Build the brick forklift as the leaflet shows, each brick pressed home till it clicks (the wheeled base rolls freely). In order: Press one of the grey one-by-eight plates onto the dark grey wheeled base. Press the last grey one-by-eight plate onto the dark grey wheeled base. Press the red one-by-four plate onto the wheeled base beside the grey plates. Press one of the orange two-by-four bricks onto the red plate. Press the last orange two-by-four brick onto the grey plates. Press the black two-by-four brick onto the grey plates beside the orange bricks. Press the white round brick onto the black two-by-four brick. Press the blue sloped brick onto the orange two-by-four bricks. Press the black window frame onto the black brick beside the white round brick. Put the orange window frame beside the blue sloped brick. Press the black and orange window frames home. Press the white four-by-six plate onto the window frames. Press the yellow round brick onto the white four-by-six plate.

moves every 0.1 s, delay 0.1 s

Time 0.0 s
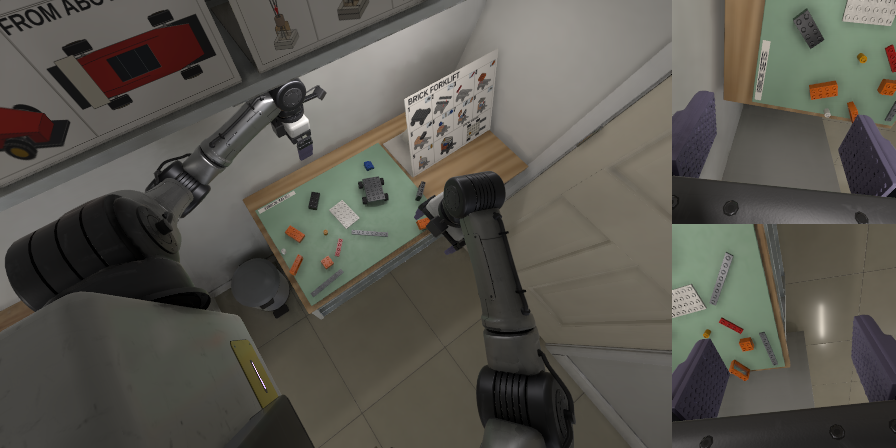C568 R557646308500600500558500418094e568613228 L471648372500600500558500419094e410631326 E555568

hold
R499501497 L500501499500501500500
R499503493500499500495 L499502496500503500495e493496501
R498506484 L499505490500505500500e485492501
R497509474500498500490 L498508484500508500490e480489500
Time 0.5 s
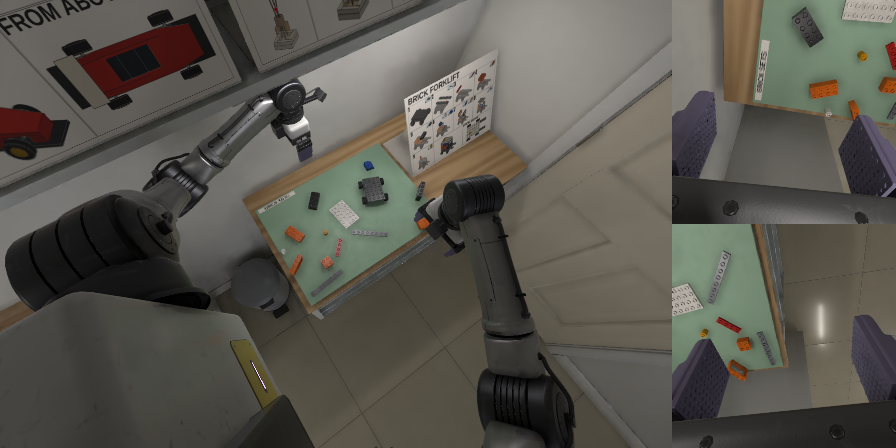C568 R557647305500600500558500419093e569614225 L470649370500600500555500416094e407630327 E555568

R497513464500497500500 L498511478500511500500e476485501
R497517458500496500494e516512461 L499513475500514500484e474480504
R495517456500496500500e519507459 L498514475500515500500e474476507
R493514456499496500495 L498514474500515500495e478477506
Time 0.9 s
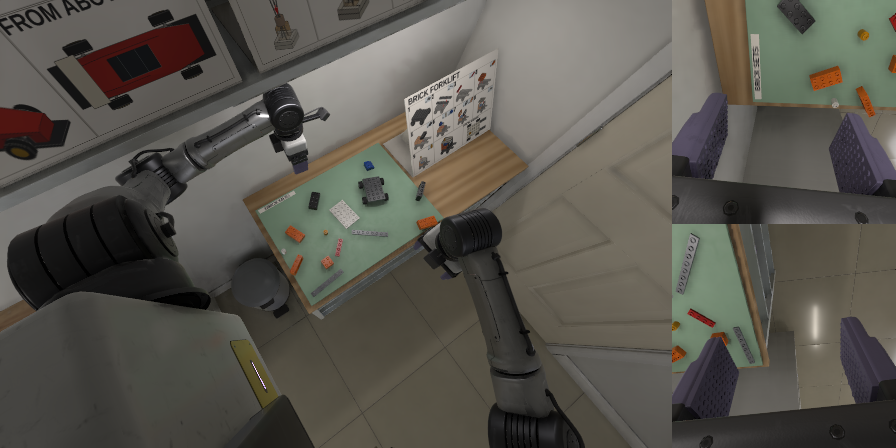C568 R555653288500600501563501422078e575620209 L470654361500600501538501408078e396622328 E555568

R492514455499496501500 L497513474499515500500
R493516454499496501495 L497513474499515499495
R495516454500496500500 L497514473500514499500
R496514456500496500495 L497515473500514500495
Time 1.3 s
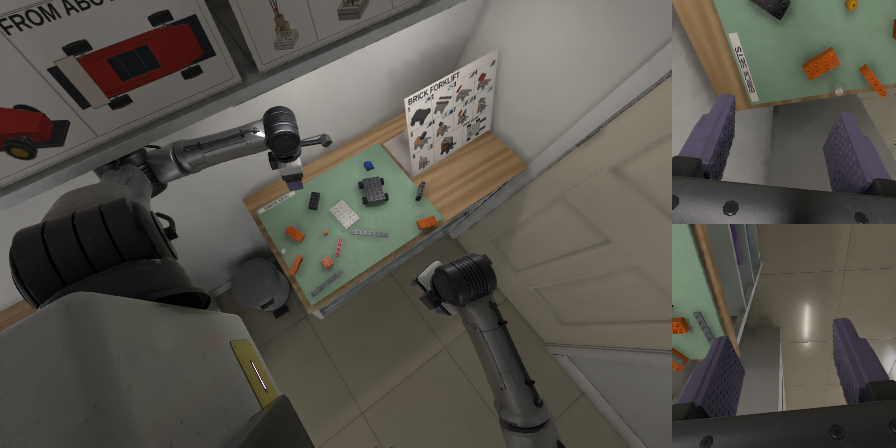C568 R553660269500600500567500426068e578624192 L469660349500600500517500401068e390618326 E555568

R495514456500496500500 L498514474500515500500
R495514456499496500494 L499514474500515500495
R494514456499496500500 L498514474500515500500
R494514458500496501495 L497515474500515500494
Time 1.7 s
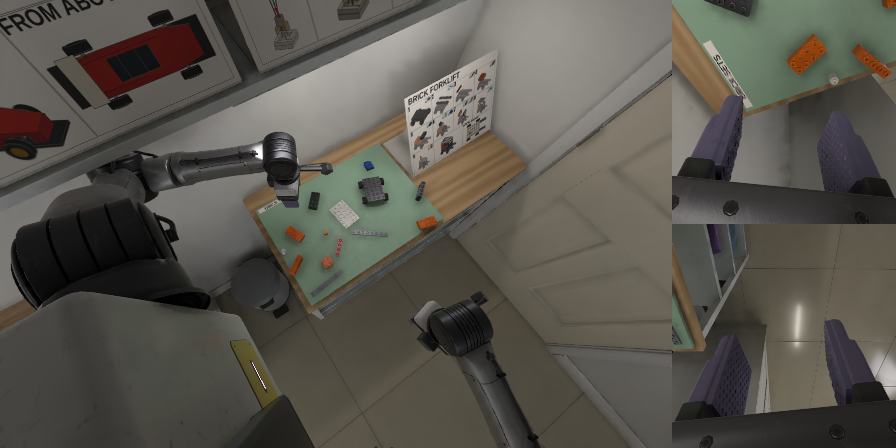C568 R550665250500600500571500430057e579626174 L468666338500600501495501400058e387618324 E555568

R493515458500496501500e500496459 L497514473500515500500
R492514456500496500495 L496513471499514500495
R493514456500496500500 L497513472499514500500
R494516456499496500495 L497515474500515500495
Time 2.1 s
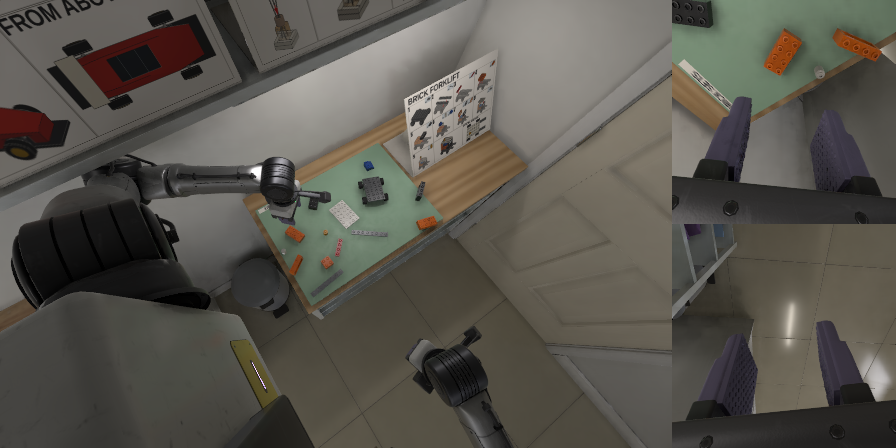C568 R548671234500600500575501434047e579625160 L467671328500600500477500403047e386618322 E555568

R495516457499496500500 L498515475500515500500
R495515457500496500495 L497514475500515500495
R495514456500496500500 L497513474500515500500
R495514455500496500496 L498513473500514500496
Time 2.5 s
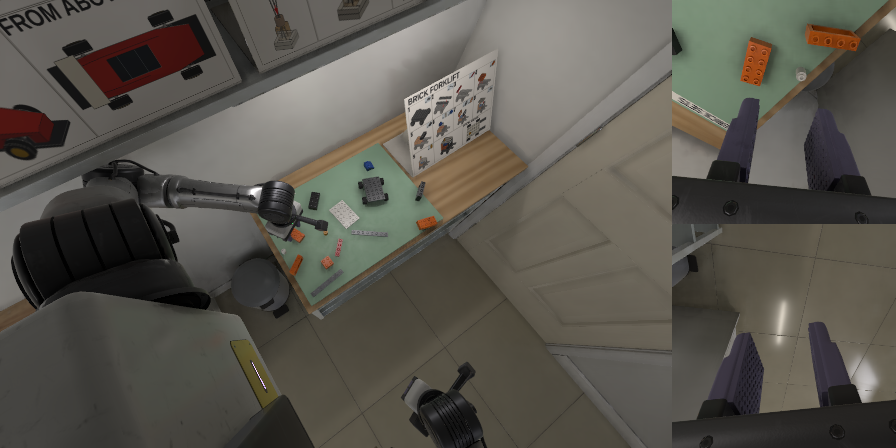C568 R546677216500600500579500438037e576621143 L466677317500600500456500410037e385619320 E555568

R496513459500497500500 L499512475500513500500
R496512464500497500500 L500511478500512500500
R496510473500498500500 L500509484500510500500
R497507482500498500500 L499506490500506500500
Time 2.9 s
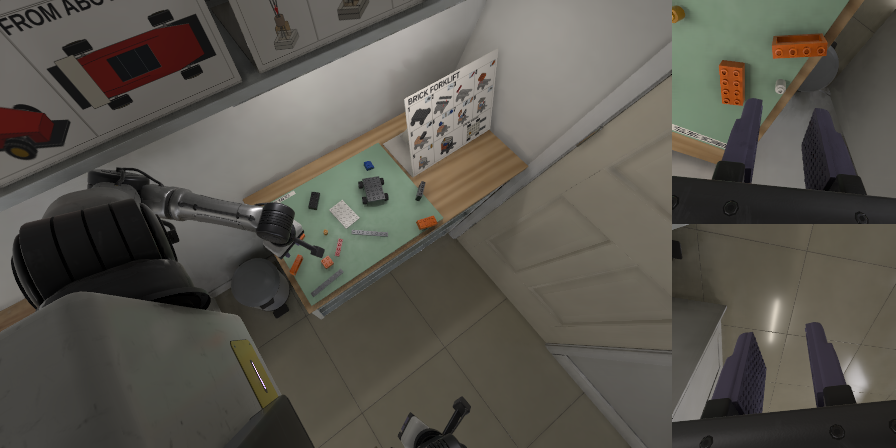C568 R544683198500600500582500442033e572613125 L465683307500600500439500421033e386622317 E555568

R498503490 L499503495500503500500
R500501497500500500503 L500501498500501500503
hold
hold
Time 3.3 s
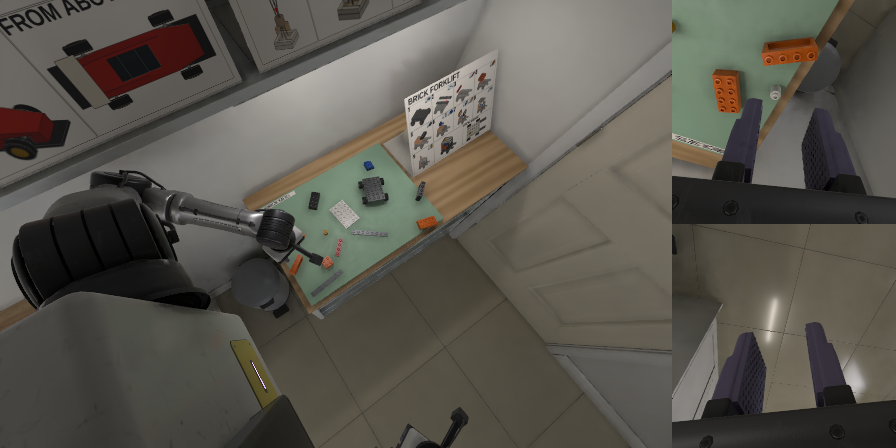C568 R544684196500600500582500443033e572612123 L465683305500600501437501423033e386623317 E555568

hold
R500500500500500500496 L499500500500500500496
hold
hold
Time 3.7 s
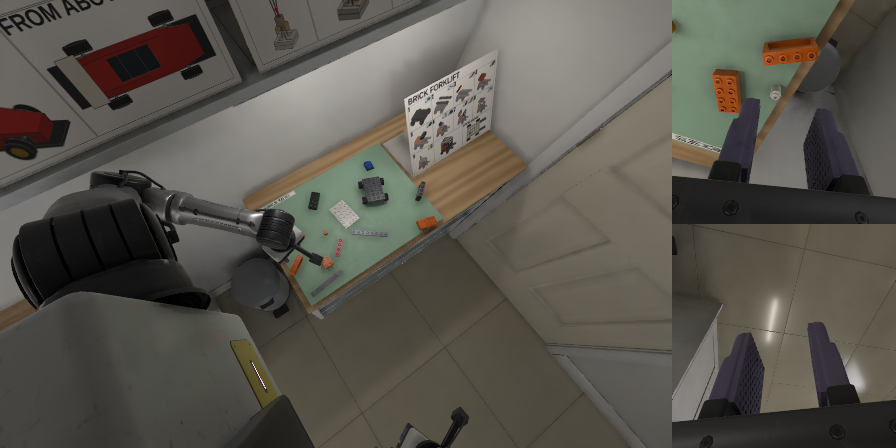C568 R544684196500600500582500443036e571612123 L465683305500600501437501423036e385623317 E555568

R500500500500500500506 L500500500500500500506
B500500502
B500500507
B500500514
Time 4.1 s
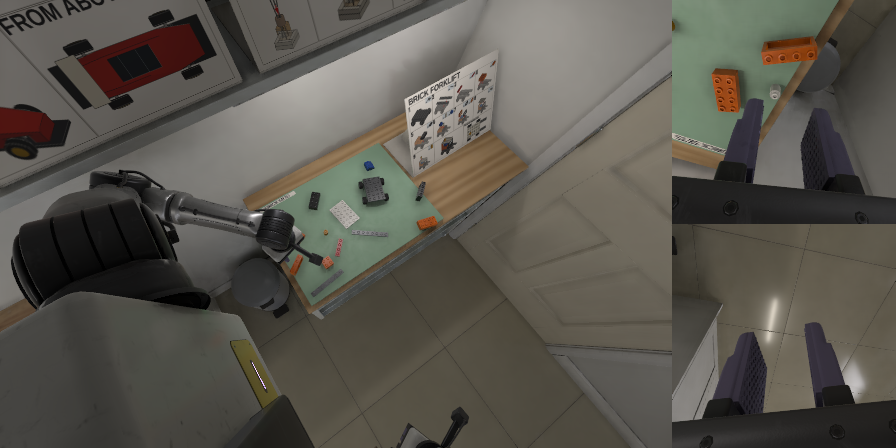C568 R544684196500600500583500444032e572612124 L464683305500600501437501422032e385623316 E555568

B500500522
B500500529
B500500536
B500500543
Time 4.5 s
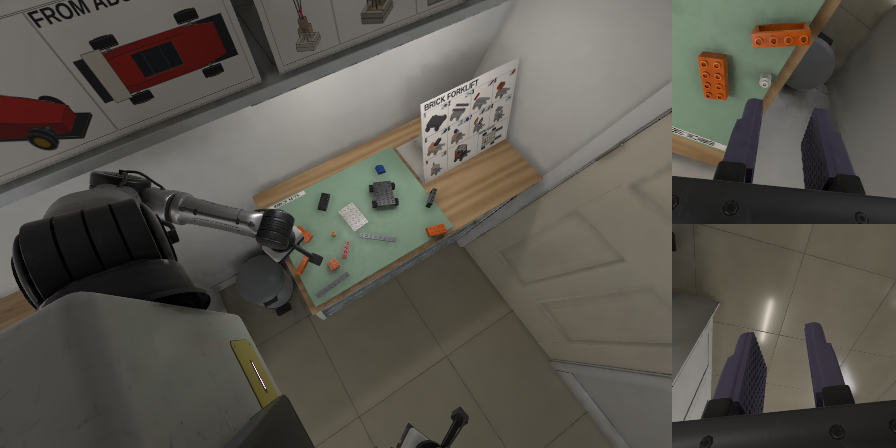C569 R546684195500600500583500444032e575611123 L465683303500600501438501422032e386622313 E555568

B500500549
B500500555
B500500560
B500500566
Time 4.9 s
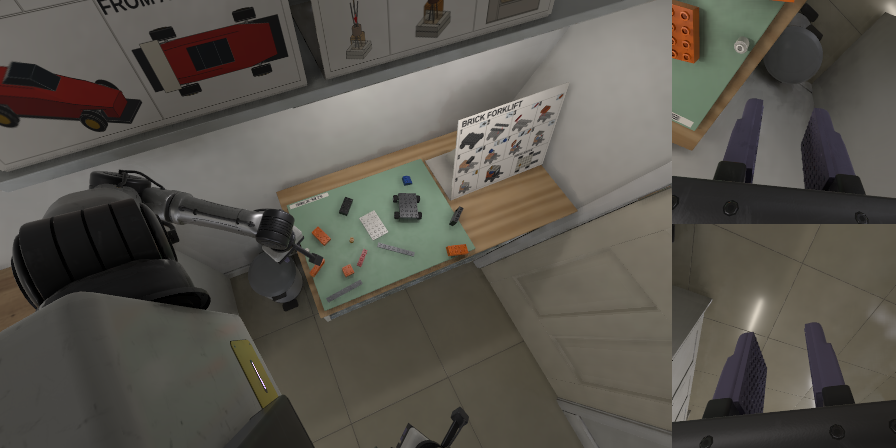C568 R548686197500600500584500446032e578614125 L465686303500600501439501420032e385625312 E555568

B500500570
B500500574
B500500578
B500500581
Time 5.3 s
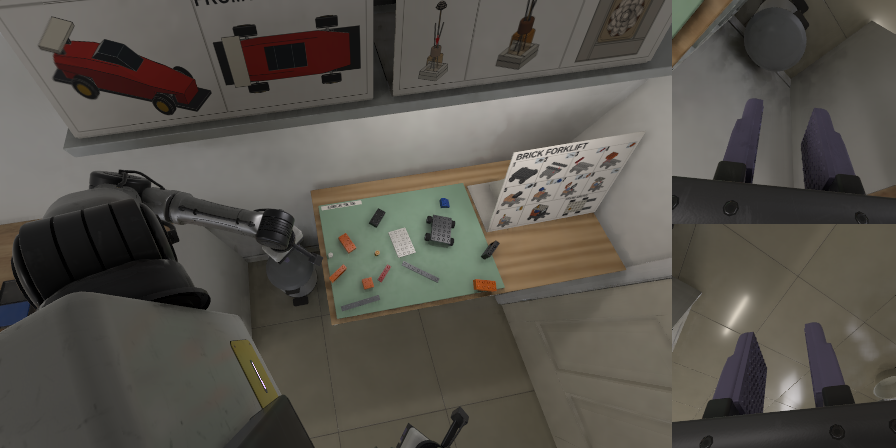C569 R545688193500600500583500444032e571615118 L465687301500600500438501422032e388626314 E555568

B500500584
B500500585
B500500586
B500500587
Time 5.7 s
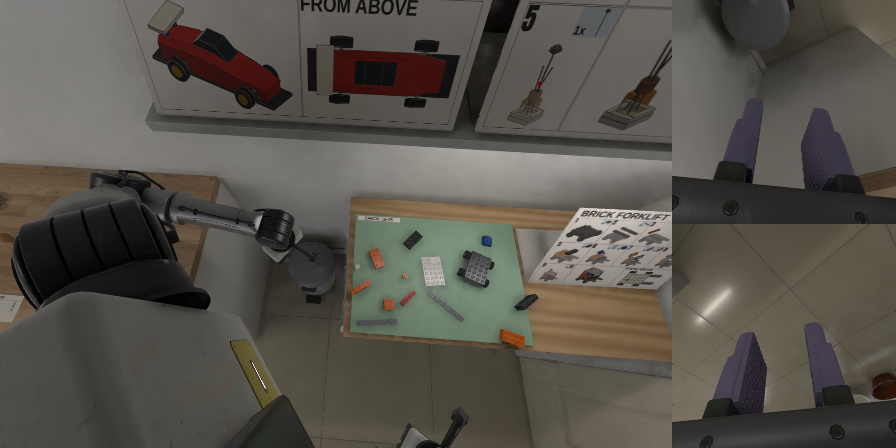C569 R543688193500600500583500445032e570616118 L462688300500600500438501421032e386627313 E555568

B500500587
B500500586
B500500585
B500500583
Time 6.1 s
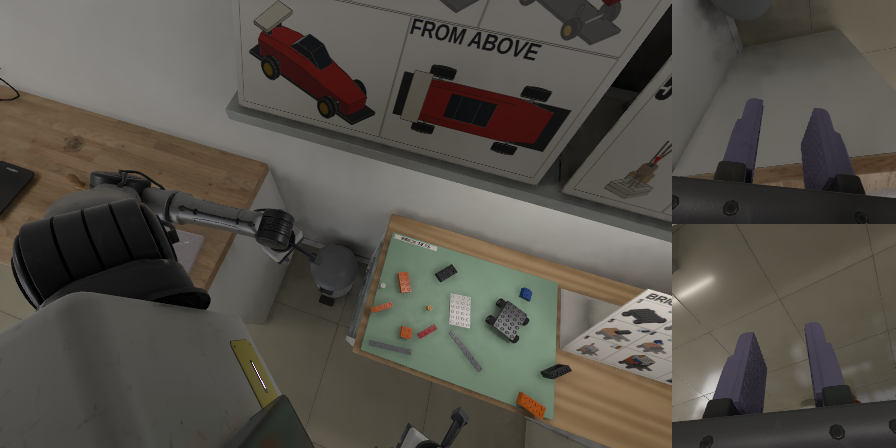C568 R544686197500600500584500445032e571613122 L463685305500600500439501421032e386624317 E555568

B500500580
B500500577
B500500573
B500500568
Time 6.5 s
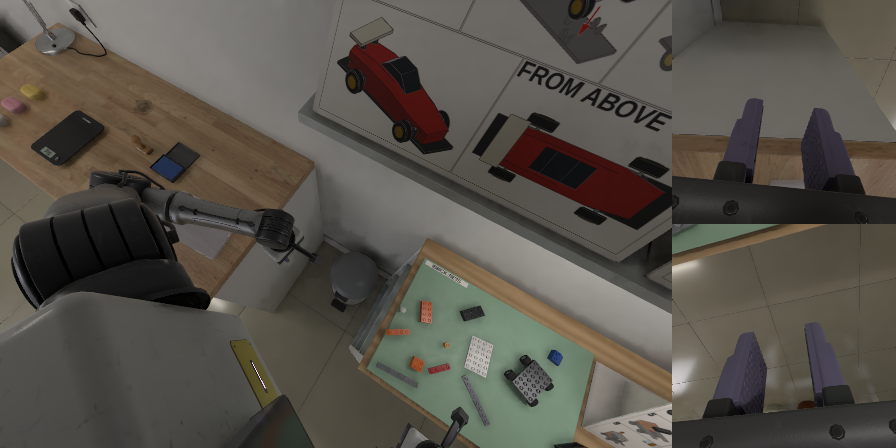C569 R546687196500600500585500447032e578614125 L463686302500600500440501420032e383625310 E555568

B500500564
B500500559
B500500553
B500500547
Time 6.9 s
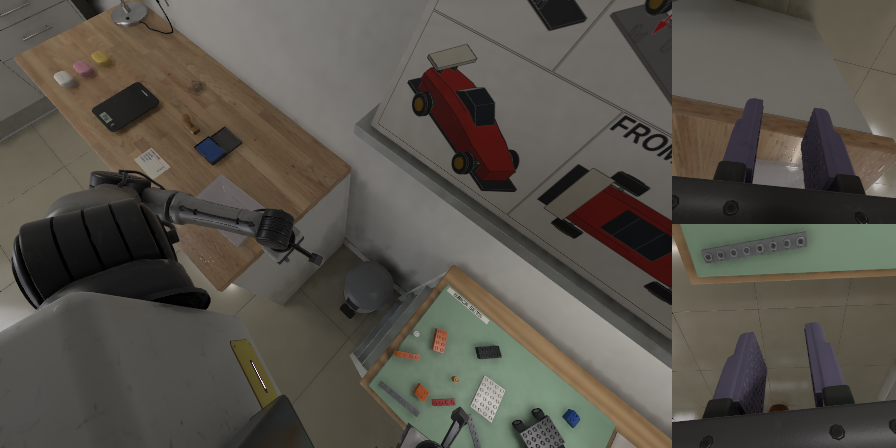C568 R544685193500600500582500443032e571613118 L465685302500600500437501422032e387624315 E555568

B500500540
B500500533
B500500527
B500500520
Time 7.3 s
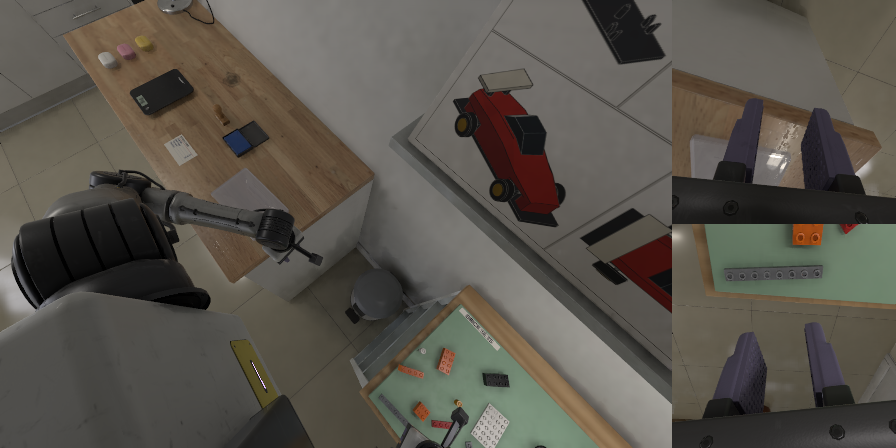C568 R544687193500600500583500444032e573614121 L464686302500600501438501422032e385625312 E555568

B500500512
hold
B500496501
B501488500
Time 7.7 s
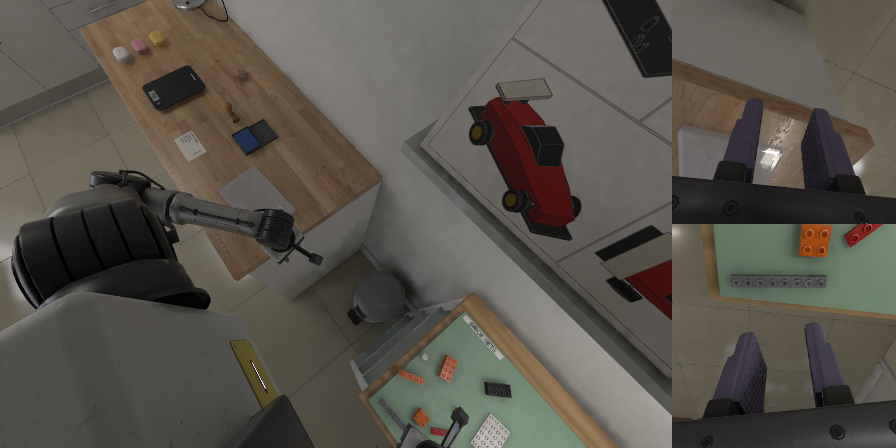C568 R543686192500600500582500443032e571614120 L465686302500600501436501423032e386625314 E555568

B501479500
R502499498 B501470500
B502462501
B502455501
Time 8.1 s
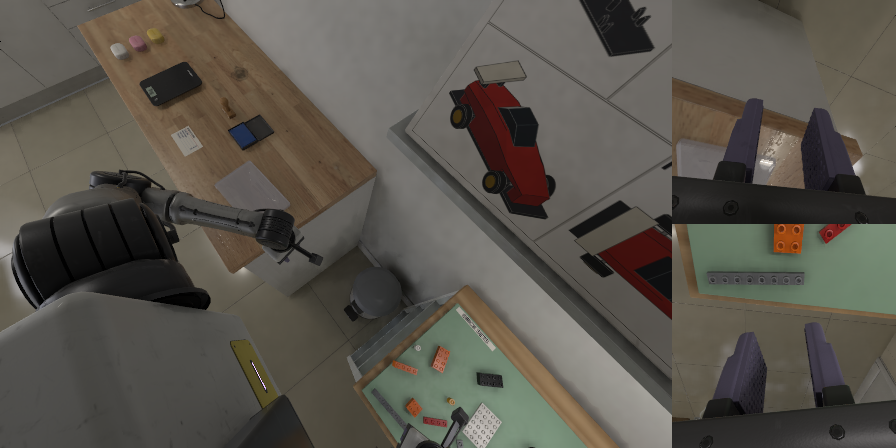C568 R547686190500600500581500442032e574614117 L470685301500600501435501424032e391625313 E555568

L502500500 B502448501
B503442500
B503437500
B502434501
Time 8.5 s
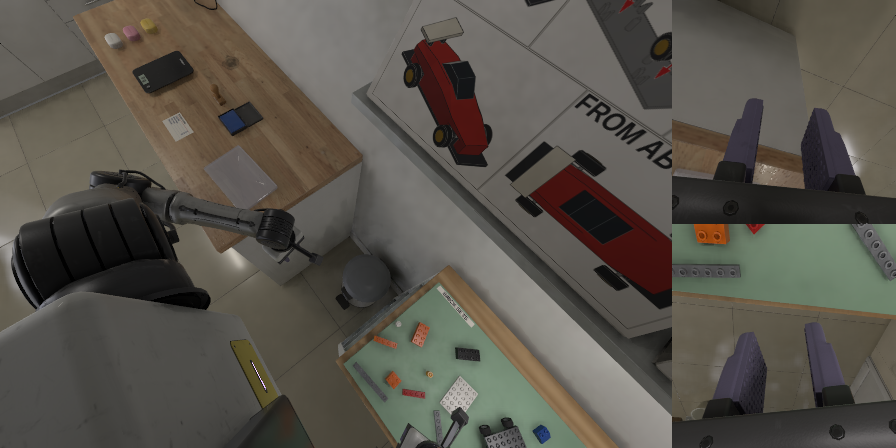C569 R550686187500600500582500443032e577613114 L472685297500600501436501423032e392624308 E555568

B503430501
B503428501
B503427500
B503428500
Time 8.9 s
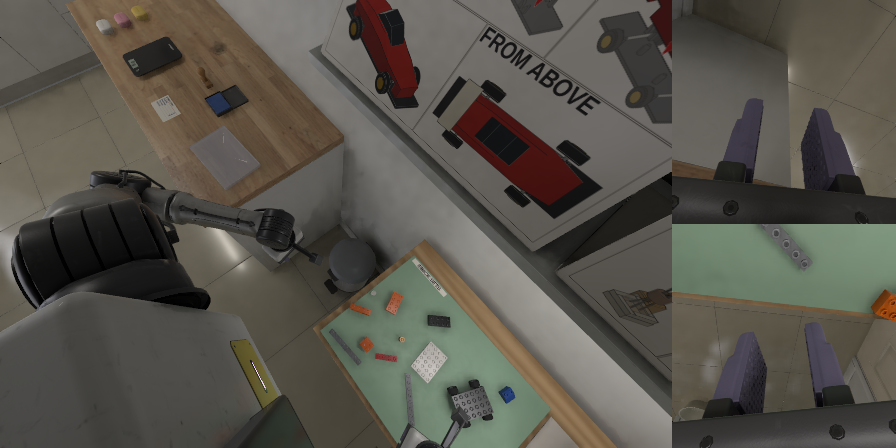C568 R548683184500600500582500443032e575611112 L470683295500600500436501423032e390622307 E555568

B503429501
B503431501
B503435501
B502439500
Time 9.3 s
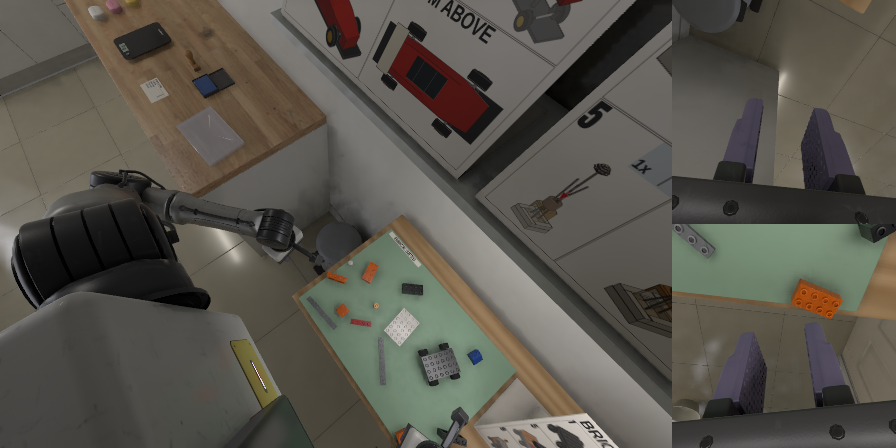C568 R548687185500600500581500442032e574615112 L471687296500600500435501424032e392626309 E555568

B502445500
B502451500
B502458501
B501465501
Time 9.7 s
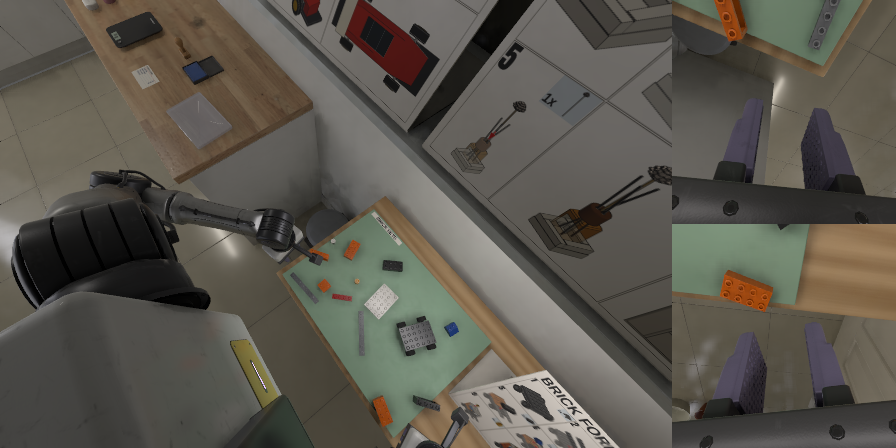C569 R547688188500600500582500442032e574615115 L469687298500600501436501423032e390626310 E555568

B501473500
B501482500
B500491500
hold
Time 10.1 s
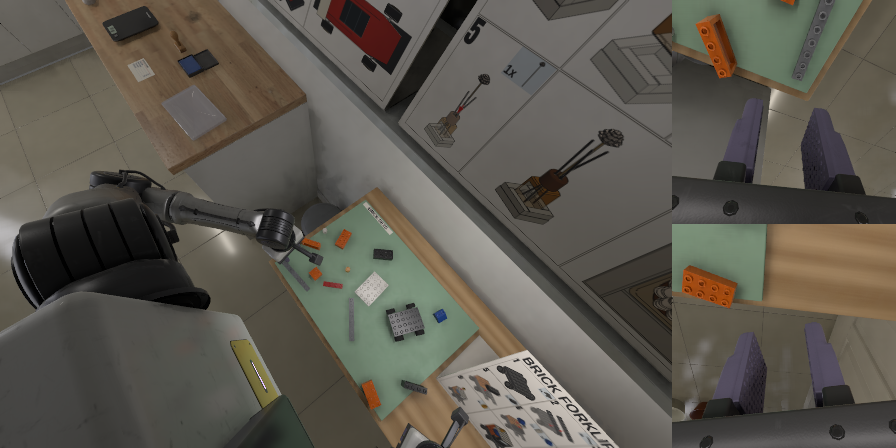C568 R545685193500600500582500443032e573613121 L466685302500600501437501422032e386624314 E555568

hold
hold
hold
hold
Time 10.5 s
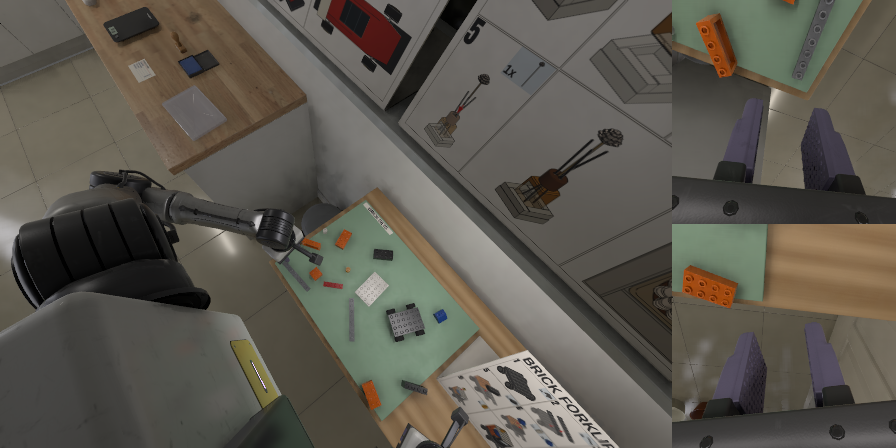C568 R545685193500600500582500443032e573613121 L466685302500600501437501422032e386624314 E555568

hold
hold
E491500
E467500
E434501
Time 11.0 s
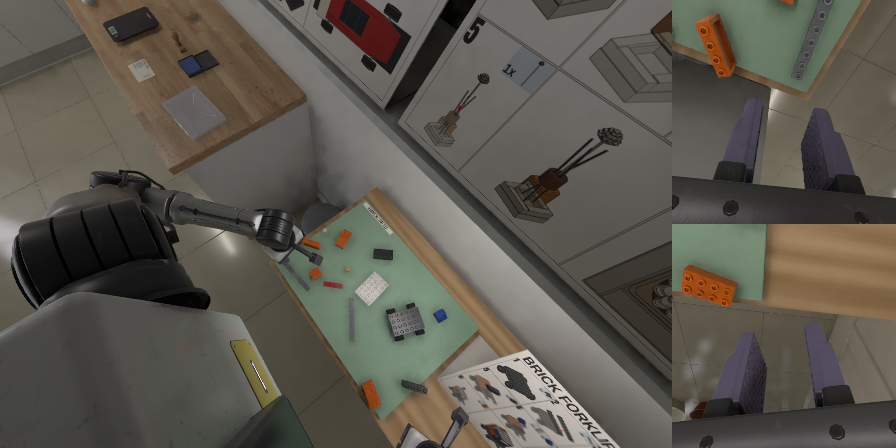C568 R545685193500600500582500443032e573613121 L466685302500600501437501422032e386624314 E555568

E400501
E374501
E362501
E364501
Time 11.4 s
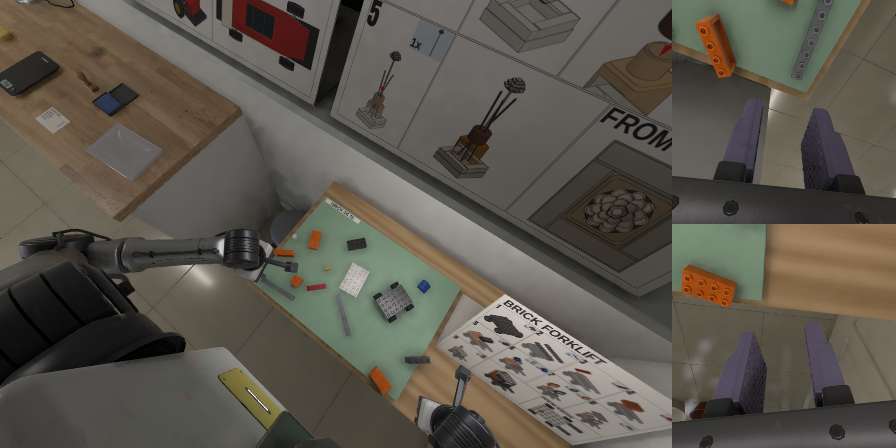C568 R554686206500600500594500466032e600614143 L450686292500600501459501409032e370625282 E535569

E382501
E412501
hold
hold
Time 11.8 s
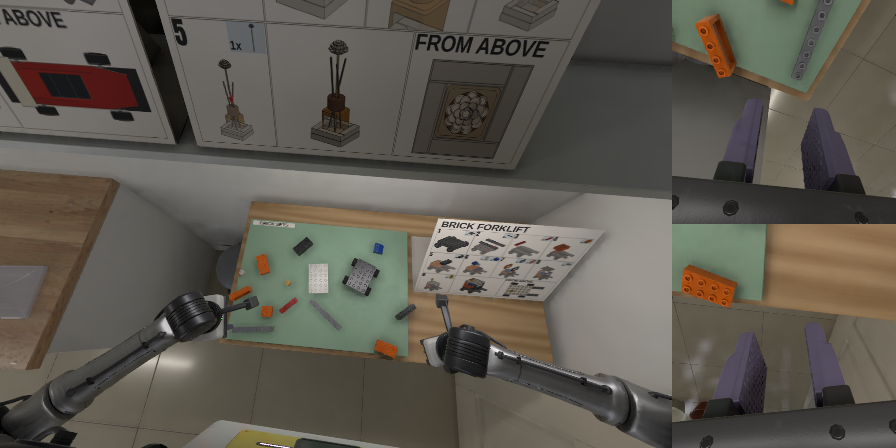C568 R557686239500600500598500522032e629613211 L423685256500600501514501401032e361624206 E505569

hold
hold
hold
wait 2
L501504500
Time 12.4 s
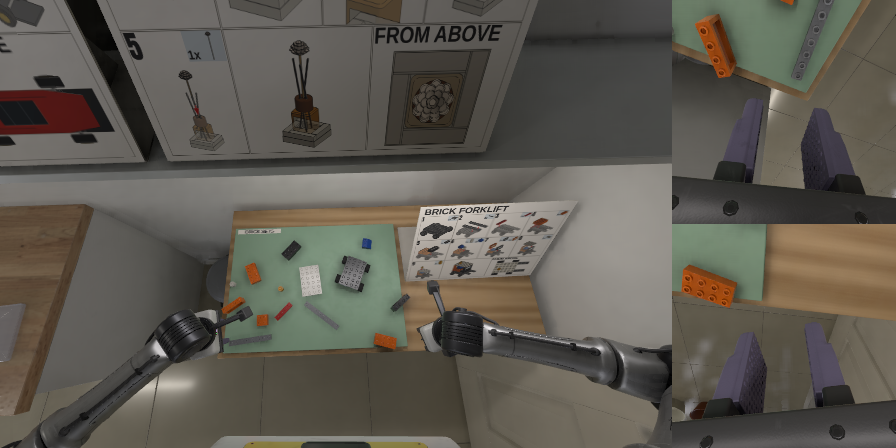C569 R561688245500600500594500535032e637616226 L426688244500600501527501404032e371627185 E500569

L503509499500501500500
L508516497500502500500
L513522496500503500503
L515529496500503500500
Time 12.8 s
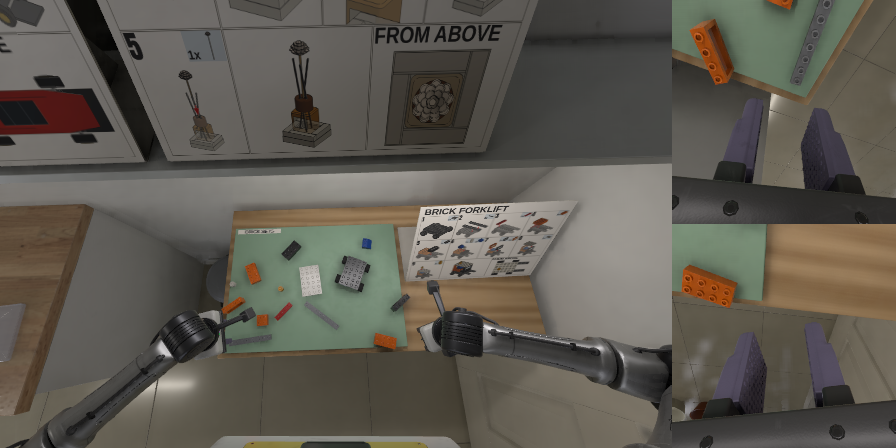C569 R561688245500600500594500535032e637616226 L428691243500600501526501403032e373629185 E500569

L516534496500503500500
L517535495500504500497
L519534494500504500500
L518531495500503500500
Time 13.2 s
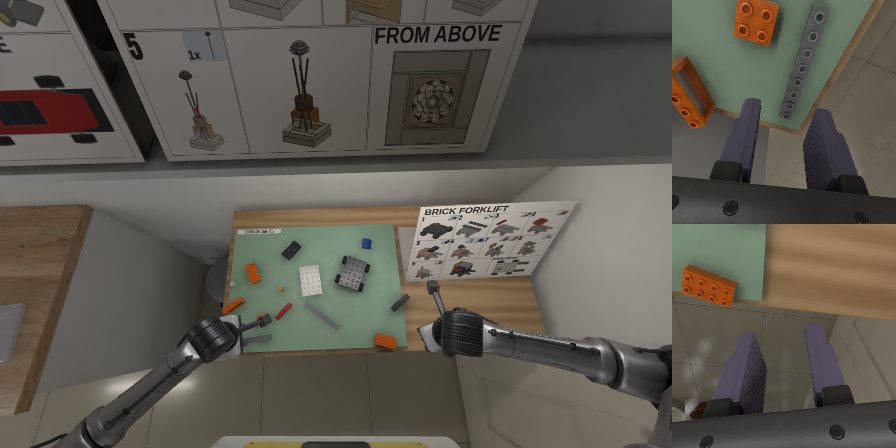C569 R561688245500600500594500535032e637616226 L435707241500600500520500402035e383638184 E500569

L515526496500503500500
L510518497
L506510498500501500500
L503505499
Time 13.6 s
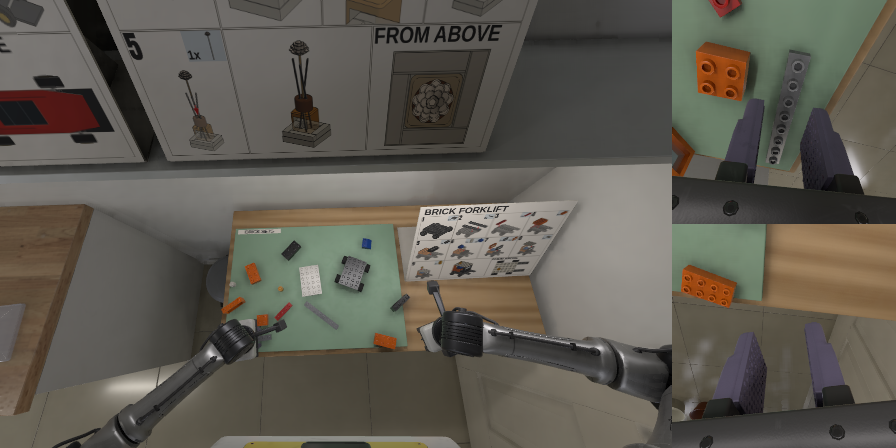C569 R561688245500600500594500535032e637616226 L441716239500600500517500401031e388642184 E500569

hold
hold
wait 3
L500501500
L500502500
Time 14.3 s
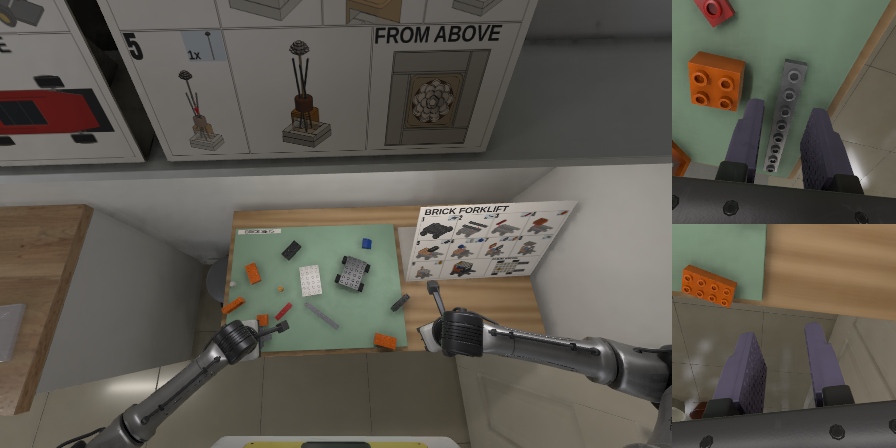C569 R561688245500600500594500535032e637616226 L442717239500600500516500401031e389643184 E500569

L500504500
L500506500
L501507500
L501506500
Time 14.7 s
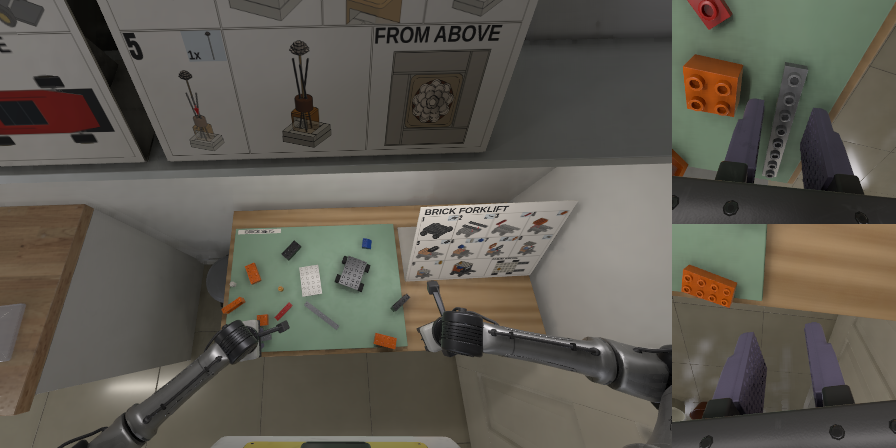C569 R561688245500600500594500535032e637616226 L442719239500600500516500401031e389643184 E500569

L501506500
L500506500
L500505500500501499500
L499505499
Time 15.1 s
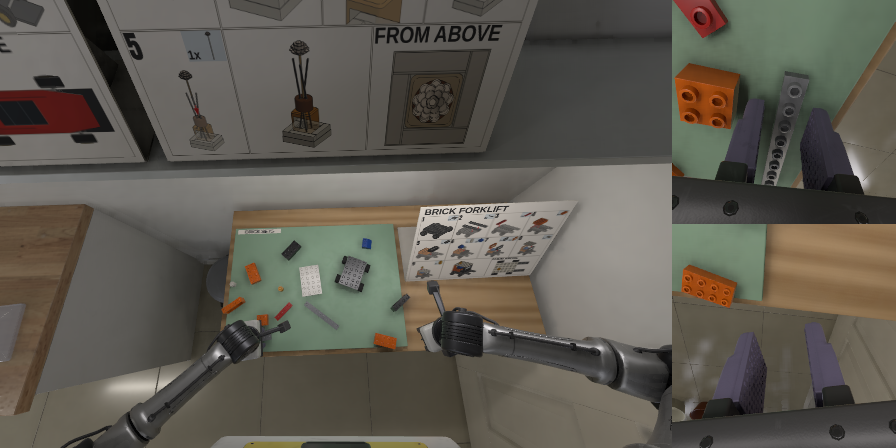C569 R561688245500600500594500535032e637616226 L442722239500600500516500401031e390644185 E500569

L498505499
L499504500
hold
hold
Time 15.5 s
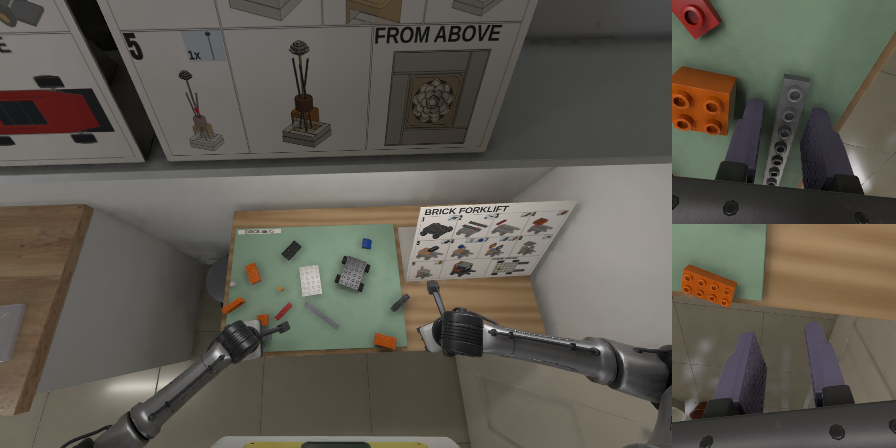C569 R561688245500600500594500535032e637616226 L442724239500600500515500401031e390644185 E500569

hold
L500501499501500500495
hold
hold
hold
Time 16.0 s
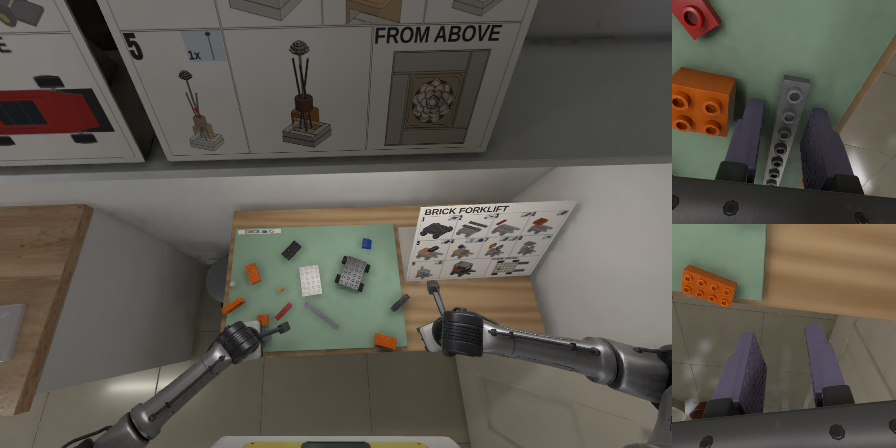C569 R561688245500600500594500535032e637616226 L441724239500600501515501401031e390644185 E500569

L500499501500500500495
hold
L500500500500500500495
hold
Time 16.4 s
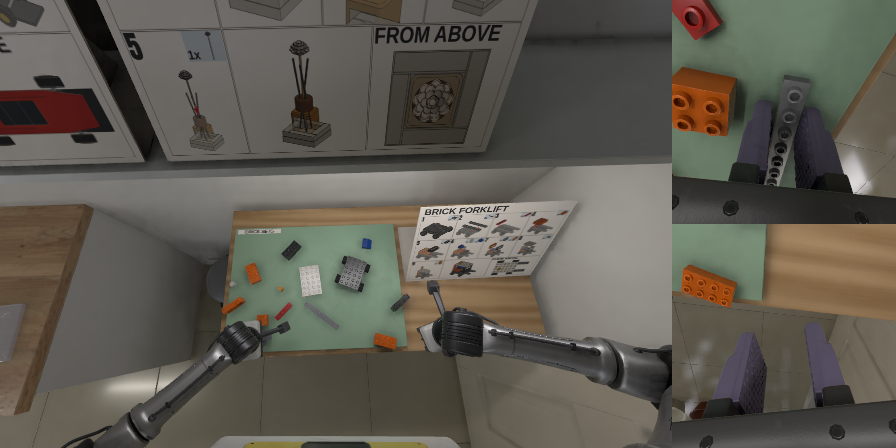C569 R561688245500600500594500535032e637616226 L442724239500600501515501401021e390644185 E500569

L500500500499500500495
hold
L500500500500500500495
hold
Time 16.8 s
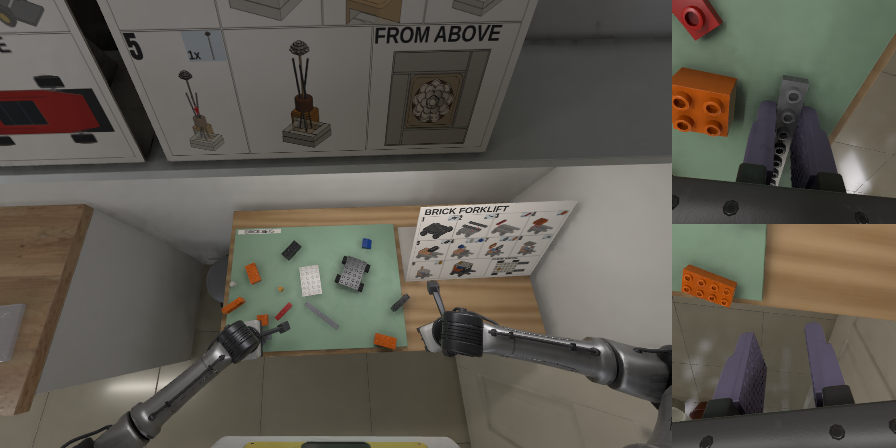C569 R561688245500600500594500535032e637616226 L442724239500600500515500401015e390644185 E500569

hold
hold
L500496501
L500490500
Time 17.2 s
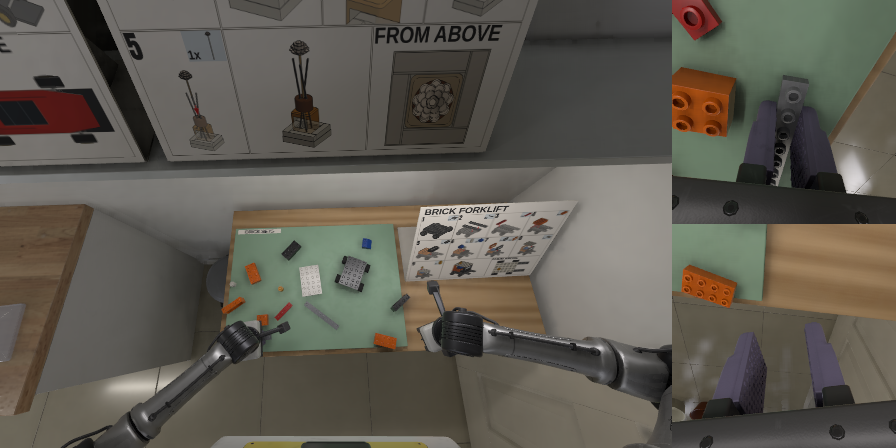C569 R561688245500600500594500535032e637616226 L442723239500600501515500401015e390644185 E500569

L500480500e496496496
L502473501500499500500
L509474506500496500500
L517479512500492500500
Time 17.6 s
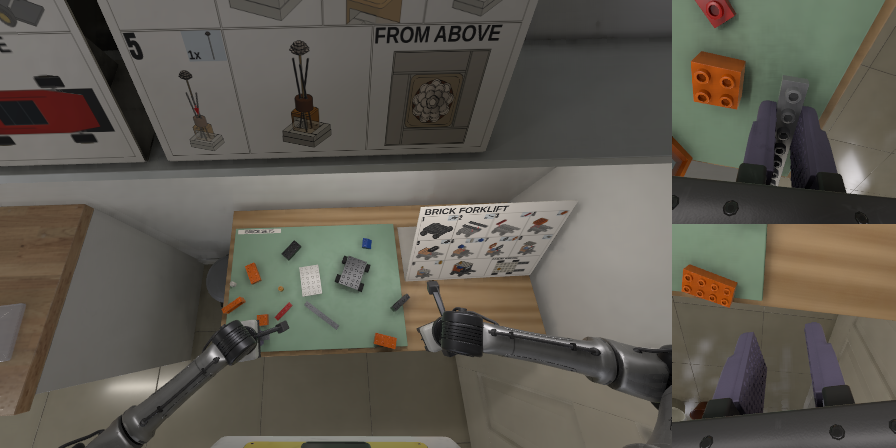C569 R561688245500600500594500535032e637616226 L442715239501600501517501401015e389642184 E500569

L527488519500488500500
L532495524500485500500
L534499526500484500500
L533499526500483501500
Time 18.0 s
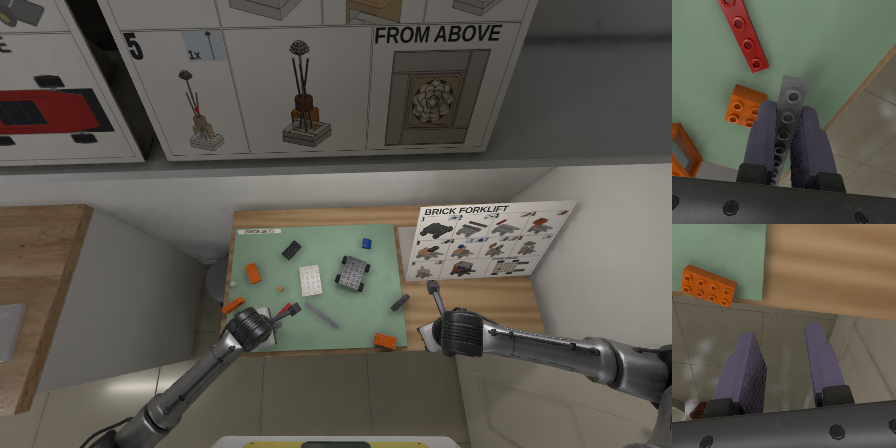C569 R561688245500600500594500535032e637616226 L455710249500600501537500407015e402651188 E500569

L533497526500483500500
L533496527500484500500
L533496527500484500500
L533497526500484500500
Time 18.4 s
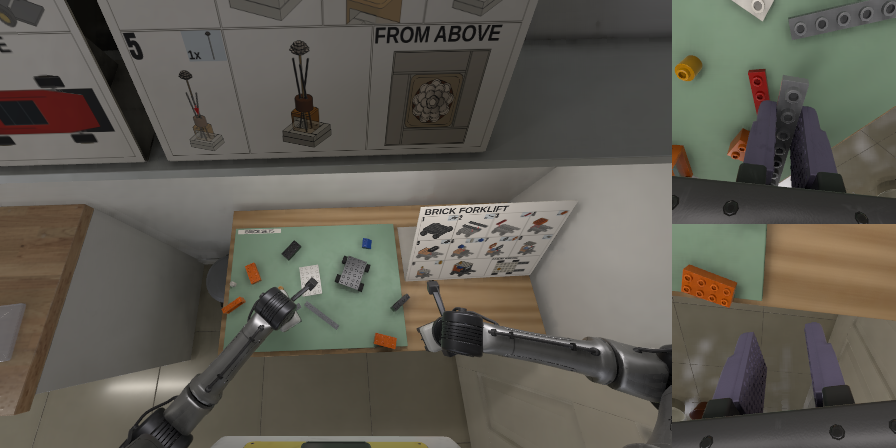C569 R561688245500600500594500535032e637616226 L469709261500600500558500419015e419659196 E500569

L533498525501484500500
L534498525501484500500
L534497524500483500500
L534497523500483500500
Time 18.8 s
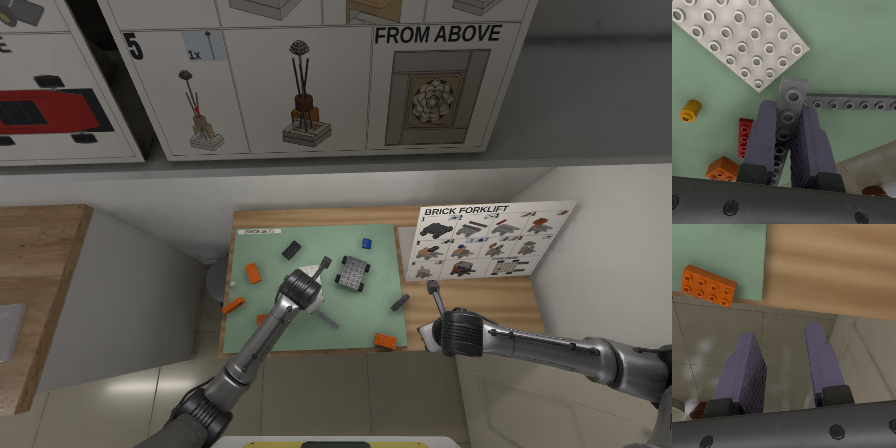C569 R561688245500600500594500535032e637616226 L483708271500600501576500435015e437661204 E500569

L534497524500484500500
L535498526500484500500
L535497527500484500500
L533499526501485500500
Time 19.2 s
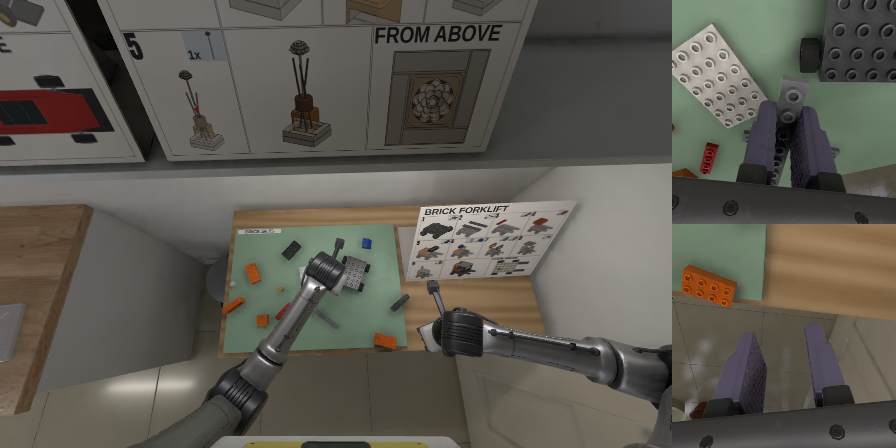C569 R561688245500600500594500535032e637616226 L498707282500600500589500455015e454660213 E500569

L528506520501489500500
L522513514500494500500e512494521
L514513508
L507510505
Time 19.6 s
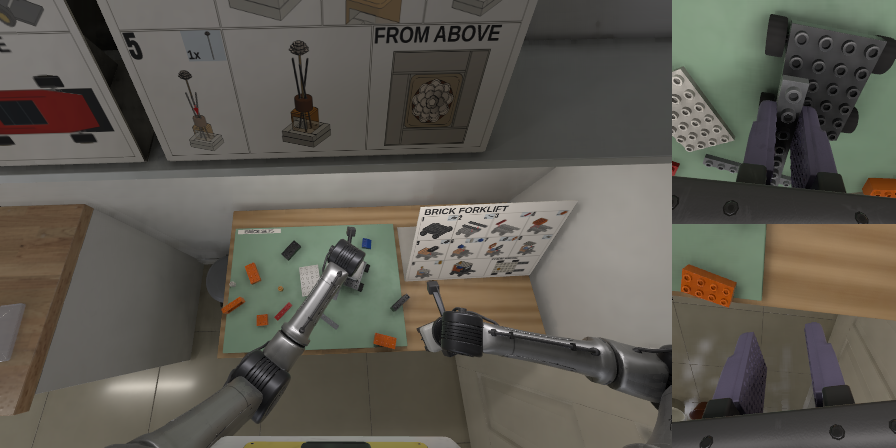C569 R561688245500600500594500535032e636616226 L507711289499600500594501465015e461658222 E500569

L503506501
L501502500
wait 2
L499501500500499500500
L498502500
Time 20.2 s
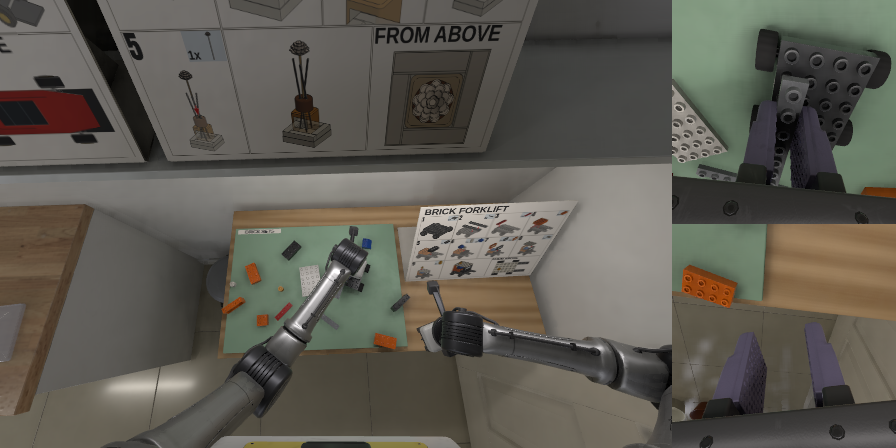C569 R561688245500600500594500535032e637616226 L508712289500600500594501465015e462657222 E500569

L498502501
L498503501
L498503501
L498502500
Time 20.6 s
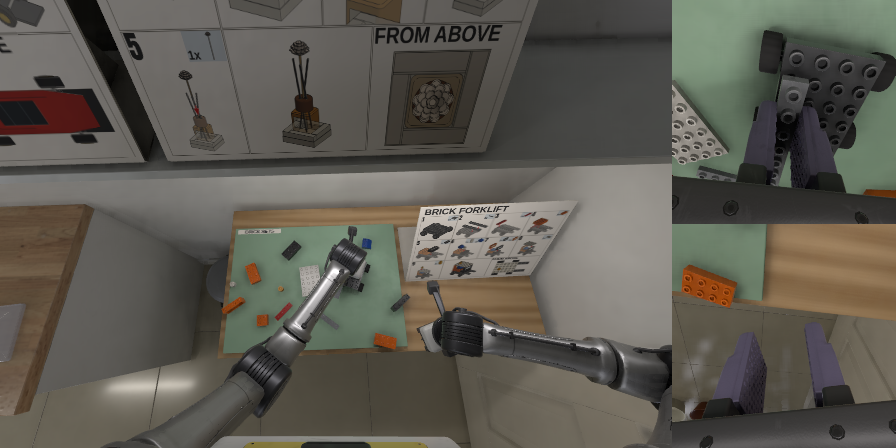C569 R561688245500600500594500535032e637616226 L508713289499600500594501466015e462657223 E500569

L498501500
L499501501501499501500
hold
L500500500500500500500
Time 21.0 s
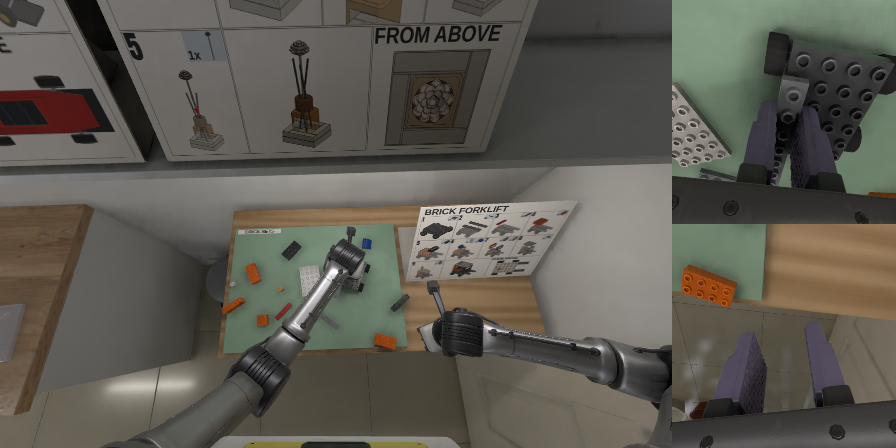C569 R561688245500600500594500535032e637616226 L507714290499600501594502467015e461657223 E500569

hold
hold
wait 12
L501500500
hold
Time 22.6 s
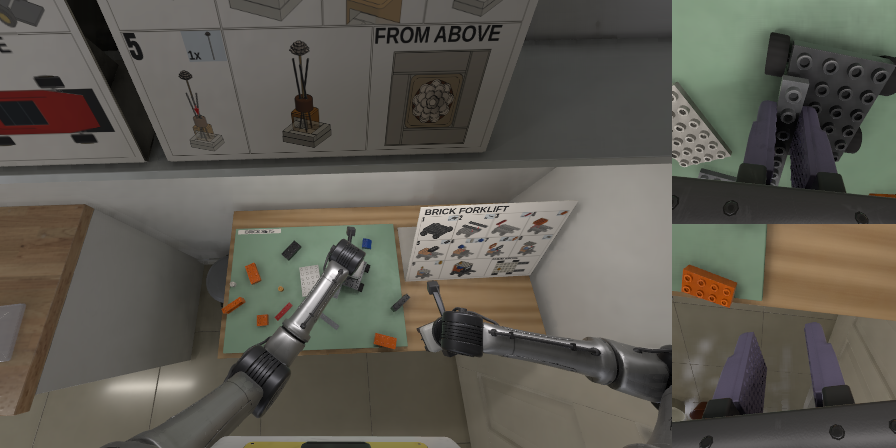C569 R561688245500600500594500535032e637616226 L507714290499600501594501467015e461657222 E500569

L501500499
L501500499
hold
L501500500
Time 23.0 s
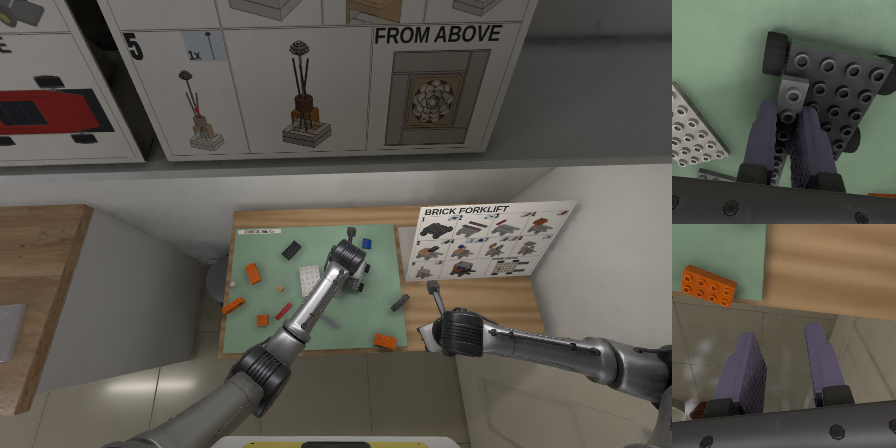C569 R561688245500600500594500535032e637616226 L507714289499600501594501467015e462657222 E500569

hold
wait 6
L501501500
L500502500
L500502500
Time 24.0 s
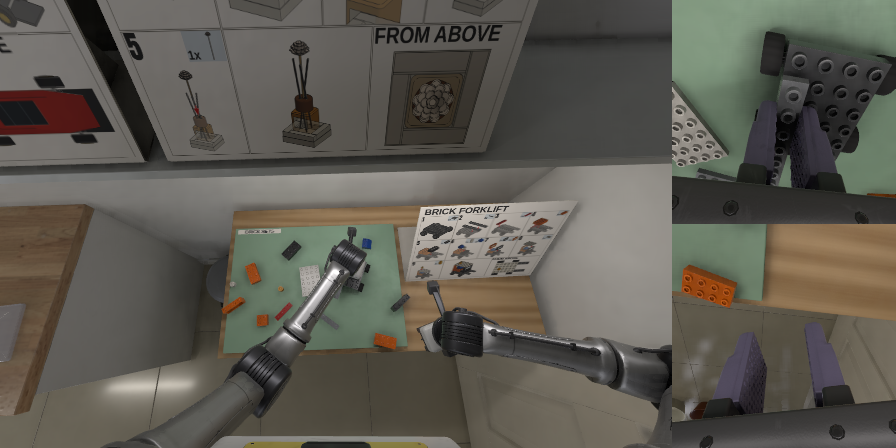C569 R561688245500600500594500535032e637616226 L508714289499600501594501467015e462657222 E500569

hold
L500501500
L500501501
L500502500
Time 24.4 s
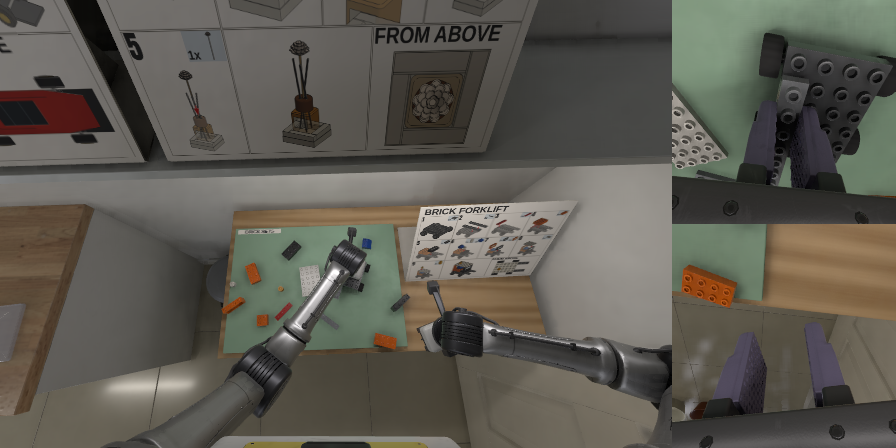C569 R561688245500600500594500535032e637616226 L508715289499600501594501467015e462657223 E500569

hold
L499503499
hold
L499504499
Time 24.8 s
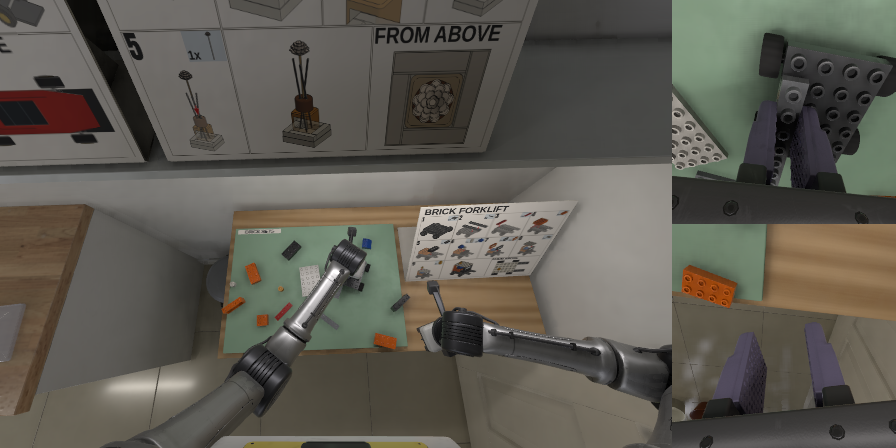C569 R561688245500600500594500535032e637616226 L508715290499600501594501467015e462657223 E500569

L499505499
hold
hold
L499500499
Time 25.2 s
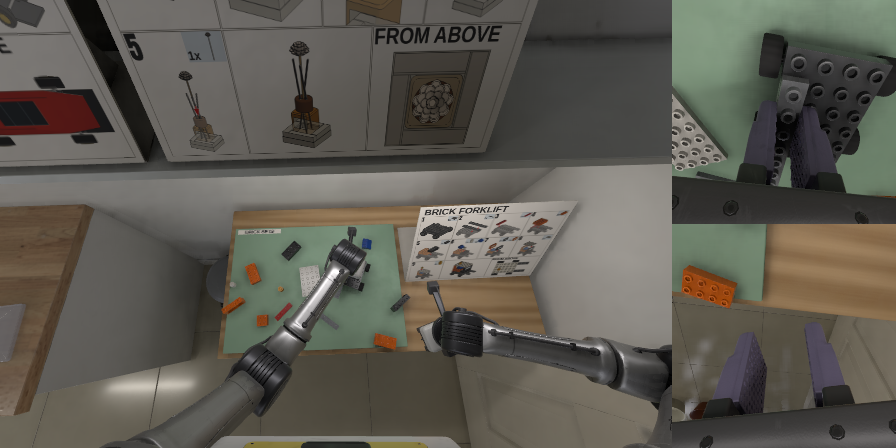C569 R561688245500600500594500535032e637616226 L508715290500600501594501467015e462657223 E500569

hold
hold
L500500500
hold
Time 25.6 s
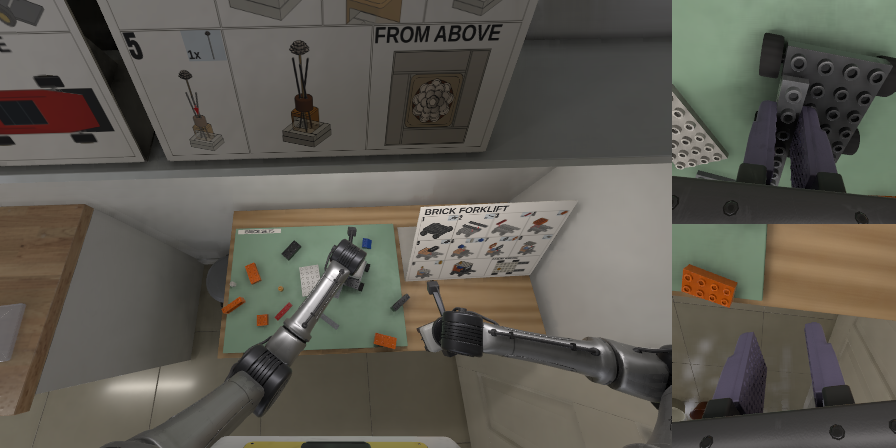C569 R561688245500600500594500535032e637616226 L508715290499600501594501467015e462657223 E500569

hold
hold
hold
L499501499500500500504
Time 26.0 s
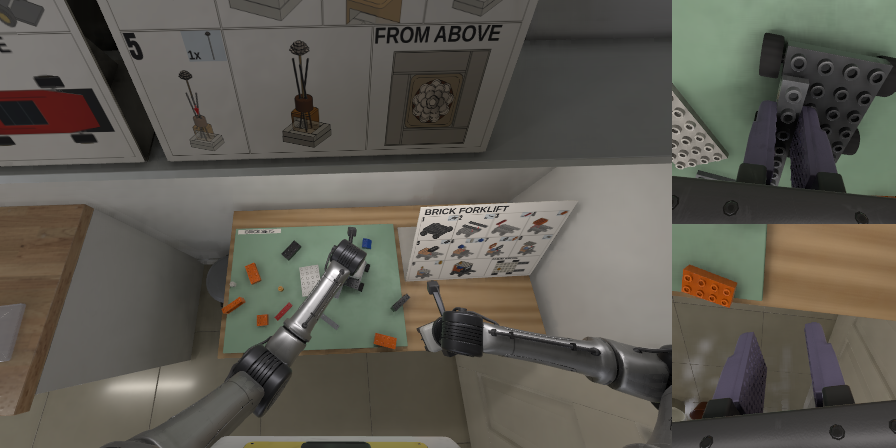C569 R561688245500600500594500535032e637616226 L508715290499600501594501467015e462657223 E500569

hold
L500502499
L500503500
L500504500
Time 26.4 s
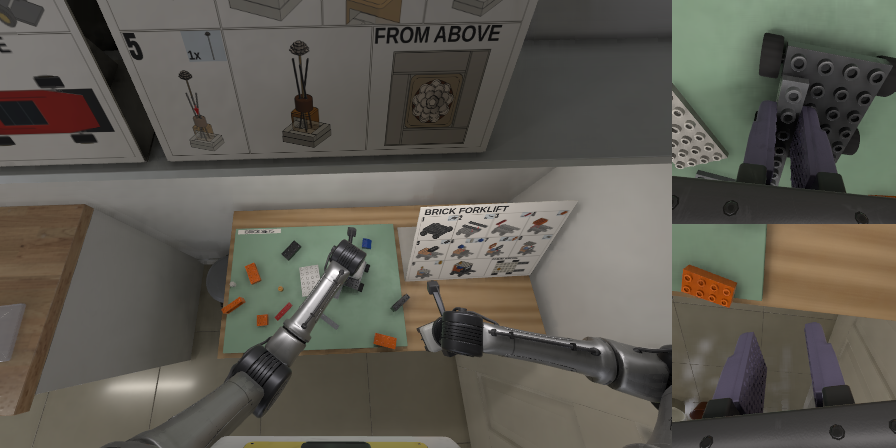C569 R561688245500600500594500535032e637616226 L508715289499600501594501467015e462657222 E500569

hold
L499505499
L499506498
hold
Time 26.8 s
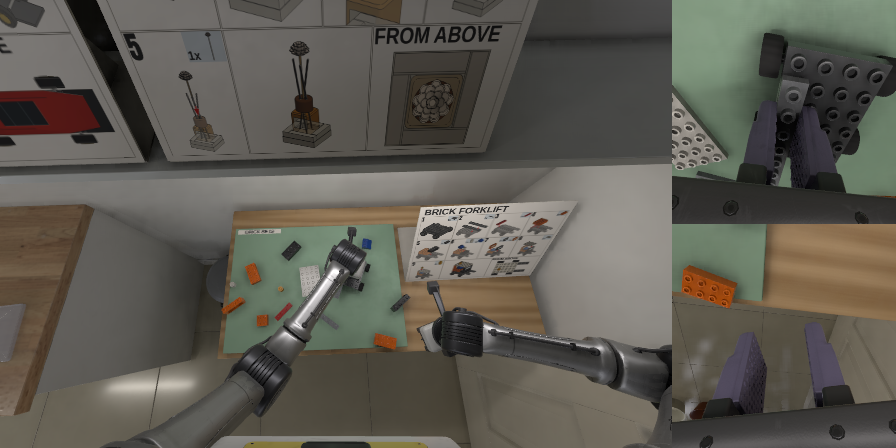C569 R561688245500600500594500535032e637616226 L508715290499600501594501467015e462657223 E500569

L498507498
hold
L498508497
L498509497
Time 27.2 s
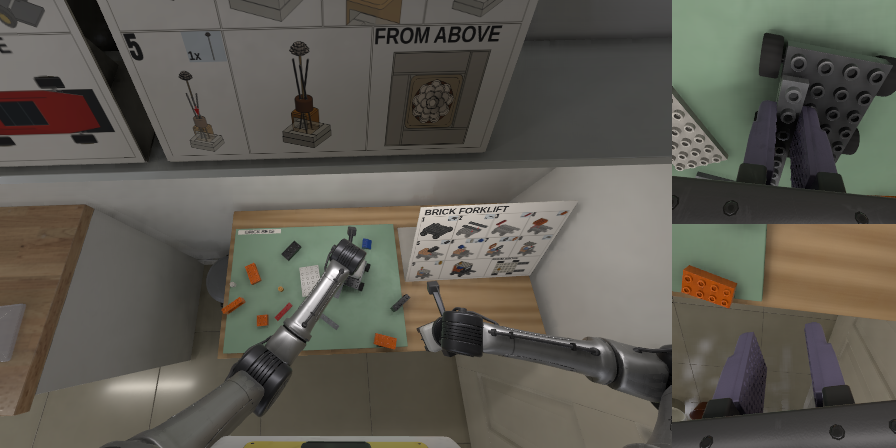C569 R561688245500600500594500535032e637616226 L508715290500600501594500467015e462657223 E500569

hold
L498510497
L498511497
hold
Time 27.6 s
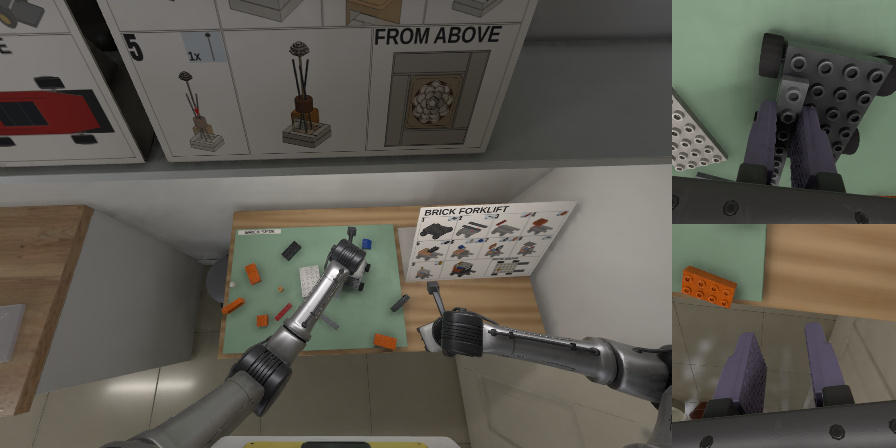C569 R561688245500600500594500535032e637616226 L508715290500600500594500467015e462657223 E500569

L498512497
hold
L500500498500500500500
hold
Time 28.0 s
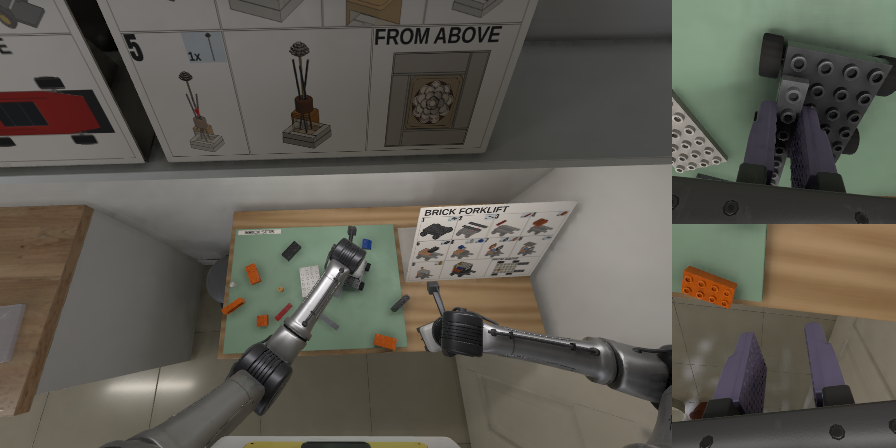C569 R561688245500600500594500535032e637616226 L508715290500600500594500467015e462657223 E500569

hold
hold
hold
hold
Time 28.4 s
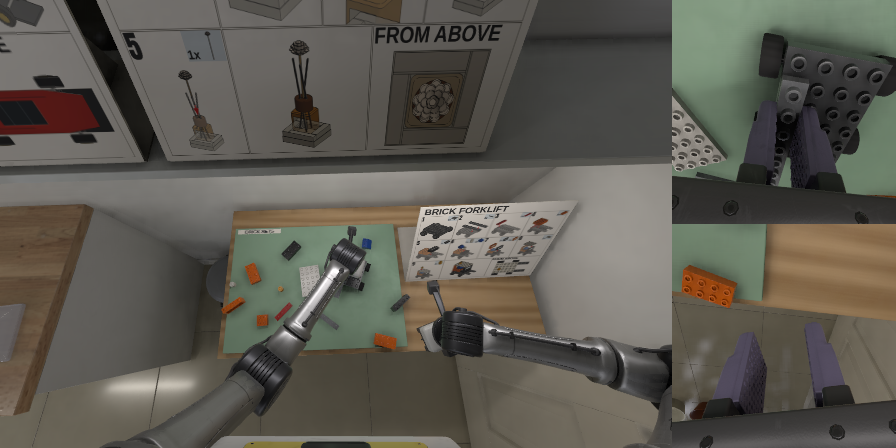C569 R561688245500600500594500535032e637616226 L508715290500600500594500467015e462657223 E500569

hold
hold
hold
hold
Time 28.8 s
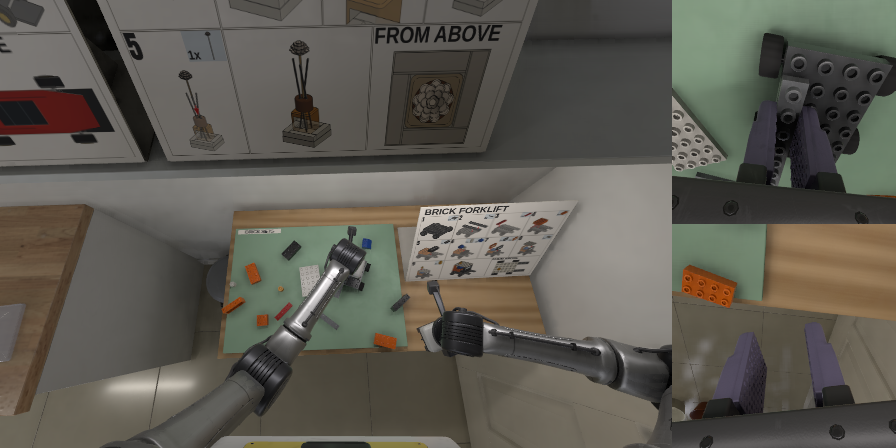C569 R561688245500600500594500535032e637616226 L508715290500600500594500467015e462657223 E500569

L500500500500500500514
L500501500500500500510
hold
hold
hold
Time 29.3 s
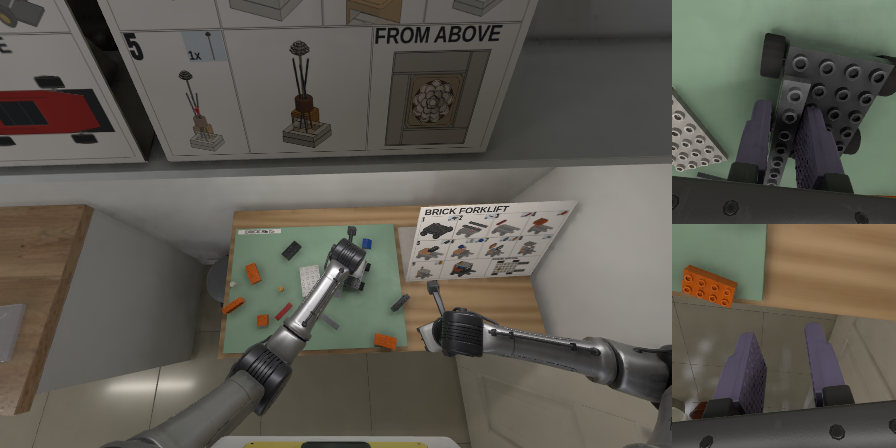C569 R561688245500600500594500535032e637616226 L508715290500600500594500467026e462657223 E500569

L501498500
L500495500
L500493500
L500492500
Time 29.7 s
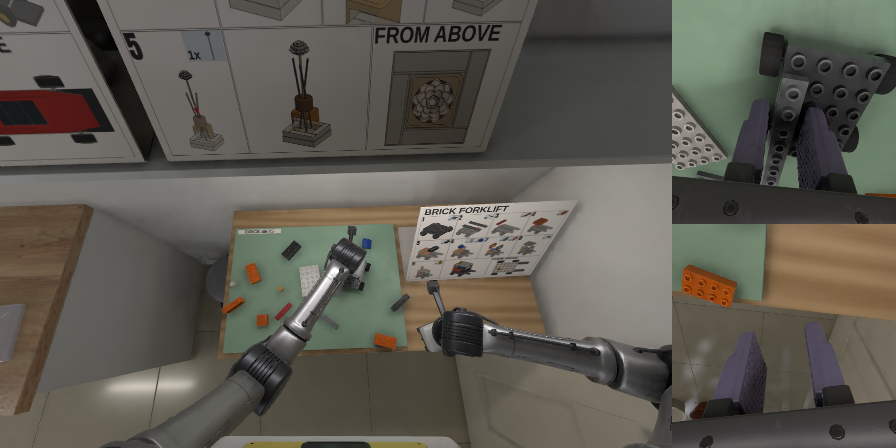C569 R561688245500600500594500535032e637616226 L508714290500600500594500467025e462657223 E500569

L500494500
hold
hold
L500500500500500500497
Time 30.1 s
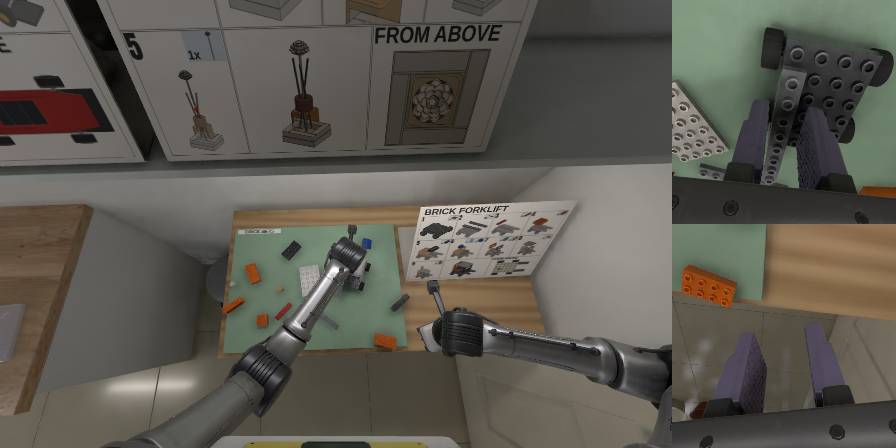C569 R561688245500600500594500535032e637616226 L508712290500600500594500466025e462657223 E500569

hold
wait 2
L500500500500500500497
hold
L500500500500500500497
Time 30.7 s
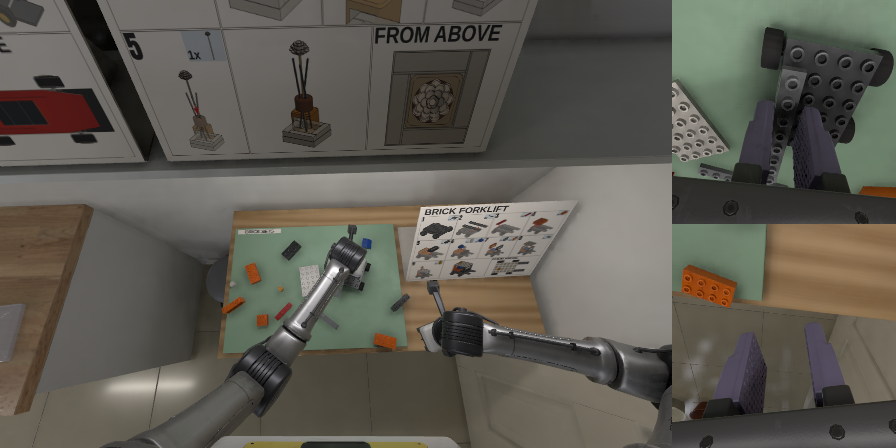C569 R561688245500600500594500535032e637616226 L508712290500600500594500466019e462657223 E500569

hold
L500500500500500500497
hold
L500500500500500500497
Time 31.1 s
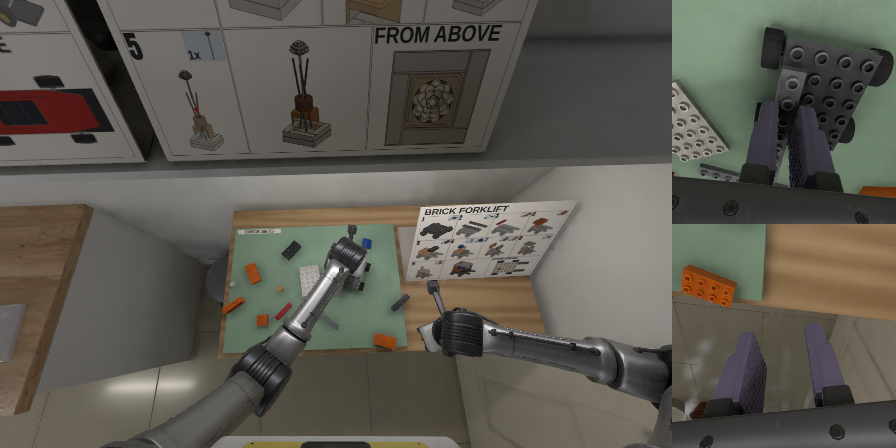C569 R561688245500600500594500535032e637616226 L508712290500600500594500466013e462657223 E500569

hold
L500500500500500500497
hold
L500500500500500500497
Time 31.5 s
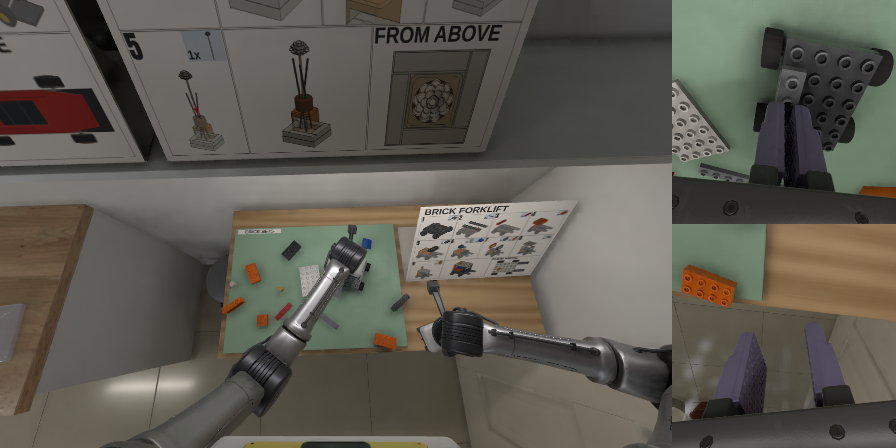C569 R561688245500600500594500535032e637616226 L508712290500600500594500466003e462657223 E500569

hold
hold
hold
L500501500
L500502500
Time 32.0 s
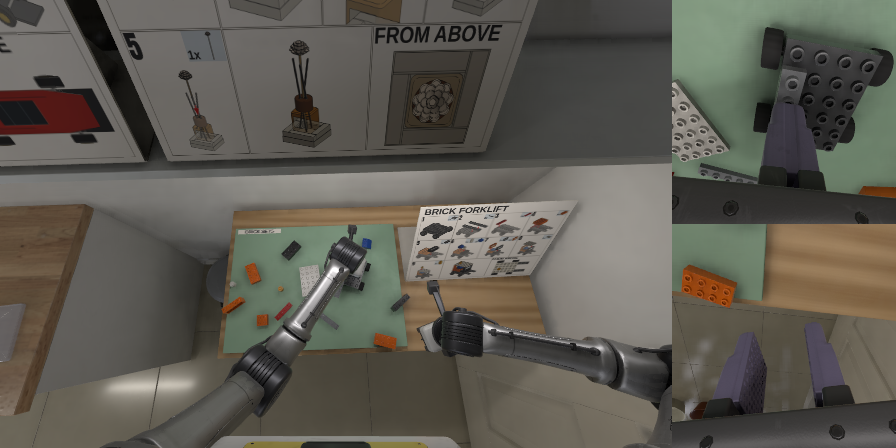C569 R561688245500600500594500535032e637616226 L508712290500600500594500466000e462657223 E500569

L500502500
L500502501
L500502501
L500502500
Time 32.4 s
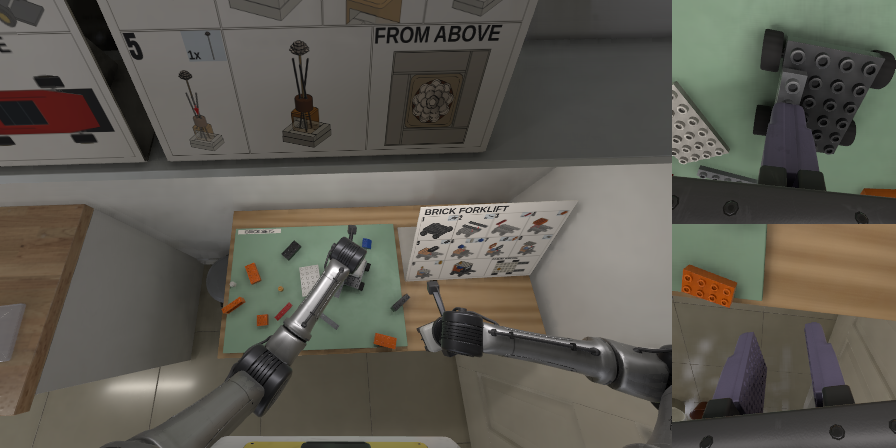C569 R561688245500600500594500535032e637616226 L508712290500600500594500466000e462657223 E500569

L500503500
L500504499
L500504499e497500502
L500505498
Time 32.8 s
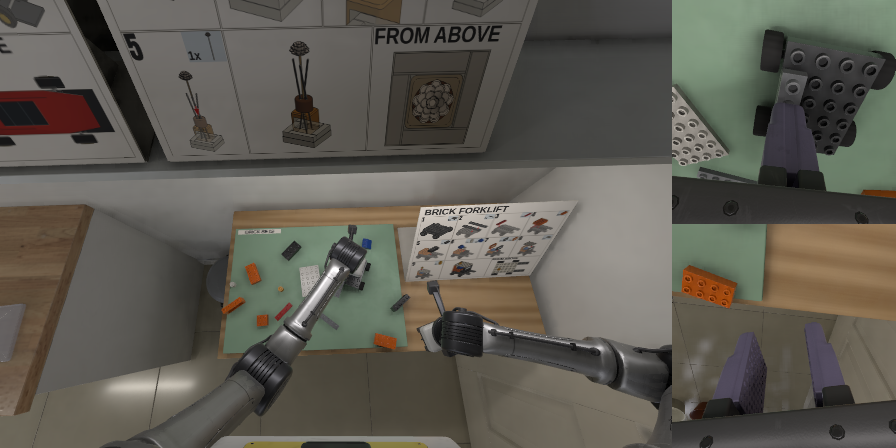C569 R561688245500600500594500535032e637616226 L508713290500600501594500467000e462657223 E500569

L500506499e493500505
hold
L499506498
L499507498
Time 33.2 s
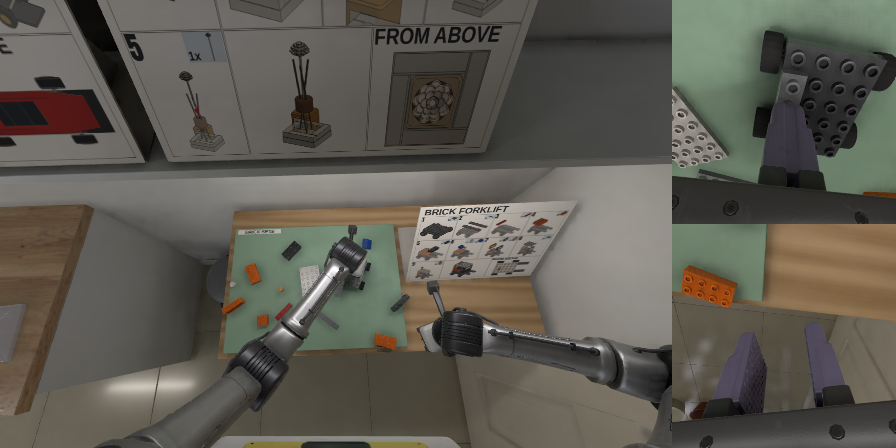C569 R561688245500600500594500535032e637616226 L508713291500600501594500466000e460657225 E500569

hold
L499508497
hold
L498509497
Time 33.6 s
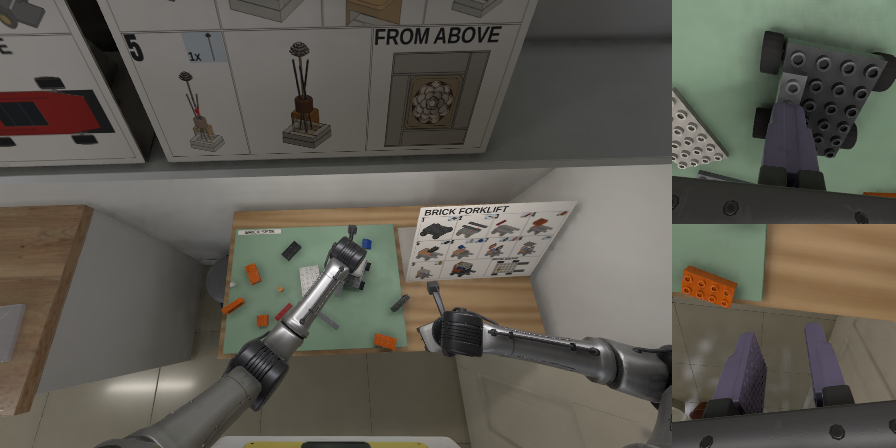C569 R561688245500600500594500535032e636616226 L508714291500600500594500466000e460657225 E500569

L498510497
L498511496
hold
L498512496
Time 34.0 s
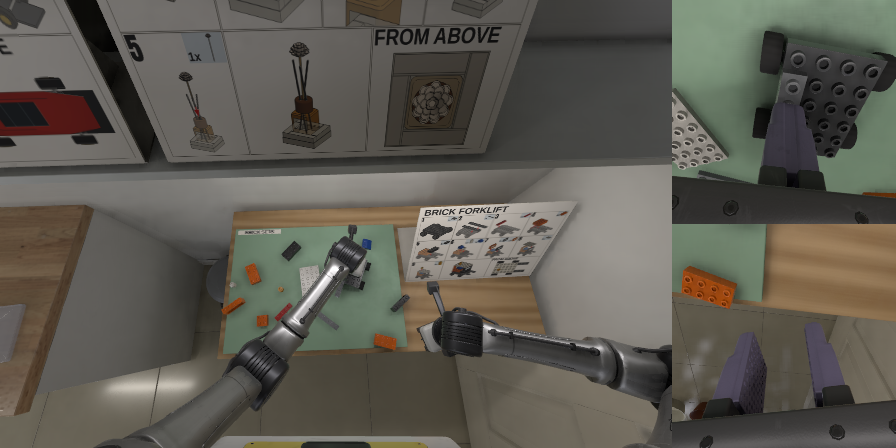C569 R561688245500600500594500535032e636616226 L508714291500600500594500466000e460657225 E500569

L498513496
hold
L497514494
hold
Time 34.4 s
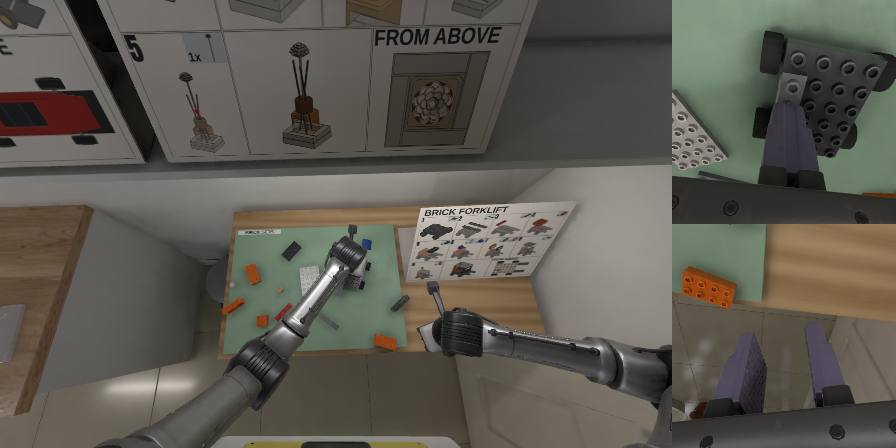C569 R561688245500600500594500535032e636616226 L508714291500600500594500466000e460657225 E500569

hold
hold
L497510495
L497507495
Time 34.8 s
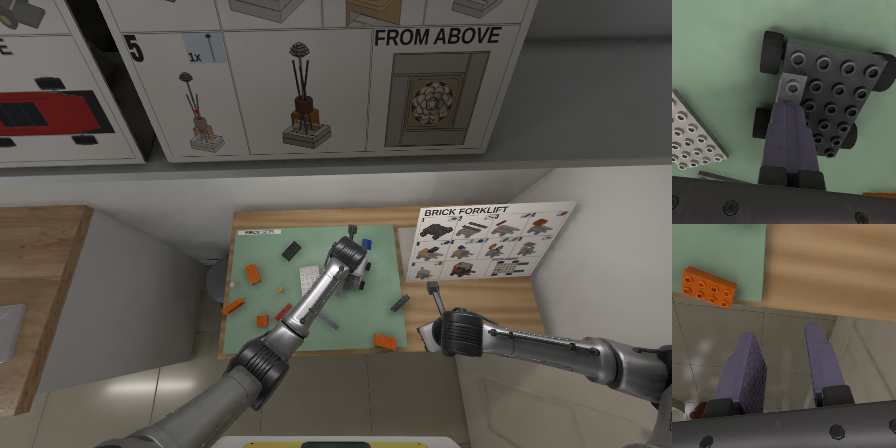C569 R561688245500600500594500535032e636616226 L508714291500600500594500466000e460657225 E500569

L497502496
L498497498
L499491500
L500487500
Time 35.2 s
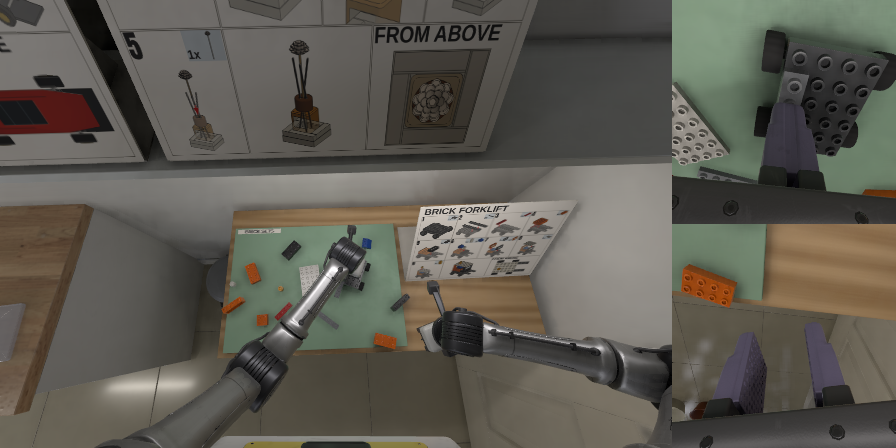C569 R561688245500600500594500535032e637616226 L508712290500600500594500467000e460657225 E500569

L501489500
L501493500
L500496501e497500503
hold
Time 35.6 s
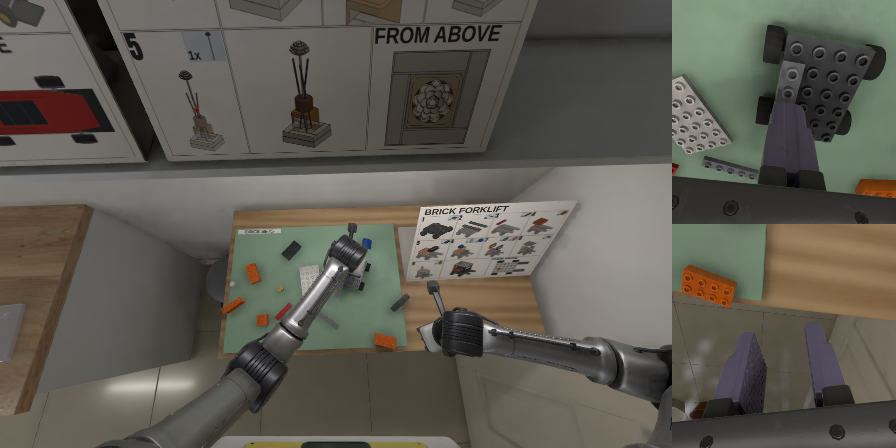C569 R561688245500600500594500535032e637616226 L508708290500600500594500467000e459657225 E500569

hold
hold
L499500499500502500500
L495500498500504500514
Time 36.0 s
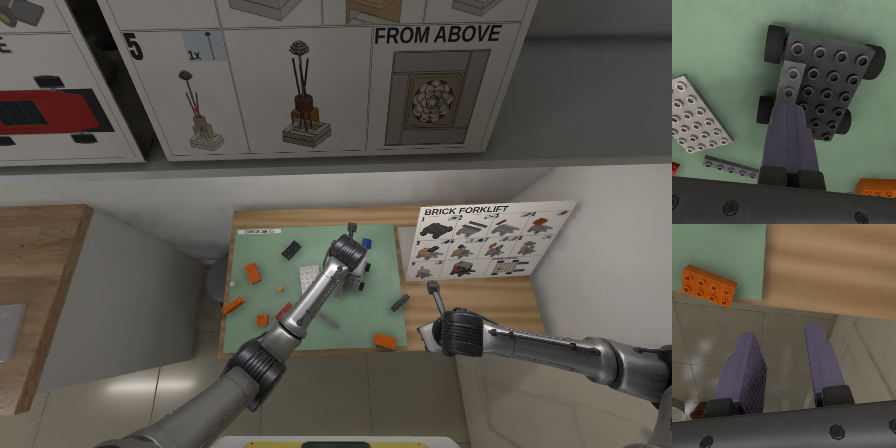C569 R561688245500600500594500535032e637616226 L508708290500600500594500466000e458657225 E500569

L489500496500507500508
L484499494500510500511
L480498492500514500500
R499501500 L478497492500516500509
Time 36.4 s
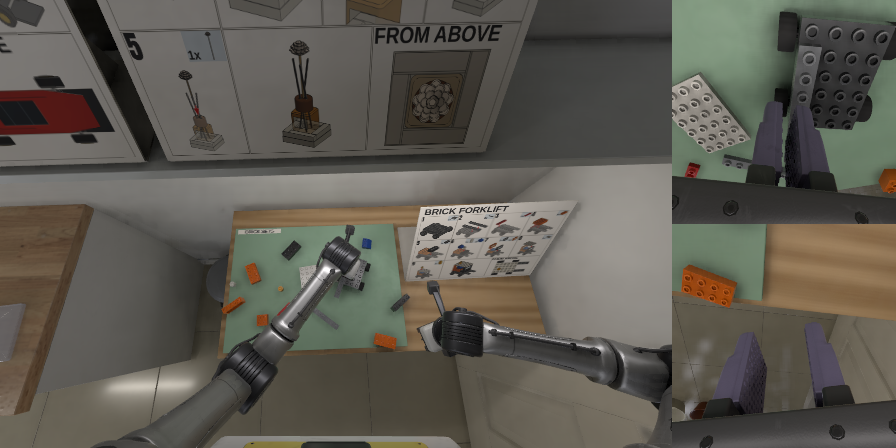C569 R561688245500600500594500535032e637616226 L503708288500600501589500455010e454659224 E500569

R497502501500499500500 L477497491500516500500
R494503501 L476497491500516500505
R488505503500497500500 L474498491499516500500
R481507504500495500500 L474498492499516500506
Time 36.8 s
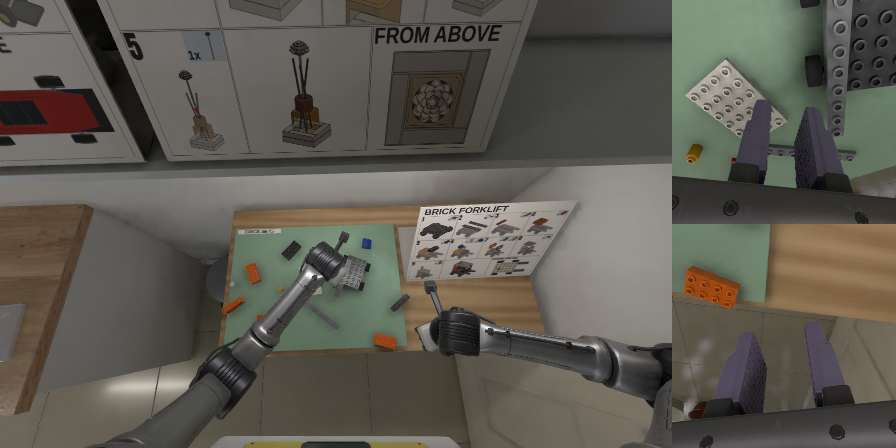C569 R558689245500600500593500537032e635618227 L491706284500600500574500433021e440660221 E500569

R473508506500494500500 L474498492500516500500
R466509506500493500503 L476498492500517500505
R461510507500491500500 L476499491500517500500
R458511509500490500500 L475498491500516500506
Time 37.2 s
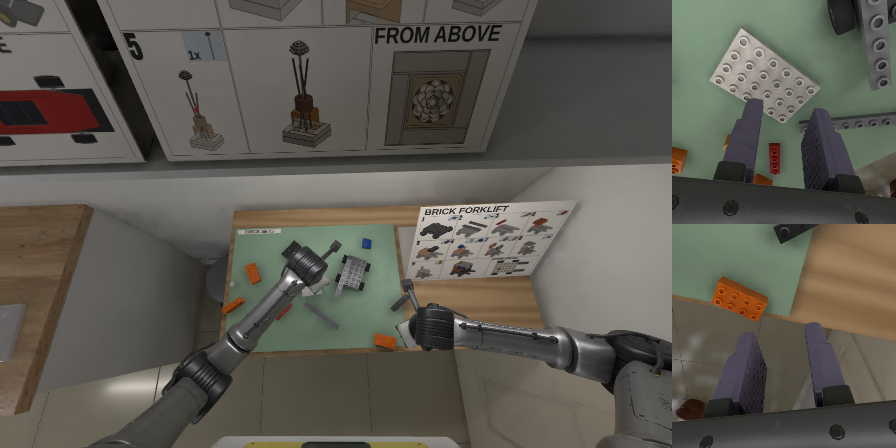C569 R545693248500600500589500546032e624629234 L481705281500600500556500417032e427659219 E500569

R458512510500490500500e462524523 L475498490500516500500
R457513510500491500495 L475497491500516500505
R458513510500491500500 L475497492500516500500
R459513508500490500500 L474498492500516500506
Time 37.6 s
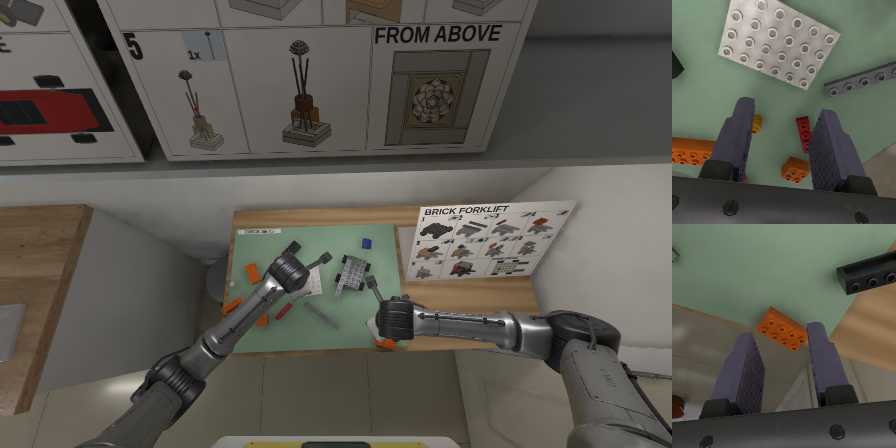C569 R529698251500600500582500557035e612636240 L472704277500600501537500407043e417657217 E500569

R459513507500490500505 L474499492500516500500
R458513507500490500500 L475499493500516501505
R458513507500490500500e459510515 L476498493500516501500
R459513507501491500500 L477498492499516500505
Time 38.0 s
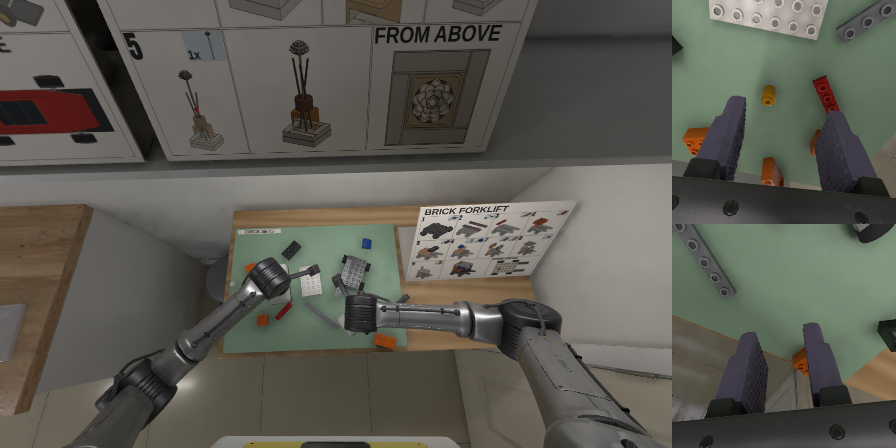C569 R510704255500600499572500570030e590644248 L460703273500600501511501401054e402652216 E500569

R459513508501491500500 L477498492499516500500
R459513507500491501500 L476498492500516500506
R464516508500492501500 L476497492500516500500
R470520507500493500500 L476497492500516500505
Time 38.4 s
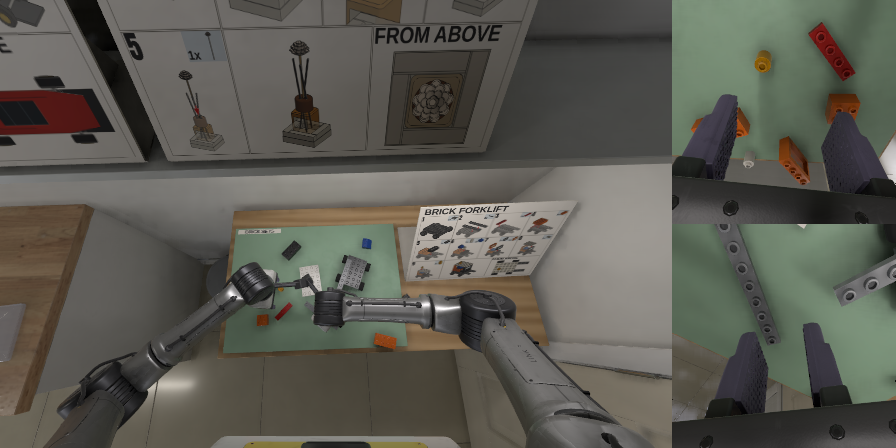C569 R495709258500600500563500577030e577647251 L451702270500600500491500400065e393647215 E500569

R478521505500495500500 L476498491500516500500
R483517503500497500500 L476498491500516500504
R490511502500498500500 L479498493500515500500
R494506501 L482498496500513500500
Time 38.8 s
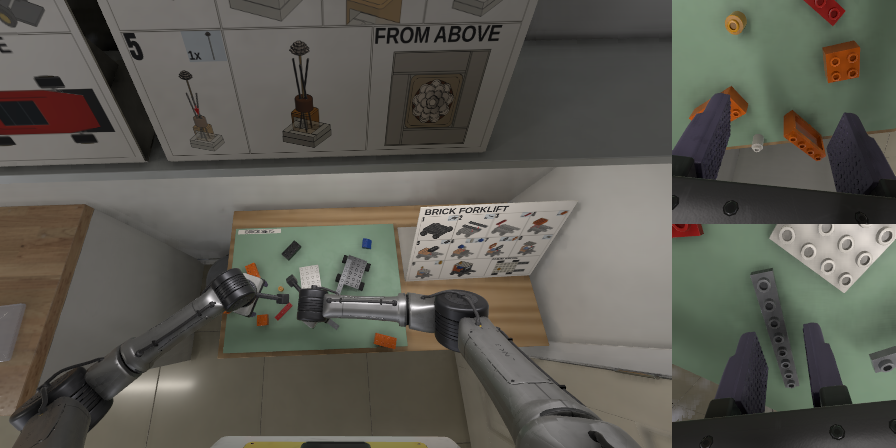C569 R485718260500600500558500582030e563648252 L440701266500600500465500406074e380638213 E500569

L487498497500509500500
R500501500 L492499498500505500500
R500500500 L496500498
L499500500499501500505
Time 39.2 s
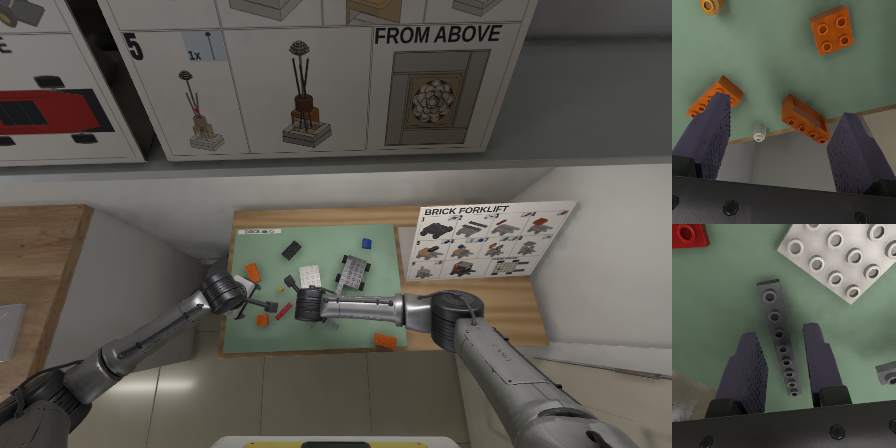C569 R485718260500600500557500582030e563648251 L436701265500600501457501410074e377635213 E500569

L500500500
L500500500500500500500
hold
L500500500500500500497
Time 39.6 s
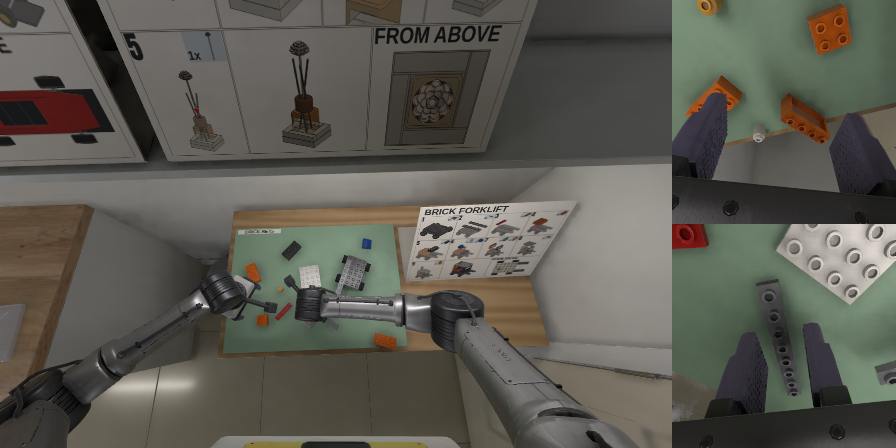C569 R485718260500600500557500582030e563648251 L436701265500600500456500410079e377634213 E500569

hold
hold
hold
hold
R500501500
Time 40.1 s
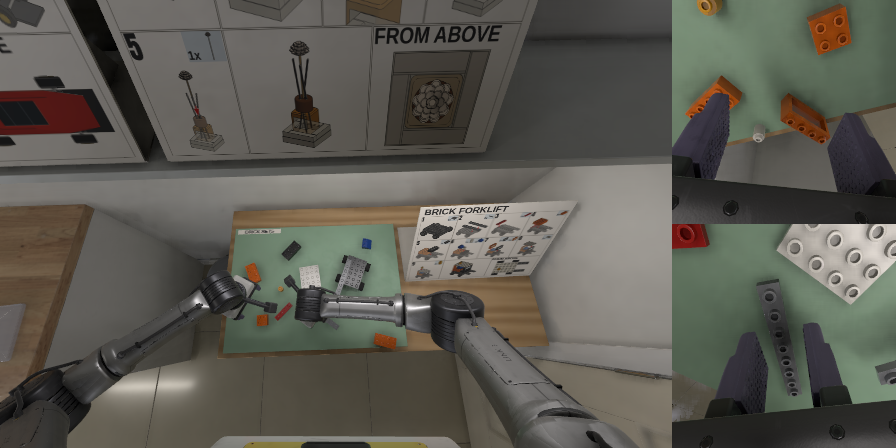C569 R485718260500600500557500582030e563648251 L436701265500600500456500410076e377634213 E500569

R500502499
R500504499
R499505499e498499502
R499505500
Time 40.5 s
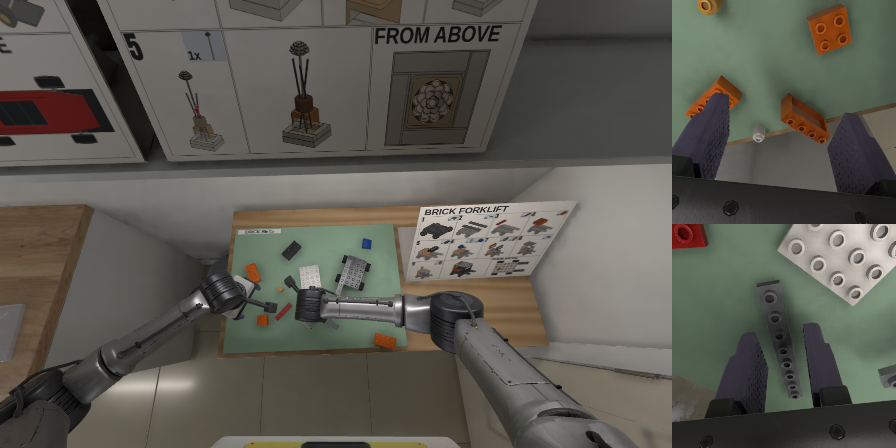C569 R485720259500600500557500582030e562649251 L436701265500600500456500410076e377634213 E500569

R499505501
R500505500
R499505499
R499506499
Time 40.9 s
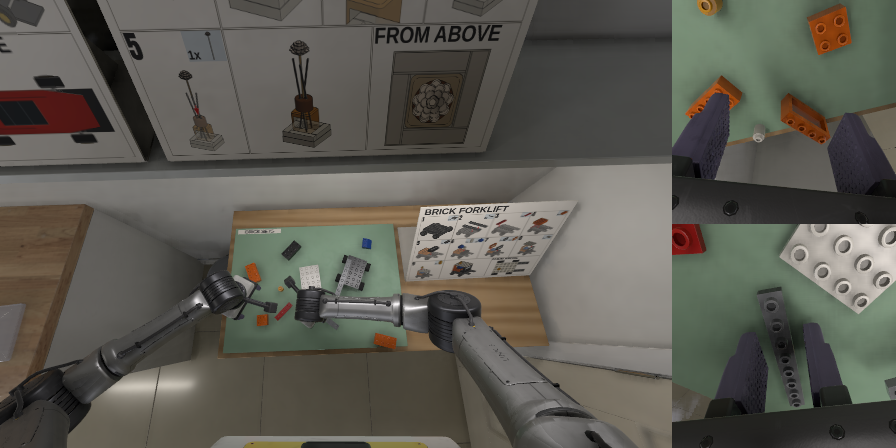C569 R484722259500600500557500582030e561649251 L436701265500600500456500410076e377634213 E500569

R499506499
R500505499
hold
R500501500
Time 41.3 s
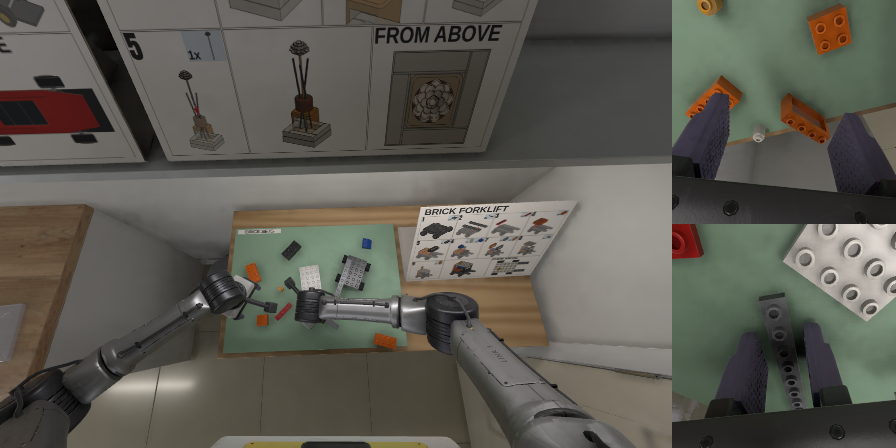C569 R484724259500600500557500582030e560649250 L436701265500600500456500410076e377634213 E500569

hold
hold
R500500500500500501495
hold
R500500500500500500500
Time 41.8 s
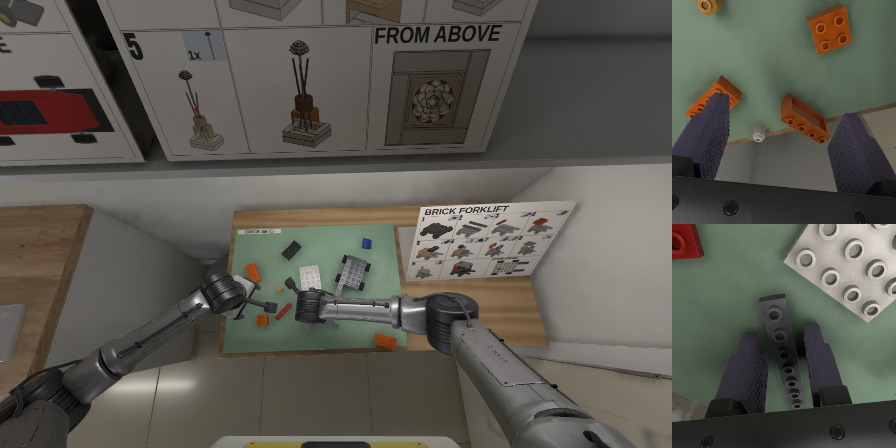C569 R484724259500600500557501582029e560649250 L436701265500600500456500410076e377634213 E500569

R500500500500500500495
hold
R500500500500500500495
hold
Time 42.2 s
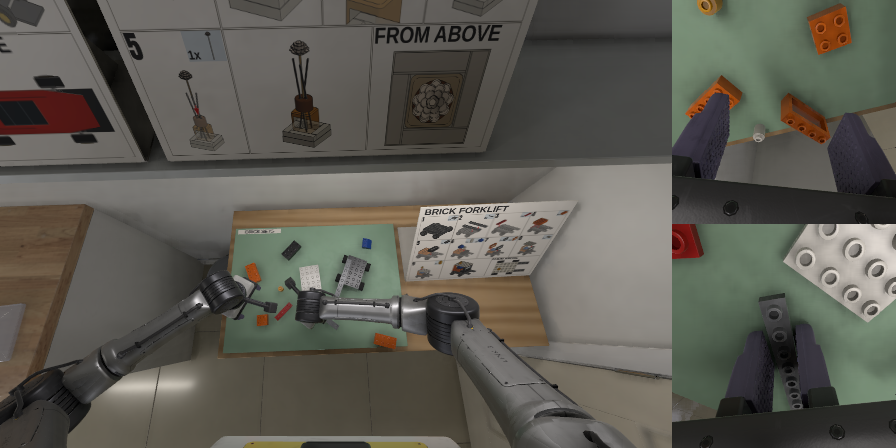C569 R484724259500600500557501582016e561649250 L436701265500600500456500410076e377634213 E500569

R499500500500500500495
hold
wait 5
R500496500
R500491500
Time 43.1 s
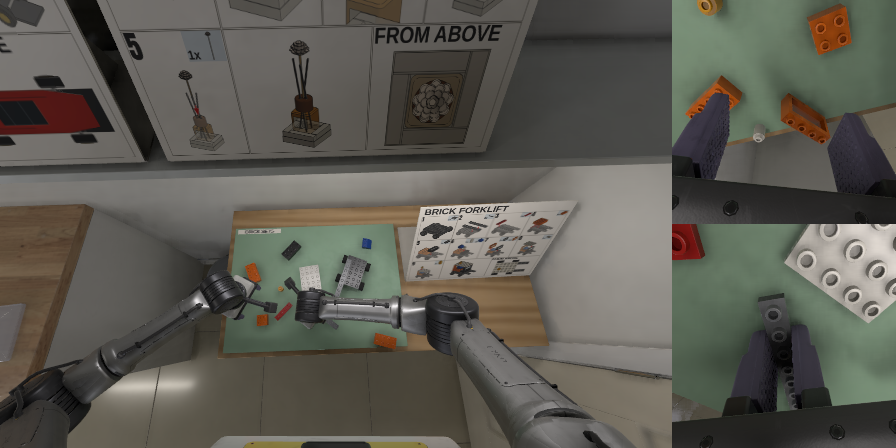C569 R484724259500600500557500582015e560649250 L436701265500600500456500410076e377634213 E500569

R500484500
R501477499
R502471500500502500500
R504469502500504500500
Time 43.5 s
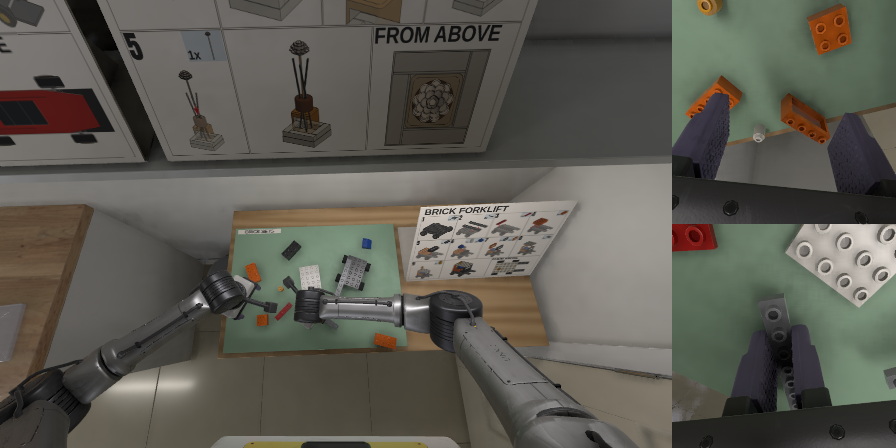C569 R484718259499600500557500582015e562648252 L436701265500600500456500410076e377634213 E500569

R508479506500509499500
R513492510500514499500
R515499512500517500500e513500498
R515500512500517500500
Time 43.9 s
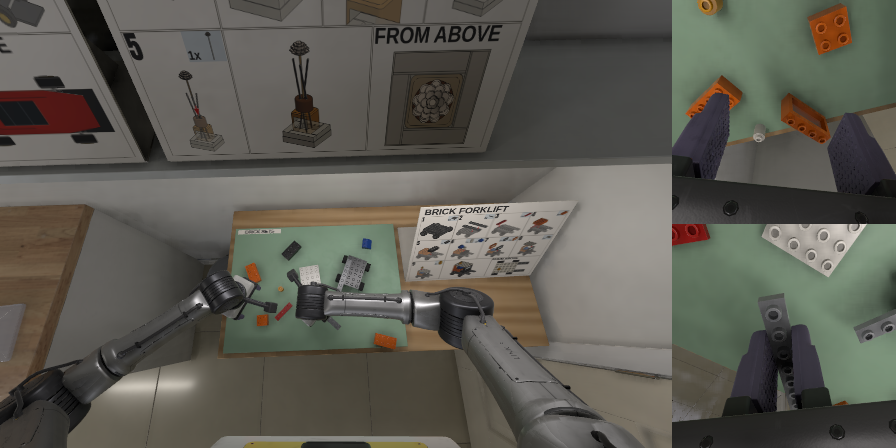C569 R488709262500600500570500572015e569647252 L436701265500600500456500410076e377634213 E500569

R516499512500516500500
R516500510500516500500 L499500500
R516500510500517500500
R514500511500517500500
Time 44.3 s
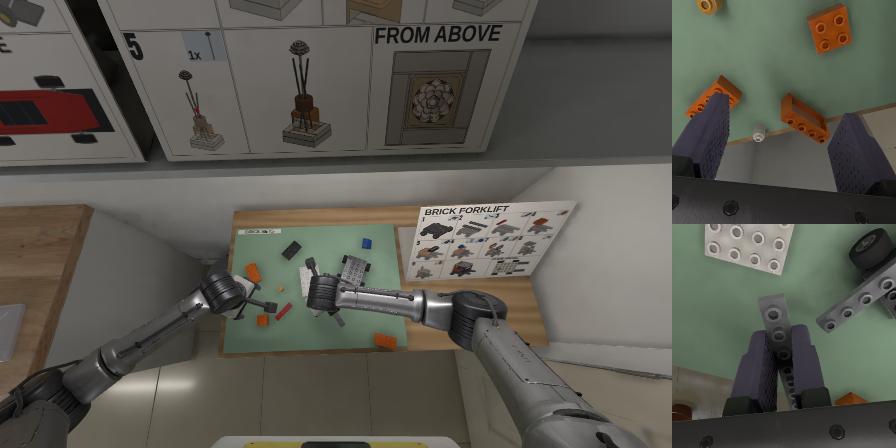C569 R494708266500600500583500556015e573647251 L436701265500600500456500410076e377634213 E500569

R515501512500517500500
R516501511500517500500
R516501510500517500500
R515499511500516500500
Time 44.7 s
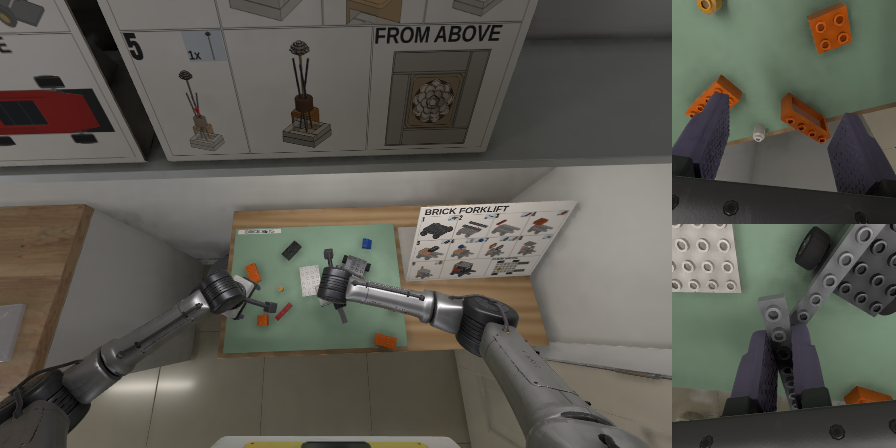C569 R501709271500600500595500530015e579648247 L436701265500600500456500410076e377634213 E500569

R515499510500516500500
R515500510500517500500e510499497
R515500510500517500500
R514499511500517500500
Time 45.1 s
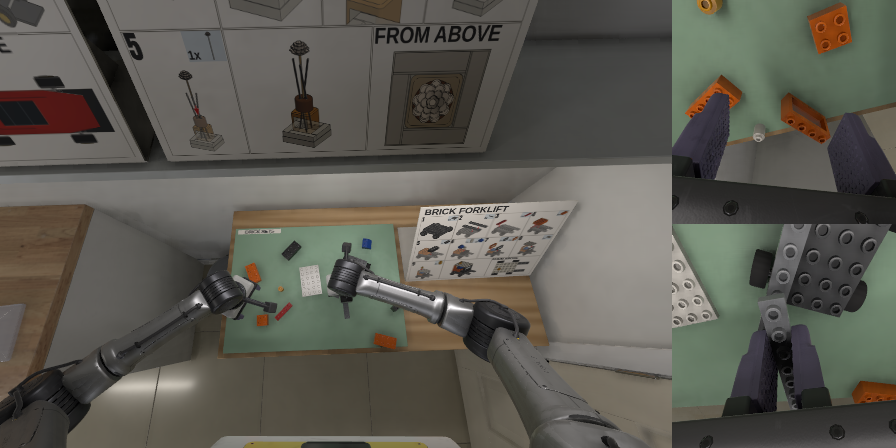C569 R506709275499600500600501509015e582648246 L436701265500600500456500410076e377634213 E500569

R515499511500516500500
R515500511500516499500
R515500511500516499500
R514500511500516500500
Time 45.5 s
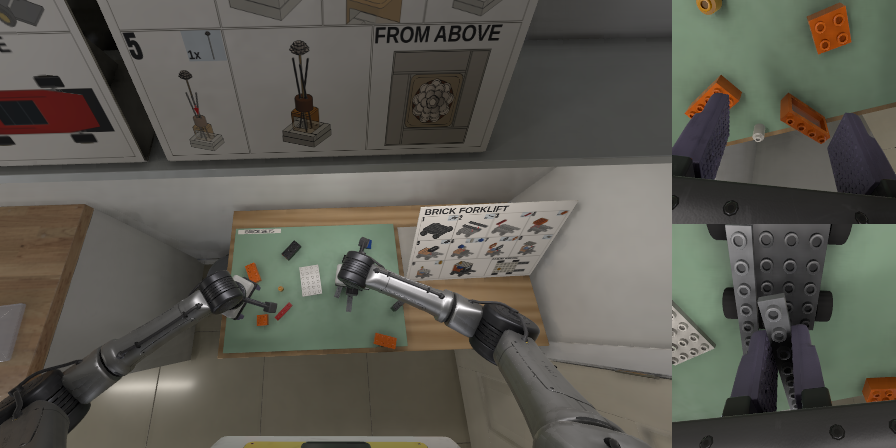C569 R513708281500600500598500482015e585648244 L436701265500600500456500410076e377634213 E500569

R512504509501512500500
R510509507501507500500
R507510504500503500500
R504508503
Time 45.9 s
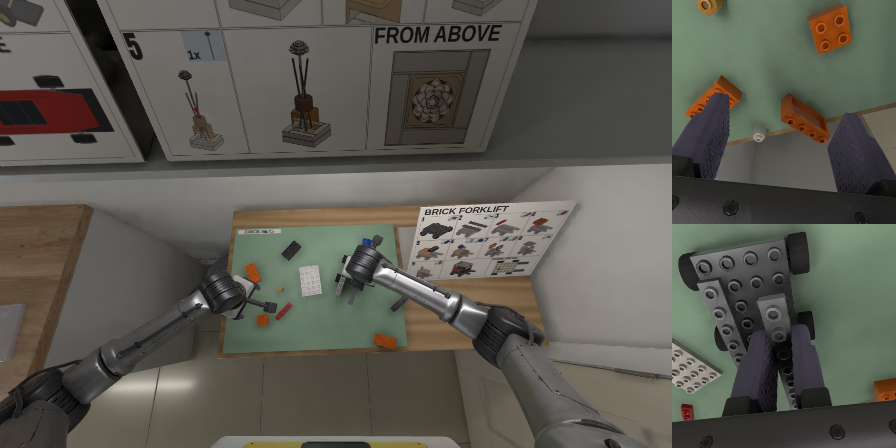C569 R518711284500600500594500467015e587649242 L436701265500600500456500410076e376634213 E500569

R502506502
R500504501
R499503500
R499503500
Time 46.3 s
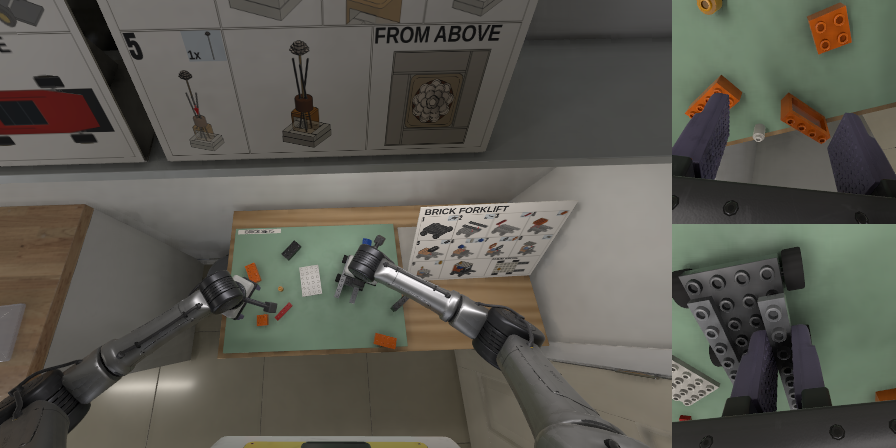C569 R519713285500600500594500467015e586649242 L436701265500600500456500410076e377634213 E500569

hold
hold
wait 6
R500501501
R500502501500501500500
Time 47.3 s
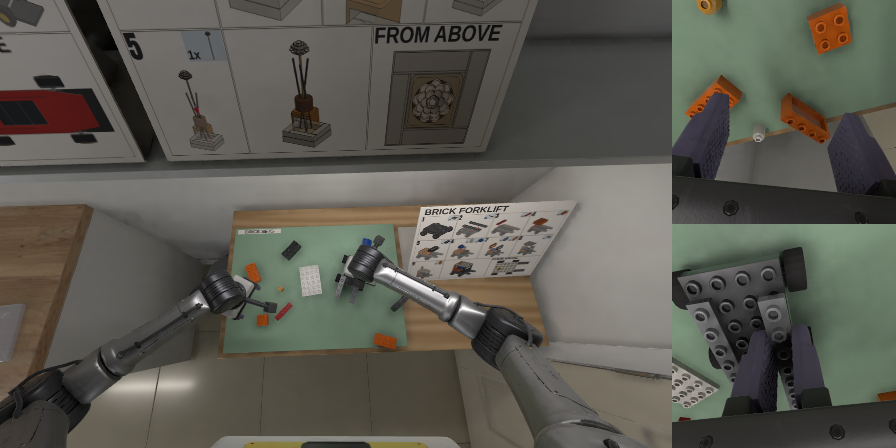C569 R518714285500600500594500467015e586649242 L436701265500600500456500410076e377634213 E500569

R500502501
hold
R501501500
hold
hold
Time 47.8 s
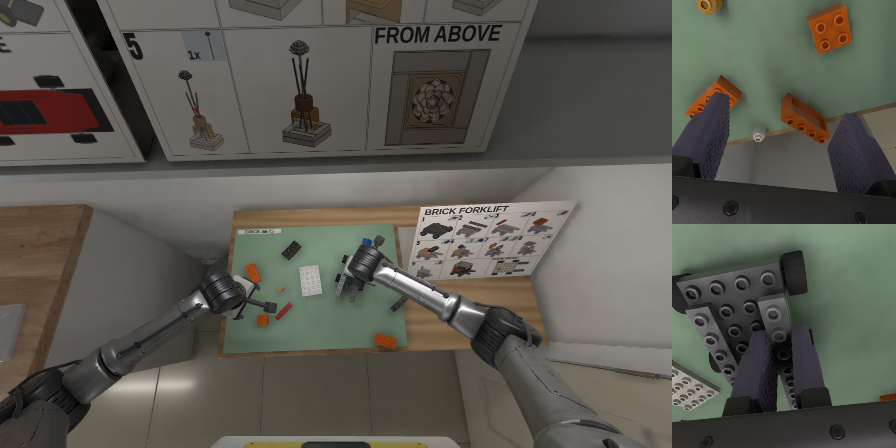C569 R519714285500600500594500466015e586649242 L436701265500600500456500410076e377634213 E500569

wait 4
R499501500
hold
R499501499
hold
R500501500
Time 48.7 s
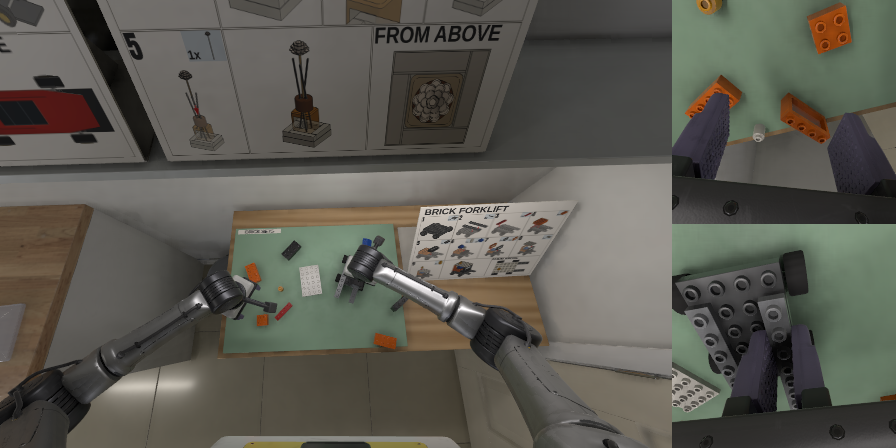C569 R518715285500600500594500466015e585649242 L436701265500600500456500410076e377634213 E500569

R499502501
hold
hold
R499502499
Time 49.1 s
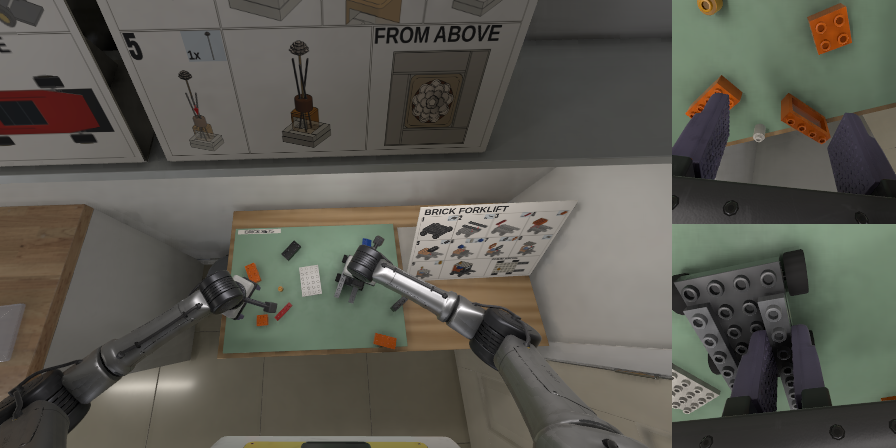C569 R518715285500600500594500466015e585649242 L436701265500600500456500410076e376634213 E500569

hold
R499503500
hold
R499504499
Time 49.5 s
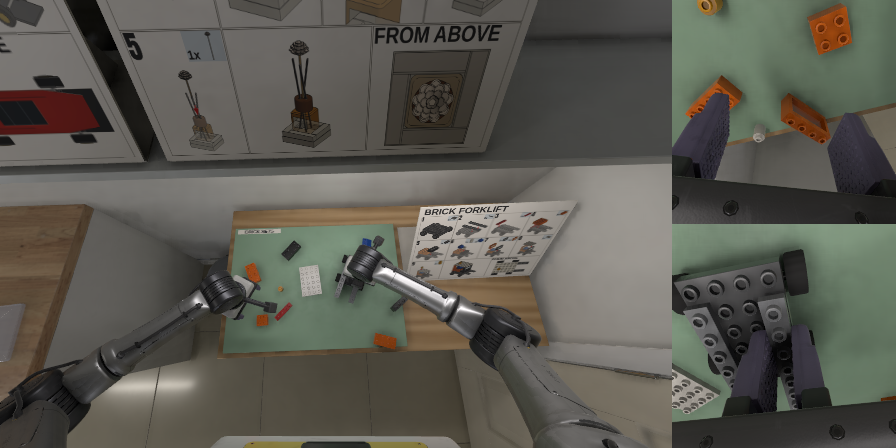C569 R518715285500600500594500466015e585649242 L436701265500600500456500410076e376634213 E500569

hold
R499500499
hold
hold
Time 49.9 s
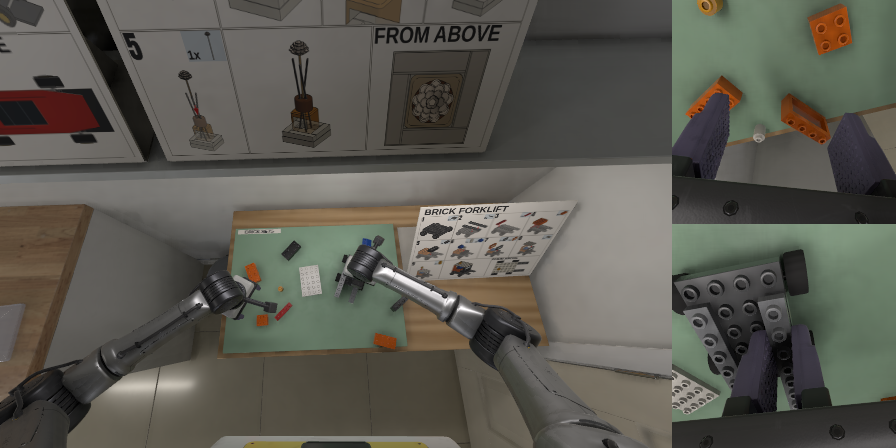C569 R518715285500600500594500466015e585649242 L436701265500600500456500410076e376634213 E500569

hold
hold
hold
hold
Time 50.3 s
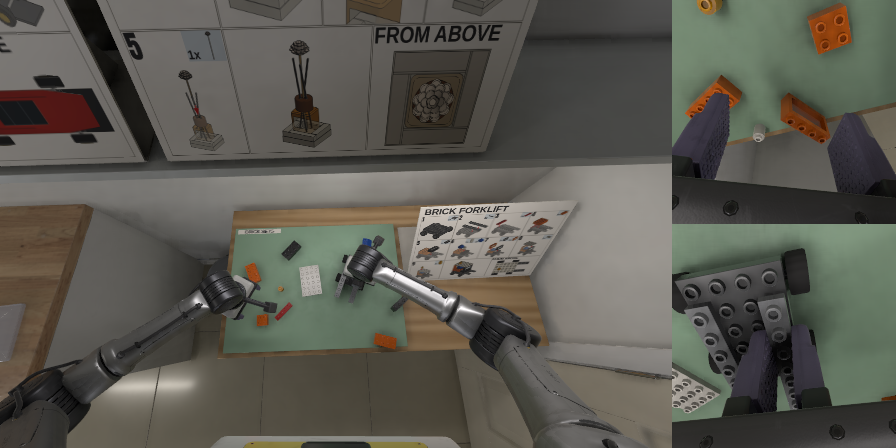C569 R518715285500600500594500466015e585649242 L436701265500600500456500410076e377634213 E500569

R500499499
hold
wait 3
R501500501
hold
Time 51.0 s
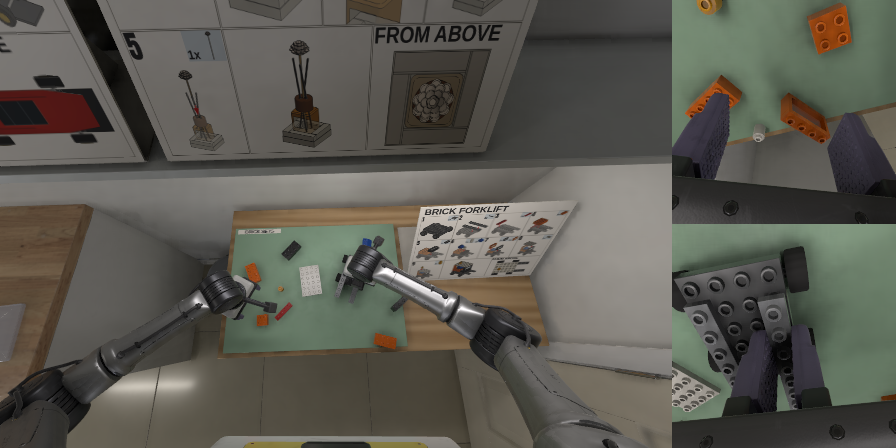C569 R518715285500600500594500466015e585649242 L436701265500600500456500410076e377634213 E500569

hold
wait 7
R500501500
hold
R500501500
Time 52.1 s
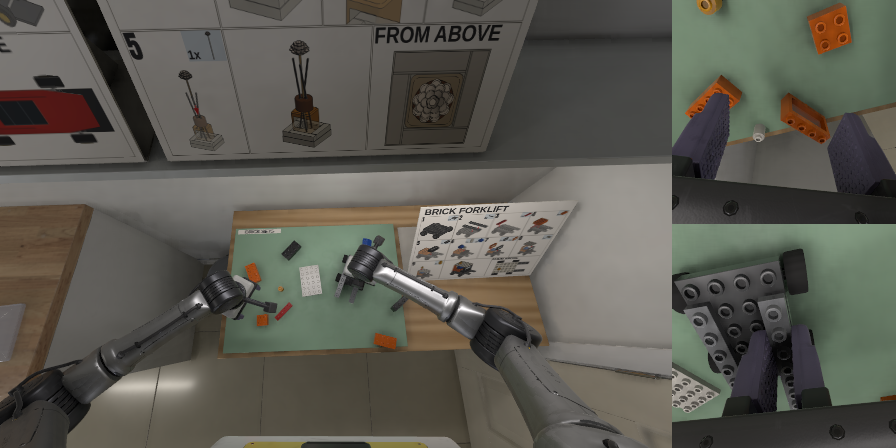C569 R518715285500600500594500466015e585649242 L436701265500600500456500410076e377634213 E500569

R500501500
hold
R500502499
hold
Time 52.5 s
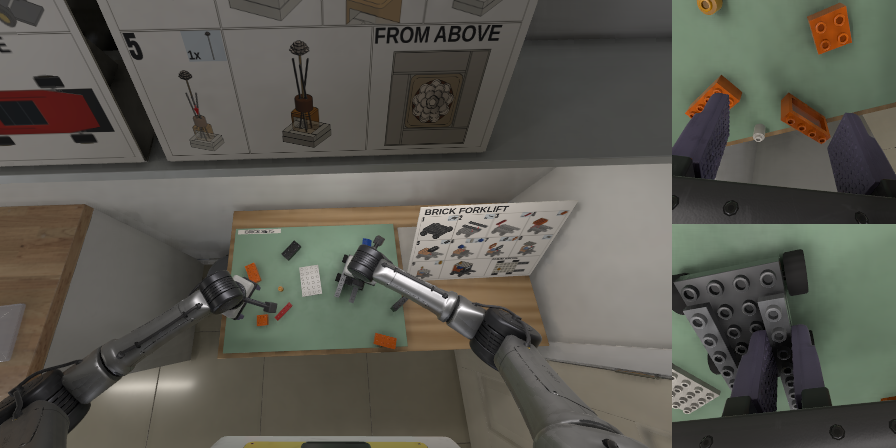C569 R518715286500600500594500466015e585649242 L436701265500600500456500410076e377634213 E500569

R500503499
hold
R500504499
hold
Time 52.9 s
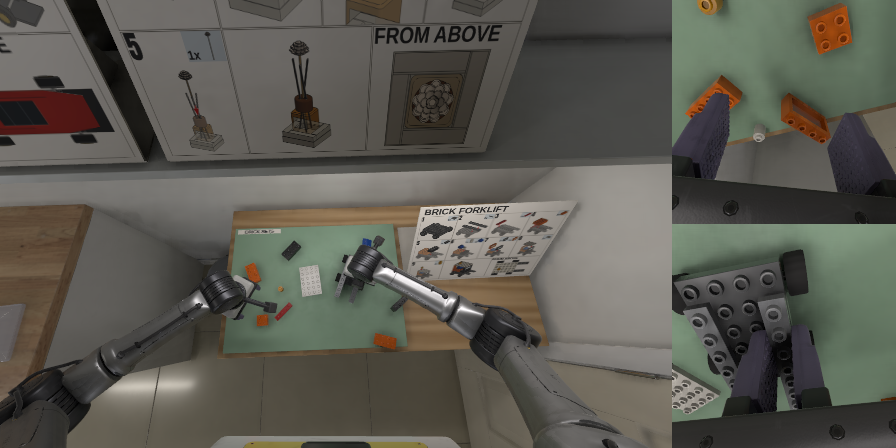C569 R518715286500600501594500466015e585649242 L436701265500600500456500410076e376634213 E500569

R500500499500500500500
hold
hold
hold
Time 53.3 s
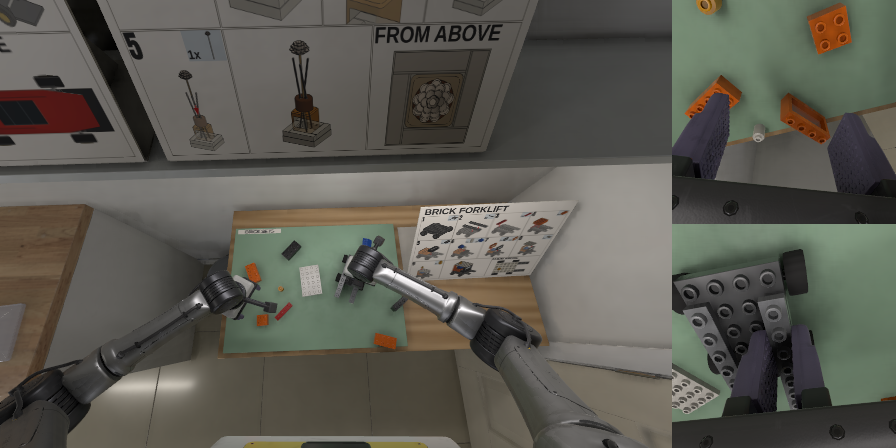C569 R518715285500600501594500466015e585649242 L436701265500600500456500410076e377634213 E500569

hold
hold
hold
R499499500
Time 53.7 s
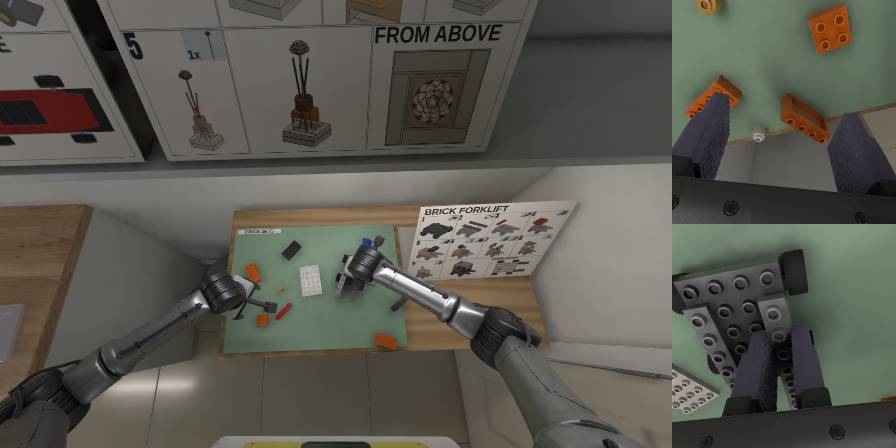C569 R519715285500600501594500466015e585649242 L436701265500600500456500410076e377634213 E500569

hold
hold
R500500501499500500500
hold
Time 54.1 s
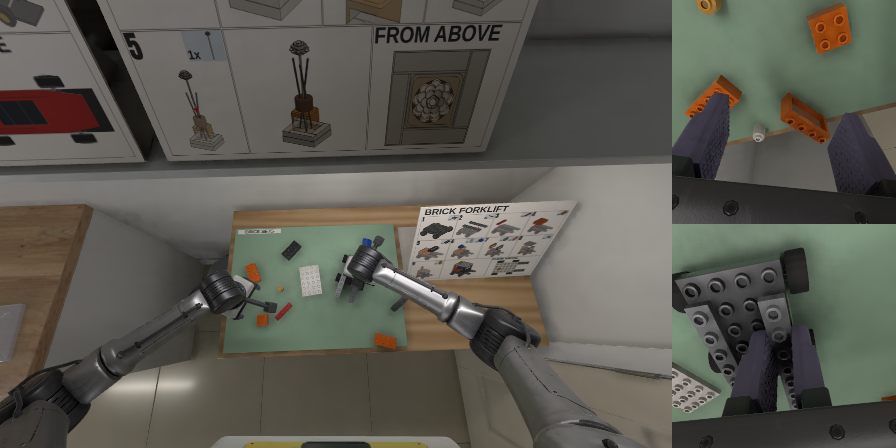C569 R518715285500600500594500466015e585649242 L436701265500600500456500410076e377634213 E500569

R501500501
hold
hold
hold
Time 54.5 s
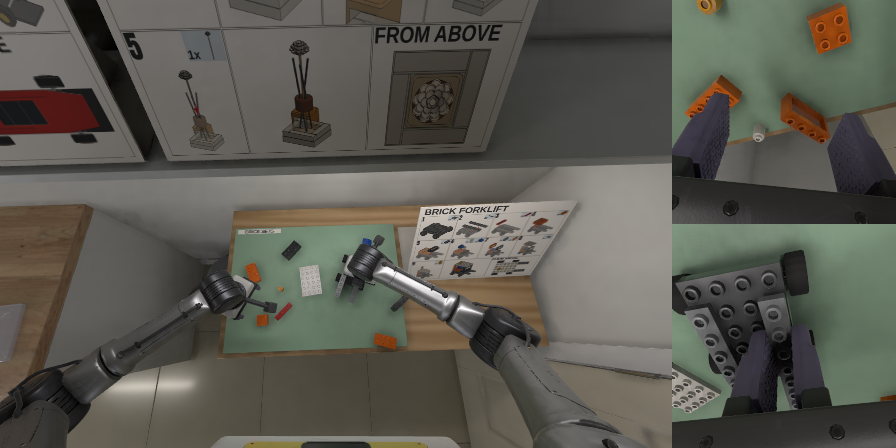C569 R519715286500600500594500466015e585649242 L436701265500600500456500410076e377634213 E500569

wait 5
R500501500
hold
R499501500
hold
R499501500
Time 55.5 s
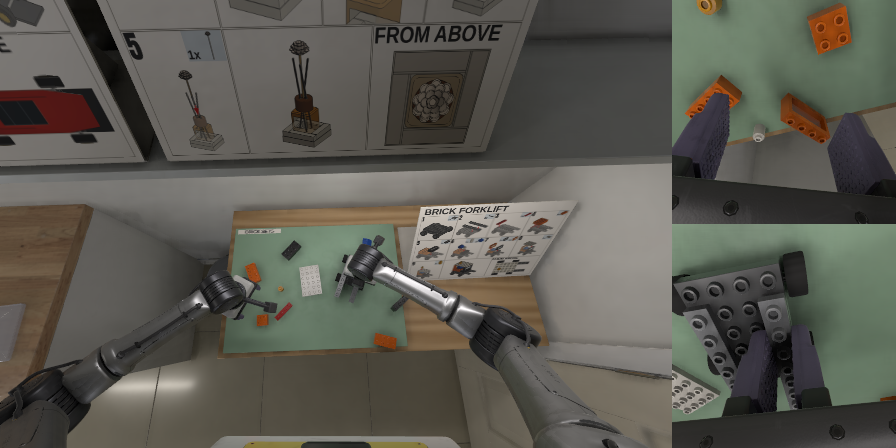C569 R519715286500600500594500466015e585649242 L436701265500600500456500410076e377634213 E500569

hold
R500501500
R500502500
hold
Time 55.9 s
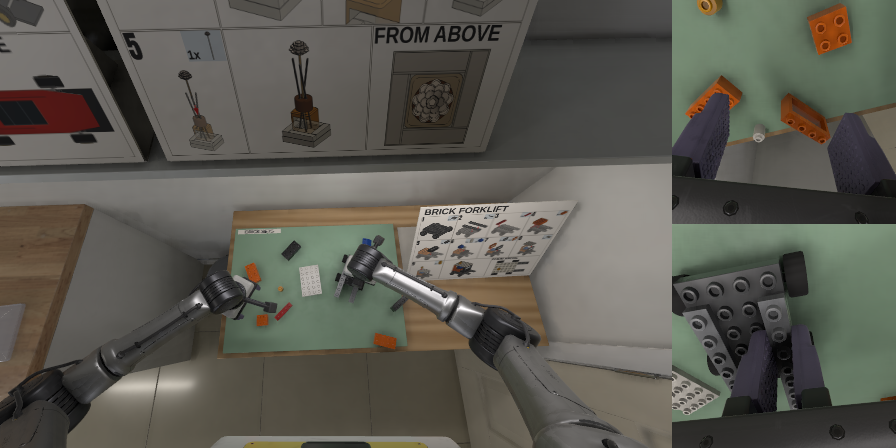C569 R519715286500600500594500466015e585649242 L436701265500600500456500410076e376634213 E500569

R500503499
R499503499
R499504499
R500504500
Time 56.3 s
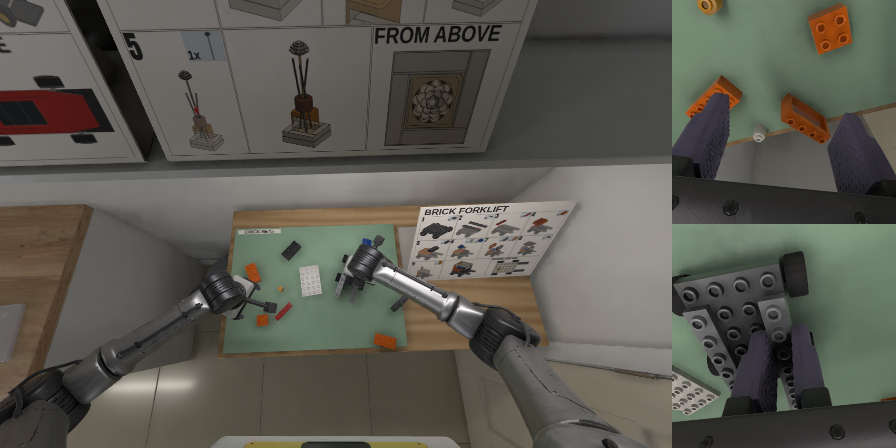C569 R519715286500600500594500466015e585649242 L436701265500600500456500410076e376634213 E500569

hold
R500505499
hold
R499500499
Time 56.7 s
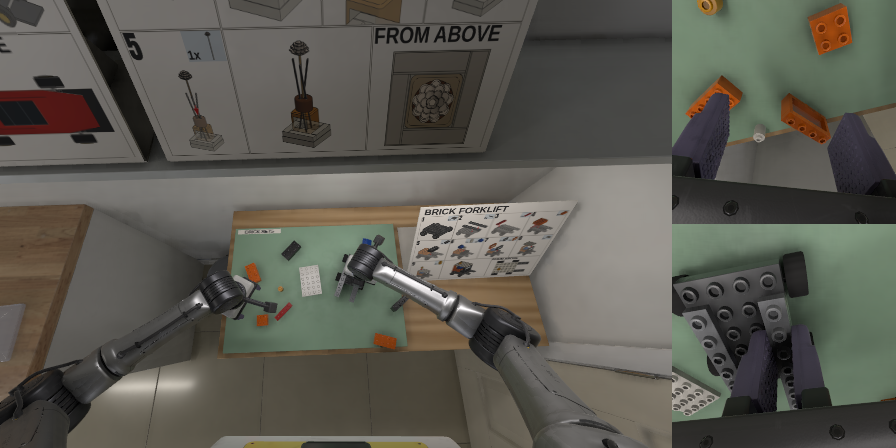C569 R519715286500600500594500466015e585649242 L436701265500600500456500410076e376634213 E500569

hold
hold
hold
hold
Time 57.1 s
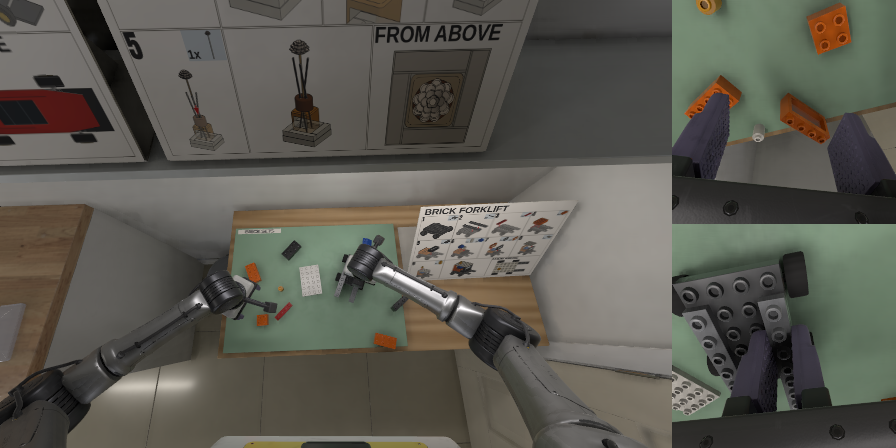C569 R519715286500600500594500466015e585649242 L436701265500600500456500410076e377634213 E500569

hold
hold
R500500499500500500515
R500500499500500500510
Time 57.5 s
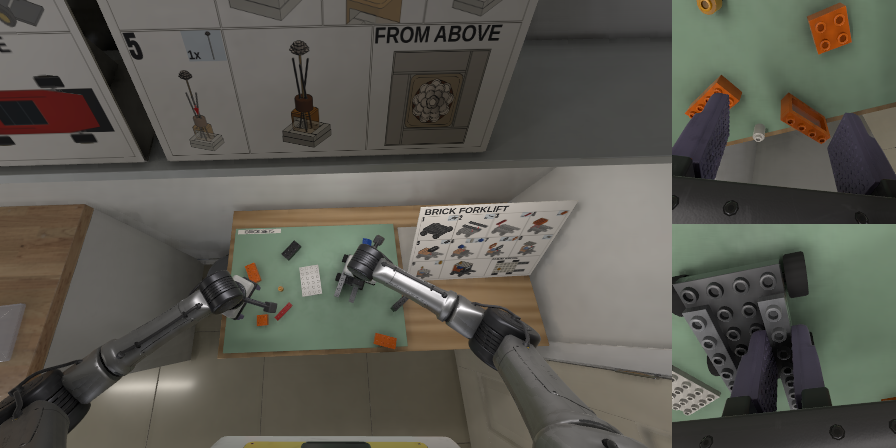C569 R518715286500600500594500466015e585649242 L436701265500600500456500410076e377634213 E500569

hold
hold
hold
hold
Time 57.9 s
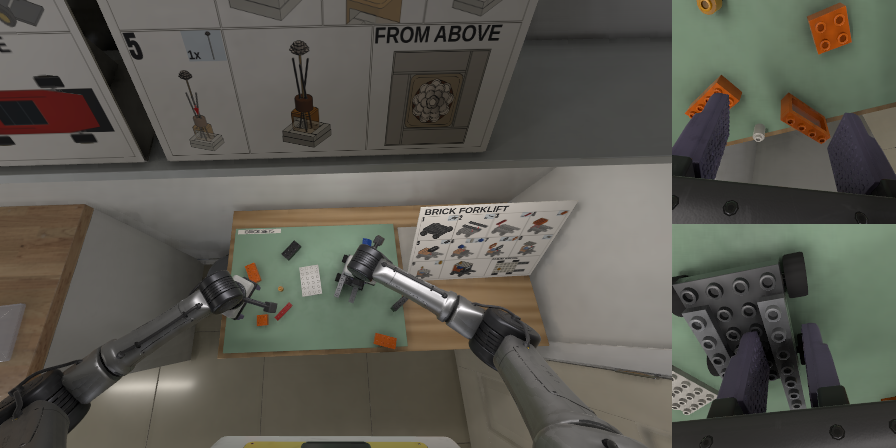C569 R518715286500600500594500466025e585649242 L436701265500600500456500410076e376634213 E500569

hold
R501497500
R501494500
R501492501
R500493501
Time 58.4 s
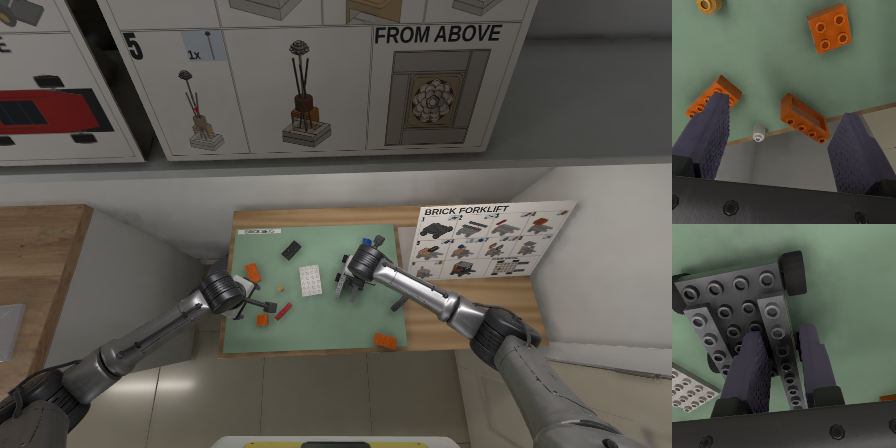C569 R519714286500600500594500466025e586649242 L436701265500600500456500410076e377634213 E500569

R500495500
hold
hold
R500501500500500500497
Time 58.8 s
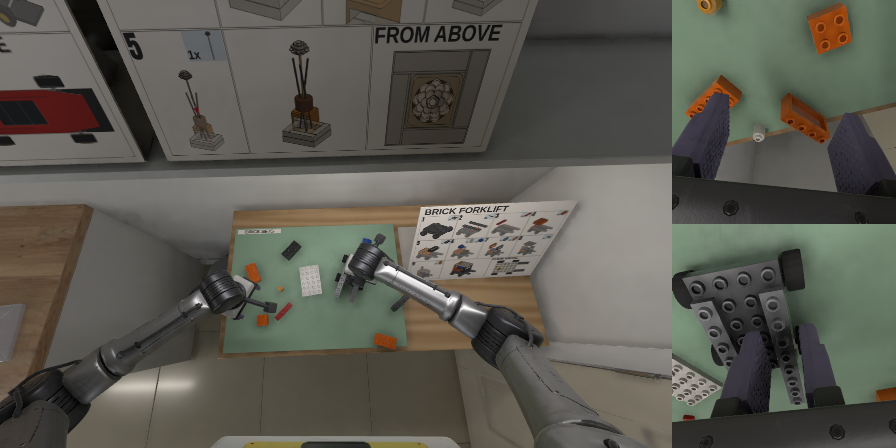C569 R519712286500600500594500466025e586649242 L436701265500600500456500410076e377634213 E500569

hold
hold
hold
hold
R500500500500500500497
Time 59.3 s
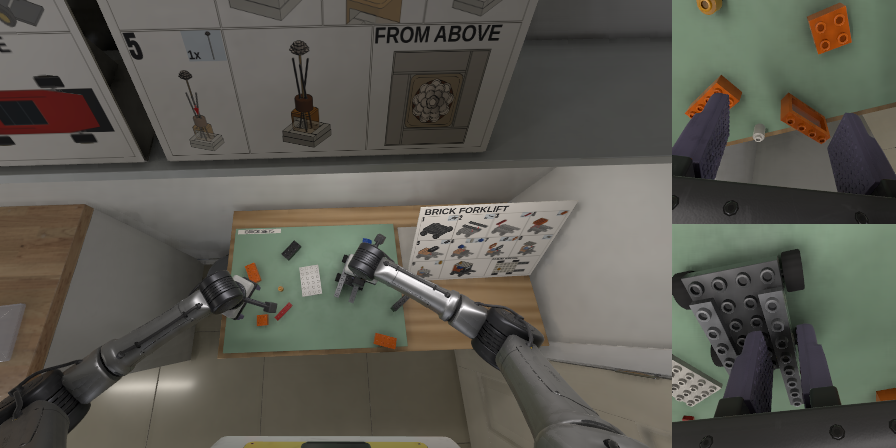C569 R519712286500600500594500466022e586649242 L436701265500600500456500410076e377634213 E500569

hold
R500500500500500500497
hold
R500500500500500500497
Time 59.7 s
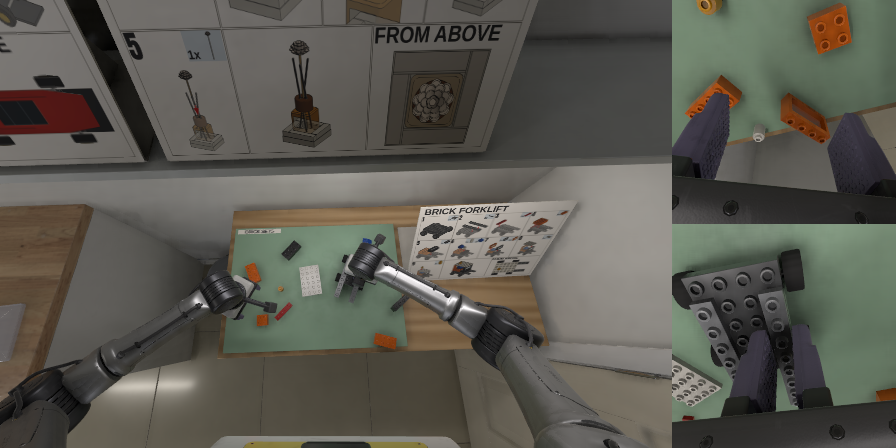C569 R519712286500600500594500466016e586649242 L436701265500600500456500410076e377634213 E500569

hold
R500500500500500500497
hold
R500500500500500500497
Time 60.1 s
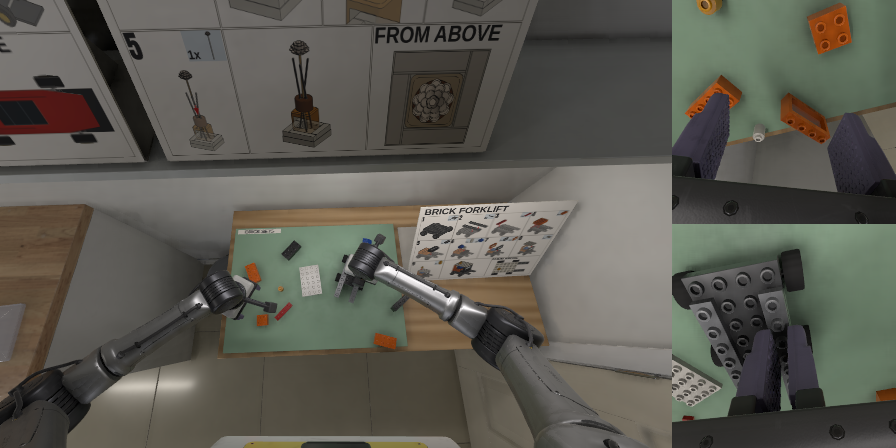C569 R519712286500600500594500466010e586649242 L436701265500600500456500410076e377634213 E500569

hold
R500500500500500500497
hold
hold
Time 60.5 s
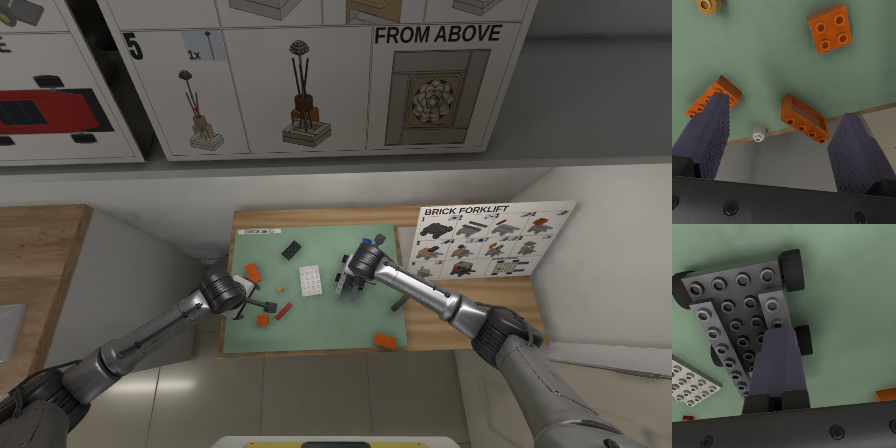C569 R519712286500600500594500466000e586649242 L436701265500600500456500410076e377634213 E500569

R500501500
hold
R499502500
R499502500
R499502499
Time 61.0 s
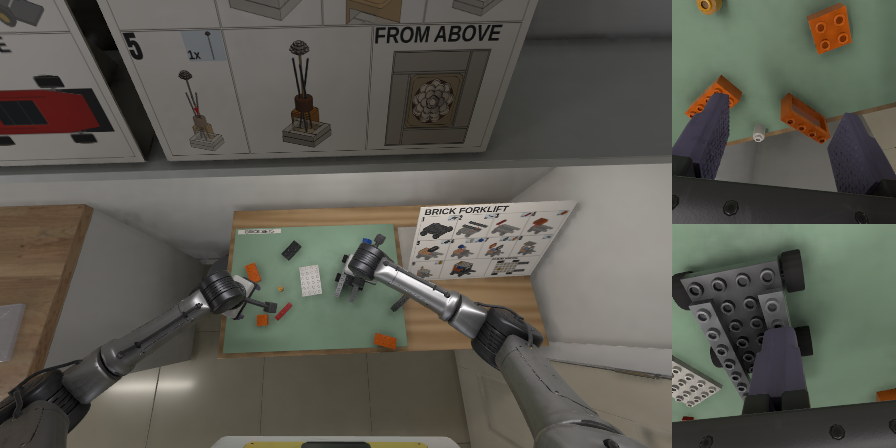C569 R519713286500600500594500466000e586649242 L436701265500600500456500410076e377634213 E500569

R500502499
R500502500
R500502500
R500503500
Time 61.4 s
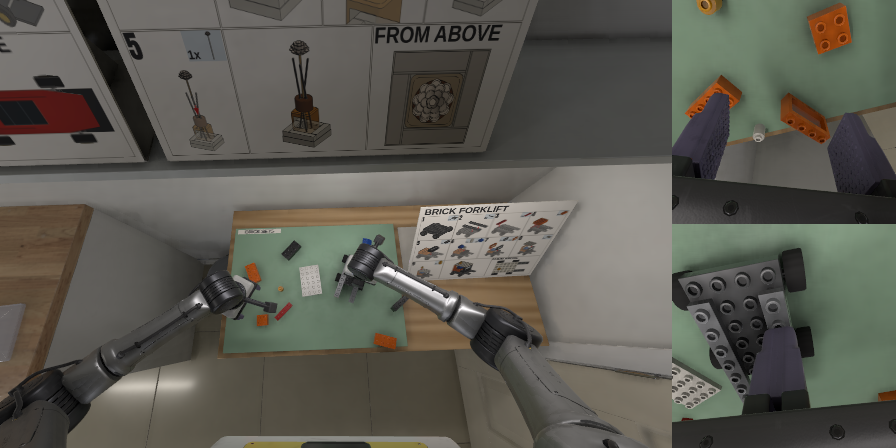C569 R519713286500600500594500466000e586649242 L436701265500600500456500410076e377634213 E500569

R499504499
R499505499
R499506499
hold
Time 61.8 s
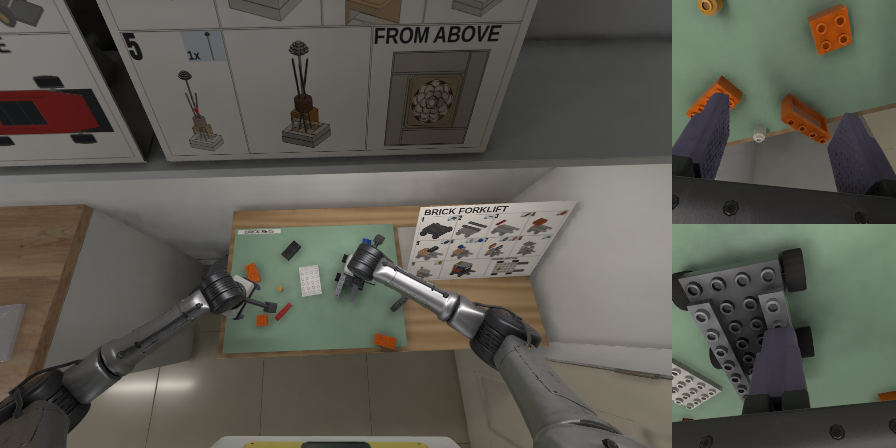C569 R519713286500600500594500466000e585649242 L436701265500600500456500410076e376634213 E500569

R499506499
hold
hold
hold
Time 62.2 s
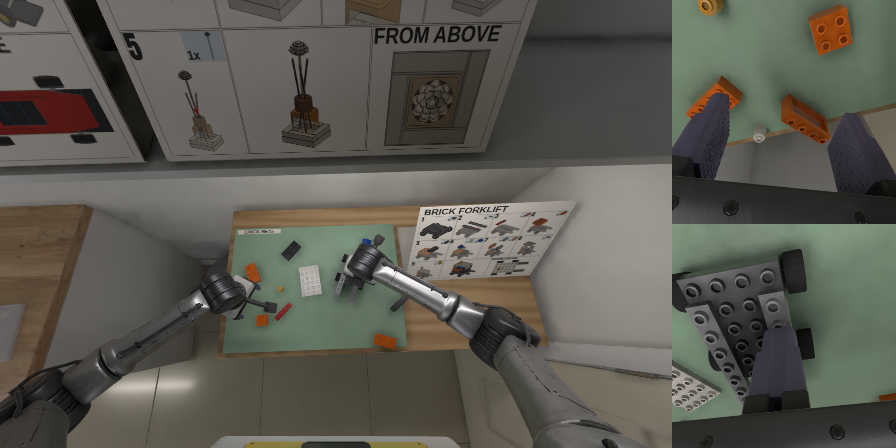C569 R519714286500600500594500466000e585649242 L436701265500600500456500410076e376634213 E500569

hold
hold
R499502499 L501501499500501500500
R499498499 L505503498500502500500
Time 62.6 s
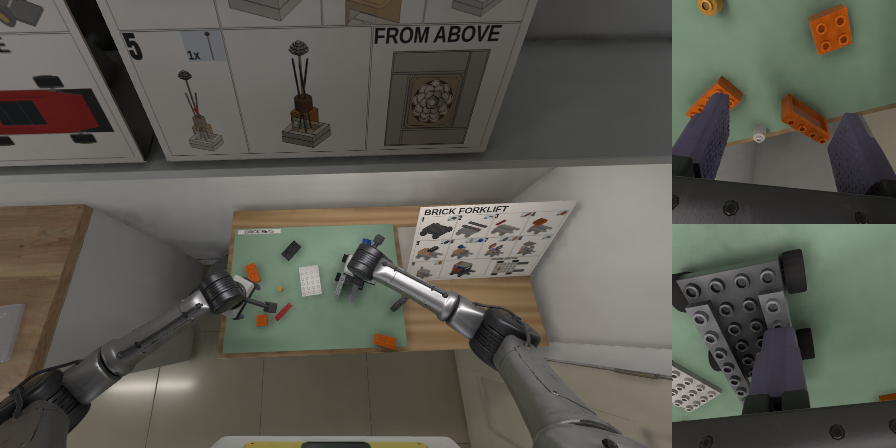C569 R519714286500600500594500466000e585649242 L436701265500600500456500410076e376634213 E500569

R499492498501500500500 L510505496500503500500
R499487498503500499500 L515507495500505500500
R498490493508500498500 L520510493500507500500
R495495489512500496500 L522512493500508500500
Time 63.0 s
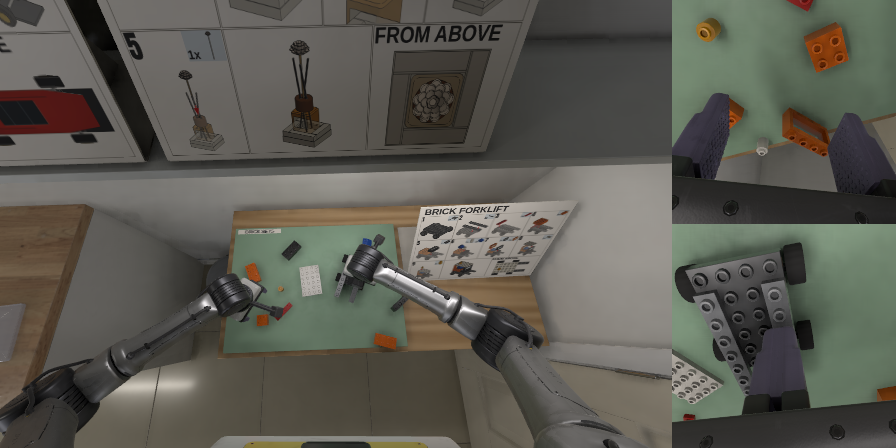C569 R518710285501600503594500466000e586649241 L441703264500600500451500413076e379637214 E500569

R495498486515500495500 L523512492500508500500
R496498488516501495500 L523511492500507500500
R497499488515501495500 L524511492500507500500
R496500488515500494500e497504491 L525511492500508500500
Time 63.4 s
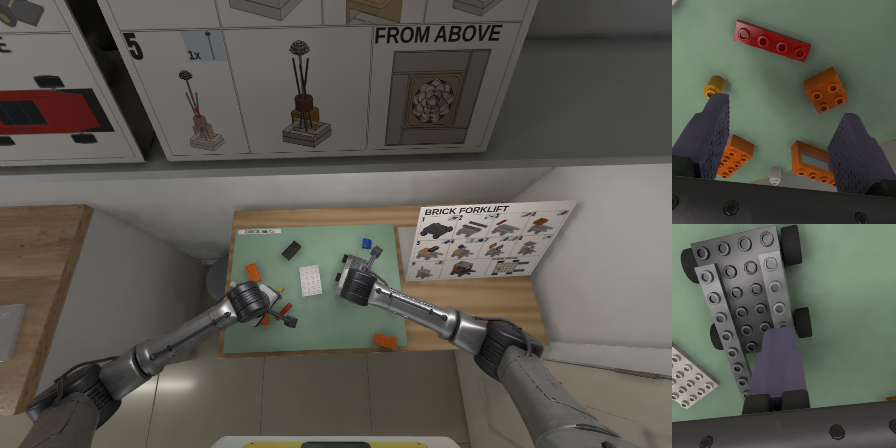C569 R517709280508597524594501465000e587651236 L450708260500600500441500419076e385642215 E500569

R495501488515500494500 L523512493501508500500
R496501490515500494500 L520513493500507500500
R495502489515500495500 L515514493500504499500
R495501491515500495500 L509515495
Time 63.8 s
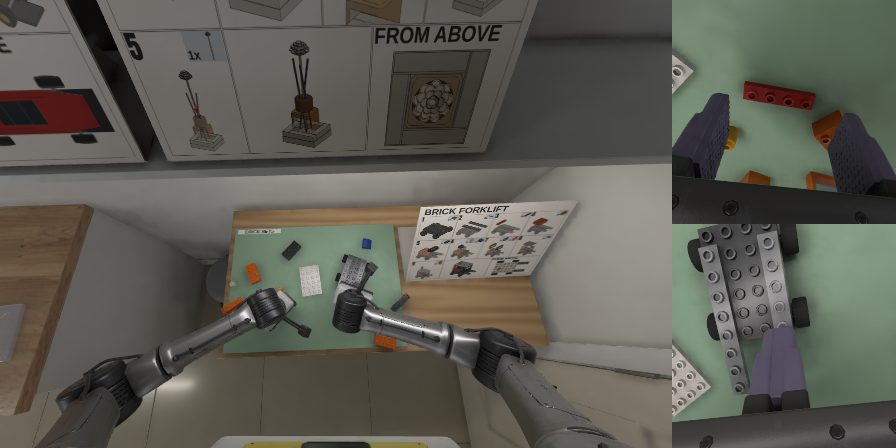C569 R515710275516588545594501466000e585653232 L460714257500600500433500426076e392646216 E500569

R496501491514500495500 L505512497500501500500
R497500492512500495500 L503508499
R498500494508500497500
R499500496505500498500
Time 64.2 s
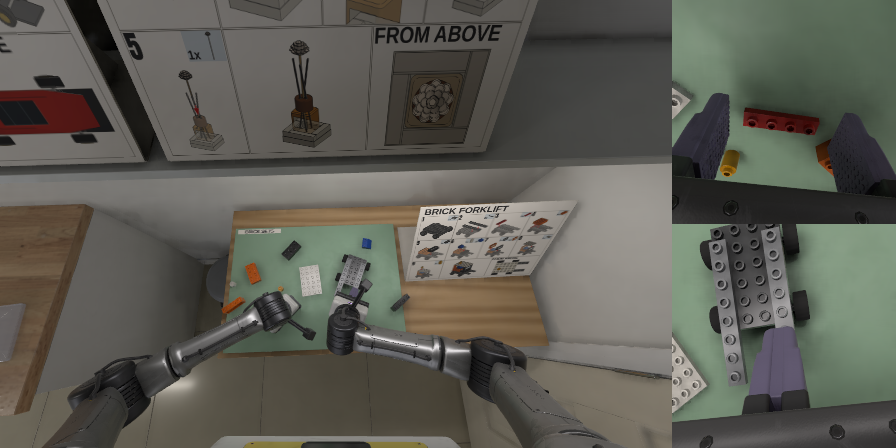C569 R513710271521576561594501466000e581656227 L462718256500600500432500427076e395648216 E500569

hold
hold
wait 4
R500501500 L499501500
L499503500
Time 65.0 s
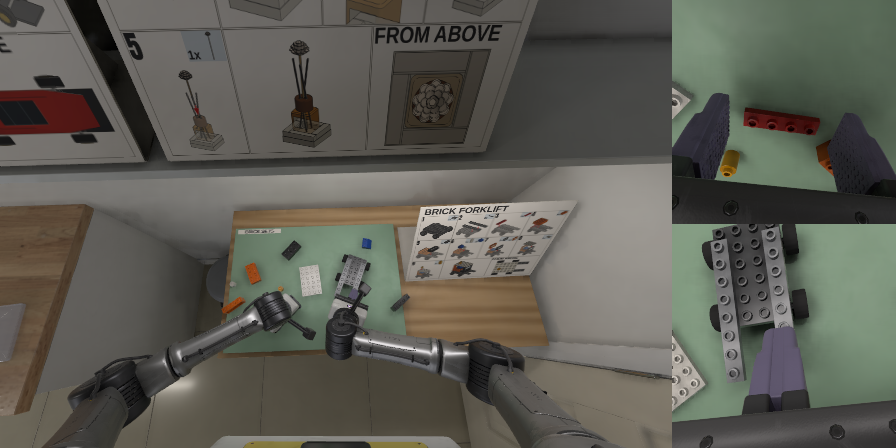C569 R513710271522575563594501466000e581656227 L462718257500600500432500426076e395648216 E500569

L500505500
R500501500 L501505500
L501505501
R500501499 L500505501500499500500
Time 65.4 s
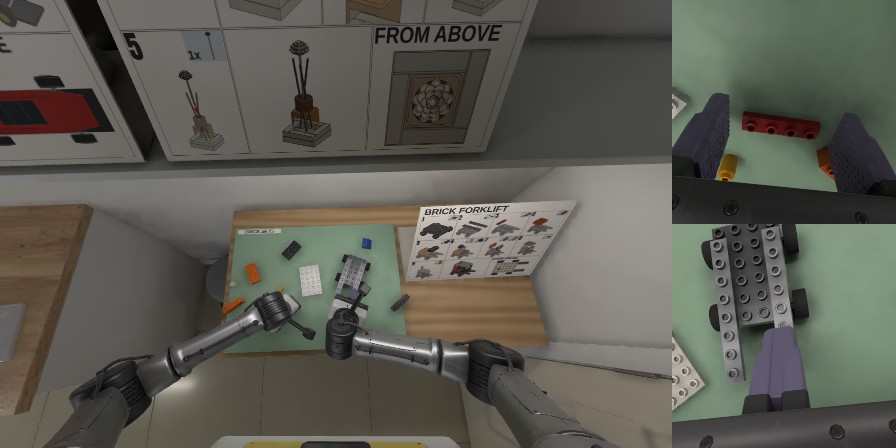C569 R513710271522575563594501466000e581656226 L462720257500600500432500426076e396649216 E500569

R499501499 L500506500
Re500499504 L500506499
L500505499
L500504500
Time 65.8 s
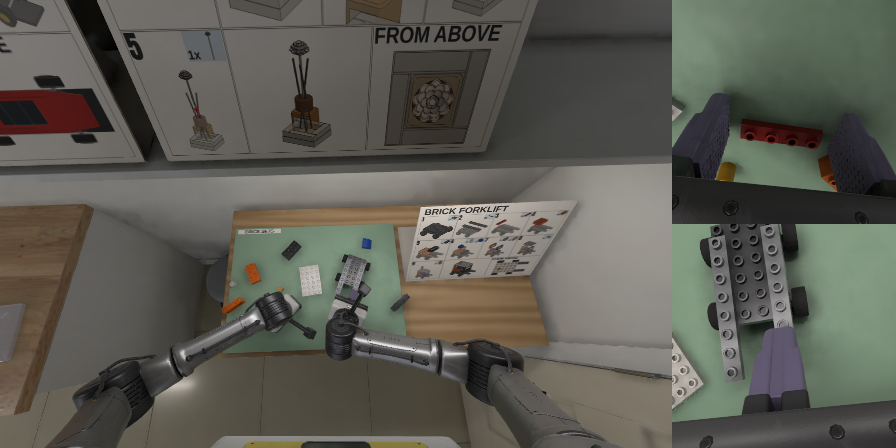C569 R513711271522575563594501466000e581656227 L462722256500600500433500426076e397649215 E500569

hold
L500501499
hold
hold
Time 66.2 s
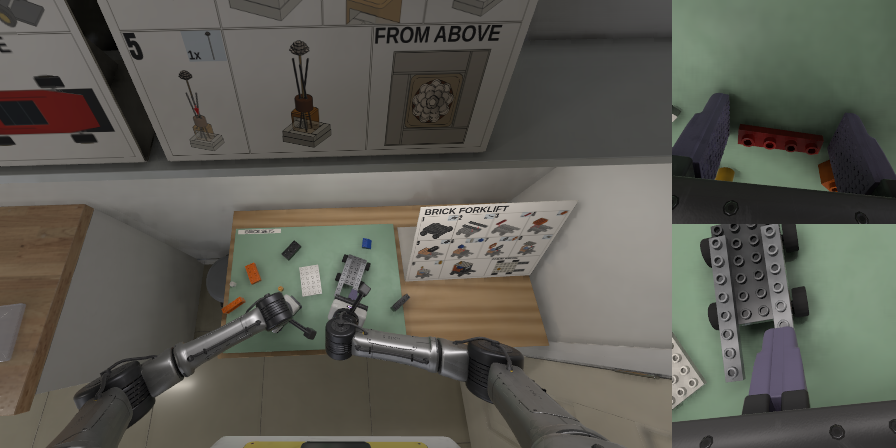C569 R513711271522575563594501466000e581656227 L462723256500600500433500426076e397649215 E500569

L500500500500500500493
hold
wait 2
L500500500500500500493
hold
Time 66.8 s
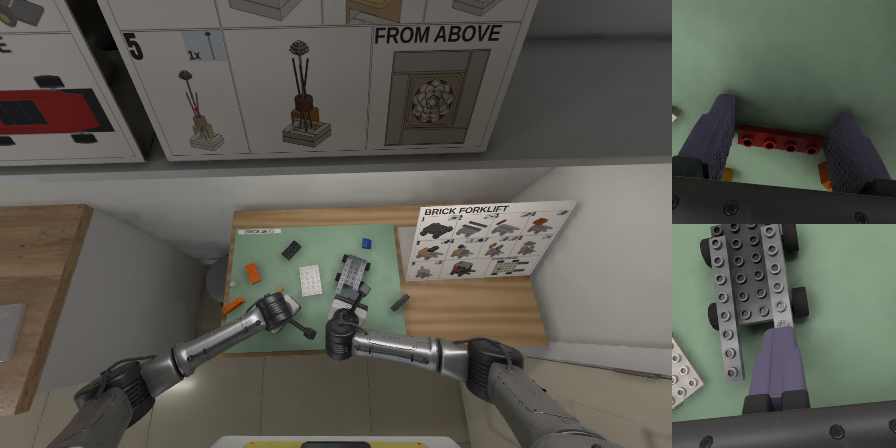C569 R513711271522575563594501466000e581656227 L462723256500600500433500426069e397649215 E500569

L500500500500500500493
hold
hold
L500500500500500500504
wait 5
Le497498505
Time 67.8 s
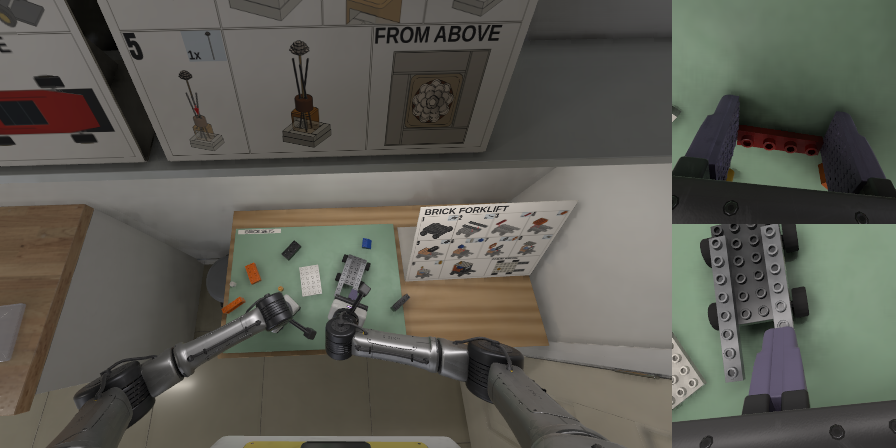C569 R513711271522575563594501466000e581656227 L462723256500600500433500426063e397649215 E500569

Le495495512
Le493493515
L499497500
L499493500
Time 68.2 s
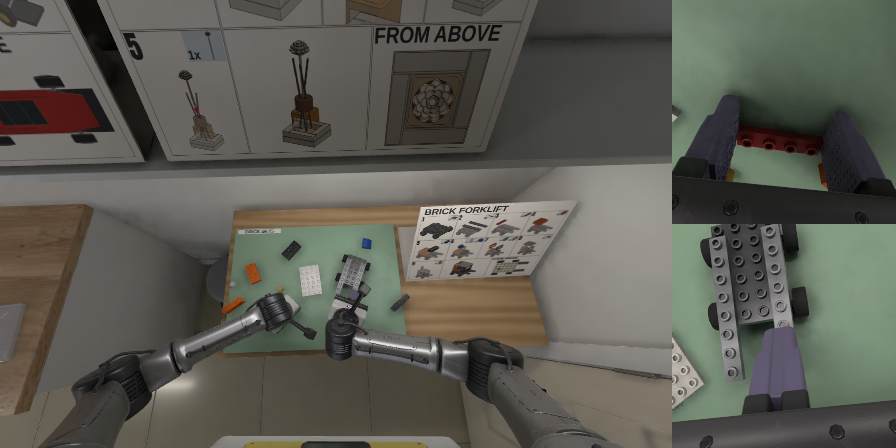C569 R513711271522575563594501466000e581656227 L462723256500600500433500426063e395648219 E500569

L500486500
L500480502
L501475504500499500500
L503473505500497500500
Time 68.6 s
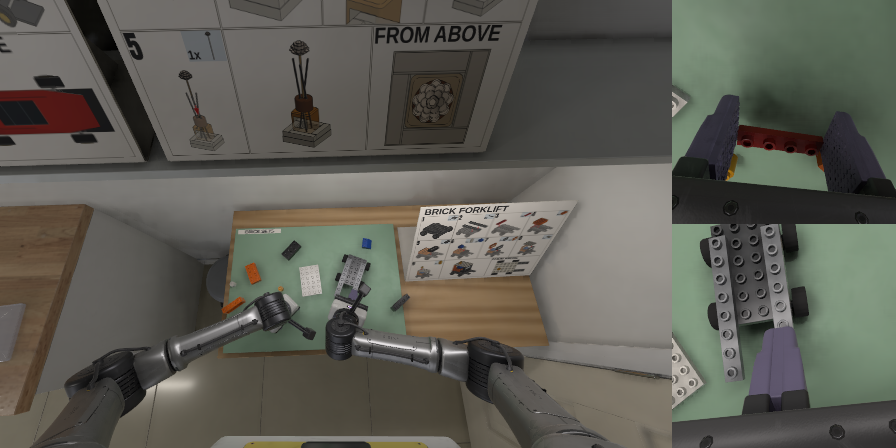C569 R513711271522575563594501466000e581656227 L462716257500600500433500426063e392646221 E500569

L508479510500492500500
L512490516500487500500
L514497519500485500500
L513499519500484500500
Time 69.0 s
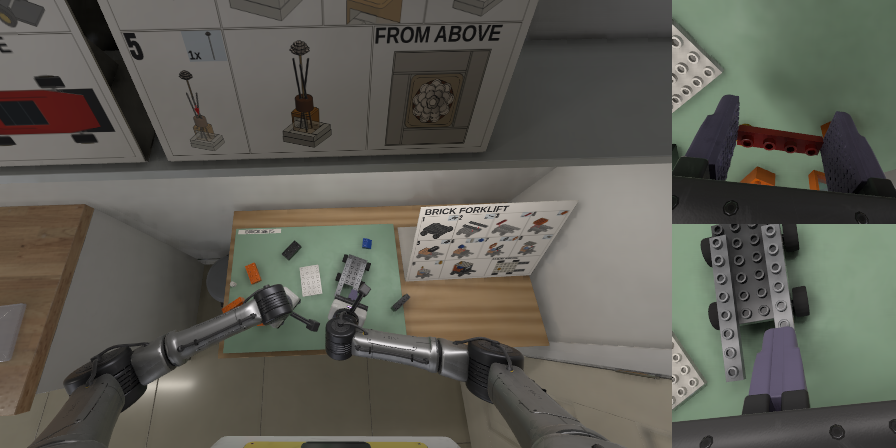C569 R513711271522575563594501466000e581656227 L464709261500600500441501419063e394646222 E500569

R500500500 L512499519500484500500
L513499520500484500500
L514499521500484500500
L513499521500484500500
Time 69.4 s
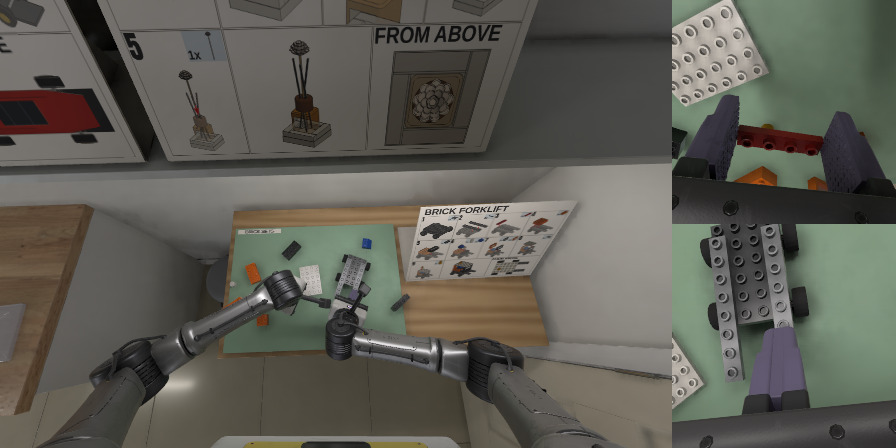C569 R513711271522575563594501466000e581656227 L471709270500600500465500406063e404651226 E500569

L513498520501484500500
L514497520501484500500
L514497519500484500500
L513497520500484500500
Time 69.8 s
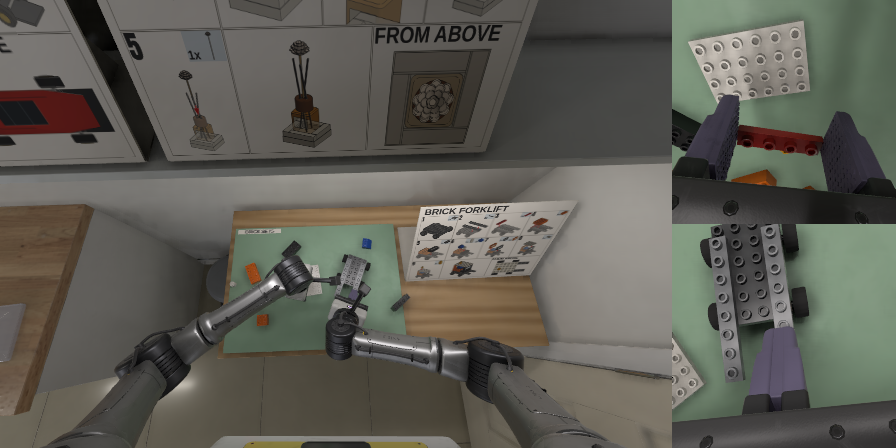C569 R513711271522575563594501466000e581656227 L476708278500600501485501401063e411653228 E500569

L512497520500484500500
L513498520500484500500
L513499520500484500500
L513500521500484500500
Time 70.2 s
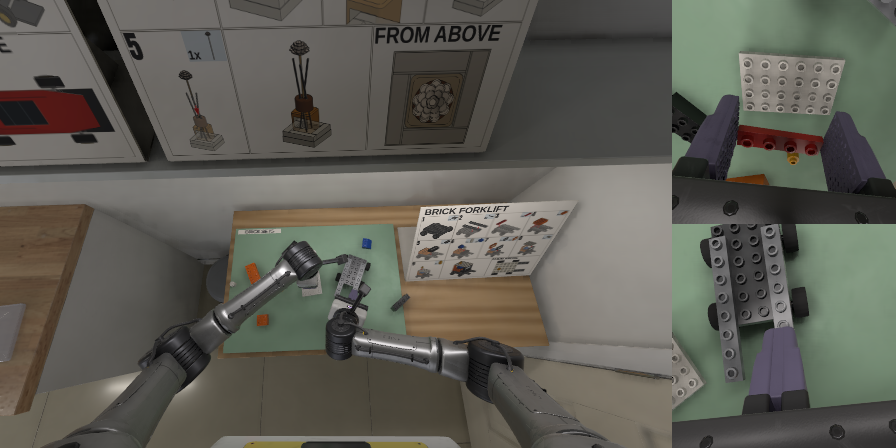C569 R513711271522575563594501466000e581656227 L481707286500600500509500400063e420654232 E500569

L513499521501484500500
L514498520501484500500
L514498520500484500500
L513498521500484500500
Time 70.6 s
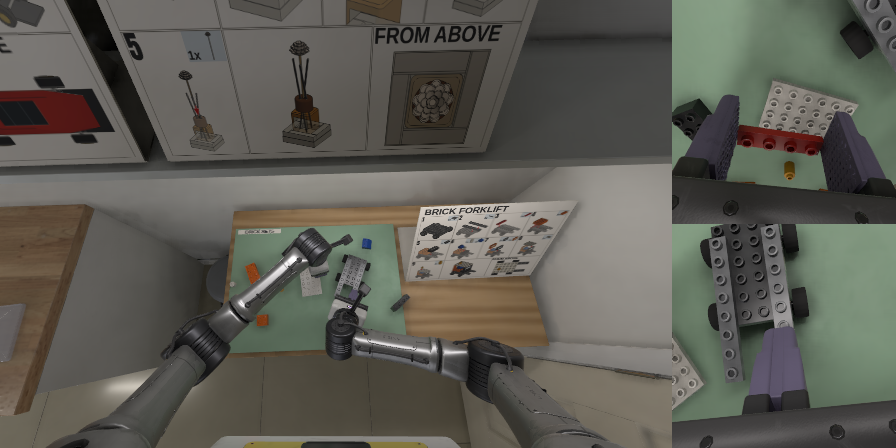C569 R513711271522575563594501466000e581656227 L487707296500600501535501406063e432655238 E500569

L512497521500484500500
L513497520500485500500
L514497518500485500500
L515498514500484500500
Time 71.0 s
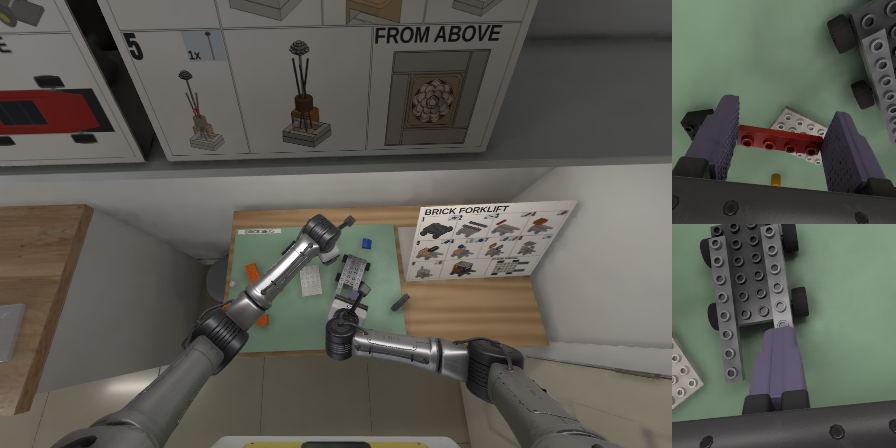C569 R513711271522575563594501466000e581656227 L493706304500600500555500417063e442653243 E500569

L518500507501484500500
L522502498501484500500
L524503492500484500500
L524502491500484500500
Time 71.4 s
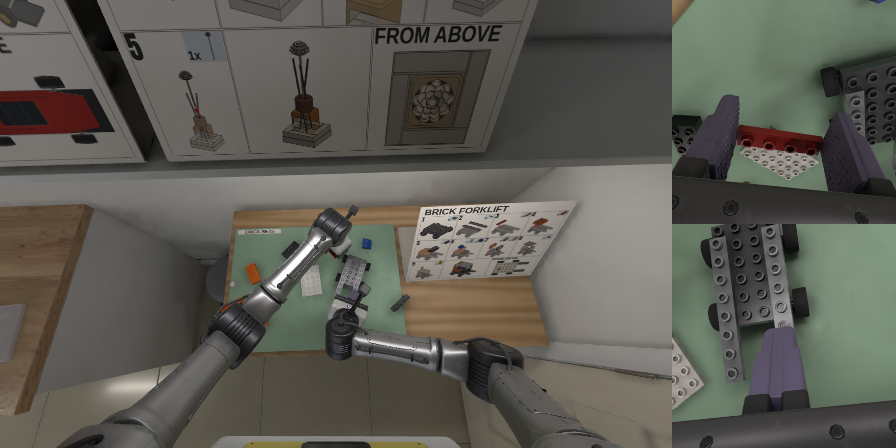C569 R513711271522575563594501466000e581656227 L500706307500600501571500430063e449652243 E500569

L523501492500484500500
L523501492500484500500
L523501492500484500500
L522501491500485500500e517498497
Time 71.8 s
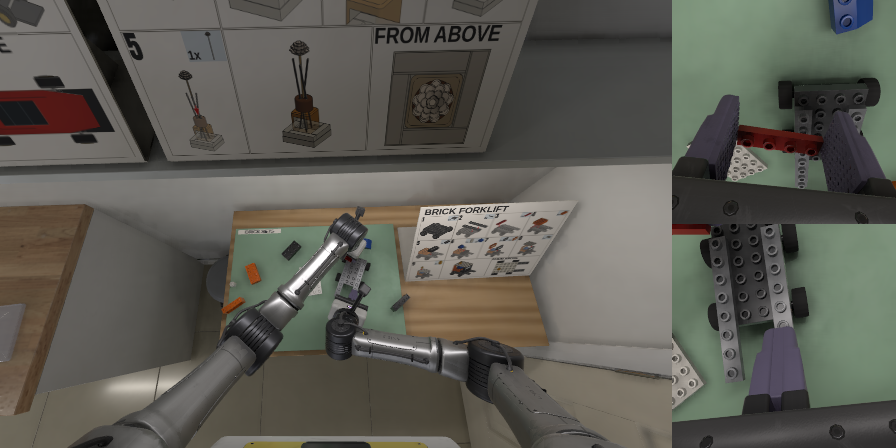C569 R513711271522575563594501466000e581656227 L510707303500600500586500449063e458652240 E500569

L519504494500488500500e510496504
L516508498500492500500e506494510
L510510501500496500500
L505509502e501496509
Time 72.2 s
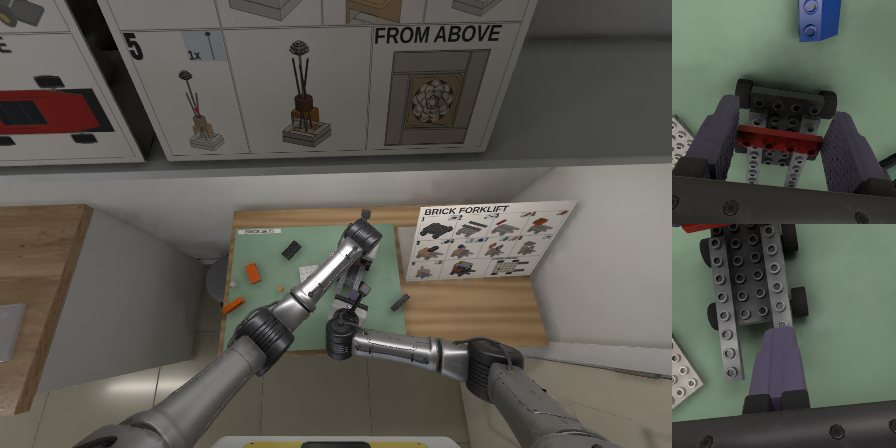C569 R513711271522575563594501466000e581656227 L518709301500600500594501465063e463651242 E500569

L501507501
L499504501
L500503500
L500503500
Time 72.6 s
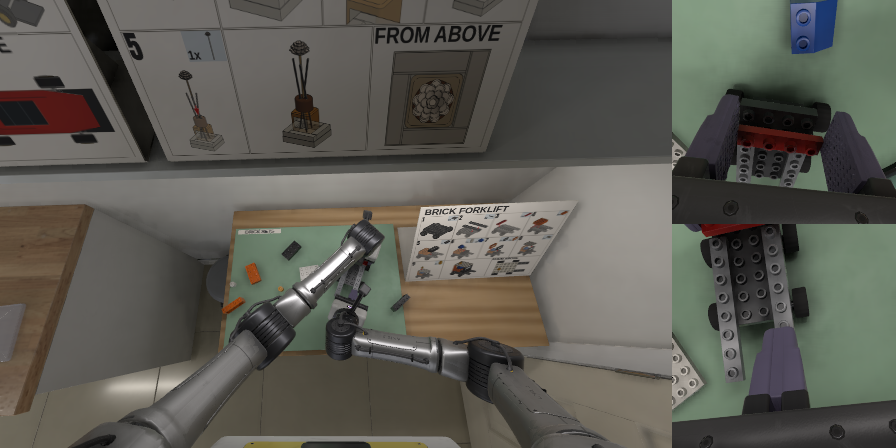C569 R513711271522575563594501466000e581656227 L519711301500600500594500466063e463650244 E500569

hold
hold
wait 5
L500500501
L499501502
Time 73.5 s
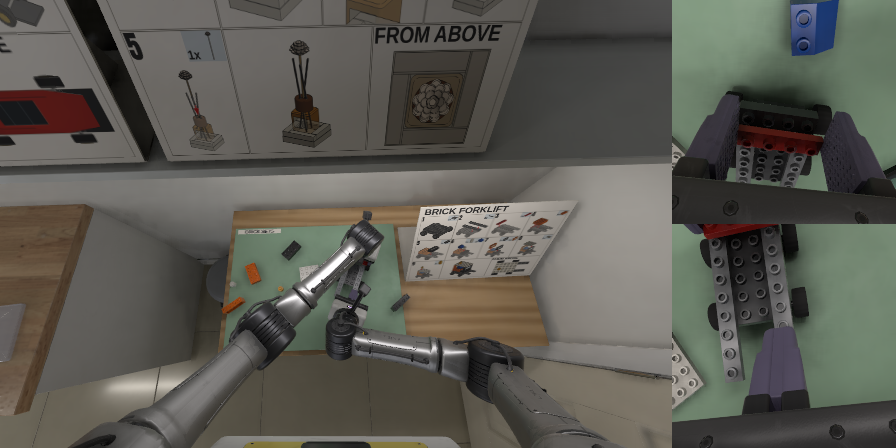C569 R513711271522575563594501466000e581656227 L519712302500600500594500466063e464649244 E500569

L499501503500499500500
L499501503
L500502503
L500502502
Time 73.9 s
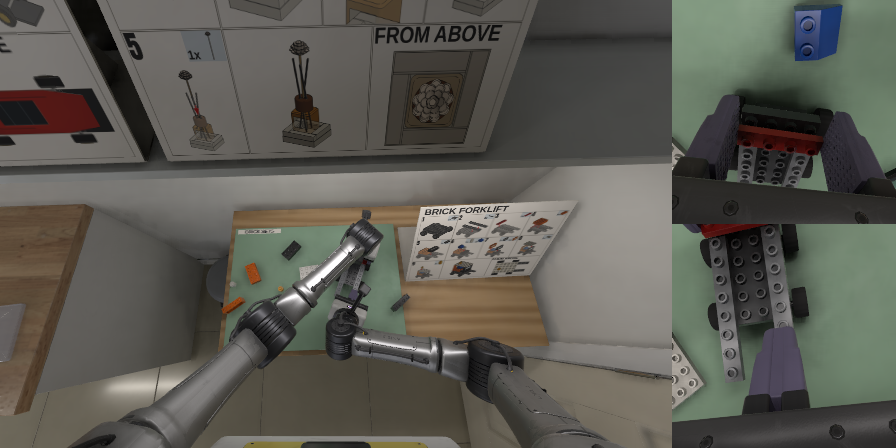C569 R513711271522575563594501466000e581656227 L519713303500600500594500466063e464649245 E500569

L500502501
hold
L500501500
hold
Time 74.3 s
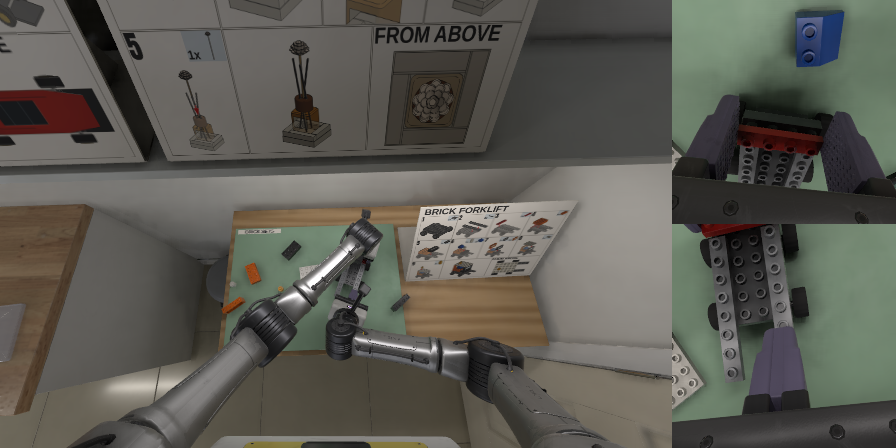C569 R513711271522575563594501466000e581656227 L519714303500600500594500466063e464649245 E500569

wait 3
L501500499
L501501499
hold
L501501500
L501501500
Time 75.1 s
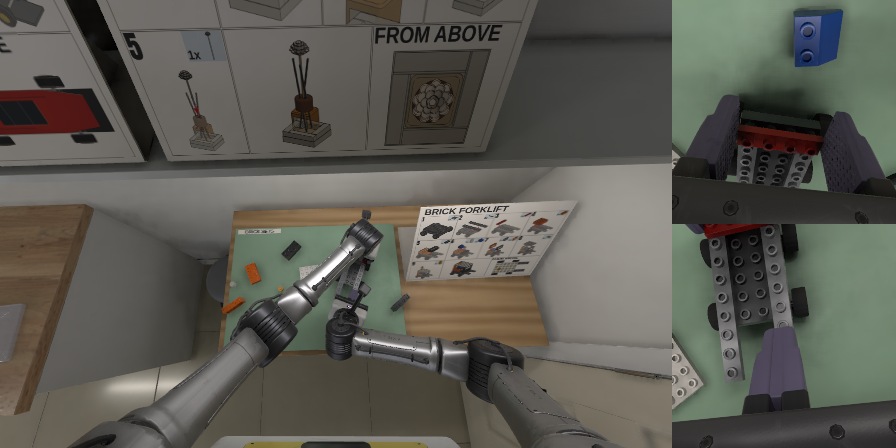C569 R513711271522575563594501466000e581656227 L519714303500600500594500466063e465649245 E500569

hold
hold
hold
hold
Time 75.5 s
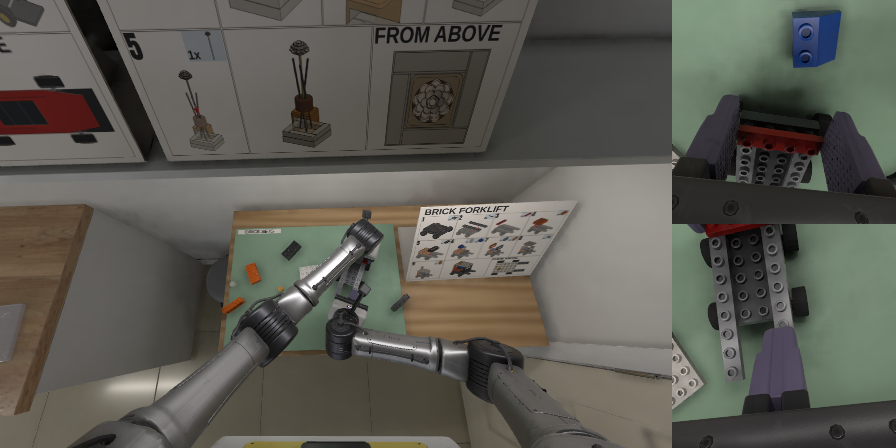C569 R513711271522575563594501466000e581656227 L519714303500600500594500466063e465648245 E500569

L500500499
L500499500
hold
hold
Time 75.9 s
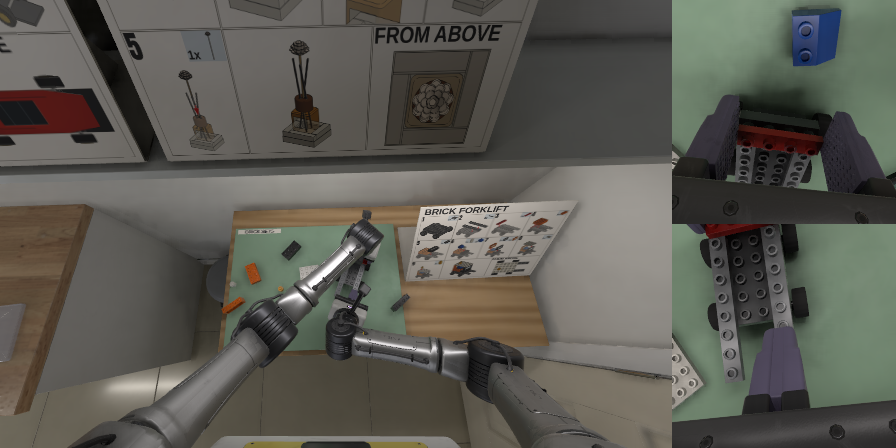C569 R513711271522575563594501466000e581656227 L519714303500600500594500466063e465649245 E500569

hold
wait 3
L500501501
L501502501
L501501500
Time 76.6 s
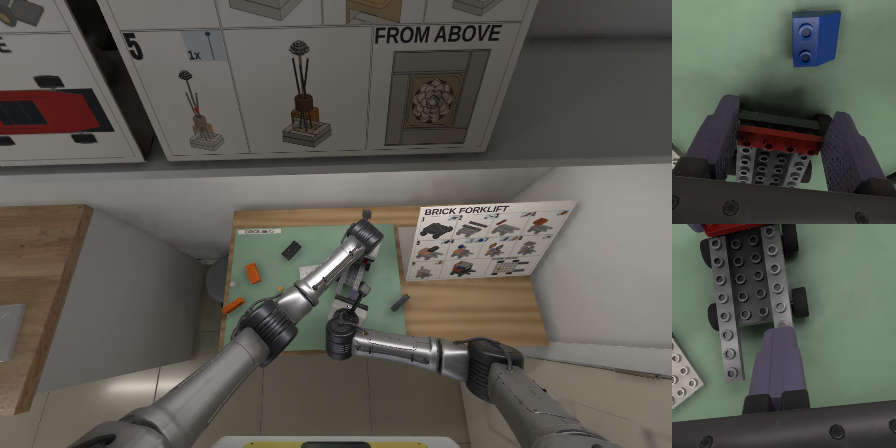C569 R513711271522575563594501466000e581656227 L519714303500600500594500466063e465648245 E500569

hold
hold
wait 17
L499500500
hold
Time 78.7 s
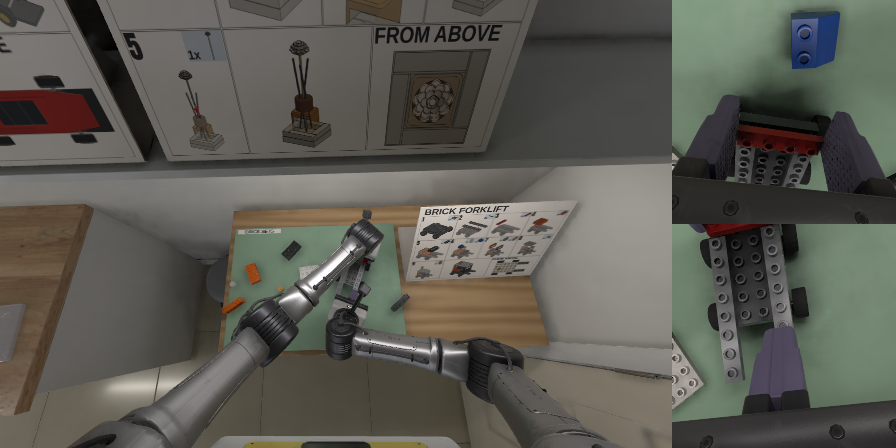C569 R513711271522575563594501466000e581656227 L519714303500600500594500466063e465648245 E500569

L499501500
hold
hold
L499500500
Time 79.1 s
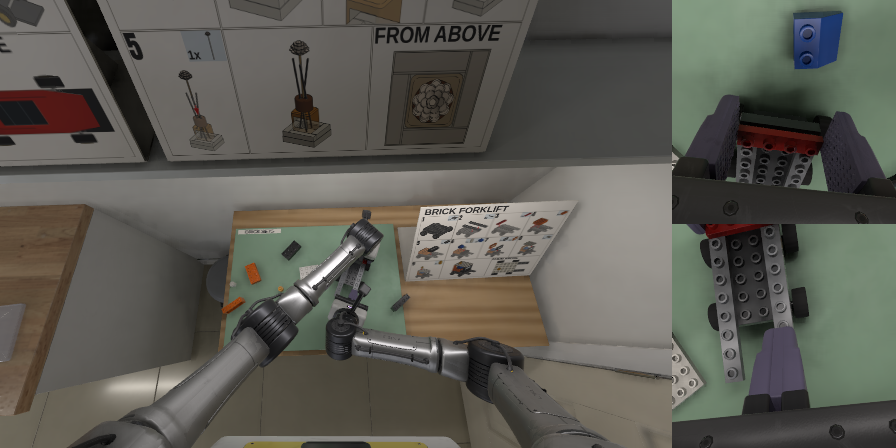C569 R513711271522575563594501466000e581656227 L519714303500600500594500466063e465648245 E500569

hold
hold
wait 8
L501501500
hold
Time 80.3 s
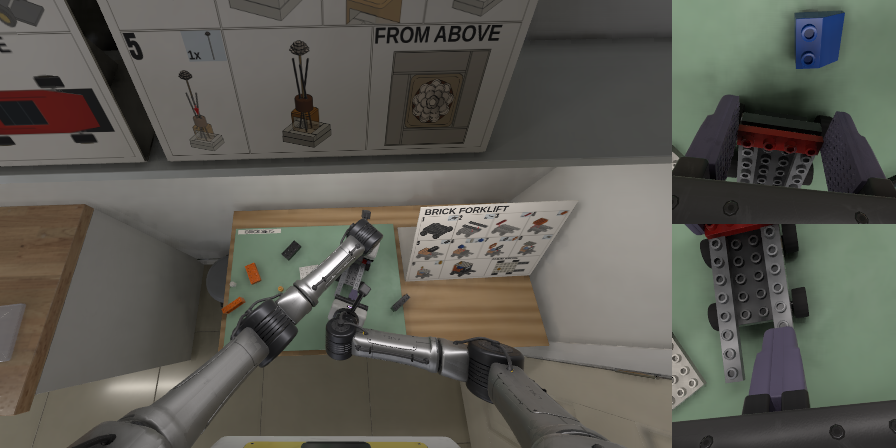C569 R513711271522575563594501466000e581656227 L519714303500600500594500466063e465649245 E500569

hold
hold
L501501499
hold
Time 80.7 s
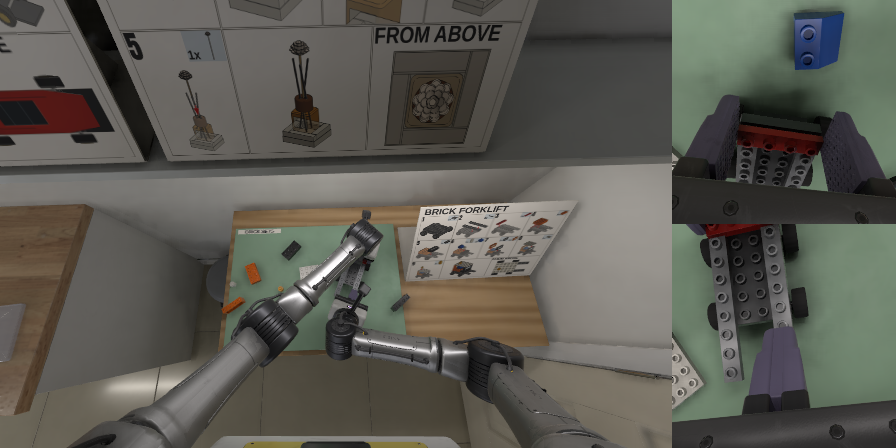C569 R513711271522575563594501466000e581656227 L519715303499600500594501466063e465648245 E500569

hold
hold
hold
hold
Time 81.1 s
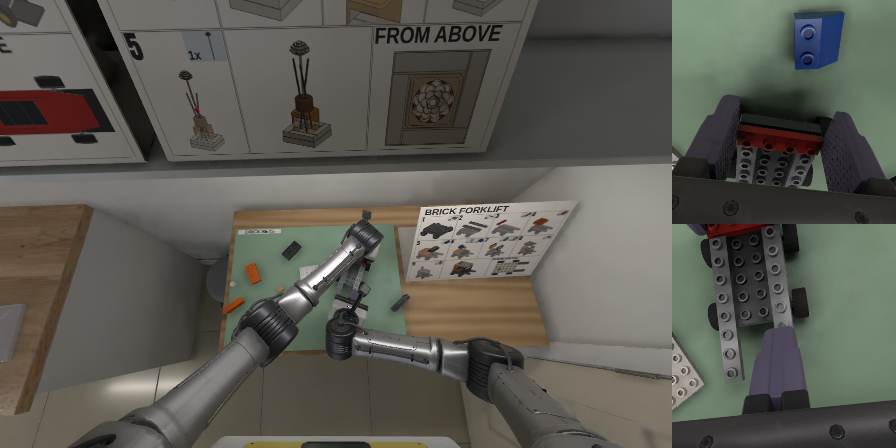C569 R513711271522575563594501466000e581656227 L519715303499600500594501466063e465648245 E500569

L500502499
L500503499
L500504499
hold
L500505499
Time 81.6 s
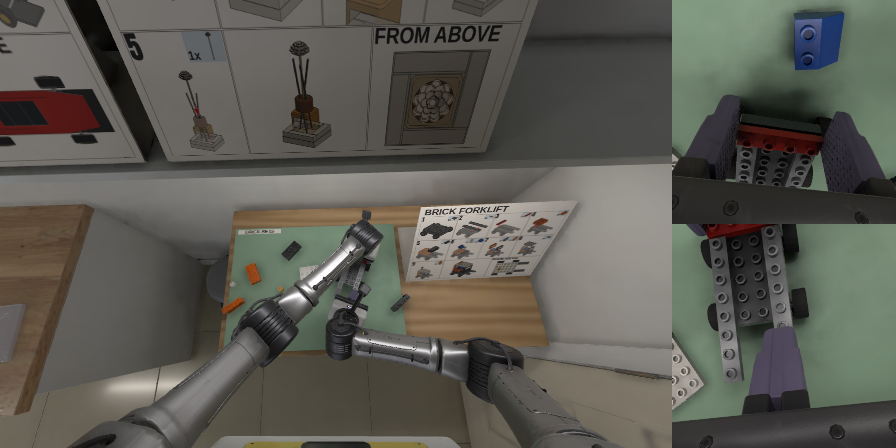C569 R513711271522575563594501466000e581656227 L519715303499600500594501466063e465648245 E500569

L500505499
L500505499
L500505499
L500506499
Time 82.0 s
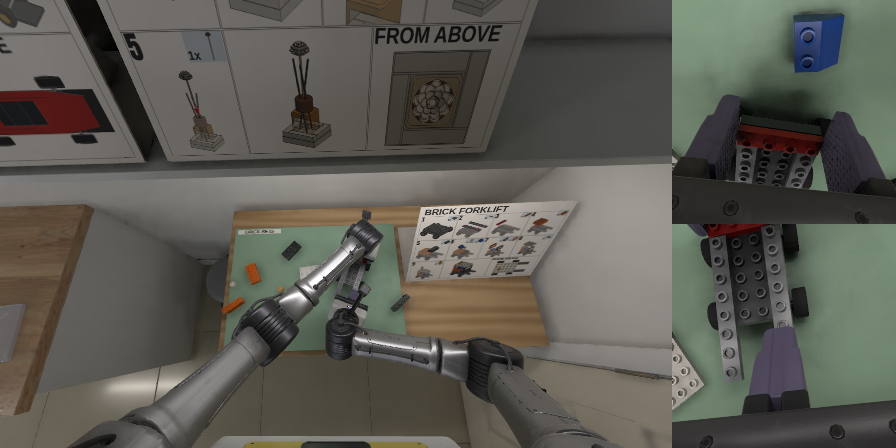C569 R513711271522575563594501466000e581656227 L519715303499600500594501466063e465648245 E500569

L500506499
hold
hold
hold
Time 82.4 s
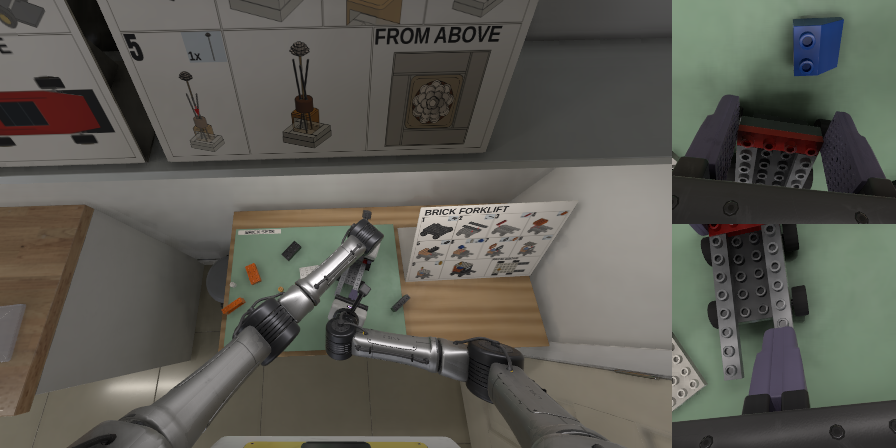C569 R513711271522575563594501466000e581656227 L519716304499600500594501466063e466648246 E500569

hold
hold
L499504497
L499503498500500500514
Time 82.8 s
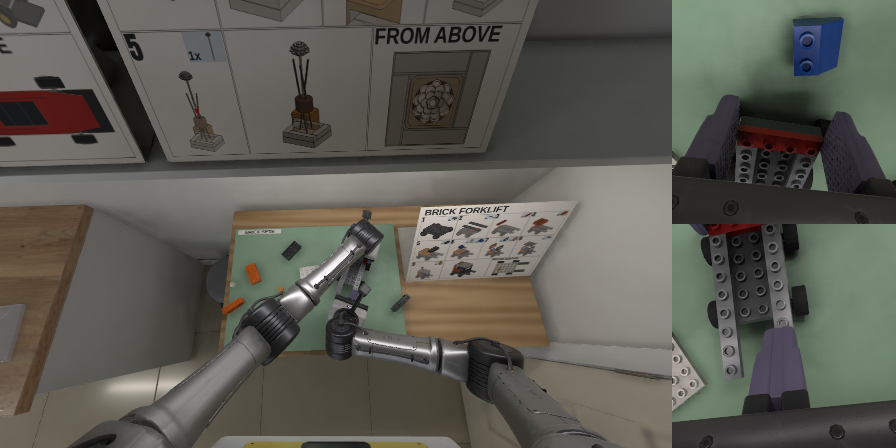C569 R513711271522575563594501466000e581656227 L519716304499600500594501466063e466648246 E500569

L499502498500500500513
hold
hold
hold
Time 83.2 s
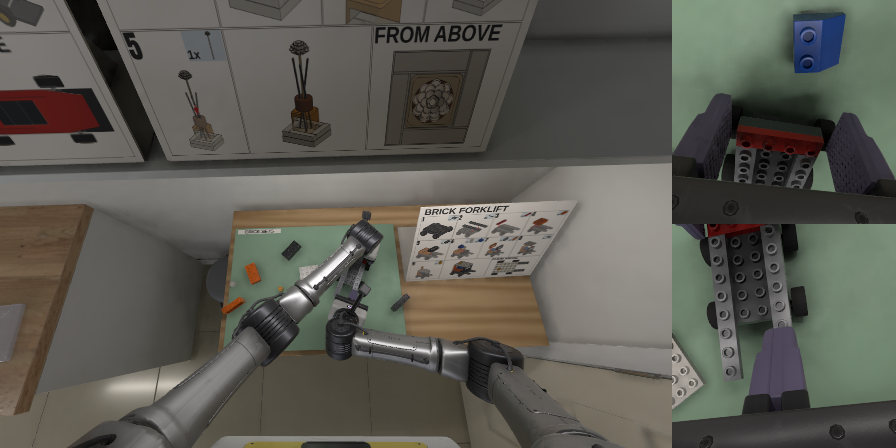C569 R513711271522575563594501466000e581656227 L519716303499600500594501466077e465648245 E500569

hold
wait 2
L499497501
L499492501
L497486501
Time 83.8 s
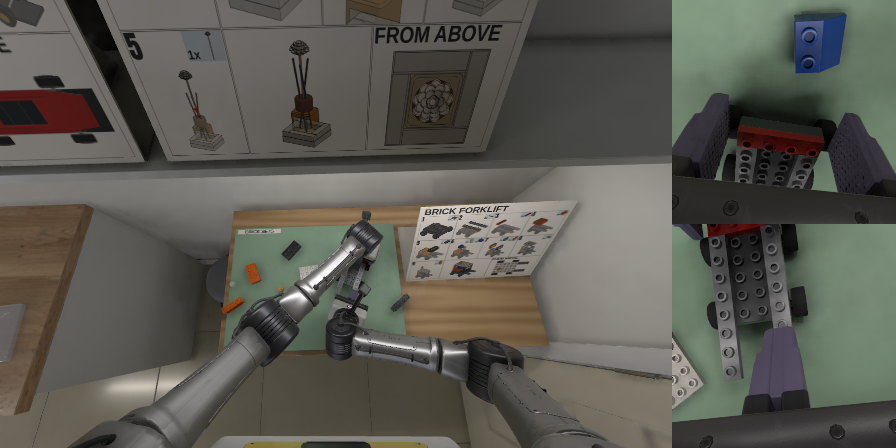C569 R513711271522575563594501466000e581656227 L519715303499600500594501466076e465648245 E500569

L494481501500501499500
L482484505500506500500
L469491509500512500500
L460495512500515500500
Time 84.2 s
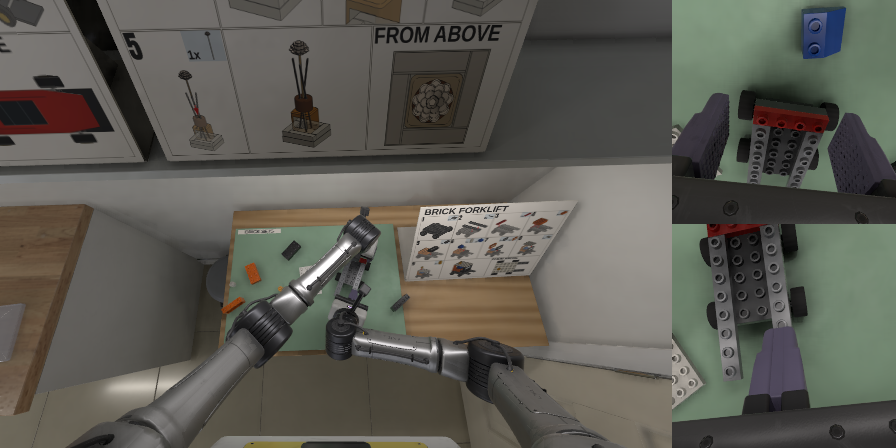C569 R513711271522575563594501466000e581656227 L514708305499600500592501461076e457650245 E500569

L457496511500516500500
L457497509499516500500
L458499505499515500500e461500503
L459500498500512500500
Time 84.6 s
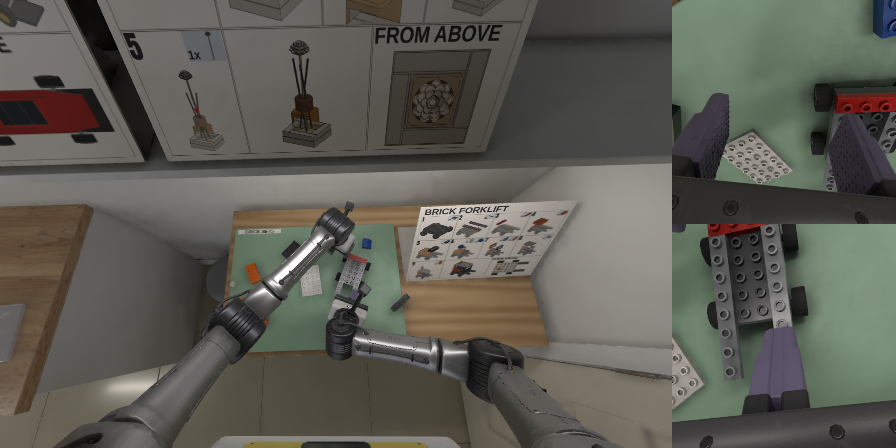C569 R513711271522575563594501466000e581656227 L498707308500600500582500443076e446651246 E500569

L458501490500510500500
L457503485500509500500
L456504484500509500500
L455504486500509500500
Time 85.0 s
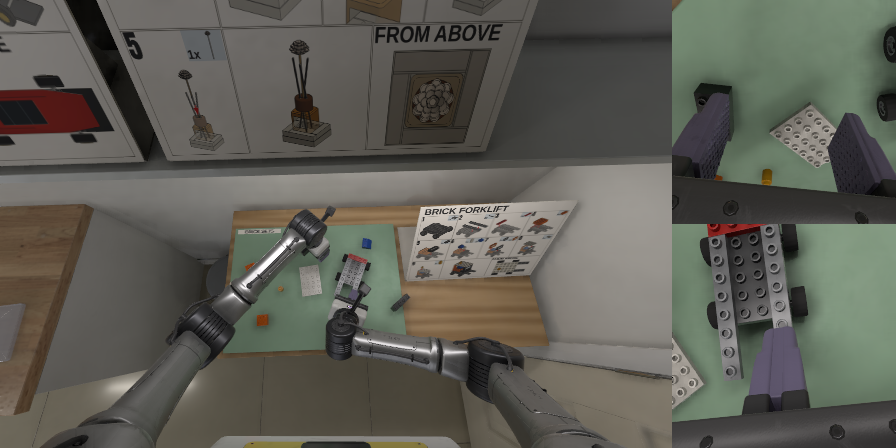C569 R513710271522575563594501466000e581656227 L478707304500600500570500429076e424652240 E500569

L456504487500510500500
L457505486500510500500
L457506485500509500500
L457507485500509500500
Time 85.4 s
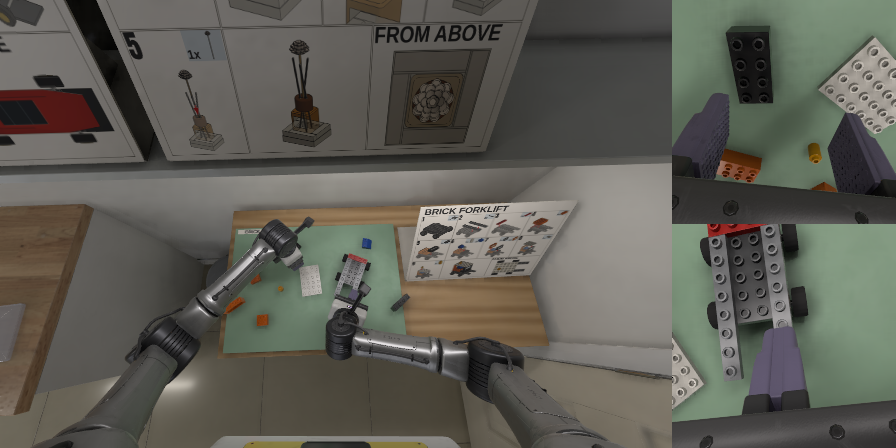C569 R513710271522575563594501466000e581656227 L459709298500600501560500420076e408650233 E500569

L456507485499510500500
L456506485500509500500
L457506485500508500500
L466509488500506500500
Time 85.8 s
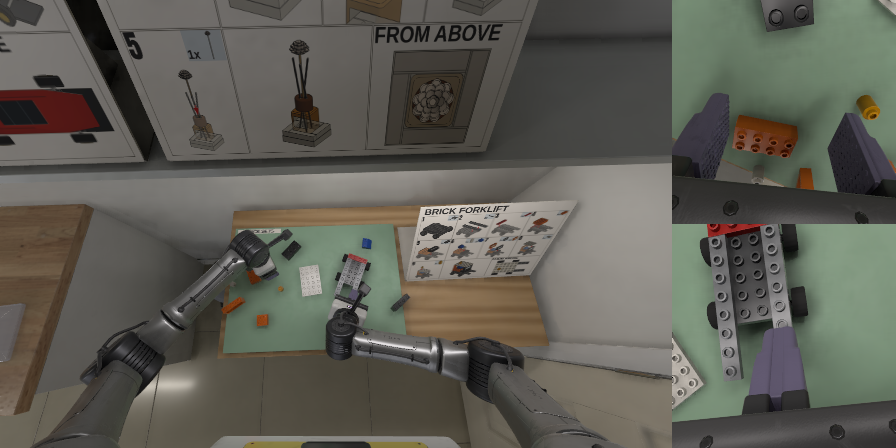C569 R513710271522575563594501466000e581656227 L443712293500600500550500413076e397646228 E500569

L476512492500504500500
L488511496
L494508497
hold
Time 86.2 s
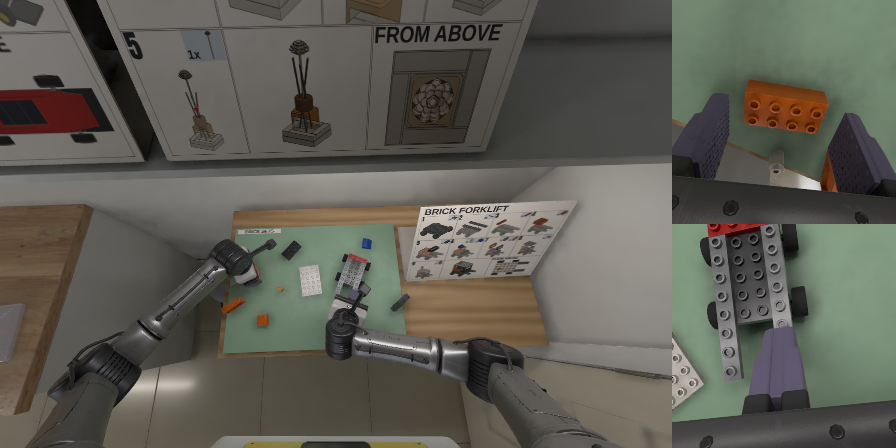C569 R513710271522575563594501466000e581656227 L432716289501600500544500410076e390643223 E500569

L499502499
hold
L500500500
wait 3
L501502500
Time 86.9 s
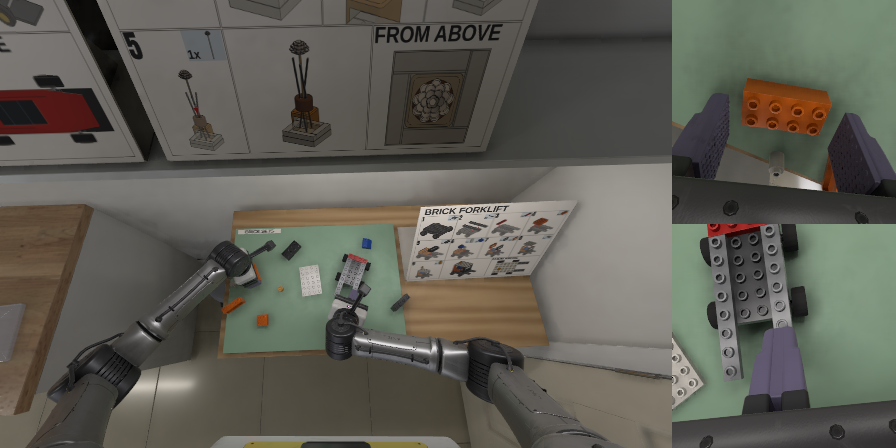C569 R513710271522575563594501466000e581656227 L432717288500600500544500410076e390643223 E500569

L502503501
L502505501
L502505501
L502506500
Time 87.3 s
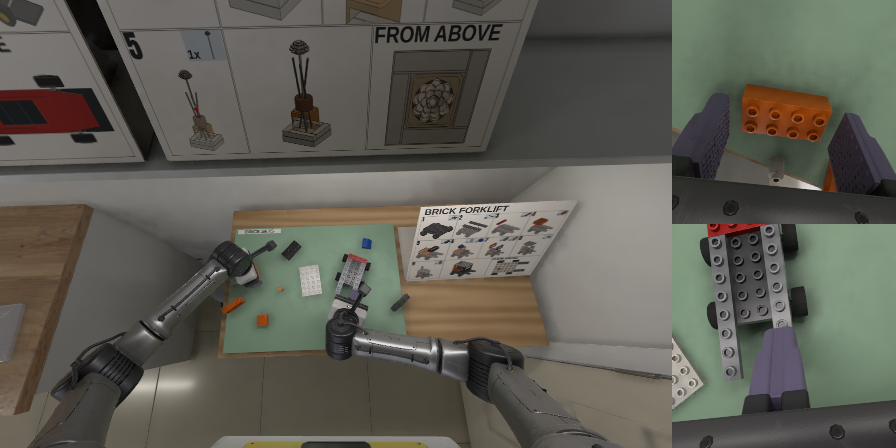C569 R513710271522575563594501466000e581656227 L432718289500600500544500410076e391644224 E500569

L502506501500500501500
L502506501
L502505501
L502505501
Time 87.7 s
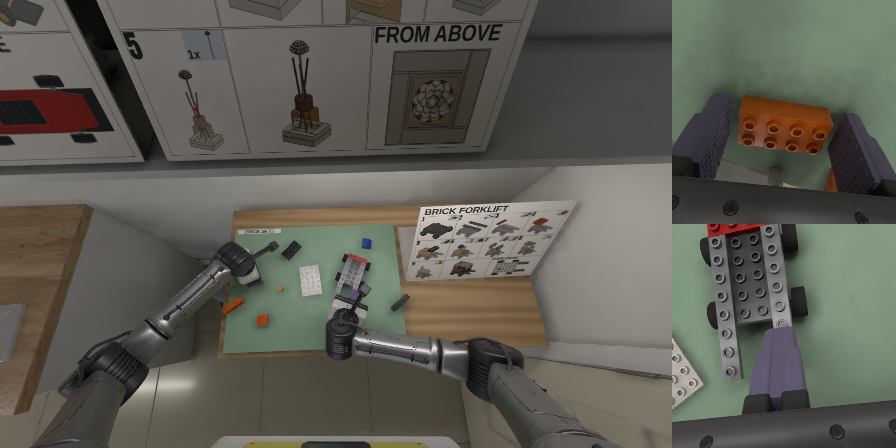C569 R513710271522575563594501466000e581656227 L433721289499600500544500410076e393645224 E500569

L503504501
L503503501
hold
hold
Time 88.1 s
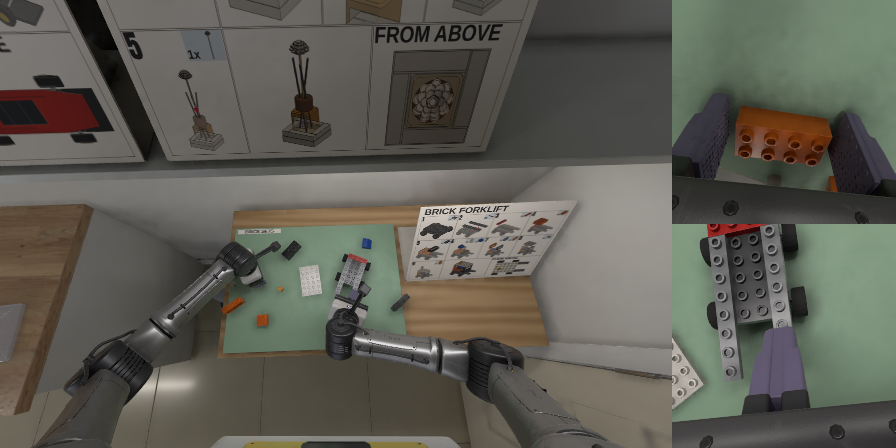C569 R513710271522575563594501466000e581656227 L434722289499600500544500410076e394646225 E500569

hold
L500500500500500500493
hold
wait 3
L500500500500500500493
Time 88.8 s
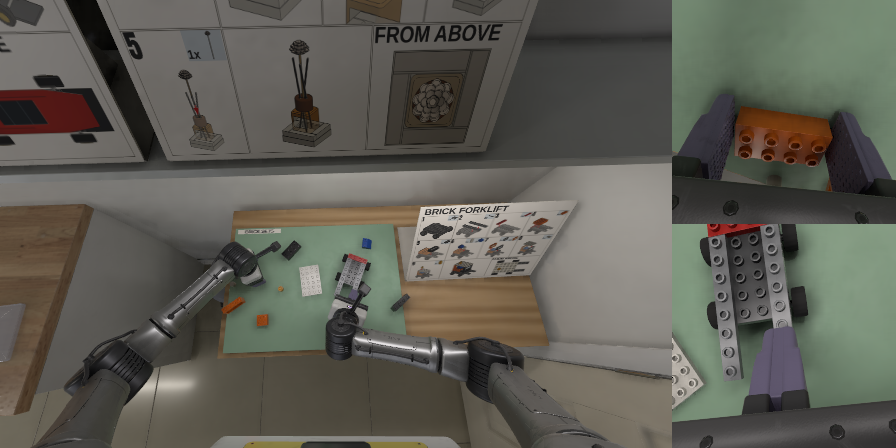C569 R513710271522575563594501466000e581656227 L434722289499600500544501410069e394646225 E500569

hold
L500500500500500500493
hold
L500500500500500500493
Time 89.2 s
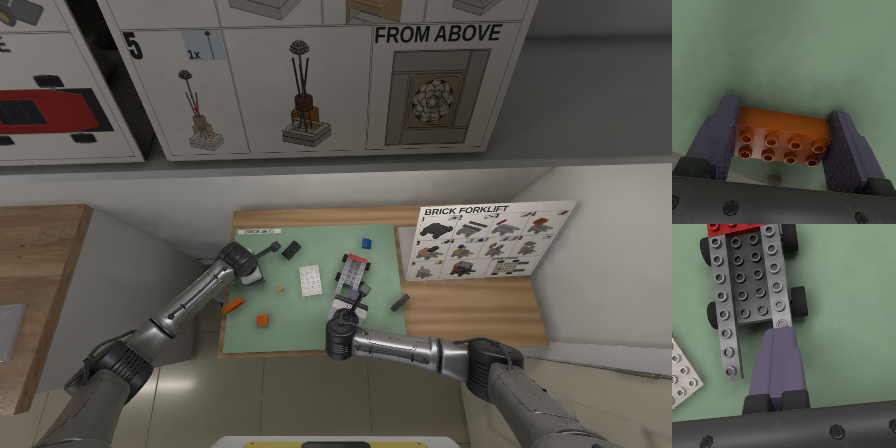C569 R513710271522575563594501466000e581656227 L434722289499600500544501410063e394646225 E500569

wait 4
L500496500
L500491500
L500484500
L502478500
L505474501499499500500
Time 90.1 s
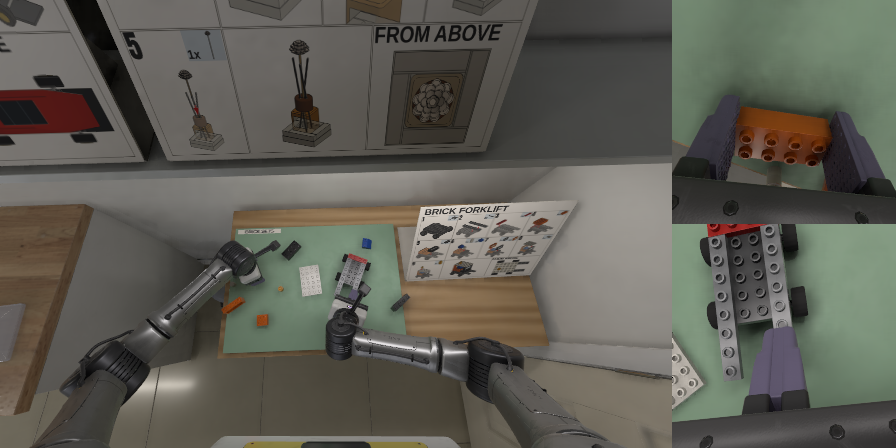C569 R513710271522575563594501466000e581656227 L434717289499600500544501410063e392644224 E500569

L511473504499497500500
L523481509500493500500
L535490513500490500500
L541495514500489500500
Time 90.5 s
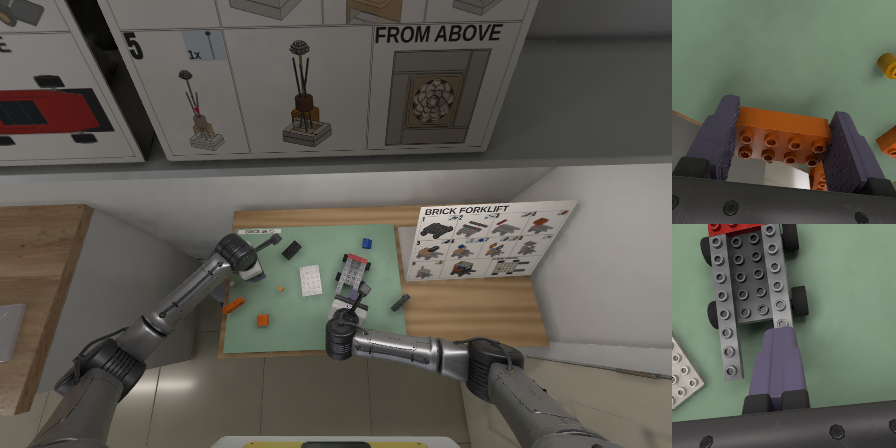C569 R513710271522575563594501466000e581656227 L439708291499600500548500412063e393644226 E500569

L541495514500489500500
L541496513500489500500
L542497512500489500500
L543497511501489500500
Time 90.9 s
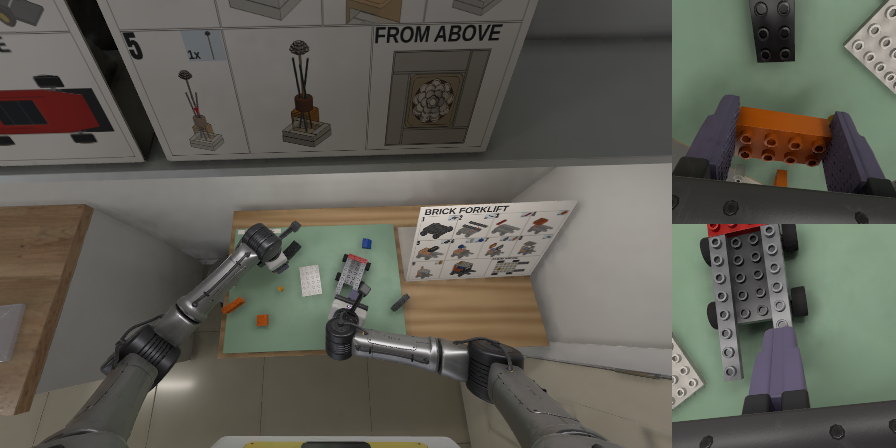C569 R513710271522575563594501466000e581656227 L458706298499600499564500423063e411651235 E500569

L542497511501489500500
L541496513500489500500
L540496515500489500500
L541496516500489500500
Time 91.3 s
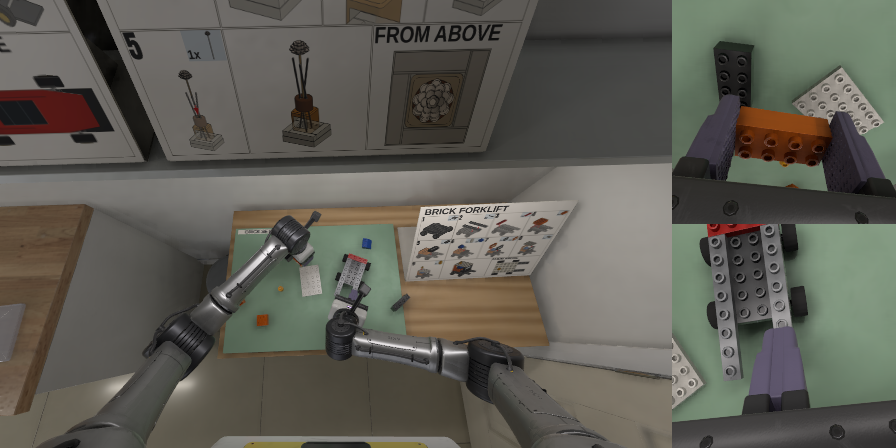C569 R513710271522575563594501466000e581656227 L474705302499600500574500433063e423652239 E500569

L541496514500489500500
L542496510500489500500
L541498504500489500500
L540500493500490500500
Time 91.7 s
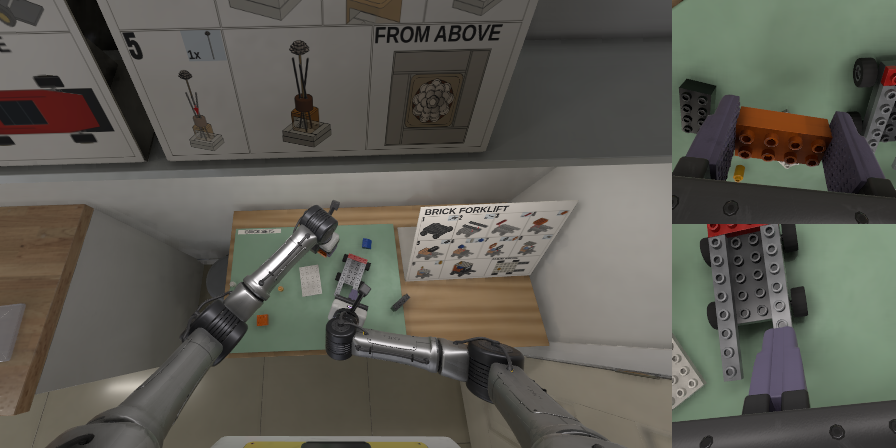C569 R513710271522575563594501466000e581656227 L493704308499600499585500447063e443651246 E500569

L539502483501490500500
L538502480501491500500
L536503482500491500500
L529506488500493500500
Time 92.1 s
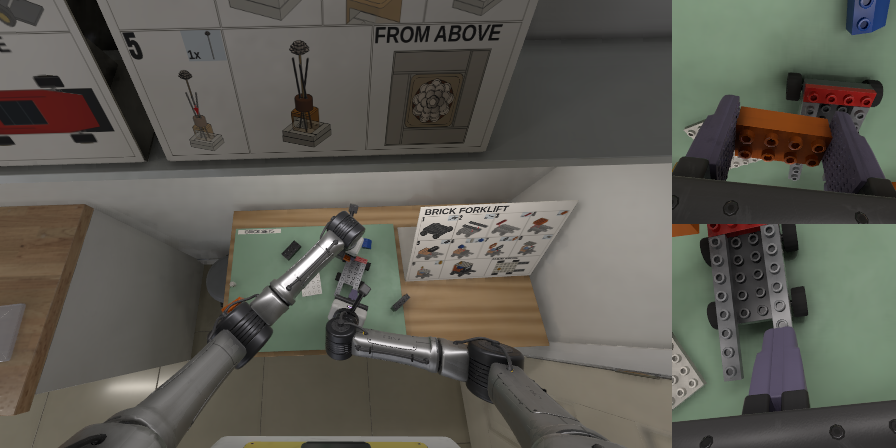C569 R513711271522575563594501466000e581656227 L510704302499600500592501460063e456652243 E500569

L520510491500496500500
L511510496
L506508500
L502505502
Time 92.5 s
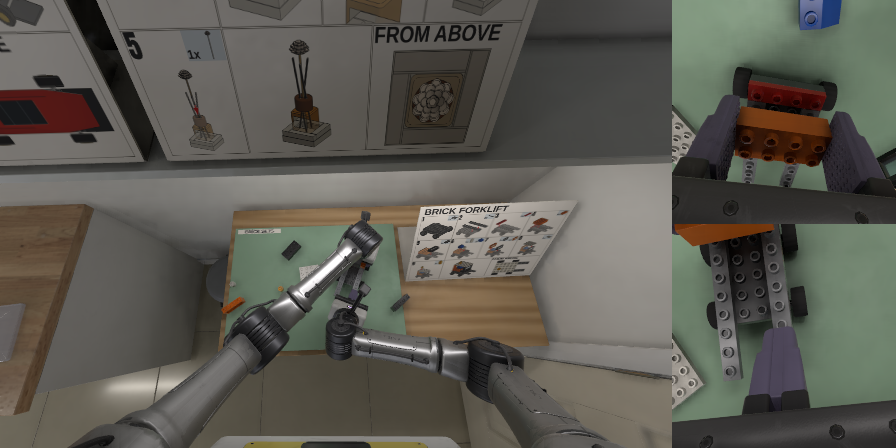C569 R513710271522575563594501466000e581656227 L518708299499600500594501465063e461651242 E500569

L500503501
L499503500
L499503501
L500502501
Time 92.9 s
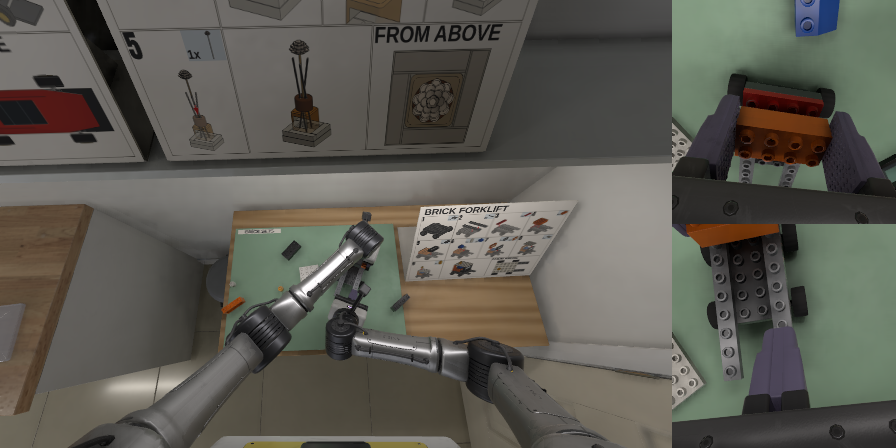C569 R513710271522575563594501466000e581656227 L518710299499600500594501465063e461651242 E500569

hold
hold
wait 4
L500501500
L500501501500499500500
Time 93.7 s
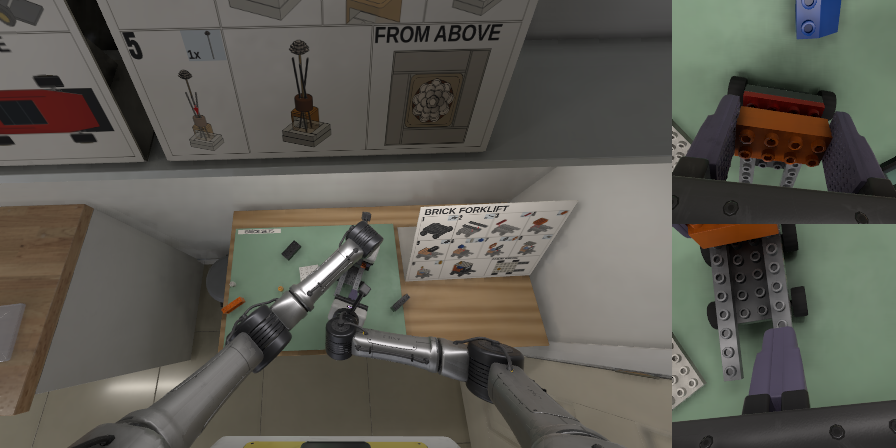C569 R513710271522575563594501466000e581656227 L518710300499600500594501465063e461651242 E500569

L500502501
L500503500
L500503500
L500502500
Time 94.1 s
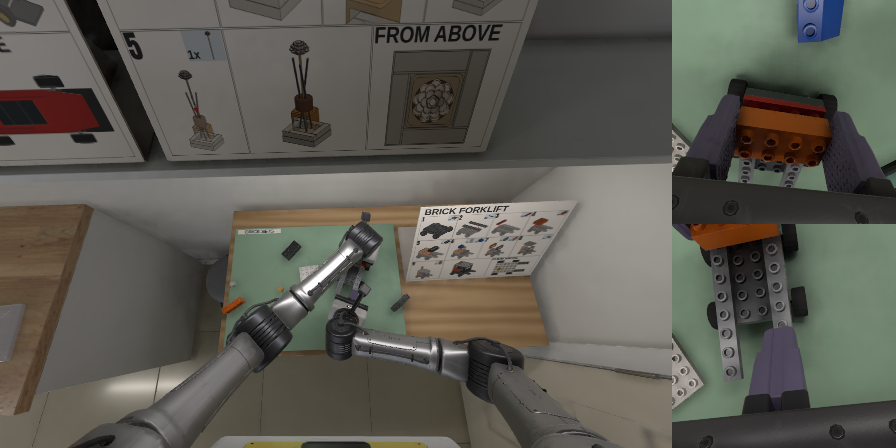C569 R513710271522575563594501466000e581656227 L518711300499600500594501466063e462651243 E500569

hold
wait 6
L500501500
hold
hold
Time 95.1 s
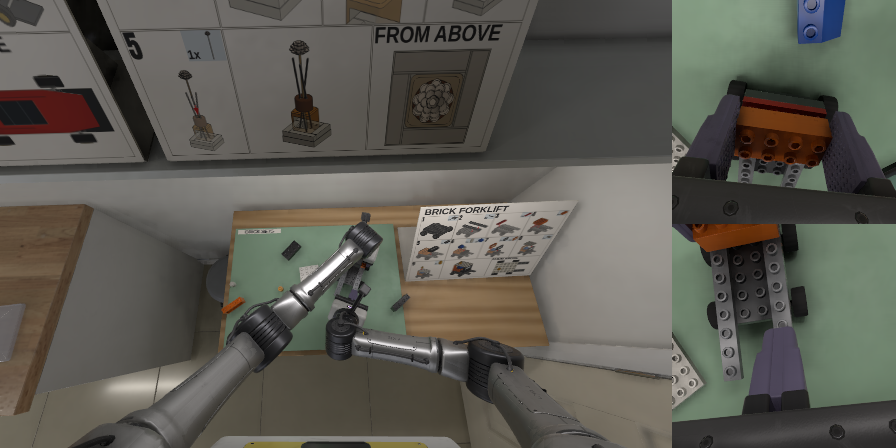C569 R513710271522575563594501466000e581656227 L518712300499600500594501466063e462651243 E500569

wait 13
L500501500
hold
hold
hold
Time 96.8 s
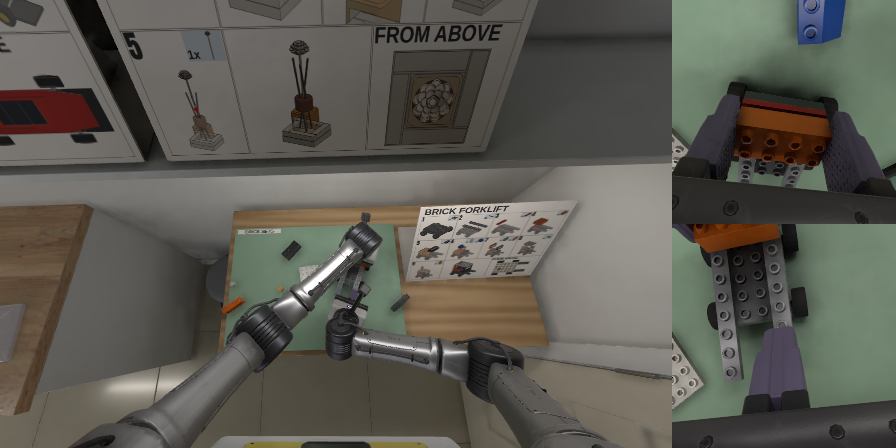C569 R513710271522575563594501466000e581656227 L518712300499600500594501466063e462650243 E500569

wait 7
L500501500
hold
hold
L500502500
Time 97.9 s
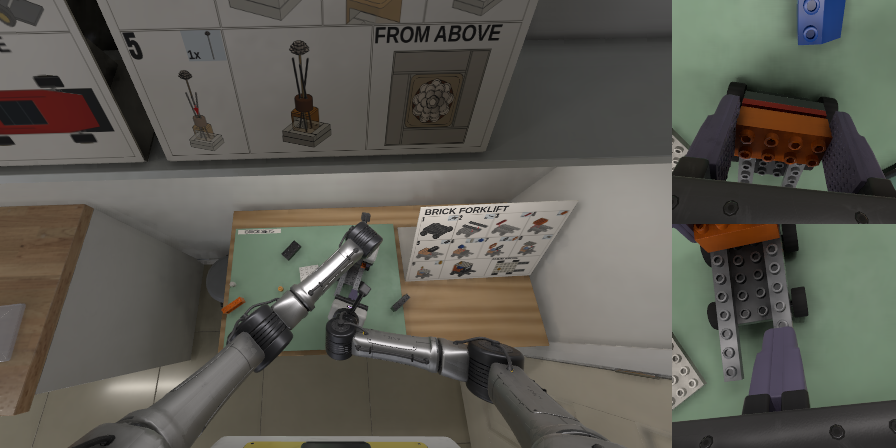C569 R513710271522575563594501466000e581656227 L518712300499600500594501466063e462650243 E500569

hold
hold
hold
hold
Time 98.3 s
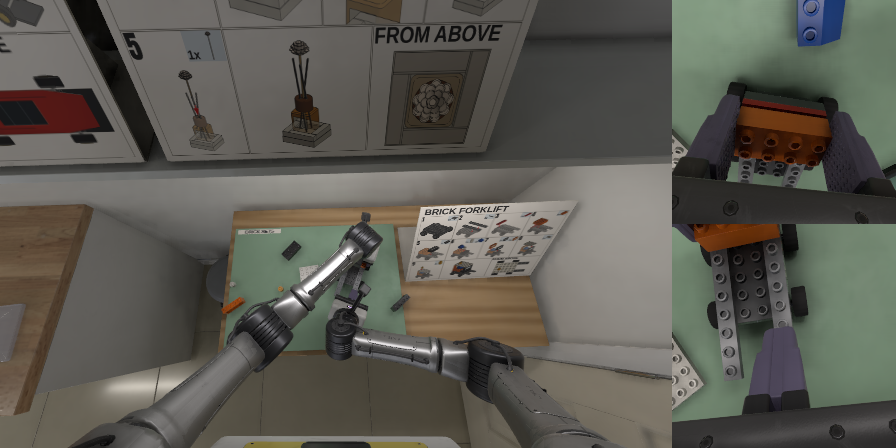C569 R513710271522575563594501466000e581656227 L518712300499600500594501466063e462650243 E500569

hold
L500502499
hold
L500503499
L500504500
L500504499
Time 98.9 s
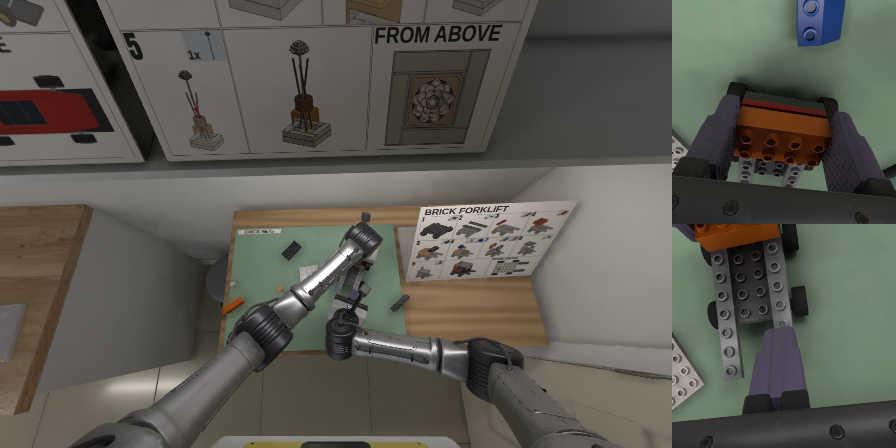C569 R513710271522575563594501466000e581656227 L518712300499600500594501466063e462650243 E500569

L500505498
hold
L500506498
hold
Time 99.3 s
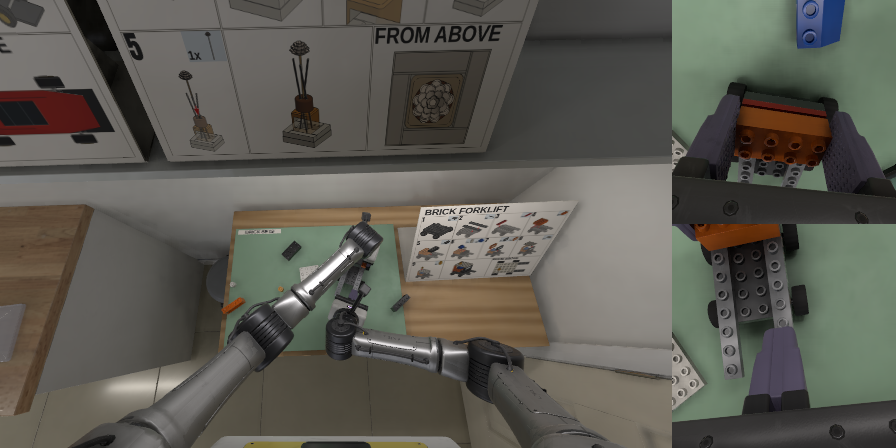C569 R513711271522575563594501466000e581656227 L518712300499600500594501466063e462650243 E500569

L500507498
hold
hold
hold
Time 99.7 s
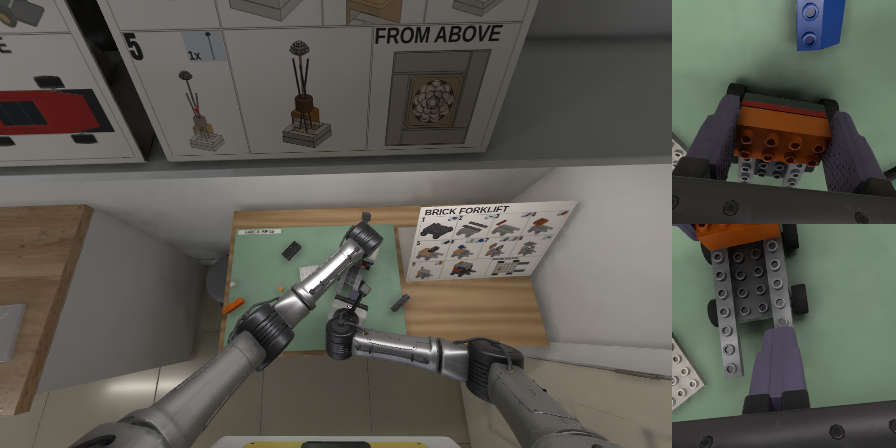C569 R513711271522575563594501466000e581656227 L518712301499600500594501466063e463650243 E500569

L499506497
L499507497
L499508497
L500508497
hold
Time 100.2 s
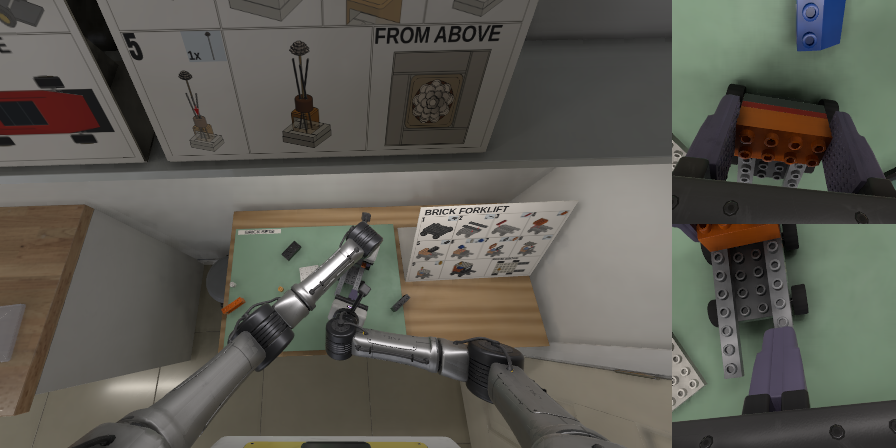C569 R513710271522575563594501466000e581656227 L518713301499600500594501466063e463650243 E500569

L499508497
hold
hold
hold
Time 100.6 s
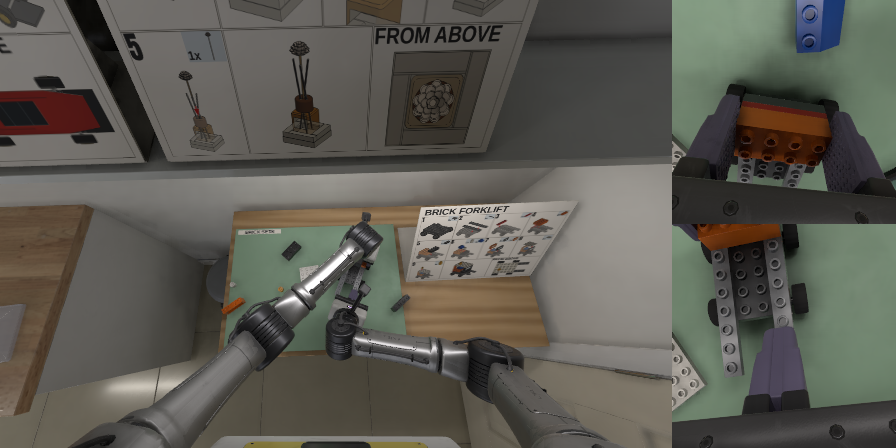C569 R513711271522575563594501466000e581656227 L518713301499600500594501466063e463650243 E500569

hold
L499505497
L499504497500500500514
L499503497
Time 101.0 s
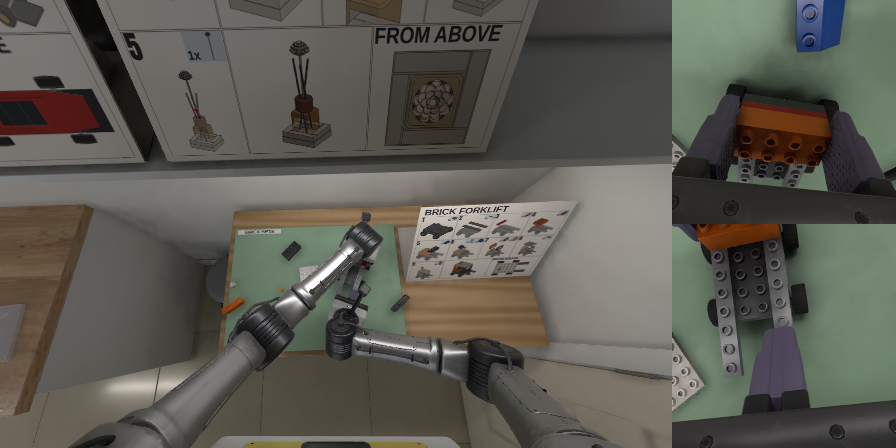C569 R513711271522575563594501466000e581656227 L518713301499600500594501466063e463650243 E500569

hold
hold
hold
hold
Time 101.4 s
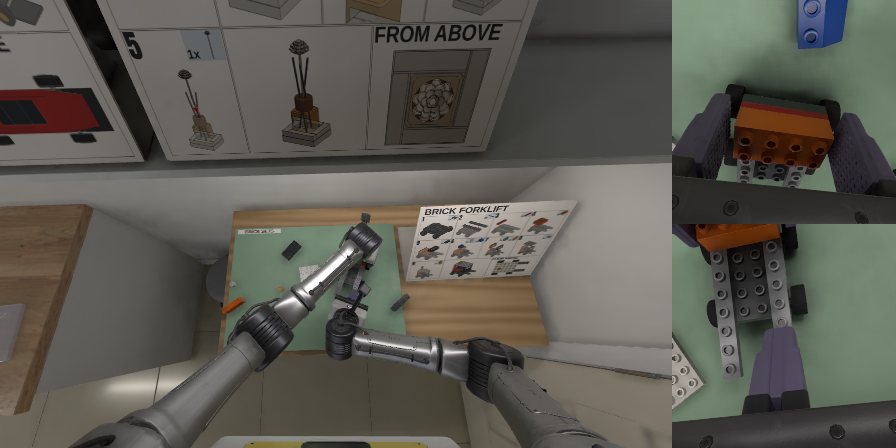C569 R513710271522575563594501466000e581656227 L518713300499600500594501466077e462650243 E500569

hold
hold
R499497498
R499494496500500500514
R500491492499500500507
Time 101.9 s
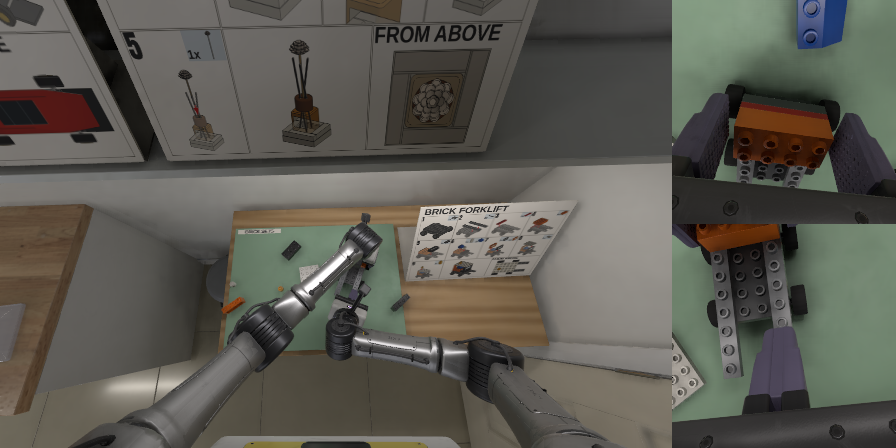C569 R513710271522575563594501466000e581656227 L518713300499600500594501466077e462650243 E500569

R502489489496500501520
R507491485492499503500 L500496499
R513495483488498504534 L500491499
R517500480486498505500 L500485499
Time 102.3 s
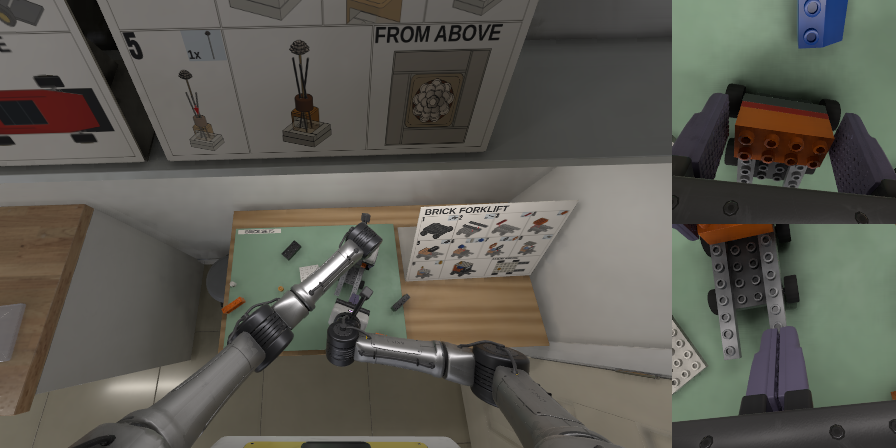C569 R514706266520579558594501466004e584655225 L518713300499600500594501466077e462650243 E500569

R518503478485498505539 L497481502
R517505476485498504500e524492494 L485482509499498500500
R516507477485498504531 L474487516499496500500
R516508478485497504500 L465493521500495500500
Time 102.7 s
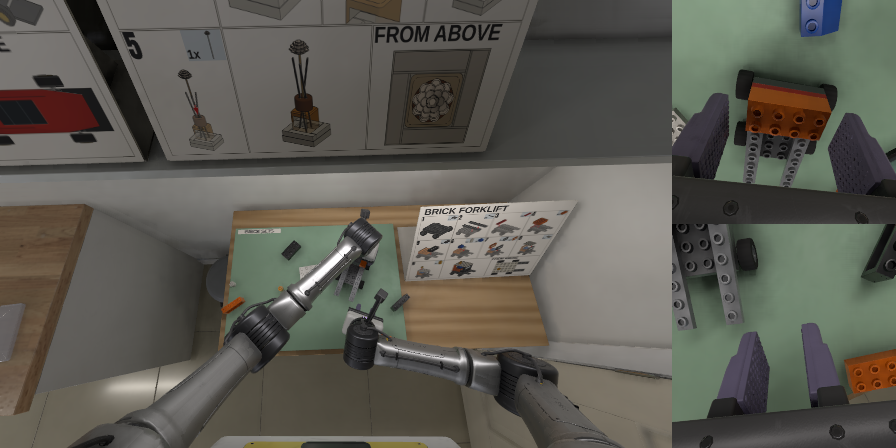C569 R521706257513590541595500469033e595653222 L516706301500600500594500466077e459651243 E500569

R517508479485497505523 L465497520500495500500
R517508479485497505500 L470500515500493500500
R517508479485497504514 L476500511500489500500
R517508478485497504500 L480502504500486500500
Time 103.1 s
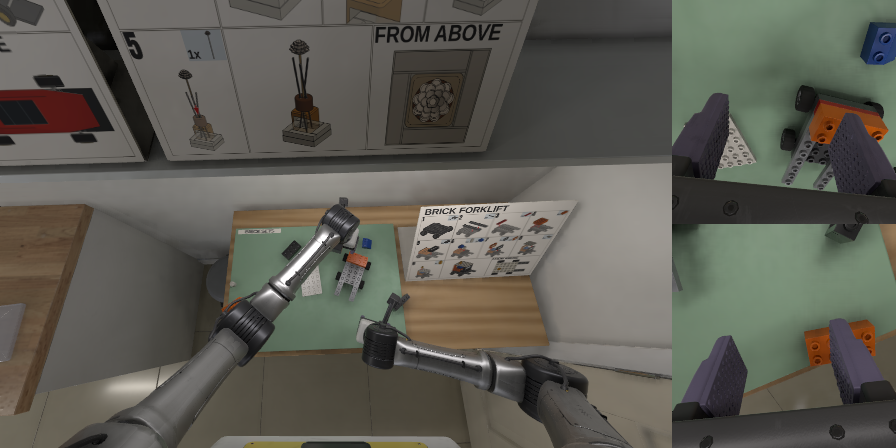C569 R528710248506598521596500473065e604649219 L502704309500600499597500475077e452651245 E500569

R516508479486498504503 L482503500500485500500
R514511483490498503500e513492498 L484504499500485500500
R510514487495499501500 L485504500500484500500
R507512492 L484505500500484501500
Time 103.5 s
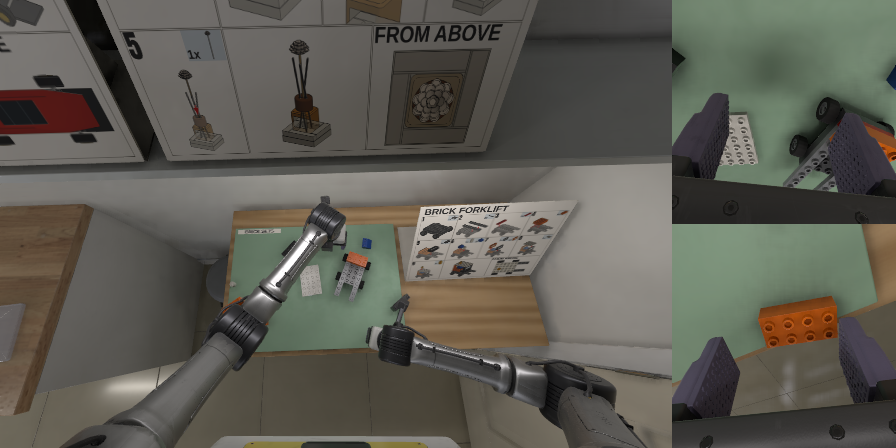C569 R535713239500600502597500477076e611645217 L494705310500600499600500495077e448653242 E500569

R504509495499500500500 L483505499500484501500
R502505499 L483505499500484500500e492503493
L483505499500484500500
L484505499500484500500
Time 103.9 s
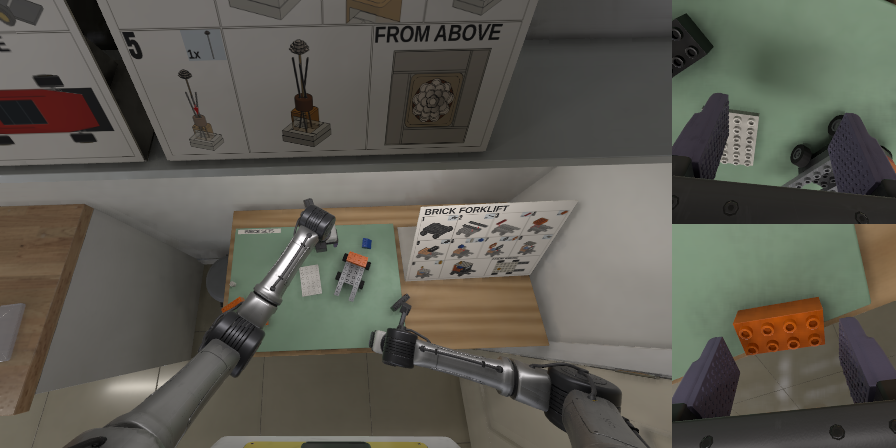C569 R537717237500600500597500477076e612644216 L487707310500600499598500519077e446654239 E500569

L485505498500485500500
L486504499500485500500
L485503499500484501500
L485503499500484500500
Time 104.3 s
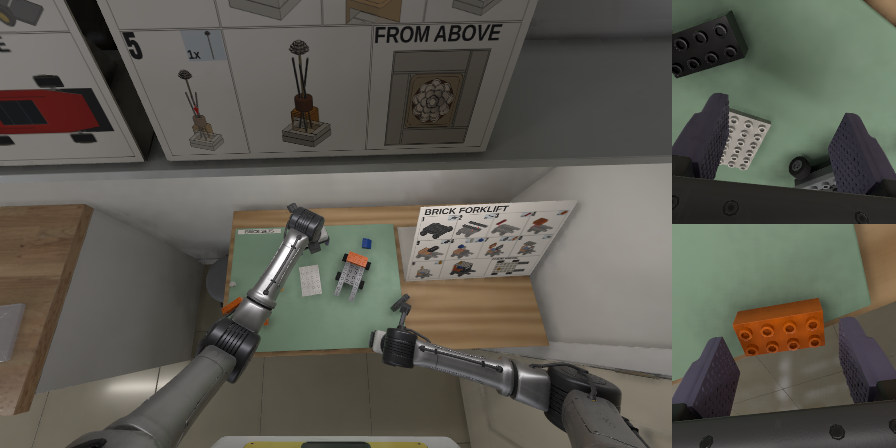C569 R537718237500600500597500477076e612644216 L480709309500600499590500544077e445656235 E500569

L484504499500484500500
L483504499500484500500
L483503499500484501500
L484503499500485501500
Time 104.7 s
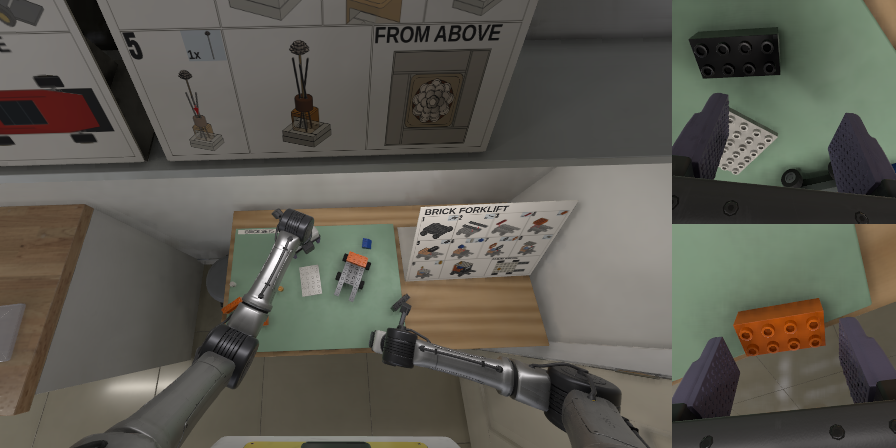C569 R537718237500600500597500477076e612644216 L474710309500600499579500561077e444657233 E500569

L484504499500486500500
L485509499501490500500
L486513499500495500500
L490512500500498500500
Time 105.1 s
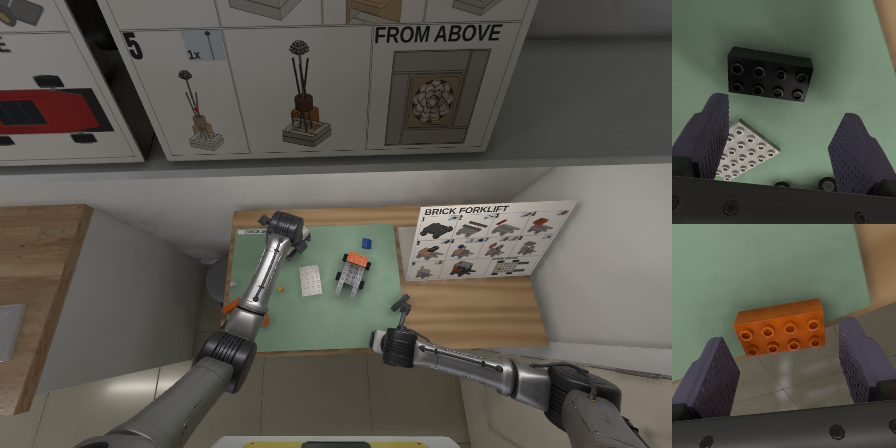C569 R537718237500600500597500477076e612644216 L466713308500600500565500576077e443657230 E500569

L494508501
L498504500
hold
hold
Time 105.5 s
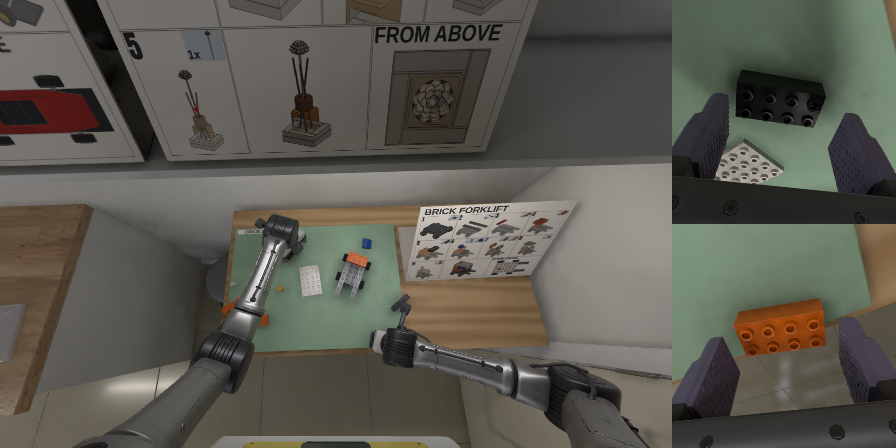C569 R537718237500600500597500477076e612644216 L464716308500600499564500577077e442657231 E500569

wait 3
R500501499
R500503499
R499505499
R499506500
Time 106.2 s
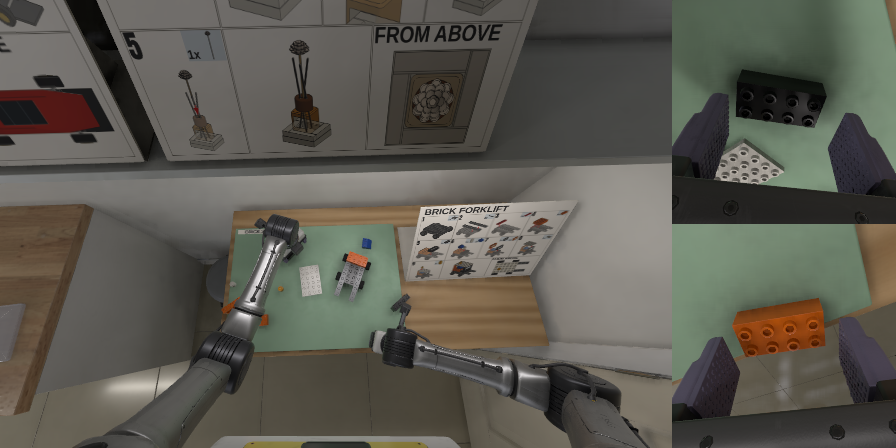C569 R537718237500600500597500477076e612645216 L464716308500600499564500577077e442657230 E500569

R499506500
R499506500
R499505500
R499505500
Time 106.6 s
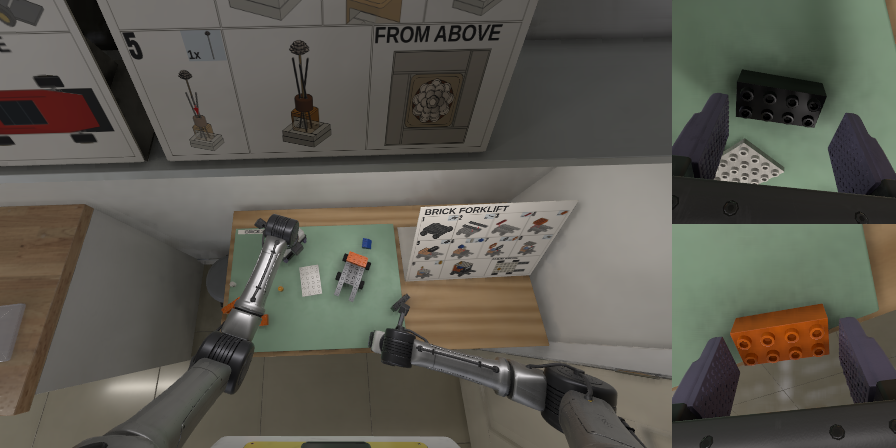C569 R536721237500600500597500477076e610645216 L464716308500600499564500577077e442657231 E500569

R500505500
R501504500
R500503500
hold
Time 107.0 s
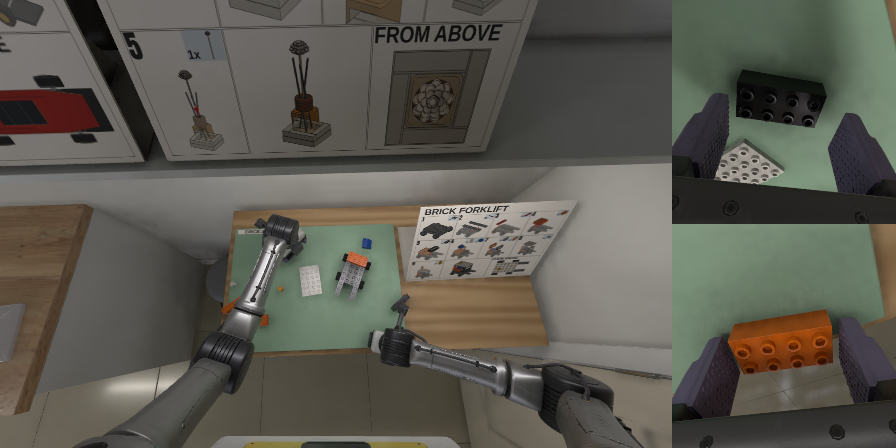C569 R536723237500600500597500477076e610646216 L464716308500600499564500577077e442657231 E500569

hold
hold
R501500500500500501493
hold
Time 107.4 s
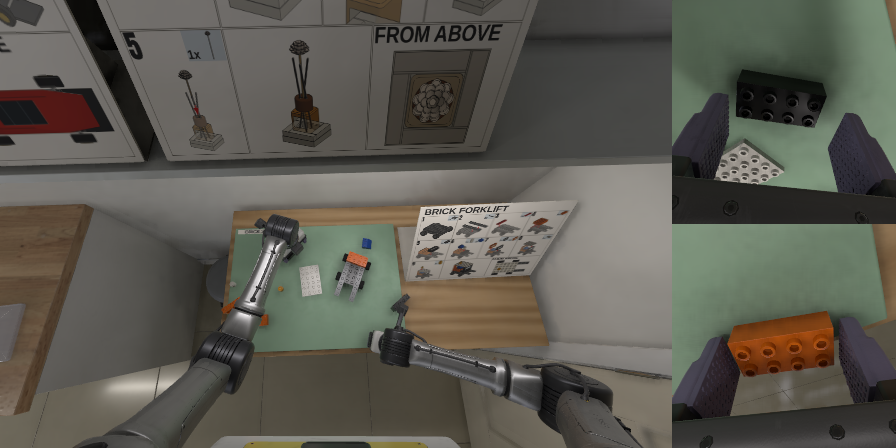C569 R536723237500600500597500477076e610646216 L464716308500600499564500577077e442657231 E500569

hold
hold
hold
R500500500500500500493
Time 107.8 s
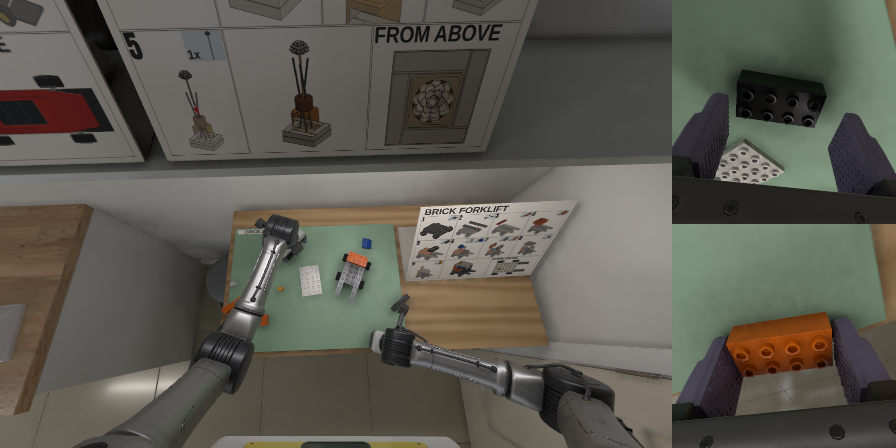C569 R537723237499600500597501477069e610646216 L464716308500600499564500577077e442657231 E500569

hold
R500500500500500500493
hold
R500500500500500500493
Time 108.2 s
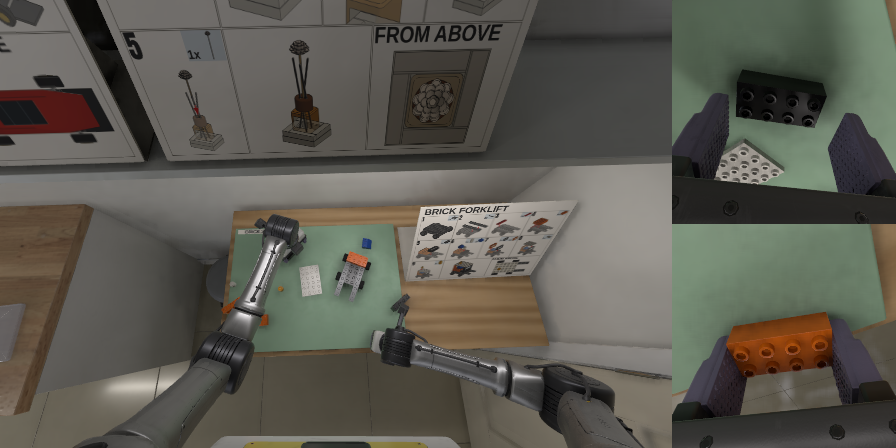C569 R537723237499600500597501477062e610646216 L464716308500600499564500577077e442657231 E500569

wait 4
R499496500
R499491500
R500482500e505495504
R501476501
R499473506
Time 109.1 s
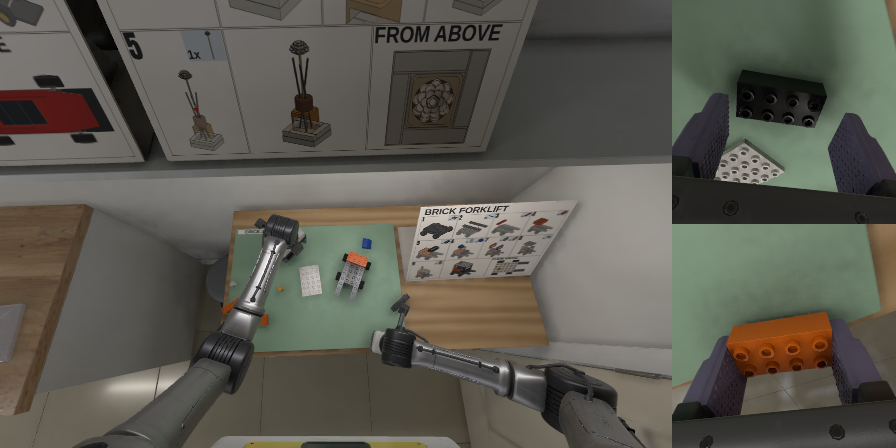C569 R536718237499600500597501477062e612644217 L464716308500600499564500577077e442657231 E500569

R495474513
R488481525500502499500
R483489536500503500500
R481494541500503500500e480507526
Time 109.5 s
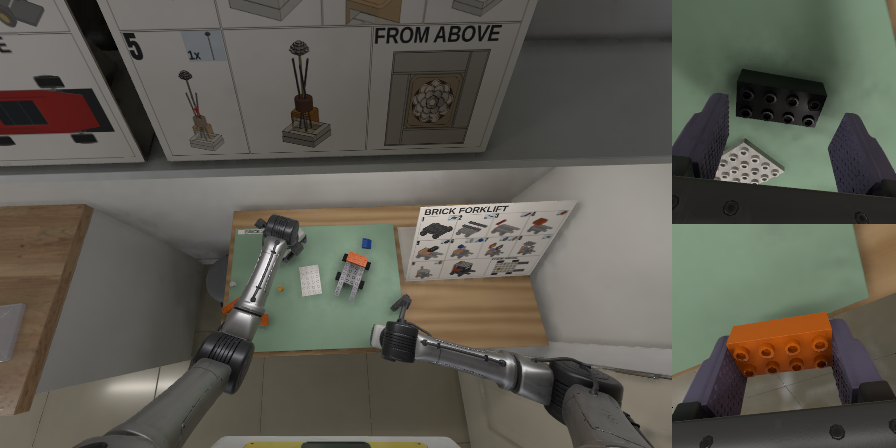C569 R533709244499600500597500475062e609645222 L464716308500600499564500577077e442657231 E500569

R481496542500503500500
R481497541500503500500 L500500500
R480497541501503500500
R481498542501503500500
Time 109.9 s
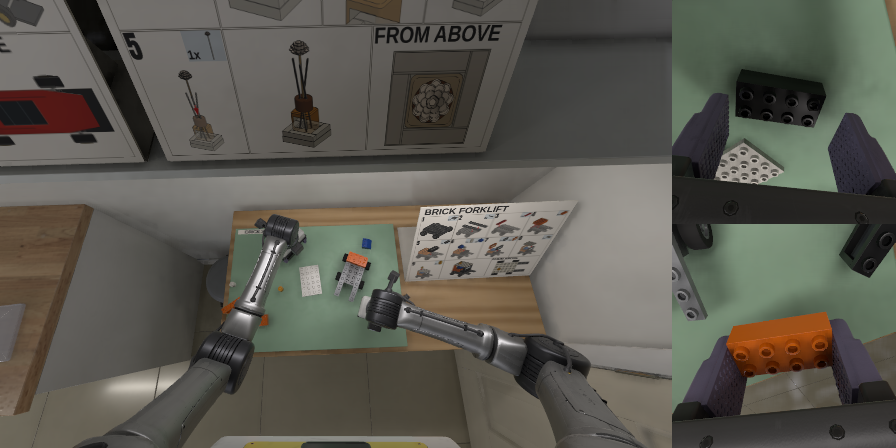C569 R525707261499600500596501471062e599647233 L464716308500600499564500577077e442657230 E500569

R481497544500503500500e475500528
R481496543500503500500
R481497540500503500500
R485503530500503500500
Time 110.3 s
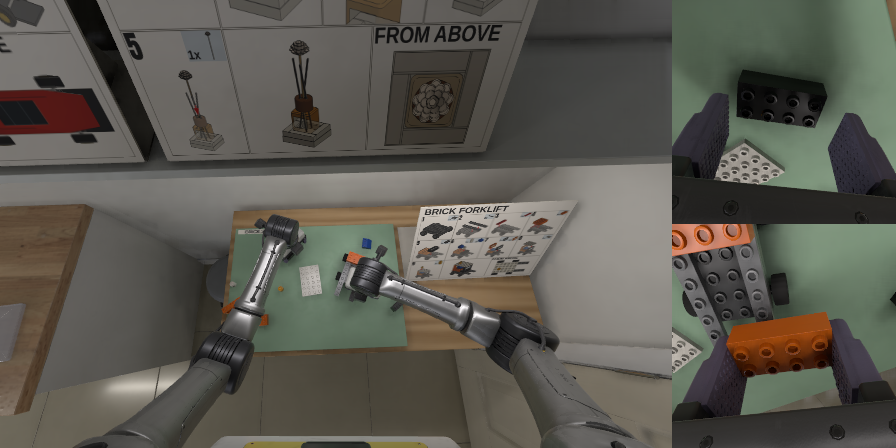C569 R517706280500600500594500467062e588647244 L464716308500600500564500577077e442657231 E500569

R490509520
R495510511
R498508507
R499506504
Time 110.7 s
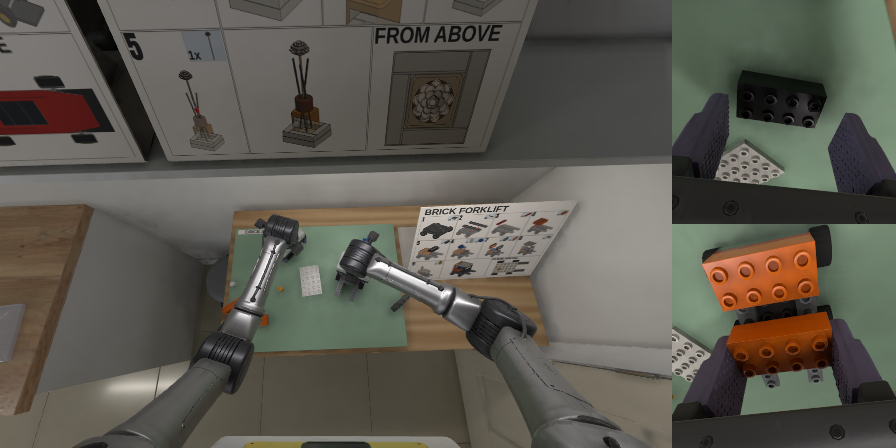C569 R513709287500600500594500465062e583648246 L464716308500600499564500577077e442657230 E500569

R500504502
R500503500
R500503500
hold
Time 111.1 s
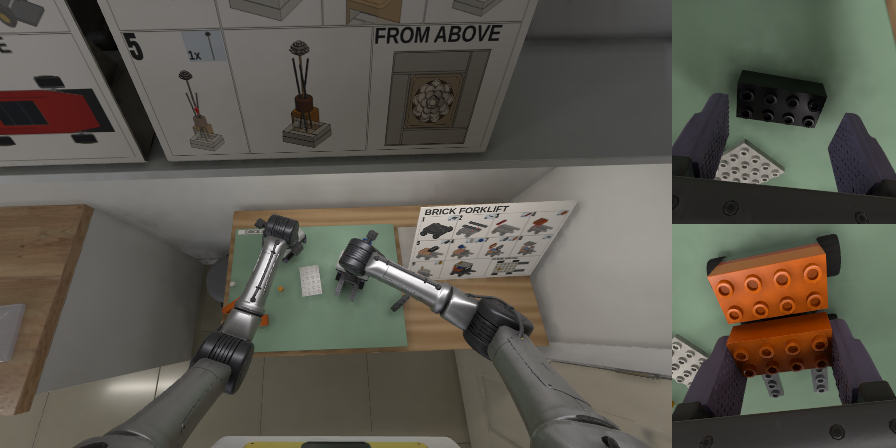C569 R513710288500600500594500465062e582648247 L464716308500600499564500577077e442657230 E500569

hold
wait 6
R501500501
R501501502
R501501502
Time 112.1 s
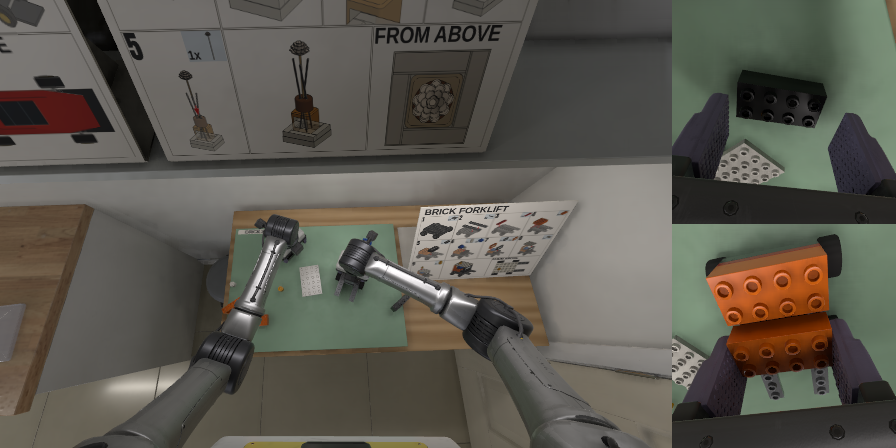C569 R513711288500600500594500465062e582648247 L464716308500600499564500577077e442657231 E500569

R501501502
R501502501
hold
R500502499
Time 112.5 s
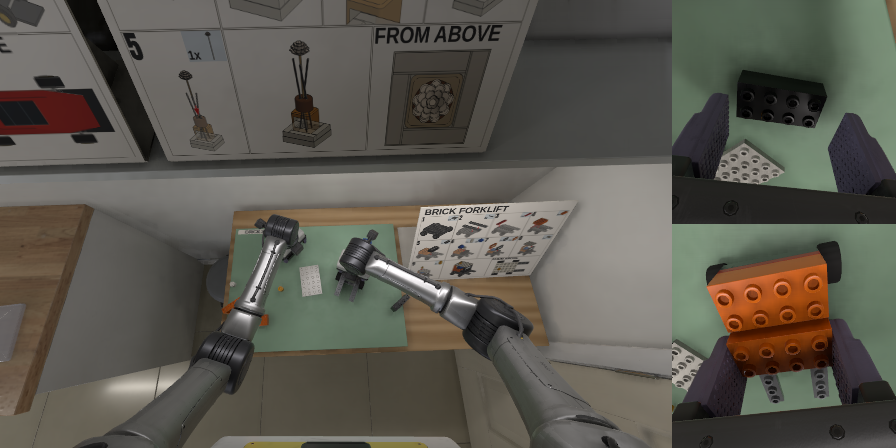C569 R513712289500600500594500465062e582648247 L464716308500600499564500577077e442657231 E500569

hold
hold
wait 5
R500500501
hold
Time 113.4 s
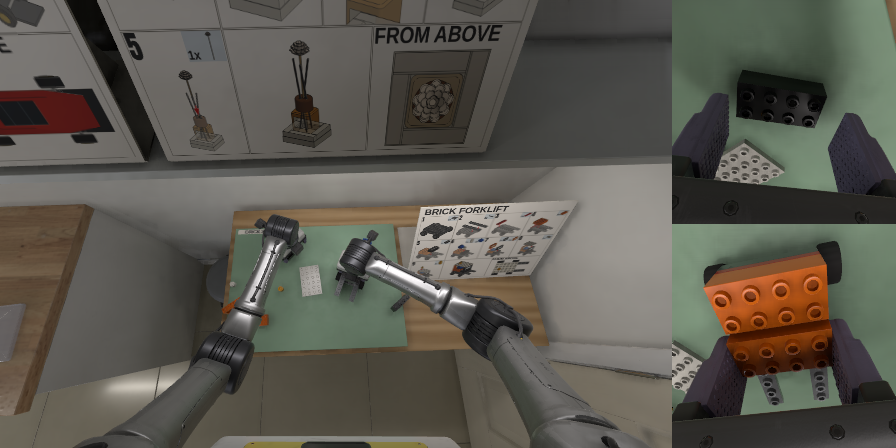C569 R513712289500600500594500465062e582648247 L464716308500600499564500577077e442657231 E500569

hold
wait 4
R500501500
hold
R500501501
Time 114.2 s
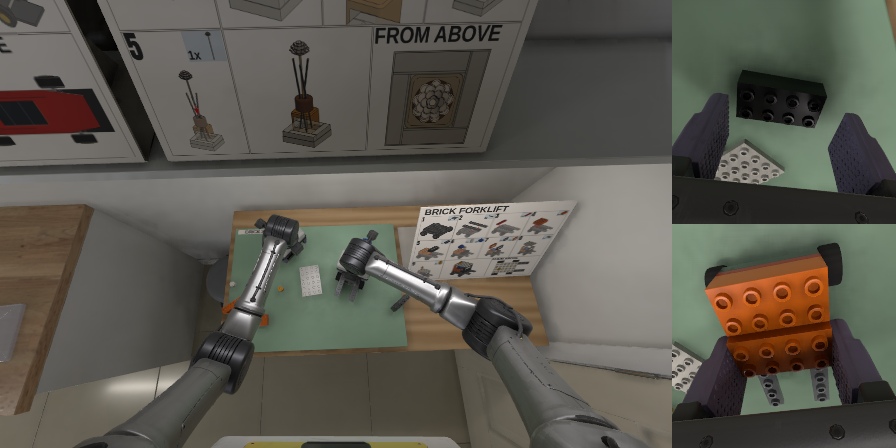C569 R513712289500600500594500465062e581648247 L464716308500600499564500577077e442657231 E500569

R500501501
R500501500
hold
hold
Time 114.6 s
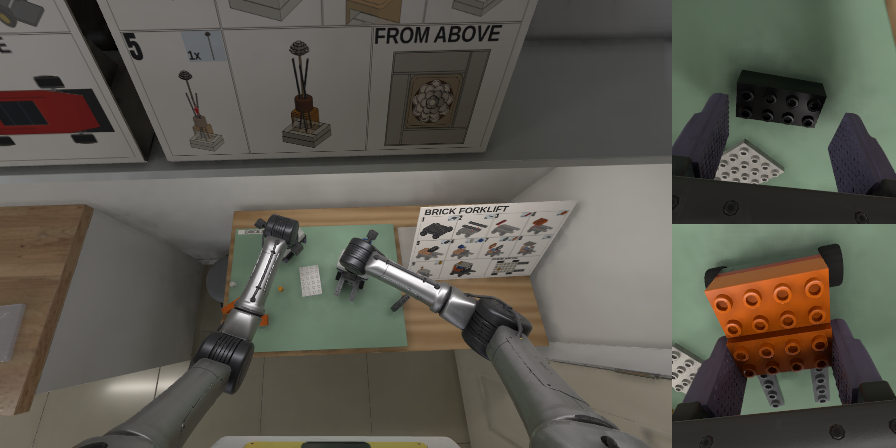C569 R513713289499600500594501465062e581648247 L464716308500600499564500577077e442657230 E500569

R500501500500500500500
hold
hold
hold
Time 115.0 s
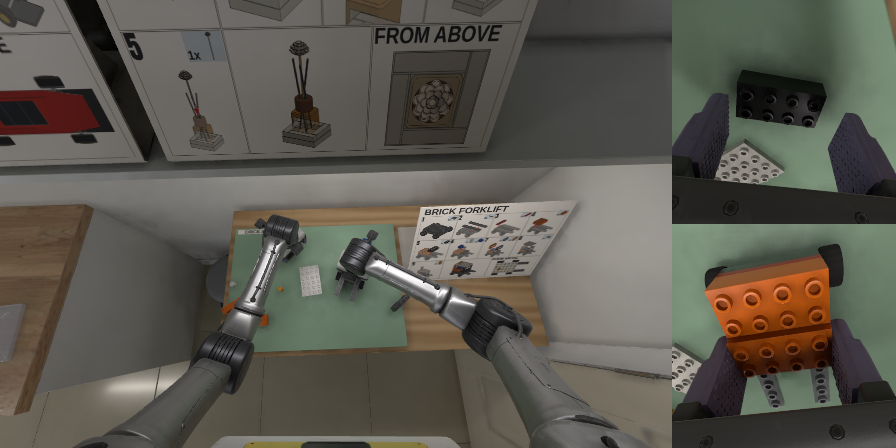C569 R513713289499600500594501465062e581648247 L464716308500600499564500577077e442657230 E500569

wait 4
R500502500
hold
hold
hold
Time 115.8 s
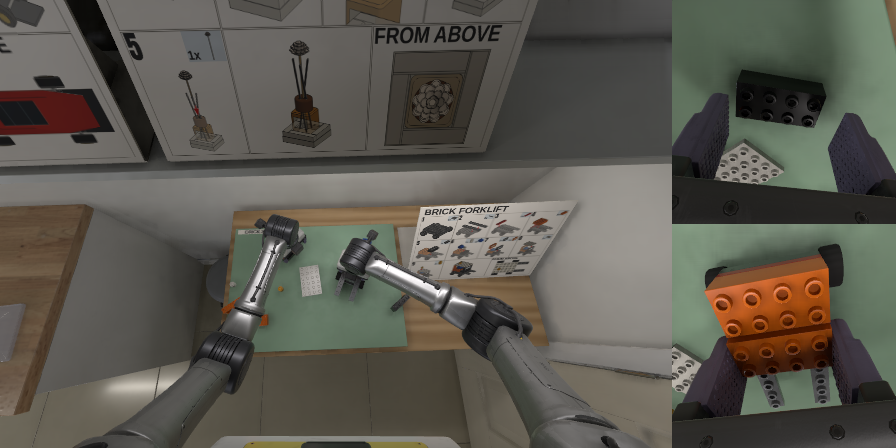C569 R513713289499600501594501465062e581648247 L464716308500600499564500577077e442657230 E500569

hold
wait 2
R500500500
R500499500
hold
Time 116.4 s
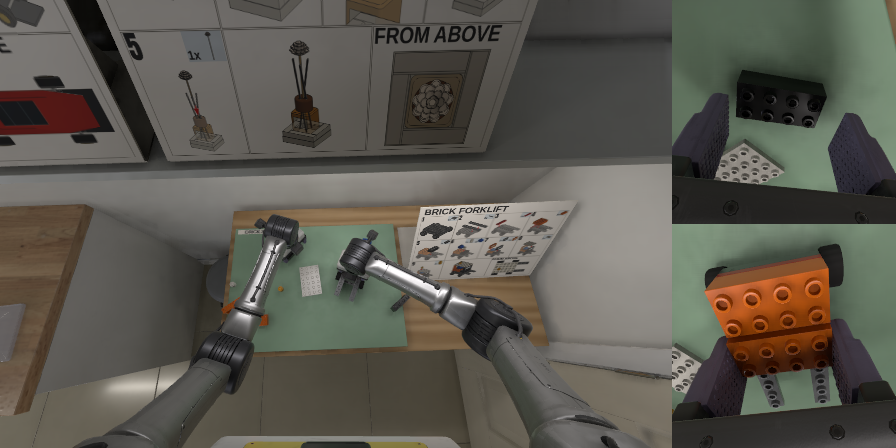C569 R513713289499600500594501465062e581648247 L464716308500600499564500577077e442657230 E500569

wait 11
R501501500
hold
R500501500
R500501500
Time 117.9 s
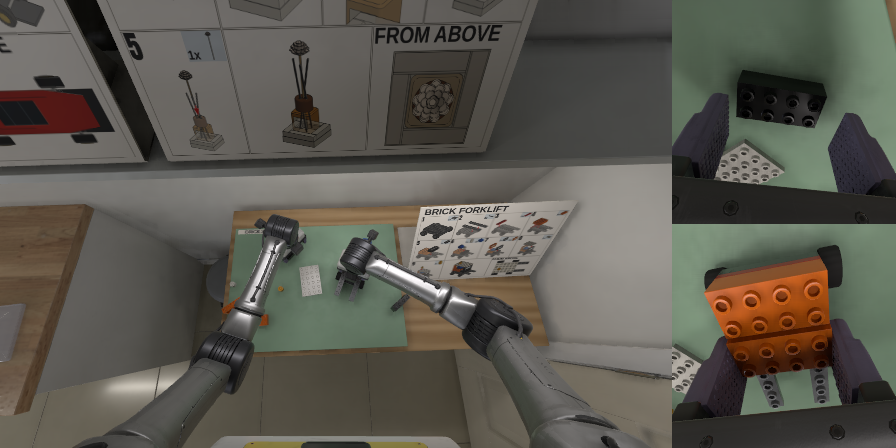C569 R514713289499600500594501465062e581648247 L464716308500600499564500577077e442657230 E500569

R500502500
hold
hold
hold
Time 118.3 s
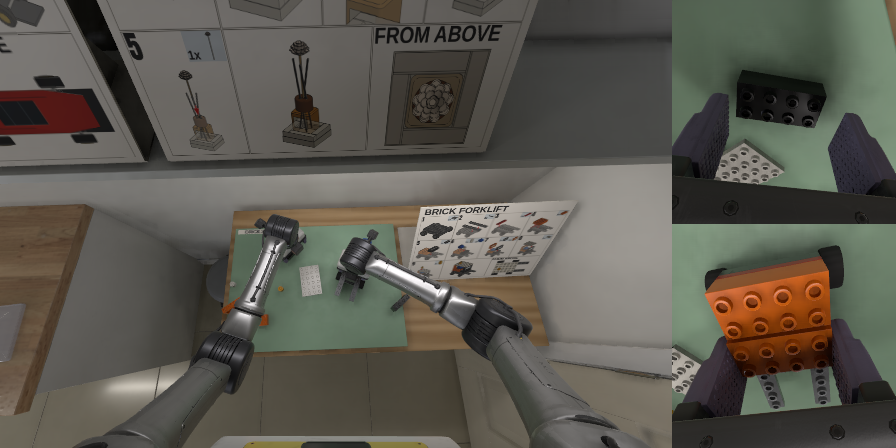C569 R513713290499600500594501465062e581648247 L464716308500600499564500577077e442657230 E500569

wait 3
R499502500
R499503500
R499504499
R499505499
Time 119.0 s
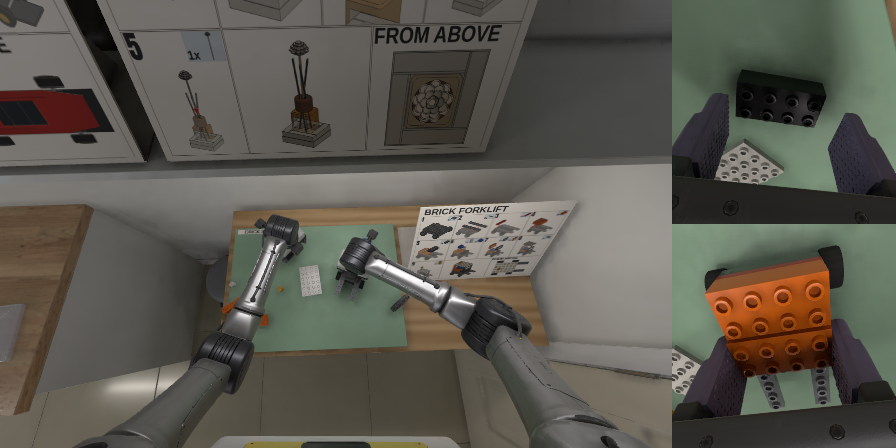C569 R513713290500600500594500465062e581648247 L464716308500600499564500577077e442657230 E500569

hold
R499505499
R499505499
hold
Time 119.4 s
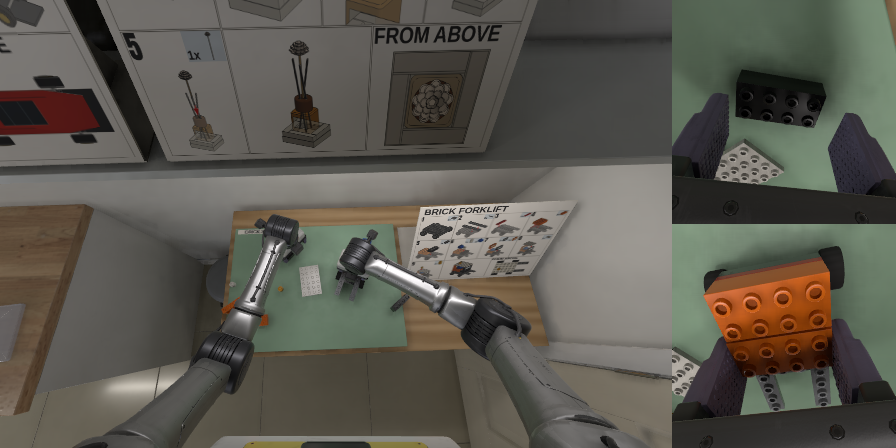C569 R514713290500600500594500465062e581648247 L464716308500600499564500577077e442657230 E500569

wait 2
R499505498
hold
R499506498
R499507498
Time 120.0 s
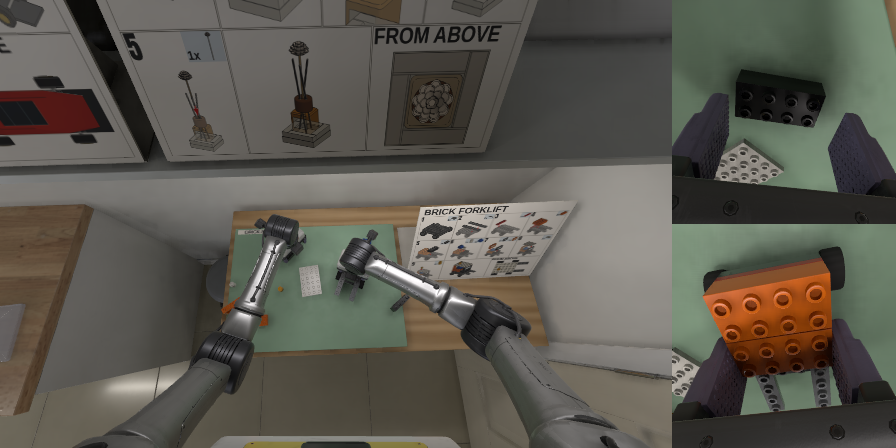C569 R513714290500600501594501465062e581648247 L464716308500600499564500577077e442658230 E500569

hold
hold
hold
hold
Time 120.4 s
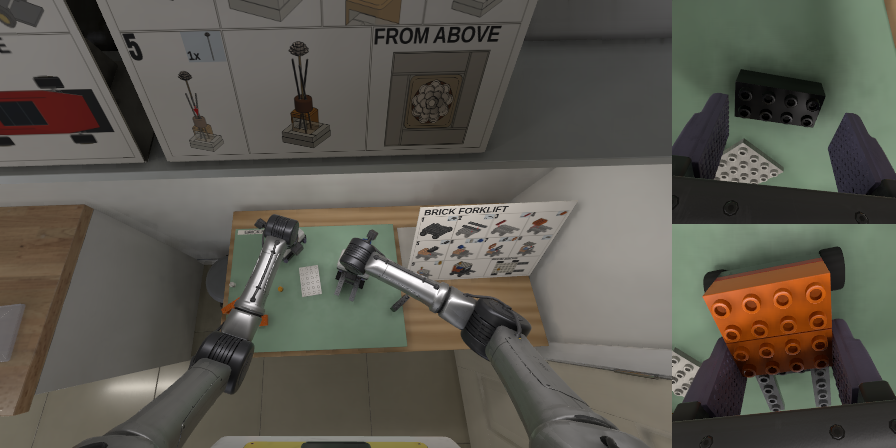C569 R513714290499600501594501465062e581648246 L464716308500600499564500577077e442658230 E500569

hold
R499504498
R499502498500500500514
R499501499
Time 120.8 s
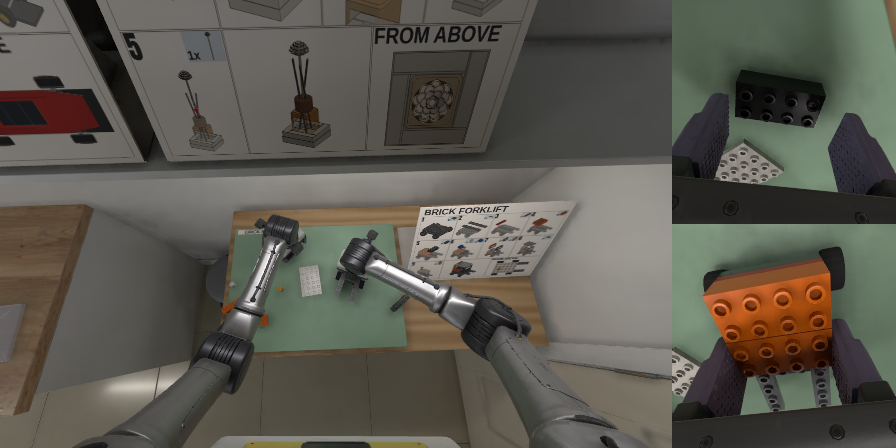C569 R513714290499600500594501465062e581648246 L464716308500600499564500577077e442658230 E500569

hold
hold
hold
hold
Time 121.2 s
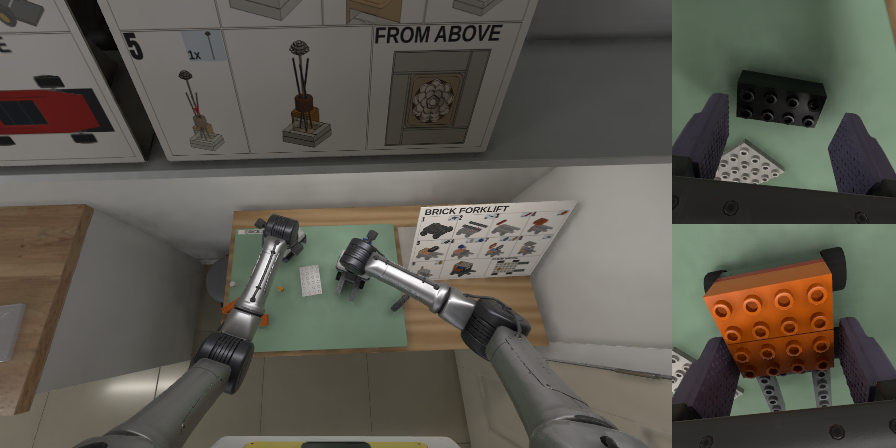C569 R513714290499600501594501465076e581648246 L464716308500600499564500577077e442657230 E500569

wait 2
R500497499
R500492499e504497504 L500501500
R500486500 L500503500
R502481500500499500496 L500504500
R508483495499495500500 L500505500
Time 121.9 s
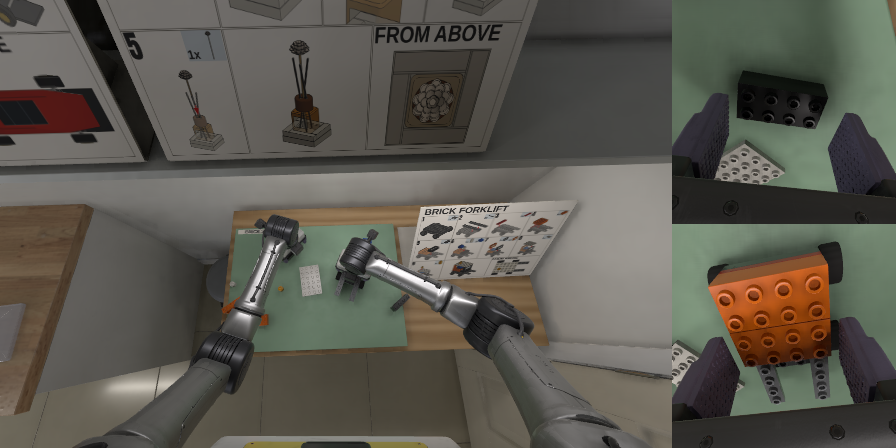C569 R513710289499600501594501465076e582647248 L464717308500600499564500577077e442657231 E500569

R515488491499491500492 L500505499
R521493489500487500500 L500505499
R524495488500485500500 L499506500
R526497487500484500500 L498506500
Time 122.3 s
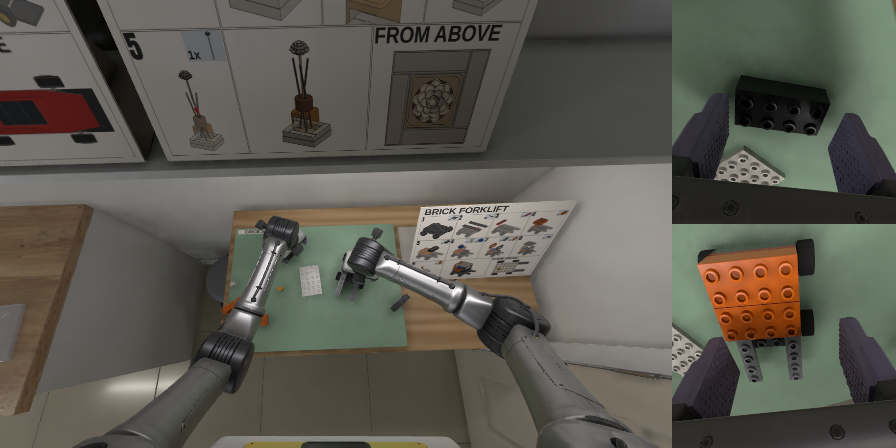C569 R520704286499600500598501479072e593644246 L464719308500600499564500577077e442657231 E500569

R526498488500484500492 L499506500
R527499488499485500500 L499506500
R527498488499485500496 L500505500
R527498489500484500500 L499503500
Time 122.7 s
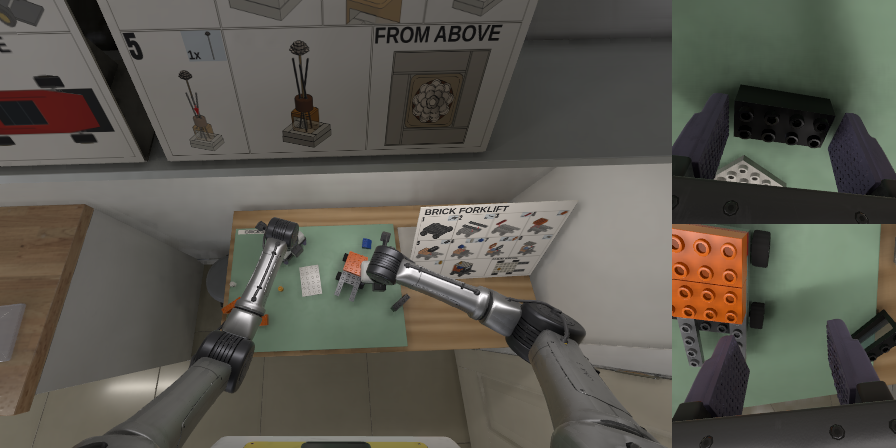C569 R531704280499600500600501502057e604639244 L463722308500600499564500577077e442657231 E500569

R527499489500484500496e526484496 L499502500
R527500489500485500500 L499501500500500501500
R526500489500485500497
R526499488500485499500
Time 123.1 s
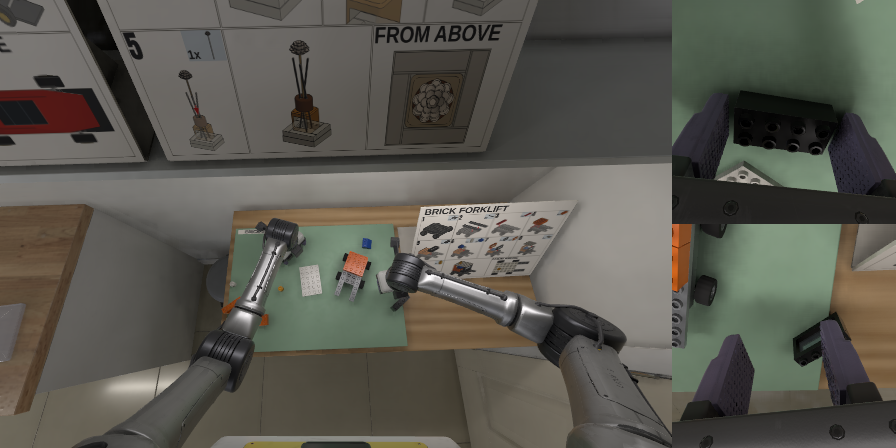C569 R541703276499600500597501522052e613634242 L463722308500600500564501577077e442657231 E500569

R525499489500485500497
R522498491499488500500
R517498493499490500500
R511499495500493500500
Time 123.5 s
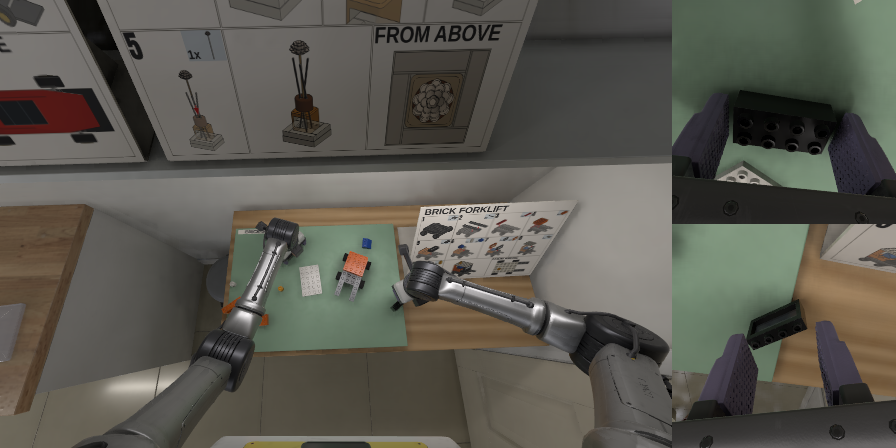C569 R553702271500600499590501543046e623627238 L463722308499600500564501577077e442657231 E500569

R506500497500496500500
R503500499
R501500500 L500500500
hold
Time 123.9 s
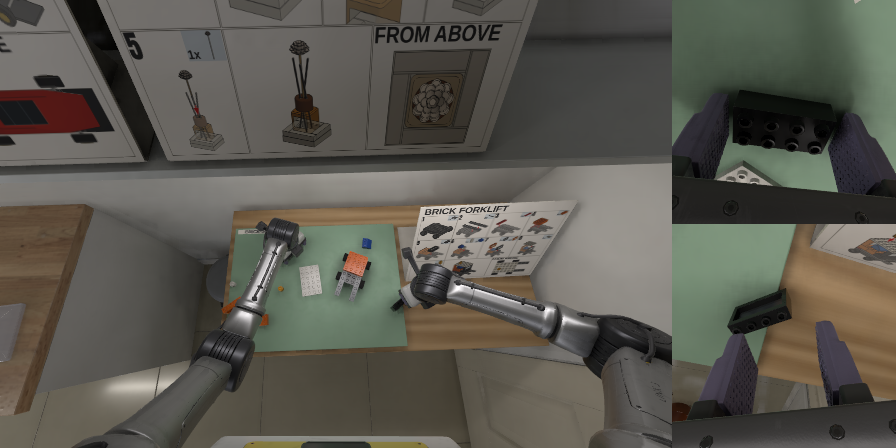C569 R555702270500600499588501548046e624626237 L463722308499600500564501577077e442657231 E500569

hold
L500500500500500500493
hold
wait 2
L500500500500500500493
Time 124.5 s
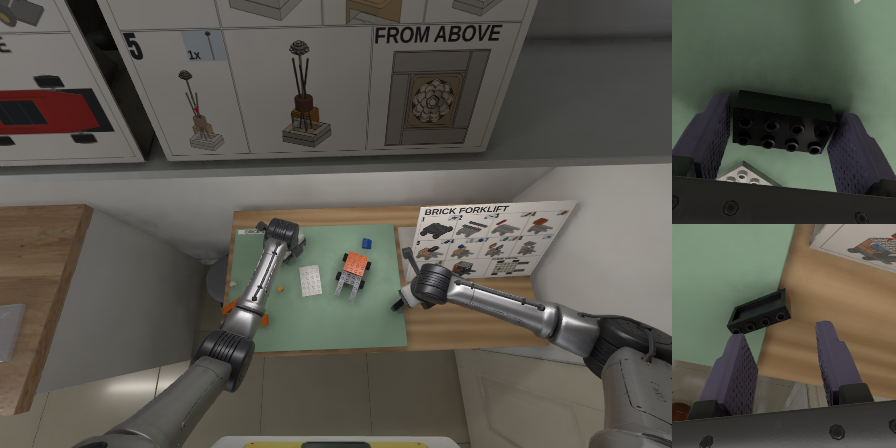C569 R555702270500600499588501548046e624626237 L463722308499600499564501577070e442657231 E500569

hold
L500500500500500500493
hold
L500500500500500500493
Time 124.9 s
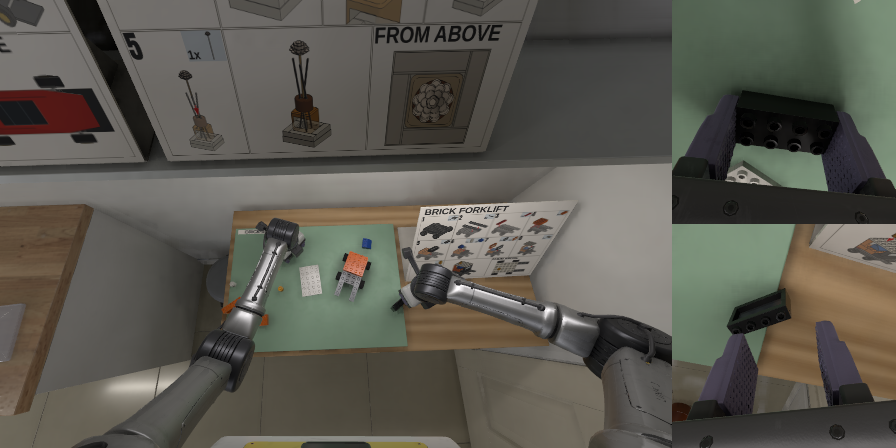C569 R555702270500600499588501548046e624626237 L463722308499600499564501577063e442657231 E500569

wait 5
L500496500
L501492500
L501484500
L501476500
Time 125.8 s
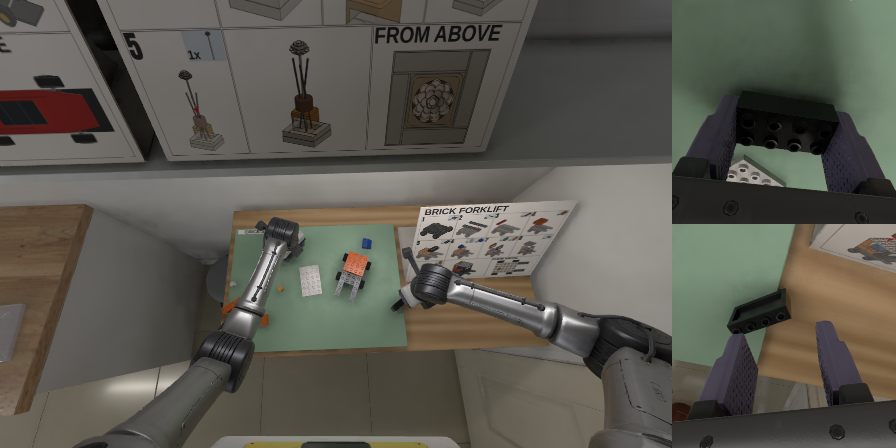C569 R555702270500600499588501548046e624626237 L463719308499600500564501577063e442657231 E500569

L501469500
L503468498500502500500e494501498
L509478494500508500500
L515490490500513500500
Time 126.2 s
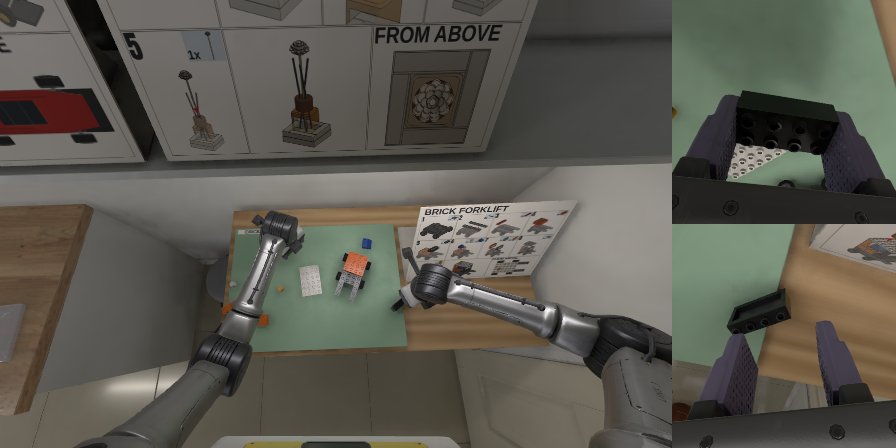C569 R555702270500600499588501548046e624626237 L464707307499600500566500575063e441658229 E500569

L520498488499516500500
L521500488499517500500
L521499488500516500500
L521498487500516499500
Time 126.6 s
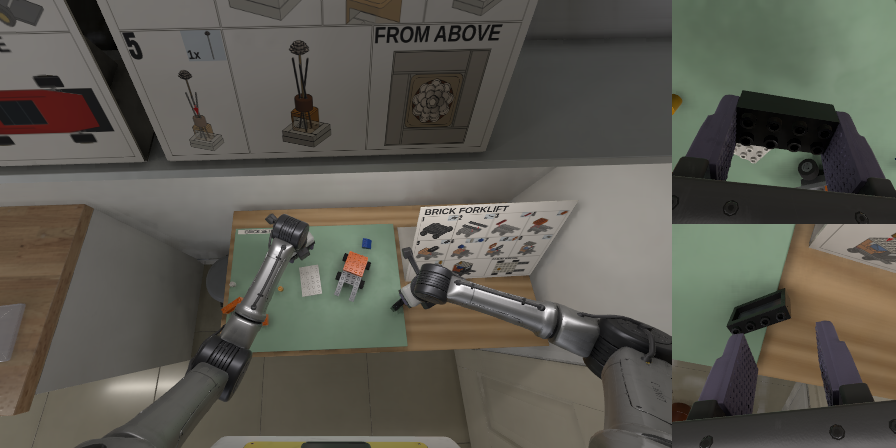C569 R555702270500600499588501548046e624626237 L474706302499600500583501556063e441658227 E500569

L521498487500516499500
L520498487500516500500
L521499487500517500500
L522499487500517500500
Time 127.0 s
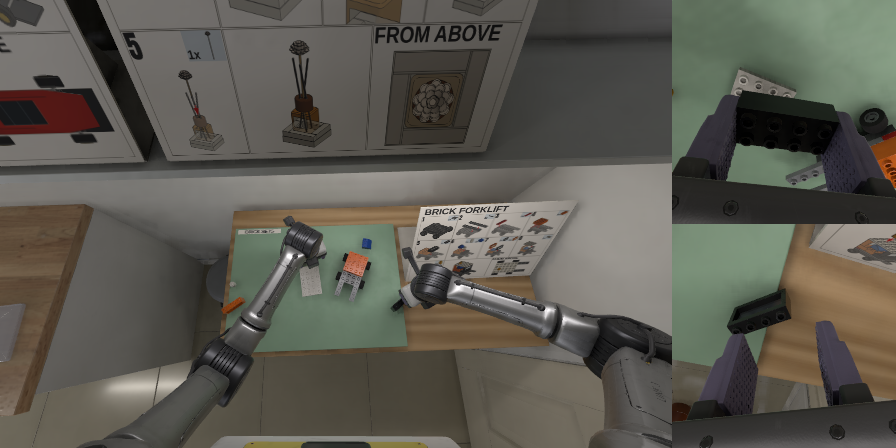C569 R555702270500600499588501548046e624626237 L481705297499600500593501537063e441659226 E500569

L522498487500516500500
L522498487500516500500
L521499486500516500500
L520500486500516500500
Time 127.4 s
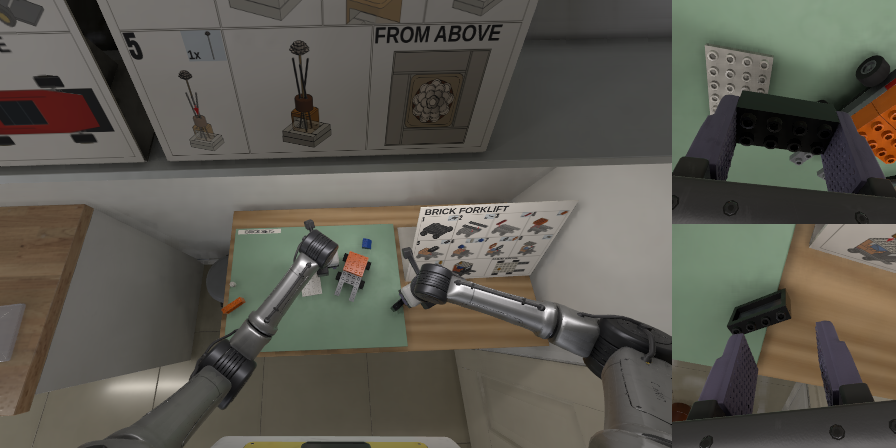C569 R555702270500600499588501548046e624626237 L492705291499600501599501511063e443659225 E500569

L520500487499516500500
L521500488499517500500
L522500489500517500500
L523500489500516499500
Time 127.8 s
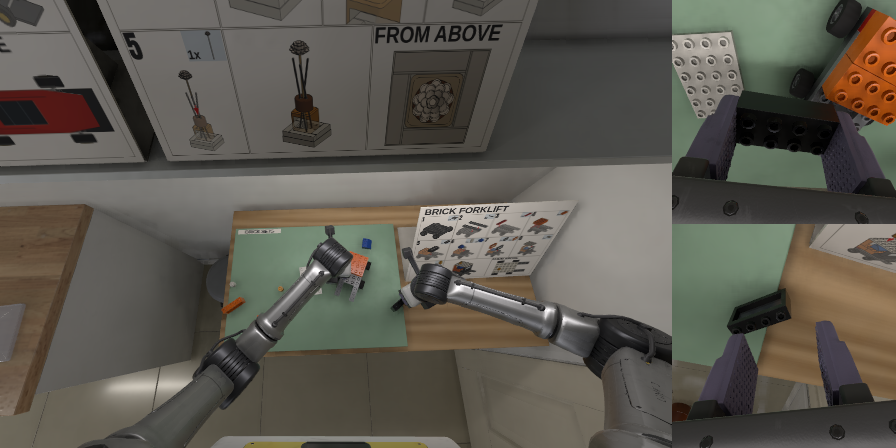C569 R555702270500600499588501548046e624626237 L499705286499600500599501489063e444659225 E500569

L522500489500515499500
L520500490500515500500
L516505494500511500500
L512511497500506500500
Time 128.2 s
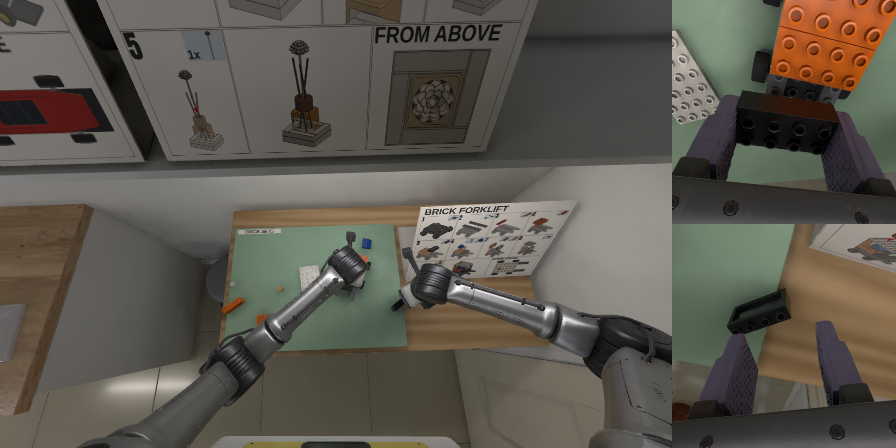C569 R555702270500600499588501548046e624626237 L508705282499600501595501468063e447658227 E500569

L507512499
L503509500
L501505501
L500503501
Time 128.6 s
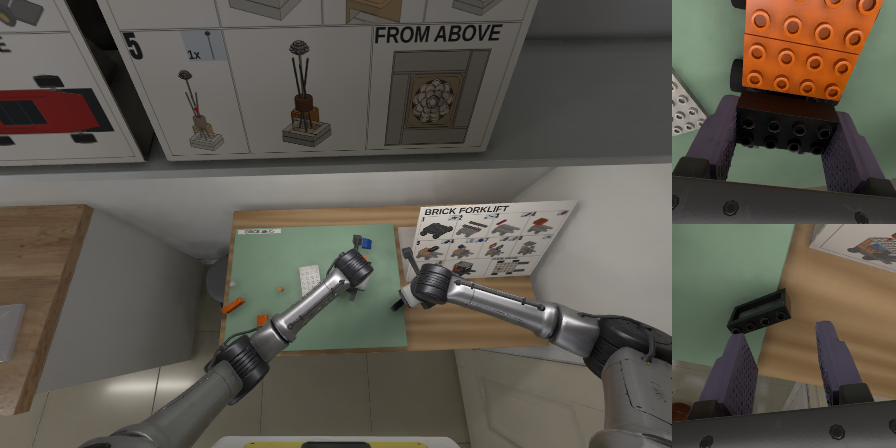C569 R555702270500600499588501548046e624626237 L511709281499600500594501465063e449658227 E500569

L500502501
L500503500
hold
hold
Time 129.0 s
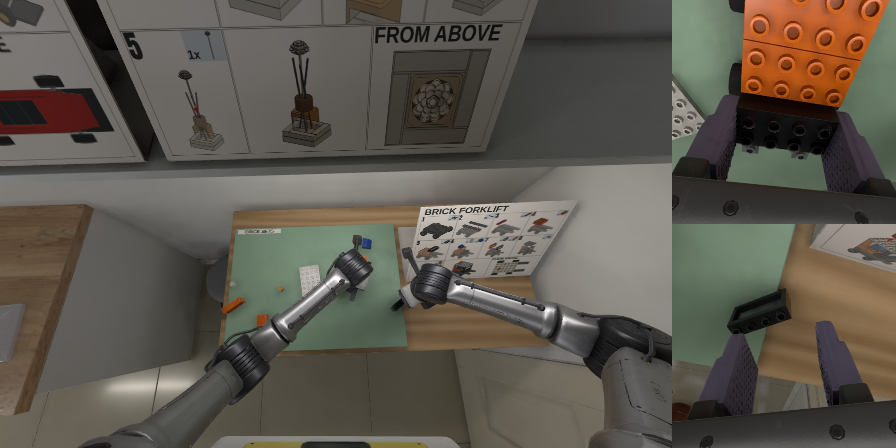C569 R555702270500600499588501548046e624626237 L511710282499600501594501465063e450658228 E500569

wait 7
L501501501
hold
L501500501
L501500501
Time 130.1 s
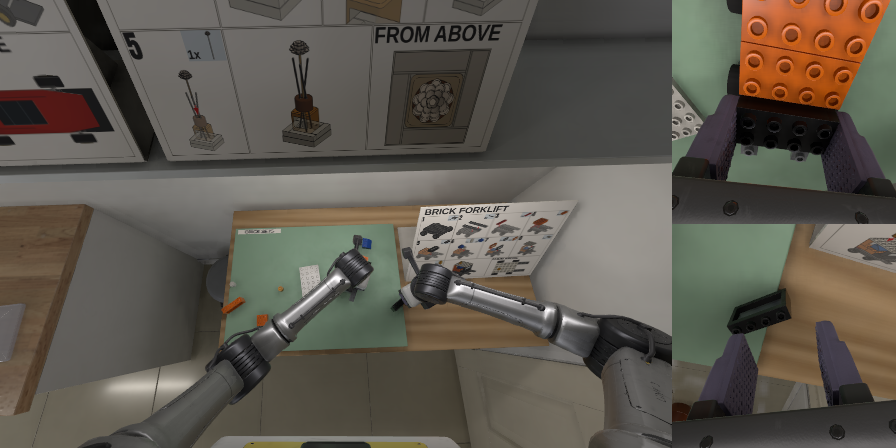C569 R555702270500600499588501548046e624626237 L511711282499600501594501465063e450658228 E500569

hold
L501501501
L501501501
L501500501
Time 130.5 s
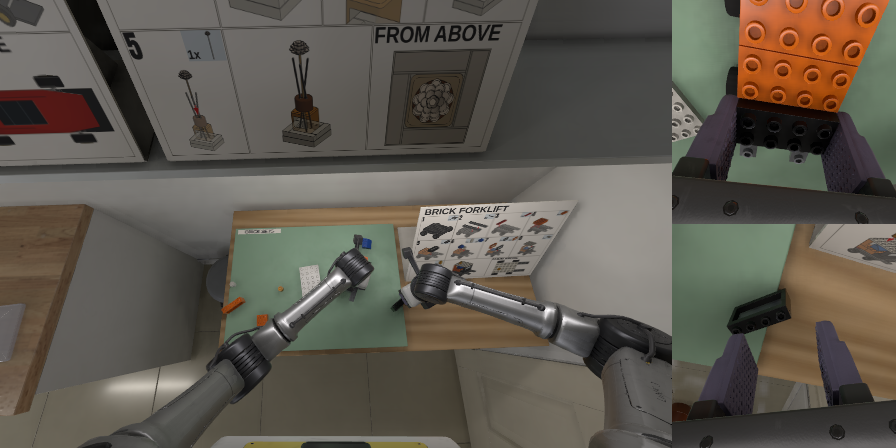C569 R555702270500600499588501548046e624626237 L512711282499600501594501465063e451658228 E500569

hold
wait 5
L500501500500499500500
hold
L499501501
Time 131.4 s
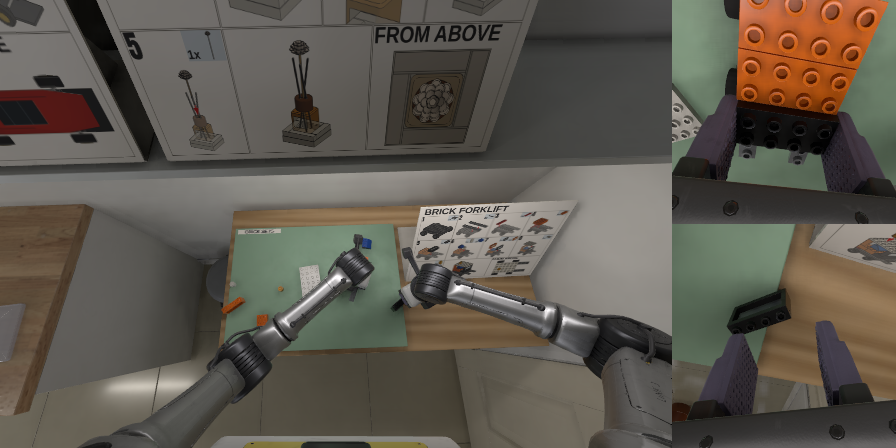C569 R555702270500600499588501548046e624626237 L512711282499600501594501466063e451658228 E500569

L499500501
hold
hold
hold
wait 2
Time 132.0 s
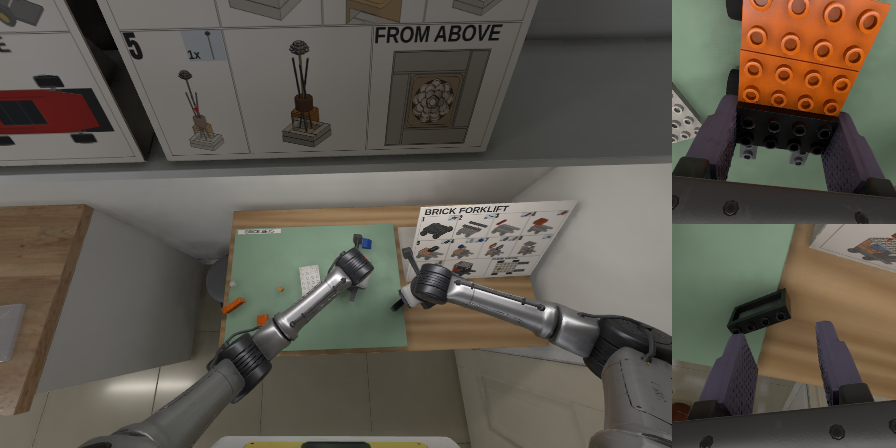C569 R555702270500600499588501548046e624626237 L511711283499600501594501466063e451658228 E500569

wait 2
L500501500
L500502500
hold
L500502499
hold
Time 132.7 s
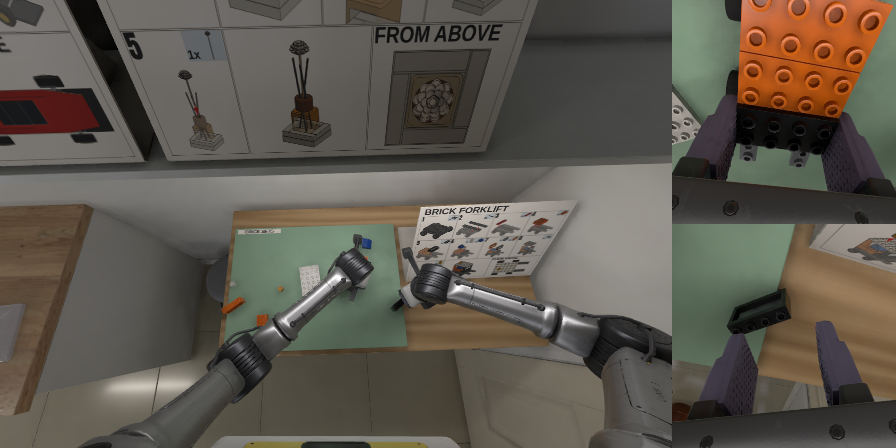C569 R555702270500600499588501548046e624626237 L511712283499600501594501466063e451658228 E500569

L500502499
hold
hold
hold
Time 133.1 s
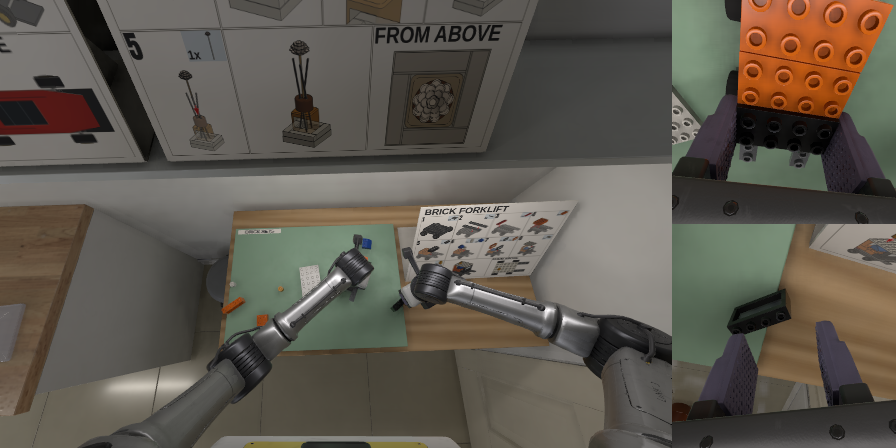C569 R555702270500600499588501548046e624626237 L511712283499600501594501466063e451658228 E500569

hold
hold
L500503500
L500504500
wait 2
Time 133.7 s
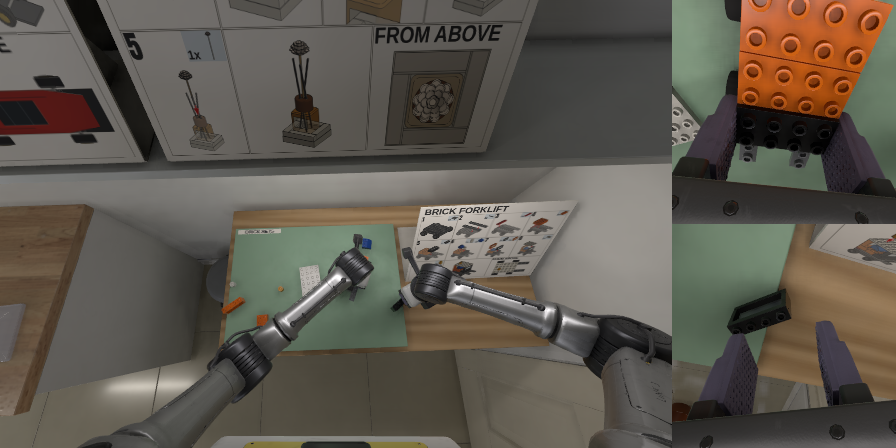C569 R555702270500600499588501548046e624626237 L512712283500600501594501466063e451658228 E500569

L499505498
hold
L500506498
L500506499
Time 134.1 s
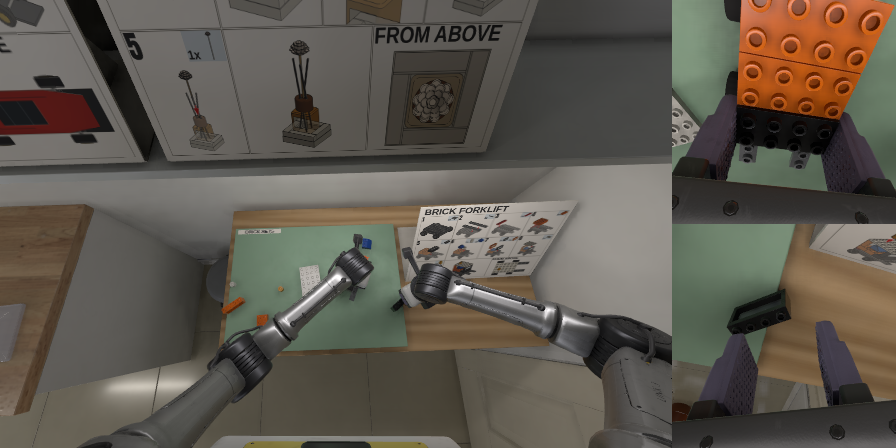C569 R555702270500600499588501548046e624626237 L512712283500600501594501466063e451658228 E500569

L500506499
hold
L499506497
hold
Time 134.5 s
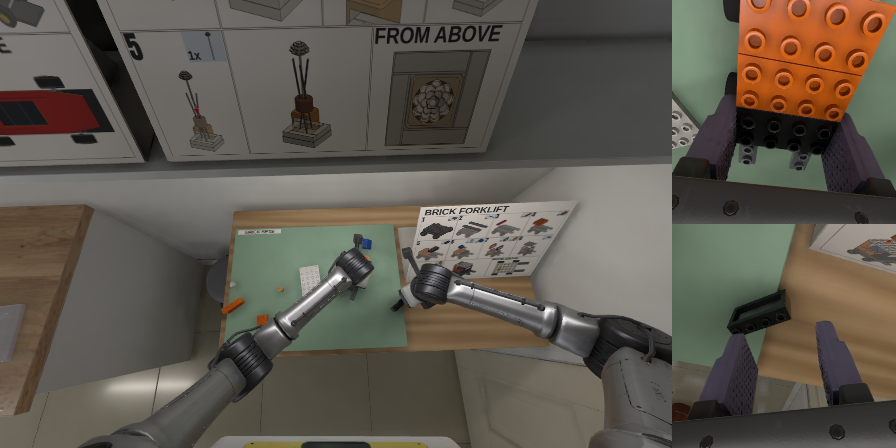C569 R555702270500600499588501548046e624626237 L512713283499600501594501466063e451658229 E500569

hold
hold
L499505498
L499503498499500500514
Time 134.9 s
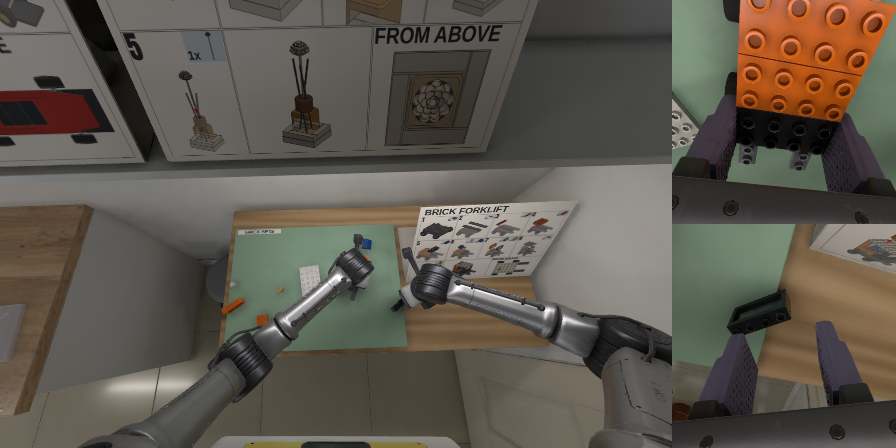C569 R555702270500600499588501548046e624626237 L512713283500600501594501466063e451658229 E500569

hold
hold
hold
hold
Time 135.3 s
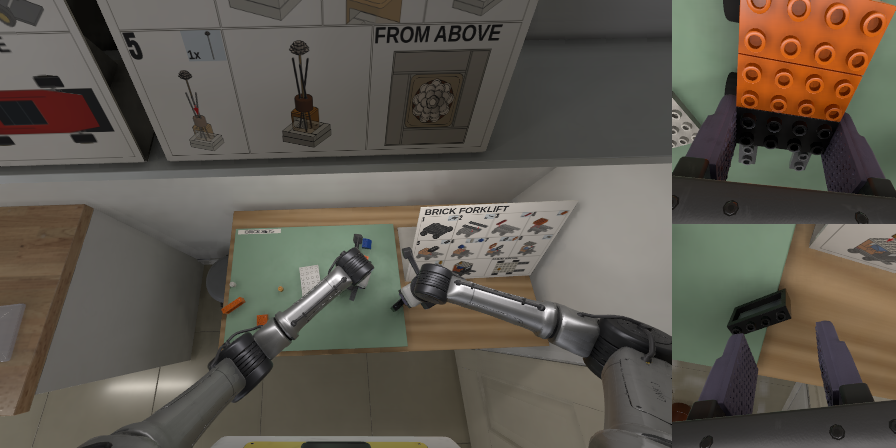C569 R555702270500600499588501548046e624626237 L512713283499600501594501466067e451658229 E500569

hold
hold
hold
L499496499
L499491499
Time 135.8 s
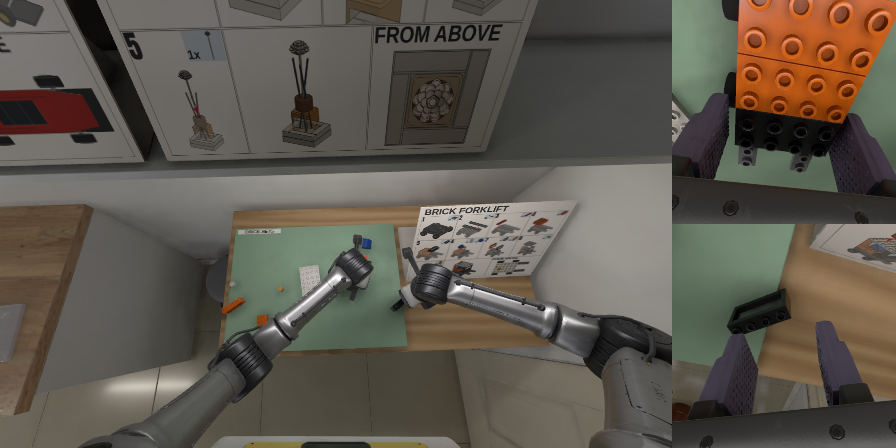C569 R555702270500600499588501548046e624626237 L511713283500600500594501466077e451658229 E500569

L498484499
L495479499
L482482499500502500500e480501499
L468490499500504500500
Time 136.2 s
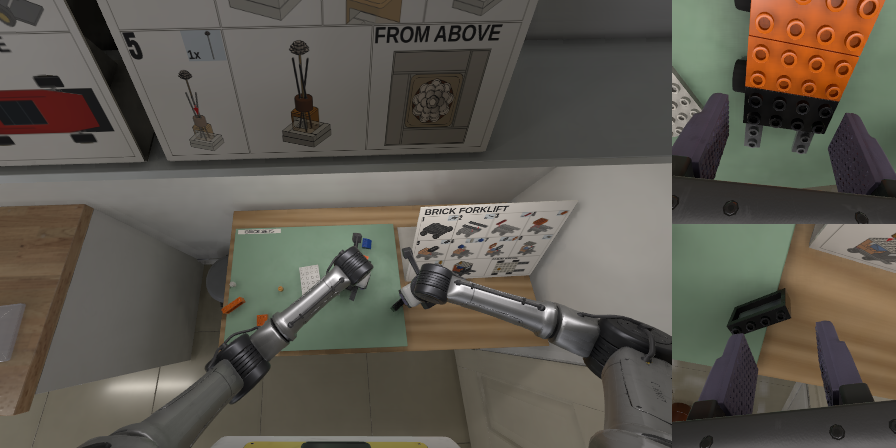C569 R555702270500600499588501548046e624626237 L510706282500600500594500466077e447658228 E500569

L457496500500505500500
L454500500500505500497
L454502500499505500507
L453503500499504501492
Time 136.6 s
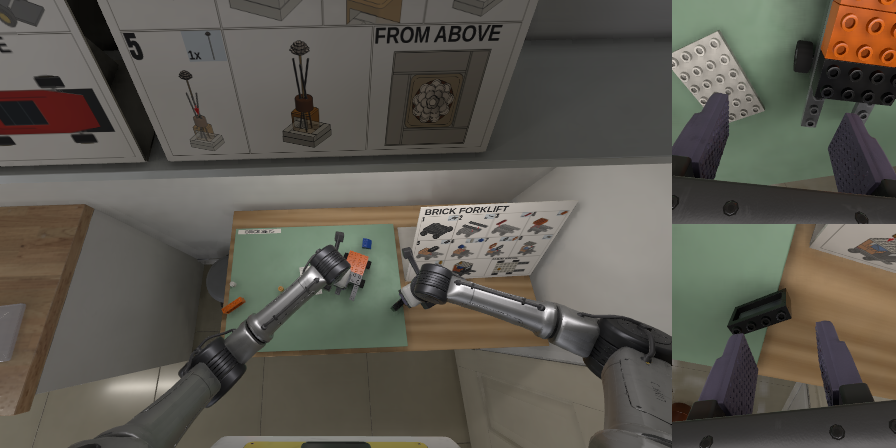C569 R555702270500600499588501548046e624626237 L492704282500600501591500459076e431658225 E500569

L453504500500502501494
L453506499
L453506499500500500493
L452504500500500500493
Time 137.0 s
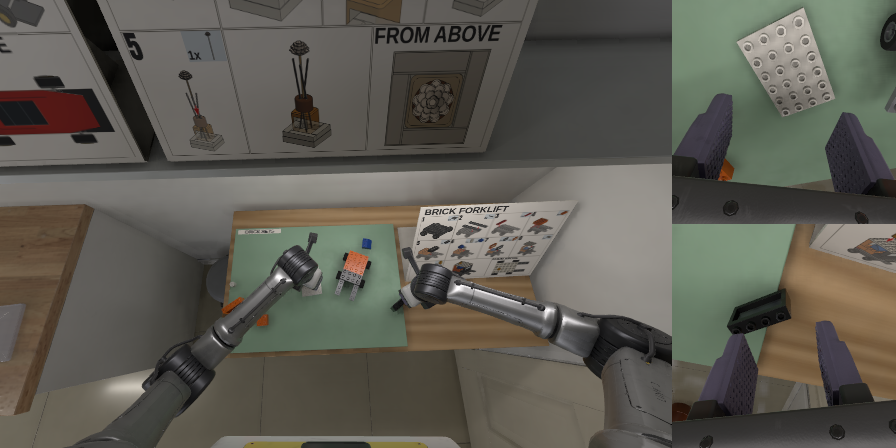C569 R555702270500600499588501548046e624626237 L475706282499600500590501457068e419657222 E500569

L452503502
L452504503500500500493
L453504502
L454504500500500500493
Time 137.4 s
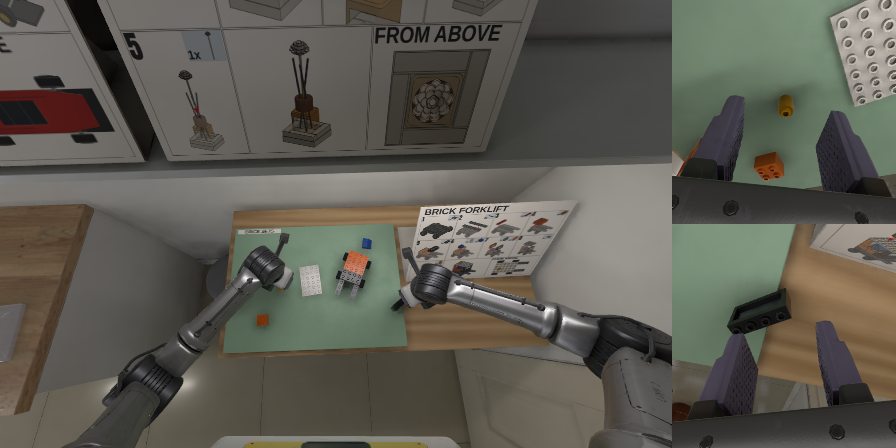C569 R555702270500600499588501548046e624626237 L454708282500600500590501457054e405653218 E500569

L455505498
L455506498500500500493
L456508499
L457509501500500500494
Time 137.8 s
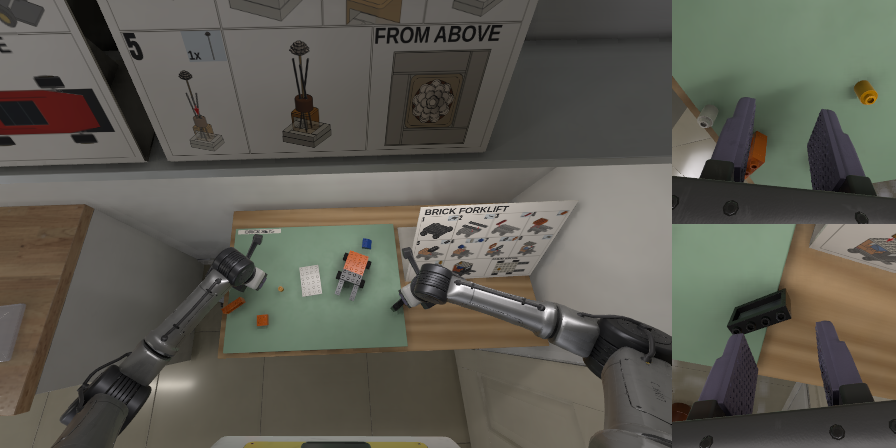C569 R555702270500600499588501548046e624626237 L435710282500600500590500456040e393647213 E500569

L465511502
L475514501
L486512500
L492509499
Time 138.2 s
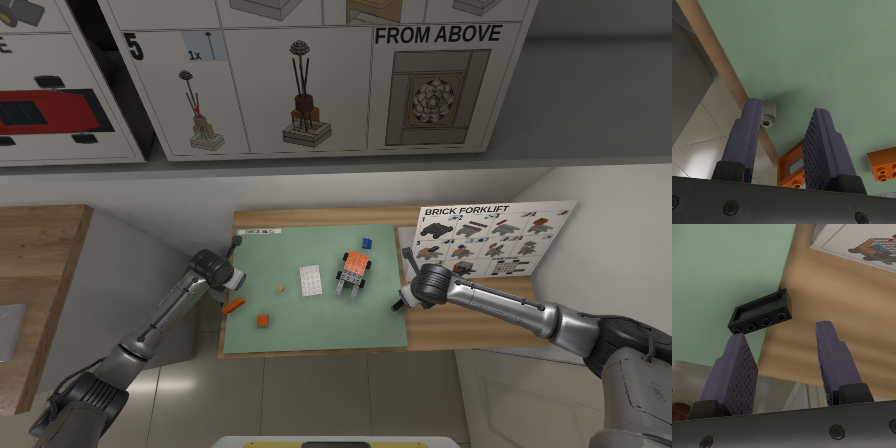C569 R555702270500600499588501548046e624626237 L420714282500600500590500456034e387643212 E500569

hold
hold
L500500500
hold
hold
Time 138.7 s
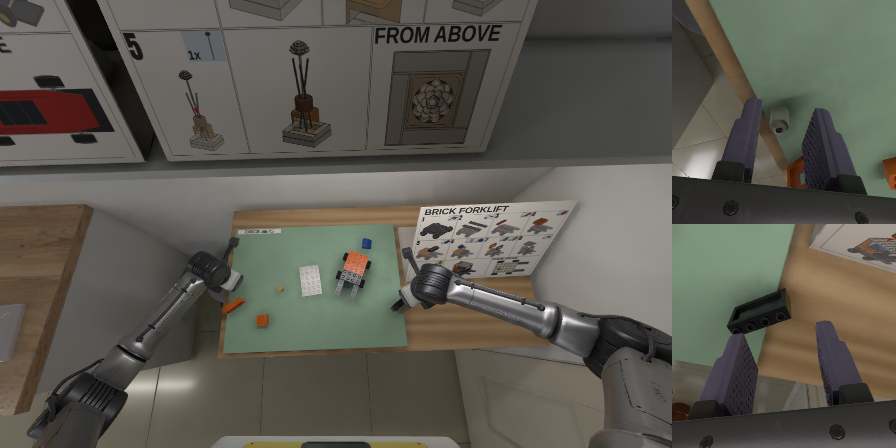C569 R555702270500600499588501548046e624626237 L418717282500600500590500456034e387643211 E500569

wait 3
L500501500
L500503500
L500505500
L500505501
L499505501
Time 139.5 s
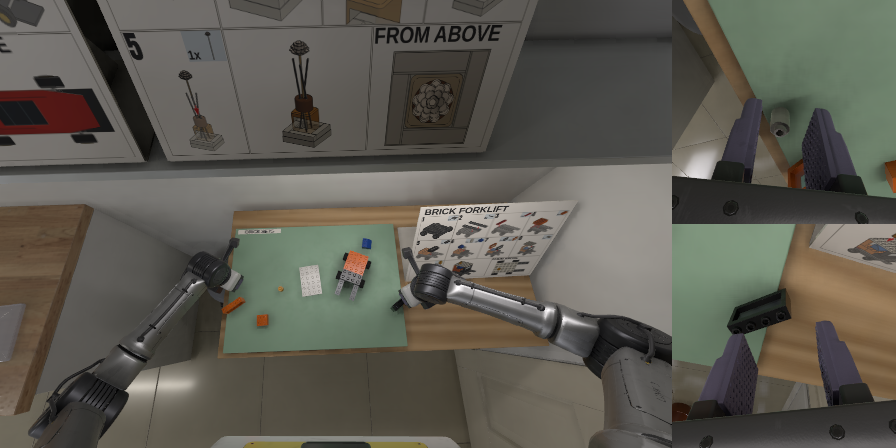C569 R555702270500600499588501548046e624626237 L418718282500600500590500456034e388644212 E500569

L499505501
L499506500
L500506500
L500506500
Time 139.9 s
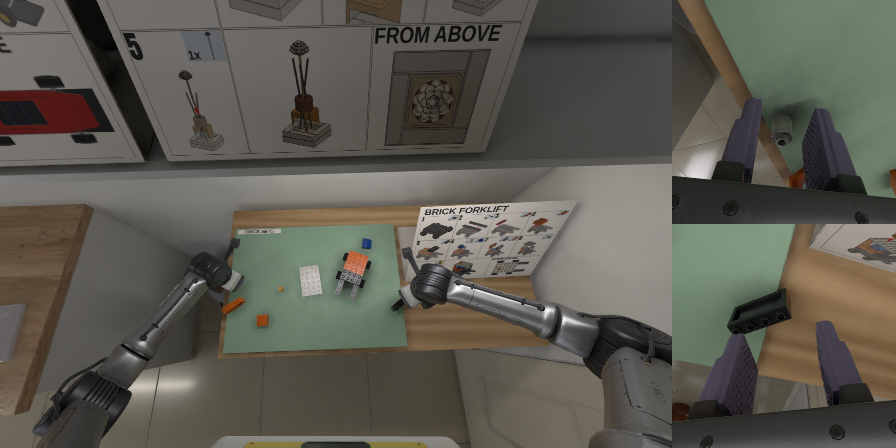C569 R555702270500600499588501548046e624626237 L418720282500600500590500456034e388644212 E500569

L500505500499499500500
L500503500
L500501500500500500500
hold
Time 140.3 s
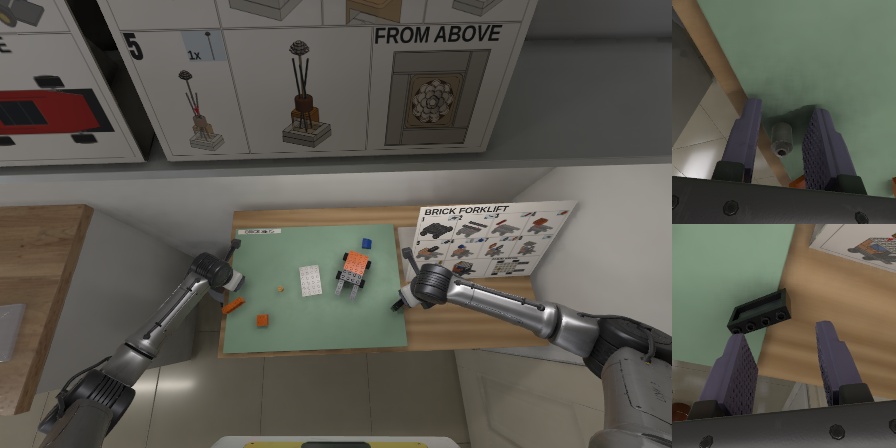C569 R555702270500600499588501548046e624626237 L418722282500600499590500457034e389645213 E500569

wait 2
L500500500500500500495
hold
L500500500500500500495
hold
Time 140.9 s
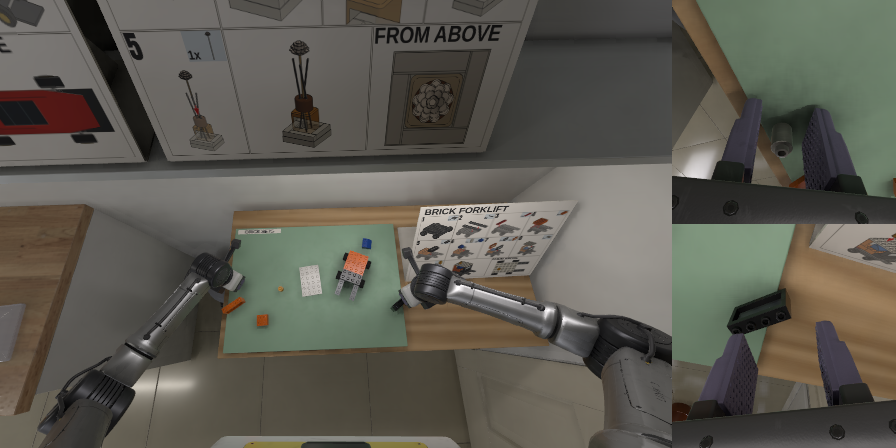C569 R555702270500600499588501548046e624626237 L418722282500600500590500457033e389645212 E500569

L500500500500500500495
hold
L500500500500500500495
hold
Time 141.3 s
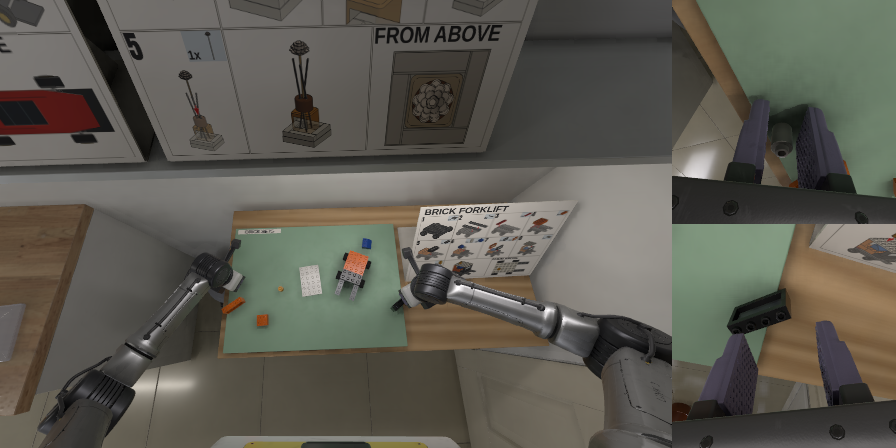C569 R555702270500600499588501548046e624626237 L418722282500600500590500457020e389645212 E500569

L500500500500500500495
hold
L500500500500500500495
hold
L500500500500500500495
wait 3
L501496500
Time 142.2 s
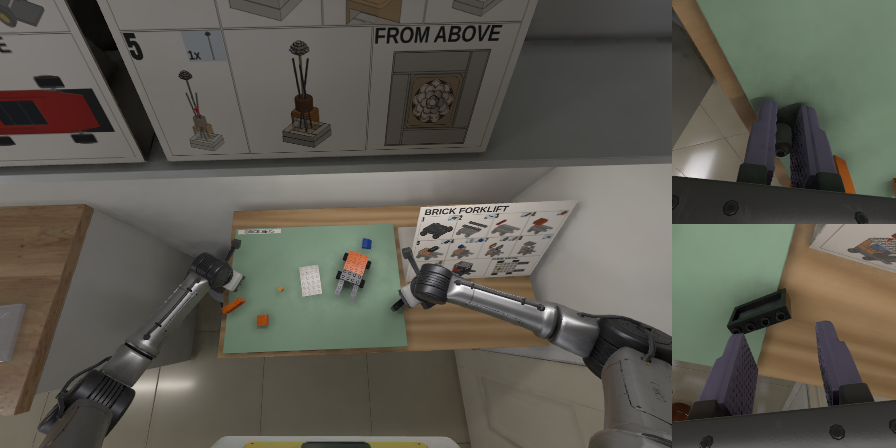C569 R555702270500600499588501548046e624626237 L418722282500600500590500457015e389645212 E500569

L501491500
L500484500
L499478500
L500469501
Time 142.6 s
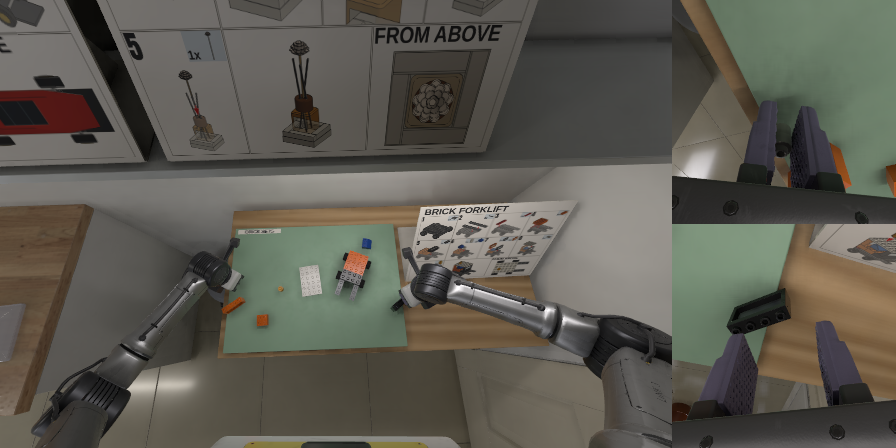C569 R555702270500600499588501548046e624626237 L418716282500600500590500457015e387643212 E500569

L503465501
L513471501
L525481502500499500500
L536489503
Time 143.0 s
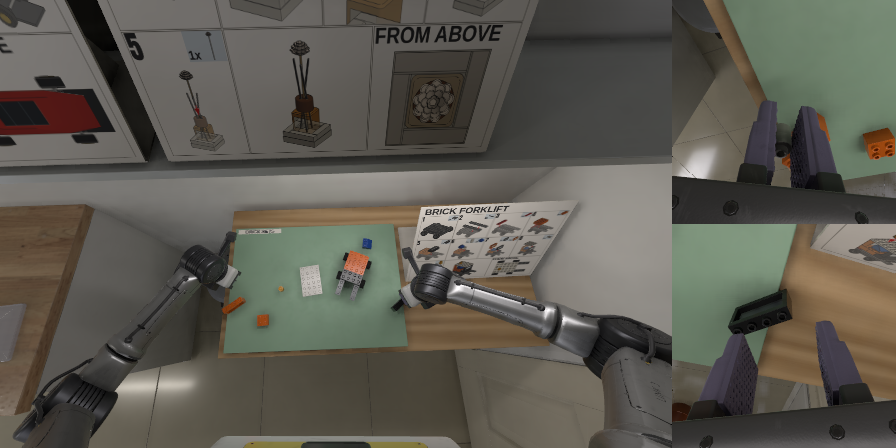C569 R555702270500600499588501548046e624626237 L423704283500600500590500457015e385642212 E500569

L541494504500499500500
L542498504500499500500
L543499503500498500500
L544500502
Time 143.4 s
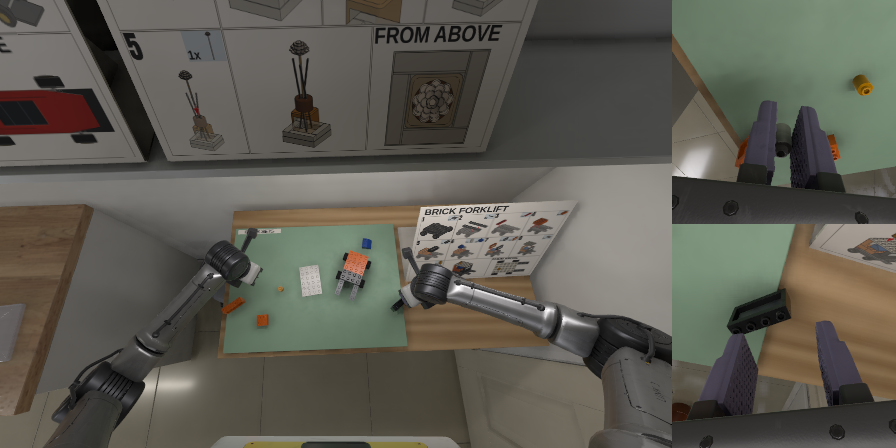C569 R555702270500600499588501548046e624626237 L438703284500600500591500459015e392646216 E500569

L545500501500499500500
L545501502500499500500
L544501503500499500500
L545500504500499500500
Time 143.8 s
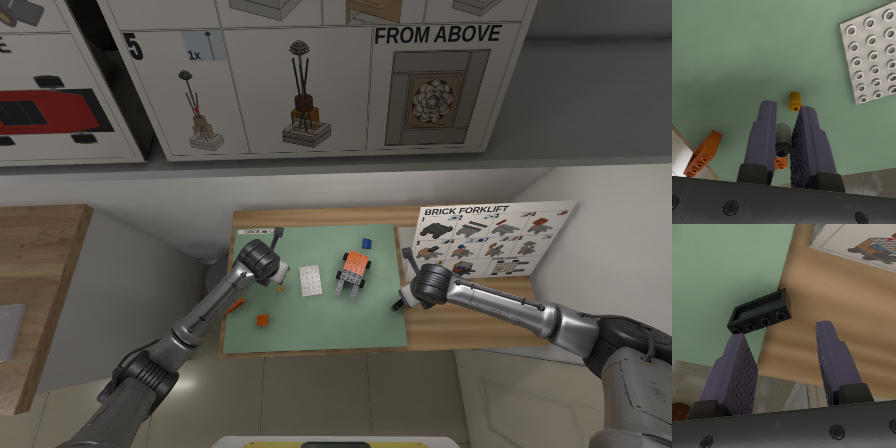C569 R555702270500600499588501548046e624626237 L459703285499600500592501461015e408653222 E500569

L545498503500498500500
L544497502
L542498501500499500500
L542499502500499500500
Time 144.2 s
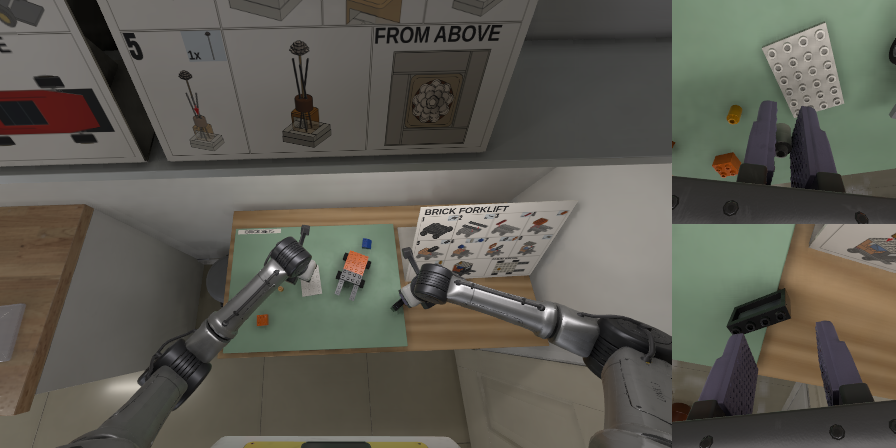C569 R555702270500600499588501548046e624626237 L476702286499600500593501462015e419656225 E500569

L543500502500499500500
L543500503500498500500
L543500504
L542500505
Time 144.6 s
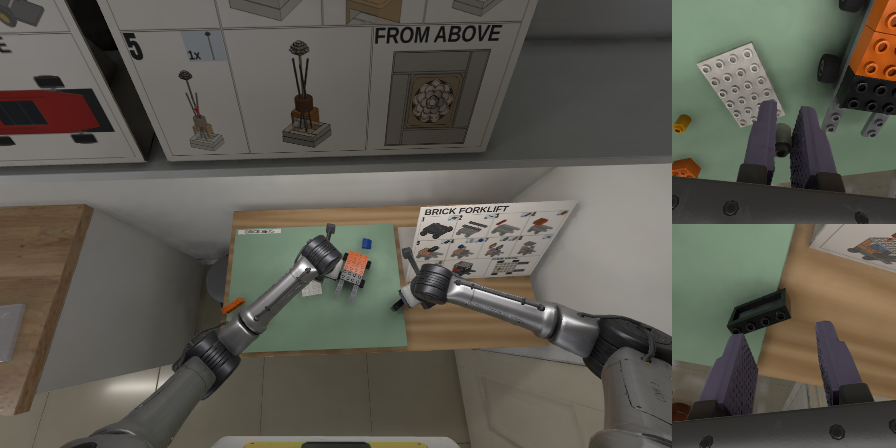C569 R555702270500600499588501548046e624626237 L496702288499600500594501465015e438657231 E500569

L540501504500499500500
L532503503
L523506501
L513507501
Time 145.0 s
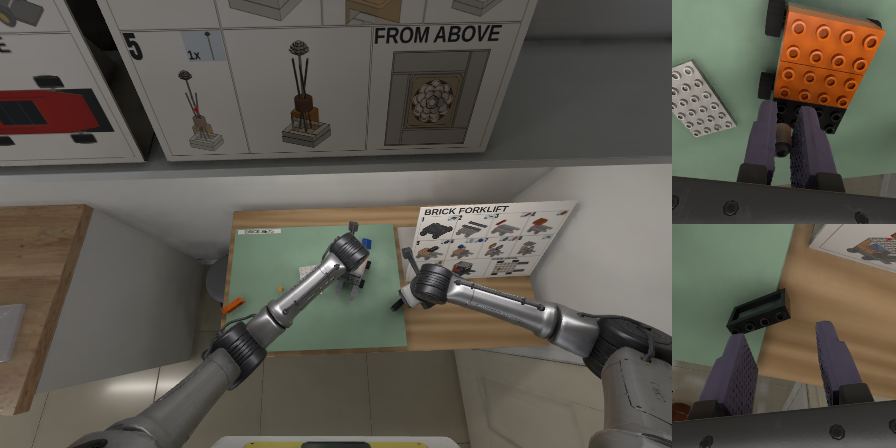C569 R555702270500600499588501548046e624626237 L509703289499600499594501465015e448656234 E500569

L506507500
L503505500
L501504499
L500503499
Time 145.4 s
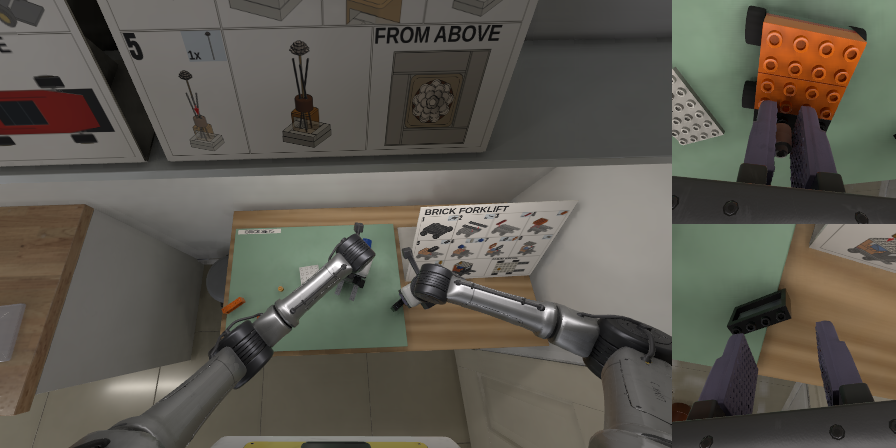C569 R555702270500600499588501548046e624626237 L512706289499600500594501465015e451656235 E500569

L500503499
hold
hold
hold
hold
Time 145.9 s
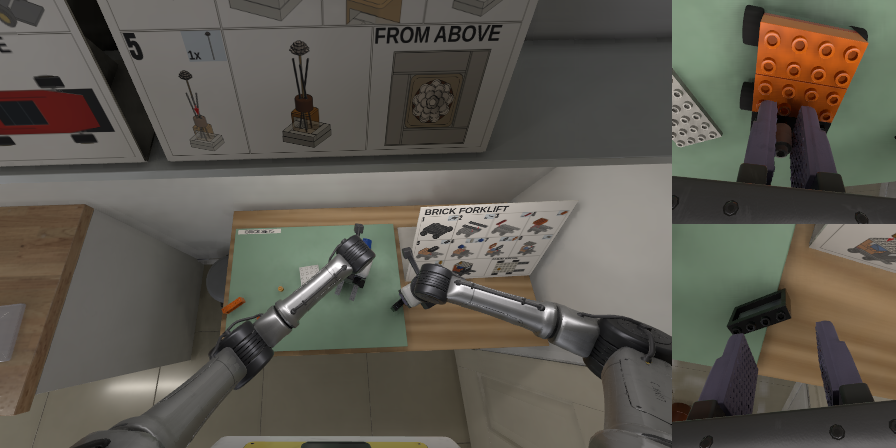C569 R555702270500600499588501548046e624626237 L512707289499600500594501465015e452656234 E500569

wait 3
L500500501
hold
L501499501
hold
hold
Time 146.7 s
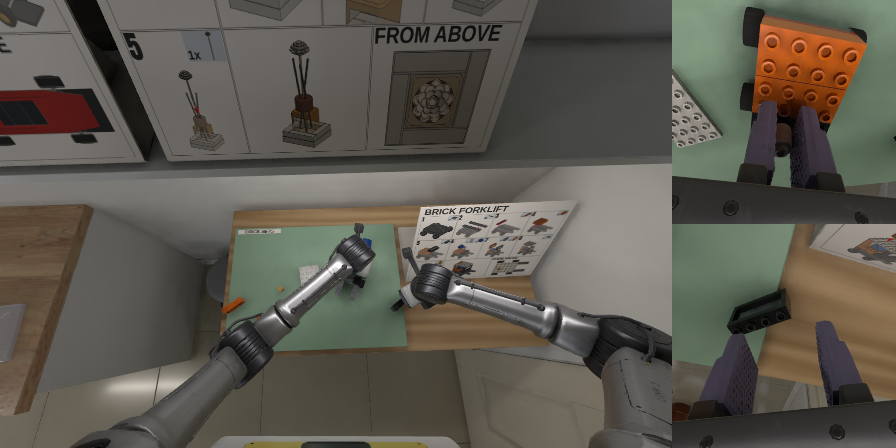C569 R555702270500600499588501548046e624626237 L512706289499600500594501465015e452656235 E500569

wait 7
L499501500
hold
L500501501
hold
hold
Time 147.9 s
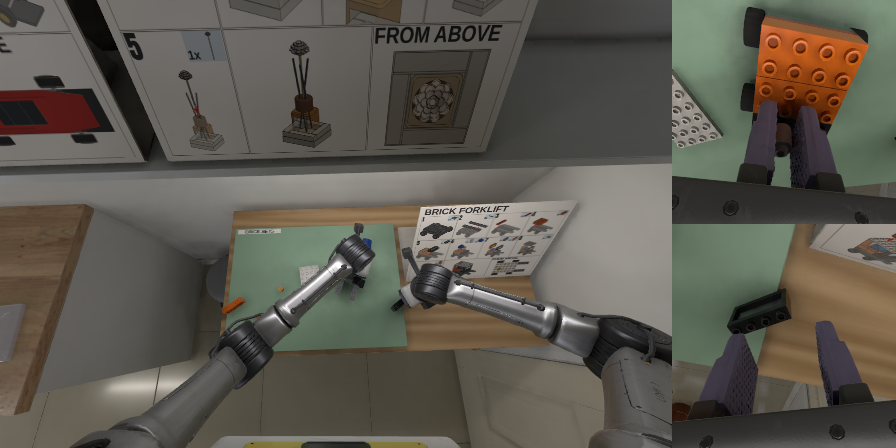C569 R555702270500600499588501548046e624626237 L512707289499600500594501465015e452655235 E500569

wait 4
L499500499
hold
L500501499
hold
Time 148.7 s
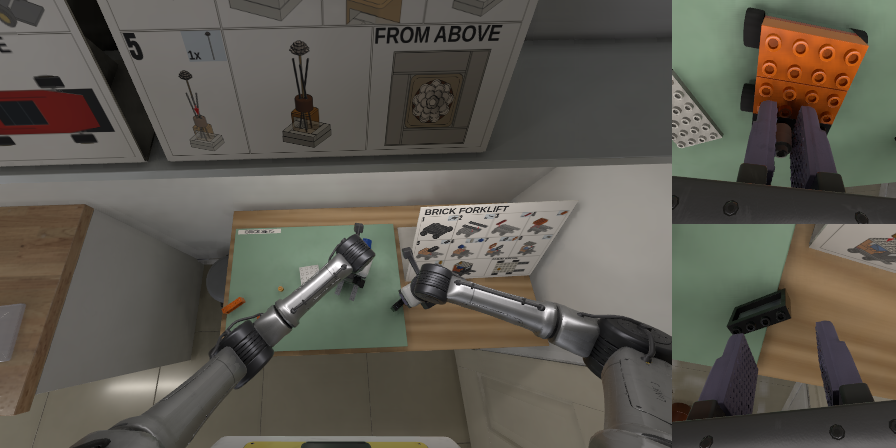C569 R555702270500600499588501548046e624626237 L512707289499600500594501465015e452656235 E500569

L500501500
hold
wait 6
L500500499
hold
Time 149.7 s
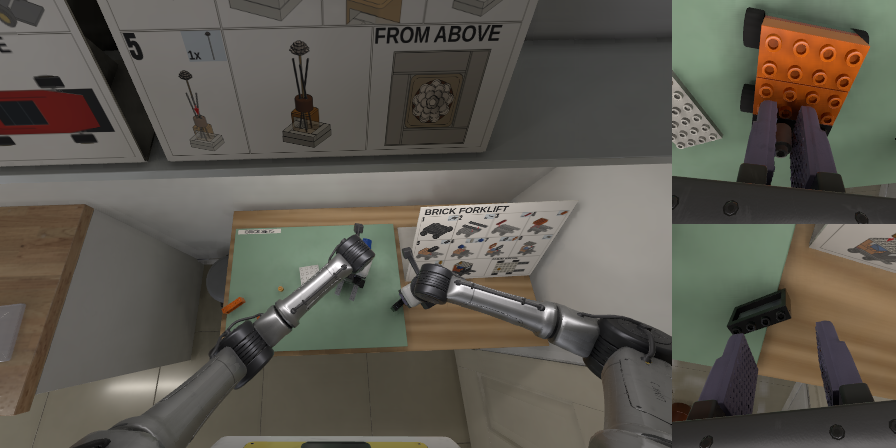C569 R555702270500600499588501548046e624626237 L512707289499600500594501465015e452656235 E500569

hold
hold
hold
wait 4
L500501500
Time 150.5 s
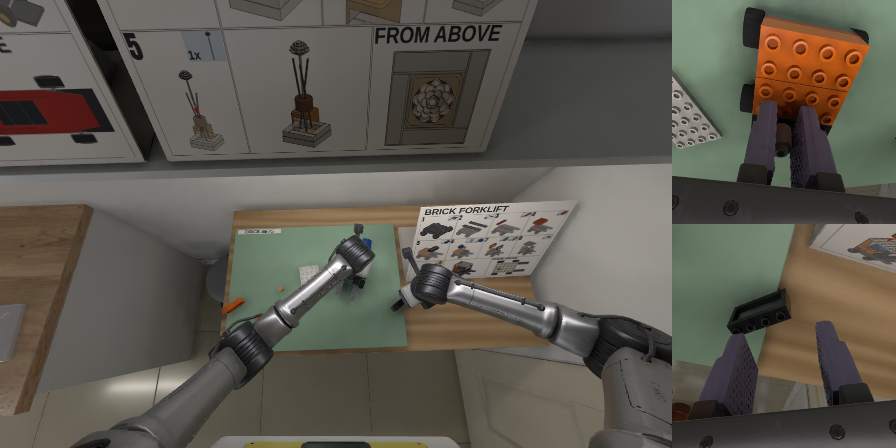C569 R555702270500600499588501548046e624626237 L512707289499600500594501465015e452656234 E500569

hold
L500502500
L500502500
L500502500
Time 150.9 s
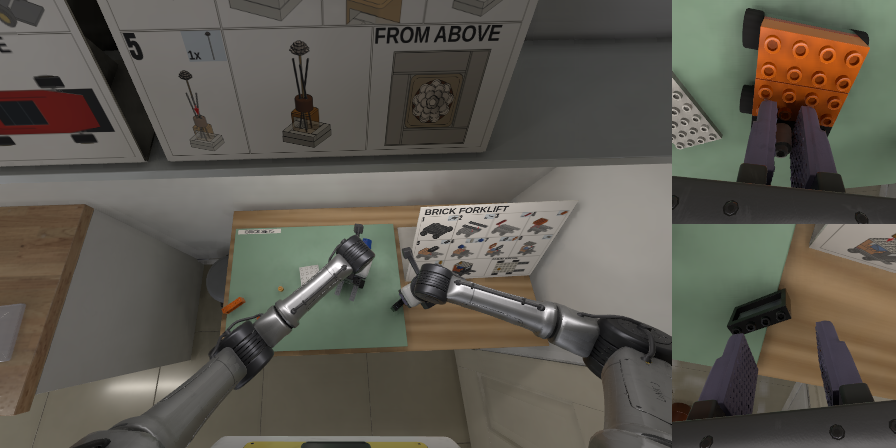C569 R555702270500600499588501548046e624626237 L512707289499600500594501465015e452656235 E500569

hold
hold
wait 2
L499503499
hold
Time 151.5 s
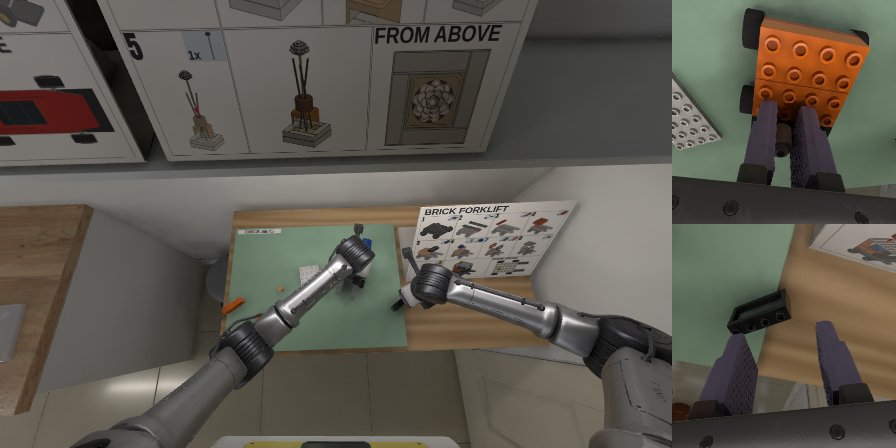C569 R555702270500600499588501548046e624626237 L512707289499600500594501465015e452656235 E500569

L500504499
hold
L500503500
hold
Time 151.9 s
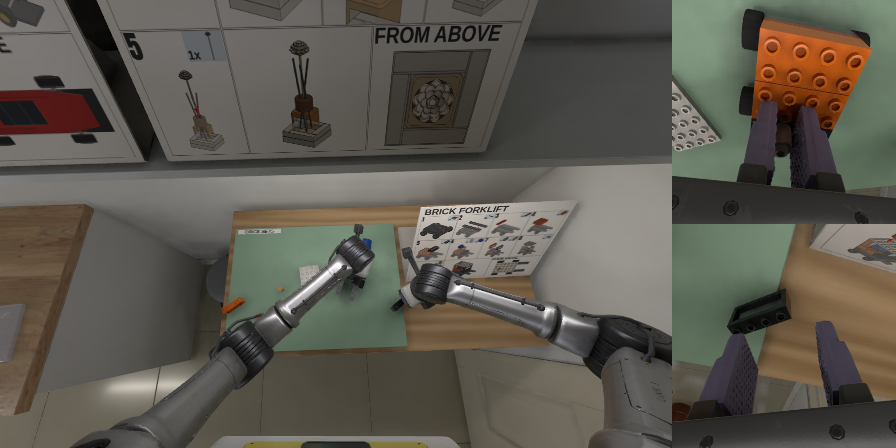C569 R555702270500600499588501548046e624626237 L512708289499600500594501465015e452656234 E500569

hold
hold
hold
L499502498
L499501498500499500515
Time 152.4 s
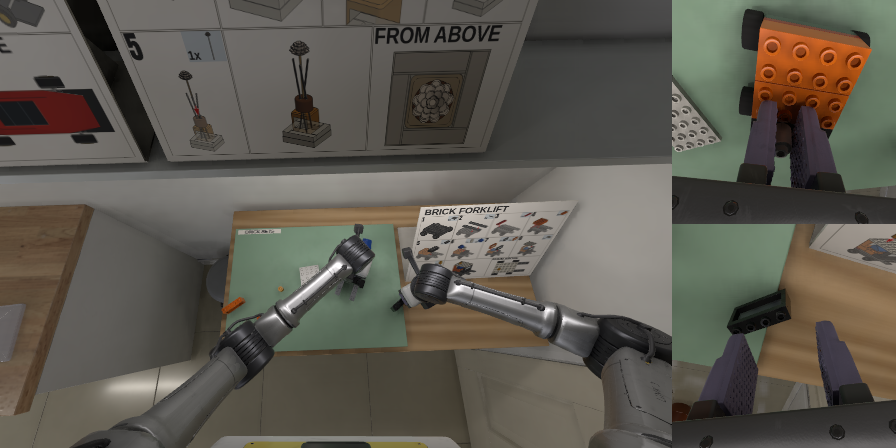C569 R555702270500600499588501548046e624626237 L512708289499600500594501465015e452656234 E500569

hold
hold
hold
hold
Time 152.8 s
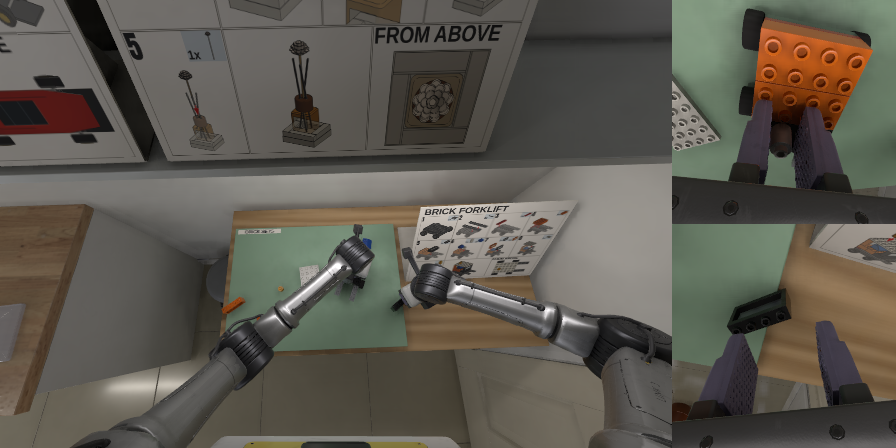C569 R555702270500600499588501548046e624626237 L512708289499600500594501466025e452656234 E500569

hold
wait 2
L500497500
L500492500
L499486500
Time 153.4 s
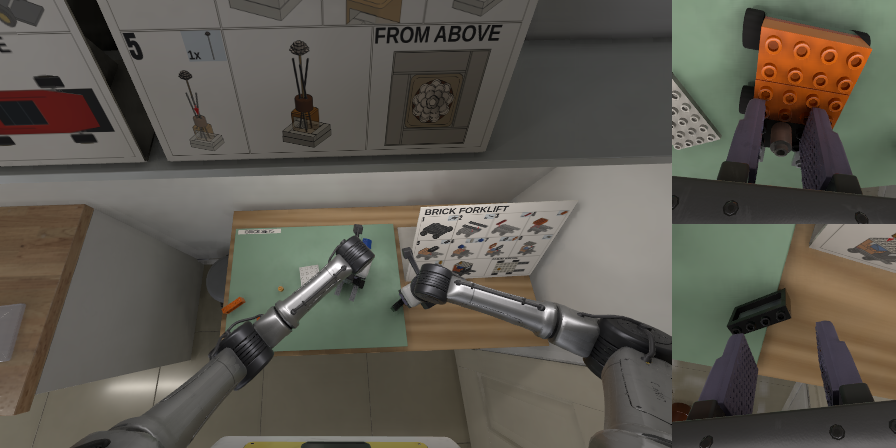C569 R555702270500600499588501548046e624626237 L512707289499600500594501466030e452656234 E500569

L496482499500501500500
L485486497500503500500e481502499
L472493494500506500504
L462500490500507500500
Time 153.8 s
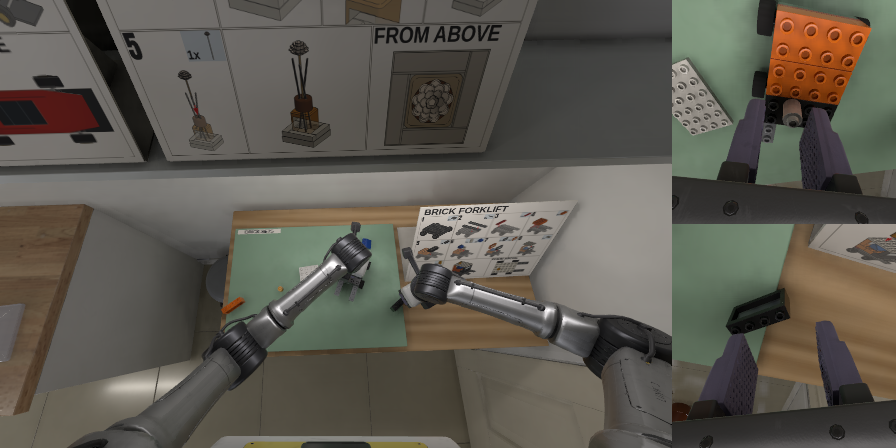C569 R555702270500600499588501548046e624626237 L505701288499600500593501462030e444657233 E500569

L459503488500508500500
L459504488500508500500
L460502489500508500500
L460501488500508500500
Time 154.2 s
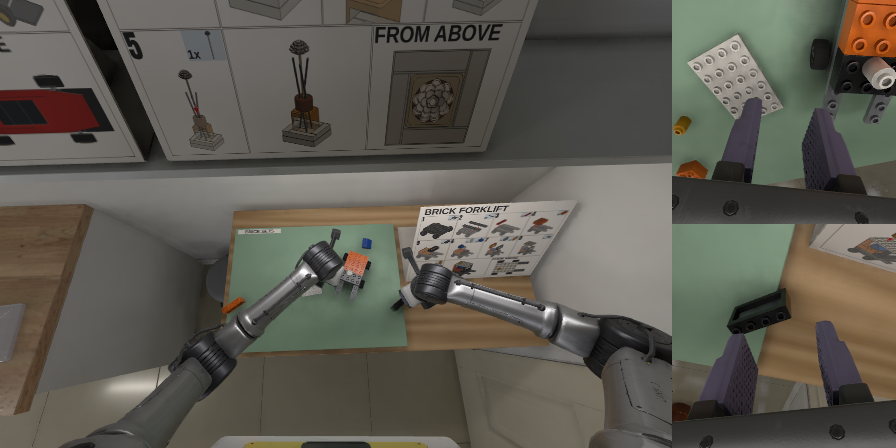C569 R555702270500600499588501548046e624626237 L488702283499600500588501452034e428657228 E500569

L459501488500508500500
L458503488499508500500
L458504489499508500503
L458504490500508500500
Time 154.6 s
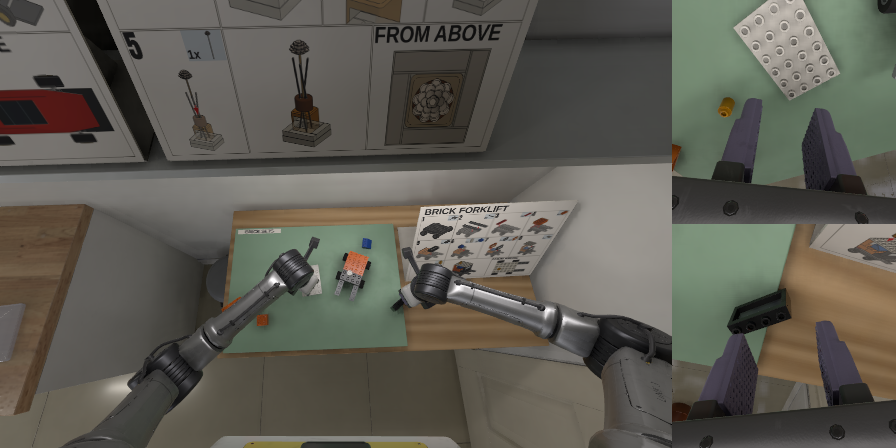C569 R555702270500600499588501548046e624626237 L471703277500600500581500442034e411654222 E500569

L458503490500508500500
L458503489500508500500
L458503488500508500496
L458503488500508500500
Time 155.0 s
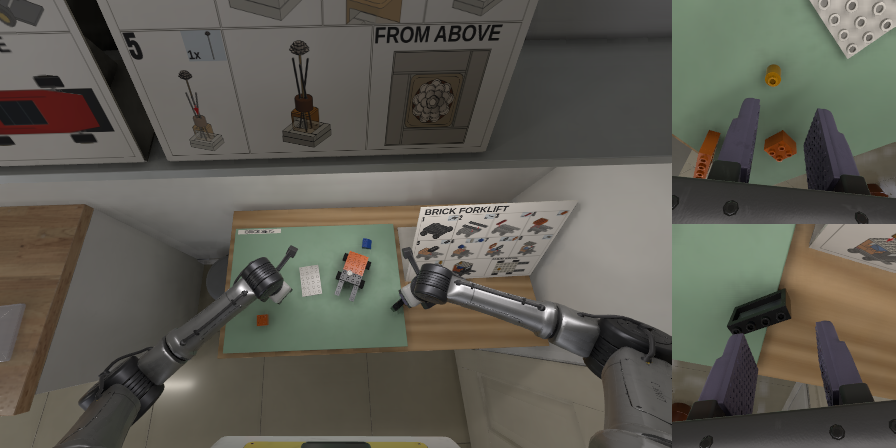C569 R555702270500600499588501548046e624626237 L453704273500600500574500432037e395648216 E500569

L459503488500508500497
L459503488500508500507
L459503490500508500500
L458504491500508500500
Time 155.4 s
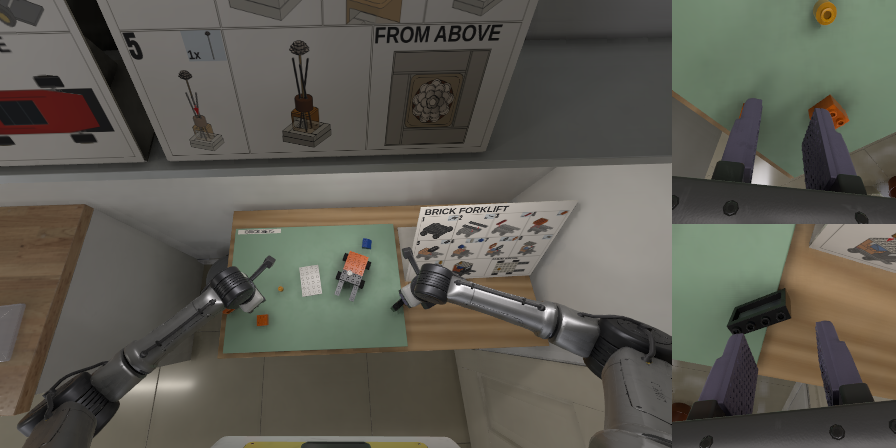C569 R555702270500600499588501548046e624626237 L438705268500600500566500425034e385642211 E500569

L460505491500507500500
L469509491500505500500
L481512494
L491512497
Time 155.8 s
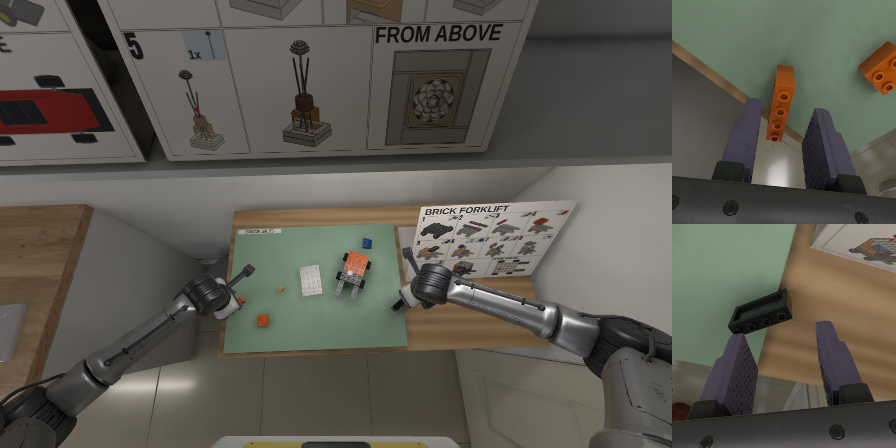C569 R555702270499600499588501548046e624626237 L423708265500600501559500419034e374632207 E500569

L494509499
hold
L499501500
hold
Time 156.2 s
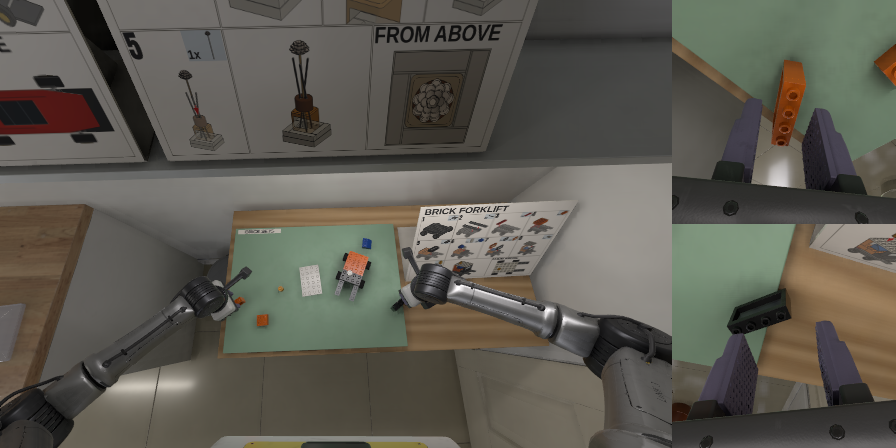C569 R555702270500600499588501548046e624626237 L421711264500600501559500419034e373632206 E500569

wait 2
R498500503500499500500
R495500506500498500503 L500500500
R490500511500498500500
R485499515500497500500
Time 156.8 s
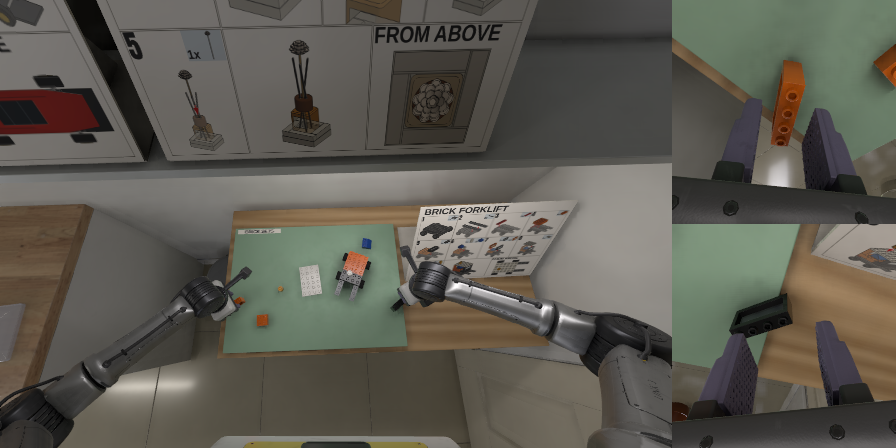C569 R553702273500600499587501550046e622627239 L421711264500600501559500419034e373632206 E500569

R480498521501495500500
R475498526501494500494
R472498527500494500500
R471498528500494500493
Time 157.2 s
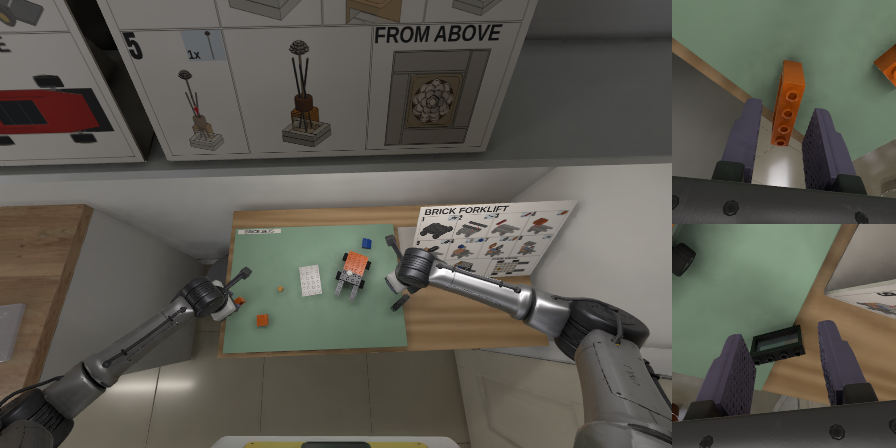C569 R545702281500600500583500556049e616630245 L421711264500600501559500419034e373632206 E500569

R472499528500494500500e472503526
R474499528500493500500
R479500525501490500500
R486502520501486500500
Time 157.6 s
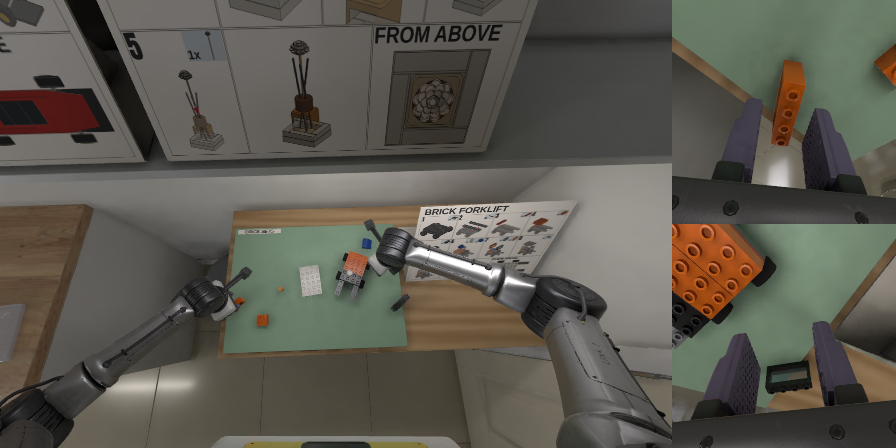C569 R532701294500600500576500565042e602632257 L421711264500600501559501419034e373632206 E500569

R491504517500484500500
R493504517500484500500
R493505517500484500500
R493505517500483500500
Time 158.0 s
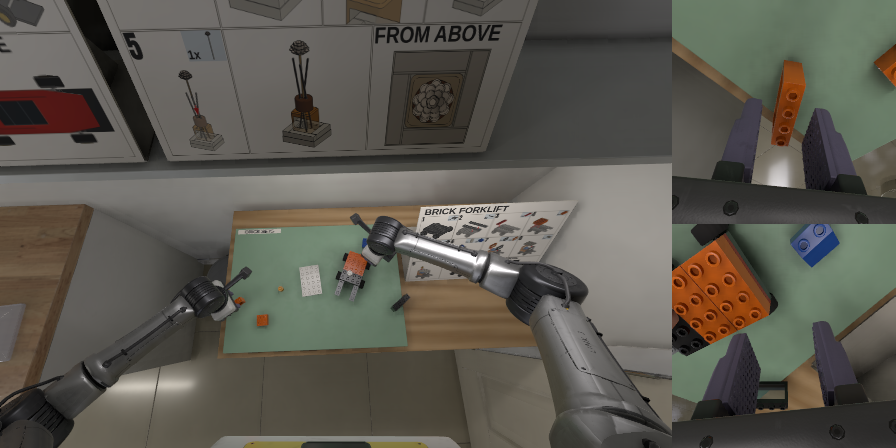C569 R529703301500600499558500581042e596630263 L421711264500600501559501419034e373632206 E500569

R493504518500483500500
R492504518500484500500
R492504517501484500500
R493505516501484500500
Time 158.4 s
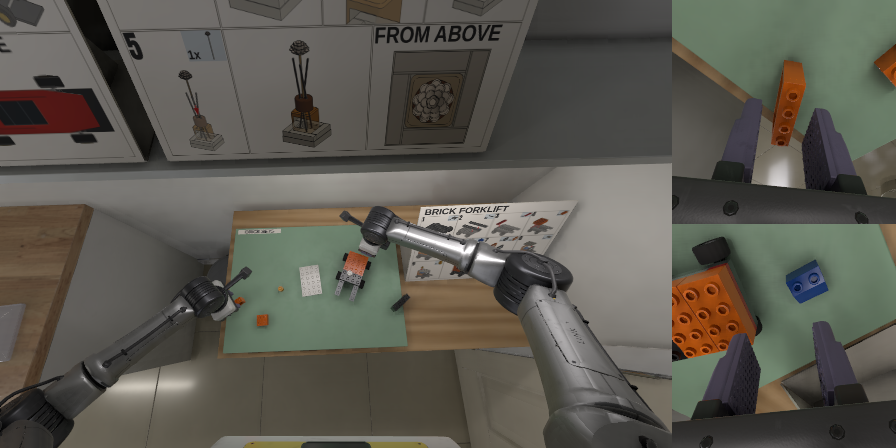C569 R526705308500600499540500592042e591629267 L421711264500600501559501419034e373632206 E500569

R495511514500485500500
R497517511500486500500
R499522507500489500500
R501522504500492500500
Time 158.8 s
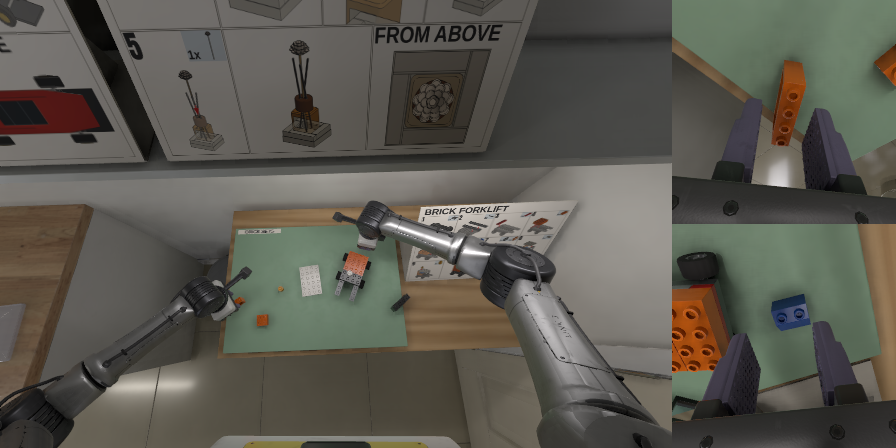C569 R524712313500600500517500598042e583630270 L421711264500600501559501419034e373632206 E500569

R502518502500495500500
R501511501501497500500
R501505500
hold
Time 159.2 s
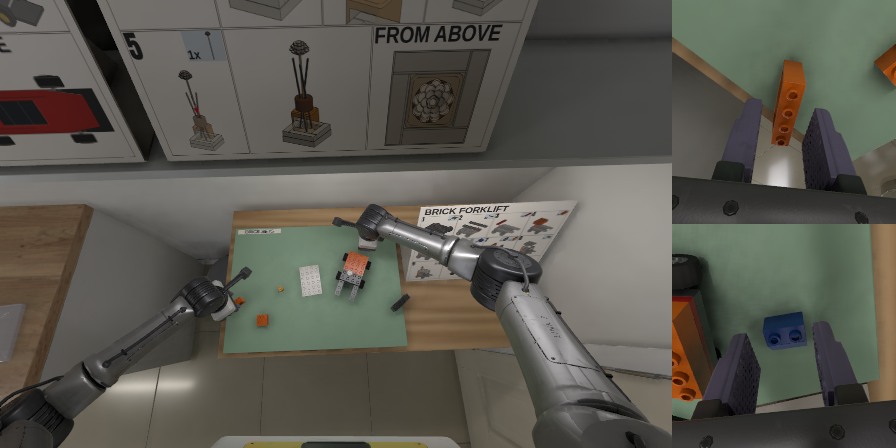C569 R525717314500600500512500599042e581631269 L421711264500600501559500419034e373632206 E500569

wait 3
R500501501
R500502501
R499503501
R499504500499500500500
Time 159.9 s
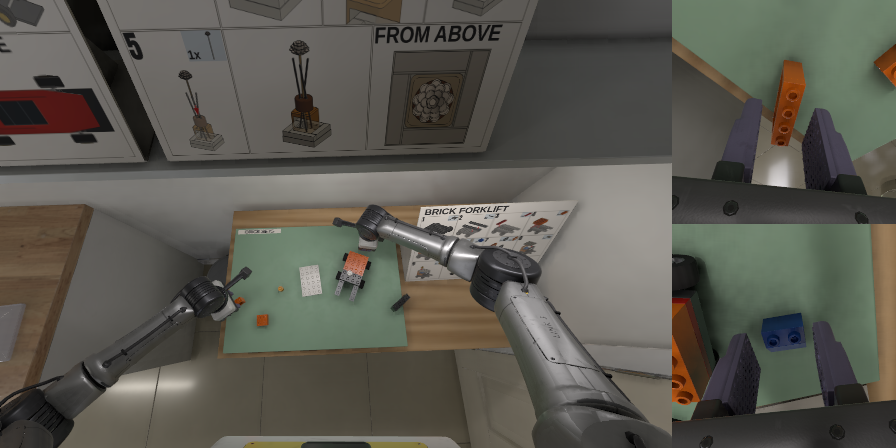C569 R525717314500600500512500599042e580631269 L421711264500600501559500419034e373632206 E500569

R500505500
R500505501
R501506501
R501506501
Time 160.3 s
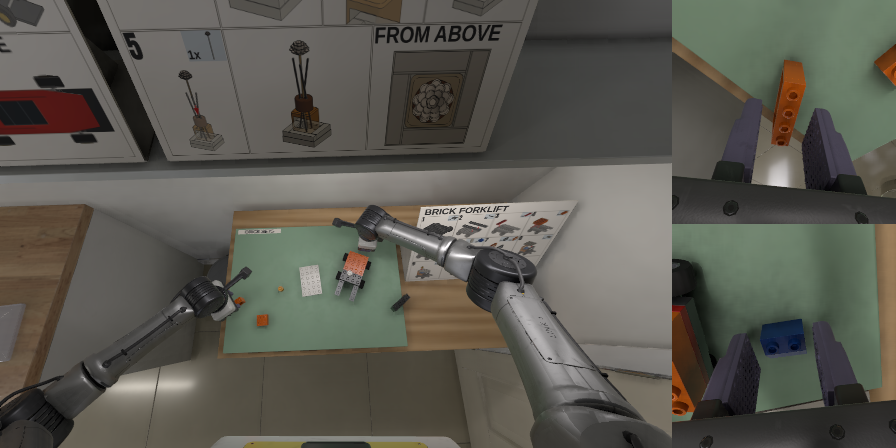C569 R525719314500600499512501599042e579632269 L421711264500600501559500419034e373632206 E500569

R500505500
R499505501
hold
R499502501
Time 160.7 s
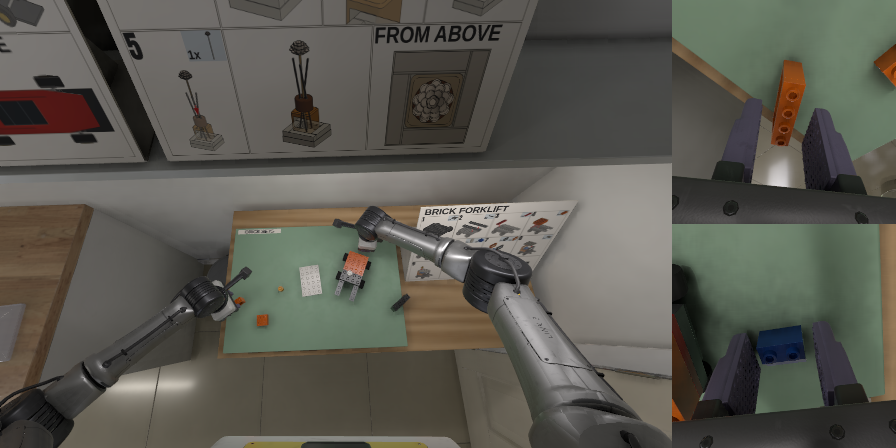C569 R525722315500600499512501599042e577633269 L421711264500600501559500419034e373632206 E500569

hold
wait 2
R500500500500500500494
hold
hold
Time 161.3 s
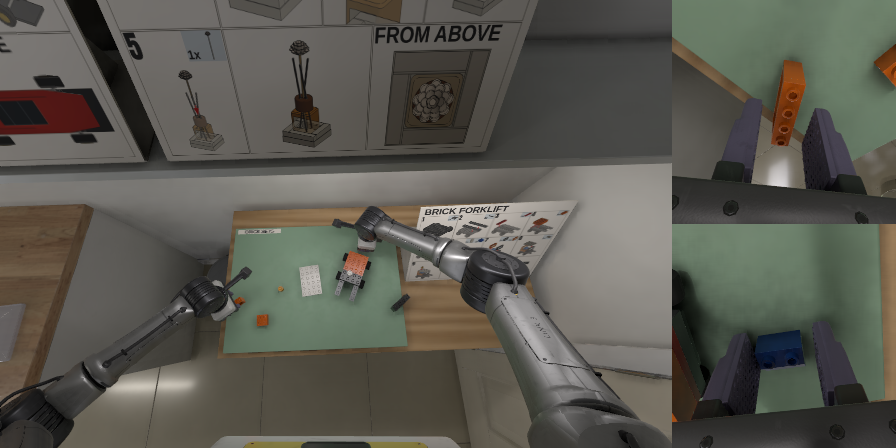C569 R525722315500600499512501599042e576633269 L421711264500600501559500419034e373632206 E500569

hold
R500500500500500500494
hold
R500500500500500500494
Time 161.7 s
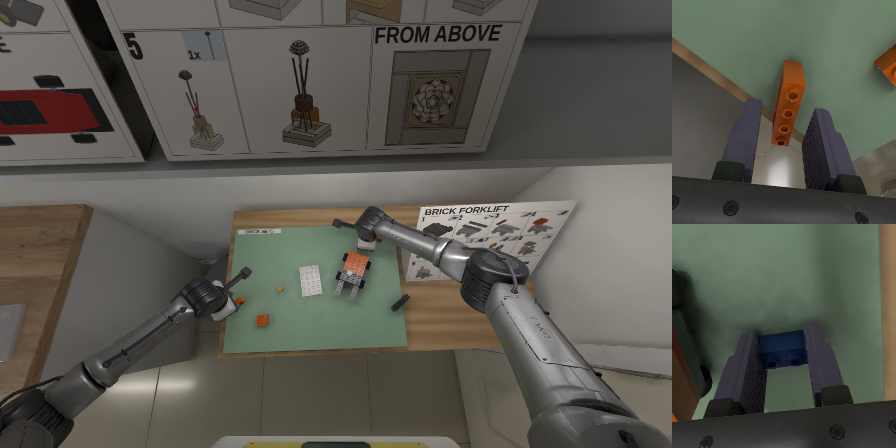C569 R525722315500600499512501599031e576633269 L421711264500600501559500419034e373632206 E500569

hold
R500500500500500500494
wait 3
R501497500
R501492500
R500483500e511491505
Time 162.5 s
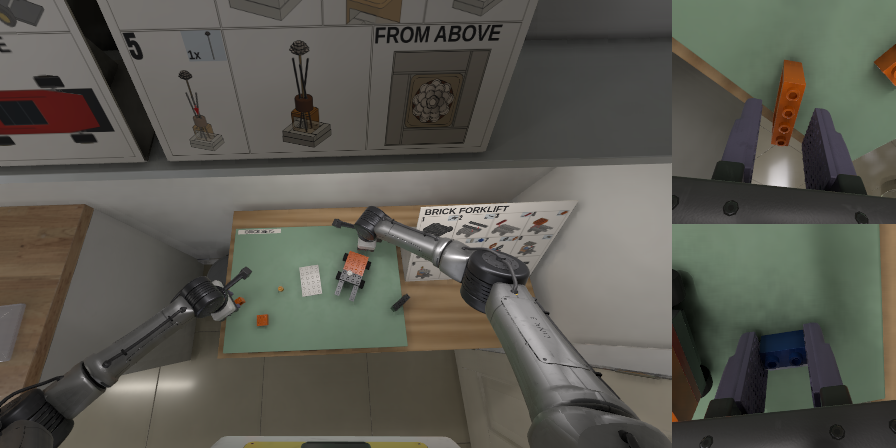C569 R525722315500600499512501599030e577633269 L421711264500600501559500419034e373632206 E500569

R499475500
R499466500
R500462500499501500500
R499469498499505500500
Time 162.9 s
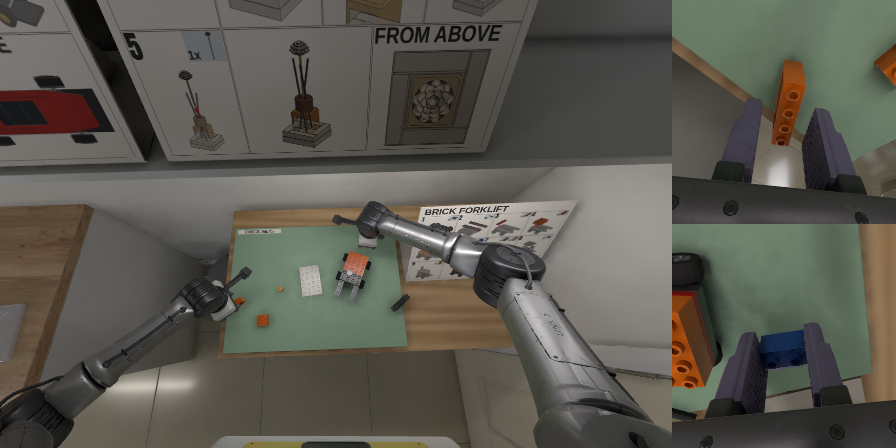C569 R525712315500600500512500599030e583629271 L421711264500600501559500419034e373632206 E500569

R498480495500510500500
R496491492500514500500
R496497492500516500500
R497499494500516500500
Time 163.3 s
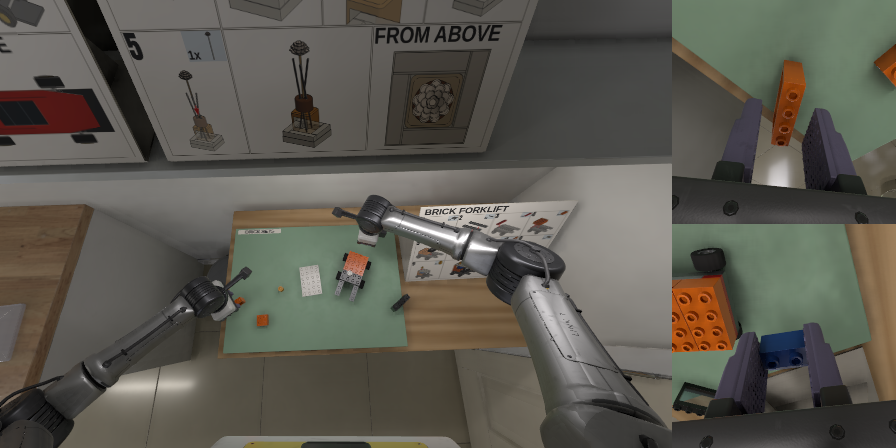C569 R524702313500600499525500597030e587626271 L421711264500600501559500419034e373632206 E500569

R497499494500516500500
R498499494500516500500
R497500494500516500500
R498500495500516500500e501503497
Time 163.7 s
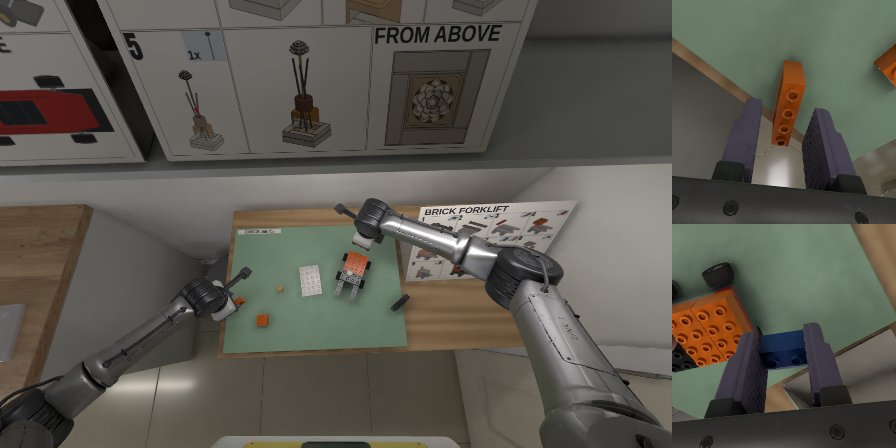C569 R522702310500600499547501588030e588629269 L421711264500600501559500419034e373632206 E500569

R498500495500516500500
R499500495500516500500
R498500495500516500500
R498500496500516500500
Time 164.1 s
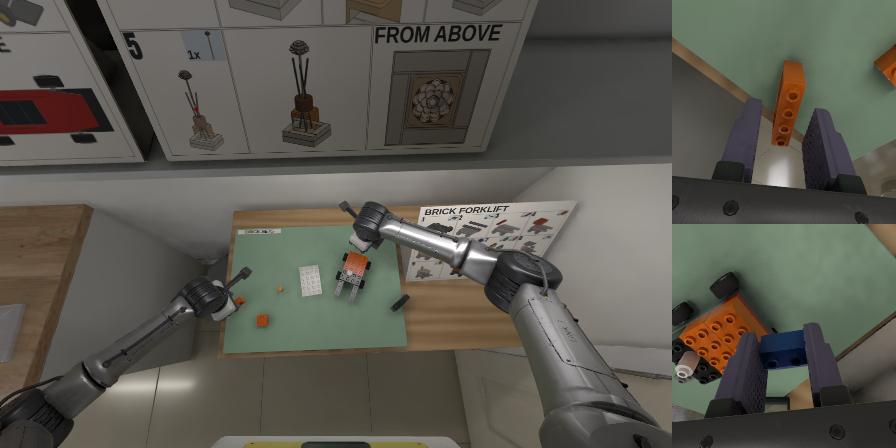C569 R522701308500600499566500575030e588630267 L421711264500600501559500419034e373632206 E500569

R498500496500516500500
R498500495500516500500
R498500495500516500500
R498500496500516500500
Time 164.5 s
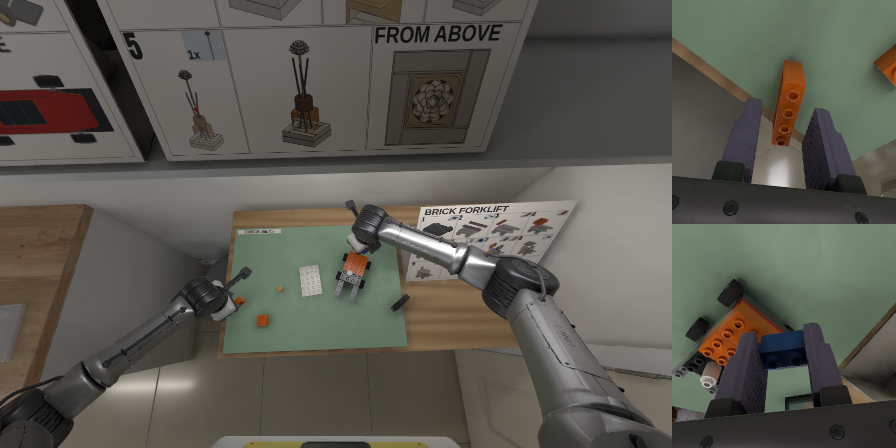C569 R520701306500600500584500554030e587633264 L421711264500600501559500419034e373632206 E500569

R499500495500516500500
R499500495500516500500
R499500495500516500500
R498500495500516500500
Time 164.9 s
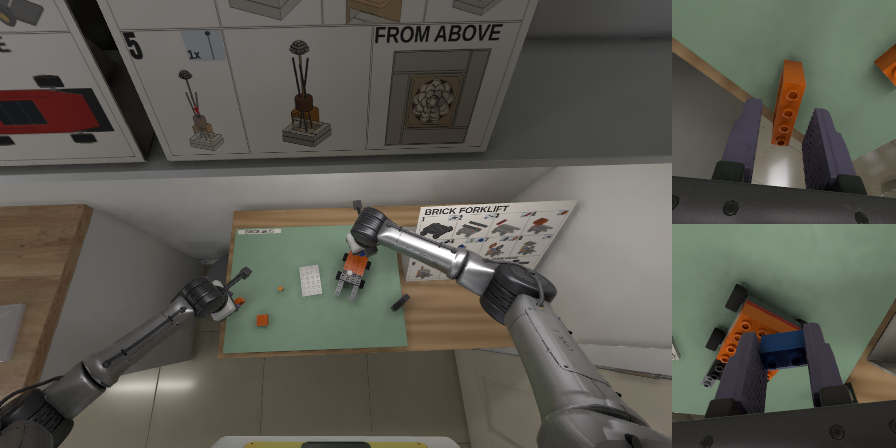C569 R520701304500600500593500536030e587635262 L421711264500600501559500419034e373632206 E500569

R498499496500515500500e499503496
R497500496500515500500
R497500496500516500500
R498500495500516500500
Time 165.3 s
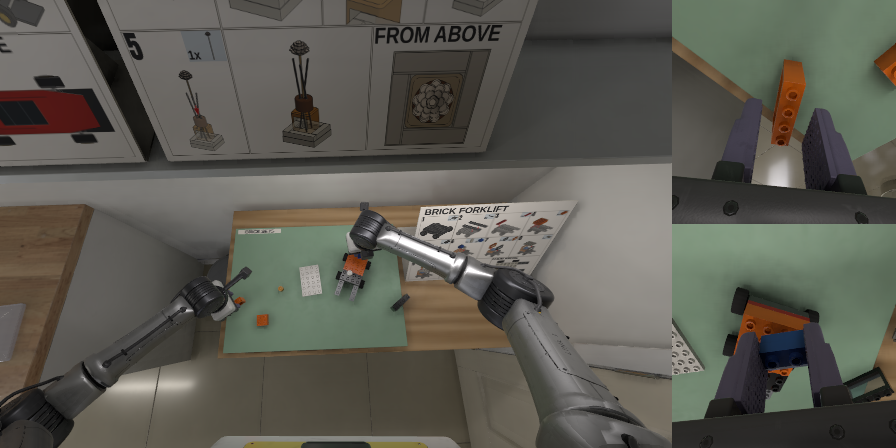C569 R519702302500600500599500511030e586638259 L421711264500600501559500419034e374632206 E500569

R499499494500516500500
R499499495500516500500
R498500496500516500500
R497500496500516500500
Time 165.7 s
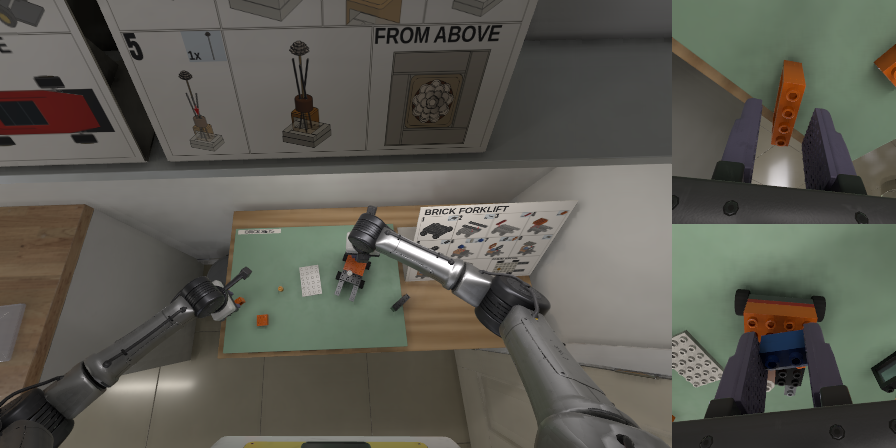C569 R518701301500600500599500490030e586640257 L421711264500600501559500419034e374632206 E500569

R497501496500515500500
R498503495500512500500
R498506494500508500500e499503496
R497507494500504500500
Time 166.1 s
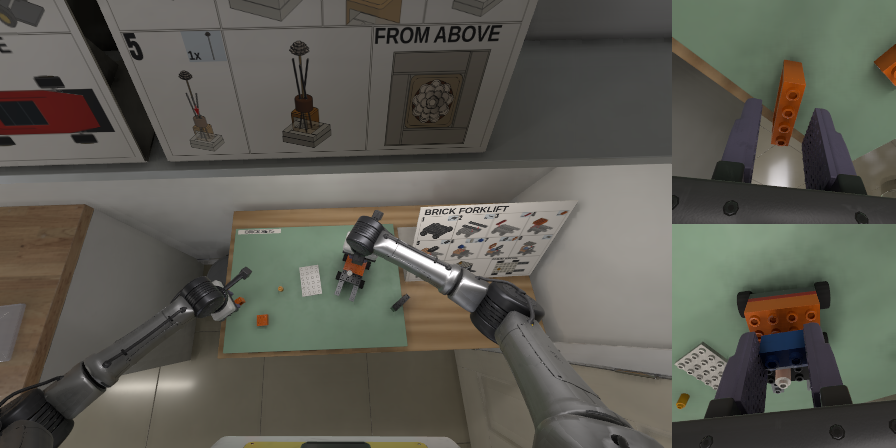C569 R517702298499600500595500467030e585643254 L421711264500600501559500419034e374632206 E500569

R498506496
R498504498
R499503499
R500503500
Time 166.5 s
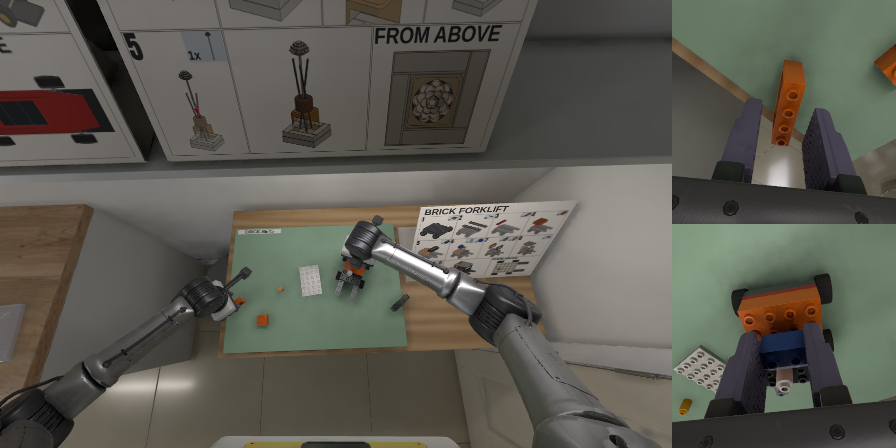C569 R516704297499600500594500465030e584644253 L421711264500600501559500419034e374632206 E500569

R500503500
hold
hold
hold
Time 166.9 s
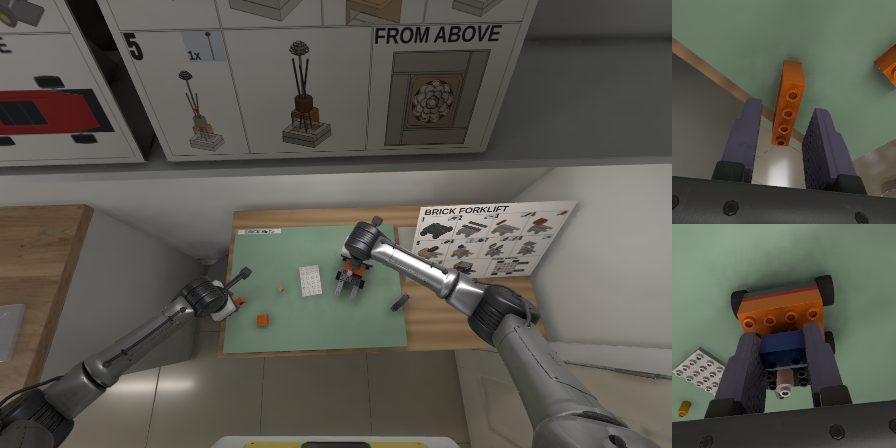C569 R516705297499600500594501466030e584644253 L421711264500600501559500419034e373632206 E500569

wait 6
R500501500
hold
R499502499
R499502499
R500502500
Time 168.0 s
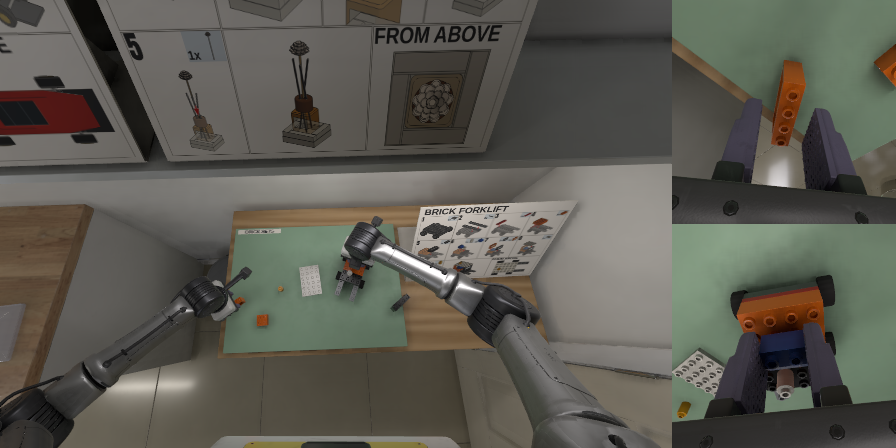C569 R516706297499600500594500466030e583644253 L421711264500600501559500419034e374632206 E500569

R501502501
hold
R500501500
hold
hold
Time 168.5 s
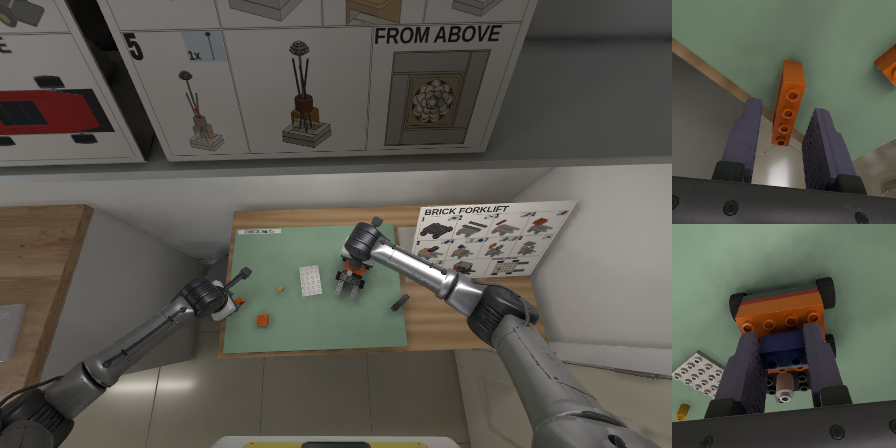C569 R516707297499600500594500466030e583644253 L421711264500600501559500419034e374632206 E500569

hold
hold
hold
R500500499
hold
R500500499
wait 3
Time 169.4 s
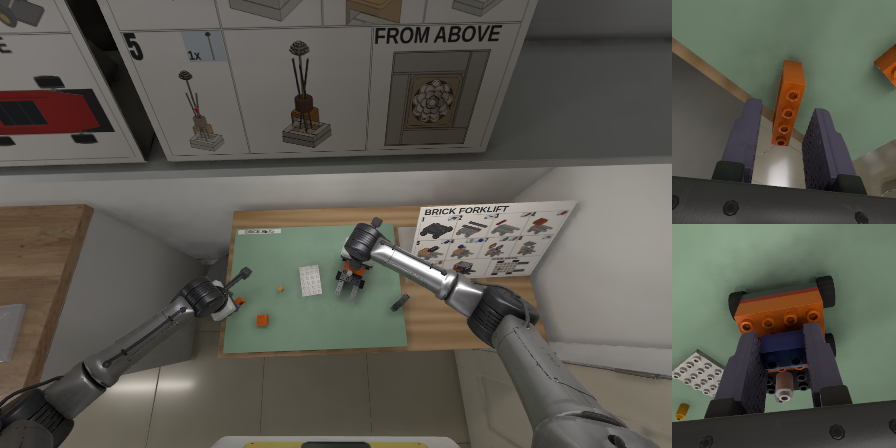C569 R516707297499600500594501466030e583644252 L421711264500600501559500419034e374632206 E500569

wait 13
R500501500
R499502499
hold
hold
R500501500
hold
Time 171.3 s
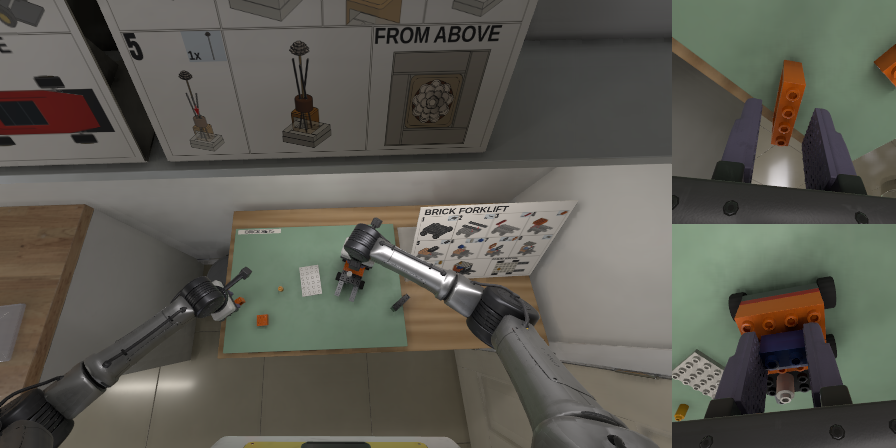C569 R516707296499600500594500466030e583644252 L421711264500600501559500419034e374632206 E500569

hold
hold
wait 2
R500502500
hold
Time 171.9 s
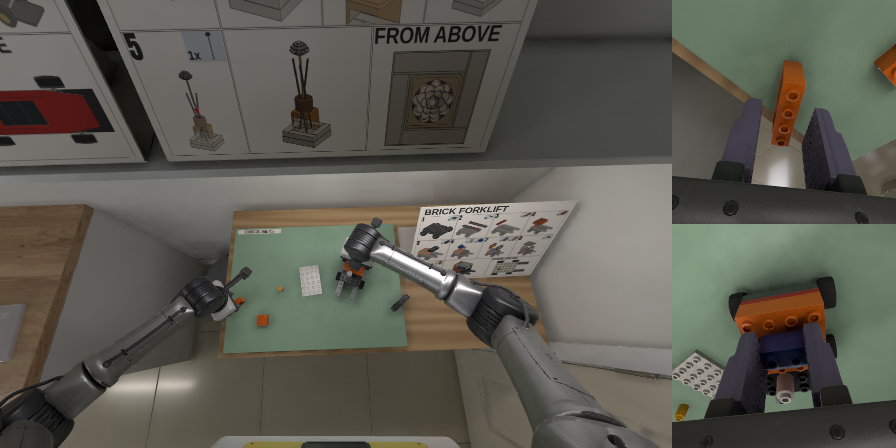C569 R516707296499600500594500466030e583644252 L421711264500600501559500419034e374632206 E500569

R500503500
hold
R500504499
R500505499
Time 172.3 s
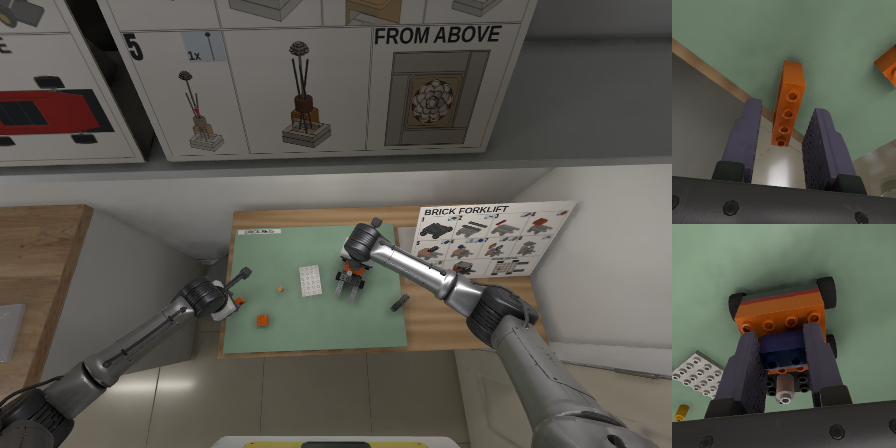C569 R516707297499600500594500466030e583644252 L421711264500600501559500419034e373632206 E500569

R500506499
R501506499
R500505499
R500505499
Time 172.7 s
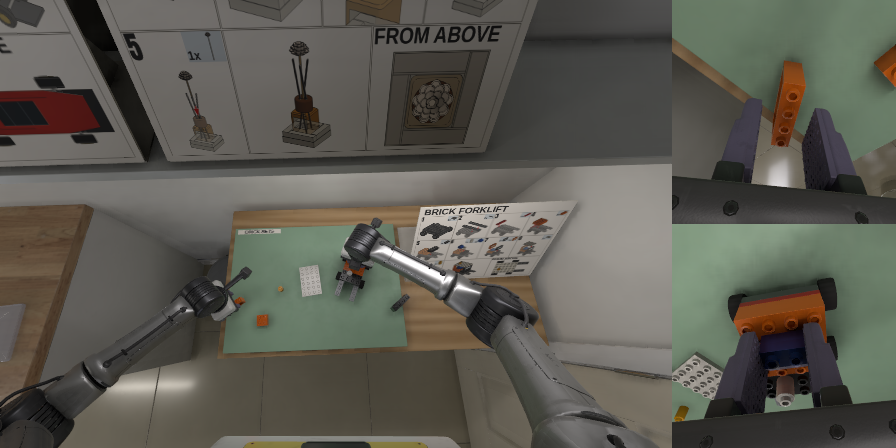C569 R516708297499600500594501466030e583644252 L421711264500600501559500419034e373632206 E500569

hold
R500506499
hold
hold
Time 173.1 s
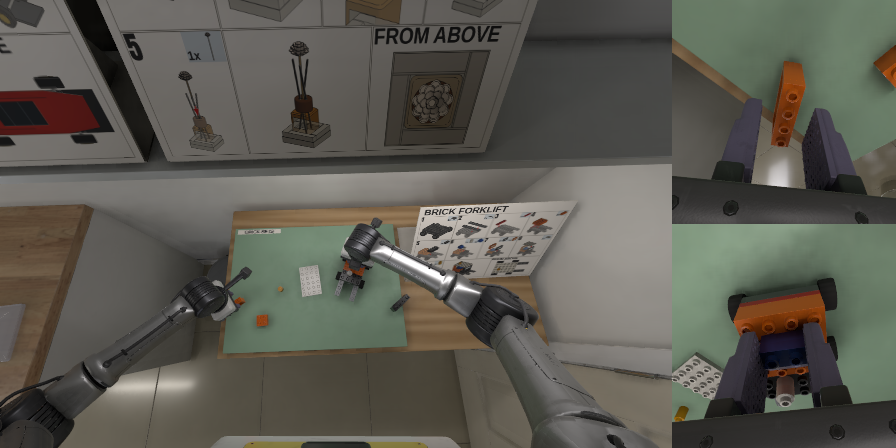C569 R516708297499600500594501466030e583644252 L421711264500600501559500419034e373632206 E500569

hold
hold
hold
R500504498
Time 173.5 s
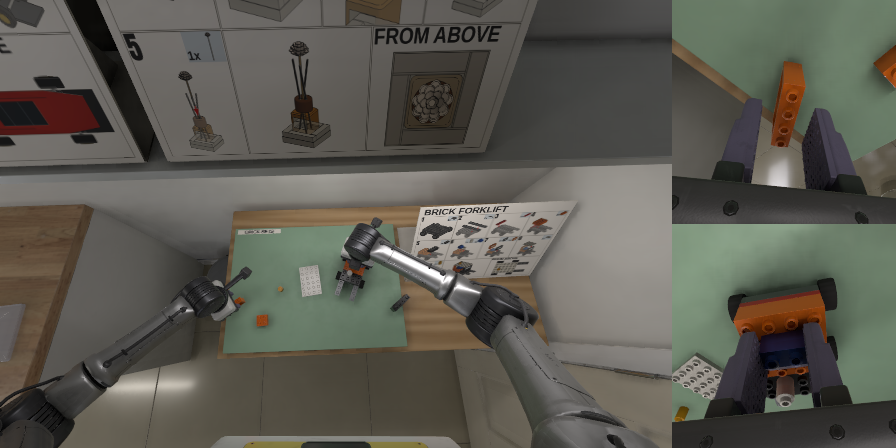C569 R516708297499600500594501466030e583644252 L421712264500600501559500419034e373632206 E500569

R500502498500500500514
hold
hold
hold
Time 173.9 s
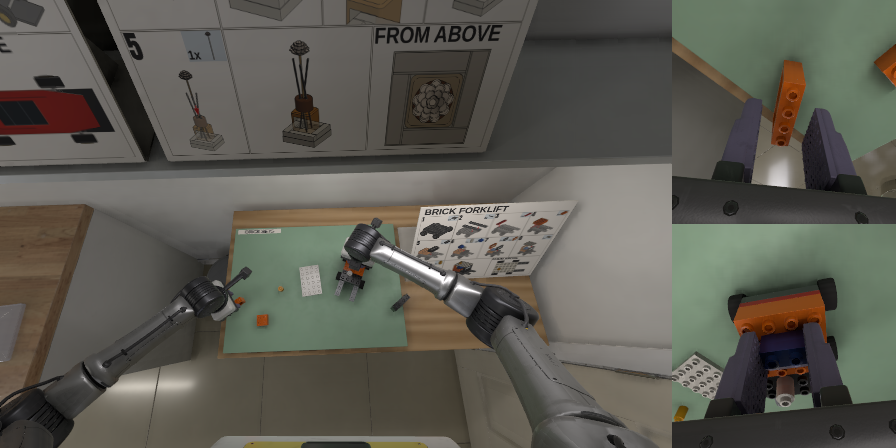C569 R516708297499600500594501466031e583644252 L421711264500600501559500419034e373632206 E500569

hold
hold
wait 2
R500496500
R500492500
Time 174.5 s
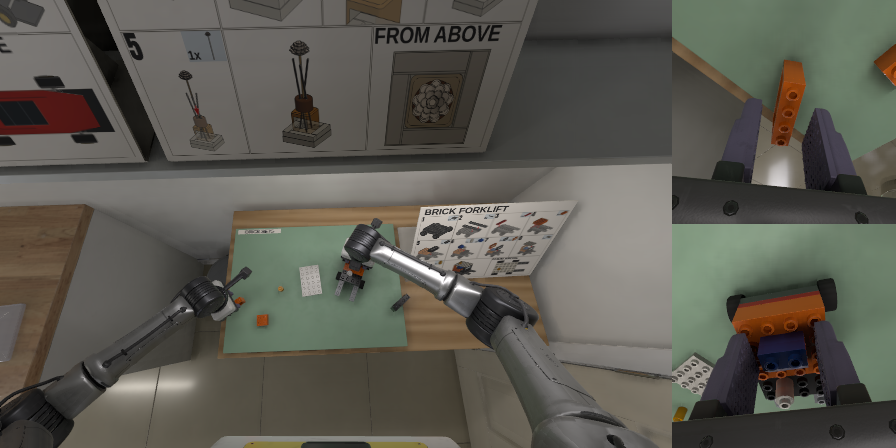C569 R516708296499600500594501466044e583644252 L421711264500600501559500419034e373632206 E500569

R501486500
R504484497500501500503
R512488489500506500500
R520496481500510500496
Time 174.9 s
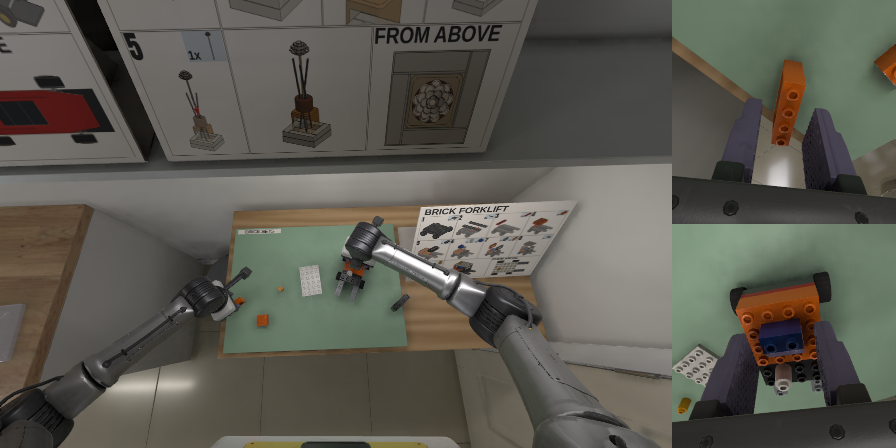C569 R517703296499600500594501465044e585644252 L421711264500600501559500419034e374632206 E500569

R525502474500513500500
R526505471500514500500e528502475
R528507471500515500497
R531507473500514500495
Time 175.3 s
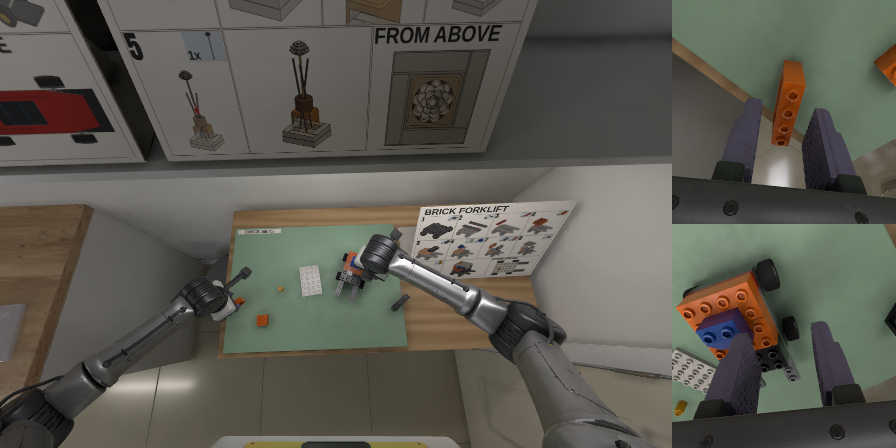C569 R528703285499600500585501447038e599645240 L421711264500600501559500419034e373632206 E500569

R531506473500514500500
R530505473500514500500
R528506474500514500500
R525509476500513500500
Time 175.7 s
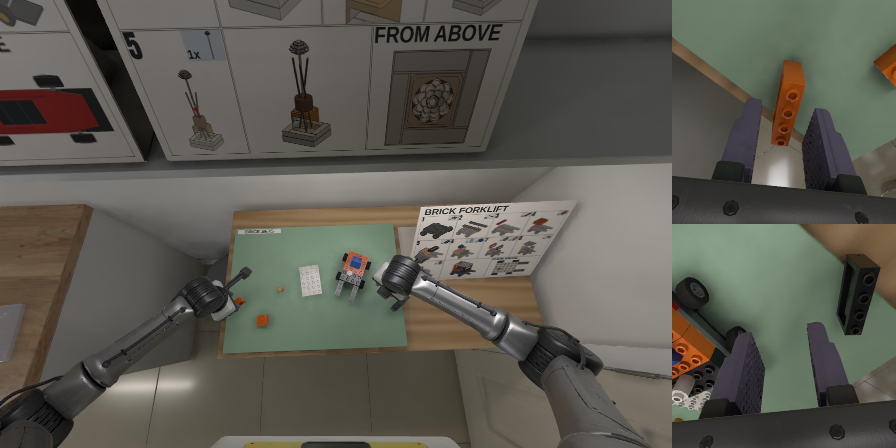C569 R541705274499600501572501431035e610643228 L421711264500600501559500419034e373632206 E500569

R519512481500509500500
R514513486500504500503
R510511492
R506507496
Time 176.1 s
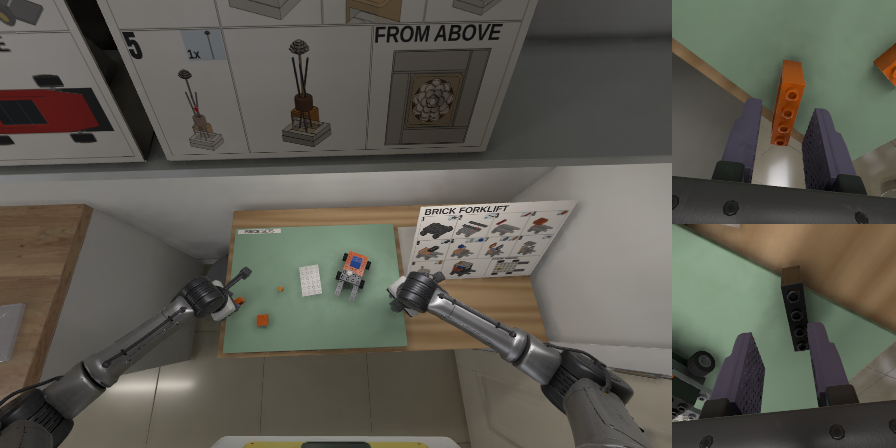C569 R548710267499600501564501423035e614642221 L421711264500600501559500419034e373632206 E500569

R503504498
R501501500500499499503
R500500500500500499496
R499500500500500500500
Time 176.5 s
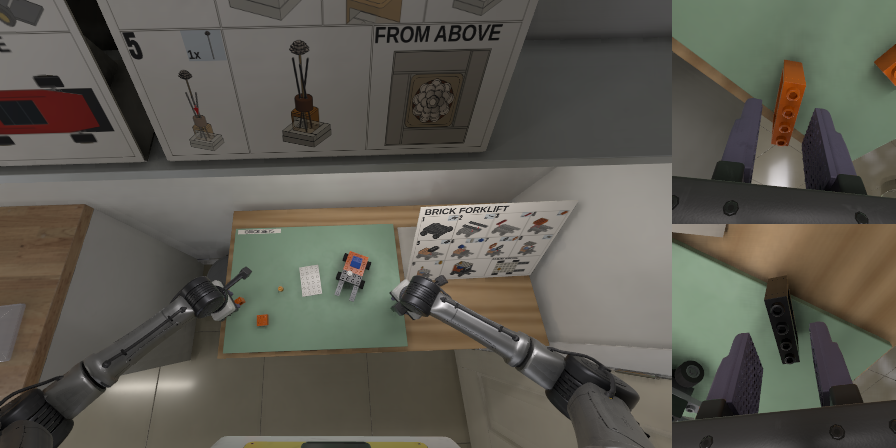C569 R550712266499600501564501423038e614642220 L421711264500600501559500419034e373632206 E500569

hold
R500500500
hold
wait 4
R501502500
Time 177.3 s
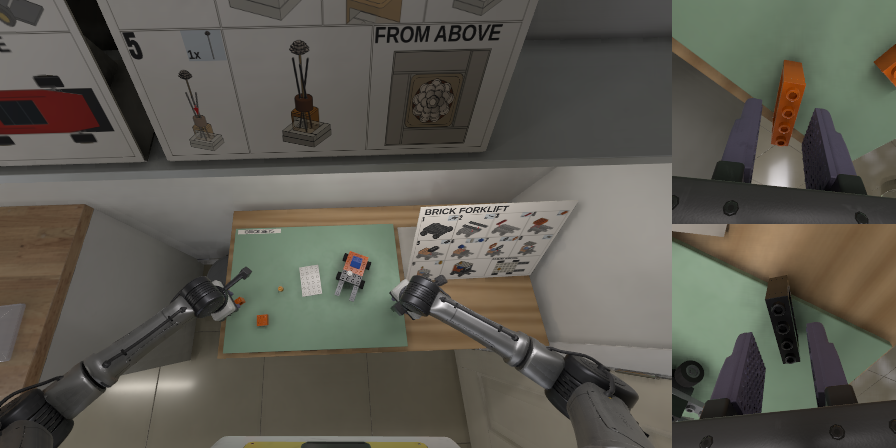C569 R549711266499600501564501423034e614642220 L421711264500600501559500419034e373632206 E500569

R501504500
R501505500
R501505500
R501506500499500500500
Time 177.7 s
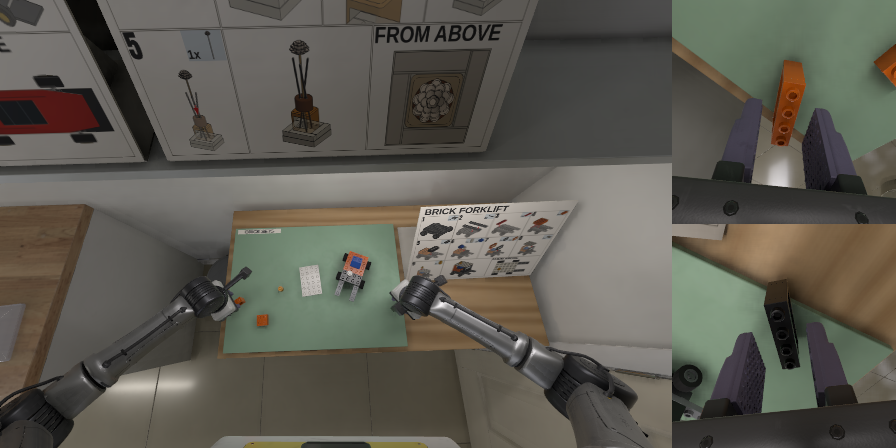C569 R550713266499600501564501423034e614642220 L421711264500600501559500419034e373632206 E500569

R501506500
R500505501e499499503
R500505500
R501505500
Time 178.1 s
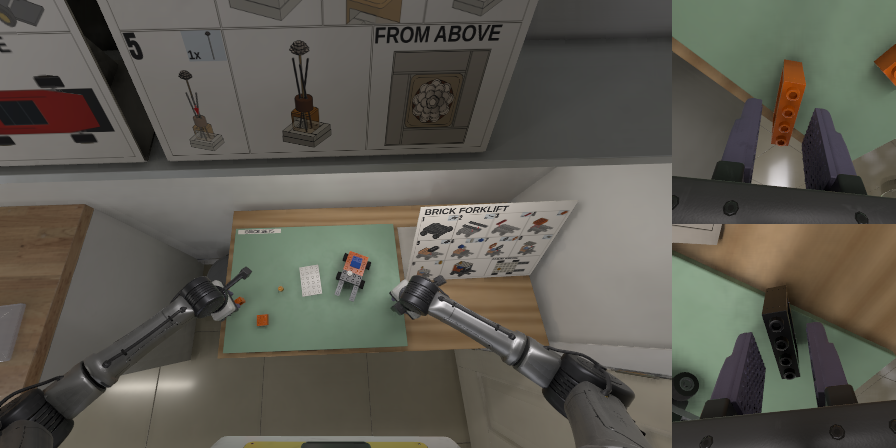C569 R550716266500600500564500423034e613642221 L421711264500600501559500420034e374632206 E500569

R501506500
R501505501
R500504501
R500502500
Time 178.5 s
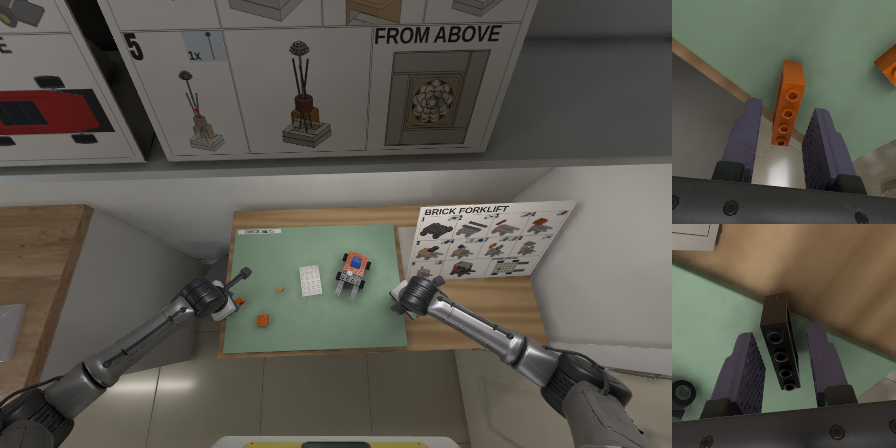C569 R551718266499600500564500423034e613643221 L421711264500600501559500419034e374632206 E500569

hold
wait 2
R500500500500500500493
hold
hold
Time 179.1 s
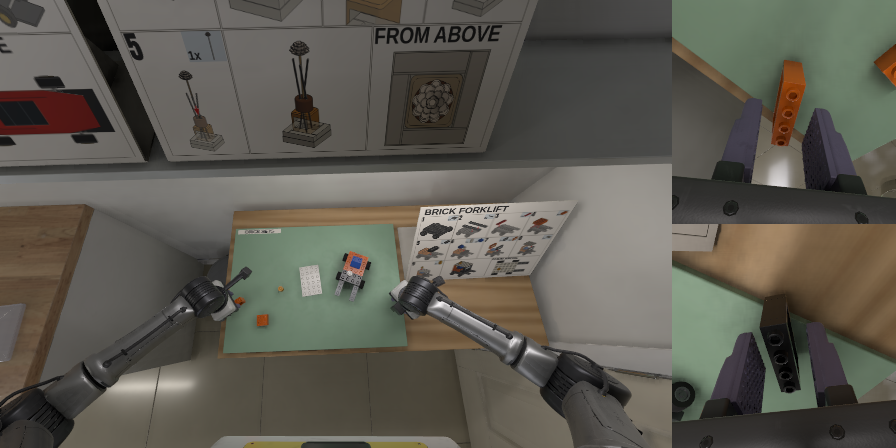C569 R551718266499600500564500423034e613643221 L421711264500600501559500419034e374632206 E500569

R500500500500500500504
R500500500500500500493
hold
hold
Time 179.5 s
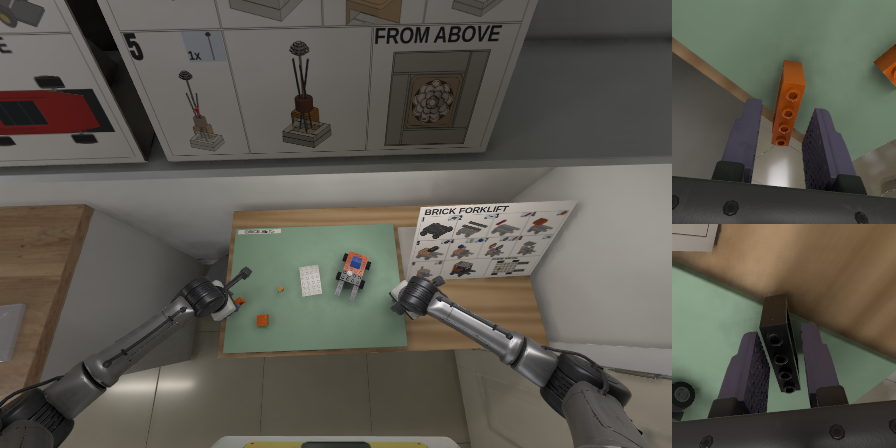C569 R551718266499600500564500423024e613643221 L421711264500600501559500419034e374632206 E500569

R500500500500500500493
R500500500500500500493
R500500500500500500493
hold
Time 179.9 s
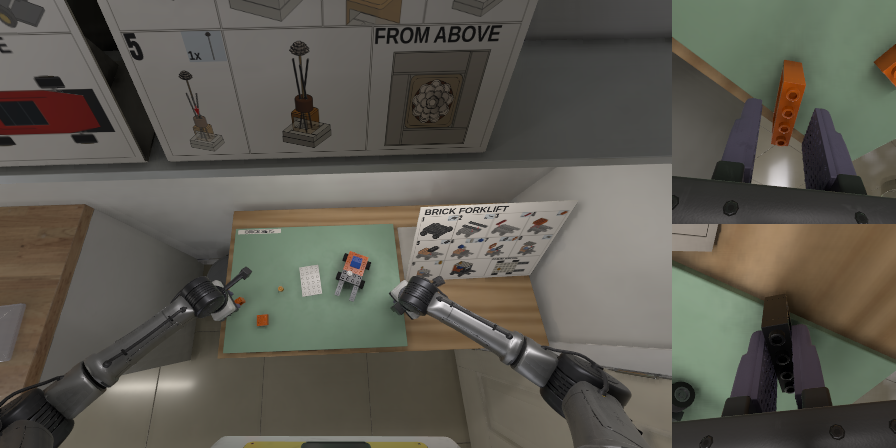C569 R551718266499600500564500423015e613643221 L421711264500600501559500419034e374632206 E500569

hold
R500500500500500500494
R500500500500500500504
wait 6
R500496500
R501492501
R501484501
R500477500
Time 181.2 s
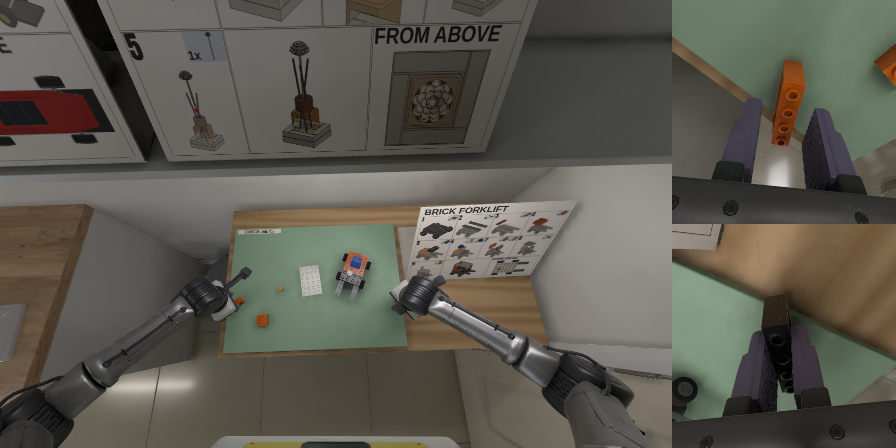C569 R551716266499600500564500423014e613642221 L421711264500600501559500419034e374632206 E500569

R498468499
R497464500
R493469502500504500500e503496507
R489480504499508500500
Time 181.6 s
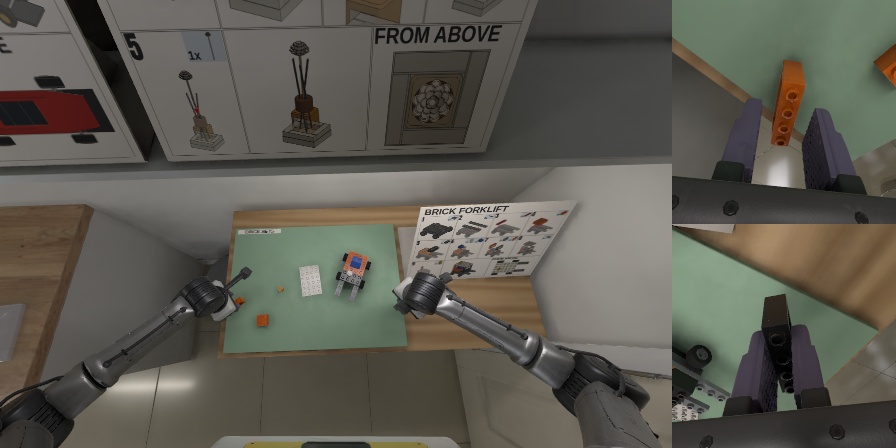C569 R549701266499600500563501422014e617639222 L421711264500600501559500419034e374632206 E500569

R485491506499512500500
R482497507500515500500
R481500507500516499500
R480501506500516500500
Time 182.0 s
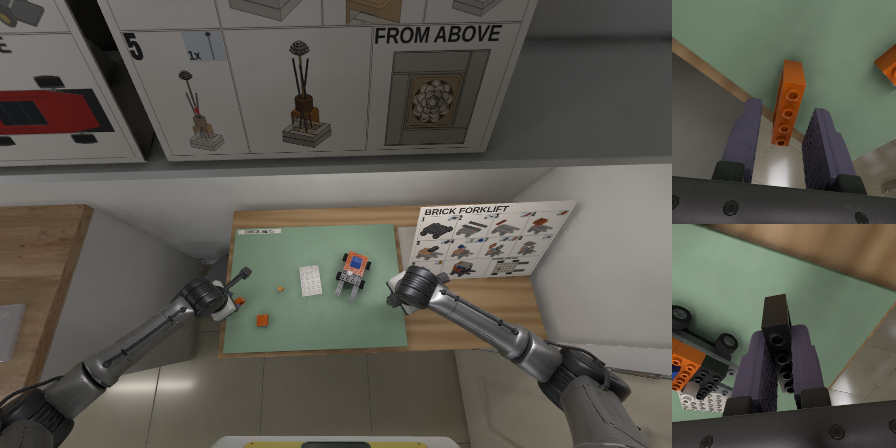C569 R543699269499600500548500413014e612642223 L421711264500600501559500419034e374632206 E500569

R480501507500515500500
R480500508500515500500
R480499508499516500500
R479498507500516500500
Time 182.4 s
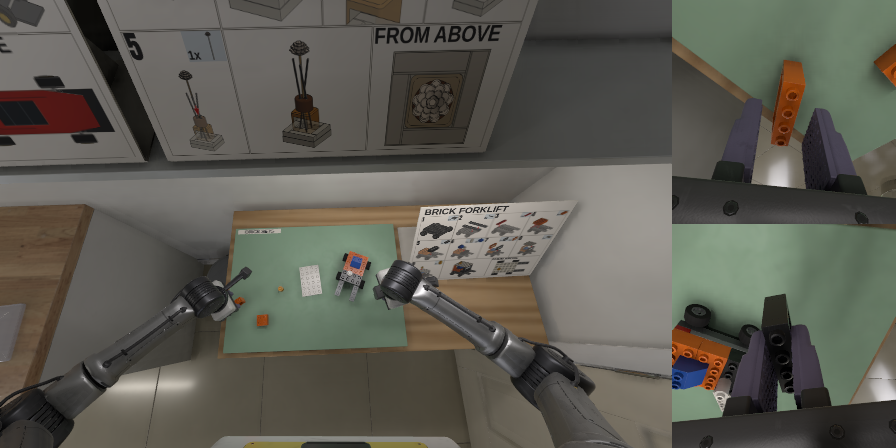C569 R535699272499600499527499404014e603648224 L421711264500600501559501419034e374632206 E500569

R479498507500516500500
R479499507500516500500e477509505
R480499508500515500500
R480498508500515500500
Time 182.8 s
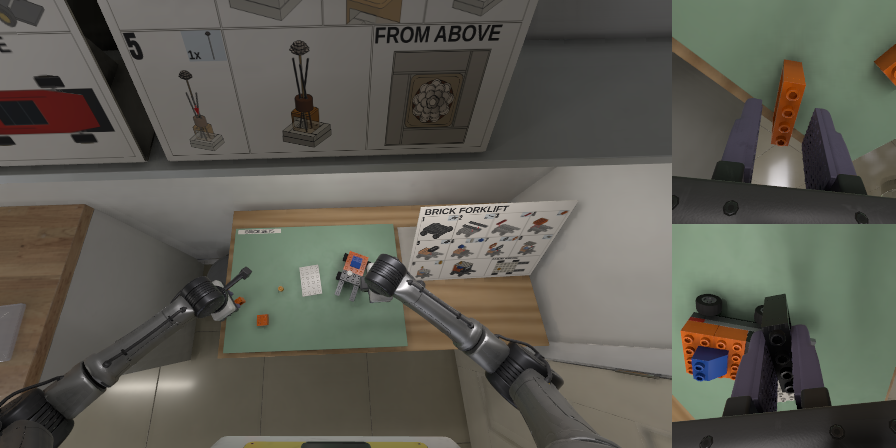C569 R525698275499600499501499400014e590653226 L421711264500600501559501419034e373632206 E500569

R480498508499516500500
R480499507499516500500
R480499506500515500500
R480500505500514500500
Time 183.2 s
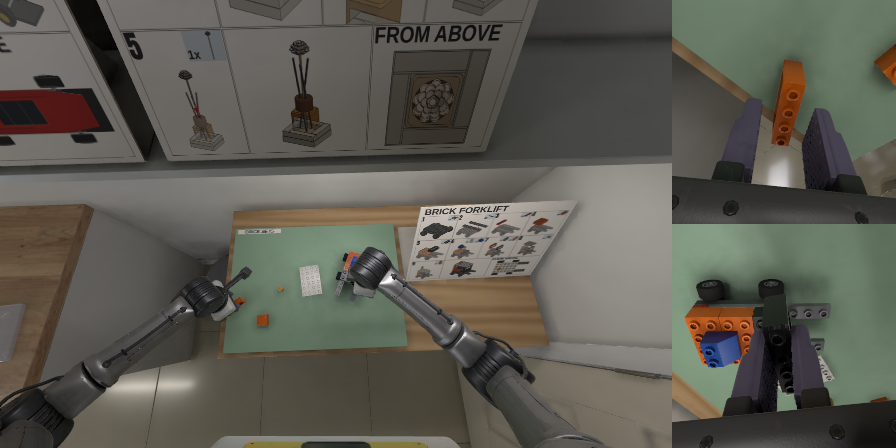C569 R518697278499600498481498402014e582656226 L421711264500600501559501419034e373632206 E500569

R484503505500511500500
R488505506500508500500
R494505506
R497505505
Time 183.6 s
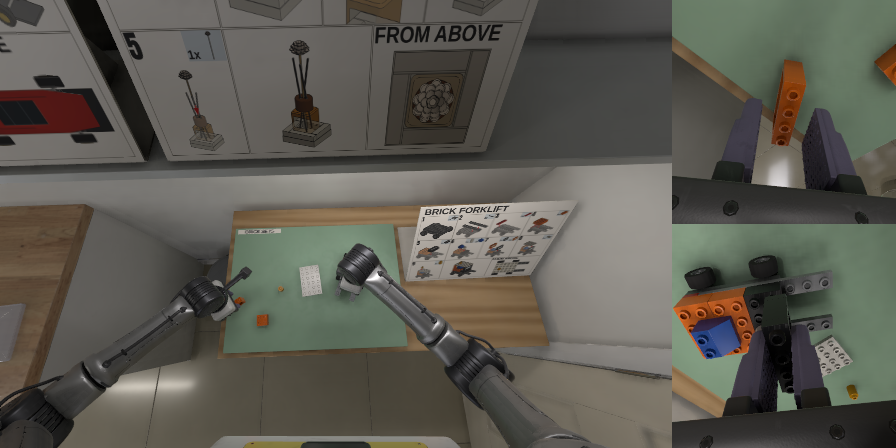C569 R512699280499600498467498406014e573658226 L421711264500600501559500419034e373632206 E500569

R499505502500500500500
R500504500
R500503499
R500502499
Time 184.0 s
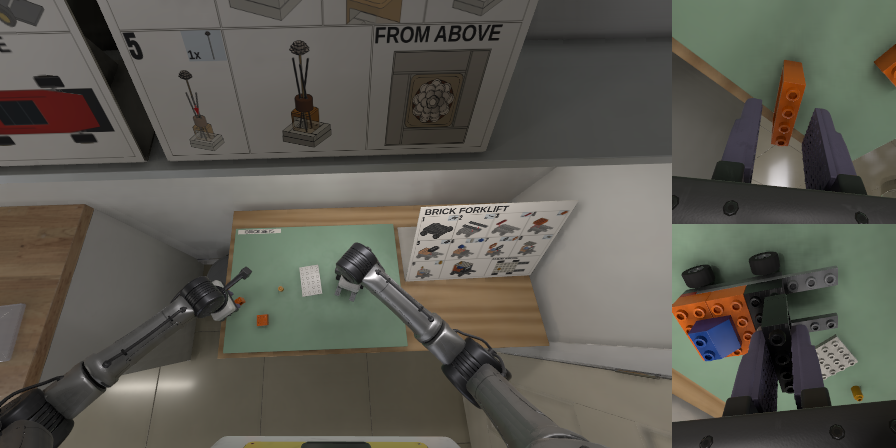C569 R511701281499600498467498406014e572658227 L421711264500600501559500419034e373632206 E500569

hold
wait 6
R500501501
Re502499503
R500501501500501500500
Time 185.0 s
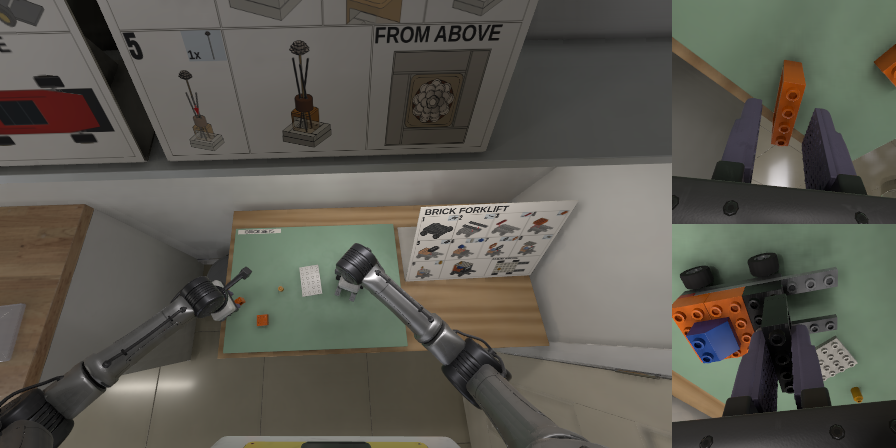C569 R511701281499600498467498406014e572658227 L421711264500600501559500419034e373632206 E500569

R501501501
R501502501
hold
R500501501
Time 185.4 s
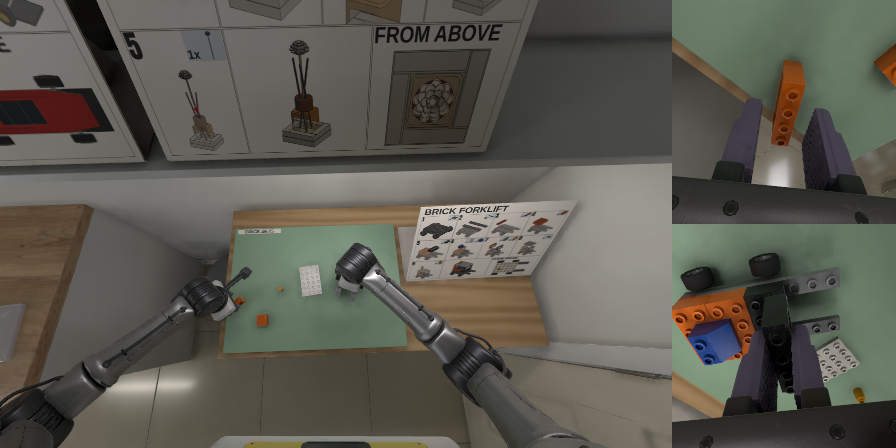C569 R512702282499600498466498406014e572658227 L421711264500600501559500419034e373632206 E500569

R500501502
R500502501500501500500
hold
hold
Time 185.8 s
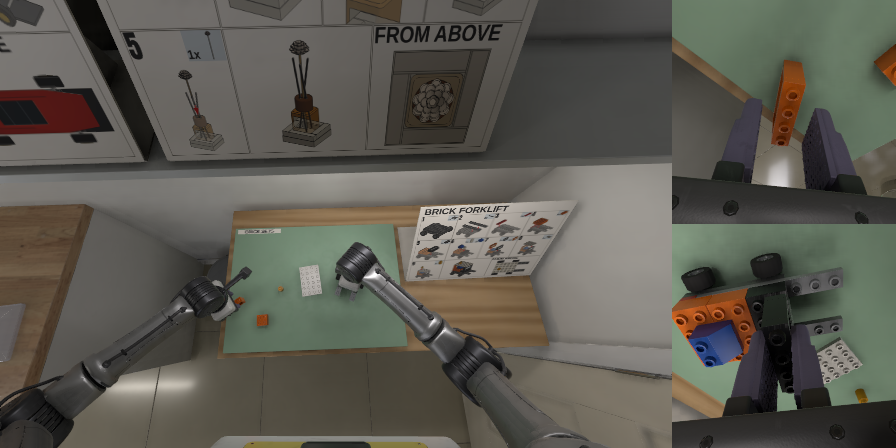C569 R512702282499600498465498406014e572658227 L421711264500600501559500419034e373632206 E500569

hold
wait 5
R500499500500499500500
R499499501
hold
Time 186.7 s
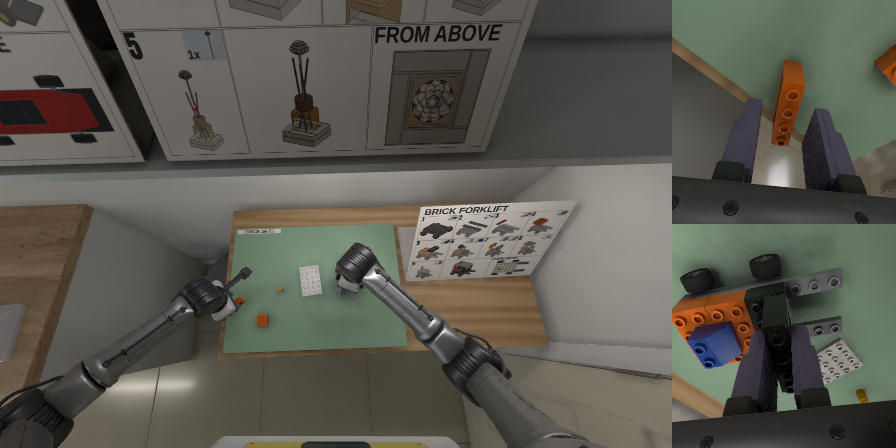C569 R512702282499600498466498406014e572658227 L421711264500600501559500419034e373632206 E500569

hold
hold
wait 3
R501501500
R500502500
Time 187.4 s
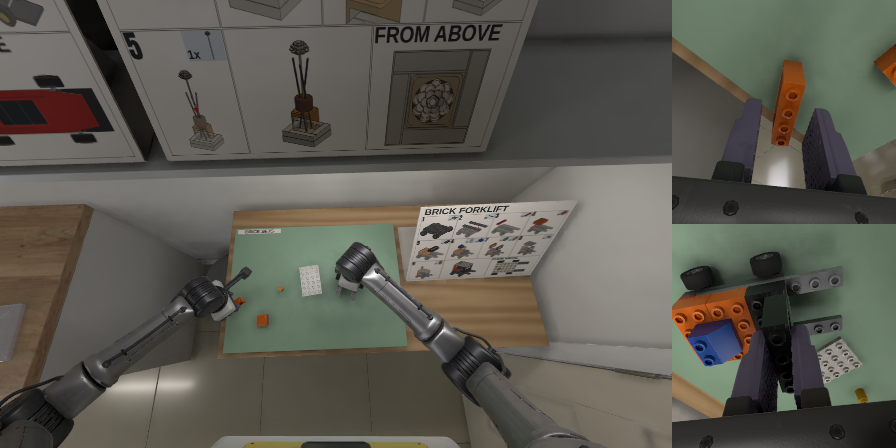C569 R511702282499600498466498406014e572658227 L421711264500600501559500419034e373632206 E500569

hold
R500501499
R500501499
hold
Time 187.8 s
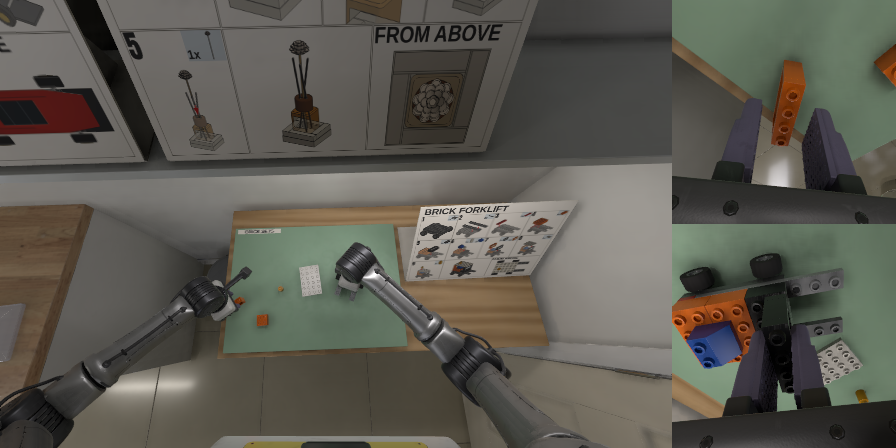C569 R511703282499600498466498406014e572658227 L421711264500600501559500419034e373632206 E500569

R500501500
hold
hold
hold
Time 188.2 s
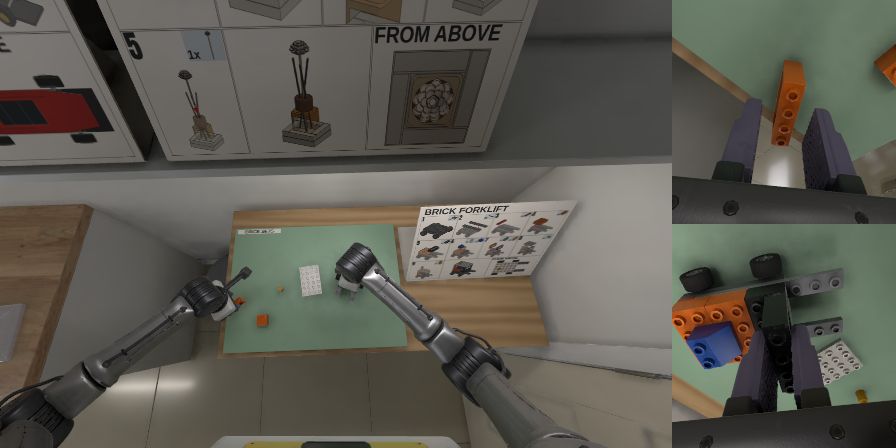C569 R511703282499600498466498406014e572658227 L421711264500600501559500419034e373632206 E500569

R500502500
R500503500
hold
hold
R500502499
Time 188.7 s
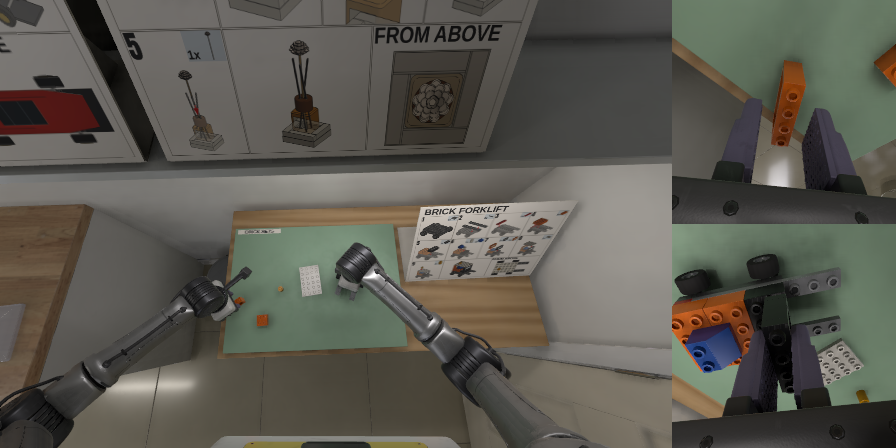C569 R511703282499600498466498406014e572658227 L421711264500600501559500419034e373632206 E500569

hold
hold
hold
hold
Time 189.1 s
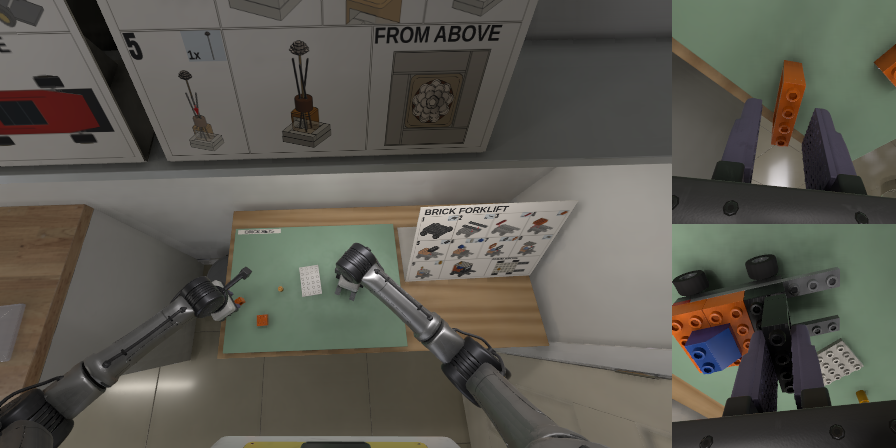C569 R511703282499600498466498406014e572658227 L421711264500600501559500419034e373632206 E500569

hold
R500501499
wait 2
R501501500
hold
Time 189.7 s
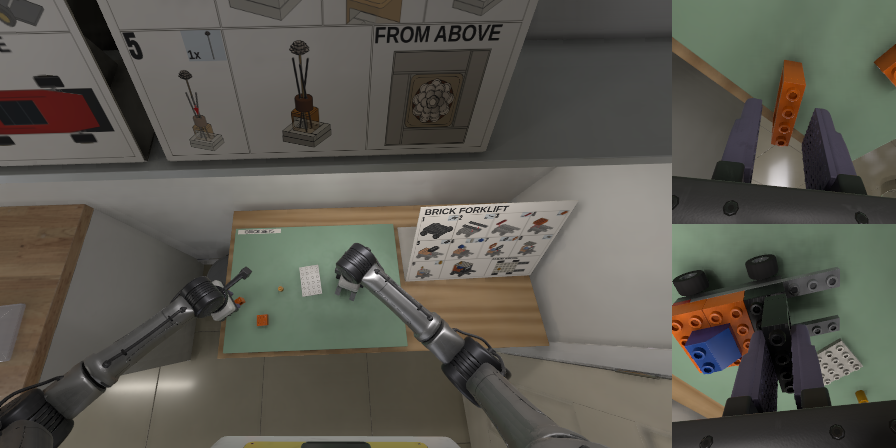C569 R511703282499600498466498406014e572658227 L421711264500600501559500419034e373632206 E500569

hold
hold
R501500500
hold
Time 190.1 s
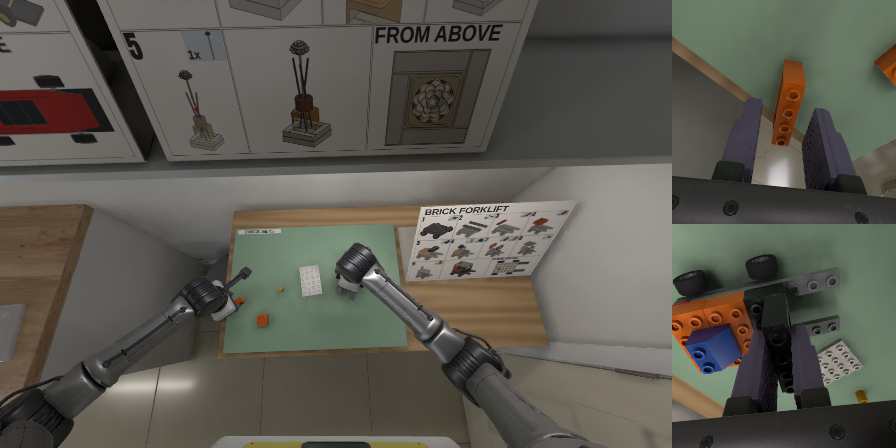C569 R511703282499600498466498406014e572658227 L421711264500600501559500419034e373632206 E500569

R501500500
R501500500
hold
hold
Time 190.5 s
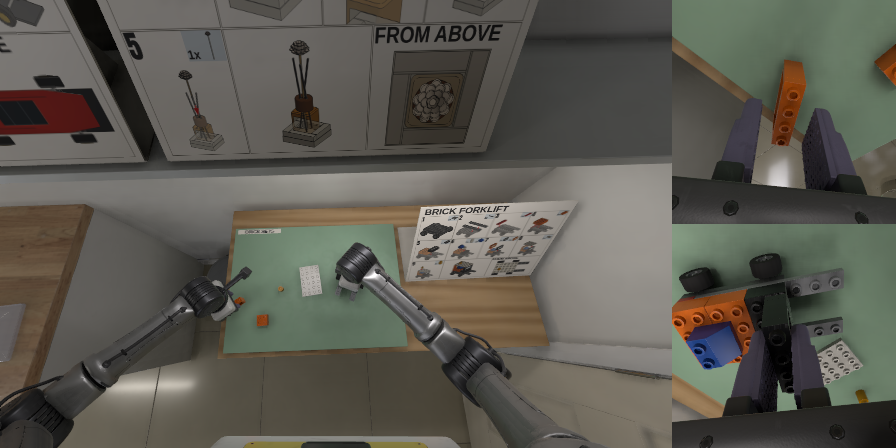C569 R512703282498600498466498406014e572658227 L421711264500600501559500419034e373632206 E500569

hold
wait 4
R500500500500500499515
hold
R500500500500500500500
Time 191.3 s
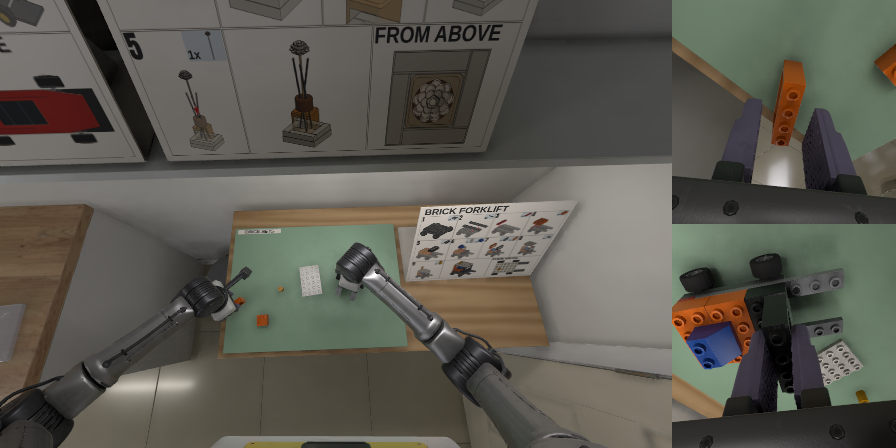C569 R512703282499600498466498406014e572658227 L421711264500600501559500419034e373632206 E500569

hold
hold
hold
hold
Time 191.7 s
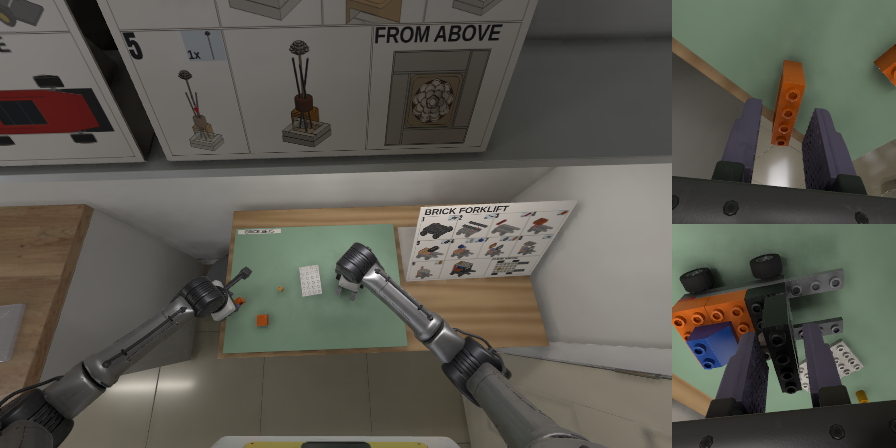C569 R512703282499600498466498406029e572658227 L421711264500600501559500419034e373632206 E500569

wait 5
R500496500 L500501500
R500492500 L500502500
R501484500 L500503500
R502479499500499500500 L500504500
R507482496500495500500e511497503 L500506499
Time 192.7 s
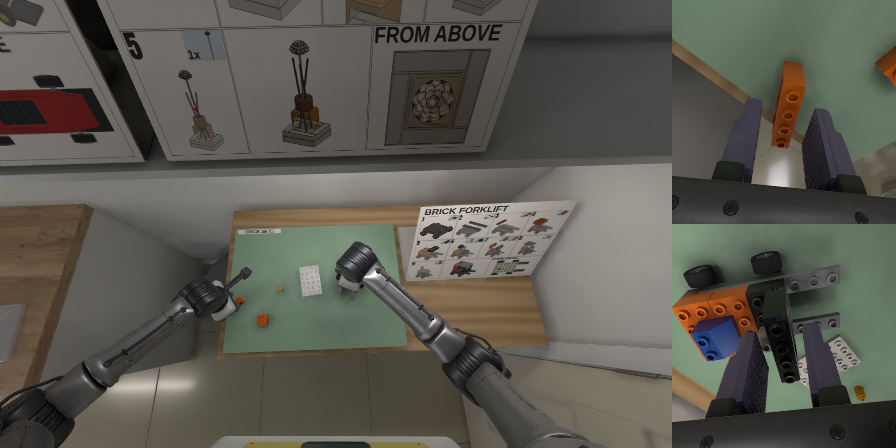C569 R512699282499600498466498406029e572657227 L421712264500600501559500420034e374632206 E500569

R511490492500490500500 L500507499499500500500
R515496490500486500500 L501507498
R515499489500484500500 L501506499
R515500489500484500500 L500505499
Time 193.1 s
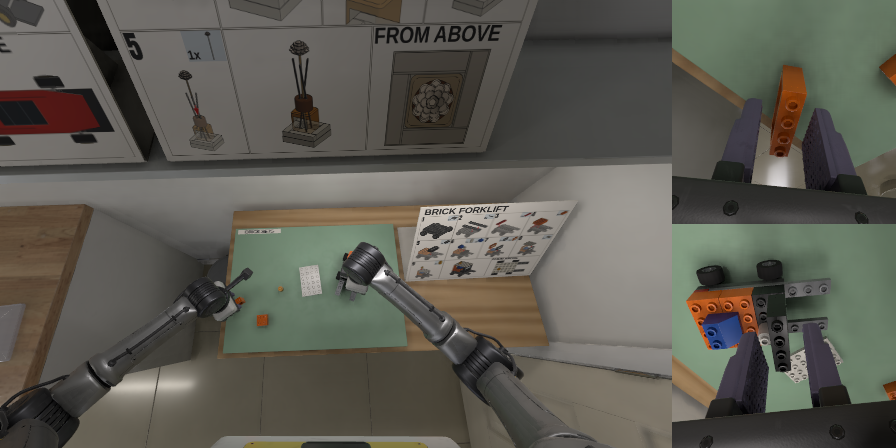C569 R517694279499600498481498402029e581656227 L421715264500600500559500420034e375634206 E500569

R515499488500484500500 L501505499
R516498488500484500500 L501503499500499500500
R516498488500485500500 L501502500
R517498488500485500500e525491499
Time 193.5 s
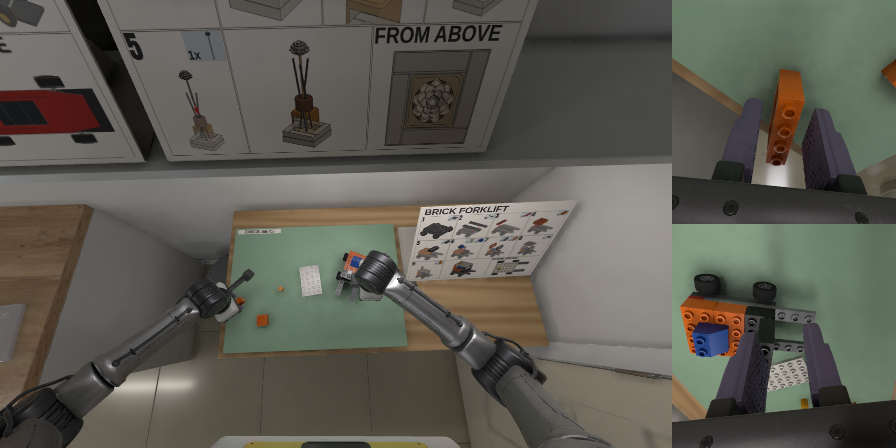C569 R523694274499600498505498400029e590654226 L421717263500600500560500420034e376634206 E500569

R517499488500484500500
R517499488500484500500 L500500500
R516499488500485500500
R517498489500484500500
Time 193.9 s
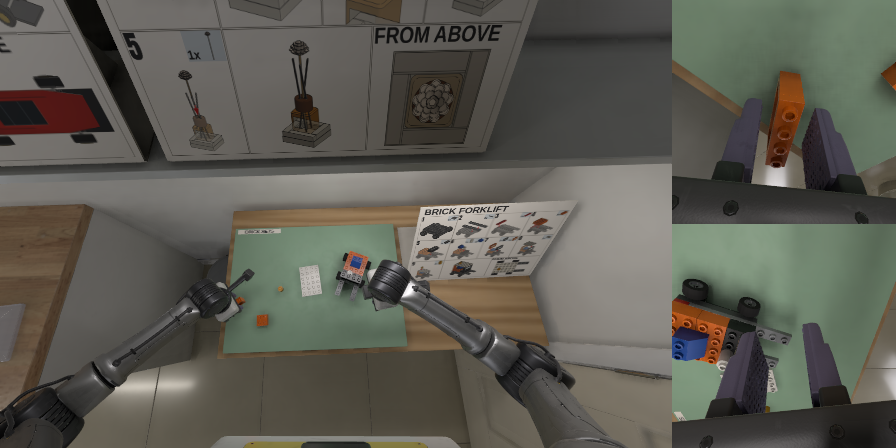C569 R529693269500600499525499403029e598650225 L421717263500600500560500420034e376634206 E500569

R518497490500484500500
R519497489500484500500 L500500500
R518497487500484500500
R518498487500485500500
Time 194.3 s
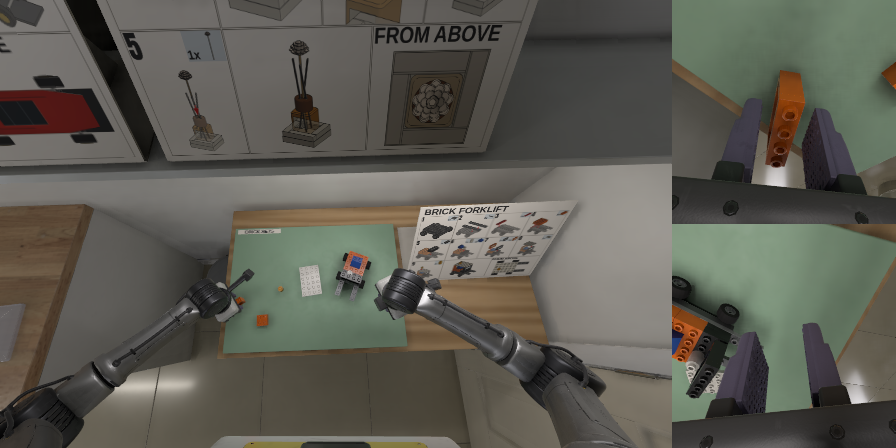C569 R537692265500600499547499411029e607646224 L421717263500600500560500420034e376634206 E500569

R517499489500485500500
R517500488500484500500
R516500487500484500500e521483498
R517500488500485501500
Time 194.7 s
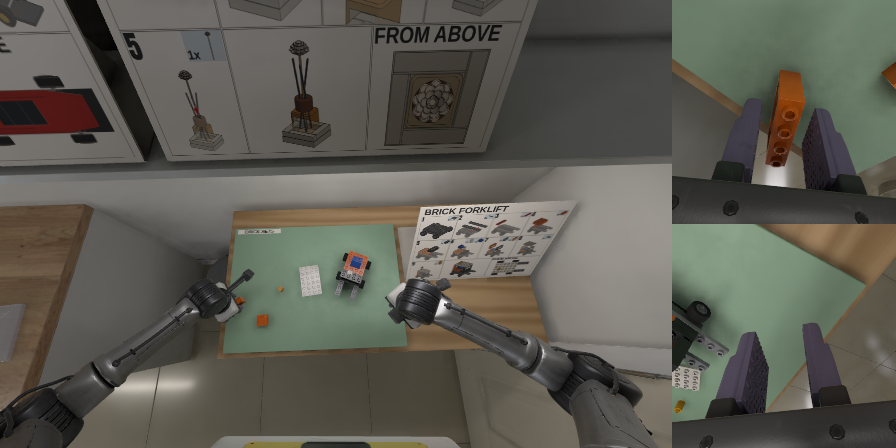C569 R545691259500600499568499427029e619638221 L421717263500600500560500420034e376634206 E500569

R517499490500485501500
R517499489500484500500
R515499488500485500500
R512499490500487500500
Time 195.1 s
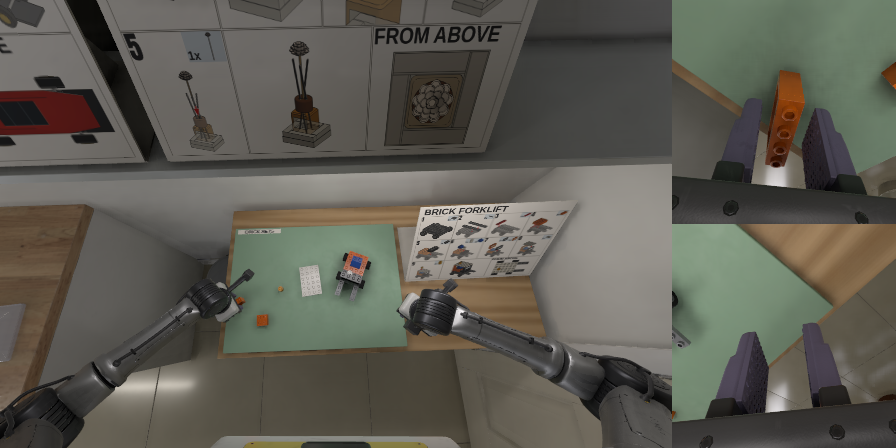C569 R551691254500600500581500442029e625633220 L421717263500600500560500420034e376634206 E500569

R510499493500490500500
R507499496500493500500
R505500498500496500500
hold
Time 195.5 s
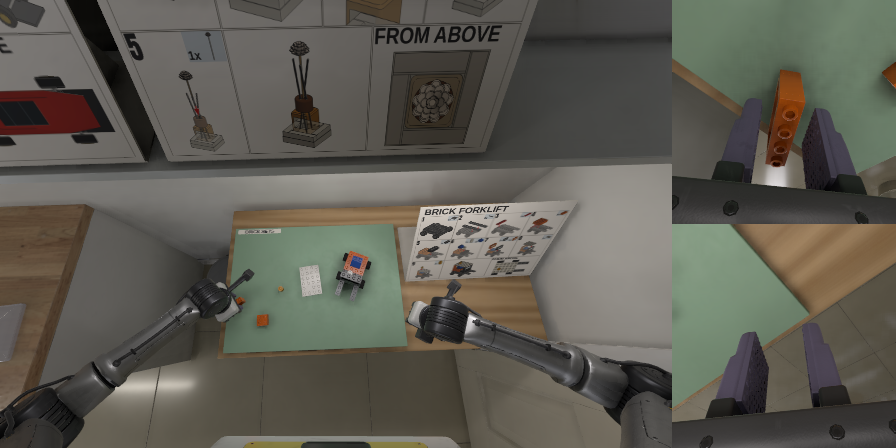C569 R556691251500600500589500455029e629628219 L421717263500600500560500420034e376634206 E500569

hold
hold
L500500500500500500493
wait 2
L500500500500500500504
L500500500500500500504
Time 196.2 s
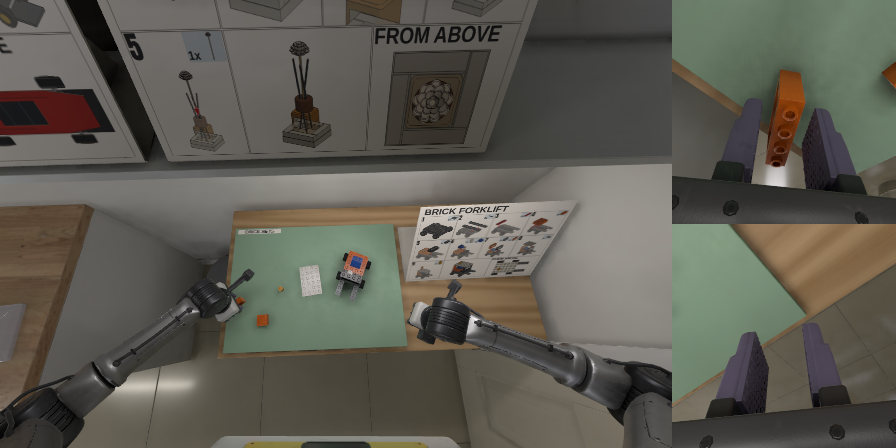C569 R556691251500600500590500456029e630628219 L421717263500600500560500420031e376634206 E500569

L500500500500500500504
hold
L500500500500500500504
hold
L500500500500500500493
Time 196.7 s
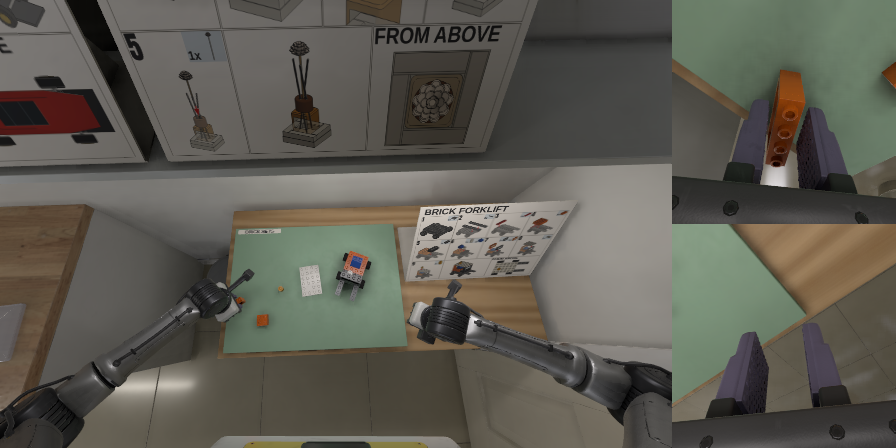C569 R556691251500600500590500456029e630628219 L421717263500600500560500420021e376634206 E500569

hold
hold
L500500500500500500504
L500500500500500500494
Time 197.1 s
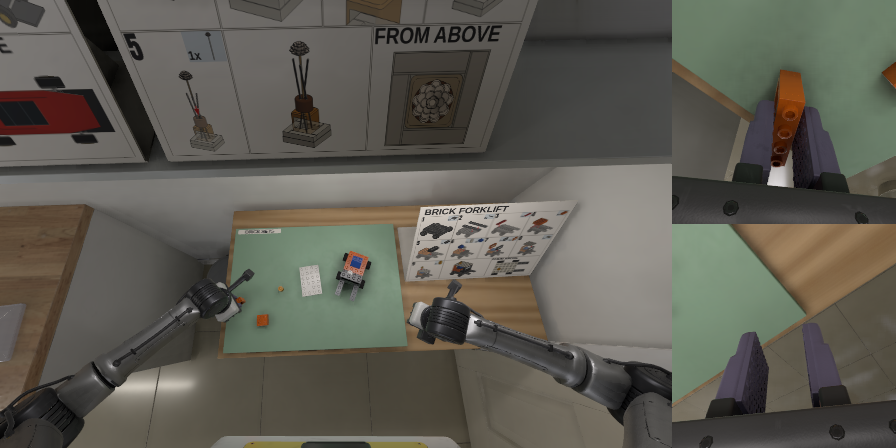C569 R556691251500600500590500456029e630628219 L421717263500600500560500420015e376634206 E500569

hold
hold
hold
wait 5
L500496500
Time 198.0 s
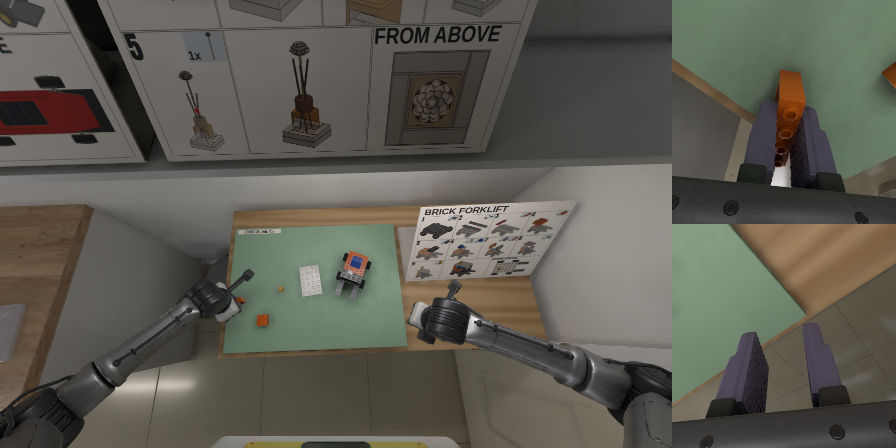C569 R556691251500600500590500456029e630628219 L421717263500600500560500420015e376634206 E500569

L500491500
L499482499
L499475499
L500467501
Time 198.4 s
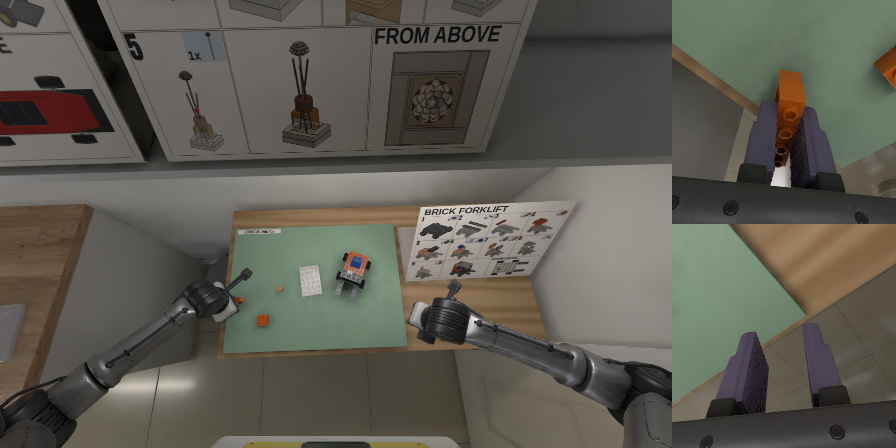C569 R556691251500600500590500456029e630628219 L421710263500600500560500420015e373631206 E500569

L504465505500501500500
L517474513500506500500
L530487519500510500500
L540496524500512500500
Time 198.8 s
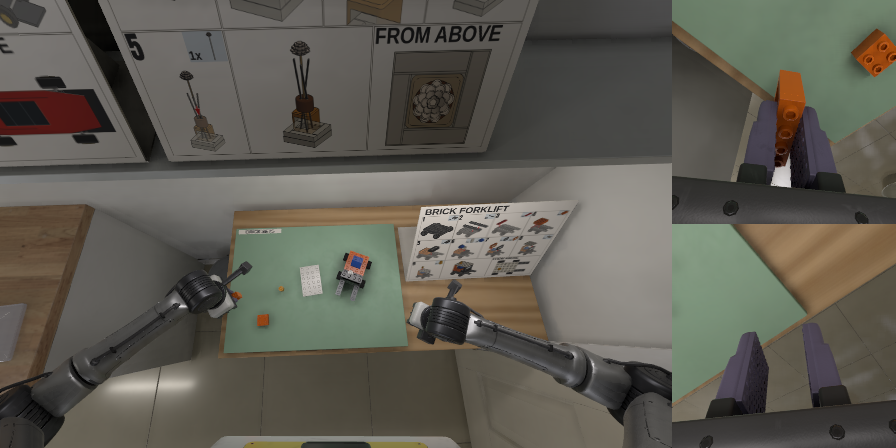C569 R556691251499600500590500456029e630628219 L425700266500600500555500417015e371629208 E500569

L541499525500513500500
L541499526500514500500
L540499526500513500500
L540498526500513500500
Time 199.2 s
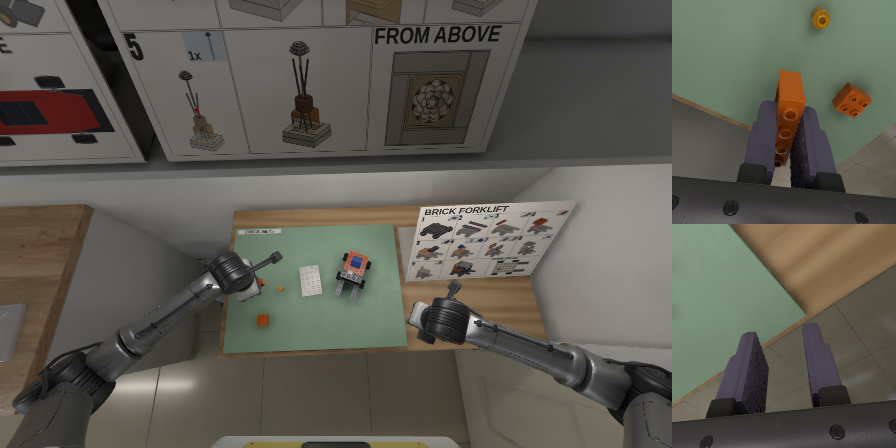C569 R556691251500600500590500456029e630628219 L442699277500600500539500408015e382638220 E500569

L539498526500513500500
L539497525500513500500
L539497524500513500500
R500500499 L541496524501513500500
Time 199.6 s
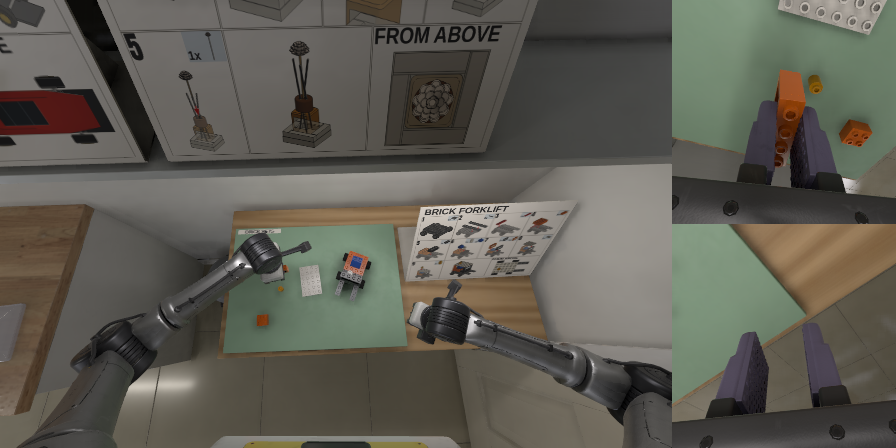C569 R556691251500600500590500456029e630628219 L459698288500600500520500402015e396644234 E500569

L542495525501513500500
L542497525500513500500
L541499526500513500500
L541499526500513500500
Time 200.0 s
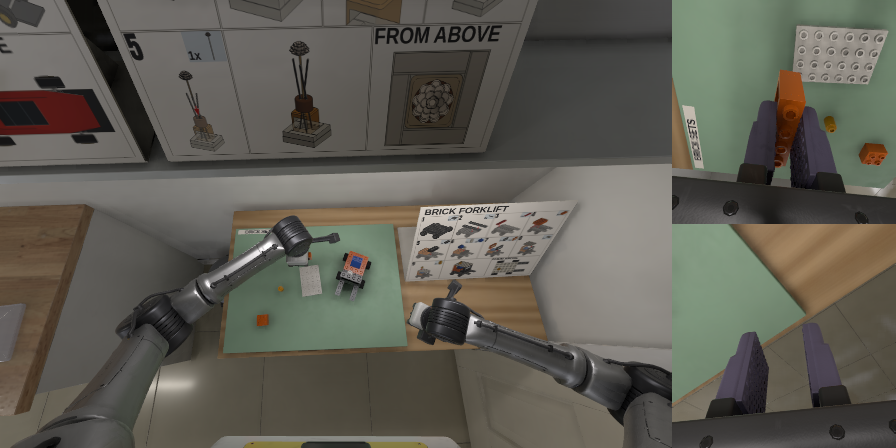C569 R556691251500600500590500456029e630628219 L478697300499600500499500400015e415645250 E500569

L541499526500513500500
L540498526501513500500
L540498522501512500500
L540499508500510500500
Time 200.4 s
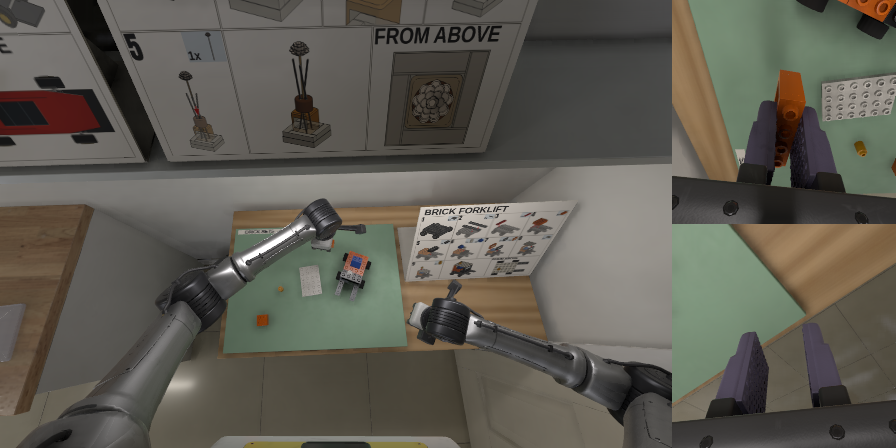C569 R556691251500600500590500456029e630628219 L495696311499600500480500402015e432641261 E500569

L540501494499508500500
L540502484499507500500
R500500500 L539501482500507500500
L532502484500505500500
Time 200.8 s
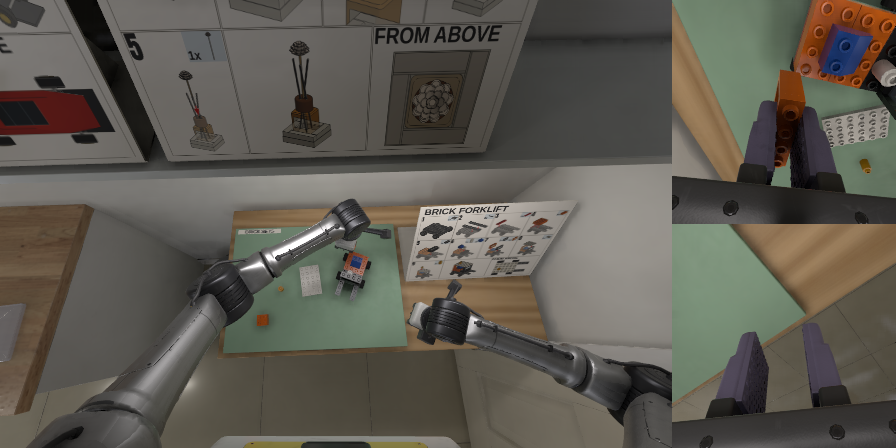C569 R556691251500600500590500456029e630628219 L510697307499600499470499404015e442641262 E500569

L522504488499503500500
L512506492
L507506494500501499500
L502505496
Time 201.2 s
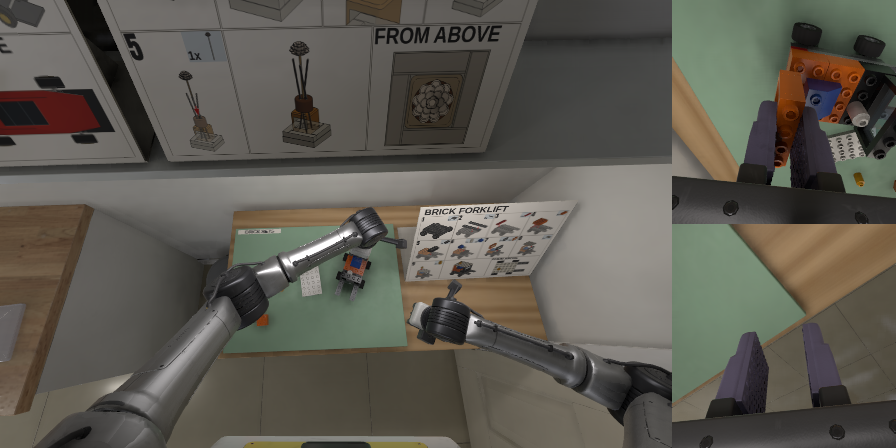C569 R556691251500600500590500456029e630628219 L519698303499600499467498406015e450641261 E500569

L500504498
L499503500
L500503500
L500502500
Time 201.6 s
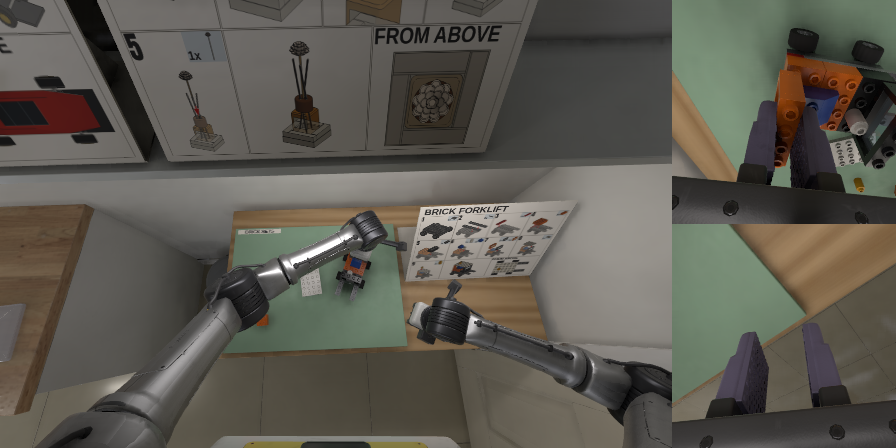C569 R556691251500600500590500456029e630628219 L519700302499600499466499406015e451642260 E500569

hold
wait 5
L499500500
hold
L499501499
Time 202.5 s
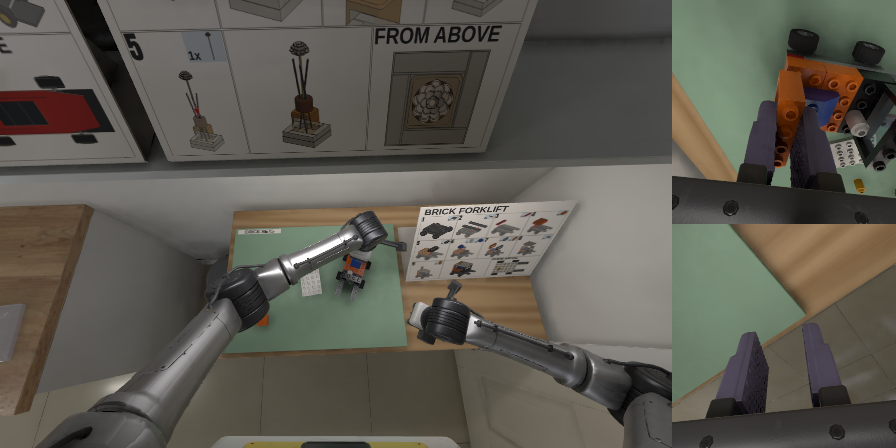C569 R556691251500600500590500456029e630628219 L519700302499600499466499406015e451642260 E500569

hold
L499501498
L499501498
L499502497
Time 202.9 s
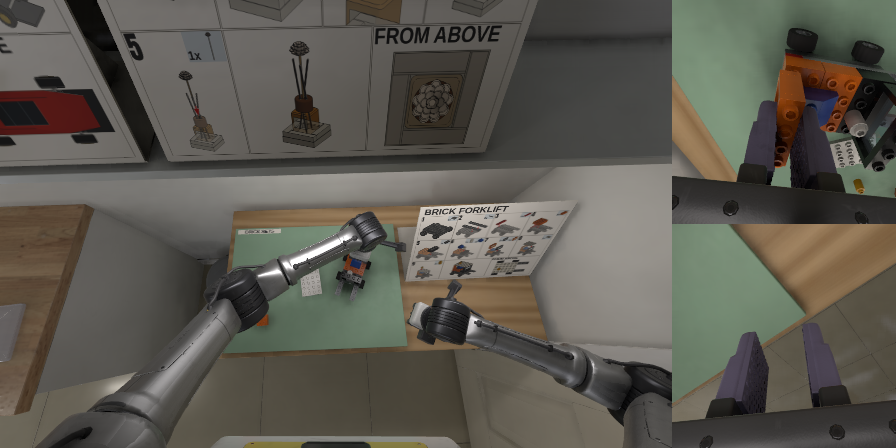C569 R556691251500600500590500456029e630628219 L519701301499600499466499406015e450642260 E500569

hold
L499500499
L499500499500499500500
hold
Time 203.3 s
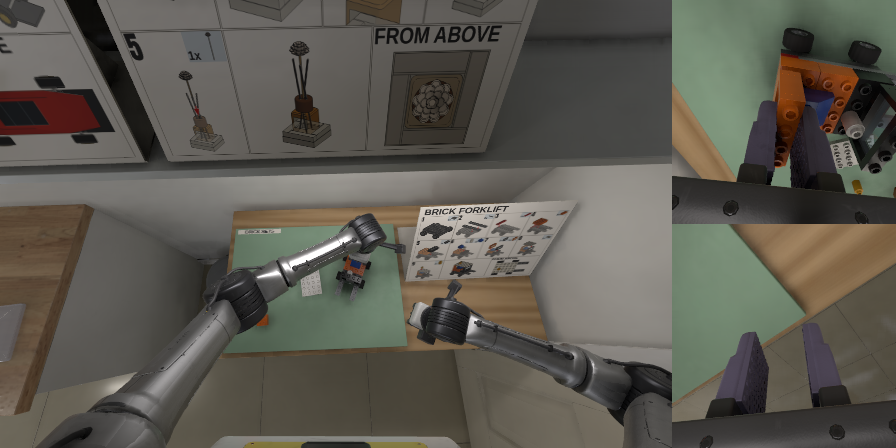C569 R556691251500600500590500456029e630628219 L518701301499600499466499406015e450642259 E500569

hold
hold
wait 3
L501500500
hold
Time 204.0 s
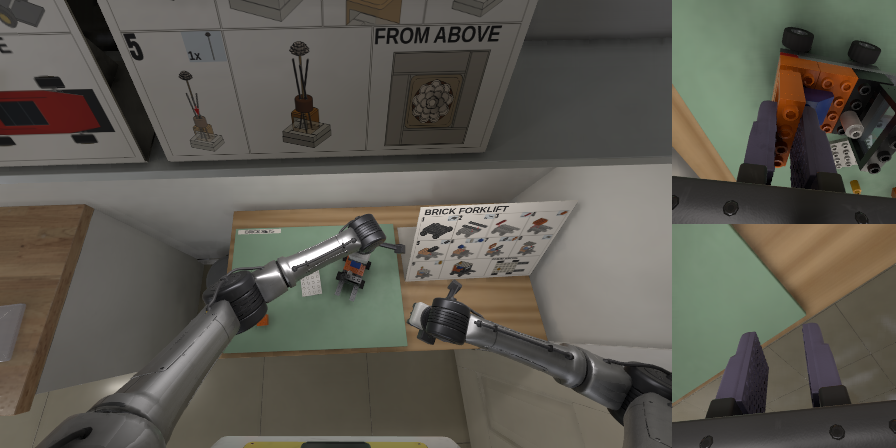C569 R556691251500600500590500456029e630628219 L518701300499600499467499406015e450643259 E500569

hold
hold
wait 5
L500500499
hold
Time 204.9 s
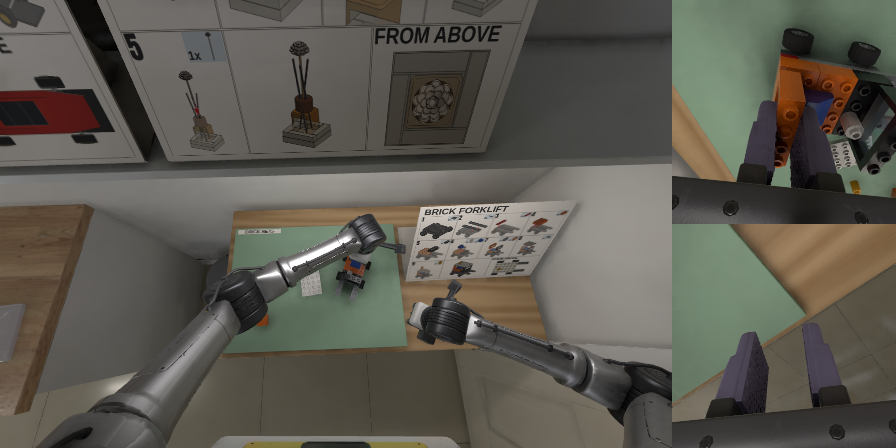C569 R556691251500600500590500456029e630628219 L519701300499600499467499406015e450643259 E500569

L500501499
L500501500
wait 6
L500501500
hold
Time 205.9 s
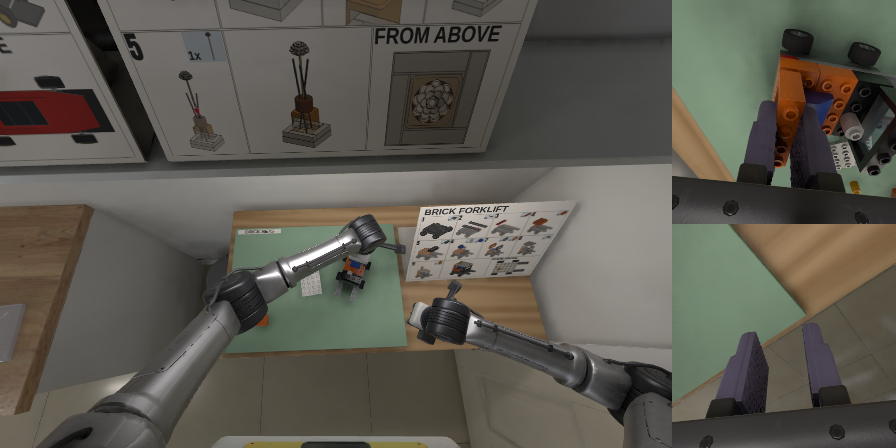C569 R556691251500600500590500456029e630628219 L519702300499600499467499406015e450643259 E500569

L500501500
hold
hold
hold
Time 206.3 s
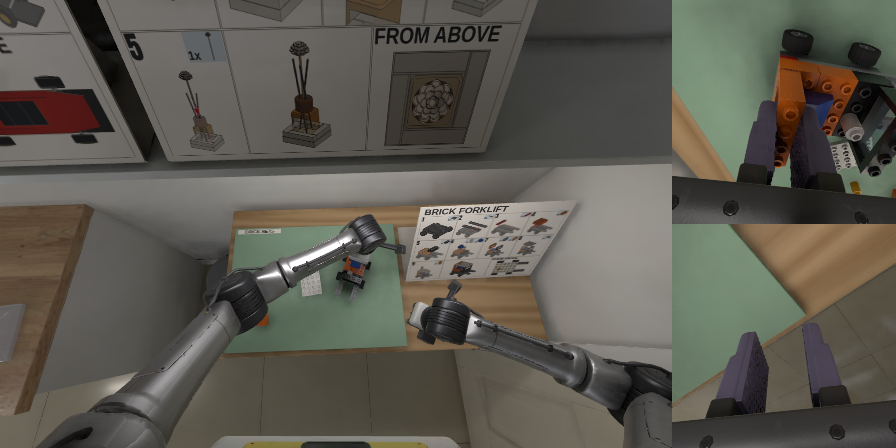C569 R556691251500600500590500456029e630628219 L519702300499600499467499406015e450643259 E500569

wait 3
L500501500500500501514
hold
L500501500500500500500
hold
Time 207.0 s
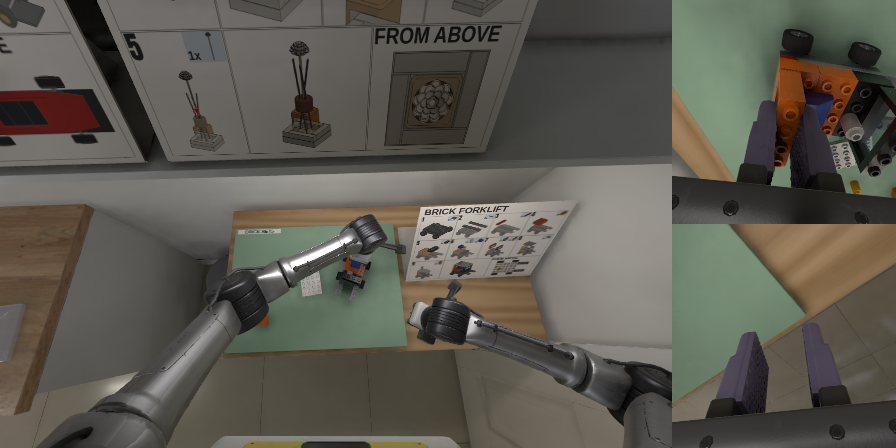C569 R556691251500600500590500456029e630628219 L519702300499600499467499406015e450642259 E500569

hold
hold
hold
hold
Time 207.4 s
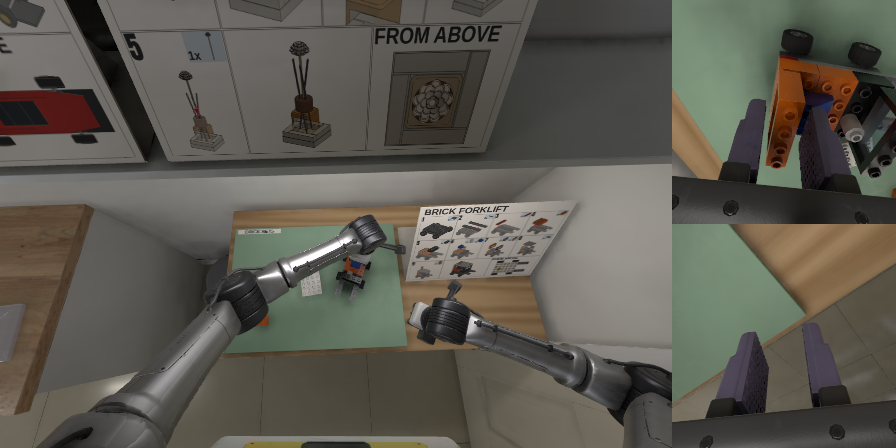C569 R556691251500600500590500456029e630628219 L519702300499600499467499406029e450643259 E500569

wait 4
L499498500
L499496500
L499492501
L499489501500500500504
L499487500
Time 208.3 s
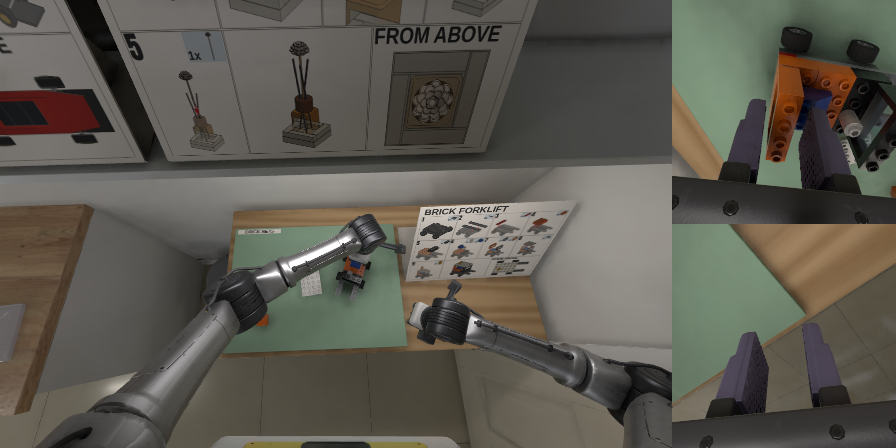C569 R556691251500600500590500456029e630628219 L518700300499600499467499406029e449642259 E500569

L499488497500500500516
L498493492
L497498487500500500519
L495501485
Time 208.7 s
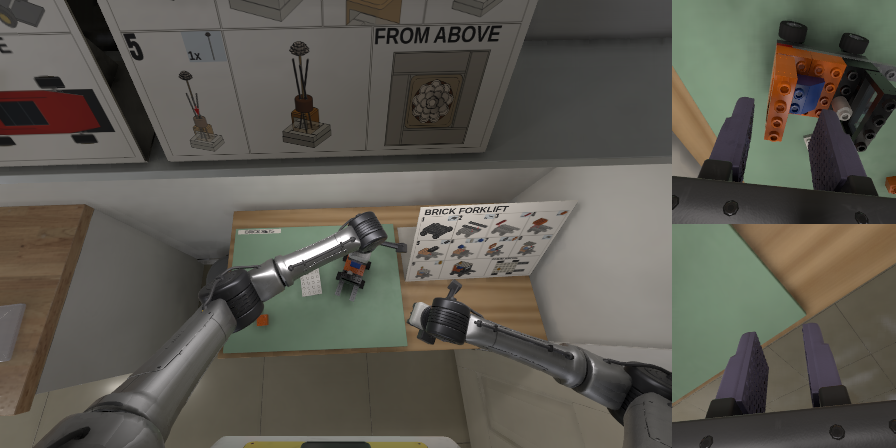C569 R556691251500600500590500456029e630628219 L518696298499600499467499406049e446643259 E500569

L495501485501500499516
L495500487
L495500490500500500504
L497501494500500500500
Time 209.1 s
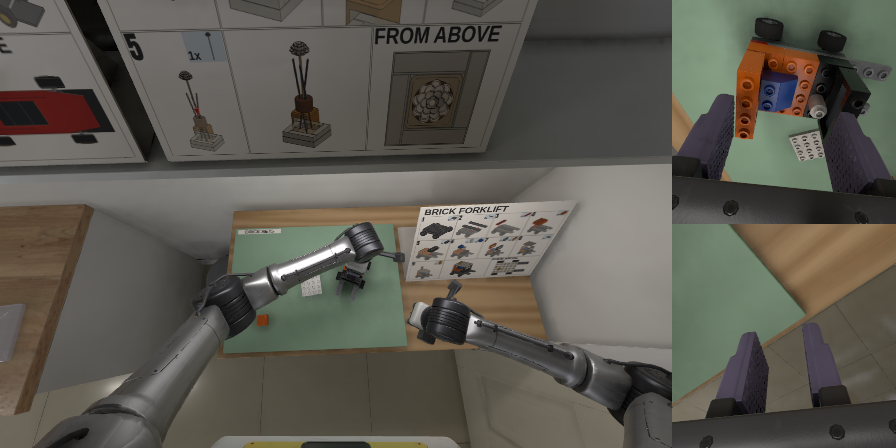C569 R556691251500600500590500456029e630628219 L515696292500600500467500406071e442645256 E500569

L499502497
L500501498
hold
hold
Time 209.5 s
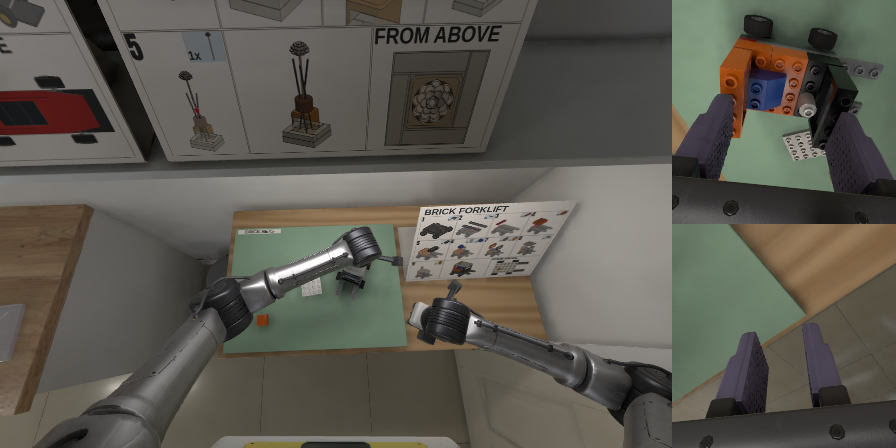C569 R556691251500600500590500456029e630628219 L515696291500600500467500406071e442646255 E500569

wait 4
L500501500
L500503500
L500504500
L500504500
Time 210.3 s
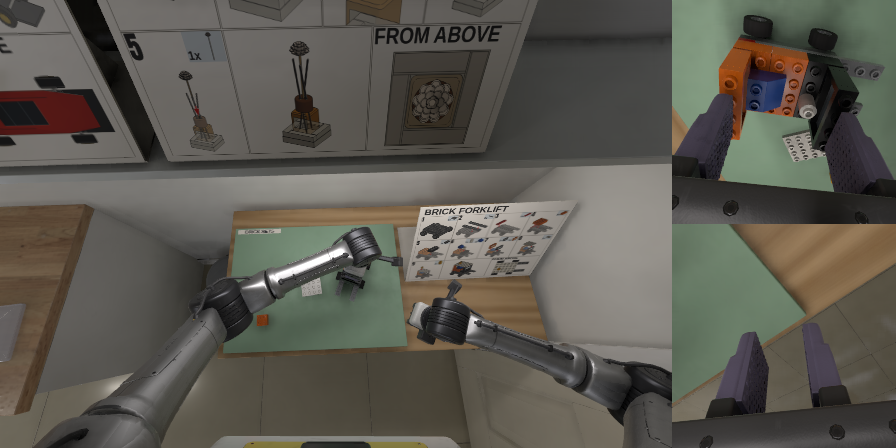C569 R556691251500600500590500456029e630628219 L515697291500600500467500406071e442646255 E500569

hold
L500502499
L500502500
L500502500
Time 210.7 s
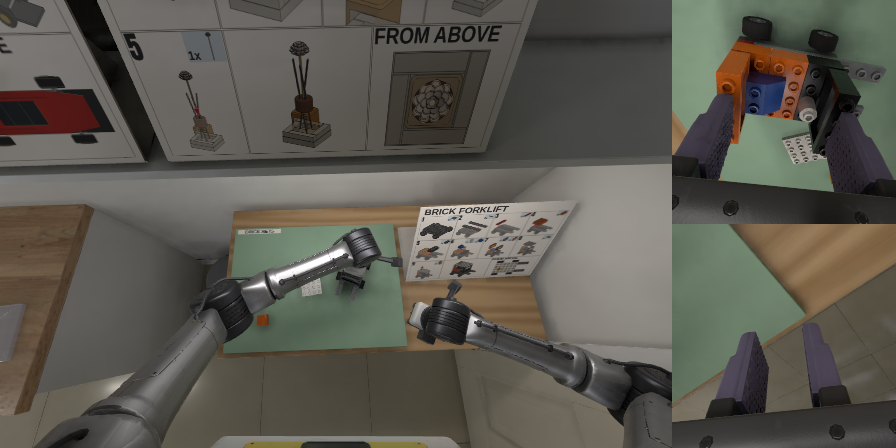C569 R556691251500600500590500456029e630628219 L515698291500600500467500406071e442646255 E500569

L500502500
L500503499
L500504499
hold
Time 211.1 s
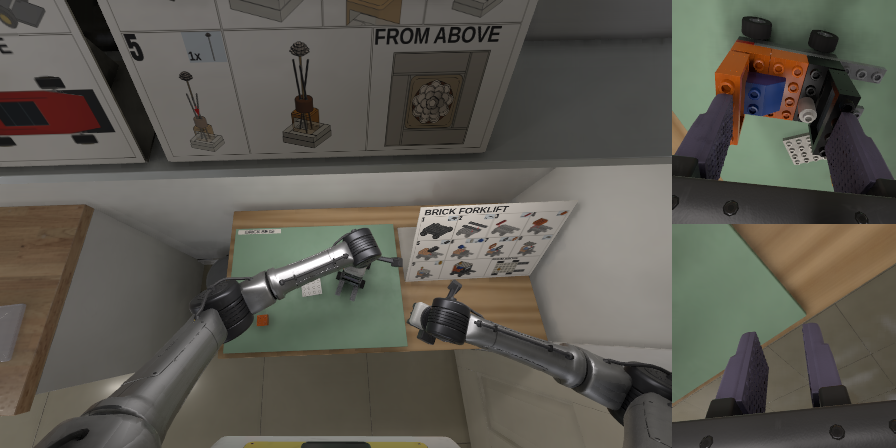C569 R556691251500600500590500456029e630628219 L515698291500600500467500406071e442646255 E500569

L499505498
L499506498
L499507498
L499508499
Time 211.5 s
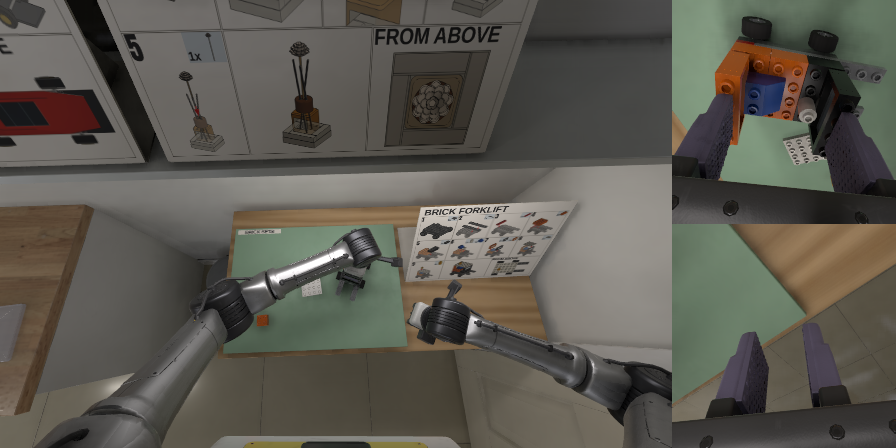C569 R556691251500600500590500456029e630628219 L515698291500600500467501406071e442646255 E500569

hold
hold
L499508497
hold
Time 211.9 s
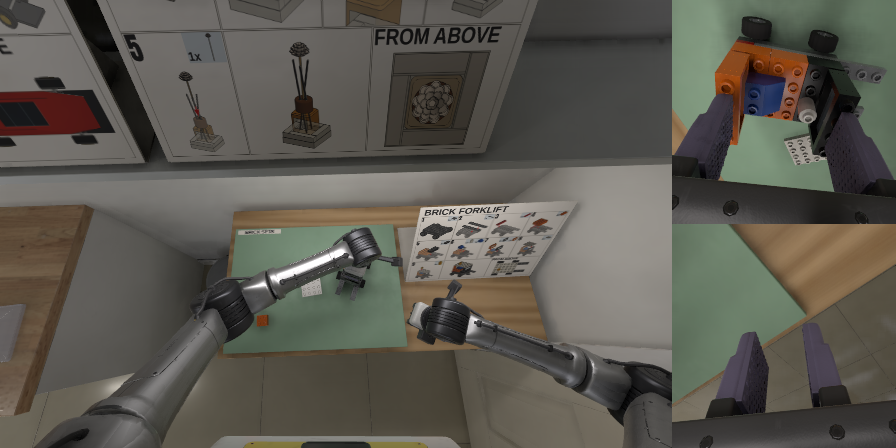C569 R556691251500600500590500456029e630628219 L515698291500600501467501406071e442646255 E500569

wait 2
L499509497
L499510497
hold
L499511496
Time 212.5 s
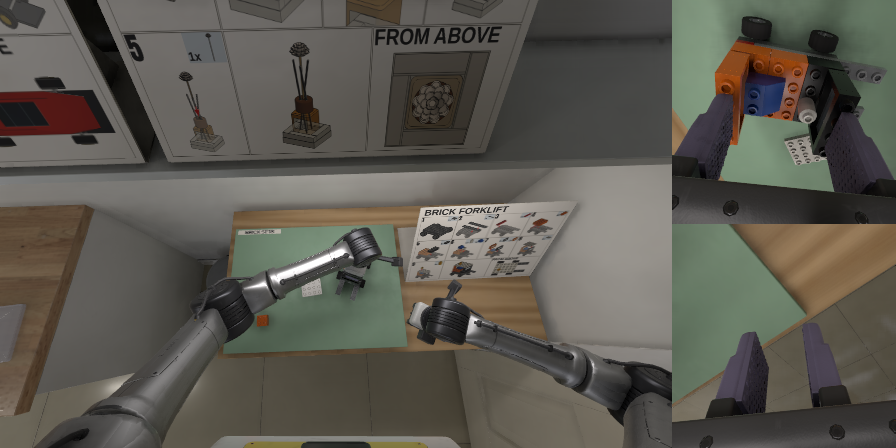C569 R556691251500600500590500456029e630628219 L515699292500600501467501406071e442646255 E500569

hold
L499509497
L499510497
L498511497
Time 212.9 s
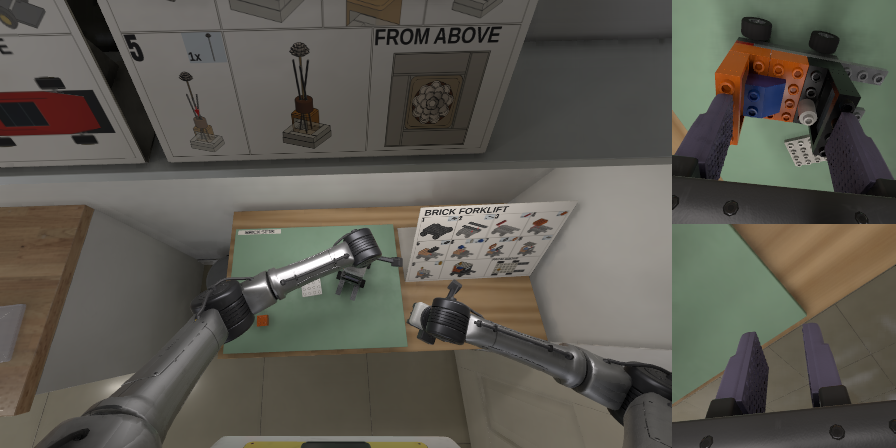C569 R556691251500600500590500456029e630628219 L515699292500600501467501406071e443646255 E500569

hold
hold
hold
hold
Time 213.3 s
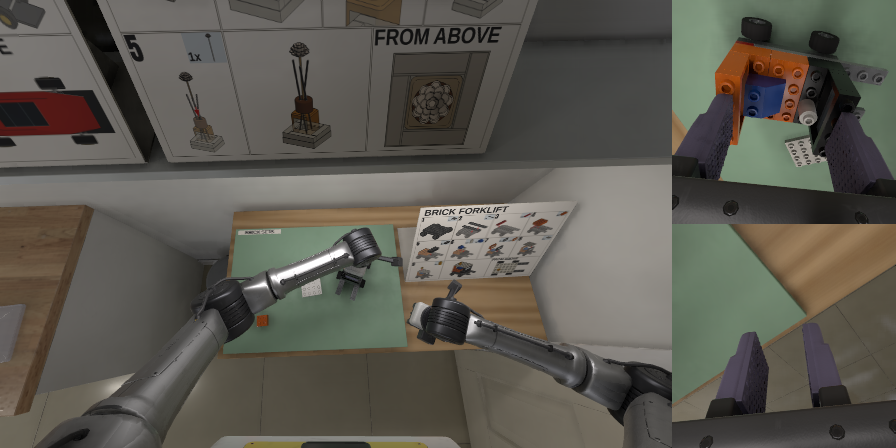C569 R556691251500600500590500456029e630628219 L515699292500600501467501406071e443646255 E500569

L498507497
L498503497
L498494497
L498487498500499500500
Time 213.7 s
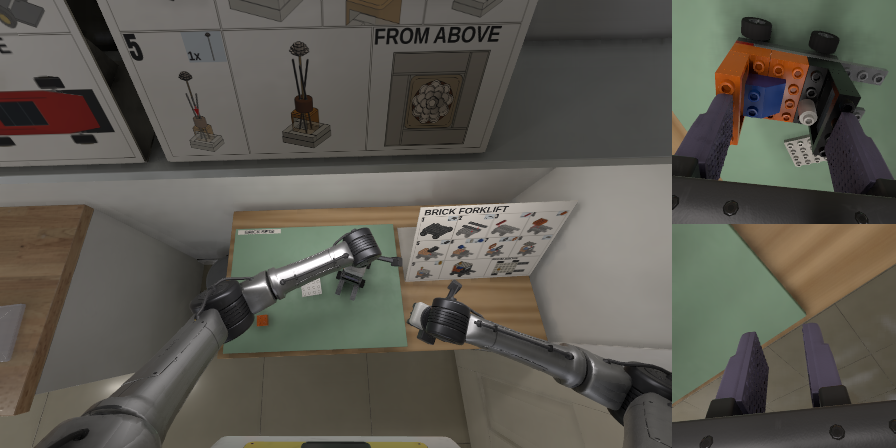C569 R556691251500600500590500456029e630628219 L515699291500600500467500406071e442646255 E500569

L495486499500493500500
L492493498500487500500
L489498497499485500500
L489500497499484500500
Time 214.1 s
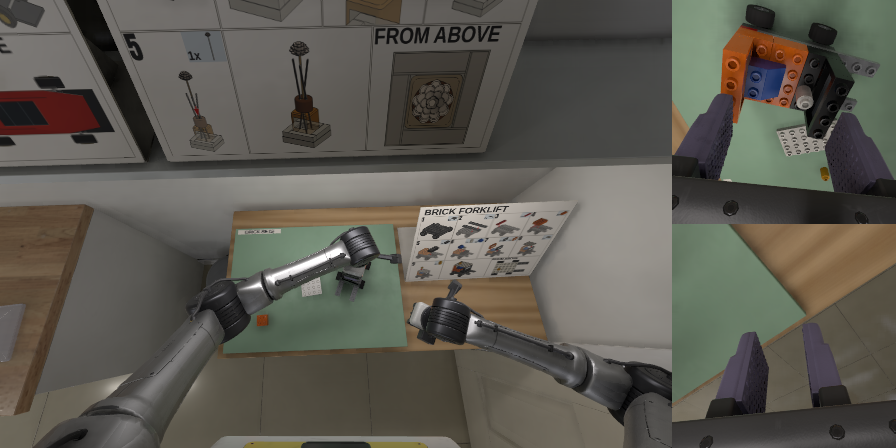C569 R556691251500600500590500456029e630628219 L512694290500600500479500402071e439647253 E500569

L489500497500483500500
L488501496500483500504
L488501496500484500500
L488501497500484500500
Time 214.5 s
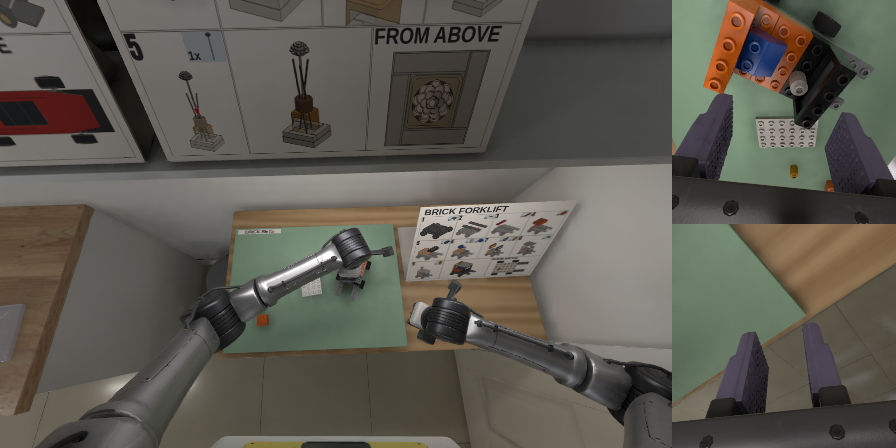C569 R556691251500600500590500456029e630628219 L508694289500600500503500400071e436650248 E500569

L489502497500484500500
L488502496500483501504
L488501495500483501500
L489500495500484500500
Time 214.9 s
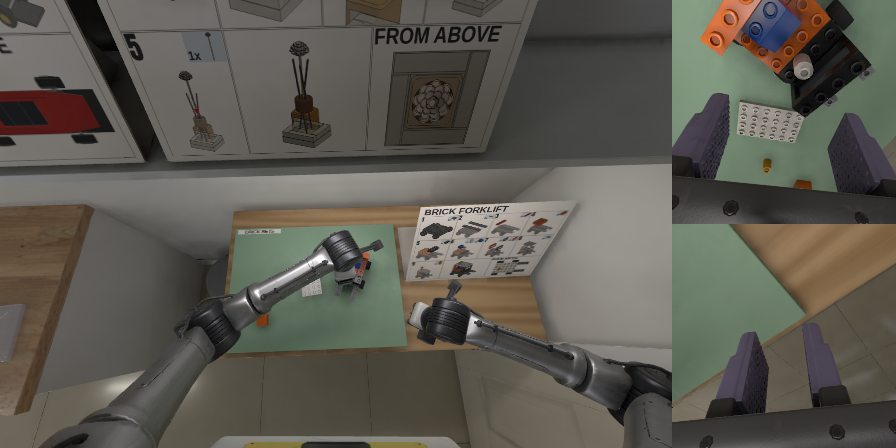C569 R556691251500600500590500456029e630628219 L503695287500600500527500404076e433652243 E500569

L490501495500484500500
L489502496500484500500
L489502496500484500503
L488501497500483500500
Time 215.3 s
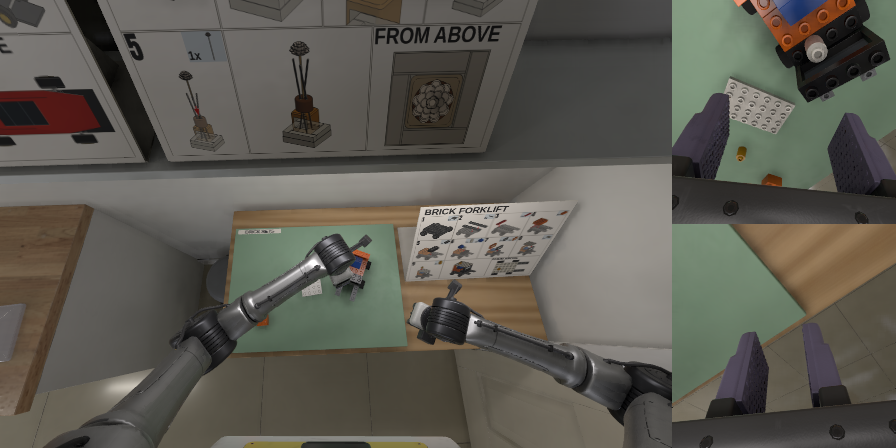C569 R556691251500600500590500456029e630628219 L499695285500600500546500411076e432654239 E500569

L489500496500483500496
L489501496500484500500
L489501497500484501500
L488501497500484501507
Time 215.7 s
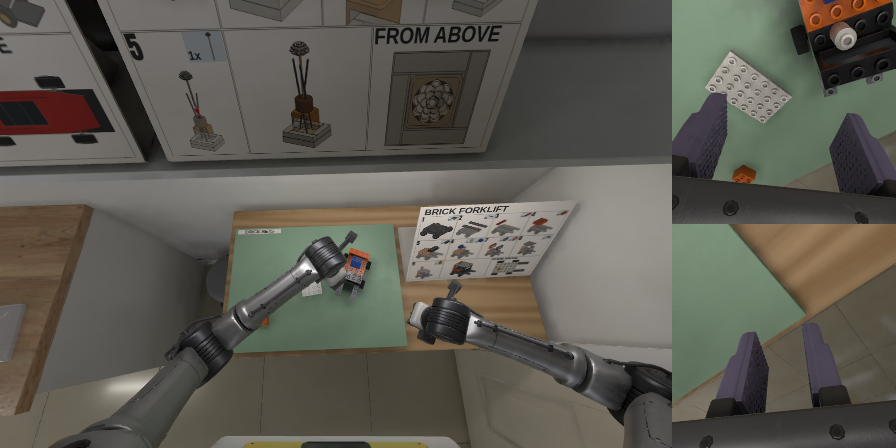C569 R556691251500600500590500456029e630628219 L493696284500600500569500427075e429656232 E500569

L488500497500484500500
L488501495500484500500
L488502495500483500500
L489502496500483500500
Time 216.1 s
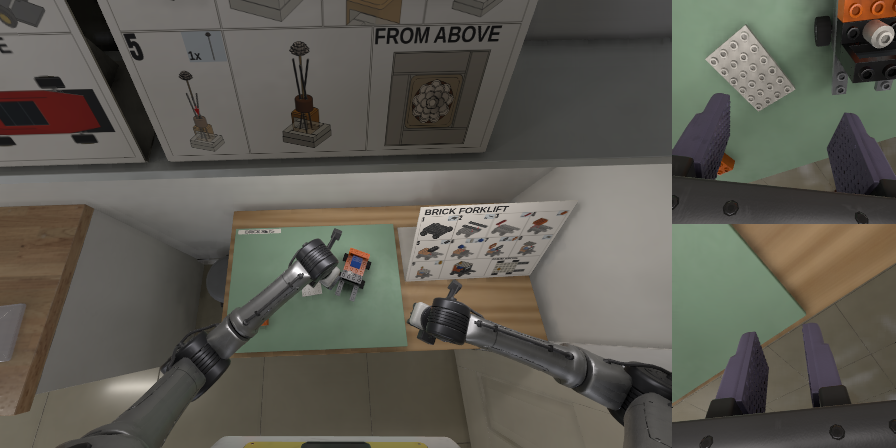C569 R556691251500600500590500456029e630628219 L488696282500600500584500446075e428658227 E500569

L489503497500484500500
L490506497500484500500
L492511497500484500500
L495515497500483500500
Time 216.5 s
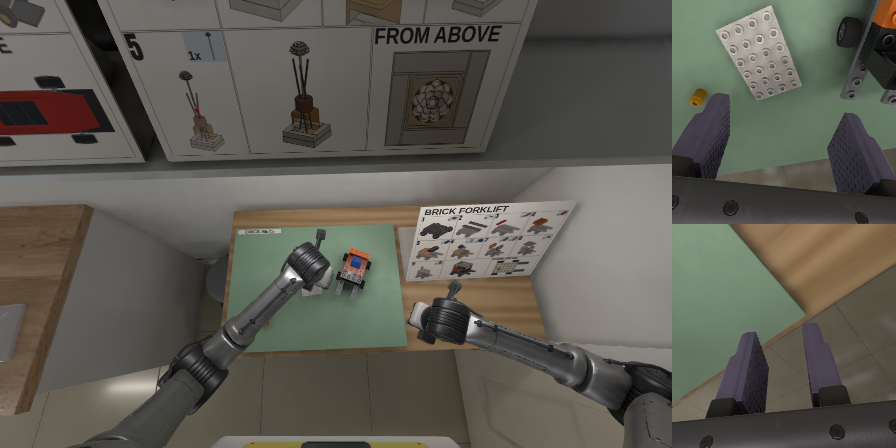C569 R556691251500600500590500456029e630628219 L484698281500600500595500468075e428659221 E500569

L496517497500483501500
L497517497500484501500
L497517498500484500500
L496518498500484500500
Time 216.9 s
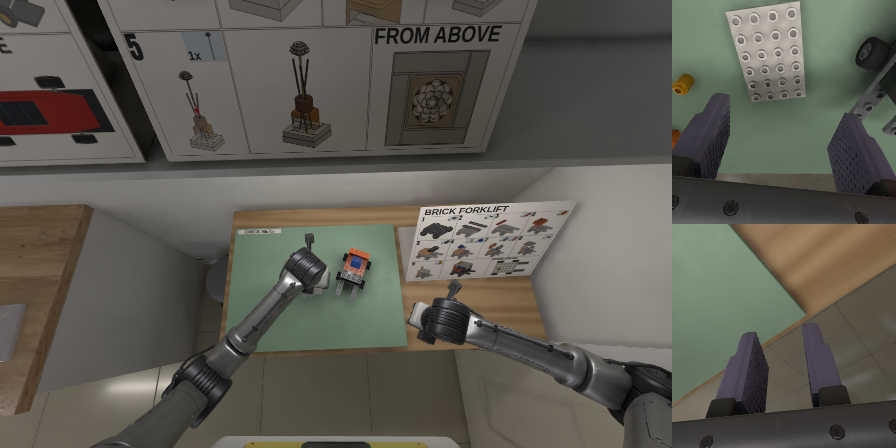C569 R556691251500600500590500456029e630628219 L482705279499600499600501492075e431660216 E500569

L496518498500484500500
L498518498500485500500
L498519498501490500500
L498519498500495500500
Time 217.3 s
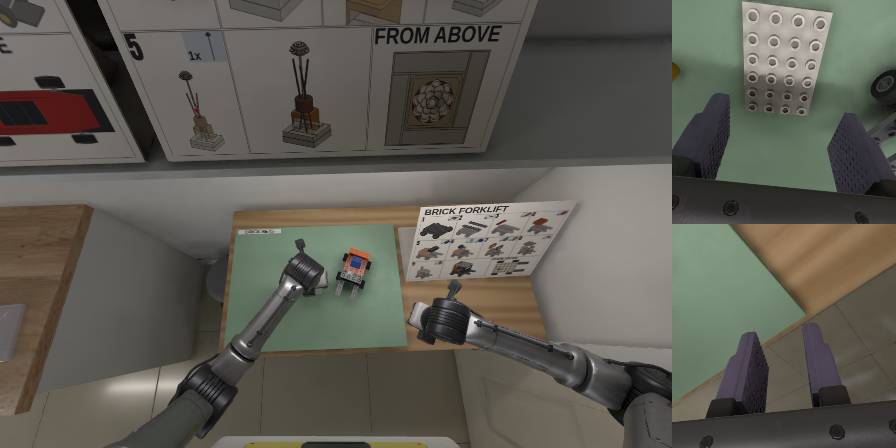C569 R556691251500600500590500456029e630628219 L481712279500600499599500512075e434661213 E500569

L499516498500498500500
L500511500
L500506500
hold
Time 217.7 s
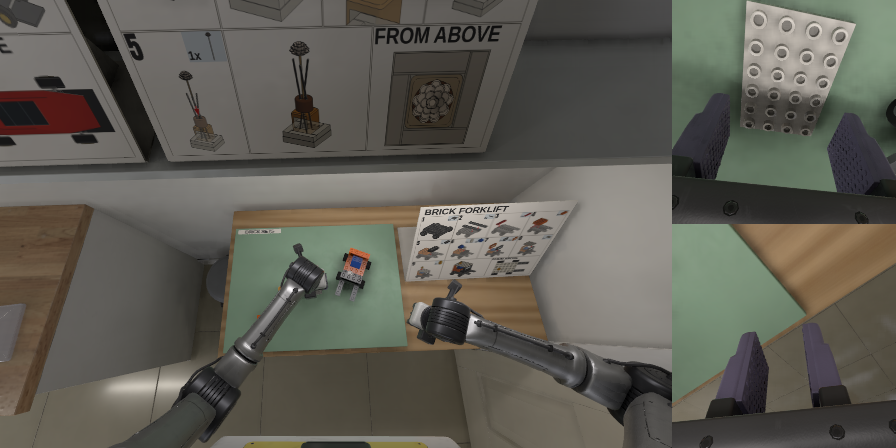C569 R556691251500600500590500456029e630628219 L481719278500600499599500517075e435661211 E500569

hold
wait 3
L500501501
L500503501
L499505501
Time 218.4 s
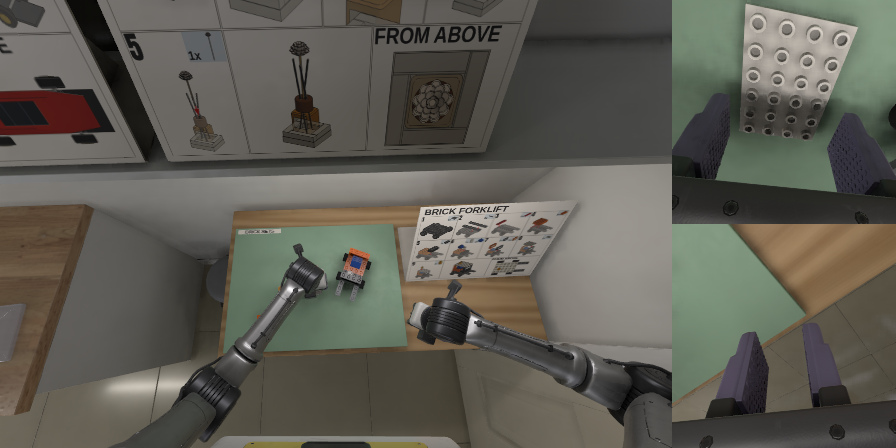C569 R556691251500600500590500456029e630628219 L481719278500600499599500517075e435661212 E500569

L499506501
L499506501
L499505501
L499506500
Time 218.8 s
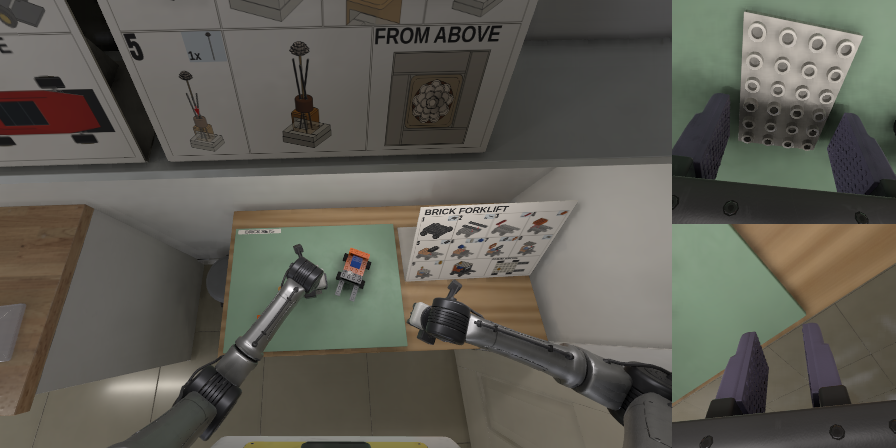C569 R556691251500600500590500456029e630628219 L480722279500600499599500517075e436661212 E500569

L499506500501500500500
L499504500
L499503500
hold
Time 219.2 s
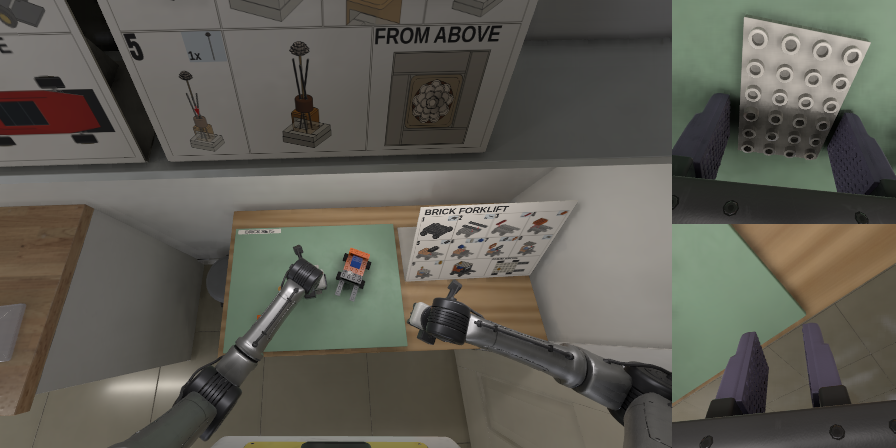C569 R556691251500600500590500456029e630628219 L480724279500600500599500517075e435661212 E500569

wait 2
L500500500500499500492
hold
L500500500500500500500
hold
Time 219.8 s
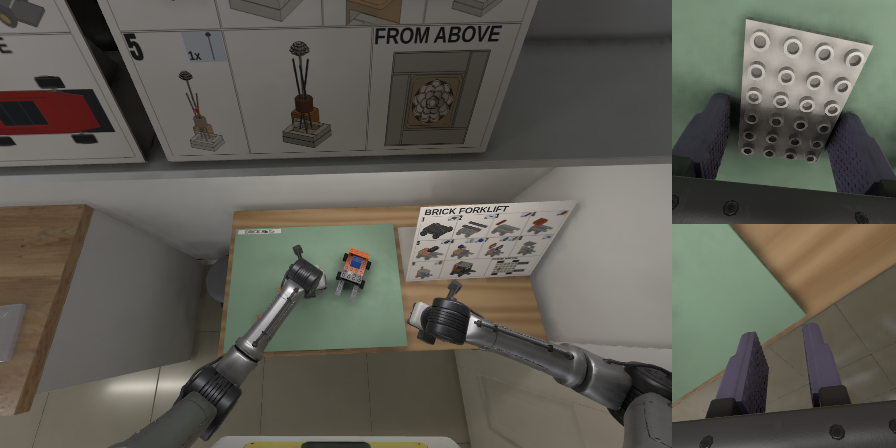C569 R556691251500600500590500456029e630628219 L480724279500600500598500518075e436661212 E500569

L500500500500500500492
hold
L500500500500500500492
hold
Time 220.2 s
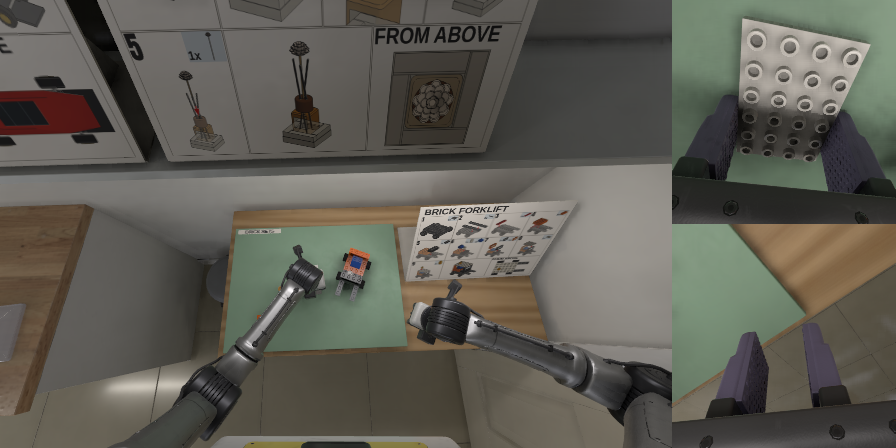C569 R556691251500600500590500456029e630628219 L480724279500600500598500517063e436661212 E500569

L500500500500500500492
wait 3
L500496500
L500492500
L501484500
L501475500e494500500
L501466500
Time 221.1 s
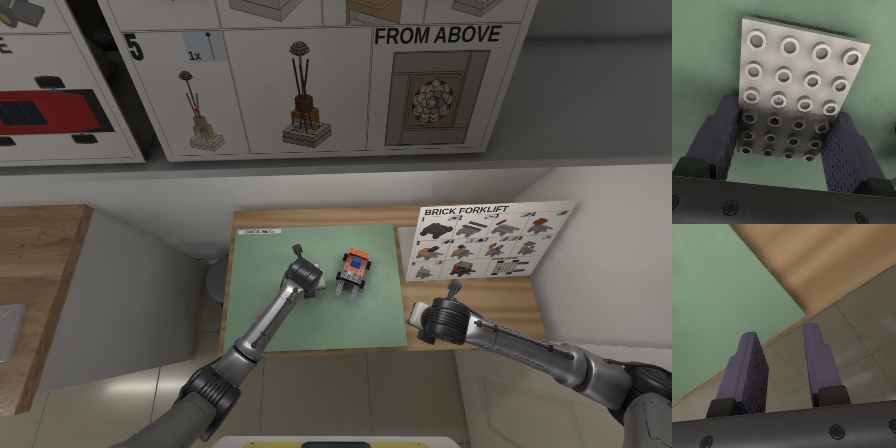C569 R556691251500600500590500456029e630628219 L480720279500600500598500517063e435661212 E500569

L500460501
L501456501
L503457501499501500500
L512469503499506500500
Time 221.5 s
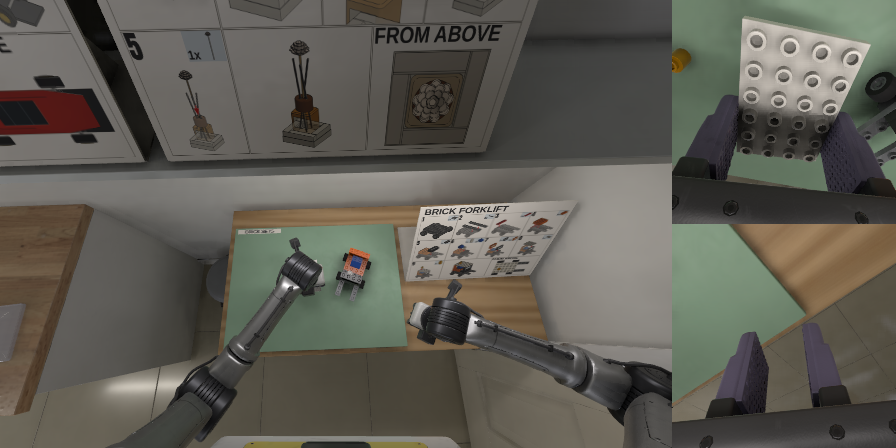C569 R556691251500600500590500456029e630628219 L480702279500600500598500517063e433661212 E500569

L524482506500511500500
L532493508500514500500
L535497509500516500500
L536498510500517500500
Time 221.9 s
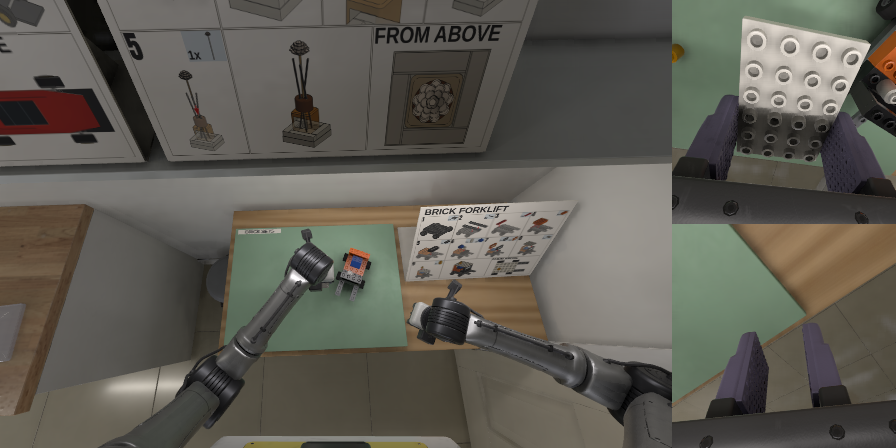C569 R556691251500600500590500456029e630628219 L490695282500600500600500501063e440660221 E500569

L537497510500516500500
L536497509500516500500
L532497507500516500500
L526501505500513500500
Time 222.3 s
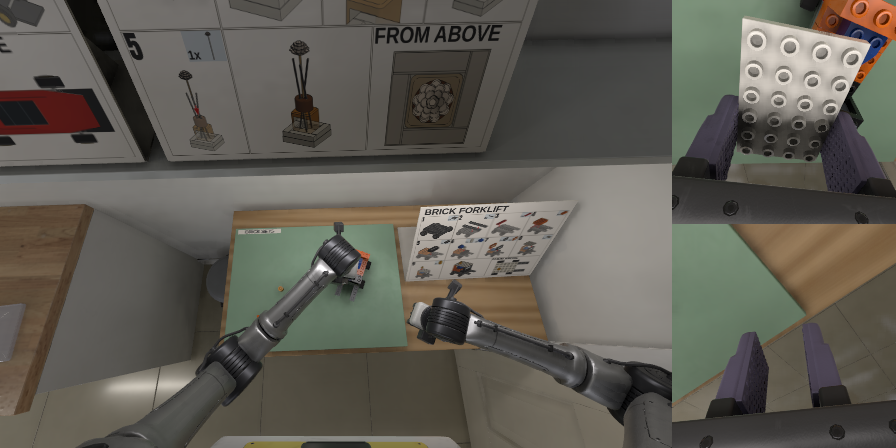C569 R556691251500600500590500456029e630628219 L505694286499600500597501477063e448657230 E500569

L522504503500509499500
L516505502
L509505501
L503505500
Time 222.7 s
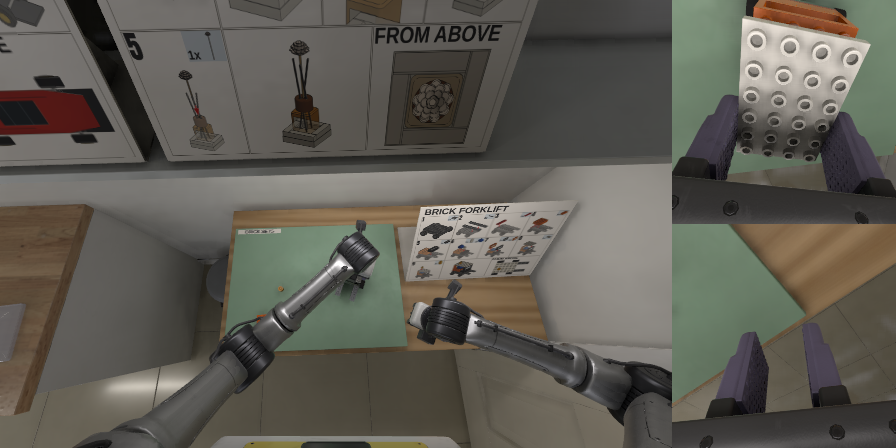C569 R556691251500600500590500456029e630628219 L513695287500600500594500467063e452656233 E500569

L500504499
L500503500
L500503500
L500502500
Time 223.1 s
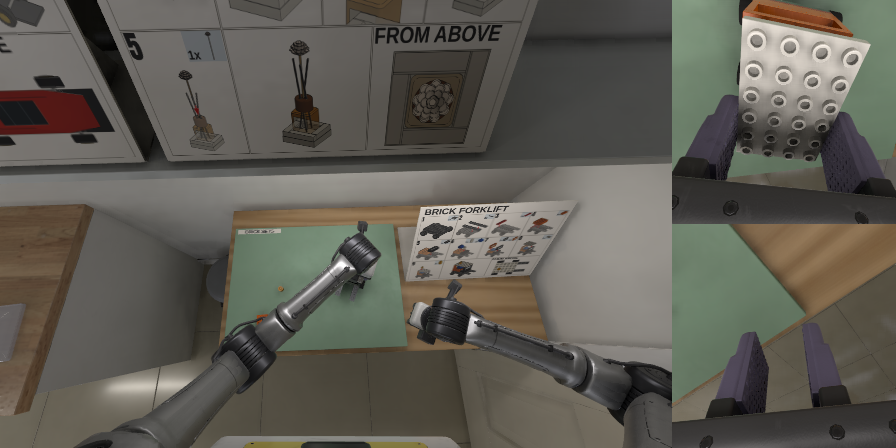C569 R556691251500600500590500456029e630628219 L514697287500600500594500467063e453656233 E500569

hold
hold
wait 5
L499500501
L499501500
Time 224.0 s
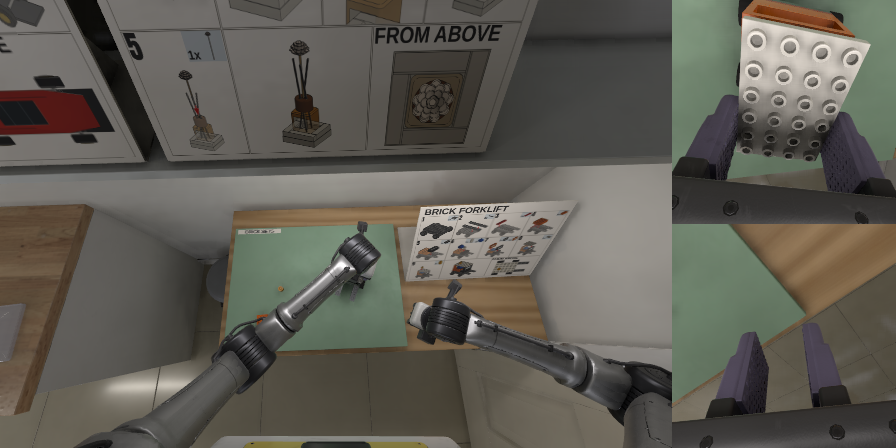C569 R556691251500600500590500456029e630628219 L514697287500600500594500467063e453656233 E500569

L499501500
L499502499
hold
L499501500
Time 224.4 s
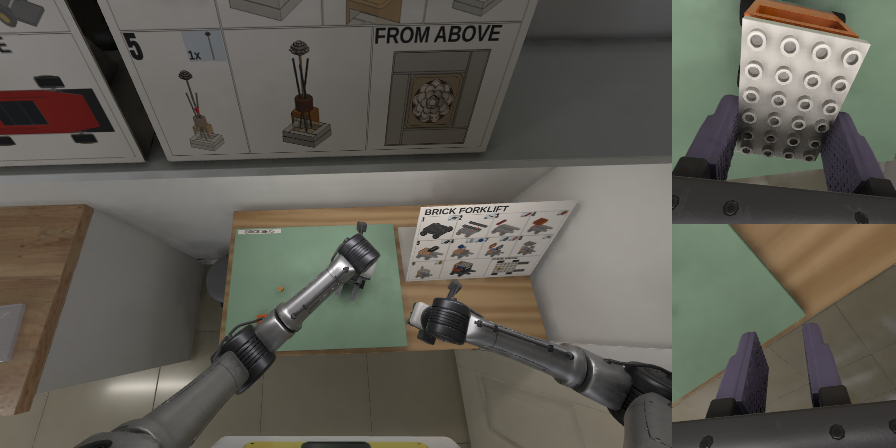C569 R556691251500600500590500456029e630628219 L513698287500600500594500467063e453656232 E500569

hold
L500501501
hold
L500500500
hold
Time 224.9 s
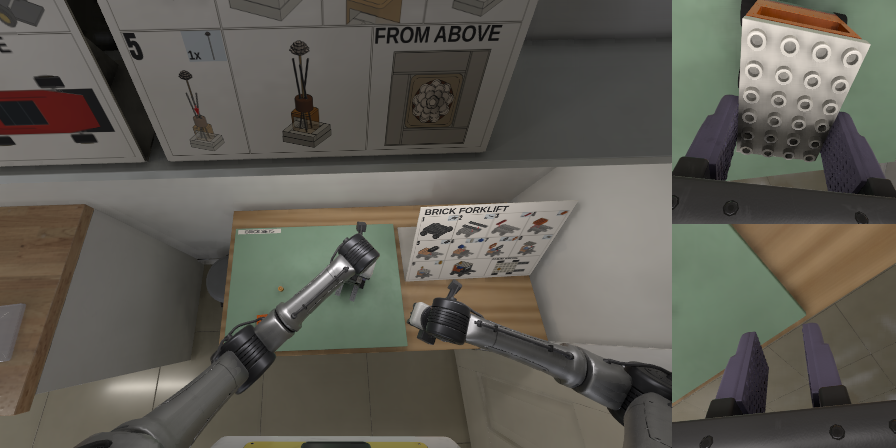C569 R556691251500600500590500456029e630628219 L513698287500600500594500467063e453656232 E500569

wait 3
L500501500
hold
L500500499
hold
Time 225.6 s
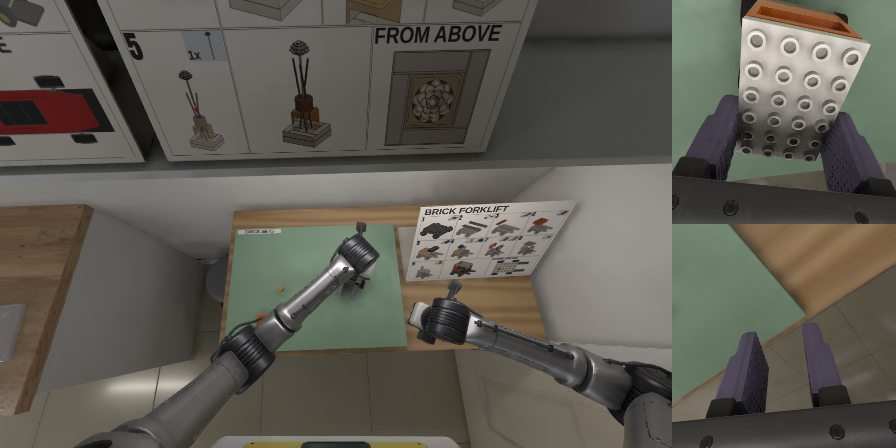C569 R556691251500600500590500456029e630628219 L513698287500600500594500467063e453656232 E500569

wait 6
L500501501
hold
hold
L500500500
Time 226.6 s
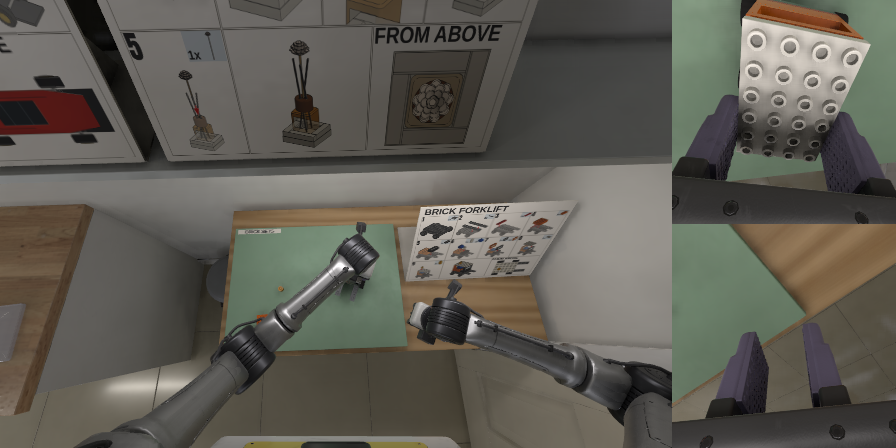C569 R556691251500600500590500456029e630628219 L513699287500600500594500467063e453656232 E500569

hold
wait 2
L500501500
hold
L500502500
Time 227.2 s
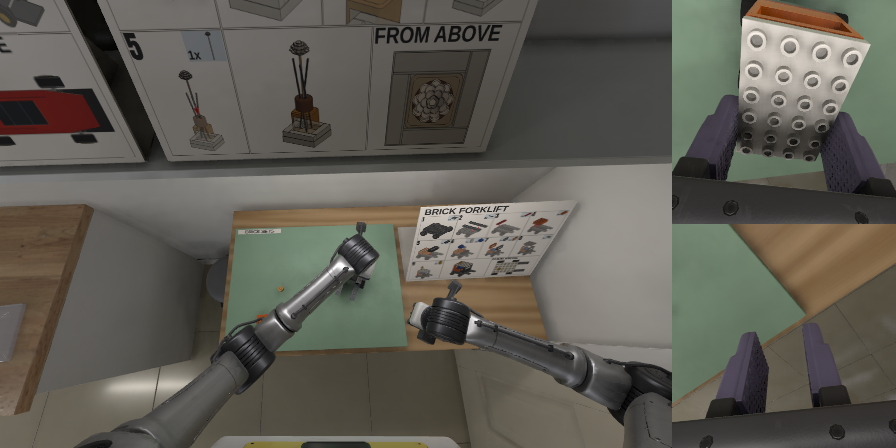C569 R556691251500600500590500456029e630628219 L513699287500600500594500467063e453656232 E500569

hold
L499503499
L499504499499500501500
hold
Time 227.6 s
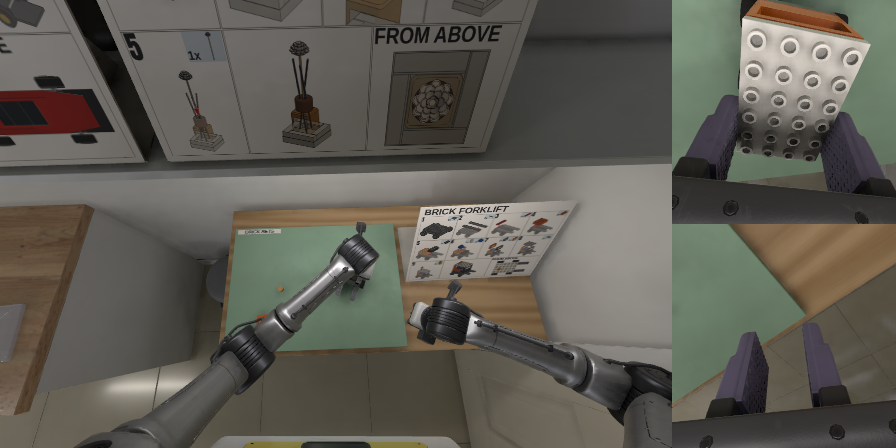C569 R556691251500600500590500456029e630628219 L513699287500600500594500467063e453656232 E500569

hold
hold
hold
hold
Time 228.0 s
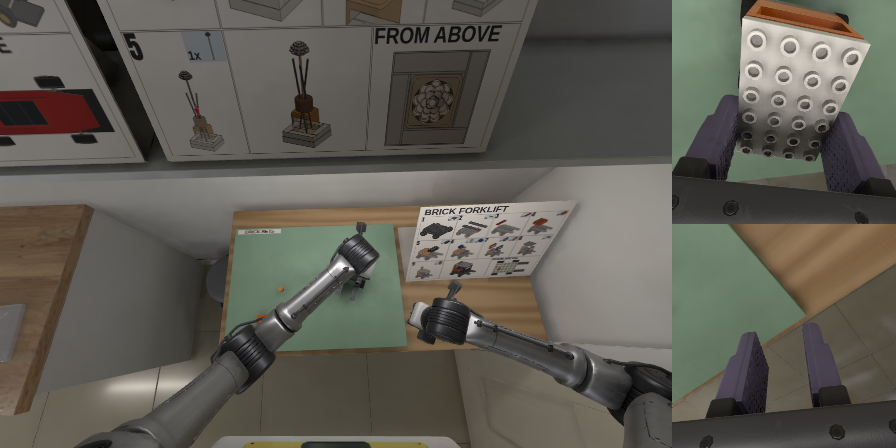C569 R556691251500600500590500456029e630628219 L513699287500600500594500467063e453656232 E500569

hold
L498505499
hold
L499506499
L499507498
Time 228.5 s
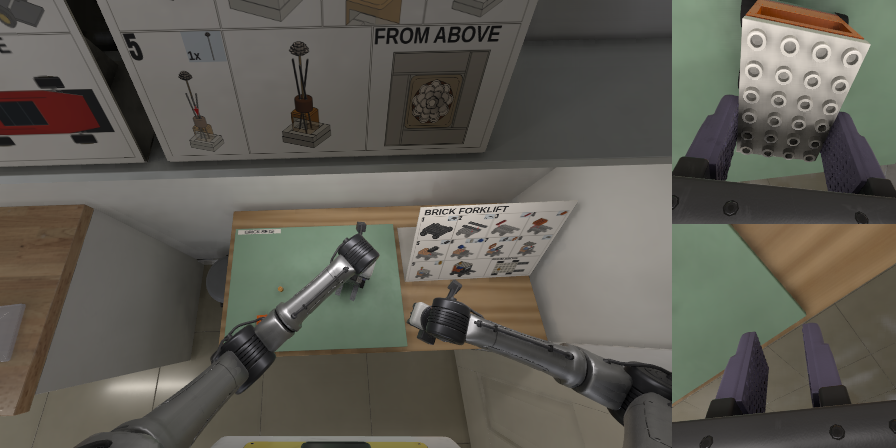C569 R556691251500600500590500456029e630628219 L513699287500600500594500467063e453656232 E500569

L499508498
hold
L498509497
L498510496498500501500
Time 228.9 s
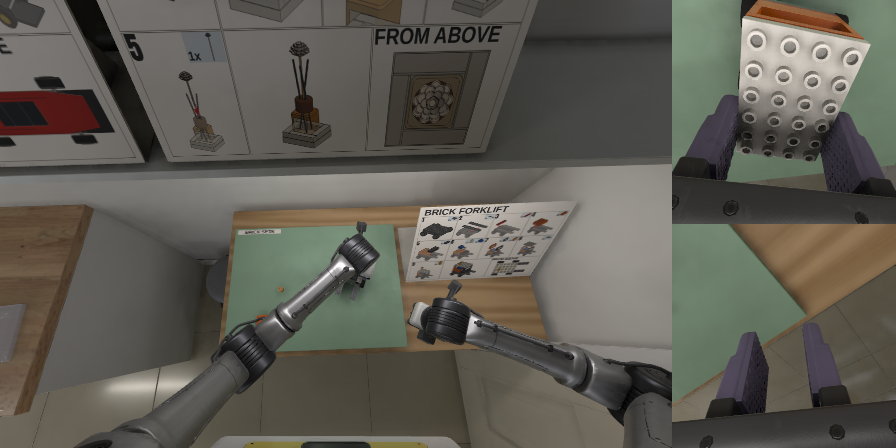C569 R556691251500600500590500456029e630628219 L514699288500600501594500467063e453656232 E500569

hold
L498510496
hold
L498509497
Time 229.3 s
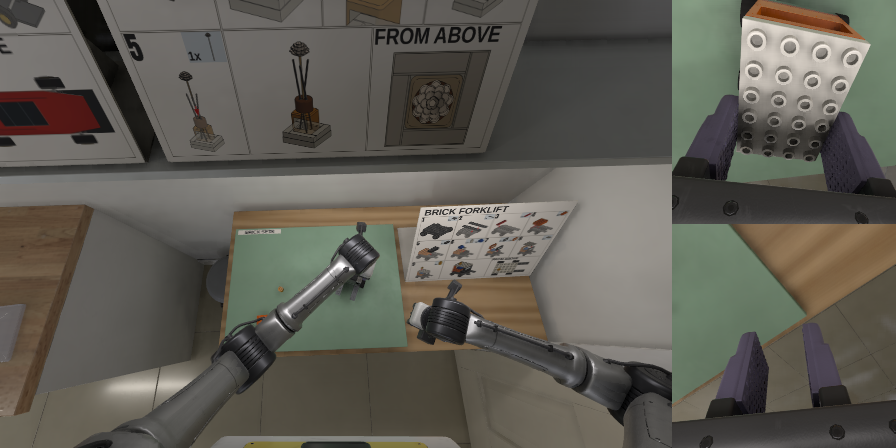C569 R556691251500600500590500456029e630628219 L513699288500600501594500467063e453656232 E500569

hold
hold
hold
L497510497
L497511497
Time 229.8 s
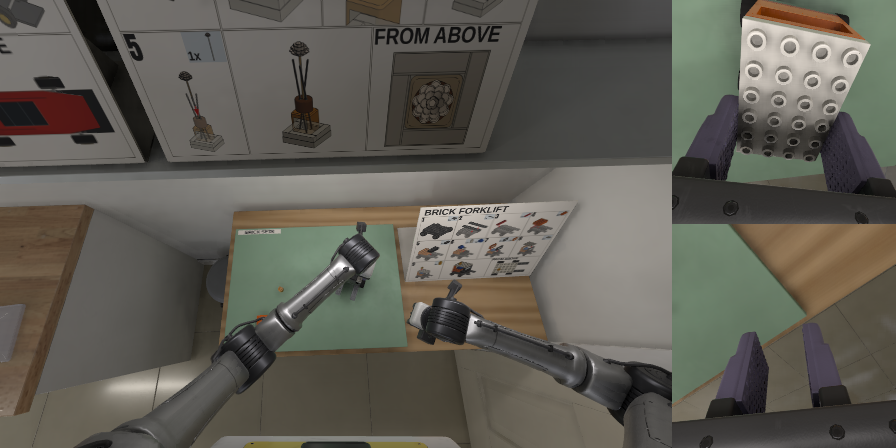C569 R556691251500600500590500456029e630628219 L513699288500600501594500467063e453656232 E500569

hold
L497510497
L497511497
L497512496
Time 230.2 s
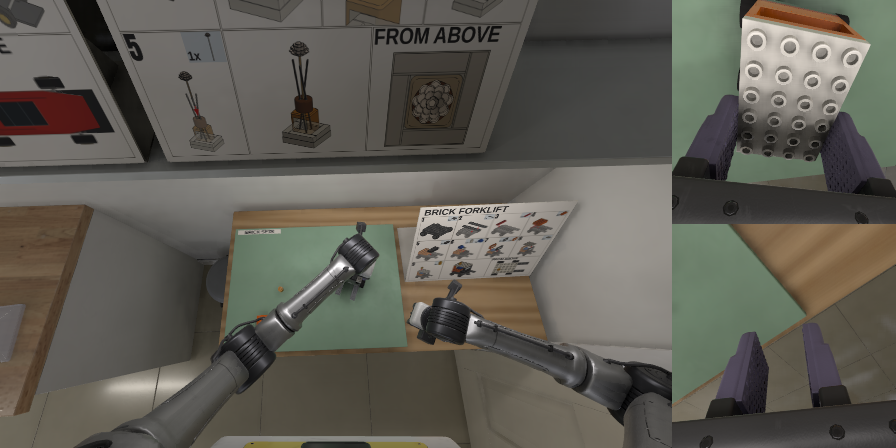C569 R556691251500600500590500456029e630628219 L514700288500600500594500467063e453656232 E500569

hold
L497512496497500501500
L497512496
hold
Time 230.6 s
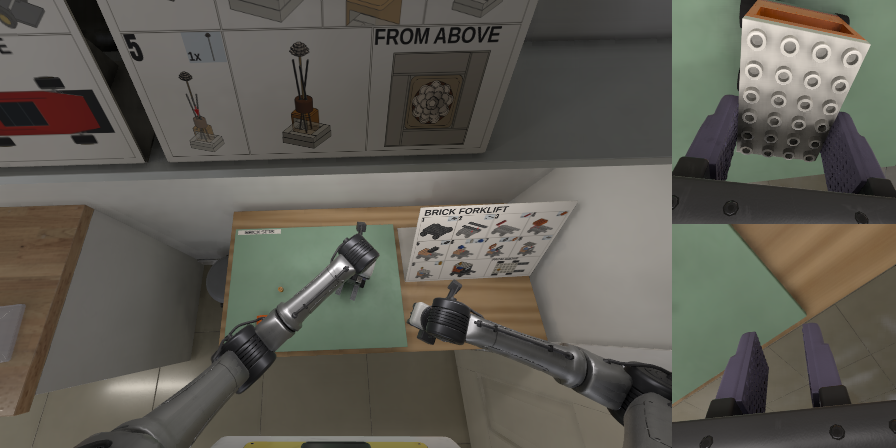C569 R556691251500600500590500456029e630628219 L514700288500600500594500467063e453656233 E500569

L497512495498500501500
hold
hold
hold
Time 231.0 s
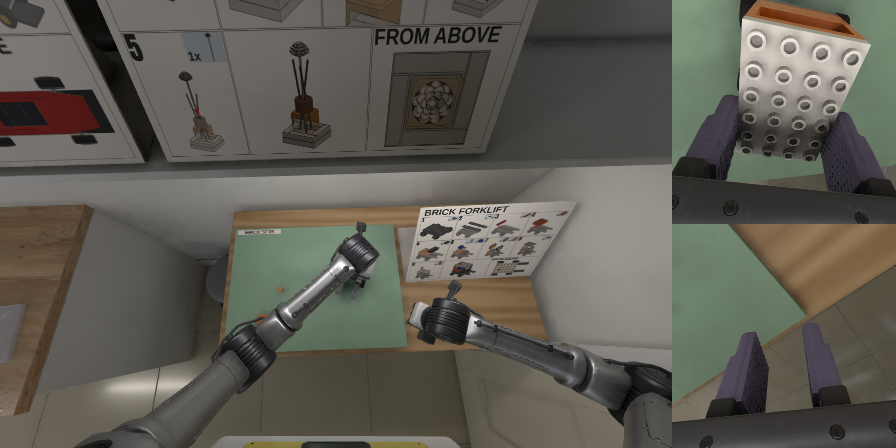C569 R556691251500600500590500456029e630628219 L514700288500600500594500467063e453656233 E500569

L497510496499500501500
L496508496
L497506496500500501500
L498504497500500501514
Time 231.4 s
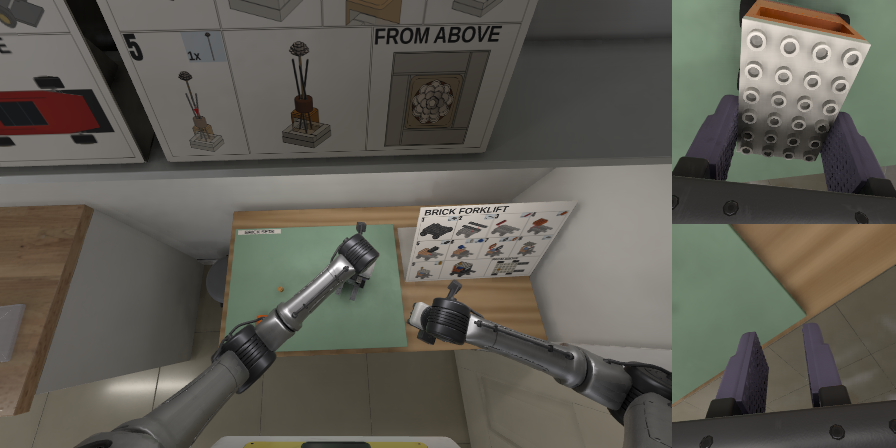C569 R556691251500600500590500456029e630628219 L513700287500600500594500467063e453656232 E500569

hold
hold
hold
hold
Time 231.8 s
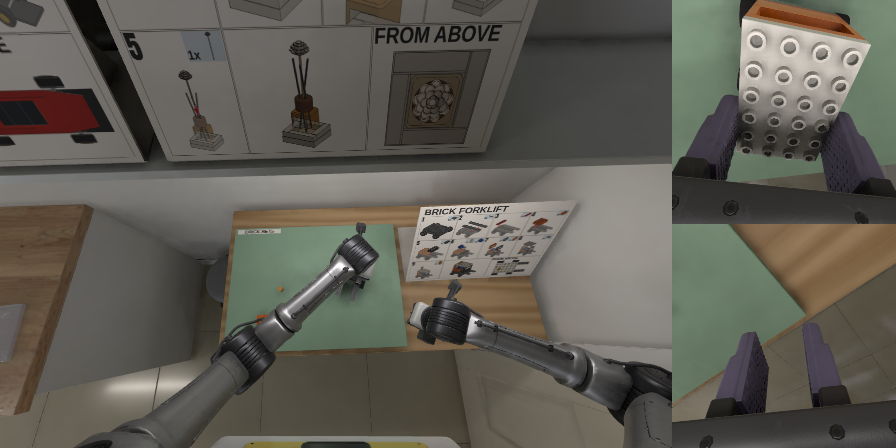C569 R556691251500600500590500456029e630628219 L513700287500600500594500467063e453656232 E500569

hold
hold
hold
hold
L500496501
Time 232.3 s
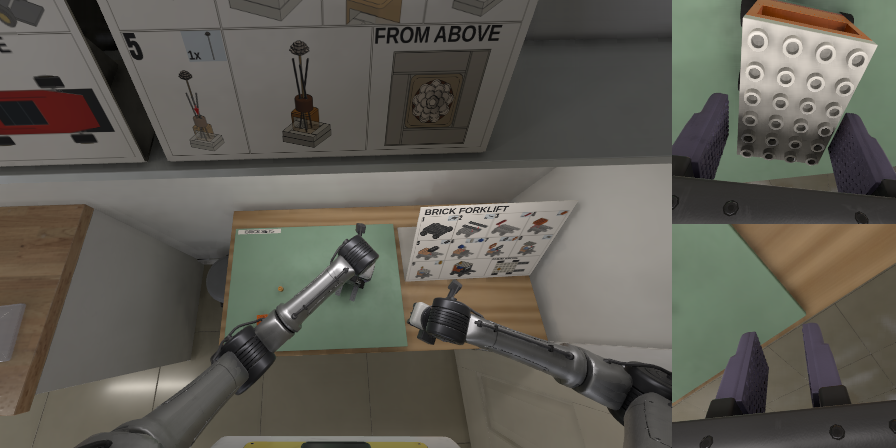C569 R556691251500600500590500456029e630628219 L513701287499600500594501467077e453656232 E500569

L500492501
L497486500
L492482499
L479486496e479503497
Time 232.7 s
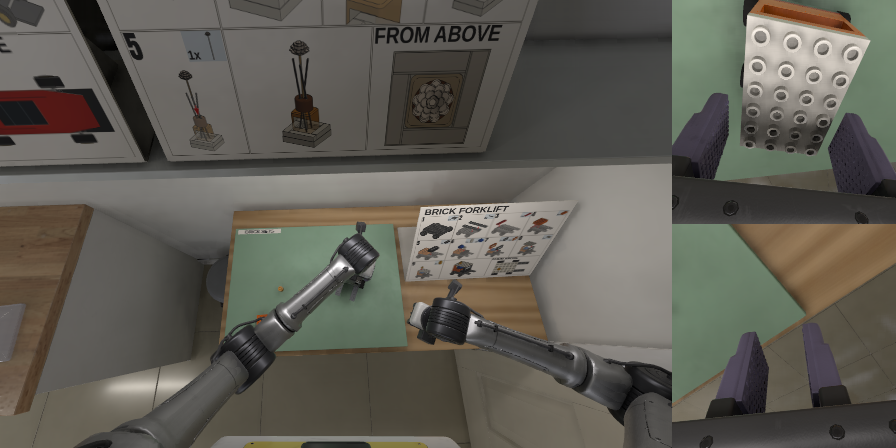C569 R556691251500600500590500456029e630628219 L513697287499600500594501467077e452656232 E500569

L466494493500500499500
L456499493
L454500494500500500503
L455502494
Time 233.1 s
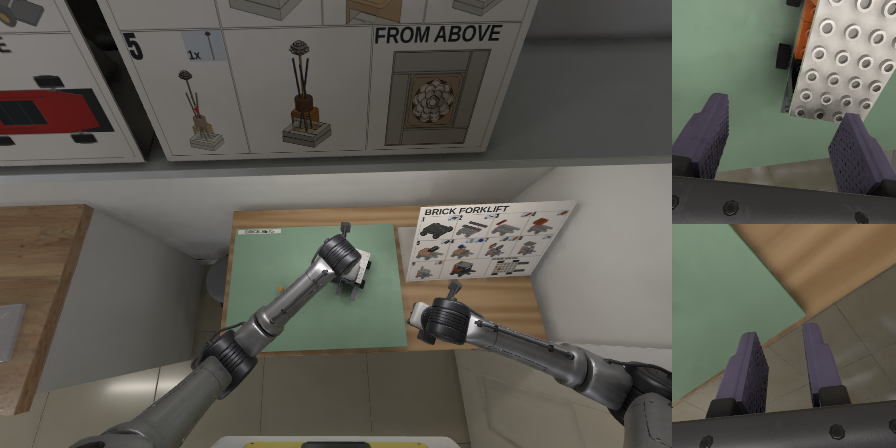C569 R556691251500600500590500456029e630628219 L500693285500600500594500467077e441658229 E500569

L456505493500501500492
L458513493
L460520495500500500492
L461524495
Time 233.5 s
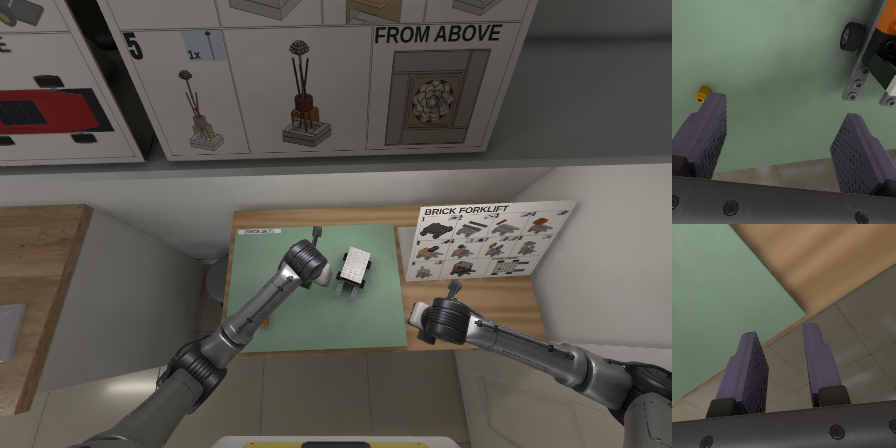C569 R556691251499600500590500456029e630628219 L479697282500600500594500466076e422658221 E500569

L460524494500500500492
L461524495500500500492
L465524496
L476524498500500500492
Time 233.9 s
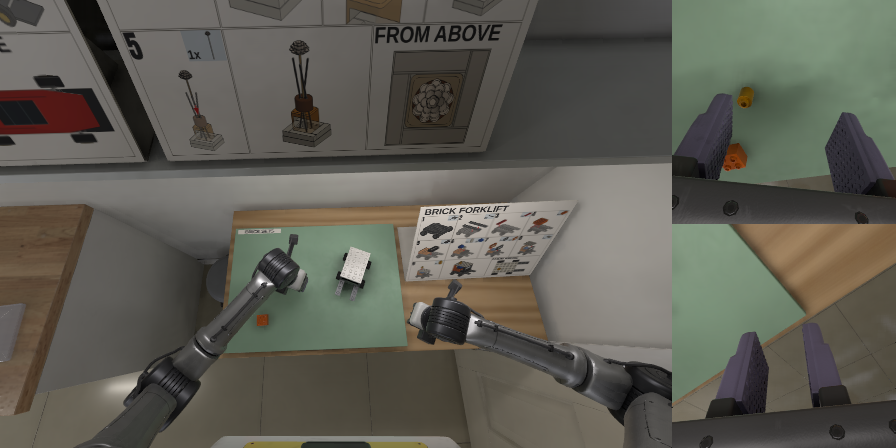C569 R556691251500600500590500456029e630628219 L463707279500600500594500466071e411656215 E500569

L487523499500500500492
L494518500500500500492
L497512500
L498506500500500500492
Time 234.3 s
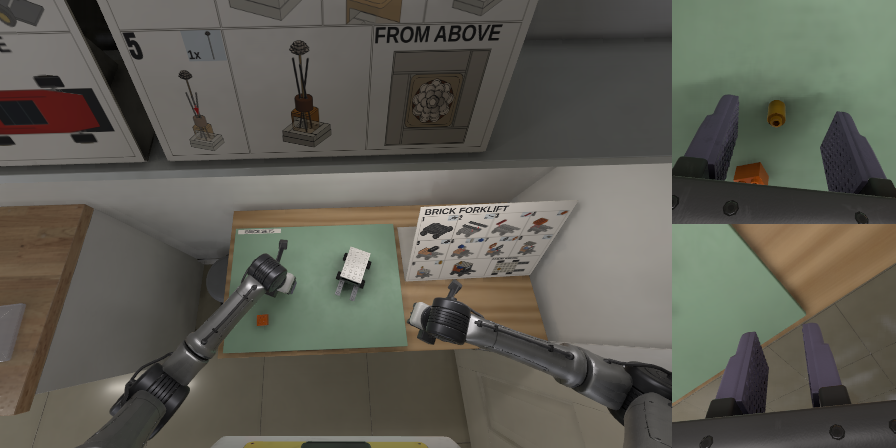C569 R556691251500600500590500456029e630628219 L457716279500600500594500466064e410655214 E500569

L500502500500500500492
L500500500501500500492
hold
L500500500500500500492
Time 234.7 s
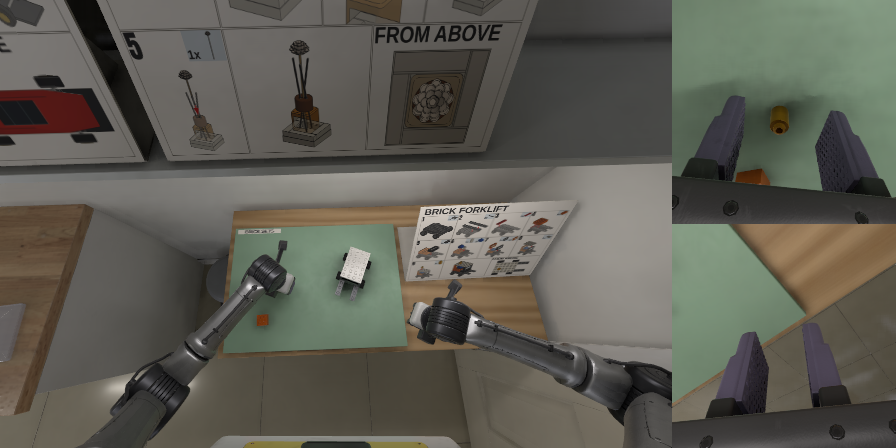C569 R556691251500600500590500456029e630628219 L457716279500600500594500466056e410655213 E500569

hold
L500500500500500500492
L500500500
hold
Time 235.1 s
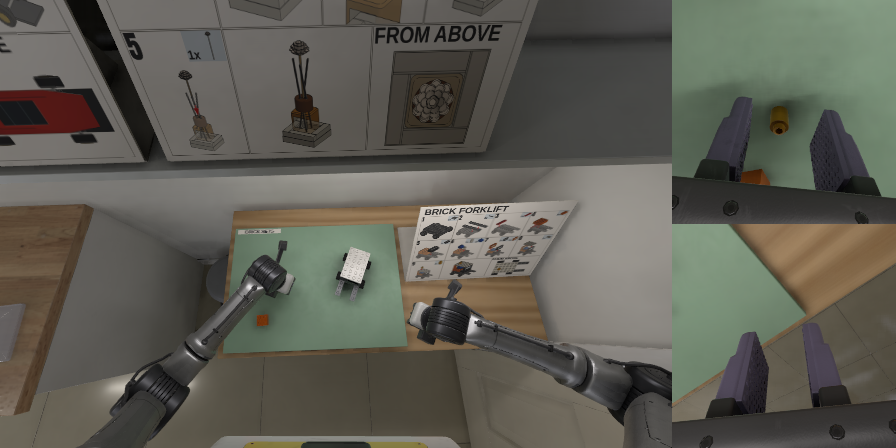C569 R556691251500600500590500456029e630628219 L457716279500600501594500466048e410655213 E500569

hold
L500500500500500500492
L500500500500500500495
hold
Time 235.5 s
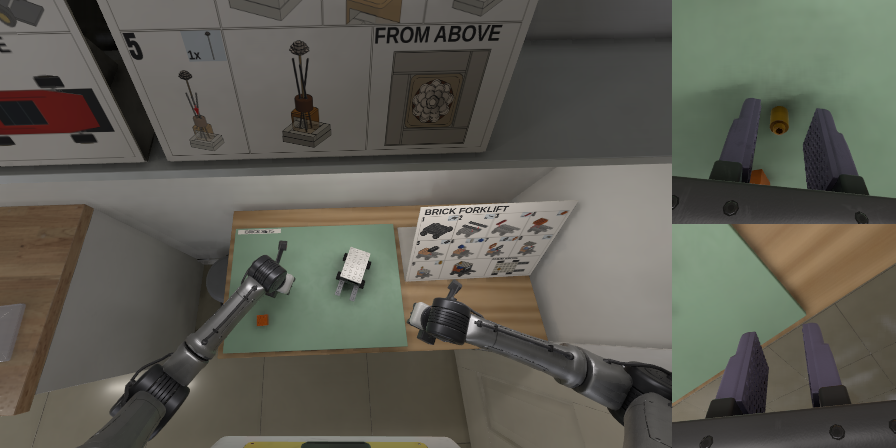C569 R556691251500600500590500456029e630628219 L457716279500600501594500466035e410655213 E500569

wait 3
L500502500
L500505500
L499506500500500501500
L499506500
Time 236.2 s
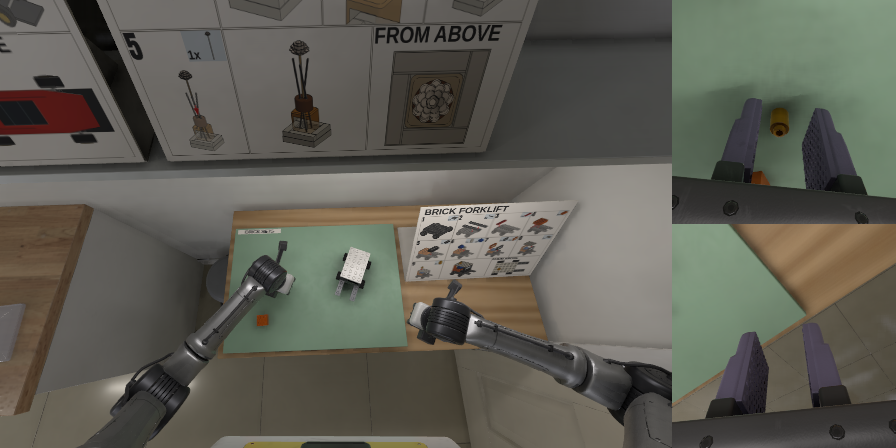C569 R556691251500600500590500456029e630628219 L457717279500600500594500466034e410656213 E500569

L500506501
L500506501499500500500
L500506500
L500506500
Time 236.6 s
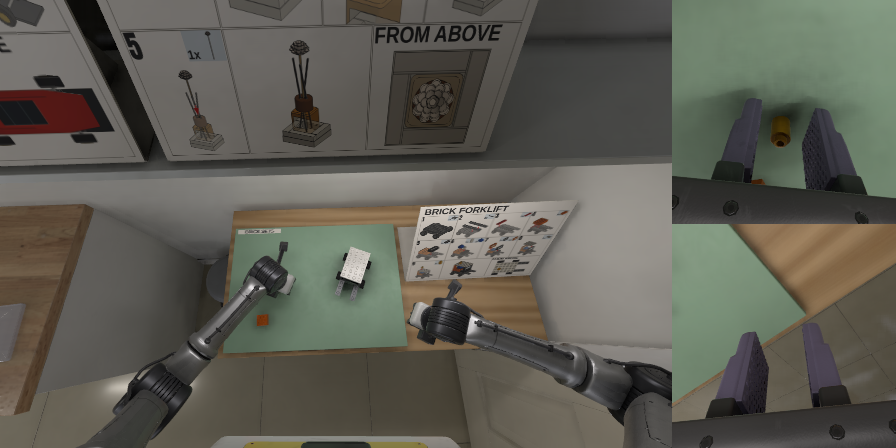C569 R556691251500600500590500456029e630628219 L457720279500600500594500466034e412656214 E500569

L500505499
L499503500
L499502500
hold
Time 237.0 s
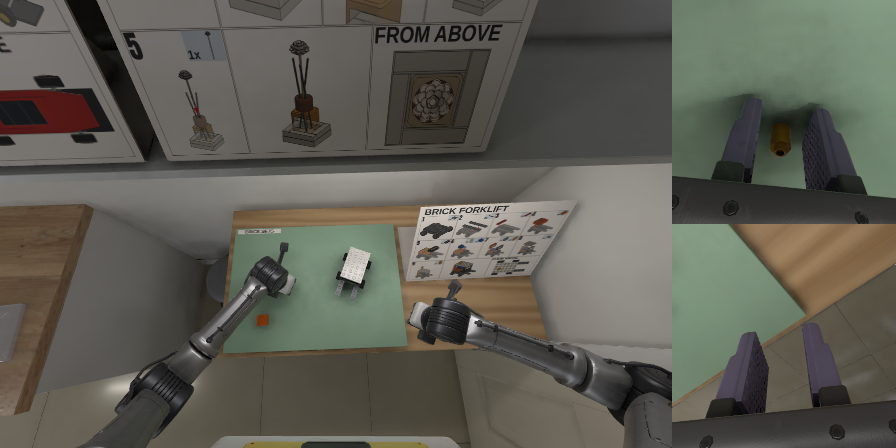C569 R556691251500600500590500456029e630628219 L457722279500600500594500466034e412656214 E500569

hold
L500500500500500500495
hold
L500500500500500500495
L500500501500500500495
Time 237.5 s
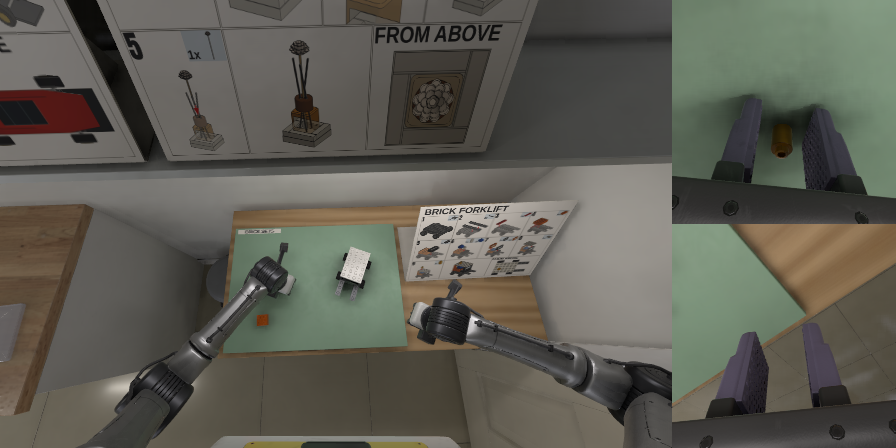C569 R556691251500600500590500456029e630628219 L457722279500600500594500466032e412656214 E500569

L500500501500500500495
hold
L500500499500500500495
L500500499500500500495
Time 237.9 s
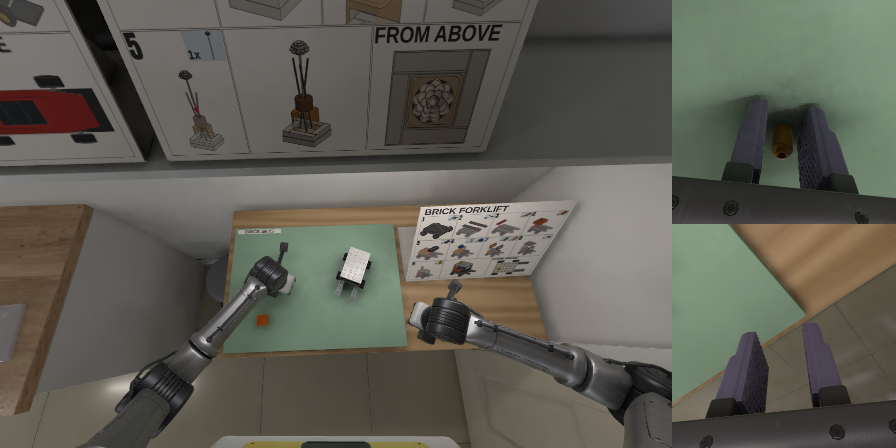C569 R556691251500600500590500456029e630628219 L457722279500600500594500466024e412656214 E500569

L500500500
L500500501500500500495
hold
L500500500500500500495
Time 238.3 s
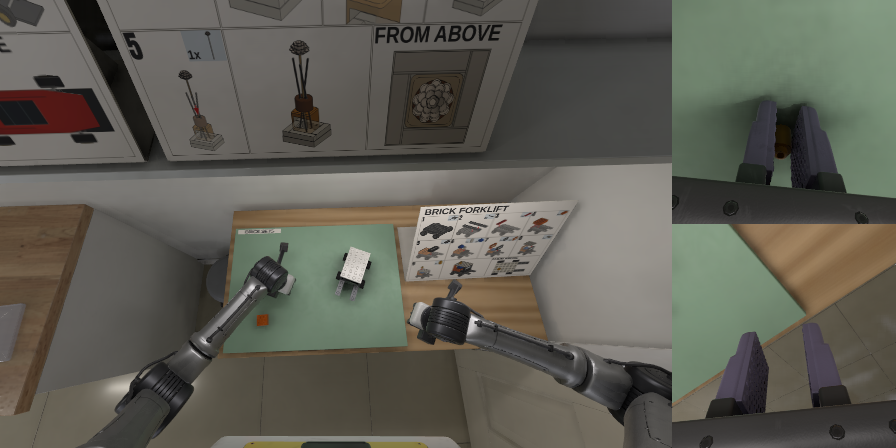C569 R556691251500600500590500456029e630628219 L457722279500600500594500466015e412656214 E500569

hold
L500500500500500500495
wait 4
L500496499
L500492499
L500483500
L500474501
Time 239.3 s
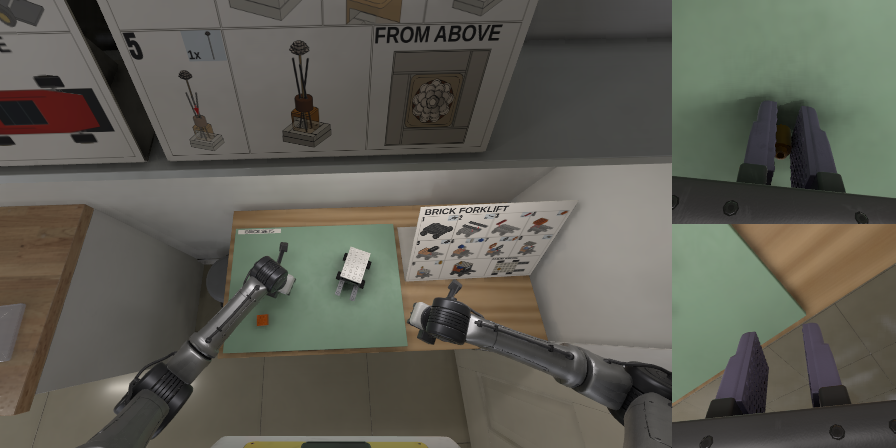C569 R556691251500600500590500456029e630628219 L457721279500600500594500466015e411656214 E500569

L500465501
L500459500
L501456499
L503458500
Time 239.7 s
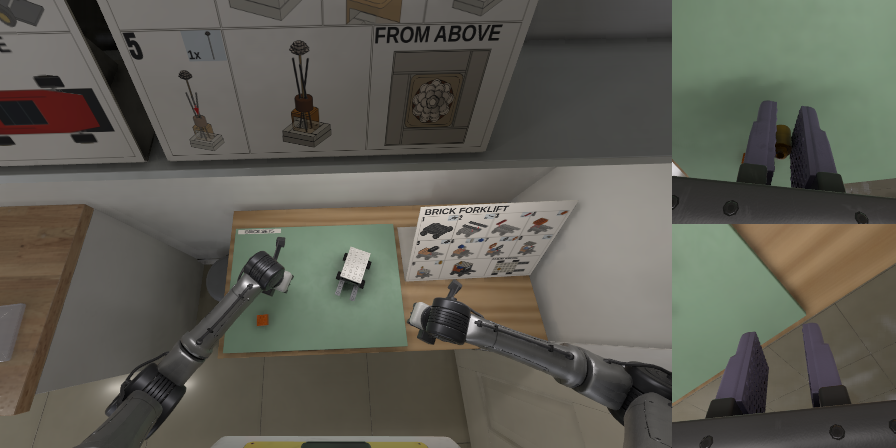C569 R556691251500600500590500456029e630628219 L457704279500600500594500466015e407654214 E500569

L513469505
L526481510
L538491513
L543496515
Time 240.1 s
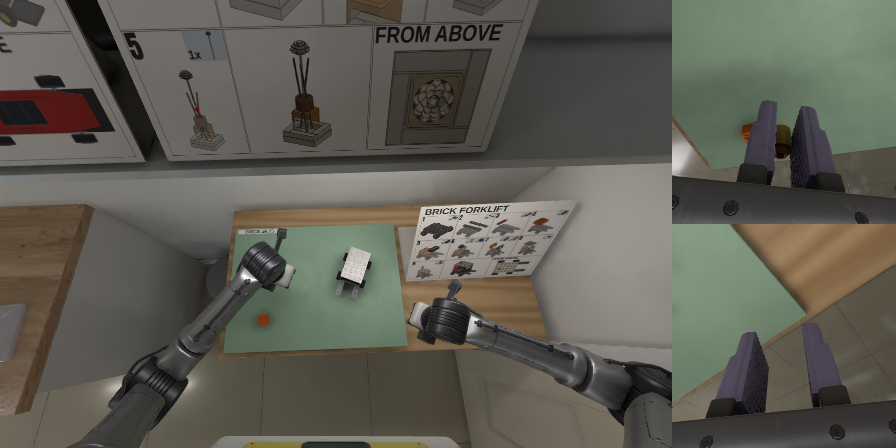C569 R556691251500600500590500456029e630628219 L462693281500600500594500466015e411655218 E500569

L544498515
L544498514
L544498514501500500500
L544499514
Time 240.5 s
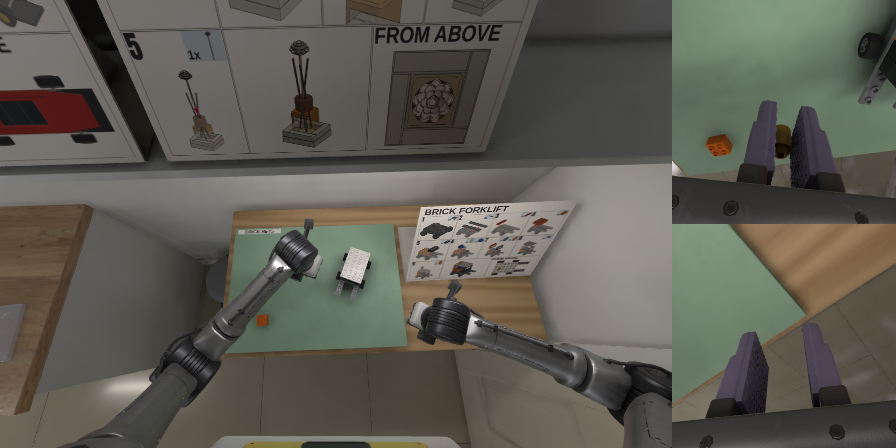C569 R556691251500600500590500456029e630628219 L480692287499600499594500466015e426657228 E500569

L544498515
L544497515
L542497515
L540498515
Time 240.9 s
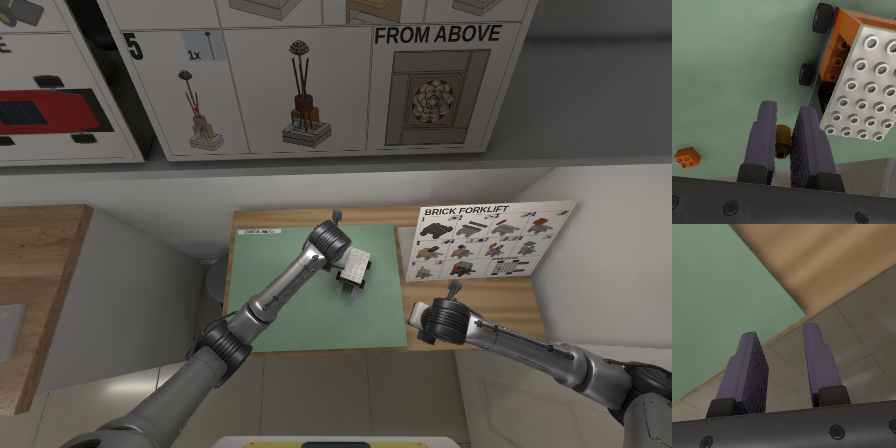C569 R556691251500600500590500456029e630628219 L499691294499600500594501466015e442656236 E500569

L534501512
L527503509
L517505505
L510504503
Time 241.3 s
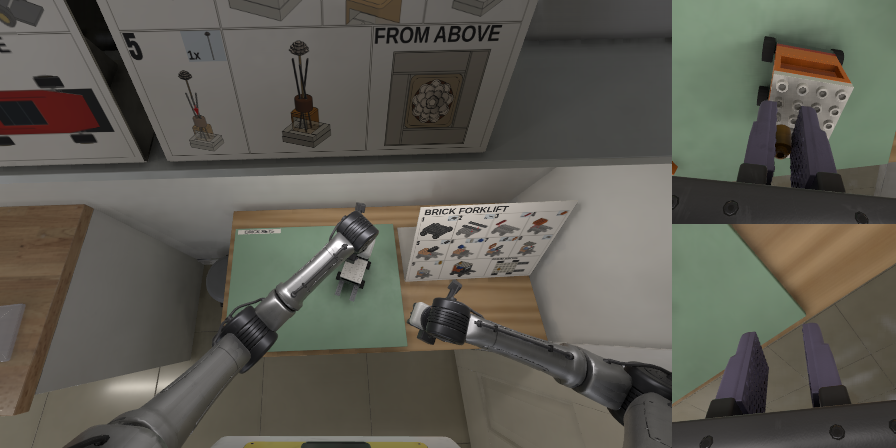C569 R556691251500600500590500456029e630628219 L514692299499600500594501466015e456651243 E500569

L504504502
L502503501
L500503500
L500503500
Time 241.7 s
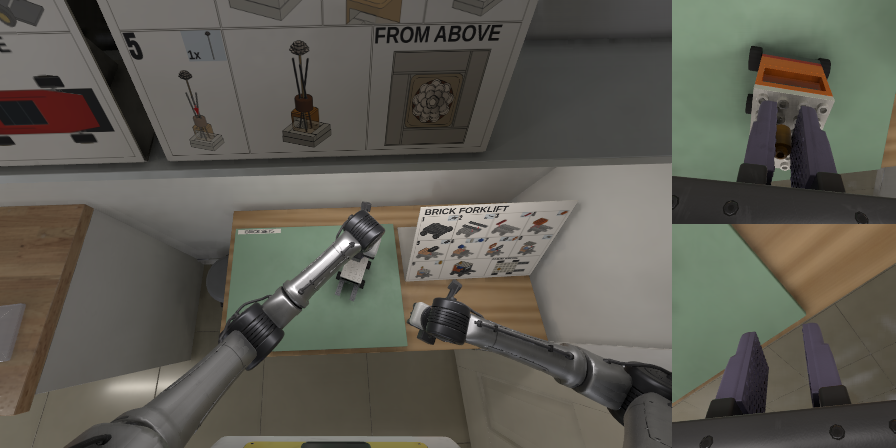C569 R556691251500600500590500456029e630628219 L516693300499600500594501466015e457651243 E500569

hold
hold
hold
hold
hold
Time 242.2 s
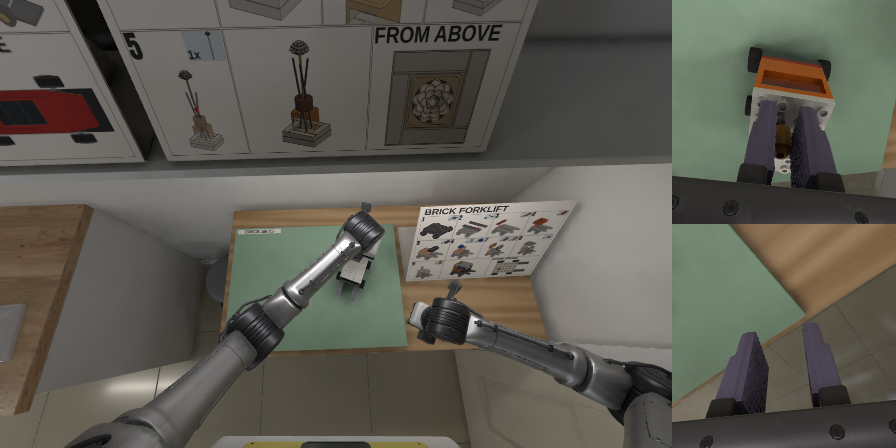C569 R556691251500600500590500456029e630628219 L516694300499600500594501466015e457651243 E500569

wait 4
L500501501
hold
L500502501
hold
L500502500
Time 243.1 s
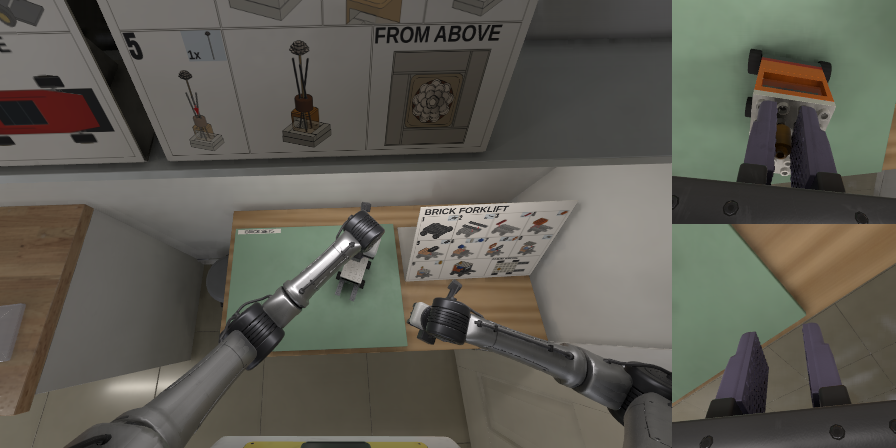C569 R556691251500600500590500456029e630628219 L516695300499600500594501466015e457651244 E500569

hold
L500501500
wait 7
L500500501
L500501501
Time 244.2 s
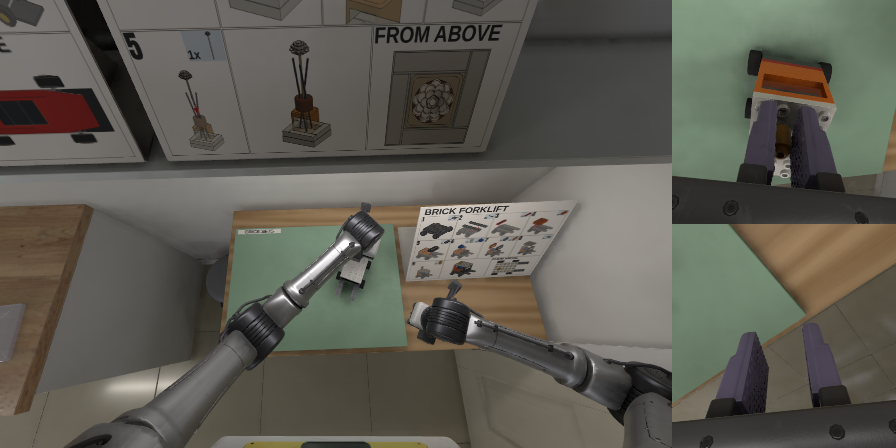C569 R556691251500600500590500456029e630628219 L516695300499600500594501466015e458651244 E500569

L499501501
hold
hold
hold
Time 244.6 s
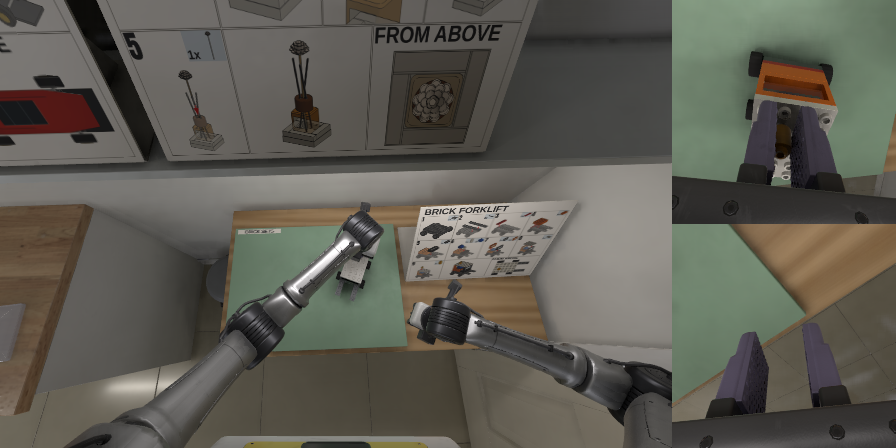C569 R556691251500600500590500456029e630628219 L516695301499600500594501466015e457651244 E500569

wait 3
L500500499
hold
L500500498
hold
hold
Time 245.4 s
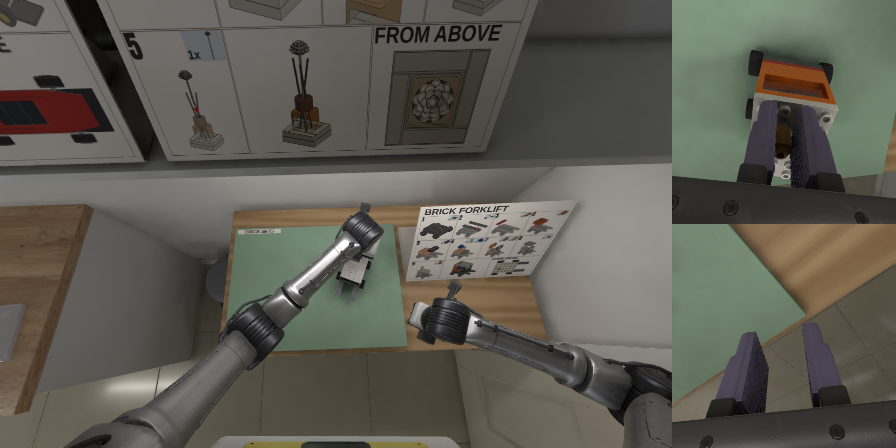C569 R556691251500600500590500456029e630628219 L516695300499600500594501466015e457651243 E500569

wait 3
L499500500
hold
L500500501
hold
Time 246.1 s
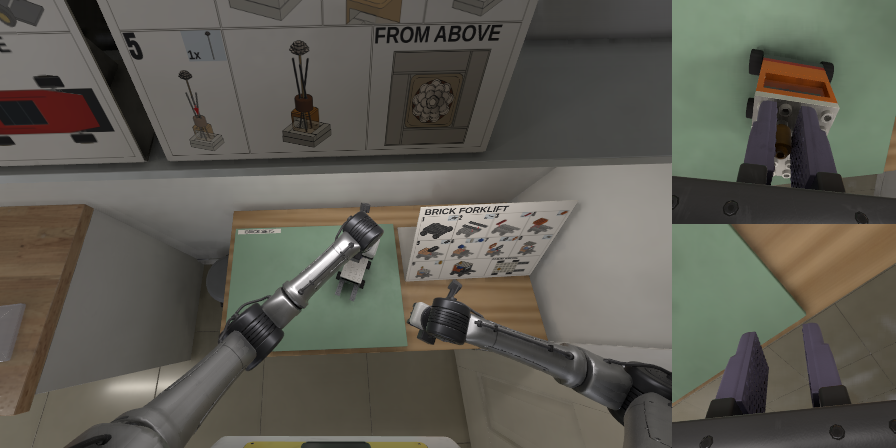C569 R556691251500600500590500456029e630628219 L516695300499600500594501466015e457651243 E500569

hold
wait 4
L500501500
hold
L501502500
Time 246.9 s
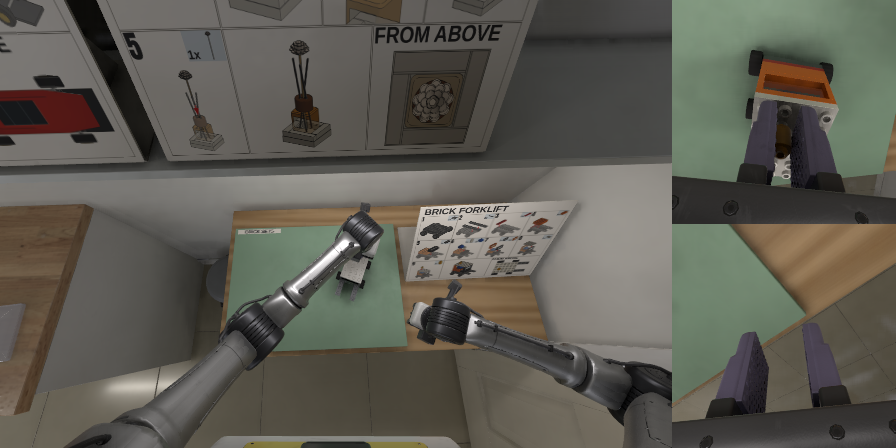C569 R556691251500600500590500456029e630628219 L516696300499600500594501466015e457651243 E500569

L501502500
hold
L500502500
hold
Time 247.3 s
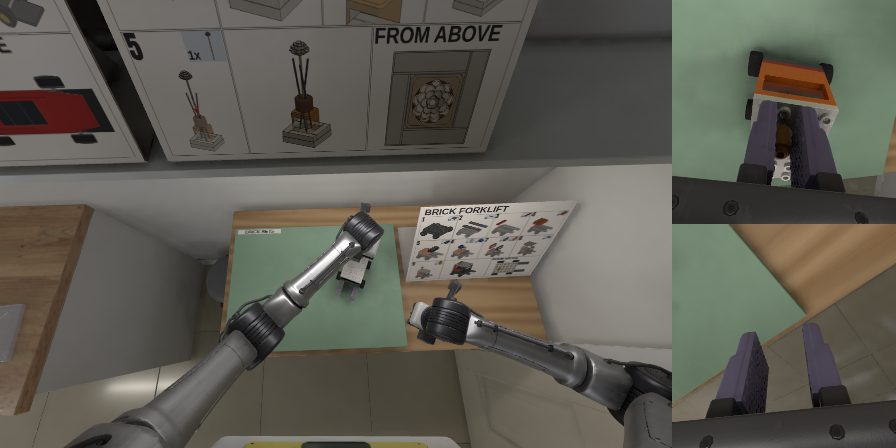C569 R556691251500600500590500456029e630628219 L516696300499600500594501466015e458651243 E500569

hold
hold
hold
hold
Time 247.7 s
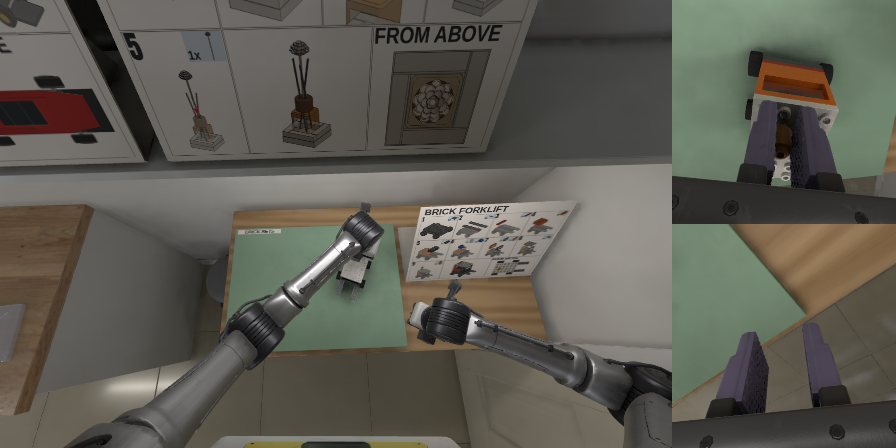C569 R556691251500600500590500456029e630628219 L516696301499600500594501466015e458651244 E500569

L500503499
L500504499
hold
L500505499
L500506499
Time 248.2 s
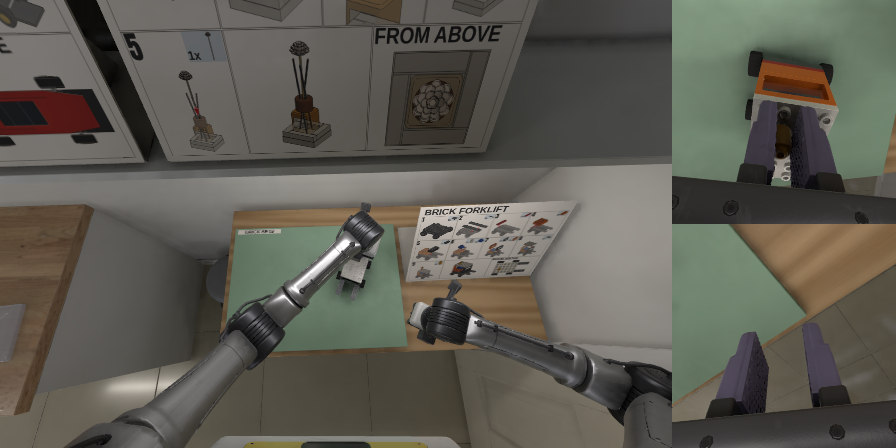C569 R556691251500600500590500456029e630628219 L516696301499600500594501466015e458651244 E500569

hold
L499507498
L499508498
L499508498500499500500
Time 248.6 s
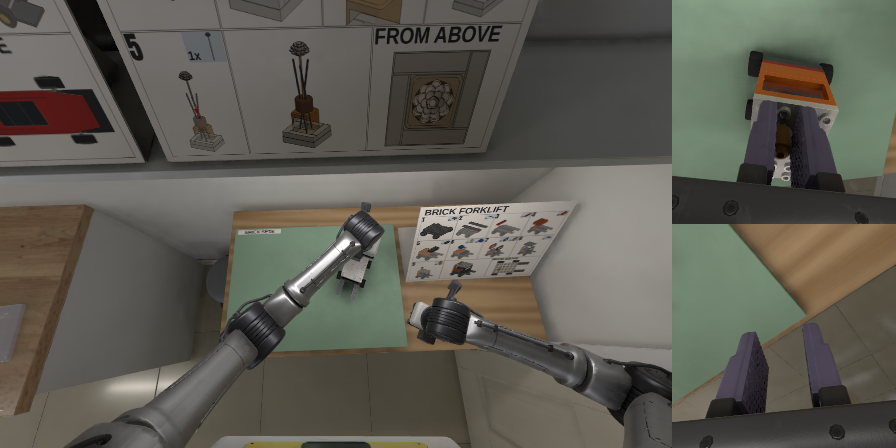C569 R556691251500600500590500456029e630628219 L516696301499600500594501466015e458651244 E500569

hold
hold
hold
hold
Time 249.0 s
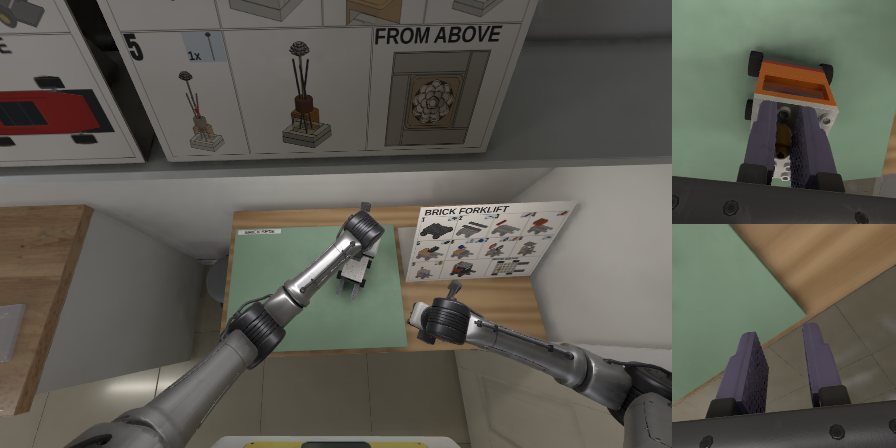C569 R556691251500600500590500456029e630628219 L516696301499600501594501467015e458651244 E500569

L499509497
hold
L498510497
hold
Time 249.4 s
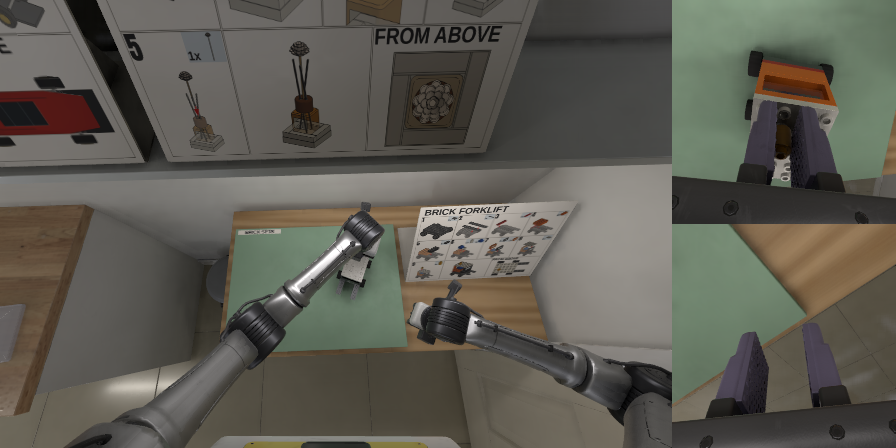C569 R556691251500600500590500456029e630628219 L516696301499600501594501467015e458651244 E500569

hold
hold
L498509497
L498508497
L499507497
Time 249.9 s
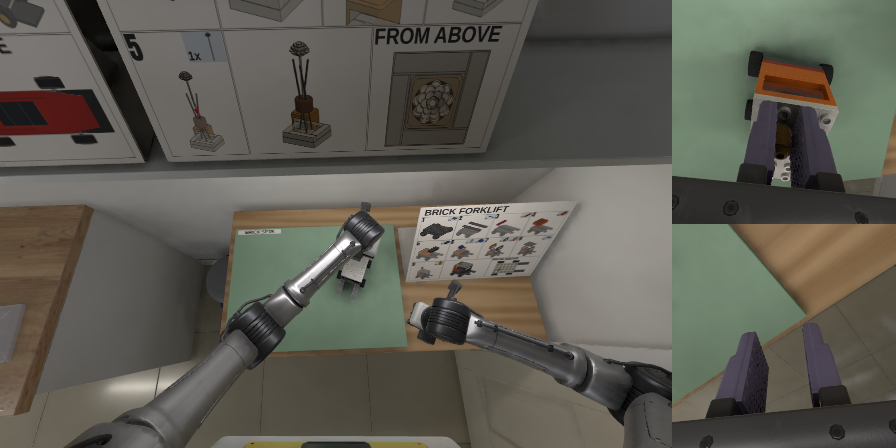C569 R556691251500600500590500456029e630628219 L516696301499600501594501467015e458651244 E500569

hold
L499505497
hold
L499504498
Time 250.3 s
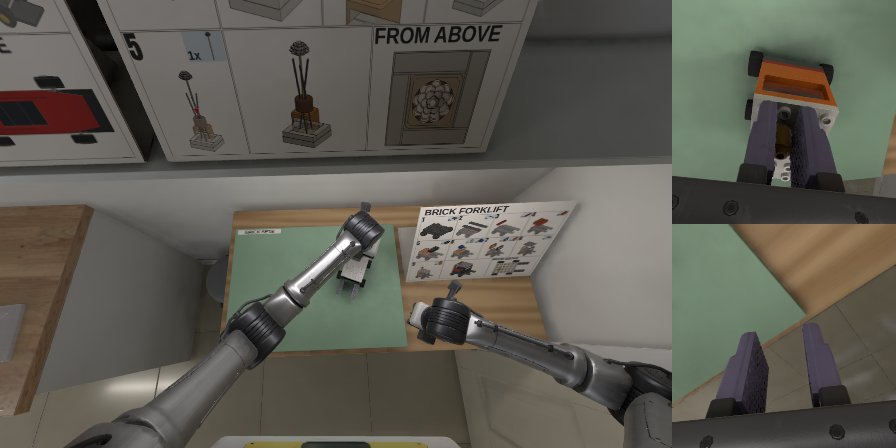C569 R556691251500600500590500456029e630628219 L516696301499600500594501467015e458651244 E500569

hold
hold
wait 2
L499503498
L499502499
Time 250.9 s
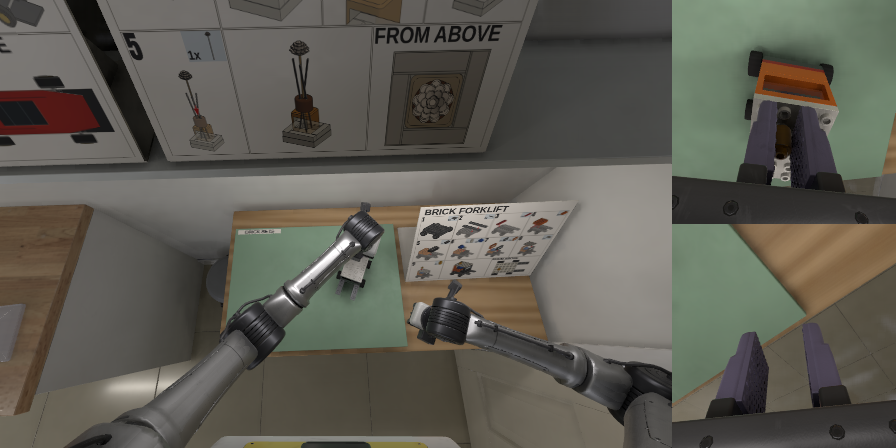C569 R556691251500600500590500456029e630628219 L516696301499600500594501467015e458651244 E500569

L499501499
hold
L500499500
L500499500
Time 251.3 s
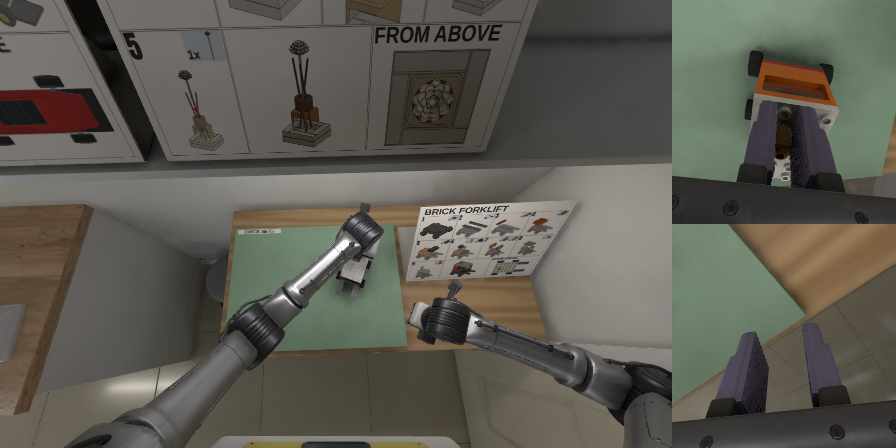C569 R556691251500600500590500456029e630628219 L516696301499600500594501467015e458651243 E500569

L500499500
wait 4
L500500500
L500499500499500500500
hold
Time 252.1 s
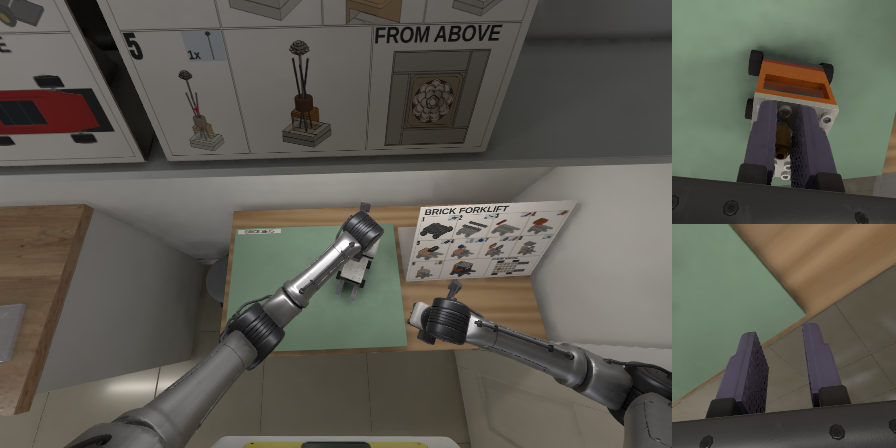C569 R556691251500600500590500456029e630628219 L516696300499600500594501467015e458651244 E500569

L501500501498500500500
L501500500498500500500
L500500500498500500500
L500500500
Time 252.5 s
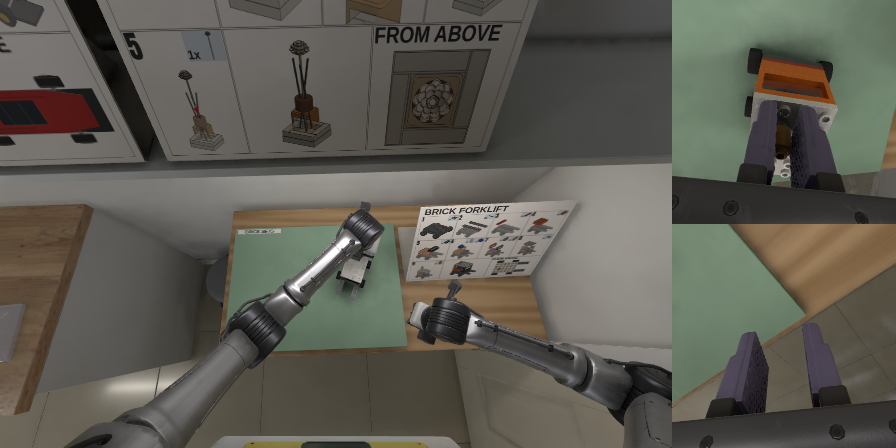C569 R556691251500600500590500456029e630628219 L516695301499600497594500467015e458650244 E500569

L500501501499500500500
hold
hold
hold
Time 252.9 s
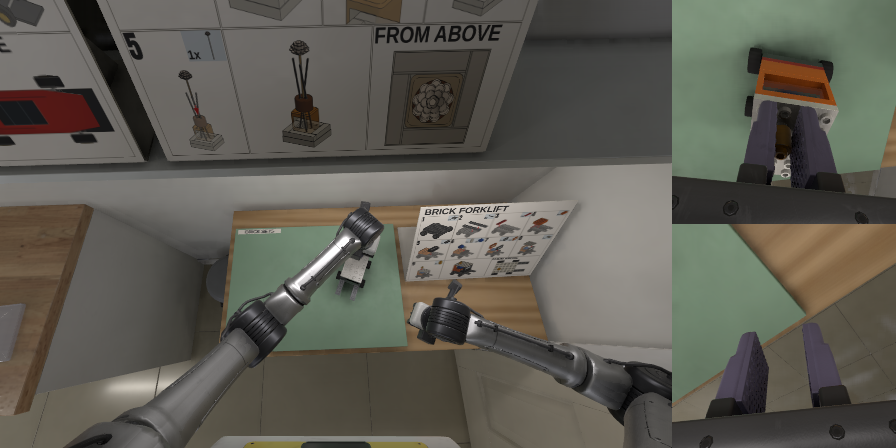C569 R556691251500600500590500456029e630628219 L516696301499600496594499467015e459650245 E500569

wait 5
L500501500
L500502500
hold
L500501499
hold
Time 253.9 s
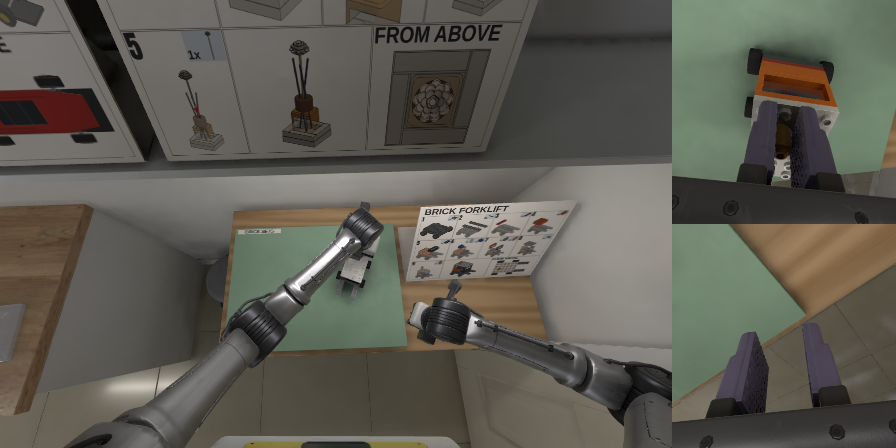C569 R556691251500600500590500456029e630628219 L516696301499600496594500467015e459650245 E500569

L501502499
L501502500
hold
hold
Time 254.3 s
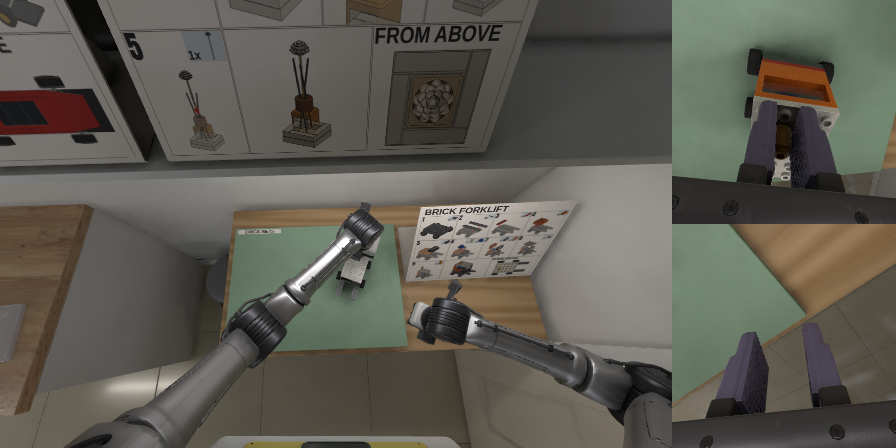C569 R556691251500600500590500456029e630628219 L516696301499600496594500467015e459650245 E500569

hold
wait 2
L500502499
L500503499
L500504499
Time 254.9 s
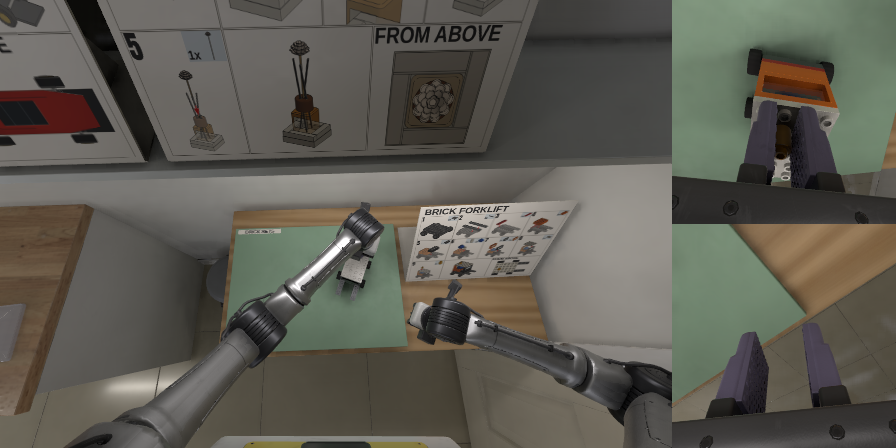C569 R556691251500600500590500456029e630628219 L516697301499600496594500467015e459650244 E500569

hold
L500503499
hold
L500503499
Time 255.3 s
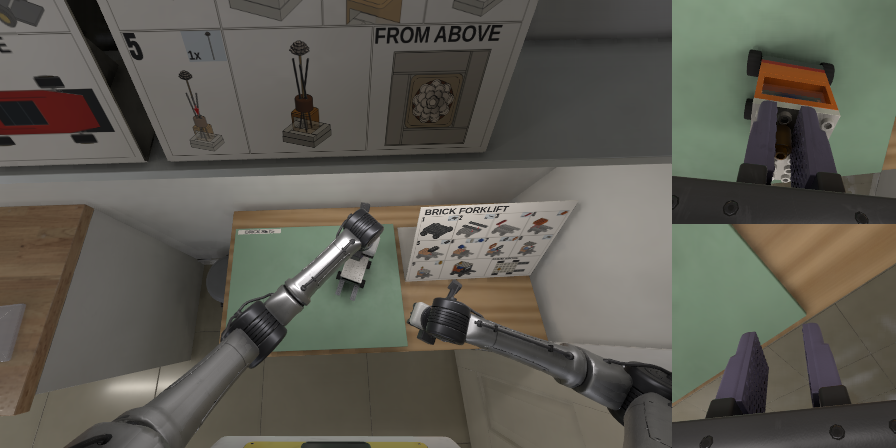C569 R556691251500600500590500456029e630628219 L516697301499600496594500467015e459650244 E500569

hold
L500504499
hold
hold
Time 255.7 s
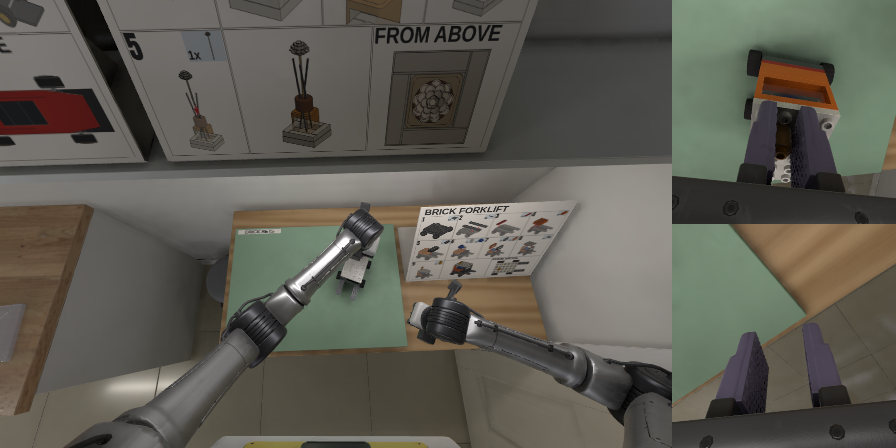C569 R556691251500600500590500456029e630628219 L516697301499600496594500467015e459650244 E500569

hold
hold
hold
L500503498
L500502499500500500517
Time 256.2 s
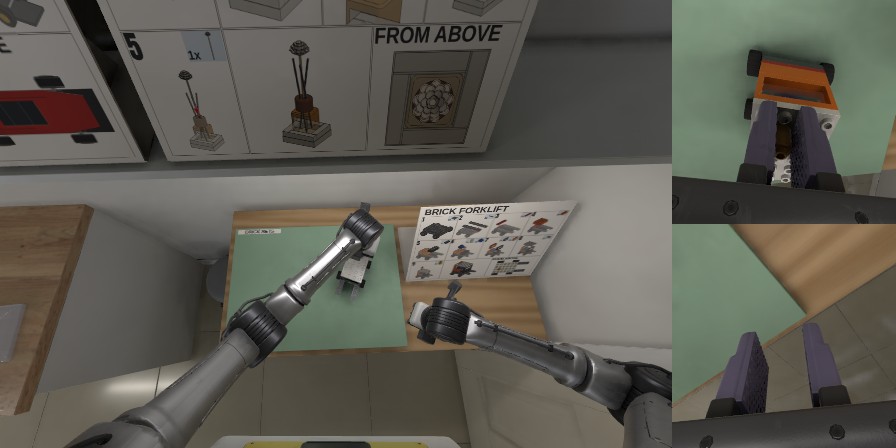C569 R556691251500600500590500456029e630628219 L516697301499600496594500467015e459650244 E500569

hold
L500502499
hold
hold
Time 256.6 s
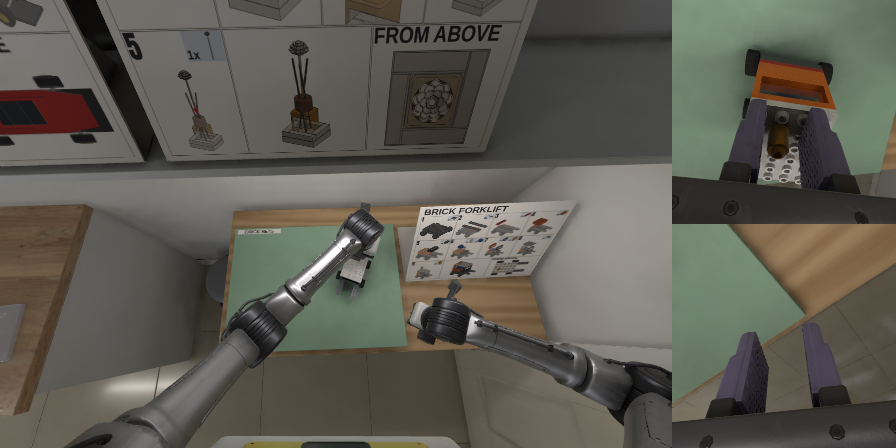C569 R556691251500600500590500456029e630628219 L516697301499600496594500467032e459650244 E500569

hold
hold
hold
hold
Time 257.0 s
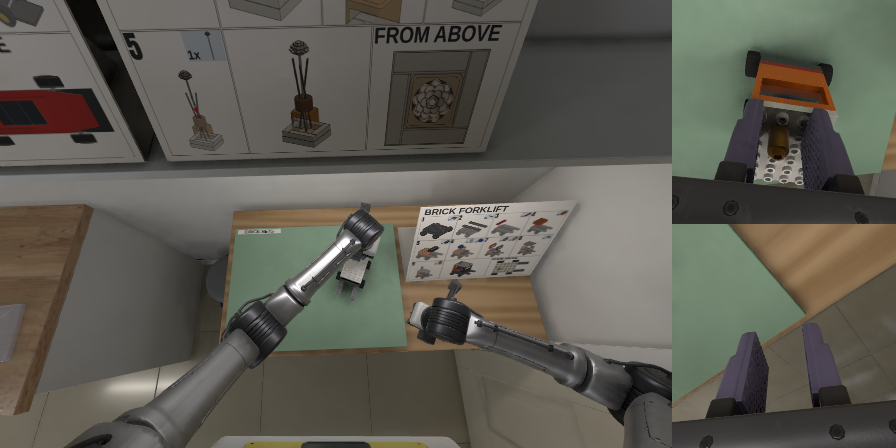C569 R556691251500600500590500456029e630628219 L516697301499600497594500467032e459650244 E500569

hold
R500500500500500500540 L499498500
R500500500500500500540 L499493500
R500500500500500500540 L500484501
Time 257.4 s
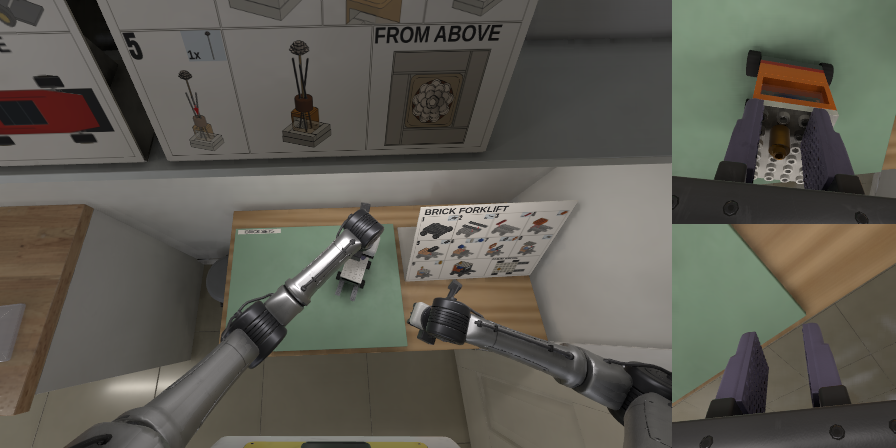C569 R556691251500600500590500456029e630628219 L516697301499600496594500467032e459650244 E500569

R500500500500500500540 L500478501500501500505e496498505
R500500500500500500540 L495481500500506500500
R500500500500500500540 L489489499500511500510
R499500500500500500540 L485495498500514500500
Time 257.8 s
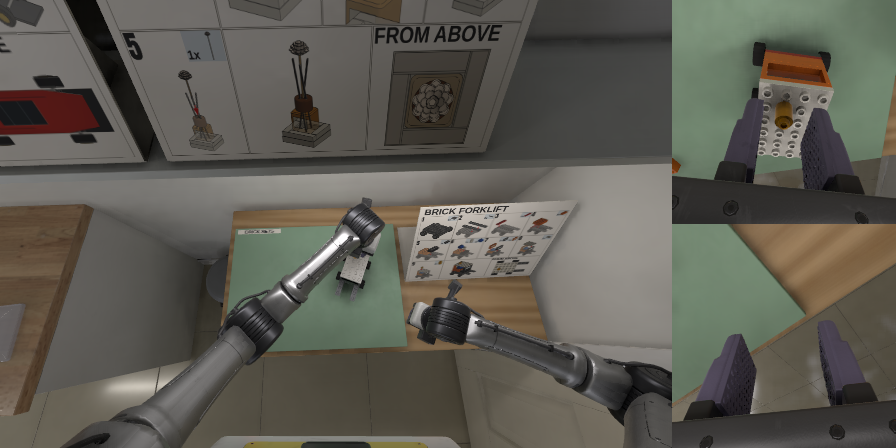C569 R556691251500600500590500456058e630628219 L514689301499600497591500459035e455650246 E500569

R500500500500500500536 L484497499500515500512
L483497499500516499500
L483497499500516499505
L483497498500516500500
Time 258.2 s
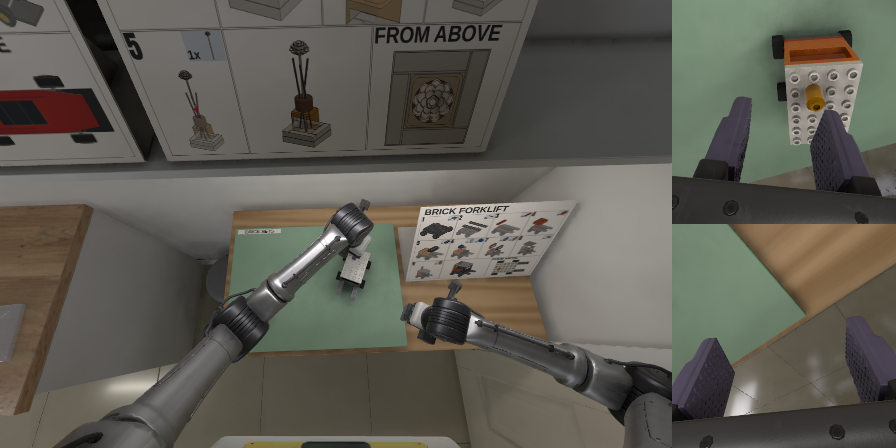C569 R556691251500600500590500456090e630628219 L508687300499600497581499442051e449650247 E500569

L484497498500516500506
L484497498500516500500
L484497498500516500505
L484496497500516500500
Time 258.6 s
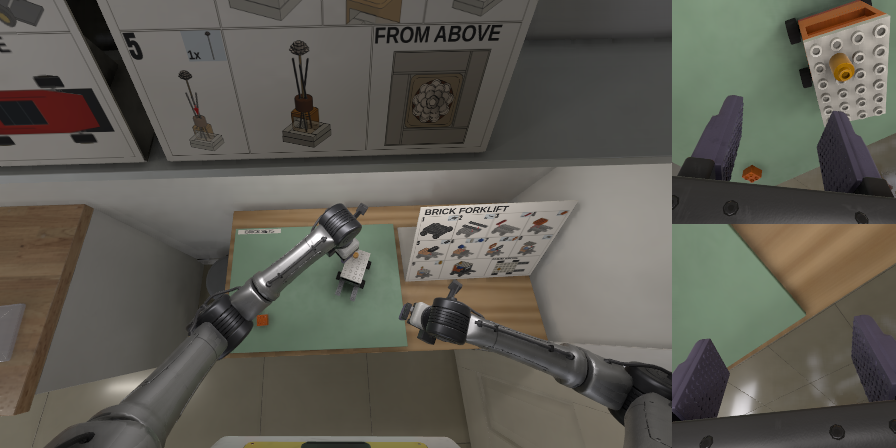C569 R556691251500600500590500456094e630627219 L501686299499600498565499424062e441650248 E500569

L484496497500516499506
L483497498500516499500
L483497500500516500505
L484497500500516500500
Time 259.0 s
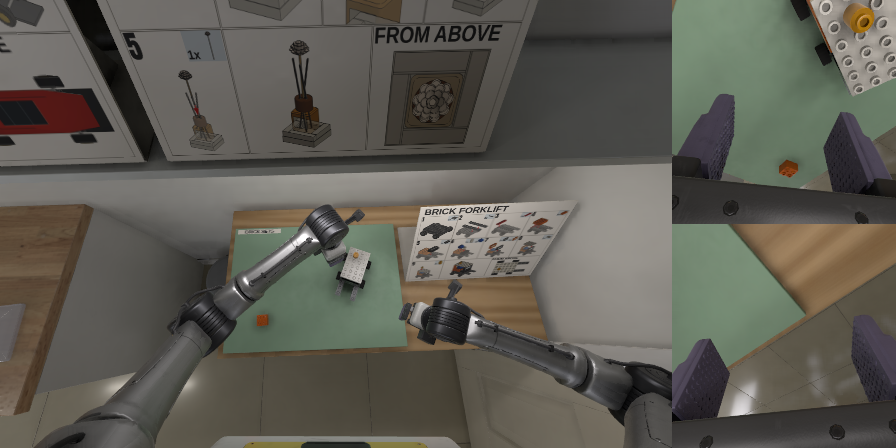C569 R556691251500600500590500456094e630627219 L494685298499600498546499411073e432649249 E500569

L484497499500515500505
L484498498500515499500
L484499498500516499506
L484499499500516500500
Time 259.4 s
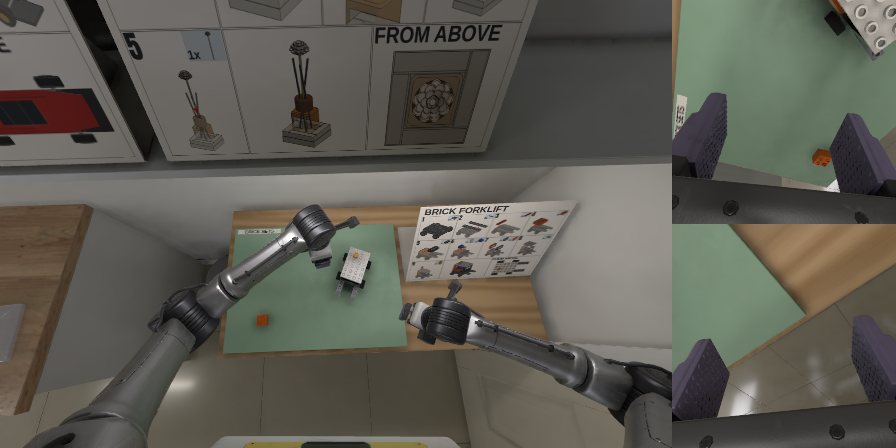C569 R556691251500600500590500456094e630627219 L486683298500600499521499402085e421647250 E500569

L484498499500516500505
L485497499500516500500
L485497498500515500503
L487498498500512499500
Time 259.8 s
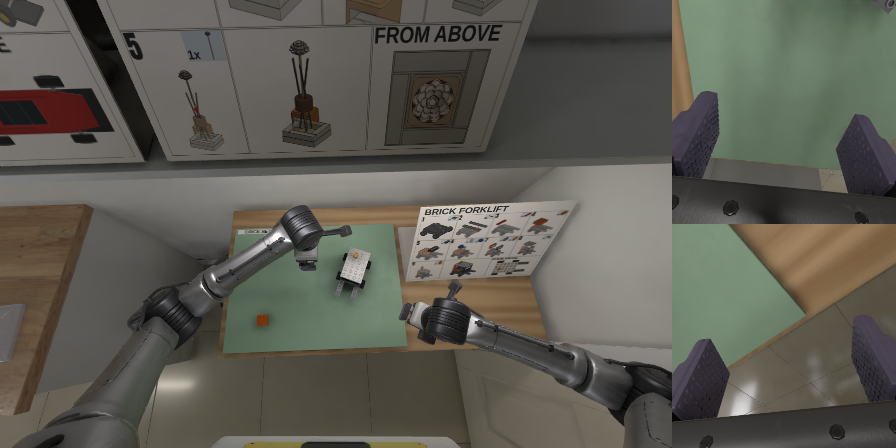C569 R556691251500600500590500456094e630627219 L480682297499600499498499400093e414644251 E500569

L489498498500510499500
L493498499500507500500
L496498500500504500500
R500500500 L498499500500502500500
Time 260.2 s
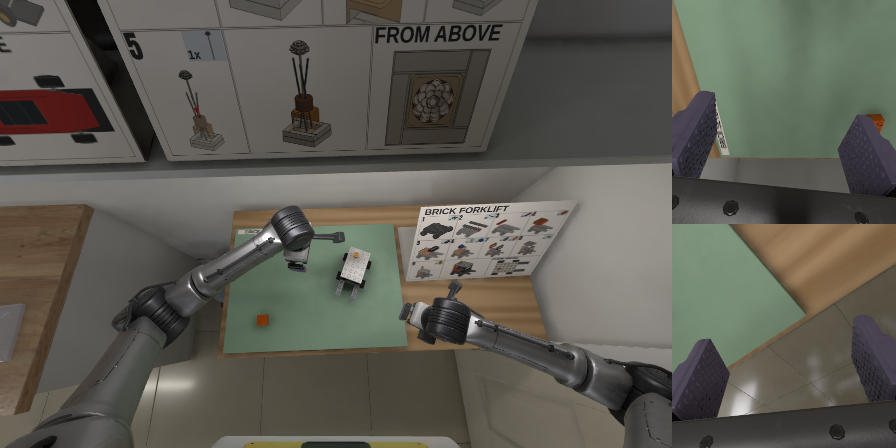C569 R556691251500600500590500456094e630627219 L477682296500600499487499401093e410642250 E500569

hold
hold
hold
hold
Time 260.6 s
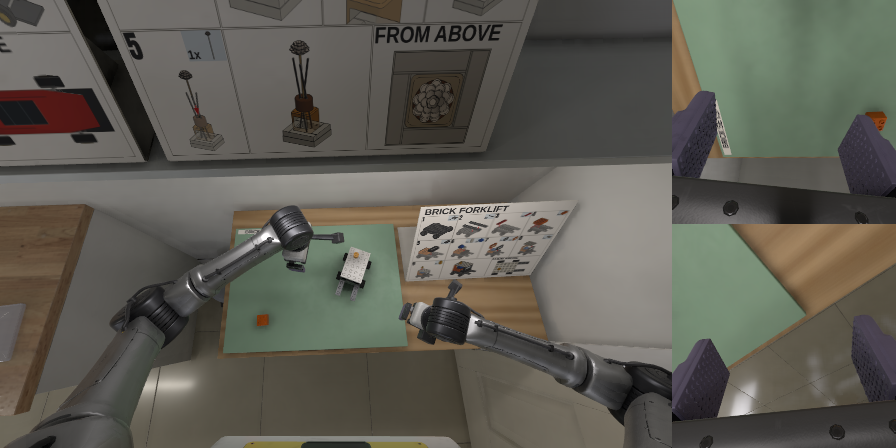C569 R556691251500600500590500456094e630628219 L476681296500600499486499401093e409642251 E500569

hold
hold
hold
hold
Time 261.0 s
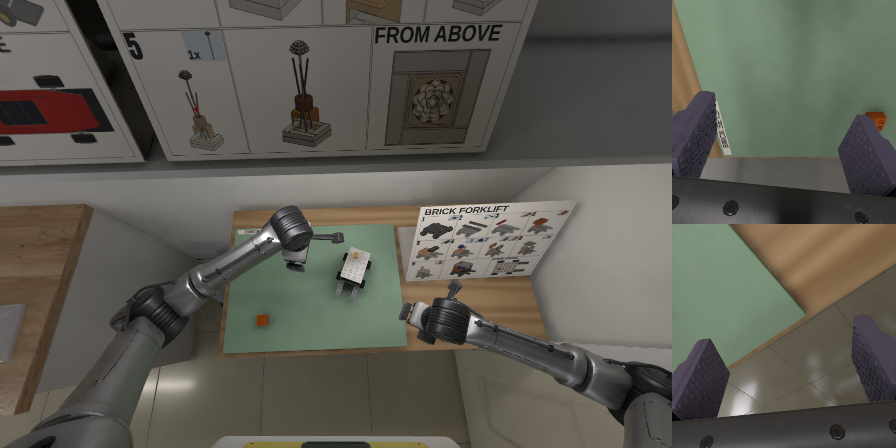C569 R556691251500600500590500456094e630628219 L476681296500600499486499401093e409642251 E500569

hold
hold
hold
hold
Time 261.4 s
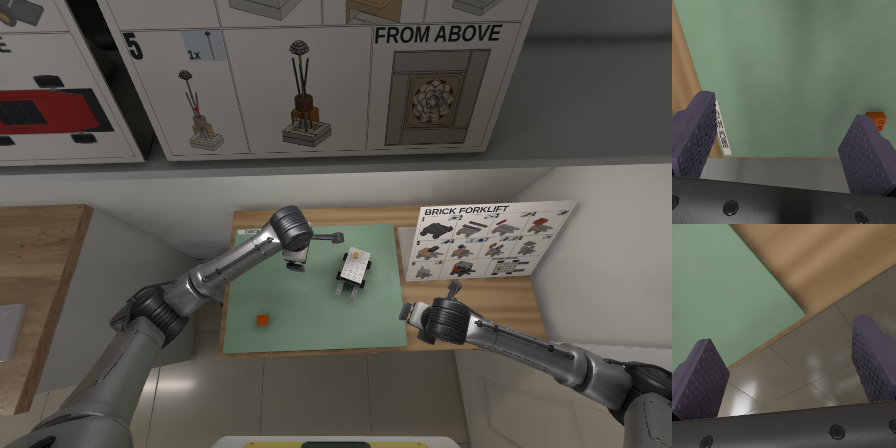C569 R556691251500600500590500456094e630628219 L476681296500600499486499401093e409642251 E500569

done
